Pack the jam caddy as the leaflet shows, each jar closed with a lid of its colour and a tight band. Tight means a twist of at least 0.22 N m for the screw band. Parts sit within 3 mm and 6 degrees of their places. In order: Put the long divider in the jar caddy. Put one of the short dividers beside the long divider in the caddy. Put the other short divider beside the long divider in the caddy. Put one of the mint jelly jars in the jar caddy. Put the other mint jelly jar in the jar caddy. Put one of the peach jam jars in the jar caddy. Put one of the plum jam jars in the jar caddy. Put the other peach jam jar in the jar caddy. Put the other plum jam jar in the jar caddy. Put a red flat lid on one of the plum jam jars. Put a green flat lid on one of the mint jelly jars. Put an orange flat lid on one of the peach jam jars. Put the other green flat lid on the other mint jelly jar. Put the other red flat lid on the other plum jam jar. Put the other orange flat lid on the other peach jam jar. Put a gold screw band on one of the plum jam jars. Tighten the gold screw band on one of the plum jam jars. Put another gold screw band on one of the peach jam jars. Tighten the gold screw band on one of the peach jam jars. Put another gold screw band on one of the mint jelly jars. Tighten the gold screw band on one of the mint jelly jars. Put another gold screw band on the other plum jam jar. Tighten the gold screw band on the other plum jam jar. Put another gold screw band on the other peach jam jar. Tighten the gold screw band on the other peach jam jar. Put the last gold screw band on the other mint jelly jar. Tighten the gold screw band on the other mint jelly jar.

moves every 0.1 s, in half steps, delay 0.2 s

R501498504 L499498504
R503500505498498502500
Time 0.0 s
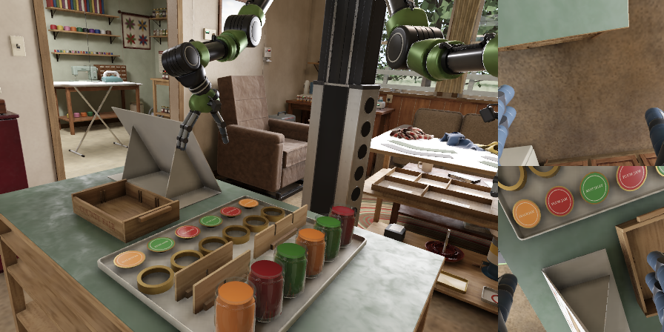C517 R468557483499600499419499441126t500425646i512574647m488574647e492476546 L620547387499600500579501561126t500575645i512426647m488426647e597487462

R503504505497496504500
R507510505495490507500
R512514504492484513500
R516520500490476517500
R519522496487470520500
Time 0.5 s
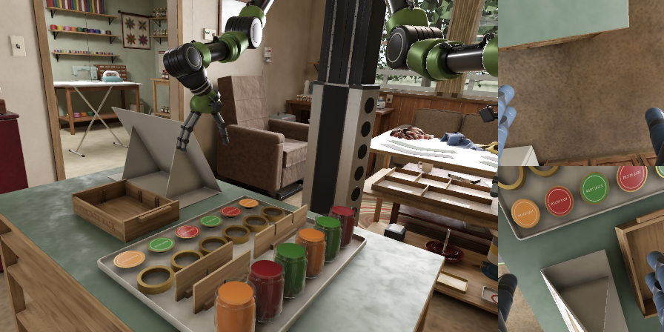C517 R468558483497600497421496439126t500425646i512574647m488574647e494478548 L620547387499600500579501561126t500575645i512426647m488426647e597487462

R519524496485466522500
R520522499487462524500
R520520505487462522500
R521516511489460523500
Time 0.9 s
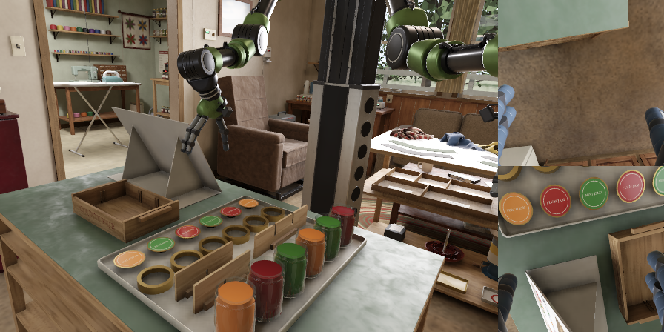C517 R471562482487599489433483427126t500425646i512574647m488574647e501485553 L620547387499600500579501561126t500575645i512426647m488426647e597487462

R521512521491460519500
R522508531491458519500
R520504543494458517500
R518500557496458518500
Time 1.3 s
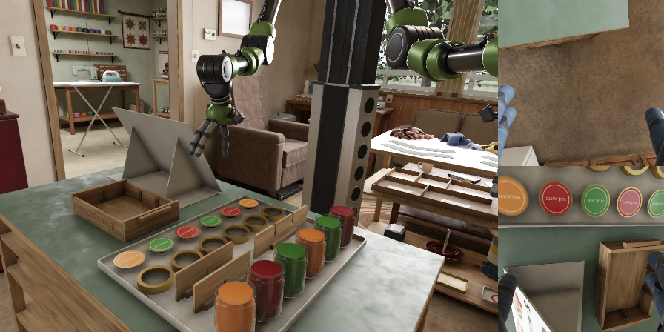C517 R474565483479596479454472416126t500425646i512574647m488574647e508492561 L620547387499600500579501561126t500575645i512426647m488426647e597487462

R516494573500458516500
R514490587502458516500
R509488600504458515500
R505484610506456515500
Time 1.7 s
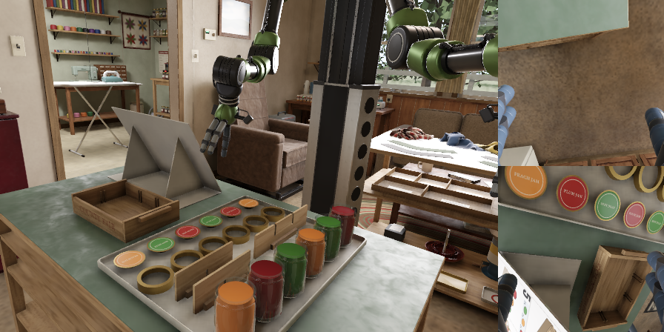C517 R476565492476593472478466408126t500425646i512574647m488574647e514501575 L620547387499600500579501561126t500575645i512426647m488426647e597487462

R496484617506456513500
R490484618506456513500
R480488614506458515500
R473490609506458517500
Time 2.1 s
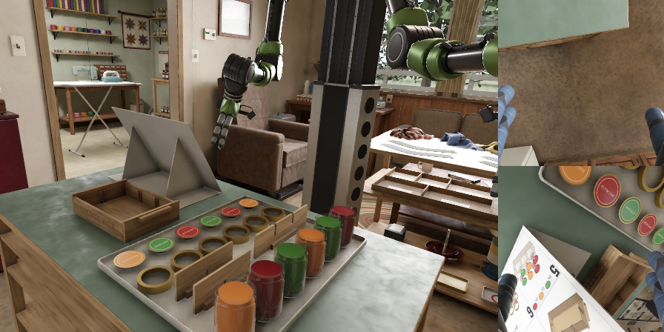C517 R477562509476592468504468405126t500425646i512574647m488574647e520506594 L620547387499600500579501561126t500575645i512426647m488426647e597487462

R464492602506458517500
R459494595506458517500
R454498589508458517500
R450500586507460519500
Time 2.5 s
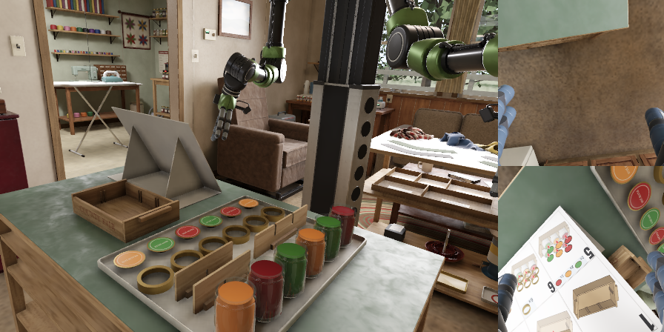C517 R472561526477591465529472408126t500425646i512574647m488574647e526507610 L620547387499600500579501561126t500575645i512426647m488426647e597487462

R448502588507460519500
R445504593507460519500
R444504599509460519500
R443502605511460520500
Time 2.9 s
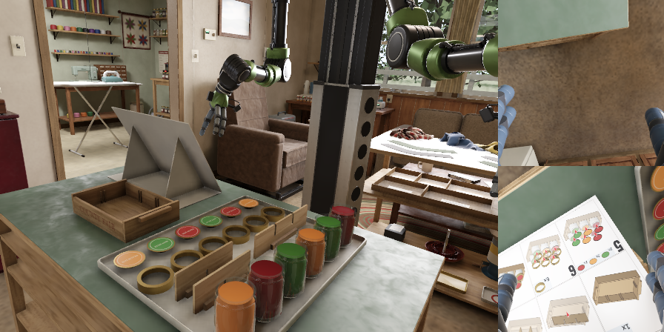C517 R464561540477590463552480417126t500425646i512574647m488574647e533506620 L620547387499600500579501561126t500575645i512426647m488426647e597487462

R450500604511464520500
R458496599512470518500
R471496581510478515500
R482494560507486511500
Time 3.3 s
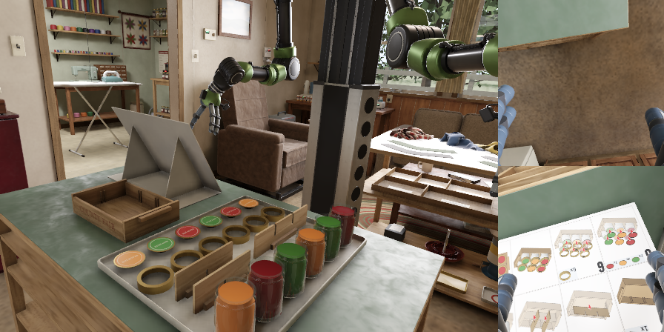C517 R456561554476590463569489428126t500425646i512574647m488574647e541505625 L620547387499600500579501561126t500575645i512426647m488426647e597487462

R491496537505492509500
R495496520501496504500
R499498510
hold
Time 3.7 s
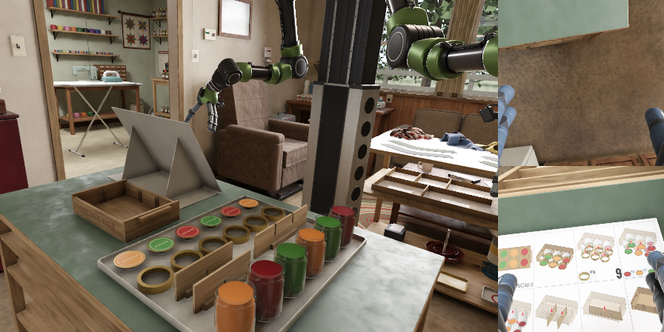C517 R452560565474590465577498436126t500425646i512574647m488574647e549503627 L620547387499600500579501561126t500575645i512426647m488426647e597487461

hold
hold
hold
hold
R499500504
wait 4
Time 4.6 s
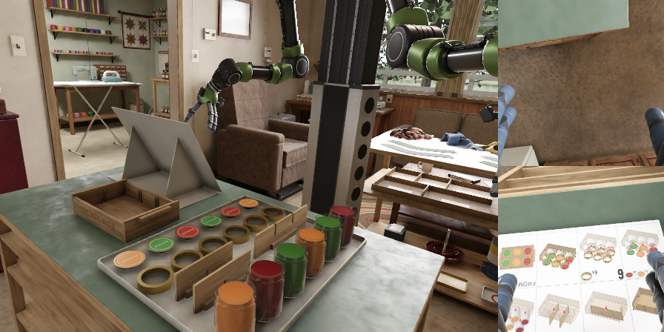C517 R452560566474590465577498436126t500425646i512574647m488574647e549503627 L620547387499600500579501561126t500575645i512426647m488426647e597487461

B497503498
B493508494
L504498503 B489514489
B484520485
B479526481
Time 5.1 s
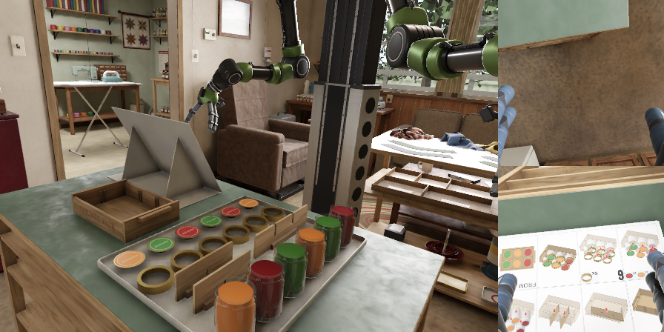C517 R454561567473590465576498435126t500425646i512574647m488574647e554503626 L619547386499600500580500560126t500575645i512426647m488426647e599487460

R506496501 B475531477
B472535474
B469540471
B466544467
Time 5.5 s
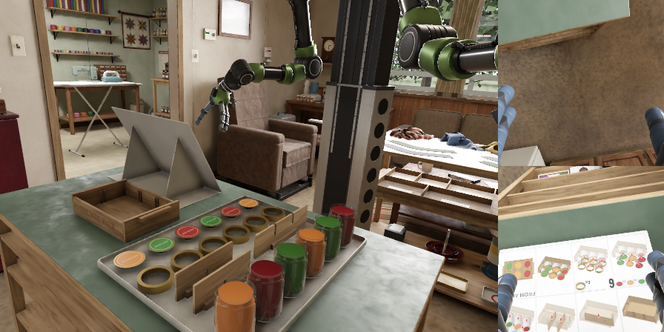C517 R468560570471590467572498431126t500425646i512574647m488574647e572502624 L623547380499600500583501555126t500575645i512426647m488426647e607487455

B463548464
B460551462
B458554460
B456557458
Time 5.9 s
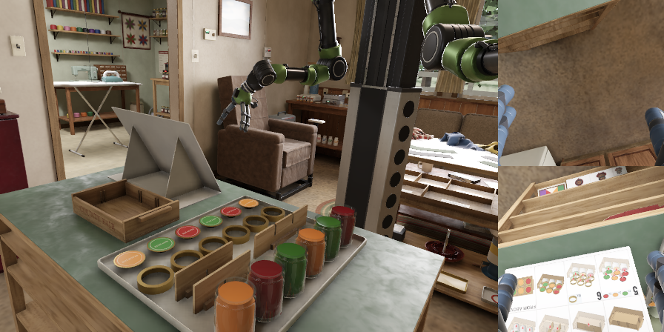C517 R490560574468590470565498424126t500425646i512574647m488574647e601503617 L626547369499600500588501547126t500575645i512426647m488426647e618487445

B455559457
B454560456
B454560456
B454560456
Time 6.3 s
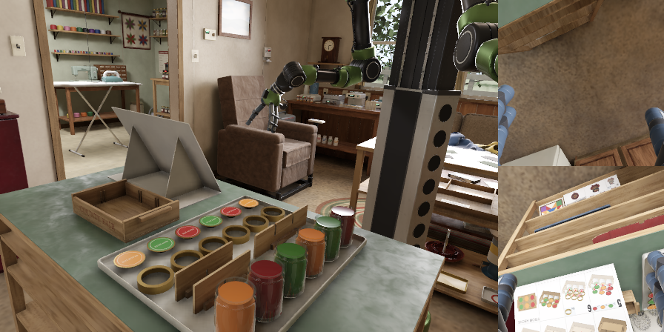C517 R516560576465590473557498418126t500425646i512574647m488574647e626503608 L629547358499600500593501537126t500575645i512426647m488426647e628487435

B454559456
B455558457
B456556458
B458554460
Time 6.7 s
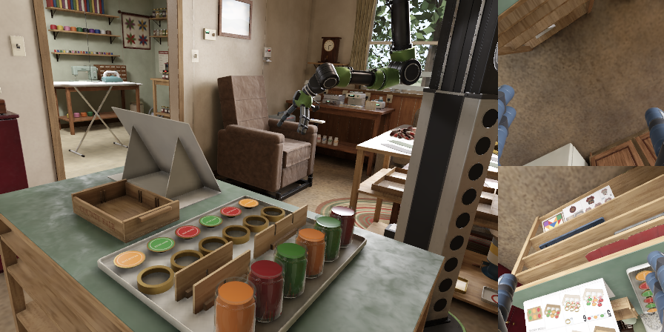C517 R550560573462590479545498411126t500425646i512574647m488574647e667503587 L631547341499600501597501523126t500575645i512426647m488426647e642487417

B460551462
B463548465
B466544467
B469540470
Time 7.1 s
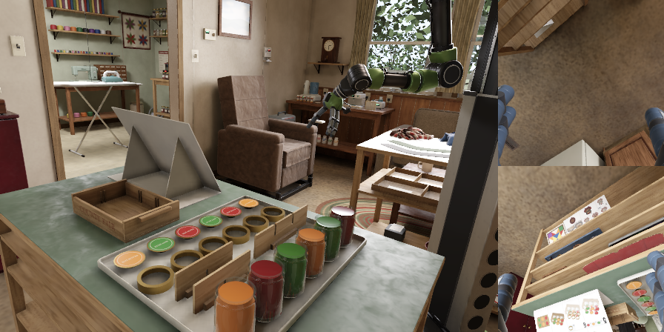C517 R577560568459590483534498406126t500425646i512574647m488574647e694503569 L631547328499600501599501512126t500575645i512426647m488426647e650487403

B472535474
B476530478
B480525482
B485519485
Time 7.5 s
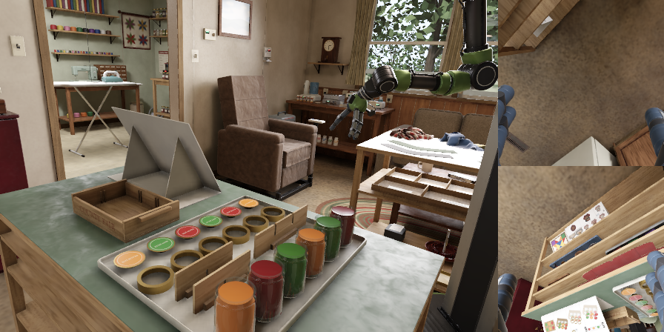C517 R594560563458590486527498404126t500425646i512574647m488574647e708503557 L630547320499600501600501505126t500575645i512426647m488426647e654487394

B489513489
B494508494
hold
hold
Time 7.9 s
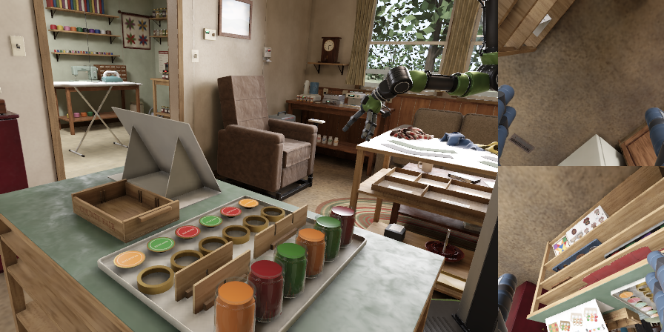C517 R605560559458590488522498403126t500425646i512574647m488574647e719503548 L629547314499600501600501500126t500575645i512426647m488426647e656487388

hold
hold
hold
hold
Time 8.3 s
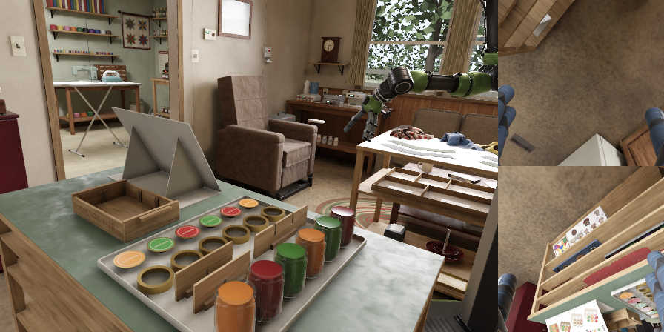C517 R604560559458590488522498403126t500425646i512574647m488574647e719503548 L628547315499600501600501500126t500575645i512426647m488426647e656487387

hold
hold
hold
hold
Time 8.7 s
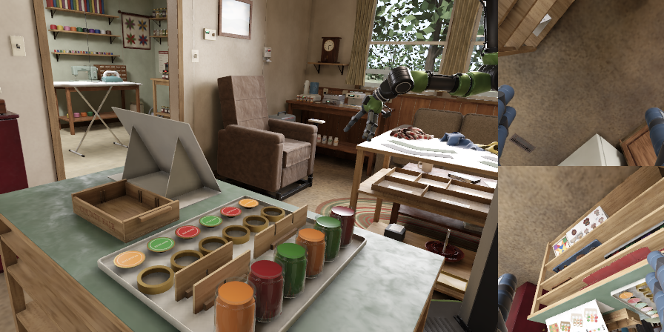C517 R605560559458590488522498403126t500425646i512574647m488574647e719503548 L629547314499600501600501500126t500575645i512426647m488426647e656487387

B502499500
B506496500
B512493500
B517490500
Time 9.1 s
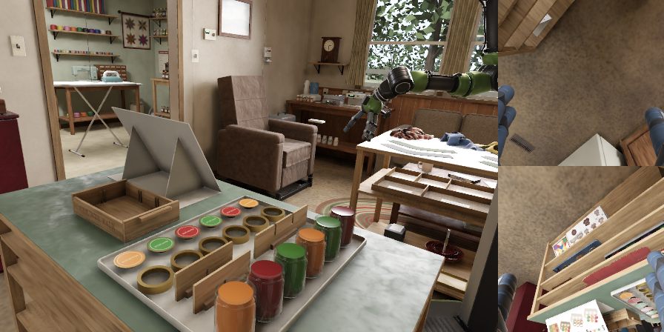C517 R604560559458590488522498403126t500425646i512574647m488574647e718503548 L628547314499600501600501500126t500575645i512426647m488426647e656487387

B522487501
B527483501
B533480501
B537477500
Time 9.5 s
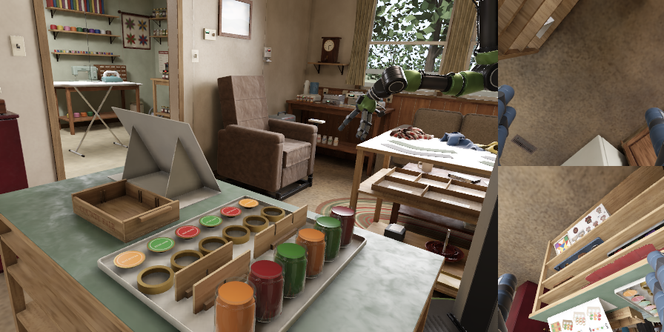C517 R598560563458590488522498403126t500425646i512574647m488574647e712503552 L622547318499600501600501500126t500575645i512426647m488426647e650487391

B541475501
B545473501
B549471501
B553468501
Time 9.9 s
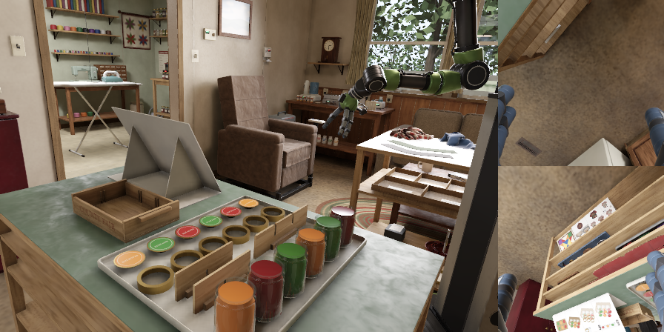C517 R581560573458590488523498403126t500425646i512574647m488574647e692503564 L606547329499600501600501500126t500575645i512426647m488426647e630487403

B556466501
B559464501
B561463501
B563462501
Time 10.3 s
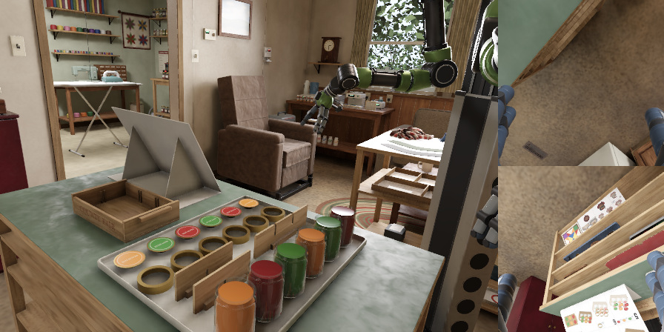C517 R558560587458590488523498403126t500425646i512574647m488574647e669503578 L584547342499600501600501500126t500575645i512426647m488426647e608487417

B564462501
B565461501
B566460501
B566460501
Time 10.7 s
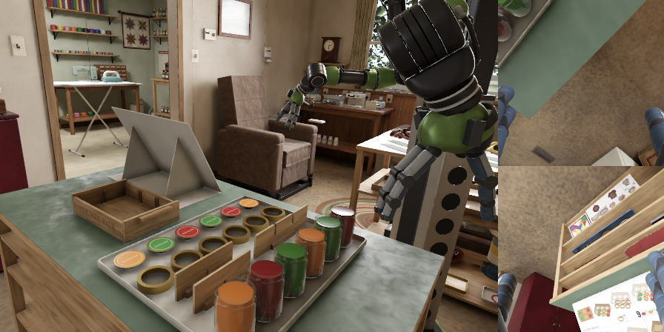C517 R535560601458590488523498403126t500425646i512574647m488574647e649503590 L561547356499600501600501501126t500575645i512426647m488426647e588487429

B566460501
B565461501
B564461502
B562462502
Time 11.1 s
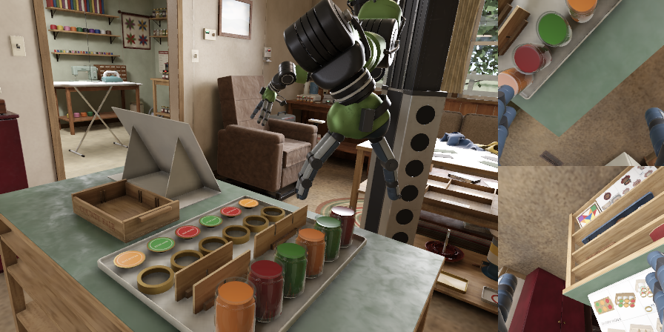C517 R504560619458590488523498403126t500425646i512574647m488574647e615503611 L531547375499600501600501501126t500575645i512426647m488426647e554487450

B560463501
B557465501
B555467501
B552469501
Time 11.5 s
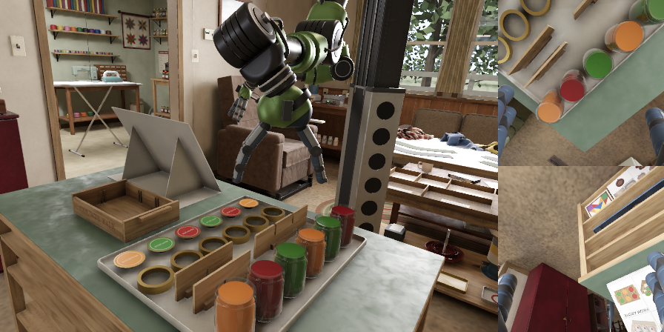C517 R478560634458590488524498403126t500425646i512574647m488574647e590502627 L506547390499600501600501501126t500575645i512426647m488426647e530487465

B548471500
B544473501
B540476501
B536479501
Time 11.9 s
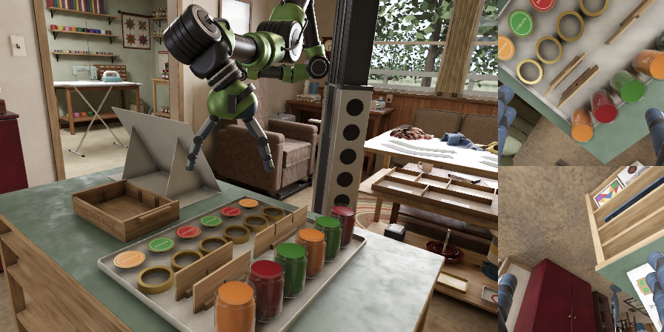C517 R457560647458590488524498403126t500425646i512574647m488574647e569502639 L485547402499600501600501502126t500575645i512426647m488426647e510487477

B531482500
B526484500
B520487500
B515491501
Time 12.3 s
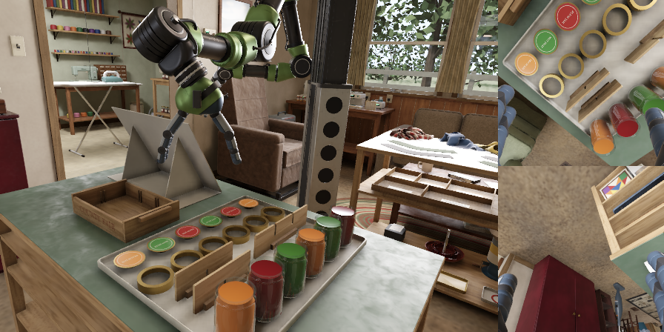C517 R442560655458590487524498403126t500425646i512574647m488574647e556502647 L471547411499600501600501502126t500575645i512426647m488426647e496487485

B510494501
hold
hold
hold
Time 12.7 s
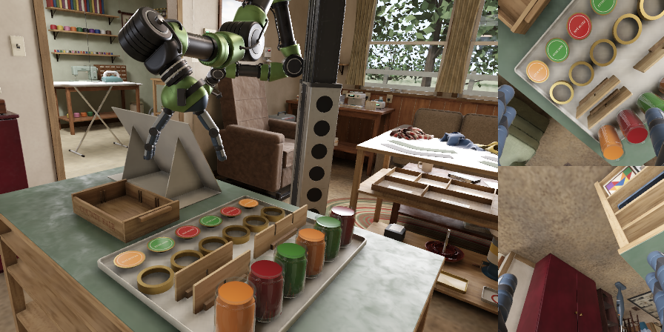C517 R436560658458590487524498403126t500425646i512574647m488574647e551502650 L466547414499600501600501502126t500575645i512426647m488426647e492487488

hold
hold
hold
hold
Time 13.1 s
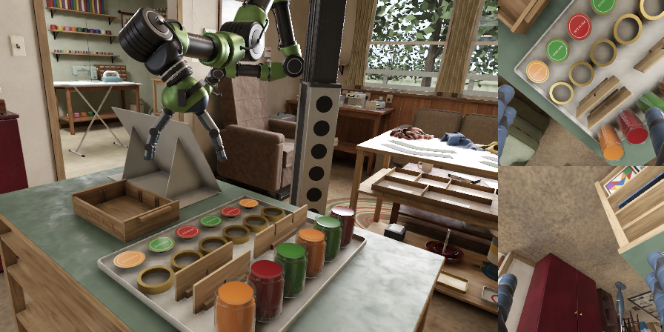C517 R437560658458590488524498403126t500425646i512574647m488574647e551503650 L466547414499600501600501502126t500575645i512426647m488426647e492487488

hold
hold
hold
L509502505500502500500t500493500i500507500m500507500
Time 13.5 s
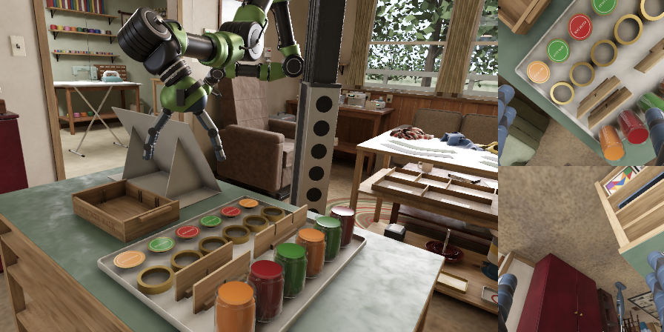C517 R436560658458590487524498403126t500425646i512574647m488574647e551503650 L466547414499600501600501502126t500575645i512426647m488426647e492487488

L519506509500506500500t500488500i500512500m500512500
L540516520500514500500t500489500i500511500m500511500
L561526528500520500500i500503500m500503500
L581534539500526500500t500491501i500507501m500507501
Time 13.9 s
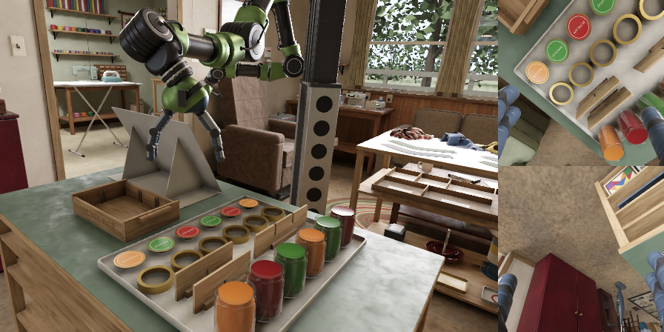C517 R437560658458590487524498403126t500425646i512574647m488574647e551503650 L467548414499600501600501501118t500568646i512433647m488433647e492487488

L597538543500532500500t500498500i500503500m500503500
L605540545498534500500t500498499i500503499m500503499
L605544545498536500500t500491501i500506501m500506501
L605544547498534500500t500476500i500517501m500517501
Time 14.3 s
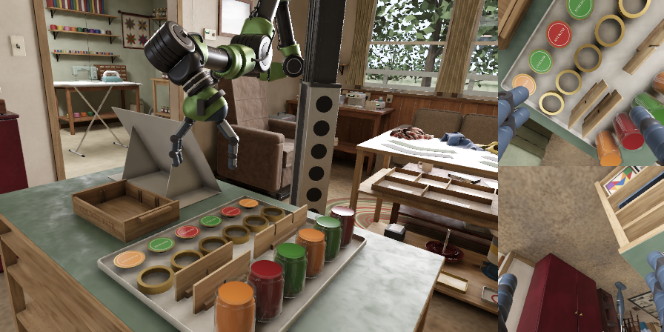C517 R436560658458590487524498403126t500425646i512574647m488574647e551503650 L480554420499600501599501485101t500559646i512441647m488441647e503498501

L604544549500536500500t500502500i500499500m500499500
L604542549500536500500
L606542549500536500500
L606544549498534500500
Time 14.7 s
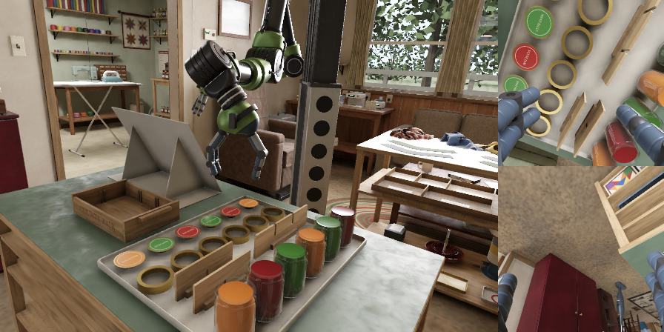C517 R437560658458590487524498403126t500425646i512574647m488574647e551503650 L497561427499600501594501466085t500550647i512448648m488448648e513504515

L604546549498534500500i500499499m500499499
L597544545498532500500
L585538540498528500500
L564528531498522500500
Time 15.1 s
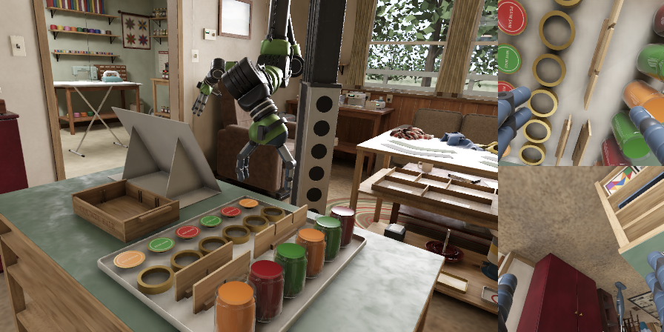C517 R437560658458590487524498403126t500425646i512574647m488574647e551503650 L514568434499600501586501448100t500559646i512442647m488442647e520507529

L545518522498514500500
L524510513
L511504508500504498500
hold
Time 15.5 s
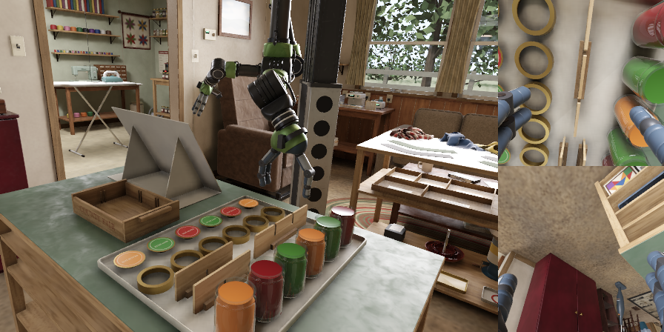C517 R437560658458590487524498403126t500425646i512574647m488574647e551503650 L524573439499600501579501439100t500559646i512442646m488442646e521507535

hold
hold
L502506500t500497499i500505500m500505500
L502514502t500489499i500513500m500513500
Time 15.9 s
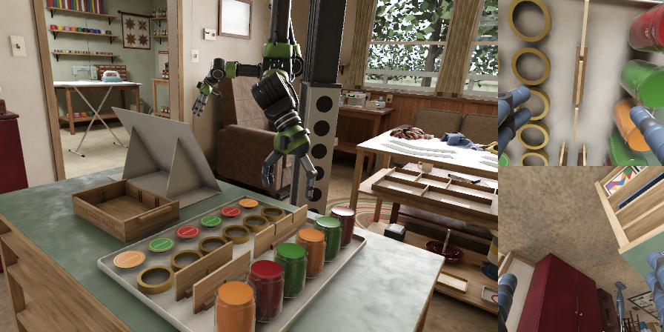C517 R437560658458590487524498403126t500425646i512574647m488574647e551503650 L525573440500600501578501437100t500559646i512442646m488442646e522507536

L502528502t500489499i500513500m500513500
L500540502t500488500i500513500m500513500
L498554502t500487500i500512500m500512500
L497564504t500487500i500512500m500512500
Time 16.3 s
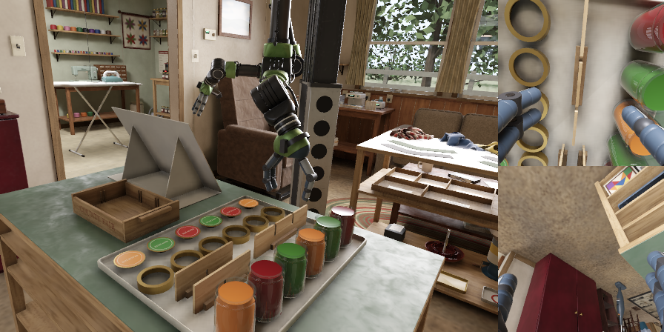C517 R437560658458590487524498403126t500425646i512574647m488574647e551503650 L525576440500600501578501438078t500549645i512454646m488454646e522507536

L497568506t500488500i500512500m500512500
L497570506t500488500i500512500m500512500
L497566504t500489500i500511500m500511500
L497558504t500492498i500506499m500506499
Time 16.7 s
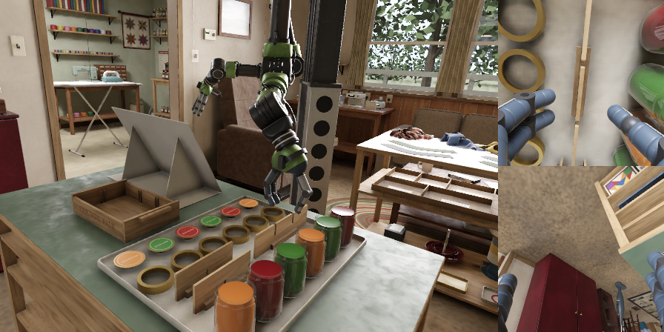C517 R437560658458590487524498403126t500425646i512574647m488574647e551503650 L524588440500600501578501438045t500532645i512470646m488470646e521507533

L498544502t500498500i500502500m500502500
L500530502t500494499i500505499m500505499
L500516502t500483494i500513496m500513496
Lt500497500i500502500m500502500
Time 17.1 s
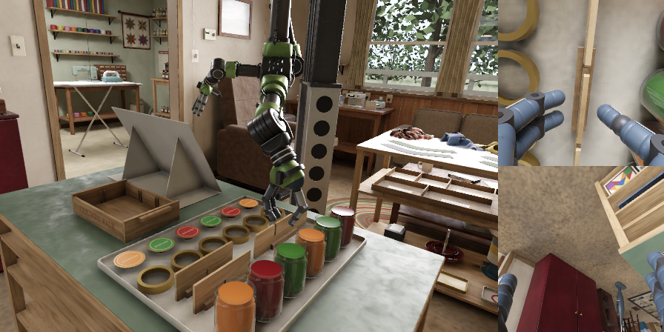C517 R437560658458590487524498403126t500425646i512574647m488574647e551503650 L524596440500600501578501437032t500525645i512476646m488476646e521507531

Lt500505503i500497502m500497502
Lt500509504
hold
Lt500502500
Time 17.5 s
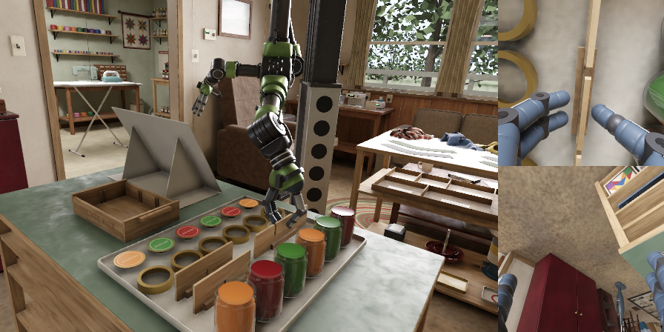C517 R437560658458590487524498403126t500425646i512574647m488574647e551503650 L524597440500600501578501438026t500522645i512479646m488479646e521507530

Li500499500m500499500
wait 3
L502498500t500495500i500506500m500506500
L504498501
Lt500495500
Lt500495500i500506500m500506500
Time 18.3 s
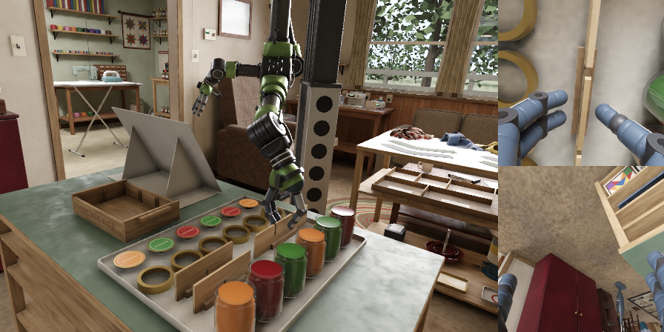C517 R437560658458590487524498403126t500425646i512574647m488574647e551503650 L524597440500600501578501437023t500521645i512481647m488481647e521507530

Lt500495500i500506500m500506500
Lt500495500i500506500m500506500
Lt500495500i500506500m500506500
Lt500495500i500506500m500506500
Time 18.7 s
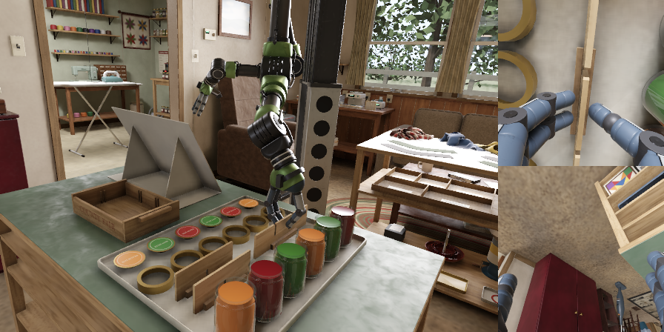C517 R437560658458590487524498403126t500425646i512574647m488574647e551503650 L524597440500600501578501437010t500515645i512487647m488487647e521507530

Lt500495500i500506500m500506500
Lt500495500i500505499m500505499
L500496500t500489495i500509496m500509496
L500494500t500478487i500518490m500518490
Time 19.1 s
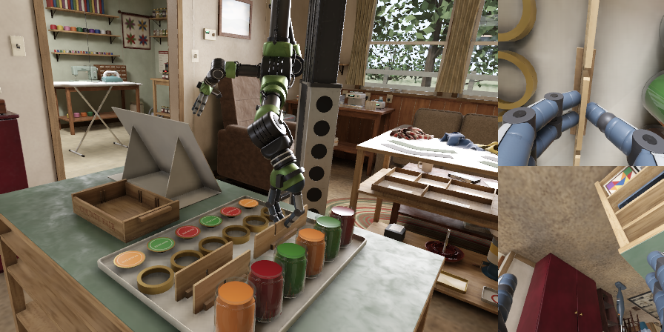C517 R437560658458590487524498403126t500425646i512574647m488574647e551503650 L524597440500600501578501437002t500511646i512492648m488492648e521507530

L500486500t500470479i500525485m500525485
L502478500
L502468502t500471481i500525486m500525486
L502460502
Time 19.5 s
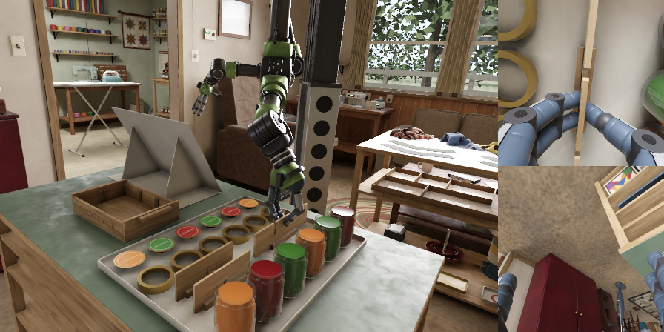C517 R437560658458590487524498403126t500425646i512574647m488574647e551503650 L524596440500600501578501437000t500509644i512493646m488493646e521507531

L502456502
L502458502
L502464500
L502474500
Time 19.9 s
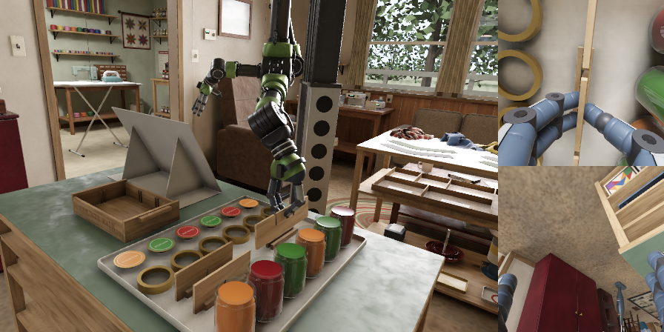C517 R437560658458590487524498403126t500425646i512574647m488574647e551503650 L524589440500600501578501437000t500509644i512493646m488493646e521507533

L502484500
hold
hold
hold
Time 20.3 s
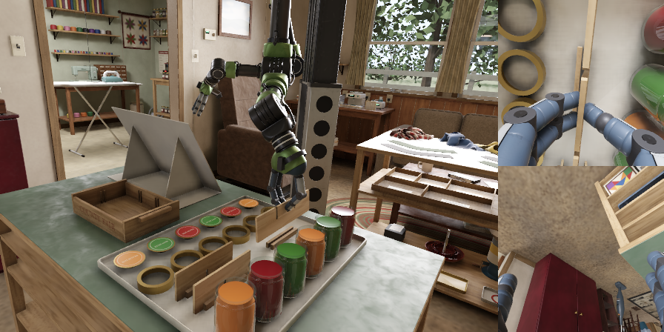C517 R437560658458590487524498403126t500425646i512574647m488574647e551503650 L524586440500600501578501437000t500509644i512493646m488493646e521507534

L494490503500500502500
L483482506
L464466509502504502500
L446456511502510502500
L424452512503520505500
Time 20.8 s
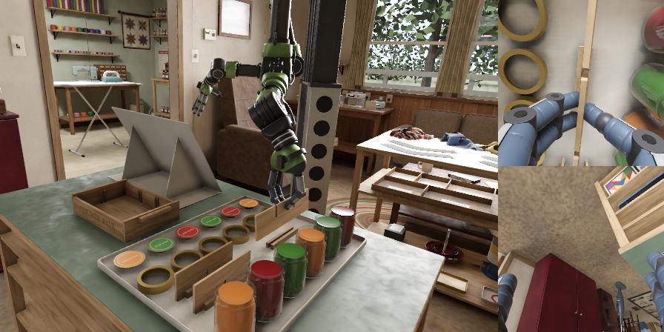C517 R437560658458590487524498403126t500425646i512574647m488574647e551503650 L523584441499600501578501437000t500509644i512493646m488493646e521507535

L404454511503532505500
L393464512504540503500
L391472511502546502500
L393482512502548502500
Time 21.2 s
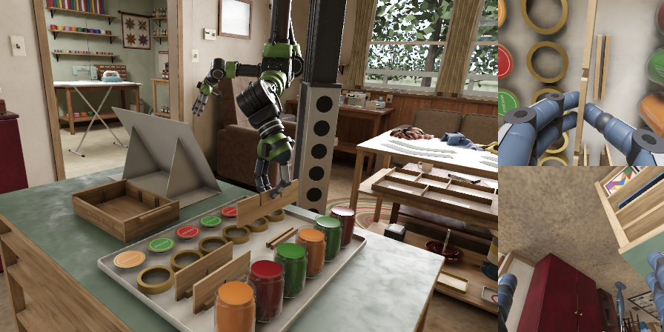C517 R437560658458590487524498403126t500425646i512574647m488574647e551503650 L510577442498600502570503429000t500508644i512493646m488493646e521507536

L396490510502548502500t500472482i500525485m500525485
L400494511504548503500
L401496513504546503500
L401494513504548503500
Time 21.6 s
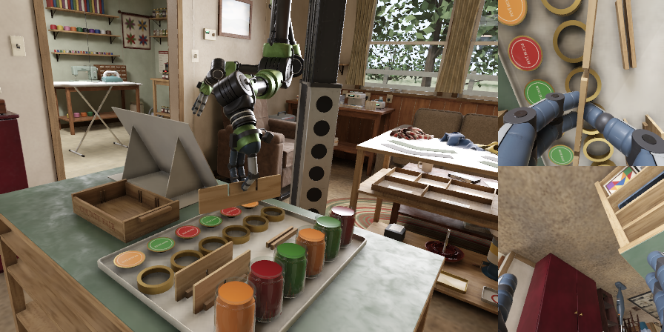C517 R437560658458590487524498403126t500425646i512574647m488574647e551503650 L493574444499600504549504413000t500509644i512493646m488493646e520507535

L403492513504548503500
L403492513502548502500
L405494513502548502500
L405498515502548502500
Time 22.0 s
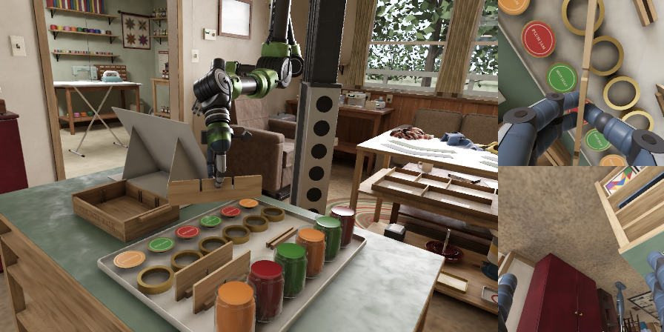C517 R437560658458590487524498403126t500425646i512574647m488574647e551503650 L477574446500600507524506403000t500509644i512493646m488493646e518507532

L403500513502548502500
L405502513502546500500
L407502514504546501500
L417502515504544501500
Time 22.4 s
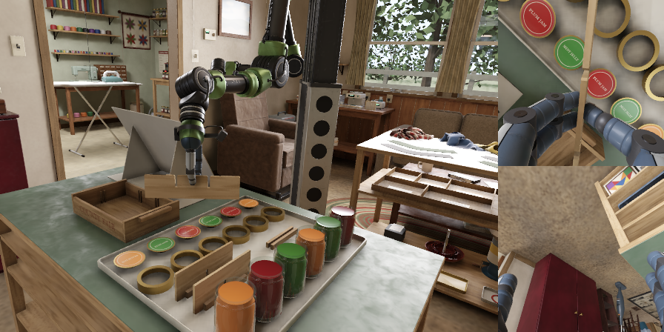C517 R437560658458590487524498403126t500425646i512574647m488574647e551503650 L461574448501600507497507400000t500508644i512493646m488493646e514507528

L427502514504540501500
L448500511504530501500
L463498507502520500500
L481498506
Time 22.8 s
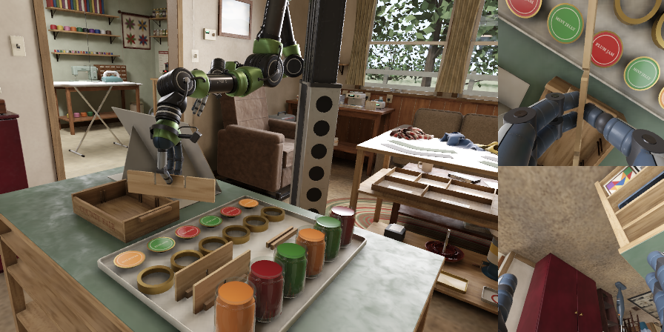C517 R436560658458590487524498403126t500425646i512574647m488574647e551503650 L447574450504600509473510404000t500508644i512493646m488493646e508505524

L492498503
hold
hold
L493498505500504502500t500473483i500526485m500526485
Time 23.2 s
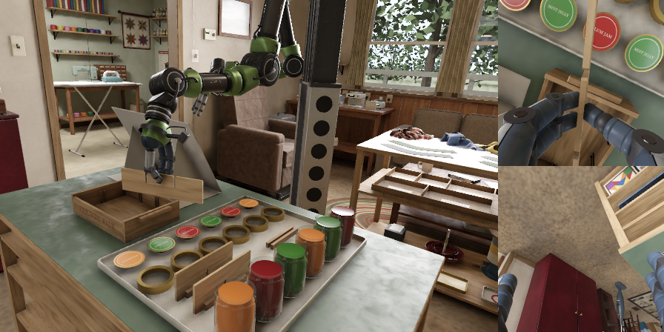C517 R436560658458590487524498403126t500425646i512574647m488574647e551503650 L443574450505599509467510406000t500508644i512493646m488493646e507505523

L484500512500506502500
L463500523500512500500
L445502535500518500500
L423502544500524500500
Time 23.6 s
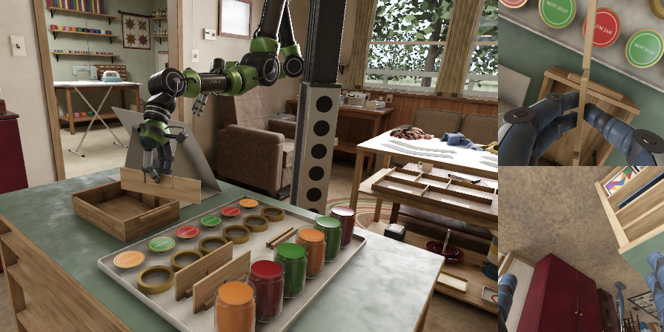C517 R436560658458590487524498403126t500425646i512574647m488574647e551503650 L441575452504599509465510407000t500509644i512493646m488493646e506505523

L410506550502530500500
L404510554502530502500
L406516554502530500500
L418526551500524502500
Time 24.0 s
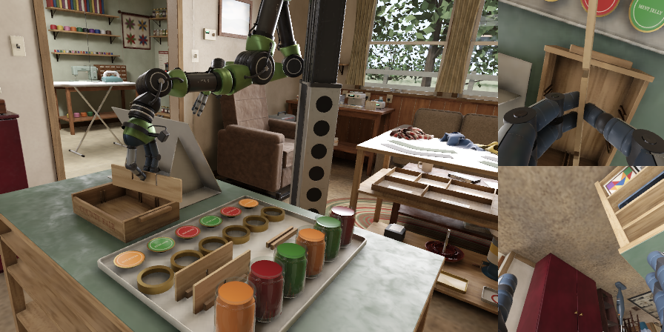C517 R436560658458590487524498403126t500425646i512574647m488574647e551503650 L429576458506599509453511412000t500509644i512493646m488493646e503504522

L433532545502520502500
L453532536502512502500
L468522524
L486514512500504500500
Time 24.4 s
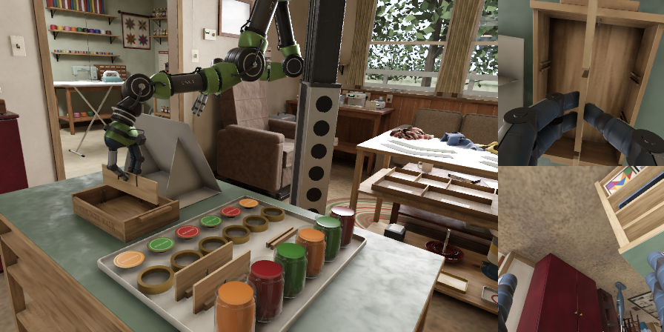C517 R436560658458590487524498403126t500425646i512574647m488574647e551503650 L415581466507599509441511420000t500509644i512493646m488493646e493501521

L495504505
hold
hold
hold
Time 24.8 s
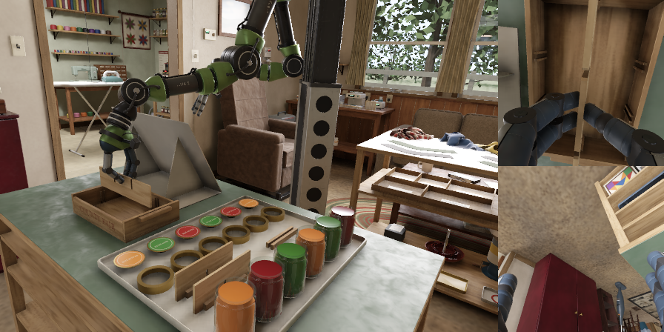C517 R436560658458590487524498403126t500425646i512574647m488574647e551503650 L413583468507599509439511421000t500509644i512493646m488493646e492501520

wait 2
L502500502
L502504502500498500500
L502508502
L502510502
L502512502
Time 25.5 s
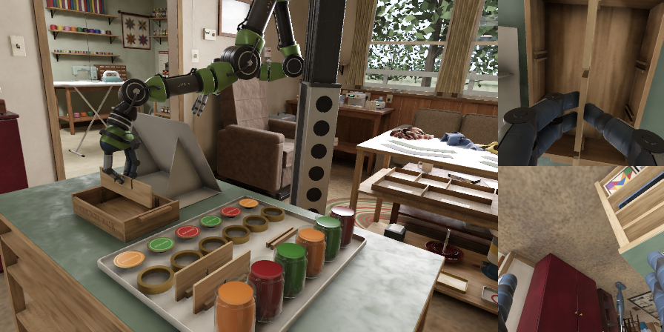C517 R436560658458590487524498403126t500425646i512574647m488574647e551503650 L413583468507599509440511421000t500509644i512493646m488493646e491500520

L502512500
L502512500
L502512500
L502512500
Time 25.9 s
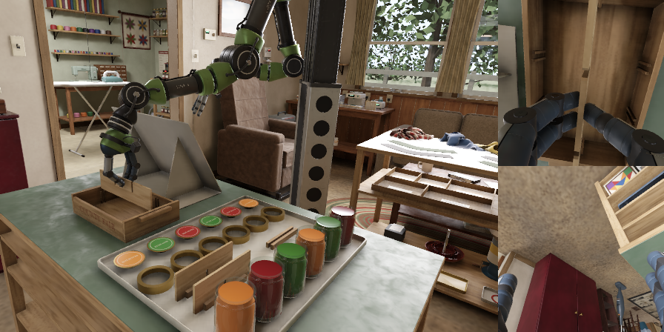C517 R436560658458590487524498403126t500425646i512574647m488574647e551503650 L413586468507599509440512421000t500509644i512493646m488493646e491500520

L502514502
L502514502
L502512500
L502512500
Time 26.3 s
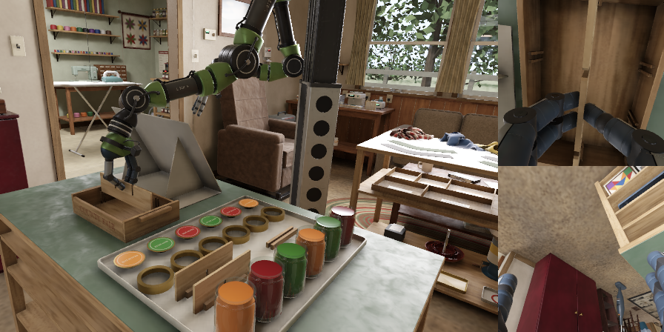C517 R436560658458590487524498403126t500425646i512574647m488574647e551503650 L413588468507599509440512421000t500509644i512493646m488493646e490500519

L502512500
L504514503
L504514503
L502514502t500473484i500526484m500526484
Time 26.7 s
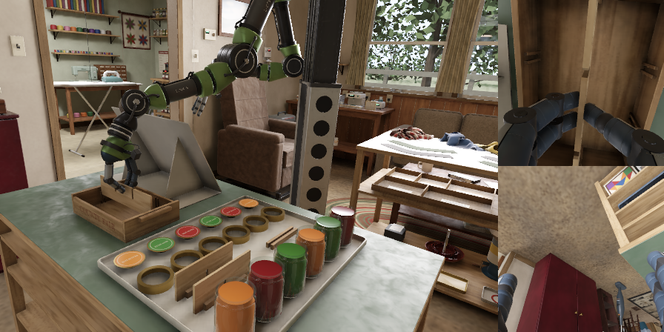C517 R436560658458590487524498403126t500425646i512574647m488574647e551503650 L413591468507599509440512421000t500509644i512493646m488493646e489499519

L502514502
L500512502
L500512500
L500512500
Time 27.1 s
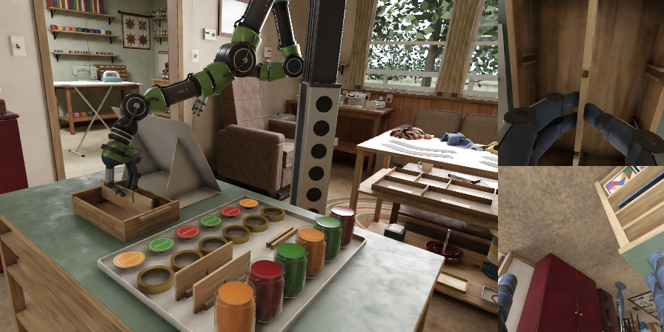C517 R436560658458590487524498403126t500425646i512574647m488574647e551503650 L413593468507599509440512421000t500509644i512493646m488493646e488499518

L502512500
L504512501
L504514501
L504514501
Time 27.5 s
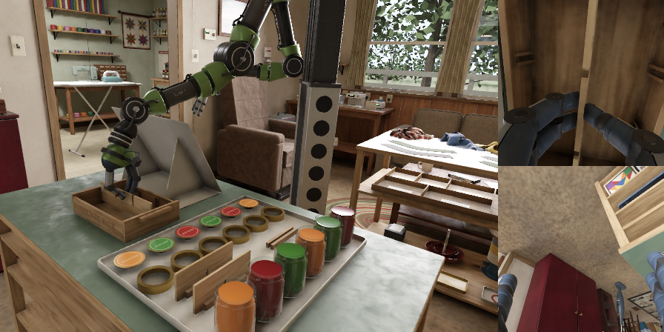C517 R436560658458590487524498403126t500425646i512574647m488574647e551503650 L413595468507599509440511421000t500509644i512493646m488493646e487498517

L502514500
L502510500
L502508500
L504498503
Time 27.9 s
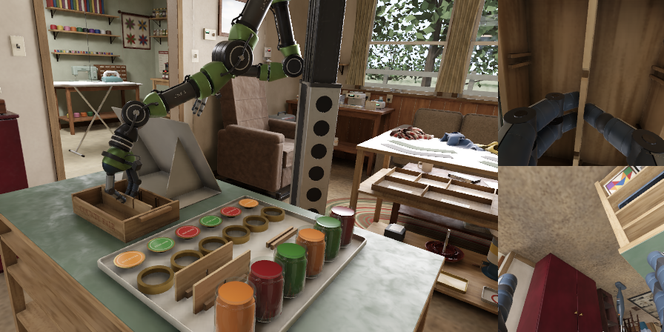C517 R437560658458590487524498403126t500425646i512574647m488574647e551502650 L413598468507599509440511421000t500509644i512493646m488493646e485497516

hold
hold
L502498500
hold
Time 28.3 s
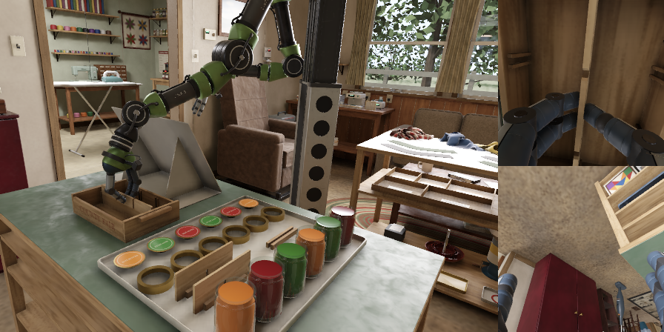C517 R436560658458590487524498403126t500425646i512574647m488574647e551503650 L413597468507599509440511421000t500509644i512494646m488494646e485497516

hold
Lt500486493i500514493m500514493
Lt500499500i500501500m500501500
Lt500501500i500499500m500499500
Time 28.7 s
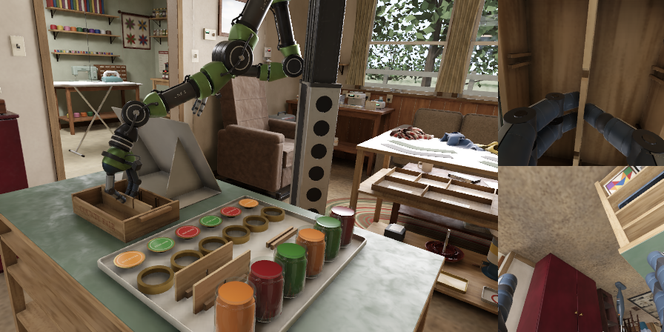C517 R437560658458590487524498403126t500425646i512574647m488574647e551503650 L413597468507599509440511421000t500510644i512493647m488493647e485497517

Lt500502500i500498500m500498500
Lt500503499i500497499m500497499
Lt500508500i500490499m500490499
Lt500514501i500487500m500487500
Lt500509501
hold
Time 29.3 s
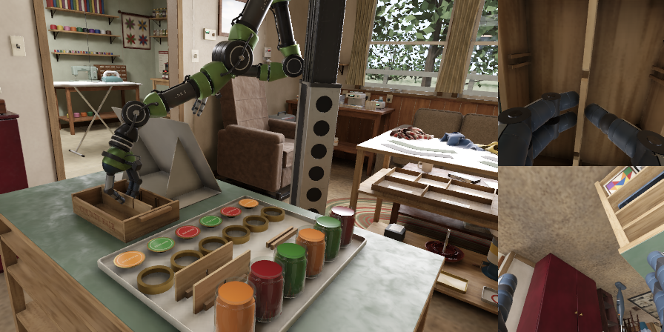C517 R436560658458590487524498403126t500425646i512574647m488574647e551503650 L413598468507599509440511421008t500514644i512488646m488488646e485497517

Li500498500m500498500
L500492500
L500482500500498500500
L502462500500494500500
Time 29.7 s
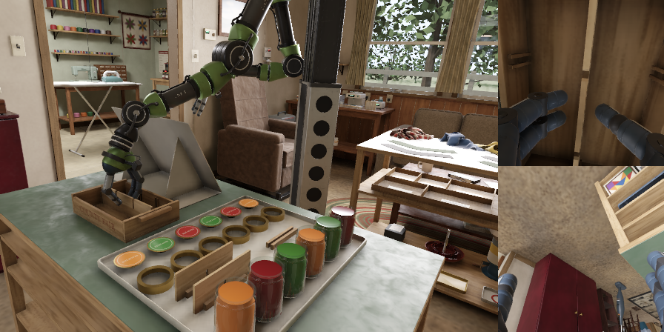C517 R436560658458590487524498403126t500425646i512574647m488574647e551503650 L413597468507599509440511421028t500523645i512478646m488478647e485497517

L506436501498492502500
L519418491498484502500
L538410475498474502500
L559424453498462502500
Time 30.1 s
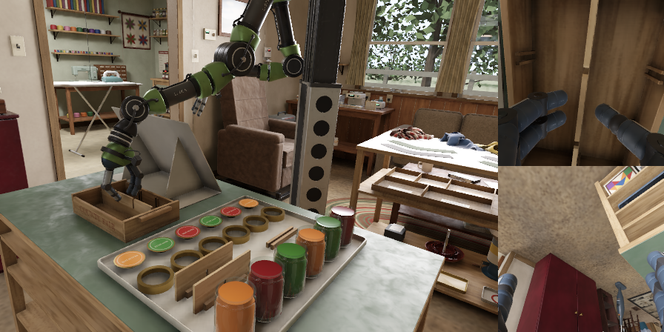C517 R436560658458590487524498403126t500425646i512574647m488574647e551503650 L413591468507599509443511419028t500523645i512478646m488478646e490500519

L573452435498456502500
L583476424498452500500
L586488417496452499500
L586490415496452499500
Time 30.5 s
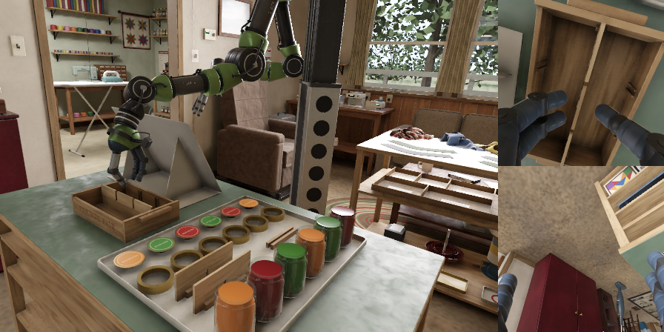C517 R437560658458590487524498403126t500425646i512574647m488574647e551503650 L422580460503600508460509409028t500523645i512478646m488478646e497502520

L588490415496452499500
L590490415496452499500
L592490418496452499500
L590490417496452499500
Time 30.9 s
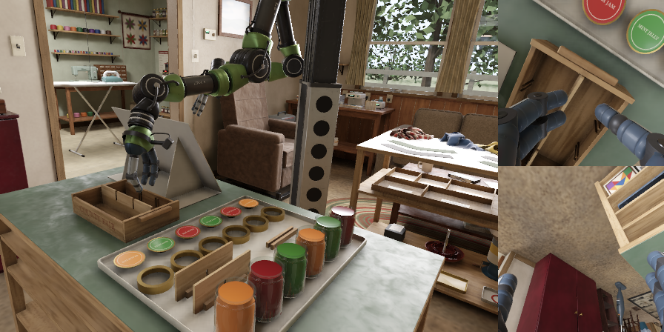C517 R436560658458590487524498403126t500425646i512574647m488574647e551503650 L434579448501600508482508402028t500523645i512478646m488478646e500503518

L587492421496450499500
L583496422496450499500
L581500426496452497500
L580502430496452497500
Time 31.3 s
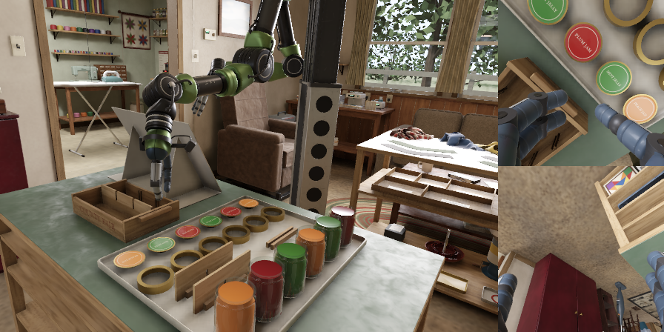C517 R437560658458590487524498403126t500425646i512574647m488574647e551503650 L450578433499600506513506401028t500523645i512478646m488478646e502502513

L580504430496452497500
L580502432496452497500
L582502430496452497500
L580500432496452497500
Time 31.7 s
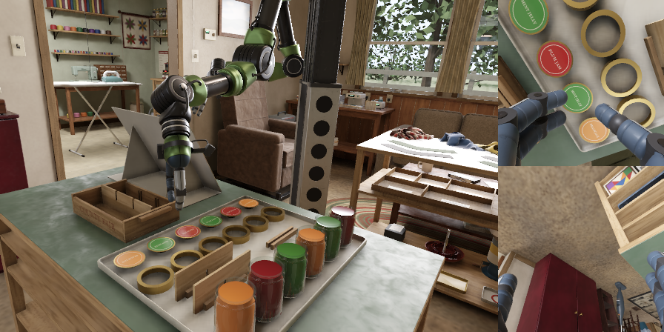C517 R436560658458590487524498403126t500425646i512574647m488574647e551503650 L463578421499600504540504408028t500523645i512478646m488478646e501499505

L578502432496450497500
L573502435496452497500
L569502441496456497500
L557500451498466498500
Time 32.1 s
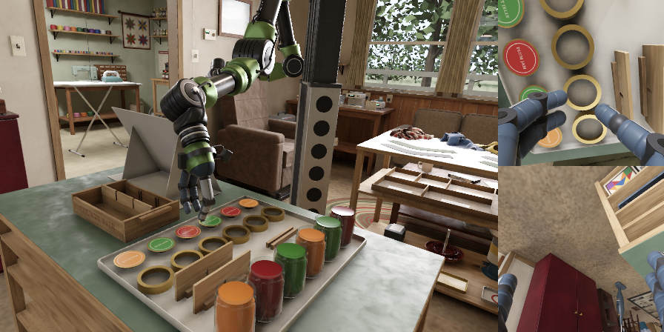C517 R436560658458590487524498403126t500425646i512574647m488574647e551503650 L475579410499600502563503422028t500523645i512478646m488478646e501494495

L543496463498474498500
L527496477
hold
hold
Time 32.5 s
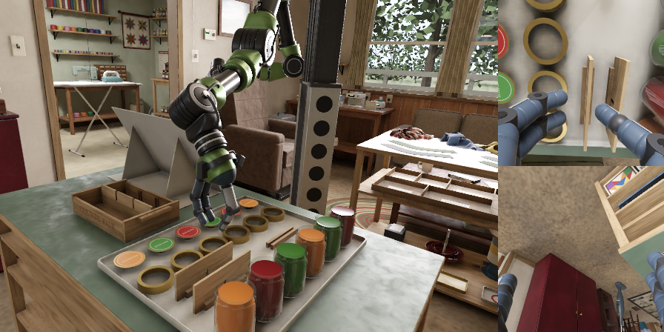C517 R436560658458590487524498403126t500425646i512574647m488574647e551503650 L484579402499600501577501436028t500523645i512478646m488478646e501489487

L504496503500498500500
L502496502
hold
hold
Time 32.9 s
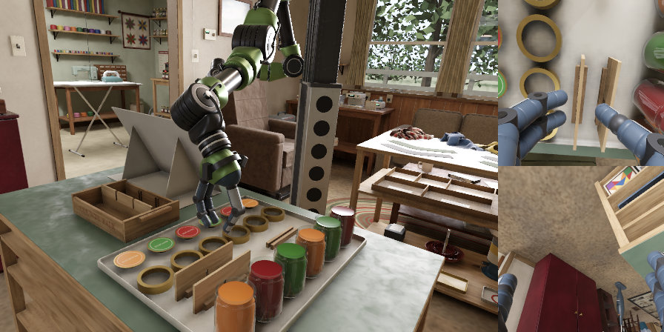C517 R437560658458590487524498403126t500425646i512574647m488574647e551503650 L485579401500600501578501437028t500523645i512478646m488478646e501489486

R502508502e500510500 L502508500e500508498
R502524502e500526500 L502524500e500524500
R502546502e500544500 L502544502e500542498
R502560502e500554500 L502558502e499550496
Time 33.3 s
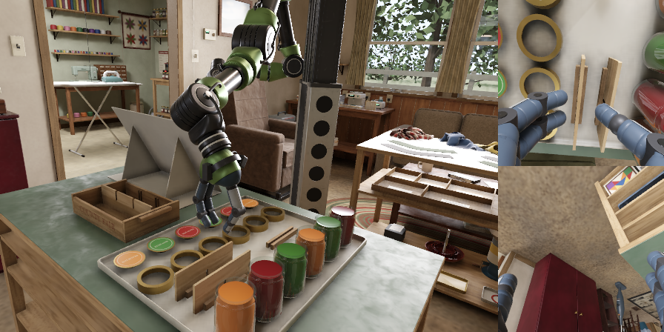C517 R437561658458590487524498403126t500425646i512574647m488574647e551504650 L485581401499600501578501438028t500523645i512478646m488478646e501489486

R502566502e500558500 L502564502e497552494
R502566502e500558500 L502564502e497552494
R502560502e500556500 L502558502e498554498
R502548502e500556500 L502546502e501560504
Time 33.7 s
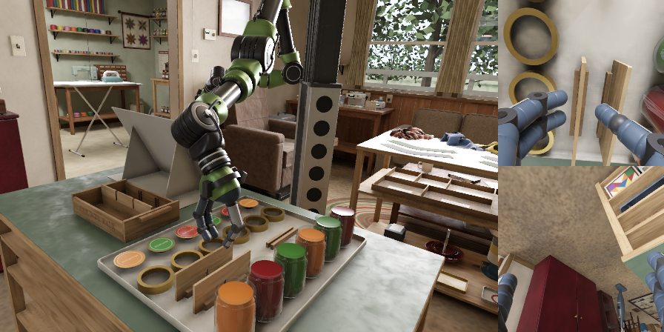C517 R436572658458590487525498403126t500425646i512574647m488574647e551513650 L485591401500600501578501438028t500523645i512478646m488478646e500498485

R502530502e502544500 L502528502e503550508
hold
hold
hold
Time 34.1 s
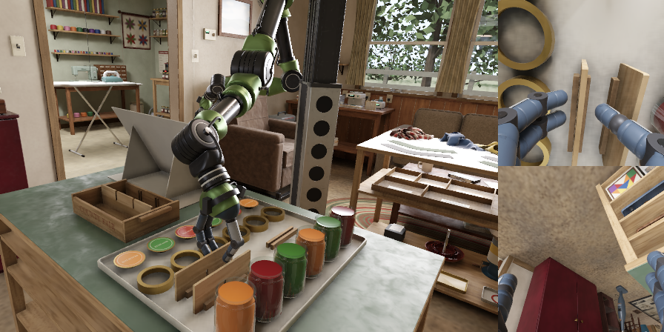C517 R436578658458590487524498403126t500425646i512574647m488574647e551519650 L485597401500600501578501438028t500523645i512478646m488478646e501505485

hold
L500500502t500496500i500505500m500505500
hold
L499498504498500500500t500496500m500505500
Lt500496500i500505500m500505500
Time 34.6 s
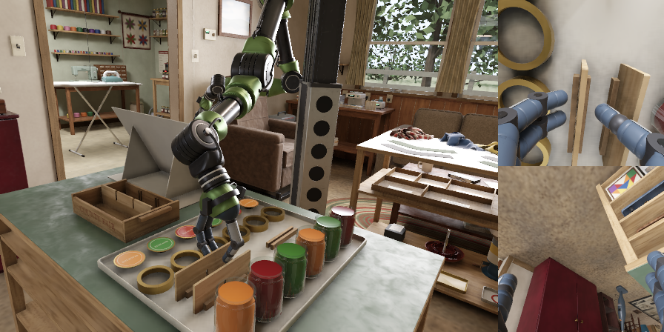C517 R436578658458590487524498403126t500425646i512574647m488574647e551520650 L485597401500600501578501438024t500521645i512480646m488480646e501506486

Lt500496500i500505500m500505500
Lt500496500i500505500m500505500
Lt500496500i500505500m500505500
Lt500496500i500505500m500505500
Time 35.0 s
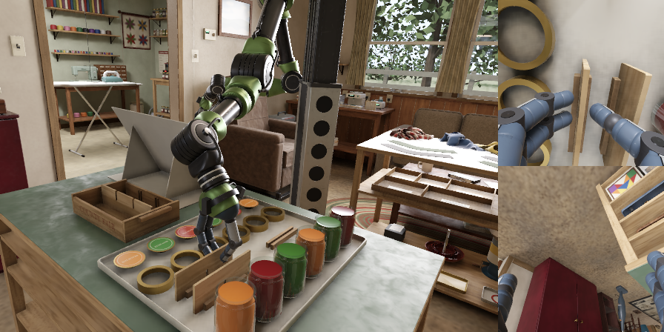C517 R436578658458590487524498403126t500425646i512574647m488574647e551520650 L485597401500600500578500438013t500516645i512486647m488486647e501507486

Lt500496500i500505500m500505500
Lt500496500i500505500m500505500
Lt500496500i500505500m500505500
Lt500494498i500504498m500505498
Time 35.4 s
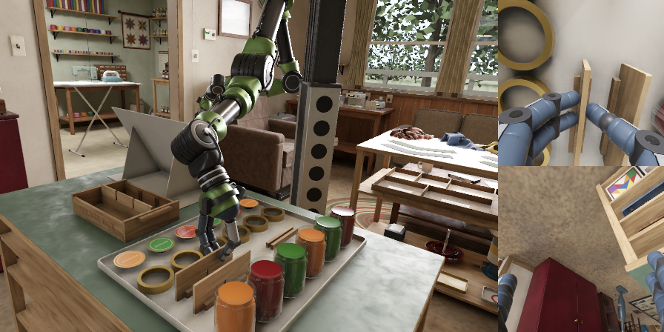C517 R436578658458590487524498403126t500425646i512574647m488574647e551520650 L485597401500600500578500438004t500512645i512491647m488491647e501507486

Lt500482491i500513493m500514493
Lt500472482i500521487m500522487
L502498502t500471480i500523486m500524485
Lt500471481i500524487m500525486
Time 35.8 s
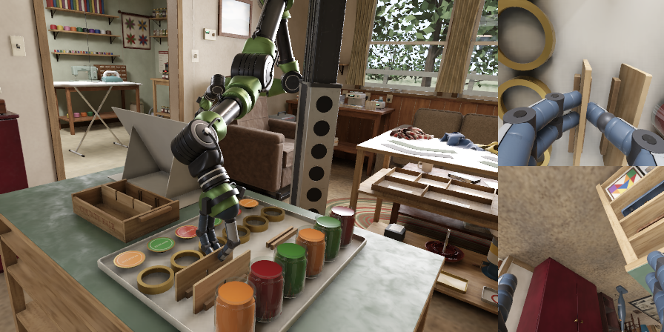C517 R436578658458590487524498403126t500425646i512574647m488574647e551520650 L485597401500600500578500438000t500510645i512493646m488493647e501507486

Lt500472482
hold
hold
R502496502 L502494502
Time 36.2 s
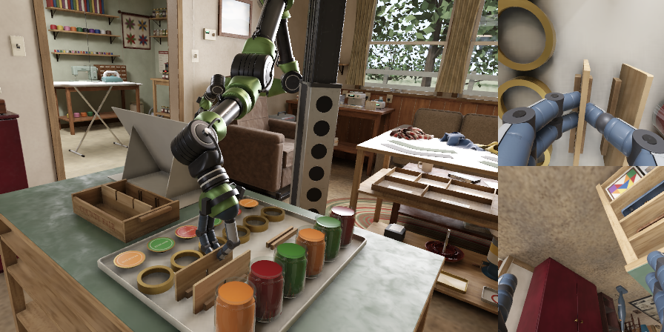C517 R436578658458590487524498403126t500425646i512574647m488574647e551520650 L485597401500600500578501438000t500509644i512493646m488493646e501507487

R502482502e500482500 L502480502e498482498
R502464502e500464500 L502462502e498462498
R502444502e500448500 L502442500e500446500
R504436503e500442500 L504432501e502444502
R504432501e502442500 L504430503e501446504
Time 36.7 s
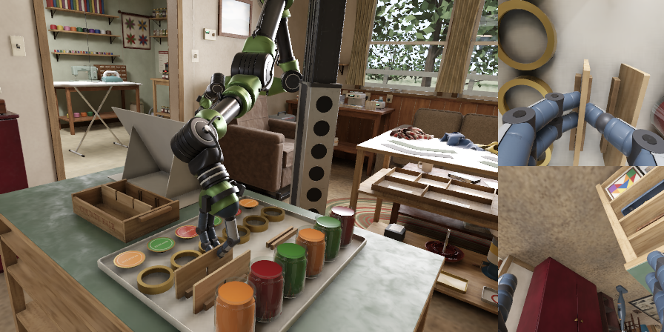C517 R436574658458590487524498403126t500425646i512574647m488574647e551516650 L485594401500600500578500438000t500509644i512493646m488493646e501503487

R502438500e500442500 L502436502e500444500
R502452502e498444500 L502450502e497438494
hold
hold
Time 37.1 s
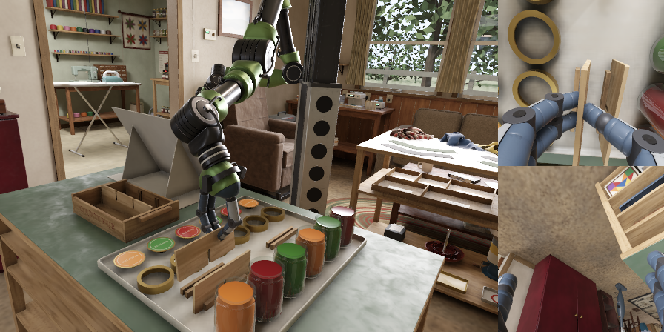C517 R437564658458590487524498403126t500425646i512574647m488574647e551507650 L485583401500600500578500438000t500508644i512493646m488493646e501494487

hold
hold
hold
hold
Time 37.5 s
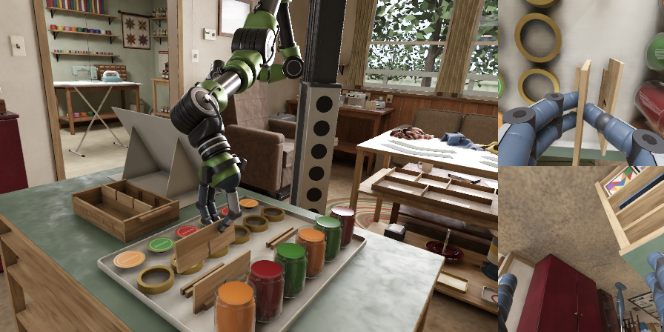C517 R436562658458590487524498403126t500425646i512574647m488574647e551504650 L485581401500600500578500438000t500508644i512493646m488493646e501491486

L494494511
L487492520
L471488538502500502500
L456482555t500473484i500525486m500526485
L442478571504502503500
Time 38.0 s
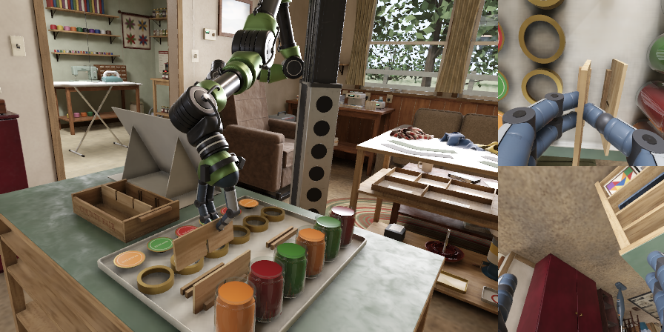C517 R437562658458590487524498403126t500425646i512574647m488574647e551504649 L484581403500600500578500438000t500508644i512493646m488493646e501492488

L430476581503502505500
L423478588
L421484592503500505500
L421488594503498505500
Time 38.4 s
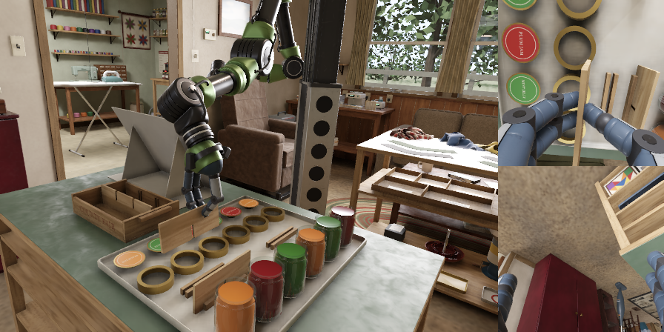C517 R437562658458590488524498403126t500425646i512574647m488574647e551504650 L472577415498600502578503437000t500508644i512493646m488493646e500498499

L421492594503498505500
L421492594503498505500
L420496596505500505500
L420496596505500505500
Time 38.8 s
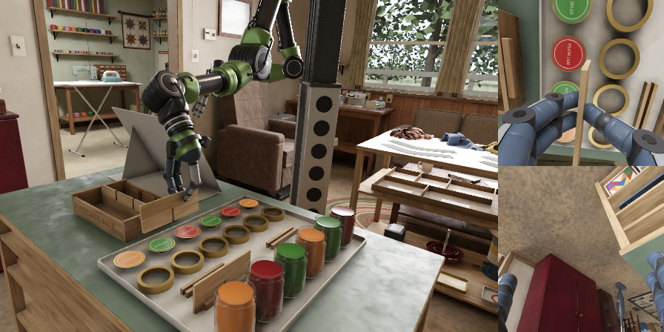C517 R436562658458590488524498403126t500425646i512574647m488574647e551504650 L459576431496600503578505438000t500508644i512493646m488493646e498501508

L422500598505500505500
L422500596503498505500
L422500596503498505500
L425504595503498505500
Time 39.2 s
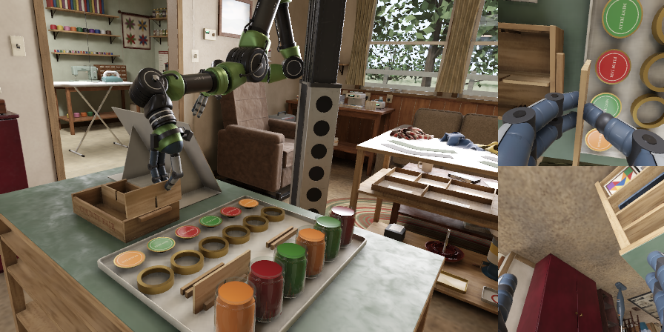C517 R437562658458590488524498403126t500425646i512574647m488574647e551504650 L446576446494600505578508438000t500508644i512493646m488493646e496502514

L427508593503498505500
L434514588503498505500
L441518579503500505500
L455516561503500505500
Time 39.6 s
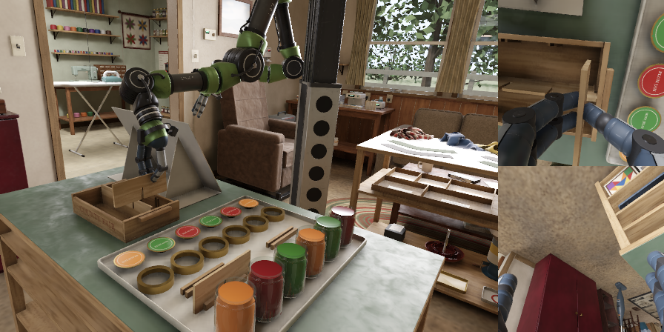C517 R437562658458590487524498403126t500425646i512574647m488574647e551504650 L435577459492599506579510439000t500508644i512493646m488493646e494502517

L470512542
L485504524
hold
L499498504
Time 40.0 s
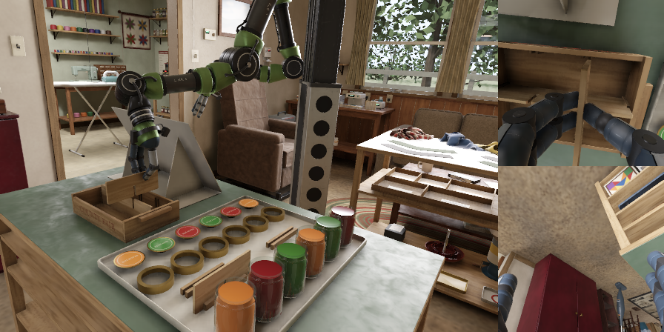C517 R436562658458590487524498403126t500425646i512574647m488574647e551504650 L427580469490599508579513440000t500508644i512493646m488493646e490502520

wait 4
L500498500
hold
hold
L502498500
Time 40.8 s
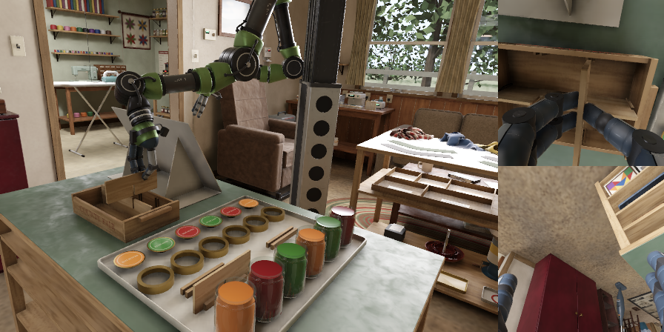C517 R437562658458590487524498403126t500425646i512574647m488574647e551504650 L427580470490599508579513440000t500508644i512493646m488493646e490502520

Lt500474485i500526485m500527484
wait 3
L502500500
L502504500
L502508500
L502510500500498500500
L502512500
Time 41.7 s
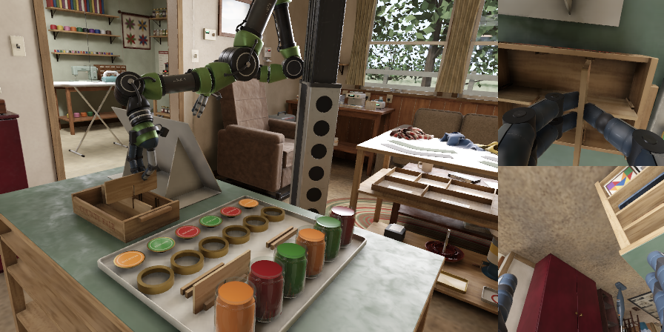C517 R437562658458590487524498403126t500425646i512574647m488574647e551504650 L427580469490599508579513440000t500509644i512493646m488493646e490502519

L502512502
L504514503
L502514502
L502514502
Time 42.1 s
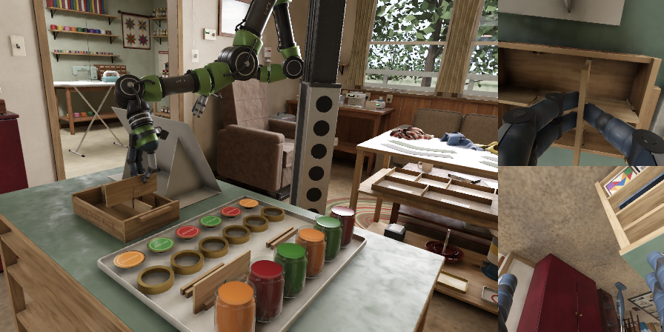C517 R437562658458590487524498403126t500425646i512574647m488574647e551504650 L427582469490599508579513440000t500509644i512493646m488493646e489501519

L502514502
L502512502
L502512502
L502514502
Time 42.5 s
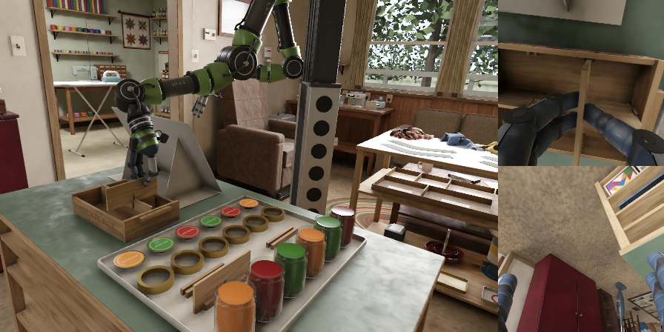C517 R437562658458590487524498403126t500425646i512574647m488574647e551504650 L427585470490599508579513440000t500509644i512493646m488493646e489501518

L502514500
L502514500
L502512500
L502512500
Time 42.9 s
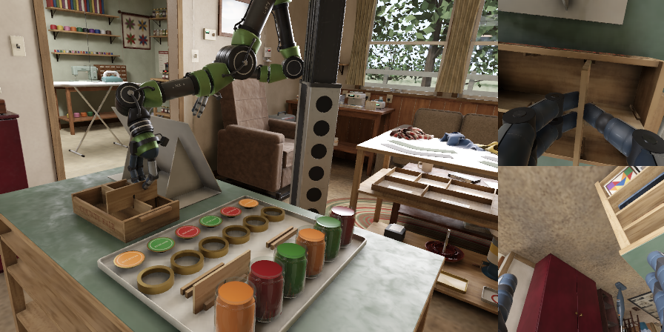C517 R437562658458590487524498403126t500425646i512574647m488574647e551504650 L427588470490599508579513440000t500509644i512493646m488493646e488500518

L502514500
L502514500
L502514500
L502514500
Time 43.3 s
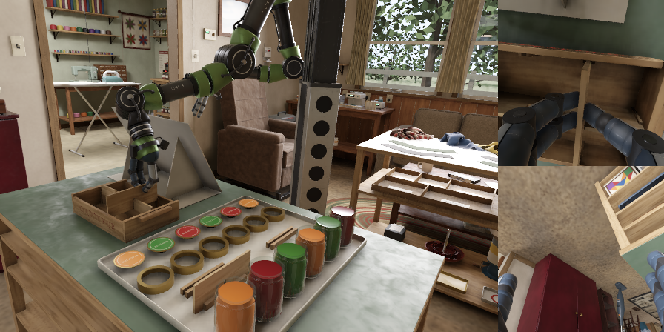C517 R437562658458590487524498403126t500425646i512574647m488574647e551504650 L426590470490599508579513440000t500509644i512493646m488493646e487500517

L502514500
L502514502
L502512502
L502512502
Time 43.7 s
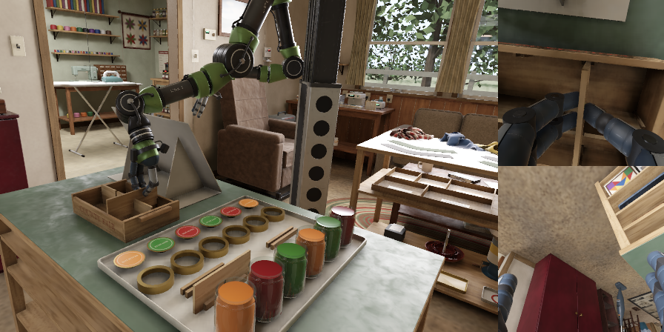C517 R437562658458590487524498403126t500425646i512574647m488574647e551504650 L427593469490599508579513440000t500509644i512493646m488493646e485499517

L502512500
L502512500
L502512500
L502512502
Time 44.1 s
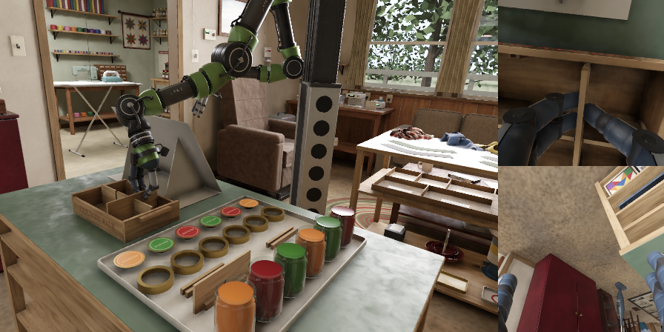C517 R437562658458590487524498403126t500425646i512574647m488574647e551504650 L427595470490599508579513440000t500509644i512493646m488493646e485499516

L502512502
L502510502
L502508502
hold
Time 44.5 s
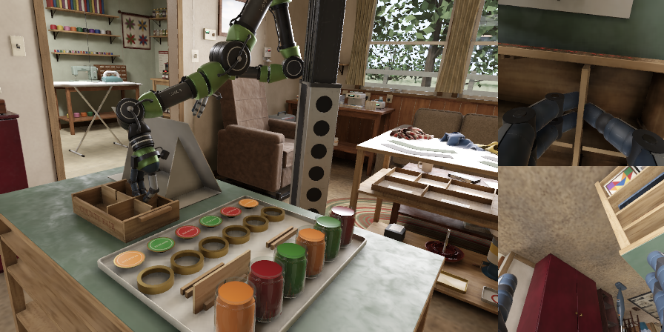C517 R437562658458590487524498403126t500425646i512574647m488574647e551504650 L427597470490599508579513440000t500509644i512493646m488493646e483498515

L502498500
L502498502
Lt500475486m500527483
hold
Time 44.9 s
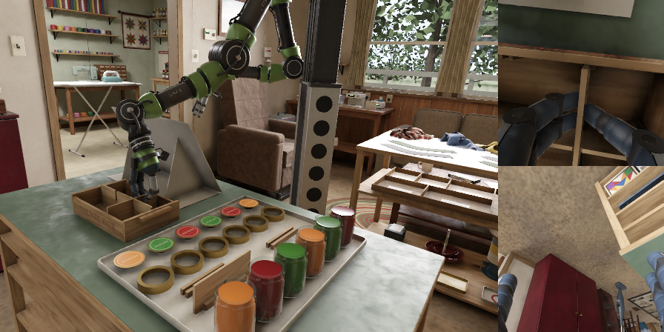C517 R437562658458590487524498403126t500425646i512574647m488574647e551504650 L426598470490599508579513440000t500509644i512493646m488493646e483497515

hold
hold
Lt500478488i500522488m500524486
Lt500490496i500510496m500510495
Lt500501500i500499500m500499500
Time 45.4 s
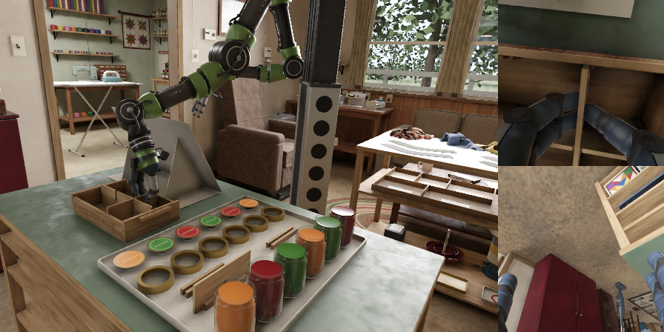C517 R437562658458590487524498403126t500425646i512574647m488574647e551504650 L426597470490599508579513440000t500509644i512493646m488493646e483498515

Lt500502500i500498500m500498500
Lt500503500i500497500m500497500
Lt500503500i500497500m500497500
Lt500510500i500490500m500489500
Lt500508501
hold
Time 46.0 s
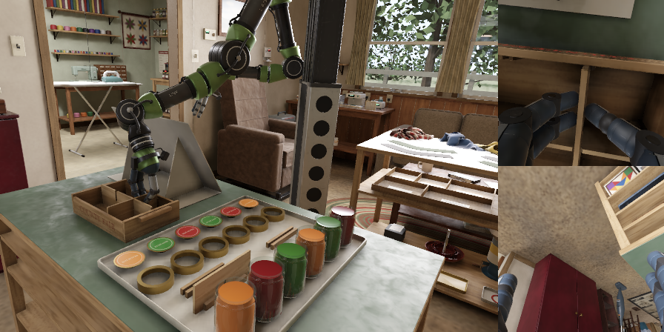C517 R437562658458590487524498403126t500425646i512574647m488574647e551504650 L426598470490599508579513440005t500513644i512490646m488490646e483498515

Li500496500m500497500
hold
L502490500t500501500
L502480500
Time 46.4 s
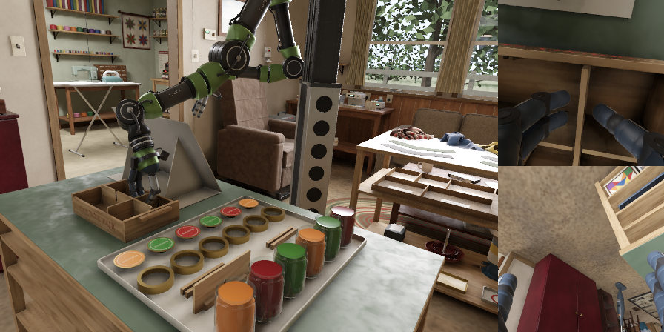C517 R437562658458590487524498403126t500425646i512574647m488574647e551504650 L426598470490599508579513440023t500520645i512480646m488480646e483498515

L504456499
L506430499498500500500
L520416485498500498500
L537412467498502498500
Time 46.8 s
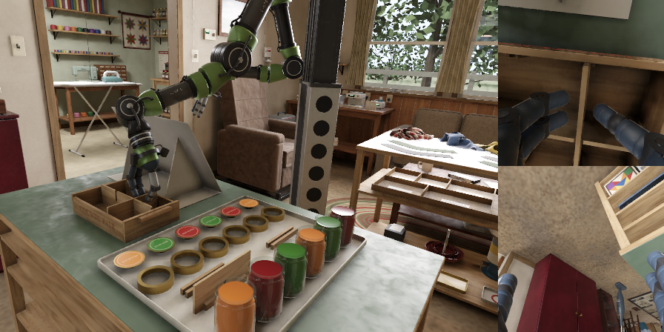C517 R436562658458590487524498403126t500425646i512574647m488574647e551504650 L426594469490599508579513440024t500521645i512480646m488480646e484499516

L560432442499502496500
L577454424497502495500
L587474413
L587486409497502495500
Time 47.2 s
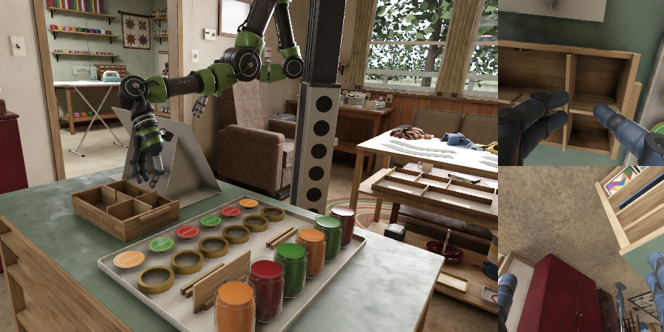C517 R437562658458590487524498403126t500425646i512574647m488574647e551504650 L434580462491599507579511440024t500521645i512480646m488480646e493502518

L587488407
L587486407497502495500
L589484407
L589486407496502497500
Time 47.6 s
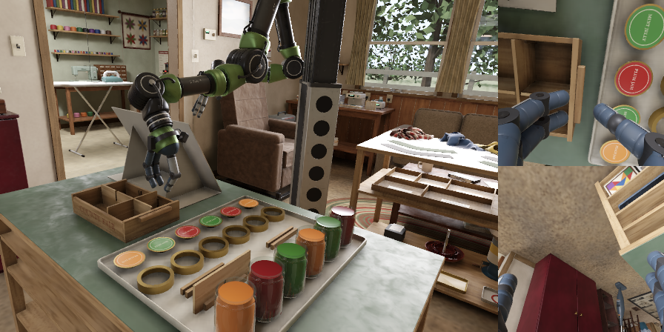C517 R437562658458590487524498403126t500425646i512574647m488574647e551504650 L446579448493600506579509439024t500521645i512480646m488480646e497503515

L591488409496502497500
L591490409497502495500
L593494412497502495500
L593500410
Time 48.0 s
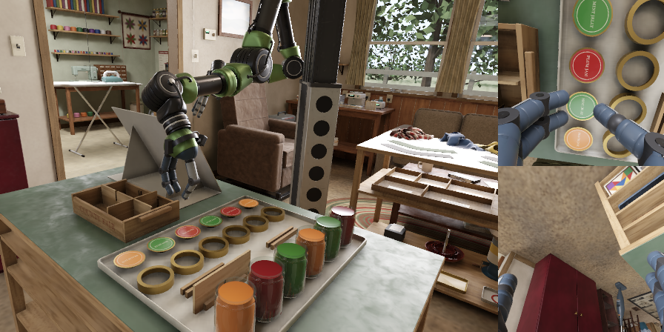C517 R437562658458590487524498403126t500425646i512574647m488574647e551504650 L462576431495600505578507438024t500521645i512480646m488480646e501502509

L595504410496500497500
L597504410494500497500
L595504410495500495500
L595504412
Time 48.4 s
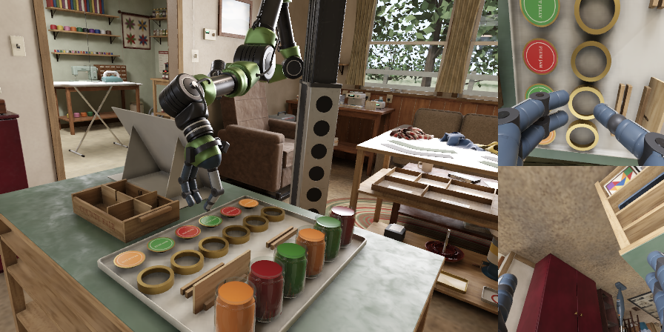C517 R436562658458590487524498403126t500425646i512574647m488574647e551504650 L477577416496600503578505437024t500521645i512480646m488480646e503499501

L588504415497500495500
L581504422
L563502438496500497500
L544500458
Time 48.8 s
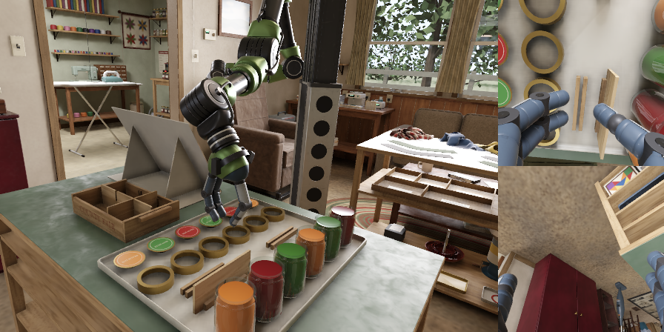C517 R437562658458590487524498403126t500425646i512574647m488574647e551504650 L492578402499600502578502437024t500521645i512480646m488480646e505494490

L523498477
hold
L504496499
hold
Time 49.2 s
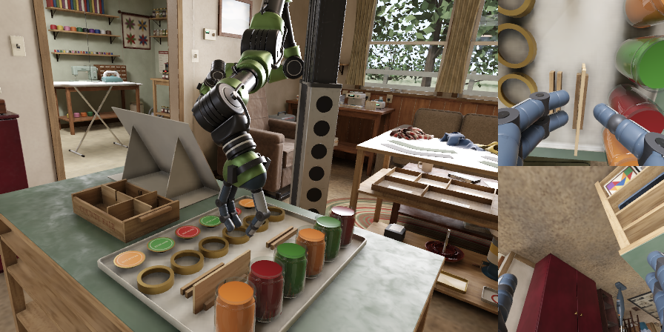C517 R437562658458590487524498403126t500425646i512574647m488574647e551504649 L497579396499600501578501437024t500521645i512480646m488480646e506491485

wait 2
R502502502 L502502502
R502512502e500514500 L502512502e500512498
R502530502e500532500 L502528502e500530498
R502550502e500548500 L502548502e498546498
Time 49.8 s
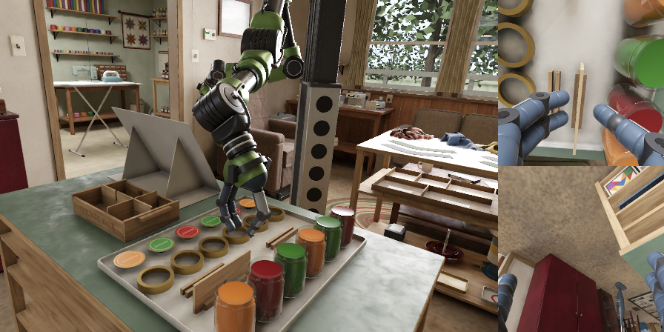C517 R437562658458590487524498403126t500425646i512574647m488574647e551504649 L497579396499600501578501437024t500521645i512480646m488480646e506491485

R502564502e500556500 L502562502e499550494
R502566502e500556500 L500564502e497550494
R502562502e500556500 L500560500e499550494
R502556502e500556500 L500554500e498554498
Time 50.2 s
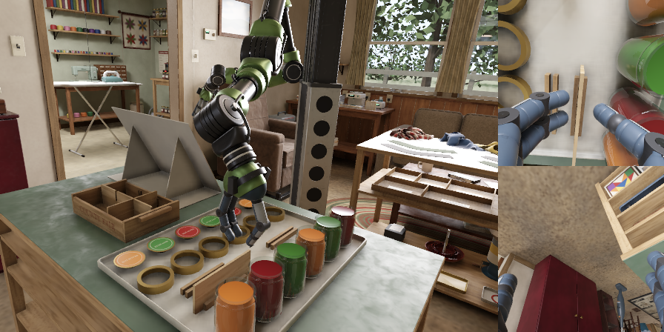C517 R437570658458590487525498403126t500425646i512574647m488574647e551513649 L497587396499600501578501437024t500521645i512480646m488480646e506498484

R502548502e500556500 L502546502e502558502
R502534502e500548500 L502532502e503554506
hold
hold
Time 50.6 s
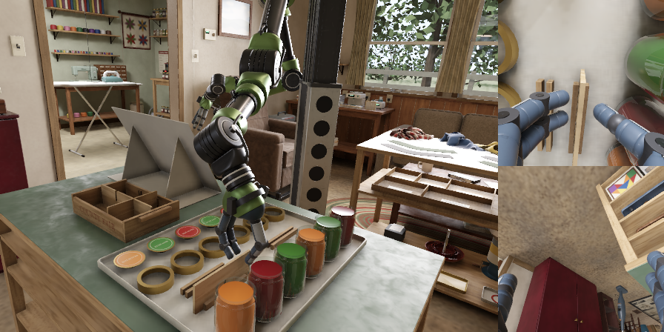C517 R437578658458590487524498403126t500425646i512574647m488574647e551519649 L497595396499600501578501437024t500521645i512480646m488480646e506505484

hold
hold
Lt500496500i500504500m500504500
L501498504t500495500i500505500m500505500
hold
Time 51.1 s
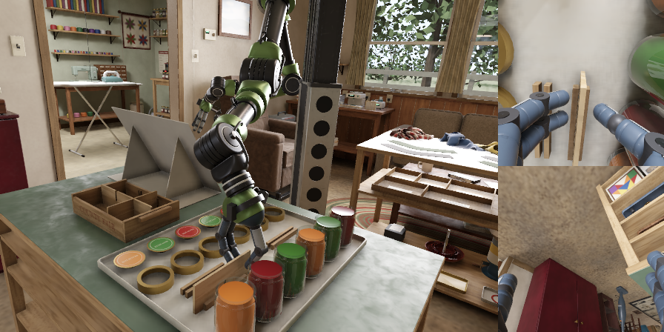C517 R437580658458590487524498403126t500425646i512574647m488574647e551523649 L497597396499600501578501437024t500521645i512480646m488480646e506510485

Lt500495500i500505500m500505500
L500498502t500495500i500505500m500505500
Lt500495500i500505500m500505500
Lt500495500i500505500m500505500
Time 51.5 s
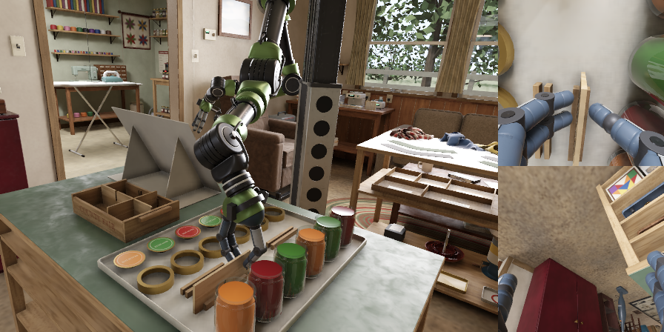C517 R437581658458590487524498403126t500425646i512574647m488574647e551523649 L497597396499600501578501437012t500515645i512486647m488486647e506510485

Lt500495500i500505500m500505500
Lt500495500i500505500m500505500
Lt500499499i500501499m500501499
Lt500488493i500510495m500510495
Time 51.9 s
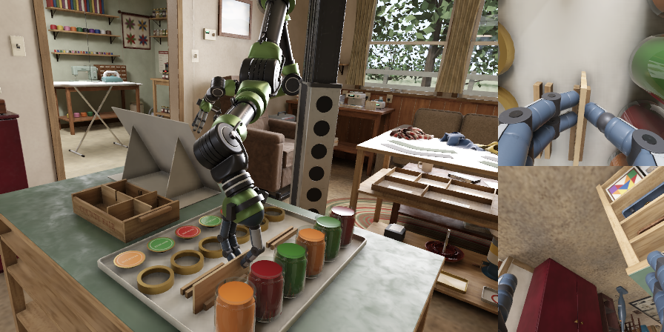C517 R437581658458590487524498403126t500425646i512574647m488574647e551523649 L497597396499600501578501437002t500510646i512491647m488491647e506510485

Lt500476486i500518490m500519490
Lt500470480i500524487m500525486
L502496502i500524487
R502490502e500490500 L502486502t500472482e498488498
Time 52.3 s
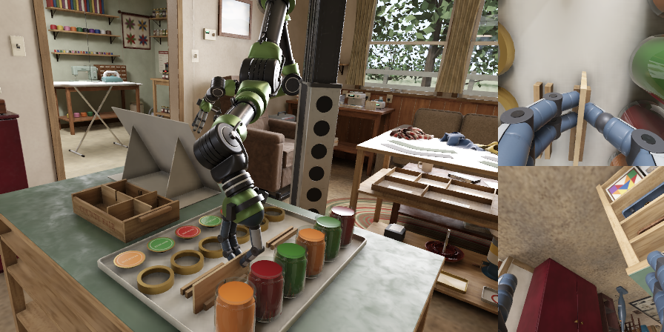C517 R437581658458590487524498403126t500425646i512574647m488574647e551523649 L497597396499600501578501437000t500508644i512492646m488492646e506510485

R502472502e500474500 L502470502e498470498
R502452502e500456500 L502450500e498454498
R502440502e500446500 L502438500e500446500
R502436502e500444500 L504432503e500444502
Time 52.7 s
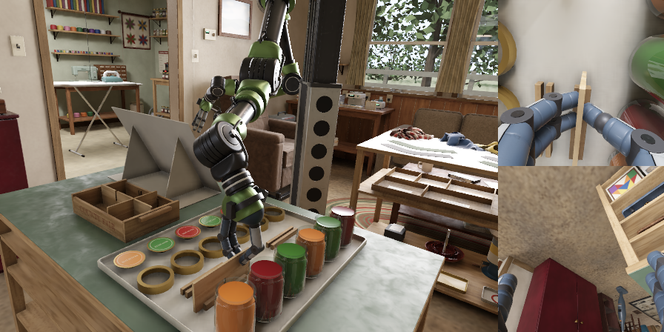C517 R437578658458590487524498403126t500425646i512574647m488574647e551520649 L497595396499600501578501437000t500507644i512492646m488492646e506506485

R502440502e500442500 L504438503e500442500
R502454502e500448500 L502452502e499444494
hold
hold
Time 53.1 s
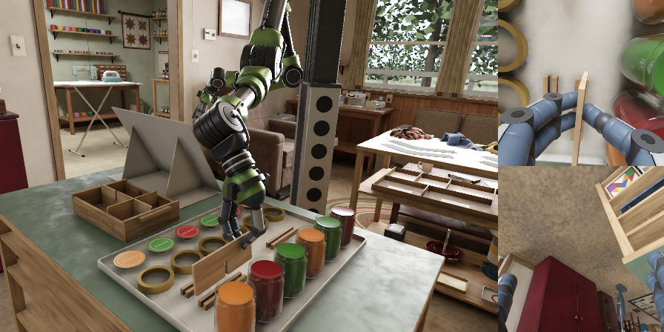C517 R437568658458590487524498403126t500425646i512574647m488574647e551511649 L497585396499600501578501437000t500507644i512492646m488492646e506497485

hold
hold
L495494509
L487490518
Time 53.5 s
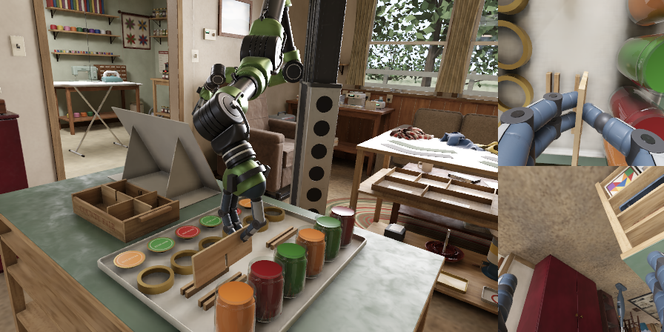C517 R437566658458590487524498403126t500425646i512574647m488574647e551509649 L497583396499600501578501437000t500507644i512492646m488492646e506495485

L469484536
L453478552
L436474568502498502500
L425470579
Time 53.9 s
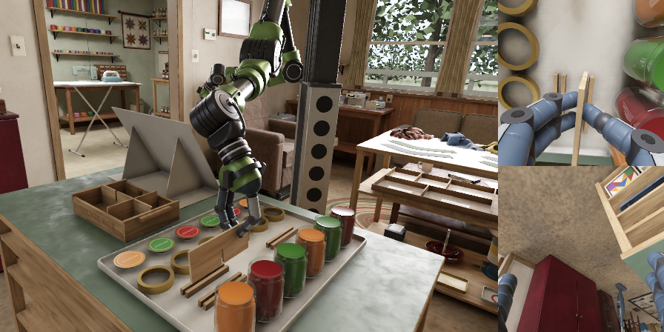C517 R437566658458590488524498403126t500425646i512574647m488574647e551509649 L493581400499600501578501437000t500507644i512492646m488492646e505498490

L416468585
L413472589504500503500
L411476591503500505500t500473483m500525486
L413482591
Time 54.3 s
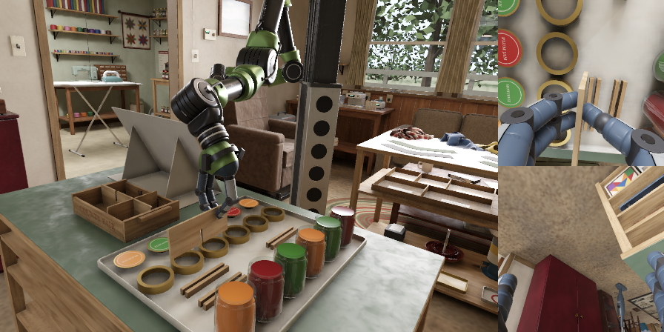C517 R437566658458590488524498403126t500425646i512574647m488574647e551509649 L480576413499600501578502438000t500507644i512492646m488492646e503504500

L413488593
L415492593501498504500
L415496593
L415498591503498505500
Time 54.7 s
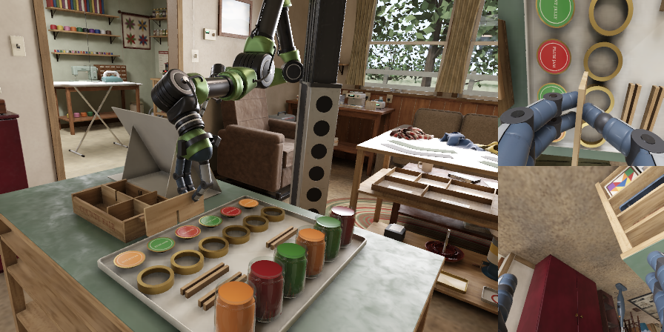C517 R437566658458590488524498403126t500425646i512574647m488574647e551509650 L465574428497600502578504438000t500507644i512492646m488492646e501506509

L415500593
L415498593503500505500
L414498595
L416496596
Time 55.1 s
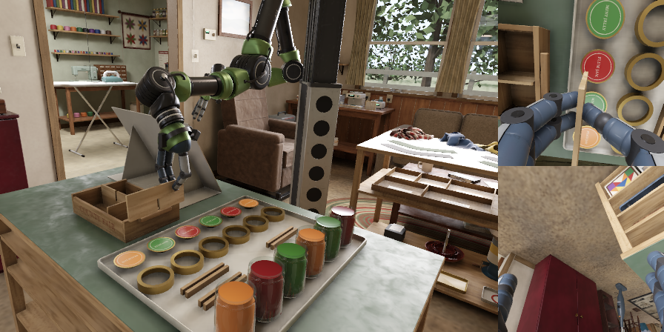C517 R436566658458590488524498403126t500425646i512574647m488574647e551509650 L451575443495600503579506439000t500507644i512492646m488492646e499507514

L414496595504500503500
L415496593
L415502593503498505500
L417506592
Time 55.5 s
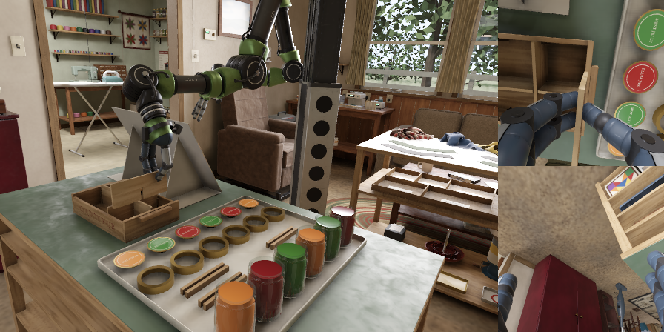C517 R437566658458590487524498403126t500425646i512574647m488574647e551509650 L437574458494600504579507439000t500507644i512492646m488492646e495507518

L417510592501498504500
L419512588
L426518583503498505500
L435524574
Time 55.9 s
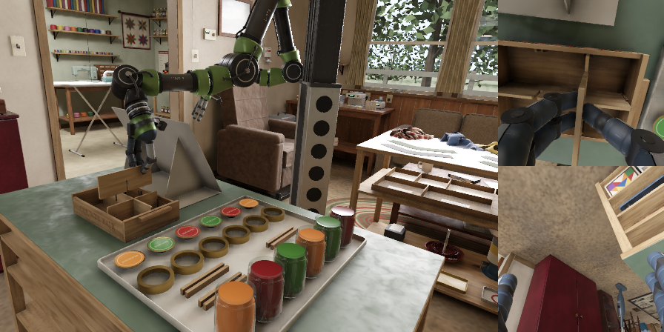C517 R437566658458590487524498403126t500425646i512574647m488574647e551509650 L424576471492600505579509440000t500507644i512492646m488492646e490506520

L454524558t500474484i500525486m500526485
L468518542
L485510524
hold
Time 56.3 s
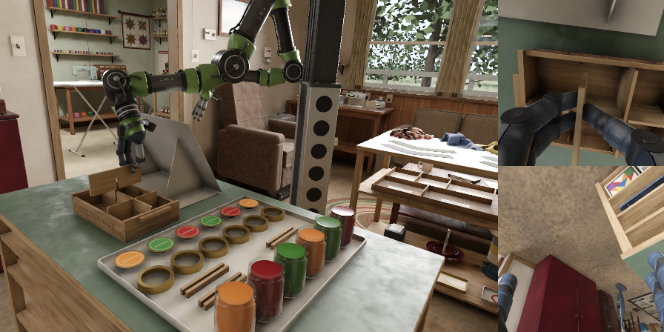C517 R436566659458590487524498403126t500425646i512574647m488574647e551509650 L414580483491599506580511440000t500507644i512492646m488492646e483503523

hold
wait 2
L502500502
L501502504
L501504506
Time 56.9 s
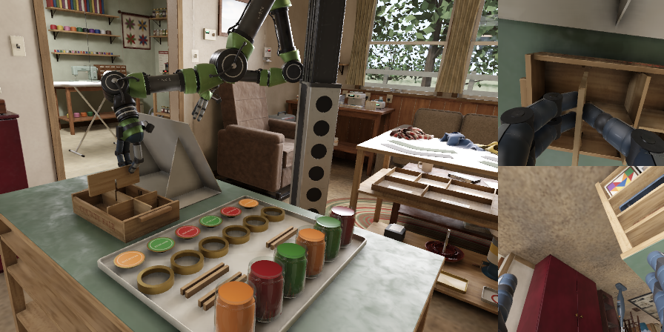C517 R437566658458590487524498403126t500425646i512574647m488574647e551509649 L413581484491599506580511440000t500507644i512492646m488492646e482503523

L501508506
L501510504
L501512504
L502512502
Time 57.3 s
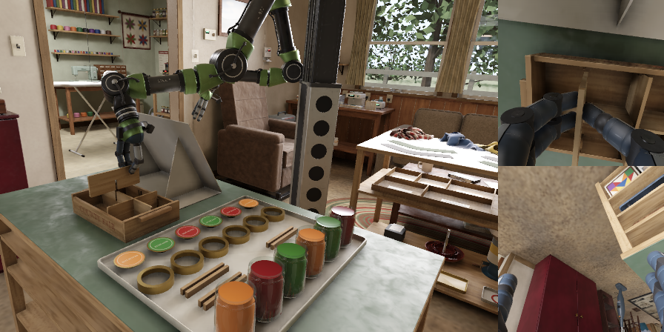C517 R437566659458590487524498403126t500425646i512574647m488574647e551509649 L413581485491599506580511440000t500507644i512492646m488492646e482503523

L502514502
L502514502
L502512502500500502500
L502512502
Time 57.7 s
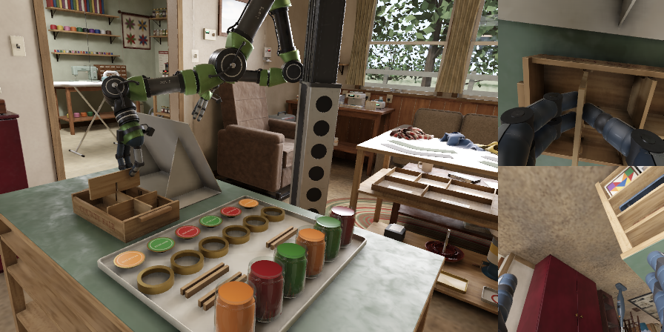C517 R437566658458590487524498403126t500425646i512574647m488574647e551509649 L413584485491599506580511440000t500507644i512492646m488492646e481503523

L502512502
L500514502
L500514502
L502514502
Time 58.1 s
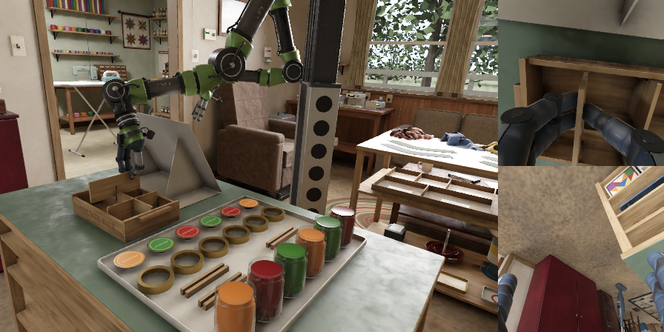C517 R437566658458590487524498403126t500425646i512574647m488574647e551509649 L412586486490599506580512440000t500507644i512492646m488492646e480502523

L502514500
L502498500
hold
L502498500
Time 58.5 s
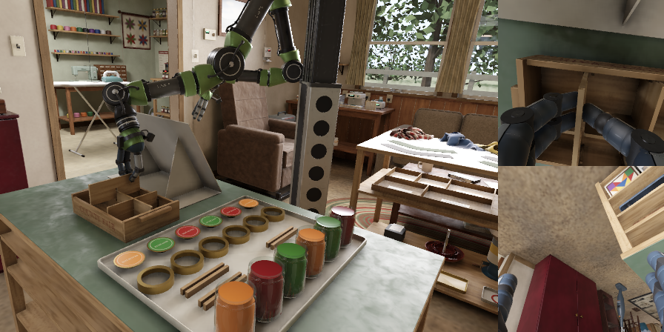C517 R437566659458590487524498403126t500425646i512574647m488574647e551509649 L412588486490599506579512440000t500507644i512492646m488492646e480502522

hold
hold
hold
Lt500475485
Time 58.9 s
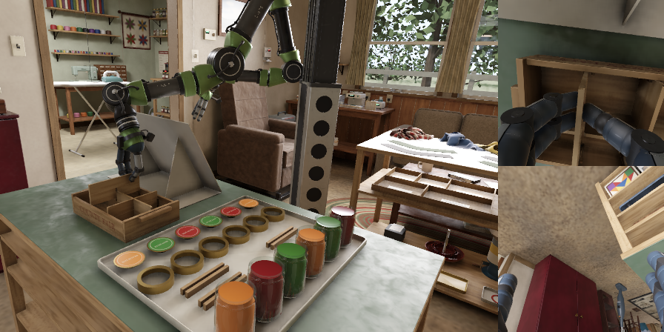C517 R436566658458590487524498403126t500425646i512574647m488574647e551509649 L412588486490599506579512440000t500507644i512492646m488492646e480502522

L504498501
L504496499
hold
L504494499
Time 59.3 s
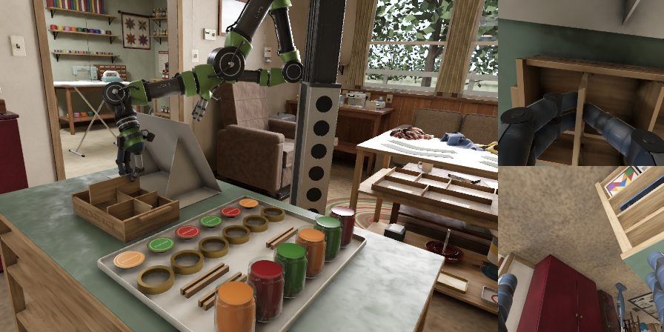C517 R437566659458590487524498403126t500425646i512574647m488574647e551509649 L412588486490599506579512440000t500508644i512492646m488492646e480502522

L504496499
L504500501
L504506501
L502510500
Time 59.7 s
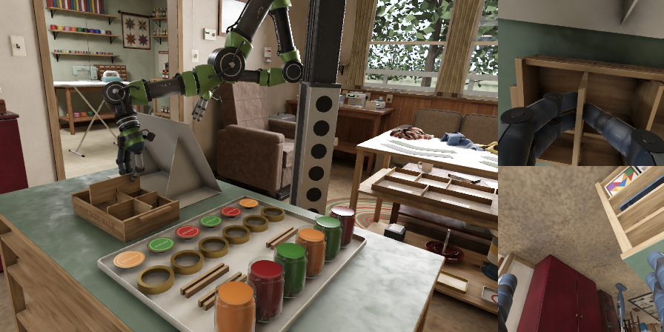C517 R437566658458590487524498403126t500425646i512574647m488574647e551509649 L413587485490599506579512440000t500508644i512492646m488492646e481502522

L502512500
L500512500
L502512502
L500512502
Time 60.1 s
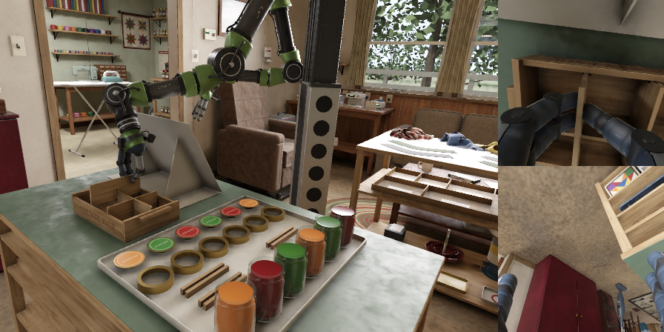C517 R437566659458590487524498403126t500425646i512574647m488574647e551509649 L413589485490599506579512440000t500508644i512492646m488492646e480502522

L502516500
L502516498
L502516498
L502514498
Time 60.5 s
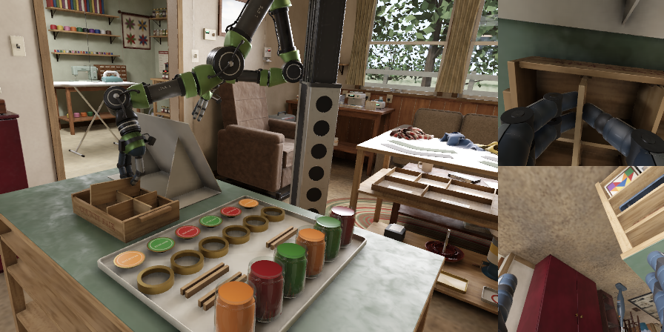C517 R437566659458590487524498403126t500425646i512574647m488574647e551509650 L413591486490599506579512440000t500508644i512492646m488492646e479502522

L502514500
L502498500
hold
Lt500475486i500526485m500526485
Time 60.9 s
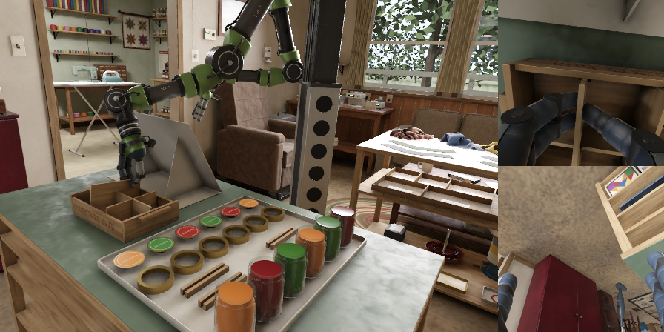C517 R437566659458590487524498403126t500425646i512574647m488574647e551509650 L413592485489599505579512440000t500507644i512492646m488492645e478501522

hold
hold
hold
L502498498502500498500
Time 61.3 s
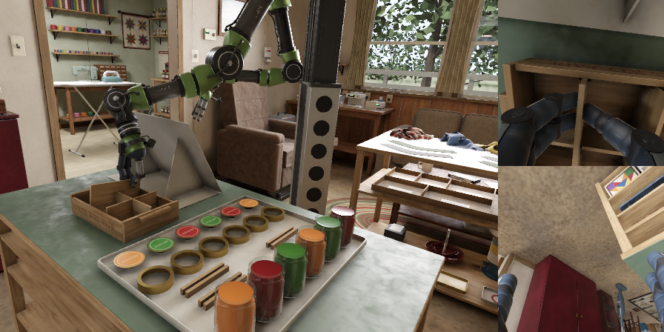C517 R436566659458590487524498403126t500425646i512574647m488574647e551509649 L413592485490599506579512440000t500508644i512492646m488493645e479502522

L502494498505500497500
L500488498507500493500
L498482498509500491500
L499478496512500489500
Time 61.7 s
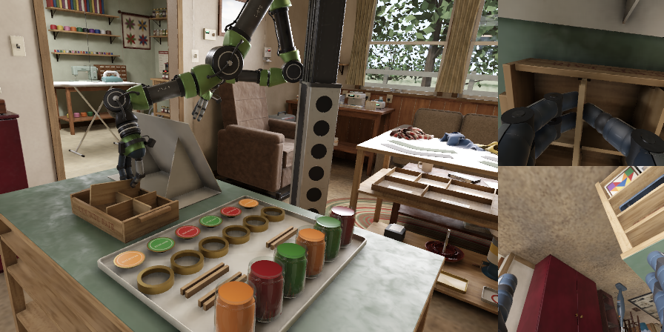C517 R437566659458590487524498403126t500425646i512574647m488574647e551509649 L413592485490599507579512440000t500508644i512492646m488493645e478501521

L499476494514502490500
L501476496514502488500
L499478496514502490500
L500482500511500491500
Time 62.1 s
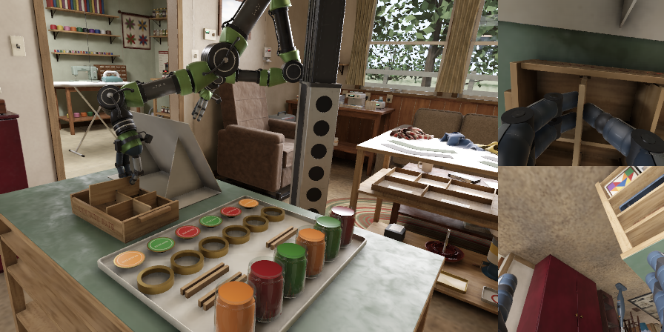C517 R436566658458590487524498403126t500425646i512574647m488574647e551509649 L412589485496599513580511441000t500508644i512492646m488493645e474498519

L500488500
L502492500505500497500
hold
hold
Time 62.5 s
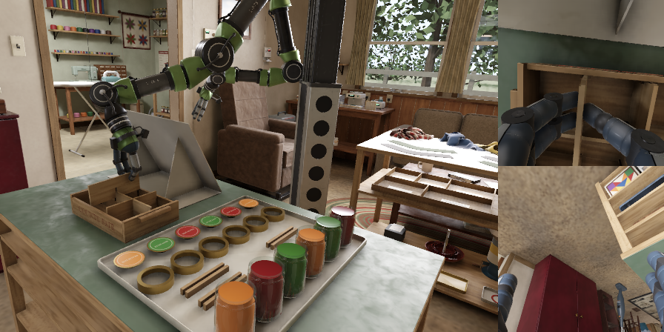C517 R437566658458590487524498403126t500425646i512574647m488574647e551509649 L412586485500598518580511441000t500508644i512492646m488493646e471496517

hold
L502500502498500500500
L502500502496500501500
L501500504494500503500
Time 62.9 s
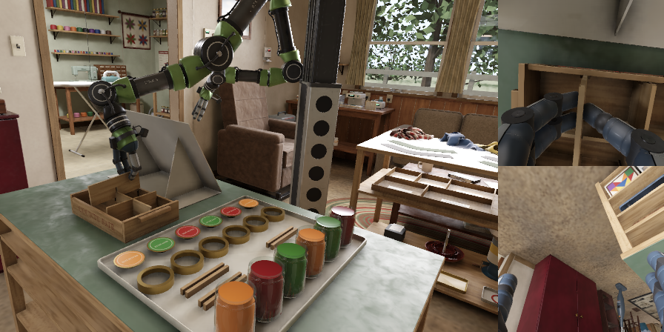C517 R437566659458590487524498403126t500425646i512574647m488574647e551509649 L412586484501598519580511441000t500508644i512492646m488493646e471495516

L501500504491500507500
L499502504491500507500
hold
L500500502495500503500
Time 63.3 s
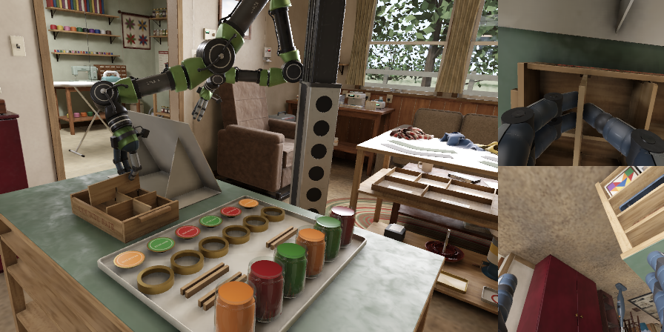C517 R437566659458590487524498403126t500425646i512574647m488574647e551509649 L412586485498599514580510441000t500508644i512492646m488493646e473497518

hold
hold
Li500526484m500525485
hold
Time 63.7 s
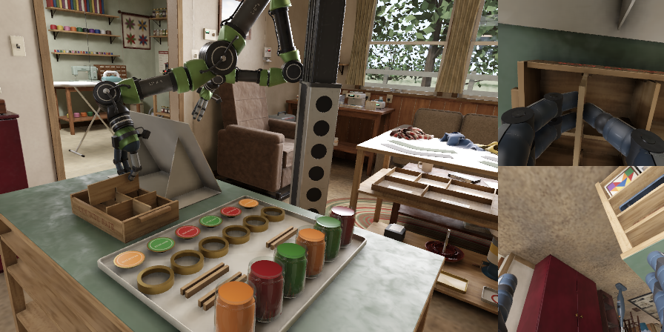C517 R437566658458590487524498403126t500425646i512574647m488574647e551509649 L412587485497599512580510440000t500508644i512492646m488493646e474498519

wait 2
L502500500
R502502500
L502502500
R502504500 L502502500
R502504502e498508500 L502504500e500508500
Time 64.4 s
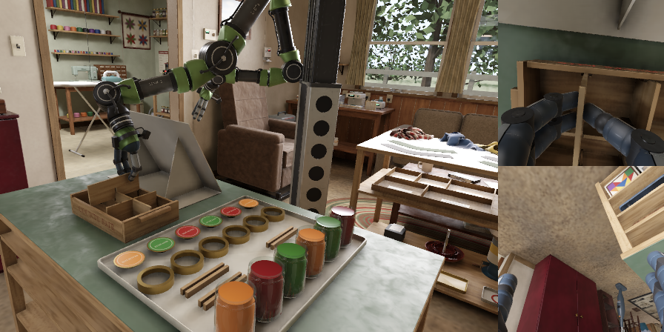C517 R437566658458590487524498403126t500425646i512574647m488574647e551509650 L412587485497599512580510440000t500508644i512492646m488493646e474498519

R502506502 L502506502
R502508502 L502508502
R502508500e498512500 L502506502e500510500
R502510500 L502508500
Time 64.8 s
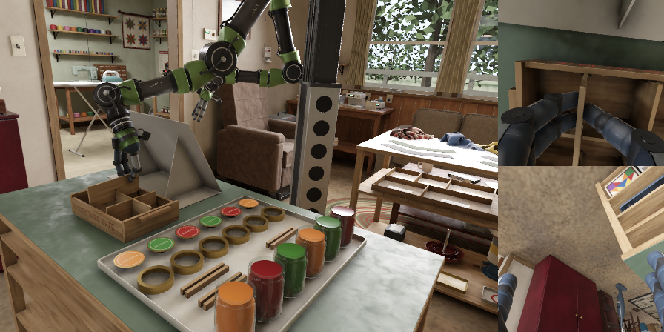C517 R437567659458590487524498403126t500425646i512574647m488574647e551510649 L412588485497599512580510440000t500508644i512492646m488493646e474499519

R502510500e498516500 L502508500e502516500
R502510500 L502510500
R502512502e498516500 L502510502e500516500
R502512502 L502512502
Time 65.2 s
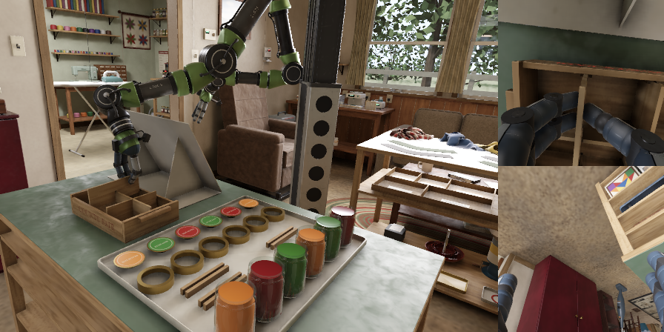C517 R437569658458590487524498403126t500425646i512574647m488574647e551511650 L412590485497599512580510440000t500508644i512492646m488493646e474501519

R502514502e498516500 L502512502e500516500
R502512500 L502512500
R502514500e498516500 L502512500e500516500
R502512500 L502512500
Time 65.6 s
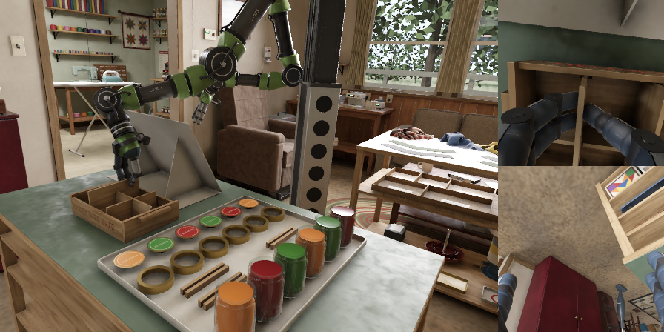C517 R436571659458590487524498403126t500425646i512574647m488574647e551514649 L412592485497599512580510440000t500508644i512492646m488493646e474503519

R502514500e498516500 L502512500e500516500
R502512500 L502510500
R502512502e498516500 L502510502e500516500
R502512502 L502510502
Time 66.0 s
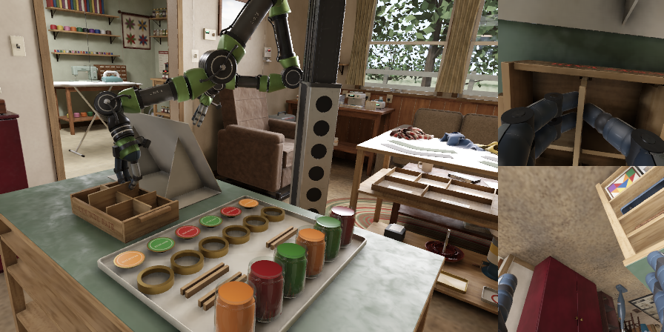C517 R437574658458590487524498403126t500425646i512574647m488574647e551516650 L412594485497599512580510440000t500508644i512492646m488493646e474505519

R502512502e498516500 L502510502e500516500
R502510500 L502510500
R502510500 L502508500
R502508500e498510500 L502508500e500510500
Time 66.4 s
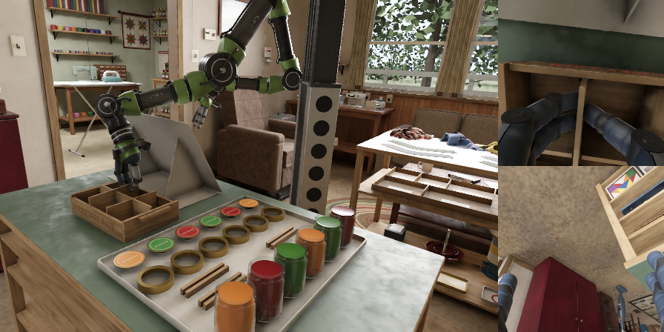C517 R437576659458590487524498403126t500425646i512574647m488574647e551518649 L412596485497599512580510440000t500508644i512493646m488493646e474507519

R502508500 L502506500
R502506502 L502506502
R502504500
R502504502e498506500 L502504502e500506500
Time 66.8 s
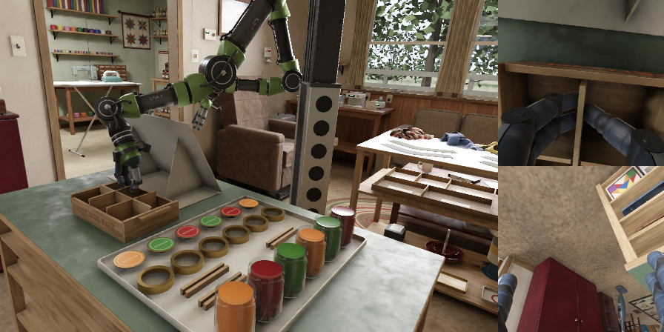C517 R436577658458590487524498403126t500425646i512574647m488574647e551519650 L412597485497599512580510440000t500508644i512492646m488493646e474509519

hold
hold
R502498500 L502498500
hold
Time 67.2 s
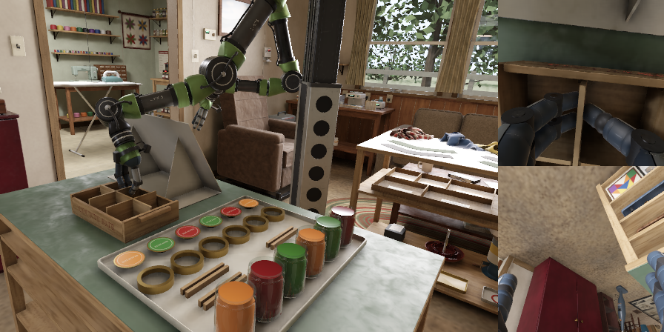C517 R437577659458590487524498403126t500425646i512574647m488574647e551520649 L412598485497599512580510440000t500508644i512493646m488493645e474510519

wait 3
Lt500486493i500516492m500514493
Lt500499499i500502499m500502499
Lt500501500i500499500m500499500
Lt500502500i500497500m500497500
Lt500503500i500497500m500497500
Lt500507500i500493500m500493500
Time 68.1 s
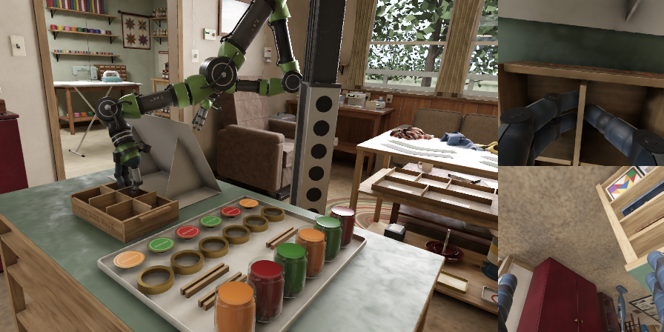C517 R437577659458590487524498403126t500425646i512574647m488574647e551520650 L412598485497599512580510440002t500510645i512491646m488491646e474510519

Lt500516500i500485500m500485500
Lt500523501i500478501m500478501
Lt500526501i500473501m500473501
Lt500526500i500473500m500472500
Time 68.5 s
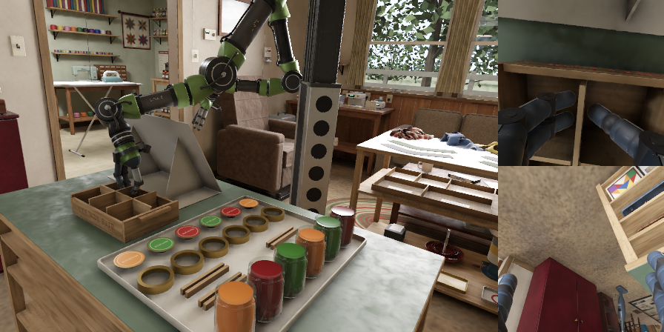C517 R437577658458590487524498403126t500425646i512574647m488574647e551520650 L412598485497599512580510440024t500522645i512480646m488481646e474510519

Lt500518500i500481499
hold
hold
hold
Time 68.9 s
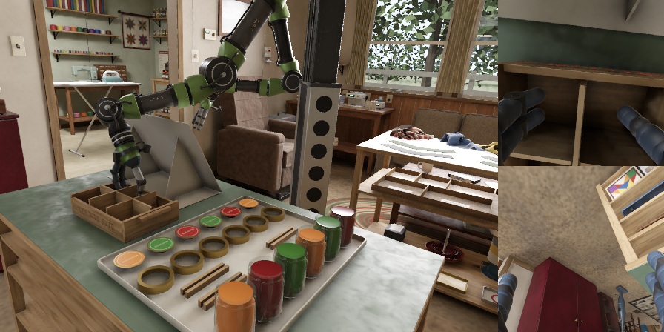C517 R437577658458590487524498403126t500425646i512574647m488574647e551520650 L412598485497599512580510440078t500548646i512453647m488453647e474510519

L502494502
L502484502
L502464500
L502438500498500500500
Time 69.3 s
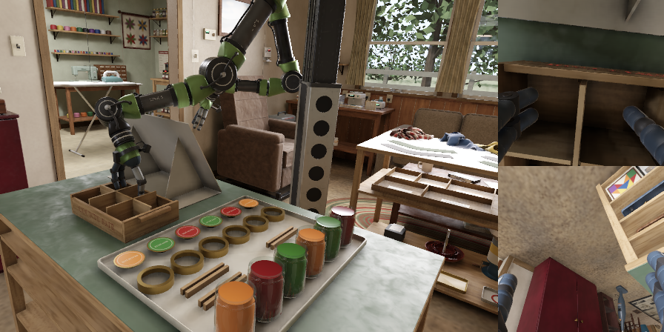C517 R437577658458590487524498403126t500425646i512574647m488574647e551520650 L412597485497599512580510440085t500552646i512450646m488449646e474510519

L507416493
L519398482498504500500
L541404463498508500500
L566428442498512500500
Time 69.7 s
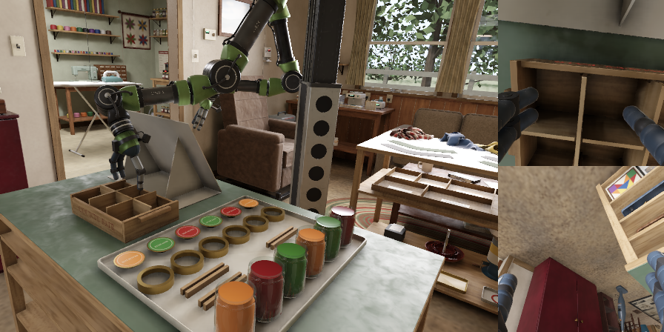C517 R437577658458590487524498403126t500425646i512574647m488574647e551520650 L412588484497599511580509440085t500552646i512450646m488449646e477512520

L587458425498514498500
L598478414498516498500
L601488411496518497500
L601490411496518499500
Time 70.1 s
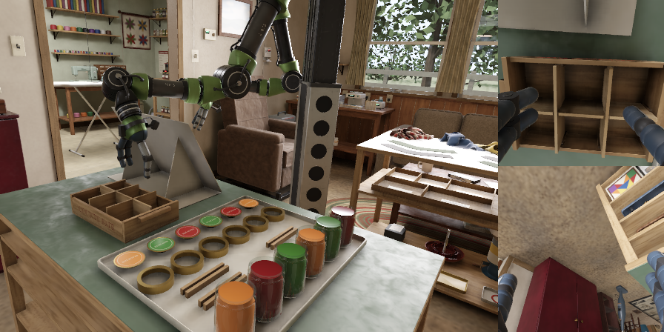C517 R437577659458590487524498403126t500425646i512574647m488574647e551520650 L424576473498599511575509434085t500552646i512450646m488449646e488516520

L599490411496518499500
L597486410496518499500
L597486408496518499500
L599488411496518499500
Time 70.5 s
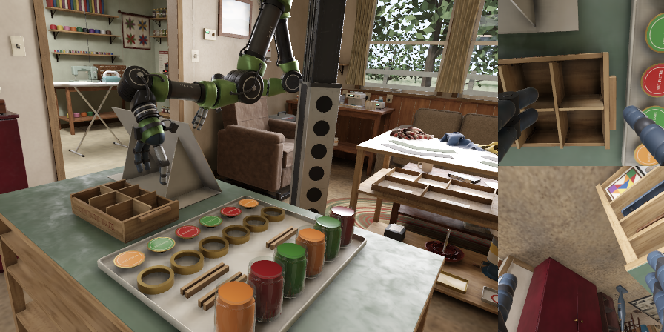C517 R437577658458590487524498403126t500425646i512574647m488574647e551520649 L440575458499600509568508427085t500552646i512450646m488449646e496519519

L599490411496518499500
L599492412494518499500
L599492412494518499500
L603492413496516499500
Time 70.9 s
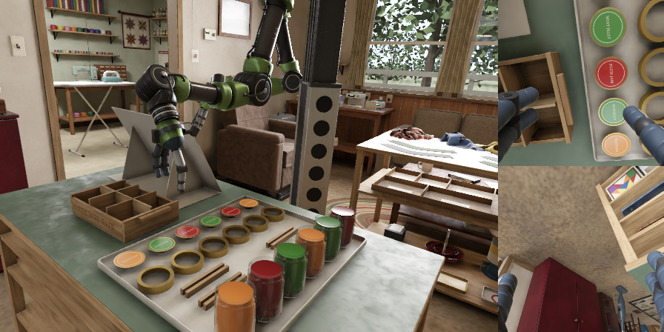C517 R437577658458590487524498403126t500425646i512574647m488574647e551520649 L455573443500600508560507420085t500552646i512450646m488449646e502520517

L605490413496514499500
L608490416496512499500
L612492418496510499500
L614494421496508501500
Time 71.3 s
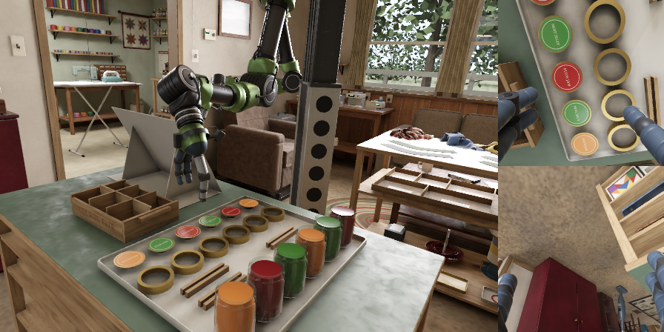C517 R437577658458590487524498403126t500425646i512574647m488574647e551520649 L472572428500600506553505415085t500552646i512450646m488449646e507520514

L616494421496506501500
L613494423496506499500
L611492424496506499500
L609492424
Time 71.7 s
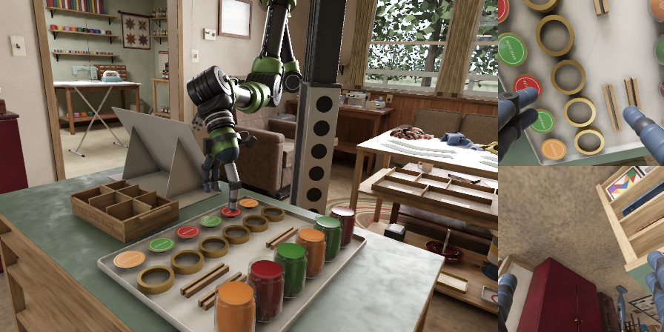C517 R437577658458590487524498403126t500425646i512574647m488574647e551520649 L490572415500600505549505413085t500552646i512450646m488449646e511520509

L609492424496504499500
L609494422496504499500
L607504424494506499500
L600526429
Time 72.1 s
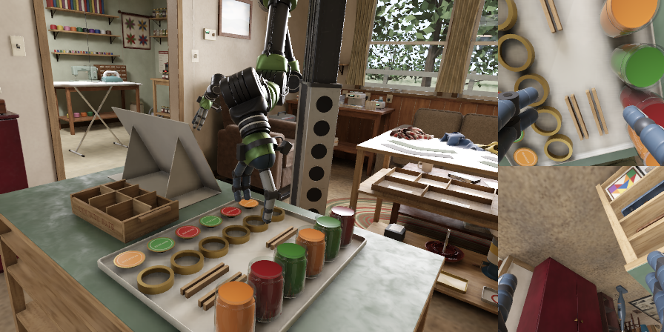C517 R437577658458590487524498403126t500425646i512574647m488574647e551520649 L507571402500600504547503412085t500552646i512450646m488449646e515517501

L582554445496504501500
L553578467
L526584485
L508568497496500499500
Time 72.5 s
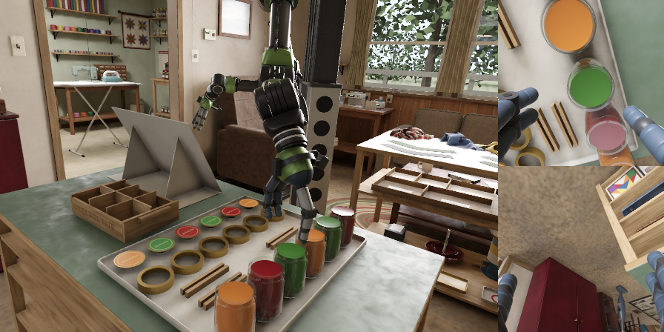C517 R437577658458590487525498403126t500425646i512574647m488574647e551520649 L521578392500600502544502410085t500552646i512450646m488449646e519513493

L502546502
hold
hold
hold
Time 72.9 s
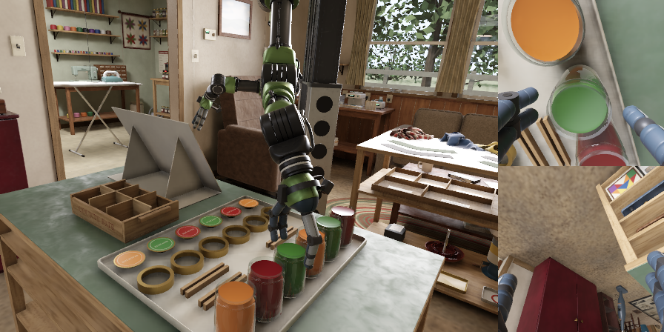C517 R437577658458590487524498403126t500425646i512574647m488574647e551520649 L522587391500600501544501410085t500552646i512450646m488449646e519513492

L502500502
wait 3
L500498502t500497500i500504500m500504500
L498496502t500489500i500512500m500513500
Lt500488500i500513500
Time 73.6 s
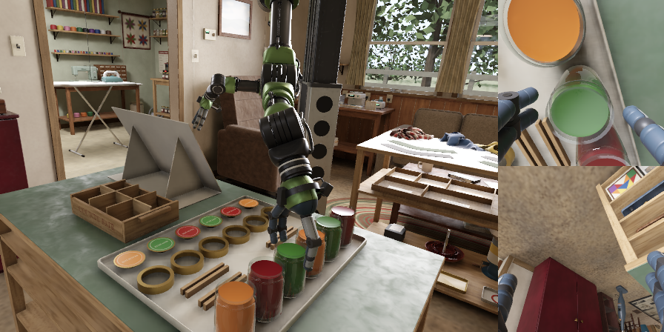C517 R437577658458590487524498403126t500425646i512574647m488574647e551520649 L522588391500600501545501410084t500551646i512450646m488450646e519513492

Lt500489500i500512500m500512500
L500498502t500488500i500512500m500512500
Lt500495500i500502500m500503500
Lt500487498i500509499m500508499
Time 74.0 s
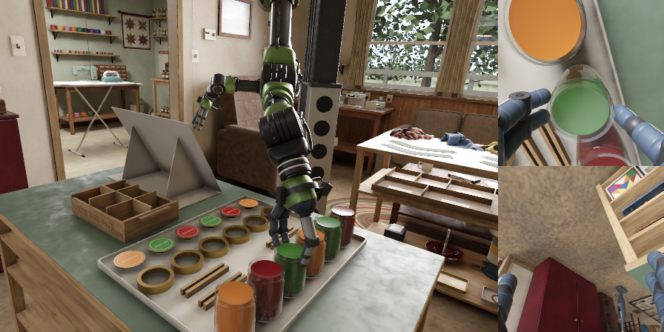C517 R437577658458590487524498403126t500425646i512574647m488574647e551520649 L522587391500600501544501410059t500539646i512463647m488463647e519513492

Lt500474493i500519496m500519496
Lt500465488i500527493m500527493
hold
Lt500466488i500530492m500530492
hold
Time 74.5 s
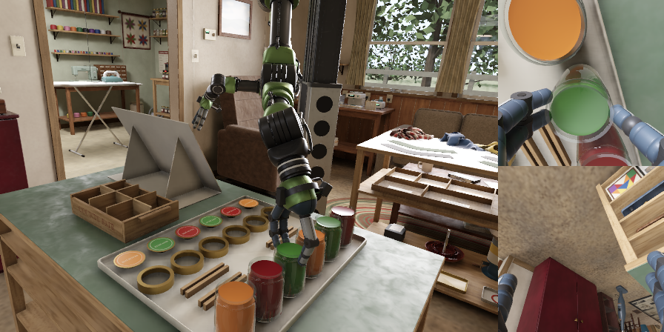C517 R437577658458590487524498403126t500425646i512574647m488574647e551520649 L522588391500600501544501410056t500536645i512463646m488463646e519513492

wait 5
L502484502
L500470502
L500440502
L495416505
L477396519500502500500
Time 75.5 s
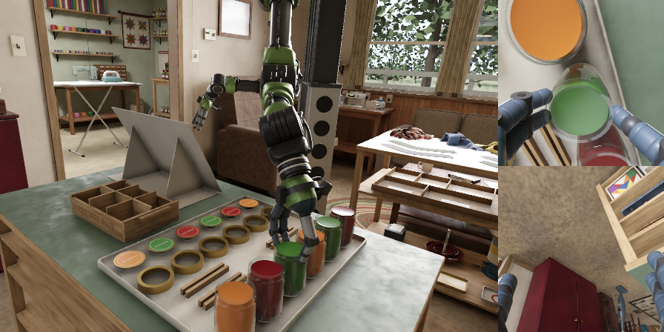C517 R437577658458590488524498403126t500425646i512574647m488574647e551520649 L522586391500600501545501410055t500536645i512463646m488463646e519513493

L454396538500504500500
L426420557500506500500
L406450570502508500500
L391470576502508500500
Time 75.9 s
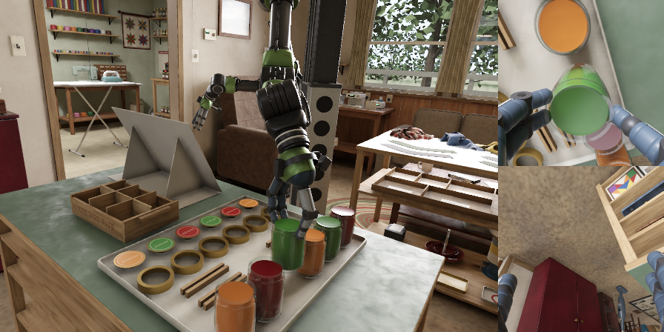C517 R437577658458590488524498403126t500425646i512574647m488574647e551520649 L517571394500600500544500410055t500536645i512464646m488463646e517516498

L385478575502508500500
L383484575500508500500
L385490577500508500500
L385492577500508500500
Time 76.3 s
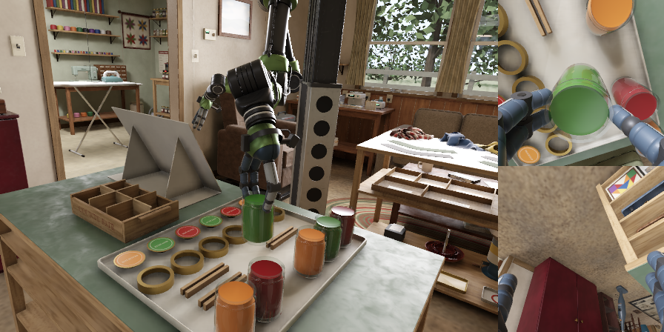C517 R437577658458590488524498403126t500425646i512574647m488574647e551520649 L500566406500600501540501408055t500536645i512464646m488463646e513519507

L383490575502508502500
L383492575502510502500
L383492575502510502500
L381496577500510500500
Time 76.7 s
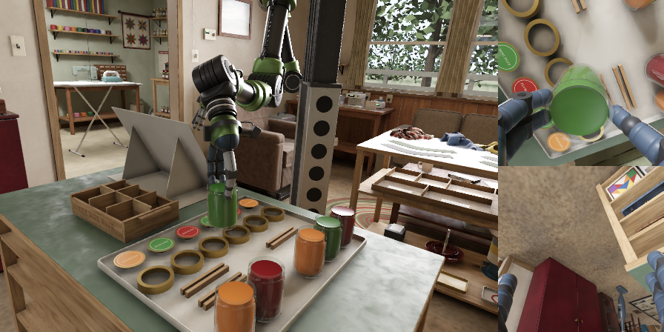C517 R437577658458590488524498403126t500425646i512574647m488574647e551520649 L483565416501600500536500407055t500536645i512464646m488463646e510520512

L381496577500508500500
L380496579500508500500
L379494576500508502500
L379494574502508502500
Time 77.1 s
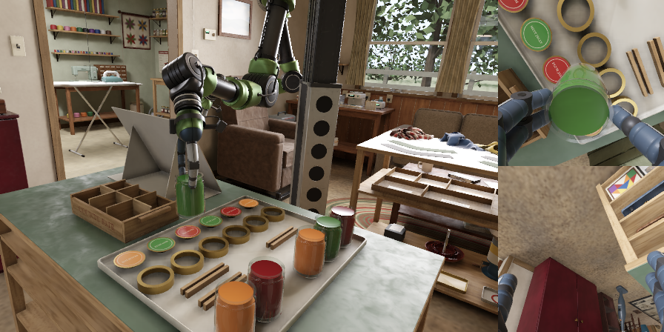C517 R437577658458590488524498403126t500425646i512574647m488574647e551520650 L461565430501600500530500405055t500536645i512464647m488463646e505521516

L379494570502508502500
L379496570502508500500
L379496572500510500500
L379496574500510500500
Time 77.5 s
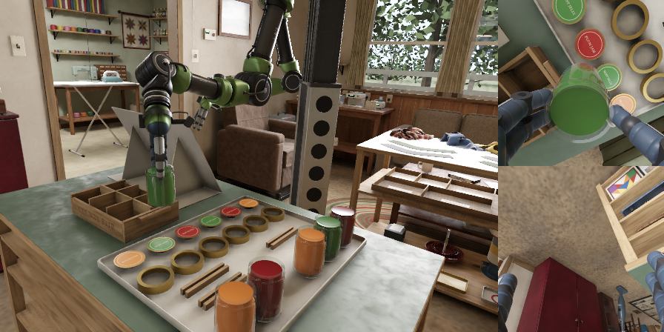C517 R437577658458590488524498403126t500425646i512574647m488574647e551520650 L441565441500600501526501403055t500536645i512464647m488463646e498519517

L378496578500510502500
L381494577500508502500
L381492575500508502500
L379494574500508502500
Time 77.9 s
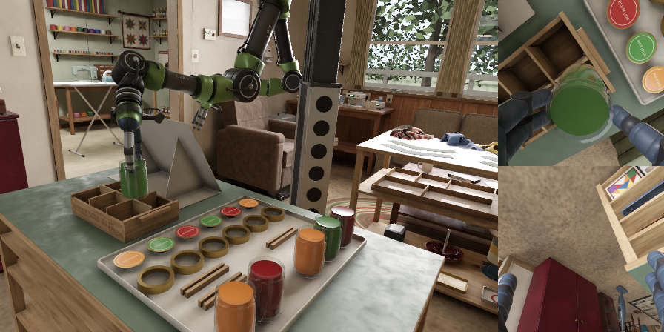C517 R437577658458590488524498403126t500425646i512574647m488574647e551520650 L421565453501600501521500402055t500536645i512464646m488463646e488516518

L379498574502508500500
L392508570502508500500
L409514562
L435520548500504502500
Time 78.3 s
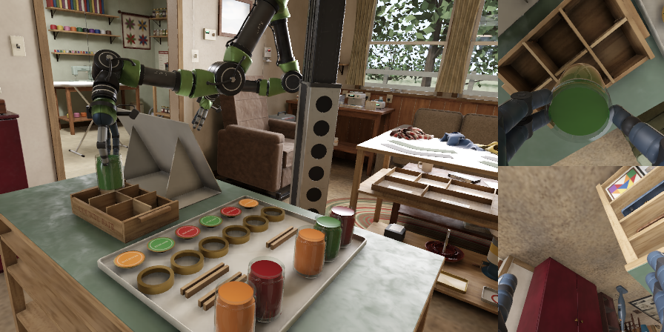C517 R437577658458590488524498403126t500425646i512574647m488574647e551520650 L404565463501600500517500401055t500536645i512464647m488463646e479512518

L459518535
L481512520
hold
hold
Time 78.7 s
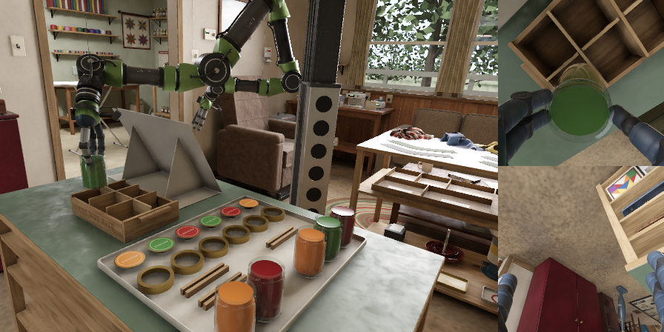C517 R436577658458590487524498403126t500425646i512574647m488574647e551520650 L391569472501600501514501401055t500536645i512464646m488463646e469507519

hold
Lt500467490
L502498498502500502500
L503500496503500505500
L505502495503500505500
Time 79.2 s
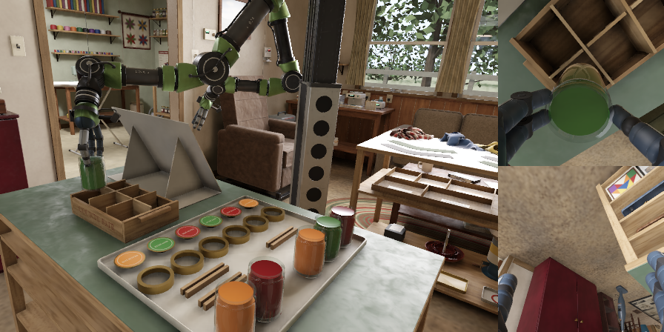C517 R437577658458590487524498403126t500425646i512574647m488574647e551520650 L390570473500600501514501401055t500536645i512464647m488463646e469506520

L505504497503500505500
L504506499
L502508500
L502510500
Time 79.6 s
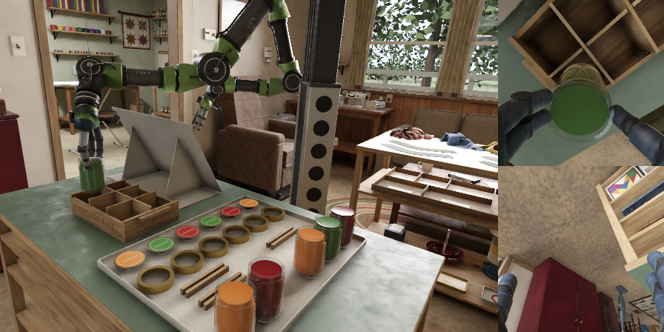C517 R437577658458590487524498403126t500425646i512574647m488574647e551520650 L390571472498600503514503401055t500536645i512464647m488463646e469507519

L502510502
L502510502
L502508502
L502508502
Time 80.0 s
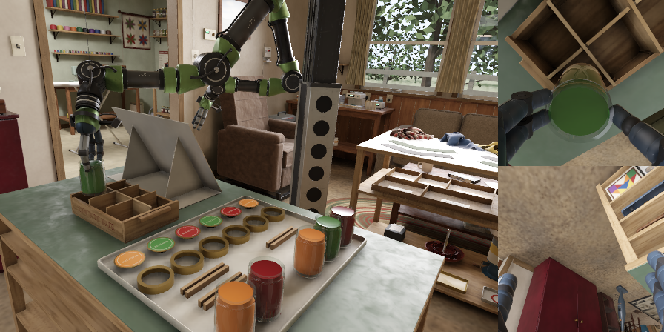C517 R437577658458590487524498403126t500425646i512574647m488574647e551520649 L390574472498600503514503401055t500536645i512464647m488463646e469506519

L502508502
L502510502
L502510502
L502510502
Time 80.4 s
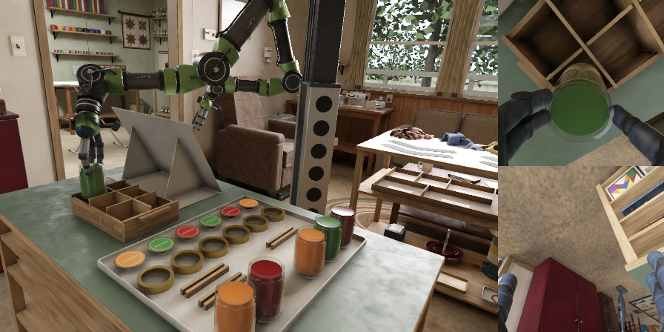C517 R437577658458590487524498403126t500425646i512574647m488574647e551520650 L390576472498600503514503401055t500536645i512464647m488463646e469506519

L501510504
L501510504
L504510503
L502508500
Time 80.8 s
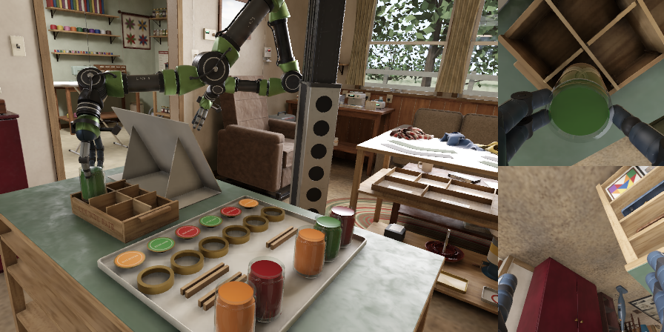C517 R437577658458590487524498403126t500425646i512574647m488574647e551520650 L390579472498600503514503401055t500536645i512464647m488463646e468506519

L502508500
L502508500
L502510500
L504510501
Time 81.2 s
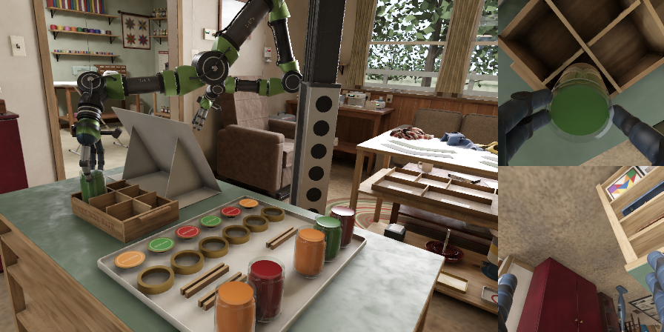C517 R437577658458590487524498403126t500425646i512574647m488574647e551520650 L390581472498600503514503401055t500536645i512464647m488463646e468505518

L504510503
L504508503
L504508503
L504510503
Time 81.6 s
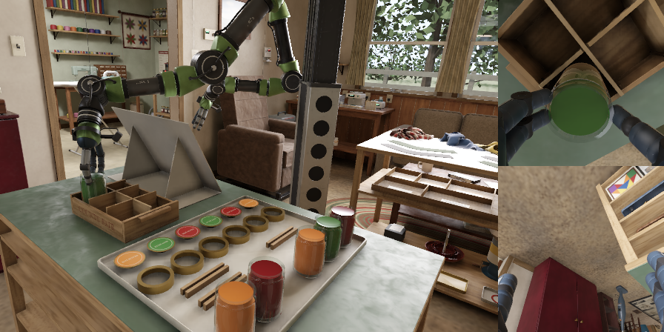C517 R437577658458590487524498403126t500425646i512574647m488574647e551520650 L390583472498600503514503401055t500536645i512464647m488463646e468505518

L502510502
L502510502
L502510502
L502510500
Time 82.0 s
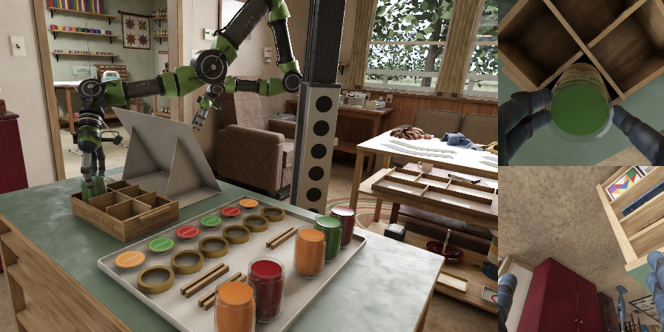C517 R437577658458590487524498403126t500425646i512574647m488574647e551520650 L390585472498600503514503401055t500536645i512464647m488463646e467505518

L502506500
L502504500
L504494503
L502494502
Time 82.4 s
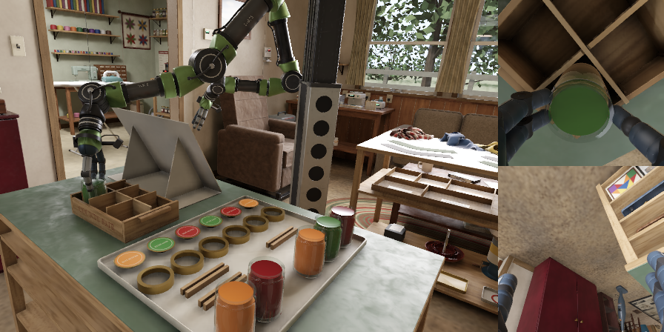C517 R437577658458590487524498403126t500425646i512574647m488574647e551520650 L390588472498600503514503401055t500536645i512464646m488463646e466504518

hold
hold
hold
hold
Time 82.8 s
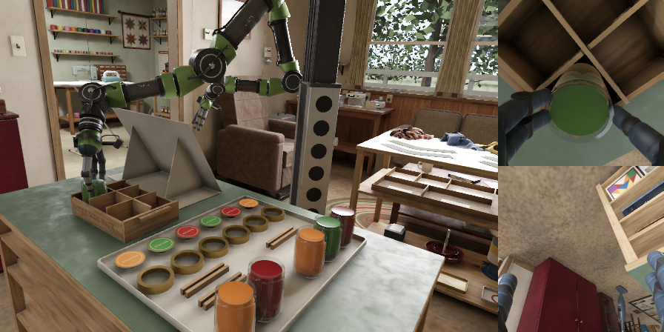C517 R437577658458590487524498403126t500425646i512574647m488574647e551520650 L390588472498600503514503401055t500536645i512464647m488463646e466504518

L502494502496500497500t500474493i500525494m500525494
L500498502495500495500t500490499i500510499m500510499
Lt500501500i500499500m500499500
Lt500502500i500498500m500498500
L504498501498500498500t500502500i500497500m500497500
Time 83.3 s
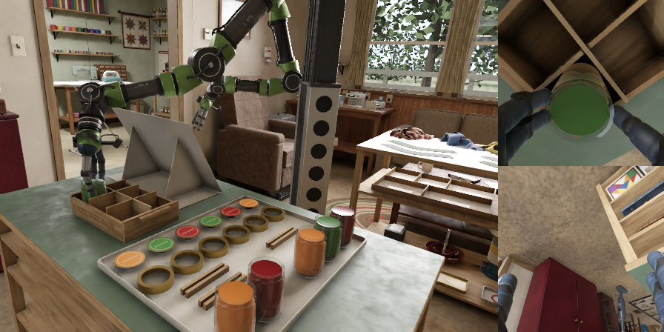C517 R437577658458590487524498403126t500425646i512574647m488574647e551520649 L390588472499600501514501401058t500538645i512463647m488463647e464503518

Lt500503500i500496500m500496500
Lt500511500i500489500m500490500
Lt500511500
Lt500507500i500494500
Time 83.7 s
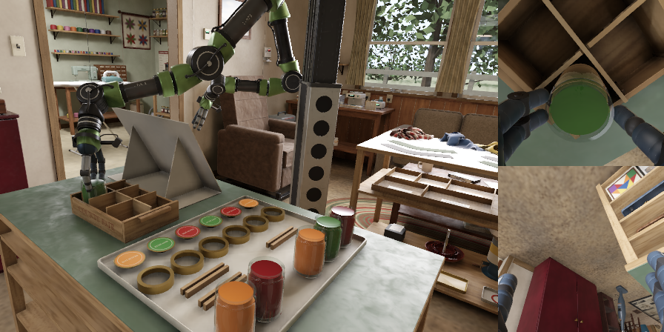C517 R437577658458590487524498403126t500425646i512574647m488574647e551520650 L390588472500600501514500401068t500543645i512457647m488457647e464502518

hold
hold
hold
L504500501
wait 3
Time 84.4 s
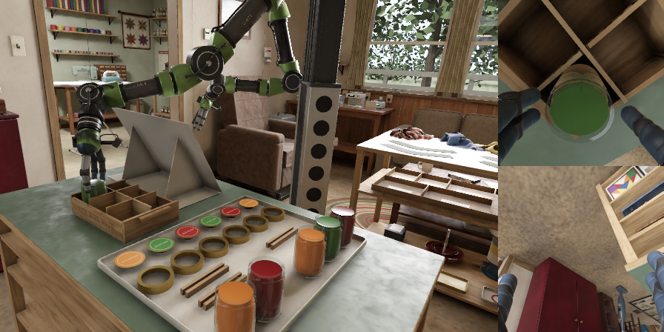C517 R437577658458590487524498403126t500425646i512574647m488574647e551520650 L390588472501600500514500401081t500550645i512452647m488451646e464502518

hold
R502488500e498490500 L502488502e496486499
R502472500e498474500 L502472502e496470499
R502454500e498458500 L502452502e498454500
R502442502e498448500 L502440500e498446500
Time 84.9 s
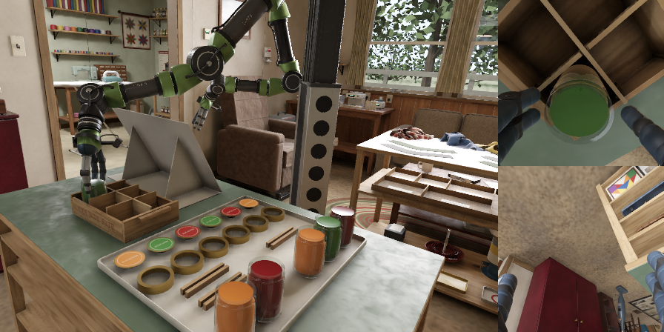C517 R437577658458590487524498403126t500425646i512574647m488574647e551520650 L390588472501600500514500401081t500550645i512452647m488451646e464502518

R502440502e498444500 L502438500e498442500
R502448502e498446500 L504448501e494440497
R502466500 L504466501
hold
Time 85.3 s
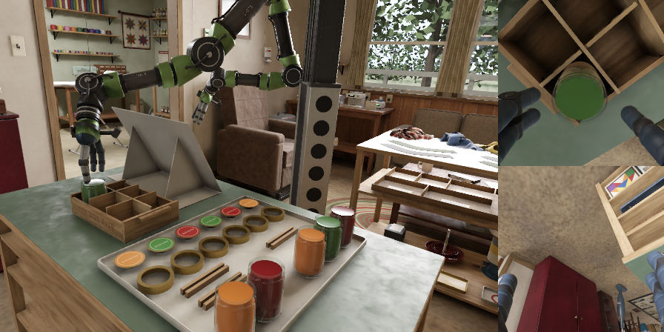C517 R437568659458590487525498403126t500425646i512574647m488574647e551510649 L390578472500600500514500401081t500550645i512452647m488451646e464492518

R502496500
hold
hold
L502496502
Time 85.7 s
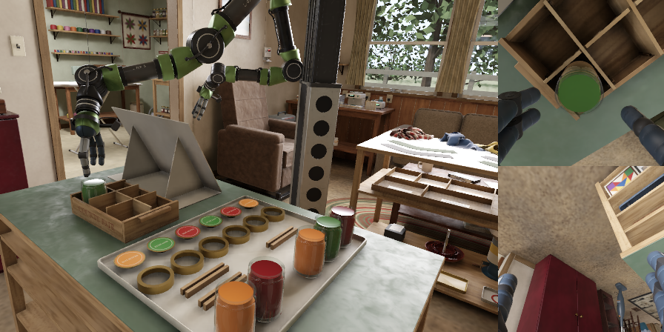C517 R437565658458590487524498403126t500425646i512574647m488574647e551508650 L390576472501600500514500401081t500550645i512452647m488451646e464490518

hold
L506496501t500503500i500497500m500498500
L515498496500498500500
L530496488500496500500t500502500i500498500
L552494475500494500500
L574490464500492500500
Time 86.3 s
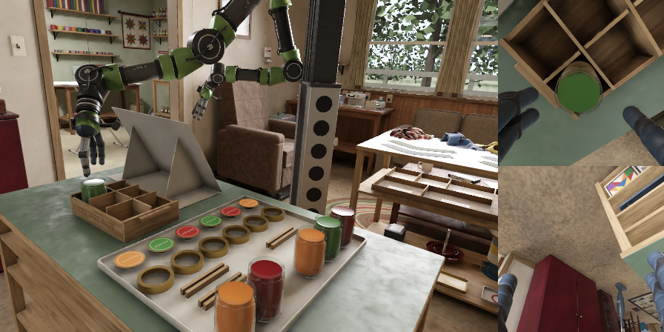C517 R437565658458590487524498403126t500425646i512574647m488574647e551508650 L392575471501600500515500401085t500552645i512449647m488450646e466491518

L597488455500488500500
L612488451500486500500
L620488448500486500500
L622488446500486500500
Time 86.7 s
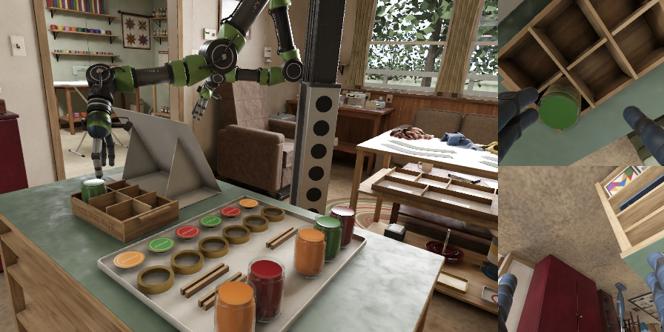C517 R437565658458590487524498403126t500425646i512574647m488574647e551508650 L405574465500600501521501402085t500552645i512449647m488450646e478499518

L624488446500486500500
L622488446500486500500
L623488444500486500500
L621488442500486500500
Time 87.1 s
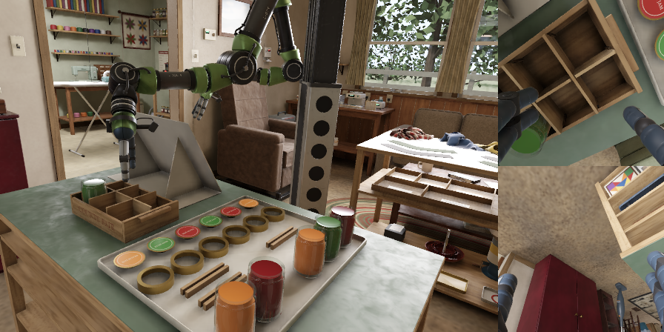C517 R437565658458590487524498403126t500425646i512574647m488574647e551508650 L425572456500600501528501404085t500552645i512449647m488450646e492506519

L619488441500486498500
L616490445500486498500
L618490449498488498500
L621492456498488500500
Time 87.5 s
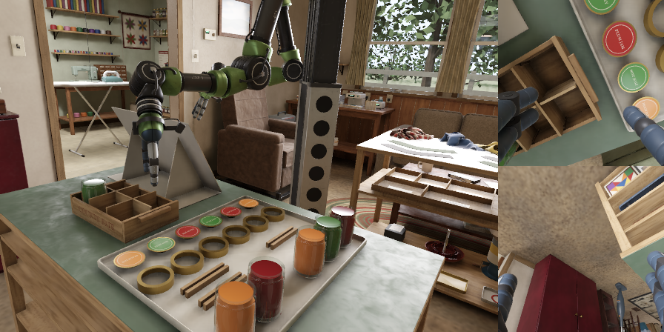C517 R437565658458590487524498403126t500425646i512574647m488574647e551508650 L444571446500600502536502407085t500552645i512449647m488450646e501509520

L626494465498488500500
L629496471500486500500
L631496475500486500500
L630498477500486498500
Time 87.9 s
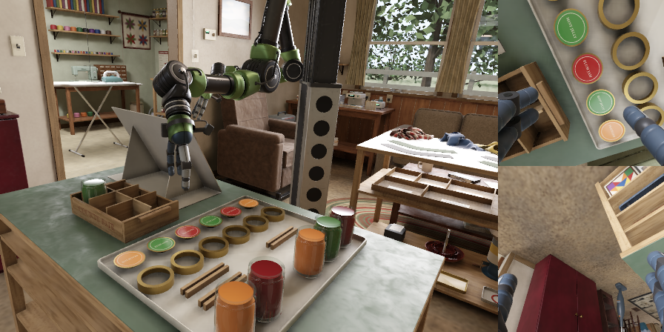C517 R437565658458590487524498403126t500425646i512574647m488574647e551508650 L463570439500600501542501409085t500552645i512449647m488450646e510511523

L632500480498488498500
L632502480498488498500
L630502479498488500500
L630500479500488500500
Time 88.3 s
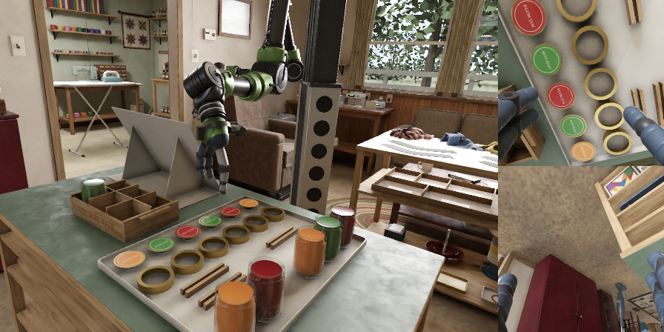C517 R437565658458590487524498403126t500425646i512574647m488574647e551508650 L484570435500600501549501413085t500552645i512449647m488450646e516512527

L630498479500488500500
L630498481500488498500
L632498480500486498500
L630500479498486498500
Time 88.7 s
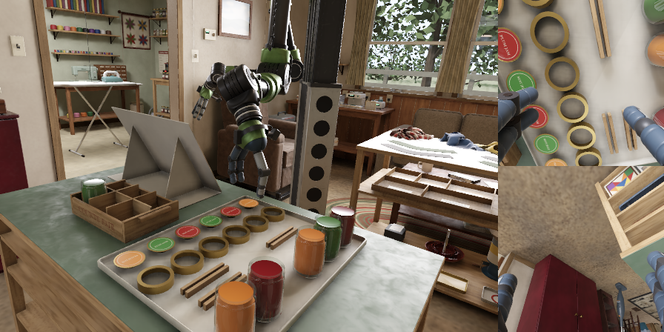C517 R437565658458590487524498403126t500425646i512574647m488574647e551508650 L505570432499600502554502416085t500552645i512449647m488450646e519512530

L628500479498488498500
L628502479498488500500
L628502479500488500500
L626512479500488500500
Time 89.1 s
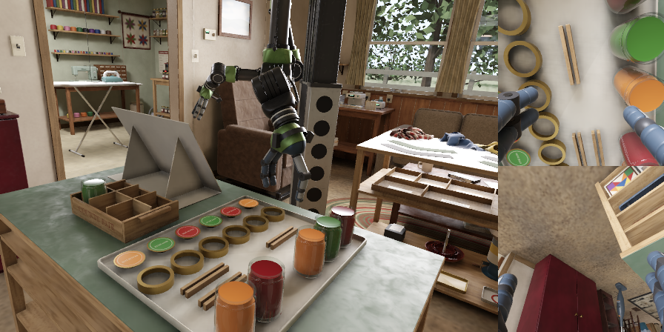C517 R437565658458590487524498403126t500425646i512574647m488574647e551508650 L526570428499600501560501420085t500552645i512449647m488450646e521512528

L616532481500488498500
L595556487
L561580494
L531584498
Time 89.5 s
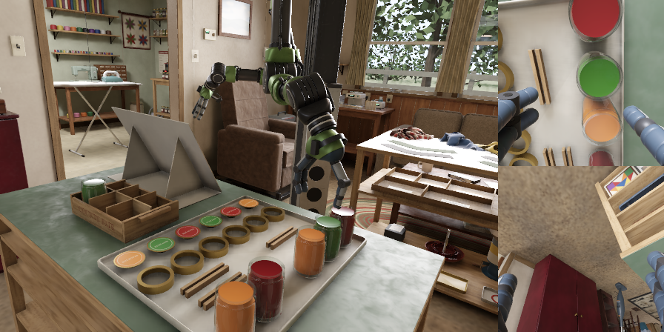C517 R437565658458590487524498403126t500425646i512574647m488574647e551508650 L543573425499600502565502424085t500552645i512449647m488450646e523512525

L508570501
L500546502
L498524502498498500500
hold
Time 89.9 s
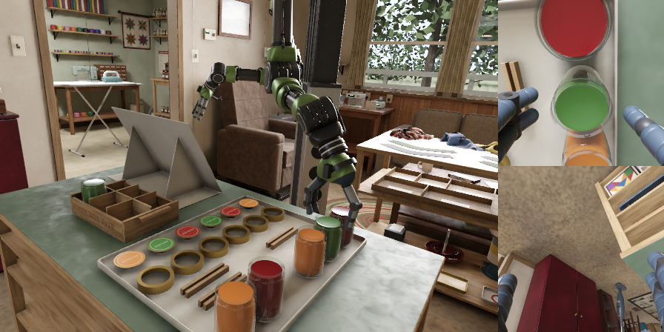C517 R437565658458590487524498403126t500425646i512574647m488574647e551508650 L549587424499600502566502425085t500552645i512449647m488450646e524511521

hold
hold
hold
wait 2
L498498502
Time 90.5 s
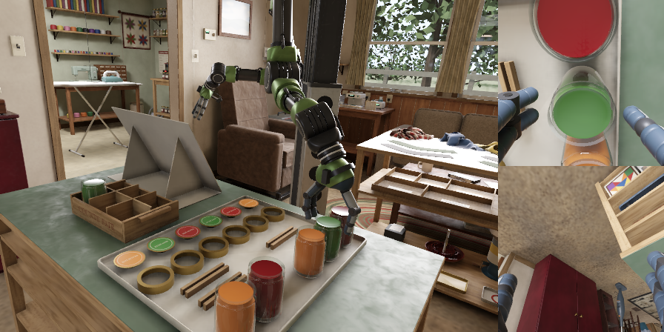C517 R437565658458590487524498403126t500425646i512574647m488574647e551508650 L548588424500600501566501425085t500552645i512449647m488450646e524511521

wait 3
L502498498t500497500i500502500m500503500
L505496497500502500500t500489500i500510500m500511500
Lt500488500i500511500m500512500
Lt500488500i500511500m500512500
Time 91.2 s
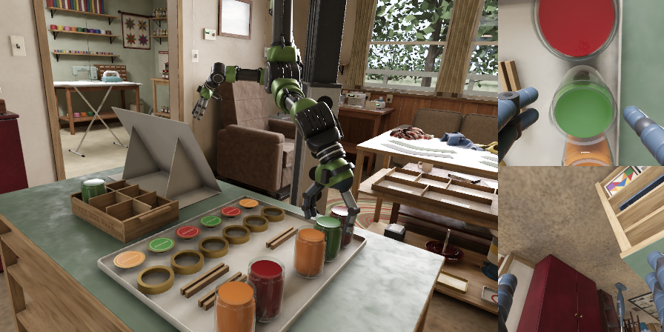C517 R437565658458590487524498403126t500425646i512574647m488574647e551508650 L548588424500600501566501425083t500550645i512450647m488451646e524511520

L502498500t500488500i500512500m500512500
Lt500489500i500512500m500511500
Lt500494499i500503499m500505499
Lt500481495i500513497m500515497
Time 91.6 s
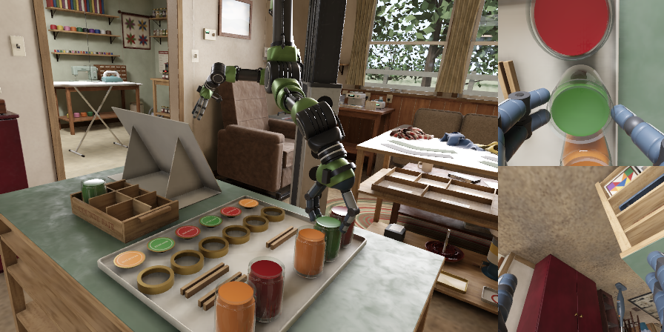C517 R437565658458590487524498403126t500425646i512574647m488574647e551508650 L549588424500600501566501425058t500538646i512463647m488462647e525511520

Lt500468489i500523494m500525493
Lt500465488i500526494m500528493
Lt500465488i500528493m500530492
Lt500466488m500531492
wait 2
L500486502
L500470502
L500440502
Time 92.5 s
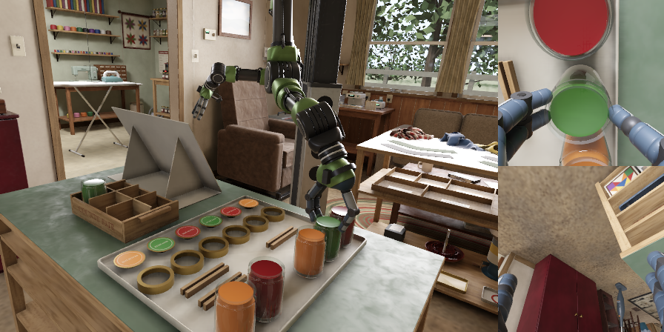C517 R437565658458590487524498403126t500425646i512574647m488574647e551508650 L549588424499600502566501425055t500536645i512463647m488463646e525511520

L495412505
L475394519498504500500
L449396533498506500500
L418420553500510500500
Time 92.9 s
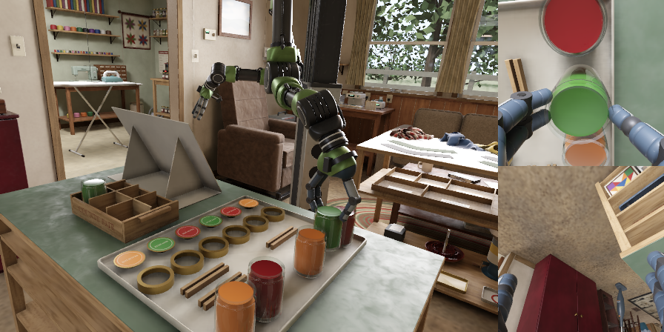C517 R437565658458590488524498403126t500425646i512574647m488574647e551508650 L548576424500600501566501425055t500536645i512463647m488463646e524511523

L396446565500512500500
L379468572502514500500
L371478575500516500500
L367486571500516500500
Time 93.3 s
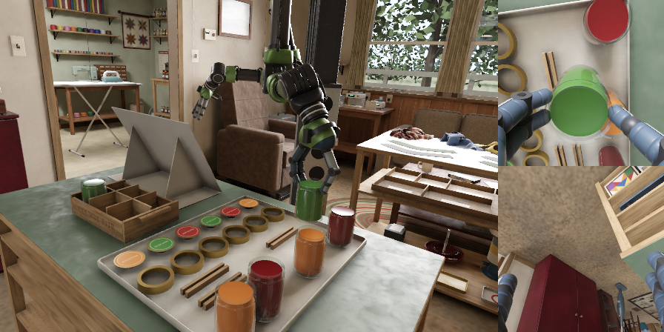C517 R437565658458590488524498403126t500425646i512574647m488574647e551508650 L533566433500600500561500421055t500536645i512463647m488463646e522513534

L368492567500516500500
L369496561502516502500
L367498557502516502500
L367500555502516502500
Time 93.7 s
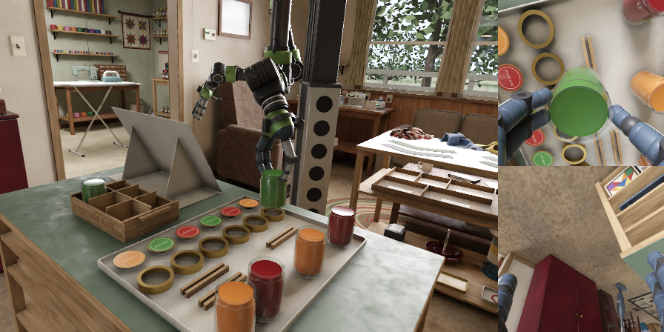C517 R437565658458590488524498403126t500425646i512574647m488574647e551508650 L511565444501600500553500416055t500536645i512463647m488463646e523513543

L366502552500516502500
L366502552500516502500
L364500552500516502500
L363498554502516502500
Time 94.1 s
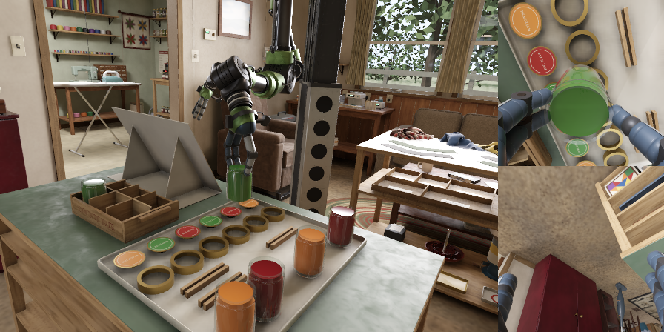C517 R437565658458590488524498403126t500425646i512574647m488574647e551508650 L490565453501600500546500411055t500536645i512463647m488463646e525512543

L363498556502514500500
L361496556502514502500
L361496558500516502500
L361496558500516502500
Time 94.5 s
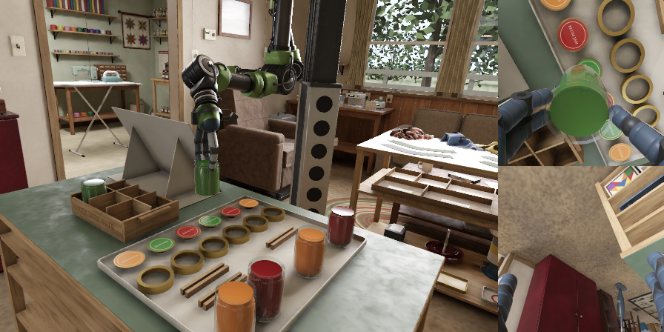C517 R437565658458590487524498403126t500425646i512574647m488574647e551508650 L468565461501600500538500408055t500535645i512463647m488463646e522513538

L363496556500516500500
L365498554502516500500
L367498555502516502500
L365498554502516502500
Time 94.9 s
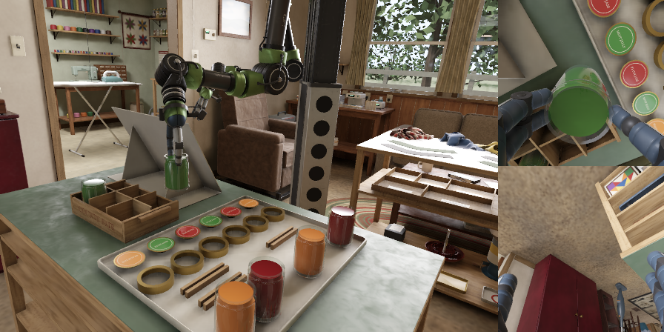C517 R437565658458590487524498403126t500425646i512574647m488574647e551508650 L445565470502600500530499405055t500535645i512463647m488463646e513512533

L363498554500516502500
L362496552500516502500
L366498550500514502500
L380504550500512502500
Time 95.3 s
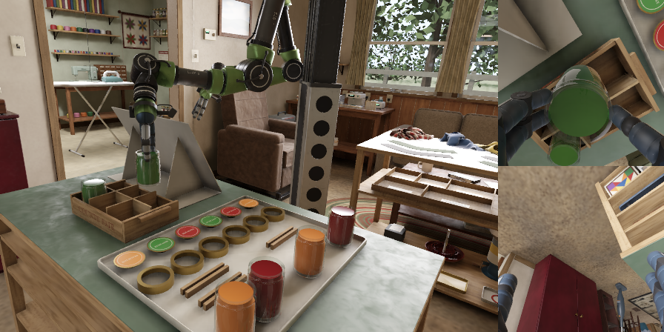C517 R437565658458590487524498403126t500425646i512574647m488574647e551508650 L423566479501600500521500402055t500535645i512463647m488463646e499509529

L399512549500510500500
L428518541
L456518528
L480512515
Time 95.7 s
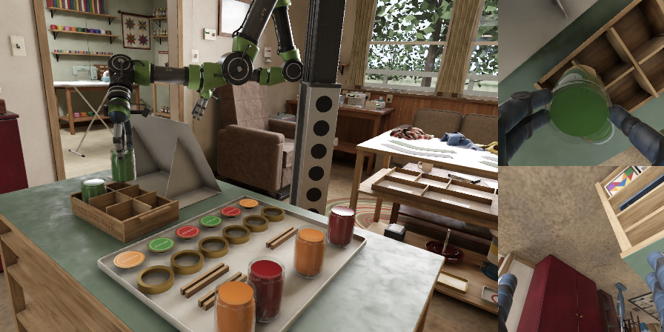C517 R436565658458590487524498403126t500425646i512574647m488574647e551508650 L405568486502600500515499401055t500535645i512463647m488463646e484504528

hold
hold
L502496502
hold
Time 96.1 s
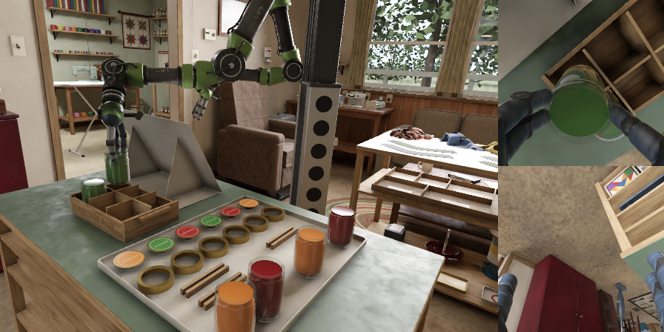C517 R437565658458590487524498403126t500425646i512574647m488574647e551508650 L402571488502600500515500401055t500535645i512463647m488463646e482503528

hold
L502498502502500500500
L504502503506500499500
L504504503508500499500
L504504503
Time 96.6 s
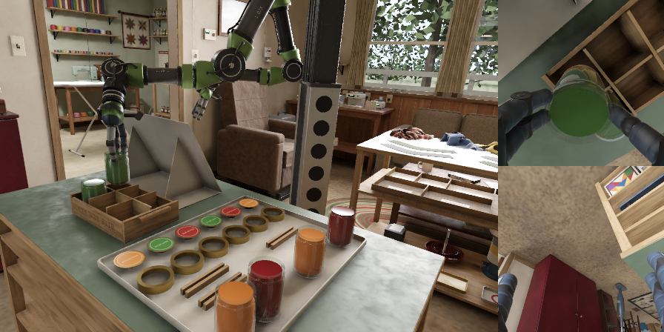C517 R437565658458590487524498403126t500425646i512574647m488574647e551508650 L402571488502600501515501401055t500535645i512463647m488463646e482503528

L504506503
L502508502
L502510502
L502510502
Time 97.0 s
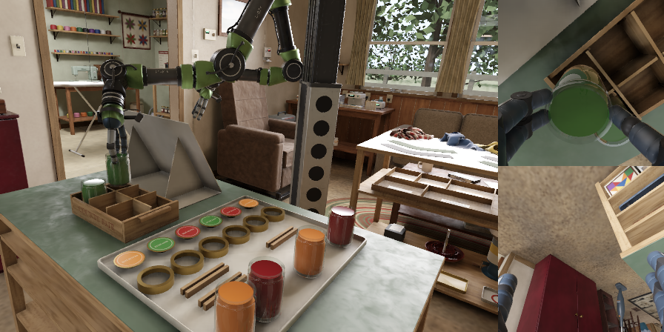C517 R437565658458590487524498403126t500425646i512574647m488574647e551508650 L402572489502600504515503401055t500535645i512463647m488463646e481503527

L502510502
L504510503
L504510503
L504510503
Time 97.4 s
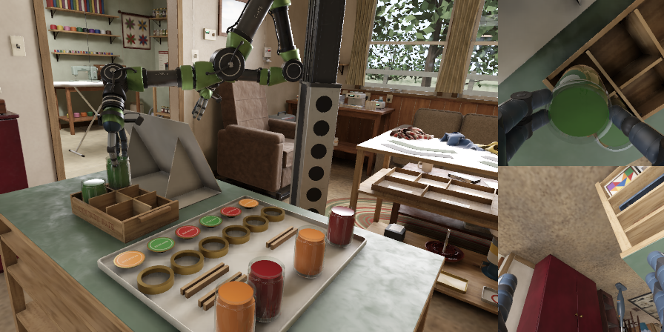C517 R437565658458590487524498403126t500425646i512574647m488574647e551508650 L402575489502600504515503401055t500535645i512463647m488463646e481502527

L502512502
L502512502
L502510500
L502510500
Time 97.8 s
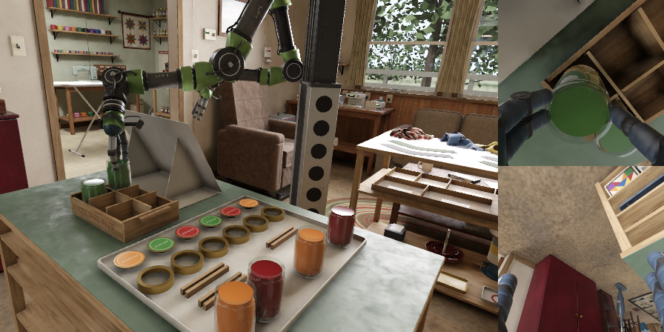C517 R437565658458590487524498403126t500425646i512574647m488574647e551508650 L402578489502600504515503401055t500535645i512463647m488463646e480502527

L502510500
L502510502
L502510502
L502510502
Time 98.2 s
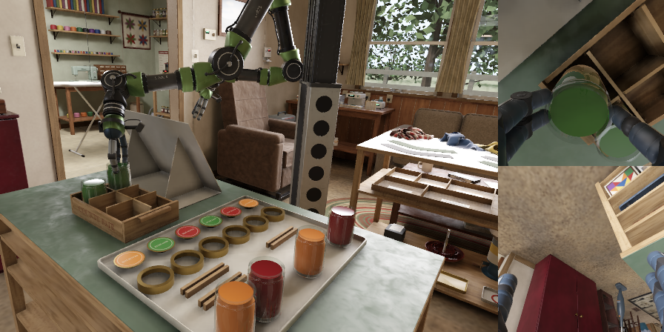C517 R437565658458590487524498403126t500425646i512574647m488574647e551508650 L402580489502600504515503401055t500535645i512463647m488463646e480502527

L502510502
L502510502
L502510500
L502510500
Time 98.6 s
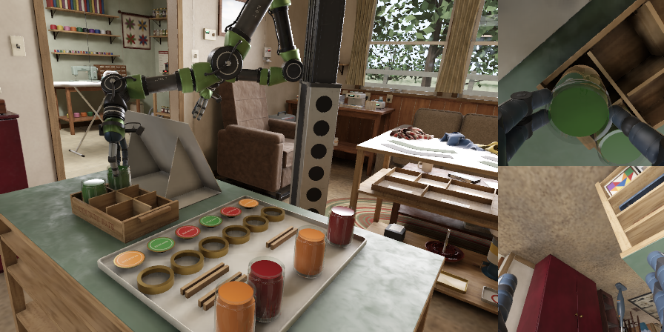C517 R437565658458590487524498403126t500425646i512574647m488574647e551508650 L402583489502600504515503401055t500535645i512463647m488463646e479501527

L502510500
L502510500
L502510502
L504510503
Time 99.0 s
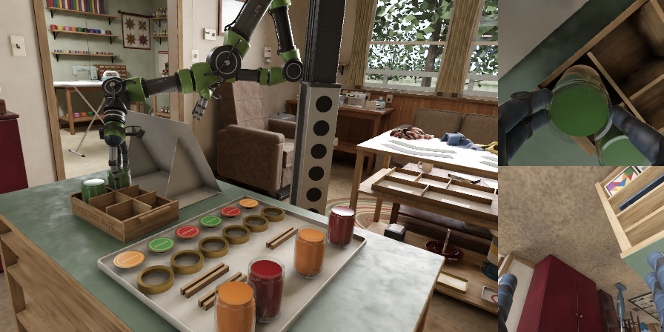C517 R437565658458590487524498403126t500425646i512574647m488574647e551508650 L402585489502600504515503401055t500535645i512463647m488463646e478501527

L504510503
L504508501
L504508501
L502506500
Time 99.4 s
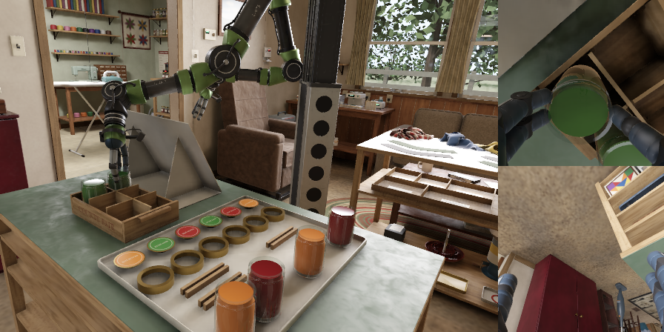C517 R437565658458590487524498403126t500425646i512574647m488574647e551508650 L402588489502600504515503401055t500535645i512463647m488463646e477500526

L502496500t500467489m500531491
L502494500
hold
hold
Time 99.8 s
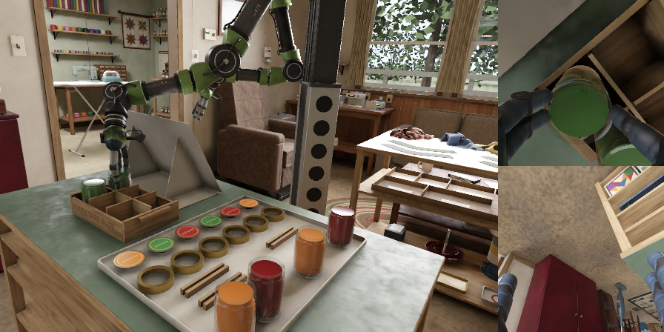C517 R437565659458590487524498403126t500425646i512574647m488574647e551508650 L403588489502600504515503401055t500535644i512463647m488463646e477500526

hold
hold
L502496498
L503496496
hold
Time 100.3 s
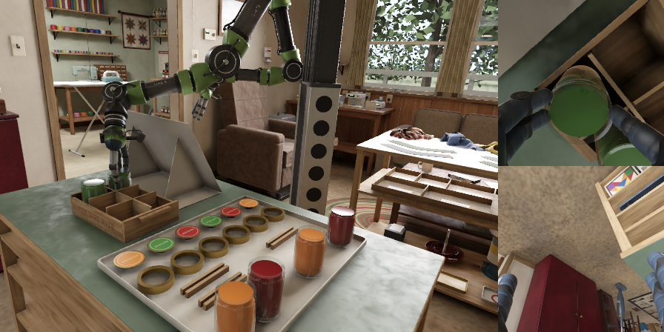C517 R437565658458590487524498403126t500425646i512574647m488574647e551508650 L402588489502600504515503401055t500535644i512463647m488463646e477501526

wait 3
L502496500
L502498500t500483496i500515497m500516497
Lt500501500i500501500m500501500
L500500500t500501500i500499500m500499500
Lt500502500i500497500m500498500
Lt500503500i500497500m500497500
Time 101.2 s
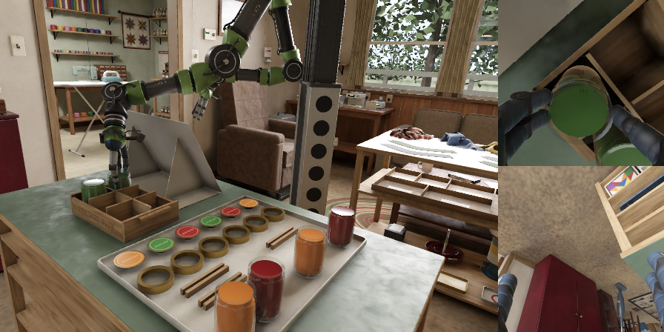C517 R437565658458590487524498403126t500425646i512574647m488574647e551508650 L402588488502600504515503401058t500537645i512462647m488461647e477500526

Lt500508500i500493500m500493500
Lt500513501i500489500m500488500
Lt500510501i500491500m500492500
Li500495500
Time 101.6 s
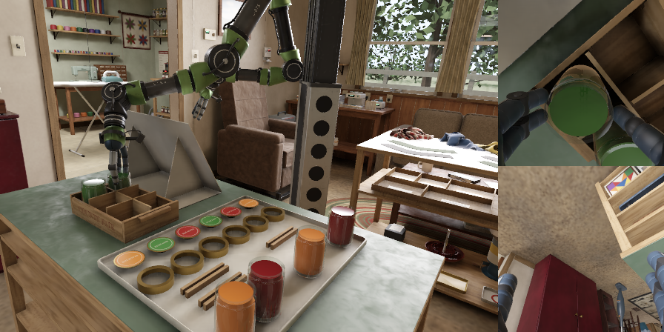C517 R437565658458590487524498403126t500425646i512574647m488574647e551508650 L402588488502600504515503401069t500543645i512457647m488456647e477500526

hold
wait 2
L502492500
L502480500
L504456499
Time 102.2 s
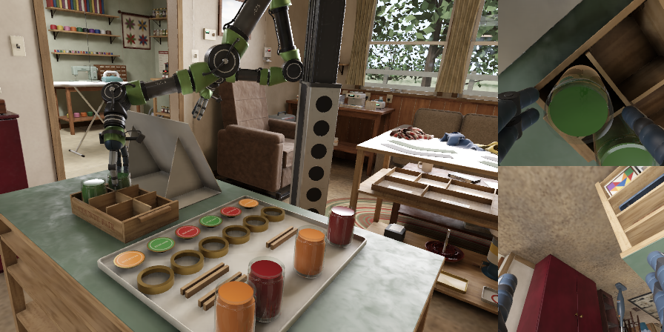C517 R437565658458590487524498403126t500425646i512574647m488574647e551508650 L402588488502600504515503401083t500551646i512450647m488450647e477500526

L506430497
L524418485500498500500
L551424465500496500500
L582444445500492500500
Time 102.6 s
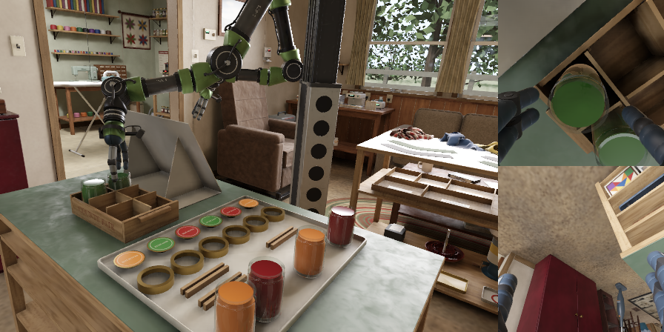C517 R437565658458590487524498403126t500425646i512574647m488574647e551508650 L402583488502600504515503401083t500551646i512450647m488450647e479501527

L604464429500490500500
L613478425498490500500
L615488423498490500500
L615490423498490500500
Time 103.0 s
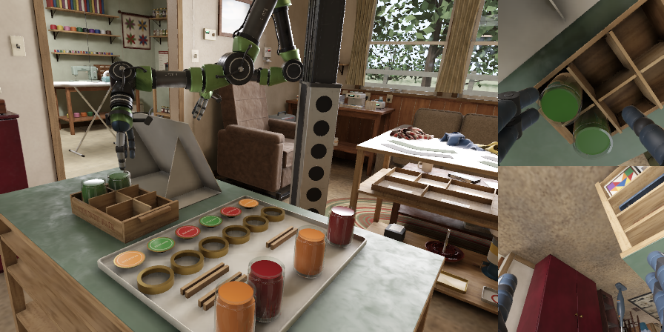C517 R437565659458590487524498403126t500425646i512574647m488574647e551508650 L412572481501600504518503402083t500551646i512450647m488450647e489506526

L615490423498490498500
L617490423498490498500
L618492421498490500500
L618492419498490500500
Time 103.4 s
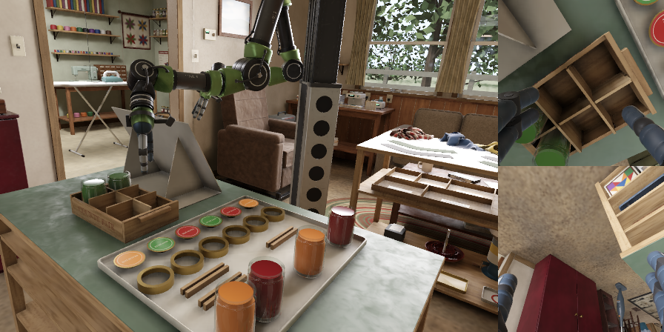C517 R437565658458590487524498403126t500425646i512574647m488574647e551508649 L433570466501600503524503403083t500551646i512450647m488450647e503510527

L620494419498488500500
L619494423498488500500
L619496427498488500500
L621496430498490500500
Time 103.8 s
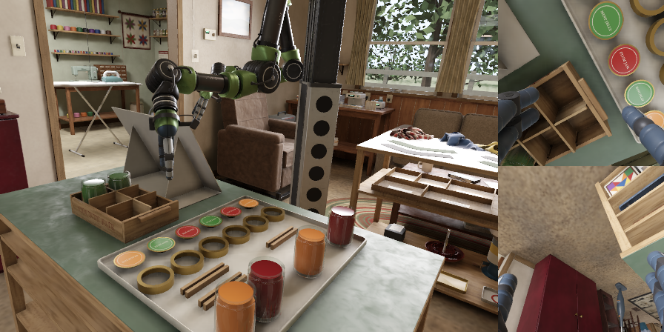C517 R437565658458590487524498403126t500425646i512574647m488574647e551508650 L452569453501600503530503405083t500551646i512450647m488450647e511511527

L624498434498490500500
L626498436498490500500
L626500436498490498500
L626500436498490498500
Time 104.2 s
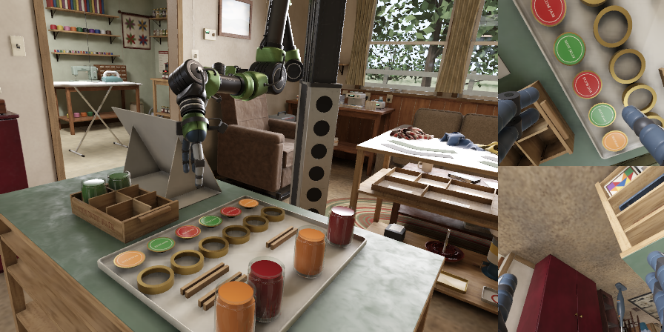C517 R437565658458590487524498403126t500425646i512574647m488574647e551508649 L469569443500600503535503406083t500551646i512450647m488450647e514512528

L626502436498490498500
L626502434498490500500
L626502434498490500500
L626502432498490500500
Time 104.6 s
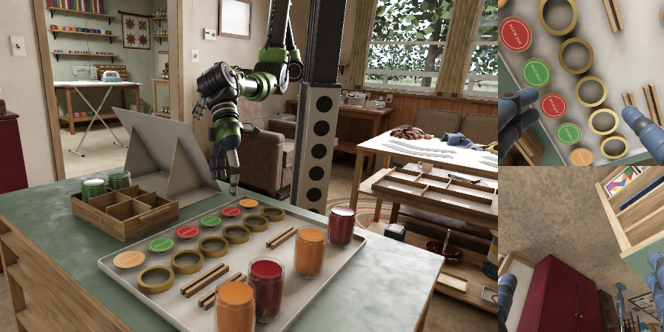C517 R437565658458590487524498403126t500425646i512574647m488574647e551508650 L491569431500600502541502409083t500551646i512450647m488450647e517512526

L626500432498490500500
L624500432498490500500
L622498432498488500500
L618510437498490498500
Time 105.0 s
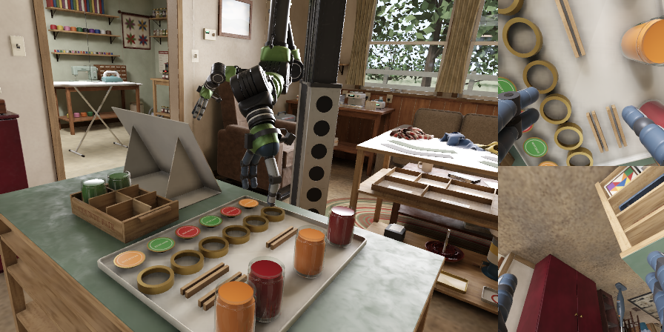C517 R437565658458590487524498403126t500425646i512574647m488574647e551508650 L512570420500600502546502411083t500551646i512450647m488450647e519511519

L611532442498490498500
L587558457
L556580475498496500500
L527582492
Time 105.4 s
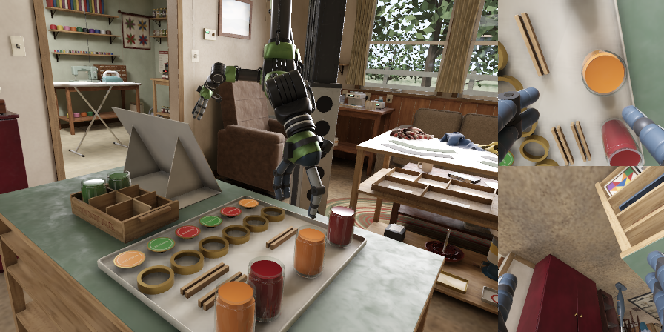C517 R437565658458590487524498403126t500425646i512574647m488574647e551508649 L530573409500600502551502414083t500551646i512450647m488450647e522508509

L508570501
L499544504
hold
L499508504
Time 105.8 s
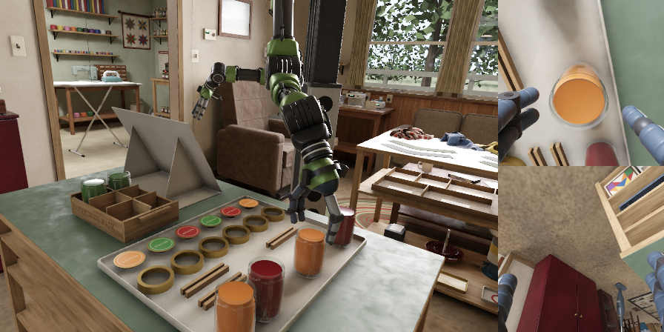C517 R437565658458590487524498403126t500425646i512574647m488574647e551508649 L535585407500600502552502414083t500551646i512450647m488450647e523507505

L500502502
hold
hold
hold
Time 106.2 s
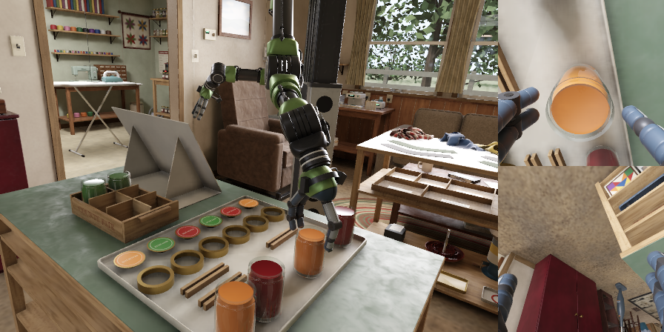C517 R437565658458590487524498403126t500425646i512574647m488574647e551508650 L535587407500600501552501414083t500551646i512450647m488450647e523507505

L502498502t500496500i500504500m500504500
L504500503498498500500t500488500i500511500m500512500
Li500511500m500512500
Lt500488500i500512500m500512500
Lt500488500i500512500m500512500
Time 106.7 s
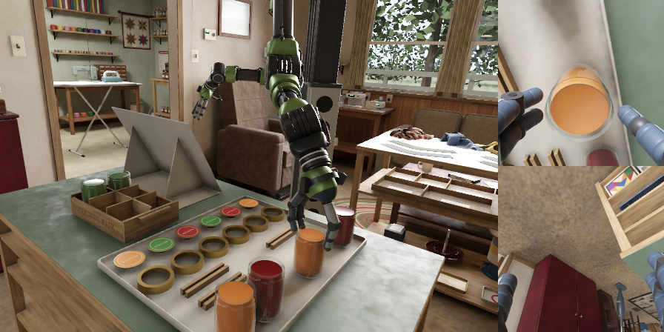C517 R437565658458590487524498403126t500425646i512574647m488574647e551508650 L535588407500600501552501415066t500542646i512458647m488459647e523507505

Lt500499500i500501500m500501500
Lt500487497i500509498m500510498
Lt500474492i500520495m500520495
Lt500465487i500527493m500528493
Lt500467488
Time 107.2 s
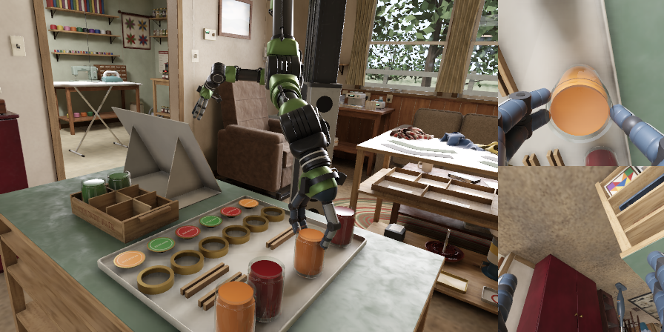C517 R437565658458590487524498403126t500425646i512574647m488574647e551508650 L535588407500600501552500415057t500537645i512462647m488462646e523507505

Lt500466488i500529493m500530493
hold
L500496500
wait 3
L502494500
hold
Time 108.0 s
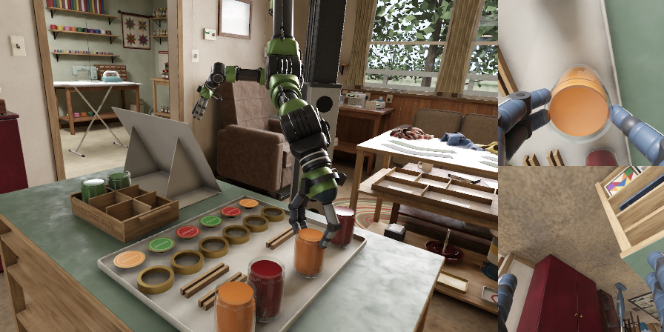C517 R437565658458590487524498403126t500425646i512574647m488574647e551508650 L535588407500600501552501415056t500535645i512462646m488462646e523507505

hold
hold
hold
L499482504
L499468504
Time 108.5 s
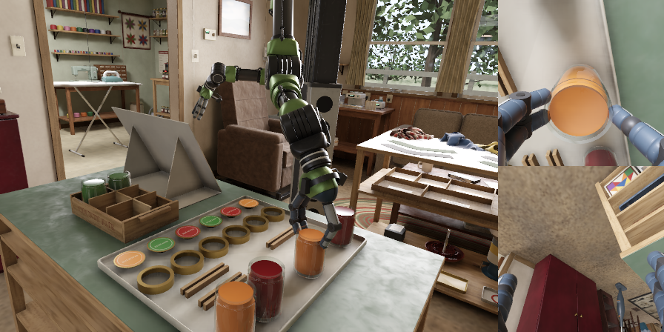C517 R437565658458590488524498403126t500425646i512574647m488574647e551508649 L535588407500600501552500415056t500535645i512462646m488462646e523507505

L499440504
L495414505
L475398519500502500500
L451398536500506500500
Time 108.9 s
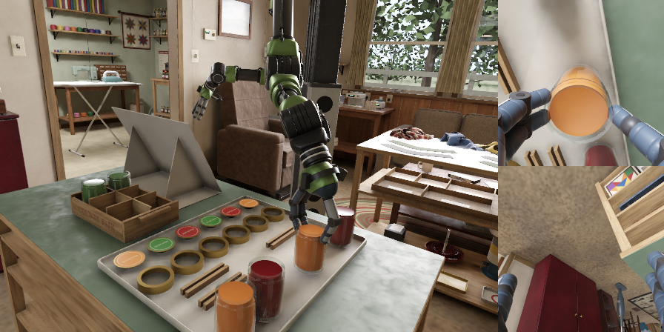C517 R437565658458590488524498403126t500425646i512574647m488574647e551508649 L535583407500600500552500415056t500535645i512462646m488462646e523508508

L421424560502510500500
L401448573502512500500
L386468581502512500500
L382478581500512500500
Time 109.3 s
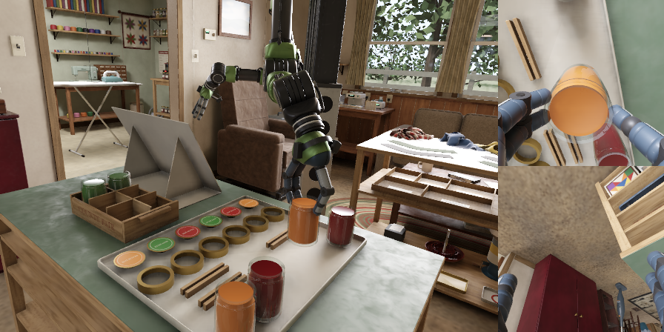C517 R437565658458590488524498403126t500425646i512574647m488574647e551508649 L527568413500600500550500413056t500535645i512462646m488462646e521510517

L380486579500512502500
L379492576500512502500
L377494574502512502500
L373496572502514500500
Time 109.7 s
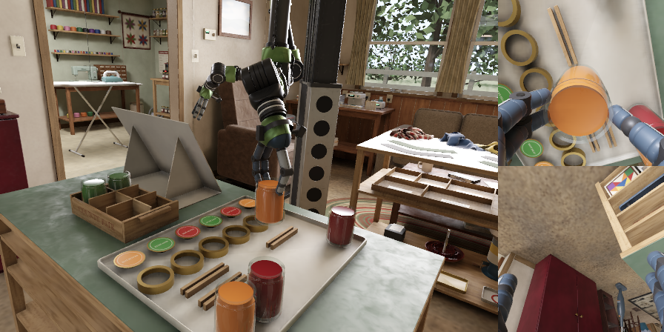C517 R437565658458590488524498403126t500425646i512574647m488574647e551508650 L508565425501600500544500410056t500535645i512462646m488462646e519512527

L373494572502514500500
L373492574500514502500
L375492574500512502500
L375494574500512502500
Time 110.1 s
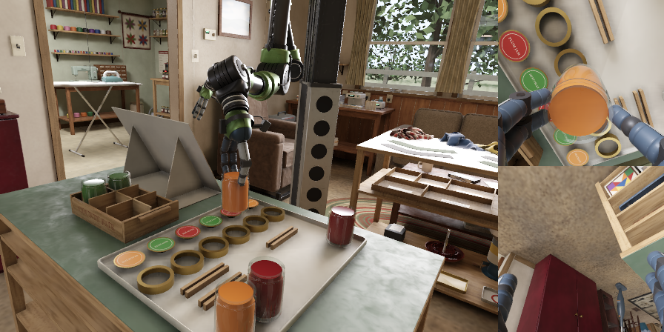C517 R437565658458590488524498403126t500425646i512574647m488574647e551508650 L487565437501600501537500407056t500535645i512462646m488462646e518512531

L377496574502514500500
L377498572502514500500
L375496572502514502500
L375494572500512502500
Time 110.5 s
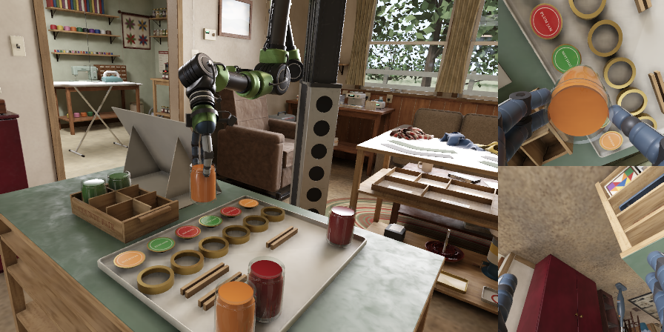C517 R437565658458590488524498403126t500425646i512574647m488574647e551508650 L467565449501600500530500405056t500535645i512462646m488462646e516512532

L375494574500512502500
L373494574502512502500
L375494572502514502500
L377494570502514502500
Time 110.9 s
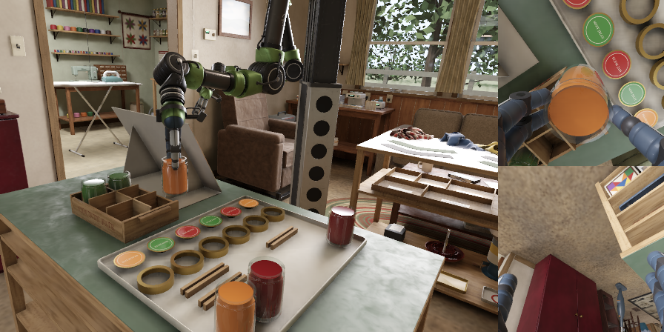C517 R437565658458590488524498403126t500425646i512574647m488574647e551508650 L446565460501600500523500403056t500535645i512462646m488462646e510511530

L388504568502512500500
L405514562500508500500
L431522547
L457522531500502502500
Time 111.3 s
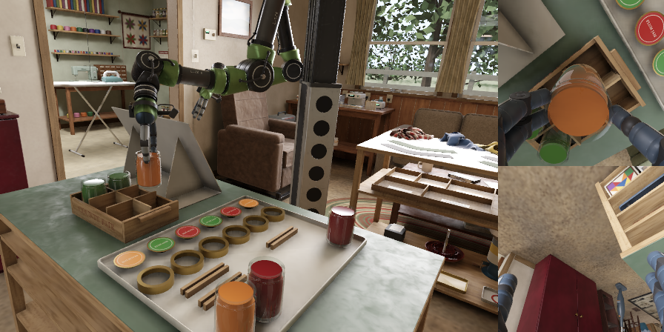C517 R437565658458590487524498403126t500425646i512574647m488574647e551508650 L426565471501600501516500401056t500535645i512462646m488462646e499509528

L481514518
L495504507
hold
hold
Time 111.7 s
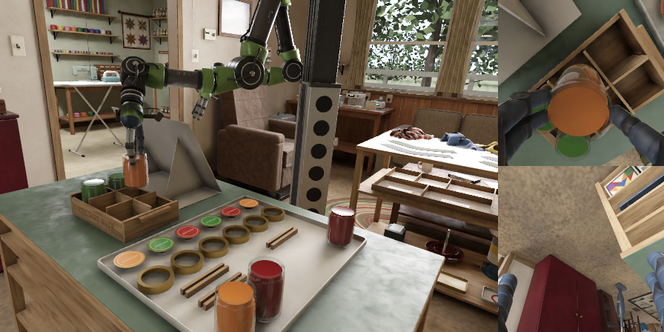C517 R436565658458590487524498403126t500425646i512574647m488574647e551508650 L419569476501600500515500401056t500535645i512462646m488462646e496508528

hold
L502496502
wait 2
L504498503
hold
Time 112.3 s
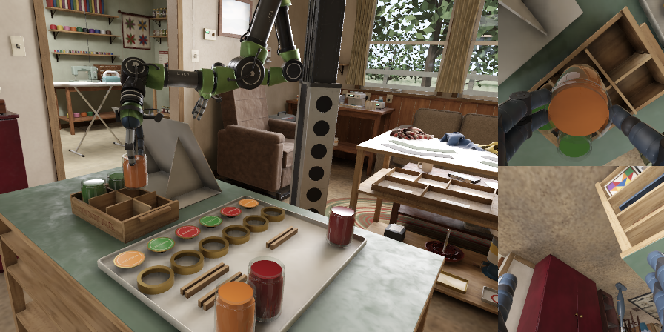C517 R437565658458590487524498403126t500425646i512574647m488574647e551508650 L419569476500600501515501401056t500535645i512462646m488462646e496508528

hold
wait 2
L504500499502500500500
L505506497504500501500
L505510497t500467490m500530492
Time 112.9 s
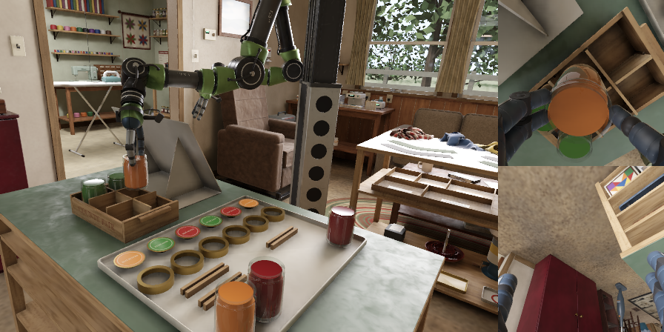C517 R437565658458590487524498403126t500425646i512574647m488574647e551508650 L419570476500600501515501401056t500535645i512462646m488462646e496508528

L504512499
L504520501
L502530500500500502500
L502542500
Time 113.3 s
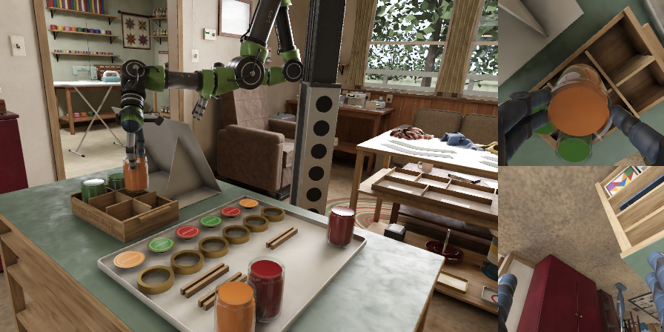C517 R437565658458590487524498403126t500425646i512574647m488574647e551508650 L419572476500600502515502401056t500535645i512462646m488462646e496508527

L500548500
L502550502
L500544502
L502534502
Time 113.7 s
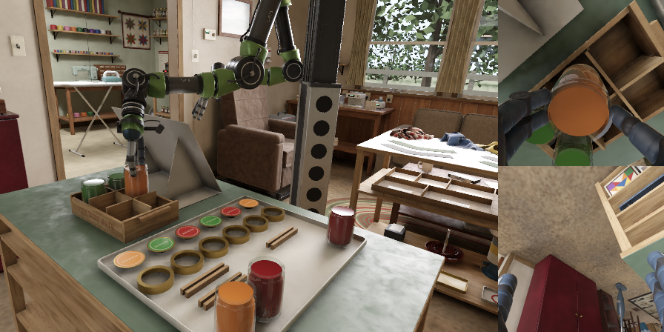C517 R437565658458590487524498403126t500425646i512574647m488574647e551508650 L419579476500600502515502401056t500535645i512462646m488462646e495508527

L502522502
hold
hold
hold
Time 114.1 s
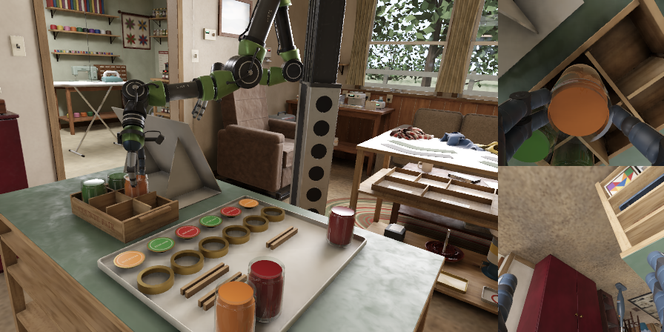C517 R437565658458590487524498403126t500425646i512574647m488574647e551508650 L419585476500600502515502401056t500535645i512463646m488462646e494508526

hold
L502498500
L502502500
L502506500
L502506500
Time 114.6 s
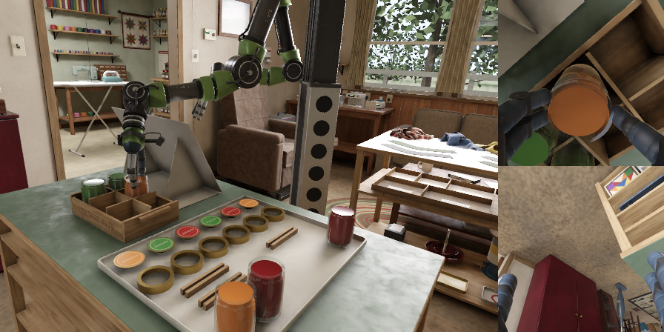C517 R437565658458590487524498403126t500425646i512574647m488574647e551508650 L419586476499600502515502401056t500535645i512462646m488462646e494508526

L502508500
L502508500
hold
L502496502
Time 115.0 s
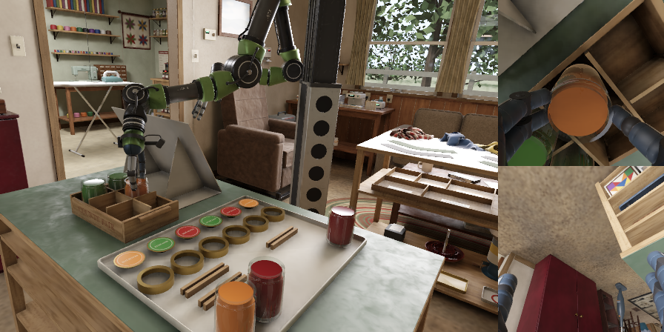C517 R437565658458590487524498403126t500425646i512574647m488574647e551508650 L419588476500600502515502401056t500535645i512463646m488462646e493507526

hold
L502496500
hold
hold
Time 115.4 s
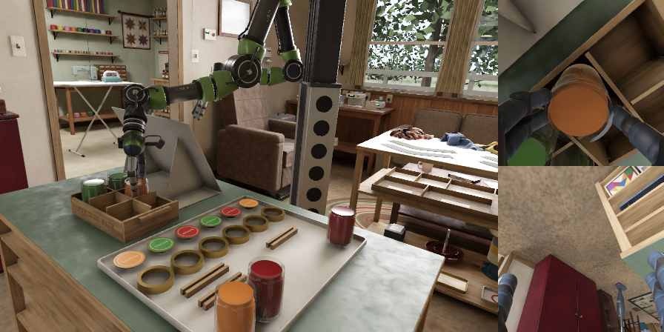C517 R437565658458590487524498403126t500425646i512574647m488574647e551508650 L419588476499600502515502401056t500535645i512463646m488462646e493507526

hold
L502498500t500476494i500521495m500522495
Lt500493499i500506499m500507499
Lt500501500i500499500m500499500
Lt500502500i500498500m500498500
Lt500503500i500497500m500497500
Lt500505500i500496500m500496500
Lt500512500i500490500m500490500
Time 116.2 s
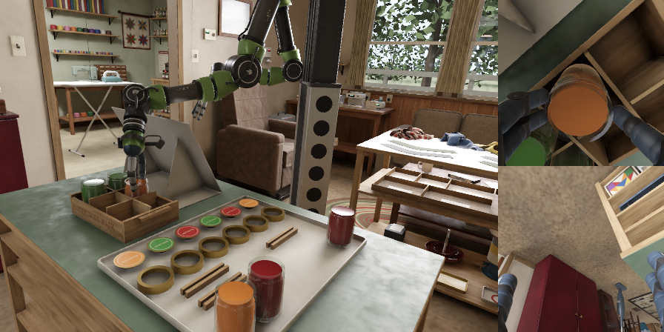C517 R437565658458590487524498403126t500425646i512574647m488574647e551508650 L419588476499600502515502401062t500538645i512459647m488459646e493507526

Lt500510500i500493500m500493500
Lt500506501i500496500m500496500
hold
hold
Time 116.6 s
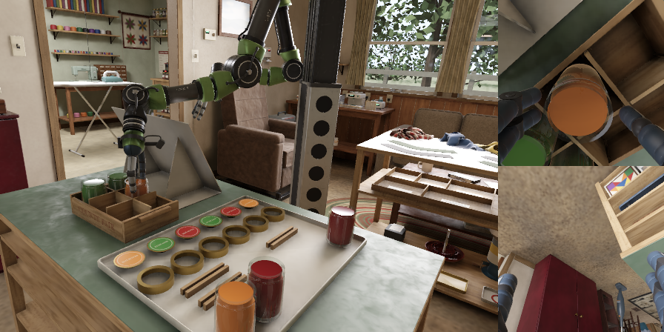C517 R437565658458590487524498403126t500425646i512574647m488574647e551508650 L419588476499600502515502401080t500549646i512452647m488452647e493507526

hold
L502496500
L500486502
L502470502
L504442501
L517422496500498500500
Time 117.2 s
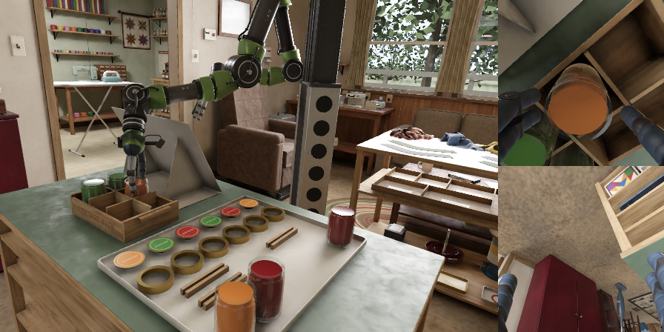C517 R437565658458590487524498403126t500425646i512574647m488574647e551508650 L419586476499600502515502401080t500549646i512452647m488452647e494507526

L547422482500490500500
L583436471500482498500
L611458459500476498500
L627474455500472498500
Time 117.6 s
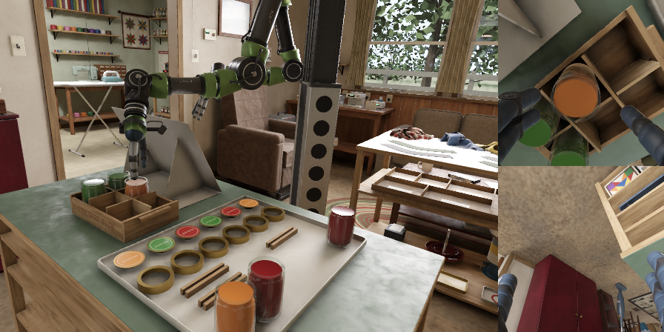C517 R437565658458590487524498403126t500425646i512574647m488574647e551508650 L424575473499600502519502402080t500549646i512452647m488452647e499509528

L634484452500470500500
L638488452500470500500
L636488452500470498500
L635490454498470498500
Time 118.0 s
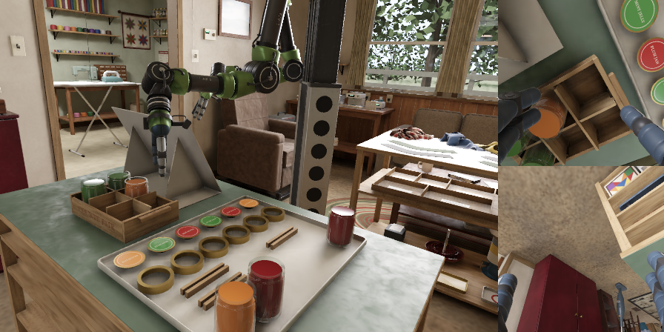C517 R437565658458590487524498403126t500425646i512574647m488574647e551508650 L445571466499600502534503406080t500549646i512452647m488452647e511512531

L633492454498470498500
L635494456498470498500
L637492460498470498500
L640494465498470498500
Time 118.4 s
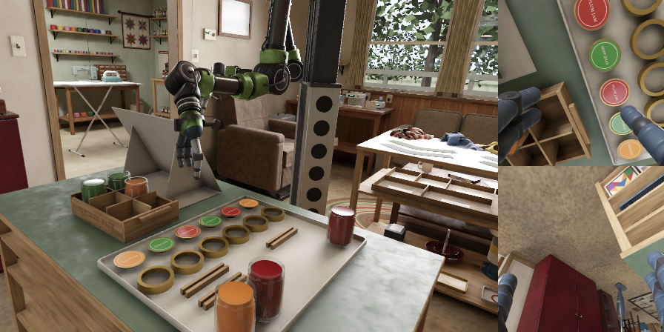C517 R437565658458590487524498403126t500425646i512574647m488574647e551508650 L464570459499600502548502412080t500549646i512452647m488452647e517512534

L643498469500470498500
L645502471500470498500
L645502473498470498500
L643500475498472498500
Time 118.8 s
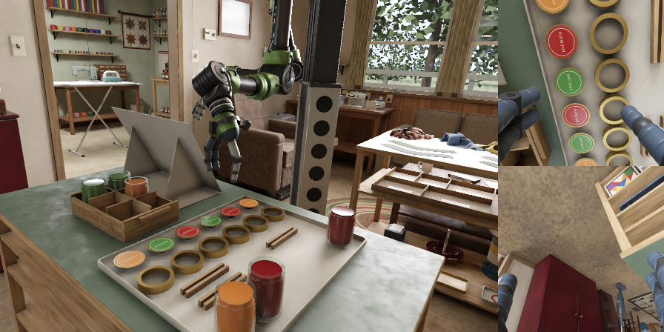C517 R437565658458590487524498403126t500425646i512574647m488574647e551508649 L487570453499600502562502421080t500549646i512452647m488452647e522513539

L642500477498472498500
L642500477498470498500
L642500477498470498500
L642500477498470498500
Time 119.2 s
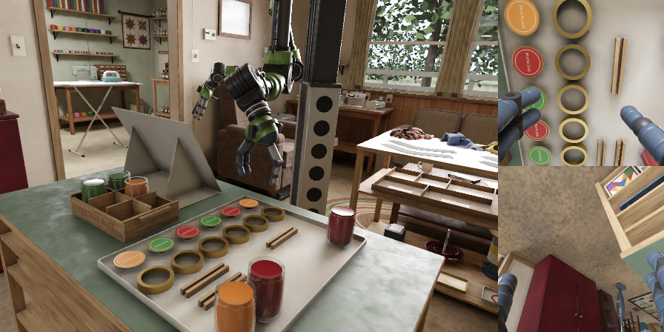C517 R437565658458590487524498403126t500425646i512574647m488574647e551508650 L513570448499600502575502434080t500549646i512452647m488452647e523513543

L642500477500470498500
L643502475500470498500
L643502475500470498500
L640508477498472498500
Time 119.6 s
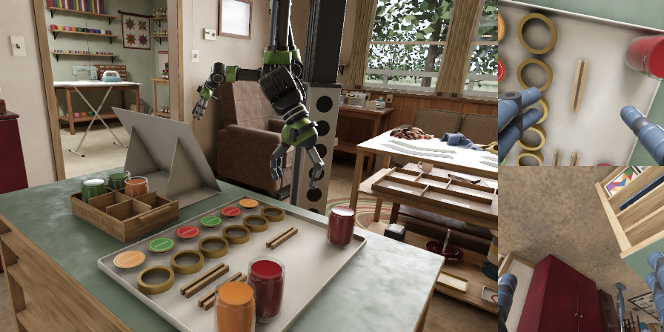C517 R437565658458590487524498403126t500425646i512574647m488574647e551508650 L533570445498600501584502446080t500549646i512452647m488452647e522513541

L630524477498474498500
L614548481498476498500
L577574486
L542586492
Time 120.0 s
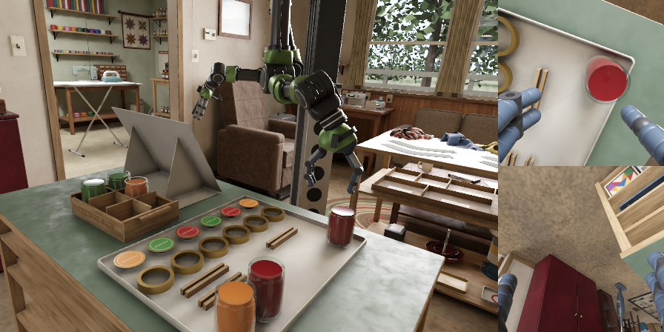C517 R437565658458590487524498403126t500425646i512574647m488574647e551508650 L557573441498600501592502461080t500549646i512452647m488452647e523512532

L515578496500498498500
L504556499
L500530500
L500512502
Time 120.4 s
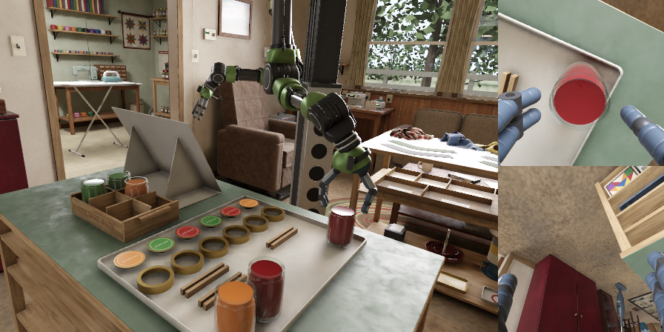C517 R437565658458590487524498403126t500425646i512574647m488574647e551508650 L562586440499600501593502465080t500549646i512452647m488452647e525512528

hold
hold
hold
hold
hold
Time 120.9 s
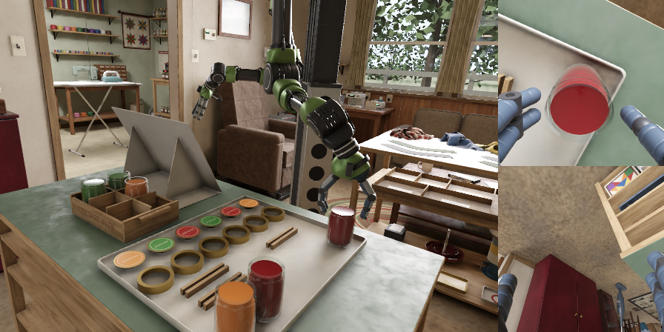C517 R437565658458590487524498403126t500425646i512574647m488574647e551508650 L562588440499600501593501464080t500549646i512452647m488452647e525512528

L500500500
L500500498
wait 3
L499498504t500496500i500505500m500505500
L501498508t500489500i500512500m500512500
Lt500489500i500512500m500512500
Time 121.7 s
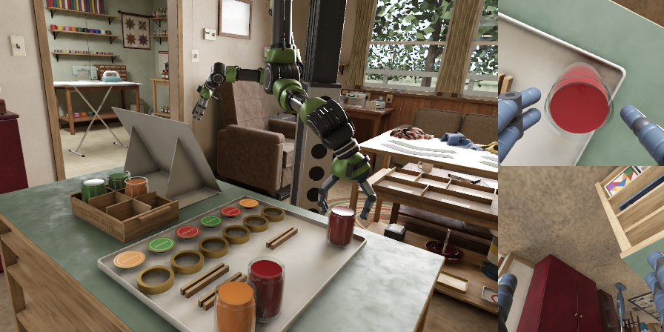C517 R437565658458590487524498403126t500425646i512574647m488574647e551508650 L562588439499600501593501464080t500549646i512452647m488452647e525512527

Lt500489500i500512500m500512500
Lt500488500i500507500m500507500
Lt500488498i500509499m500509499
L502498500500500498500t500475493i500519496m500519496
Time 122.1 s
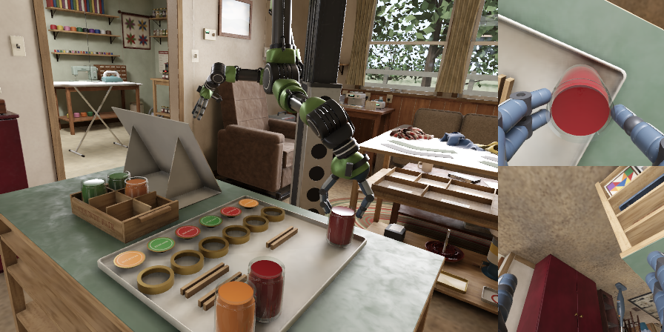C517 R437565658458590487524498403126t500425646i512574647m488574647e551508650 L562588440499600501593501464058t500538646i512463647m488462647e524512528

Lt500465488i500528493m500528493
L500498502t500467488
Lt500466488i500530492m500531492
hold
hold
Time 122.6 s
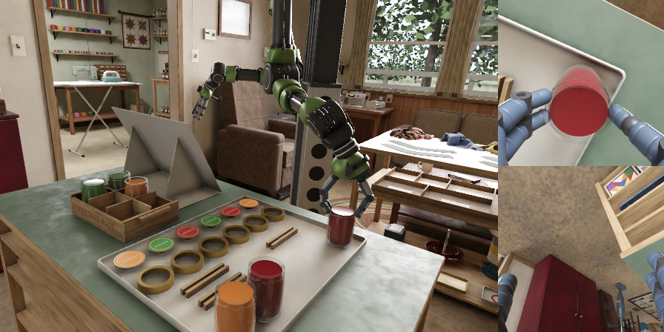C517 R437565658458590487524498403126t500425646i512574647m488574647e551508650 L562588440500600501593501464056t500536645i512463647m488462647e524512528

L500488502
L500472502
L500444502498500500500
L494420503
L467408506498508500500
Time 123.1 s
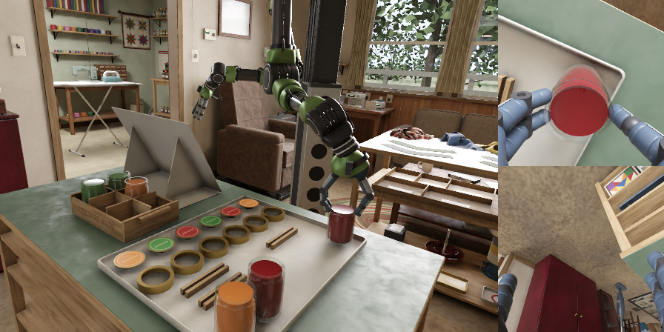C517 R437565658458590488524498403126t500425646i512574647m488574647e551508650 L562585440500600501593501464056t500536645i512463647m488462647e524512529

L435410505500516500500
L402428507500526500500
L384446508500530500500
L371462511500532500500
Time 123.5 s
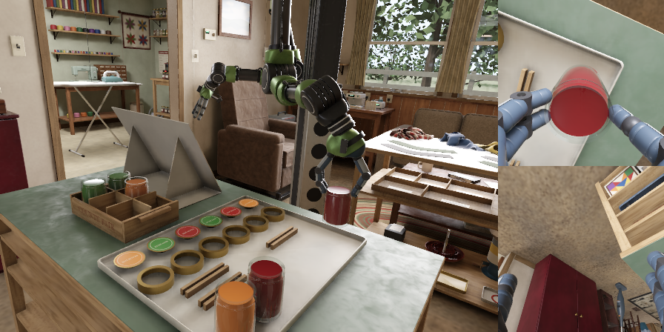C517 R437565658458590488524498403126t500425646i512574647m488574647e551508650 L554571441500600500591500458056t500536645i512463647m488462647e523513534

L367470512500534502500
L365478516502534502500
L364484520500536502500
L366490524500536502500
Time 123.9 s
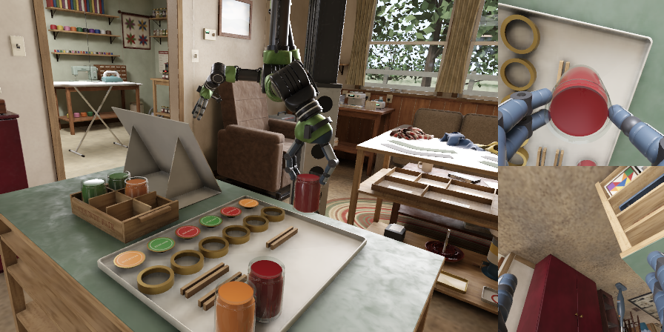C517 R437565658458590488524498403126t500425646i512574647m488574647e551508650 L532566442501600500582500442056t500536645i512463647m488462647e522513539

L365494526500538502500
L365496528500538502500
L365498528500538502500
L367500530500538502500
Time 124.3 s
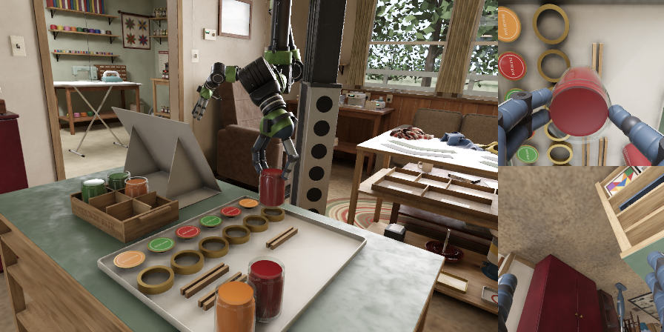C517 R437565658458590488524498403126t500425646i512574647m488574647e551508650 L511565446501600500568500427056t500536645i512463647m488462647e523513542

L369502531502538502500
L367500530502538502500
L364498532502538502500
L365496530500538502500
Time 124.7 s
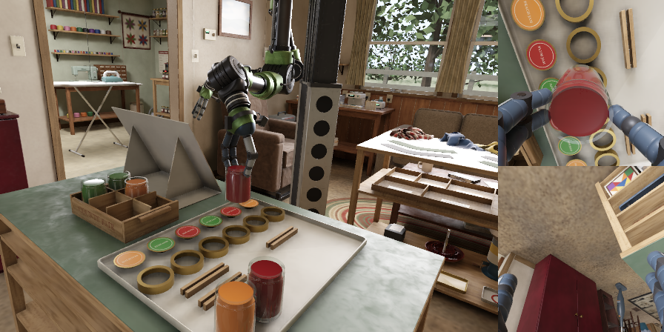C517 R437565658458590487524498403126t500425646i512574647m488574647e551508650 L489565451501600500551500414056t500536645i512463647m488462647e523513541

L367496530500538502500
L369494529500538502500
L371494531500538502500
L369496529500538502500
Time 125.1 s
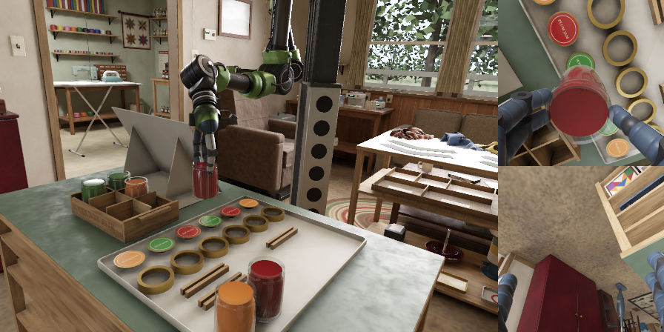C517 R437565658458590487524498403126t500425646i512574647m488574647e551508650 L467565455501600500532500405056t500536645i512463647m488462647e520513536

L371502529500538500500
L381510528502534500500
L396518526502526502500
L424520522500518502500
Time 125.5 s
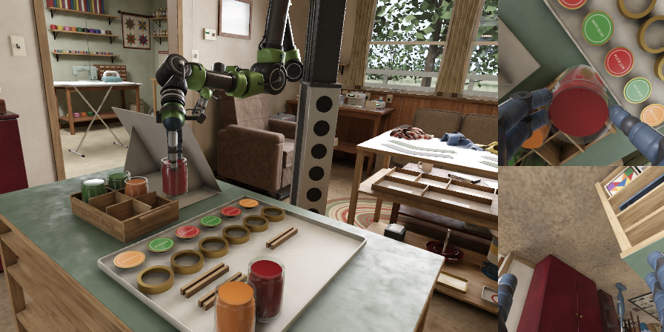C517 R437565658458590487524498403126t500425646i512574647m488574647e551508650 L446566460502600500511500401056t500536645i512463647m488462647e512512531

L449516517500510502500
L474508511
L489502507
L499498504
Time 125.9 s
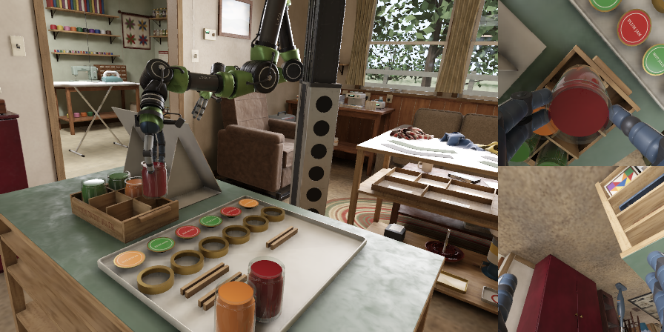C517 R437565658458590487524498403126t500425646i512574647m488574647e551508650 L435570463501600500503500400056t500536645i512463647m488462647e507511528

hold
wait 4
L504494501
hold
hold
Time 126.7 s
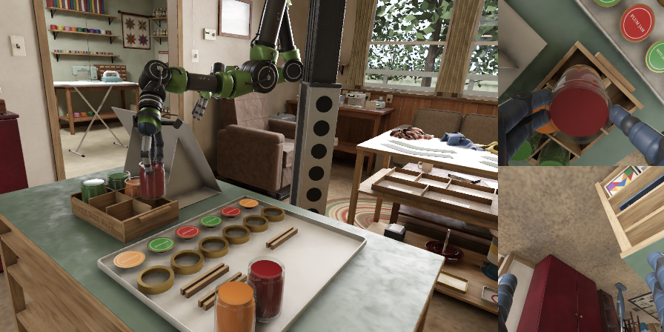C517 R437565658458590487524498403126t500425646i512574647m488574647e551508650 L435570463501600500503500400056t500536645i512463647m488462647e506511528

hold
L501502504502500498500
L501506504505500497500
L501510504
L502510502504500499500
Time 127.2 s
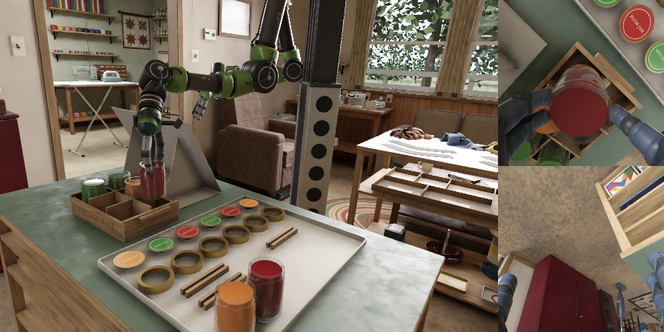C517 R437565658458590487524498403126t500425646i512574647m488574647e551508650 L435570463501600501503501400056t500536645i512463647m488462647e506511528

L502514502
L502520502
L500528502
L500534502
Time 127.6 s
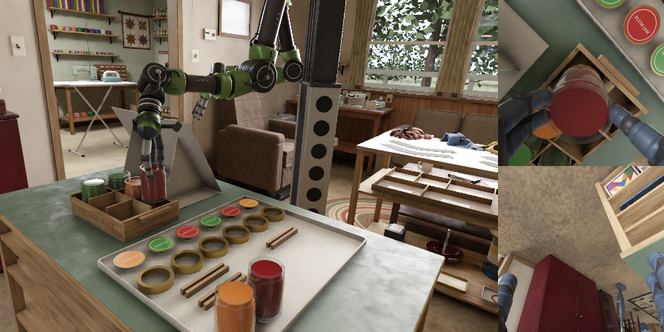C517 R437565658458590487524498403126t500425646i512574647m488574647e551508650 L435573463503600503503503400056t500536645i512463647m488462647e505511527

L500538502
L500538502
L502536502
L502532502
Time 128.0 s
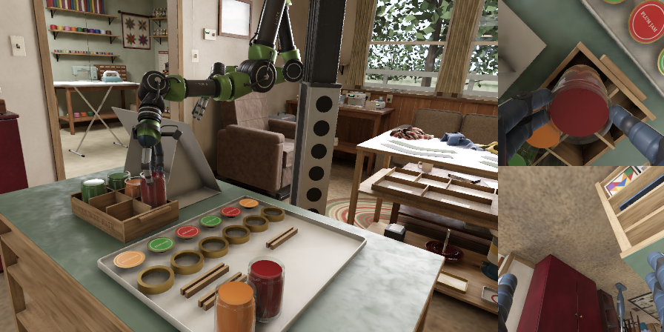C517 R437565658458590487524498403126t500425646i512574647m488574647e551508650 L435579463503600503503503400056t500536645i512463647m488462647e504510527

L504524503
L502514502
L502504502
hold
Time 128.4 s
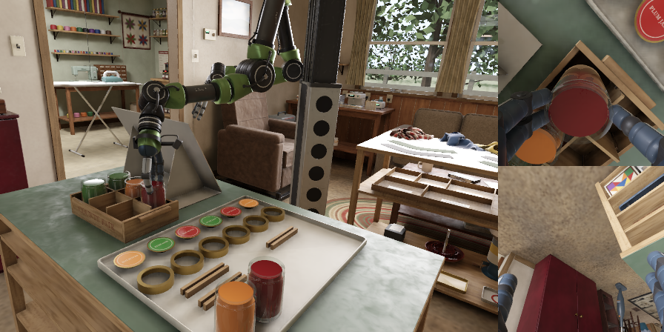C517 R437565658458590487524498403126t500425646i512574647m488574647e551508650 L435585463503600503503503400056t500536645i512463647m488462647e504510526

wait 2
L504498501
L506500501
L506502499
L506506499
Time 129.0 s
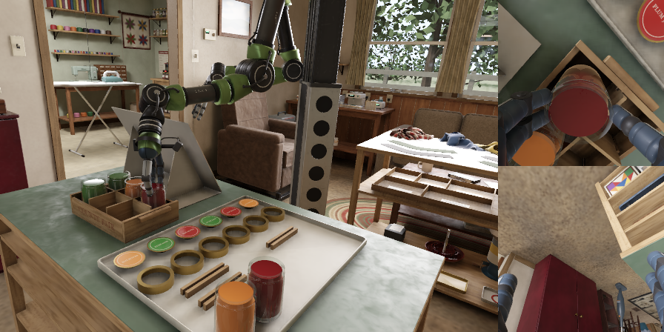C517 R437565658458590487524498403126t500425646i512574647m488574647e551508650 L435586463502600503503503400056t500536645i512463647m488462647e504510526

L504508501
L502510500
L502508502
L502496502
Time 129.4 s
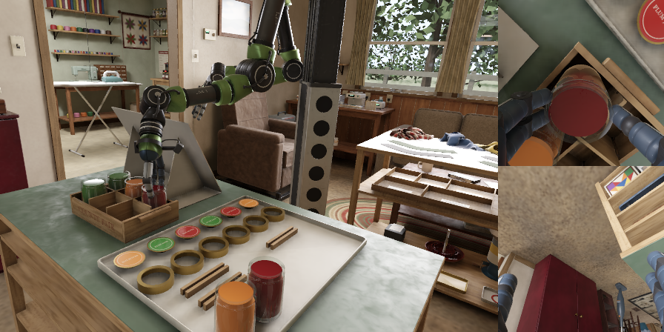C517 R437565658458590487524498403126t500425646i512574647m488574647e551508650 L435587463502600503503503400056t500536645i512463647m488462647e504510526

hold
hold
hold
Lt500467490m500531491
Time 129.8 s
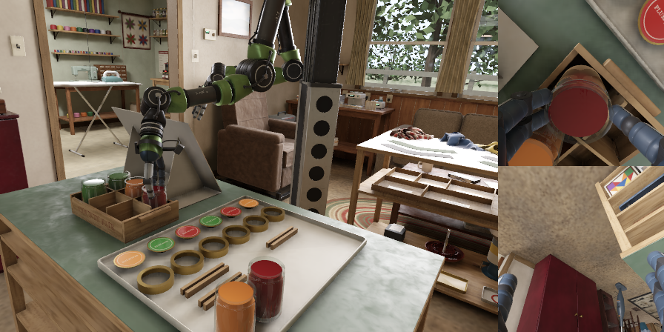C517 R437565658458590487524498403126t500425646i512574647m488574647e551508650 L435588463502600503503503400056t500536645i512463647m488462647e504510526

hold
L502498500t500476494i500522495m500523495
Lt500493499i500506499m500507499
Lt500501500i500499500m500499500
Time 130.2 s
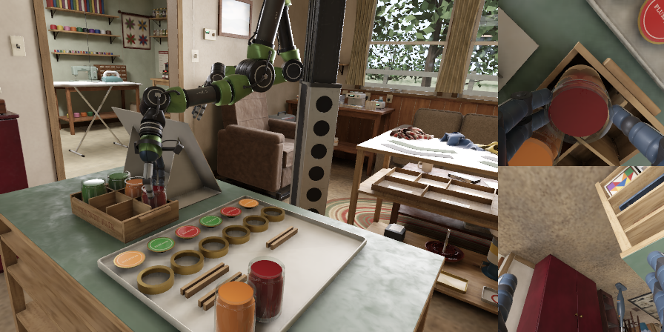C517 R437565658458590487524498403126t500425646i512574647m488574647e551508650 L435588463502600503503503400056t500536645i512463647m488462647e504510526

Lt500502500i500498500m500498500
Lt500503500i500497500m500497500
Lt500504500i500496500m500496500
Lt500512500i500489500m500489500
Lt500510500m500492500
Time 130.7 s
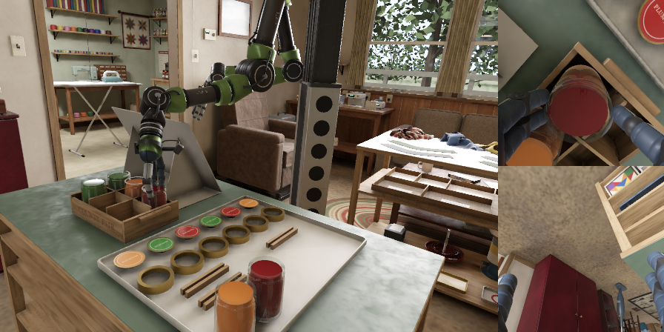C517 R437565658458590487524498403126t500425646i512574647m488574647e551508650 L435588463502600503503503400062t500539645i512460647m488460647e503510526

Li500494500
Lt500502500
hold
hold
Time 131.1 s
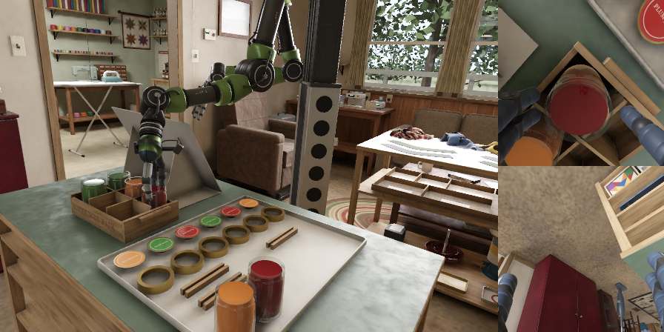C517 R437565658458590487524498403126t500425646i512574647m488574647e551508650 L435588463502600503503503400082t500550645i512451647m488451647e503510526

L502496502
L502486502
L502470500
L504442499
L509418491
L526406469498498502500
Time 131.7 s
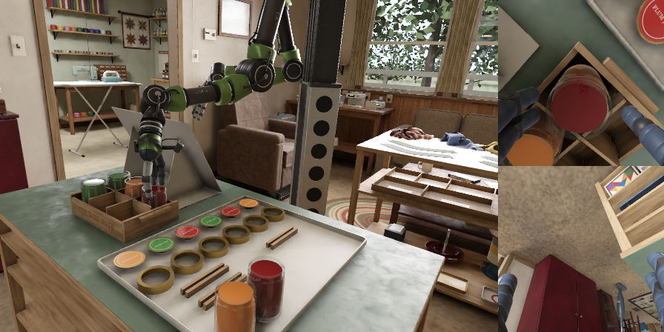C517 R437565658458590487524498403126t500425646i512574647m488574647e551508650 L435585463502600503503503400082t500550645i512451647m488451647e504510527

L544408441498496502500
L564420414500494502500
L575432397500492500500
L579440392500492500500
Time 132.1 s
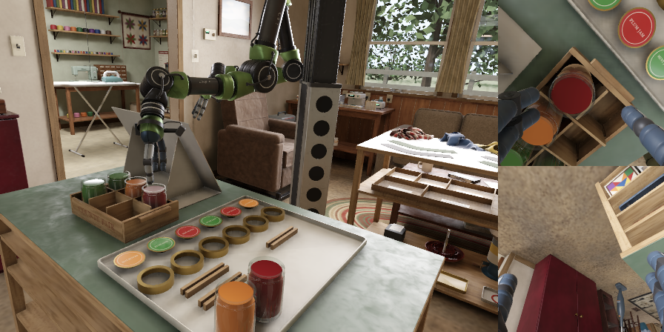C517 R437565659458590487524498403126t500425646i512574647m488574647e551508650 L439571457501600502504502400082t500550645i512451647m488451647e507511526

L577442391498492500500
L577444391498492500500
L575446391498492500500
L574452387498492500500
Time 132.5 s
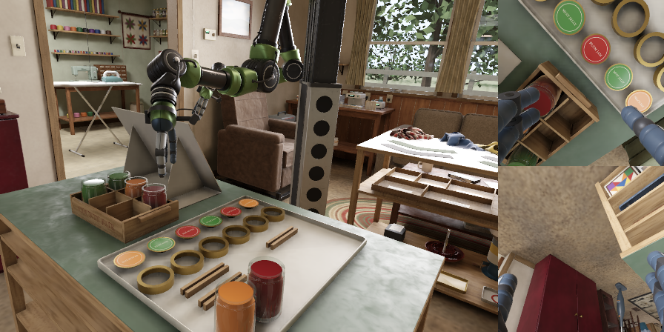C517 R437565658458590487524498403126t500425646i512574647m488574647e551508649 L450562442501600503508503400082t500550645i512451647m488451647e507510522

L570462386498494500500
L568468382498494500500
L565468382498494500500
L565468380498494500500
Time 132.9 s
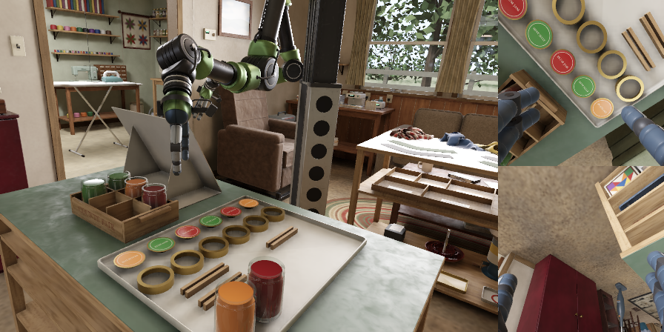C517 R437565658458590487524498403126t500425646i512574647m488574647e551508650 L463554421501600502512502401082t500550645i512451647m488451647e505507510

L565468380498494500500
L567468378498494502500
L569466376498494502500
L567466376498494502500
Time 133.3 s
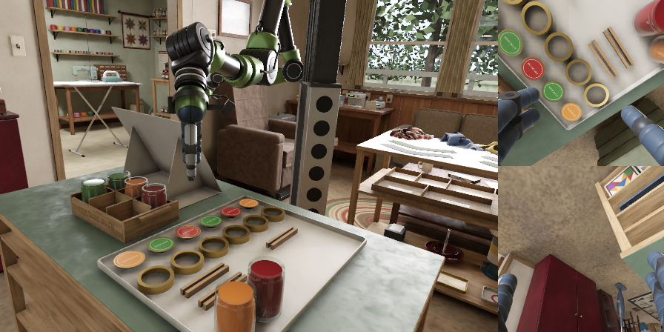C517 R437565658458590487524498403126t500425646i512574647m488574647e551508649 L473550402501600502516502401082t500550645i512451647m488451647e504500496

L567468376498494500500
L567470378498494500500
L567470380496494499500
L561470389496494501500
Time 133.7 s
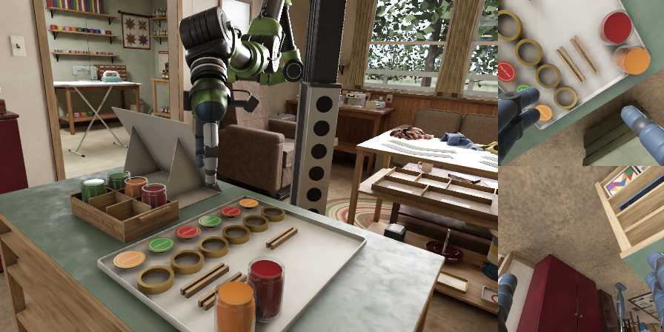C517 R437565658458590487525498403126t500425646i512574647m488574647e551508649 L483545381500600502519502402082t500550645i512451647m488451647e505489479

L553472404
L540478429498496500500
L529482453
L515488478498498500500
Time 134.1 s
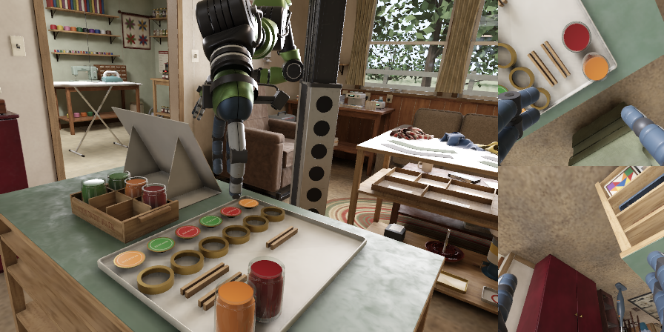C517 R437565658458590487525498403126t500425646i512574647m488574647e551508649 L493541363500600501522501402082t500550645i512451647m488451647e507474464

hold
L504496501
hold
hold
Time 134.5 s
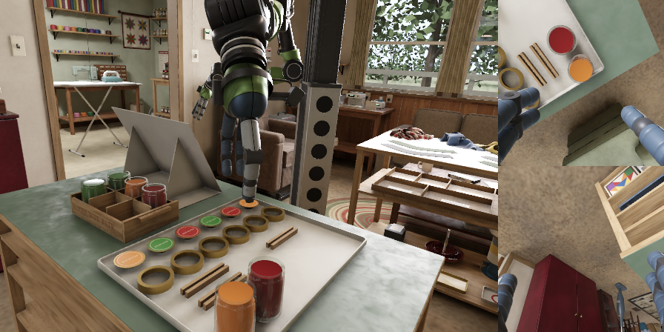C517 R437565658458590487524498403126t500425646i512574647m488574647e551508649 L495540358500600501523501403082t500550645i512451647m488451647e507469460

hold
hold
hold
L501496504
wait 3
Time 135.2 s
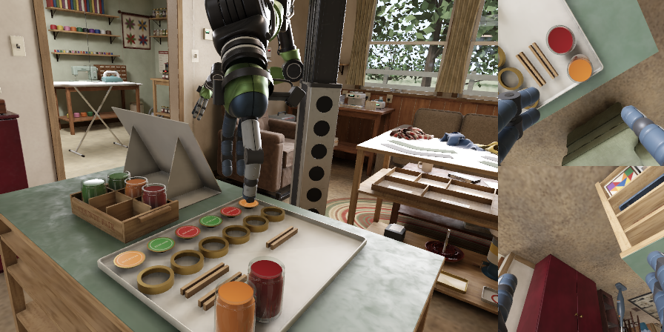C517 R437565658458590487524498403126t500425646i512574647m488574647e551508649 L495540358500600500523500403082t500550645i512451647m488451647e507469460

R502500502 L502498502
R502506502e500506502 L502504502e500502498
R502518502e500518500 L502514502e500514498
R502532502e500532502 L501528504e500530498
R502544502e500544502 L501542504e500540498
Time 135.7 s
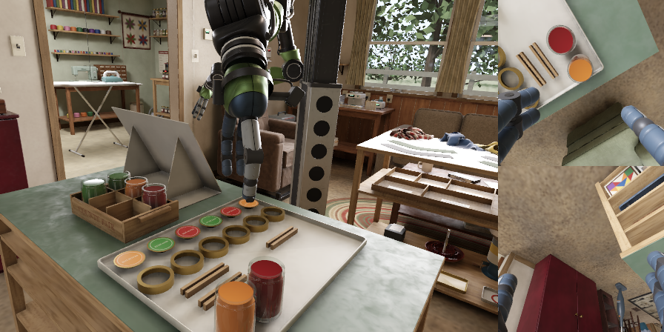C517 R437565658458590487524498403126t500425646i512574647m488574647e551508649 L495540358500600500523500403082t500550645i512451647m488451647e507470460

R502556502e500550502 L502556502e501544496
R502562502e500554502 L502562502e499546494
R502564502e500556502 L502562502e501546494
R502558502e500556502 L502554502e500550498
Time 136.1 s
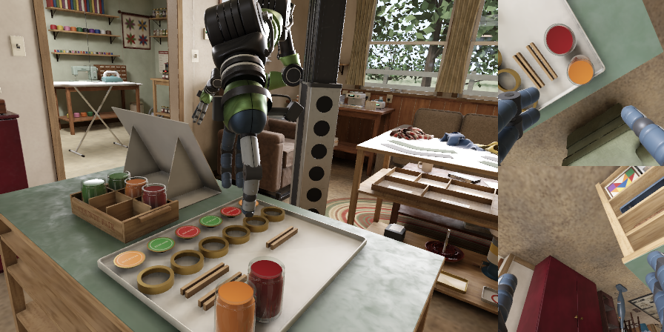C517 R437572658458590487524498403126t500425646i512574647m488574647e551514649 L495546359500600500523500403082t500550645i512451647m488451647e507475460

R502554502e500556502 L502552502e500552498
R502554502e500556502 L501552504e500554498
R502556502e500556502 L501554504e500552498
R502554502e500554502 L501552504e500552498
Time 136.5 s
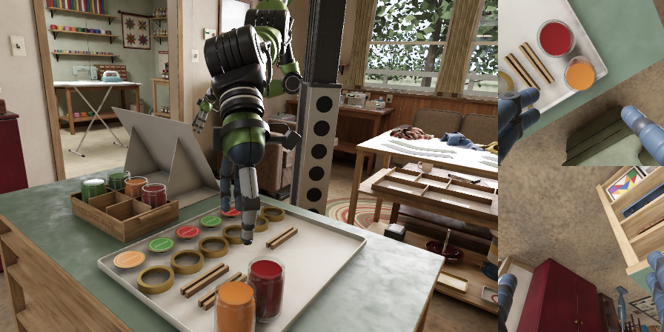C517 R437583658458590487524498403126t500425646i512574647m488574647e551525649 L495557358500600500523500403082t500550645i512451647m488451647e507486460

R502554502e500554502 L502552502e500550498
R502552502e500554502 L504550503e500552498
R502552502e500554502 L504550503e500552498
R502552502e500554502 L504550503e500552498
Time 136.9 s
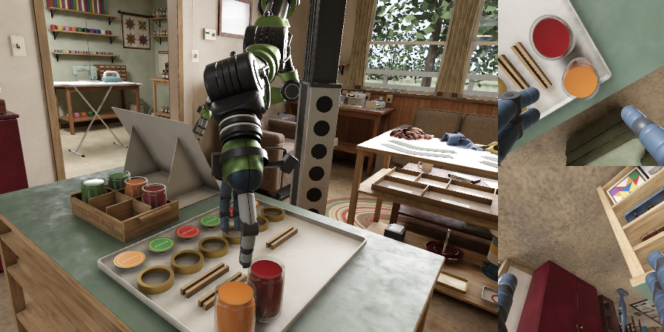C517 R437592658458590487524498403126t500425646i512574647m488574647e551534649 L495566358500600500523500403082t500550645i512451647m488451647e507495460

R502552502e500554502 L502550502e500552498
R500554502e500556502 L502552502e500552498
R500556500e500556502 L502552502e500552498
R500554500e500556502 L501552504e500552498
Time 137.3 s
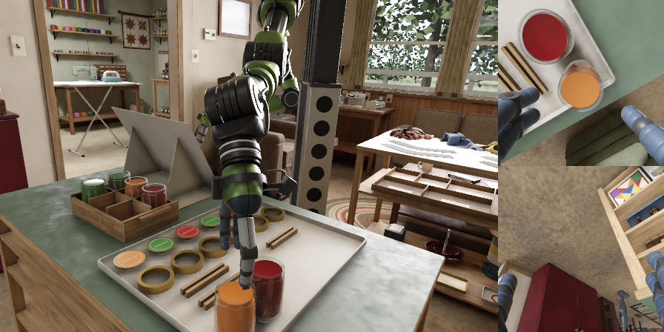C517 R437600658458590487524498403126t500425646i512574647m488574647e551542649 L495575358500600500523500403082t500550645i512451647m488451647e507503460

R502554500e500554502 L501550504e500552498
R502546502e502554500 L501546504e500552500
R502538502e502550500 L502536502e500552500
R502524502
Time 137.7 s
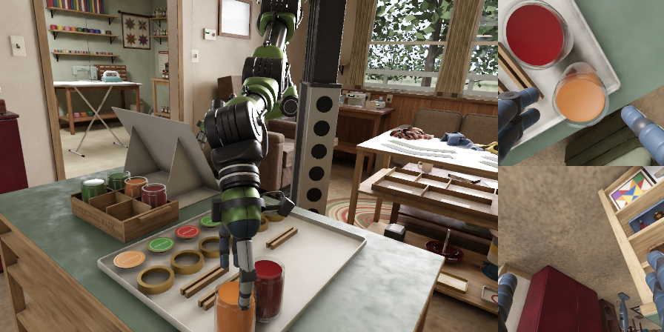C517 R437608658458590487524498403126t500425646i512574647m488574647e551549649 L495583359500600500523501403082t500550645i512451647m488451647e507510460

hold
L502500502
hold
hold
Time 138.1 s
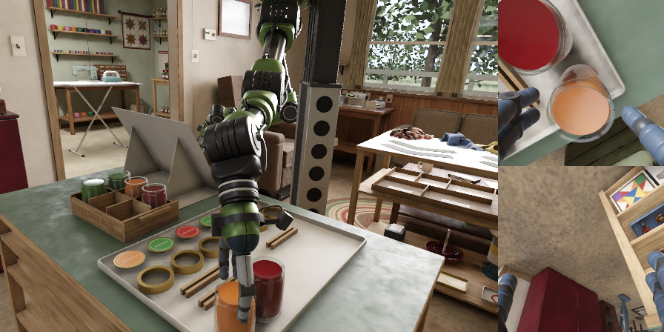C517 R437613658458590487524498403126t500425646i512574647m488574647e551555649 L495587358500600500523500403082t500550645i512451647m488451647e507517460

hold
Lt500494501i500504500m500505500
L500500500t500487501i500511500m500512500
Lt500488500i500511500
Lt500489500i500511500m500512500
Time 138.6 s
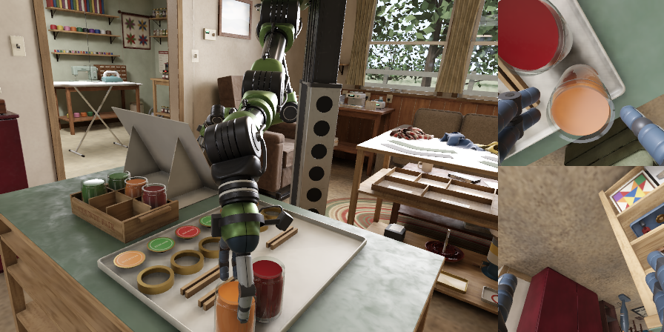C517 R437613658458590487524498403126t500425646i512574647m488574647e551555649 L495588358500600500523500403072t500544646i512455647m488456647e507517460

Lt500493500i500512500m500512500
Lt500494499i500504499m500504499
Lt500480495i500513497m500514497
L502498502t500467489i500522494m500523494
Lt500464487i500526493m500527493
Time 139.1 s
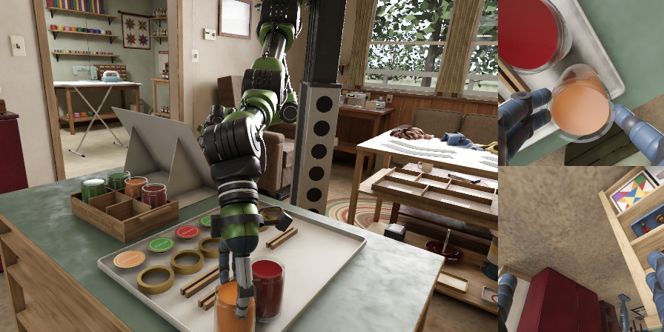C517 R437613658458590487524498403126t500425646i512574647m488574647e551555649 L495588358500600500523500403058t500538646i512462647m488462647e507516460

Lt500465487i500528493m500529492
Li500529493
Lt500466488m500530492
hold
hold
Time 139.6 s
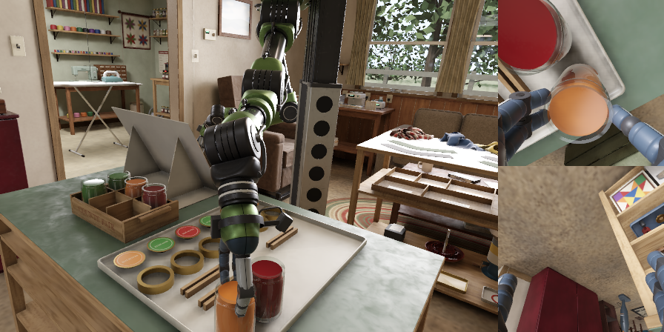C517 R437613658458590487524498403126t500425646i512574647m488574647e551555649 L495588358500600500523500403056t500535645i512462646m488462647e507516460

R502496502 L502492502
R502486502e500490500 L501484504e499484496
R502472502e500474500 L502468502e499468496
R502456502e500456500 L502448502500500500500e499450496
R502442502e500448502 L502432502e499442496
R502432502e500444502 L501422504e500442500
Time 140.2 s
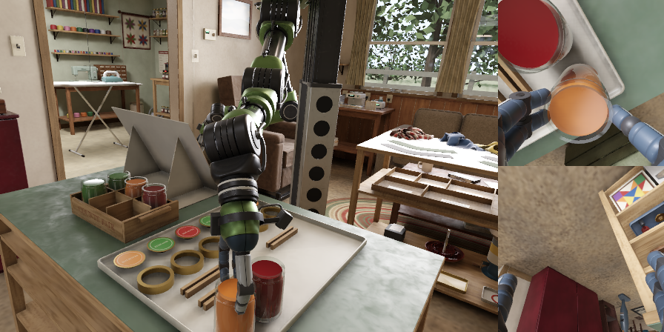C517 R437609658458590488524498403126t500425646i512574647m488574647e551552649 L495585358500600501523501403056t500535645i512462646m488462647e507513460

R502430502e500444502 L501422504e500442500
R502436502e500444502 L501428504e500442498
R502442502e500444500 L502434502e500440498
R502444502e500444500 L502438502e501438496
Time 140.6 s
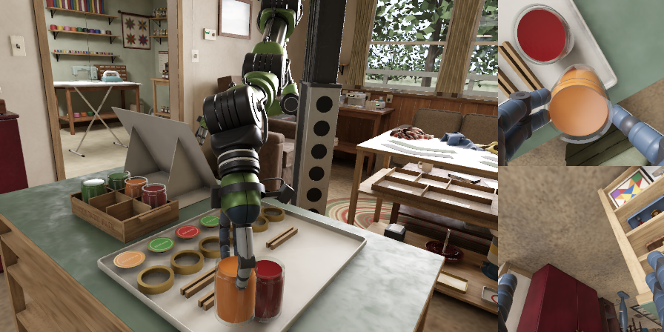C517 R437598658458590487524498403126t500425646i512574647m488574647e551543649 L495573358500600501523501403056t500535645i512462646m488462647e507504460

R502446502e500444500 L504440503e501438496
R502444502e500444500 L504440503e501438496
R501446504e500444502 L503440505e501438496
R501444504e500442502 L501438504e499438496
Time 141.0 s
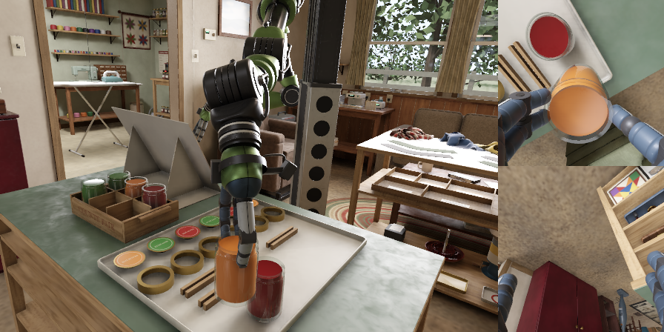C517 R437590658458590487524498403126t500425646i512574647m488574647e551536649 L495565358500600501523501403056t500535645i512462646m488462647e507498460

R502446502e500442502 L501438504e499436496
R502452502e500442502 L502446502e499434494
R502464502e498454502 L502458502e499444494
hold
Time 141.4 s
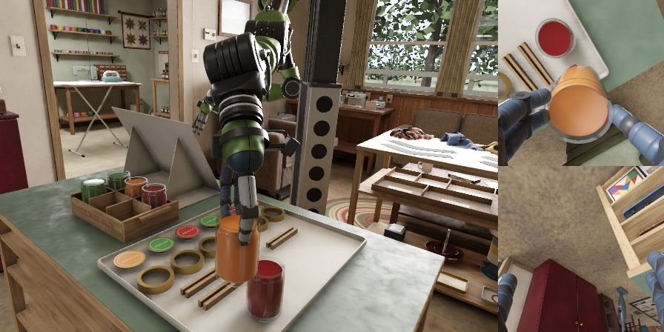C517 R437582658458590488524498403126t500425646i512574647m488574647e551527649 L495556358500600501523501403056t500535645i512462646m488462647e507488460

hold
hold
hold
L494494513
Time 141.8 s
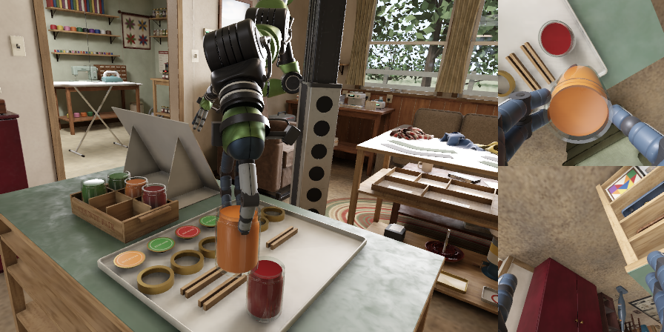C517 R437578658458590488524498403126t500425646i512574647m488574647e551521649 L495553358500600501523501403056t500535645i512462646m488462647e507482460

L485494524
L465496548
L448496568500502500500
L429498589
L418496602500504500500
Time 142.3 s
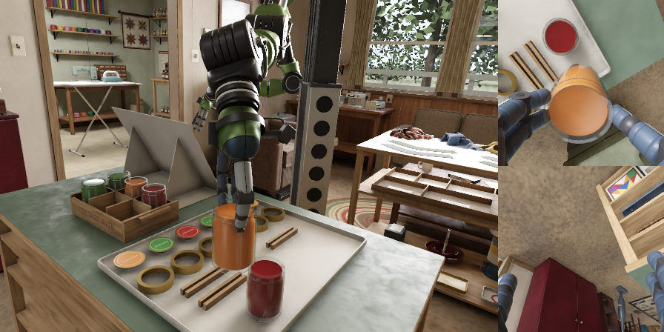C517 R437578658458590488524498403126t500425646i512574647m488574647e551521649 L493553361500600501523501403056t500535645i512462646m488462647e506486463

L409498609
L406500610
L406502610502502500500
L406504610502502500500
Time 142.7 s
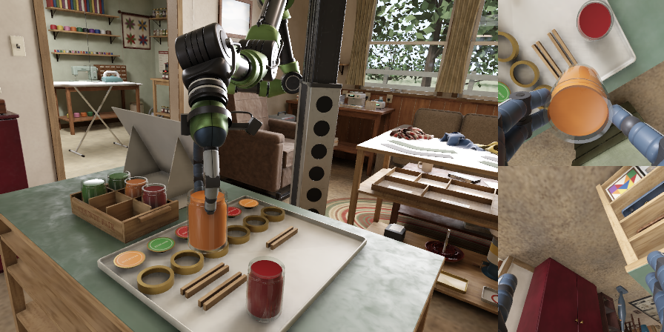C517 R437578658458590488524498403126t500425646i512574647m488574647e551521649 L478554378500600500521500402056t500535645i512462646m488462647e501502480

L406506610502504500500
L406506610
L406506610
L404504610500502500500
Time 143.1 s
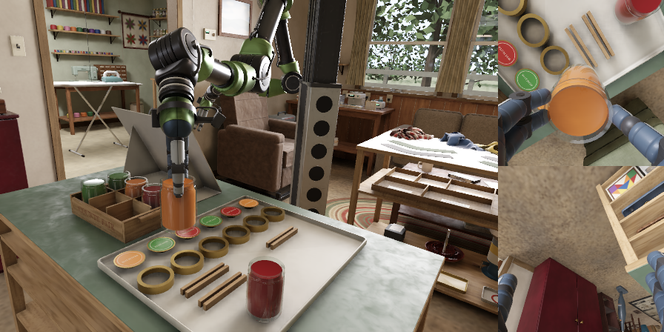C517 R437578658458590488524498403126t500425646i512574647m488574647e551521649 L463555395500600501520501402056t500535645i512462646m488462647e497510491

L404504610500504500500
L404504610
L404506612
L404506612502502500500
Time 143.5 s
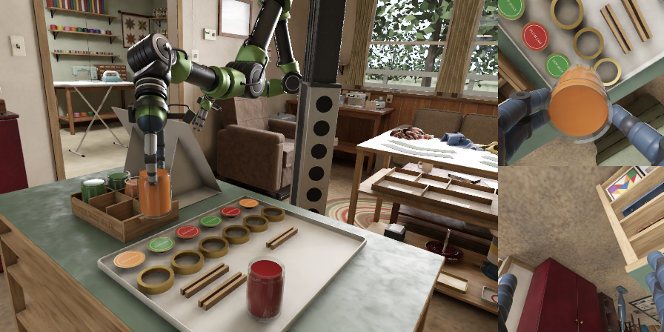C517 R437578658458590488524498403126t500425646i512574647m488574647e551521649 L447557413500600500518500402056t500535645i512462646m488462647e493513501

L404504614502502500500
L406502612500504500500
L406500612
L406500612
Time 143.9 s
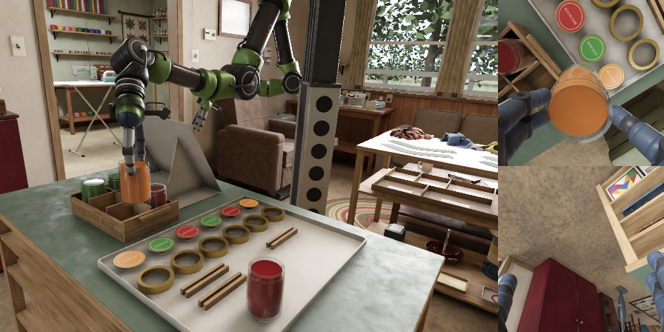C517 R437578658458590488524498403126t500425646i512574647m488574647e551521649 L431558431501600501517501401056t500535645i512462646m488462647e489515508

L406500612502502500500
L411506609502502500500
L427528593
L446548569500502502500
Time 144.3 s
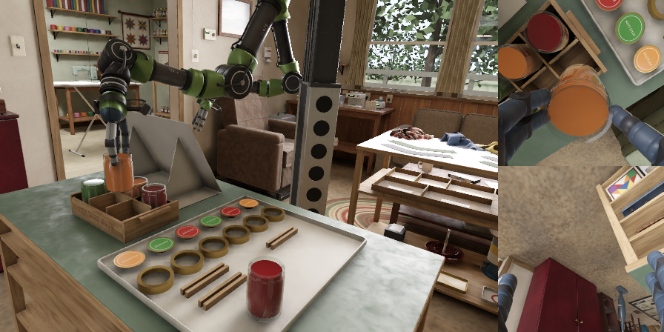C517 R437578658458590488524498403126t500425646i512574647m488574647e551521650 L415559449501600500516500401056t500535645i512462646m488462647e483514514

L470554544
L487544524
L496526512
hold
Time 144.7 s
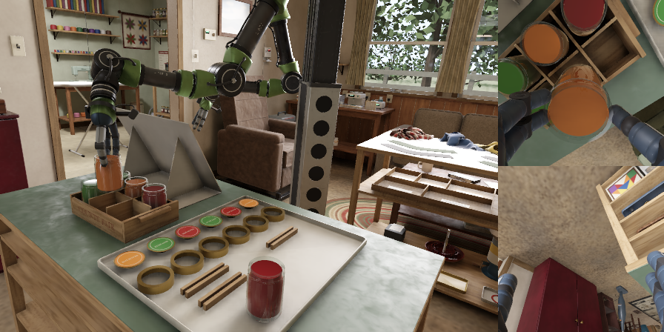C517 R437578658458590487524498403126t500425646i512574647m488574647e551521650 L407566459501600500515500401056t500535645i512462646m488462647e480514517

hold
hold
hold
L505500497502500500500
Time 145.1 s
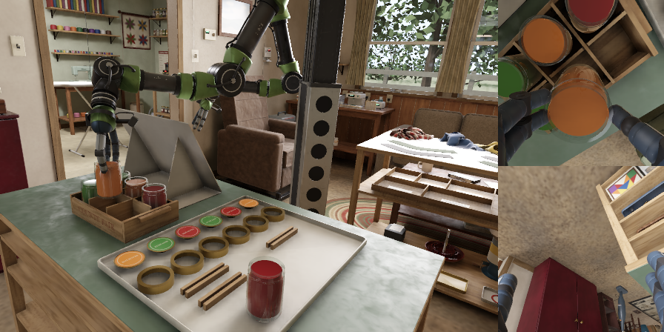C517 R437578658458590487524498403126t500425646i512574647m488574647e551521650 L406570460500600501515501401056t500535645i512462646m488462647e480514517

L507506493504500501500
L507508491
L505510495
L502514498
L502520502
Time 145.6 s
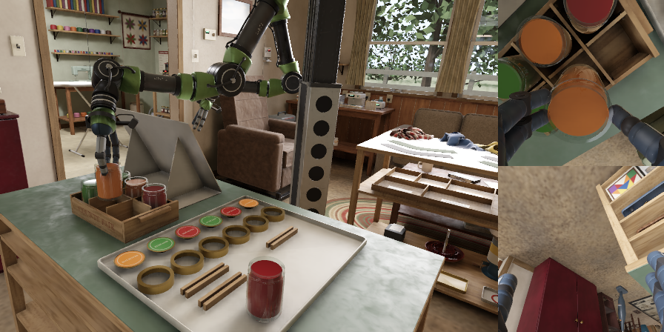C517 R437578658458590487524498403126t500425646i512574647m488574647e551521650 L406571459500600502515502401056t500535645i512462646m488462647e480514516

L501528504
L499532504
L502538502
L502538502
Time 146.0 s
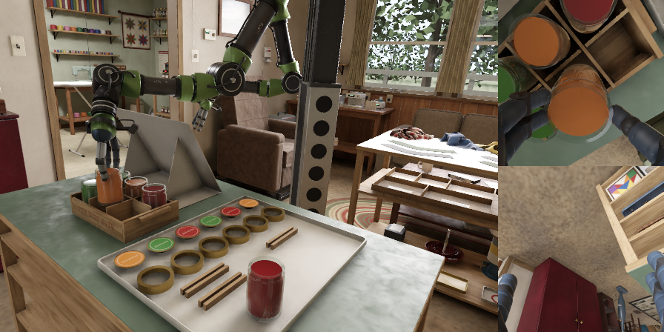C517 R437578658458590487524498403126t500425646i512574647m488574647e551521650 L406576459500600502515502401056t500535645i512462646m488462647e480513516

L502536500
L502530500
L504522501
L504512503
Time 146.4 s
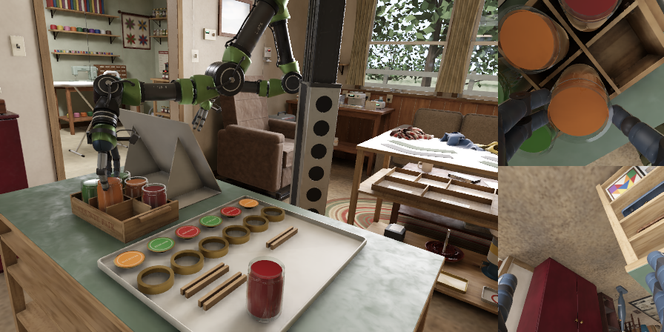C517 R437578658458590487524498403126t500425646i512574647m488574647e551521650 L406583459500600502515502401056t500535645i512462646m488462647e479513516

L504504503
hold
hold
hold
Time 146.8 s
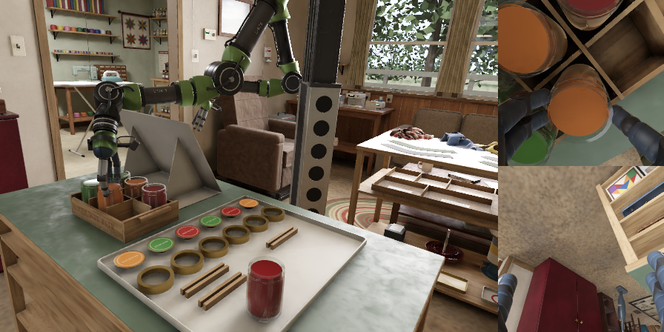C517 R437578658458590487524498403126t500425646i512574647m488574647e551521650 L406586459500600502515502401056t500535645i512462646m488462647e479513516

hold
L502498502
L502502502
L502506502t500467489
L502508502
L504508503
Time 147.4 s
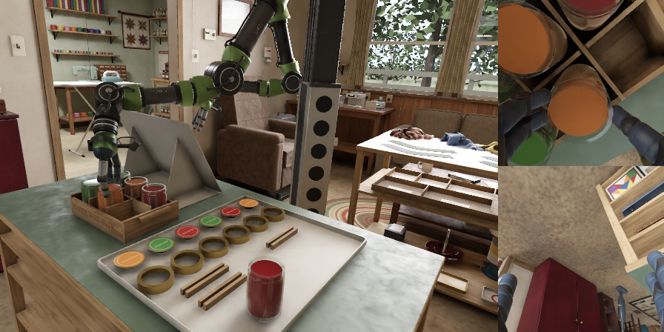C517 R437578658458590487524498403126t500425646i512574647m488574647e551521650 L406586459500600502515502401056t500535645i512462646m488462647e479513516

L504508501
L504506501
L502494502
L502494502
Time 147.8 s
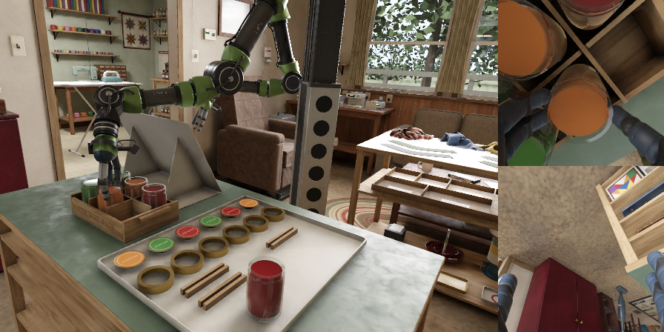C517 R437578658458590487524498403126t500425646i512574647m488574647e551521650 L406588459500600502515502401056t500535645i512462646m488462646e479512516

hold
hold
hold
hold
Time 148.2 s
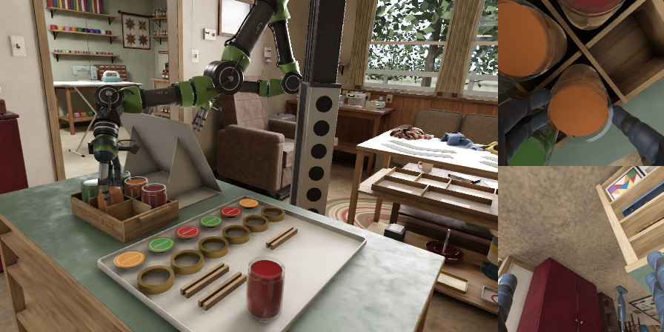C517 R437578658458590487524498403126t500425646i512574647m488574647e551521650 L406588459500600502515502401056t500535645i512462646m488462647e479512516

L504498503t500474493i500522495m500523494
Lt500491499i500508499m500508499
Lt500501500i500499500m500499500
Lt500502500i500498500m500498500
L502498500t500503500i500497500m500497500
Lt500503500i500496500m500496500
Lt500512500i500490500m500490500
Lt500510500i500493500m500493500
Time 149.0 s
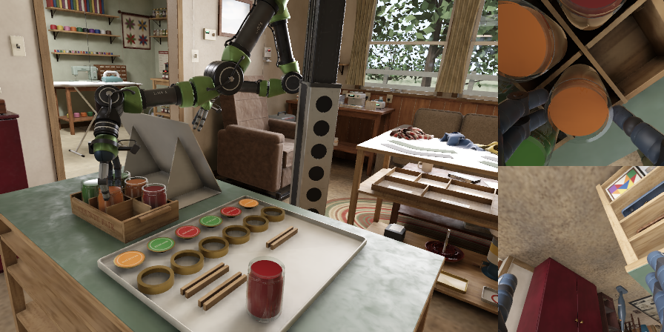C517 R437578658458590487524498403126t500425646i512574647m488574647e551521649 L407588459500600502515502401063t500539645i512459647m488459647e479512516

Li500496500m500496500
hold
hold
hold
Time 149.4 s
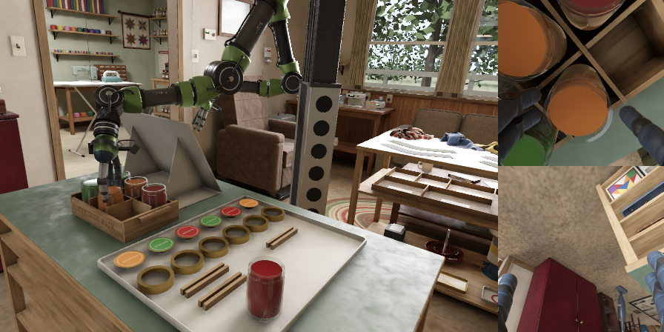C517 R437578658458590487524498403126t500425646i512574647m488574647e551521649 L407588459500600502515502401080t500549645i512452647m488452647e479512516

L502496502
L502486502
L502472502
L504446499
L509424493
L534420474
L563432452
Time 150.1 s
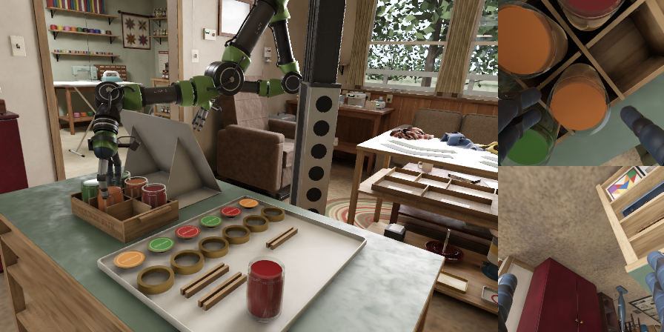C517 R437578658458590487524498403126t500425646i512574647m488574647e551521649 L407583459500600502515502401080t500549645i512452647m488452647e480513516

L590454432
L604472417
L609484412498498500500
L611488410
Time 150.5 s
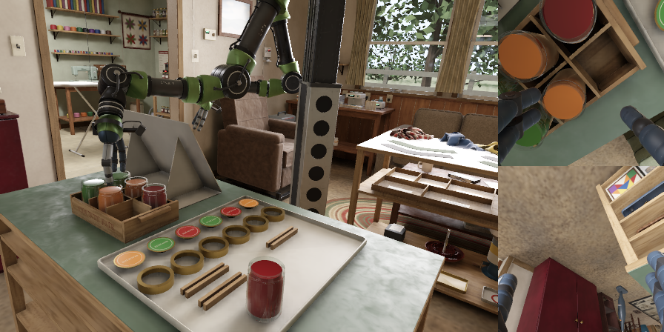C517 R437578659458590487524498403126t500425646i512574647m488574647e551521649 L416573451500600502515502401080t500549645i512452647m488452647e487516515

L611488412
L609486414
L609486414500498500500
L609488412
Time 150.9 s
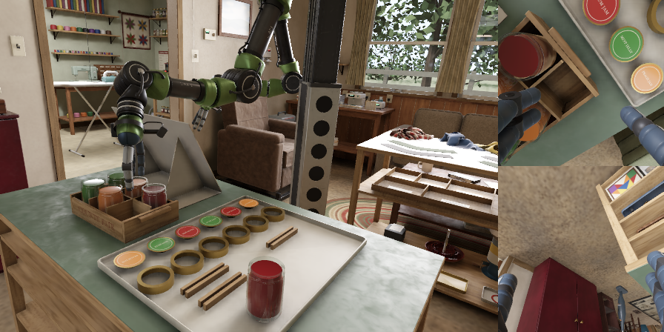C517 R437578658458590487524498403126t500425646i512574647m488574647e551521649 L434571436500600502515502401080t500549645i512452647m488452647e495518512

L611492412498498500500
L613496412
L611498414498498500500
L609500414
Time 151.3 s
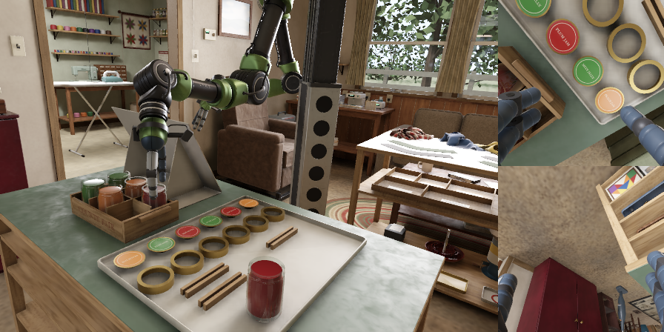C517 R437578658458590487524498403126t500425646i512574647m488574647e551521649 L451569422499600502516502401080t500549645i512452647m488452647e500518508

L609502414
L611502414498498498500
L609500414
L607500414498498500500
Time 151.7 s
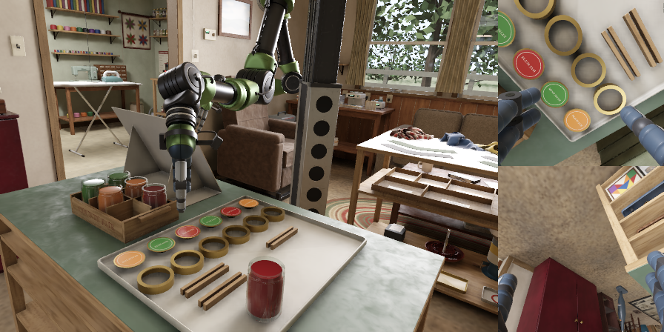C517 R437578658458590487524498403126t500425646i512574647m488574647e551521649 L466570409499600502517502401080t500549645i512452647m488452647e503517503

L605500411
L607500412498498500500
L609500412498498500500
L609502414
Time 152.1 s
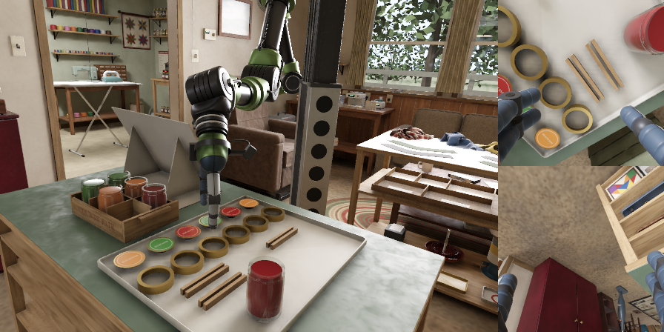C517 R437578658458590487524498403126t500425646i512574647m488574647e551521649 L485571393500600502518502402080t500549645i512452647m488452647e508512491

L602520419498498500500
L590542430
L563570454
L535584477
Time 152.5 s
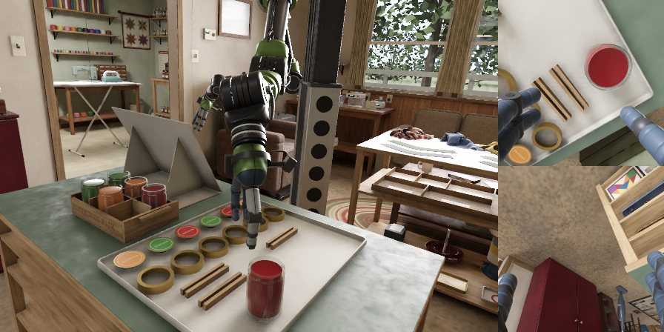C517 R437578658458590487525498403126t500425646i512574647m488574647e551521649 L502573379500600502519502402080t500549645i512452647m488452647e513505479

L513578494
L504558501
L501532504
hold
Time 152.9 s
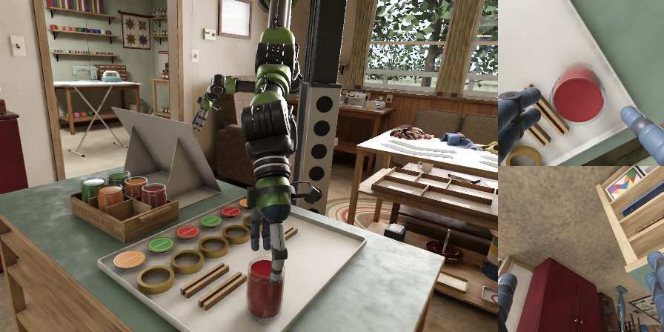C517 R437578658458590487524498403126t500425646i512574647m488574647e551521649 L508585374500600502519501402080t500549645i512452647m488452647e514498471

hold
hold
hold
L499496504t500490501i500508500m500508500
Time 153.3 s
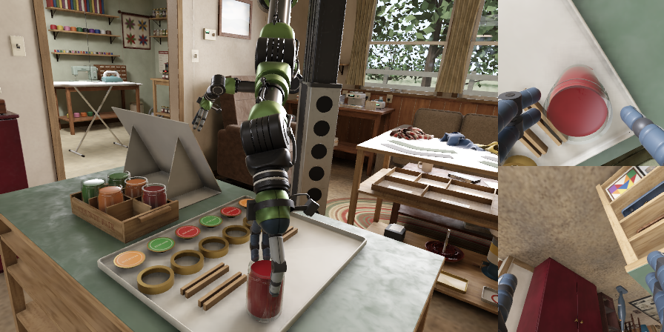C517 R437578658458590487524498403126t500425646i512574647m488574647e551521649 L508588374500600501519501402080t500549645i512452647m488452647e514497471

L499494504500498500500t500487501i500512500m500512500
Lt500488500i500512500m500512500
L501494504t500488500i500512500m500512500
Lt500495499i500504500m500504500
Lt500481495i500513497m500513497
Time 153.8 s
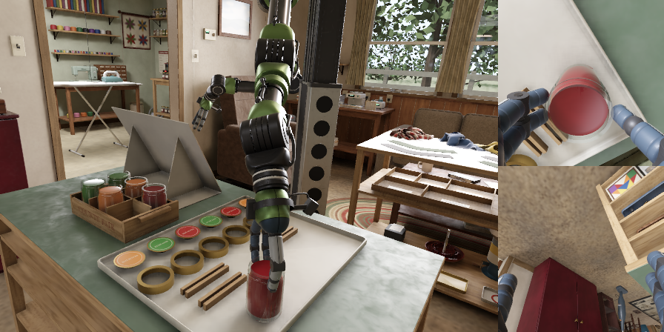C517 R437578658458590487524498403126t500425646i512574647m488574647e551521649 L508588374500600501520501402059t500538646i512461647m488461647e514498471

Lt500468489i500523494m500523494
Lt500465487i500527493m500527493
Lt500466488i500530493m500530493
hold
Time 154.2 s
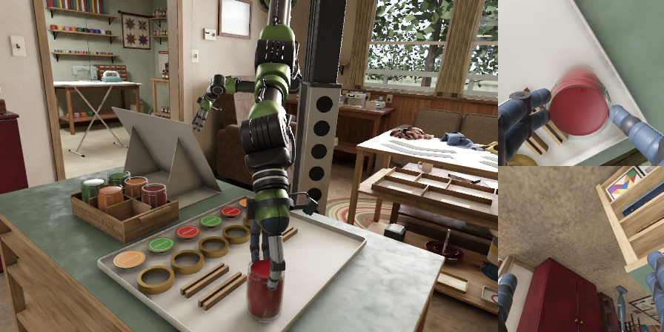C517 R437578658458590488524498403126t500425646i512574647m488574647e551521649 L508588374500600501520501402056t500535645i512462647m488462647e514498472

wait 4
L500494502
hold
hold
L500482502
L500466502
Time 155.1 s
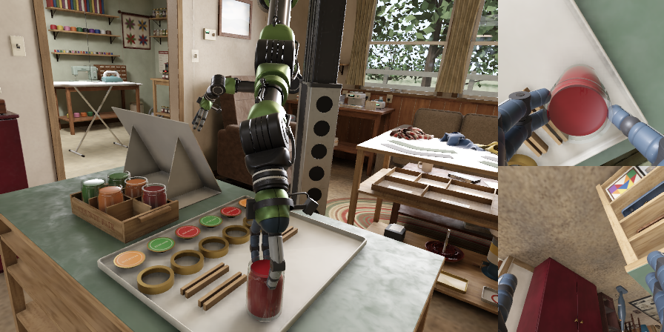C517 R437578658458590487524498403126t500425646i512574647m488574647e551521649 L508588374500600501520501402056t500535645i512462647m488462647e514498472

L500438502
L495414507
L474398527
L449400550500502500500
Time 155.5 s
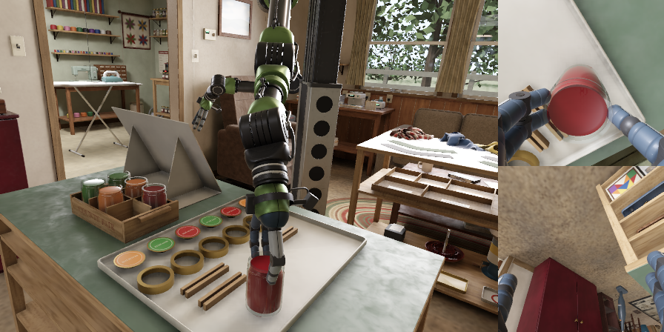C517 R437578658458590488524498403126t500425646i512574647m488574647e551521649 L508584374500600501520501402056t500535645i512462647m488462647e514500474

L424420572
L406442584500504500500
L397462591
L393472592
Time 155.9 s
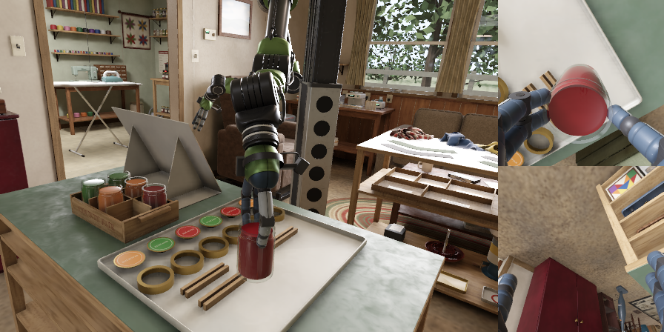C517 R437578658458590488524498403126t500425646i512574647m488574647e551521649 L500568382500600500519500402056t500535645i512462647m488462647e511510486

L392482594502502500500
L392490594
L392496594
L392498594500502502500
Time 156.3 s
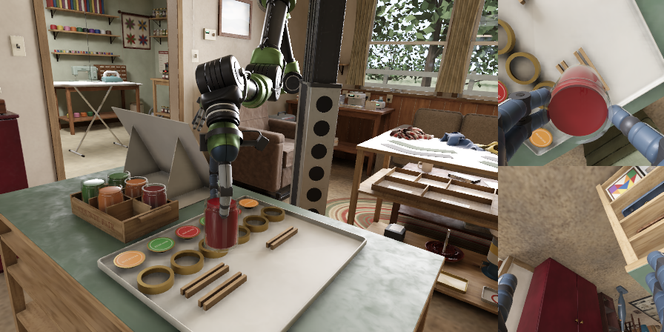C517 R437578658458590488524498403126t500425646i512574647m488574647e551521649 L482564396501600500518500402056t500535645i512462647m488462647e507515497

L390498594
L391498592
L391496590500502500500
L391496592
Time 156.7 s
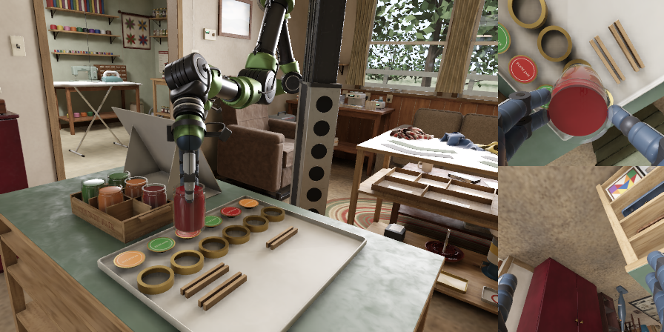C517 R437578658458590488524498403126t500425646i512574647m488574647e551521649 L464565411500600500517500401056t500535645i512462647m488462647e503518505

L393496592502504500500
L394496595
L396498597
L398500597
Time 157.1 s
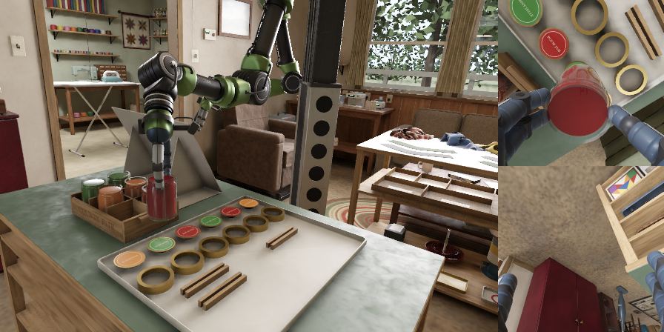C517 R437578658458590488524498403126t500425646i512574647m488574647e551521650 L446565426500600500516500401055t500535645i512462647m488462647e498518511

L405506588
L419512578500502500500
L440518558
L462518541
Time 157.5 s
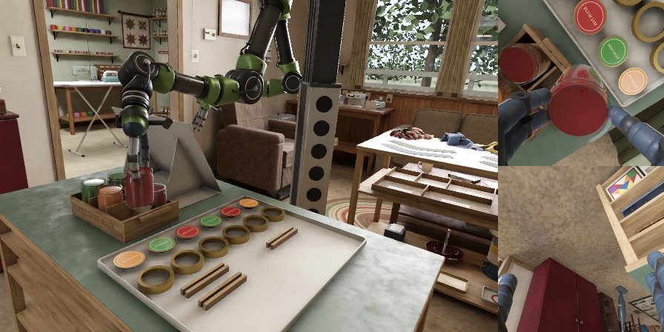C517 R437578658458590488524498403126t500425646i512574647m488574647e551521650 L432566439500600501515501401055t500535645i512462647m488462647e494518514

L481512522
hold
hold
hold
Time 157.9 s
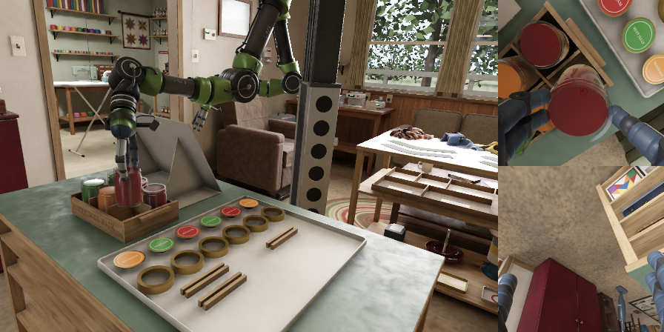C517 R437578658458590487524498403126t500425646i512574647m488574647e551521650 L423569447501600500514500401055t500535645i512462647m488462647e490518516

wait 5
L502502500502500500500
L502506500504500501500
L500508500
L500508500
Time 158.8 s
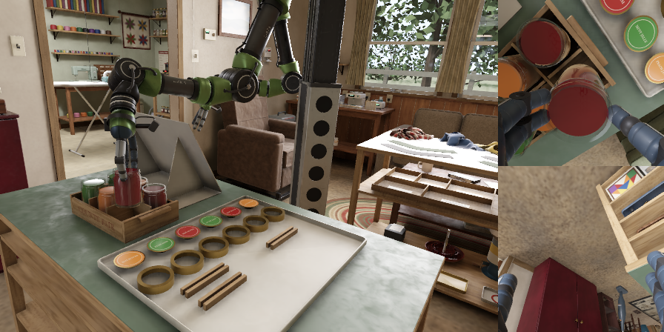C517 R437578658458590487524498403126t500425646i512574647m488574647e551521650 L423570447501600501514501401055t500535645i512462647m488462647e490517515

L500512500
L502520500
L502528500
L502534502
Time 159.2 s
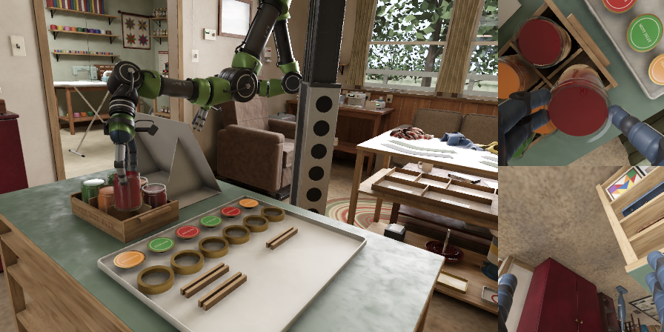C517 R437578658458590487524498403126t500425646i512574647m488574647e551521650 L423573447501600502514502401055t500535645i512462647m488462647e490517515

L502536502
L502538502
L502536502
L502532502
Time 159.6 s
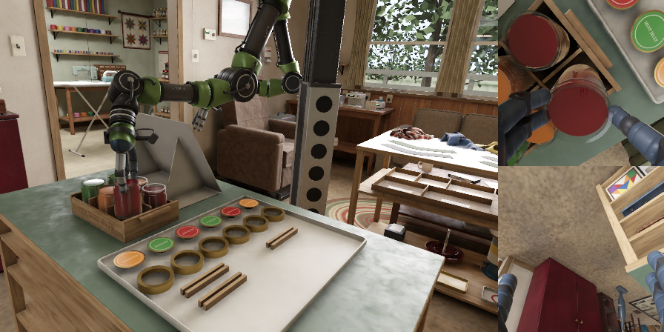C517 R437578658458590487524498403126t500425646i512574647m488574647e551521650 L423578446501600503514502401055t500535645i512462647m488462647e490517515

L502522502t500468490i500530492m500530492
L502514502
hold
hold
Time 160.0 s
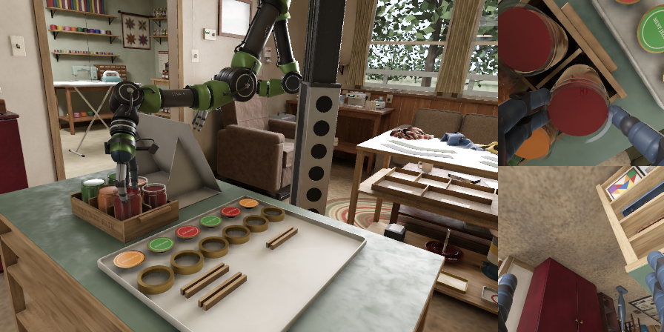C517 R437578658458590487524498403126t500425646i512574647m488574647e551521650 L423584446501600502514502401055t500535645i512462647m488462647e489517514

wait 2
L502496502
L504500503
L503504505
L503508505
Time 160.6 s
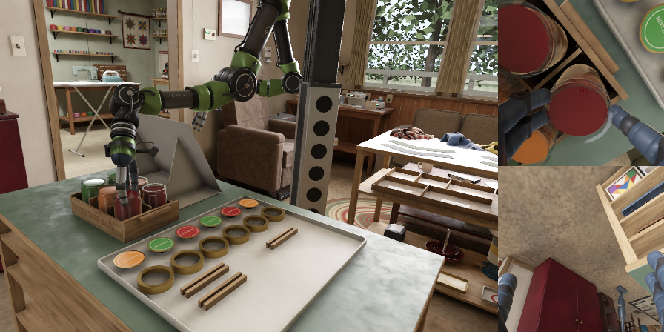C517 R437578658458590487524498403126t500425646i512574647m488574647e551521649 L423586446500600502514502401055t500535645i512462647m488462647e489517514

L503508505
L502508502
L502506502
hold
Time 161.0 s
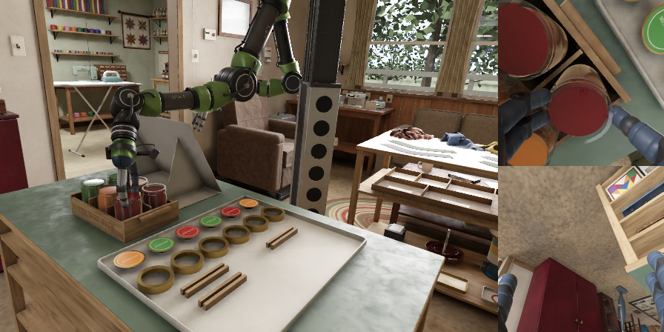C517 R437578658458590487524498403126t500425646i512574647m488574647e551521650 L423588447501600502514502401055t500535645i512462647m488462647e489517514

L502494502
hold
hold
hold
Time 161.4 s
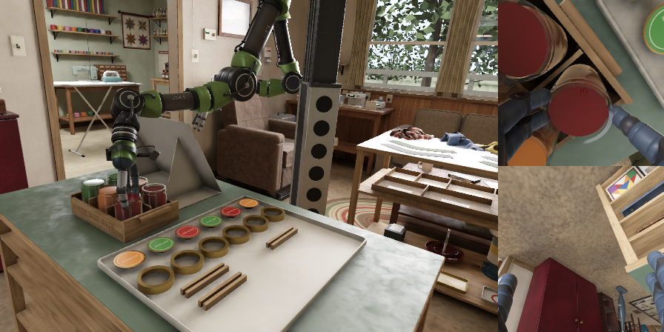C517 R437578658458590487524498403126t500425646i512574647m488574647e551521650 L423588447500600502514502401055t500535645i512462646m488462646e489517514

hold
hold
L502498500t500478495i500520496m500520496
Lt500495499i500505499m500505499
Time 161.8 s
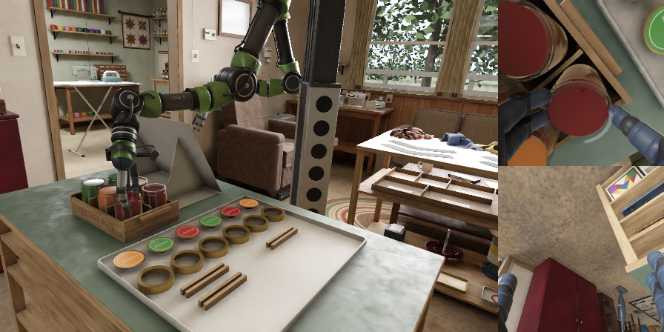C517 R437578658458590487524498403126t500425646i512574647m488574647e551521649 L423588447500600502514502401055t500535645i512462647m488462646e489517514

Lt500501500i500499500m500499500
Lt500502500i500498500m500498500
Lt500503500i500497500m500497500
Lt500506500i500495500m500495500
Lt500510500i500492500m500492500
Lt500508500i500495500m500495500
Li500498500m500498500
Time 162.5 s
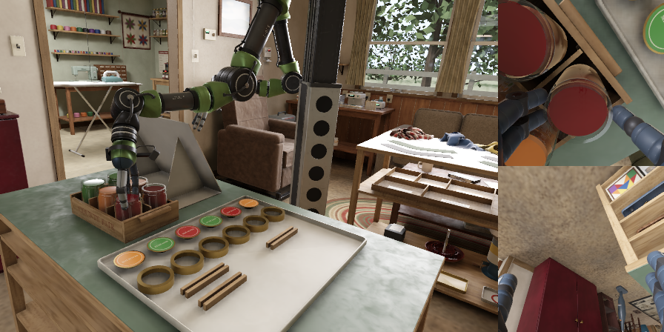C517 R437578658458590487524498403126t500425646i512574647m488574647e551521650 L423588447500600502514502401067t500541645i512457647m488457647e489517514

hold
Lm500501500
Lt500500501
L502494502
L502486502
L502472502
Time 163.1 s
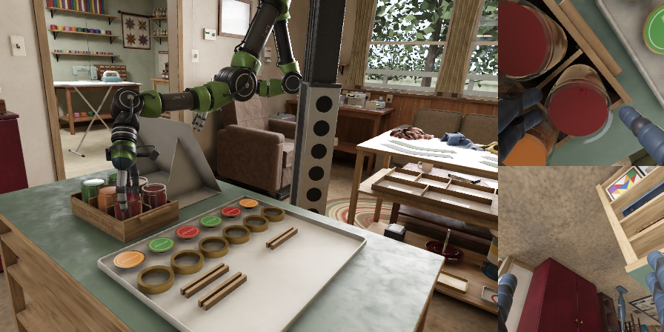C517 R437578658458590487524498403126t500425646i512574647m488574647e551521649 L423588447500600502514502401077t500548646i512453647m488454647e489517514

L504450503
L514434500
L539432495500502500500
L566444491500506500500
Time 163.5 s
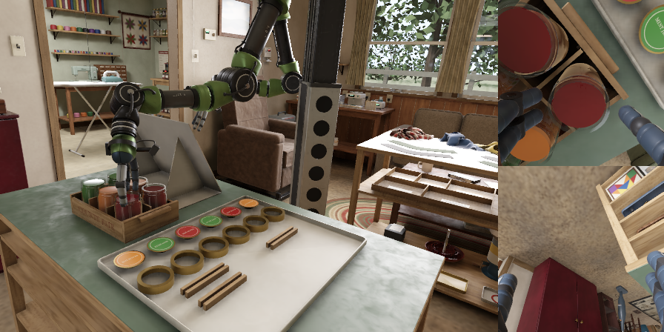C517 R437578658458590487524498403126t500425646i512574647m488574647e551521650 L423582447500600502514502401076t500547646i512453647m488454647e490517515

L593468486500508500500
L607488482500510500500
L616502481500510500500
L616508479500510500500
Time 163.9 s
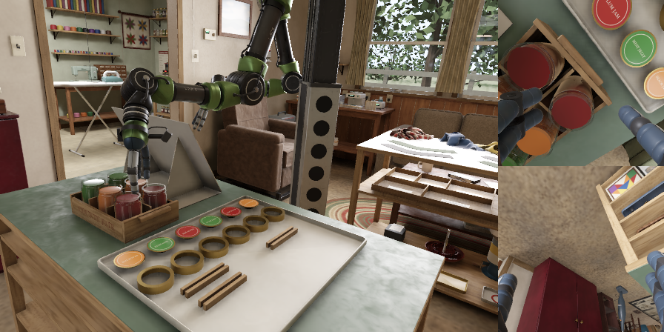C517 R437578658458590487524498403126t500425646i512574647m488574647e551521649 L435575445500600502510502401076t500547646i512453647m488454647e499521518

L612516479498510500500
L604528480498510500500
L585552485
L564574491
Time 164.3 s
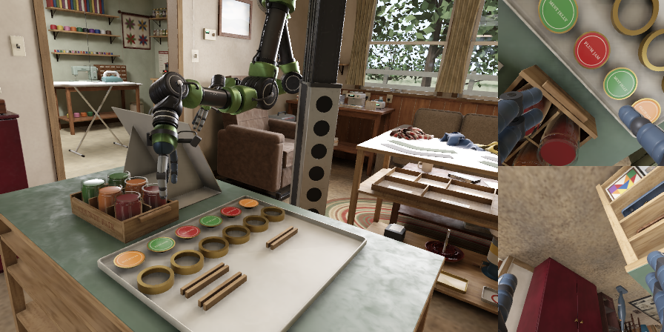C517 R437578658458590487524498403126t500425646i512574647m488574647e551521649 L453578441500600502505502400076t500547646i512453647m488454647e509524523

L543596496498502500500
L529602498
L516600500
L508588501
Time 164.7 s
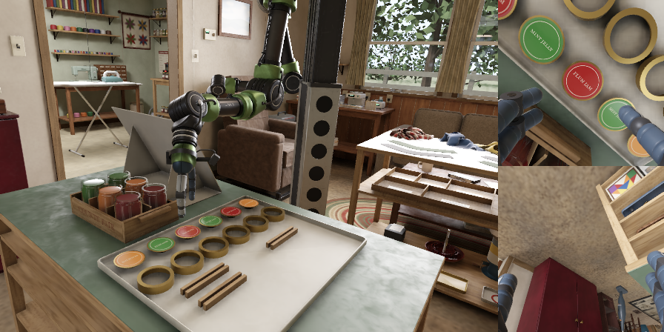C517 R437578658458590487524498403126t500425646i512574647m488574647e551521649 L461589439500600502503502400076t500547646i512453647m488454647e512525526

L504566501
L502544500
L502522500
hold
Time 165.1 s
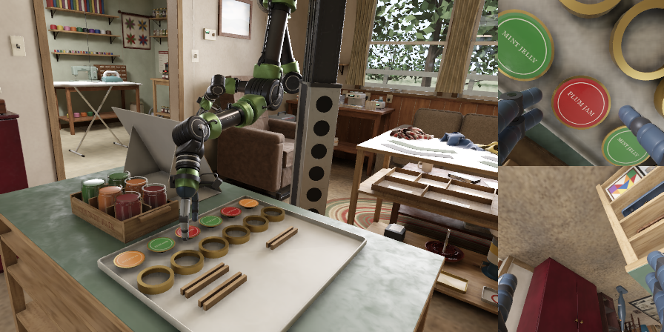C517 R437578658458590487524498403126t500425646i512574647m488574647e551521649 L463604439501600501503501400076t500547646i512453647m488454647e511524524

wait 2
L502500502t500499500i500502500m500502500
Lt500491500i500510500m500510500
L500500502t500489500i500512500m500512500
L500498502t500489500i500511500m500510500
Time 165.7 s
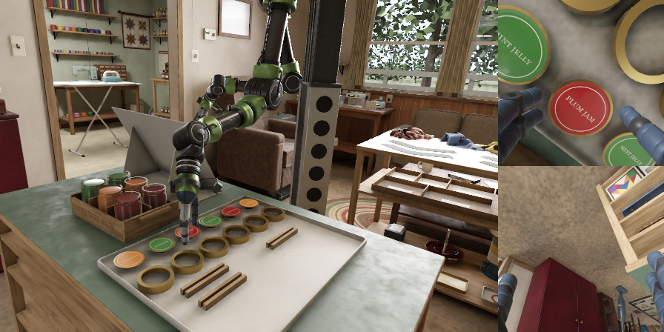C517 R437578658458590487524498403126t500425646i512574647m488574647e551521649 L463605439500600501503501400075t500547646i512454647m488455647e511524524

Lt500497500i500502500m500502500
Lt500494498i500504499m500504499
Lt500489498i500507499m500508499
Lt500490498
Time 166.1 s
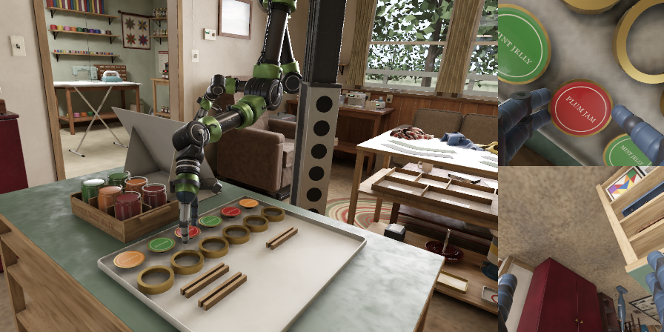C517 R437578658458590487524498403126t500425646i512574647m488574647e551521649 L462605439500600501503501400060t500540646i512462647m488462647e511524524

Lt500489499i500510499m500510499
hold
hold
Lt500489498i500510499m500510499
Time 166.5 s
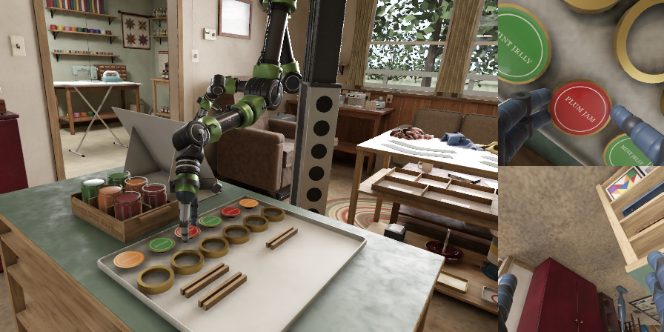C517 R437578658458590487524498403126t500425646i512574647m488574647e551521649 L462605439500600501503501400058t500538645i512462647m488463647e511524524

Lt500504501i500497501m500497501
hold
hold
Li500498500
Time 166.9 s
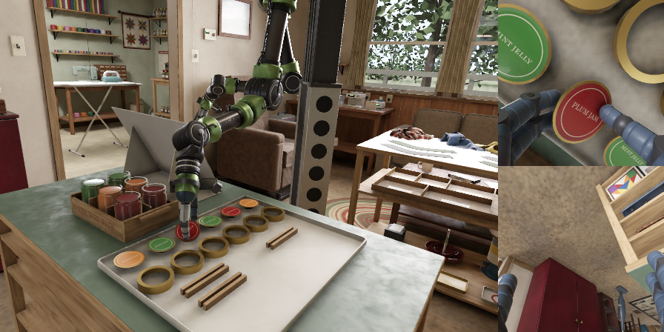C517 R437578658458590487524498403126t500425646i512574647m488574647e551521649 L462605439500600501503501400042t500530645i512470646m488470646e511524524

hold
hold
L502496502
L501492504
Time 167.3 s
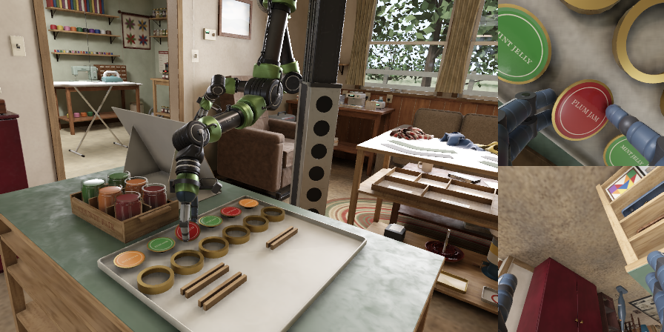C517 R437578658458590487524498403126t500425646i512574647m488574647e551521649 L462605439500600501503501400049t500534645i512467647m488467647e511524524

L502498500
L502500500
hold
hold
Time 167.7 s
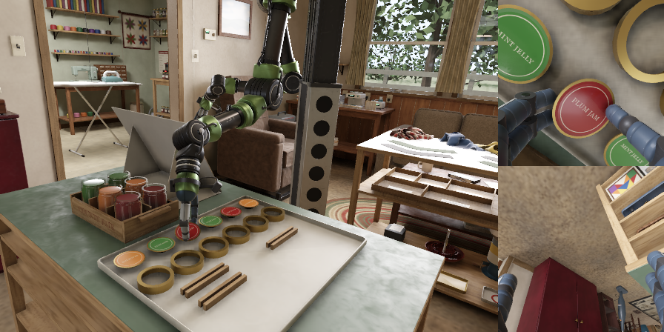C517 R437578658458590487524498403126t500425646i512574647m488574647e551521649 L462605439500600501503501400050t500534645i512467647m488467647e511524524

hold
L502496502t500502500i500498500m500498500
L502492502
L501488504
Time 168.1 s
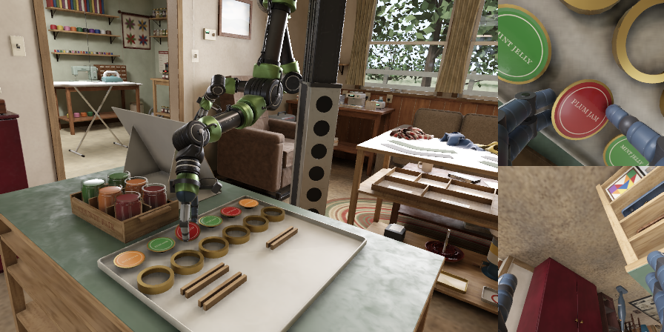C517 R437578658458590487524498403126t500425646i512574647m488574647e551521649 L462605439500600501503501400050t500534645i512467647m488467647e511524524

L501486504
L502486502
L500488502
hold
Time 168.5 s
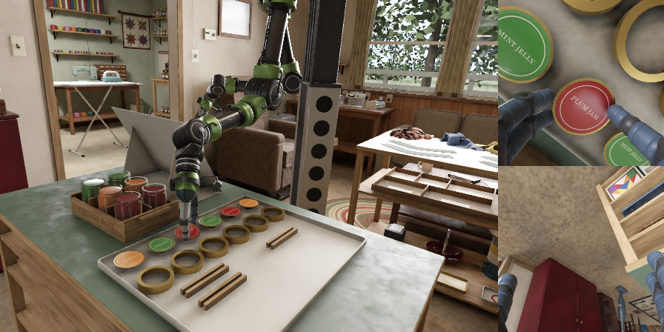C517 R437578658458590487524498403126t500425646i512574647m488574647e551521649 L463604440500600501503501400053t500536645i512465647m488466647e512524525

hold
hold
L503496496t500504500i500496500m500496500
L503496492t500511500i500489500m500488500
Lt500511500
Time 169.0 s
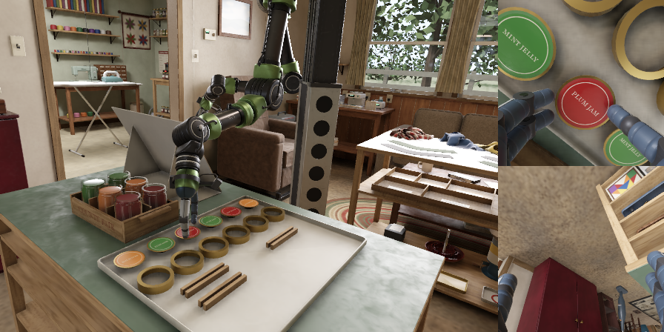C517 R437578658458590487524498403126t500425646i512574647m488574647e551521649 L462603440500600501503501400053t500536645i512465647m488466647e512524525

L503500494
L502506498t500503500
L502514500
L504518503
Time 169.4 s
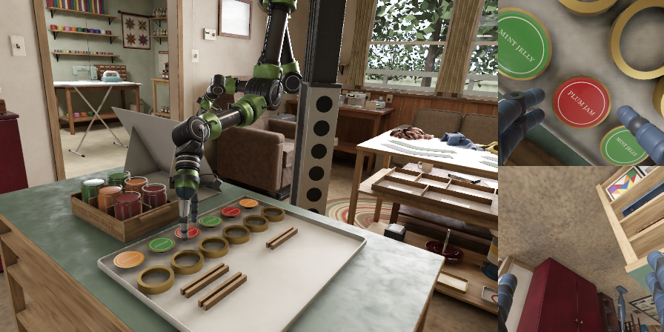C517 R437578658458590487524498403126t500425646i512574647m488574647e551521649 L462602438500600501503501400075t500547646i512455647m488455647e511524524

L504520503
hold
L502508500
hold
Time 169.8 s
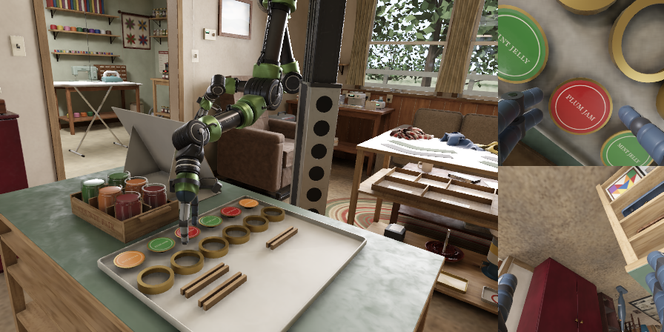C517 R437578658458590487524498403126t500425646i512574647m488574647e551521649 L463605439501600501503501400075t500547646i512455647m488454647e511524523

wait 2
Lt500496500i500504500m500504500
Lt500495500i500505500m500505500
Lt500495500i500505500
Lt500495500i500505500m500505500
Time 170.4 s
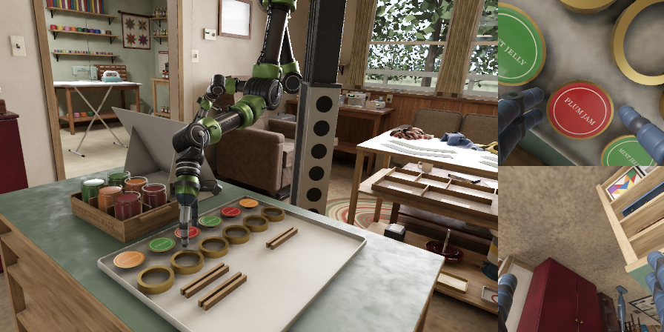C517 R437578658458590487524498403126t500425646i512574647m488574647e551521649 L463606438500600501503501400072t500545646i512456647m488456647e511524523

Lt500498500i500502500m500502500
Lt500495500i500504500m500504500
Lt500498500i500501500m500501500
Lt500495500i500504500m500503500
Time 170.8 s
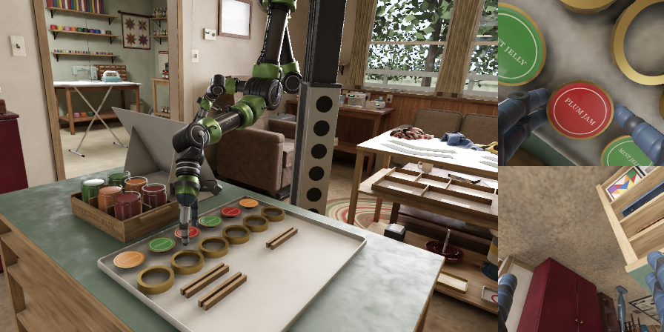C517 R437578658458590487524498403126t500425646i512574647m488574647e551521649 L463606438500600501503501400062t500540646i512461647m488460647e511524523

hold
Lt500495499i500505499m500504499
Lt500499500i500502500
Li500499500m500501500
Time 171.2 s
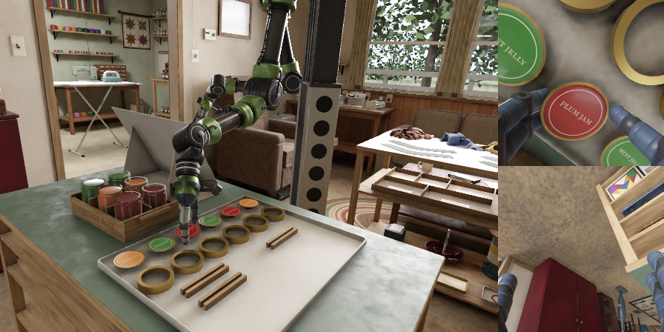C517 R437578658458590487524498403126t500425646i512574647m488574647e551521649 L463606438500600501503501400055t500536645i512464646m488463647e511524523

Lt500502500
Lt500504500i500497500m500497500
Lm500498500
Lt500502500
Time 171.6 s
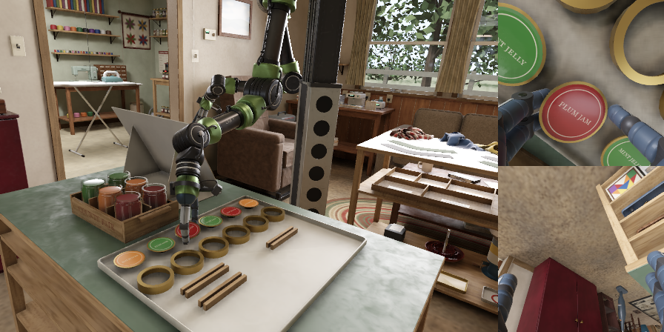C517 R437578658458590487524498403126t500425646i512574647m488574647e551521649 L463606438500600501503501400056t500537645i512464646m488464646e511524523

hold
hold
Lt500505500i500495500m500495500
Lt500507500i500493500m500493500
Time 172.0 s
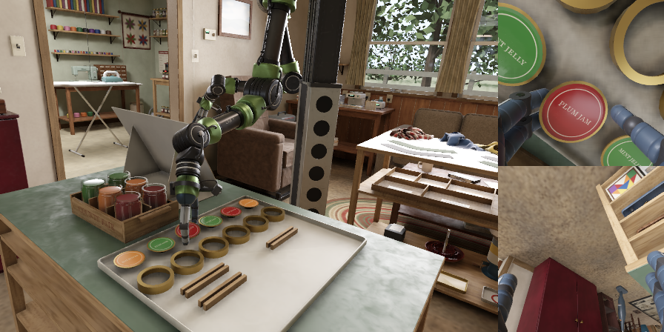C517 R437578658458590487524498403126t500425646i512574647m488574647e551521649 L463606438500600501503501400059t500539645i512462646m488462646e511524523

hold
hold
L502498502
L501498504
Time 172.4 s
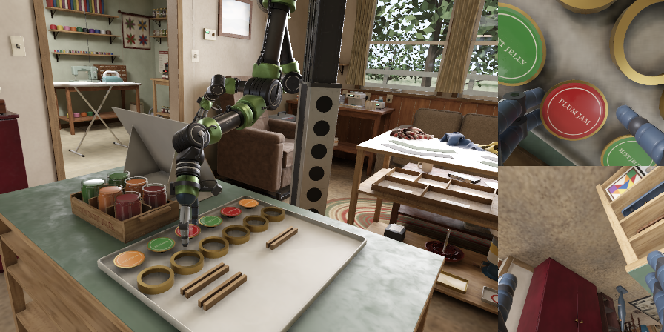C517 R437578658458590487524498403126t500425646i512574647m488574647e551521649 L463606438500600501503501400071t500545645i512456646m488456646e511524523

L501498506502500500500
L501500506504500501500
L499500506506502501500
hold
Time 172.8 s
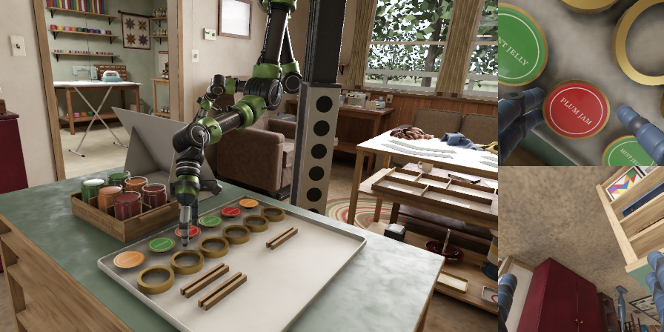C517 R437578658458590487524498403126t500425646i512574647m488574647e551521649 L463606439500600502503502400073t500546645i512456646m488456646e511524523

L499498504
hold
hold
hold
hold
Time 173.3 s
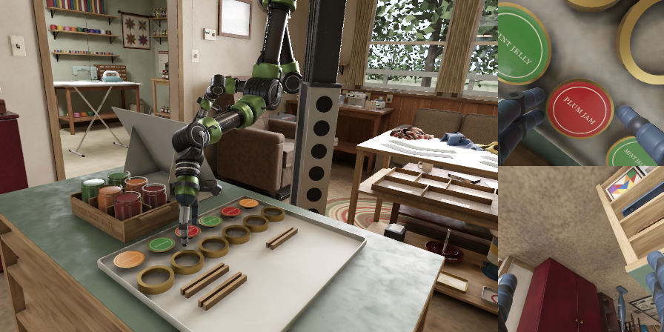C517 R437578658458590487524498403126t500425646i512574647m488574647e551521649 L462606440500600504502504400073t500546645i512456646m488456646e511524523

Lt500499500i500501500m500501500
L504500501t500495500i500505500m500505500
hold
Lt500495500i500505500m500505500
Lt500499500i500501500m500501500
L502498502t500498500i500502500m500502500
Li500501500m500501500
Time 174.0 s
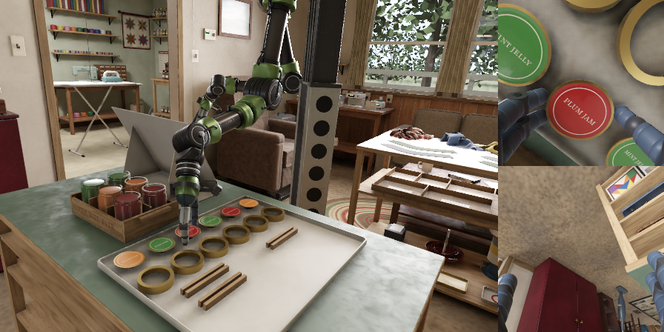C517 R437578658458590487524498403126t500425646i512574647m488574647e551521649 L463607440500600504502504400062t500540645i512461646m488461646e511524523

Lt500499500
Lt500499500
Li500501500m500501500
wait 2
L502494500t500499500
L502490502
L502486502
L502486502
hold
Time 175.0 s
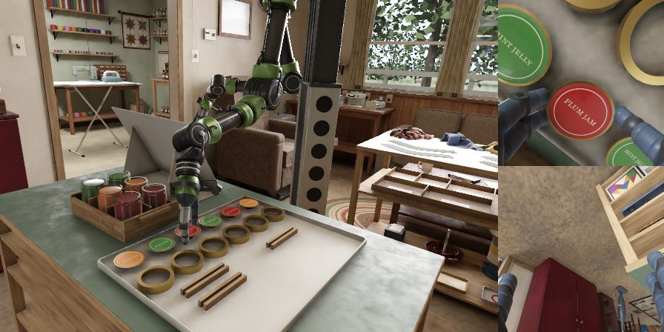C517 R437578658458590487524498403126t500425646i512574647m488574647e551521649 L463606440500600504502504400061t500539646i512461646m488461646e511524523

hold
hold
hold
L502488500
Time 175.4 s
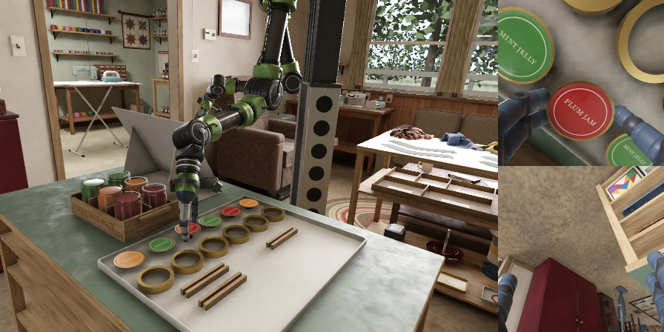C517 R437578658458590487524498403126t500425646i512574647m488574647e551521649 L463604440500600504502504400061t500539646i512461646m488461646e511524524

L502478500
L502456500
L500436502
L496414501
L489402505
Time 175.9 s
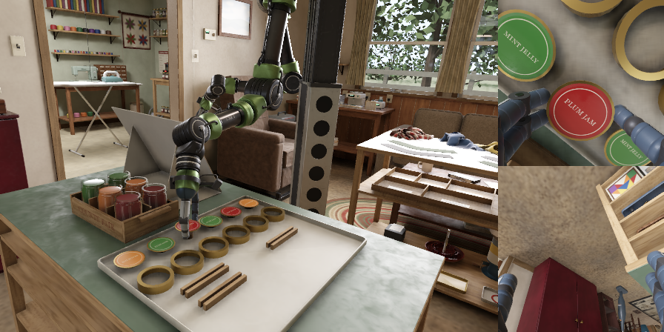C517 R437578658458590487524498403126t500425646i512574647m488574647e551521649 L463601440500600504502504400061t500539646i512461646m488461646e512525525

L477398507500498500500
L460404511
L438426514502494500500
L417450515502492500500
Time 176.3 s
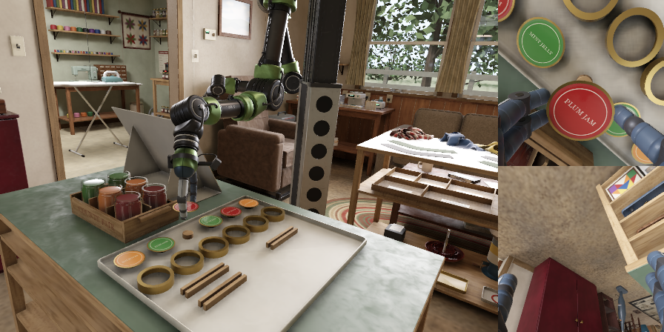C517 R437578658458590487524498403126t500425646i512574647m488574647e551521649 L461587440500600503502503400061t500539646i512461646m488461646e512525526

L403474515502490500500
L397488516500488500500
L395496518500488500500
L394500520500488500500
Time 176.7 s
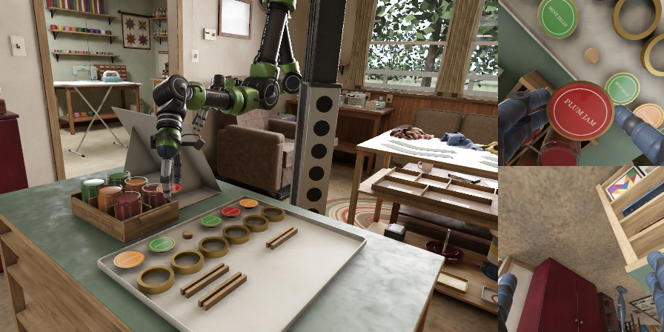C517 R437578658458590487524498403126t500425646i512574647m488574647e551521649 L447578443500600504507504400061t500539646i512461646m488461646e504523520

L403506519500490500500
L417512517500492500500
L440516514
L462516511
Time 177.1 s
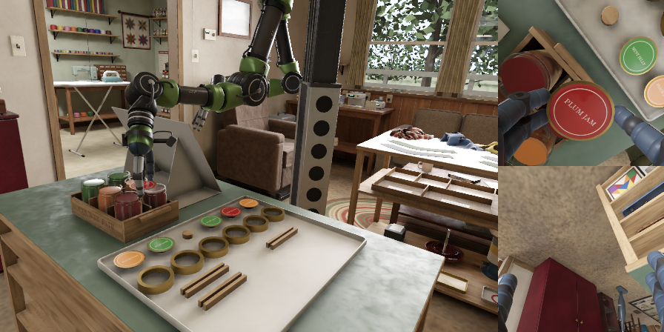C517 R437578658458590487524498403126t500425646i512574647m488574647e551521650 L430578445500600504513504401061t500539646i512461646m488461646e494519516

L481512507
hold
L500500502
hold
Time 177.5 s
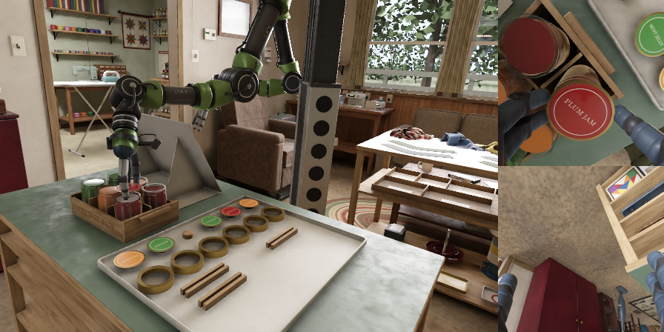C517 R437578658458590487524498403126t500425646i512574647m488574647e551521650 L423581447500600504515504401061t500539646i512461646m488461646e490517514

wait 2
L500504502
L497510504
L497514506500500502500
L497514506
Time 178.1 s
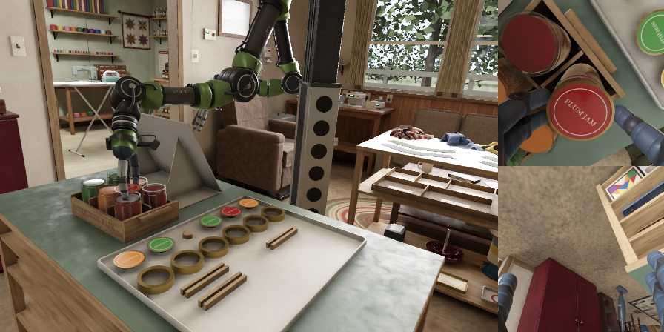C517 R437578658458590487524498403126t500425646i512574647m488574647e551521650 L423581447500600504515504401061t500539646i512461646m488461646e490517514

hold
L499504504
hold
hold
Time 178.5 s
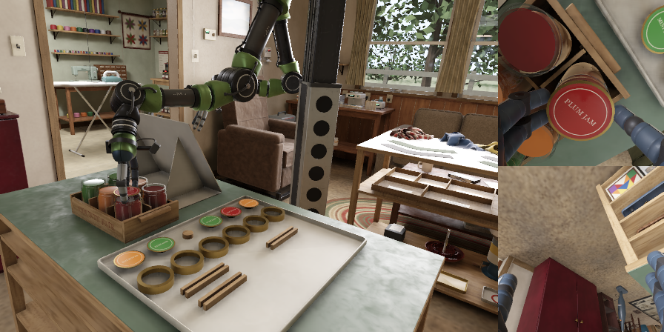C517 R437578658458590487524498403126t500425646i512574647m488574647e551521649 L423584447499600504514504401061t500539646i512461646m488461646e490517515

hold
L502500500
L502504498
L502506498
L502508500
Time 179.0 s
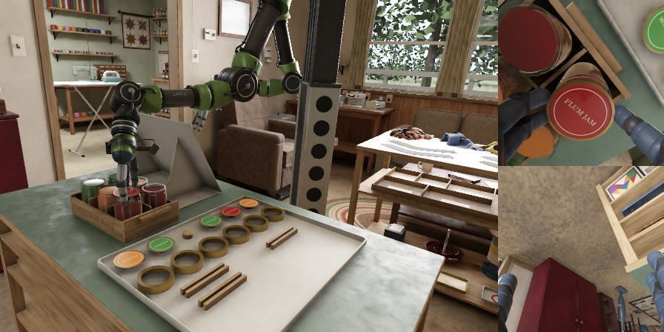C517 R437578658458590487524498403126t500425646i512574647m488574647e551521649 L422584447499600504515504401061t500539646i512461646m488461646e490517514

L502510500
L502510502
hold
hold
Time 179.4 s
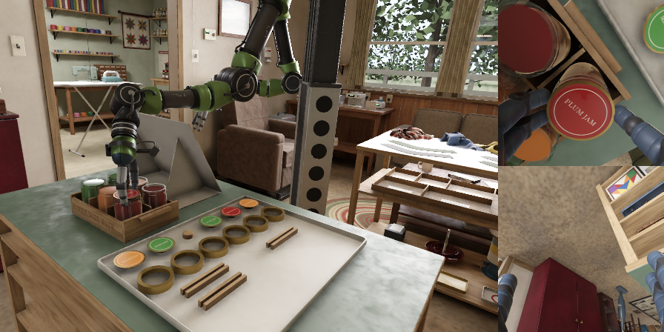C517 R437578658458590487524498403126t500425646i512574647m488574647e551521649 L422586447499600504514504401061t500540646i512461646m488461646e489517514

hold
hold
hold
hold
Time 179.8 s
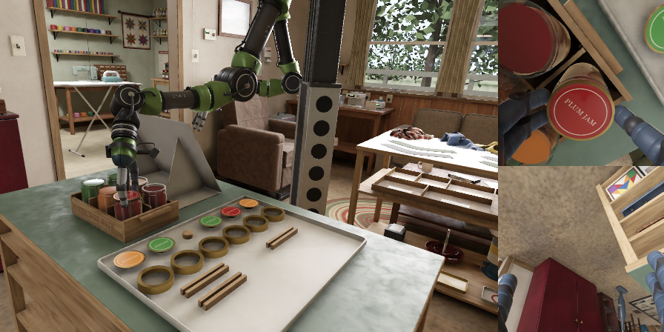C517 R437578658458590487524498403126t500425646i512574647m488574647e551521650 L423586447499600504515504401061t500540646i512461646m488461646e489517514

hold
L504500503
hold
L506500503
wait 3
L502498500
Lt500499500
Lt500501500i500499500m500499500
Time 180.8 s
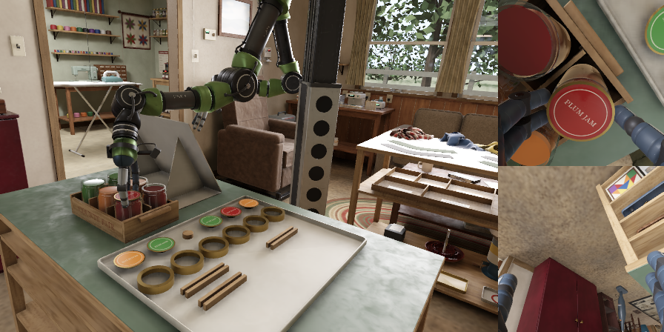C517 R437578658458590487524498403126t500425646i512574647m488574647e551521649 L423586447499600504514504401062t500540646i512461646m488461646e490517514

Lt500503500i500497500m500498500
Lt500504500i500496500m500496500
Lt500505500i500495500m500495500
Lt500504500i500496500
Li500497500m500497500
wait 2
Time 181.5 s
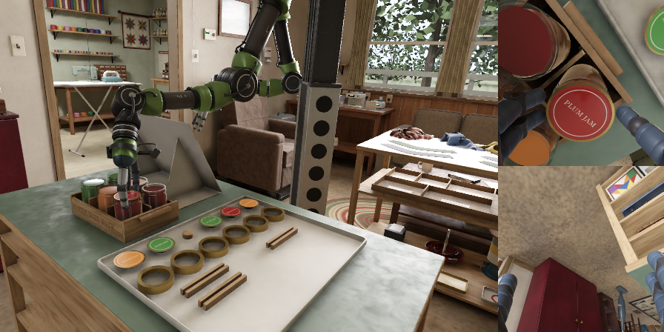C517 R437578658458590487524498403126t500425646i512574647m488574647e551521650 L423586447499600504515504401073t500546646i512456646m488455646e490517514

L502496502
L502488500
L502476500
L505452497
L511436491
L534438472500504500500
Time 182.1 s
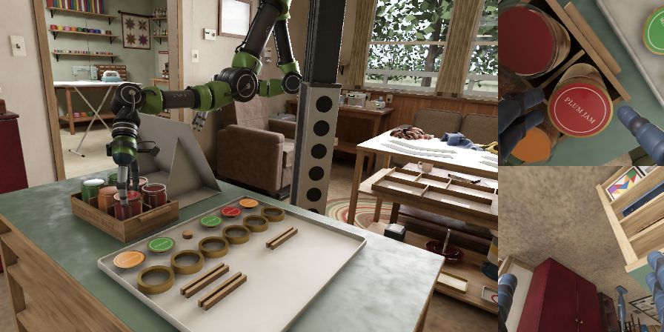C517 R437578658458590487524498403126t500425646i512574647m488574647e551521650 L423584447499600504515504401073t500546646i512455646m488455646e490517515

L557456453500508500500
L579480436500512498500
L589498427500512500500
L593510424500512498500
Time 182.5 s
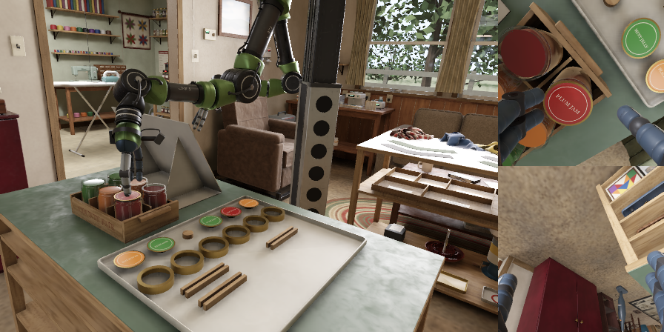C517 R437578658458590487524498403126t500425646i512574647m488574647e551521650 L430576441499600504511504401073t500546646i512455646m488455646e494518514

L591520426500512500500
L577544436500510500500
L559572450
L539598469
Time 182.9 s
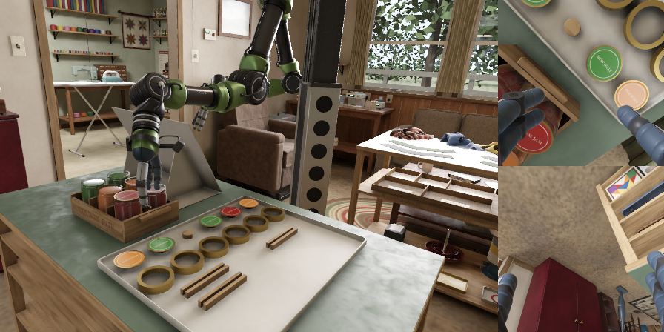C517 R437578658458590487524498403126t500425646i512574647m488574647e551521649 L444579428500600505504505400073t500546646i512455646m488455646e499519511

L525610481498502500500
L513608492
L506596499
L502572500
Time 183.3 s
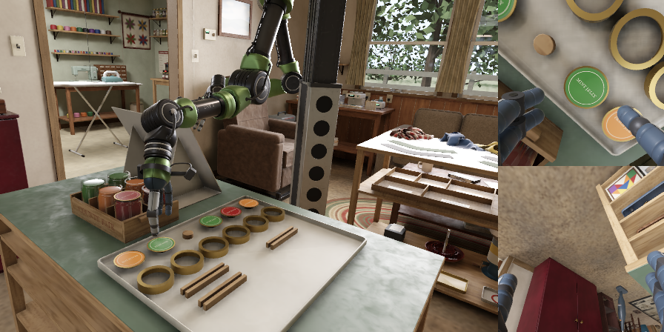C517 R437578658458590487524498403126t500425646i512574647m488574647e551521649 L449596424500600505503505400073t500546646i512455646m488455646e499517507

L502548502
L504526503
L504510503500500500500
hold
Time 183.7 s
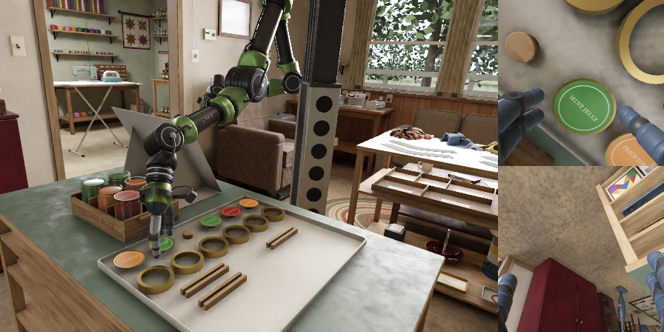C517 R437578658458590487524498403126t500425646i512574647m488574647e551521649 L449606424500600505503505400073t500546646i512455646m488455646e496516504

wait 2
L500500498t500496500i500504500m500504500
L499500494t500495500i500505500m500505500
Lt500495500i500505500m500505500
Lt500499500i500501500m500501500
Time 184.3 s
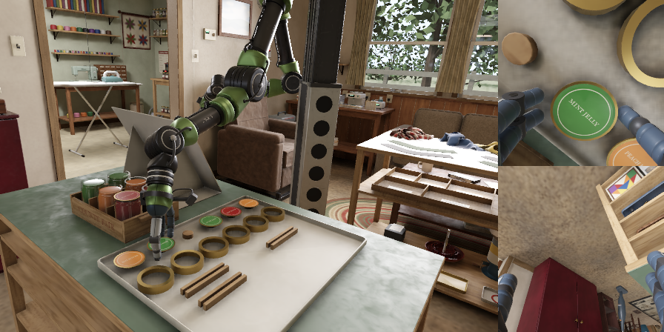C517 R437578658458590487524498403126t500425646i512574647m488574647e551521650 L449606423501600505503505400070t500544646i512457646m488457646e496515503

Lt500499500i500501500m500501500
Lt500499500i500501500m500501500
hold
hold
Lm500501500
Lt500499500i500501500
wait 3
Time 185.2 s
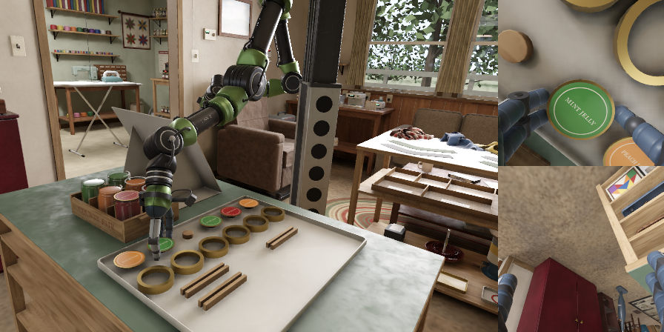C517 R437578658458590487524498403126t500425646i512574647m488574647e551521649 L449607423501600505503505400063t500541645i512461647m488461646e495515503

Lt500498500
hold
L501498504
Li500501500m500501500
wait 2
L502494500
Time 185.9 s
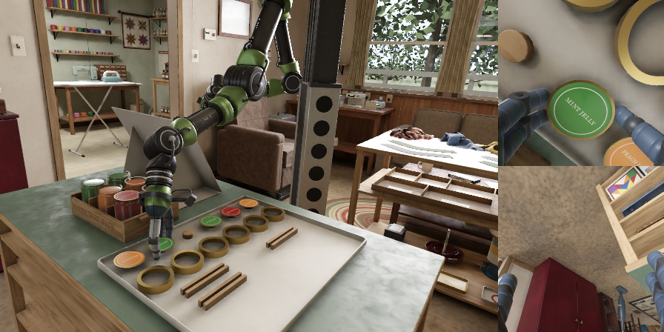C517 R437578658458590487524498403126t500425646i512574647m488574647e551521649 L449606423501600505503505400062t500540645i512461647m488461646e496515503

L502490500
L502486500m500501500
L502486500
Lt500499500
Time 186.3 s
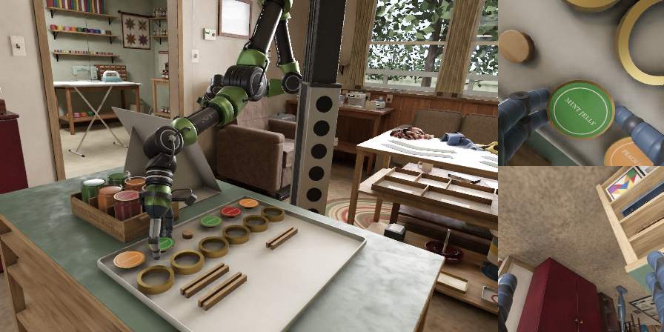C517 R437578658458590487524498403126t500425646i512574647m488574647e551521650 L449606423501600505503505400061t500540645i512461647m488461647e496515503

Li500501500
hold
hold
L502488500
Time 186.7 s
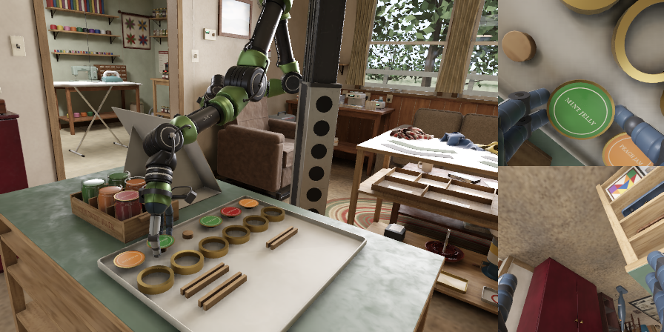C517 R437578658458590487524498403126t500425646i512574647m488574647e551521650 L449605423501600505503505400061t500540645i512461647m488462647e496515503

L502476500
L502454502
L502434502
L497412506
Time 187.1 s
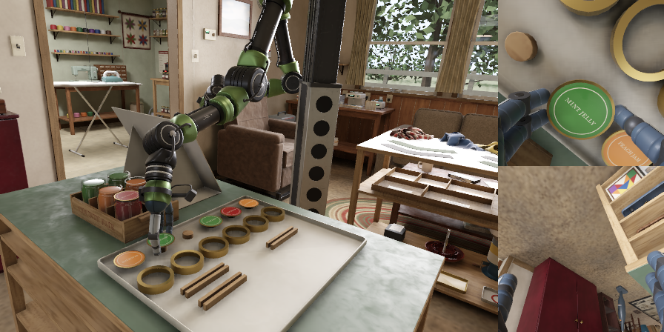C517 R437578658458590487524498403126t500425646i512574647m488574647e551521650 L449602423501600505503505400061t500540645i512461647m488462647e497516504

L490400513
L481394522
L470398530
L452422544500498500500
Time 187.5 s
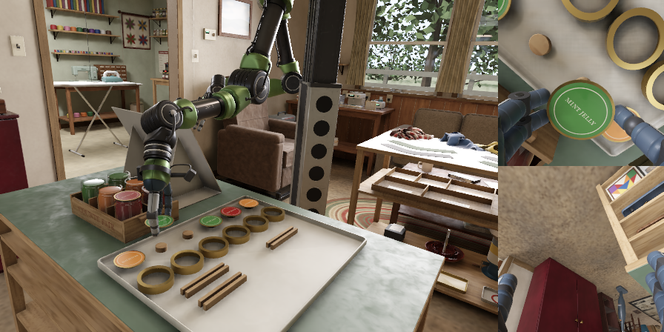C517 R437578658458590487524498403126t500425646i512574647m488574647e551521650 L448587424500600504503504400061t500540645i512461647m488462647e499518508

L438446554500496502500
L425472564500494502500
L420486570
L415494573502494500500
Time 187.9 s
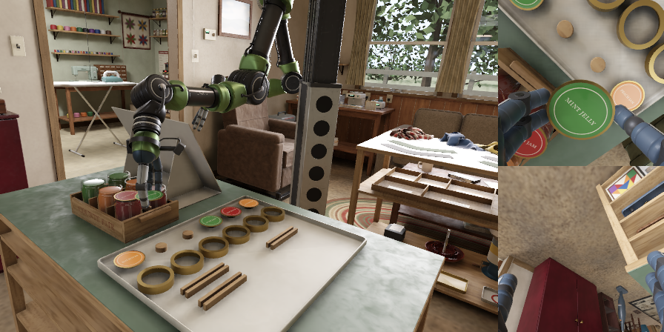C517 R437578658458590487524498403126t500425646i512574647m488574647e551521650 L439577432500600504504504400061t500540645i512461647m488462647e497518511

L413498575
L413500575502494500500
L413502575500494502500
L415502573500494502500
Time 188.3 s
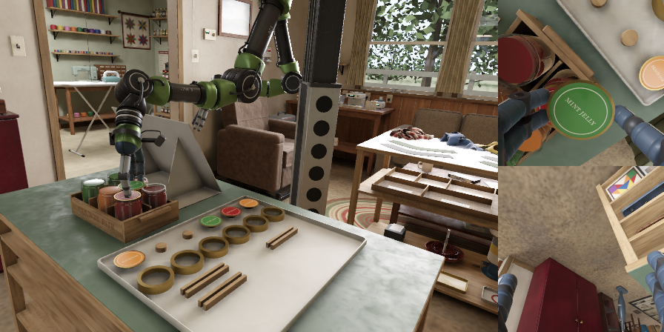C517 R437578658458590487524498403126t500425646i512574647m488574647e551521650 L426576442500600504507505400061t500540645i512461647m488462647e492518513

L415502573500494502500
L416500571
L414500571500496502500
L415500573500494500500
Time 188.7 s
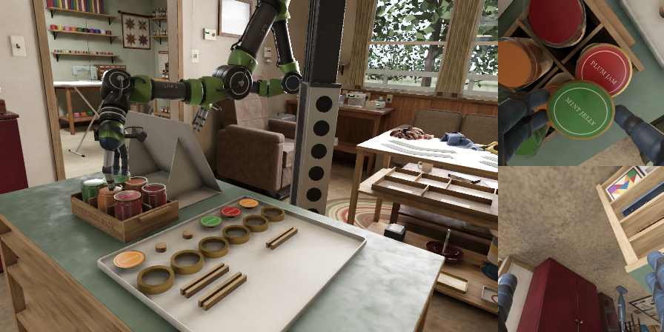C517 R437578658458590487524498403126t500425646i512574647m488574647e551521650 L410577455499600504511504401061t500540645i512461647m488462647e483515515

L417502574
L422508568502496502500
L431516559502496502500
L452520544
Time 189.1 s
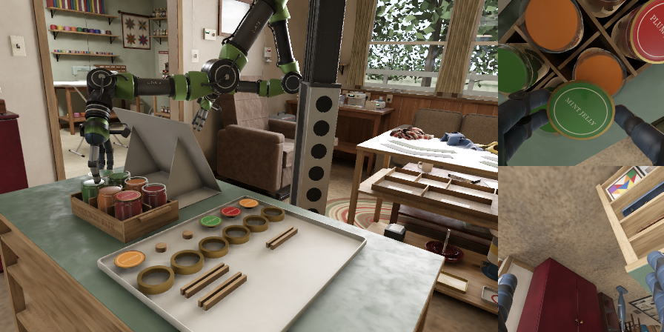C517 R437578658458590487524498403126t500425646i512574647m488574647e551521650 L397578466499600504513504401061t500539645i512461647m488462647e474510517

L470518528
L488512515
hold
hold
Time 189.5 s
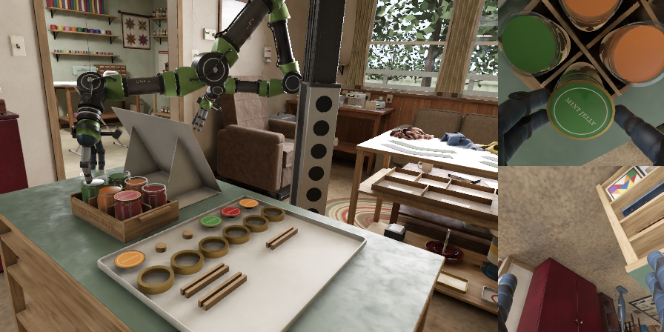C517 R437578659458590487524498403126t500425646i512574647m488574647e551521650 L390581472498600505515505401061t500539645i512461647m488462647e468506518

hold
L502500502
R502508500e498510500 L502508500e498508500
R502522500e498524500 L502520500e498520500
R502532500e498534500 L502530500e498532500
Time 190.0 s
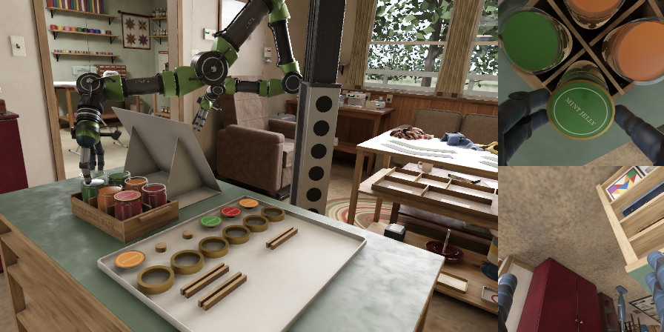C517 R437578658458590487524498403126t500425646i512574647m488574647e551521650 L390582472498600505515505401061t500539645i512461647m488462647e467506518

R502528502 L502528500
hold
hold
hold
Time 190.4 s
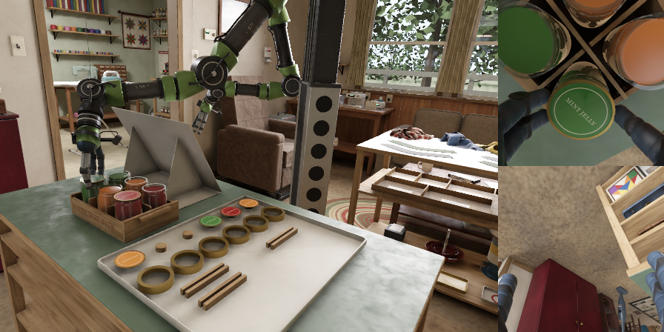C517 R437583658458590487524498403126t500425646i512574647m488574647e551525649 L389586472498600505515505401061t500540645i512461647m488462647e467510518

R502500500
hold
L502498502
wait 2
Lt500501500i500499500m500499500
Lt500502500i500498500m500498500
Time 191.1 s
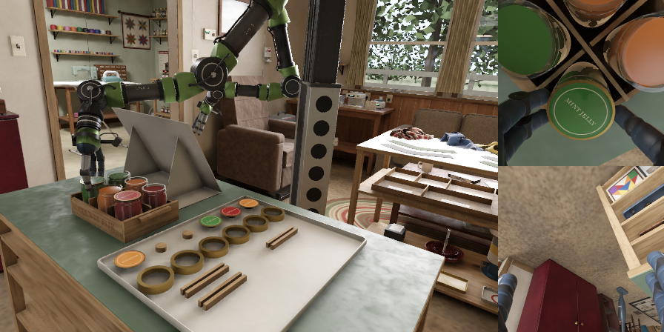C517 R437583658458590487524498403126t500425646i512574647m488574647e551525650 L389586472498600505515505401063t500541645i512460647m488461647e467510518

Lt500504500i500496500m500496500
Lt500505500i500495500m500495500
Lt500505500i500494500m500494500
Li500496500
Lt500502500
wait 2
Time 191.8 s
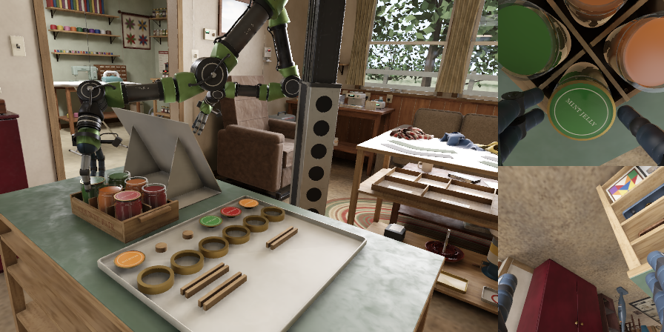C517 R437583658458590487524498403126t500425646i512574647m488574647e551525650 L389587472498600505515505401075t500547646i512454647m488454647e467510518

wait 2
L502490500
L502478500
L505456497
L508436489
L525436465498502500500
L543450437498504500500
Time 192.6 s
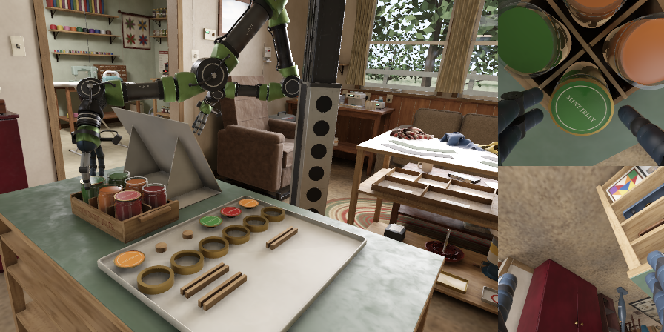C517 R437583658458590487524498403126t500425646i512574647m488574647e551525650 L390583472498600505515505401075t500547646i512454647m488454647e469511518

L562476416500506498500
L569492404500506498500
L574500401500506498500
L576502399500506500500
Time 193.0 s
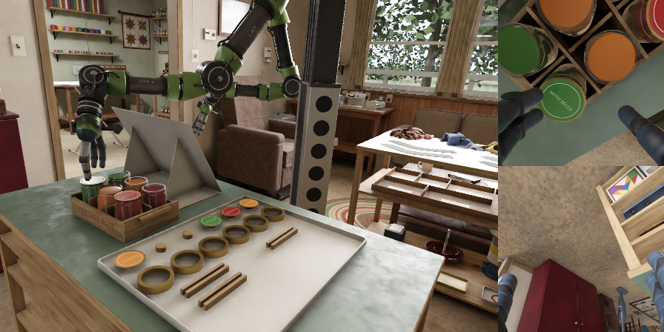C517 R437583659458590487524498403126t500425646i512574647m488574647e551525650 L396575462498600504512505401075t500547646i512454647m488454647e474513514

L578502398498506500500
L577500397498506500500
L578500398
L576500399500506500500
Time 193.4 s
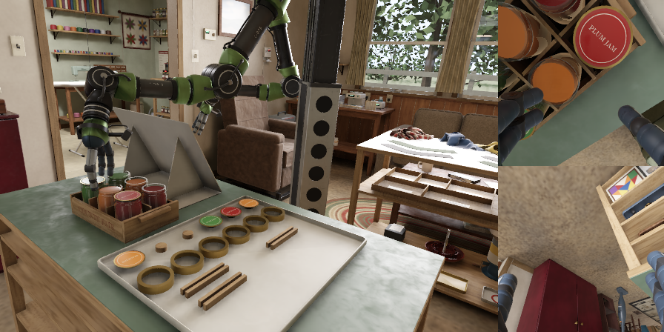C517 R437583658458590487524498403126t500425646i512574647m488574647e551525649 L406576448499600505509505401075t500547646i512454647m488454647e478515510

L576500399500506500500
L575500397498506500500
L575500397498506500500
L575504397498506500500
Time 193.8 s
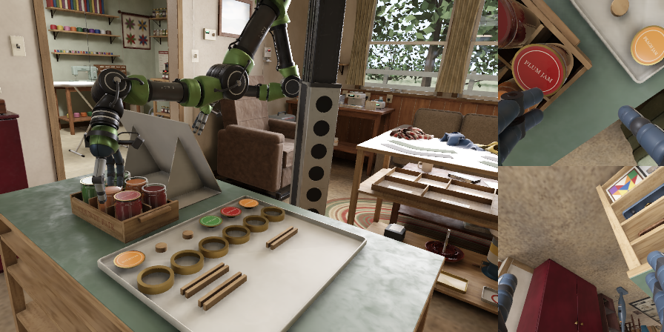C517 R437583658458590487524498403126t500425646i512574647m488574647e551525649 L420577429499600505506505400075t500547646i512454647m488454647e483514502

L569526410
L558552427
L543576453498502500500
L528584474
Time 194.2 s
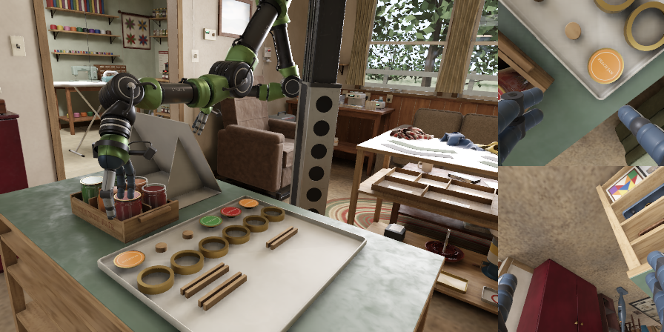C517 R437583658458590487524498403126t500425646i512574647m488574647e551525649 L431579412500600505503505400075t500547646i512454647m488454647e486511494

L516574488
L507554493498500500500
R502500502 L505530497
L502512498
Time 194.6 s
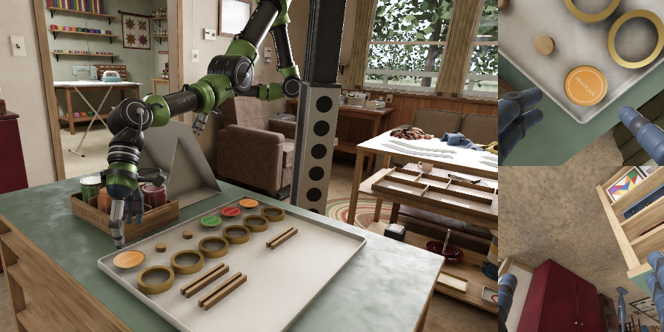C517 R437583658458590487524498403126t500425646i512574647m488574647e551525649 L435591407500600504502504400075t500547646i512454647m488454647e485508490

hold
hold
hold
hold
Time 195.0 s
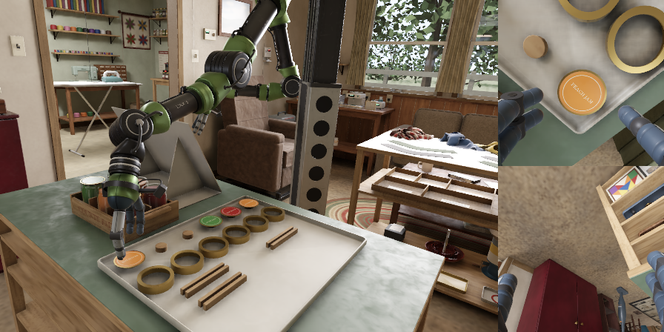C517 R437583658458590487524498403126t500425646i512574647m488574647e551525649 L436595407500600504502504400075t500547646i512454647m488454647e484506487

hold
hold
L502496502
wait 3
R502504502e500508500 L502502502e500508500
R502516502e500520500 L502514502e500520500
R502534502e500536500 L502532502e500536500
R502550502e498548500 L502548502e498544498
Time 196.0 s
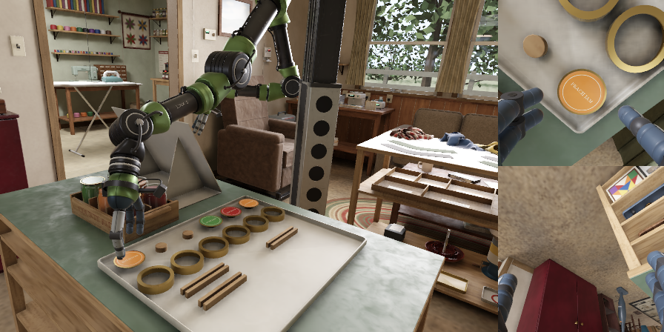C517 R437584658458590487524498403126t500425646i512574647m488574647e551526649 L436595407500600504502504400075t500547646i512454647m488454647e484507488

R502556502e498554500 L502554502e497550495
R502552502e500556500 L502550502e498554500
R502538502e500544500 L502534502e502546502
hold
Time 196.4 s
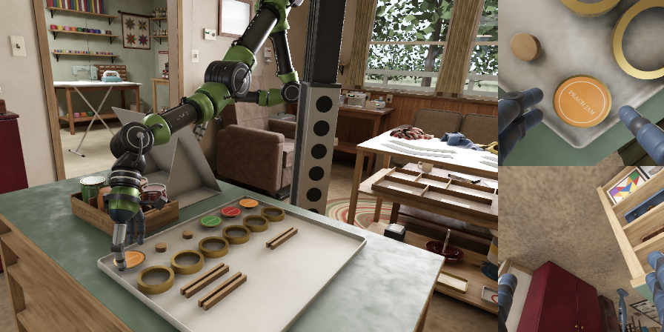C517 R437592658458590487524498403126t500425646i512574647m488574647e551534649 L436604407500600504502504400075t500547646i512454647m488454647e484514487

hold
L502500502
R502500500 Lt500502500
hold
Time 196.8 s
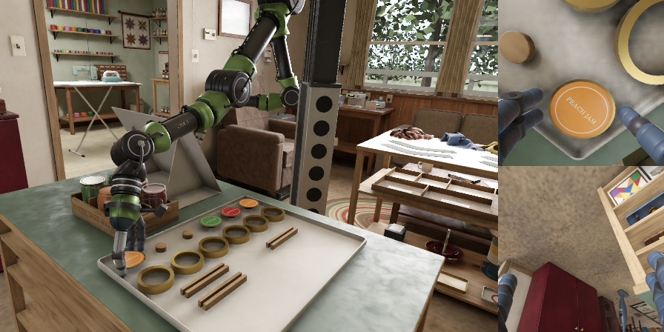C517 R437595658458590487524498403126t500425646i512574647m488574647e551537649 L436606407500600504502504400075t500546646i512454647m488454647e484518488

hold
Lt500496500i500504500m500504500
L502500500t500495500i500505500m500505500
Li500505500m500505500
Lt500495500i500505500m500505500
Lt500499500i500501500m500501500
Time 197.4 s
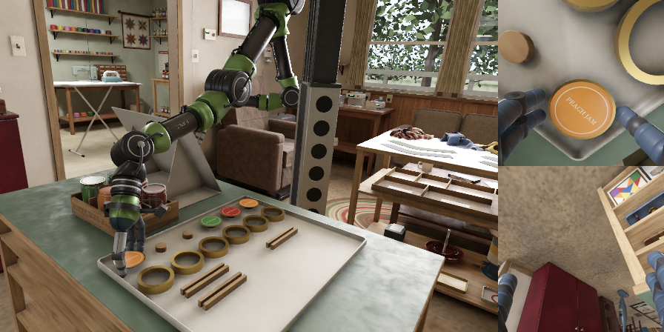C517 R437595658458590487524498403126t500425646i512574647m488574647e551537649 L436606407500600504502504400068t500543646i512458647m488458647e484518488

Lt500499500i500501500m500501500
Lt500499500i500501500m500501500
hold
hold
Lt500499500
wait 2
L502494502t500499500i500501500m500501500
L502490502
L502486502
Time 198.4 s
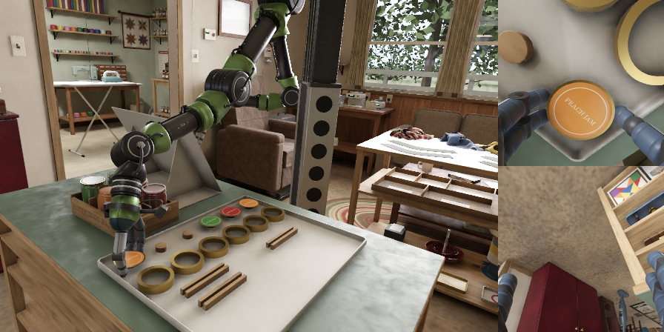C517 R437595658458590487524498403126t500425646i512574647m488574647e551537649 L436606407500600504502504400062t500540646i512461647m488461647e484518488

L502486502t500499500
L502488500
hold
Li500501500
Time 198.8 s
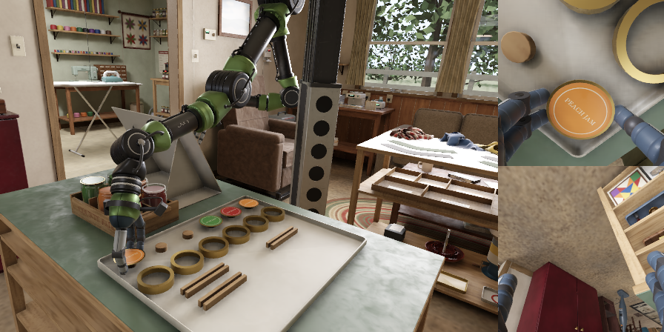C517 R437595658458590487524498403126t500425646i512574647m488574647e551537649 L436605407500600504502504400061t500539646i512461647m488461647e484519488

Lt500499500
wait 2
R502496502 L502494502m500501500
R502486502e498488500 L502484502e498486500
R502468502e498470500 L502466502e498468498
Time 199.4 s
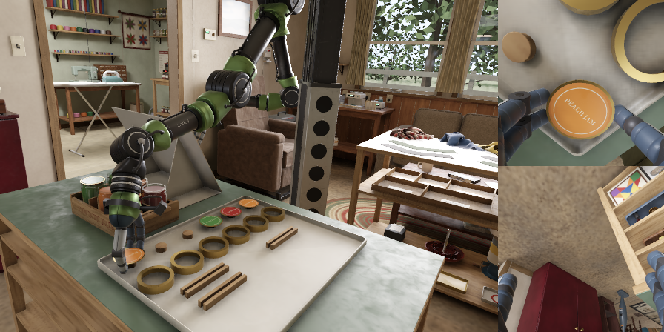C517 R437595658458590487524498403126t500425646i512574647m488574647e551537649 L436604406500600504502504400061t500539646i512461647m488461647e484519488

R502450502e498454500 L502448502e500452500
R502436502e500446500 L502432502e502448502
R502434502e500444500 L504430503e502446502
R502434502e500444500 L502432502e500444500
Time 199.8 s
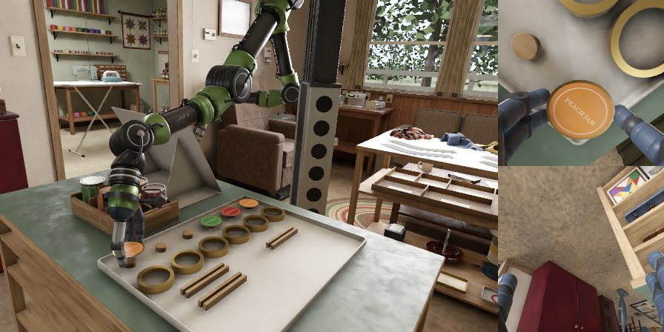C517 R437588658458590487524498403126t500425646i512574647m488574647e551532649 L436598407500600504502504400061t500539646i512461647m488462647e485513489

R502440502e498444500 L502438502e498442498
R502442502e498444500 L502440502e498442498
R502444500e498444500 L502442502e498442498
R502442502e498444500 L502440502e498442498
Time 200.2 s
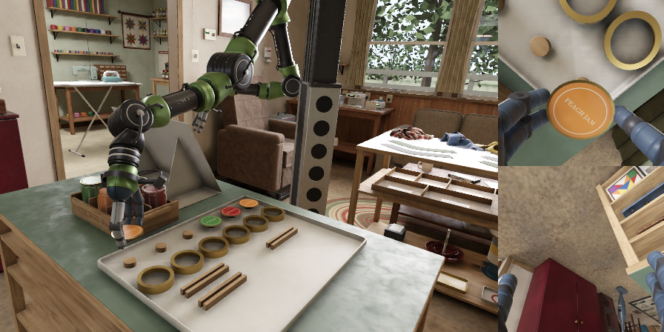C517 R437578658458590487524498403126t500425646i512574647m488574647e551522649 L436588407500600504502504400061t500539646i512461647m488462647e485504489

R502444502e498444500 L502442502e498440498
R502452502e498444500 L502450502e497438495
R502468502e498454500 L502464502e495446493
hold
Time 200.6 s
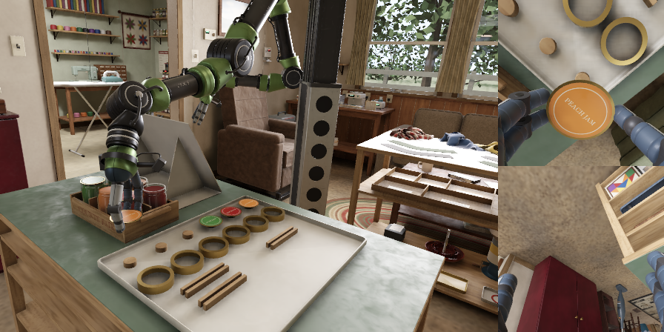C517 R437570658458590487524498403126t500425646i512574647m488574647e551515649 L436580407500600504502504400061t500539646i512461647m488462647e485497489

hold
hold
hold
L499498510
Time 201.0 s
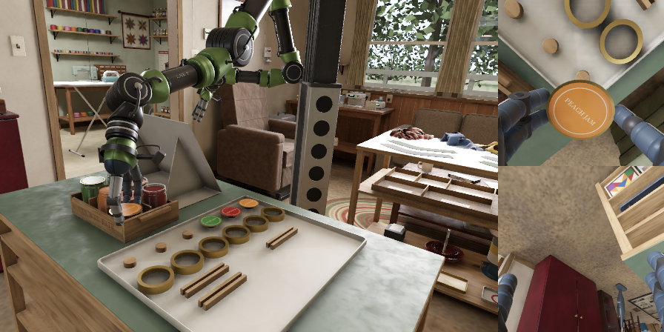C517 R437567658458590487524498403126t500425646i512574647m488574647e551510649 L436577407500600504502504400061t500539646i512461647m488462647e484491488

L493498521
L482498540500498500500
L472496559500496500500
L463496576500494502500
L456498589500494502500
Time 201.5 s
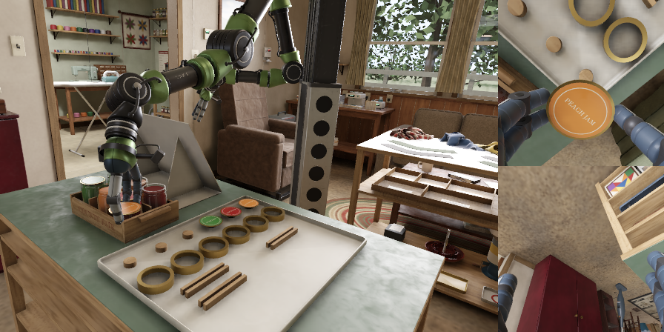C517 R437567658458590487524498403126t500425646i512574647m488574647e551510649 L434577410500600504503504400061t500539646i512461647m488462647e484493492

L455498595500494502500
L453498596502492502500
R502498500 L453500596502492502500
L451500596502492502500
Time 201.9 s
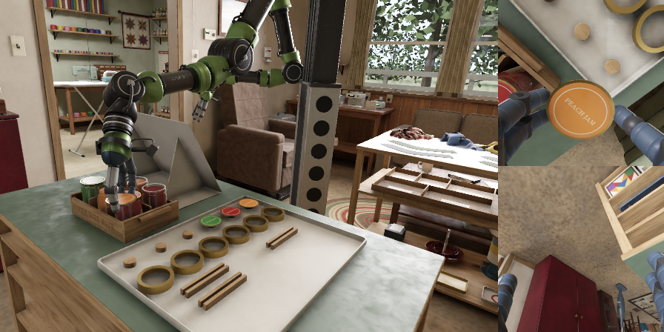C517 R437567659458590487524498403126t500425646i512574647m488574647e551510649 L427577424499600503506504400061t500539646i512461647m488462647e485499501

L449500596
L447500596500494502500
L446500598500494502500
L449502596500492502500
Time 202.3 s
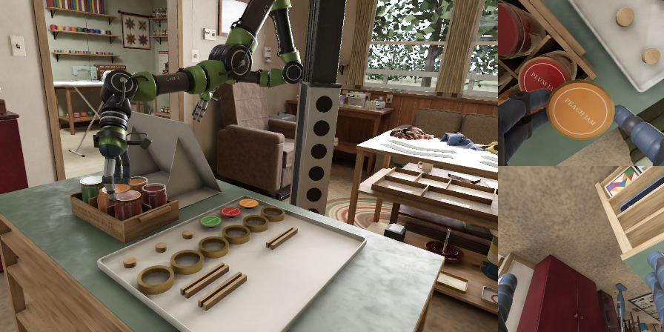C517 R437567658458590488524498403126t500425646i512574647m488574647e551510650 L418577439498600504510504401061t500539646i512461647m488462647e483501509

L452508586
L460516573
L471524553502498500500
L484522532
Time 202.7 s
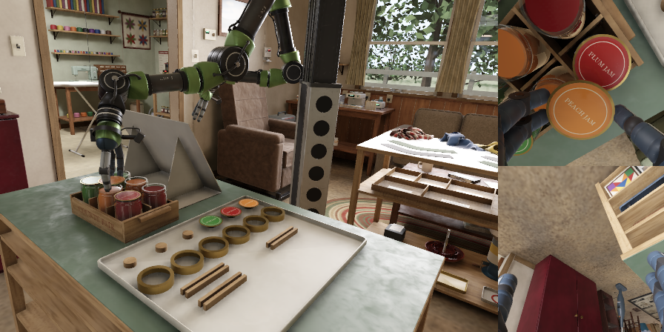C517 R437567658458590487524498403126t500425646i512574647m488574647e551510650 L411578452497600503513504401061t500539646i512461647m488462647e482502513

L492514517
hold
hold
hold
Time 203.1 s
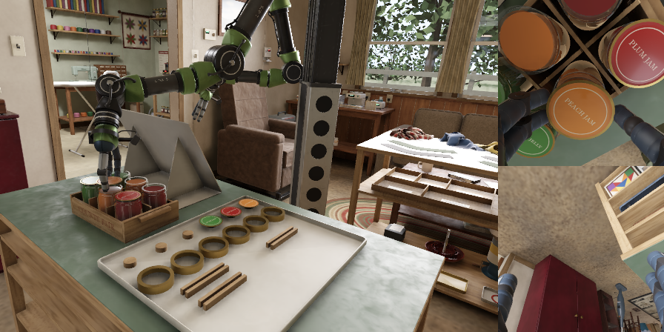C517 R437567658458590487524498403126t500425646i512574647m488574647e551510650 L407581459497600504514504401061t500539646i512461647m488462647e479501515

L502504502
L502510502
L500516502
L500516502
hold
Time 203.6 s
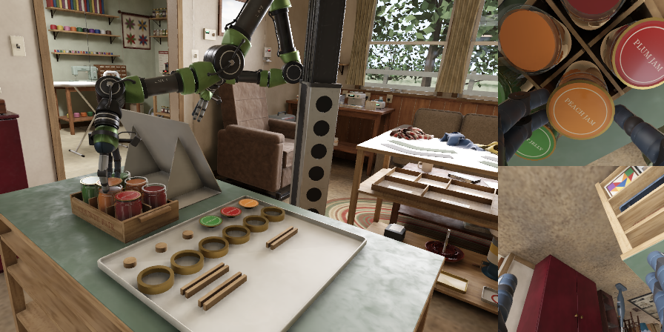C517 R437567658458590487524498403126t500425646i512574647m488574647e551510650 L406583460497600504514505401061t500539646i512461647m488462647e478501515

L502504502
hold
Li500501500
hold
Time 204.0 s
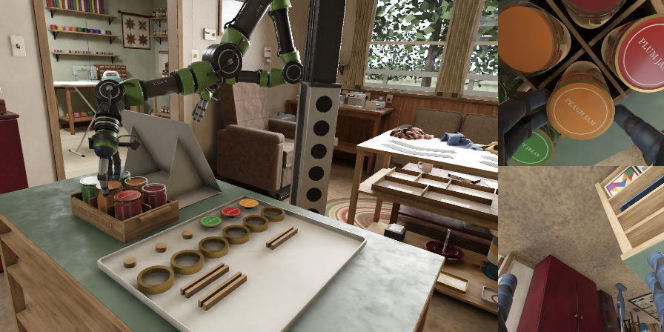C517 R437567658458590487524498403126t500425646i512574647m488574647e551510650 L406585460497600504514505401061t500539646i512461647m488462647e478500515

hold
L502502502
L502506502
L502510502
L502510502
L502508502
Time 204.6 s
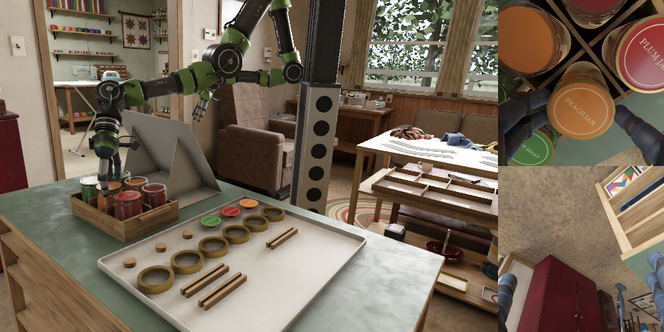C517 R437567658458590487524498403126t500425646i512574647m488574647e551510650 L406585460497600504514505401061t500540646i512462647m488462647e477500514

hold
hold
hold
hold
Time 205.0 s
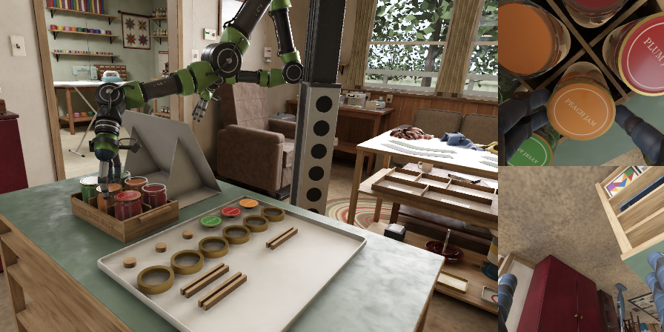C517 R437567658458590487524498403126t500425646i512574647m488574647e551510650 L406587460497600504514505401061t500540646i512462647m488462647e477500514

Lt500499500
Lt500499500
Lt500502500i500498500m500498500
Lt500503500i500497500m500497500
Lt500504500i500495500m500495500
Lt500506500i500493500m500493500
L502496500
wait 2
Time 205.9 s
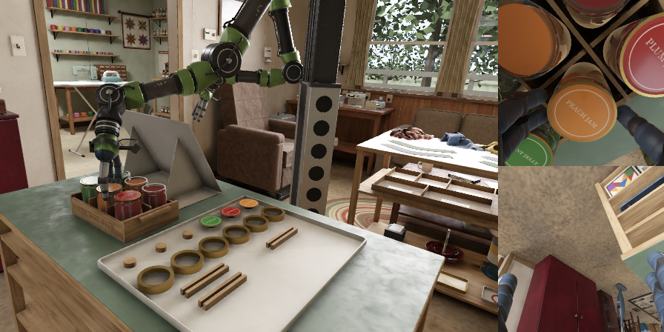C517 R437567658458590487524498403126t500425646i512574647m488574647e551510650 L406587460497600504514505401070t500545646i512457647m488457647e477500514

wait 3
L502492500
L502482500
L506464501
L510440501
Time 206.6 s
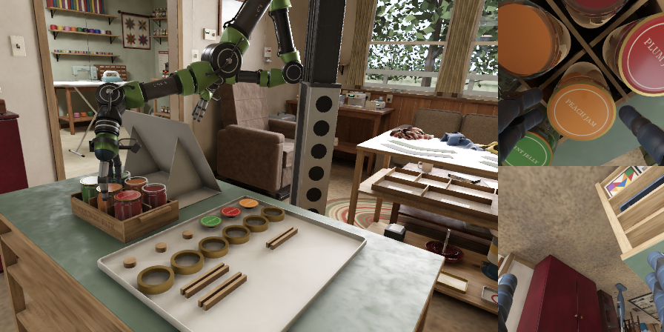C517 R437567658458590487524498403126t500425646i512574647m488574647e551510650 L406586460497600504514505401076t500548646i512454647m488454647e477500514

L532432500
L567442499500504500500
L602466496
L622486492500506498500
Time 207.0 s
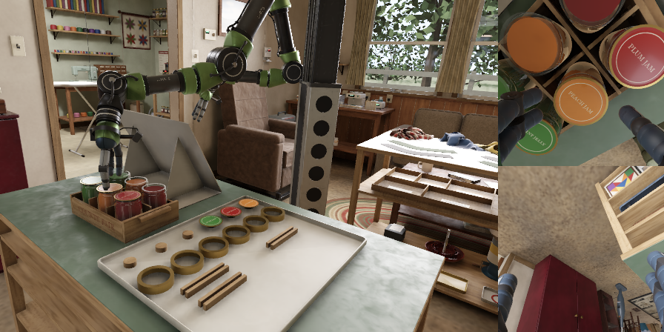C517 R437567658458590487524498403126t500425646i512574647m488574647e551510650 L410577460497600504514504401076t500548646i512454647m488454647e484504517

L630498493500506498500
L630502493500508498500
L628506495500508498500
L628508493
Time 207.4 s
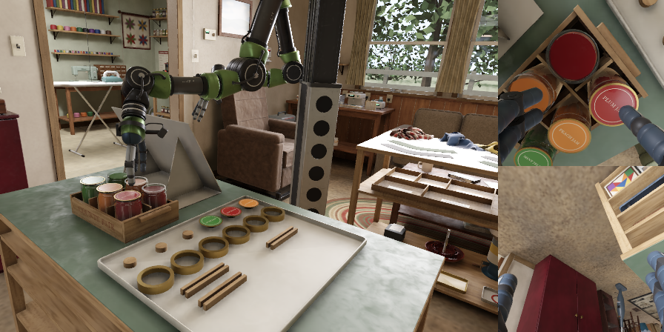C517 R437567658458590487524498403126t500425646i512574647m488574647e551510650 L430575458498600504510505401076t500548646i512454647m488454647e500511523

L628508491498506498500
L626504491498506498500
L626502493498508500500
L626504495500506500500
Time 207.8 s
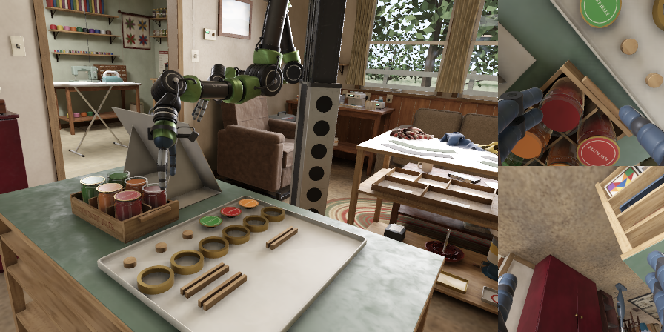C517 R437567658458590487524498403126t500425646i512574647m488574647e551510650 L448577457498600504507504400076t500548646i512454647m488454647e511513529

L617520498500506498500
L599548497
L575580498
L551608499
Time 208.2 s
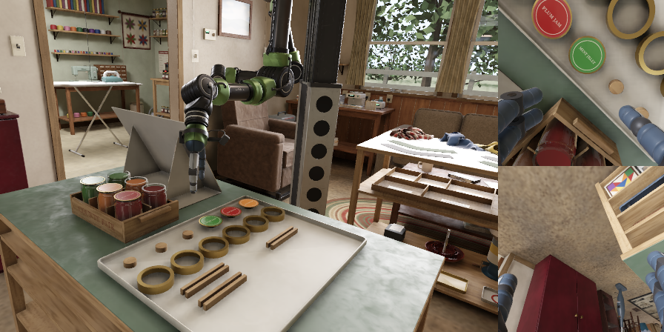C517 R437567658458590487524498403126t500425646i512574647m488574647e551510650 L469580456499600505503505400076t500548646i512454647m488454647e522515539

L530616500
L516612502498502500500
L508590501
L504566503
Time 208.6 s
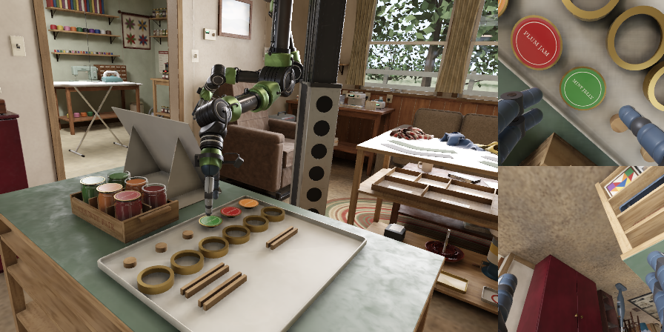C517 R437567658458590487524498403126t500425646i512574647m488574647e551510650 L476595455500600505503505400077t500548646i512454647m488454647e523515540

L502540500
hold
hold
hold
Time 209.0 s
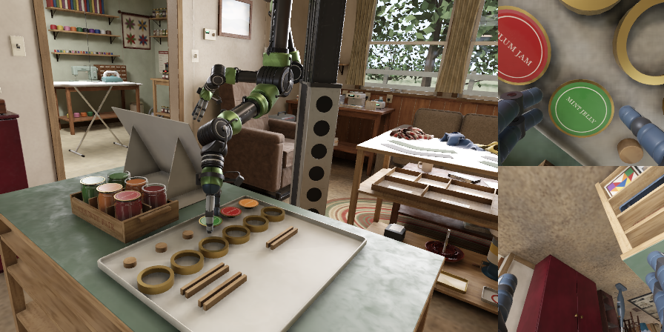C517 R437567658458590487524498403126t500425646i512574647m488574647e551510650 L476606455500600504502504400077t500548646i512454647m488454647e521515537

hold
hold
hold
L502500498
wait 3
L500500502t500496500i500504500m500504500
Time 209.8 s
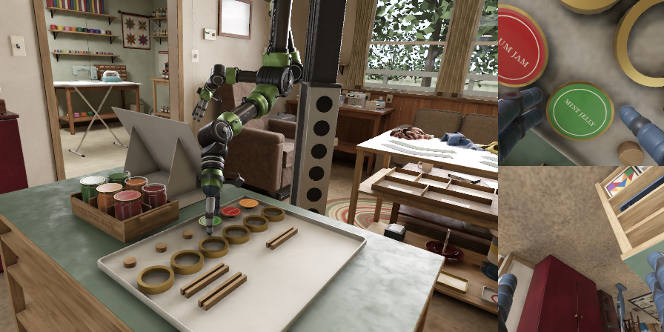C517 R437567658458590487524498403126t500425646i512574647m488574647e551510650 L476607455500600504502504400077t500548646i512454647m488454647e521515537

Lt500495500i500505500m500505500
Li500505500m500505500
Lt500495500i500505500m500505500
Lt500499500i500501500m500501500
Lt500499500i500501500m500501500
Lt500499500i500501500m500501500
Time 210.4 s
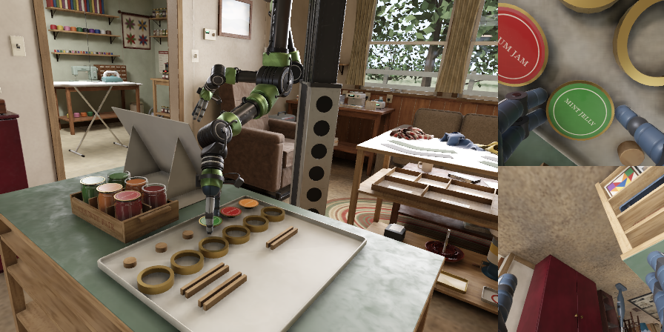C517 R437567658458590487524498403126t500425646i512574647m488574647e551510650 L476607455500600504502504400064t500541646i512460647m488460647e521515537

hold
hold
Lt500498500
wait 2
L500498500i500501500m500501500
L500496500
hold
Lt500499500i500501500m500501500
hold
Lt500499500
hold
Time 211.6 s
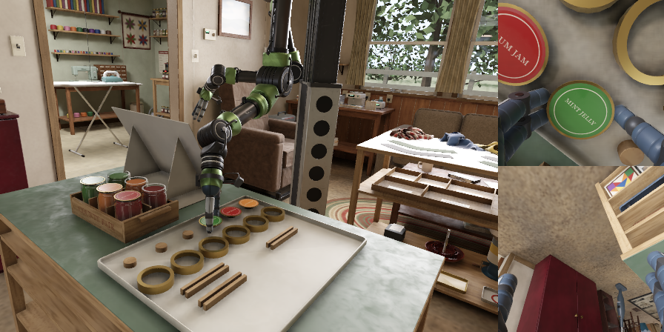C517 R437567658458590487524498403126t500425646i512574647m488574647e551510650 L476606455500600504502504400061t500540646i512461647m488461647e521515537

Lt500499500
Li500501500m500501500
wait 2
L502488502t500499500
L502474502
L500450502
L498430502
L494408501
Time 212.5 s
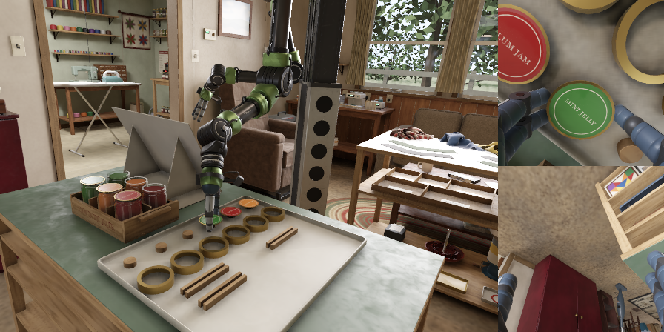C517 R437567658458590487524498403126t500425646i512574647m488574647e551510650 L476604455500600504502504400061t500540646i512461647m488462647e522515538

L486394500
L471390502
L453398504
L431424505500498500500
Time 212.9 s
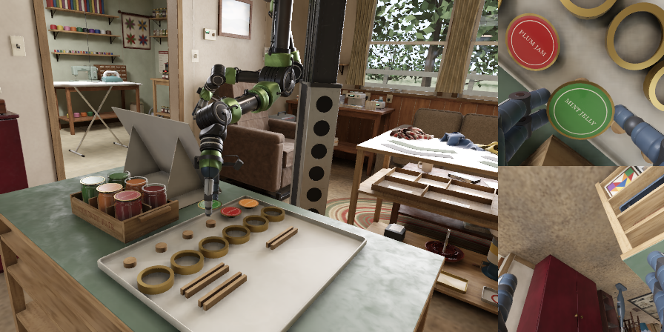C517 R437567658458590487524498403126t500425646i512574647m488574647e551510650 L474590455500600503502503400061t500540646i512461647m488462647e523515540

L408450506
L392478508
L382492508502498502500
L379500516
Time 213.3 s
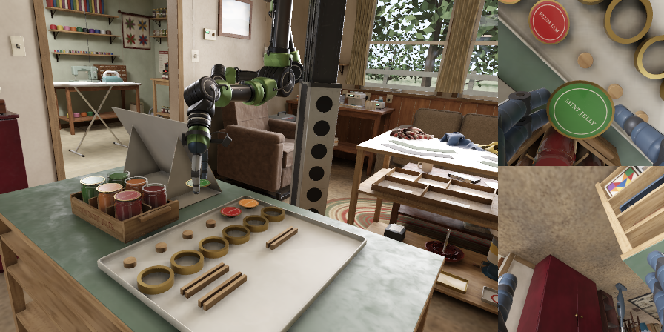C517 R437567658458590487524498403126t500425646i512574647m488574647e551510650 L463578456499600503503503400061t500540646i512461647m488462647e519514535

L381500526502496502500
L389500543
L397498559500498502500
L402496569
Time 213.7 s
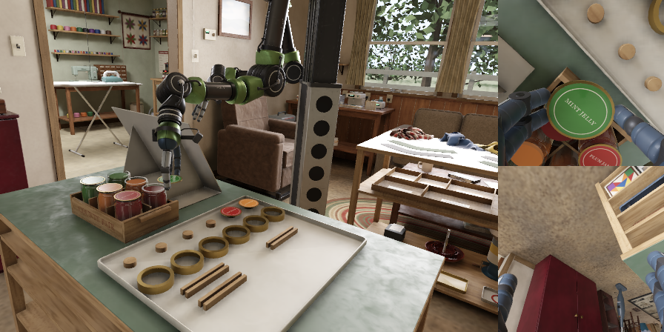C517 R437567658458590487524498403126t500425646i512574647m488574647e551510650 L446578458499600504504504400061t500540646i512461647m488462647e511514530

L405496574
L405498576500498502500
L407500574
L403500574
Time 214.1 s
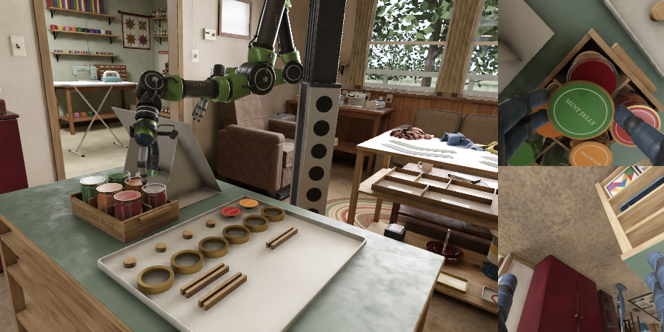C517 R437567658458590487524498403126t500425646i512574647m488574647e551510650 L427577469499600503505504400061t500540646i512461647m488462647e501512527

L403502572
L412508567
L425514558500498502500
L448520543
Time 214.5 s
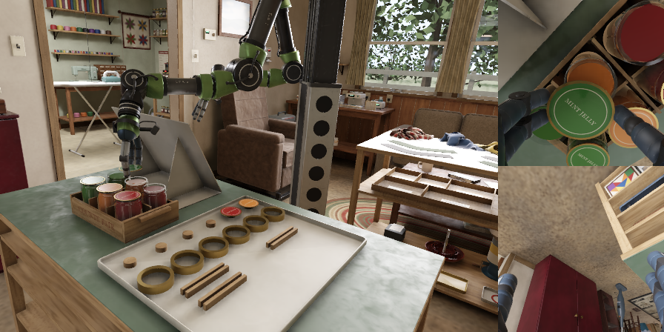C517 R437567658458590487524498403126t500425646i512574647m488574647e551510650 L411578481498600503506503400061t500540646i512461647m488462647e490508527

L468520528
L486514514
hold
hold
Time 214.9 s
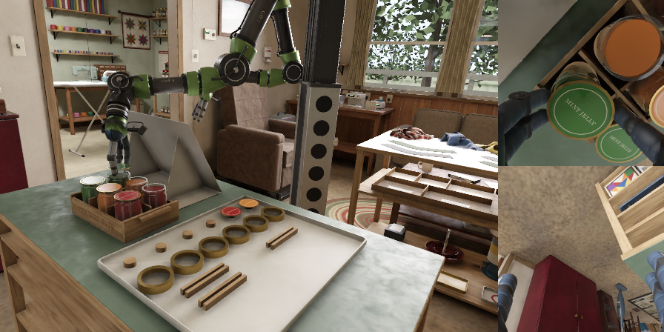C517 R437567658458590487524498403126t500425646i512574647m488574647e551510650 L402581488498600503507503400061t500540646i512461647m488462647e484506528

hold
L502504502
L504510503
L504514503
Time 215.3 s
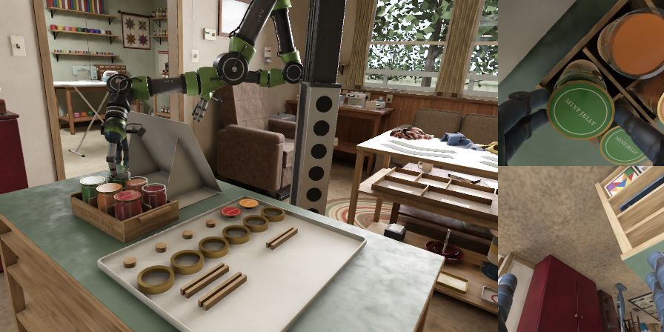C517 R437567658458590487524498403126t500425646i512574647m488574647e551510650 L402582488497600503507503400061t500540646i512461647m488462647e483506528

L504514503
hold
hold
hold
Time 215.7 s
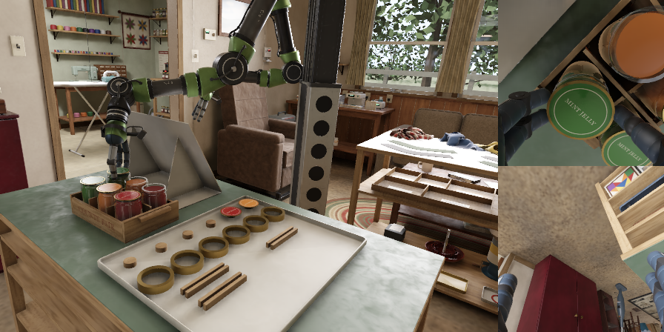C517 R437567658458590487524498403126t500425646i512574647m488574647e551510650 L402584489497600503507503400061t500540646i512461647m488462647e483506528

hold
L502502502
L502506502
L502508502
L502510500
hold
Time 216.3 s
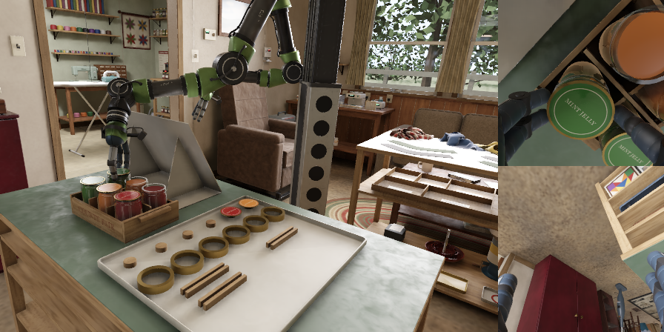C517 R437567658458590487524498403126t500425646i512574647m488574647e551510650 L402585489497600503507503400061t500540646i512461647m488462647e483505528

hold
hold
hold
hold
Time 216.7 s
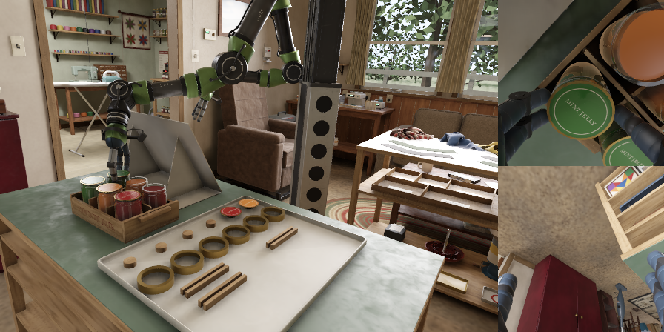C517 R437567658458590487524498403126t500425646i512574647m488574647e551510650 L402586489497600503507503400063t500541646i512461647m488461647e482505528

Lt500499500
Lt500502500i500498500m500498500
Lt500503500i500497500m500497500
Lt500505500i500495500m500495500
Lt500506500i500493500m500493500
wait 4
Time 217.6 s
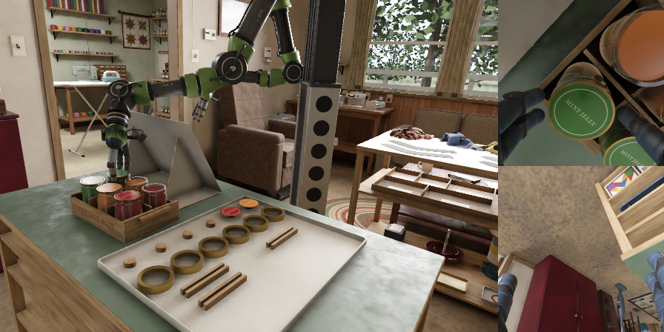C517 R437567658458590487524498403126t500425646i512574647m488574647e551510650 L402586489497600503507503400075t500547646i512454647m488454647e483505528

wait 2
L502494502
L504484503
L506466501
L508442497
L524432485500502500500
L551440469
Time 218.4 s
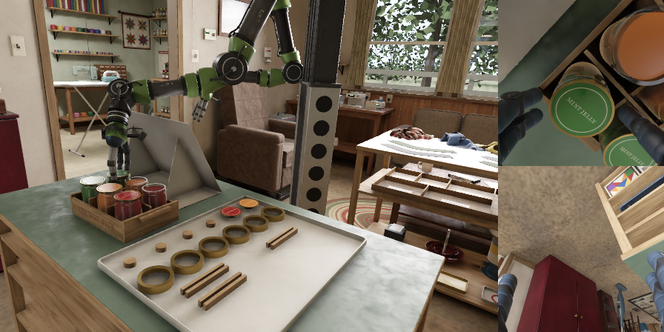C517 R437567658458590487524498403126t500425646i512574647m488574647e551510650 L402584489497600503507503400076t500547646i512454647m488454647e484506528

L581460454
L598478445
L605492440500502498500
L605498438
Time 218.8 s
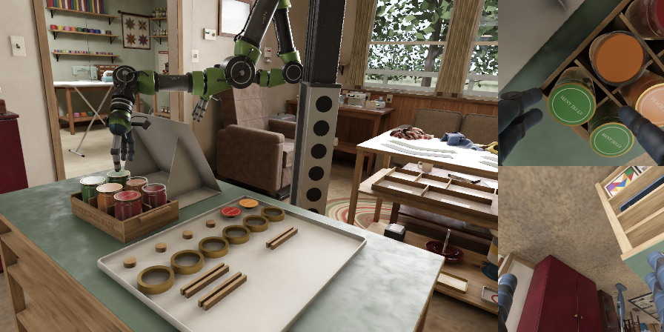C517 R437567658458590487524498403126t500425646i512574647m488574647e551510650 L410575484497600503506503400076t500547646i512454647m488454647e494510528

L603502437500502498500
L605502438
L607500440
L610500446498502500500
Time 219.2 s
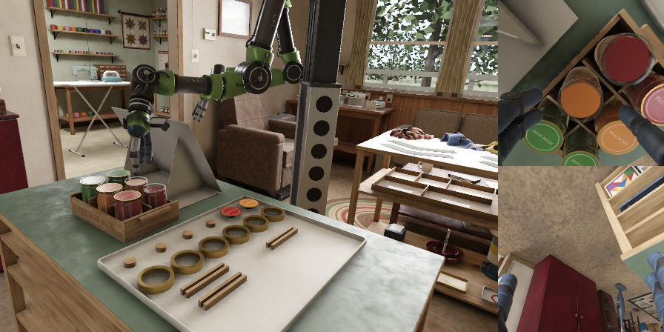C517 R437567658458590487524498403126t500425646i512574647m488574647e551510650 L427574474498600504505504400076t500547646i512454647m488454647e505513530

L614500461
L618502480498502498500
L619506498500502498500
L619508512
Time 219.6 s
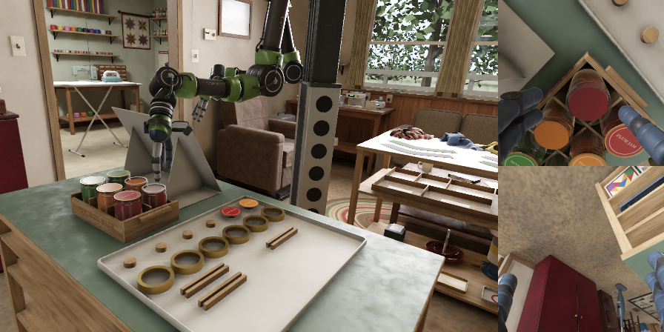C517 R437567658458590487524498403126t500425646i512574647m488574647e551510650 L442575466498600504504504400076t500547646i512454647m488454647e513514532

L620508520
L620506524
L618510524
L616514524498502498500
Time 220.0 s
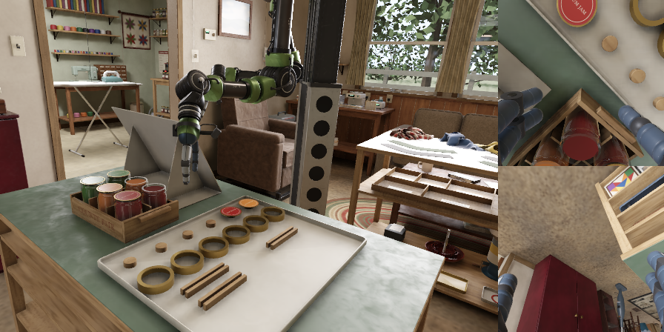C517 R437567658458590487524498403126t500425646i512574647m488574647e551510650 L464576467499600504503504400076t500547646i512454647m488454647e528514544

L606534520
L587562516
L563588513
L539606509
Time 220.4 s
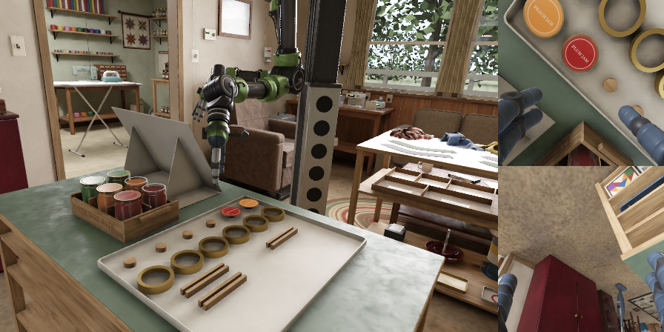C517 R437567659458590487524498403126t500425646i512574647m488574647e551510650 L482579470499600503502504400076t500547646i512454647m488454647e535512555

L523608507
L513602506
L508584503500500500500
L506560501
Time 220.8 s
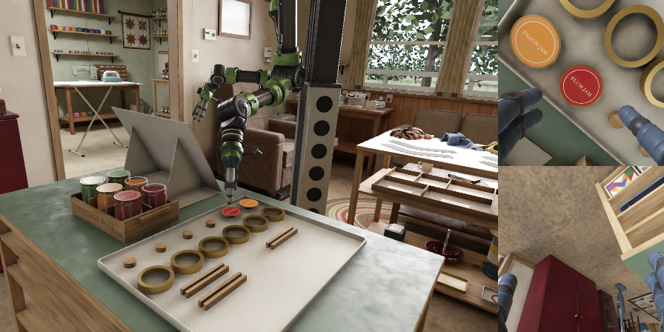C517 R437567659458590487524498403126t500425646i512574647m488574647e551510650 L489596471500600504502504400076t500547646i512454647m488454647e534512556

L504536501
L502518500
hold
hold
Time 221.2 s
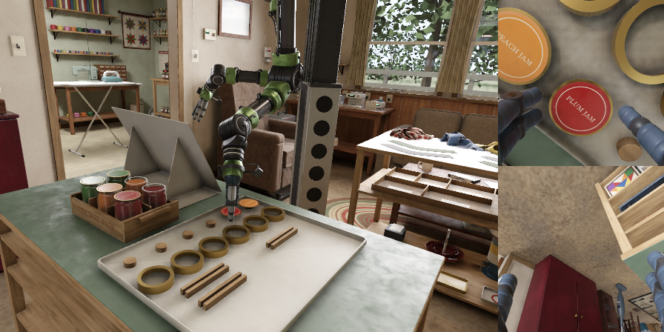C517 R437567658458590487524498403126t500425646i512574647m488574647e551510650 L490606472500600504502504400076t500547646i512454647m488454647e532513554

hold
L500500500t500496500i500504500m500504500
L498500500t500495500i500505500m500505500
hold
Lt500495500i500505500m500505500
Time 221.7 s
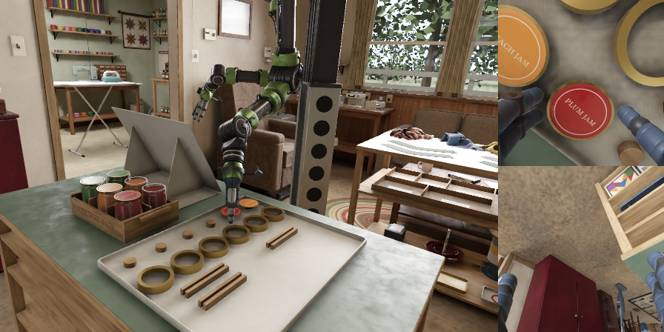C517 R437567658458590487524498403126t500425646i512574647m488574647e551510650 L489606472500600504502504400073t500545646i512455647m488455647e532513554

Lt500499500i500501500m500501500
Lt500499500i500501500m500501500
Lt500499500i500501500m500501500
hold
Lt500498500i500503500m500502500
Li500501500m500501500
Lt500499500
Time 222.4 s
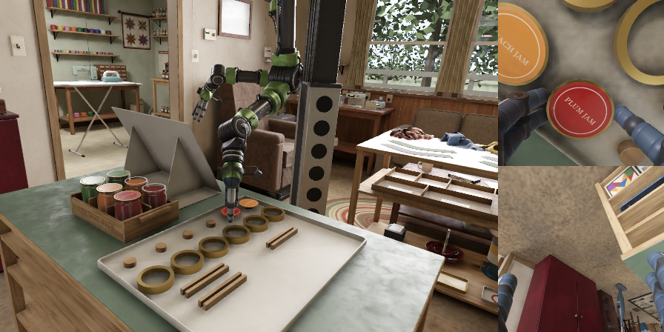C517 R437567658458590487524498403126t500425646i512574647m488574647e551510650 L489606471500600504502504400063t500540646i512460647m488460647e532513553

Lt500499500i500501500m500501500
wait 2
R502494500 L502494502
R502482500e500482500 L502482502e500482500
R502464500e500464500 L500464502e500464500
R502452500e500450500 L500452500e498450498
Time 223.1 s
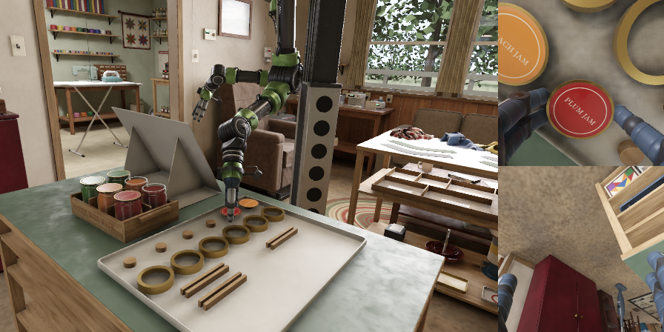C517 R437566658458590487524498403126t500425646i512574647m488574647e551509650 L489606472500600504502504400061t500540646i512461647m488461647e532512554

R502454500e500450500 L500454500e498452498
R500466500 L502466500
hold
hold
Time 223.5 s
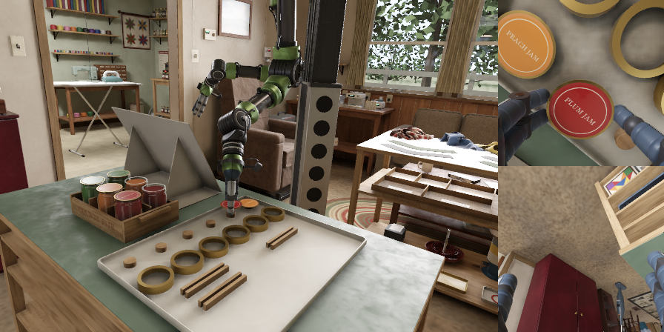C517 R437560658458590487524498403126t500425646i512574647m488574647e551503650 L489600472500600504502504400061t500540646i512461647m488461647e532506554

hold
R502498502
hold
hold
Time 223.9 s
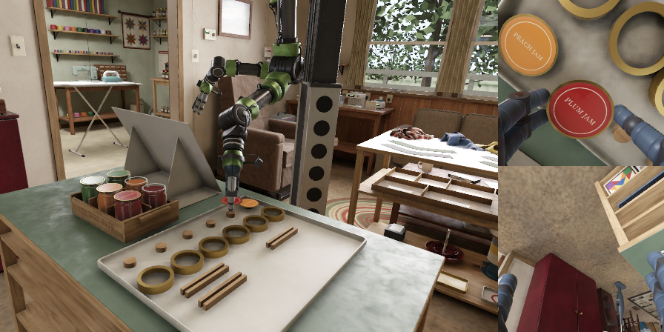C517 R437558658458590487524498403126t500425646i512574647m488574647e551501650 L489598472500600504502504400061t500540646i512461647m488461647e532505554

L500490500
L500480498
L496458497
L492440497
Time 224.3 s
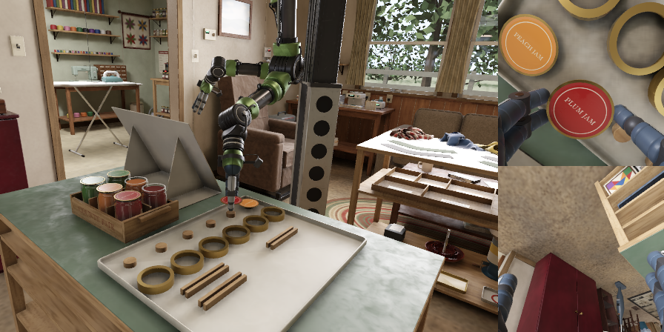C517 R437558659458590487524498403126t500425646i512574647m488574647e551501649 L489597472500600504502504400061t500540646i512461647m488461647e532504554

L482418496
L470410496t500499500
L447418491
L427436488
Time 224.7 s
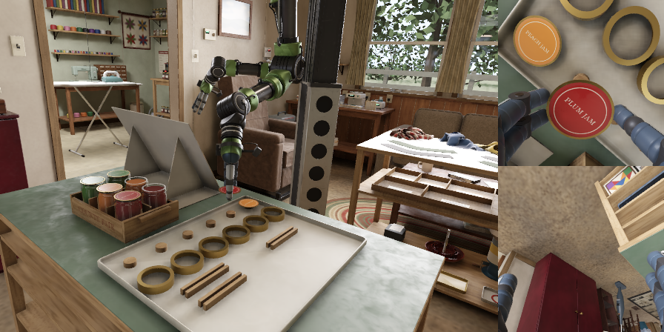C517 R437558659458590487524498403126t500425646i512574647m488574647e551501649 L487585471500600503502503400061t500540646i512461647m488461647e534504555

L409462484502498500500
L399484482
L393498483502498502500
L393502485500498502500
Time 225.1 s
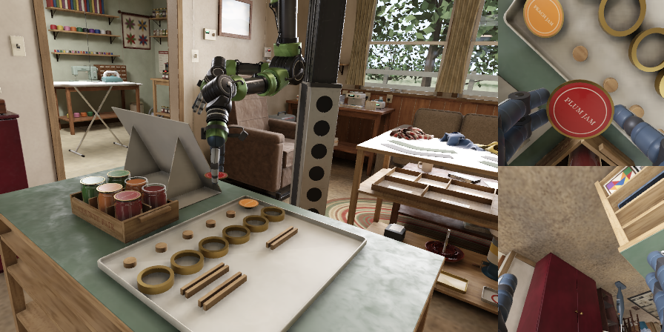C517 R437558659458590487524498403126t500425646i512574647m488574647e551501649 L474577469500600504503504400061t500539646i512461647m488461647e531506548

L393502487500498502500
L393502487500496502500
L391502485
L393504485
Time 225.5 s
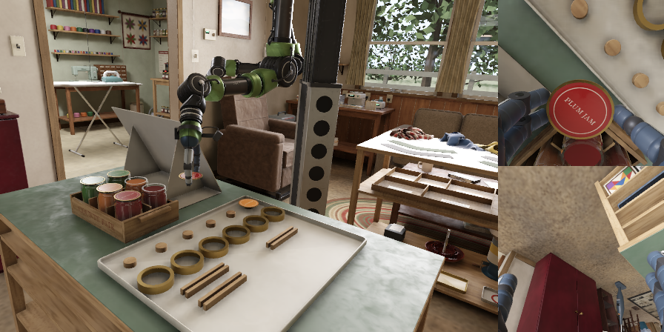C517 R437558659458590487524498403126t500425646i512574647m488574647e551501649 L458578467500600504504504400061t500539646i512461647m488461647e524506540

L401508485
L417514487
L441518492
L464518497500498502500
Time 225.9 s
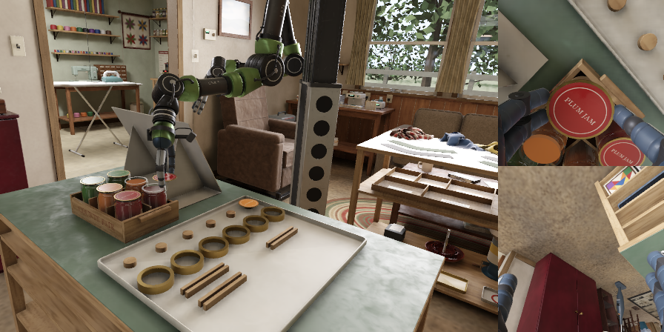C517 R437558659458590487524498403126t500425646i512574647m488574647e551501649 L439580464499600504505504400061t500539646i512461647m488461647e508505529

hold
hold
hold
L502500502
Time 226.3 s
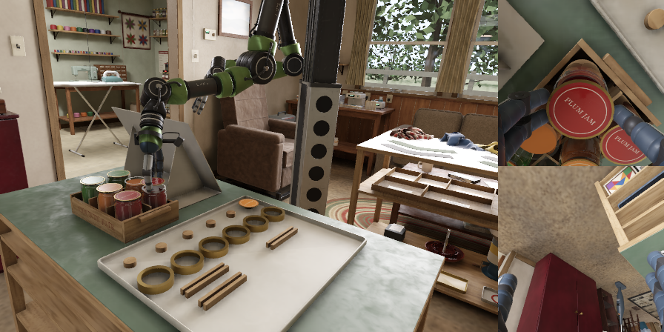C517 R437558659458590487524498403126t500425646i512574647m488574647e551501649 L434582463499600504506504400061t500539646i512461647m488461647e504504526

hold
hold
hold
L502498500
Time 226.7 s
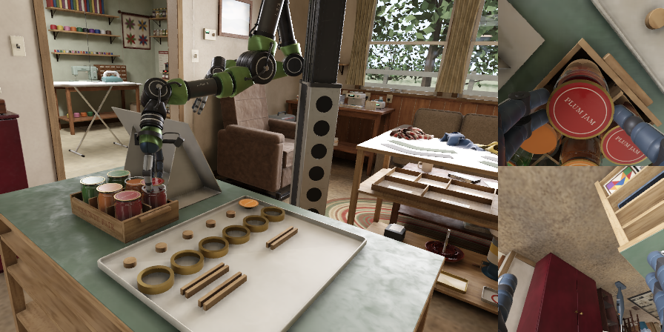C517 R437558659458590487524498403126t500425646i512574647m488574647e551501649 L434582463498600504506504400061t500539646i512461647m488461647e504504526

L504500501
L506506501
L508510501
L506514501
L504510501
L502506500
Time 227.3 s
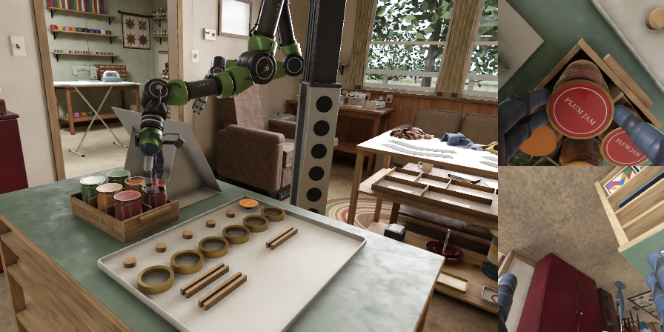C517 R437558659458590487524498403126t500425646i512574647m488574647e551501649 L435583463498600504506504400061t500539646i512461647m488461647e504504526

hold
hold
hold
L502500500
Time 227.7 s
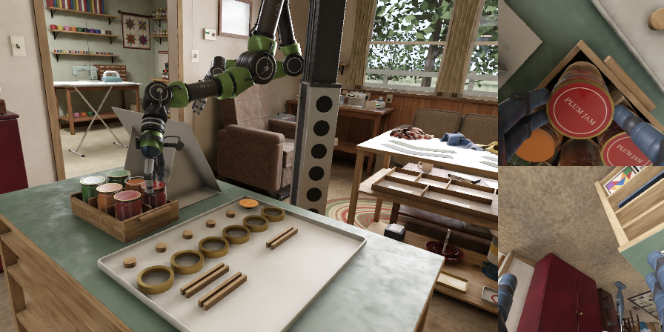C517 R437558659458590487524498403126t500425646i512574647m488574647e551501649 L435585463498600504506504400061t500539646i512461647m488461647e504504526

L502502500
L502504502
L502506502
hold
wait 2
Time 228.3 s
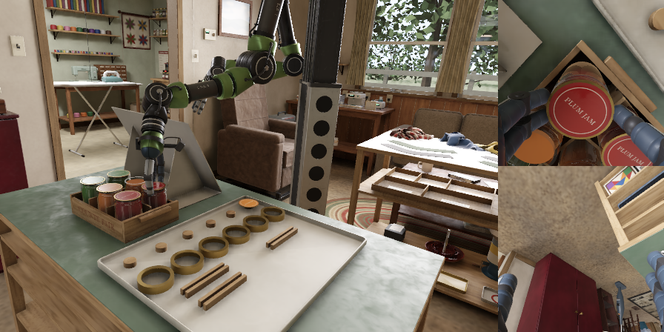C517 R437558659458590487524498403126t500425646i512574647m488574647e551501649 L435586463498600504506504400061t500539646i512461647m488461647e504504526

hold
L504500501
L504502501
hold
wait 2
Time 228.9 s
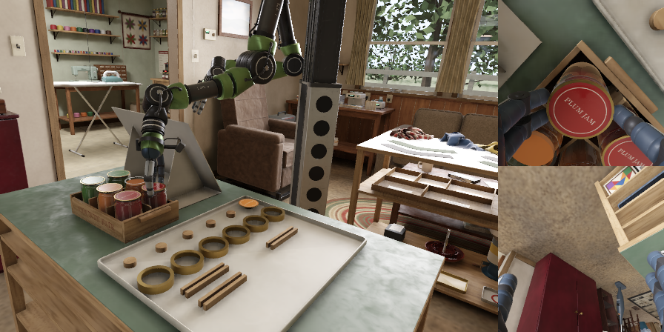C517 R437558659458590487524498403126t500425646i512574647m488574647e551501649 L435586463498600504506504400061t500539646i512461647m488461647e504504526

hold
hold
Lt500501500i500499500m500499500
Lt500503500i500497500m500497500
Lt500504500i500496500m500496500
Lt500505500i500495500m500495500
Li500497500
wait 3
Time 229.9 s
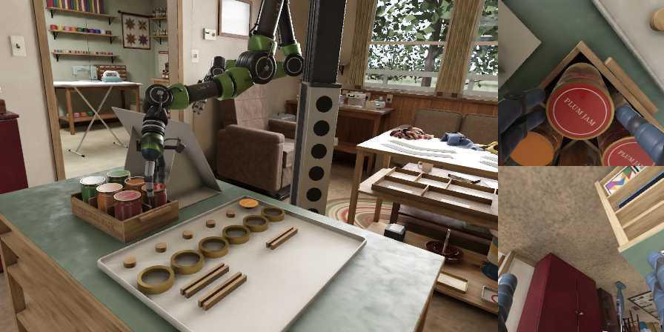C517 R437558659458590487524498403126t500425646i512574647m488574647e551501649 L435586463498600504506504400072t500545646i512456647m488456647e504504526

L502496502
L502488502
L504474503
L510452499
L523436497
L551442493500502498500
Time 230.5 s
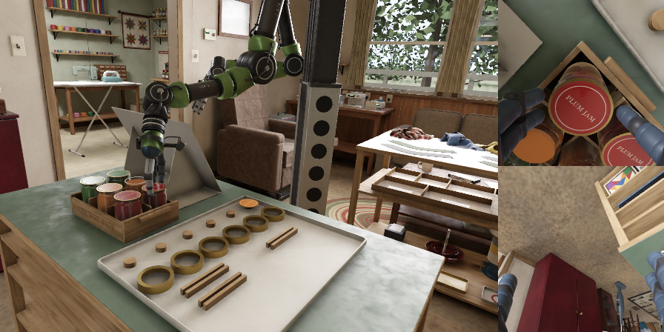C517 R437558659458590487524498403126t500425646i512574647m488574647e551501649 L435584463498600503506504400072t500545646i512456647m488456647e504504527

L584462489
L613484485
L625498483
L631506484500502500500
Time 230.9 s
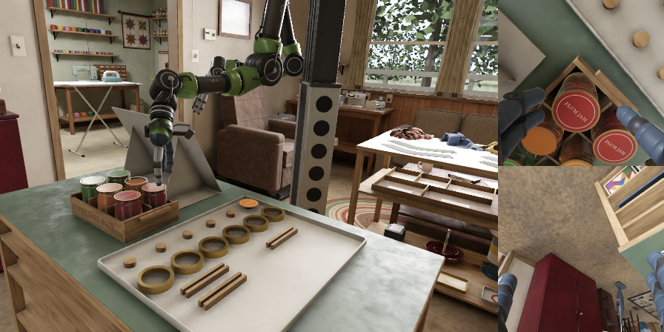C517 R437558659458590487524498403126t500425646i512574647m488574647e551501649 L446576462499600504505504400072t500545646i512456647m488456647e513506531

L629512489
L622526507
L614540524498502498500
L603556544
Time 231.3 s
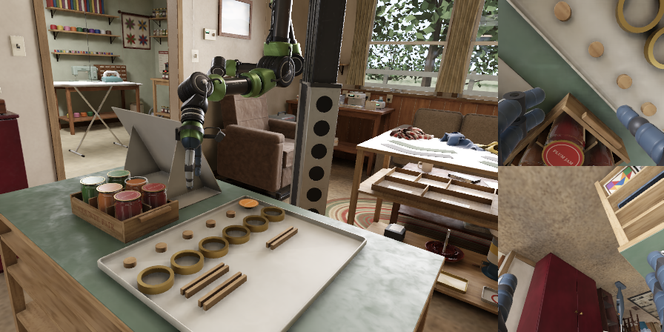C517 R437558659458590487524498403126t500425646i512574647m488574647e551501649 L465577459499600504504504400072t500545646i512456647m488456647e521506537

L595564557498502498500
L588568564
L585568570500502498500
L583564574
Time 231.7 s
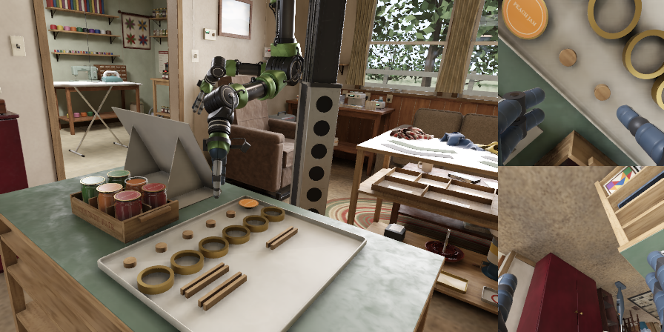C517 R437558659458590487524498403126t500425646i512574647m488574647e551501649 L483587467500600504503504400072t500545646i512456647m488456647e531505551

L578558577
L572550578
L565540573
L550528559
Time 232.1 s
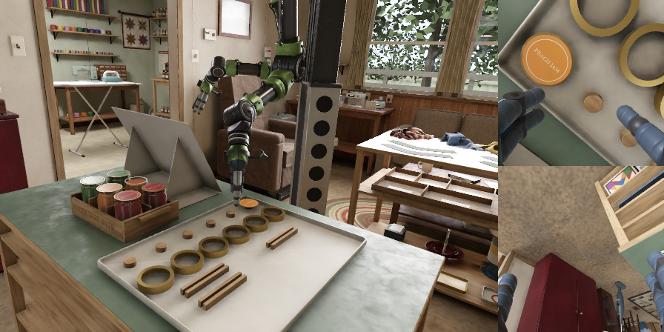C517 R437558659458590487524498403126t500425646i512574647m488574647e551501649 L496597479500600504503504400072t500545646i512456647m488456647e536502561

L535516543
L519508525
hold
hold
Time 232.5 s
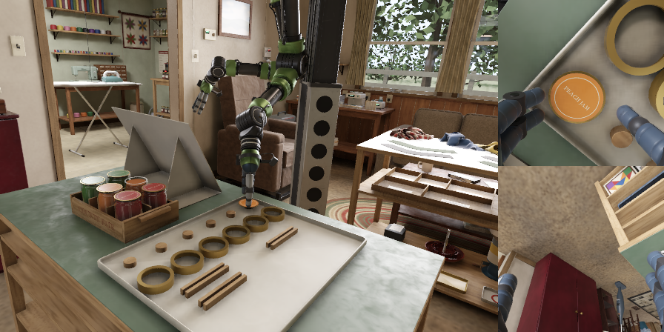C517 R437558659458590487524498403126t500425646i512574647m488574647e551501649 L503601487500600504503504400072t500545646i512456647m488456647e539500568

hold
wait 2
L500504498
L501510496500498500500
L499520496498496500500
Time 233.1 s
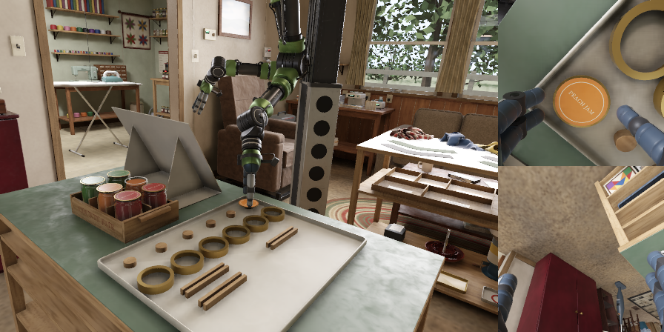C517 R437558659458590487524498403126t500425646i512574647m488574647e551501649 L503601488500600504503504400072t500545646i512456647m488456647e539500568

L497528495498492500500
L496528497498492500500
L498524498500492500500
L500514498
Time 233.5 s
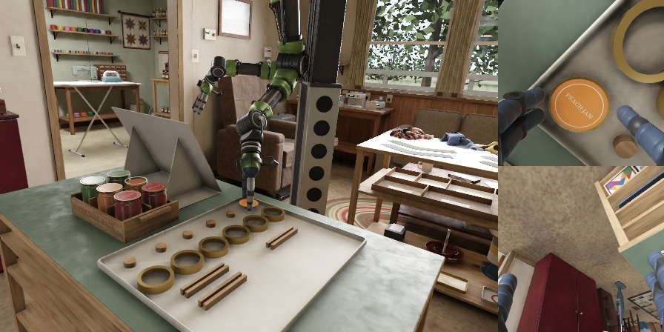C517 R437558659458590487524498403126t500425646i512574647m488574647e551501649 L502605487501600503506503400072t500545646i512456647m488456647e539501566

hold
hold
hold
L502500502t500495500i500505500m500505500
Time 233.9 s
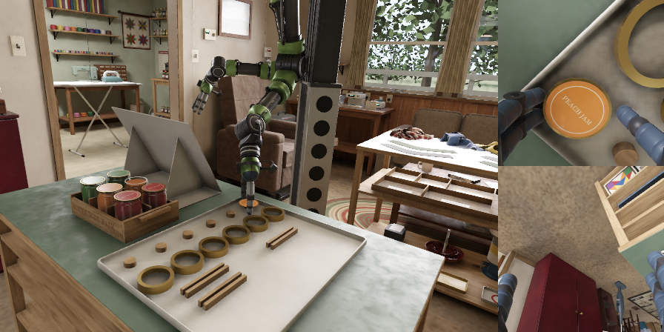C517 R437558659458590487524498403126t500425646i512574647m488574647e551501649 L502607487500600503508503400072t500545646i512456647m488456647e538501565

L503498505
Li500505500
L501498504t500499500i500501500m500501500
Lt500499500i500501500m500501500
Lt500498500i500501500m500502500
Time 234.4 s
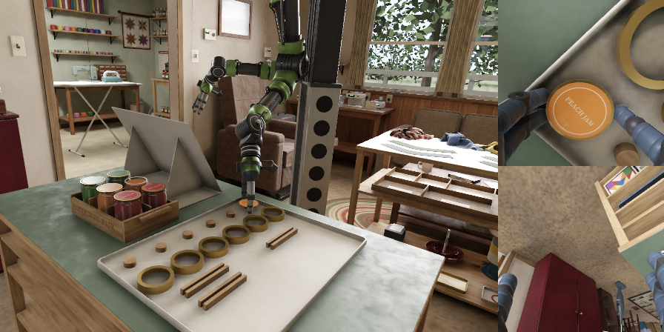C517 R437558659458590487524498403126t500425646i512574647m488574647e551501649 L503606488500600503508503400063t500541646i512461647m488460647e538501565

Lt500499500m500501500
Lt500499500
Li500502500m500501500
hold
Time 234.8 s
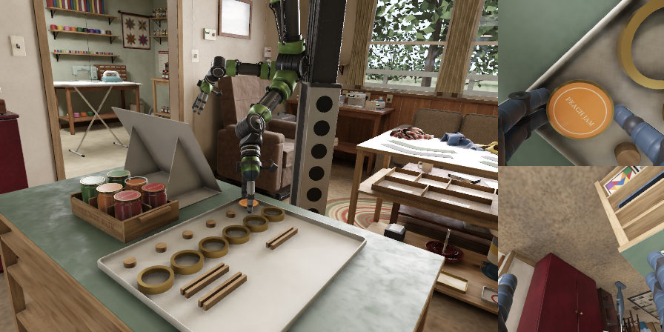C517 R437558659458590487524498403126t500425646i512574647m488574647e551501649 L502606488500600503508503400062t500540646i512461647m488461647e539501565

hold
L502492498t500499500
L502484498
L501478496500504502500
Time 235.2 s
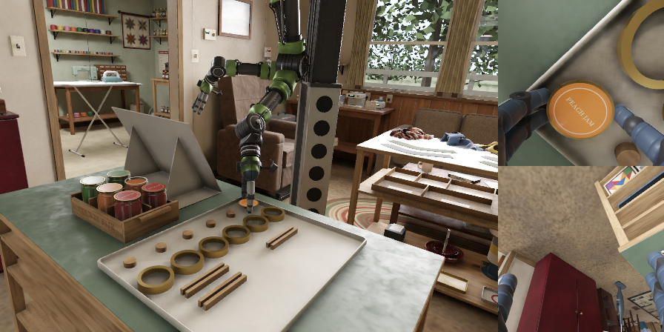C517 R437558659458590487524498403126t500425646i512574647m488574647e551501649 L502606488500600503508503400061t500540646i512462647m488461647e539501565

L499476496500508502500
L498490498
L498500498
L491494489500504500500
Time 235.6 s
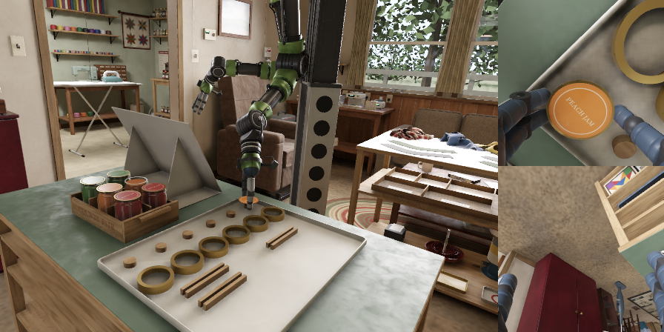C517 R437558659458590487524498403126t500425646i512574647m488574647e551501649 L502603487500600503505503400061t500540646i512462647m488461647e539500567

L479474473500508500500
L464456455
L452450441
L442450434
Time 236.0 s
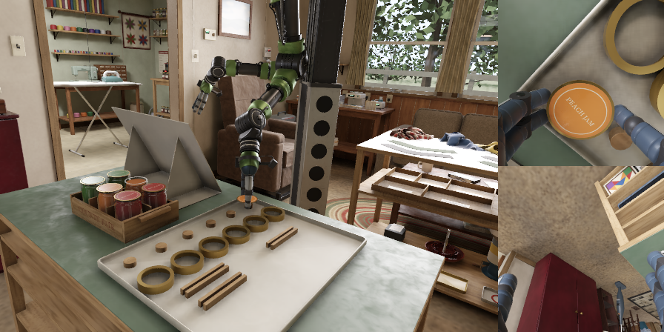C517 R437558659458590487524498403126t500425646i512574647m488574647e551501649 L500600484500600503502503400061t500540646i512462647m488461647e538501565

L439450431
L436446433
L436442437
L433438442
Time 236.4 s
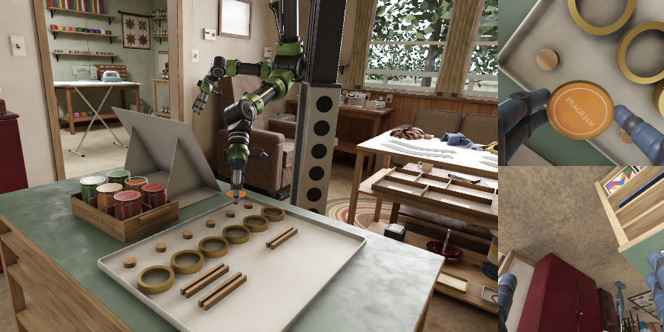C517 R437558659458590487524498403126t500425646i512574647m488574647e551501649 L490592473500600503501503400061t500540646i512462647m488461647e534504557

L430438448500498502500
L428438450
L425444456
L417458469500498500500
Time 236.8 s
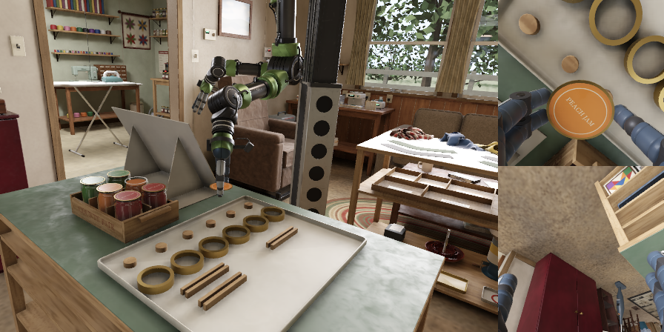C517 R437558659458590487524498403126t500425646i512574647m488574647e551501649 L479582464500600503502503400061t500540646i512462647m488461647e529506548

L410474482
L402488493502498500500
L397496498502498502500
L397496502
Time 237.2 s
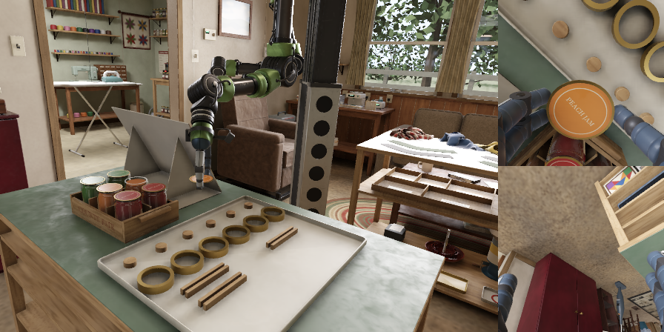C517 R437558659458590487524498403126t500425646i512574647m488574647e551501649 L465577460500600503502503400061t500540646i512462647m488461647e523506539

L398496506500498502500
L401496513
L404496521500498502500
L408500536
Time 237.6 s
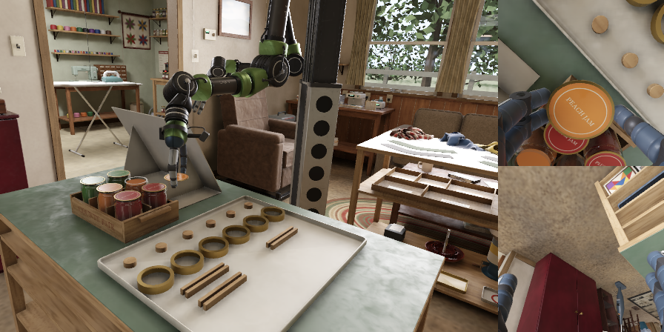C517 R437558659458590487524498403126t500425646i512574647m488574647e551501649 L448577460499600503504503400061t500540646i512462647m488461647e513506531

L411500546500498502500
L414502555
L416502557500498500500
L424510554502498500500
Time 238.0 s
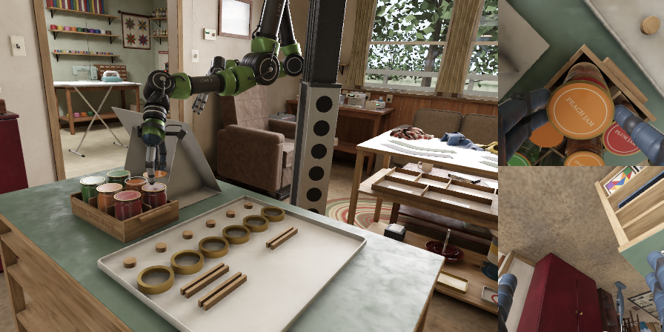C517 R437558659458590487524498403126t500425646i512574647m488574647e551501649 L433577467498600503505503400061t500540646i512462647m488461647e505504528

L435516546
L453522534
L471520522
L486514512
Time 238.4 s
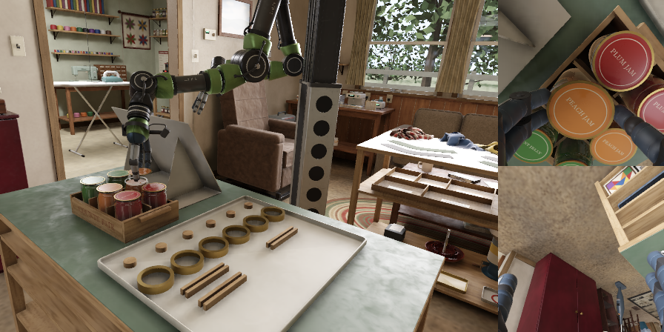C517 R437558659458590487524498403126t500425646i512574647m488574647e551501649 L421580475499600503506504400061t500540646i512462647m488461647e497502527

hold
hold
hold
L500504502
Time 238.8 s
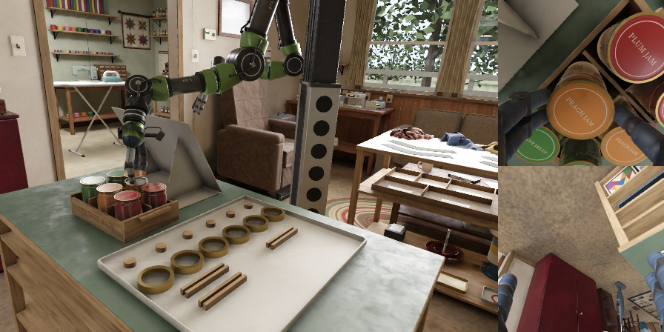C517 R437558659458590487524498403126t500425646i512574647m488574647e551501649 L419582476498600504505504400061t500540646i512462647m488461647e495502527

L500510502
L498516502
L500516500
L502512500
hold
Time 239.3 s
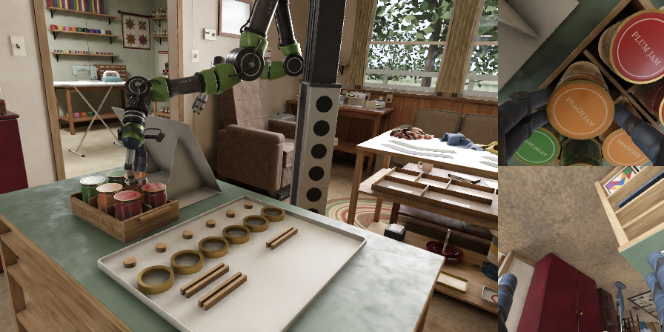C517 R437558659458590487524498403126t500425646i512574647m488574647e551501649 L419583476498600504506504400061t500540646i512462647m488461647e495502526

hold
hold
hold
hold
L502502500
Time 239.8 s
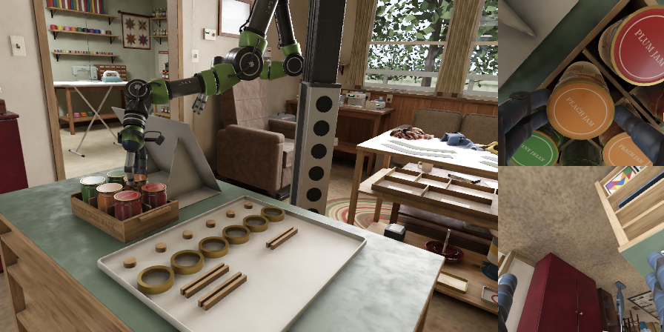C517 R437558659458590487524498403126t500425646i512574647m488574647e551501649 L419585476498600504505504400061t500540646i512462647m488461647e494501526

L502504500
L500508500
L500508500
L500508500
hold
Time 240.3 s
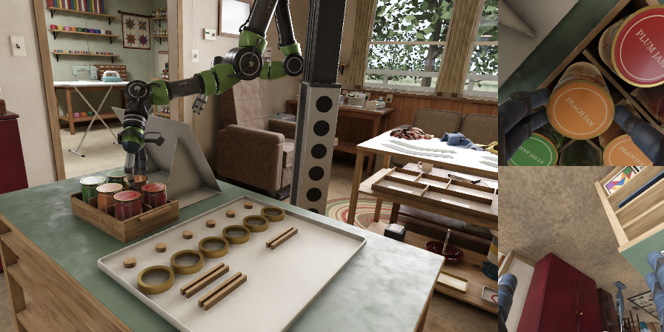C517 R437558659458590487524498403126t500425646i512574647m488574647e551501649 L419586476499600504506504400061t500540646i512462647m488461647e494501526

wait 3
Li500501500
Lt500501500i500501500
Lt500502500i500498500m500498500
Lt500503500i500497500m500497500
Lt500504500i500496500m500495500
Lt500508500i500492500m500492500
Lt500510500i500490500m500490500
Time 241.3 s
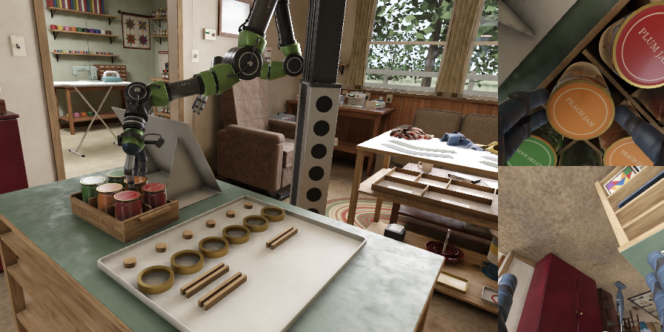C517 R437558659458590487524498403126t500425646i512574647m488574647e551501649 L419587476498600504505504400065t500542646i512459647m488459647e493501526

Lt500507500
hold
hold
hold
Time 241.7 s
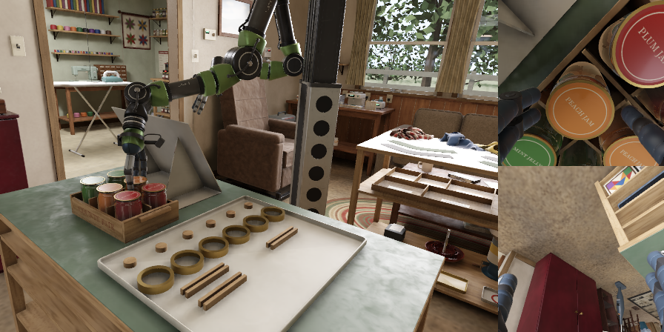C517 R437558659458590487524498403126t500425646i512574647m488574647e551501649 L419586476498600504505504400085t500551646i512450647m488449647e493501526

hold
L502492502
L502484500
L504466501498498500500
L508444497
L530436488498496500500
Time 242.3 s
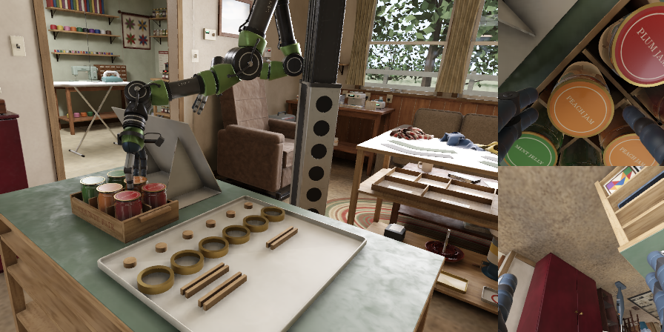C517 R437558659458590487524498403126t500425646i512574647m488574647e551501649 L419584476498600504506504400085t500552646i512449647m488449647e494501526

L560444476500492500500
L588464463500488500500
L605484454500486500500
L614496451498486500500
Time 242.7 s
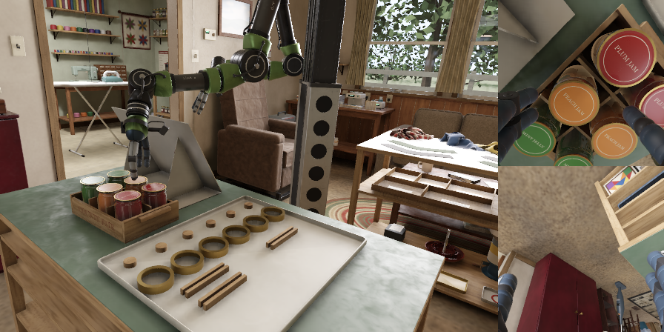C517 R437558659458590487524498403126t500425646i512574647m488574647e551501649 L426576473498600503509503400085t500552646i512449647m488449647e501503528

L616502449498486498500
L616502449498484498500
L614504449498484498500
L614504451498484500500
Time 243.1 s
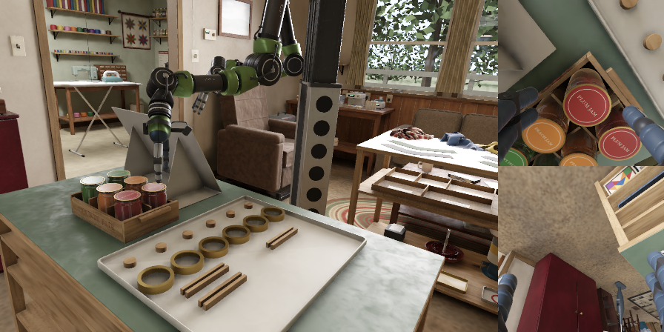C517 R437558659458590487524498403126t500425646i512574647m488574647e551501649 L444575464498600502517503402085t500552646i512449647m488449647e511505531

L616504451498484500500
L616504451498486498500
L614502451498486498500
L610510450498486498500
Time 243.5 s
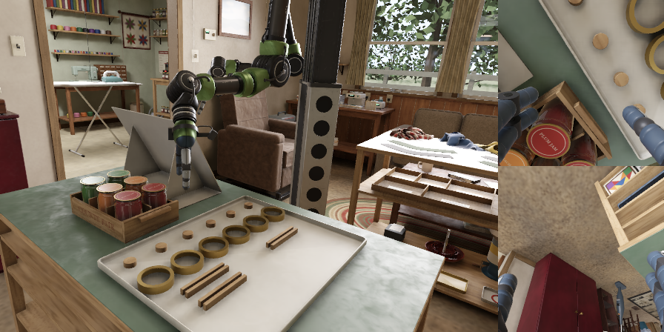C517 R437558659458590487524498403126t500425646i512574647m488574647e551501649 L460576457498600502525502403085t500552646i512449647m488449647e517506533

L607524452498488498500
L601544455
L597562457
L586576461498498500500
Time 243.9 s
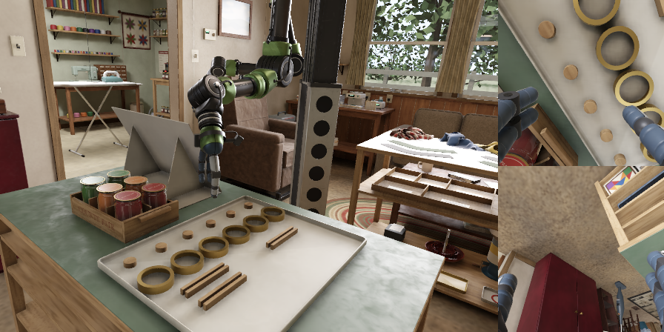C517 R437558659458590487524498403126t500425646i512574647m488574647e551501649 L480580448499600502532502405085t500552646i512449647m488449647e520506536

L575588466
L554594475
L532594484498500498500
L513582494
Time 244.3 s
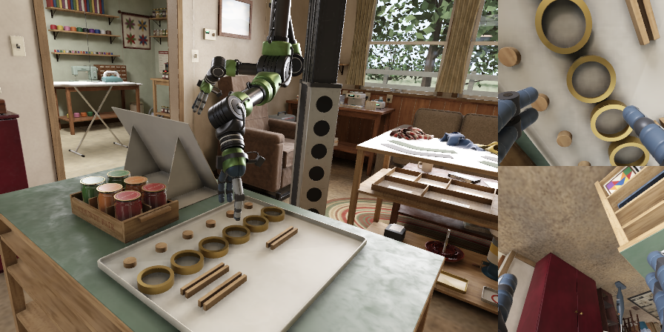C517 R437558659458590487524498403126t500425646i512574647m488574647e551501649 L492593442499600502533502406085t500552646i512449647m488449647e519506533

L506564501
L502540502498500500500
hold
hold
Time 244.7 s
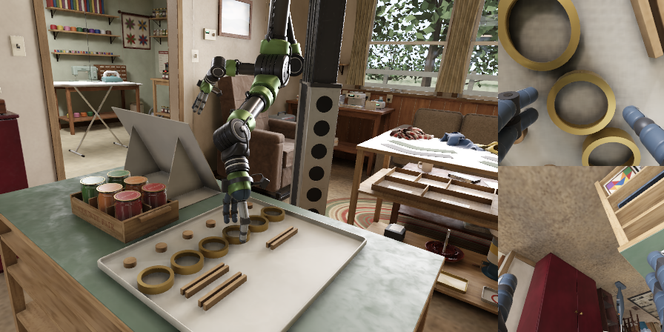C517 R437558658458590487524498403126t500425646i512574647m488574647e551501649 L494604441500600501533501406085t500552646i512449647m488449647e518506528

hold
hold
L502500500t500496500i500504500m500504500
L502502498
Li500504500m500504500
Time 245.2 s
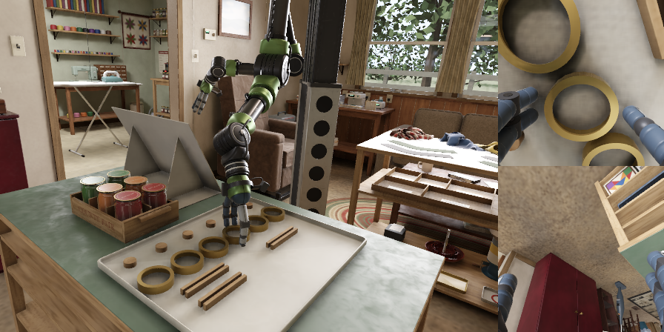C517 R437558659458590487524498403126t500425646i512574647m488574647e551501649 L494606441500600501533501406084t500551646i512450647m488450647e517506527

Lt500496500i500504500m500504500
Lt500496500i500504500m500504500
Lt500496500i500504500m500504500
Li500502500m500502500
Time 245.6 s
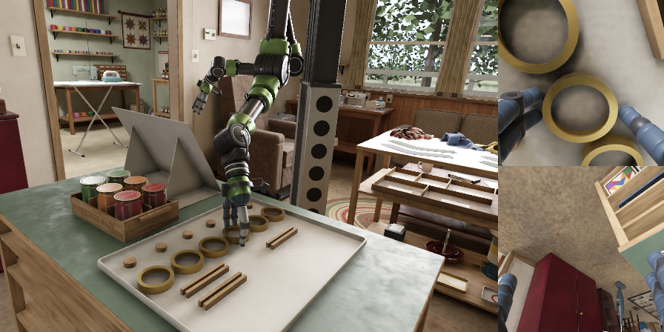C517 R437558659458590487524498403126t500425646i512574647m488574647e551501649 L494606441500600501533501406075t500547646i512454647m488454647e517505526

Lt500497500i500503500m500503500
hold
Lt500497500
Li500503500m500503500
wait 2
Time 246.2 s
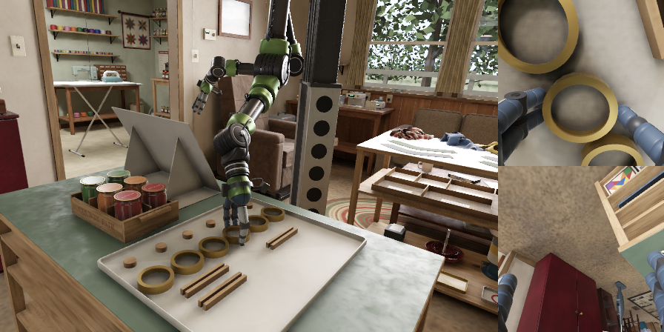C517 R437558659458590487524498403126t500425646i512574647m488574647e551501649 L494606441500600501533501406069t500543646i512458647m488457647e517505526

L502488502t500497499
L502476502
L502452502
L502430500
L498406502
L489394505
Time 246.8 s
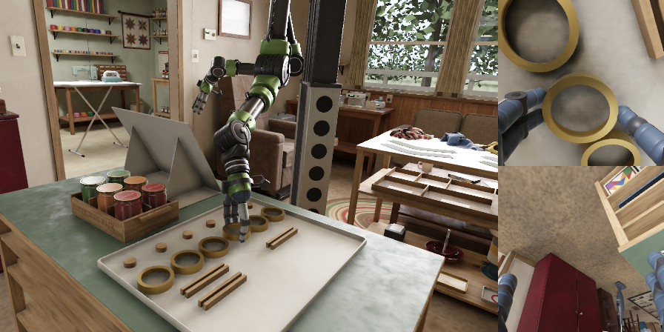C517 R437558658458590487524498403126t500425646i512574647m488574647e551501649 L494602441500600501533501406068t500543645i512458647m488457647e518506530

L474388511
L459394517
L436418526502502500500
L415448535502504500500
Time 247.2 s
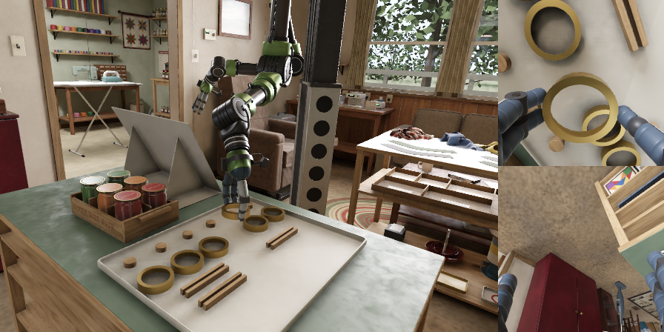C517 R437558659458590487524498403126t500425646i512574647m488574647e551501649 L492585441500600500533500406068t500543645i512458647m488457647e520506535

L400474541502506500500
L391490542
L389498543502506500500
L387502543
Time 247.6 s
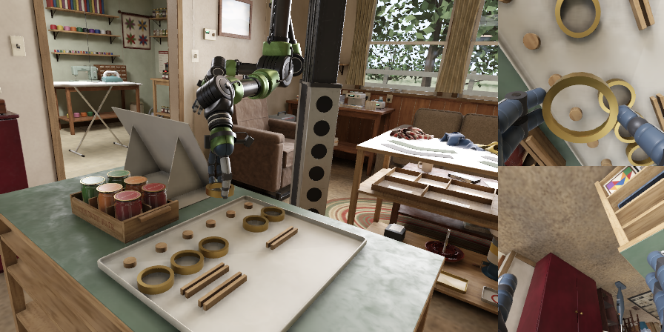C517 R437558659458590487524498403126t500425646i512574647m488574647e551501649 L478576447500600501531501405068t500543645i512458647m488457647e519506535

L387502543502506500500
L387500545502506500500
L389498545
L391500544502506502500
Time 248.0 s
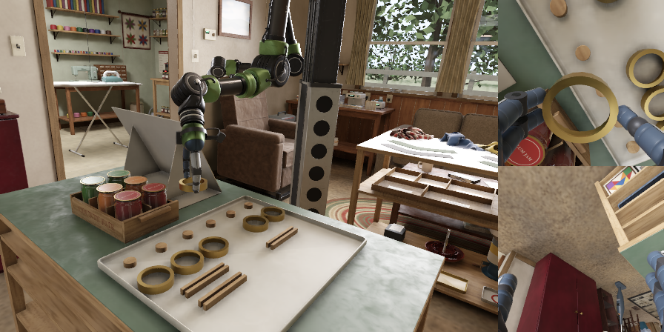C517 R437558659458590487524498403126t500425646i512574647m488574647e551501649 L460577454500600501529501404068t500543645i512458647m488457647e514506530

L400508541
L413514535500504502500
L438520526
L461520517500502500500
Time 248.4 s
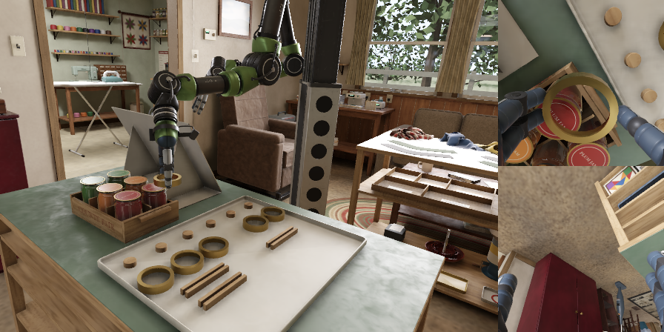C517 R437558659458590487524498403126t500425646i512574647m488574647e551501649 L442578460500600502526502403068t500543645i512458647m488457647e505504527

hold
L494506503
hold
hold
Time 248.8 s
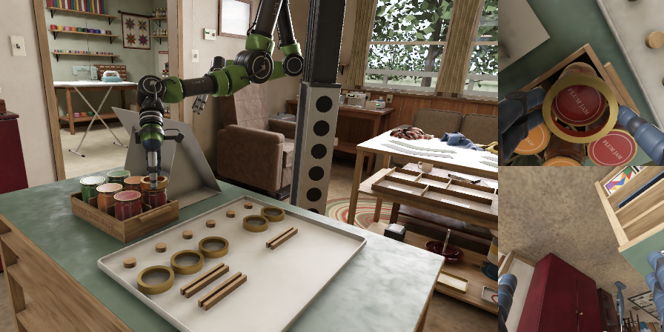C517 R437558659458590487524498403126t500425646i512574647m488574647e551501649 L435581463501600501525501403068t500543645i512458647m488457647e501503525

hold
L502500502502500502500
L501502504
L503504505503500505500
hold
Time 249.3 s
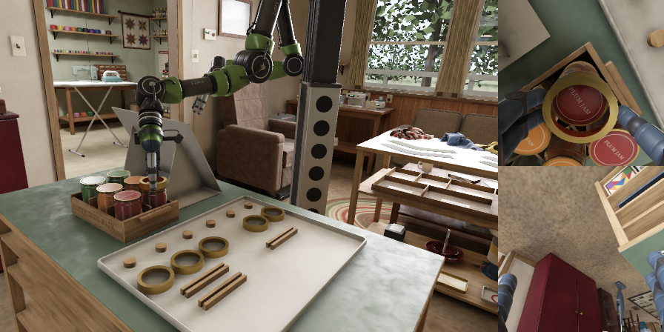C517 R437558659458590487524498403126t500425646i512574647m488574647e551501649 L435581463500600502525502403068t500543645i512458647m488457647e501503525

L504502503
hold
hold
hold
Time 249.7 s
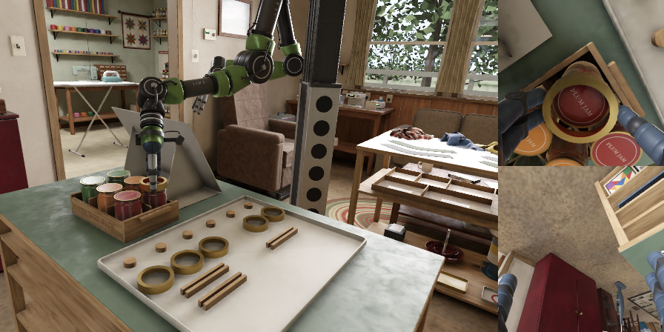C517 R437558659458590487524498403126t500425646i512574647m488574647e551501649 L435582464498600503525504403068t500543645i512458647m488457647e502503525

hold
L502500500
hold
L502502500
L502504502
L502504502
L502504502
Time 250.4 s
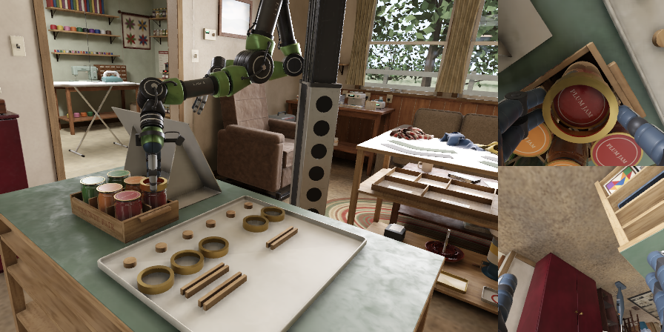C517 R437558659458590487524498403126t500425646i512574647m488574647e551501649 L435582464498600503525504403068t500543645i512458647m488457647e502503525

L502504500
L502506500
hold
L502504502
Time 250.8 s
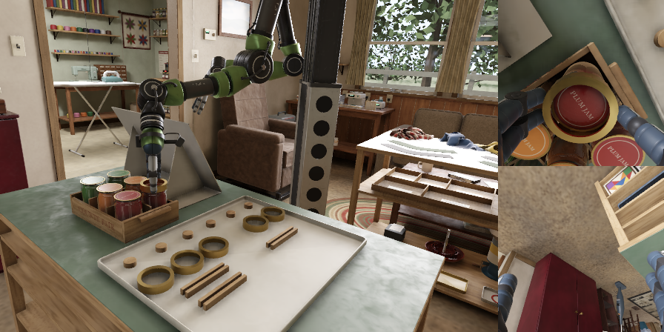C517 R437558659458590487524498403126t500425646i512574647m488574647e551501649 L435583464498600503525504403068t500543645i512458647m488457647e502503525

L502504502
L502504502
L502504502
L502504502
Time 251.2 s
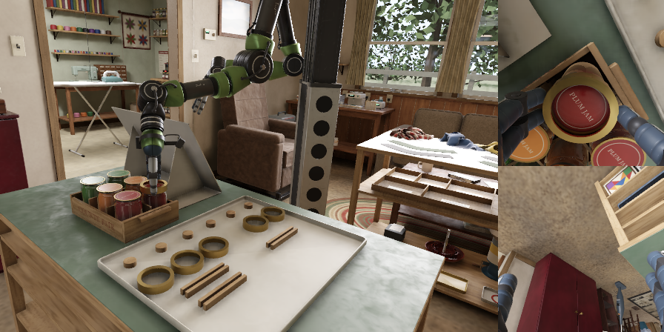C517 R437558659458590487524498403126t500425646i512574647m488574647e551501649 L435584464498600503525504403068t500543645i512458647m488457647e501503525

L502498502
hold
hold
hold
hold
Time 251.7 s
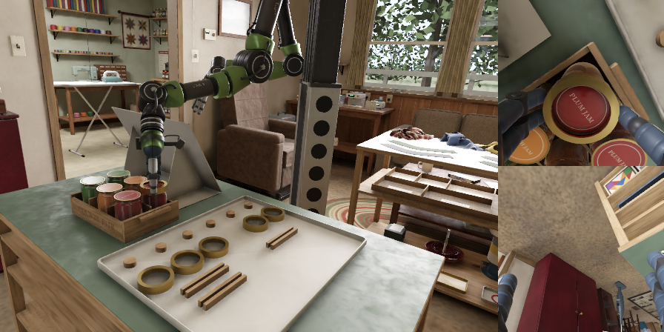C517 R437558659458590487524498403126t500425646i512574647m488574647e551501649 L435585464498600503525504403068t500544645i512458647m488458647e501503525

hold
L502498502500514500500i500501499
L502498502500528500500t500498500m500501499
L502498502500538500500
L502498500500542500500i500501500
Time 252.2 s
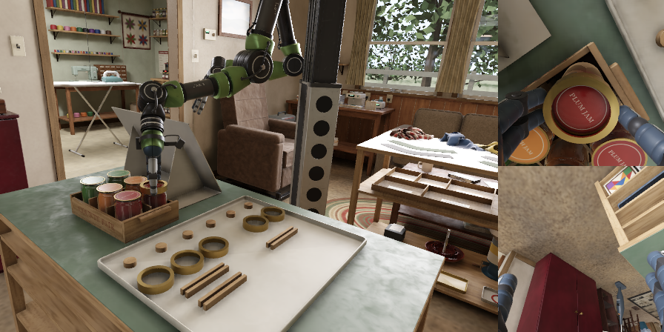C517 R437558659458590487524498403126t500425646i512574647m488574647e551501649 L435584464499600503522504402068t500544645i512458647m488458647e502503525

L502498500500542502500m500501500
L502500500500544502500
L502500500500544502500
L502500500500542500500m500502500
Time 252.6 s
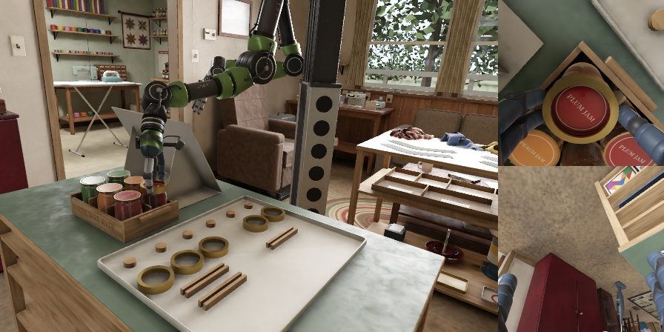C517 R437558659458590487524498403126t500425646i512574647m488574647e551501649 L435585464500600504502504400069t500543645i512457646m488457646e504504527

L502500500500530500500i500502500
Lt500497500i500503500m500503500
hold
hold
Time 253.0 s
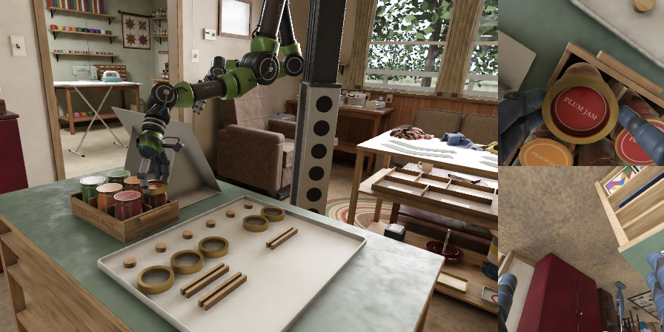C517 R437558659458590487524498403126t500425646i512574647m488574647e551501649 L435585464500600504478504403069t500543645i512457646m488457646e507505528

hold
Lt500498500i500502500m500502500
Lt500499500i500501500m500501500
Lt500501500i500499500m500499500
Lt500502500i500498500m500498500
Lt500503500i500496500m500497500
Lt500503500i500497500m500497500
Lm500498500
hold
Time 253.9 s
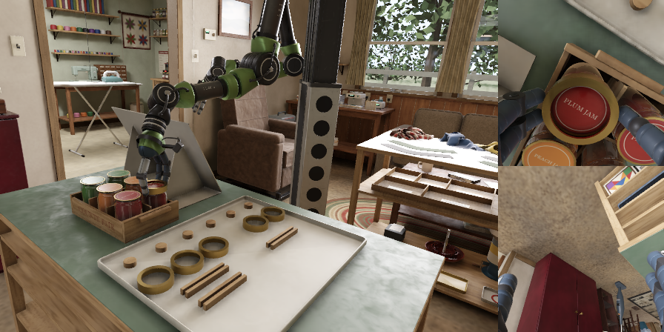C517 R437558659458590487524498403126t500425646i512574647m488574647e551501649 L435585464500600504477504403075t500546645i512454646m488454646e507505528

L502496502
L502488502498500500500
L502478502496500499500
L502470502
L502468502496500499500
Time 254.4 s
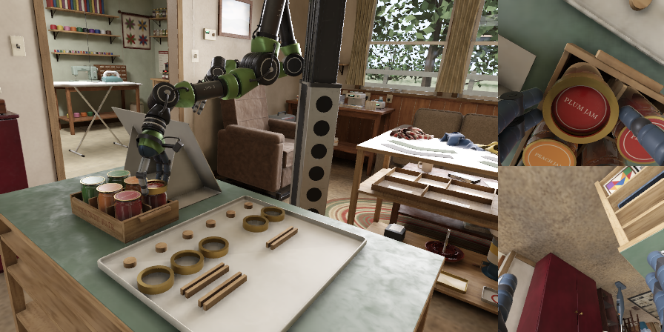C517 R437558659458590487524498403126t500425646i512574647m488574647e551501649 L435584464500600503477503403076t500547645i512454646m488454646e508505528

L502476502496500499500
hold
hold
hold
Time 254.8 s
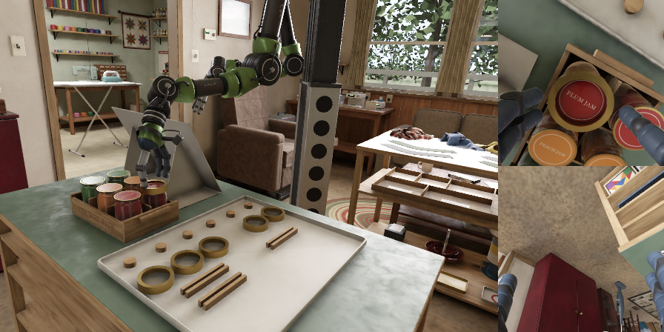C517 R437558659458590487524498403126t500425646i512574647m488574647e551501649 L435580464501600501477501403076t500547645i512454646m488454646e509505529

L502500502500456500500t500495500i500504500m500505500
L502498502502412500500t500488500i500512500m500512500
L502498500500374500500t500496500i500502500m500502500
L500496498498362500500t500496500i500503500m500503500
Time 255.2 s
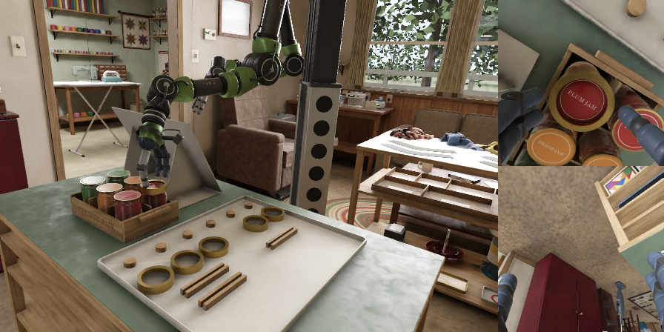C517 R437558659458590487524498403126t500425646i512574647m488574647e551501649 L435580464500600502495502400067t500542645i512458646m488458646e507505528

L500496498498358498500t500497500i500503500m500503500
L500496498498356498500t500495500i500505500m500505500
L502496500500356498500i500505500m500505500
L504496501500356498500i500502500m500502500
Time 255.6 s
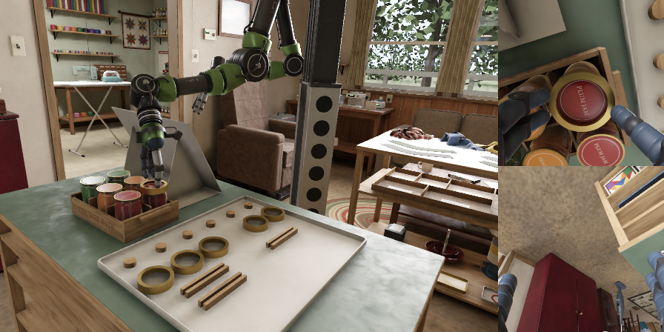C517 R437558659458590487524498403126t500425646i512574647m488574647e551501649 L435580465499600501566502425057t500537645i512463647m488463646e495501522

L504496501502358498500t500497500i500503500m500503500
L502496500502358498500t500499500i500501500m500501500
L502496500502358498500t500497500i500503500m500503500
L504496501502356498500t500501500i500501500m500501500
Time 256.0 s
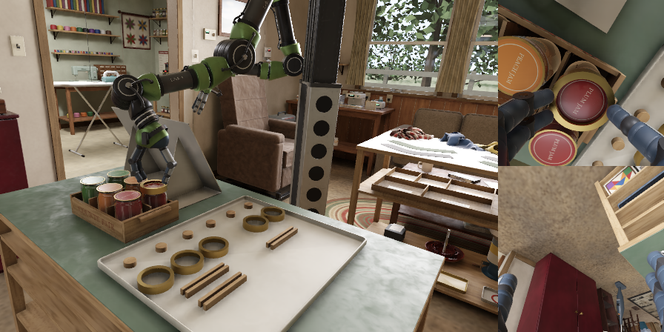C517 R437558659458590487524498403126t500425646i512574647m488574647e551501649 L435580465498600500599502485052t500534645i512465647m488466647e487497515

L504496501504356499500t500501500
L504496501504356501500
L504496501502358500500
L504498503502358500500
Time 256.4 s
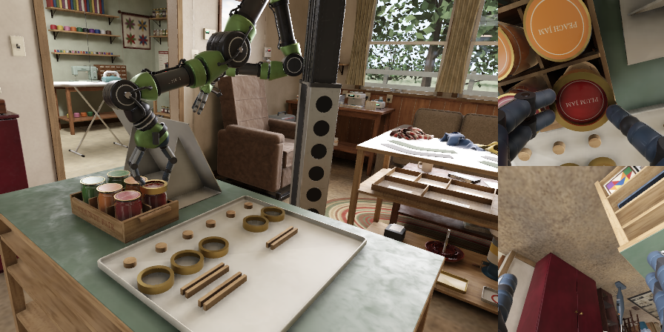C517 R437558658458590487524498403126t500425646i512574647m488574647e551501649 L434580465499600499573502569051t500534645i512467647m488467647e483491505

L504498503502358500500
L504498503502356500500
L504498503502356502500
L504498503502356502500
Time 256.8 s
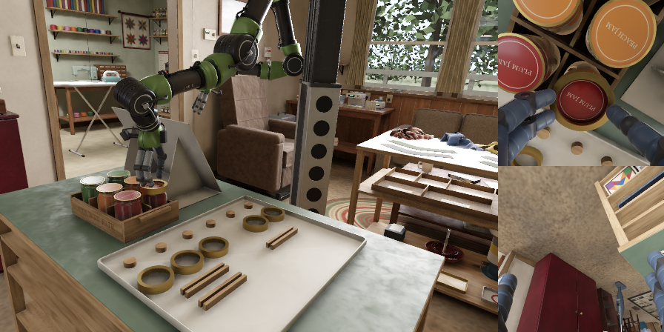C517 R437558658458590487524498403126t500425646i512574647m488574647e551501649 L434580465500600499502501600051t500535645i512467647m488467647e491495506

L502498502500356502500
L502498502500356502500
L502498502500356502500
L504498503500364502500
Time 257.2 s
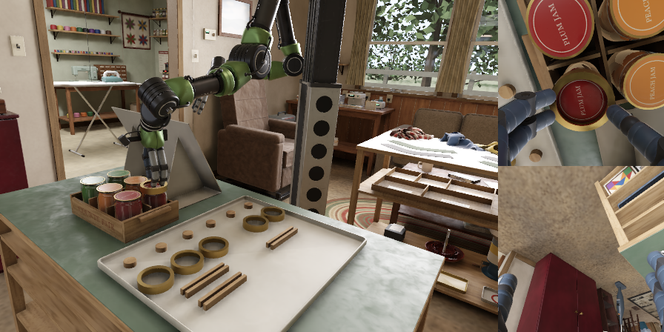C517 R437558658458590487524498403126t500425646i512574647m488574647e551501649 L434580464501600499429501571051t500535645i512467647m488467647e501501515

L502496502499402504500
L502496502497446504500
hold
hold
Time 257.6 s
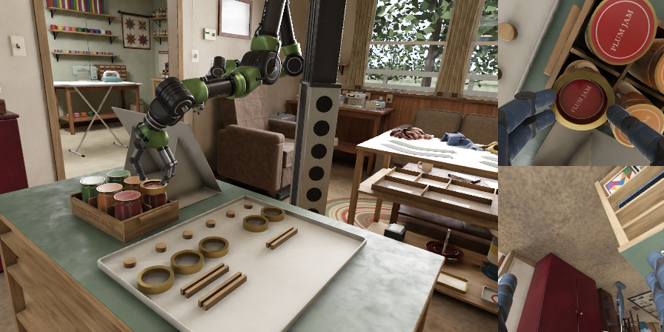C517 R437558659458590487524498403126t500425646i512574647m488574647e551501649 L434579464501600501402500518051t500535645i512467647m488467647e509504523

L500500500498498500500
hold
hold
hold
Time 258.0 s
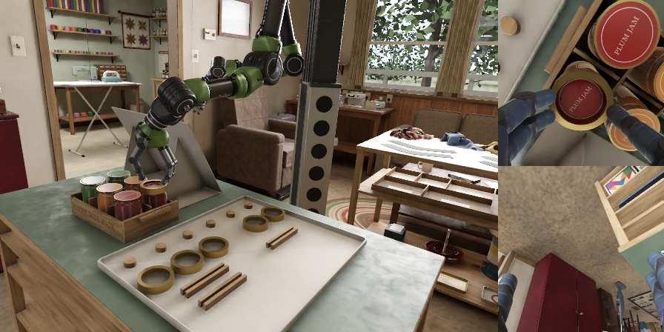C517 R437558659458590487524498403126t500425646i512574647m488574647e551501649 L434580464500600500401500515051t500535645i512467647m488467647e509504524

L504502501
L504512501
L504520501
L502522500
L502522500
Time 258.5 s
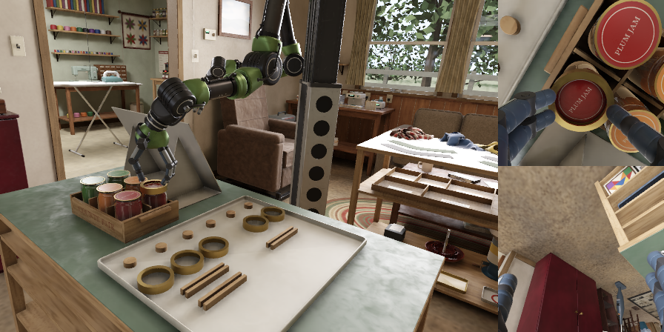C517 R437558659458590487524498403126t500425646i512574647m488574647e551501649 L434581464500600500401501515051t500535645i512467647m488467646e509504524

L502518502
L502514502502522500500
L502512502502562500500
L502512500502598502500m500500502
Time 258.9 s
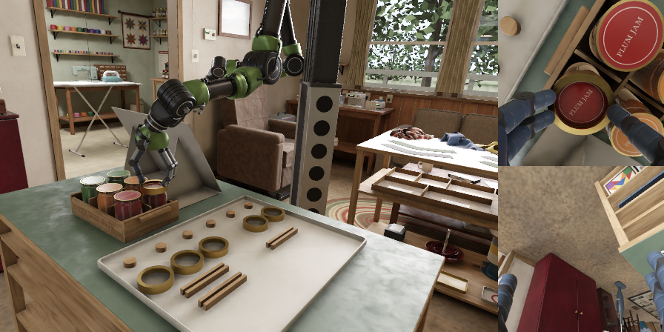C517 R437558659458590487524498403126t500425646i512574647m488574647e551501649 L434581464501600499401502515051t500535645i512467646m488467646e508504523

L502512500502620502500t500499501i500499502
L502514500504628503500
L502512500504632503500
L502512500504632503500
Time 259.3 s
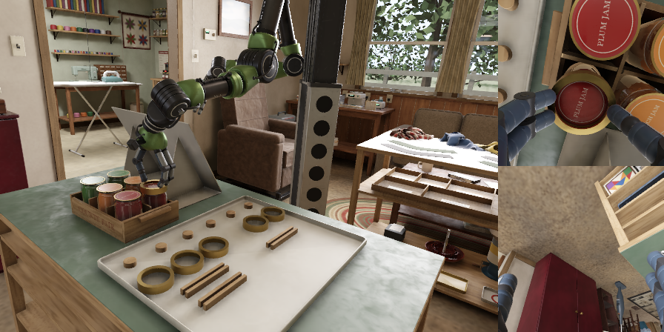C517 R437558659458590487524498403126t500425646i512574647m488574647e551501649 L434581464502600498416503554051t500535645i512467646m488467646e504502518

L502512502504632501500m500499501
L502512502504632501500
L502512502504632499500i500497501m500498501
L504512503504632499500t500498499
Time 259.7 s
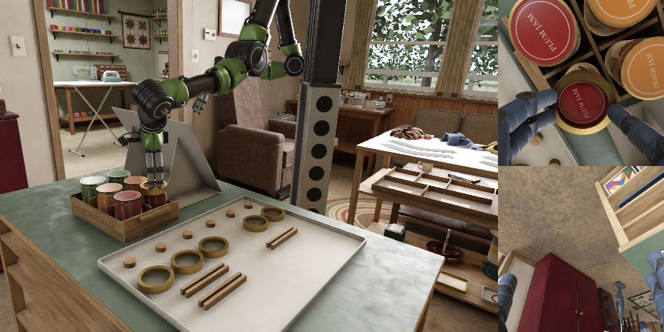C517 R437558659458590487524498403126t500425646i512574647m488574647e551501649 L434581464499600497482503598051t500536646i512468647m488468647e492496506

L504512503504624499500t500497499m500497501
L506510503504590499500i500496501
L506510503503552496500
Lm500497501
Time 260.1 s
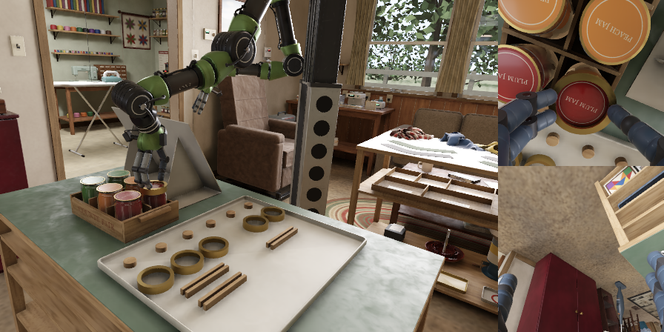C517 R437558659458590487524498403126t500425646i512574647m488574647e551501649 L434581465498600498550503587051t500535645i512468647m488467647e484491503

Li500497501
L504510503502502498500t500498500
hold
L504510503502522498500
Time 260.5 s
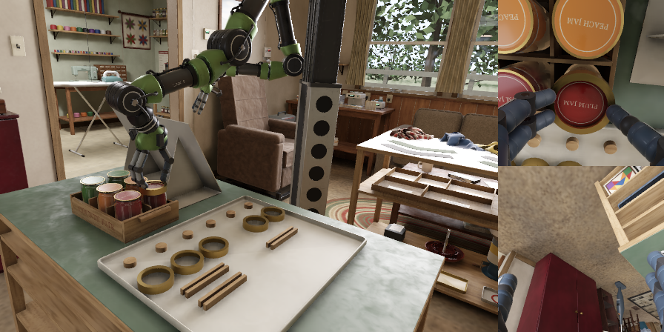C517 R437558659458590487524498403126t500425646i512574647m488574647e551501649 L434581465498600499562502578051t500534645i512466647m488466647e483491504

L504512501502560498500
L504510501502596498500
L504510503502620498500
L504510503500628498500
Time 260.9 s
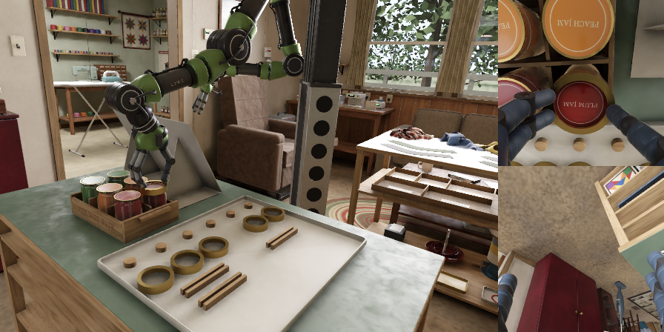C517 R437558659458590487524498403126t500425646i512574647m488574647e551501649 L435581465498600499579502561051t500534645i512466647m488466647e482491505

L504510503500630498500
L504510501498630498500t500499501m500498501
L504510501498630498500
L504510503498632498500
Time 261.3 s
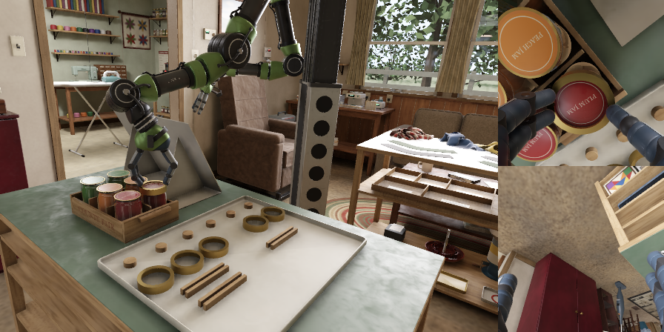C517 R437558659458590487524498403126t500425646i512574647m488574647e551501649 L435581465497600501600503495051t500534645i512467647m488467647e484494512

L502510502498632498500i500497500
L502512502498632498500t500499500
L502512502496632497500
L504512503496630499500
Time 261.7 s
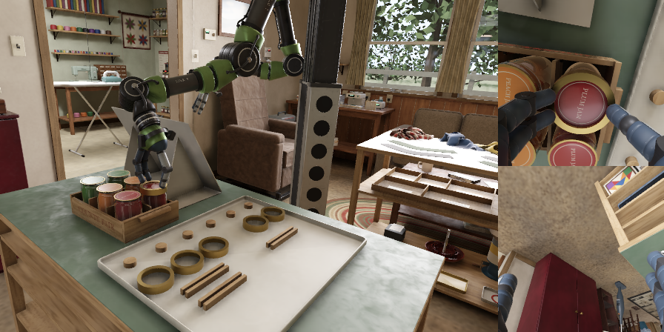C517 R437558659458590487524498403126t500425646i512574647m488574647e551501649 L435582464498600502571503430051t500534646i512466647m488467647e493500520

L504512503498630500500
L504512503498630500500
L504512503498632500500
L504512503498630502500i500499501
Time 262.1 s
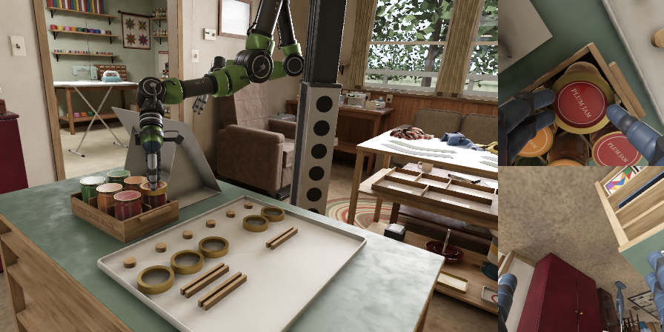C517 R437558659458590487524498403126t500425646i512574647m488574647e551501649 L435582464500600503507502400051t500535646i512466646m488467647e504504526

L504512501498602502500t500499499
L504510501496562501500
Lm500497500
Li500501500
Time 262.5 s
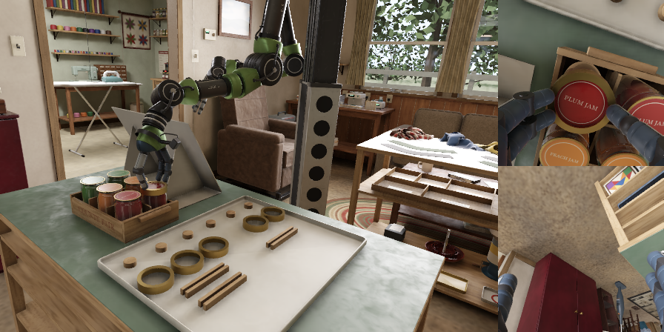C517 R437558659458590487524498403126t500425646i512574647m488574647e551501649 L435582464501600502452502412051t500534645i512465647m488467647e510505529

hold
L504510501500500502500
Lm500497501
Li500502501
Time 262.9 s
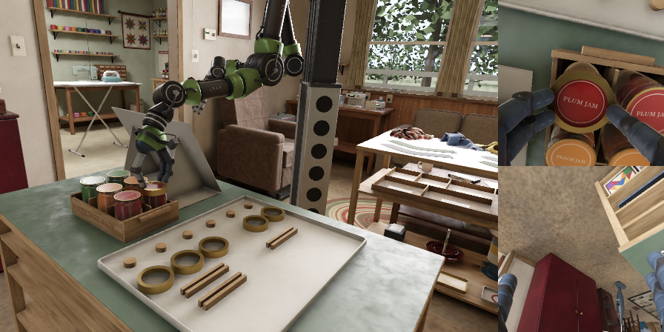C517 R437558659458590487524498403126t500425646i512574647m488574647e551501649 L435582464501600501446501416051t500534645i512465646m488467646e511505530

Lt500500501
L504508501i500505501m500501501
L504500503t500497500i500503500m500502500
L506494503498488500500t500496499m500503500
L504494503500454500500
L504494501500418500500
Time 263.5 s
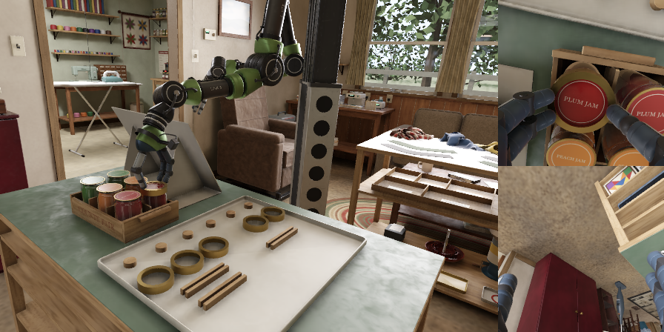C517 R437558659458590487524498403126t500425646i512574647m488574647e551501649 L435582464501600501446502416051t500535646i512466647m488468647e511505530

L502496500500384500500
L502498502500512500500
hold
hold
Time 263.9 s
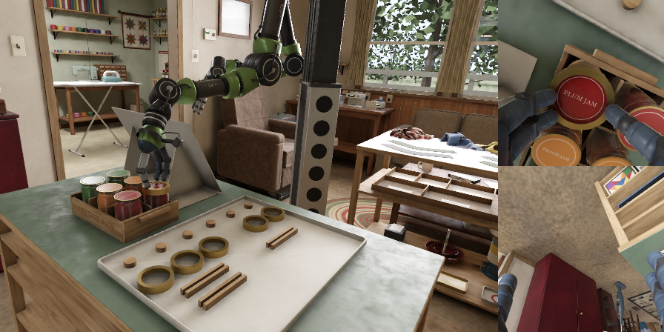C517 R437558658458590487524498403126t500425646i512574647m488574647e551501649 L435581464500600503487503401047t500533645i512467646m488470647e507505528

hold
L502496498
Lt500500501i500502500m500499500
Lt500503501i500500501m500498500
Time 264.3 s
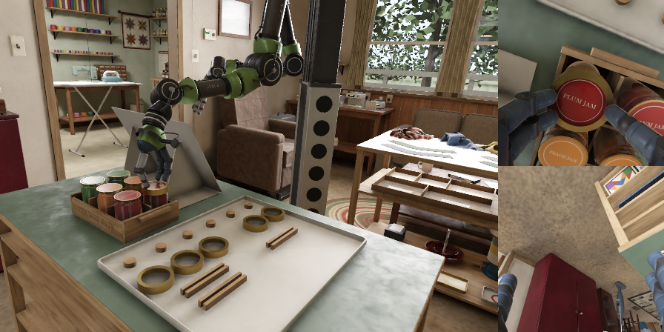C517 R437558659458590487524498403126t500425646i512574647m488574647e551501649 L435581464501600502459503409045t500531645i512467646m488470647e510505530

L500492500498500502500i500499500
L502486500496500501500i500499500m500498500
L504486503
L506490503
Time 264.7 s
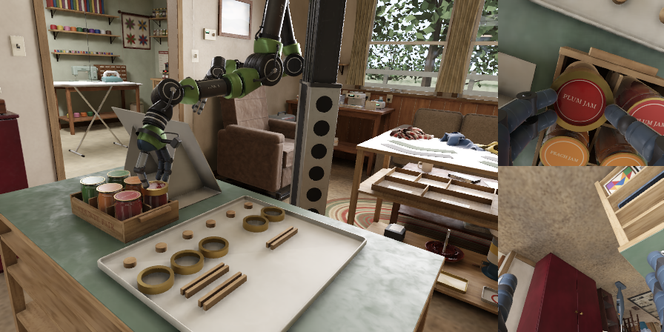C517 R437558659458590487524498403126t500425646i512574647m488574647e551501649 L435581464501600502459502409048t500533646i512467647m488468646e511505530

hold
hold
hold
L502500500500458500500t500499500i500501500
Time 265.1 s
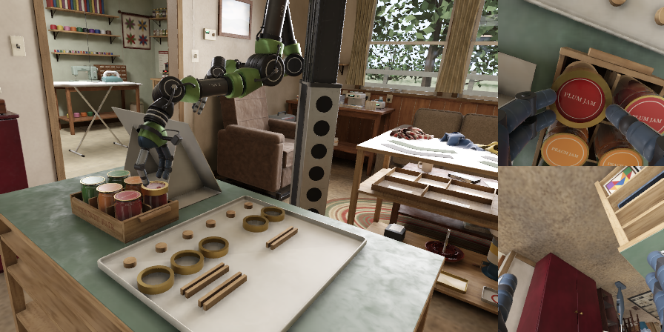C517 R437558659458590487524498403126t500425646i512574647m488574647e551501649 L435579464501600500459500409049t500534646i512467647m488467646e511505531

L502500502500416500500t500496499i500503500m500503500
L502498500500380502500t500498500i500502500m500501500
L500498500500366502500m500501500
L500498498498360500500t500501500
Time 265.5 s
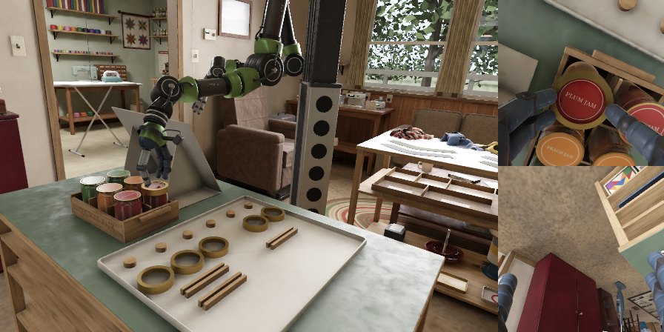C517 R437558659458590487524498403126t500425646i512574647m488574647e551501649 L436580465500600501483501401046t500532645i512469647m488468646e508505529

L500496498500356500500
L500496498500356498500
L502496500500356498500
L502496500502358498500
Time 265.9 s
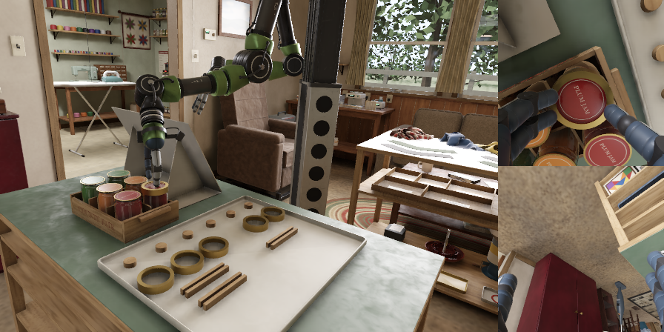C517 R437558659458590487524498403126t500425646i512574647m488574647e551501649 L436580465498600501549502413046t500532645i512469647m488469647e499503524

L502496500502358498500
L502496500502358498500
L502496500504358499500
L504496501504356501500
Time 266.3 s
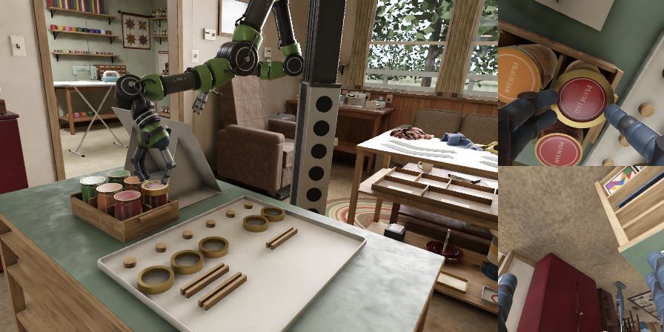C517 R437558659458590487524498403126t500425646i512574647m488574647e551501649 L436580465498600499599502484046t500532645i512469647m488469647e486496513

L504496501504362501500
L504496503502396500500
hold
L502498502502476500500
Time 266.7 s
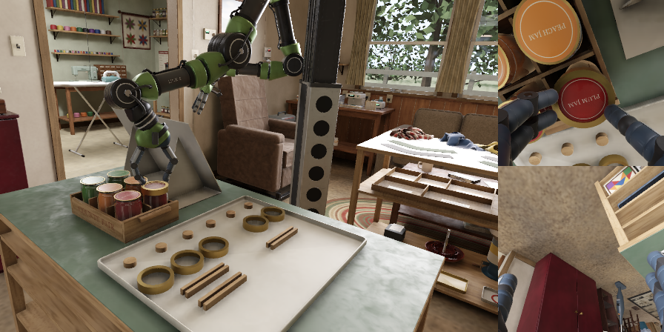C517 R437558658458590487524498403126t500425646i512574647m488574647e551501649 L435580465498600499581502558046t500532645i512469647m488469647e484492506

hold
hold
hold
hold
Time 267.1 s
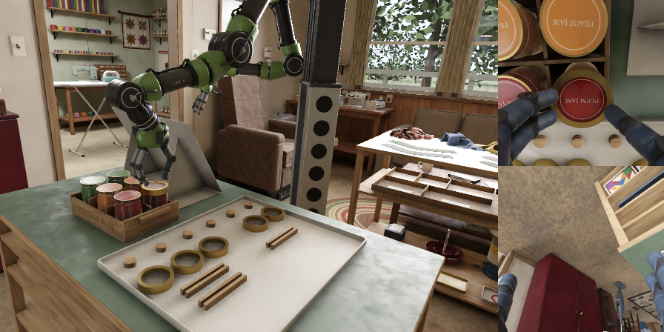C517 R437558659458590487524498403126t500425646i512574647m488574647e551501649 L435580465499600499570501571046t500532645i512469647m488469647e484492505

L504504503
L504516503497500504500
L503524505495500503500
L501526504
L502522502
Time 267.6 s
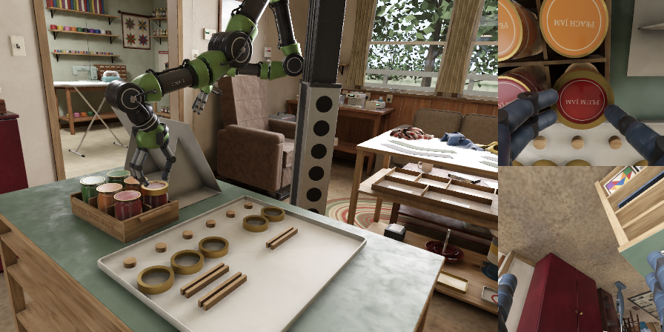C517 R437558658458590487524498403126t500425646i512574647m488574647e551501649 L435581465498600499570502571046t500532645i512469647m488469647e484492506

L502498500500500500500
hold
Lt500500501
Lt500500501
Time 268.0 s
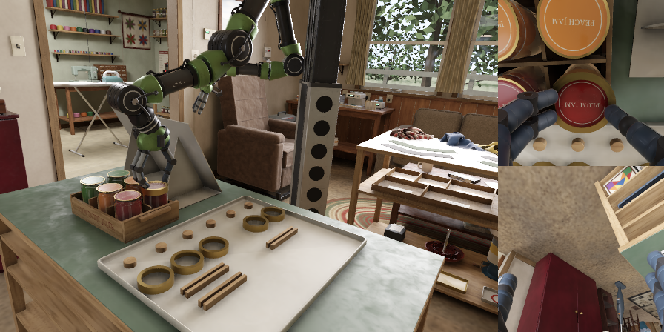C517 R437558659458590487524498403126t500425646i512574647m488574647e551501649 L435582466498600498570503571046t500532645i512469647m488469647e484492505

hold
Lt500499501
L502506502
L502512502
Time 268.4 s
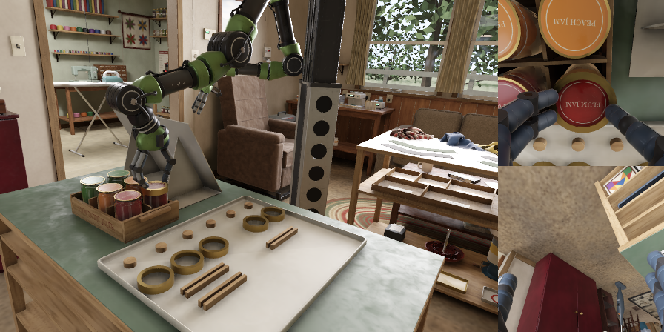C517 R437558658458590487524498403126t500425646i512574647m488574647e551501649 L435582465498600499570502571046t500533646i512469647m488469647e484492505

L500514500
L500516500500502502500
L502518500500516502500
L502518500498532502500t500499500
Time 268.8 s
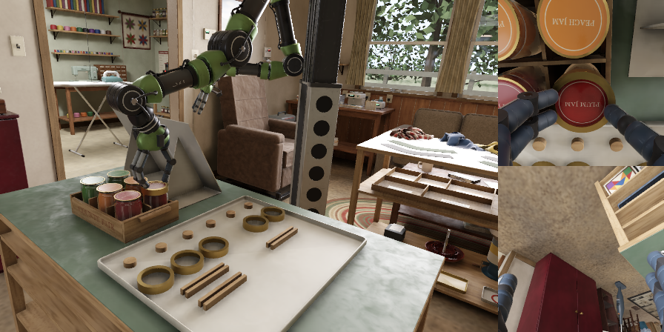C517 R437558659458590487524498403126t500425646i512574647m488574647e551501649 L435582465498600499570502571046t500532646i512469647m488469647e483491504

L502518500498544502500
L502518500498550502500
L502518502498550502500
L502518502498552502500
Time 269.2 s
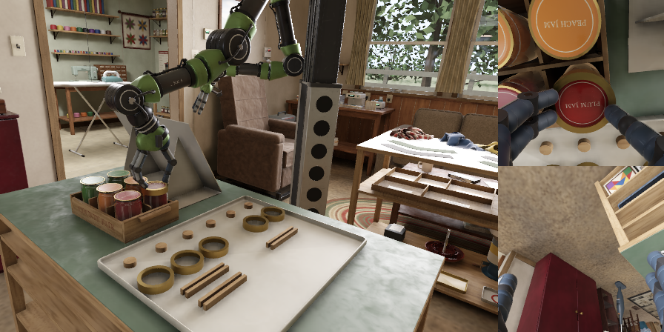C517 R437558659458590487524498403126t500425646i512574647m488574647e551501649 L435582465498600500581502559046t500533645i512469646m488469646e482490505

L502520500498552502500
L504520501498552502500
L504520501498552502500i500499500
L504518501500552502500t500498501
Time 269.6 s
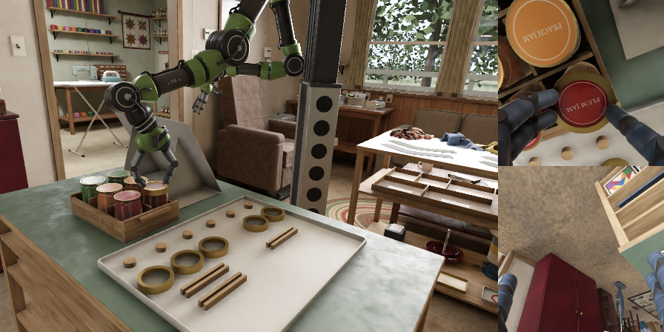C517 R437558659458590487524498403126t500425646i512574647m488574647e551501649 L435582465498600500594502534046t500533645i512470646m488469646e481491507

L502518500500552502500
L502520500500552502500i500499501
L502520500499552504500
L504520501499552504500m500501501
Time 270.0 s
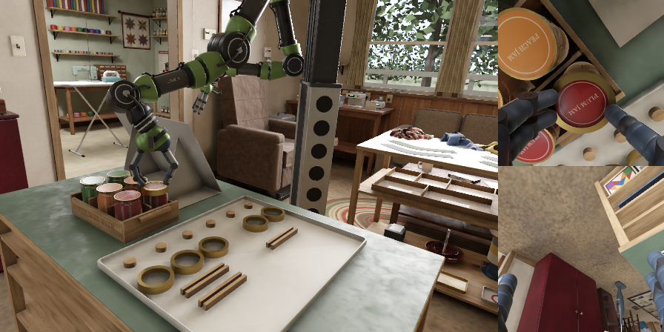C517 R437558659458590487524498403126t500425646i512574647m488574647e551501649 L436582465499600500600501506046t500532645i512469646m488469646e483493511

L504520501499552504500
L502520500500552502500
L502520500500552502500
L502520500500552502500t500498501
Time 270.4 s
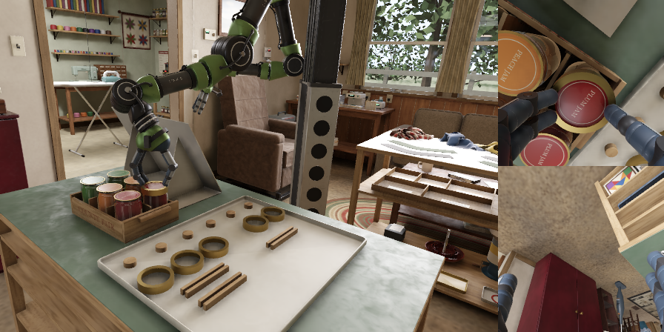C517 R437558659458590487524498403126t500425646i512574647m488574647e551501649 L436582465498600500598502481046t500532645i512469647m488469647e485495513

L502520500500552502500
L502520500500552502500
L502522500502552502500t500499501
L502520500502552502500
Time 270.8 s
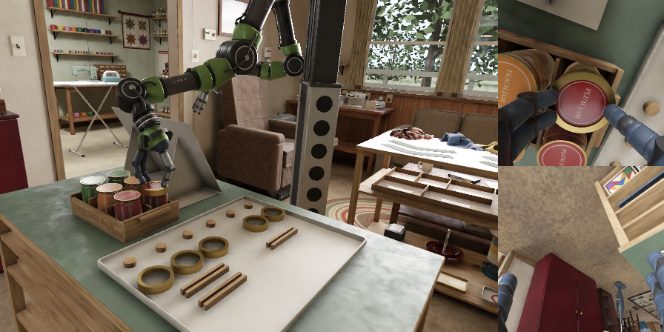C517 R437558659458590487524498403126t500425646i512574647m488574647e551501649 L436582465498600500587502451046t500532646i512469647m488469647e489498518

L502520500502552500500
L502522500500552500500
L502522500502554500500m500502500
L502520500502554502500
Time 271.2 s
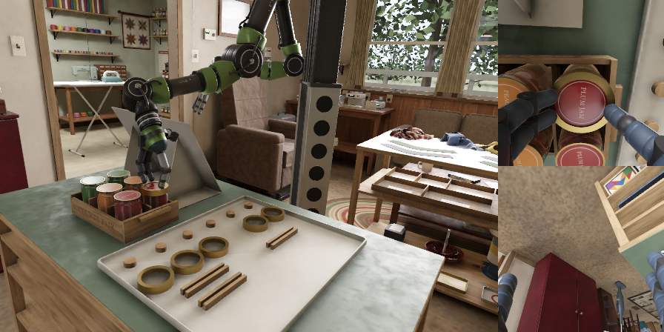C517 R437558659458590487524498403126t500425646i512574647m488574647e551501649 L436582465499600501570501429046t500532646i512469647m488468647e494500521

L502520500502552502500i500500501
L502522500502552502500
L502522500502552500500i500501500
L502522500502552500500t500500501m500502499
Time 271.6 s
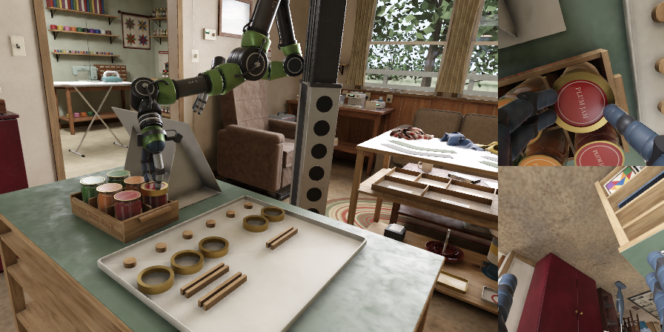C517 R437558659458590487524498403126t500425646i512574647m488574647e551501649 L436582465499600501547501412046t500531646i512468647m488468647e498502524

L502522500502552500500
L502522500502552500500
L504522501502552500500m500499500
L504522501502552500500t500502501
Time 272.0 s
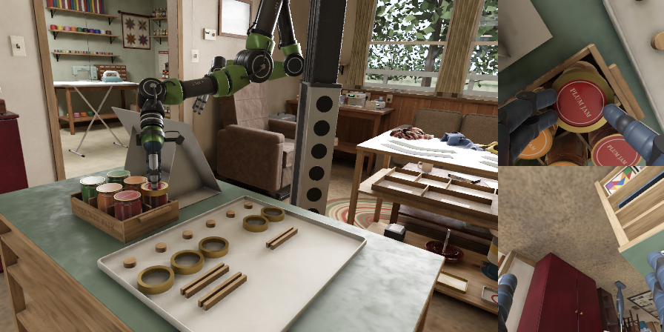C517 R437558659458590487524498403126t500425646i512574647m488574647e551501649 L436582464500600501520501402044t500531646i512468646m488470646e503504526

L504522503502552500500i500503501
L504522503502550500500
L502522502502552500500
L504522501502552500500t500503500
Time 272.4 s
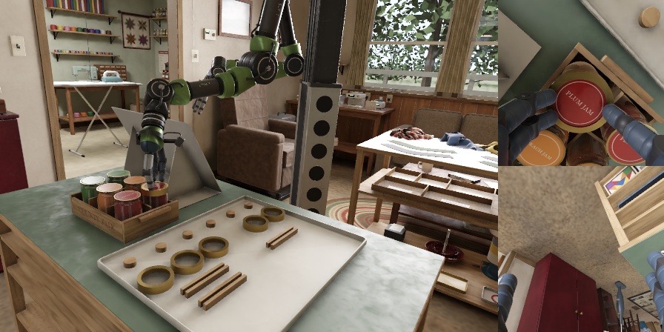C517 R437558659458590487524498403126t500425646i512574647m488574647e551501649 L435582464501600500491500400045t500531646i512468646m488470646e507505528

L502524500502552500500
L498502498500500500500i500503500
Li500503501
Li500503501
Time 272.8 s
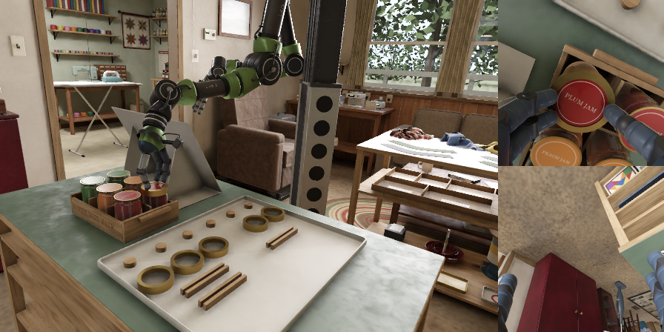C517 R437558659458590487524498403126t500425646i512574647m488574647e551501649 L435582464501600500467501406046t500532645i512468646m488469646e509505529

hold
Lt500499500
hold
L502508500i500504500
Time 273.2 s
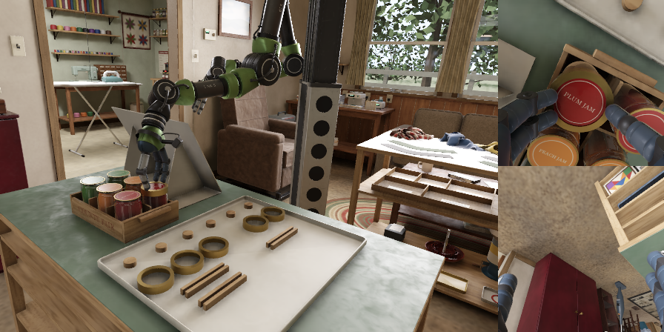C517 R437558659458590487524498403126t500425646i512574647m488574647e551501649 L435582464501600501474501404047t500533646i512468647m488469646e508505529

L500514500502500500500
L500518498
L500524498i500503500
L502526498
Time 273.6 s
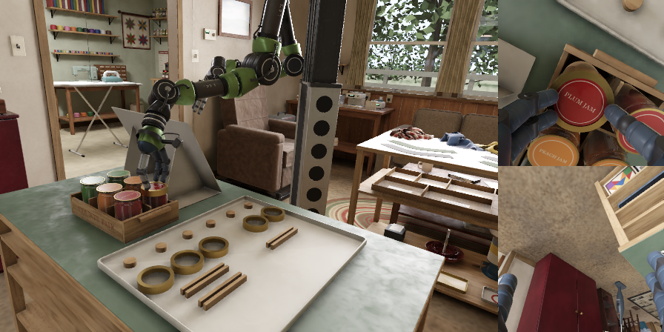C517 R437558659458590487524498403126t500425646i512574647m488574647e551501649 L435582464501600501474501404046t500533646i512469647m488469646e508505528

L502528500500500502500
Lm500500501
Lt500499500
hold
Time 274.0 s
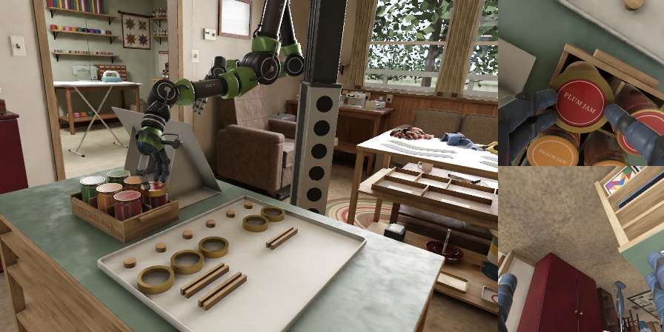C517 R437558659458590487524498403126t500425646i512574647m488574647e551501649 L435583464501600502473502404046t500532646i512468646m488469646e507505528

hold
L502528500
L502530500498508500500m500500502
L502530500498516500500i500504502
L502532500498522500500
L502532498498524500500i500505502
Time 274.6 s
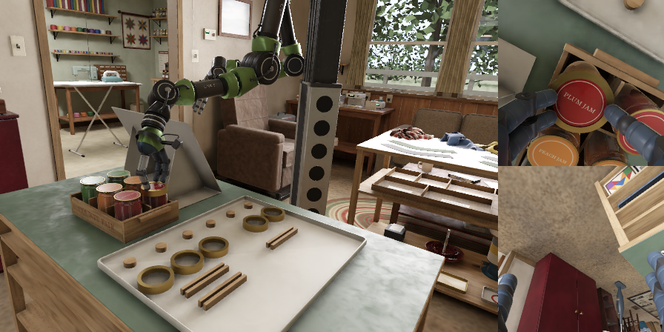C517 R437558659458590487524498403126t500425646i512574647m488574647e551501649 L435583464501600503471503404046t500532645i512468646m488469646e507505528

L504532499498524502500m500500502
L506532499498524502500
Li500507501
L508534497
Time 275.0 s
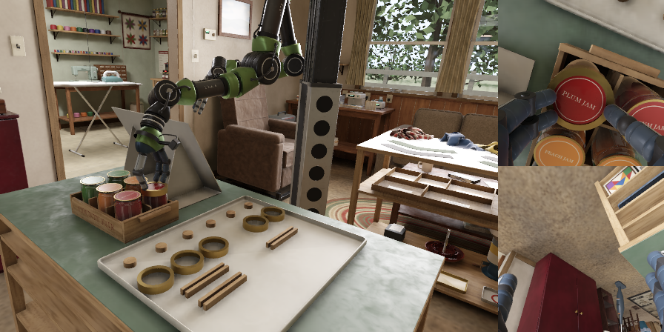C517 R437558659458590487524498403126t500425646i512574647m488574647e551501649 L434583464501600503461503408046t500532645i512467647m488469647e507505528

Li500508501
Lm500498501
Li500509501
hold
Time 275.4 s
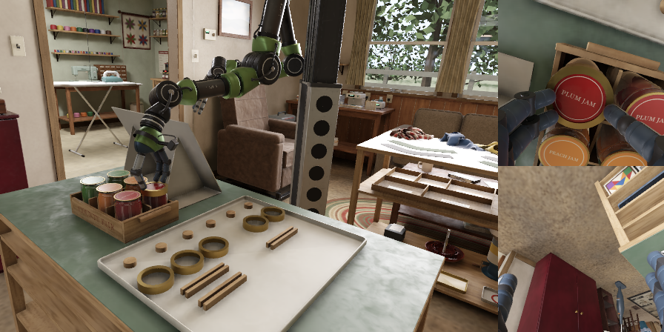C517 R437558660458590487524498403126t500425646i512574647m488574647e551501650 L433583464501600504455504411046t500532645i512466647m488470647e508505528

Lt500501500i500510501
Li500511500m500498501
L510532499
L508528499i500512500
L508524499496500501500m500497501
L508520499i500512500
L508516499m500496501
L508512499t500500501i500513500
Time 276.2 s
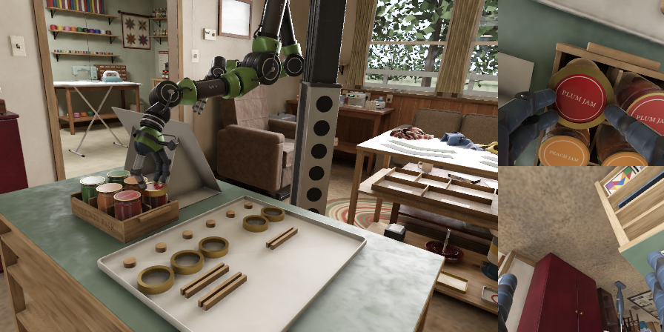C517 R437558659458590487524498403126t500425646i512574647m488574647e551501650 L434583464501600504456504410046t500532645i512467647m488470647e508505528

L508508497
L508502497m500496501
L506496497m500497500
L504490499
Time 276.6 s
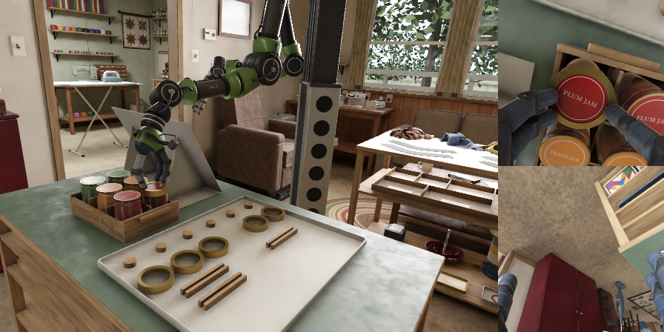C517 R437558659458590487524498403126t500425646i512574647m488574647e551501649 L434582464501600503456503410046t500533646i512471647m488468647e509505529

L502486500498500500500i500497500
Li500492500m500502500
Lt500500499i500491499m500503499
Li500494499
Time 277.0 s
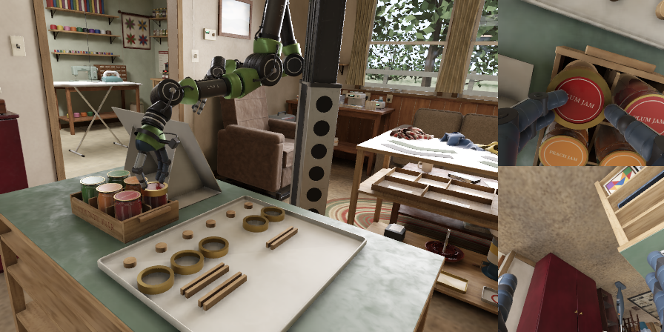C517 R437558658458590487524498403126t500425646i512574647m488574647e551501649 L434581463501600502456502410044t500532646i512475647m488466647e510505529

L502498502i500497500
hold
Lt500505500i500494500m500495500
L502500500500496502500t500514500i500486500m500486500
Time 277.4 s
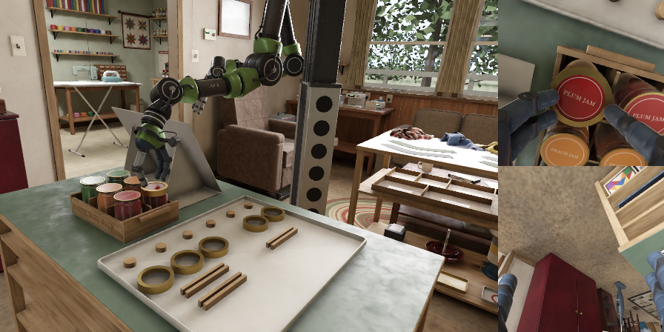C517 R437558659458590487524498403126t500425646i512574647m488574647e551501649 L434580464501600502456502410046t500532645i512469646m488469646e510505529

L502500500500490502500t500519500i500481500m500481500
L504500501498480502500i500485500
L506498501498470500500
L508498501498460500500
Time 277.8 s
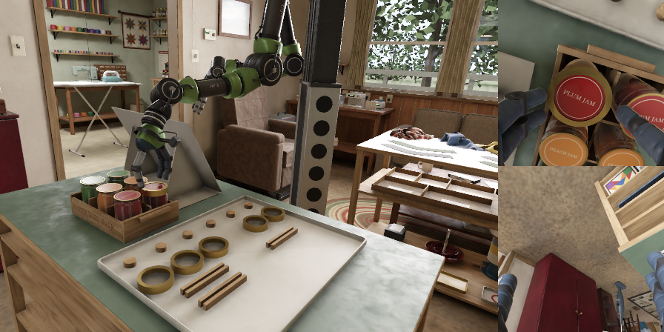C517 R437558659458590487524498403126t500425646i512574647m488574647e551501649 L434581464501600502460502408080t500549645i512452647m488452647e510505530

L508502501500456500500
L506510501500460500500
L506516501498468500500
L504520501498480500500
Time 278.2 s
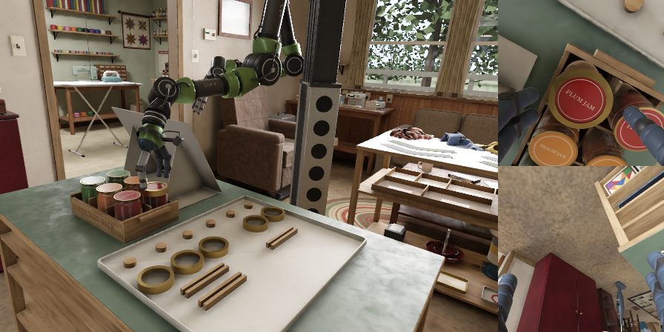C517 R437558659458590487524498403126t500425646i512574647m488574647e551501649 L435581464500600502481501402085t500552645i512450647m488450646e508505529

L502522500
L502518500
L502514500
hold
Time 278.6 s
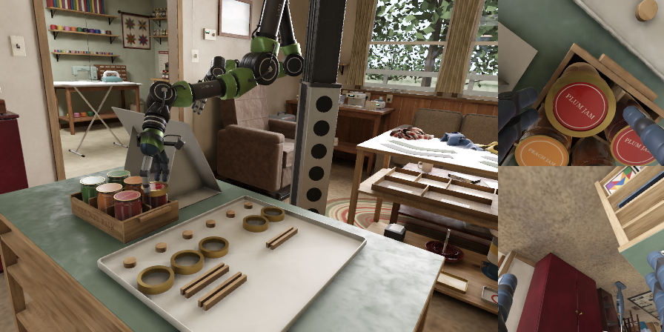C517 R437558659458590487524498403126t500425646i512574647m488574647e551501649 L436584464500600501490501401085t500552645i512449647m488450646e507505528

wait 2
Lt500499500i500501500m500501500
Lt500490500i500509500m500506500
Lt500489500i500510500
Lt500495500i500505500m500506500
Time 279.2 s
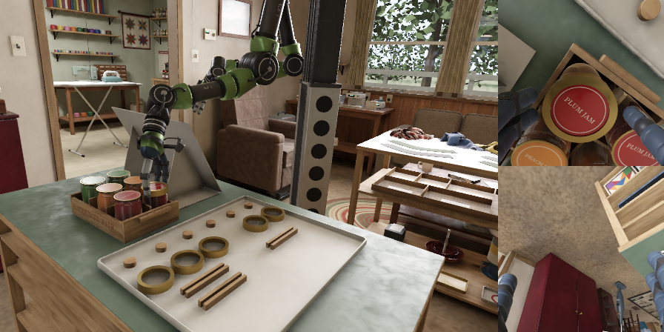C517 R437558659458590487524498403126t500425646i512574647m488574647e551501649 L436586464500600501490501401084t500551645i512450647m488450646e506504528

Li500504500m500505500
Lt500499500i500501500m500501500
Lt500493500i500505500m500504500
Lt500487499i500508500m500507500
Lt500485498i500511499m500510499
hold
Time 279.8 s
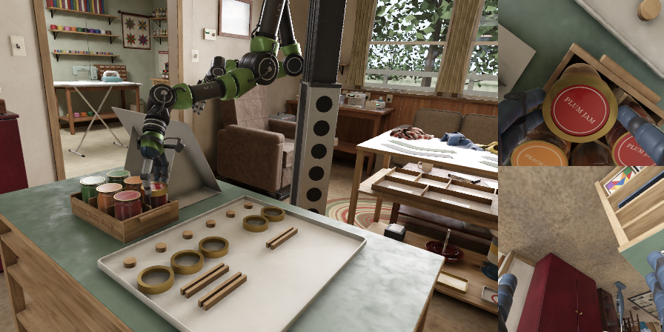C517 R437558659458590487524498403126t500425646i512574647m488574647e551501649 L436586464500600501490501401069t500544645i512457647m488457646e506504528

Lt500486498i500513499m500511499
hold
hold
Lt500487499i500512499
Lt500488499m500510500
hold
Li500511499
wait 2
L502496500
hold
L500494500
hold
L498496498
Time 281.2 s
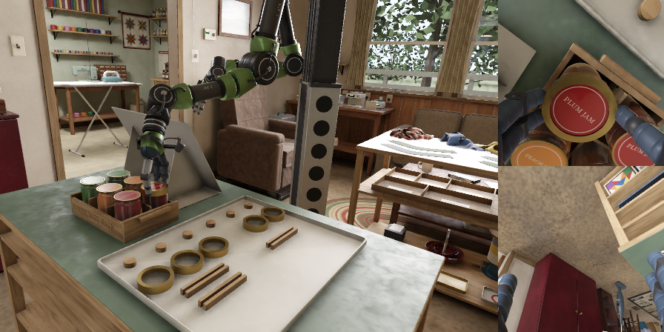C517 R437558659458590487524498403126t500425646i512574647m488574647e551501649 L435586464500600501490501401066t500541645i512458647m488458647e506504528

L500498498t500486498i500512499
hold
L500500500
hold
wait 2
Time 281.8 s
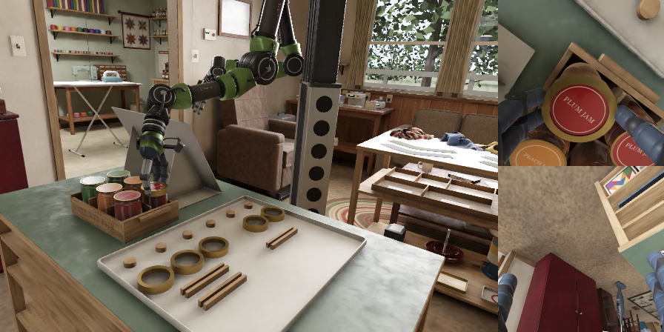C517 R437558659458590487524498403126t500425646i512574647m488574647e551501649 L435586463500600501490501401066t500541645i512458647m488457647e506504527

Lt500490499i500509499m500508499
Lt500497500i500503500m500503500
Lt500501500i500499500m500499500
Lt500502500i500498500m500498500
Lt500503500i500497500m500497500
Lt500504500i500496500m500496500
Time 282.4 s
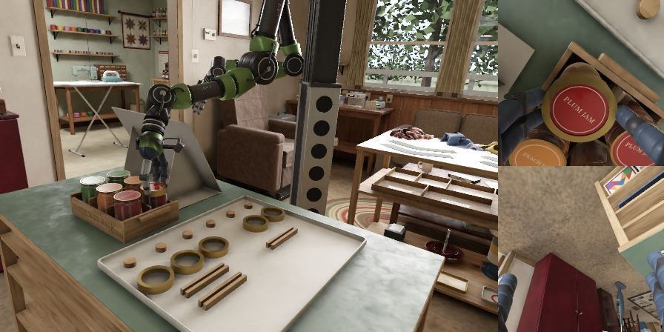C517 R437558659458590487524498403126t500425646i512574647m488574647e551501649 L435586463500600501490501401070t500543645i512456647m488456647e506504527

Lt500509500i500492500m500493500
Lt500507500i500495500m500495500
Li500497500
hold
hold
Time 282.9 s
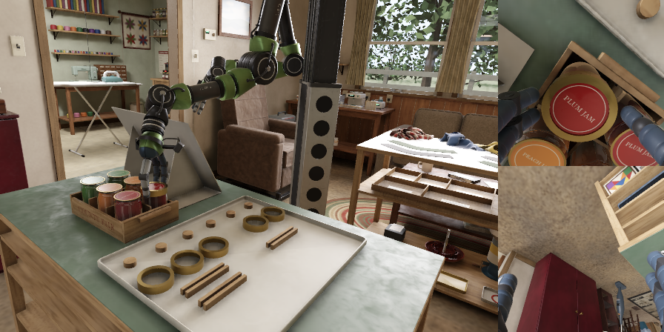C517 R437558659458590487524498403126t500425646i512574647m488574647e551501649 L435586463500600501490501401083t500551645i512450647m488450647e506504527

hold
L502496500
L502488502
L504476503
L510456501500498500500
L520440499500496500500
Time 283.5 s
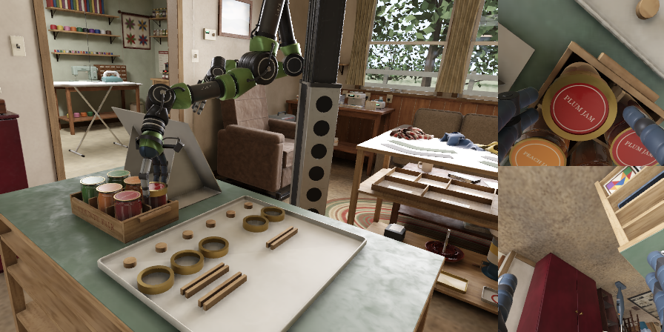C517 R437558659458590487524498403126t500425646i512574647m488574647e551501649 L435585463500600501490501401085t500552645i512449647m488450647e506504528

L551444497500488500500
L582458493500482500500
L608480490500476500500
L620492490500474500500
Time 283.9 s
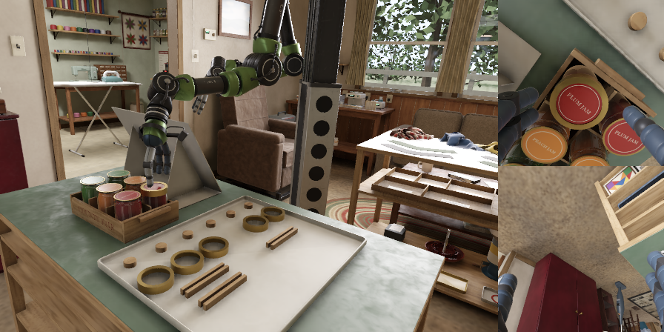C517 R437558659458590487524498403126t500425646i512574647m488574647e551501649 L439577463500600501493501400085t500552645i512449647m488449647e509505530

L624502491500472500500
L624506491500472500500
L624506491498472500500
L622506490498472498500
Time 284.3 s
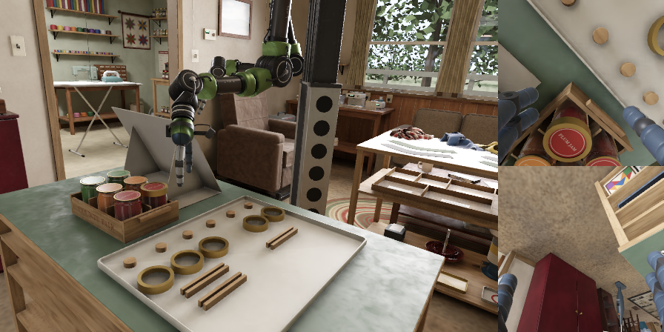C517 R437558659458590487524498403126t500425646i512574647m488574647e551501649 L461576461499600501510501401085t500552645i512449647m488449647e521506538

L622504490498472498500
L622506490500472498500
L620520492500476500500
L616536494500482500500
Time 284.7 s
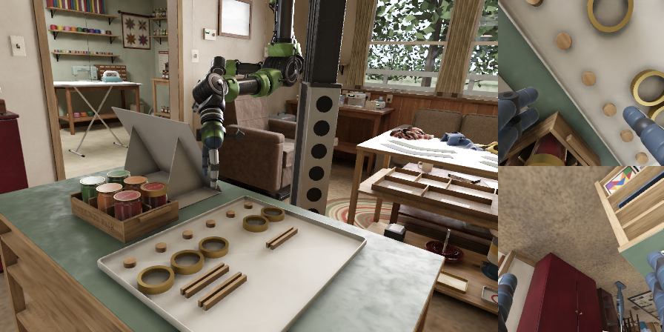C517 R437558659458590487524498403126t500425646i512574647m488574647e551501649 L480577459500600501526501403085t500552645i512449647m488449647e527506545

L608556492
L600570493
L584582493498498498500
L569592495
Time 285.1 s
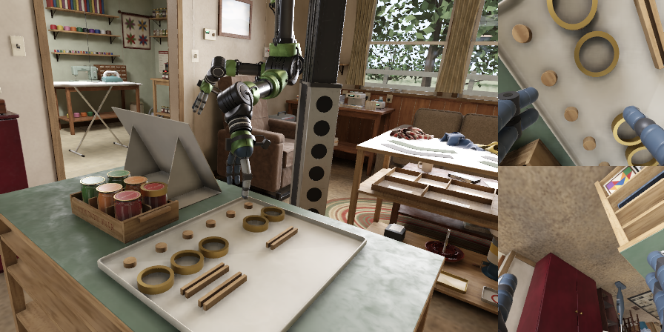C517 R437558659458590487524498403126t500425646i512574647m488574647e551501649 L498584458499600501533501406085t500552645i512449647m488449647e527505551

L545594496
L522590499
L508570499
L502550502
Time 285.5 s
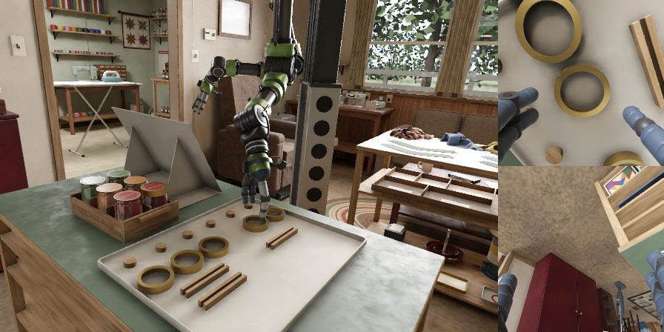C517 R437558659458590487524498403126t500425646i512574647m488574647e551501649 L507599457500600501533501406085t500552645i512449647m488449647e525506548

L500526500
hold
hold
hold
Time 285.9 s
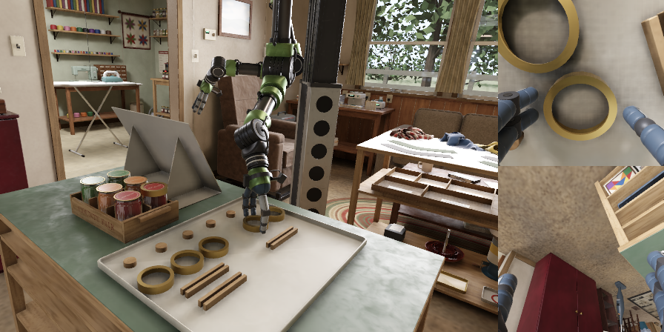C517 R437558659458590487524498403126t500425646i512574647m488574647e551501649 L507606457500600500533500406085t500552645i512449647m488449647e524506546

hold
L502500500t500494500i500505500m500505500
L502502500
Lm500505500
Lt500495500i500505500m500505500
Lt500497500i500502500m500501500
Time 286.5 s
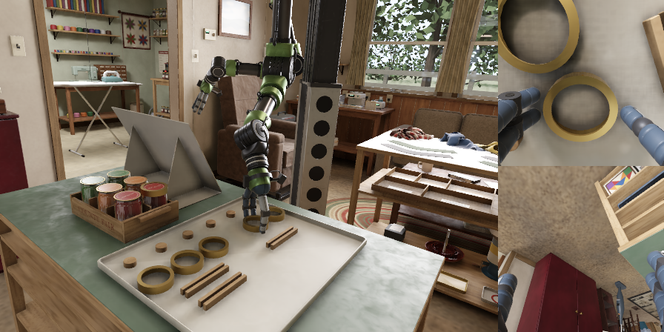C517 R437558659458590487524498403126t500425646i512574647m488574647e551501649 L507606457500600500533500406078t500548645i512453647m488453647e524506545

Lt500496500i500503500m500503500
Lt500498500i500501500m500501500
Lt500497500i500503500m500503500
Lt500497500
Lm500504500
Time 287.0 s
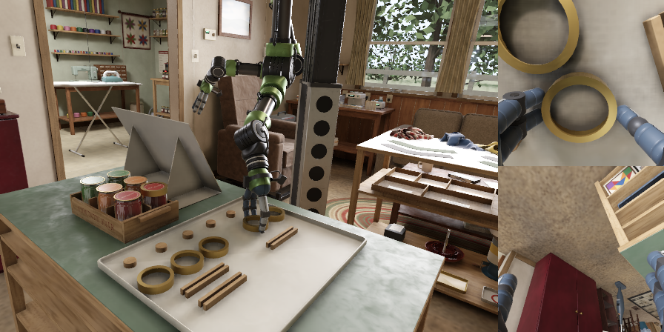C517 R437558659458590487524498403126t500425646i512574647m488574647e551501649 L507606457500600500533500406070t500543645i512456647m488456647e524506545

Lt500496500i500503500
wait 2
L502488500
L502474500
L502450500
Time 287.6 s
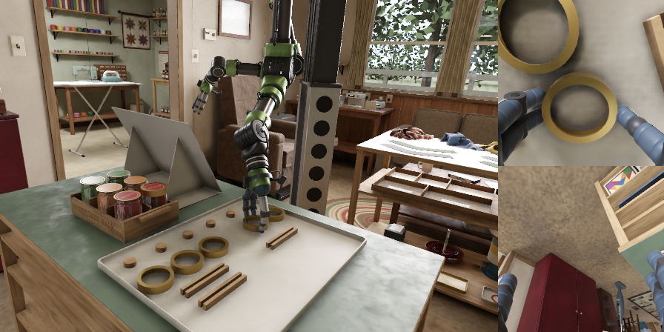C517 R437558659458590487524498403126t500425646i512574647m488574647e551501649 L507606457500600500533500406068t500542645i512457647m488457647e524506545

L500426502
L492400501
L480384501
L459382503
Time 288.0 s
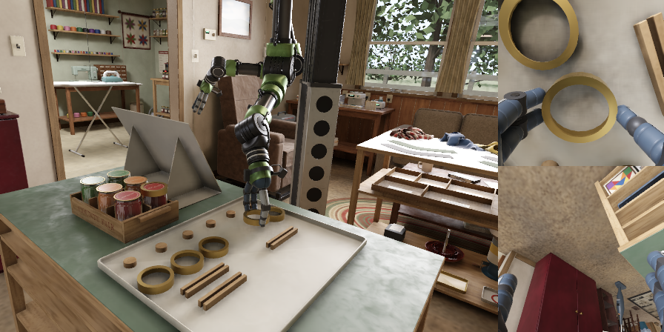C517 R437558659458590487524498403126t500425646i512574647m488574647e551501649 L508600457500600500533500406068t500542645i512457647m488457647e525506548

L437392504502502500500
L411426504502504500500
L389458503502506500500
L374486503502506500500
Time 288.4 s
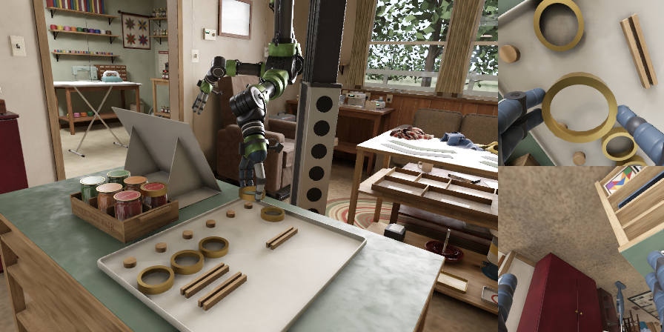C517 R437558659458590487524498403126t500425646i512574647m488574647e551501649 L501580457500600500533500406068t500542645i512457647m488457647e528505552

L370498503502506502500
L369500500502506502500
L369500500502508502500
L368498502t500497500
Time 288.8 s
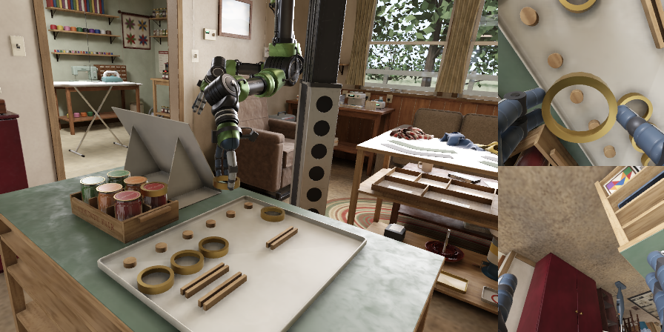C517 R437558659458590487524498403126t500425646i512574647m488574647e551501649 L481577458500600501530501405068t500542645i512457647m488457647e525506542

L368498504500508502500
L370498507500506502500
L371498511500506500500
L375498525502506500500
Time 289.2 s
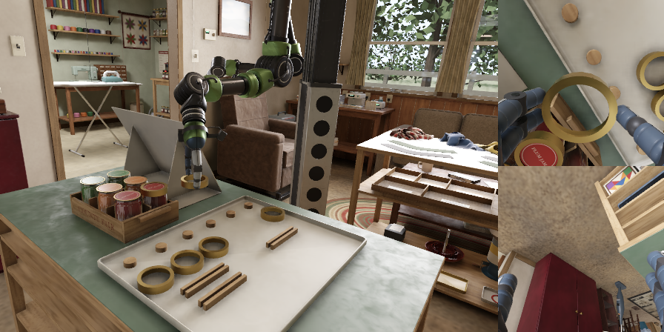C517 R437558659458590487524498403126t500425646i512574647m488574647e551501649 L459577458500600501526501403068t500542645i512457647m488457647e515506532

L379498544
L386498563
L393498574
L403504574
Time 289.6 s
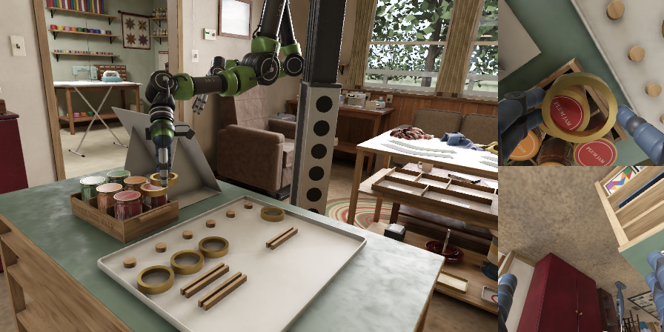C517 R437558659458590487524498403126t500425646i512574647m488574647e551501649 L441577461500600501523501403068t500542645i512457647m488457647e506504527

L416512567
L439520548t500498500i500502500
L461524531502500502500
hold
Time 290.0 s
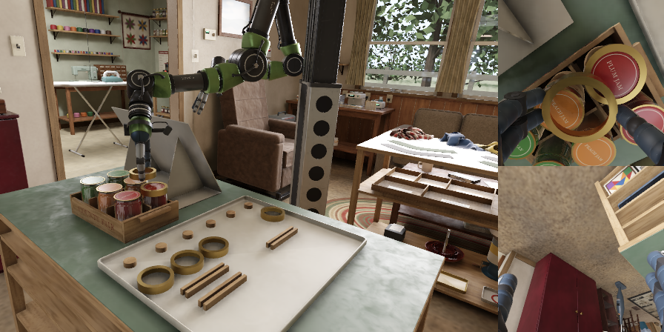C517 R437558659458590487524498403126t500425646i512574647m488574647e551501649 L423578474500600501523501403068t500542645i512457647m488457647e494501526

L495508505t500497500
hold
Li500503500
hold
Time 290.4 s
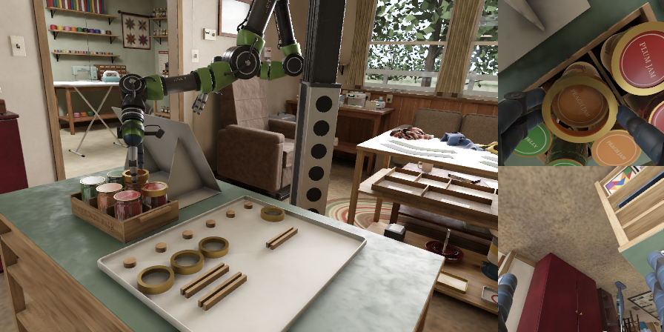C517 R437558659458590487524498403126t500425646i512574647m488574647e551501649 L419581476500600502523502403068t500542645i512457647m488457647e492501526

hold
L500500500
L500502500
L498502500
L500504498
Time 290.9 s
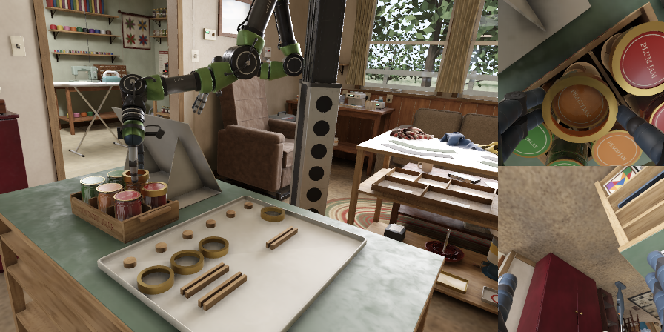C517 R437558659458590487524498403126t500425646i512574647m488574647e551501649 L419581476500600502523502403068t500542645i512457647m488457647e492501526

Li500502500
hold
hold
hold
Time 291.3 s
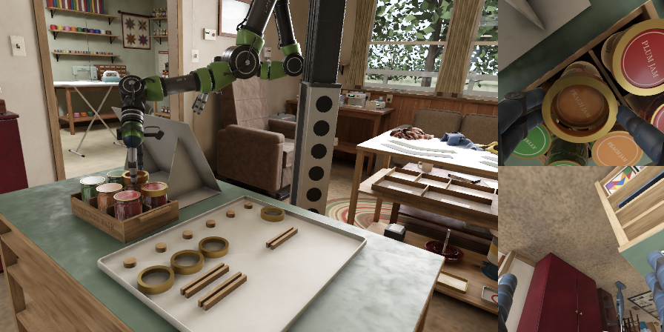C517 R437558659458590487524498403126t500425646i512574647m488574647e551501649 L419582476500600502523502403068t500542645i512457647m488457647e491500525

hold
L502500502
L502502502
L500504502
L500506500
hold
L502504500
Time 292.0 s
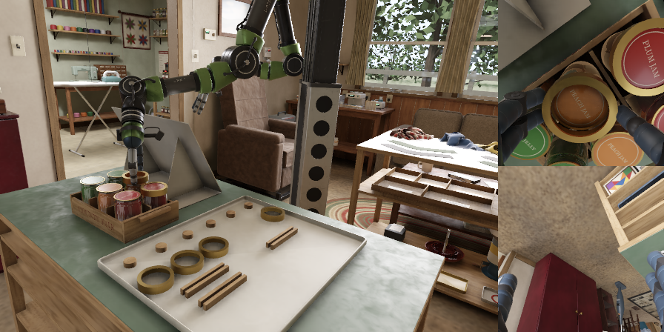C517 R437558659458590487524498403126t500425646i512574647m488574647e551501649 L419582476500600502523502403068t500542645i512457647m488457647e491500525

L502504500
L502504500
L502504500
L502504500
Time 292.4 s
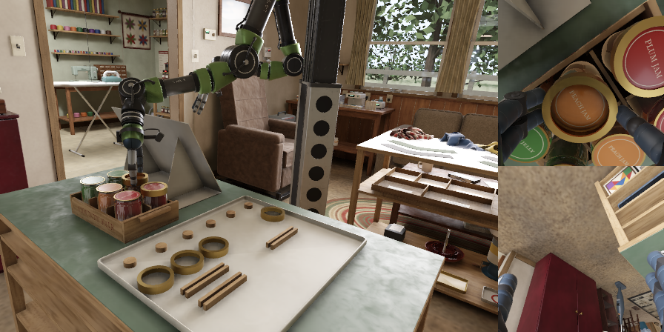C517 R437558659458590487524498403126t500425646i512574647m488574647e551501649 L419584476500600502523502403068t500542645i512457647m488457647e490500525

hold
L502504500
L502498500
hold
hold
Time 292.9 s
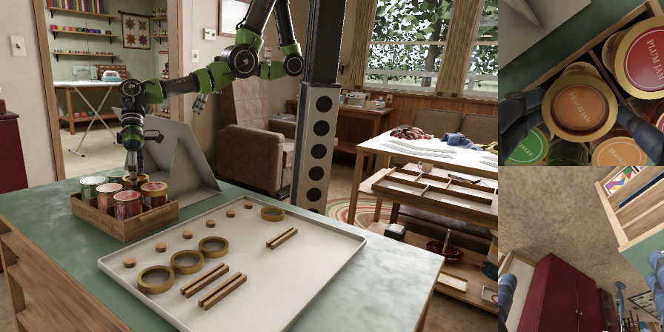C517 R437558659458590487524498403126t500425646i512574647m488574647e551501649 L419584476499600502523502403068t500542646i512457647m488457647e490500525

hold
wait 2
L502498502498512500500
L500498502498526498500
L500500502500538498500
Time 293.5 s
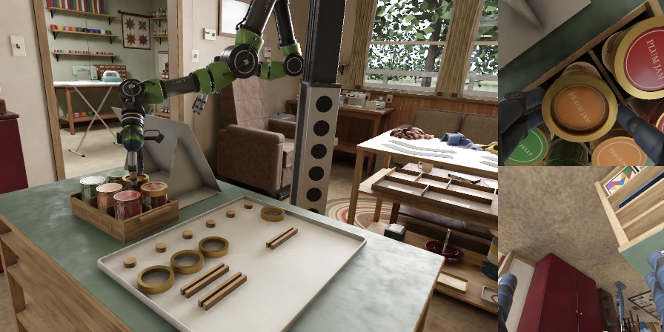C517 R437558659458590487524498403126t500425646i512574647m488574647e551501649 L419584476500600502523502403068t500542646i512457647m488457647e491500525

L500500500500542500500
L502500500500542500500
L504500501500542502500
L502500500500542502500
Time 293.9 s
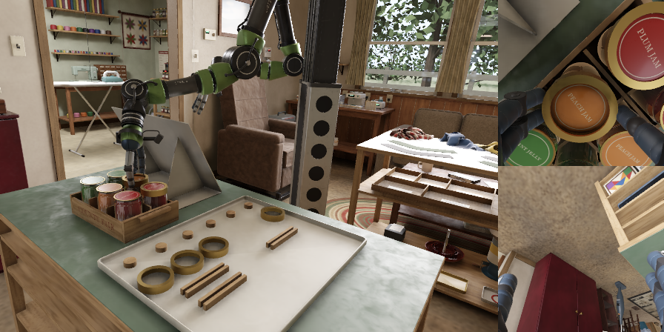C517 R437558659458590487524498403126t500425646i512574647m488574647e551501649 L418584476501600502503502400068t500543646i512457647m488457647e494501526

L502502500500540500500
L502502500500528500500
hold
hold
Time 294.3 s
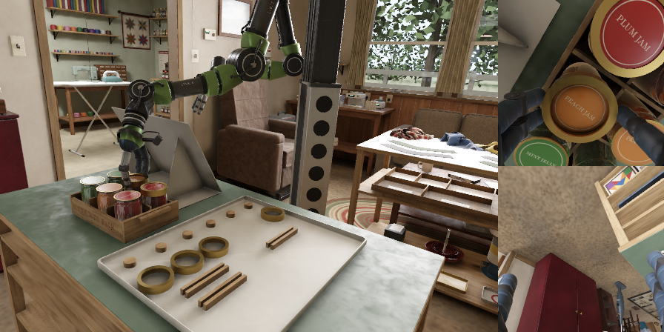C517 R437558659458590487524498403126t500425646i512574647m488574647e551501649 L418584476501600502481502402068t500542646i512457647m488457647e497502527

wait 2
Lt500499500i500501500m500501500
Lt500501500i500501500m500501500
Lt500502500i500498500m500499500
Lt500503500i500497500m500497500
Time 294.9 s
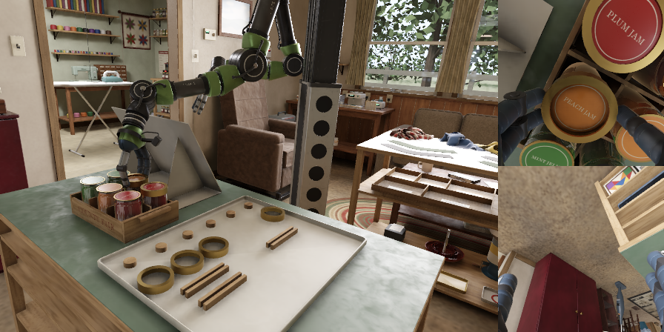C517 R437558659458590487524498403126t500425646i512574647m488574647e551501649 L418585476501600502477502403069t500543646i512457647m488457647e497502527

Li500497500m500497500
L502498500t500502500i500499500
Lt500502500m500499500
hold
L502496500
L502492500
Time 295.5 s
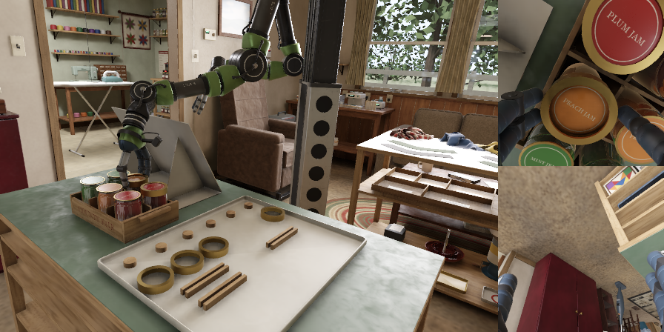C517 R437558659458590487524498403126t500425646i512574647m488574647e551501649 L418585476501600502477502403075t500547646i512454647m488454647e497502527

L502486502
L502480502
L502478502
L502476502
L502478502498500502500
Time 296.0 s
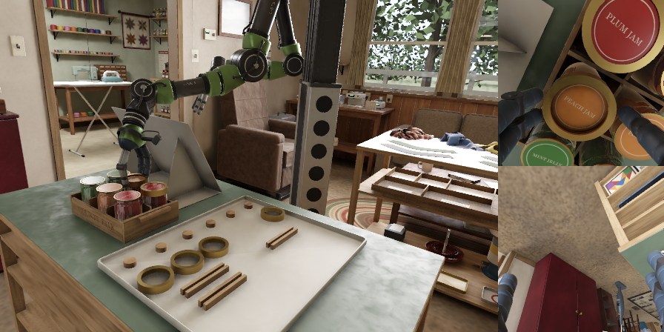C517 R437558659458590487524498403126t500425646i512574647m488574647e551501649 L418583476501600502477502403076t500547646i512454647m488454647e498503528

hold
hold
hold
hold
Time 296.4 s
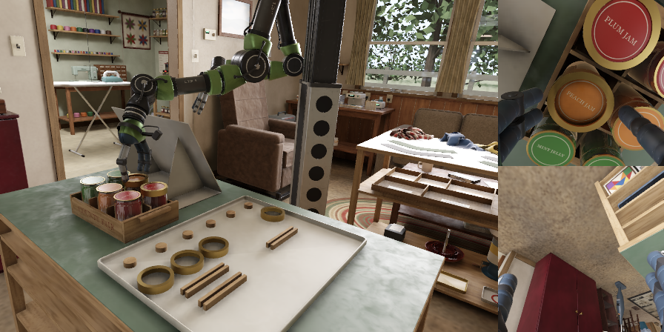C517 R437558659458590487524498403126t500425646i512574647m488574647e551501649 L418580476500600501477501403076t500547646i512454647m488454647e499503528

L502498502500458500500t500492500i500508500m500508500
L502498502500414500500t500488500i500512500m500512500
L500498500500376500500t500488500i500512500m500512500
L500498498500362500500t500499500i500501500m500501500
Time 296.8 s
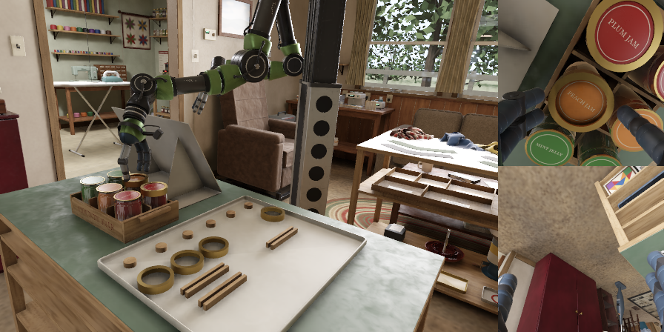C517 R437558659458590487524498403126t500425646i512574647m488574647e551501649 L419580476500600501494501400063t500540646i512460647m488460647e497502527

L500498498500358498500t500496499i500503499m500503499
L502496498500358498500t500499500i500501500m500501500
L502496498500358498500t500495500i500504500m500504500
L504496499500358498500t500497500i500503500
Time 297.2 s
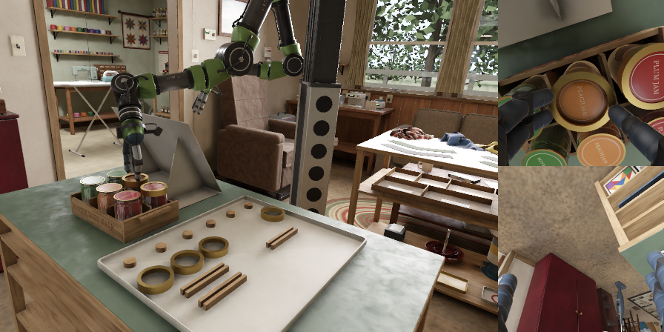C517 R437558659458590487524498403126t500425646i512574647m488574647e551501649 L418580477498600501566502425052t500535645i512465646m488465646e483496522

L504496499500358498500t500499500i500501500m500501500
L504496501502358498500t500497500i500503500m500503500
L504496501502358498500t500499500i500502500m500502500
L504496501504358499500t500497500i500503500m500503500
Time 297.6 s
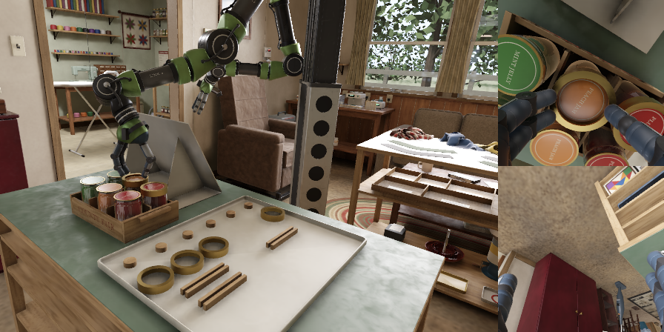C517 R437558659458590487524498403126t500425646i512574647m488574647e551501649 L418580477498600500600502494047t500532645i512468647m488468647e472488513

L504494501504358499500t500501500i500501500m500501500
L504494501502358500500t500501500
L504496503502360500500
L504498503502360500500
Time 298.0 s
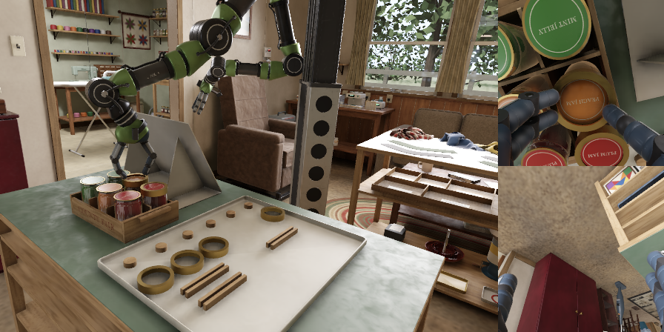C517 R437558658458590487524498403126t500425646i512574647m488574647e551501649 L418580477499600499574502567044t500531645i512470647m488470647e471484506

L502498502502358500500
L504498503502358502500
L504498503502358502500
L502498502502358502500
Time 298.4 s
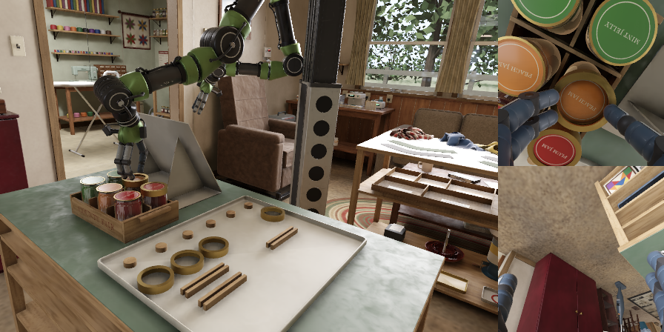C517 R437558658458590487524498403126t500425646i512574647m488574647e551501649 L418580477500600498505502600045t500532645i512470647m488470647e481491507

L502498502502358502500
L501498504500358502500
L502498502498358502500
L502498502498358502500
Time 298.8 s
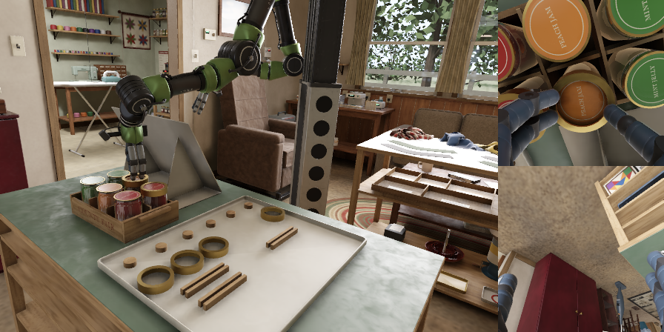C517 R437558659458590487524498403126t500425646i512574647m488574647e551501649 L417580476502600500433501574045t500532645i512470647m488470647e494499515

L502498500497360504500
L502498500497366504500
L500496500497402506500
hold
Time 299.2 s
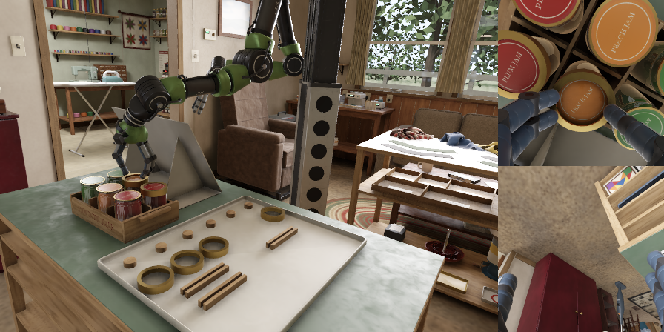C517 R437558659458590487524498403126t500425646i512574647m488574647e551501649 L418580476502600501400502505045t500532645i512470647m488470647e503503525

hold
L500498500498494500500
L500498500498498500500
hold
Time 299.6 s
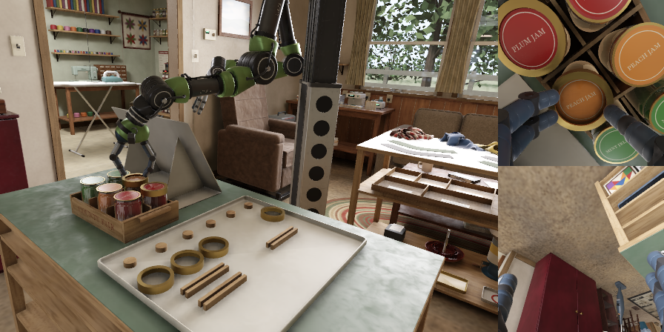C517 R437558659458590487524498403126t500425646i512574647m488574647e551501649 L418580476500600500402500481045t500532645i512470647m488470647e505504527

hold
hold
hold
hold
L504500501
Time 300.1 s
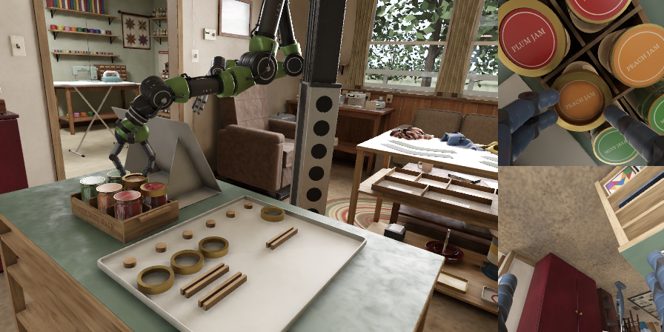C517 R437558659458590487524498403126t500425646i512574647m488574647e551501649 L417580476500600500402500480045t500532645i512470647m488470647e505504527

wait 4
L502506502
L502516502
L502520502
L504520503
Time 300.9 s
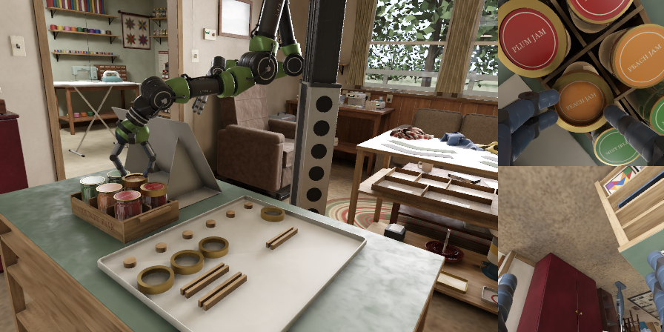C517 R437558659458590487524498403126t500425646i512574647m488574647e551501649 L418581476500600500402500480045t500532645i512470646m488469646e505504527

hold
L504516503500504500500
L504514503500536498500i500500501
L504512501500576498500
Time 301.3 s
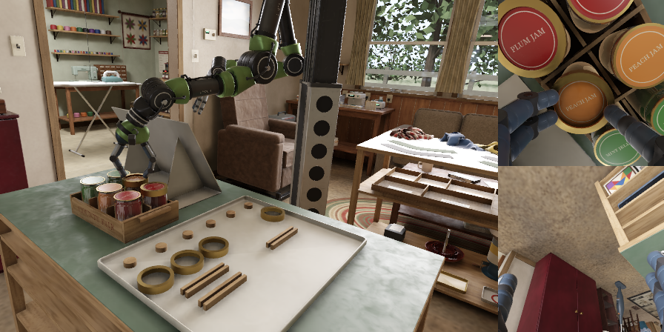C517 R437558659458590487524498403126t500425646i512574647m488574647e551501649 L418581476500600499402500480045t500532645i512470646m488469646e505504527

L504514501502610498500m500500501
L504514501502626500500
L504512501502630500500t500499501i500499501
L504512503502632500500
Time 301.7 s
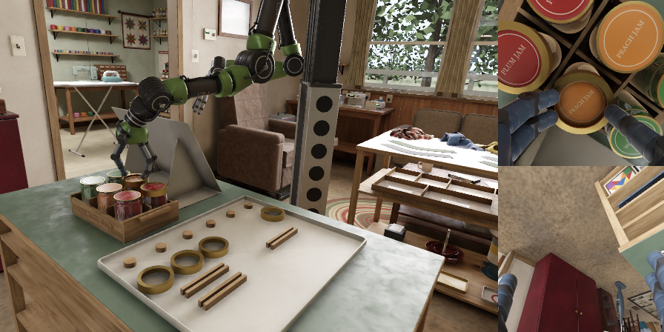C517 R437558659458590487524498403126t500425646i512574647m488574647e551501649 L417581476501600499404502529045t500532645i512470646m488470646e501503522

L502512500502632500500
L502512500502632500500
L502512500502632498500
L502512500500632498500m500499501
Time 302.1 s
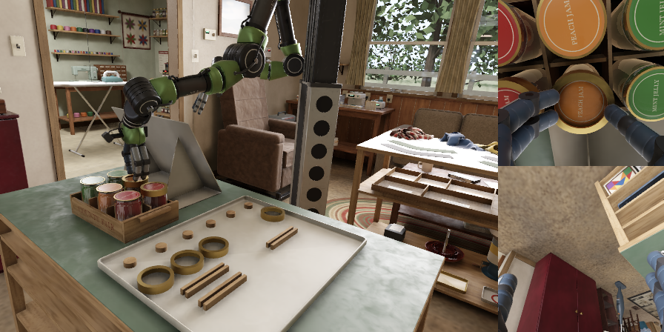C517 R437558659458590487524498403126t500425646i512574647m488574647e551501649 L417581477499600498447501585045t500532645i512470647m488470647e491497513

L502512502500632498500t500498501i500498501
L504512501500632498500
L504510501500632498500i500497500
L504510503500632498500
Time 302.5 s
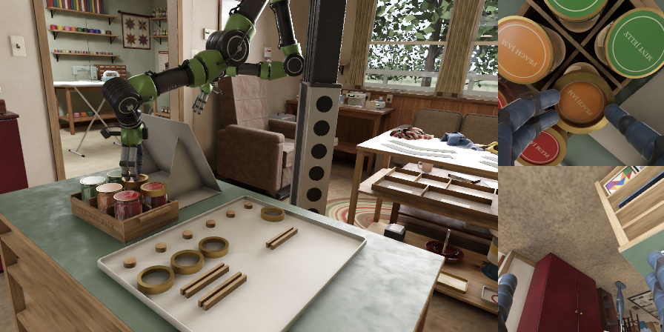C517 R437558659458590487524498403126t500425646i512574647m488574647e551501649 L418581477499600499508501600045t500533646i512471647m488470647e481491507

L504510503498632500500t500497500m500498501
L504510503498632500500
L504510503498632500500i500501500m500497501
L502510500498632500500m500497500
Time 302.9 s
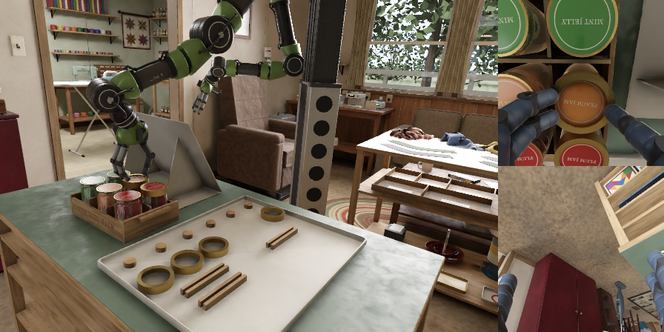C517 R437558659458590487524498403126t500425646i512574647m488574647e551501649 L418581477498600500579501562046t500533646i512468647m488471647e469482505

L502510500498632500500
L502508500498632500500t500497500m500497500
L502508500498632500500t500496499m500497500
L504510501500632502500
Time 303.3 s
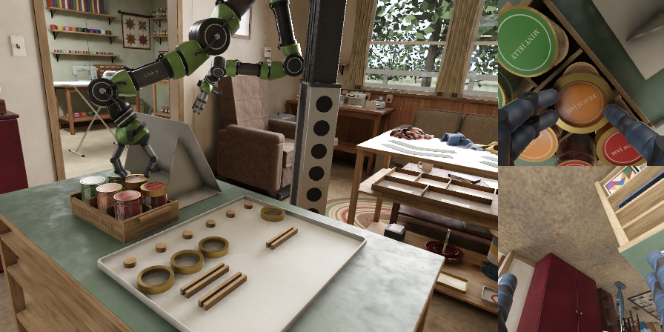C517 R437558659458590487524498403126t500425646i512574647m488574647e551501649 L419581477499600501600501503046t500533646i512469647m488469647e468484510

L504510503500632502500
L504508503498632502500
L504508503498632500500
L504510503498632500500
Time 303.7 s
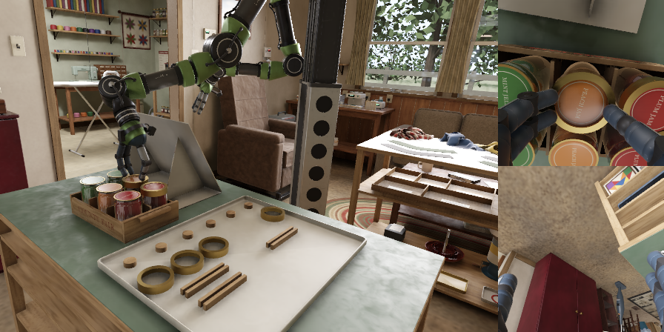C517 R437558659458590487524498403126t500425646i512574647m488574647e551501649 L419582476499600502571502429045t500531645i512469647m488468647e480495520

L504510503498632500500m500499500
L504510503500632502500i500501500m500500501
L504512503500632502500t500498501
L504512501500626502500
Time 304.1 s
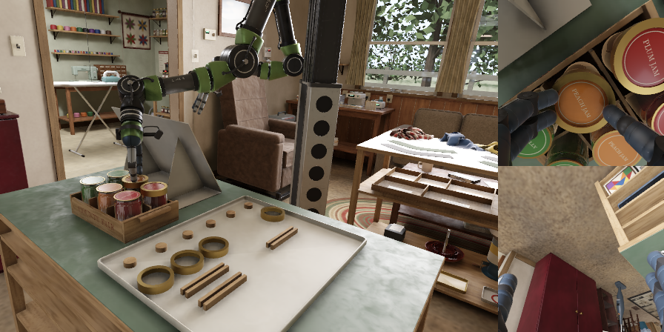C517 R437558659458590487524498403126t500425646i512574647m488574647e551501649 L418582476501600502505502400045t500531645i512469647m488468646e493501526

L504510501498592502500t500499501
L504512501m500501500
hold
hold
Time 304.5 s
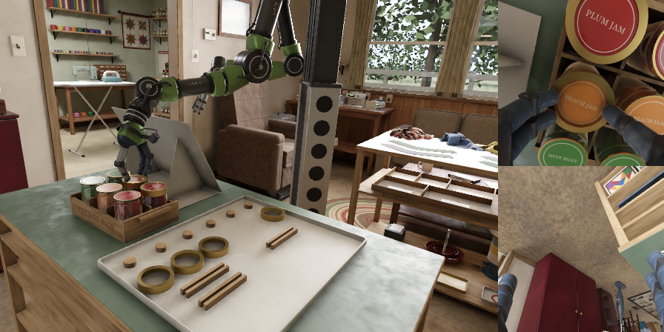C517 R437558659458590487524498403126t500425646i512574647m488574647e551501649 L418582476501600501453501411044t500530646i512470647m488468647e501503528

Lm500502500
Lt500501500i500499500
hold
Lm500503500
L504508501
L504504501t500502500
L504498501
L504492501m500504500
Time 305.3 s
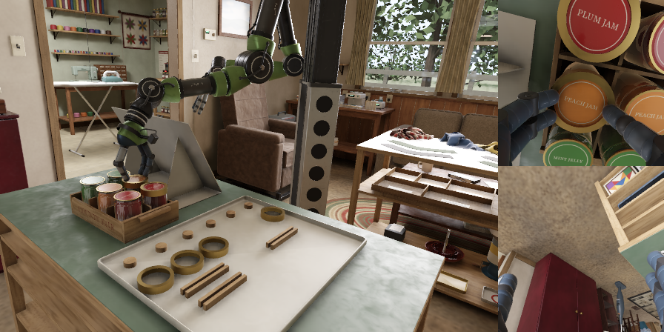C517 R437558659458590487524498403126t500425646i512574647m488574647e551501649 L418582476500600500449501414044t500530646i512470646m488468646e502504529

L504490499
L502490500m500501500
Lm500499500
Lm500498500
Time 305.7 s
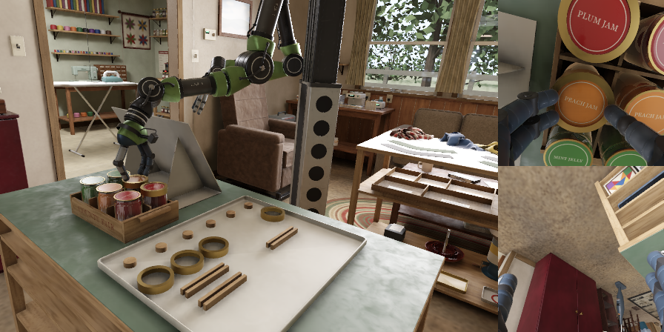C517 R437558659458590487524498403126t500425646i512574647m488574647e551501649 L418581476501600501449501414044t500532645i512469646m488471646e503504529

hold
hold
L502500500
hold
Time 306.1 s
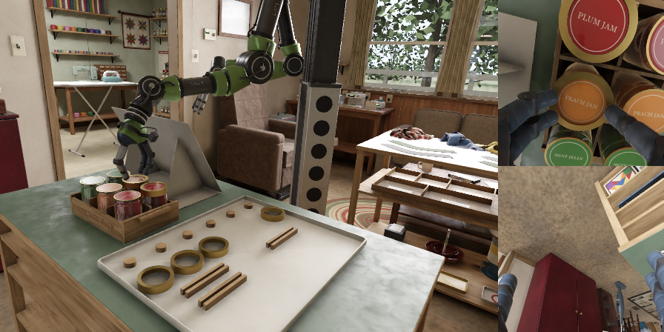C517 R437558659458590487524498403126t500425646i512574647m488574647e551501649 L418581476501600500449501414045t500532645i512469646m488470647e503504529

L502500500500478500500
L504498503500434500500
L502498502500394500500
L500498500500366500500
L498498498498356500500
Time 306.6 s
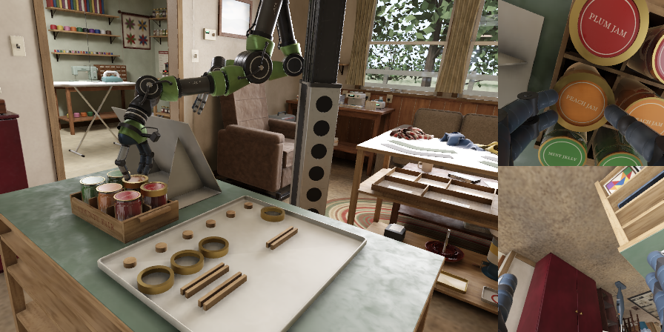C517 R437558659458590487524498403126t500425646i512574647m488574647e551501649 L419581476501600501466502406045t500532645i512469646m488470647e502504529

L498496498498350500500
L500496500498350498500
L502496500500350498500
L502496500500350498500
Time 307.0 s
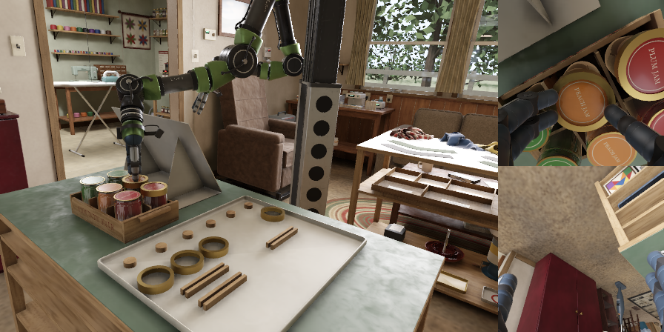C517 R437558659458590487524498403126t500425646i512574647m488574647e551501649 L418581477498600501553502415045t500532645i512469646m488470647e486498523

L504496501502350498500
L504496501503350496500
L504496501502350498500
L504496501502350498500
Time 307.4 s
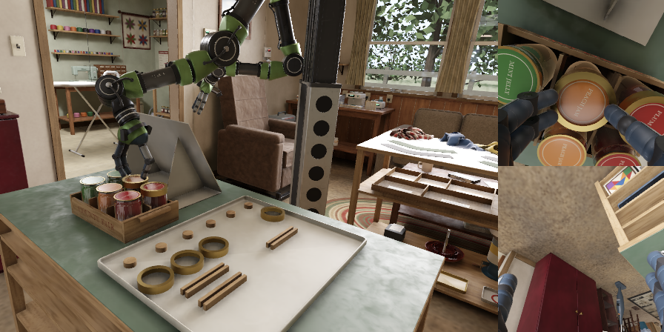C517 R437558659458590487524498403126t500425646i512574647m488574647e551501649 L418581477498600500598502482045t500532645i512469646m488470647e473489515

L504496501504350499500
L506494501504370499500
L504494501504414501500
hold
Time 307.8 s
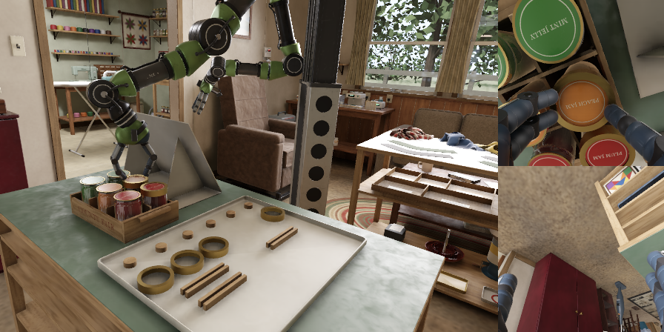C517 R437558659458590487524498403126t500425646i512574647m488574647e551501649 L418581477499600499585502552045t500532645i512469646m488470647e469484508

L502498502
hold
L502498502500498500500
hold
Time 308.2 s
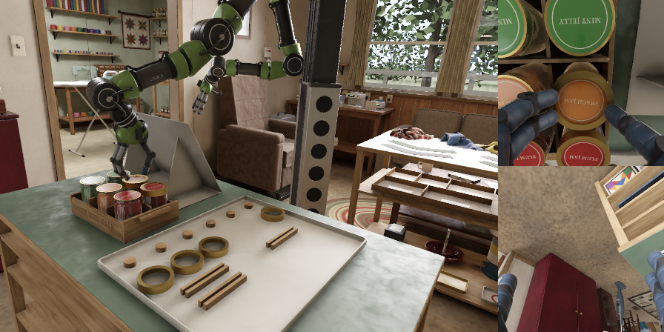C517 R437558659458590487524498403126t500425646i512574647m488574647e551501649 L418581477499600500568501573045t500532645i512469646m488470647e471484505

hold
hold
L502500502
L502508502
L502516502
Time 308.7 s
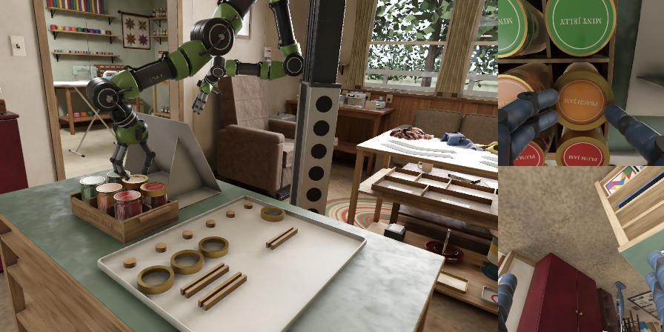C517 R437558658458590487524498403126t500425646i512574647m488574647e551501649 L418581477499600500568501574045t500532645i512469646m488470647e471484505

L502520502
L502520500t500499500
L504522503
L504524503500504500500t500499501i500499501
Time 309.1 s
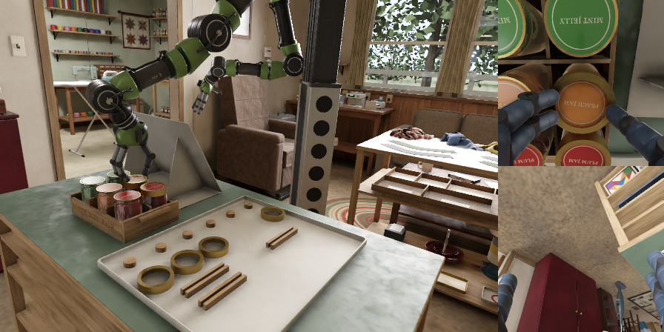C517 R437558659458590487524498403126t500425646i512574647m488574647e551501649 L418582477499600500568501574046t500533645i512470646m488471646e468480503

L504524503500530500500t500497500i500502500m500502500
L504524503500562502500
L506524503500588502500
L505524505500600502500
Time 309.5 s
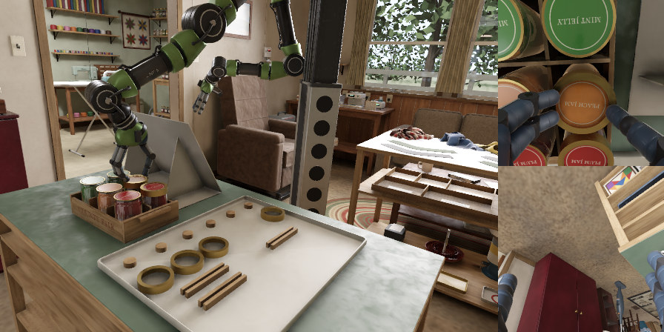C517 R437558659458590487524498403126t500425646i512574647m488574647e551501649 L418582477499600500576501565046t500534645i512471645m488472645e462474501

L505524505498604502500
L507524505498606502500
L508522503500606502500
L508522503500606502500
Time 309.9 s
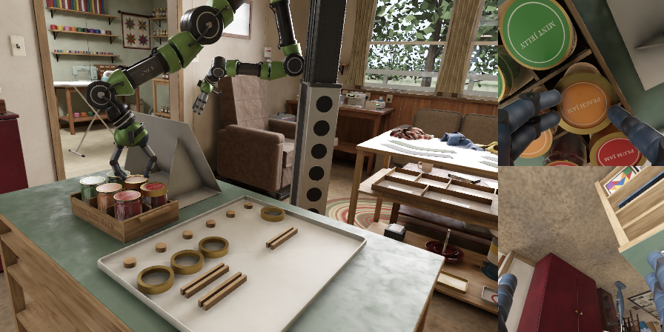C517 R437558659458590487524498403126t500425646i512574647m488574647e551501649 L418582477499600501599501514046t500535645i512472645m488472645e464480508

L508524501500606502500
L506524501500604502500
L506524501500578500500
L506524501500546500500
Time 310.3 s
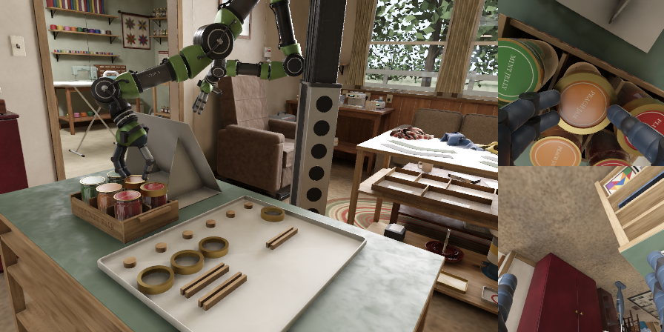C517 R437558659458590487524498403126t500425646i512574647m488574647e551501649 L418582477499600501593501464045t500534645i512471645m488472645e470487514

hold
hold
hold
hold
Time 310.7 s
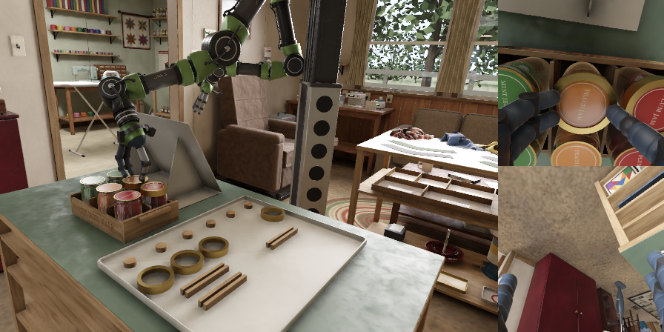C517 R437558659458590487524498403126t500425646i512574647m488574647e551501649 L418582477500600500581500441045t500534645i512471645m488472645e476492518

hold
L506528499
L506528499502506500500
L506530499502516500500
L506530499502528500500
L506530499502534500500
L506530499502538500500
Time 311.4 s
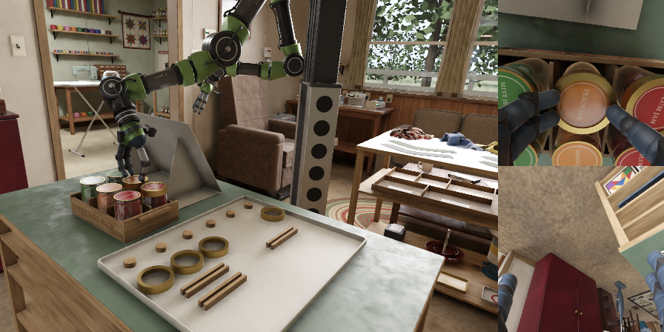C517 R437558659458590487524498403126t500425646i512574647m488574647e551501649 L418582477500600500579500438045t500534645i512471645m488472645e476492519

L506532499500538500500
L506532501500538500500
L504530501502538500500
L504530499502538500500
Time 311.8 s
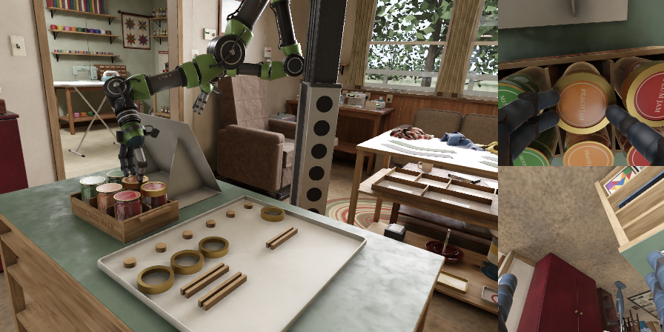C517 R437558659458590487524498403126t500425646i512574647m488574647e551501649 L418582477500600501565500424045t500534645i512471645m488471645e480494521

L504532499502538500500
L504532499502538500500
L504532499502538500500
L504532501502538500500
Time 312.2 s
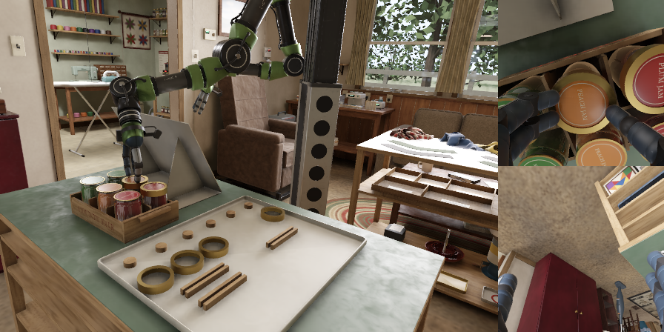C517 R437558659458590487524498403126t500425646i512574647m488574647e551501649 L418583476500600500546500411045t500533645i512471645m488471645e485497523

L504532501502538500500
L504532501502538500500
L504532499502538500500
L504532501502538500500
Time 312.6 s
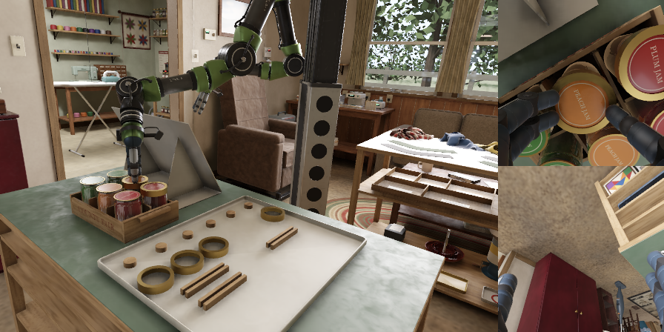C517 R437558659458590487524498403126t500425646i512574647m488574647e551501649 L418583476500600500527500404045t500533644i512471645m488471645e489499525

L504532501500540498500
L504532501500536498500
L499504496500492500500
L501504496502482500500
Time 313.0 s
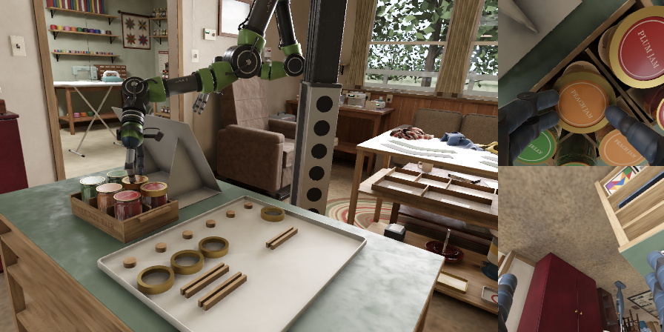C517 R437558659458590487524498403126t500425646i512574647m488574647e551501649 L418583476500600500507500400044t500532644i512470645m488472645e492501526

hold
Lt500498500
hold
Lm500500501
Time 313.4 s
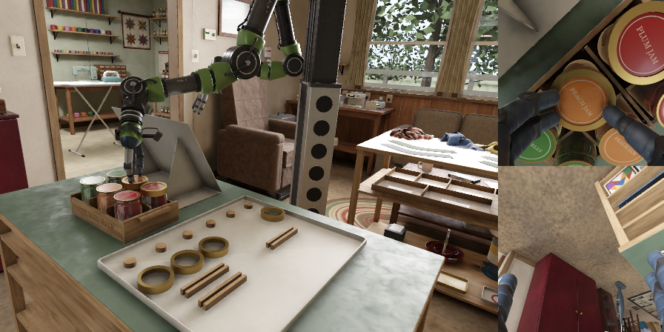C517 R437558659458590487524498403126t500425646i512574647m488574647e551501649 L417582476500600501512501401041t500530645i512471646m488472646e492501526

L504508501t500500501i500500501m500499501
L506512501
L506518503t500501500
L508524503t500501500
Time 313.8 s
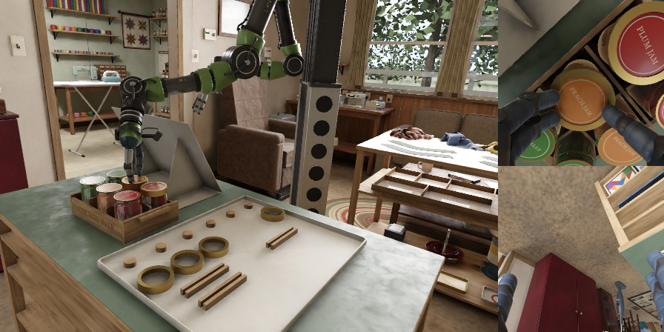C517 R437558659458590487524498403126t500425646i512574647m488574647e551501649 L417582476500600501512501401041t500529645i512471646m488472646e491500526

L508528503m500498500
L508530503500506500500
L506532501500512498500
L506532501500518498500i500499501
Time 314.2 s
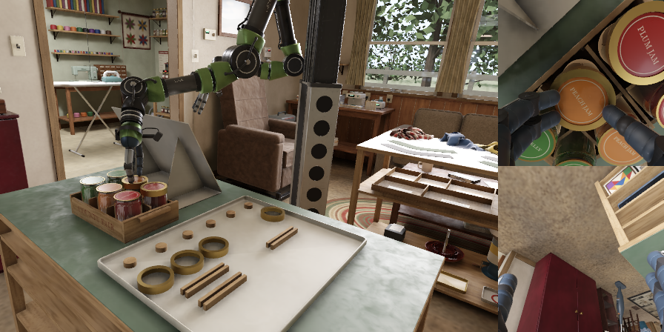C517 R437558659458590487524498403126t500425646i512574647m488574647e551501649 L417583476499600500512501401041t500530645i512471645m488472646e491500525

L508532501500520498500
L508534501500520498500t500500501i500500501m500498501
L510534501500518498500t500499501i500502501m500499501
L510534501500514498500
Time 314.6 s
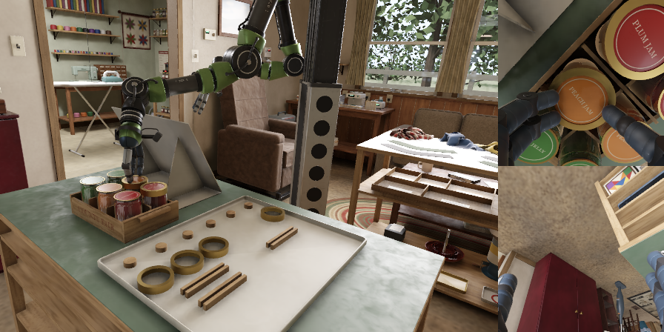C517 R437558659458590487524498403126t500425646i512574647m488574647e551501649 L417583476499600500503500400041t500530644i512470645m488473645e492501526

Li500502501
Lm500498501
Lt500500501i500501502
Lt500501501
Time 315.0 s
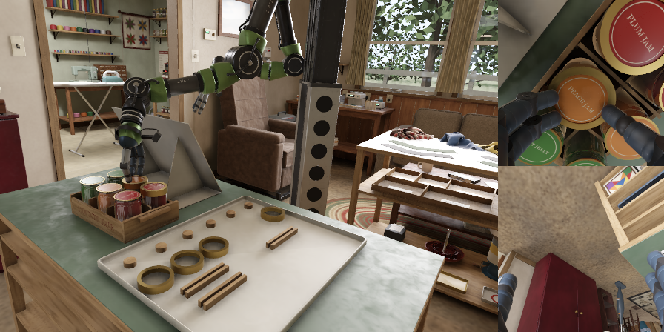C517 R437558659458590487524498403126t500425646i512574647m488574647e551501649 L417583476499600500498500400041t500530645i512470645m488474645e493501526

hold
Lm500497502
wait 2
L514532502502500498500i500500502
L514528504502498498500
L516526504500494498500
L516524504500494498500m500496501
L516522504
L516520504
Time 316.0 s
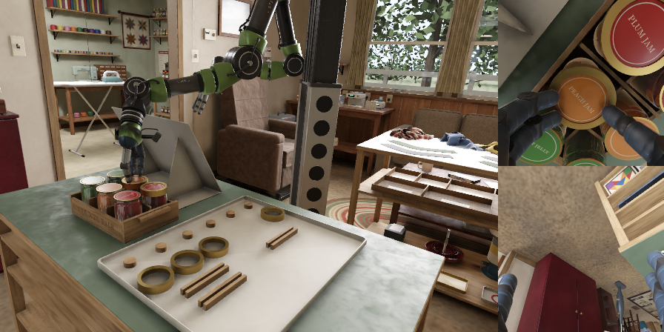C517 R437558659458590487524498403126t500425646i512574647m488574647e551501649 L417583476499600500500500400040t500530645i512471645m488474646e493501526

L514518504
L514516504i500499501
hold
L514514502
L512510504
L512504504
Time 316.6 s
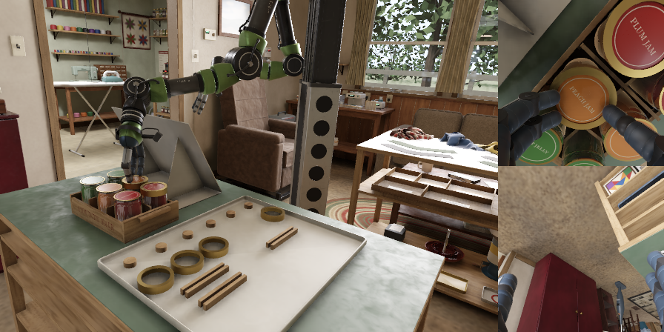C517 R437558659458590487524498403126t500425646i512574647m488574647e551501649 L417582476499600500502500400041t500530645i512471645m488473646e494501526

L512498504
L510492503
hold
L504492501
Lt500501500
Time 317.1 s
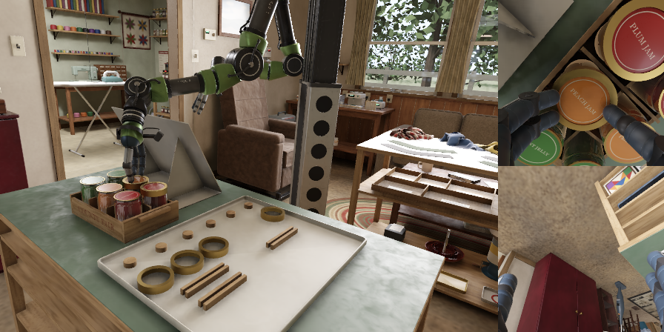C517 R437558659458590487524498403126t500425646i512574647m488574647e551501649 L418582476500600500502500400043t500531645i512470646m488470646e495502527

L502498500
hold
hold
hold
hold
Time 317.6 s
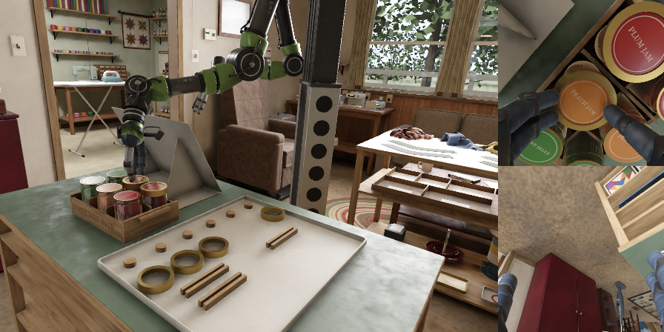C517 R437558659458590487524498403126t500425646i512574647m488574647e551501649 L419581476500600500502500400044t500531645i512470646m488470646e495502527

L502488502t500502500i500498500m500498500
L506476501t500510500i500489500m500489500
L521462491500498500500t500518500i500481500m500481500
L541456477500494500500t500518500i500482500m500482500
L570466457500488500500
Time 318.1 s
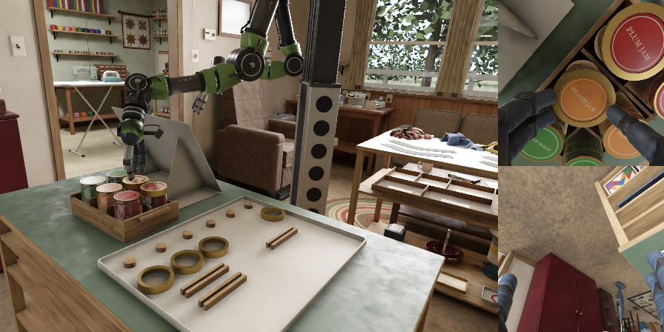C517 R437558659458590487524498403126t500425646i512574647m488574647e551501649 L419579476500600500502500400062t500540646i512461647m488461647e496502528

L593480442500484500500
R502498500 L608492432500484500500
L614498433500482500500
L624500450500482498500
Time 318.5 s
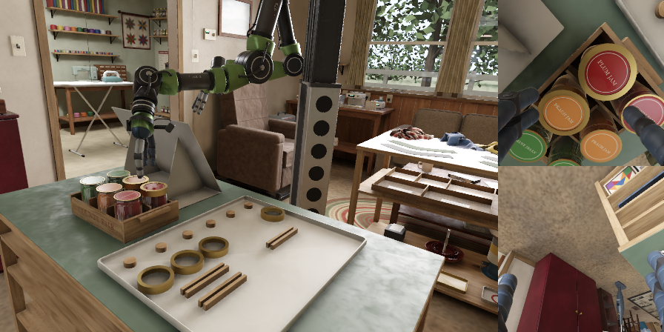C517 R437558659458590487524498403126t500425646i512574647m488574647e551501649 L430574469500600501508501400085t500552646i512450646m488450647e502504528

L631500471500480498500
L634502494498480498500
L636502510498480500500
L636502523498482500500
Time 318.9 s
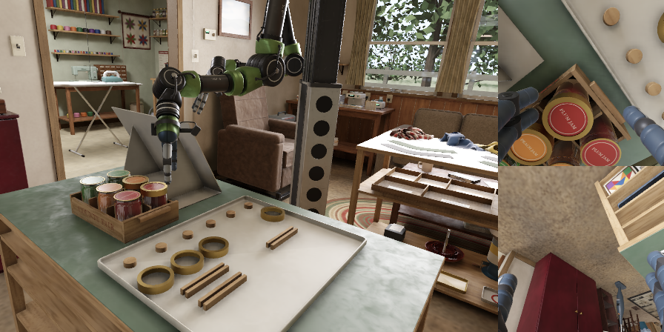C517 R437558658458590487524498403126t500425646i512574647m488574647e551501649 L452574461500600501520501402085t500552645i512450646m488450647e515506533

L636502527500482500500
L635502528500480498500
L633502528500480498500
L634502526500480498500
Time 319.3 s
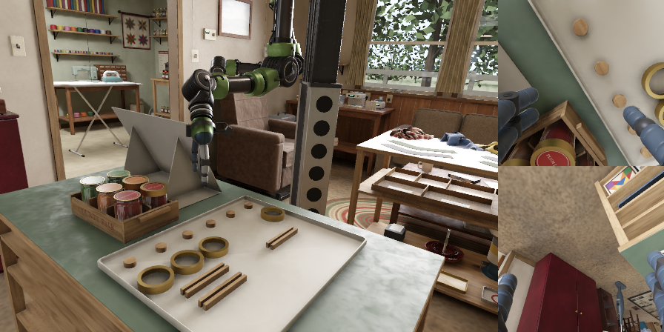C517 R437558659458590487524498403126t500425646i512574647m488574647e551501649 L471575464499600501529501404085t500552645i512450646m488450647e525506541

L636504525500482500500
L634514524500482500500
L628530523498486498500
L616552522498490498500
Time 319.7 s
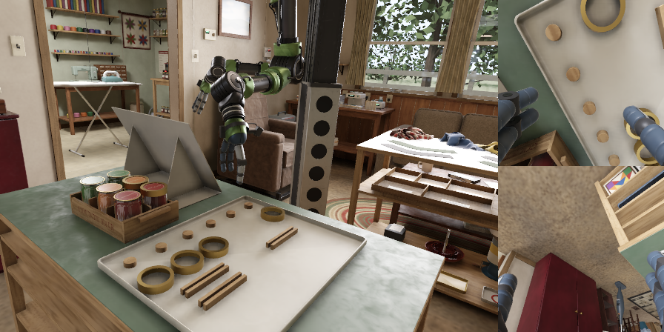C517 R437558659458590487524498403126t500425646i512574647m488574647e551501649 L496576469499600501540502408085t500552645i512450646m488450647e534504557

L604572518
L589582516
L575580514
L555564512
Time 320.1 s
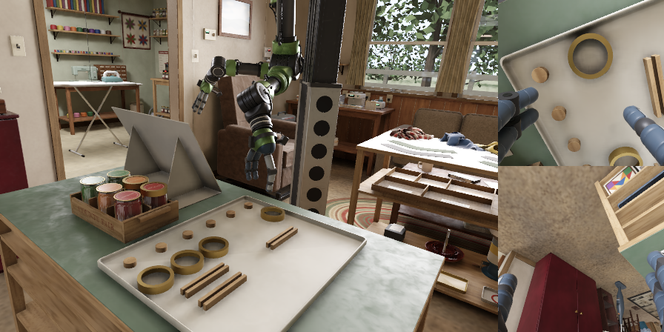C517 R437558659458590487524498403126t500425646i512574647m488574647e551501649 L512584472499600501544501410085t500552645i512450646m488450647e532502565

L539544507
L522524503
hold
hold
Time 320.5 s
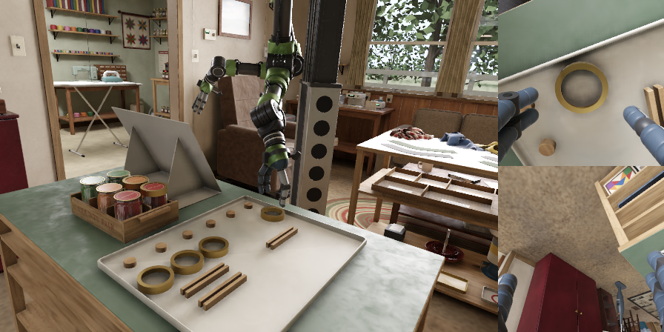C517 R437558659458590487524498403126t500425646i512574647m488574647e551501649 L521594473500600501544501410085t500552645i512450646m488450647e527502567

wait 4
L500500500
hold
hold
R502504500 L500506500
R502518500e500518500 L500518500e500518498
R502536500e500536500 L500536500e500536498
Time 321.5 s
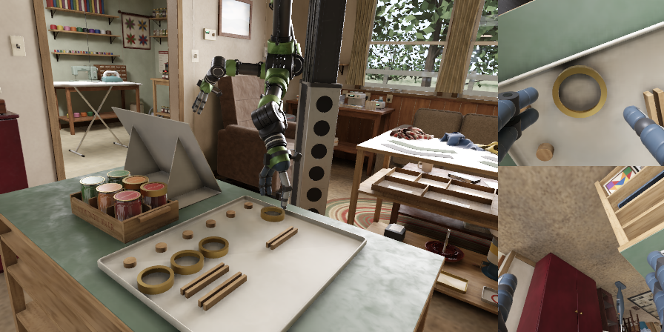C517 R437558659458590487524498403126t500425646i512574647m488574647e551501649 L521595473500600500544500410085t500552645i512450646m488450647e527502567

R502552500e500552500 L500552500e500552498
R500556500e500556500 L500556500e500556500
R500548500e500554500 L500550500e500554500
R500532500 L502534500
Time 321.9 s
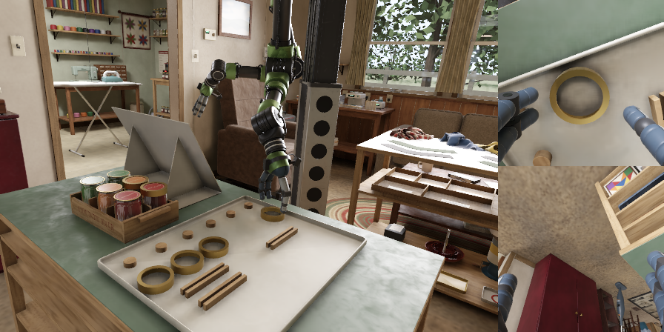C517 R437564659458590487524498403126t500425646i512574647m488574647e551508649 L521601473500600501544501410085t500552645i512450646m488450647e527509566

L502516500
hold
hold
hold
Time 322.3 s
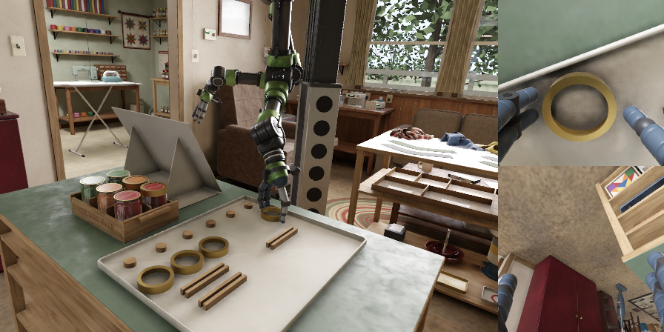C517 R437569659458590487524498403126t500425646i512574647m488574647e551512649 L521606473500600500544500410085t500552645i512450646m488450647e527513566

Lt500498500i500502500m500502500
Lt500495500i500506500m500505500
L500500502
Lt500495500i500505500m500505500
Lt500495500i500504500m500505500
L500500500t500497500m500502500
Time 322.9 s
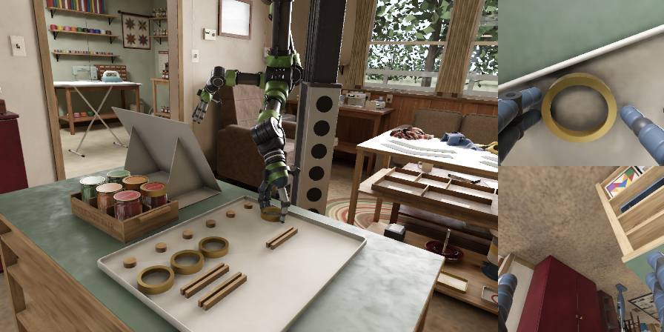C517 R437569659458590487524498403126t500425646i512574647m488574647e551512649 L521606473500600500544500410078t500548645i512454646m488453647e527513566

Lt500499500i500501500m500501500
Lt500497500i500502500m500502500
Lt500496500i500503500m500503500
hold
Li500503500m500503500
Lt500497500
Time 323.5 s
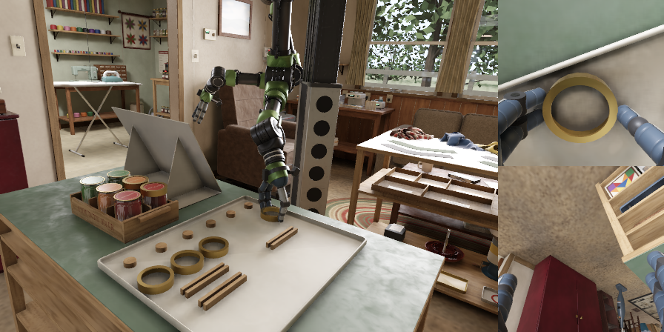C517 R437569659458590487524498403126t500425646i512574647m488574647e551512649 L521606473500600500544500410068t500543646i512458646m488457647e527513566

Li500503500m500503500
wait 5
L500490500
L500476500
L498450502
L496424501
L488398500
L478382497
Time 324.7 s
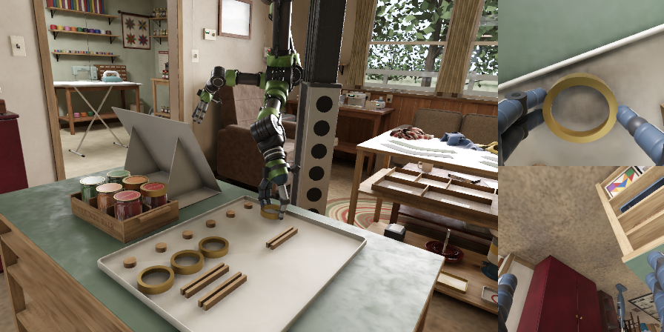C517 R437569659458590487524498403126t500425646i512574647m488574647e551512649 L521601473500600500544500410068t500543646i512458646m488458647e528512569

L457382492
L435396487
L410428482502502500500
L392460477
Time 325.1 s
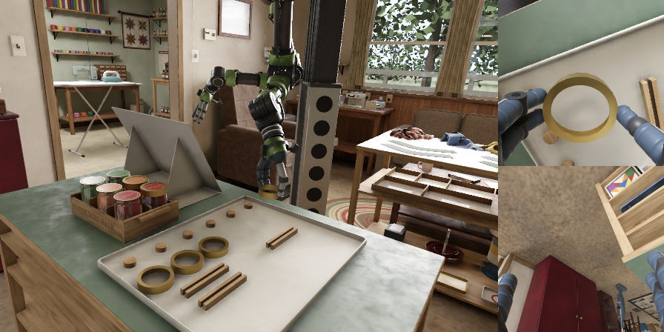C517 R437569659458590487524498403126t500425646i512574647m488574647e551512649 L516583473500600500544500410068t500543646i512458646m488458647e532511570

L378482475502502500500t500498500i500502500m500502500
L372494475502504500500
L370498474
L371500472t500497500
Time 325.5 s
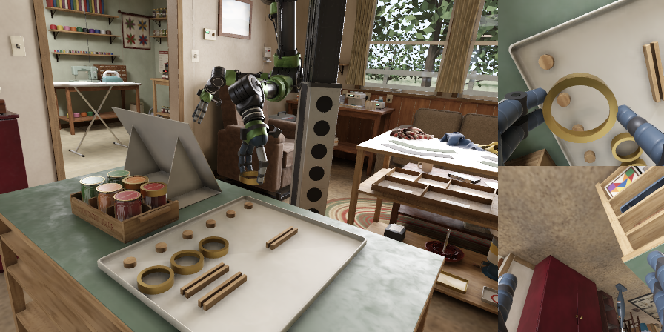C517 R437569659458590487524498403126t500425646i512574647m488574647e551512649 L502576470500600500543500410068t500543646i512458646m488458647e535514562

L368500474500504502500i500503500m500503500
L368498476
L366498478500504502500
L366498478i500502500m500502500
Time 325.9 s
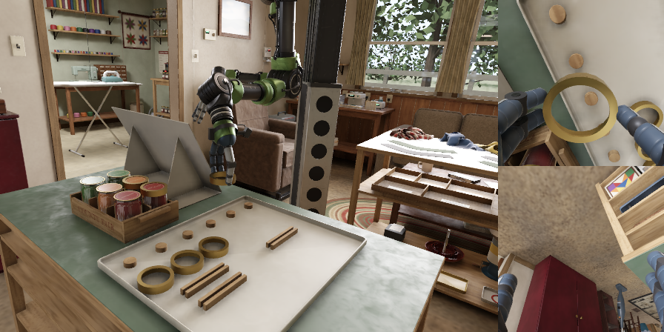C517 R437569659458590487524498403126t500425646i512574647m488574647e551512649 L478576465501600501541500409068t500543646i512458646m488458647e527517543

L366500478502504500500
L367500482t500498500
L371500501
L375500525500502502500
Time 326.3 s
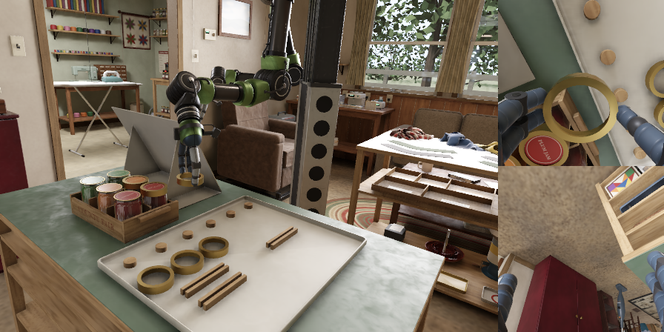C517 R437569659458590487524498403126t500425646i512574647m488574647e551512649 L456577461501600501540500408068t500543646i512458646m488458647e513517531

L382500551
L390500568500502502500t500497500
L393500576
L394500580
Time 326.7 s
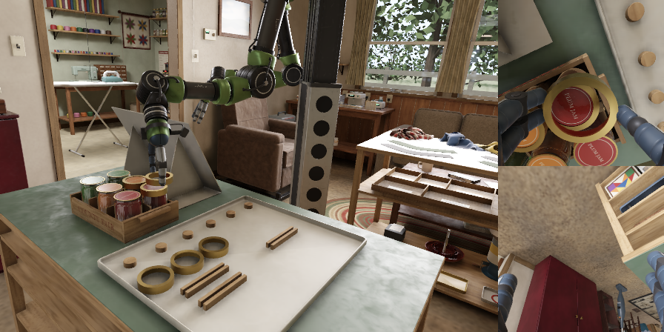C517 R437569658458590488524498403126t500425646i512574647m488574647e551512649 L435577465501600501539500408068t500543646i512458646m488458647e500514526

L390498580
L392498578
L400504571
L413510563
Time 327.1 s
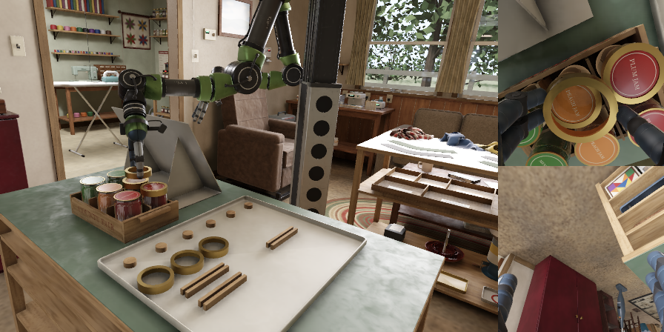C517 R437569659458590487524498403126t500425646i512574647m488574647e551512649 L418577478501600501538500408068t500543646i512458646m488458647e488510526

L437516546
L459520531t500498500
hold
L493508507
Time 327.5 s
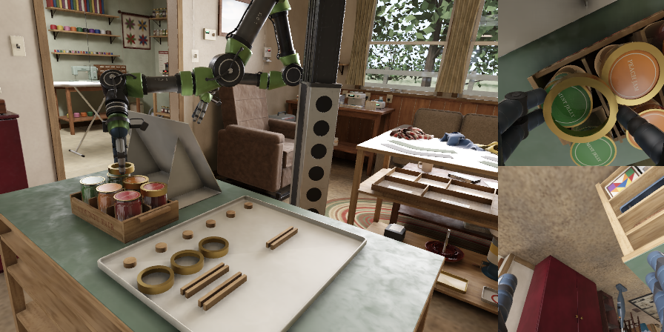C517 R437569659458590487524498403126t500425646i512574647m488574647e551512649 L404579487501600501538500408068t500543646i512458646m488458647e478505526

hold
Lt500497500
hold
hold
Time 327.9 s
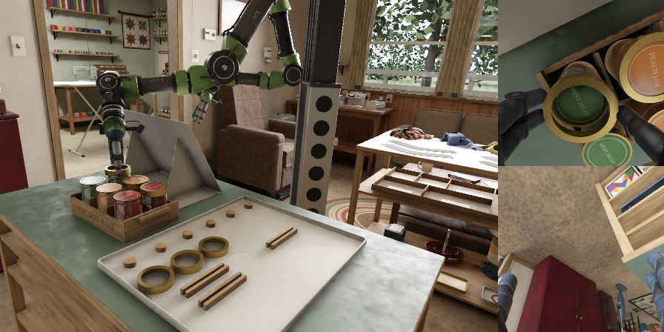C517 R437569659458590487524498403126t500425646i512574647m488574647e551512649 L402581489500600501538501408068t500543646i512458646m488458647e476505527

L502500500
L504502501
L504502503
L504502503
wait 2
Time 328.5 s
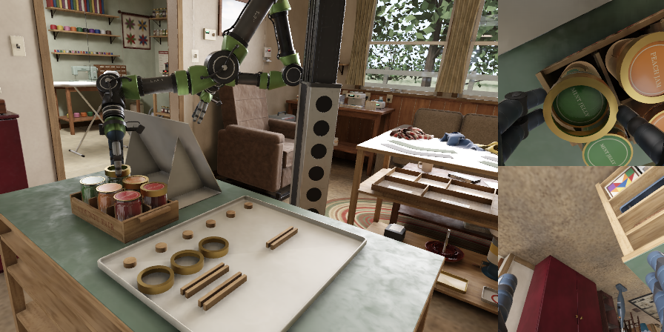C517 R437569659458590487524498403126t500425646i512574647m488574647e551512649 L402582489500600501538501408068t500543646i512458646m488458647e476505527

L502500502t500498500
hold
hold
L502498500
Lt500497500
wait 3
L504496501
hold
hold
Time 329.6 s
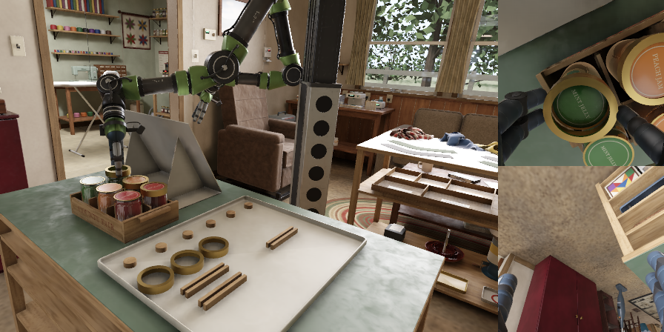C517 R437569659458590487524498403126t500425646i512574647m488574647e551512649 L402582489500600501538501408068t500543646i512458646m488458647e476505527

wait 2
L502500502
L502502502
L500504502
L502506500
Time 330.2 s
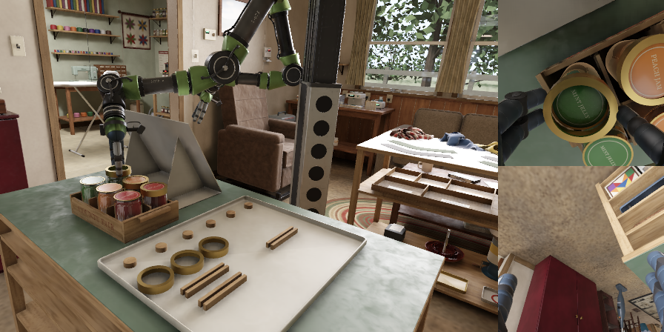C517 R437569659458590487524498403126t500425646i512574647m488574647e551512649 L402582489500600501538501408068t500543646i512458646m488458647e477505527

L502506500
L502504500
L502504500
hold
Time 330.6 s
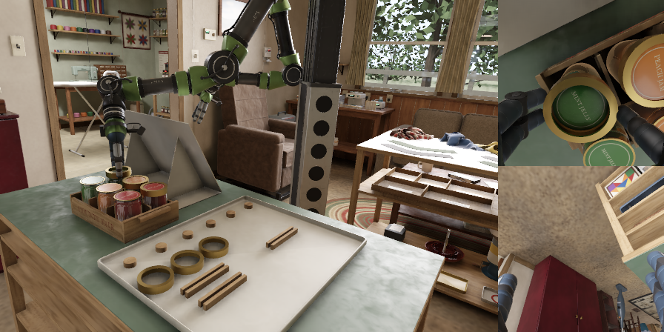C517 R437569659458590487524498403126t500425646i512574647m488574647e551512649 L402583489500600501538501408068t500543646i512458646m488458647e476505527

L502504500
L500504500
L500504500
L502504502
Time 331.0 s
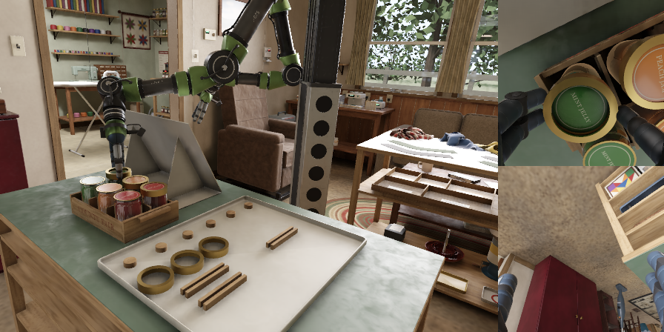C517 R437569659458590487524498403126t500425646i512574647m488574647e551512649 L402584489500600501538501408068t500543646i512458646m488458647e476505526

L502498500
hold
hold
hold
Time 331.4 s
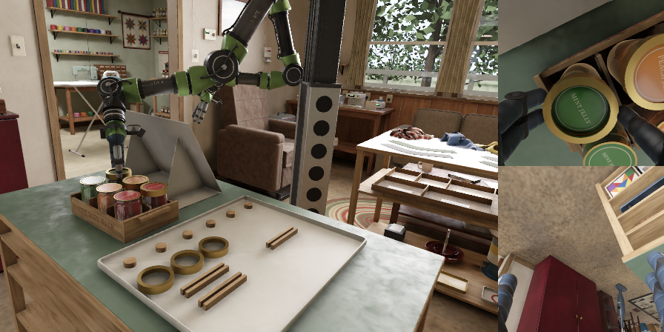C517 R437569659458590487524498403126t500425646i512574647m488574647e551512649 L402584489500600501538501408068t500543646i512458646m488458647e476504526

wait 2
L502498500500514500500
L502498500500528500500
L502498500500540500500
L504500501500544502500
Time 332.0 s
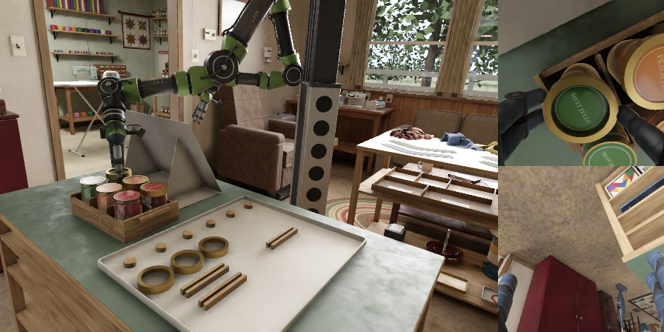C517 R437569659458590487524498403126t500425646i512574647m488574647e551512649 L402584489500600501535501406068t500543646i512458647m488458647e477505527

L504500501500544502500
L504500501498544502500
L504500503498544500500
L504500501498544500500
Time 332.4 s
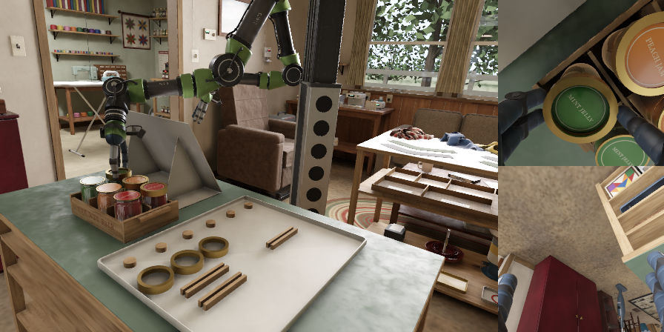C517 R437569659458590487524498403126t500425646i512574647m488574647e551512649 L402584489500600501512501401068t500543646i512458647m488458647e482508528

L504500501500544500500
L502500500500542500500
L504500501500532500500
hold
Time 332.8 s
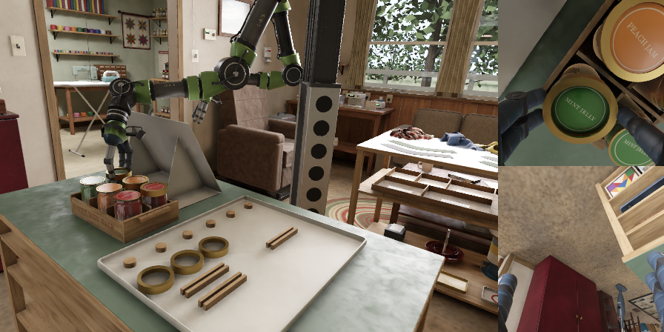C517 R437569659458590487524498403126t500425646i512574647m488574647e551512649 L402584489501600500490500400068t500543646i512458647m488458647e485509529

hold
hold
hold
Lt500498500
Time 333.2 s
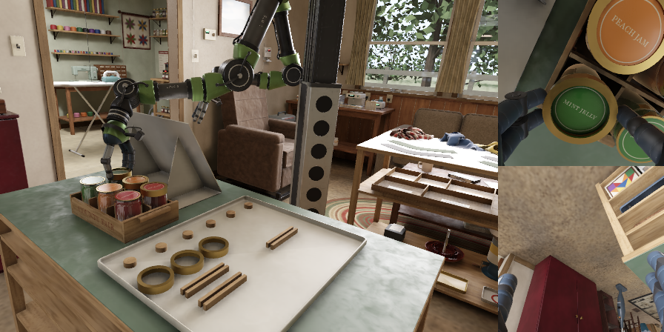C517 R437569659458590487524498403126t500425646i512574647m488574647e551512649 L402584489501600500477500403068t500543646i512458646m488458647e488511529

Lt500499500i500501500m500501500
Lt500501500i500499500m500499500
Lt500502500i500498500m500498500
Lt500503500i500497500m500497500
hold
L500498500i500498500
Lt500501500
Li500499500
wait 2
L502494500
L502490500
L504482501
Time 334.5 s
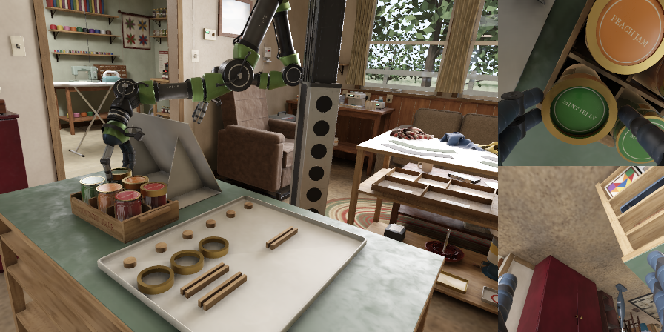C517 R437569659458590487524498403126t500425646i512574647m488574647e551512649 L402585488501600500477500403075t500547646i512455647m488454647e488510529

L504478501
L502476502502500500500
L500478502
L498484502
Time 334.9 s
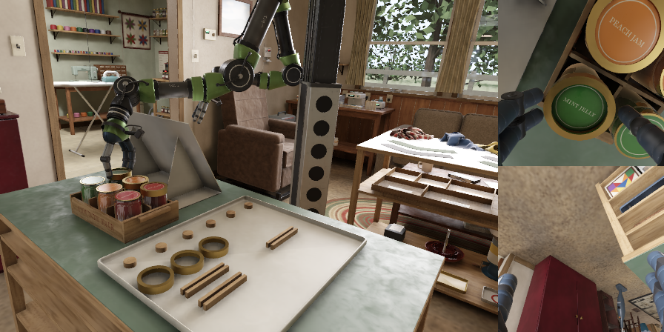C517 R437569659458590487524498403126t500425646i512574647m488574647e551512649 L402582488501600500477500403075t500547646i512455647m488454647e489511529

hold
hold
hold
hold
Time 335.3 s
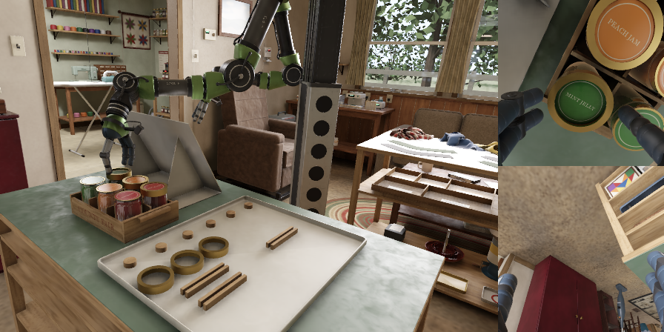C517 R437569659458590487524498403126t500425646i512574647m488574647e551512649 L402580489501600501477501403075t500547646i512455647m488454647e488511529

L502498502500454500500t500492500i500509500m500508500
L502498502500408500500t500488500i500512500m500512500
L502498502500370500500t500488500i500512500m500512500
L500498500500356500500t500498500i500501500m500501500
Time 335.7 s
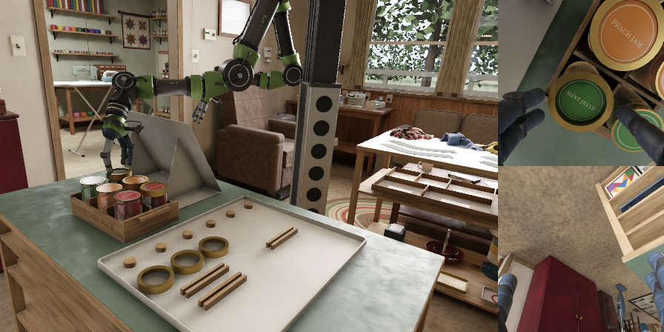C517 R437569659458590487524498403126t500425646i512574647m488574647e551512649 L402580489500600502496502400062t500540646i512461647m488460647e485509529

L502496498500352498500t500496499i500503499m500503499
L502496498500352498500t500499500i500501500m500501500
L504496499501352496500t500495499i500504500m500504500
L504496499501352496500
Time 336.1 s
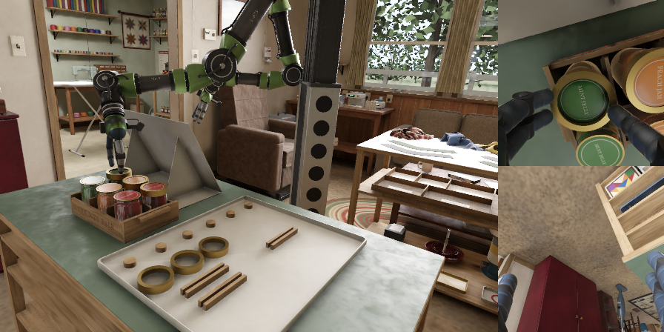C517 R437569659458590487524498403126t500425646i512574647m488574647e551512649 L402580490498600502569503428051t500534645i512466646m488466646e471501524

L504494499501352496500t500499500i500501500m500501500
L506494501502352498500t500497500i500502500m500502500
L506494501502352498500t500500501
L506496501502352498500t500497500i500502500m500503500
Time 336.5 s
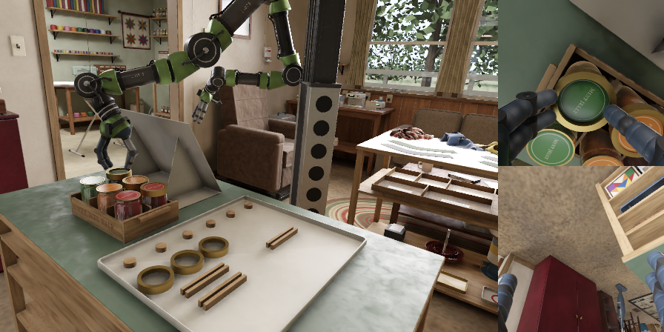C517 R437569659458590487524498403126t500425646i512574647m488574647e551512649 L402580490498600500600502502046t500531645i512468646m488468647e460491517

L504496501504350499500t500501500i500501500m500501500
L504498501504350501500t500501500
L504498503504350501500
L504498503502352500500
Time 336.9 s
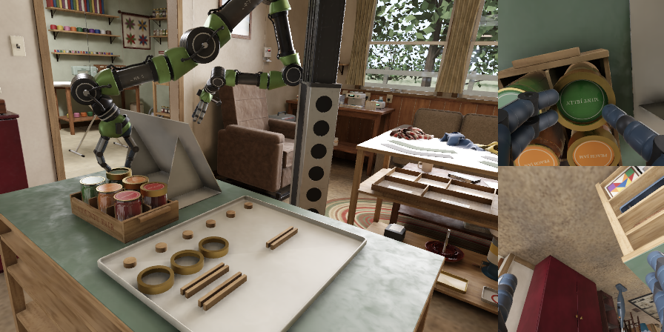C517 R437569659458590487524498403126t500425646i512574647m488574647e551512649 L401580490499600499566502575044t500531645i512470646m488470647e463491511

L504498503502352502500
L504498503502352502500
L501498504502350502500
L502498502502350502500
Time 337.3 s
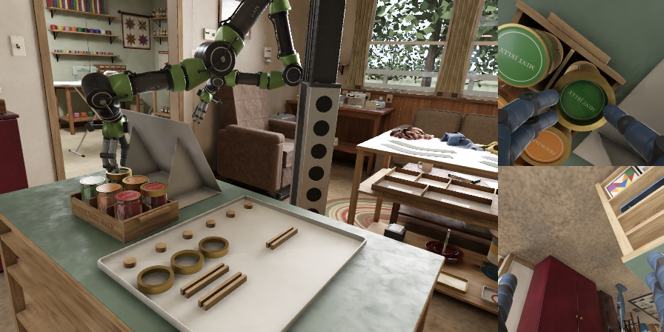C517 R437569658458590487524498403126t500425646i512574647m488574647e551512649 L401580490500600498500502600044t500531645i512470646m488470647e472499512

L501498504501350504500
L502498502499352504500
L502498502499354504500
L500496502499360504500
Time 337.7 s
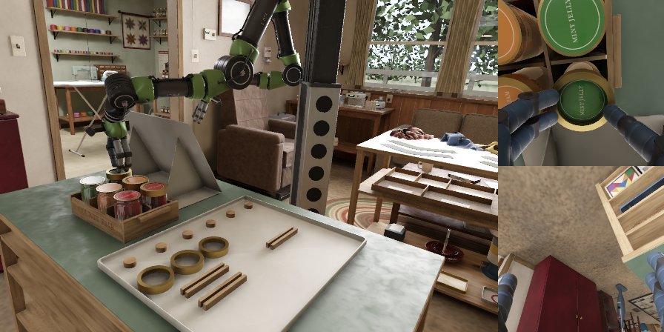C517 R437569659458590487524498403126t500425646i512574647m488574647e551512649 L401580489502600500420502559044t500531645i512470646m488470647e490510520

L500496502499396506500
L498496502497440506500
hold
hold
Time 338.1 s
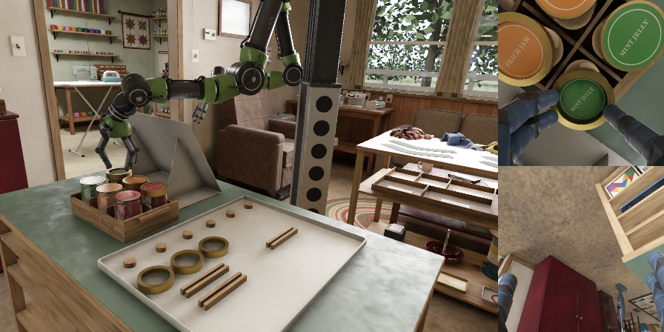C517 R437569659458590487524498403126t500425646i512574647m488574647e551512649 L401580489501600501400501500044t500531645i512470646m488470647e497513526

hold
hold
hold
L502508500
L502518500
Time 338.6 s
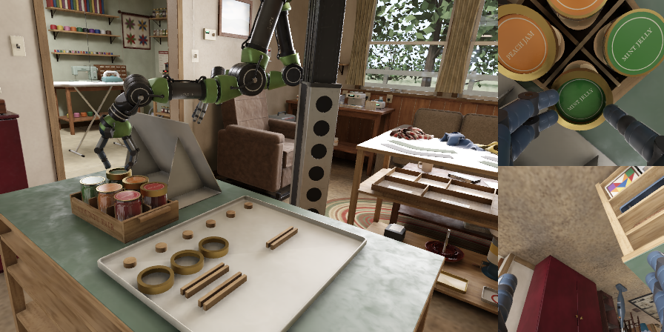C517 R437569659458590487524498403126t500425646i512574647m488574647e551512649 L401580489500600500400500497044t500531645i512470646m488470647e497513527

L502522500
L502522500
L502520500
L504516501500504500500i500500501
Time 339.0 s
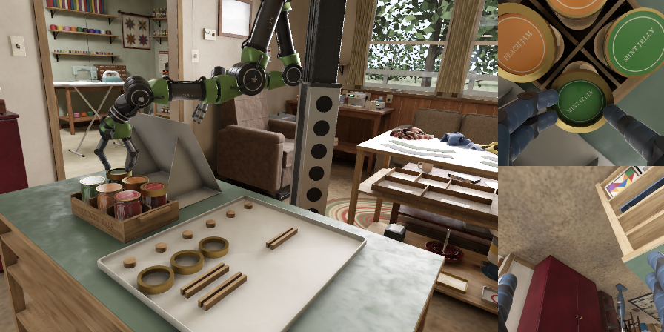C517 R437569659458590487524498403126t500425646i512574647m488574647e551512649 L401581489500600500400500497045t500531645i512469646m488469646e497513526

L504514501500536498500
L504514501500576498500
L504512501500610498500m500500501
L504512501502626500500i500500501
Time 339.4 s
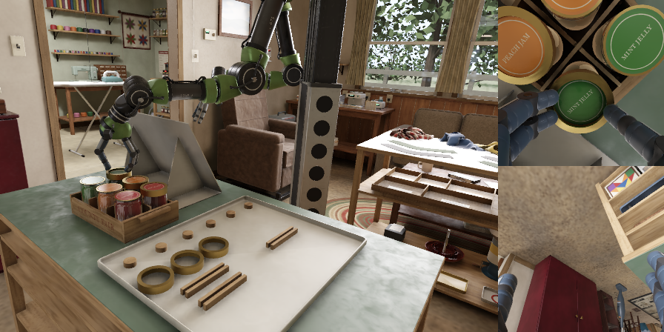C517 R437569659458590487524498403126t500425646i512574647m488574647e551512649 L401581489501600499401501512045t500532645i512470646m488469646e495512525

L504512499502632500500m500500501
L502512498502632500500t500500501m500500501
L502512498502632500500
L502512500502632500500i500499501
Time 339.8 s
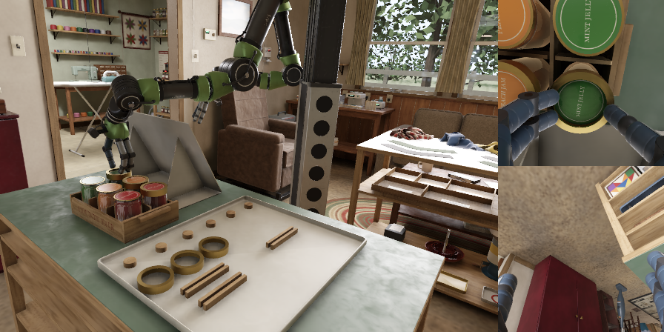C517 R437569659458590487524498403126t500425646i512574647m488574647e551512649 L401581490500600498432501573045t500532645i512470646m488470646e487508518

L500512500502632500500
L500512500500632500500i500498501
L500512500500632500500
L500510500500632500500m500498501
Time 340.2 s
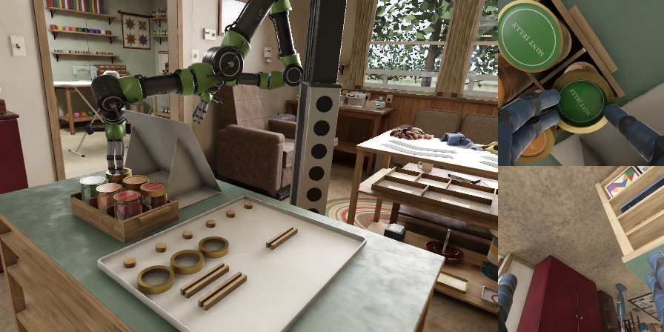C517 R437569659458590487524498403126t500425646i512574647m488574647e551512649 L401581490499600499498501600045t500533646i512471647m488471647e474500512

L500510500500632498500t500498501i500497501
L502510502500632498500m500497501
L502510502498632500500
L502510502498632500500t500497500i500496500m500496501
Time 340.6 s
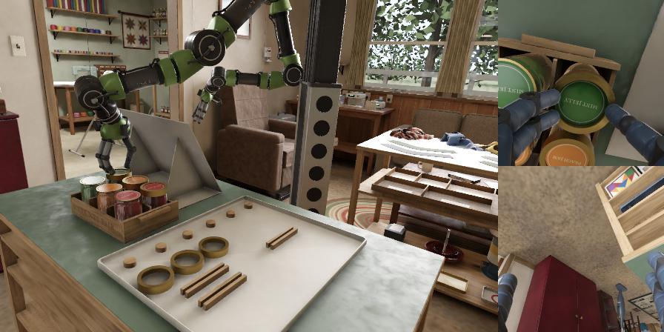C517 R437569659458590487524498403126t500425646i512574647m488574647e551512649 L401581490498600500565501576045t500533646i512471647m488471647e461489509

L502508502498632500500
L502508502498632500500t500496500
L502508502500632502500m500496501
L502508500500632502500
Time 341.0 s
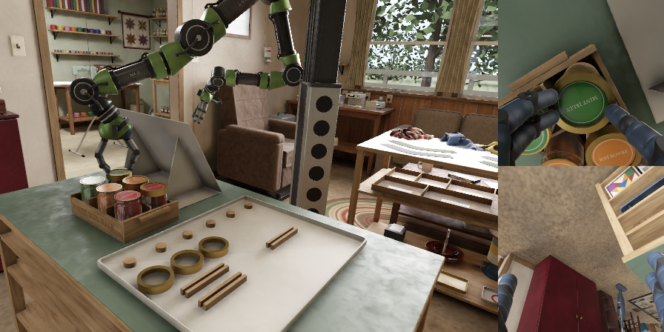C517 R437569659458590487524498403126t500425646i512574647m488574647e551512649 L402581490499600501599501513047t500533646i512468647m488471647e457486514

L502508500500632502500t500495500i500501500m500495501
L502510500498632502500t500495499i500502500m500496500
L502510502498632502500t500495499m500496500
L502508502498632502500t500495499
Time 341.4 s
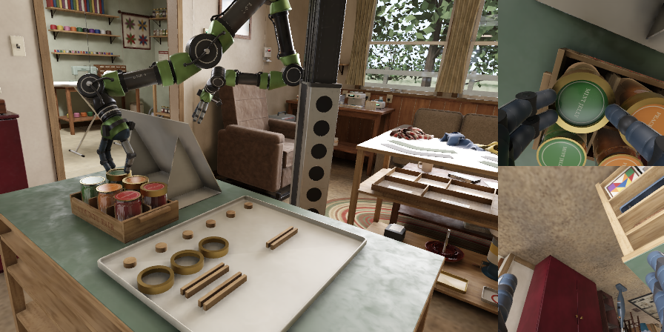C517 R437569659458590487524498403126t500425646i512574647m488574647e551512649 L402581489499600502583502444047t500533646i512468647m488469647e465496522

L504508503500632502500t500495500m500497500
L504510501500634502500t500496500i500501500
L504510501500634502500m500498500
L506510503500632502500
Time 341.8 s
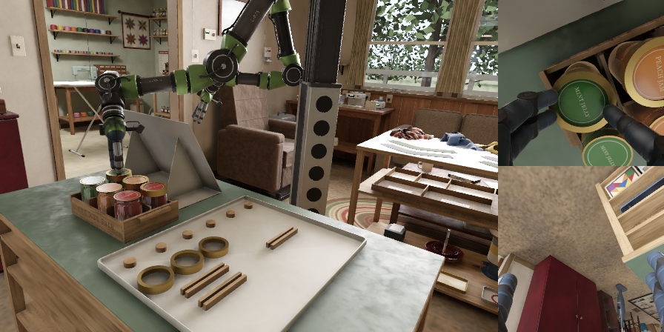C517 R437569659458590487524498403126t500425646i512574647m488574647e551512649 L402582489500600502525502403045t500530645i512469647m488467647e479506527

L506510503500632502500t500498500m500501500
L504510501500624502500m500502500
L504512501498592502500i500501500
Lt500499500m500503500
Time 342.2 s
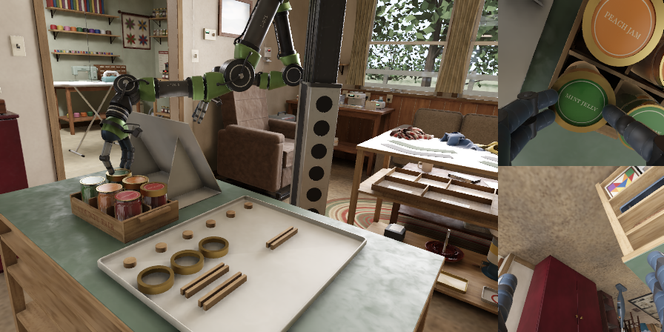C517 R437569659458590487524498403126t500425646i512574647m488574647e551512649 L401582489501600501454502411045t500530645i512469647m488467647e491512529

Li500502500
Lm500504500
hold
Lt500501500m500504500
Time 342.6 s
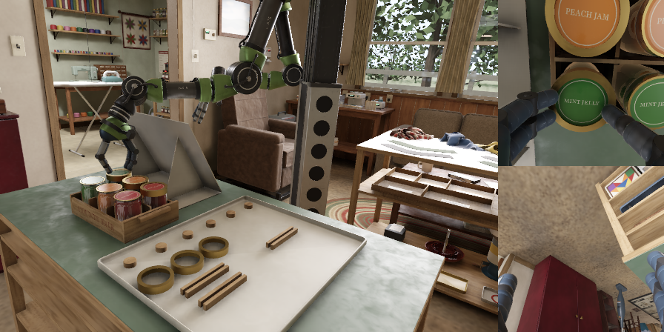C517 R437569659458590487524498403126t500425646i512574647m488574647e551512649 L401582489501600500435501424044t500530645i512469646m488468646e494513529

hold
Lt500502501m500505500
L504508499
L504504499m500505500
L505498497t500502500m500505500
L505492497t500502500
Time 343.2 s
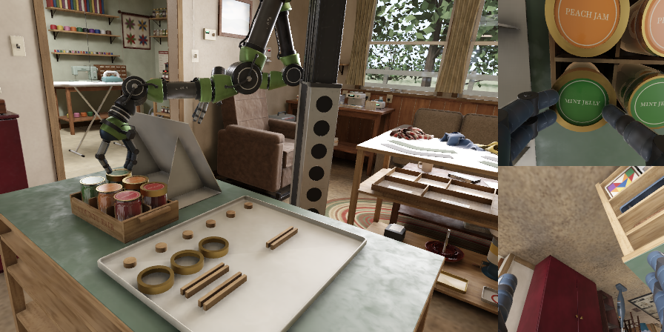C517 R437569659458590487524498403126t500425646i512574647m488574647e551512649 L401582489501600501435501424044t500530646i512470646m488469647e494513529

L505488497t500502500
Lm500499500
Li500499500m500497500
Lt500499500
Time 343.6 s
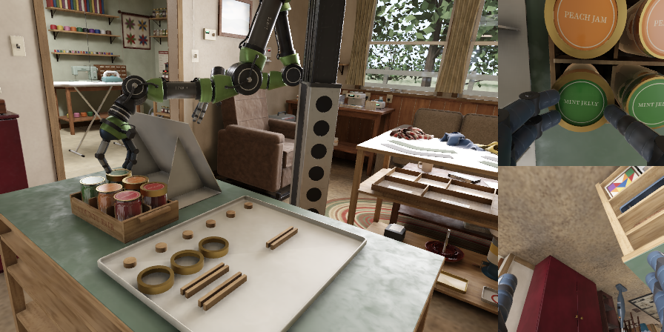C517 R437569658458590487524498403126t500425646i512574647m488574647e551512649 L402581489501600500435501424043t500532646i512471647m488473647e495513530

hold
hold
hold
hold
L502498502502456500500
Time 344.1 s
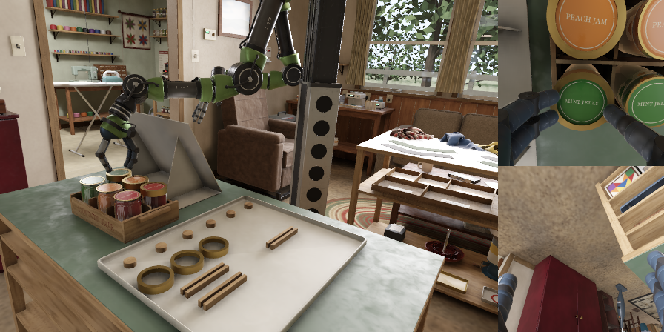C517 R437569659458590487524498403126t500425646i512574647m488574647e551512649 L402580489501600500435501424044t500531646i512470647m488470647e495513530

L502498502502412500500
L500498502500376500500
L498498500498362500500
L498498500498358498500
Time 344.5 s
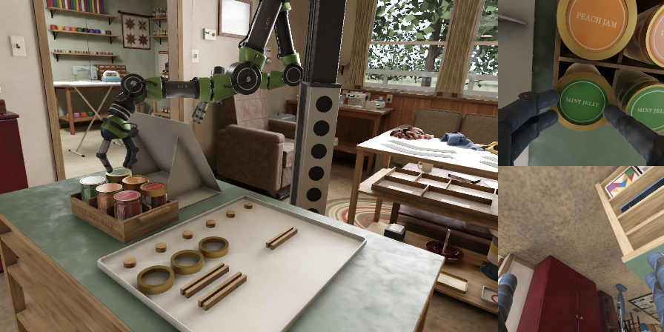C517 R437569659458590487524498403126t500425646i512574647m488574647e551512649 L402581489500600502458502409044t500531646i512470647m488470647e491511529

L500496500498358498500
L502496498500358498500
L502496498500358498500
L504496499500356498500
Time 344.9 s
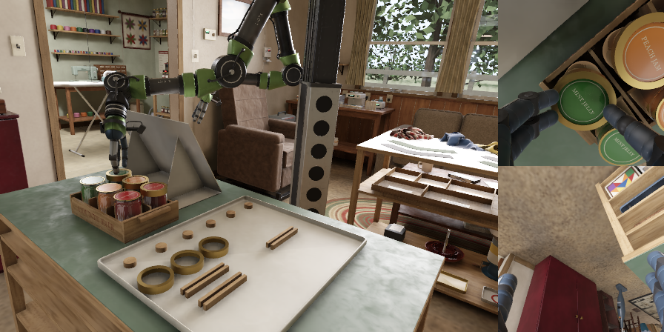C517 R437569659458590487524498403126t500425646i512574647m488574647e551512649 L402581490499600502534502406044t500531646i512470647m488470647e477505527

L504496501501356496500
L504496501503356496500
L504496499503364496500
L504496499503402496500
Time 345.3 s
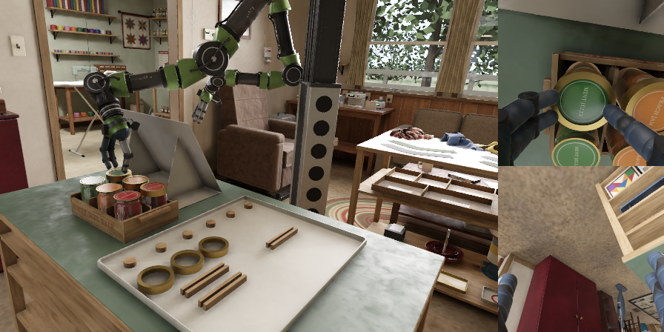C517 R437569659458590487524498403126t500425646i512574647m488574647e551512649 L402581490498600501591502459044t500531646i512470647m488470647e463495520

hold
hold
L504496503500494500500
hold
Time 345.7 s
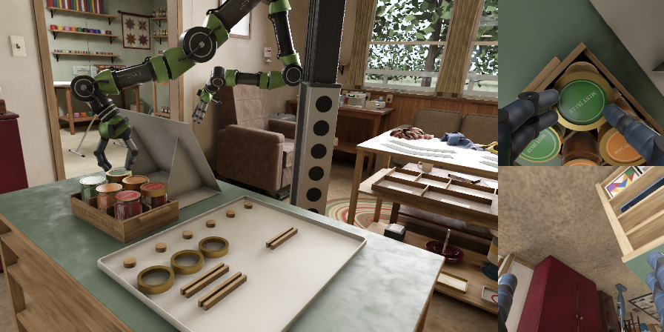C517 R437569658458590487524498403126t500425646i512574647m488574647e551512649 L402581490499600500600501510044t500531646i512470647m488470647e458489515

L504498503
hold
hold
L502504500
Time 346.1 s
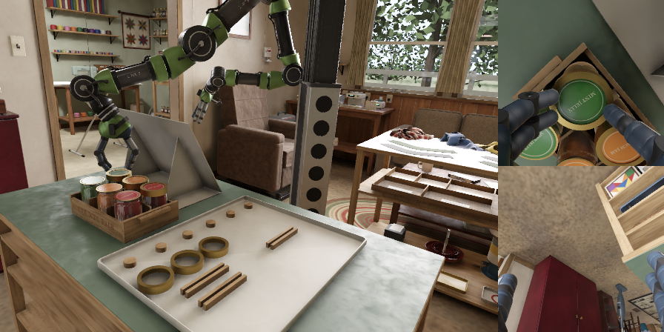C517 R437569659458590487524498403126t500425646i512574647m488574647e551512649 L402580490499600500599501511044t500531646i512470647m488470647e459489515

L504514503
L504520503
L504522503
L504522503
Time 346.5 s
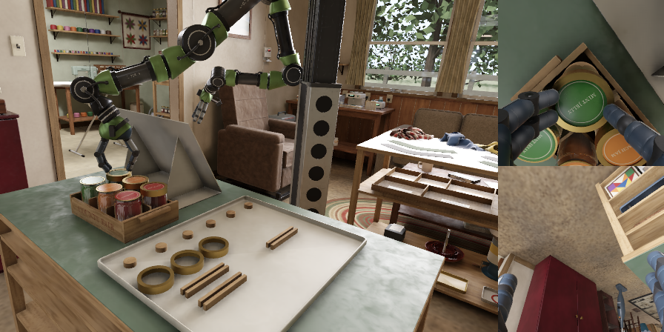C517 R437569659458590487524498403126t500425646i512574647m488574647e551512649 L402582490499600500599501511044t500532646i512470646m488470646e457487515

L504524503
L504524503502518502500i500498501m500498501
L504526503502550502500
L506526503502582502500
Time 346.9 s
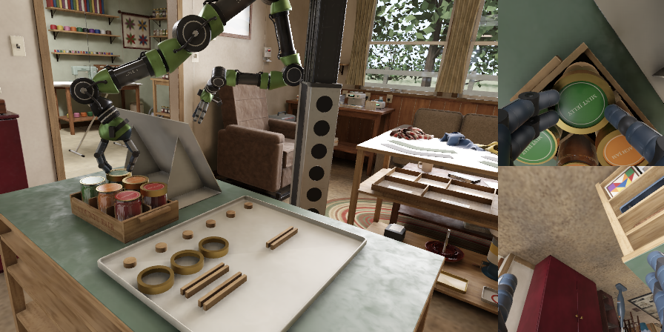C517 R437569659458590487524498403126t500425646i512574647m488574647e551512649 L402582490499600500599501511044t500533645i512471646m488471646e453483513

L506526503500600502500i500497501m500497501
L506524503500608502500t500497501i500496501m500496501
L506524503500608502500
L506524503500610502500i500495502m500495502
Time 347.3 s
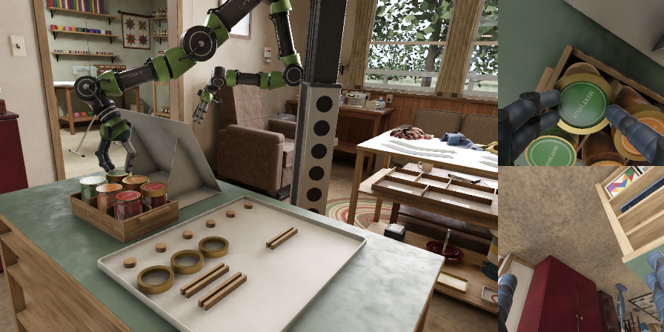C517 R437569659458590487524498403126t500425646i512574647m488574647e551512649 L402582490499600501593501463044t500533645i512471646m488471646e460492519

L506526503502610502500t500497501
L504526503502610502500t500497501i500495502
L504526503502610500500t500497501m500495501
L504528503500610500500t500497501i500495501m500495501
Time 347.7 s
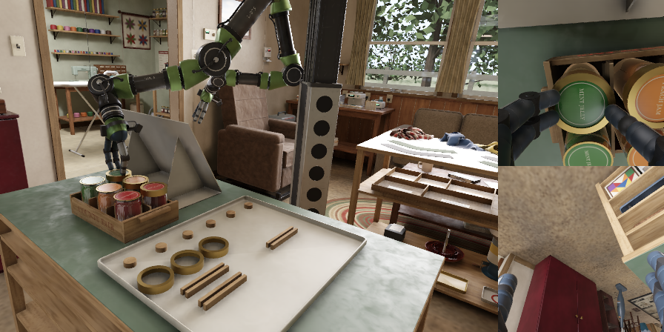C517 R437569659458590487524498403126t500425646i512574647m488574647e551512649 L402582489500600501555501417044t500532645i512471646m488471647e472502525

L504528503500610500500
L504528503500592500500i500494501m500495501
L504528503502560500500
hold
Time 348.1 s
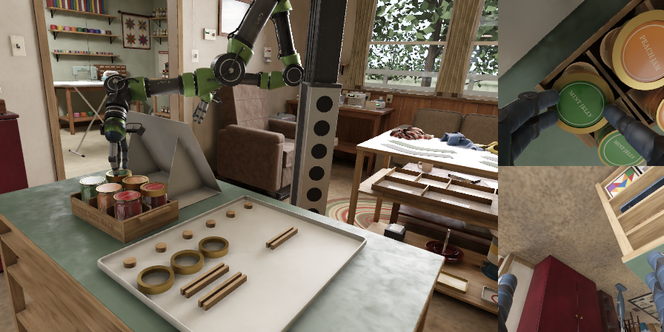C517 R437569659458590487525498403126t500425646i512574647m488574647e551512649 L402582489500600500500500400044t500531646i512470646m488470646e483508528

Lm500495502
hold
hold
L503528506502502500500i500496502
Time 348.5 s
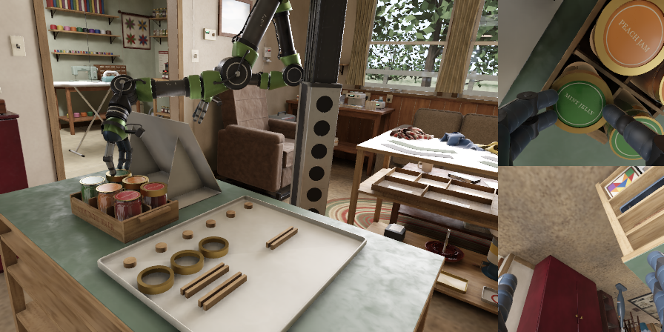C517 R437569659458590487524498403126t500425646i512574647m488574647e551512649 L402582489500600500487500401044t500530646i512469646m488469647e485509529

L503528506502508500500t500499500
L503530506502516498500m500496501
L503532505502522498500t500499500
L503532505502524498500t500499500
Lt500500501
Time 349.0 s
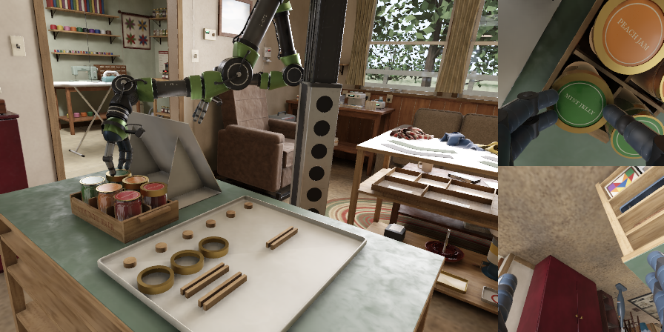C517 R437569659458590487524498403126t500425646i512574647m488574647e551512649 L402582489500600500483500402044t500531646i512469646m488469647e486510529

L503532505500510500500
hold
hold
Lt500501500
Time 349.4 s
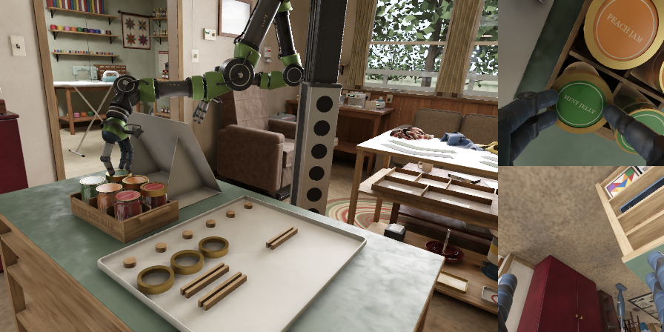C517 R437569659458590487524498403126t500425646i512574647m488574647e551512649 L402582489500600500474500403044t500531646i512469646m488469646e488510529

hold
L505532505502504498500
L503532505502512500500
L503532505500520500500m500496502
L505534505500524500500t500501501
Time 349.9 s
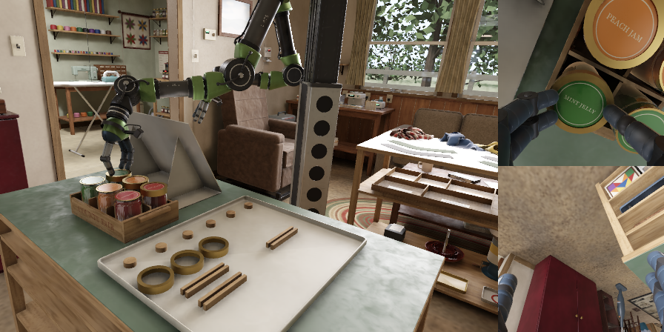C517 R437569659458590487524498403126t500425646i512574647m488574647e551512649 L402582489500600501473501404044t500531645i512469646m488469646e488510529

L505534505500520500500
Lt500501501
hold
hold
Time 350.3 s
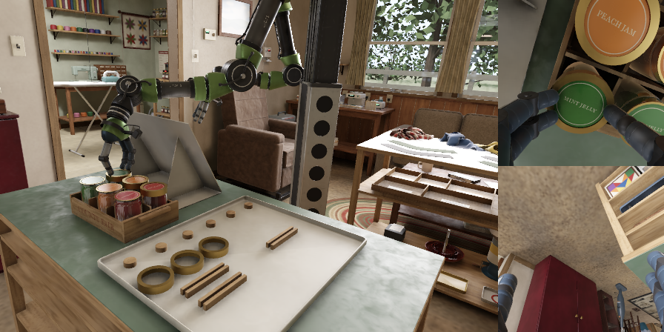C517 R437569659458590487524498403126t500425646i512574647m488574647e551512649 L402582489500600501462501407044t500531645i512470646m488470646e490511529

L505534505500502498500
hold
Li500495503m500495502
hold
L505534505500508500500t500501501
L506534503500514500500
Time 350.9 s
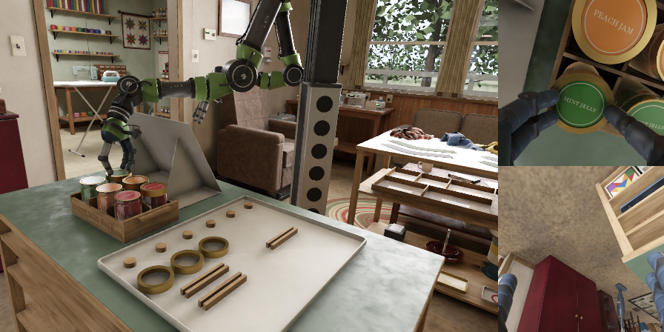C517 R437569659458590487524498403126t500425646i512574647m488574647e551512649 L402582489500600501461501408044t500532646i512470647m488470647e490511529

Li500494502
L506534503
Lm500494501
Lt500502500
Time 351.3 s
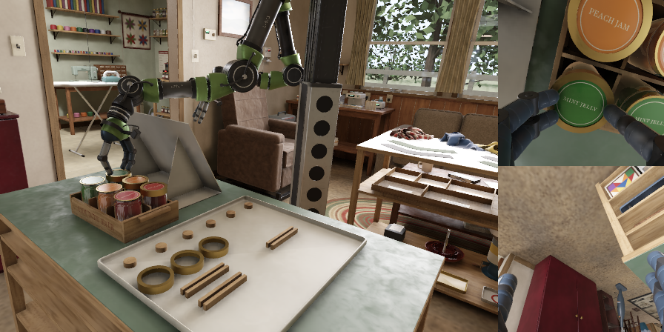C517 R437569659458590487524498403126t500425646i512574647m488574647e551512649 L401582489500600501456501410044t500531646i512469647m488470647e490511529

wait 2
L508534503500506500500
L508534503500512500500
L508534503500516500500
Lt500502501
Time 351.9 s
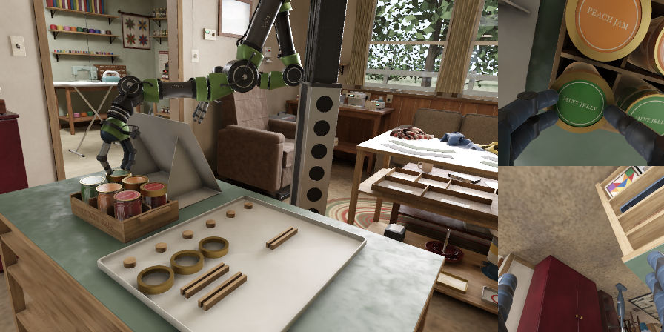C517 R437569659458590487524498403126t500425646i512574647m488574647e551512649 L401582489500600501454501411045t500531645i512469646m488470646e491511529

Lm500494502
hold
Li500496503
hold
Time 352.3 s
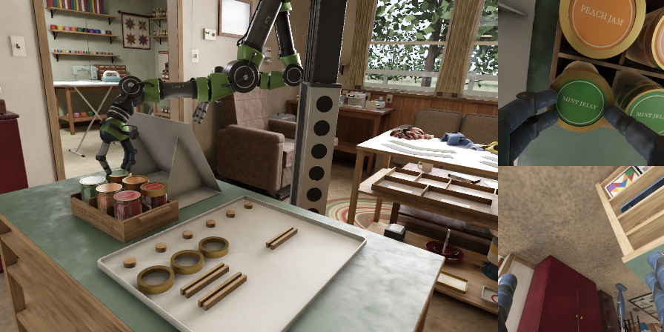C517 R437569659458590487524498403126t500425646i512574647m488574647e551512649 L401582489500600501450501414045t500531645i512468646m488470647e491512529

Li500497503
L508534503500508498500
L510534503500512500500t500502501m500493502
L510534503498512500500m500493501
Li500497502
L510534501
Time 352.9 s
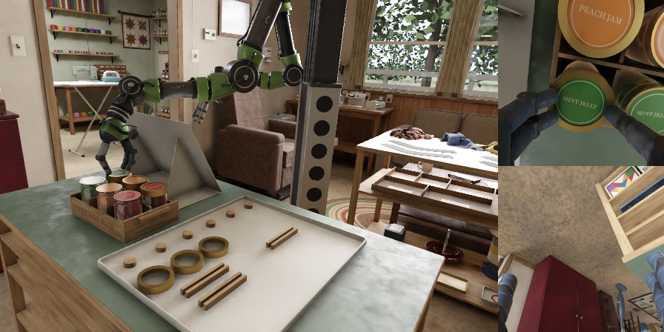C517 R437569659458590487524498403126t500425646i512574647m488574647e551512649 L401582489500600501447501415045t500532646i512468647m488470647e492512529

L510534501500504500500t500502500m500493501
Li500498502
Lm500493501
hold
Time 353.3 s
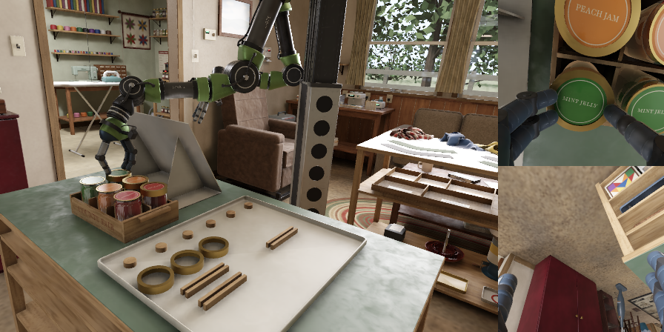C517 R437569659458590487524498403126t500425646i512574647m488574647e551512649 L401582489500600501445501416045t500532646i512468647m488470647e492512529

L510534501500504500500m500492501
L510534501500508500500
Li500499502
L510534499498508500500
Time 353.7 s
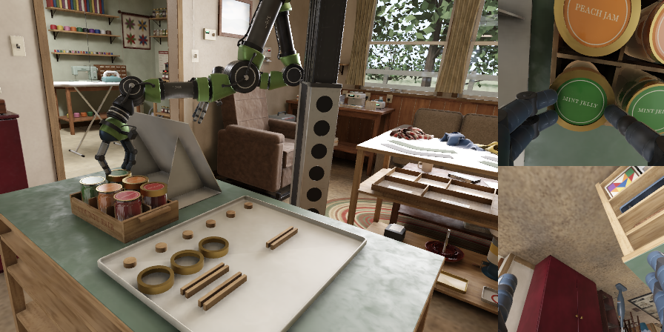C517 R437569659458590487524498403126t500425646i512574647m488574647e551512649 L401582489500600501444501417046t500532645i512468647m488469647e492512529

Lt500501500i500500501m500497500
Lt500497500i500503500m500502500
hold
Lm500503500
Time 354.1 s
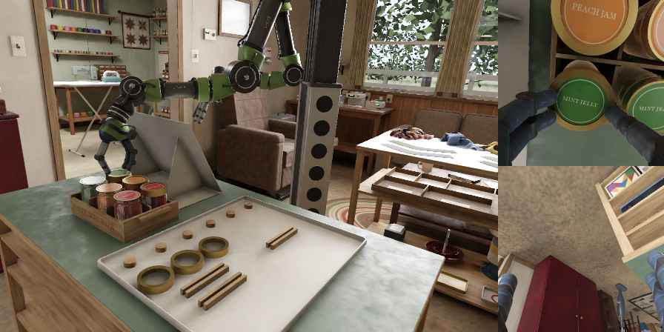C517 R437569659458590487524498403126t500425646i512574647m488574647e551512649 L401582489500600501442501418047t500532645i512468646m488468646e492512529

hold
L510530499500500498500
L512528498500498498500
L512526498500496498500
L513522496500496498500
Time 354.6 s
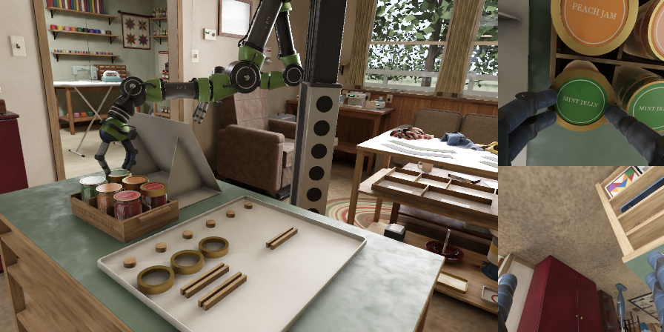C517 R437569659458590487524498403126t500425646i512574647m488574647e551512649 L401582489500600500443500418047t500533645i512468646m488468646e492512529

hold
L511518495
hold
L512516498
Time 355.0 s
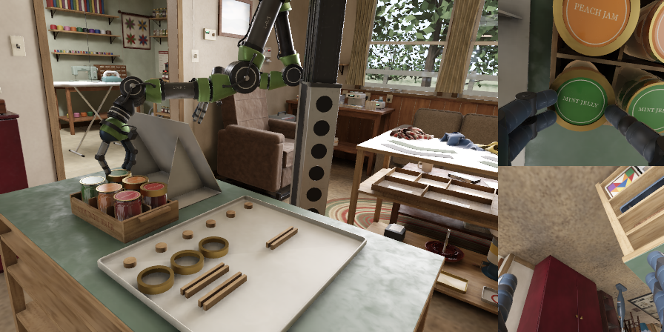C517 R437569659458590487524498403126t500425646i512574647m488574647e551512649 L401582489500600501444500417047t500532645i512468646m488468646e492512529

L512514498
hold
L510510497
L510504499
L510498499
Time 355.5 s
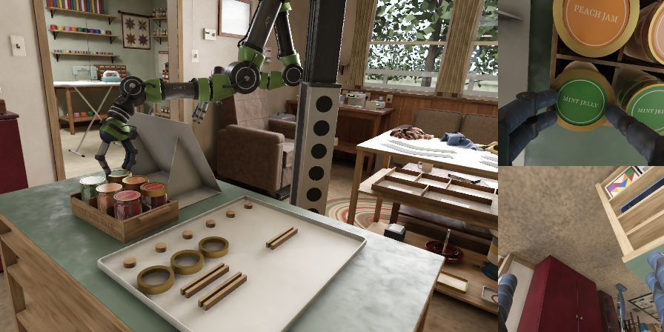C517 R437569659458590487524498403126t500425646i512574647m488574647e551512649 L401582489500600501444500417046t500532645i512469646m488469646e493512529

L508492499
Lt500497499i500502500m500501500
Lt500501500i500499500m500499500
hold
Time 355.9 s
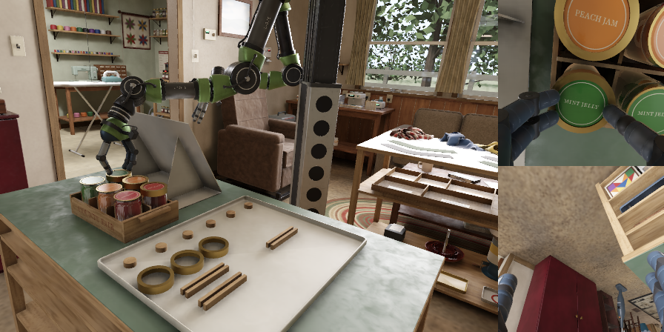C517 R437569658458590487525498403126t500425646i512574647m488574647e551512649 L402582489501600501444501417042t500530645i512471646m488471646e494513529

hold
hold
Lt500501500
hold
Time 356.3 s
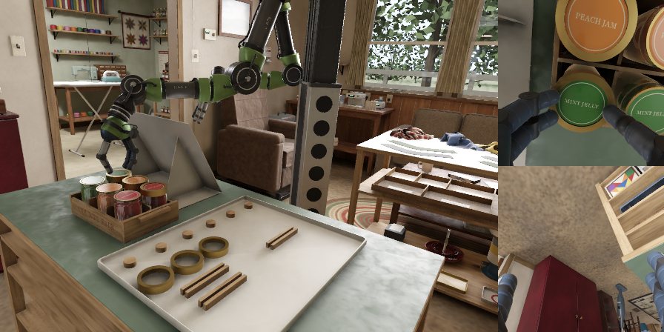C517 R437569659458590487524498403126t500425646i512574647m488574647e551512649 L402581489501600501444501417044t500531645i512470646m488470646e494513529

hold
L502490500t500506500i500494500m500494500
L504478499t500514500i500485500m500485500
L518464486500494500500t500519500i500480500m500480500
L538458471500486500500t500515500m500485500
L564468448500476500500
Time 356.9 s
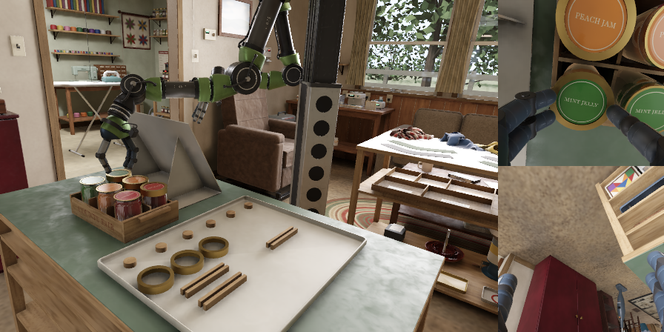C517 R437569659458590487524498403126t500425646i512574647m488574647e551512649 L402580488501600501444501417062t500541645i512461647m488461646e494513530

R502498500 L584484433500466500500m500497500
L595498422500462500500
L600502417500460500500
L602502417500460500500
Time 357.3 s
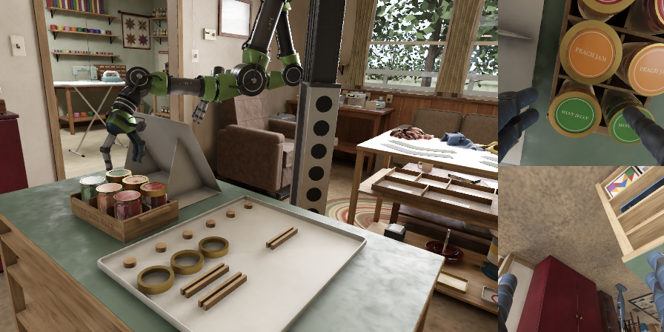C517 R437569659458590487524498403126t500425646i512574647m488574647e551512649 L410575482500600501454501411085t500552645i512450646m488450646e499514529

L606502418500458500500
L606504420500458498500
L606504420498458498500
L606502420498460498500
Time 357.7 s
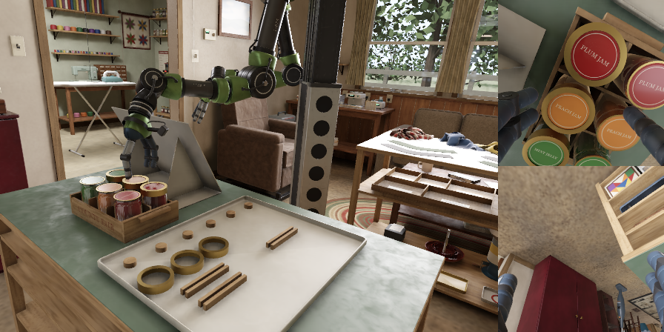C517 R437569659458590487524498403126t500425646i512574647m488574647e551512649 L428576467500600502478501403085t500552645i512449646m488449646e507516529

L606500418498460500500
L606498418498460500500
L606498416500460500500
L606502418500460498500
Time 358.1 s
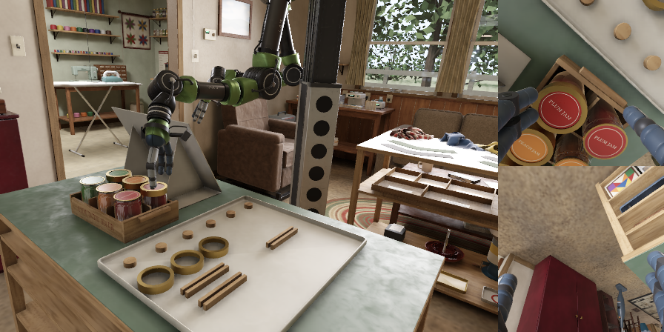C517 R437569659458590487524498403126t500425646i512574647m488574647e551512649 L445576453500600501501501400085t500552645i512449646m488449646e511516528

L604510417500462498500
L599528423498470498500
L595546426498478500500
L588564431498488500500
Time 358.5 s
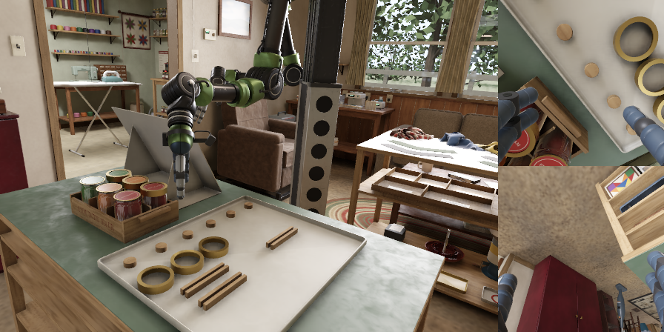C517 R437569659458590487524498403126t500425646i512574647m488574647e551512649 L462577440500600502522502403085t500552645i512449646m488449646e511516524

L581576438
L565584450
L548586462
L527572479
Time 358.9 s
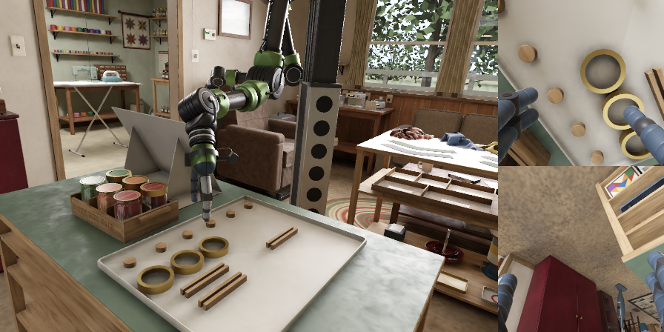C517 R437569658458590487524498403126t500425646i512574647m488574647e551512649 L476587428499600502530502404085t500552645i512449646m488449646e512515519

L512552489
L504530499
hold
L502502502
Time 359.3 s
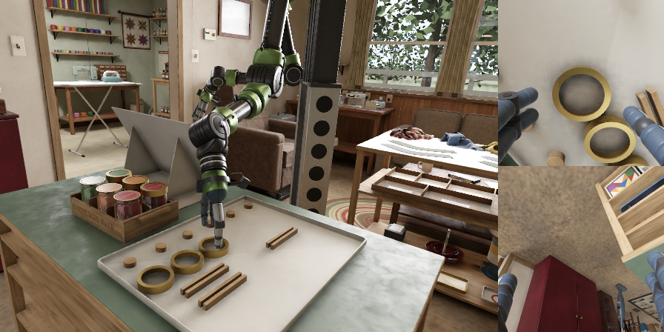C517 R437569658458590487524498403126t500425646i512574647m488574647e551512649 L480598425500600502529502404085t500552645i512449646m488449646e511514515

hold
hold
hold
R502502502
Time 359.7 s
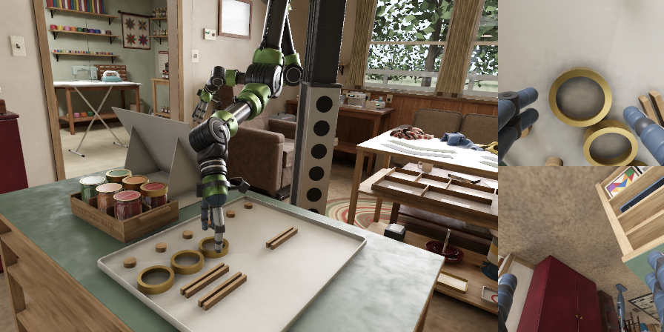C517 R437569658458590487524498403126t500425646i512574647m488574647e551512649 L480600424500600501529501404085t500552645i512449646m488449646e510514515

R502510502e500510500 L502508502e500510500
R502524502e500524500 L502522502e500524500
R502534502e500536500 L502534502e500536500
R502534500e500538500 L500534500e500538500
R502522500
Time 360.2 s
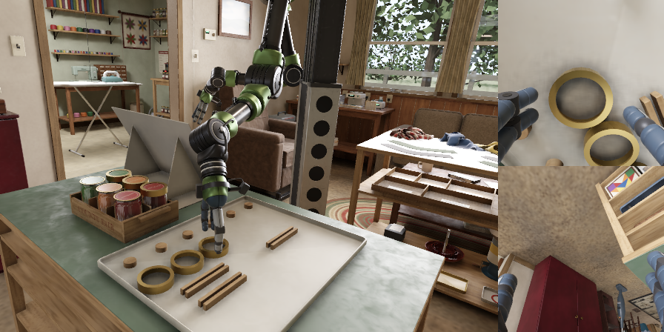C517 R437571659458590487524498403126t500425646i512574647m488574647e551515649 L480602425500600501529501404085t500552645i512449646m488449646e510516515

hold
hold
L502500502
hold
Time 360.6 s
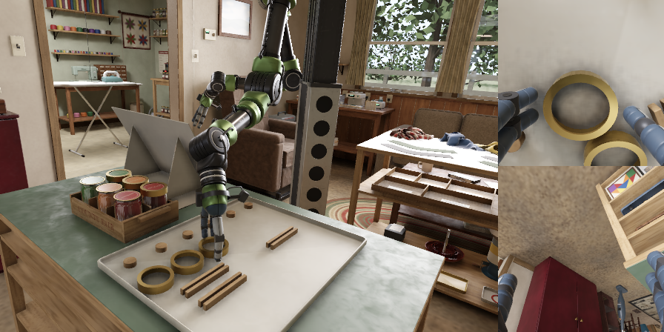C517 R437575658458590487524498403126t500425646i512574647m488574647e551518650 L480606424500600501529501404085t500552645i512449646m488449646e510520515

hold
L504498503t500495500i500506500m500506500
L506498503
R502500502 Lt500495500
Lt500495500i500505500m500505500
Lt500497500i500502500m500502500
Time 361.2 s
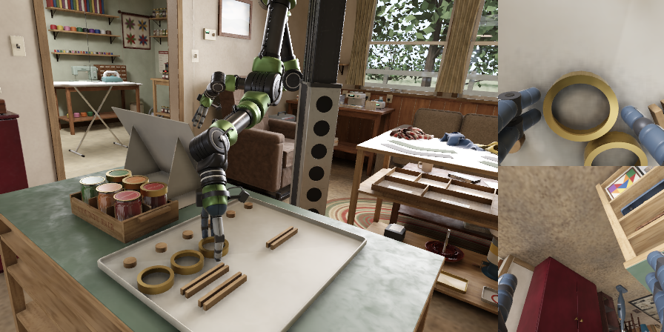C517 R437575658458590487524498403126t500425646i512574647m488574647e551518650 L481606425500600501529501404077t500548645i512454646m488454646e511520515

Lt500496500i500503500m500503500
Lt500498500
Lt500496500i500503500m500503500
Lt500497500
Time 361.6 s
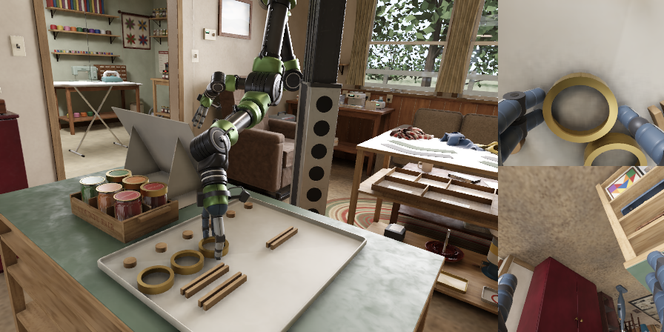C517 R437575658458590487524498403126t500425646i512574647m488574647e551518649 L481606425500600501529501404069t500543645i512458646m488457646e511520515

Lt500496500i500503500m500504500
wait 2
L502488502
L502474502
L502448502
L498422502
L491398505
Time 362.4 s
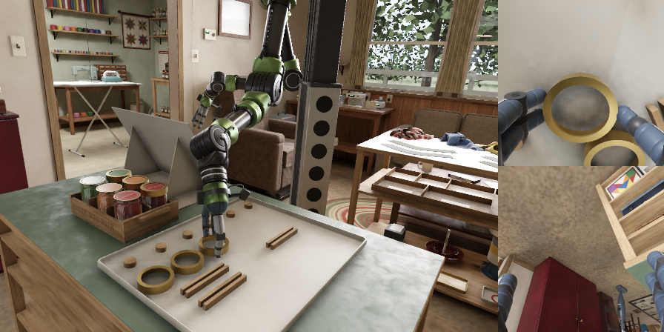C517 R437575658458590487524498403126t500425646i512574647m488574647e551518649 L481604425500600501529501404069t500543645i512458646m488457646e511520516

L483382510
L463380517
L444392527
L416426537
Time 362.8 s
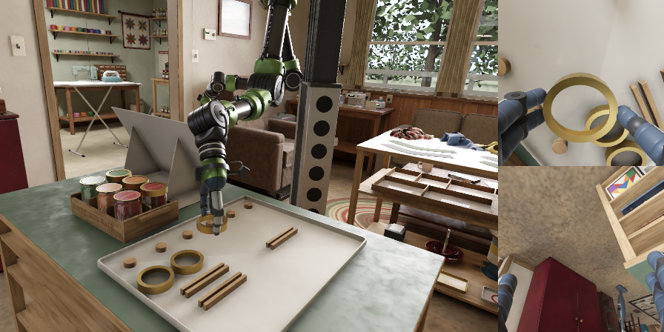C517 R437575658458590487524498403126t500425646i512574647m488574647e551518649 L478585426499600501529501404069t500543645i512458646m488457646e512521520

L395460544
L382486549
L378498548502500500500
L376502548
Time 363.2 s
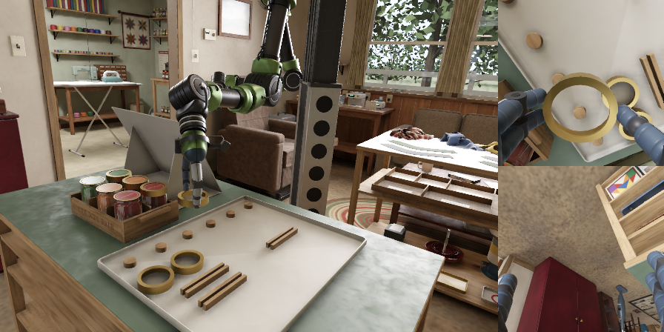C517 R437575659458590487524498403126t500425646i512574647m488574647e551518649 L465577431500600501529501404069t500543645i512458646m488457646e510521520

L376504548
L376502550502502500500
L376502548
L385506545
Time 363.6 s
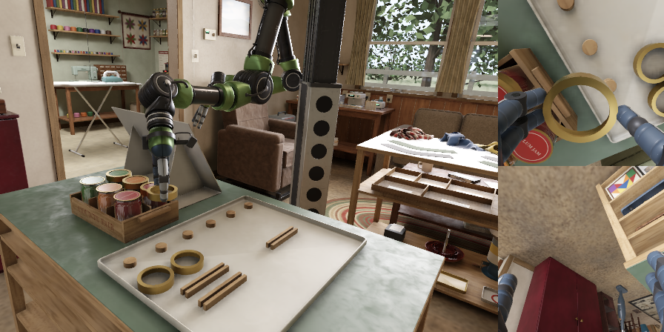C517 R437575658458590487524498403126t500425646i512574647m488574647e551518649 L443577439500600501529501404069t500543645i512458646m488457646e499518517

L400510539
L429516529
L457520520
L480516511
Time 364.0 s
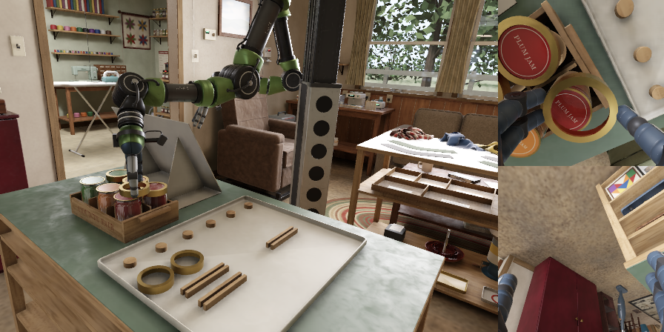C517 R437575658458590487524498403126t500425646i512574647m488574647e551518649 L425579446500600502529502404069t500543646i512458646m488457646e489514514

L493508505
hold
L500498502500500502500
hold
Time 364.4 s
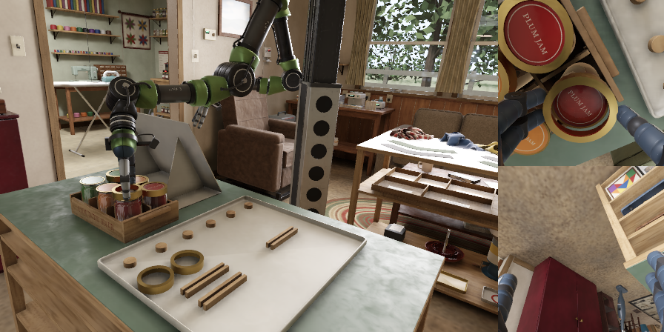C517 R437575658458590487524498403126t500425646i512574647m488574647e551518649 L423581447500600502529502404069t500543646i512458646m488457646e487513514

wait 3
L502500500
hold
L502502500
L502502500
L502504502
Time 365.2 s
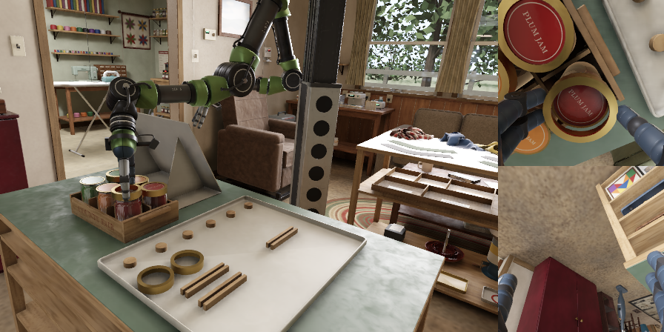C517 R437575658458590487524498403126t500425646i512574647m488574647e551518649 L422581447500600502529502404069t500543646i512458646m488457646e487513514

hold
L502502502
L502502502
L502504502
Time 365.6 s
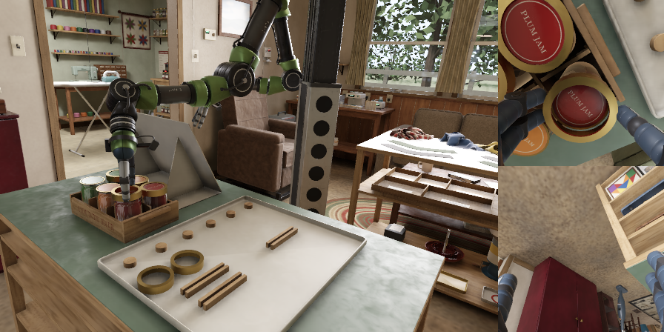C517 R437575658458590487524498403126t500425646i512574647m488574647e551518649 L422582447500600502529502404069t500543646i512458646m488457646e487513514

L502504502
L502504502
L502504502
L502504502
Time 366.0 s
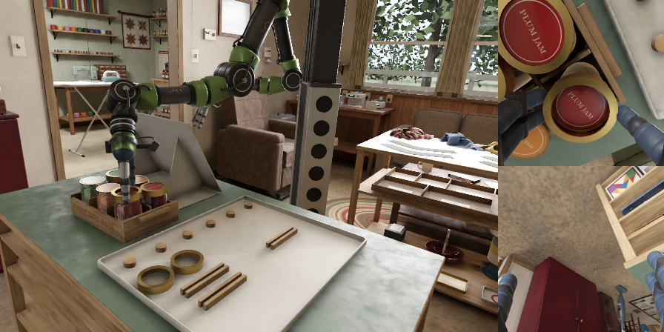C517 R437575658458590487524498403126t500425646i512574647m488574647e551518649 L422583447500600502529502404069t500543646i512458646m488457646e487513514

L502504502
L502504502
L502504502
L502498500
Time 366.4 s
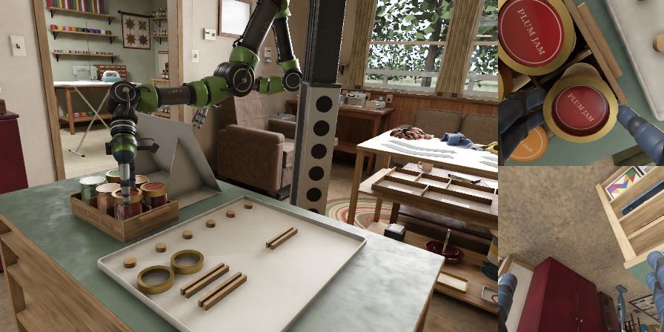C517 R437575658458590487524498403126t500425646i512574647m488574647e551518649 L423584447500600502529502404068t500543645i512458646m488458646e487513514

hold
hold
hold
hold
hold
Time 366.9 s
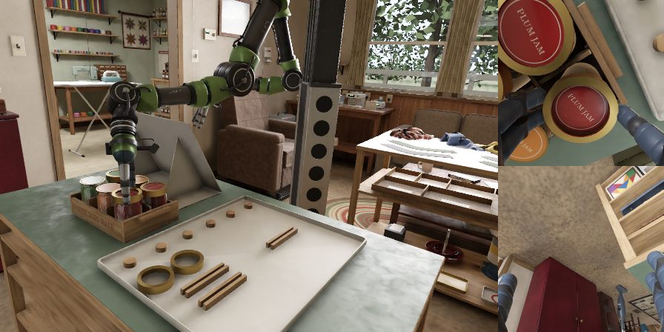C517 R437575659458590487524498403126t500425646i512574647m488574647e551518649 L423584447500600502529502404068t500543645i512458646m488458646e487513513

L502498500500512500500t500497500m500503500
L502498500500522500500
L502498500500530500500
L502498502500532500500i500502500
hold
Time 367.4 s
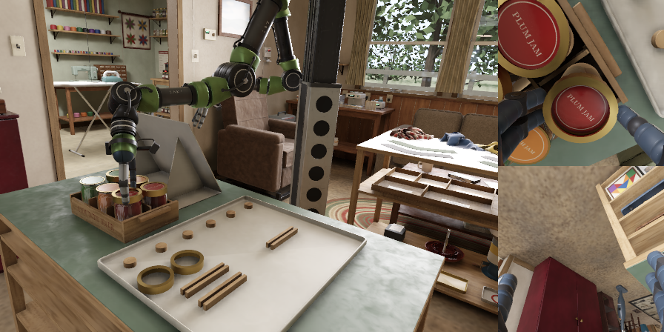C517 R437575659458590487524498403126t500425646i512574647m488574647e551518649 L423584447500600502520502402068t500543646i512458646m488458646e488514514

hold
L502498500500506502500
hold
hold
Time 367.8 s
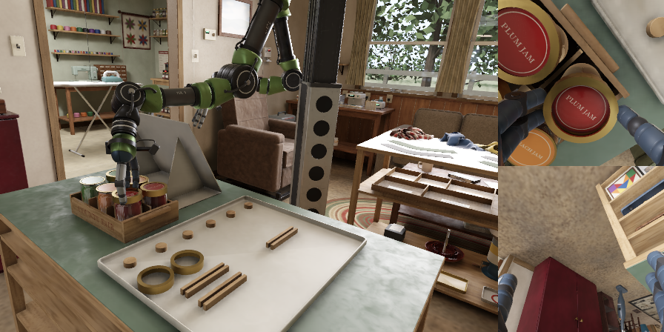C517 R437575658458590487524498403126t500425646i512574647m488574647e551518649 L422584447500600502510502401069t500544646i512458646m488458646e490514515

hold
Lt500498500m500502500
Lt500499500i500501500m500501500
L502498502t500501500i500499500m500499500
Lt500502500i500498500m500498500
Lt500503500i500497500m500497500
hold
Li500498500
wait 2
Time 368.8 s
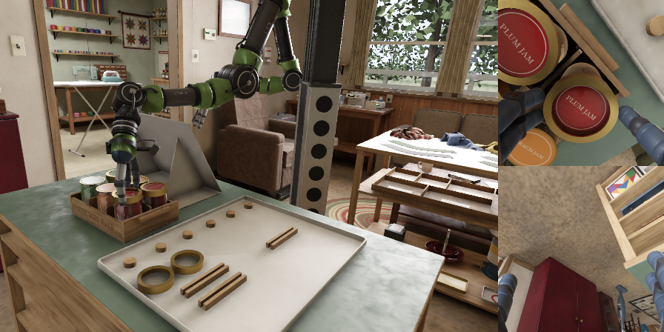C517 R437575658458590487524498403126t500425646i512574647m488574647e551518649 L422584447500600502509502400075t500547646i512455646m488454647e490515515

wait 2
L502494500
L502490500
L502484500
L502478502
L502476502498500498500
L499478504496500497500
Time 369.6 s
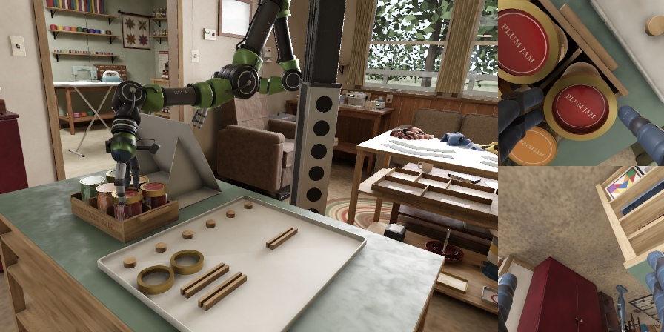C517 R437575658458590487524498403126t500425646i512574647m488574647e551518649 L422583447499600502509502400075t500547646i512455646m488454647e490515515

L499484504
hold
hold
L502498500
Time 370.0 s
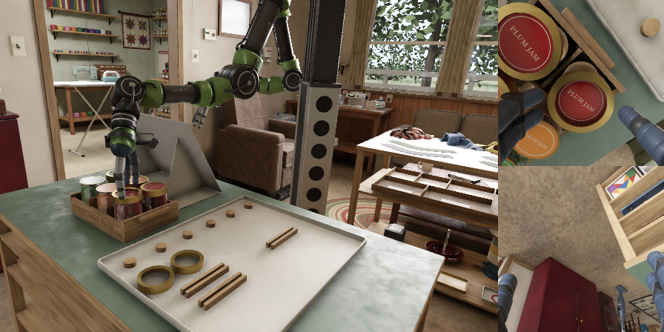C517 R437575659458590487524498403126t500425646i512574647m488574647e551518649 L422580447501600501509500400075t500547646i512455646m488454647e490515516

hold
hold
L502498502500462500500t500492500i500509500m500509500
L502498502500426502500t500488500i500512500m500512500
L502496502500396502500t500488500i500512500m500512500
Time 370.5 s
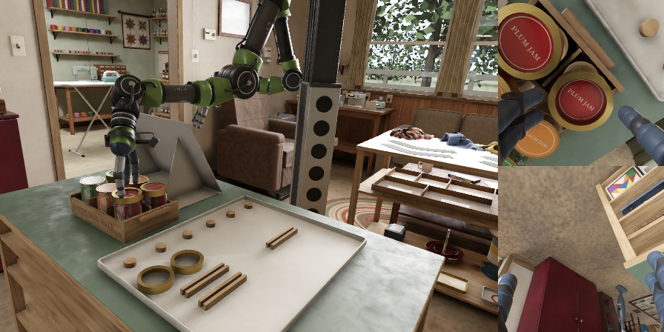C517 R437575658458590487524498403126t500425646i512574647m488574647e551518649 L422580447501600501513501401072t500545646i512456647m488456647e490515515

L502498500500386500500t500498500i500501500m500501500
L502496500500382498500t500496500i500503500m500503500
L502496500500382498500t500499500i500501500m500501500
L502496500500382498500t500496500i500504500m500504500
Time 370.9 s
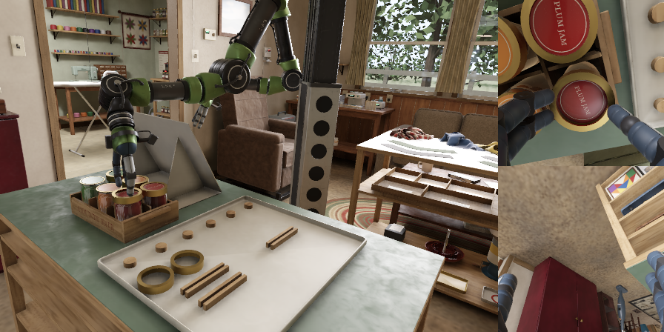C517 R437575659458590487524498403126t500425646i512574647m488574647e551518649 L422580448499600501567501425054t500536646i512465647m488465647e481509510

L502496498500382500500
L504496501500382500500t500497500
L504496501500382500500t500496499i500503499m500503499
L504496501500382498500t500499500i500501500m500501500
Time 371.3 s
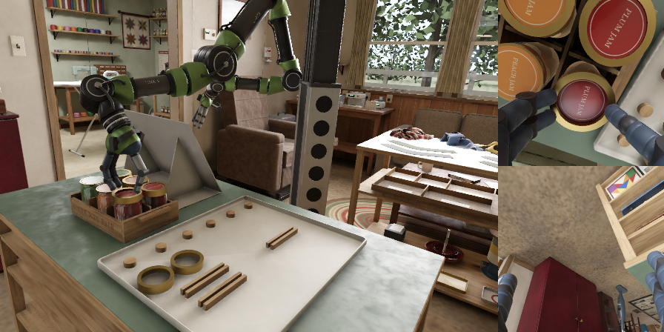C517 R437575658458590487524498403126t500425646i512574647m488574647e551518649 L422580448498600500598502482047t500532646i512468647m488468647e472500501

L504496501500382498500
L504496501502382500500
L504496501502382500500
L504496501502382500500
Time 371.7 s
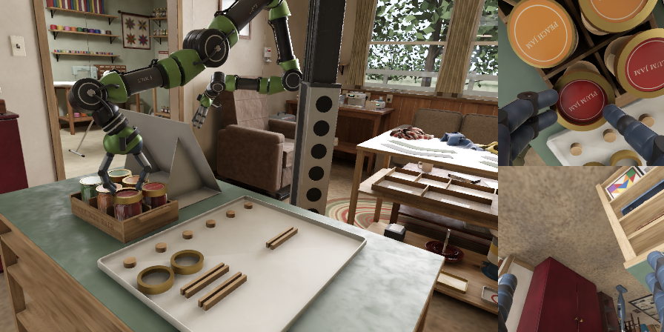C517 R437575658458590487524498403126t500425646i512574647m488574647e551518649 L422580448499600499589501546045t500531646i512469647m488469647e467490492

L504496503500380500500
L503498505500382500500
L506498503500382502500
L504496503502382502500
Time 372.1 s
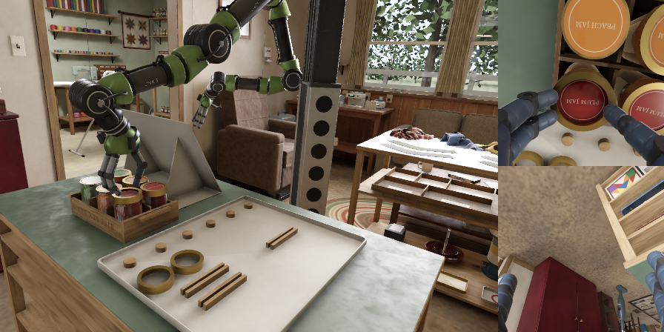C517 R437575658458590487524498403126t500425646i512574647m488574647e551518649 L421580448500600499548501588045t500531646i512469647m488469647e469489488

L504498503502382502500
L504498503502382502500
L504498503500382502500
L504498503500382502500
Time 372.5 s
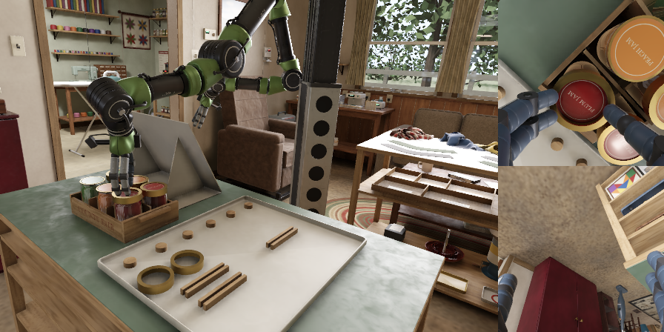C517 R437575658458590487524498403126t500425646i512574647m488574647e551518649 L421580448500600498476502597045t500531646i512469647m488469647e481501493

L503498505500380502500
L503498505500382502500
L503498505500382502500
L502498502500382502500
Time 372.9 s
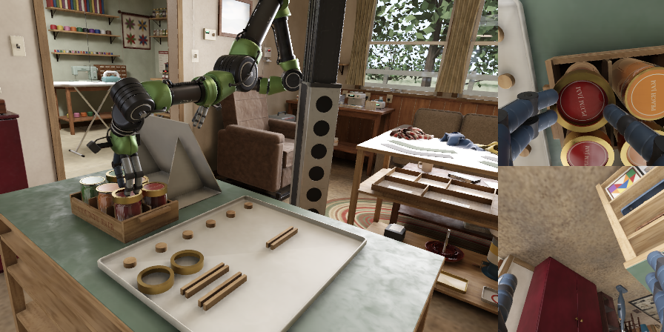C517 R437575658458590487524498403126t500425646i512574647m488574647e551518649 L421580447501600499421502562045t500531646i512469647m488469647e491510502

L502498502500382502500
L499496504500382502500
L499496504498388502500
L499496504498418502500
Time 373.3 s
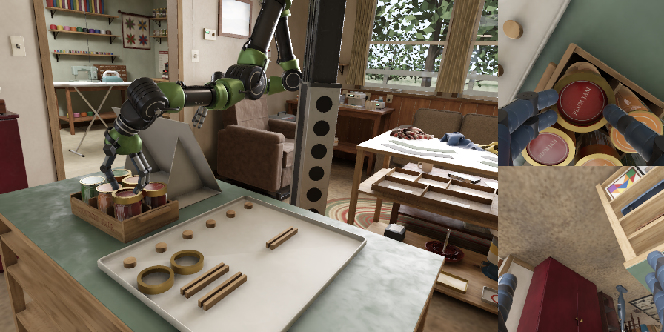C517 R437575658458590487524498403126t500425646i512574647m488574647e551518649 L422580447502600500400502500045t500531646i512469647m488469647e497516511

hold
hold
hold
hold
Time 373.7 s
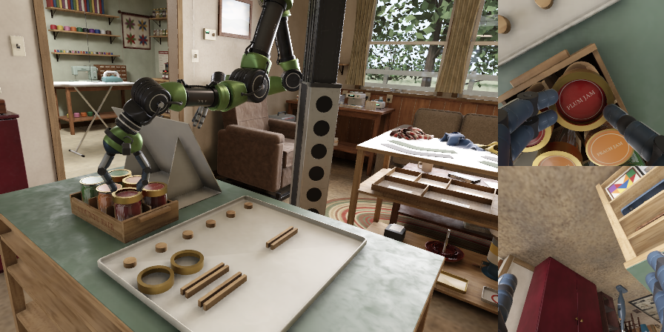C517 R437575659458590487524498403126t500425646i512574647m488574647e551518649 L422580447501600500406501466045t500531646i512469647m488469647e499517515

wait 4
L504500503
hold
hold
L502498502
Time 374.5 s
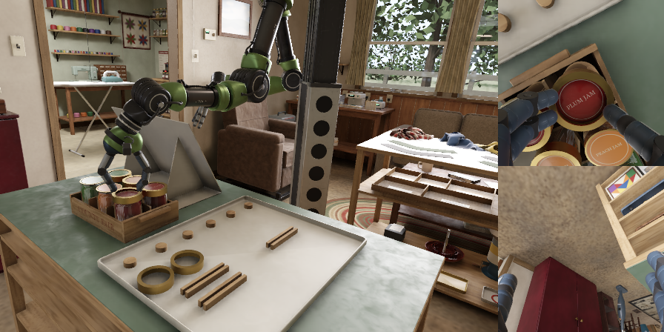C517 R437575658458590487524498403126t500425646i512574647m488574647e551518649 L422580447501600500406501465045t500531646i512469647m488469647e499518515

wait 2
L502502502
L502510500
L502518500
L502520500
L502520500t500501500m500501500
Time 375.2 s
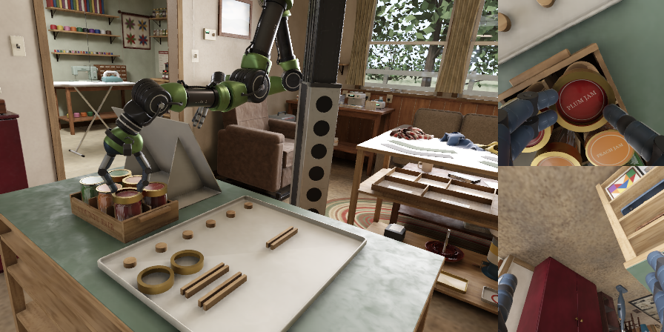C517 R437575659458590487524498403126t500425646i512574647m488574647e551518649 L422581447501600500406501465045t500531646i512469647m488469647e499517515

L502518500i500501500
L502514500500518500500m500502500
L502514500500552500500m500502501
L502514500500584500500t500501501
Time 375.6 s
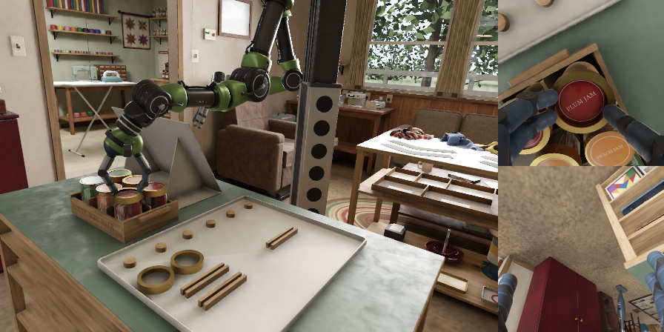C517 R437575659458590487524498403126t500425646i512574647m488574647e551518649 L422581447501600499406501465045t500531645i512469646m488468646e499517515

L502514500500604500500m500502501
L502512500502610500500t500502501i500501501
L502512500502614500500
L502514500502614498500
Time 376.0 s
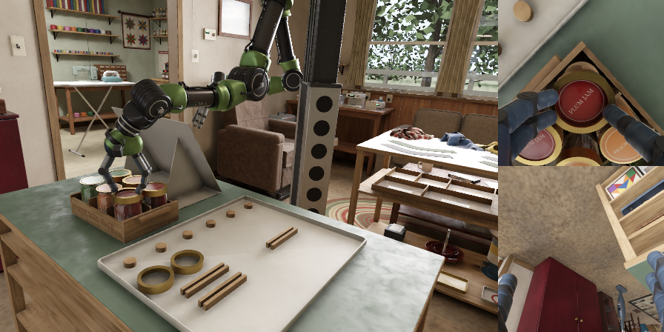C517 R437575659458590487524498403126t500425646i512574647m488574647e551518649 L421581447501600499400501500045t500531645i512469646m488469646e497516511

L502512500500614500500
L500512502500614500500m500502501
L500512502502614500500i500499500
L500512502502614498500
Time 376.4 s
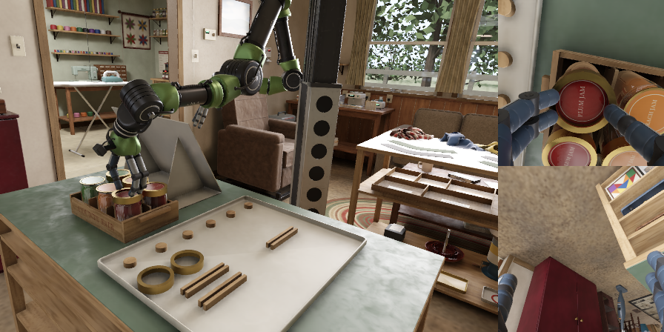C517 R437575659458590487524498403126t500425646i512574647m488574647e551518649 L421581447500600498424502565045t500532645i512470647m488470647e489509500

L500512502502614498500m500501500
L501512504500614498500
L501512504500614498500
L501510504500614498500
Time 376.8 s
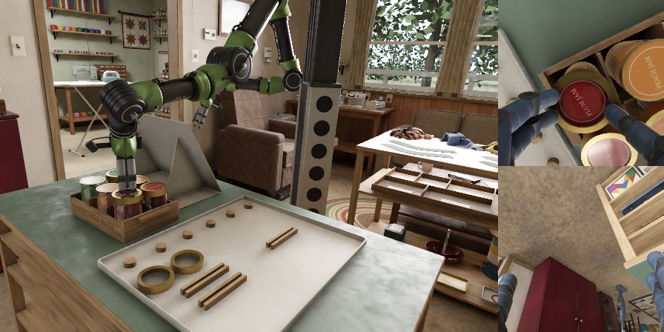C517 R437575659458590487524498403126t500425646i512574647m488574647e551518649 L421581448500600498469502595045t500532646i512470647m488470647e482502493

L501510504500614498500
L503510505500614498500
L503510505500614498500t500500501
L503510505500614498500m500499500
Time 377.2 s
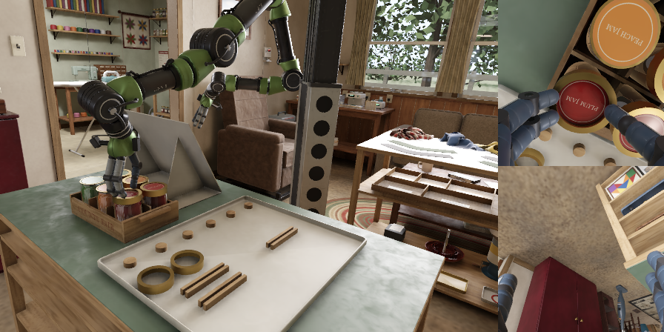C517 R437575659458590487524498403126t500425646i512574647m488574647e551518649 L421581448499600499538502592045t500532645i512470647m488471647e469487486

L503510505500614500500t500499500
L503510505500614500500
L505510505500614500500t500499500i500499500
L505510505498614500500
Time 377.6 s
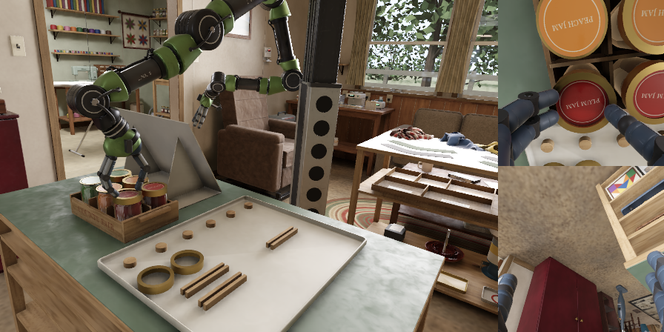C517 R437575659458590487524498403126t500425646i512574647m488574647e551518649 L422581448499600500585501552045t500533645i512470647m488471646e464485489

L505508505498614500500m500498501
L505510505498614500500
L504510503498614500500
L504510503498614498500
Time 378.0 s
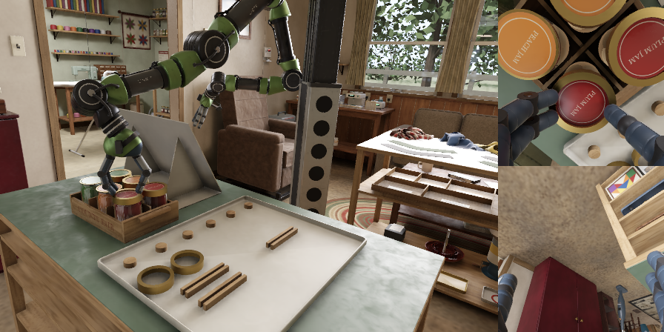C517 R437575659458590487524498403126t500425646i512574647m488574647e551518649 L422581448499600501600501492045t500532645i512469646m488470647e470497499

L504510503498614498500
L504510503500614498500
L506510503500614500500
L506512503500614500500
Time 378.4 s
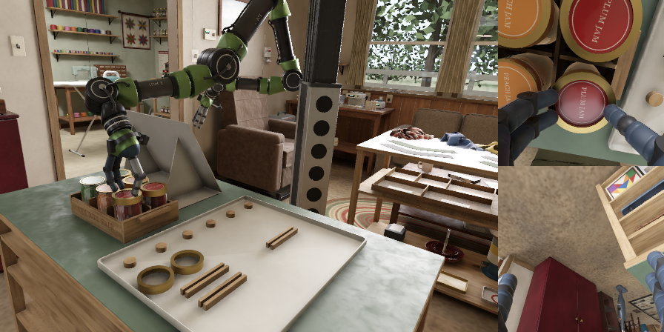C517 R437575659458590487524498403126t500425646i512574647m488574647e551518649 L422582448499600501576501435045t500532645i512469646m488470647e479507508

L506512501498614500500
L504512501498614500500i500501500
L504512501498614500500t500499501m500498500
L504512501500614500500
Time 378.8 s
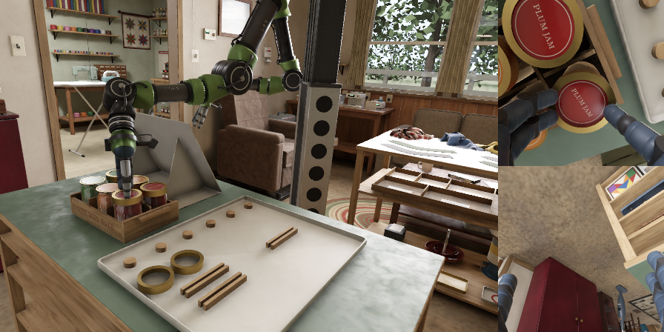C517 R437575659458590487524498403126t500425646i512574647m488574647e551518649 L422582447500600501523501403045t500532645i512469646m488470647e489514515

L504512501500612500500
L504512501500594500500
L504512503500560500500
L504512503500530500500
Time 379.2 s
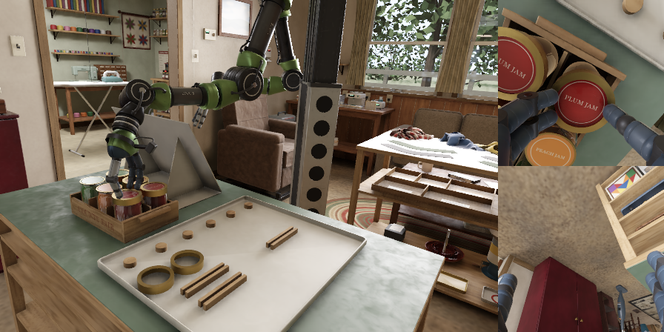C517 R437575659458590487524498403126t500425646i512574647m488574647e551518649 L422582447501600501469501405045t500531646i512469646m488469646e495517517

Lt500501500m500499501
hold
Li500501501m500500501
Lt500501500
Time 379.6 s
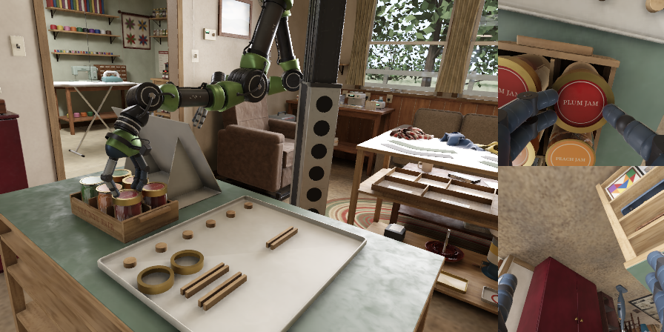C517 R437575659458590487524498403126t500425646i512574647m488574647e551518649 L422582447501600500445500416044t500531646i512469646m488469646e497518518

hold
Lt500501500
L504508501
L504502501t500501500
L504496501
L504490501
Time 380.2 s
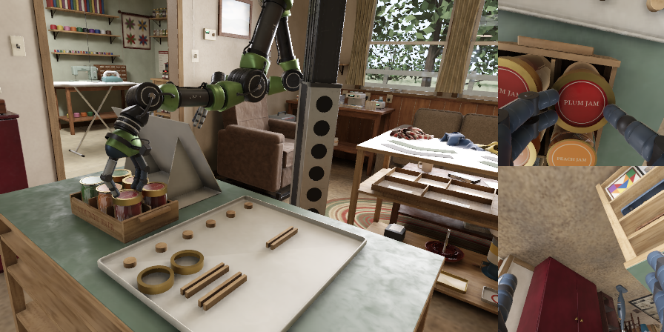C517 R437575659458590487524498403126t500425646i512574647m488574647e551518649 L422582447501600500445501417044t500531646i512470647m488470647e497518518

hold
L504490503
hold
L502496502i500499499m500501499
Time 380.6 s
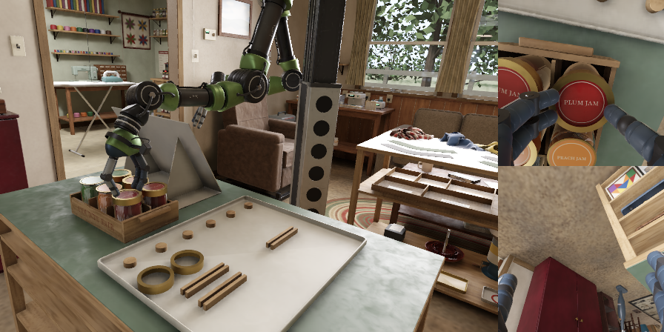C517 R437575658458590487524498403126t500425646i512574647m488574647e551518649 L422581447501600500445501417045t500532646i512470647m488469647e498518518

hold
hold
hold
hold
L500498500
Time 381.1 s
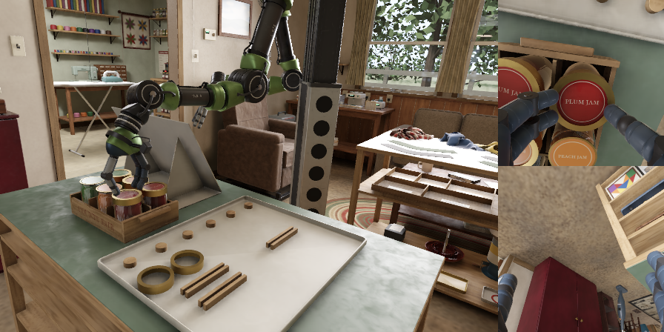C517 R437575658458590487524498403126t500425646i512574647m488574647e551518649 L422581447501600500445501417045t500532646i512469646m488470646e498518518

hold
hold
hold
L502498500500462500500
L502498502500422500500
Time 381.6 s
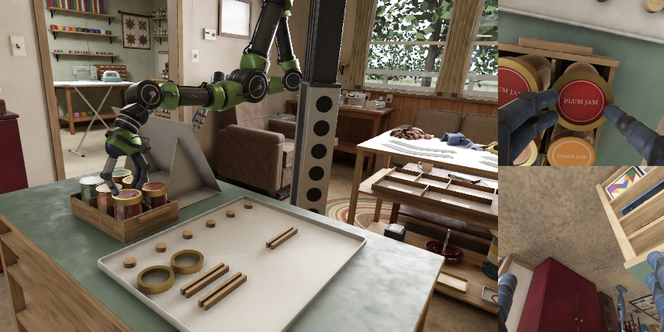C517 R437575659458590487524498403126t500425646i512574647m488574647e551518649 L422581447501600500445501417045t500532646i512469646m488470646e498518518

L502498500500390500500
L502498500498378500500
L500496500498376500500
L500496500498376500500
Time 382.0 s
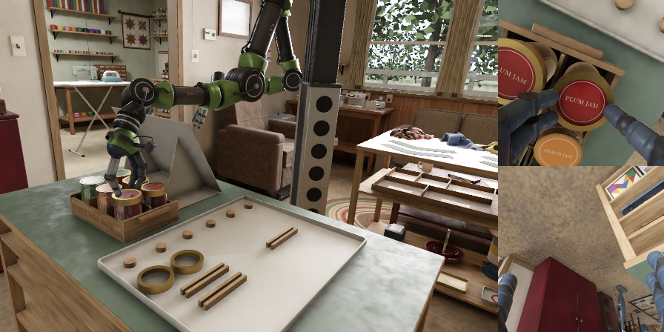C517 R437575659458590487524498403126t500425646i512574647m488574647e551518649 L422581447501600502482502402045t500532646i512469646m488470646e493516516

L500496500498374500500
L502498500498374500500
L502498500498374498500
L502498500500376498500
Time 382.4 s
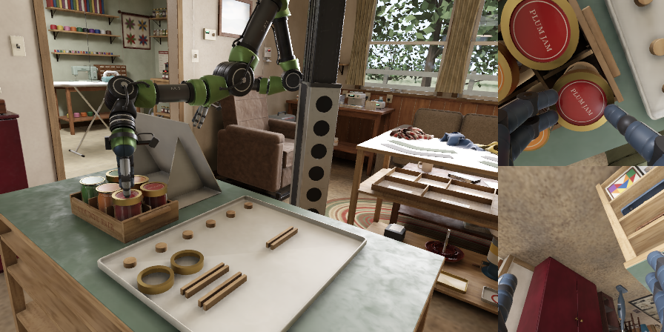C517 R437575659458590487524498403126t500425646i512574647m488574647e551518649 L422581447499600501550501413045t500532646i512469646m488470646e482510511

L502496500500376498500
L502496500500376500500
L502496500500376500500
L504496501500376500500
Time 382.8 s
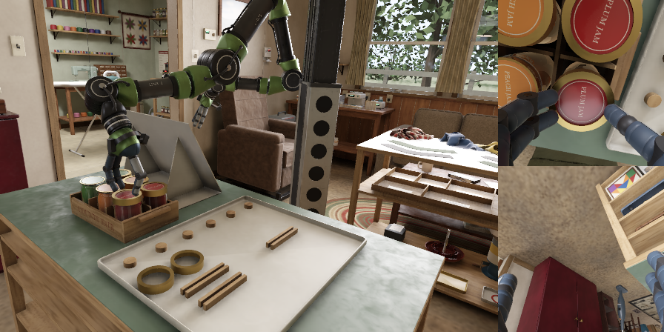C517 R437575658458590487524498403126t500425646i512574647m488574647e551518649 L422581448499600500594501465045t500532646i512469646m488470646e472500502

L504496501502376500500
L504496503502382500500
L504494503502414498500
hold
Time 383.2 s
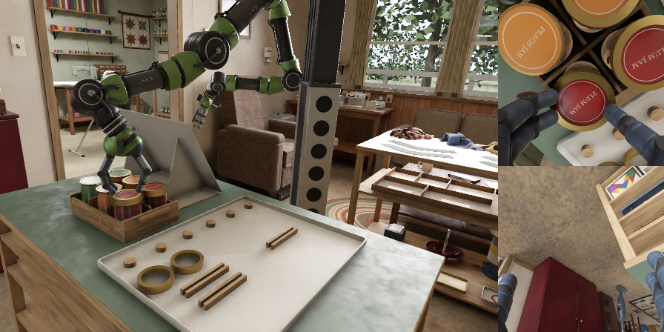C517 R437575658458590487524498403126t500425646i512574647m488574647e551518649 L422581448499600499594502533045t500532646i512469646m488470646e467490492

L504496503500482500500
hold
L504498503
L504496503500500500500
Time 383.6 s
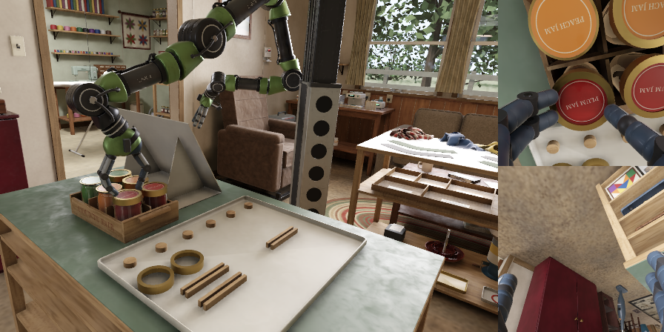C517 R437575658458590487524498403126t500425646i512574647m488574647e551518649 L422581448500600500581501559045t500532646i512469646m488470646e466486489

hold
hold
hold
hold
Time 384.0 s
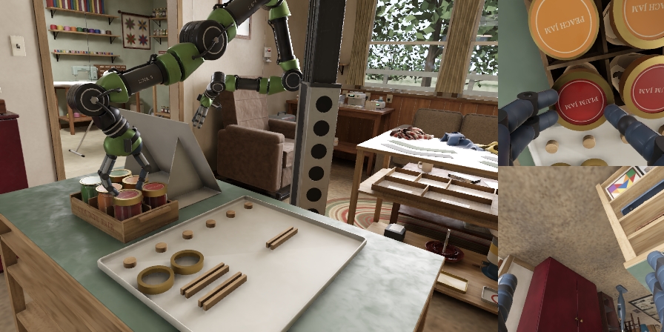C517 R437575658458590487524498403126t500425646i512574647m488574647e551518649 L422581448499600500580501559045t500532646i512469646m488470646e466487489

hold
hold
L503496505
hold
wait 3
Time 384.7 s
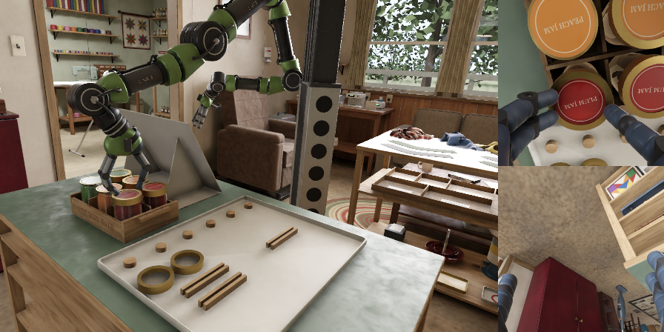C517 R437575658458590487524498403126t500425646i512574647m488574647e551518649 L422581448499600500580501559045t500532646i512469646m488470646e467488490

L502504502
L502514502
L504518503
hold
L505510505t500499500
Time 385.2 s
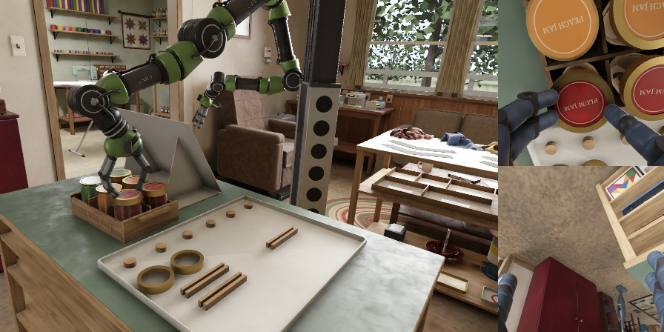C517 R437575659458590487524498403126t500425646i512574647m488574647e551518649 L422582448500600500580501559045t500533645i512470646m488470646e464483487

Li500500501m500499501
hold
Lt500498500i500501500m500501500
Lt500496500i500502500m500502500
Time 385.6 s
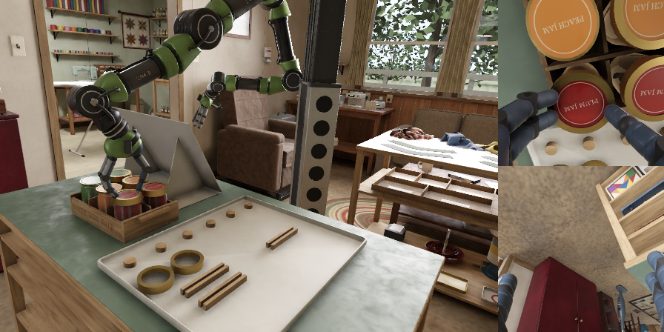C517 R437575659458590487524498403126t500425646i512574647m488574647e551518649 L422582448499600499580501559045t500532645i512469646m488470646e463481486

hold
L505512505
L507514505500506500500
hold
L507516505500506500500
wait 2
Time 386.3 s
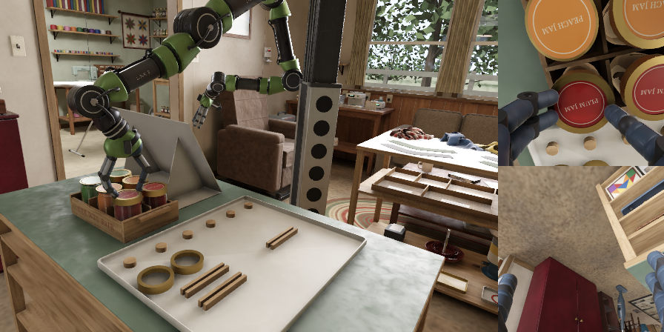C517 R437575659458590487524498403126t500425646i512574647m488574647e551518649 L422582448499600499582501558045t500532645i512469646m488470646e462480486

hold
L507516505500502500500
L507518507500508500500
hold
L507518507500508500500
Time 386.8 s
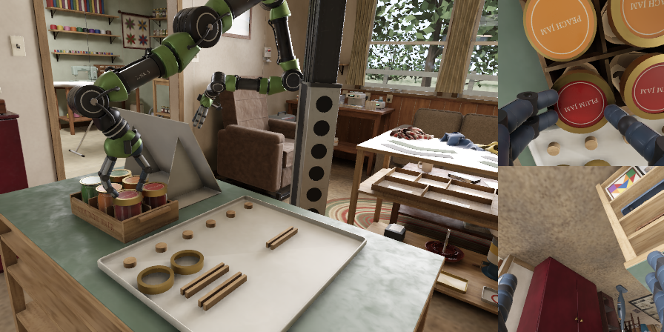C517 R437575659458590487524498403126t500425646i512574647m488574647e551518649 L422582448499600499582501557045t500532645i512469646m488470646e462480486

hold
hold
hold
L509520507
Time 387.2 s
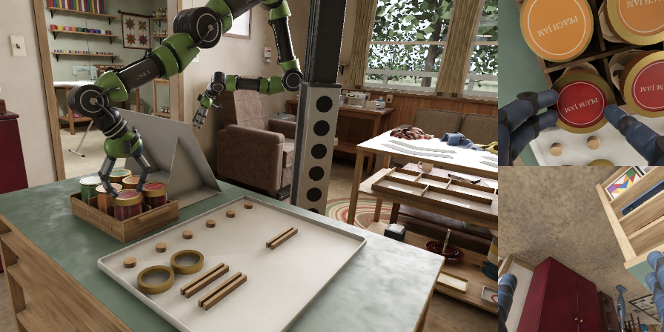C517 R437575659458590487524498403126t500425646i512574647m488574647e551518649 L422582448499600499584501554045t500532645i512469646m488470646e462480487

L509522507502508500500
L509524507502516500500
L509526507500522500500
L509528507500524500500
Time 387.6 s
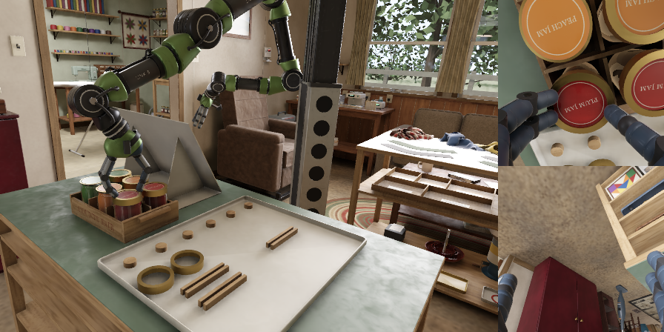C517 R437575659458590487524498403126t500425646i512574647m488574647e551518649 L422582448499600499585501552045t500532645i512469646m488470646e462481487

L507528507500526500500
L507528507500524500500
L507528507500518500500
hold
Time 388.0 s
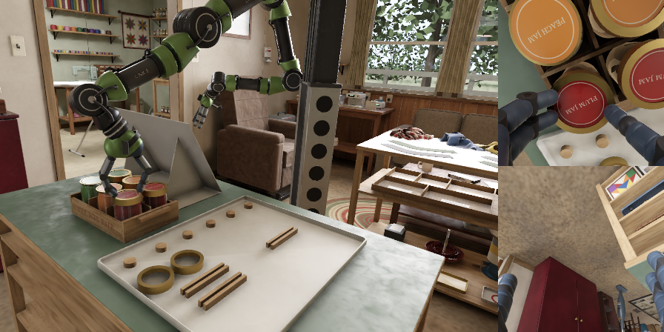C517 R437575659458590487524498403126t500425646i512574647m488574647e551518649 L422582448499600499592501539045t500532645i512469646m488470646e461481488

L509528507
hold
hold
hold
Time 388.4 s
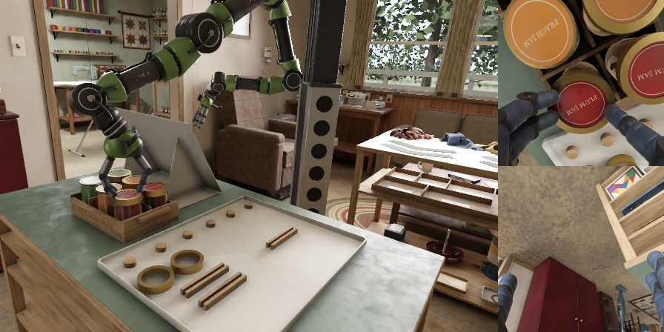C517 R437575659458590487524498403126t500425646i512574647m488574647e551518649 L422582448499600499594501535045t500532645i512469646m488470646e463484490

hold
L509528507502504500500
L509530507502510500500
L509530507502514500500
L509530507500518500500
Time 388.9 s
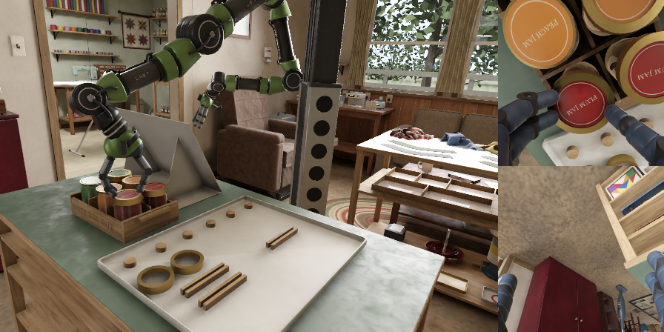C517 R437575659458590487524498403126t500425646i512574647m488574647e551518649 L422582448499600500594501534045t500532645i512469646m488470646e463484490

L509530507500516500500
hold
hold
hold
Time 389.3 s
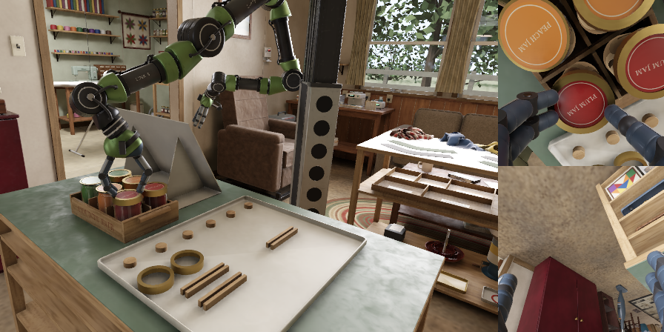C517 R437575659458590487524498403126t500425646i512574647m488574647e551518649 L422582448499600499597501526045t500532645i512470646m488470646e464486491

hold
L509530507502518500500
L509528507502548500500
L509526507502578500500
L509526507500594500500
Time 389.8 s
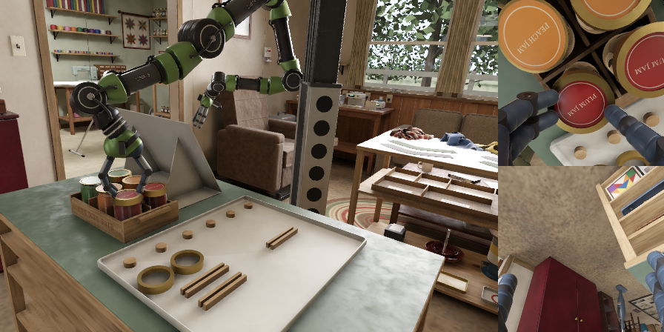C517 R437575659458590487524498403126t500425646i512574647m488574647e551518649 L422582448499600500598501521045t500532645i512470646m488470646e465489493

L507526507500600500500
L507526507500602500500
L507526507500604498500
L507526507500604498500
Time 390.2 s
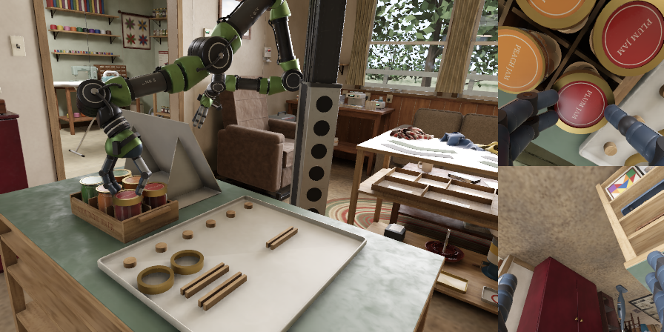C517 R437575659458590487524498403126t500425646i512574647m488574647e551518649 L422582448499600500596501472045t500532645i512470646m488470646e472501502

L507528507500604498500
L509528507502604498500
L509528505502604498500
L509528505502604498500
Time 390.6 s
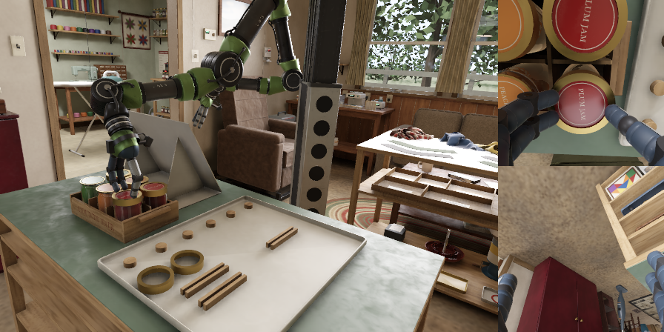C517 R437575659458590487524498403126t500425646i512574647m488574647e551518649 L422582448500600500566500424045t500533645i512470646m488471646e481509510

L509528505500586500500
L507528505500556500500
hold
hold
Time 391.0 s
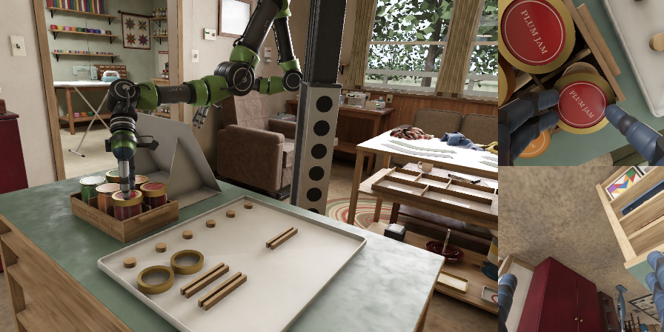C517 R437575659458590487524498403126t500425646i512574647m488574647e551518649 L422582447500600500518500402045t500533645i512471646m488471646e489514515

L507528505502502498500
hold
L507528505502502498500
L507530505502508498500
L507532505502516498500
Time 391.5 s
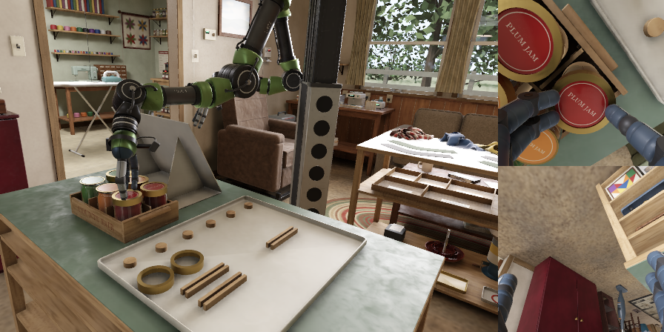C517 R437575659458590487524498403126t500425646i512574647m488574647e551518649 L422582447500600500511500401045t500533645i512471645m488471646e490515515

L507534505502522498500
L507536505502524498500
L507536505502524498500
L507536505502524498500
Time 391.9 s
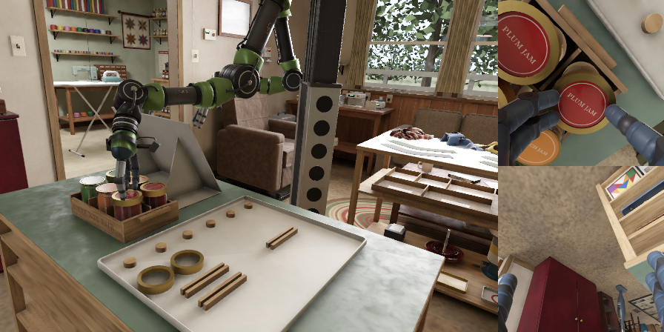C517 R437575659458590487524498403126t500425646i512574647m488574647e551518649 L422582447500600500503500400045t500533645i512471645m488471646e491515516

L507536505502518498500
hold
hold
hold
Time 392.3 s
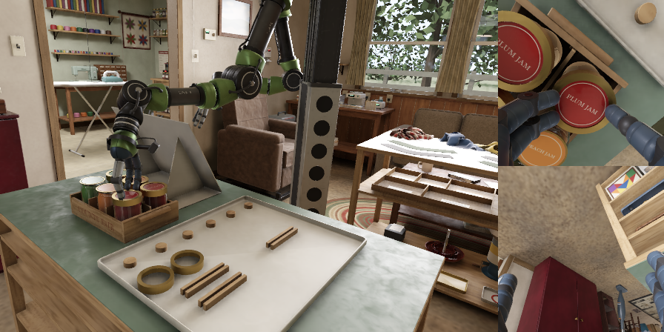C517 R437575659458590487524498403126t500425646i512574647m488574647e551518649 L422583447500600499492499400044t500533645i512471645m488472645e492516517

hold
L510536503502504498500
L508536503502508498500
L508536503502514498500
L507536505503516496500
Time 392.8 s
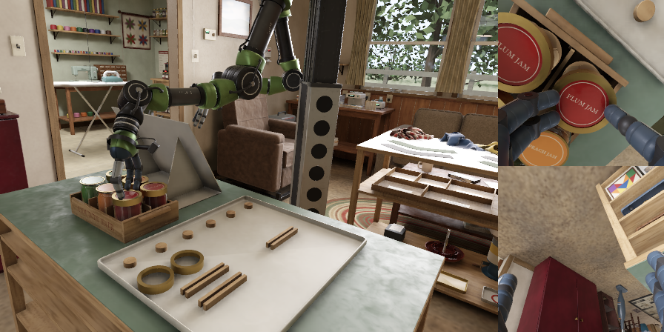C517 R437575659458590487524498403126t500425646i512574647m488574647e551518649 L422583447499600499491499400044t500532645i512471645m488472645e492516517

L509536505503516496500
hold
hold
hold
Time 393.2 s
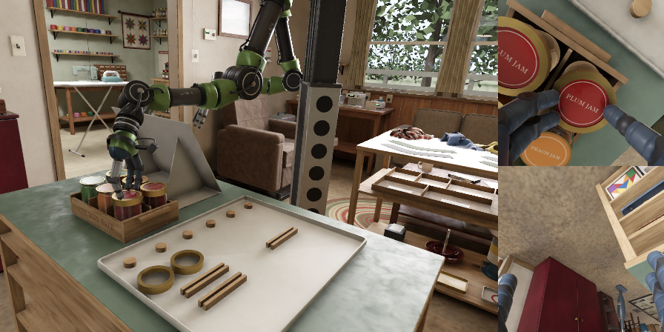C517 R437575659458590487524498403126t500425646i512574647m488574647e551518649 L422583447500600500484500401043t500531645i512470645m488472645e493516517

hold
L510534503502500498500
L510530503502498498500
L510528503502496498500
L510524503502496498500
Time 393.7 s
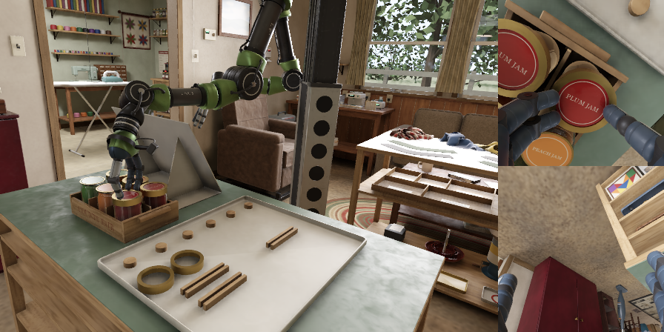C517 R437575659458590487524498403126t500425646i512574647m488574647e551518649 L422583448500600500483500401042t500531645i512470645m488472645e493516517

L510522503
L509520505
L509518505
L509516505
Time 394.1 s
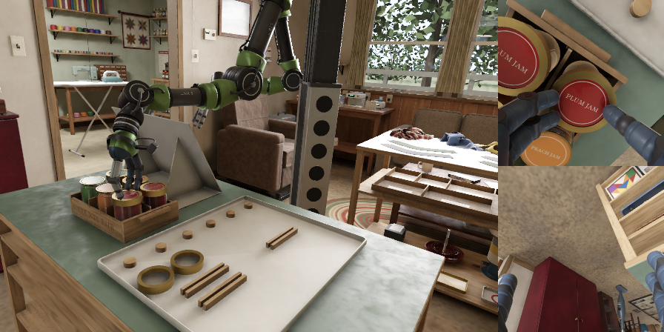C517 R437575659458590487524498403126t500425646i512574647m488574647e551518649 L422582447500600500485500401042t500531645i512470645m488472645e493516517

L509512505500498498500t500498500m500499501
L509508505t500499500
L508502503i500500501m500498501
L508496503
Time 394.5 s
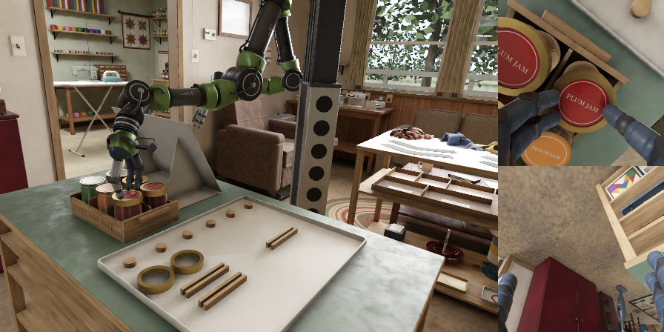C517 R437575659458590487524498403126t500425646i512574647m488574647e551518649 L422582448500600500486500401041t500531645i512471646m488473646e494516517

L508494503
Lt500501501i500498501m500497501
L504496503500500500500t500501500m500497500
L502498502t500501500i500499500m500498500
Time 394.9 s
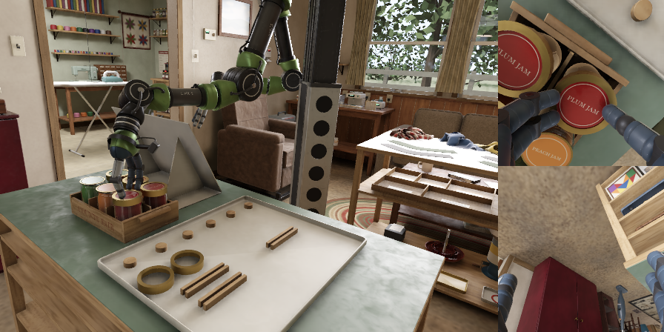C517 R437575658458590487524498403126t500425646i512574647m488574647e551518649 L423582448501600500486500401042t500530645i512470647m488471647e494517518

hold
hold
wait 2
L502488500t500506500i500494500m500494500
L504478499t500515500i500486500m500486500
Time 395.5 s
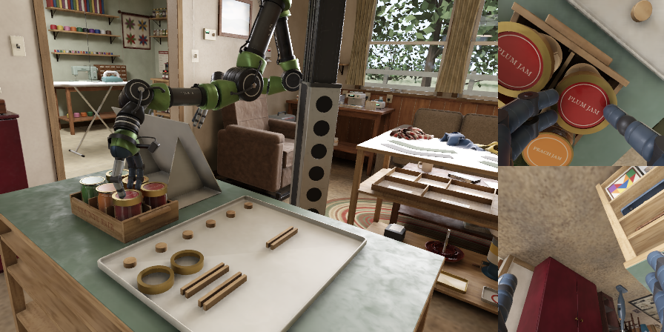C517 R437575658458590487524498403126t500425646i512574647m488574647e551518649 L423582448501600500486500401045t500531645i512470647m488469647e494517518

L518464488500494500500t500520500i500481500m500481500
L536458473500486500500t500515500i500485500
L561468450500476500500
L580484430500468500500
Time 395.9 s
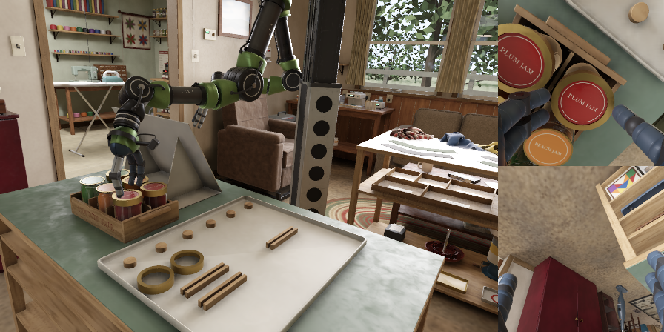C517 R437575659458590487524498403126t500425646i512574647m488574647e551518649 L423579447501600500486500401070t500544646i512458647m488457647e494517518

L594498418500464500500
L599504412500462500500
L601506411500462500500
L601508411500464500500
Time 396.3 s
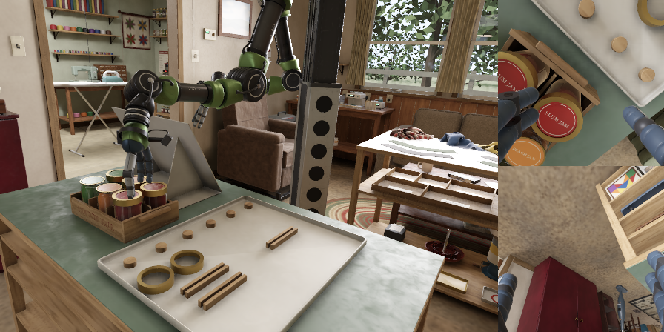C517 R437575659458590487524498403126t500425646i512574647m488574647e551518649 L436576436500600501504501400085t500552646i512450647m488450647e498517514

L596522414500470500500
L592540418498476500500
L585560425
L580574434
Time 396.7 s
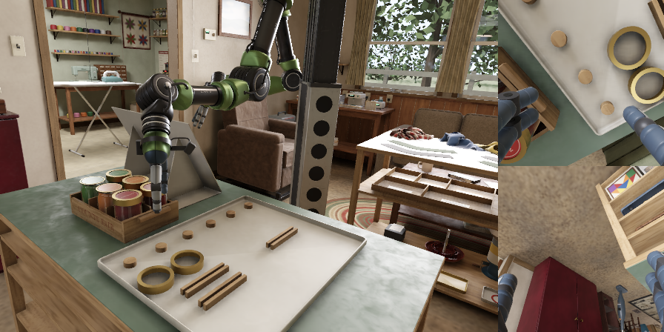C517 R437575658458590487524498403126t500425646i512574647m488574647e551518649 L450578423500600501522501402085t500552646i512449647m488449647e499516509

L566580444
L554580459
L533566476
L519548491
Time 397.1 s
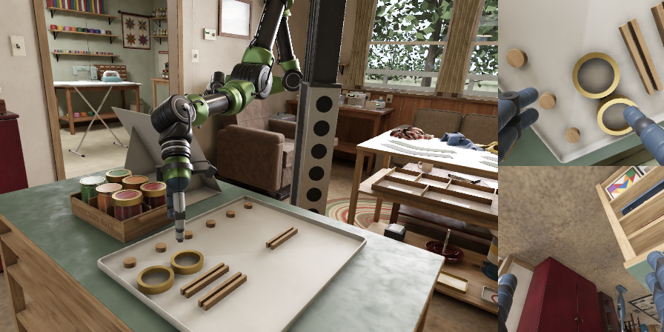C517 R437575658458590487524498403126t500425646i512574647m488574647e551518649 L463589411500600501528501404085t500552646i512449647m488449647e500513502

L508526499
L504512503
hold
hold
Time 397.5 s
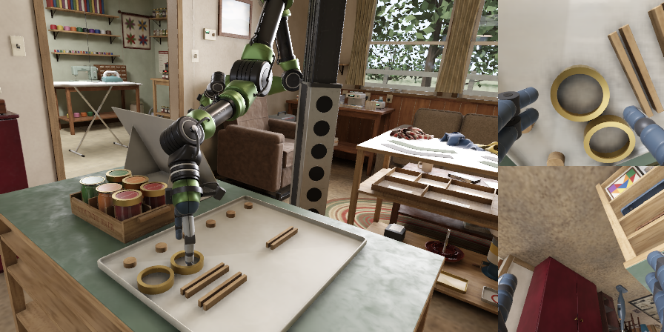C517 R437575658458590487524498403126t500425646i512574647m488574647e551518649 L467598408500600501528501404085t500552646i512449647m488449647e500511497

hold
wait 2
R502504502 L502502502
R502516502e500518500 L502516502e500518498
R502532502e500536500 L502532502e500536498
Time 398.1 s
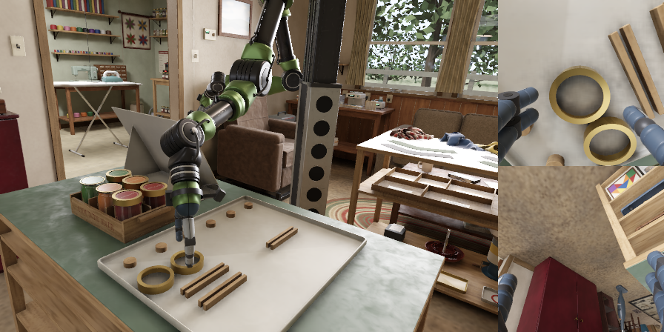C517 R437575658458590487524498403126t500425646i512574647m488574647e551518649 L467599408500600500528500404085t500552646i512449647m488449647e500511497

R502544502e500548500 L502542502e500550500
R502540502e500544500 L502538502e502546500
R502526502
hold
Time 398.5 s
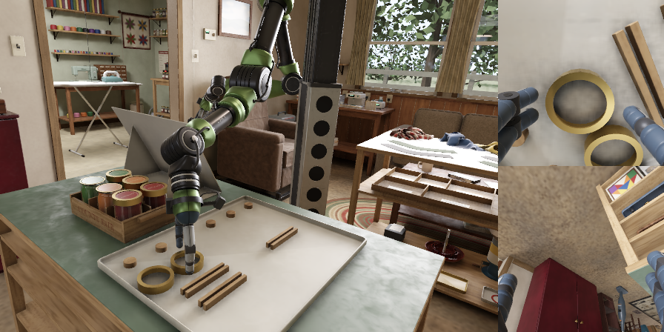C517 R437580658458590487524498403126t500425646i512574647m488574647e551522649 L467604408500600500528500404085t500552646i512449647m488449647e500515497

L502500502
L502500502
hold
hold
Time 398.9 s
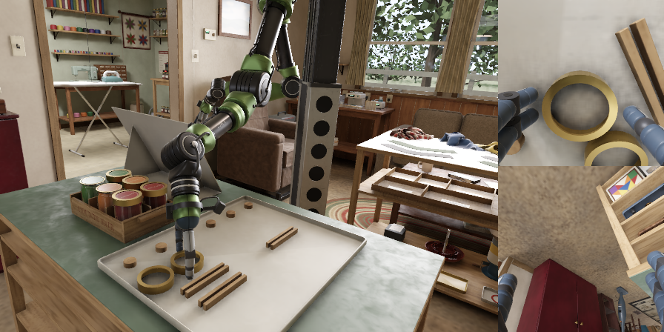C517 R437582658458590487524498403126t500425646i512574647m488574647e551526649 L467606408500600500528500404085t500552646i512449647m488449647e500518497

hold
Lt500495500i500505500m500505500
L504496503
Lt500495500m500505500
Lt500495500i500505500m500505500
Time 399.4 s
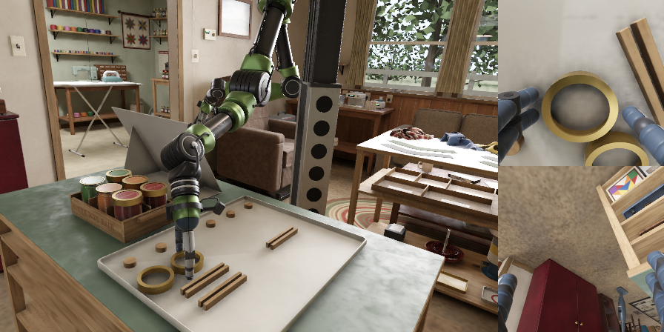C517 R437582658458590487524498403126t500425646i512574647m488574647e551526649 L467606408500600500528500404079t500549646i512453647m488453647e500518497

Lt500498500i500501500m500501500
Lt500496500i500503500m500503500
Lt500499500i500501500m500501500
Lt500496500i500503500m500503500
Lm500503500
Li500503500
Lt500497500m500503500
Li500503500
hold
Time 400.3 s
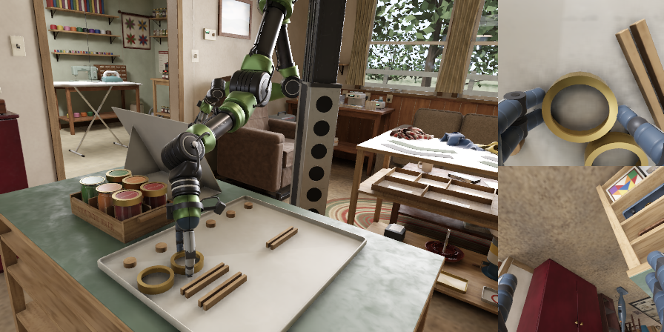C517 R437582658458590487524498403126t500425646i512574647m488574647e551526649 L467606408500600500528500404069t500543646i512457647m488457647e500518497

Lm500503500
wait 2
L502488502
L500474502
L499448504
L499422506
L497398510
L490382515
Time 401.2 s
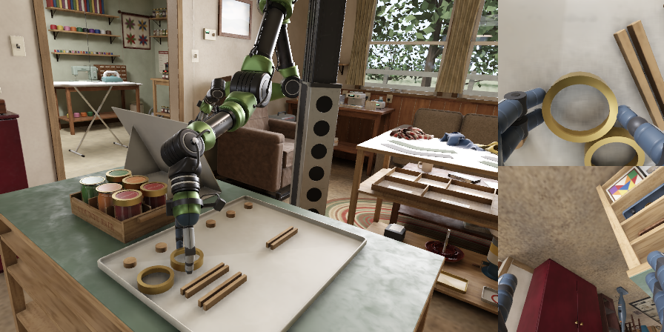C517 R437582658458590487524498403126t500425646i512574647m488574647e551526649 L467602408500600500528500404069t500543646i512457647m488457647e501520500

L476380525502500500500
L461388537
L438420554
L418452570
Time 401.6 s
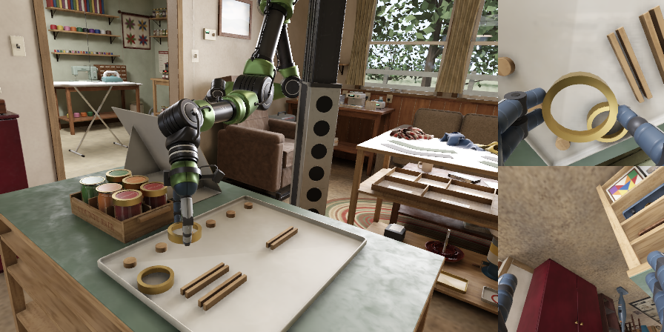C517 R437582658458590488524498403126t500425646i512574647m488574647e551526649 L465584411500600500528500404069t500543646i512457647m488457647e502522504

L406478580
L404490586
L404496586
L404500586
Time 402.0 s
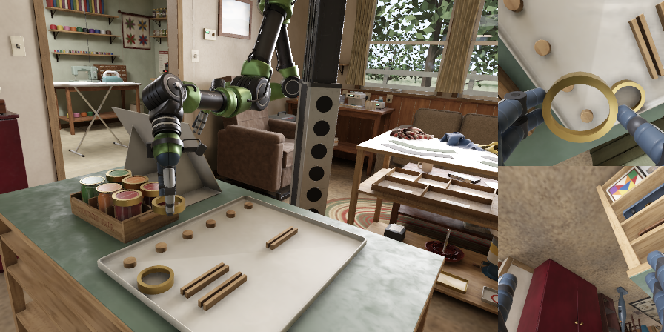C517 R437582658458590488524498403126t500425646i512574647m488574647e551526649 L454576420500600501528501404069t500543646i512457647m488457647e499523507

L404500586
L404500586502502502500
L404498584
L402496584
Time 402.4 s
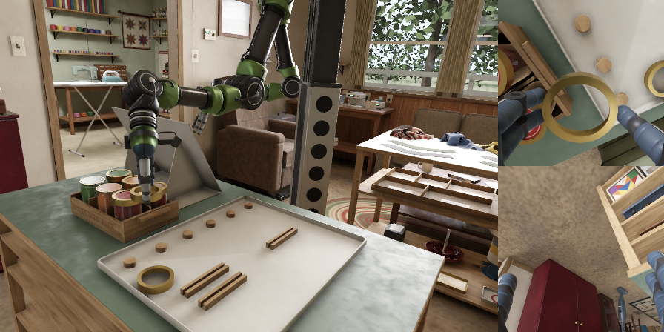C517 R437582658458590488524498403126t500425646i512574647m488574647e551526649 L436576435500600501528501404069t500543646i512457647m488457647e493522512

L400496583
L404500584
L411508577
L424516566
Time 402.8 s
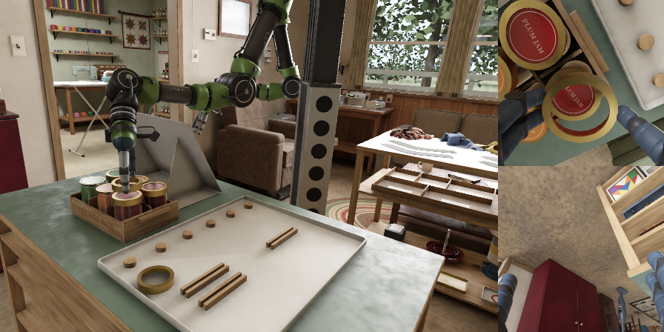C517 R437582659458590487524498403126t500425646i512574647m488574647e551526649 L420576448500600501527501404069t500543646i512457647m488457647e485520515

L445522547
L466522530
L484514516
hold
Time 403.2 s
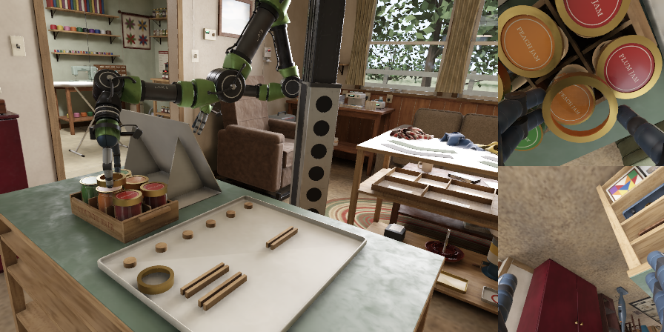C517 R437583659458590487524498403126t500425646i512574647m488574647e551526649 L408579458500600501527501404069t500543646i512457647m488457647e479517516

hold
hold
hold
L502498500
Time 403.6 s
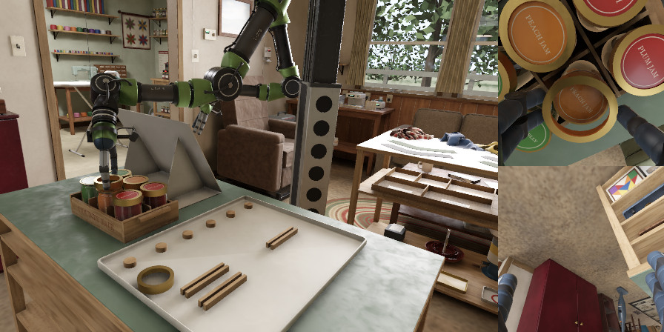C517 R437582659458590487524498403126t500425646i512574647m488574647e551526649 L406580460499600501527501404069t500543646i512457647m488457647e478517516

L502500498
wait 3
L502500500
L502504500498498500500
L502506500498496500500
L504506501498496498500
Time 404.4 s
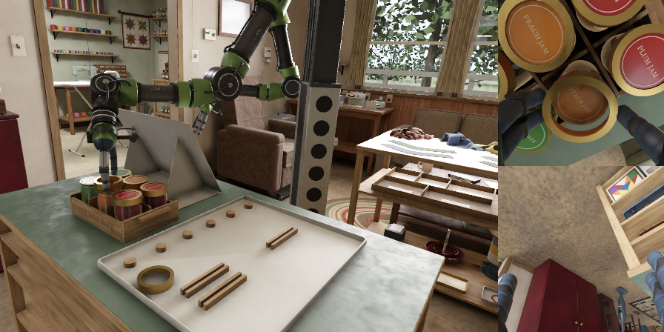C517 R437582659458590487524498403126t500425646i512574647m488574647e551526649 L406581459499600501527501404069t500543646i512457647m488457647e478517516

hold
hold
L502498502
hold
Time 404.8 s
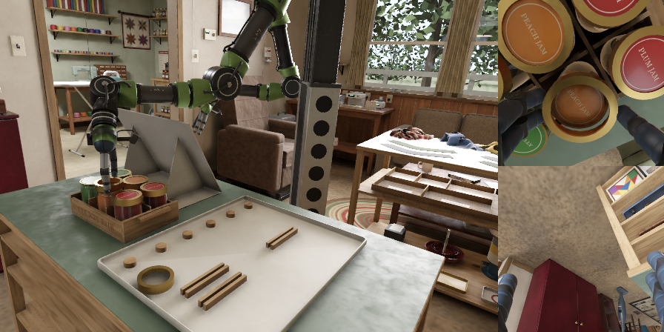C517 R437582659458590487524498403126t500425646i512574647m488574647e551526649 L406582459500600501529500404069t500543646i512457647m488457647e478517516

hold
hold
L500500502
hold
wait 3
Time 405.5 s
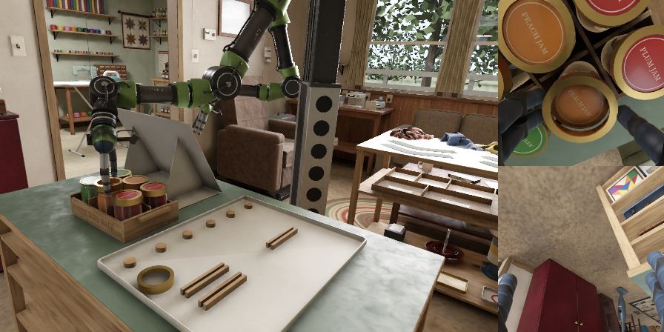C517 R437582659458590487524498403126t500425646i512574647m488574647e551526649 L406582459500600501529500404069t500543646i512457647m488457647e477516516

hold
L502500502
L502502502
L502504502
L502504500
L502504500
L502504500
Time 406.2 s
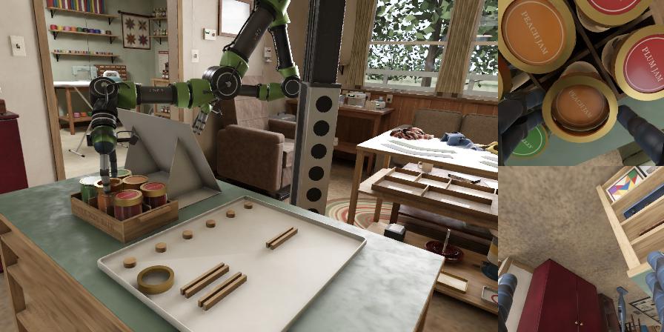C517 R437582659458590487524498403126t500425646i512574647m488574647e551526649 L406583460500600501529500404069t500543646i512457647m488457647e477516516

L502504502
L502504502
L502504502
L502504502
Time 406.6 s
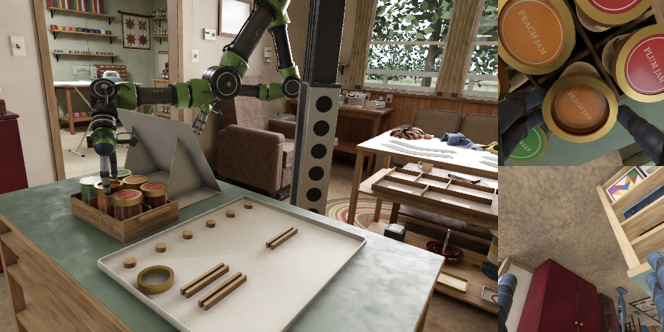C517 R437582659458590487524498403126t500425646i512574647m488574647e551526649 L406584459500600501529500404069t500543646i512457647m488457647e477516516

L502504502
L502498500
hold
hold
hold
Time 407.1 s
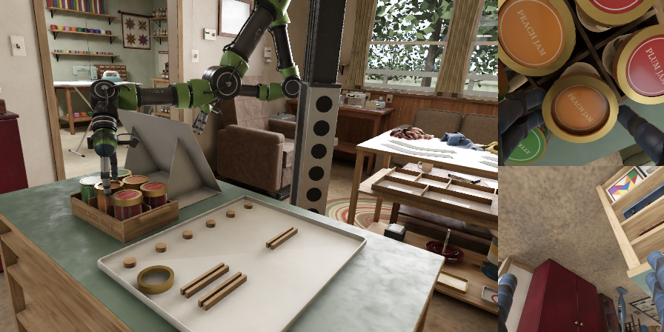C517 R437582659458590487524498403126t500425646i512574647m488574647e551526649 L406584460500600501529500404069t500543646i512457647m488457647e477516516

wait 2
L502498502500508502500
L502500502500516502500
L502500500500524500500
L502500500498526500500
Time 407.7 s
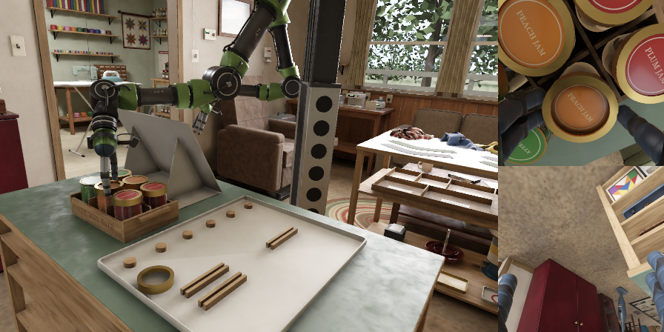C517 R437582659458590487524498403126t500425646i512574647m488574647e551526649 L406584460500600500526500403069t500543646i512457647m488457647e478517516

hold
hold
L502498500500504500500
hold
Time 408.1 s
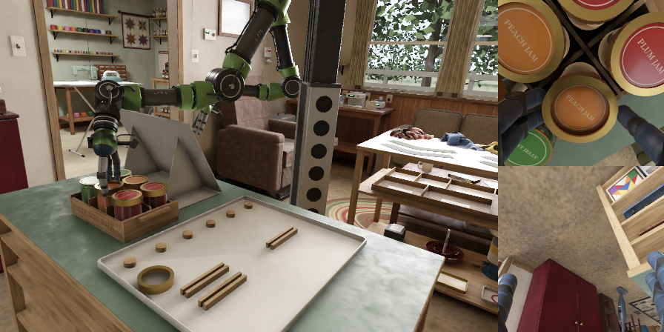C517 R437582659458590487524498403126t500425646i512574647m488574647e551526649 L406584459500600500515500401069t500543646i512457647m488457647e480518517

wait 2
Li500502500m500502500
Lt500499500i500501500m500501500
Lt500501500i500499500m500499500
Lt500502500i500498500m500498500
Lt500503500i500497500m500497500
hold
Li500499500
Lt500501500
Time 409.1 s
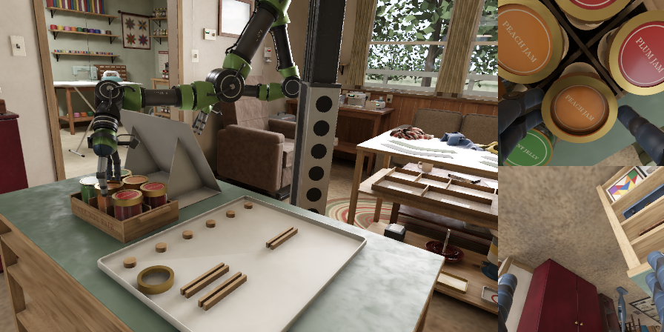C517 R437582659458590487524498403126t500425646i512574647m488574647e551526649 L406584459500600500514500401075t500547646i512454647m488454647e480518517

hold
L502494502
L502490502
L502484502
L502478502
L502476502502500500500
L501478504
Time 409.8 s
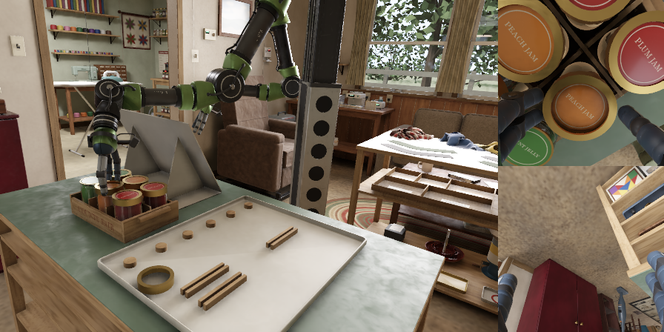C517 R437582659458590487524498403126t500425646i512574647m488574647e551526649 L406583459500600500514500401075t500547646i512454647m488454647e480518517

L502486502
hold
hold
hold
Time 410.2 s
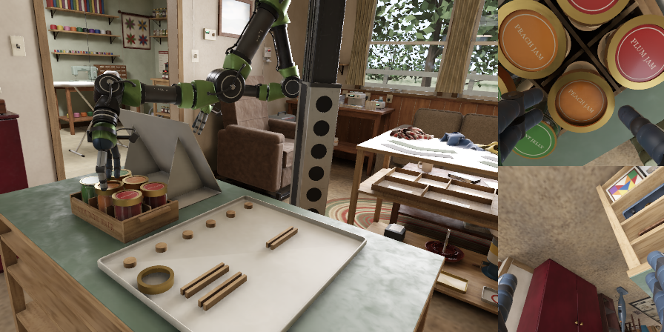C517 R437582659458590487524498403126t500425646i512574647m488574647e551526649 L406580460500600501514501401075t500547646i512454647m488454647e480518517

L502496500t500492500i500508500m500508500
L502494500500494500500t500488500i500512500m500512500
L502494502500466500500t500488500i500512500m500512500
L502496502500434500500t500499500i500501500m500501500
L500496502500408500500t500496499i500503499m500503499
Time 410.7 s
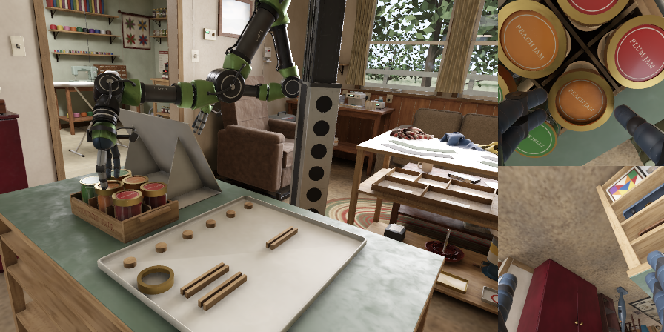C517 R437582659458590487524498403126t500425646i512574647m488574647e551526649 L406580460500600501516501401058t500538646i512463647m488462647e480518517

L500498500500396500500t500499500i500501500m500501500
L500496500500394500500t500495500i500504500m500504500
L502496500500392498500t500497500i500503500
L504496499500392498500t500499500i500501500m500501500
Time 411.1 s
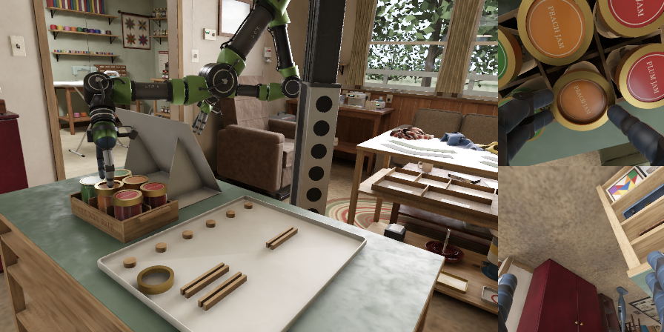C517 R437582659458590487524498403126t500425646i512574647m488574647e551526649 L406580460499600501560502420051t500534645i512466647m488466646e471511512

L504496501500392498500t500496500i500503500m500503500
L504496501500392500500t500499500i500502500m500502500
L504494501500392500500t500497500i500503500m500503500
L504494501500392500500t500501500i500501500m500501500
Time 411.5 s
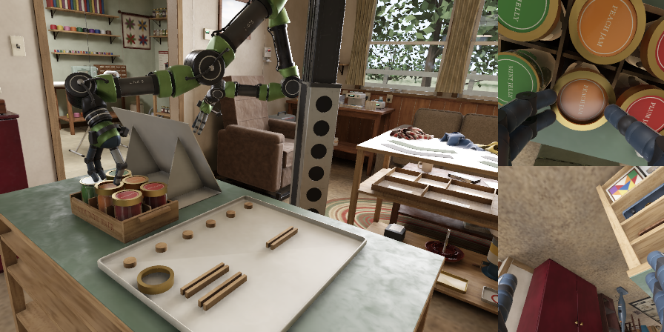C517 R437582659458590487524498403126t500425646i512574647m488574647e551526649 L406580460499600501595501469045t500531645i512469647m488468647e462501505

L504496501502392498500
L504496501502392498500i500499500
L504496501502392500500
L504496503500392500500
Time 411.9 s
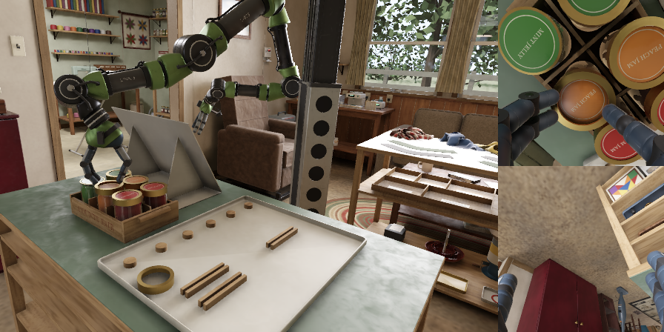C517 R437582659458590487524498403126t500425646i512574647m488574647e551526649 L406580461499600500596501529044t500531645i512470647m488470647e457491497

L506498503500392500500
L506496503502392500500
L504498503502392500500
L504498503502392500500
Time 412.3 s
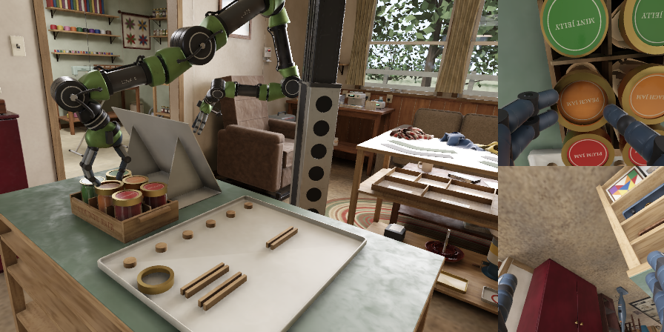C517 R437582658458590487524498403126t500425646i512574647m488574647e551526649 L405580461499600499562501578044t500531645i512469647m488470647e461493494

L504498503502392500500
L504498503502392500500
L504496503500392502500
L504498503500392502500
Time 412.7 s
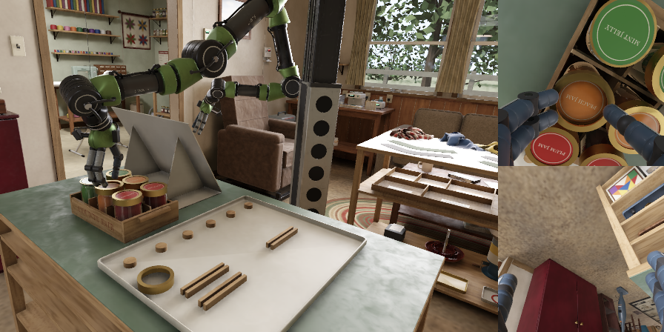C517 R437582658458590487524498403126t500425646i512574647m488574647e551526649 L405580460500600499514501599044t500531645i512469647m488470647e468500495

L504498503500392502500
L501498504500392502500
L501496504500392500500
L501496504500392500500
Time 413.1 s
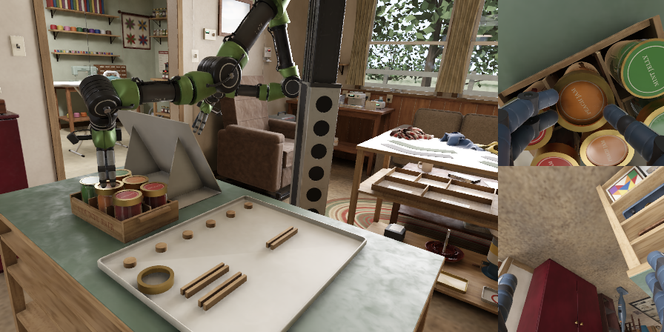C517 R437582658458590487524498403126t500425646i512574647m488574647e551526649 L405580460500600499455501590044t500531645i512469647m488470647e478511500

L502496502500392502500
L502498502500392502500
L502498502500392502500
L501498504500392502500
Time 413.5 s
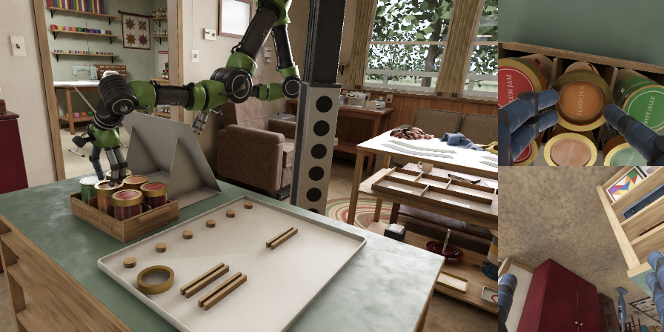C517 R437582658458590487524498403126t500425646i512574647m488574647e551526649 L405579460501600499409502541044t500531645i512469647m488470647e488519509

L501498504500398502500
L501498504500426502500
hold
hold
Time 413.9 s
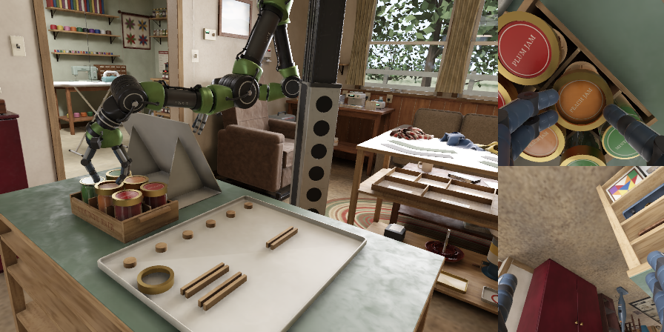C517 R437582659458590487524498403126t500425646i512574647m488574647e551526649 L405579460501600500401501483044t500531645i512469647m488470647e492523515

hold
hold
hold
R502502502
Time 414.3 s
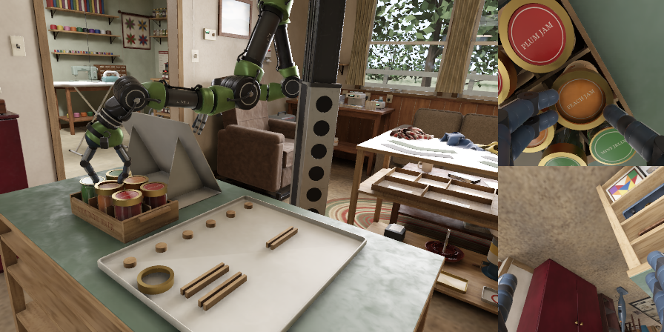C517 R437582659458590487524498403126t500425646i512574647m488574647e551526649 L405580460501600500404501472044t500531645i512469647m488470647e492523516

R502506502 L502502500
R502508502e500508500 L502506500e500508500
hold
R502502500
hold
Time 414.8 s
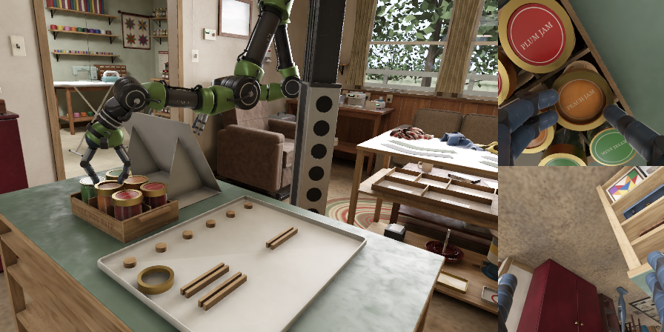C517 R437583659458590487524498403126t500425646i512574647m488574647e551527649 L405580460501600500404501472044t500531645i512469647m488470647e492524516

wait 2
L502502502
L502508502
L502514502
L502516502
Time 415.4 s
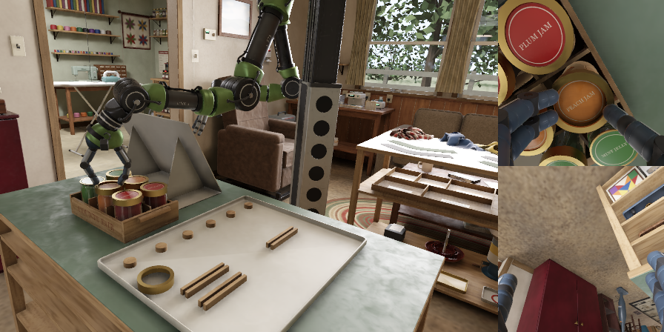C517 R437584659458590487524498403126t500425646i512574647m488574647e551527649 L405581460501600500404501472044t500531645i512469646m488470647e492524516

L502516502500520500500t500501500
L502514502500550500500
L502514500500578500500
L502514500500594500500i500501501
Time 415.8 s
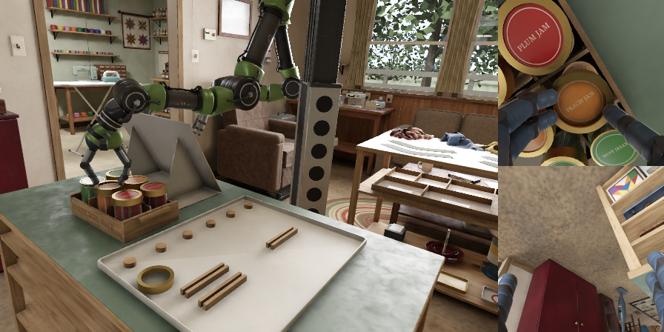C517 R437584659458590487524498403126t500425646i512574647m488574647e551527649 L405581460501600500402501481045t500531645i512469646m488469646e491524515

L504512501500600500500
L504512501500602500500m500500501
L502512500502602500500
L502512500502602500500t500501501
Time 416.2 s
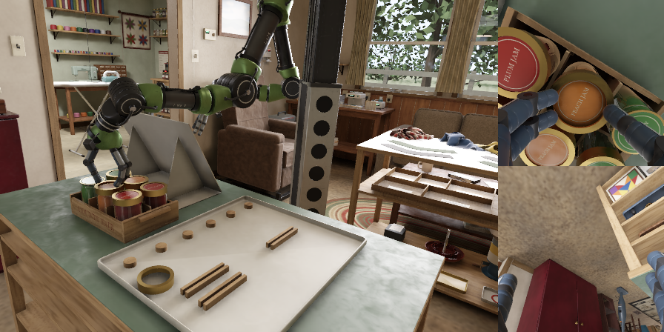C517 R437584659458590487524498403126t500425646i512574647m488574647e551527649 L405581460501600498406501533044t500531645i512469647m488470646e488521510

L502512500502604500500
L502512500502604500500
L502512500502604500500t500501501
L502512500502602500500
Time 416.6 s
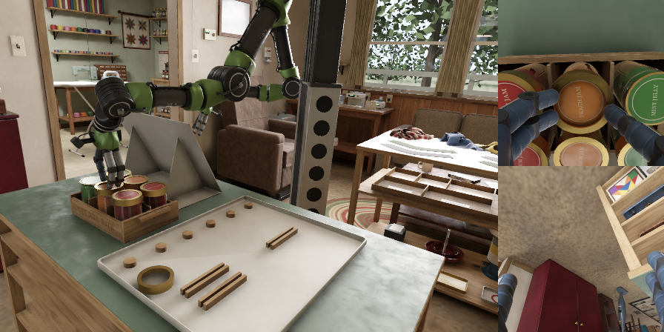C517 R437584659458590487524498403126t500425646i512574647m488574647e551527649 L405581460500600498438501579044t500532645i512470647m488470647e481514503

L500512500500602500500m500498501
L500512500500602500500
L500512502500602498500i500499500
L502510502500602498500
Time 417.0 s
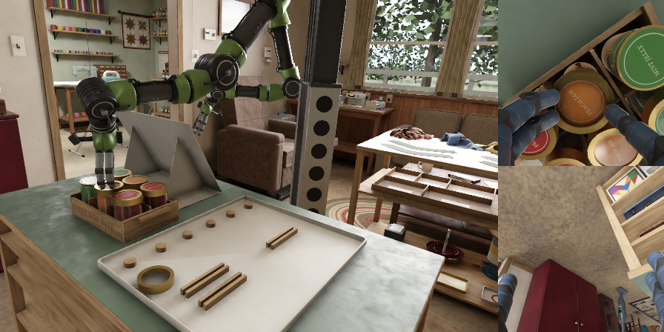C517 R437584659458590487524498403126t500425646i512574647m488574647e551527649 L405581460498600499490501600045t500533646i512470647m488471647e472505496

L502510502500602498500m500497501
L504510503500604500500
L504510503498604500500t500499500m500496500
L504510503498604500500t500498500i500499500
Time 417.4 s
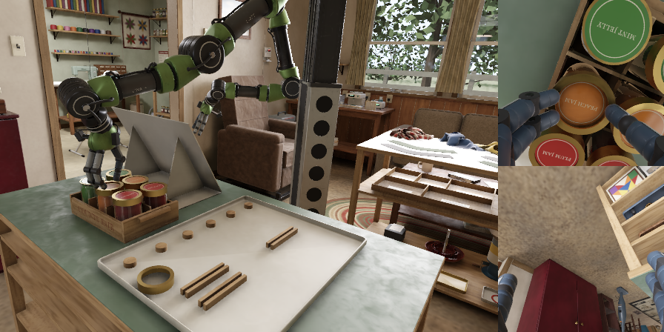C517 R437584659458590487524498403126t500425646i512574647m488574647e551527649 L405581461499600500545501589045t500533646i512470647m488472647e461493492

L504510503498602500500m500495501
L504510501498602500500t500497500m500496501
L504510501498602500500i500499500
L504510501498604500500
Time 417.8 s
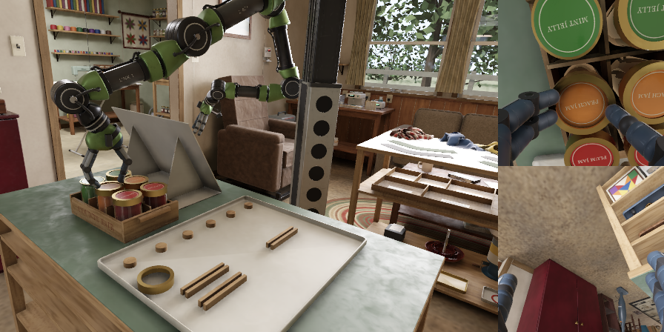C517 R437584659458590487524498403126t500425646i512574647m488574647e551527649 L405581461499600500586501551046t500533646i512470647m488469647e454485493

L504510501498604502500t500496500
L504510501498602502500
L504508501498602502500t500495500
L502510500498602500500
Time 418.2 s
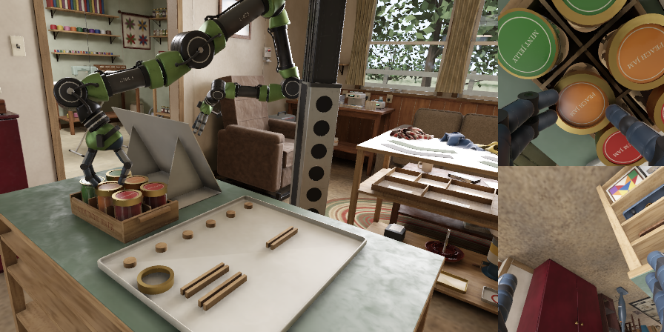C517 R437584659458590487524498403126t500425646i512574647m488574647e551527649 L406581461499600501600501496047t500533646i512470647m488469647e459497502

L502510500500602500500t500495500
L502510500500602500500
L502510500500604502500m500499500
L502510500498604502500t500496500
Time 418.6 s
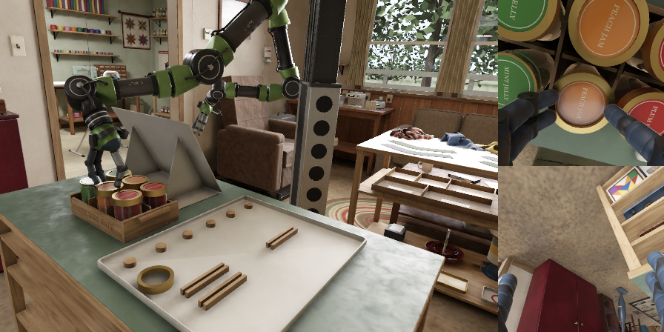C517 R437584659458590487524498403126t500425646i512574647m488574647e551527649 L406581460500600502583501444046t500532646i512469647m488468647e466507509

L502510500498604502500
L504510503500602502500m500501500
L504512503500602500500
L504512503500602500500t500498500
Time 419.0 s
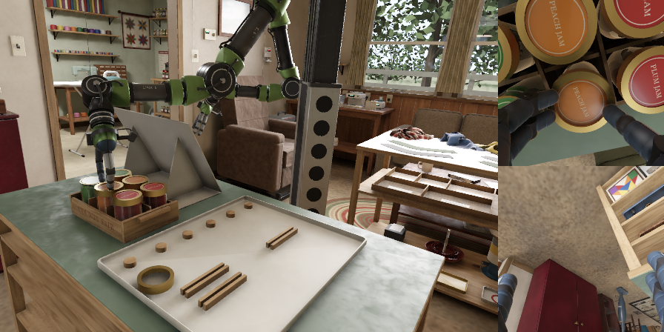C517 R437584659458590487524498403126t500425646i512574647m488574647e551527649 L406582460500600501539501408045t500531646i512469646m488467647e475516515

L504510503500604500500m500502500
L504512503500604502500
L504512503500602502500m500503500
L504512503500602500500
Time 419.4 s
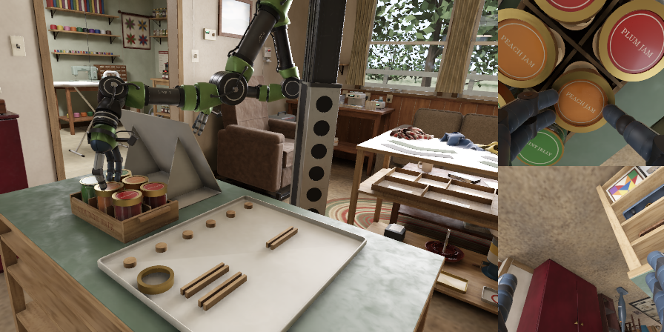C517 R437584659458590487524498403126t500425646i512574647m488574647e551527649 L406582460501600501490501400045t500531646i512469646m488467647e482520518

L502512500500582500500t500499499m500504500
L502512500500552500500
hold
Lt500501500m500504500
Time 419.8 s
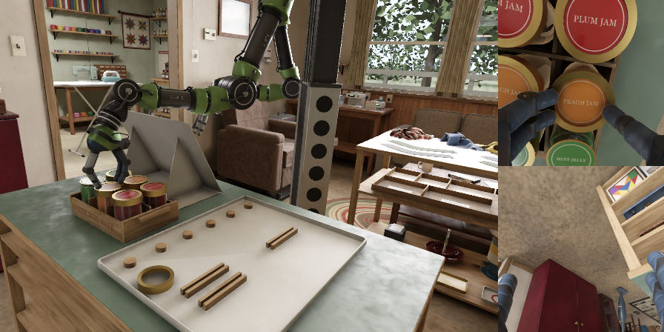C517 R437583659458590487524498403126t500425646i512574647m488574647e551527649 L405582460501600500440501420044t500530645i512469646m488468646e490524519

Lt500502501m500504501
Li500501501
Lt500502501m500504501
hold
L504510499t500502500m500504500
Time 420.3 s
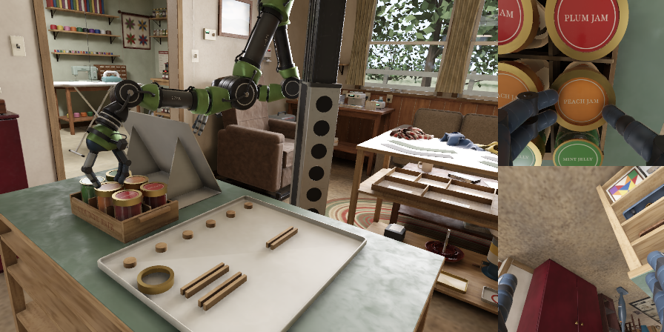C517 R437584659458590487524498403126t500425646i512574647m488574647e551527649 L405582460501600501437501422044t500531646i512470647m488469647e490524519

L504506499t500502500m500504500
L504500499
L504494499t500502500
L504490499t500501500m500504500
L504490501t500499500m500501500
Lt500499500m500498500
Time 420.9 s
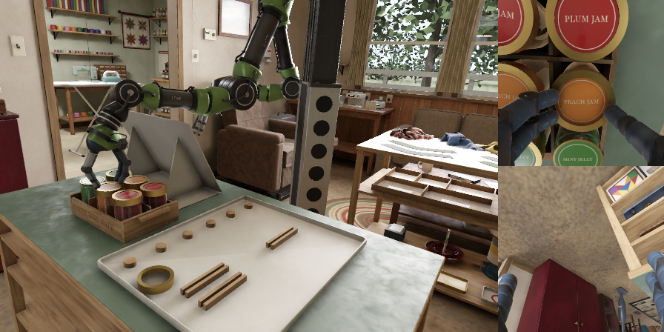C517 R437584659458590487524498403126t500425646i512574647m488574647e551527649 L405582459501600501437501422045t500533645i512470647m488472647e490524519

hold
hold
Lm500498500
hold
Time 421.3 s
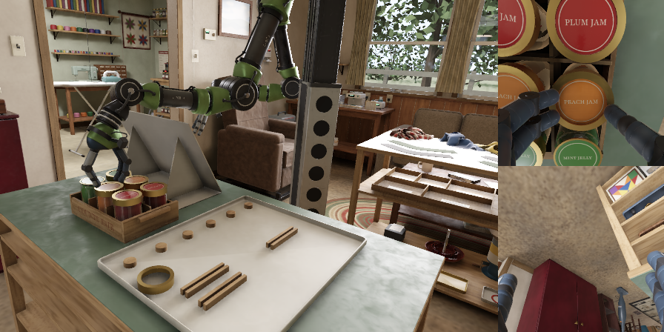C517 R437583659458590487524498403126t500425646i512574647m488574647e551527649 L406581460501600500437501422044t500532645i512470647m488471647e490524519

hold
L502498502500464500500
L502498502500428500500
L502498502500400500500
L502498500500388500500
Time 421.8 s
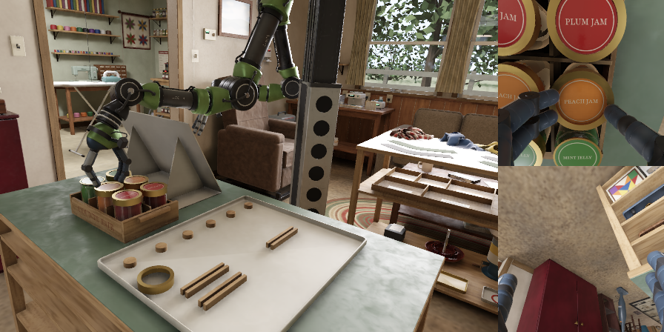C517 R437583658458590487524498403126t500425646i512574647m488574647e551527649 L406581460501600501444501417045t500532645i512470647m488469647e489524519

L500498500498386500500
L500498498498384500500
L500496500498384500500
L500496500500384500500
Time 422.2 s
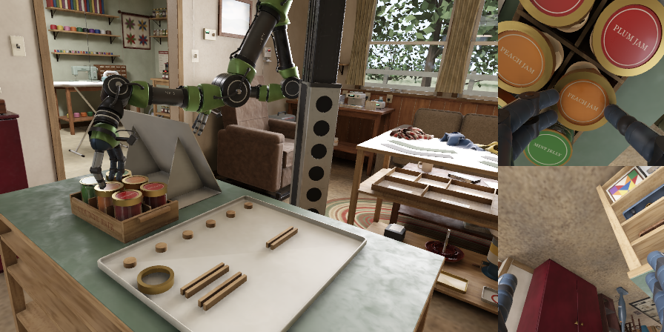C517 R437584659458590487524498403126t500425646i512574647m488574647e551527649 L406581460500600502502502400045t500532645i512470647m488469647e481520517

L502496500500384500500
L502498500500386498500
L502498498500386498500
L502496498500386498500
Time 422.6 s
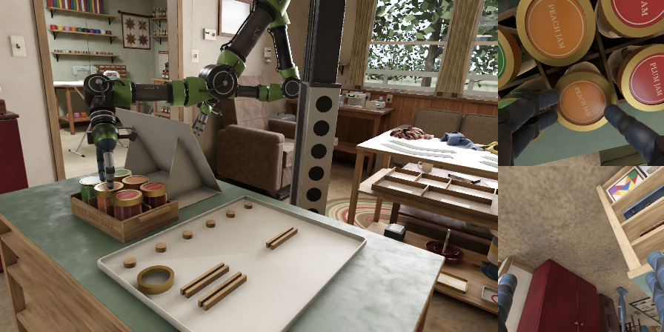C517 R437584659458590487524498403126t500425646i512574647m488574647e551527649 L406581460499600501562502422045t500532645i512470647m488469647e471512512

L502496498500384498500
L504496501500384498500
L504496501500384498500
L504496501500392500500
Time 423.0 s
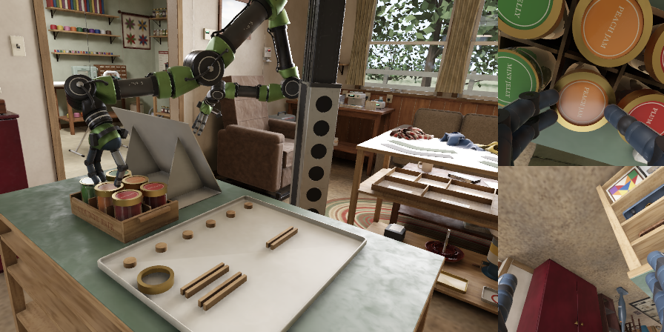C517 R437584658458590487524498403126t500425646i512574647m488574647e551527649 L406581461498600501597502474045t500532645i512470647m488469647e461501504

L504494503502422500500
L504494503502456500500
L504496503
hold
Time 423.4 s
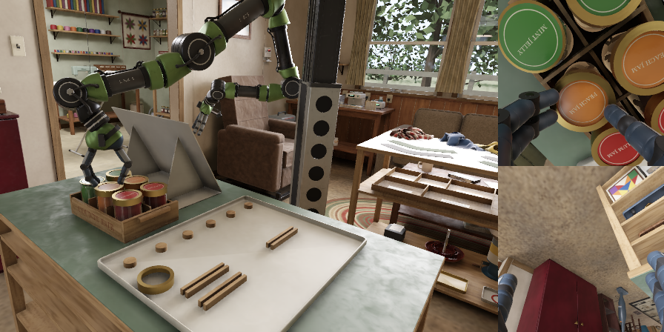C517 R437583658458590487524498403126t500425646i512574647m488574647e551527649 L406581461499600500596501529045t500532645i512470647m488469647e457493498

hold
hold
hold
hold
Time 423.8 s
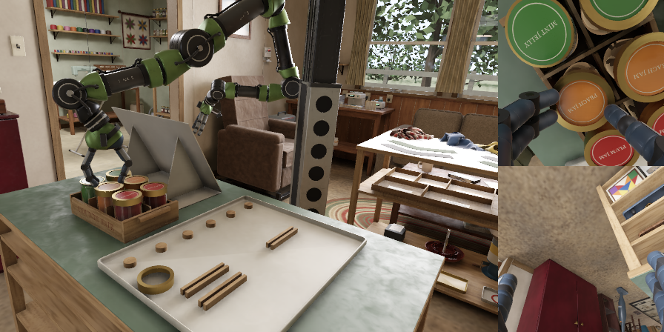C517 R437584658458590487524498403126t500425646i512574647m488574647e551527649 L406581461499600501595501533045t500532645i512470647m488469647e457492497

hold
L503496505
hold
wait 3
L502502502
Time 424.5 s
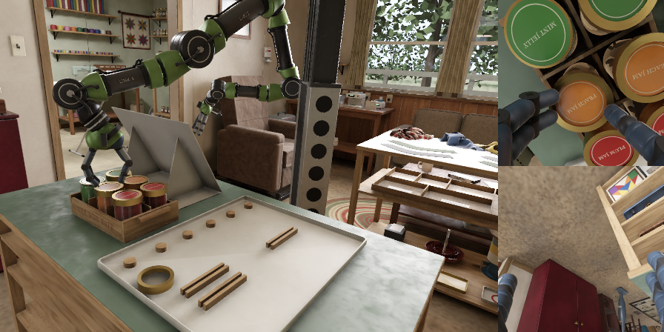C517 R437584658458590487524498403126t500425646i512574647m488574647e551527649 L406581461499600501595501533045t500532645i512470647m488469647e458493498

L502512500
L502518500
L504520503
L508518503i500499500
Li500498500m500499500
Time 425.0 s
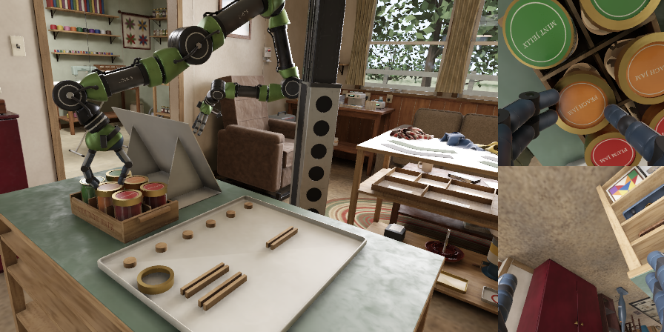C517 R437583659458590487524498403126t500425646i512574647m488574647e551527649 L405582461499600501595501533045t500533645i512471647m488470647e454487496

Li500498500
Lt500499501
L506518503500500500500
hold
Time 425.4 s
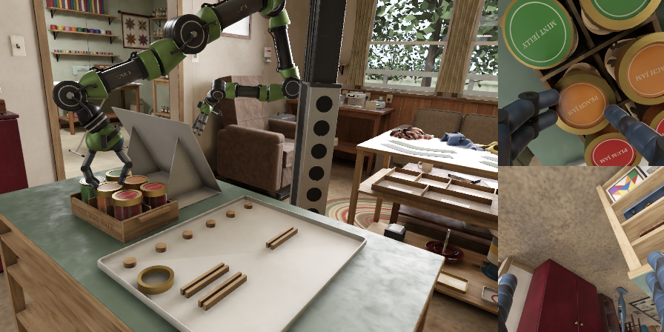C517 R437584659458590487524498403126t500425646i512574647m488574647e551527649 L405582461499600500595501533045t500532645i512470646m488470646e453484495

Lt500499501i500498501
L506518503500506500500t500499501m500500501
L506516503500534500500t500499501
L506516503500566502500
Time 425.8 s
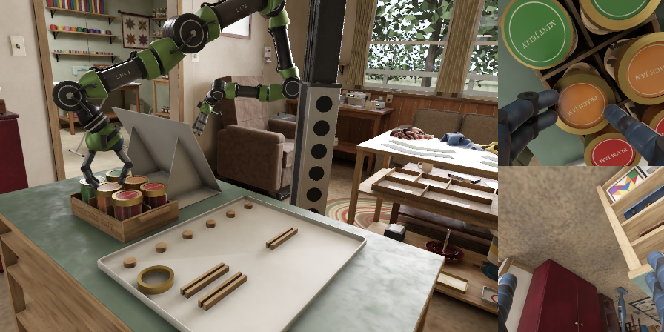C517 R437584659458590487524498403126t500425646i512574647m488574647e551527649 L406582461499600500595501532045t500532645i512470646m488469646e452484495

Re500502500 L506514503500592502500i500498501e550598559
L506514503500604502500e575648573
L506514503500608502500
L508514503500612502500
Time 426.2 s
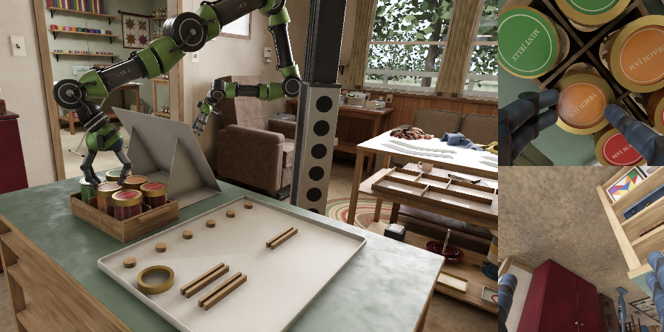C517 R437584659458590487524498403126t500425646i512574647m488574647e551525649 L405582461499600501600501500045t500533646i512470646m488470647e456491500

L506512503500610502500t500497501
L506512503500610502500t500497500
L504514503498610502500i500498500
L504514503500610502500m500499500
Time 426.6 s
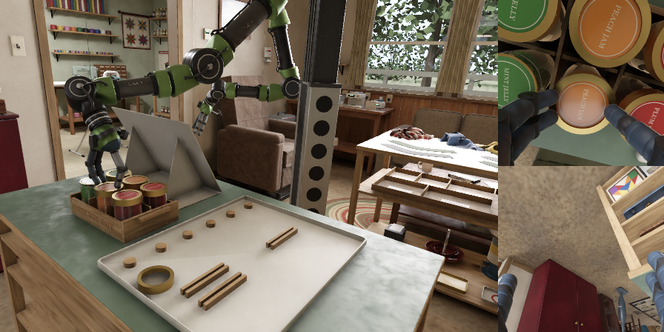C517 R437584659458590487524498403126t500425646i512574647m488574647e551527649 L406582460499600501582501443045t500532646i512469647m488470647e467509510

L504514503500610502500
L504514503500610500500
L504514503500610500500
L504514503500604500500i500499500
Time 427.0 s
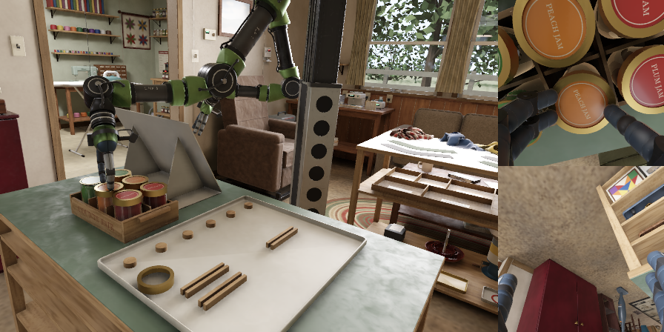C517 R437583659458590487524498403126t500425646i512574647m488574647e551527649 L406582460500600501535501406046t500532646i512469647m488469647e477517516

L502514502500576502500
hold
Li500500501
hold
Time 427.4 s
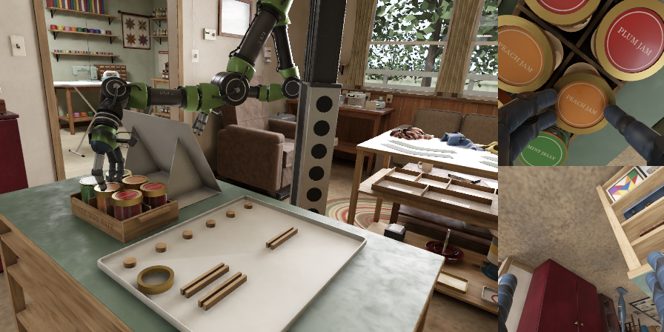C517 R437583659458590487524498403126t500425646i512574647m488574647e551527649 L406582460501600500487501401046t500531646i512468646m488469646e484521518

Li500501501m500500501
hold
L502516502500506500500t500499500
L502522502500512500500i500501501
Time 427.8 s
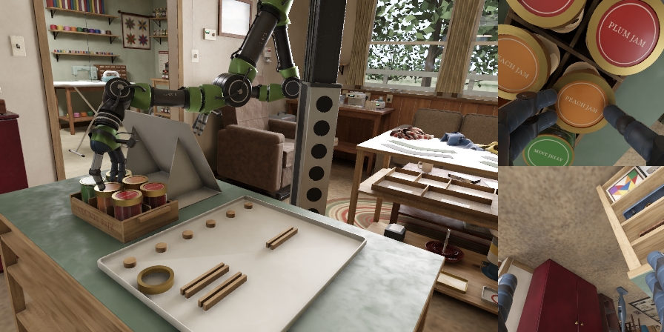C517 R437583659458590487524498403126t500425646i512574647m488574647e551527649 L406582460500600501480501402045t500531646i512468647m488469647e485522518

L502526502500520500500
L504530503500524500500i500502501
L504532503500524500500
L504534503500524500500
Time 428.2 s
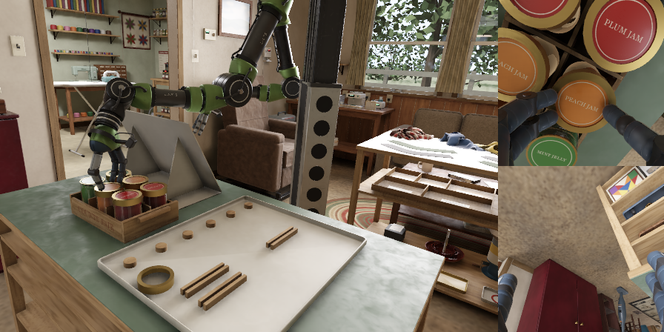C517 R437583659458590487524498403126t500425646i512574647m488574647e551527649 L406582460500600501471501404044t500531646i512468647m488470647e486522518

L504534503500520500500t500501500
L504534503500514500500i500503501
hold
hold
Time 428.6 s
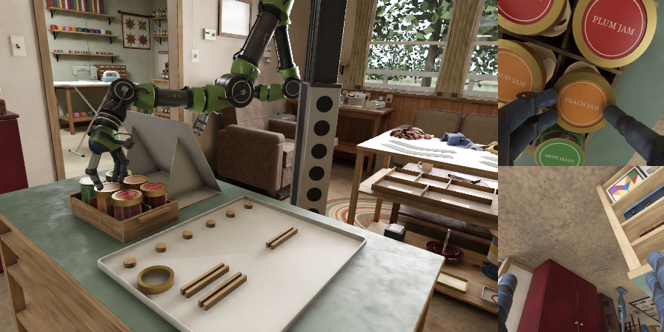C517 R437583659458590487524498403126t500425646i512574647m488574647e551527649 L406582460500600501461501408045t500531645i512469646m488470646e487523518

hold
L504534503500502500500
L504534503500508500500i500503501m500498501
L504536503500516500500
L504536503498520500500
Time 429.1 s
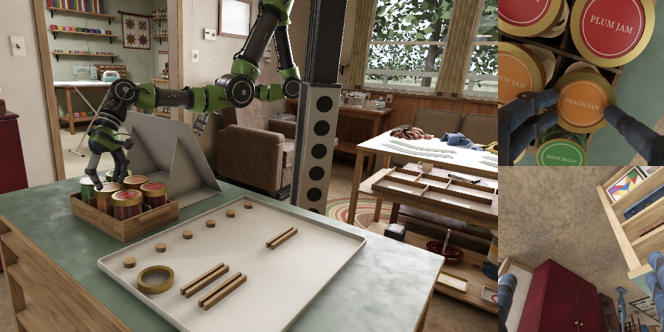C517 R437583659458590487524498403126t500425646i512574647m488574647e551527649 L406582460500600501459501409045t500531645i512469646m488470646e487523518

L504536501498522500500
L504536501500524500500t500501501
L506536501500522500500m500497501
L506536501500518500500i500504501
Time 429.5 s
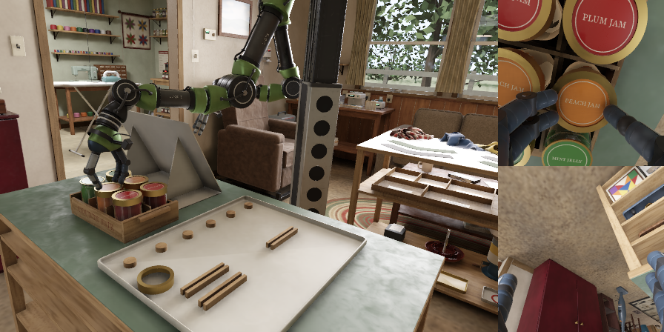C517 R437583659458590487524498403126t500425646i512574647m488574647e551527649 L405582460500600501450501414044t500531645i512469646m488470646e488523519

hold
Li500505502
Lm500496502
hold
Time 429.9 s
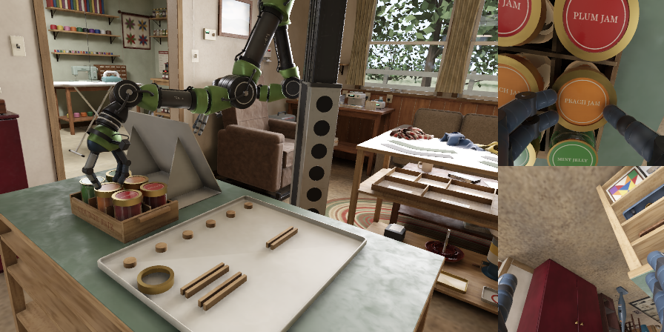C517 R437583659458590487524498403126t500425646i512574647m488574647e551527649 L405582460500600500444500417044t500531645i512468646m488471646e489523519

Lt500502501
L508538499500506500500
L508538499500510500500i500506501m500495501
L508538499500512500500
Lm500494501
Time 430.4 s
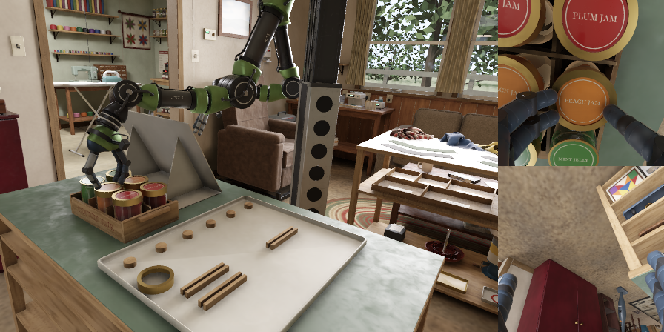C517 R437583659458590487524498403126t500425646i512574647m488574647e551527649 L405582460500600501443501418044t500531646i512468647m488471647e489523518

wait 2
Li500507501
Lm500493501
L508536499i500508501
L508534499500502500500
L508532499500500500500t500503501
L508528501500498500500
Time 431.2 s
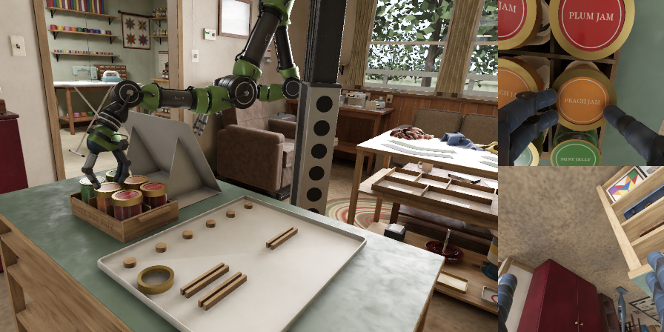C517 R437584659458590487524498403126t500425646i512574647m488574647e551527650 L405582460500600501441501419045t500531646i512468647m488470647e489523518

L508526501500496500500i500508501
L508524501i500508501
L506522499m500496501
L506518499m500503500
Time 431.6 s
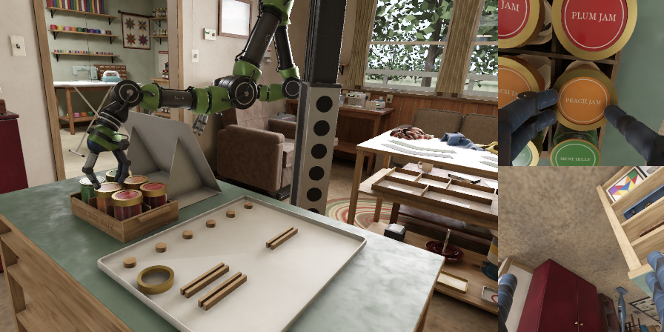C517 R437584659458590487524498403126t500425646i512574647m488574647e551527649 L405582460500600501442501418048t500533646i512470647m488465647e489524519

L506516499t500501500m500505499
L506512499
L504508499t500499500
L505502497t500499500i500505500
L505496497
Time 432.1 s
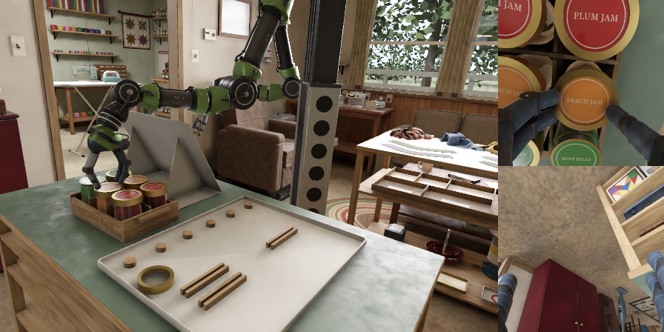C517 R437584659458590487524498403126t500425646i512574647m488574647e551527649 L405582461500600501442501418047t500534646i512471647m488468647e490524519

hold
L504496499t500499499i500503499
Li500497499
L504496503i500495500
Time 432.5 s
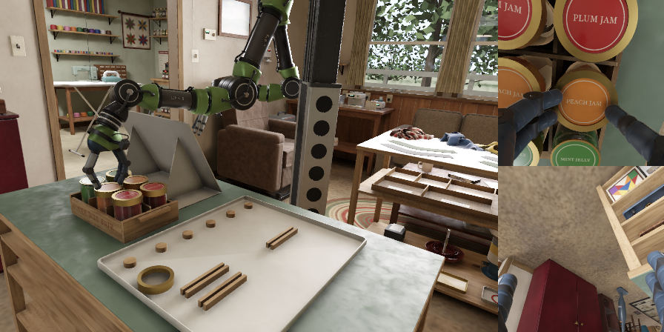C517 R437583658458590487524498403126t500425646i512574647m488574647e551527649 L405582460501600501443501418044t500533646i512475647m488469647e490524519

Li500495500
hold
L502492500t500508500i500490500m500492500
L502482500t500516500i500483500m500484500
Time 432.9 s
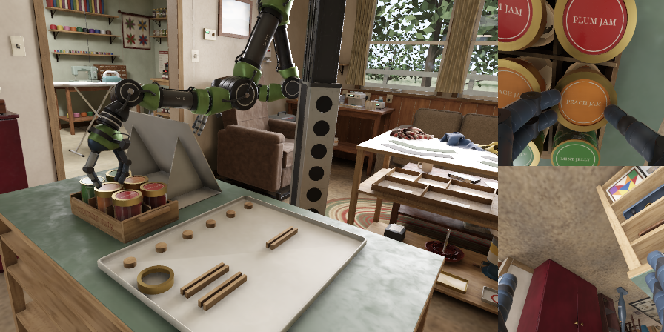C517 R437583659458590487524498403126t500425646i512574647m488574647e551527649 L406582460500600501442501418045t500532645i512471647m488469647e490524519

L507468491498496500500t500518500i500481500m500482500
L519458476498488500500
L535458450500478500500t500506500
L553472424500466500500
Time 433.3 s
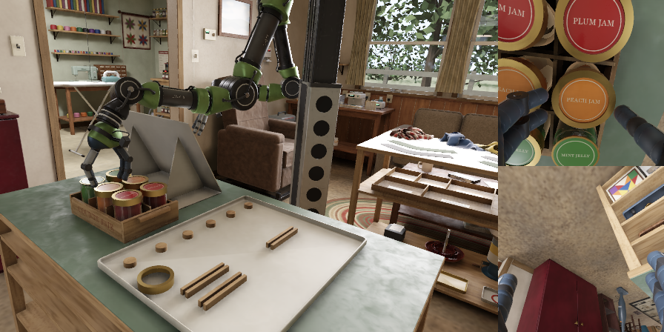C517 R437583658458590487524498403126t500425646i512574647m488574647e551527649 L406579460500600501443501418072t500545645i512456647m488456647e490524519

L568486404500460500500
L575498395500454500500
L579502392500454500500
L579502392500452500500
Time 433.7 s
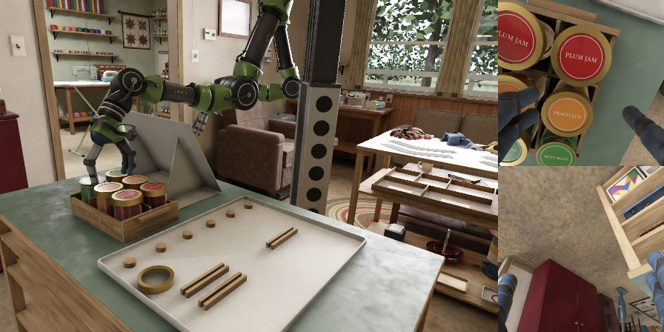C517 R437583659458590487524498403126t500425646i512574647m488574647e551527649 L414574447500600501459501409084t500551645i512450647m488450647e491523515

L577500391498452500500
L577500393498452498500
L577500393498454498500
L577502393498454498500
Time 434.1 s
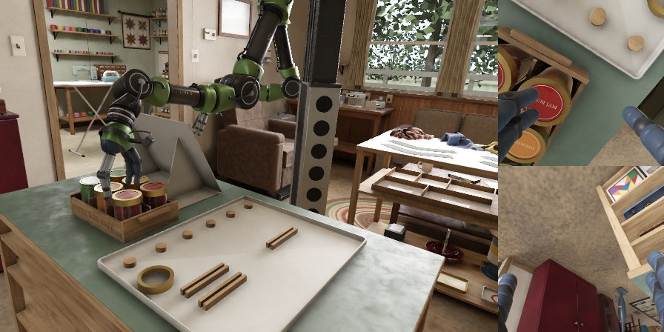C517 R437583658458590487524498403126t500425646i512574647m488574647e551527649 L427575429500600501485501401084t500551645i512450647m488450647e491521507

L575510395498456500500
L572526399498462500500
L569548406498472500500
L566570416
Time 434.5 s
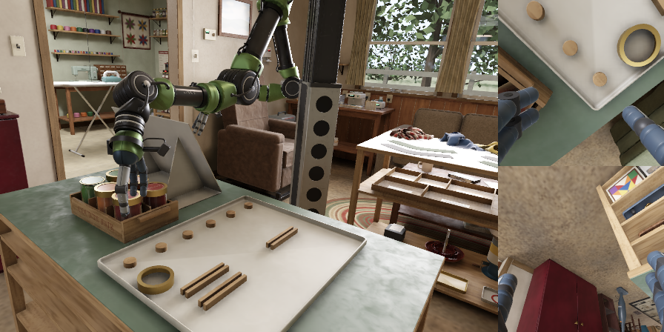C517 R437583658458590487524498403126t500425646i512574647m488574647e551527649 L439576412500600501510501401084t500551645i512450647m488450647e490516497

L560582427
L553582437
L541570449
L529550464
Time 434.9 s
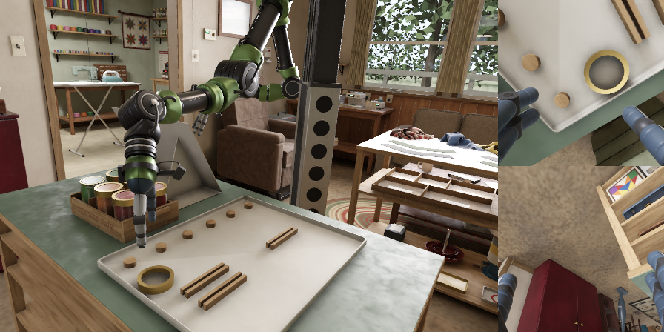C517 R437583658458590487524498403126t500425646i512574647m488574647e551527649 L448586399500600501520501402084t500551645i512450647m488450647e490511488

L519530480
L511512491
hold
hold
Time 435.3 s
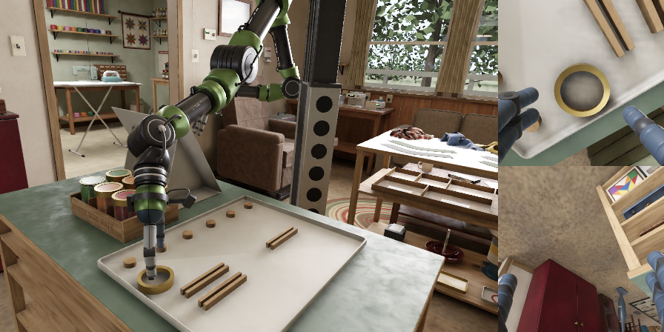C517 R437583658458590487524498403126t500425646i512574647m488574647e551527649 L453596392500600501519500402084t500551645i512450647m488450647e488501477

hold
hold
L501498504
L503496508
hold
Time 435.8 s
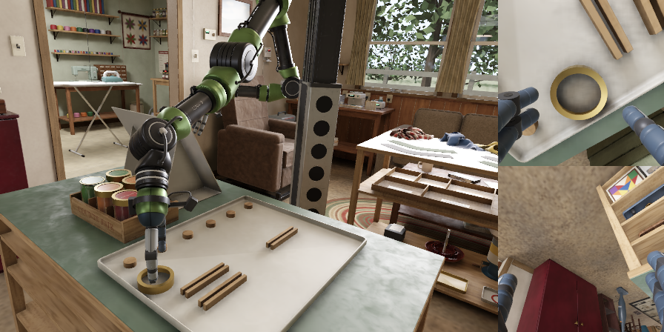C517 R437583658458590487524498403126t500425646i512574647m488574647e551527649 L454596391500600500519500402084t500551645i512450647m488450647e488500477

hold
hold
hold
R502502502 L502498502
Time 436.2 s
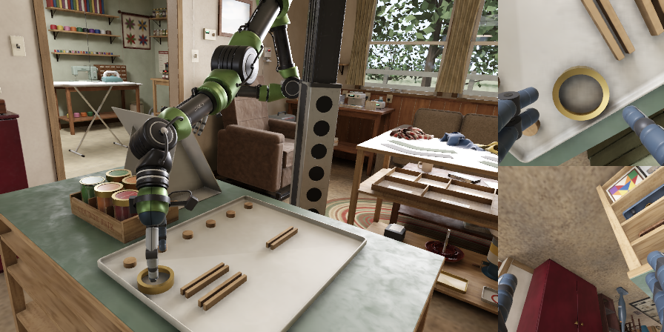C517 R437583658458590487524498403126t500425646i512574647m488574647e551527649 L454596392500600500519500402084t500551645i512450647m488450647e489502479

R502510502e500514500 L502508502e498510498
R502526502e500530500 L502524502e498526498
R502544502e500544500 L502542502e499540496
R502552502e500552500 L502550502e499546496
R502546502e500552500 L502544500e500550498
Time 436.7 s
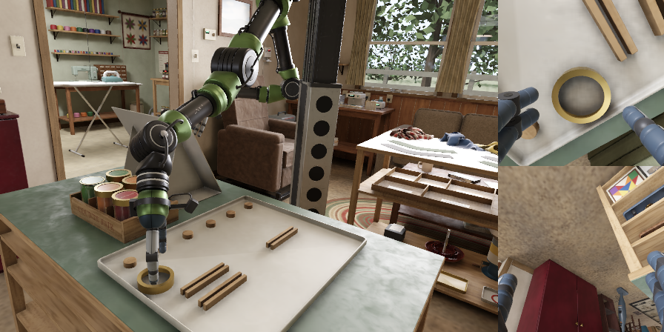C517 R437587659458590487524498403126t500425646i512574647m488574647e551530649 L454600392500600500519500402084t500551645i512450647m488450647e488505479

R502530502 L502528500
hold
hold
hold
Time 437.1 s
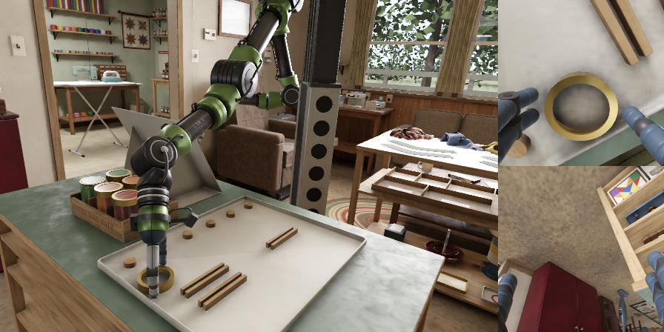C517 R437593659458590487524498403126t500425646i512574647m488574647e551536649 L454606392500600500519500402084t500551645i512450647m488450647e488512479

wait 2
Lt500495500i500504500m500505500
L502498502
R502500500 Lt500495500i500504500m500505500
Lt500495500i500505500m500505500
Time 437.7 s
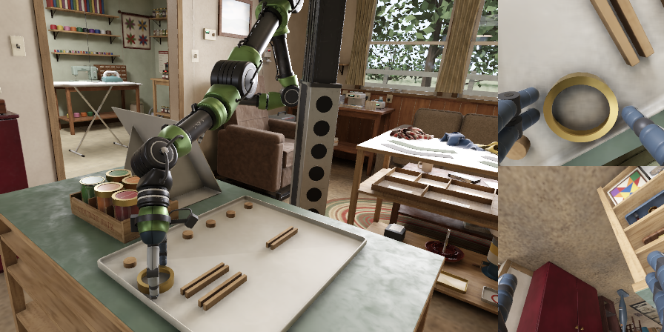C517 R437593659458590487524498403126t500425646i512574647m488574647e551536649 L454606392500600500519500402078t500548645i512452647m488453647e488512479

L502498502
R502500502 Li500501500m500502500
Lt500496500i500502500m500503500
hold
Li500502500m500504500
Lt500497500i500502500
hold
hold
Li500502500
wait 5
L502486502
L502472502
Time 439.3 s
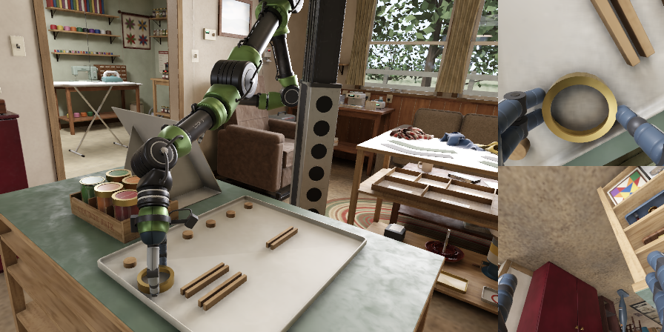C517 R437593658458590487524498403126t500425646i512574647m488574647e551536649 L454606392500600500519500402069t500543645i512457647m488457647e488512478

L502448502
L499424504
L497400510
L489384519
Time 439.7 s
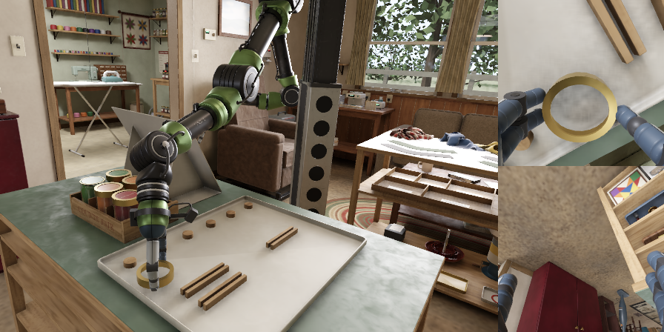C517 R437593658458590487524498403126t500425646i512574647m488574647e551536649 L454600392500600500519500402069t500543645i512457647m488457647e490516482

L477382533502498500500
L463390549
L446422569502494500500
L434454586502492500500
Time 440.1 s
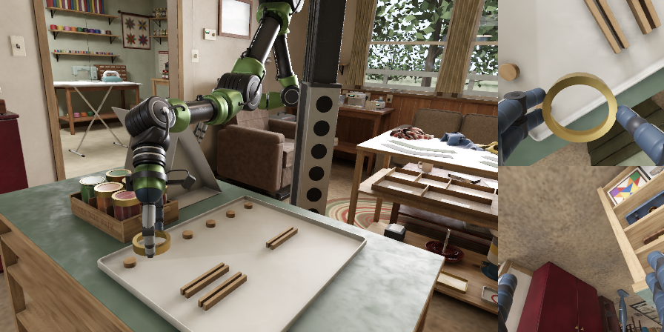C517 R437593659458590488524498403126t500425646i512574647m488574647e551536649 L451582396500600500520500402069t500543645i512457647m488457647e492521488

L424480599502490500500
L420492602500490498500
L419496604500490498500
L419498604500490500500
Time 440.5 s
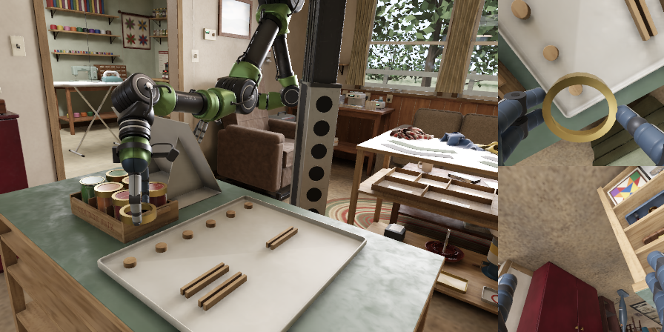C517 R437593659458590488524498403126t500425646i512574647m488574647e551536649 L439576411500600500525500403069t500543645i512457647m488457647e488524496

L421500604502490500500
L421500606502492500500
L421498604500490500500
L421498604500490500500
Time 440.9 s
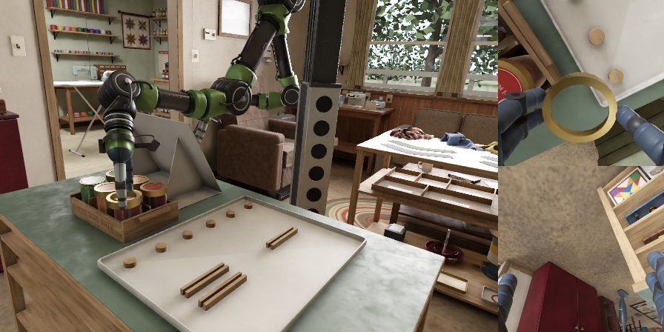C517 R437593659458590488524498403126t500425646i512574647m488574647e551536649 L426576427500600500530500405069t500543645i512457647m488457647e484526503

L419498604500490500500
L419498604502490500500
L420498602502490500500
L420498600502490500500
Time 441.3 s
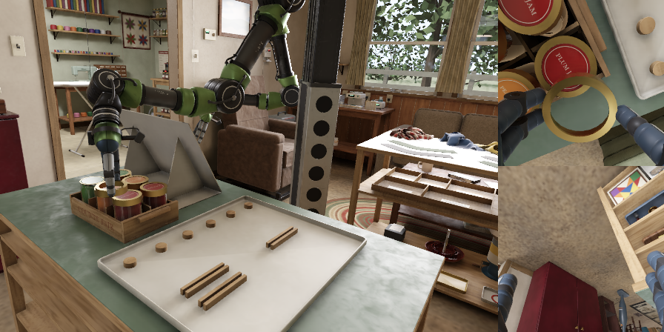C517 R437593659458590488524498403126t500425646i512574647m488574647e551536649 L413576444500600500535500406069t500543645i512457647m488457647e478525509

L420500602500490500500
L420500602500492500500
L427504595500492500500
L434510582
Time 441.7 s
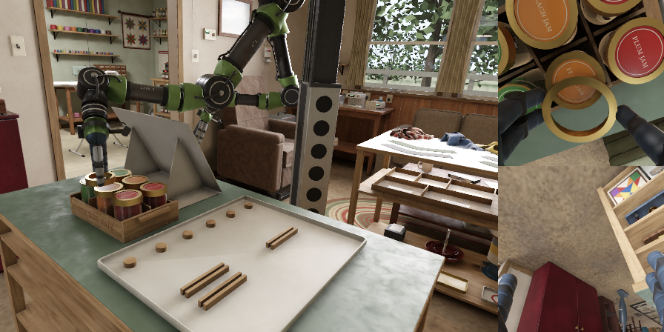C517 R437593659458590487524498403126t500425646i512574647m488574647e551536649 L399577460501600500540500409069t500543645i512457647m488457647e470522514

L453518560502496500500
L471520538
L487514520
hold
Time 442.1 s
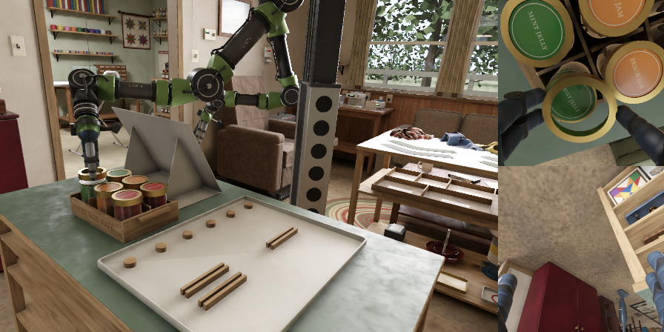C517 R437593659458590487524498403126t500425646i512574647m488574647e551536649 L391579471501600501543500410069t500543645i512457647m488457647e464518517

hold
L502500502500500502500
hold
hold
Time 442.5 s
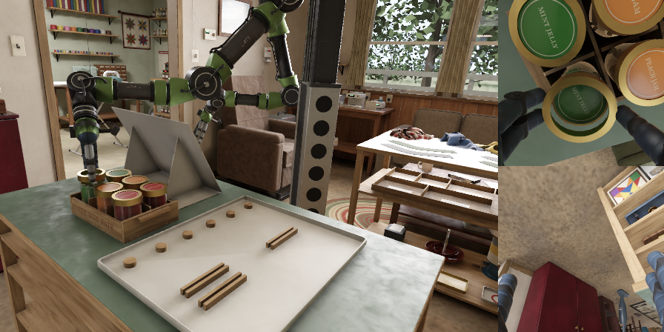C517 R437593659458590487524498403126t500425646i512574647m488574647e551536649 L389580472501600501543501410069t500543645i512457647m488457647e463517517

L502498500
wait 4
L502498500
hold
hold
L502500500
L502502500498500500500
L502504500
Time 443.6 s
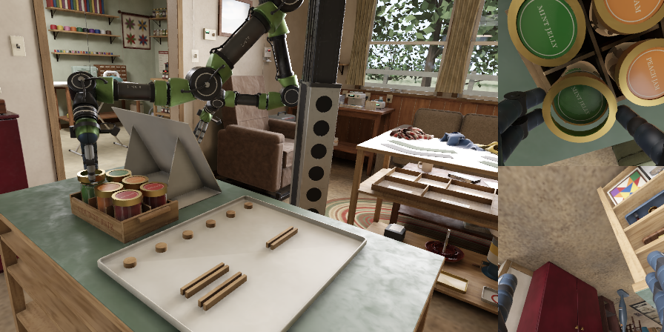C517 R437593659458590487524498403126t500425646i512574647m488574647e551536649 L389580472500600501543501410069t500543645i512457647m488457647e463517517

L502504500
hold
hold
hold
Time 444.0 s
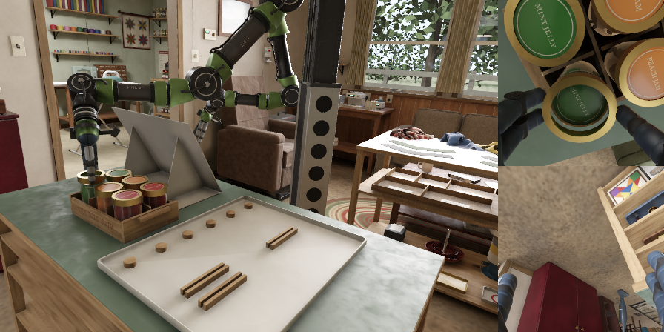C517 R437593659458590487524498403126t500425646i512574647m488574647e551536649 L389581472500600500543500410069t500543645i512457647m488457647e463517517

L504500503
hold
L505502505
L504500503
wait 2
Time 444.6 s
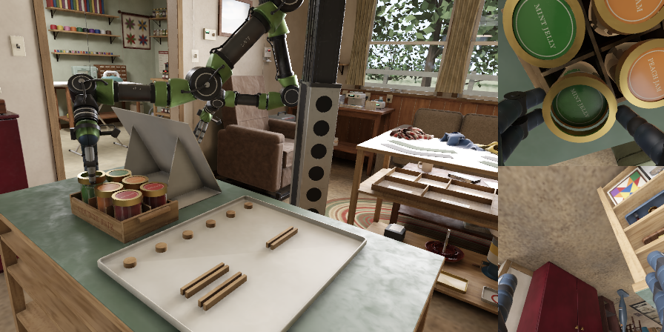C517 R437593659458590487524498403126t500425646i512574647m488574647e551536649 L390582472500600500543500410069t500543645i512457647m488457647e463518518

hold
L502500500
hold
L502502500
L502504502
L502504502
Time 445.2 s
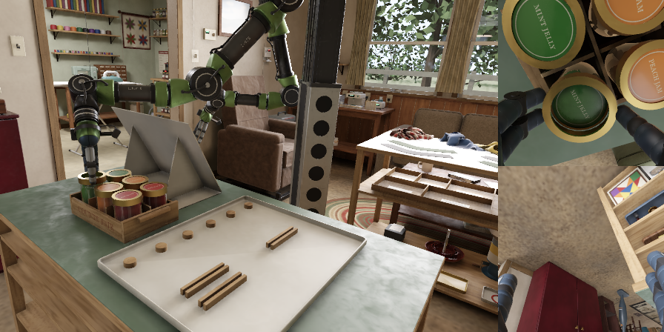C517 R437593659458590487524498403126t500425646i512574647m488574647e551536649 L390582472500600500543500410069t500543645i512457647m488457647e463518518

L502506502
hold
L502504500
L502504500
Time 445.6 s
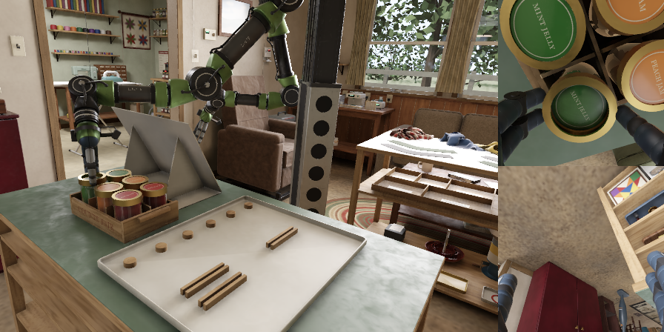C517 R437593659458590487524498403126t500425646i512574647m488574647e551536649 L390583472500600500543500410069t500543645i512457647m488457647e463518518

L502504500
L502504500
L502498500
hold
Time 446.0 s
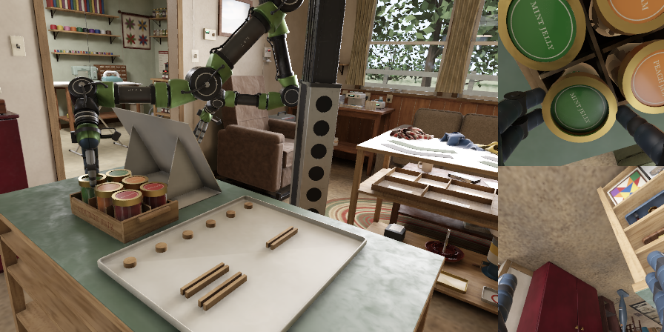C517 R437593659458590487524498403126t500425646i512574647m488574647e551536649 L390584472500600500543500410069t500543645i512457647m488457647e463517518

hold
hold
hold
hold
L502498500500512500500
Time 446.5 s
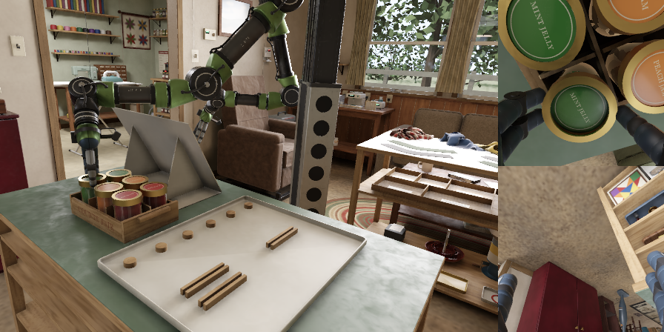C517 R437593659458590487524498403126t500425646i512574647m488574647e551536649 L390584472500600500543500410068t500543645i512457647m488457647e463517518

L502498500500524500500
L502498500500534500500
L502498500500538500500
L502498500500540500500
L502498500498538500500
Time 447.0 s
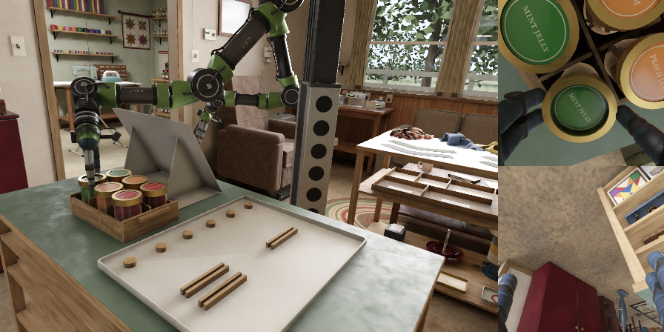C517 R437593659458590487524498403126t500425646i512574647m488574647e551536649 L390584472501600500531500405068t500543645i512457647m488457647e465520518

L502500500498528500500
hold
hold
hold
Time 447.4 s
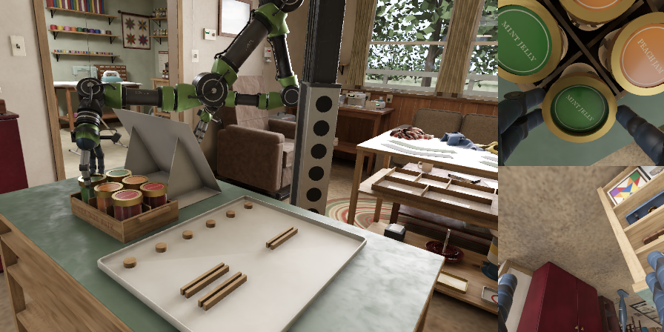C517 R437593659458590487524498403126t500425646i512574647m488574647e551536649 L390584472501600500513499401068t500543645i512457647m488457647e468522519

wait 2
Lm500503500
Lt500499500i500501500m500501500
Lt500501500i500499500m500499500
Lt500502500i500498500m500498500
Lt500503500i500497500m500497500
hold
Lt500502500i500499500
hold
Lt500501500
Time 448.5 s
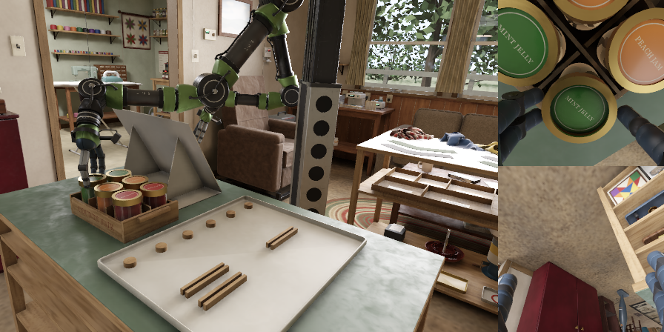C517 R437593659458590487524498403126t500425646i512574647m488574647e551536649 L390584472501600499511499401075t500546645i512454647m488454647e469522519

hold
L502496502
L502494502
L502490502
L502484500
L502478500
L502476502502500500500
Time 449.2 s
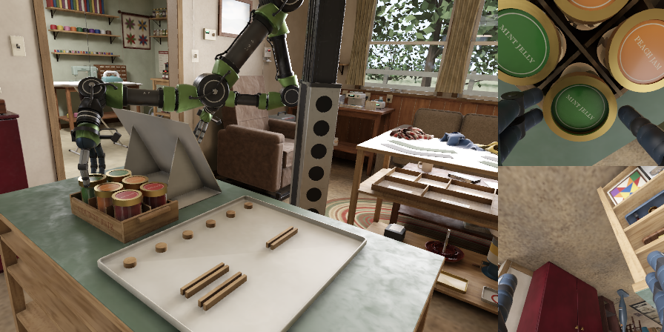C517 R437593659458590487524498403126t500425646i512574647m488574647e551536649 L390583472501600499511499401075t500547645i512454647m488454647e469522520

L499478504504500503500
hold
L502492502
hold
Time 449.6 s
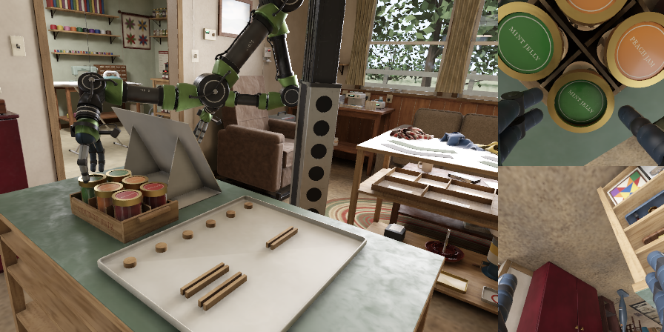C517 R437593659458590487524498403126t500425646i512574647m488574647e551536649 L389580472500600501511501401075t500547645i512454647m488454647e469523519

hold
hold
L502498500500458500500t500492500i500508500m500508500
L502498500500414500500t500488500i500512500m500512500
L500496500500380500500t500488500i500512500m500512500
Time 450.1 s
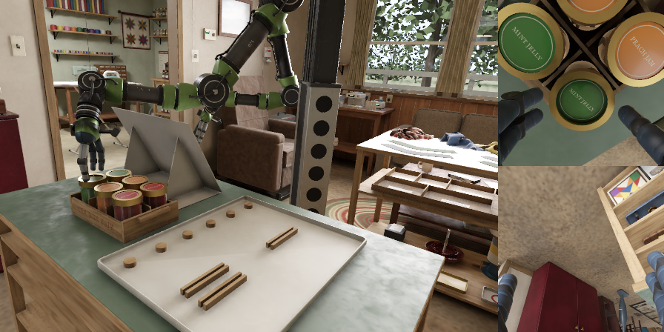C517 R437593659458590487524498403126t500425646i512574647m488574647e551536649 L389580472500600501512501401075t500547645i512454647m488454647e468522519

L500498500500368498500t500499500i500501500m500501500
L502496500500364498500t500496499i500503499m500503499
L504496499500370498500t500499500i500501500m500501500
L506494499500404498500t500495500i500504500m500504500
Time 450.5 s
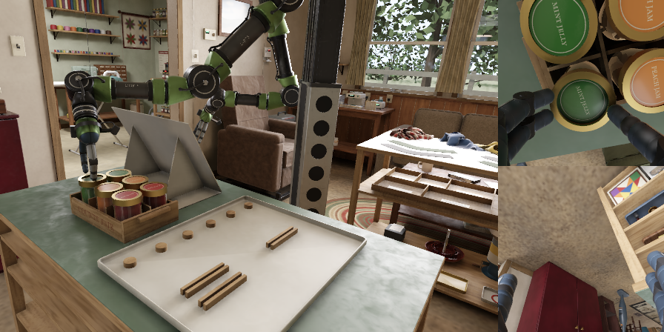C517 R437593659458590487524498403126t500425646i512574647m488574647e551536649 L389580473499600502568502427055t500536646i512464647m488464647e456510514

L506494501t500497500i500503500
Lt500499500i500501500m500501500
Lt500497500i500503500m500503500
Lt500499500i500502500m500502500
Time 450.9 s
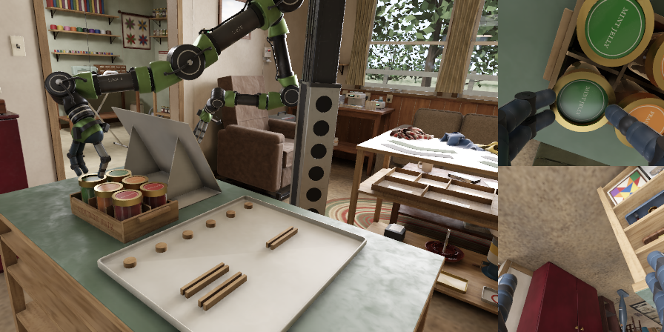C517 R437593659458590487524498403126t500425646i512574647m488574647e551536649 L389580473499600501595501469047t500532645i512468647m488467646e450501509

Lt500497500i500503500m500502500
Lt500501500i500501500
hold
L504502501
L504510501
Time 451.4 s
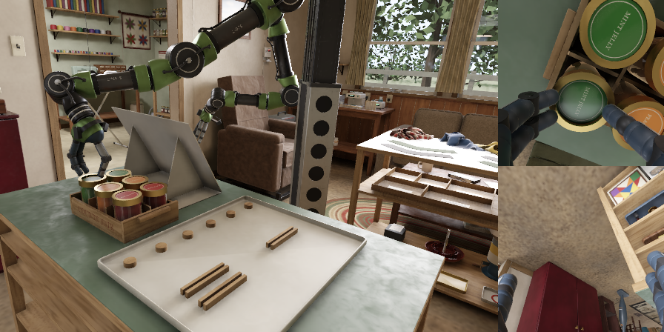C517 R437593659458590487524498403126t500425646i512574647m488574647e551536649 L389580473499600501595501470044t500531645i512470647m488469646e450501509

L504516501
L502516502
L502518502500520500500i500499500
L502516502500556500500
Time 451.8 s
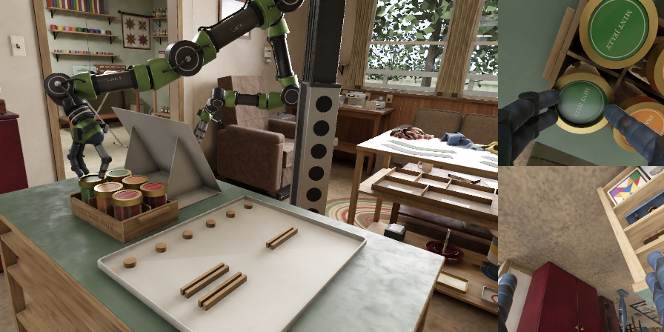C517 R437593659458590487524498403126t500425646i512574647m488574647e551536649 L389581473499600501595501470045t500532645i512471646m488470646e449499509

L504512501500592500500t500499501
L504512501500614502500i500498501m500499501
L504510501500622502500t500498501i500497501m500498501
L506510501500624502500
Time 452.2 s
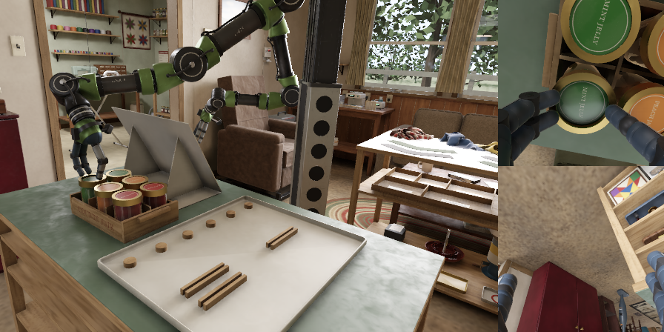C517 R437593659458590487524498403126t500425646i512574647m488574647e551536649 L389581473499600501582501442045t500533645i512471646m488470646e452504511

L506512501500624500500
L506510501500624500500t500498500
L504510503500624502500
L504512503500624502500
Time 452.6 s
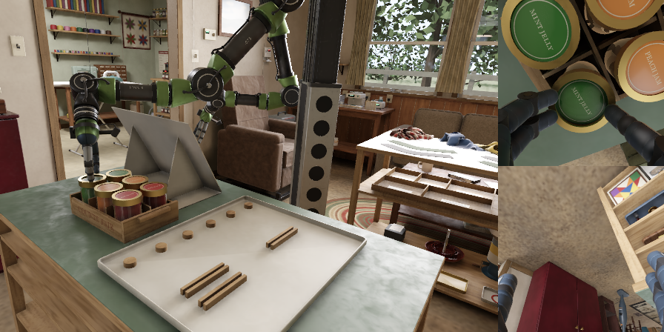C517 R437593659458590487524498403126t500425646i512574647m488574647e551536649 L389581472501600501519501402046t500532646i512469647m488469647e467521519

L506512503500624502500
L506512503500624502500
L504510501500604502500
L504510501500568502500
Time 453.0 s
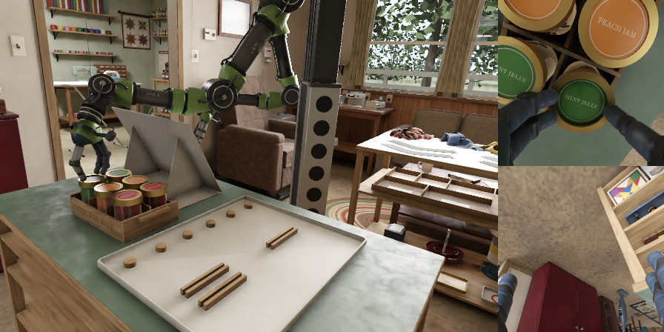C517 R437593659458590487524498403126t500425646i512574647m488574647e551536649 L389581472501600501452501412046t500532645i512469647m488469647e477528520

hold
Li500501500
Lm500501500
hold
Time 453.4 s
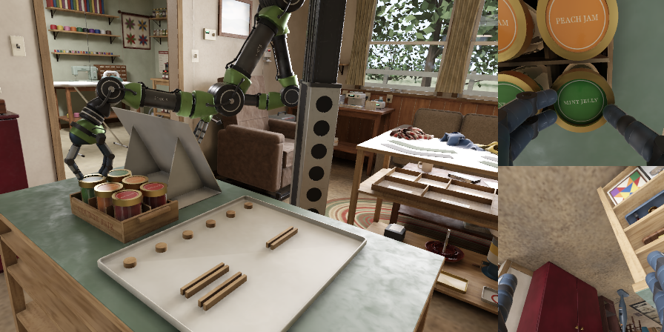C517 R437593659458590487524498403126t500425646i512574647m488574647e551536649 L389581472501600501429501429045t500531645i512468647m488468647e480529520

hold
L504504501i500502500
L504498501
L504494501m500502500
L504490501i500502500
L504488501m500501500
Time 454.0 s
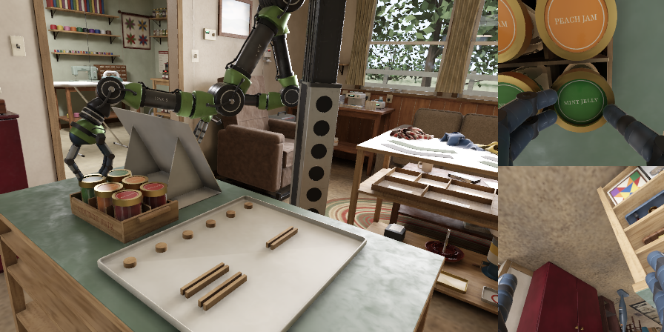C517 R437593659458590487524498403126t500425646i512574647m488574647e551536649 L389581472501600501429501430044t500531645i512469647m488469647e480530520

Lt500501500
Li500499500m500499500
hold
hold
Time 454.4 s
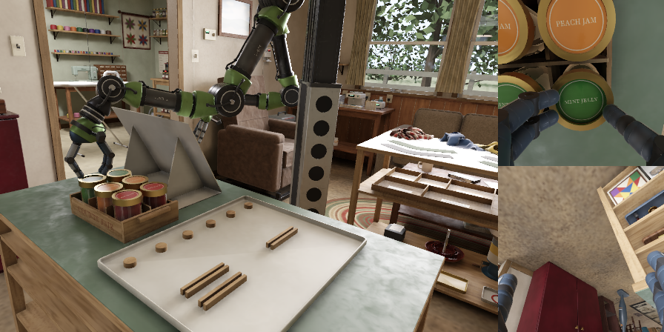C517 R437593659458590487524498403126t500425646i512574647m488574647e551536649 L389580472500600501429501430044t500531645i512470647m488470647e481530520

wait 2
L502498502500462500500
L502498502500424500500
L502498502500392500500
L502498500500382500500
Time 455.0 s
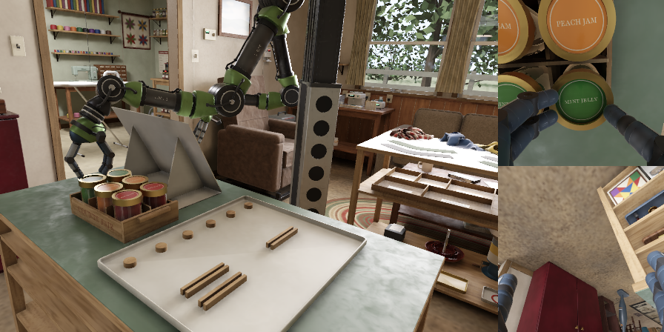C517 R437593659458590487524498403126t500425646i512574647m488574647e551536649 L389580472501600501435501424045t500531645i512469647m488469647e479529520

L500498500498378500500
L500498500498376498500
L500496500498376498500
L500496500498378498500
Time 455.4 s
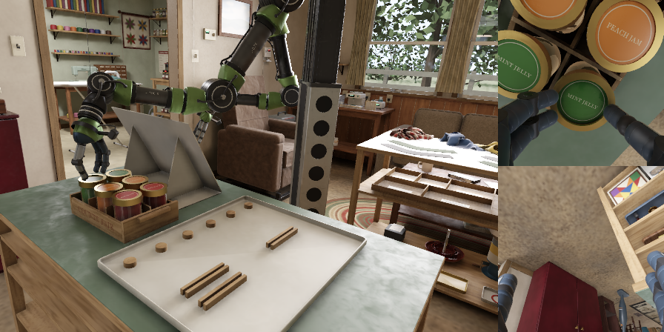C517 R437593659458590487524498403126t500425646i512574647m488574647e551536649 L390580472500600502486502401045t500532645i512469647m488469647e473526520

L500496500500378498500
L502496500500378498500
L502496498500378498500
L504494499500384498500
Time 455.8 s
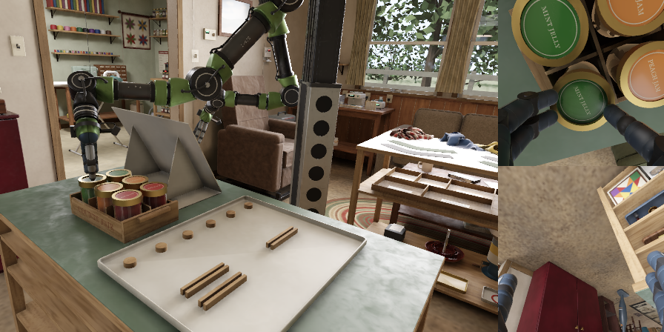C517 R437593659458590487524498403126t500425646i512574647m488574647e551536649 L389580473499600502559502419045t500532645i512469647m488469647e458513515

L504494501500416498500
L506494501500452498500
hold
hold
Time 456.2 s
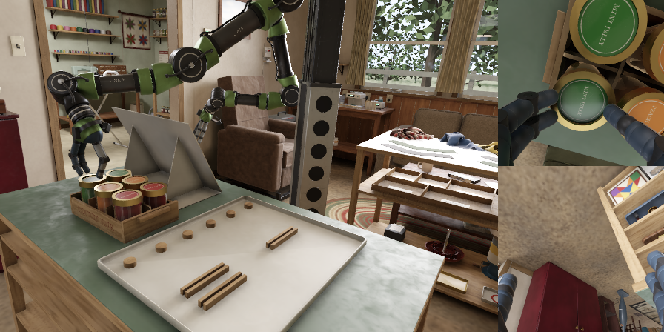C517 R437593659458590487524498403126t500425646i512574647m488574647e551536649 L389580473499600501593501462045t500532645i512469647m488469647e451502510

hold
L502498502
hold
hold
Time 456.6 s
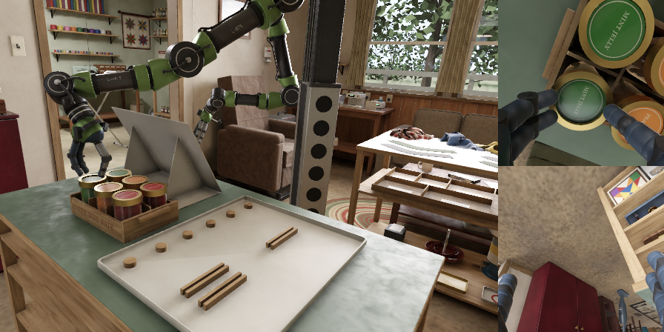C517 R437593659458590487524498403126t500425646i512574647m488574647e551536649 L390580473500600501595501470045t500532645i512469647m488469647e450500509

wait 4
L502498502
hold
hold
hold
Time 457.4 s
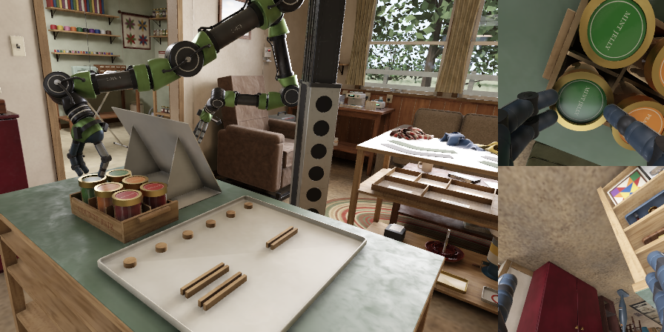C517 R437593659458590487524498403126t500425646i512574647m488574647e551536649 L389580473499600501595501470045t500532645i512469647m488469647e449500509

L504498503
L504508503
L504516503
L504520501
L504518501500506502500
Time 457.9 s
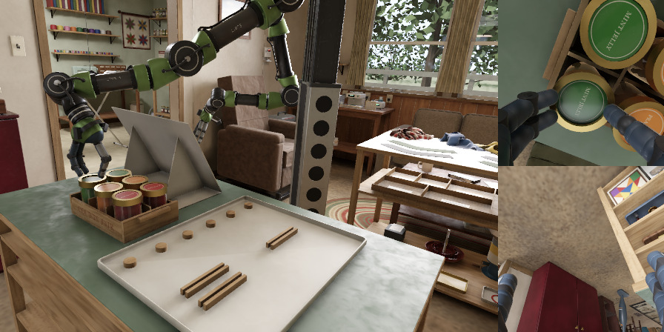C517 R437593659458590487524498403126t500425646i512574647m488574647e551536649 L389581473499600501595501470045t500532645i512469647m488469647e449499509

L504518501500538502500
L504514501500576502500
L504512501500604500500
L504510501500618500500i500500501
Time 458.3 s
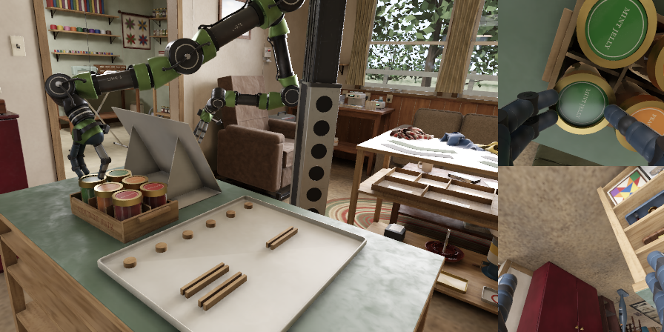C517 R437593659458590487524498403126t500425646i512574647m488574647e551536649 L389581473499600501592501461045t500532645i512470646m488470646e449498509

L504510501500622500500t500499501
L504510501500624502500
L504510501500624502500
L504510501500626502500i500499500
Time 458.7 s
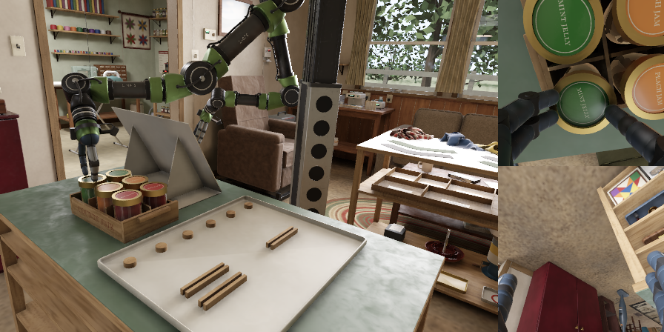C517 R437593659458590487524498403126t500425646i512574647m488574647e551536649 L389581473500600502544502410045t500532645i512470647m488470646e462516517

L504510501500626502500
L504510501500624502500t500498500
L504512501500624502500
L504510501500618502500
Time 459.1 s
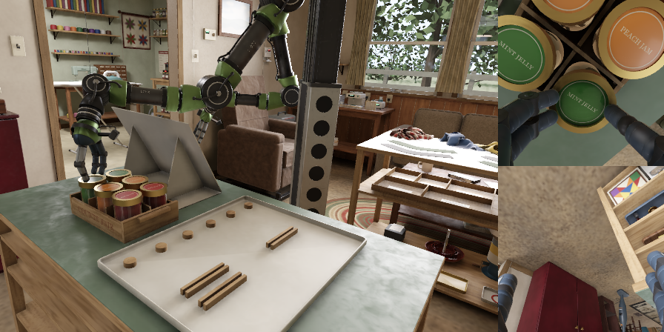C517 R437593659458590487524498403126t500425646i512574647m488574647e551536649 L389581472501600501476501403045t500532645i512470647m488469647e474526520

L504510501500586502500
Lm500501500
hold
hold
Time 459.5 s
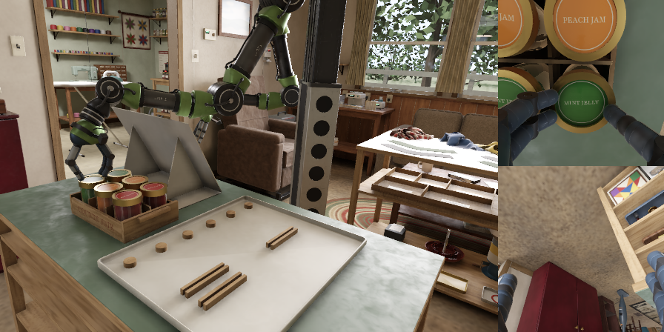C517 R437593659458590487524498403126t500425646i512574647m488574647e551536649 L389582472501600500431501428045t500531645i512469646m488469646e480529520

hold
Lt500500501
L504506503
L504502503i500501501
L504496503m500502500
L504490503
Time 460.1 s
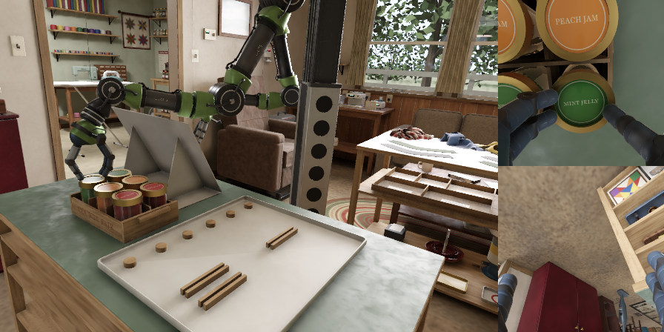C517 R437593659458590487524498403126t500425646i512574647m488574647e551536649 L389581472501600500429500429045t500531646i512469646m488469646e480530520

L504488501m500500501
Lt500500499m500499500
L502492500i500500499
hold
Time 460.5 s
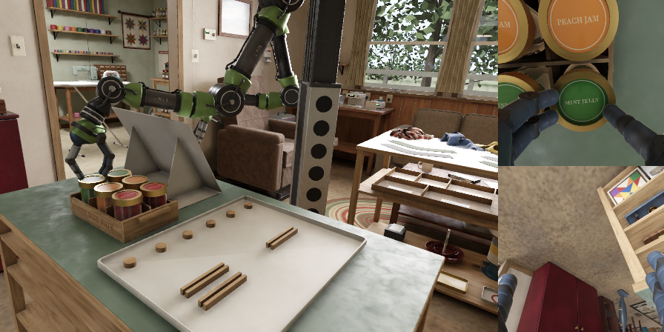C517 R437593659458590487524498403126t500425646i512574647m488574647e551536649 L389580472501600500429501430044t500531646i512470647m488470647e481530520

hold
hold
L502498502500464500500
L502498502500424500500
L502498500500394500500
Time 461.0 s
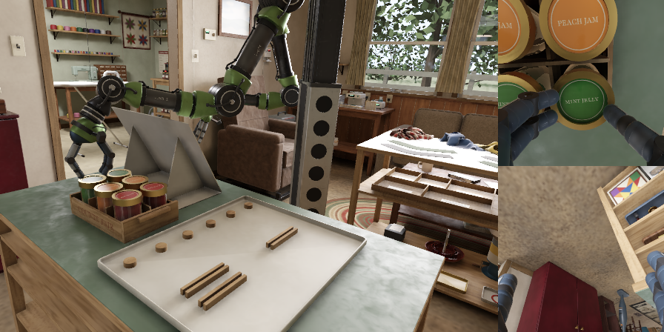C517 R437593659458590487524498403126t500425646i512574647m488574647e551536649 L389580472501600500429501429044t500531645i512470646m488469647e480530520

L500500500500382500500
L500498500498378500500
L500498500498376500500
L500496500498376500500
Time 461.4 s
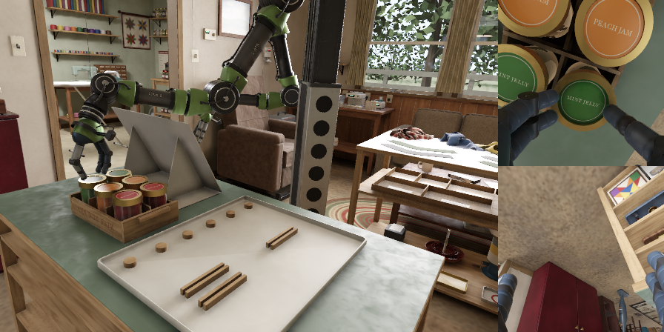C517 R437593659458590487524498403126t500425646i512574647m488574647e551536649 L390580473500600502477502403044t500531645i512470646m488469647e473526520

L500496498500378500500
L502496498500378498500
L502496500500378498500
L502496500500378498500
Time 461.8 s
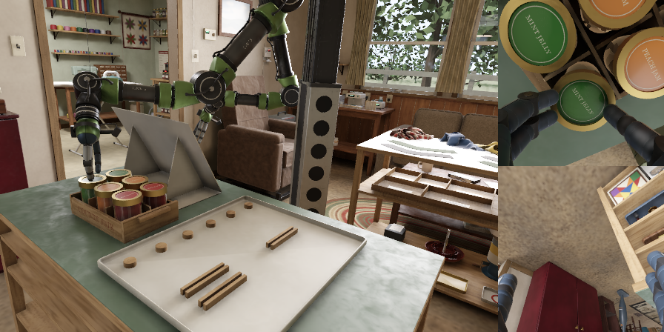C517 R437593659458590487524498403126t500425646i512574647m488574647e551536649 L389580473499600502545502411044t500531645i512470646m488469647e462516517

L502496500500384498500
L504496499500416498500
L504494501500452498500
hold
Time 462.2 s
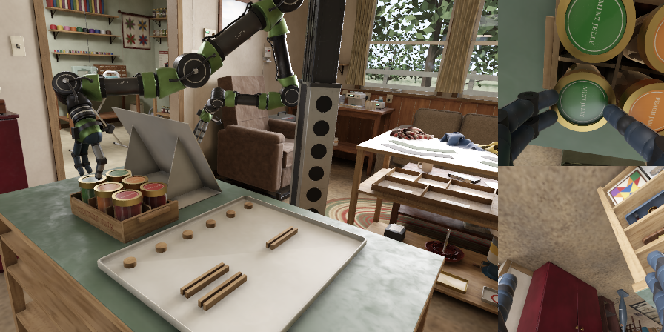C517 R437593659458590487524498403126t500425646i512574647m488574647e551536649 L389581473498600501587502451044t500531645i512470646m488469647e453506512

hold
hold
hold
hold
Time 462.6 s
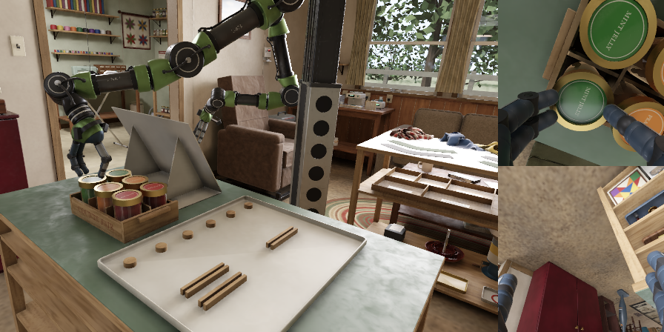C517 R437593659458590487524498403126t500425646i512574647m488574647e551536649 L389580473499600501595501470044t500531645i512470646m488469647e450500509

L504504501
L504514501
L504520501
L504520501
L504520503500520500500
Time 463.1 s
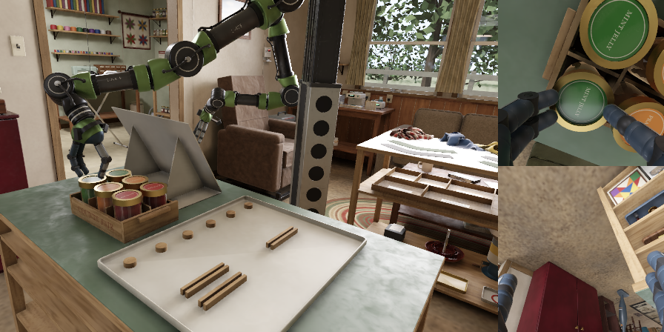C517 R437593659458590487524498403126t500425646i512574647m488574647e551536649 L389581473499600501595501470044t500531645i512470646m488469647e449500509

L502516500500558502500
L504514501500592500500t500500501i500499501
L504512501500614500500
L504510501500620500500
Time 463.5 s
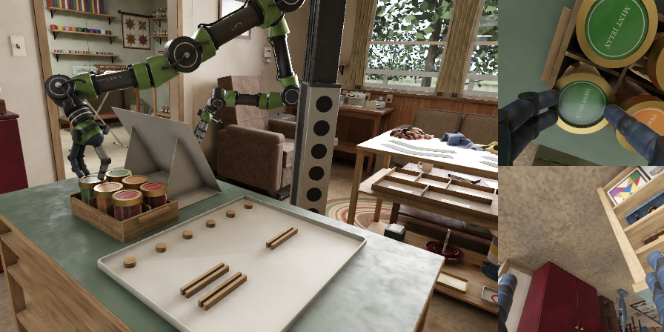C517 R437593659458590487524498403126t500425646i512574647m488574647e551536649 L389582473499600501589501455045t500532645i512470646m488470646e452503511

L504510501500624502500m500499501
L506512501500624502500i500498501
L506510501500624502500
L506510501500624502500
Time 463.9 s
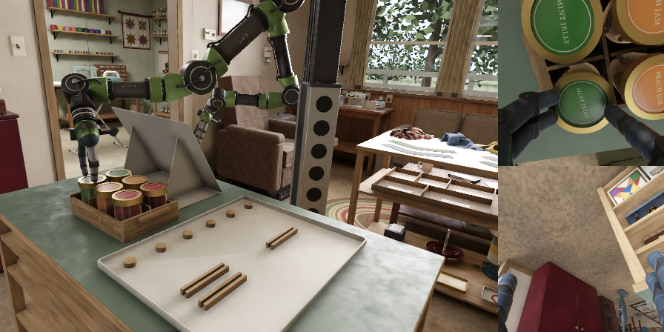C517 R437593659458590487524498403126t500425646i512574647m488574647e551536649 L389582473500600502543501410045t500532645i512470647m488469647e463518518

L504510501500624502500i500498500
L504512501500624502500
L504512501500624502500
L504510501500604502500m500501500
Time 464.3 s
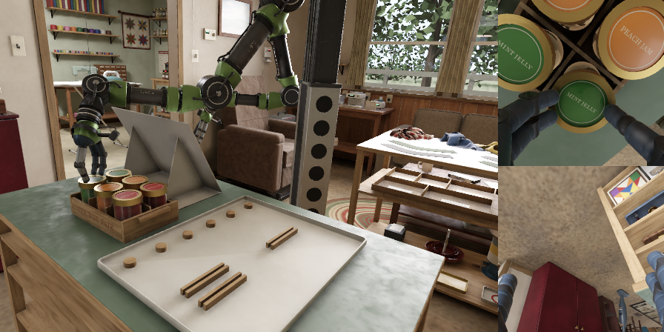C517 R437593659458590487524498403126t500425646i512574647m488574647e551536649 L389582472501600501476502403045t500531646i512470647m488469647e475527520

L504510501500568502500
hold
hold
hold
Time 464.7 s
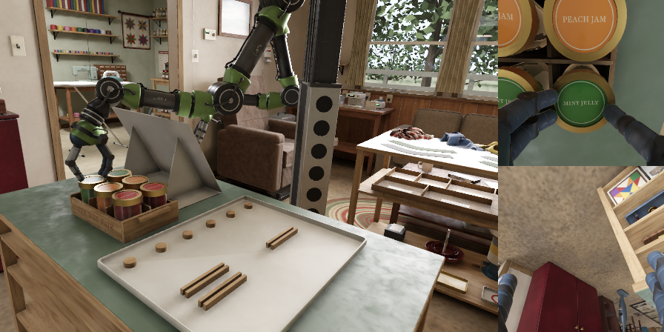C517 R437593659458590487524498403126t500425646i512574647m488574647e551536649 L389582472501600501432501426045t500531646i512469647m488469647e480529520

hold
L504504501i500500501
L504500501m500502500
L504494501t500501500i500501500
L504490503i500501500m500501500
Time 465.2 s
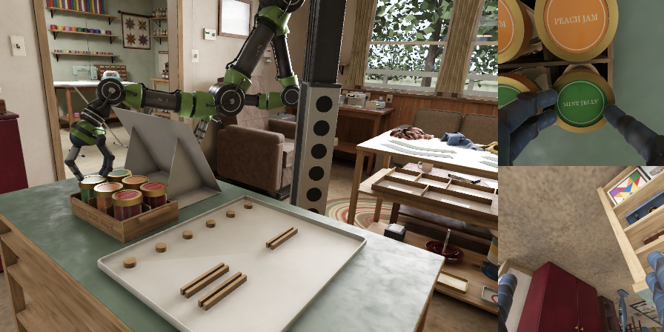C517 R437593659458590487524498403126t500425646i512574647m488574647e551536649 L389582472500600501429501430045t500531646i512469647m488469647e480530520

hold
Lm500499500
L502494502
hold
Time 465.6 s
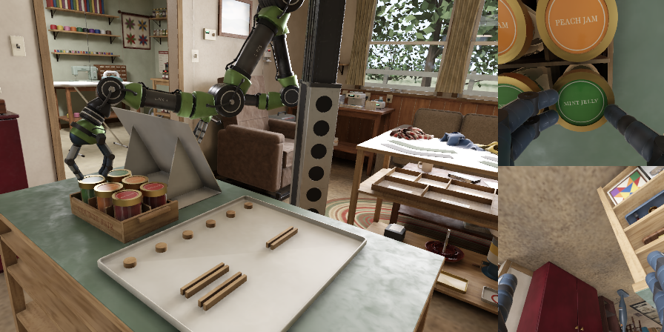C517 R437593659458590487524498403126t500425646i512574647m488574647e551536649 L389581472501600501429501430045t500532646i512469647m488470647e481530520

hold
hold
hold
L502498500500462500500
L502498502500426500500
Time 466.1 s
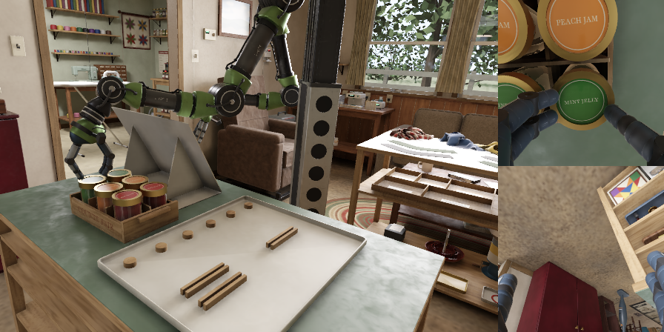C517 R437593659458590487524498403126t500425646i512574647m488574647e551536649 L389581472501600501429501430045t500532646i512469647m488469647e481530520

L502498502500394500500
L502498500498384500500
L500498500498380500500
L500498498498380498500
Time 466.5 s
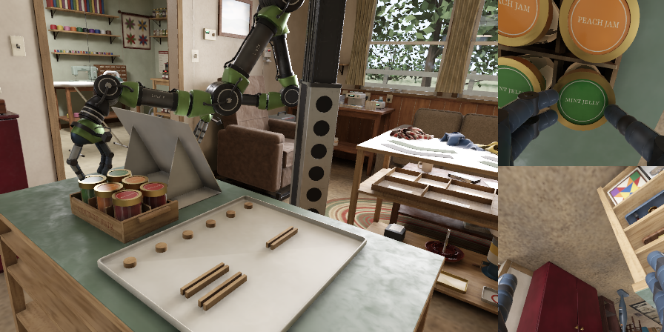C517 R437593659458590487524498403126t500425646i512574647m488574647e551536649 L389581472500600502461502408045t500532646i512469647m488469647e476527520

L500498500500380498500
L500496498500380498500
L502496500498378500500
L502496500498378498500
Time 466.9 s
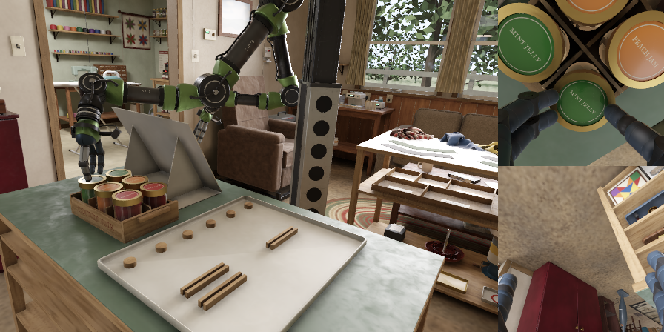C517 R437593659458590487524498403126t500425646i512574647m488574647e551536649 L389581473500600502518502402045t500532646i512469647m488469647e468522519

L502496500500380498500
L502494498500386498500
L504494499500418498500
L506494501500454498500
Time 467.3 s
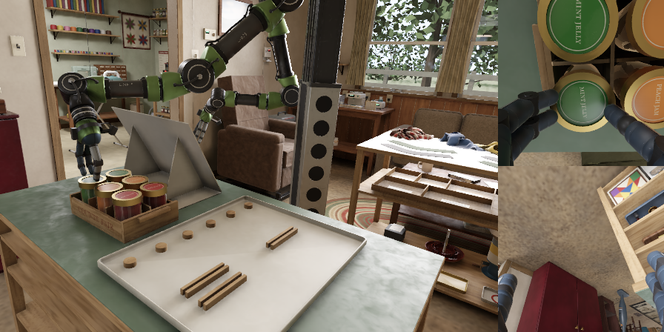C517 R437593659458590487524498403126t500425646i512574647m488574647e551536649 L389581473499600501581502442045t500532646i512469647m488469647e453506512

L506496501
hold
hold
hold
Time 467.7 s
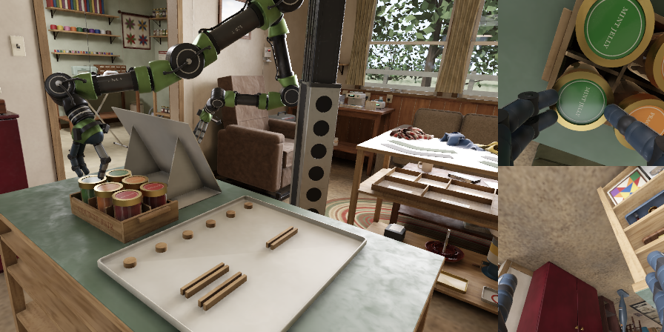C517 R437593659458590487524498403126t500425646i512574647m488574647e551536649 L390581473499600501594501466045t500532646i512469647m488469647e450501510

L502504502
L502514502
L502522502
L502522502
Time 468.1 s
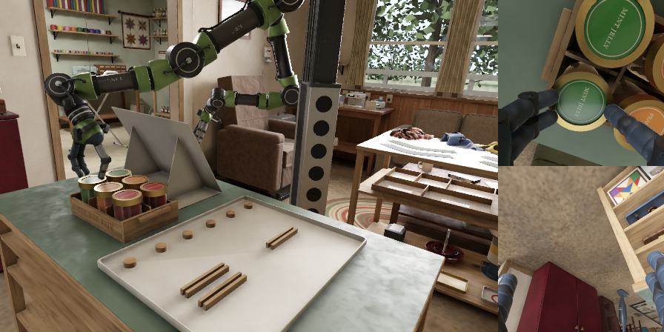C517 R437593659458590487524498403126t500425646i512574647m488574647e551536649 L390582473499600501594501467045t500532646i512469647m488469647e450500509

L504522503500516502500t500499500
L504520501500546502500i500499500
L504516501500576500500t500498500
L504514501500594500500
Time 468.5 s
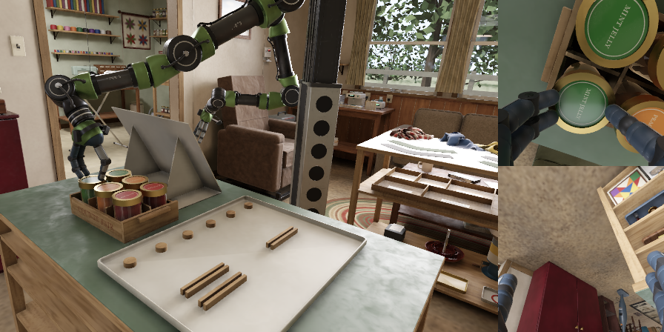C517 R437593659458590487524498403126t500425646i512574647m488574647e551536649 L389582473499600501591501459046t500533645i512470646m488470646e449499510

L506514501500602500500
L506512501500604502500t500497501
L506512501500604502500i500498501
L504512501500604502500
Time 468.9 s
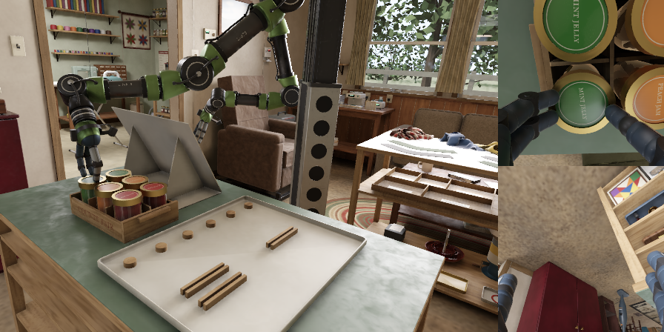C517 R437593659458590487524498403126t500425646i512574647m488574647e551536649 L389582473500600501558501419046t500533645i512470646m488470646e459513516

L504512503500604500500
L504514503500604500500
L504514503500588500500t500498500
hold
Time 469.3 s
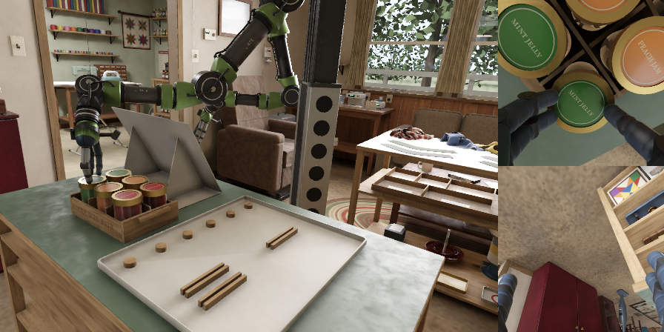C517 R437593659458590487524498403126t500425646i512574647m488574647e551536649 L389582472500600501505501400045t500532646i512469647m488469647e469523519

L504512501502528500500
hold
hold
L504512503
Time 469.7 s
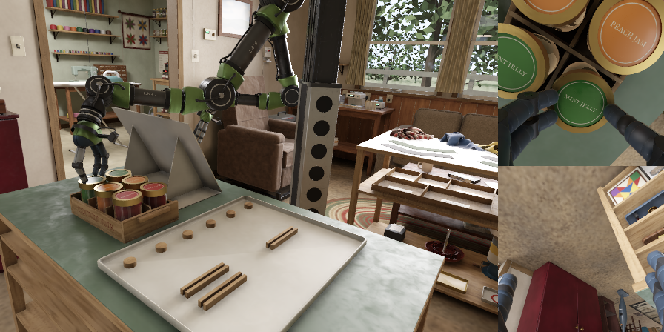C517 R437593659458590487524498403126t500425646i512574647m488574647e551536649 L389582472501600501481501402045t500531646i512469647m488469647e473525520

L504514503500502500500i500500501
L504518503500508500500
L504524503500516500500
L504528503500522500500
L506532503500524500500i500501501m500501501
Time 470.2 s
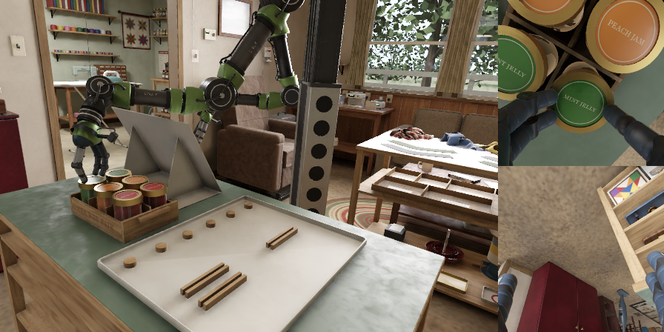C517 R437593659458590487524498403126t500425646i512574647m488574647e551536649 L389582472500600501477501403045t500531646i512469647m488469647e473526520

L506534503500526500500
L506534503500526500500t500499500
hold
hold
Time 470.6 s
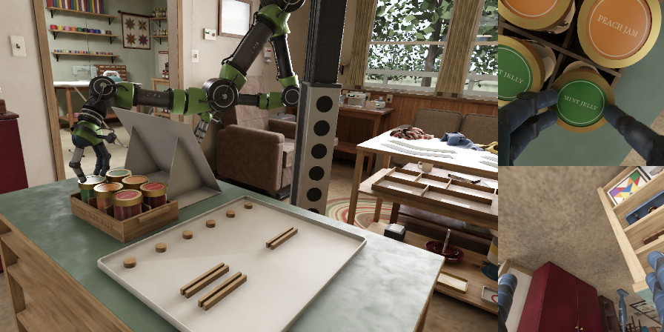C517 R437593659458590487524498403126t500425646i512574647m488574647e551536649 L389582472500600501465500406044t500531646i512469646m488470646e475527520

L506534499500506498500
Lt500501500
L508534499m500499501
hold
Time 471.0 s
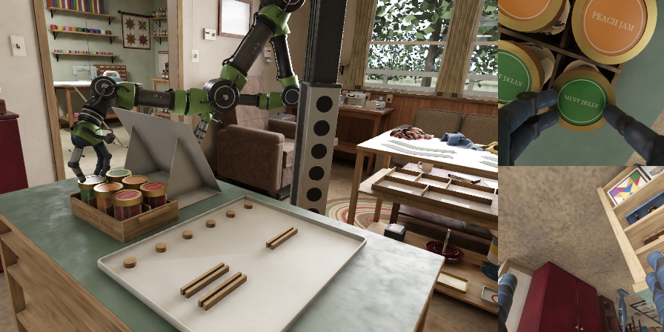C517 R437593659458590487524498403126t500425646i512574647m488574647e551536649 L388582472500600501461501408044t500530645i512469646m488470646e475527520

Lm500498501
L508536499498508500500i500501502
L508536499498510500500
Lt500501501
L508538499m500497501
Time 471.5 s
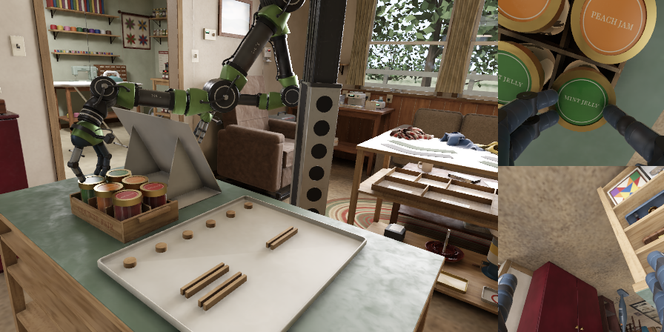C517 R437593659458590487524498403126t500425646i512574647m488574647e551536649 L388582472500600501459501409044t500531645i512469646m488471646e476527520

hold
Lt500502501i500502502m500496501
hold
L508538497500502498500
hold
Lm500495501
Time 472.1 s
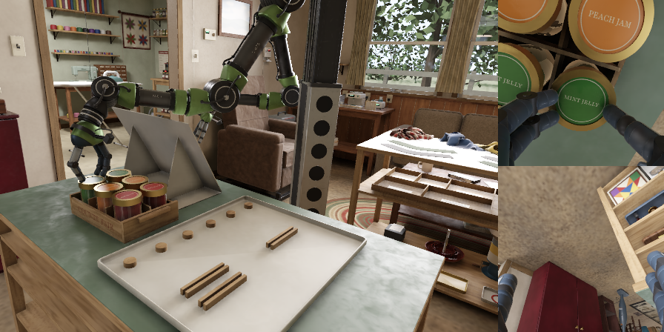C517 R437593659458590487524498403126t500425646i512574647m488574647e551536649 L388582472500600501458501409044t500531645i512469646m488471646e476527520

L508538499500504500500t500503501
L508538499500510500500
L510538499500516500500
L508540499500516498500m500494501
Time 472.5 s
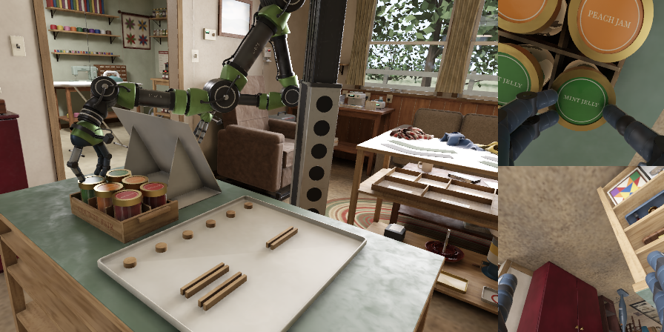C517 R437593659458590487524498403126t500425646i512574647m488574647e551536649 L388582472500600501457501410044t500531645i512469646m488471646e476527520

Lt500504501i500503502
hold
L510540497
hold
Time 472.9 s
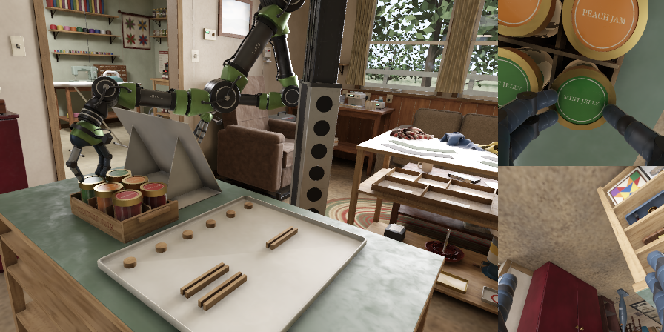C517 R437593659458590487524498403126t500425646i512574647m488574647e551536649 L388582473500600501452501412044t500531645i512469646m488470646e476527520

Lm500495501
L510538497500502500500m500495502
L510536499500500500500
L508532499500498500500t500504502
L508530499498496498500i500503502
L508526499498496498500t500504501i500503502m500494501
L508524499m500494501
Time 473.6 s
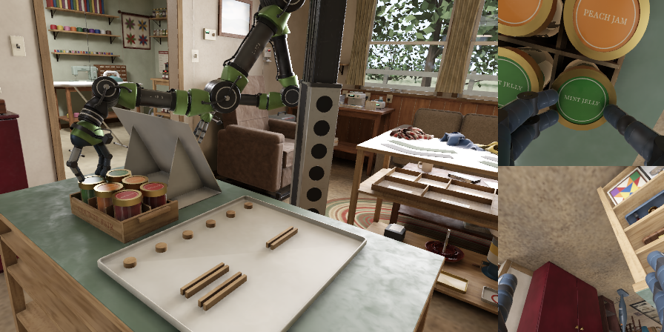C517 R437593659458590487524498403126t500425646i512574647m488574647e551536649 L388582473500600501453501412044t500531646i512469647m488470647e477528520

hold
L506520499
L506518499
L508512499
L508508499
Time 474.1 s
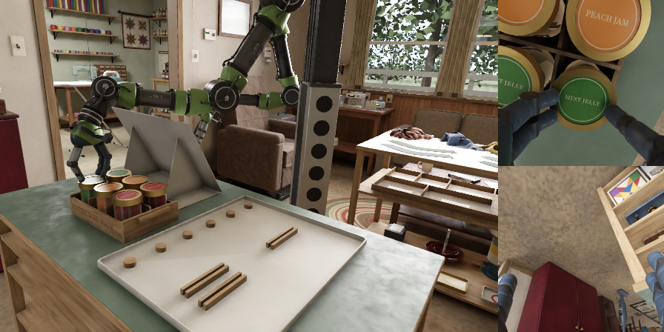C517 R437593659458590487524498403126t500425646i512574647m488574647e551536649 L388582473501600501454501411046t500532646i512470647m488468647e476528520

L508500499m500497500
L508498499i500501500m500501499
L506498499t500500499i500500499m500504499
L506498499t500498499i500499499m500504499
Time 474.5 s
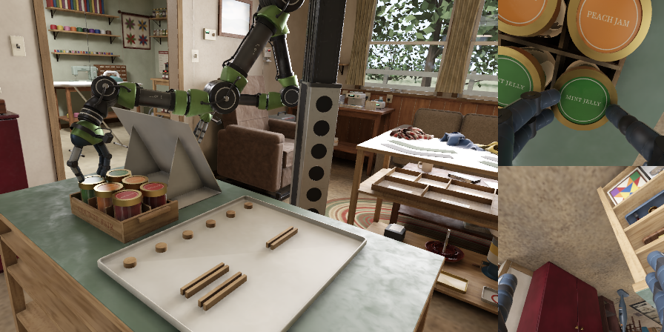C517 R437593659458590487524498403126t500425646i512574647m488574647e551536649 L389582473501600501454502411049t500534646i512471648m488465648e477528520

Lt500497499
Li500498500
hold
L500496500t500504500i500495499m500496500
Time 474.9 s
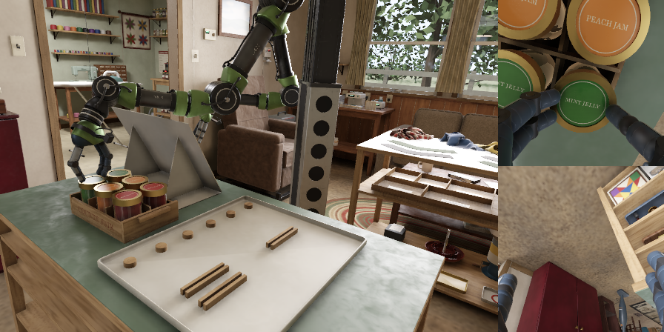C517 R437593659458590487524498403126t500425646i512574647m488574647e551536649 L389582472501600501454501411046t500533645i512471647m488469647e478528521

L500490500t500512500i500487499m500488500
L502478500t500520500i500479500m500480500
L512456498t500525500i500474500m500475500
L525438491t500524500i500473500m500476500
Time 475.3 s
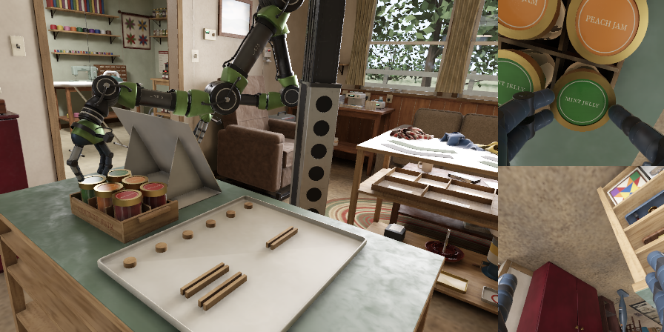C517 R437593659458590487524498403126t500425646i512574647m488574647e551536649 L389581472501600501454501411067t500543646i512458647m488458647e477528521

L553432479500502500500t500520500i500477499m500482500
L577438468t500514500m500485500
L596446461t500508500
L603450457m500495499
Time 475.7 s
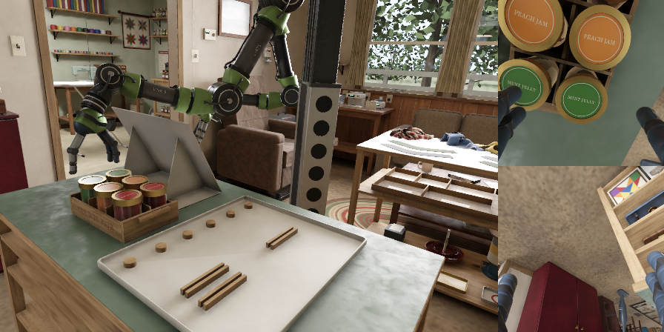C517 R437593659458590487524498403126t500425646i512574647m488574647e551536649 L395571470500600500454501411123t500571646i512429646m488432647e481530520

L605452456
L605454458
L598458461
L589462466
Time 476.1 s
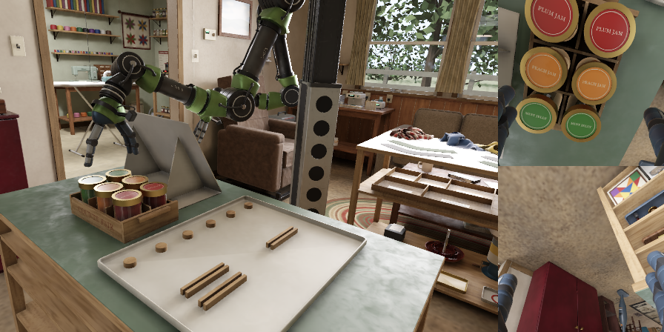C517 R437593659458590487524498403126t500425646i512574647m488574647e551536649 L412563462500600501453501412126t500574646i512427646m488427646e491534520

L570470473
L549478482
L528488490
hold
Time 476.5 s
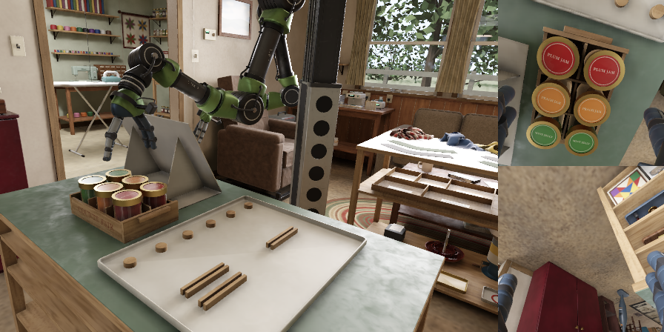C517 R437593659458590487524498403126t500425646i512574647m488574647e551536649 L423558458500600501453501412126t500574646i512427646m488427646e496536520

hold
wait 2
L510496499500498500500
L523494495500496500500
L546492486500492500500
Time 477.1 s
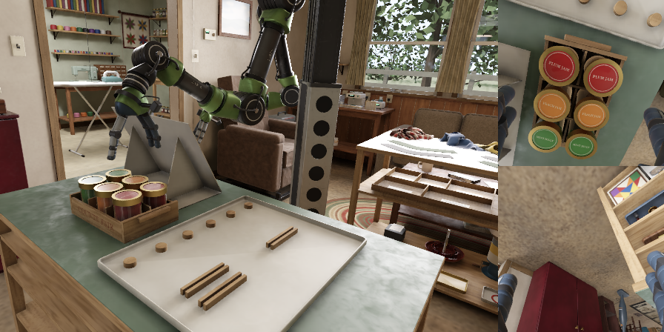C517 R437593659458590487524498403126t500425646i512574647m488574647e551536649 L426557457501600501453501412126t500574646i512427646m488427646e497536520

L568488477500490500500
L591484468500486500500
L606480462500486500500
L615478459500484500500
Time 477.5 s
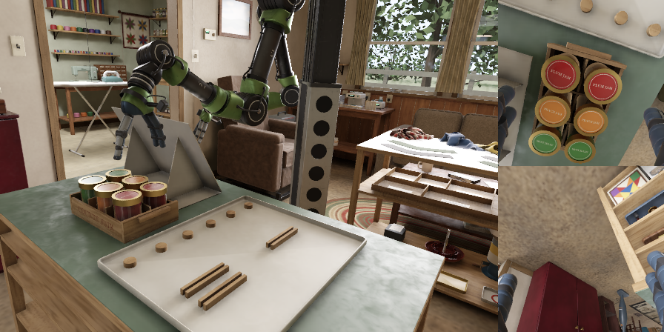C517 R437593659458590487524498403126t500425646i512574647m488574647e551536649 L431556455501600501456501410126t500574646i512427646m488427646e499537520

L619478460500484500500
L620478462500482500500
L620480464500482498500
L610480464500484498500
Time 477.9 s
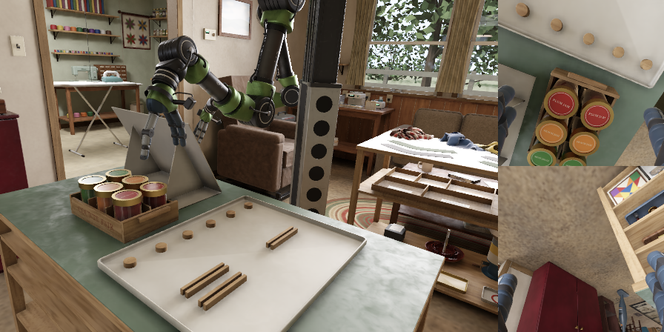C517 R437593659458590487524498403126t500425646i512574647m488574647e551536649 L451553447500600501465501406126t500574646i512427646m488427646e507538521

L599484467498486498500
L576488476498488500500
L553492483
L529494492500496500500
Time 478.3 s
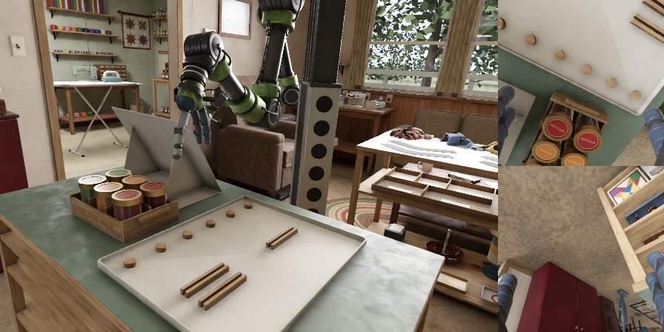C517 R437593659458590487524498403126t500425646i512574647m488574647e551536649 L468550441500600501474501403126t500574646i512427646m488427646e512539521

hold
hold
hold
hold
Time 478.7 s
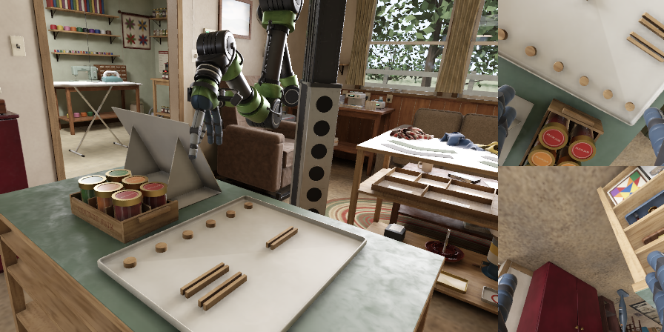C517 R437593659458590487524498403126t500425646i512574647m488574647e551536649 L473549440500600501476501403126t500574646i512427646m488427646e512539521

hold
hold
hold
hold
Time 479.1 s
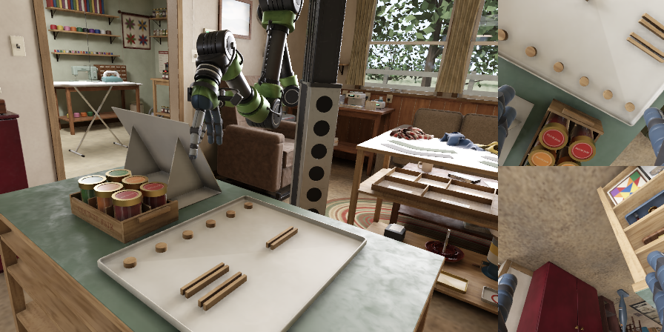C517 R437593659458590487524498403126t500425646i512574647m488574647e551536649 L473549440500600501476501403126t500574646i512427646m488427646e512539521

hold
hold
hold
hold
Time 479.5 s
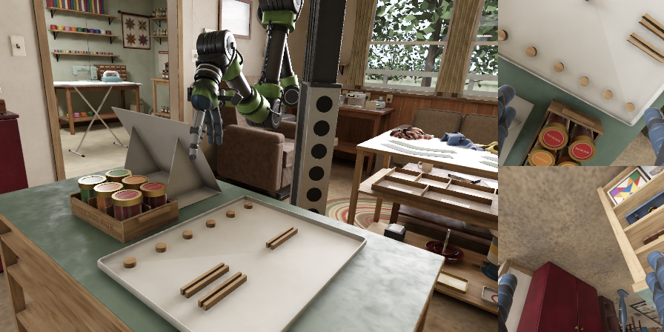C517 R437593659458590487524498403126t500425646i512574647m488574647e551536649 L473549440500600501476501403126t500574646i512427646m488427646e512539521

done
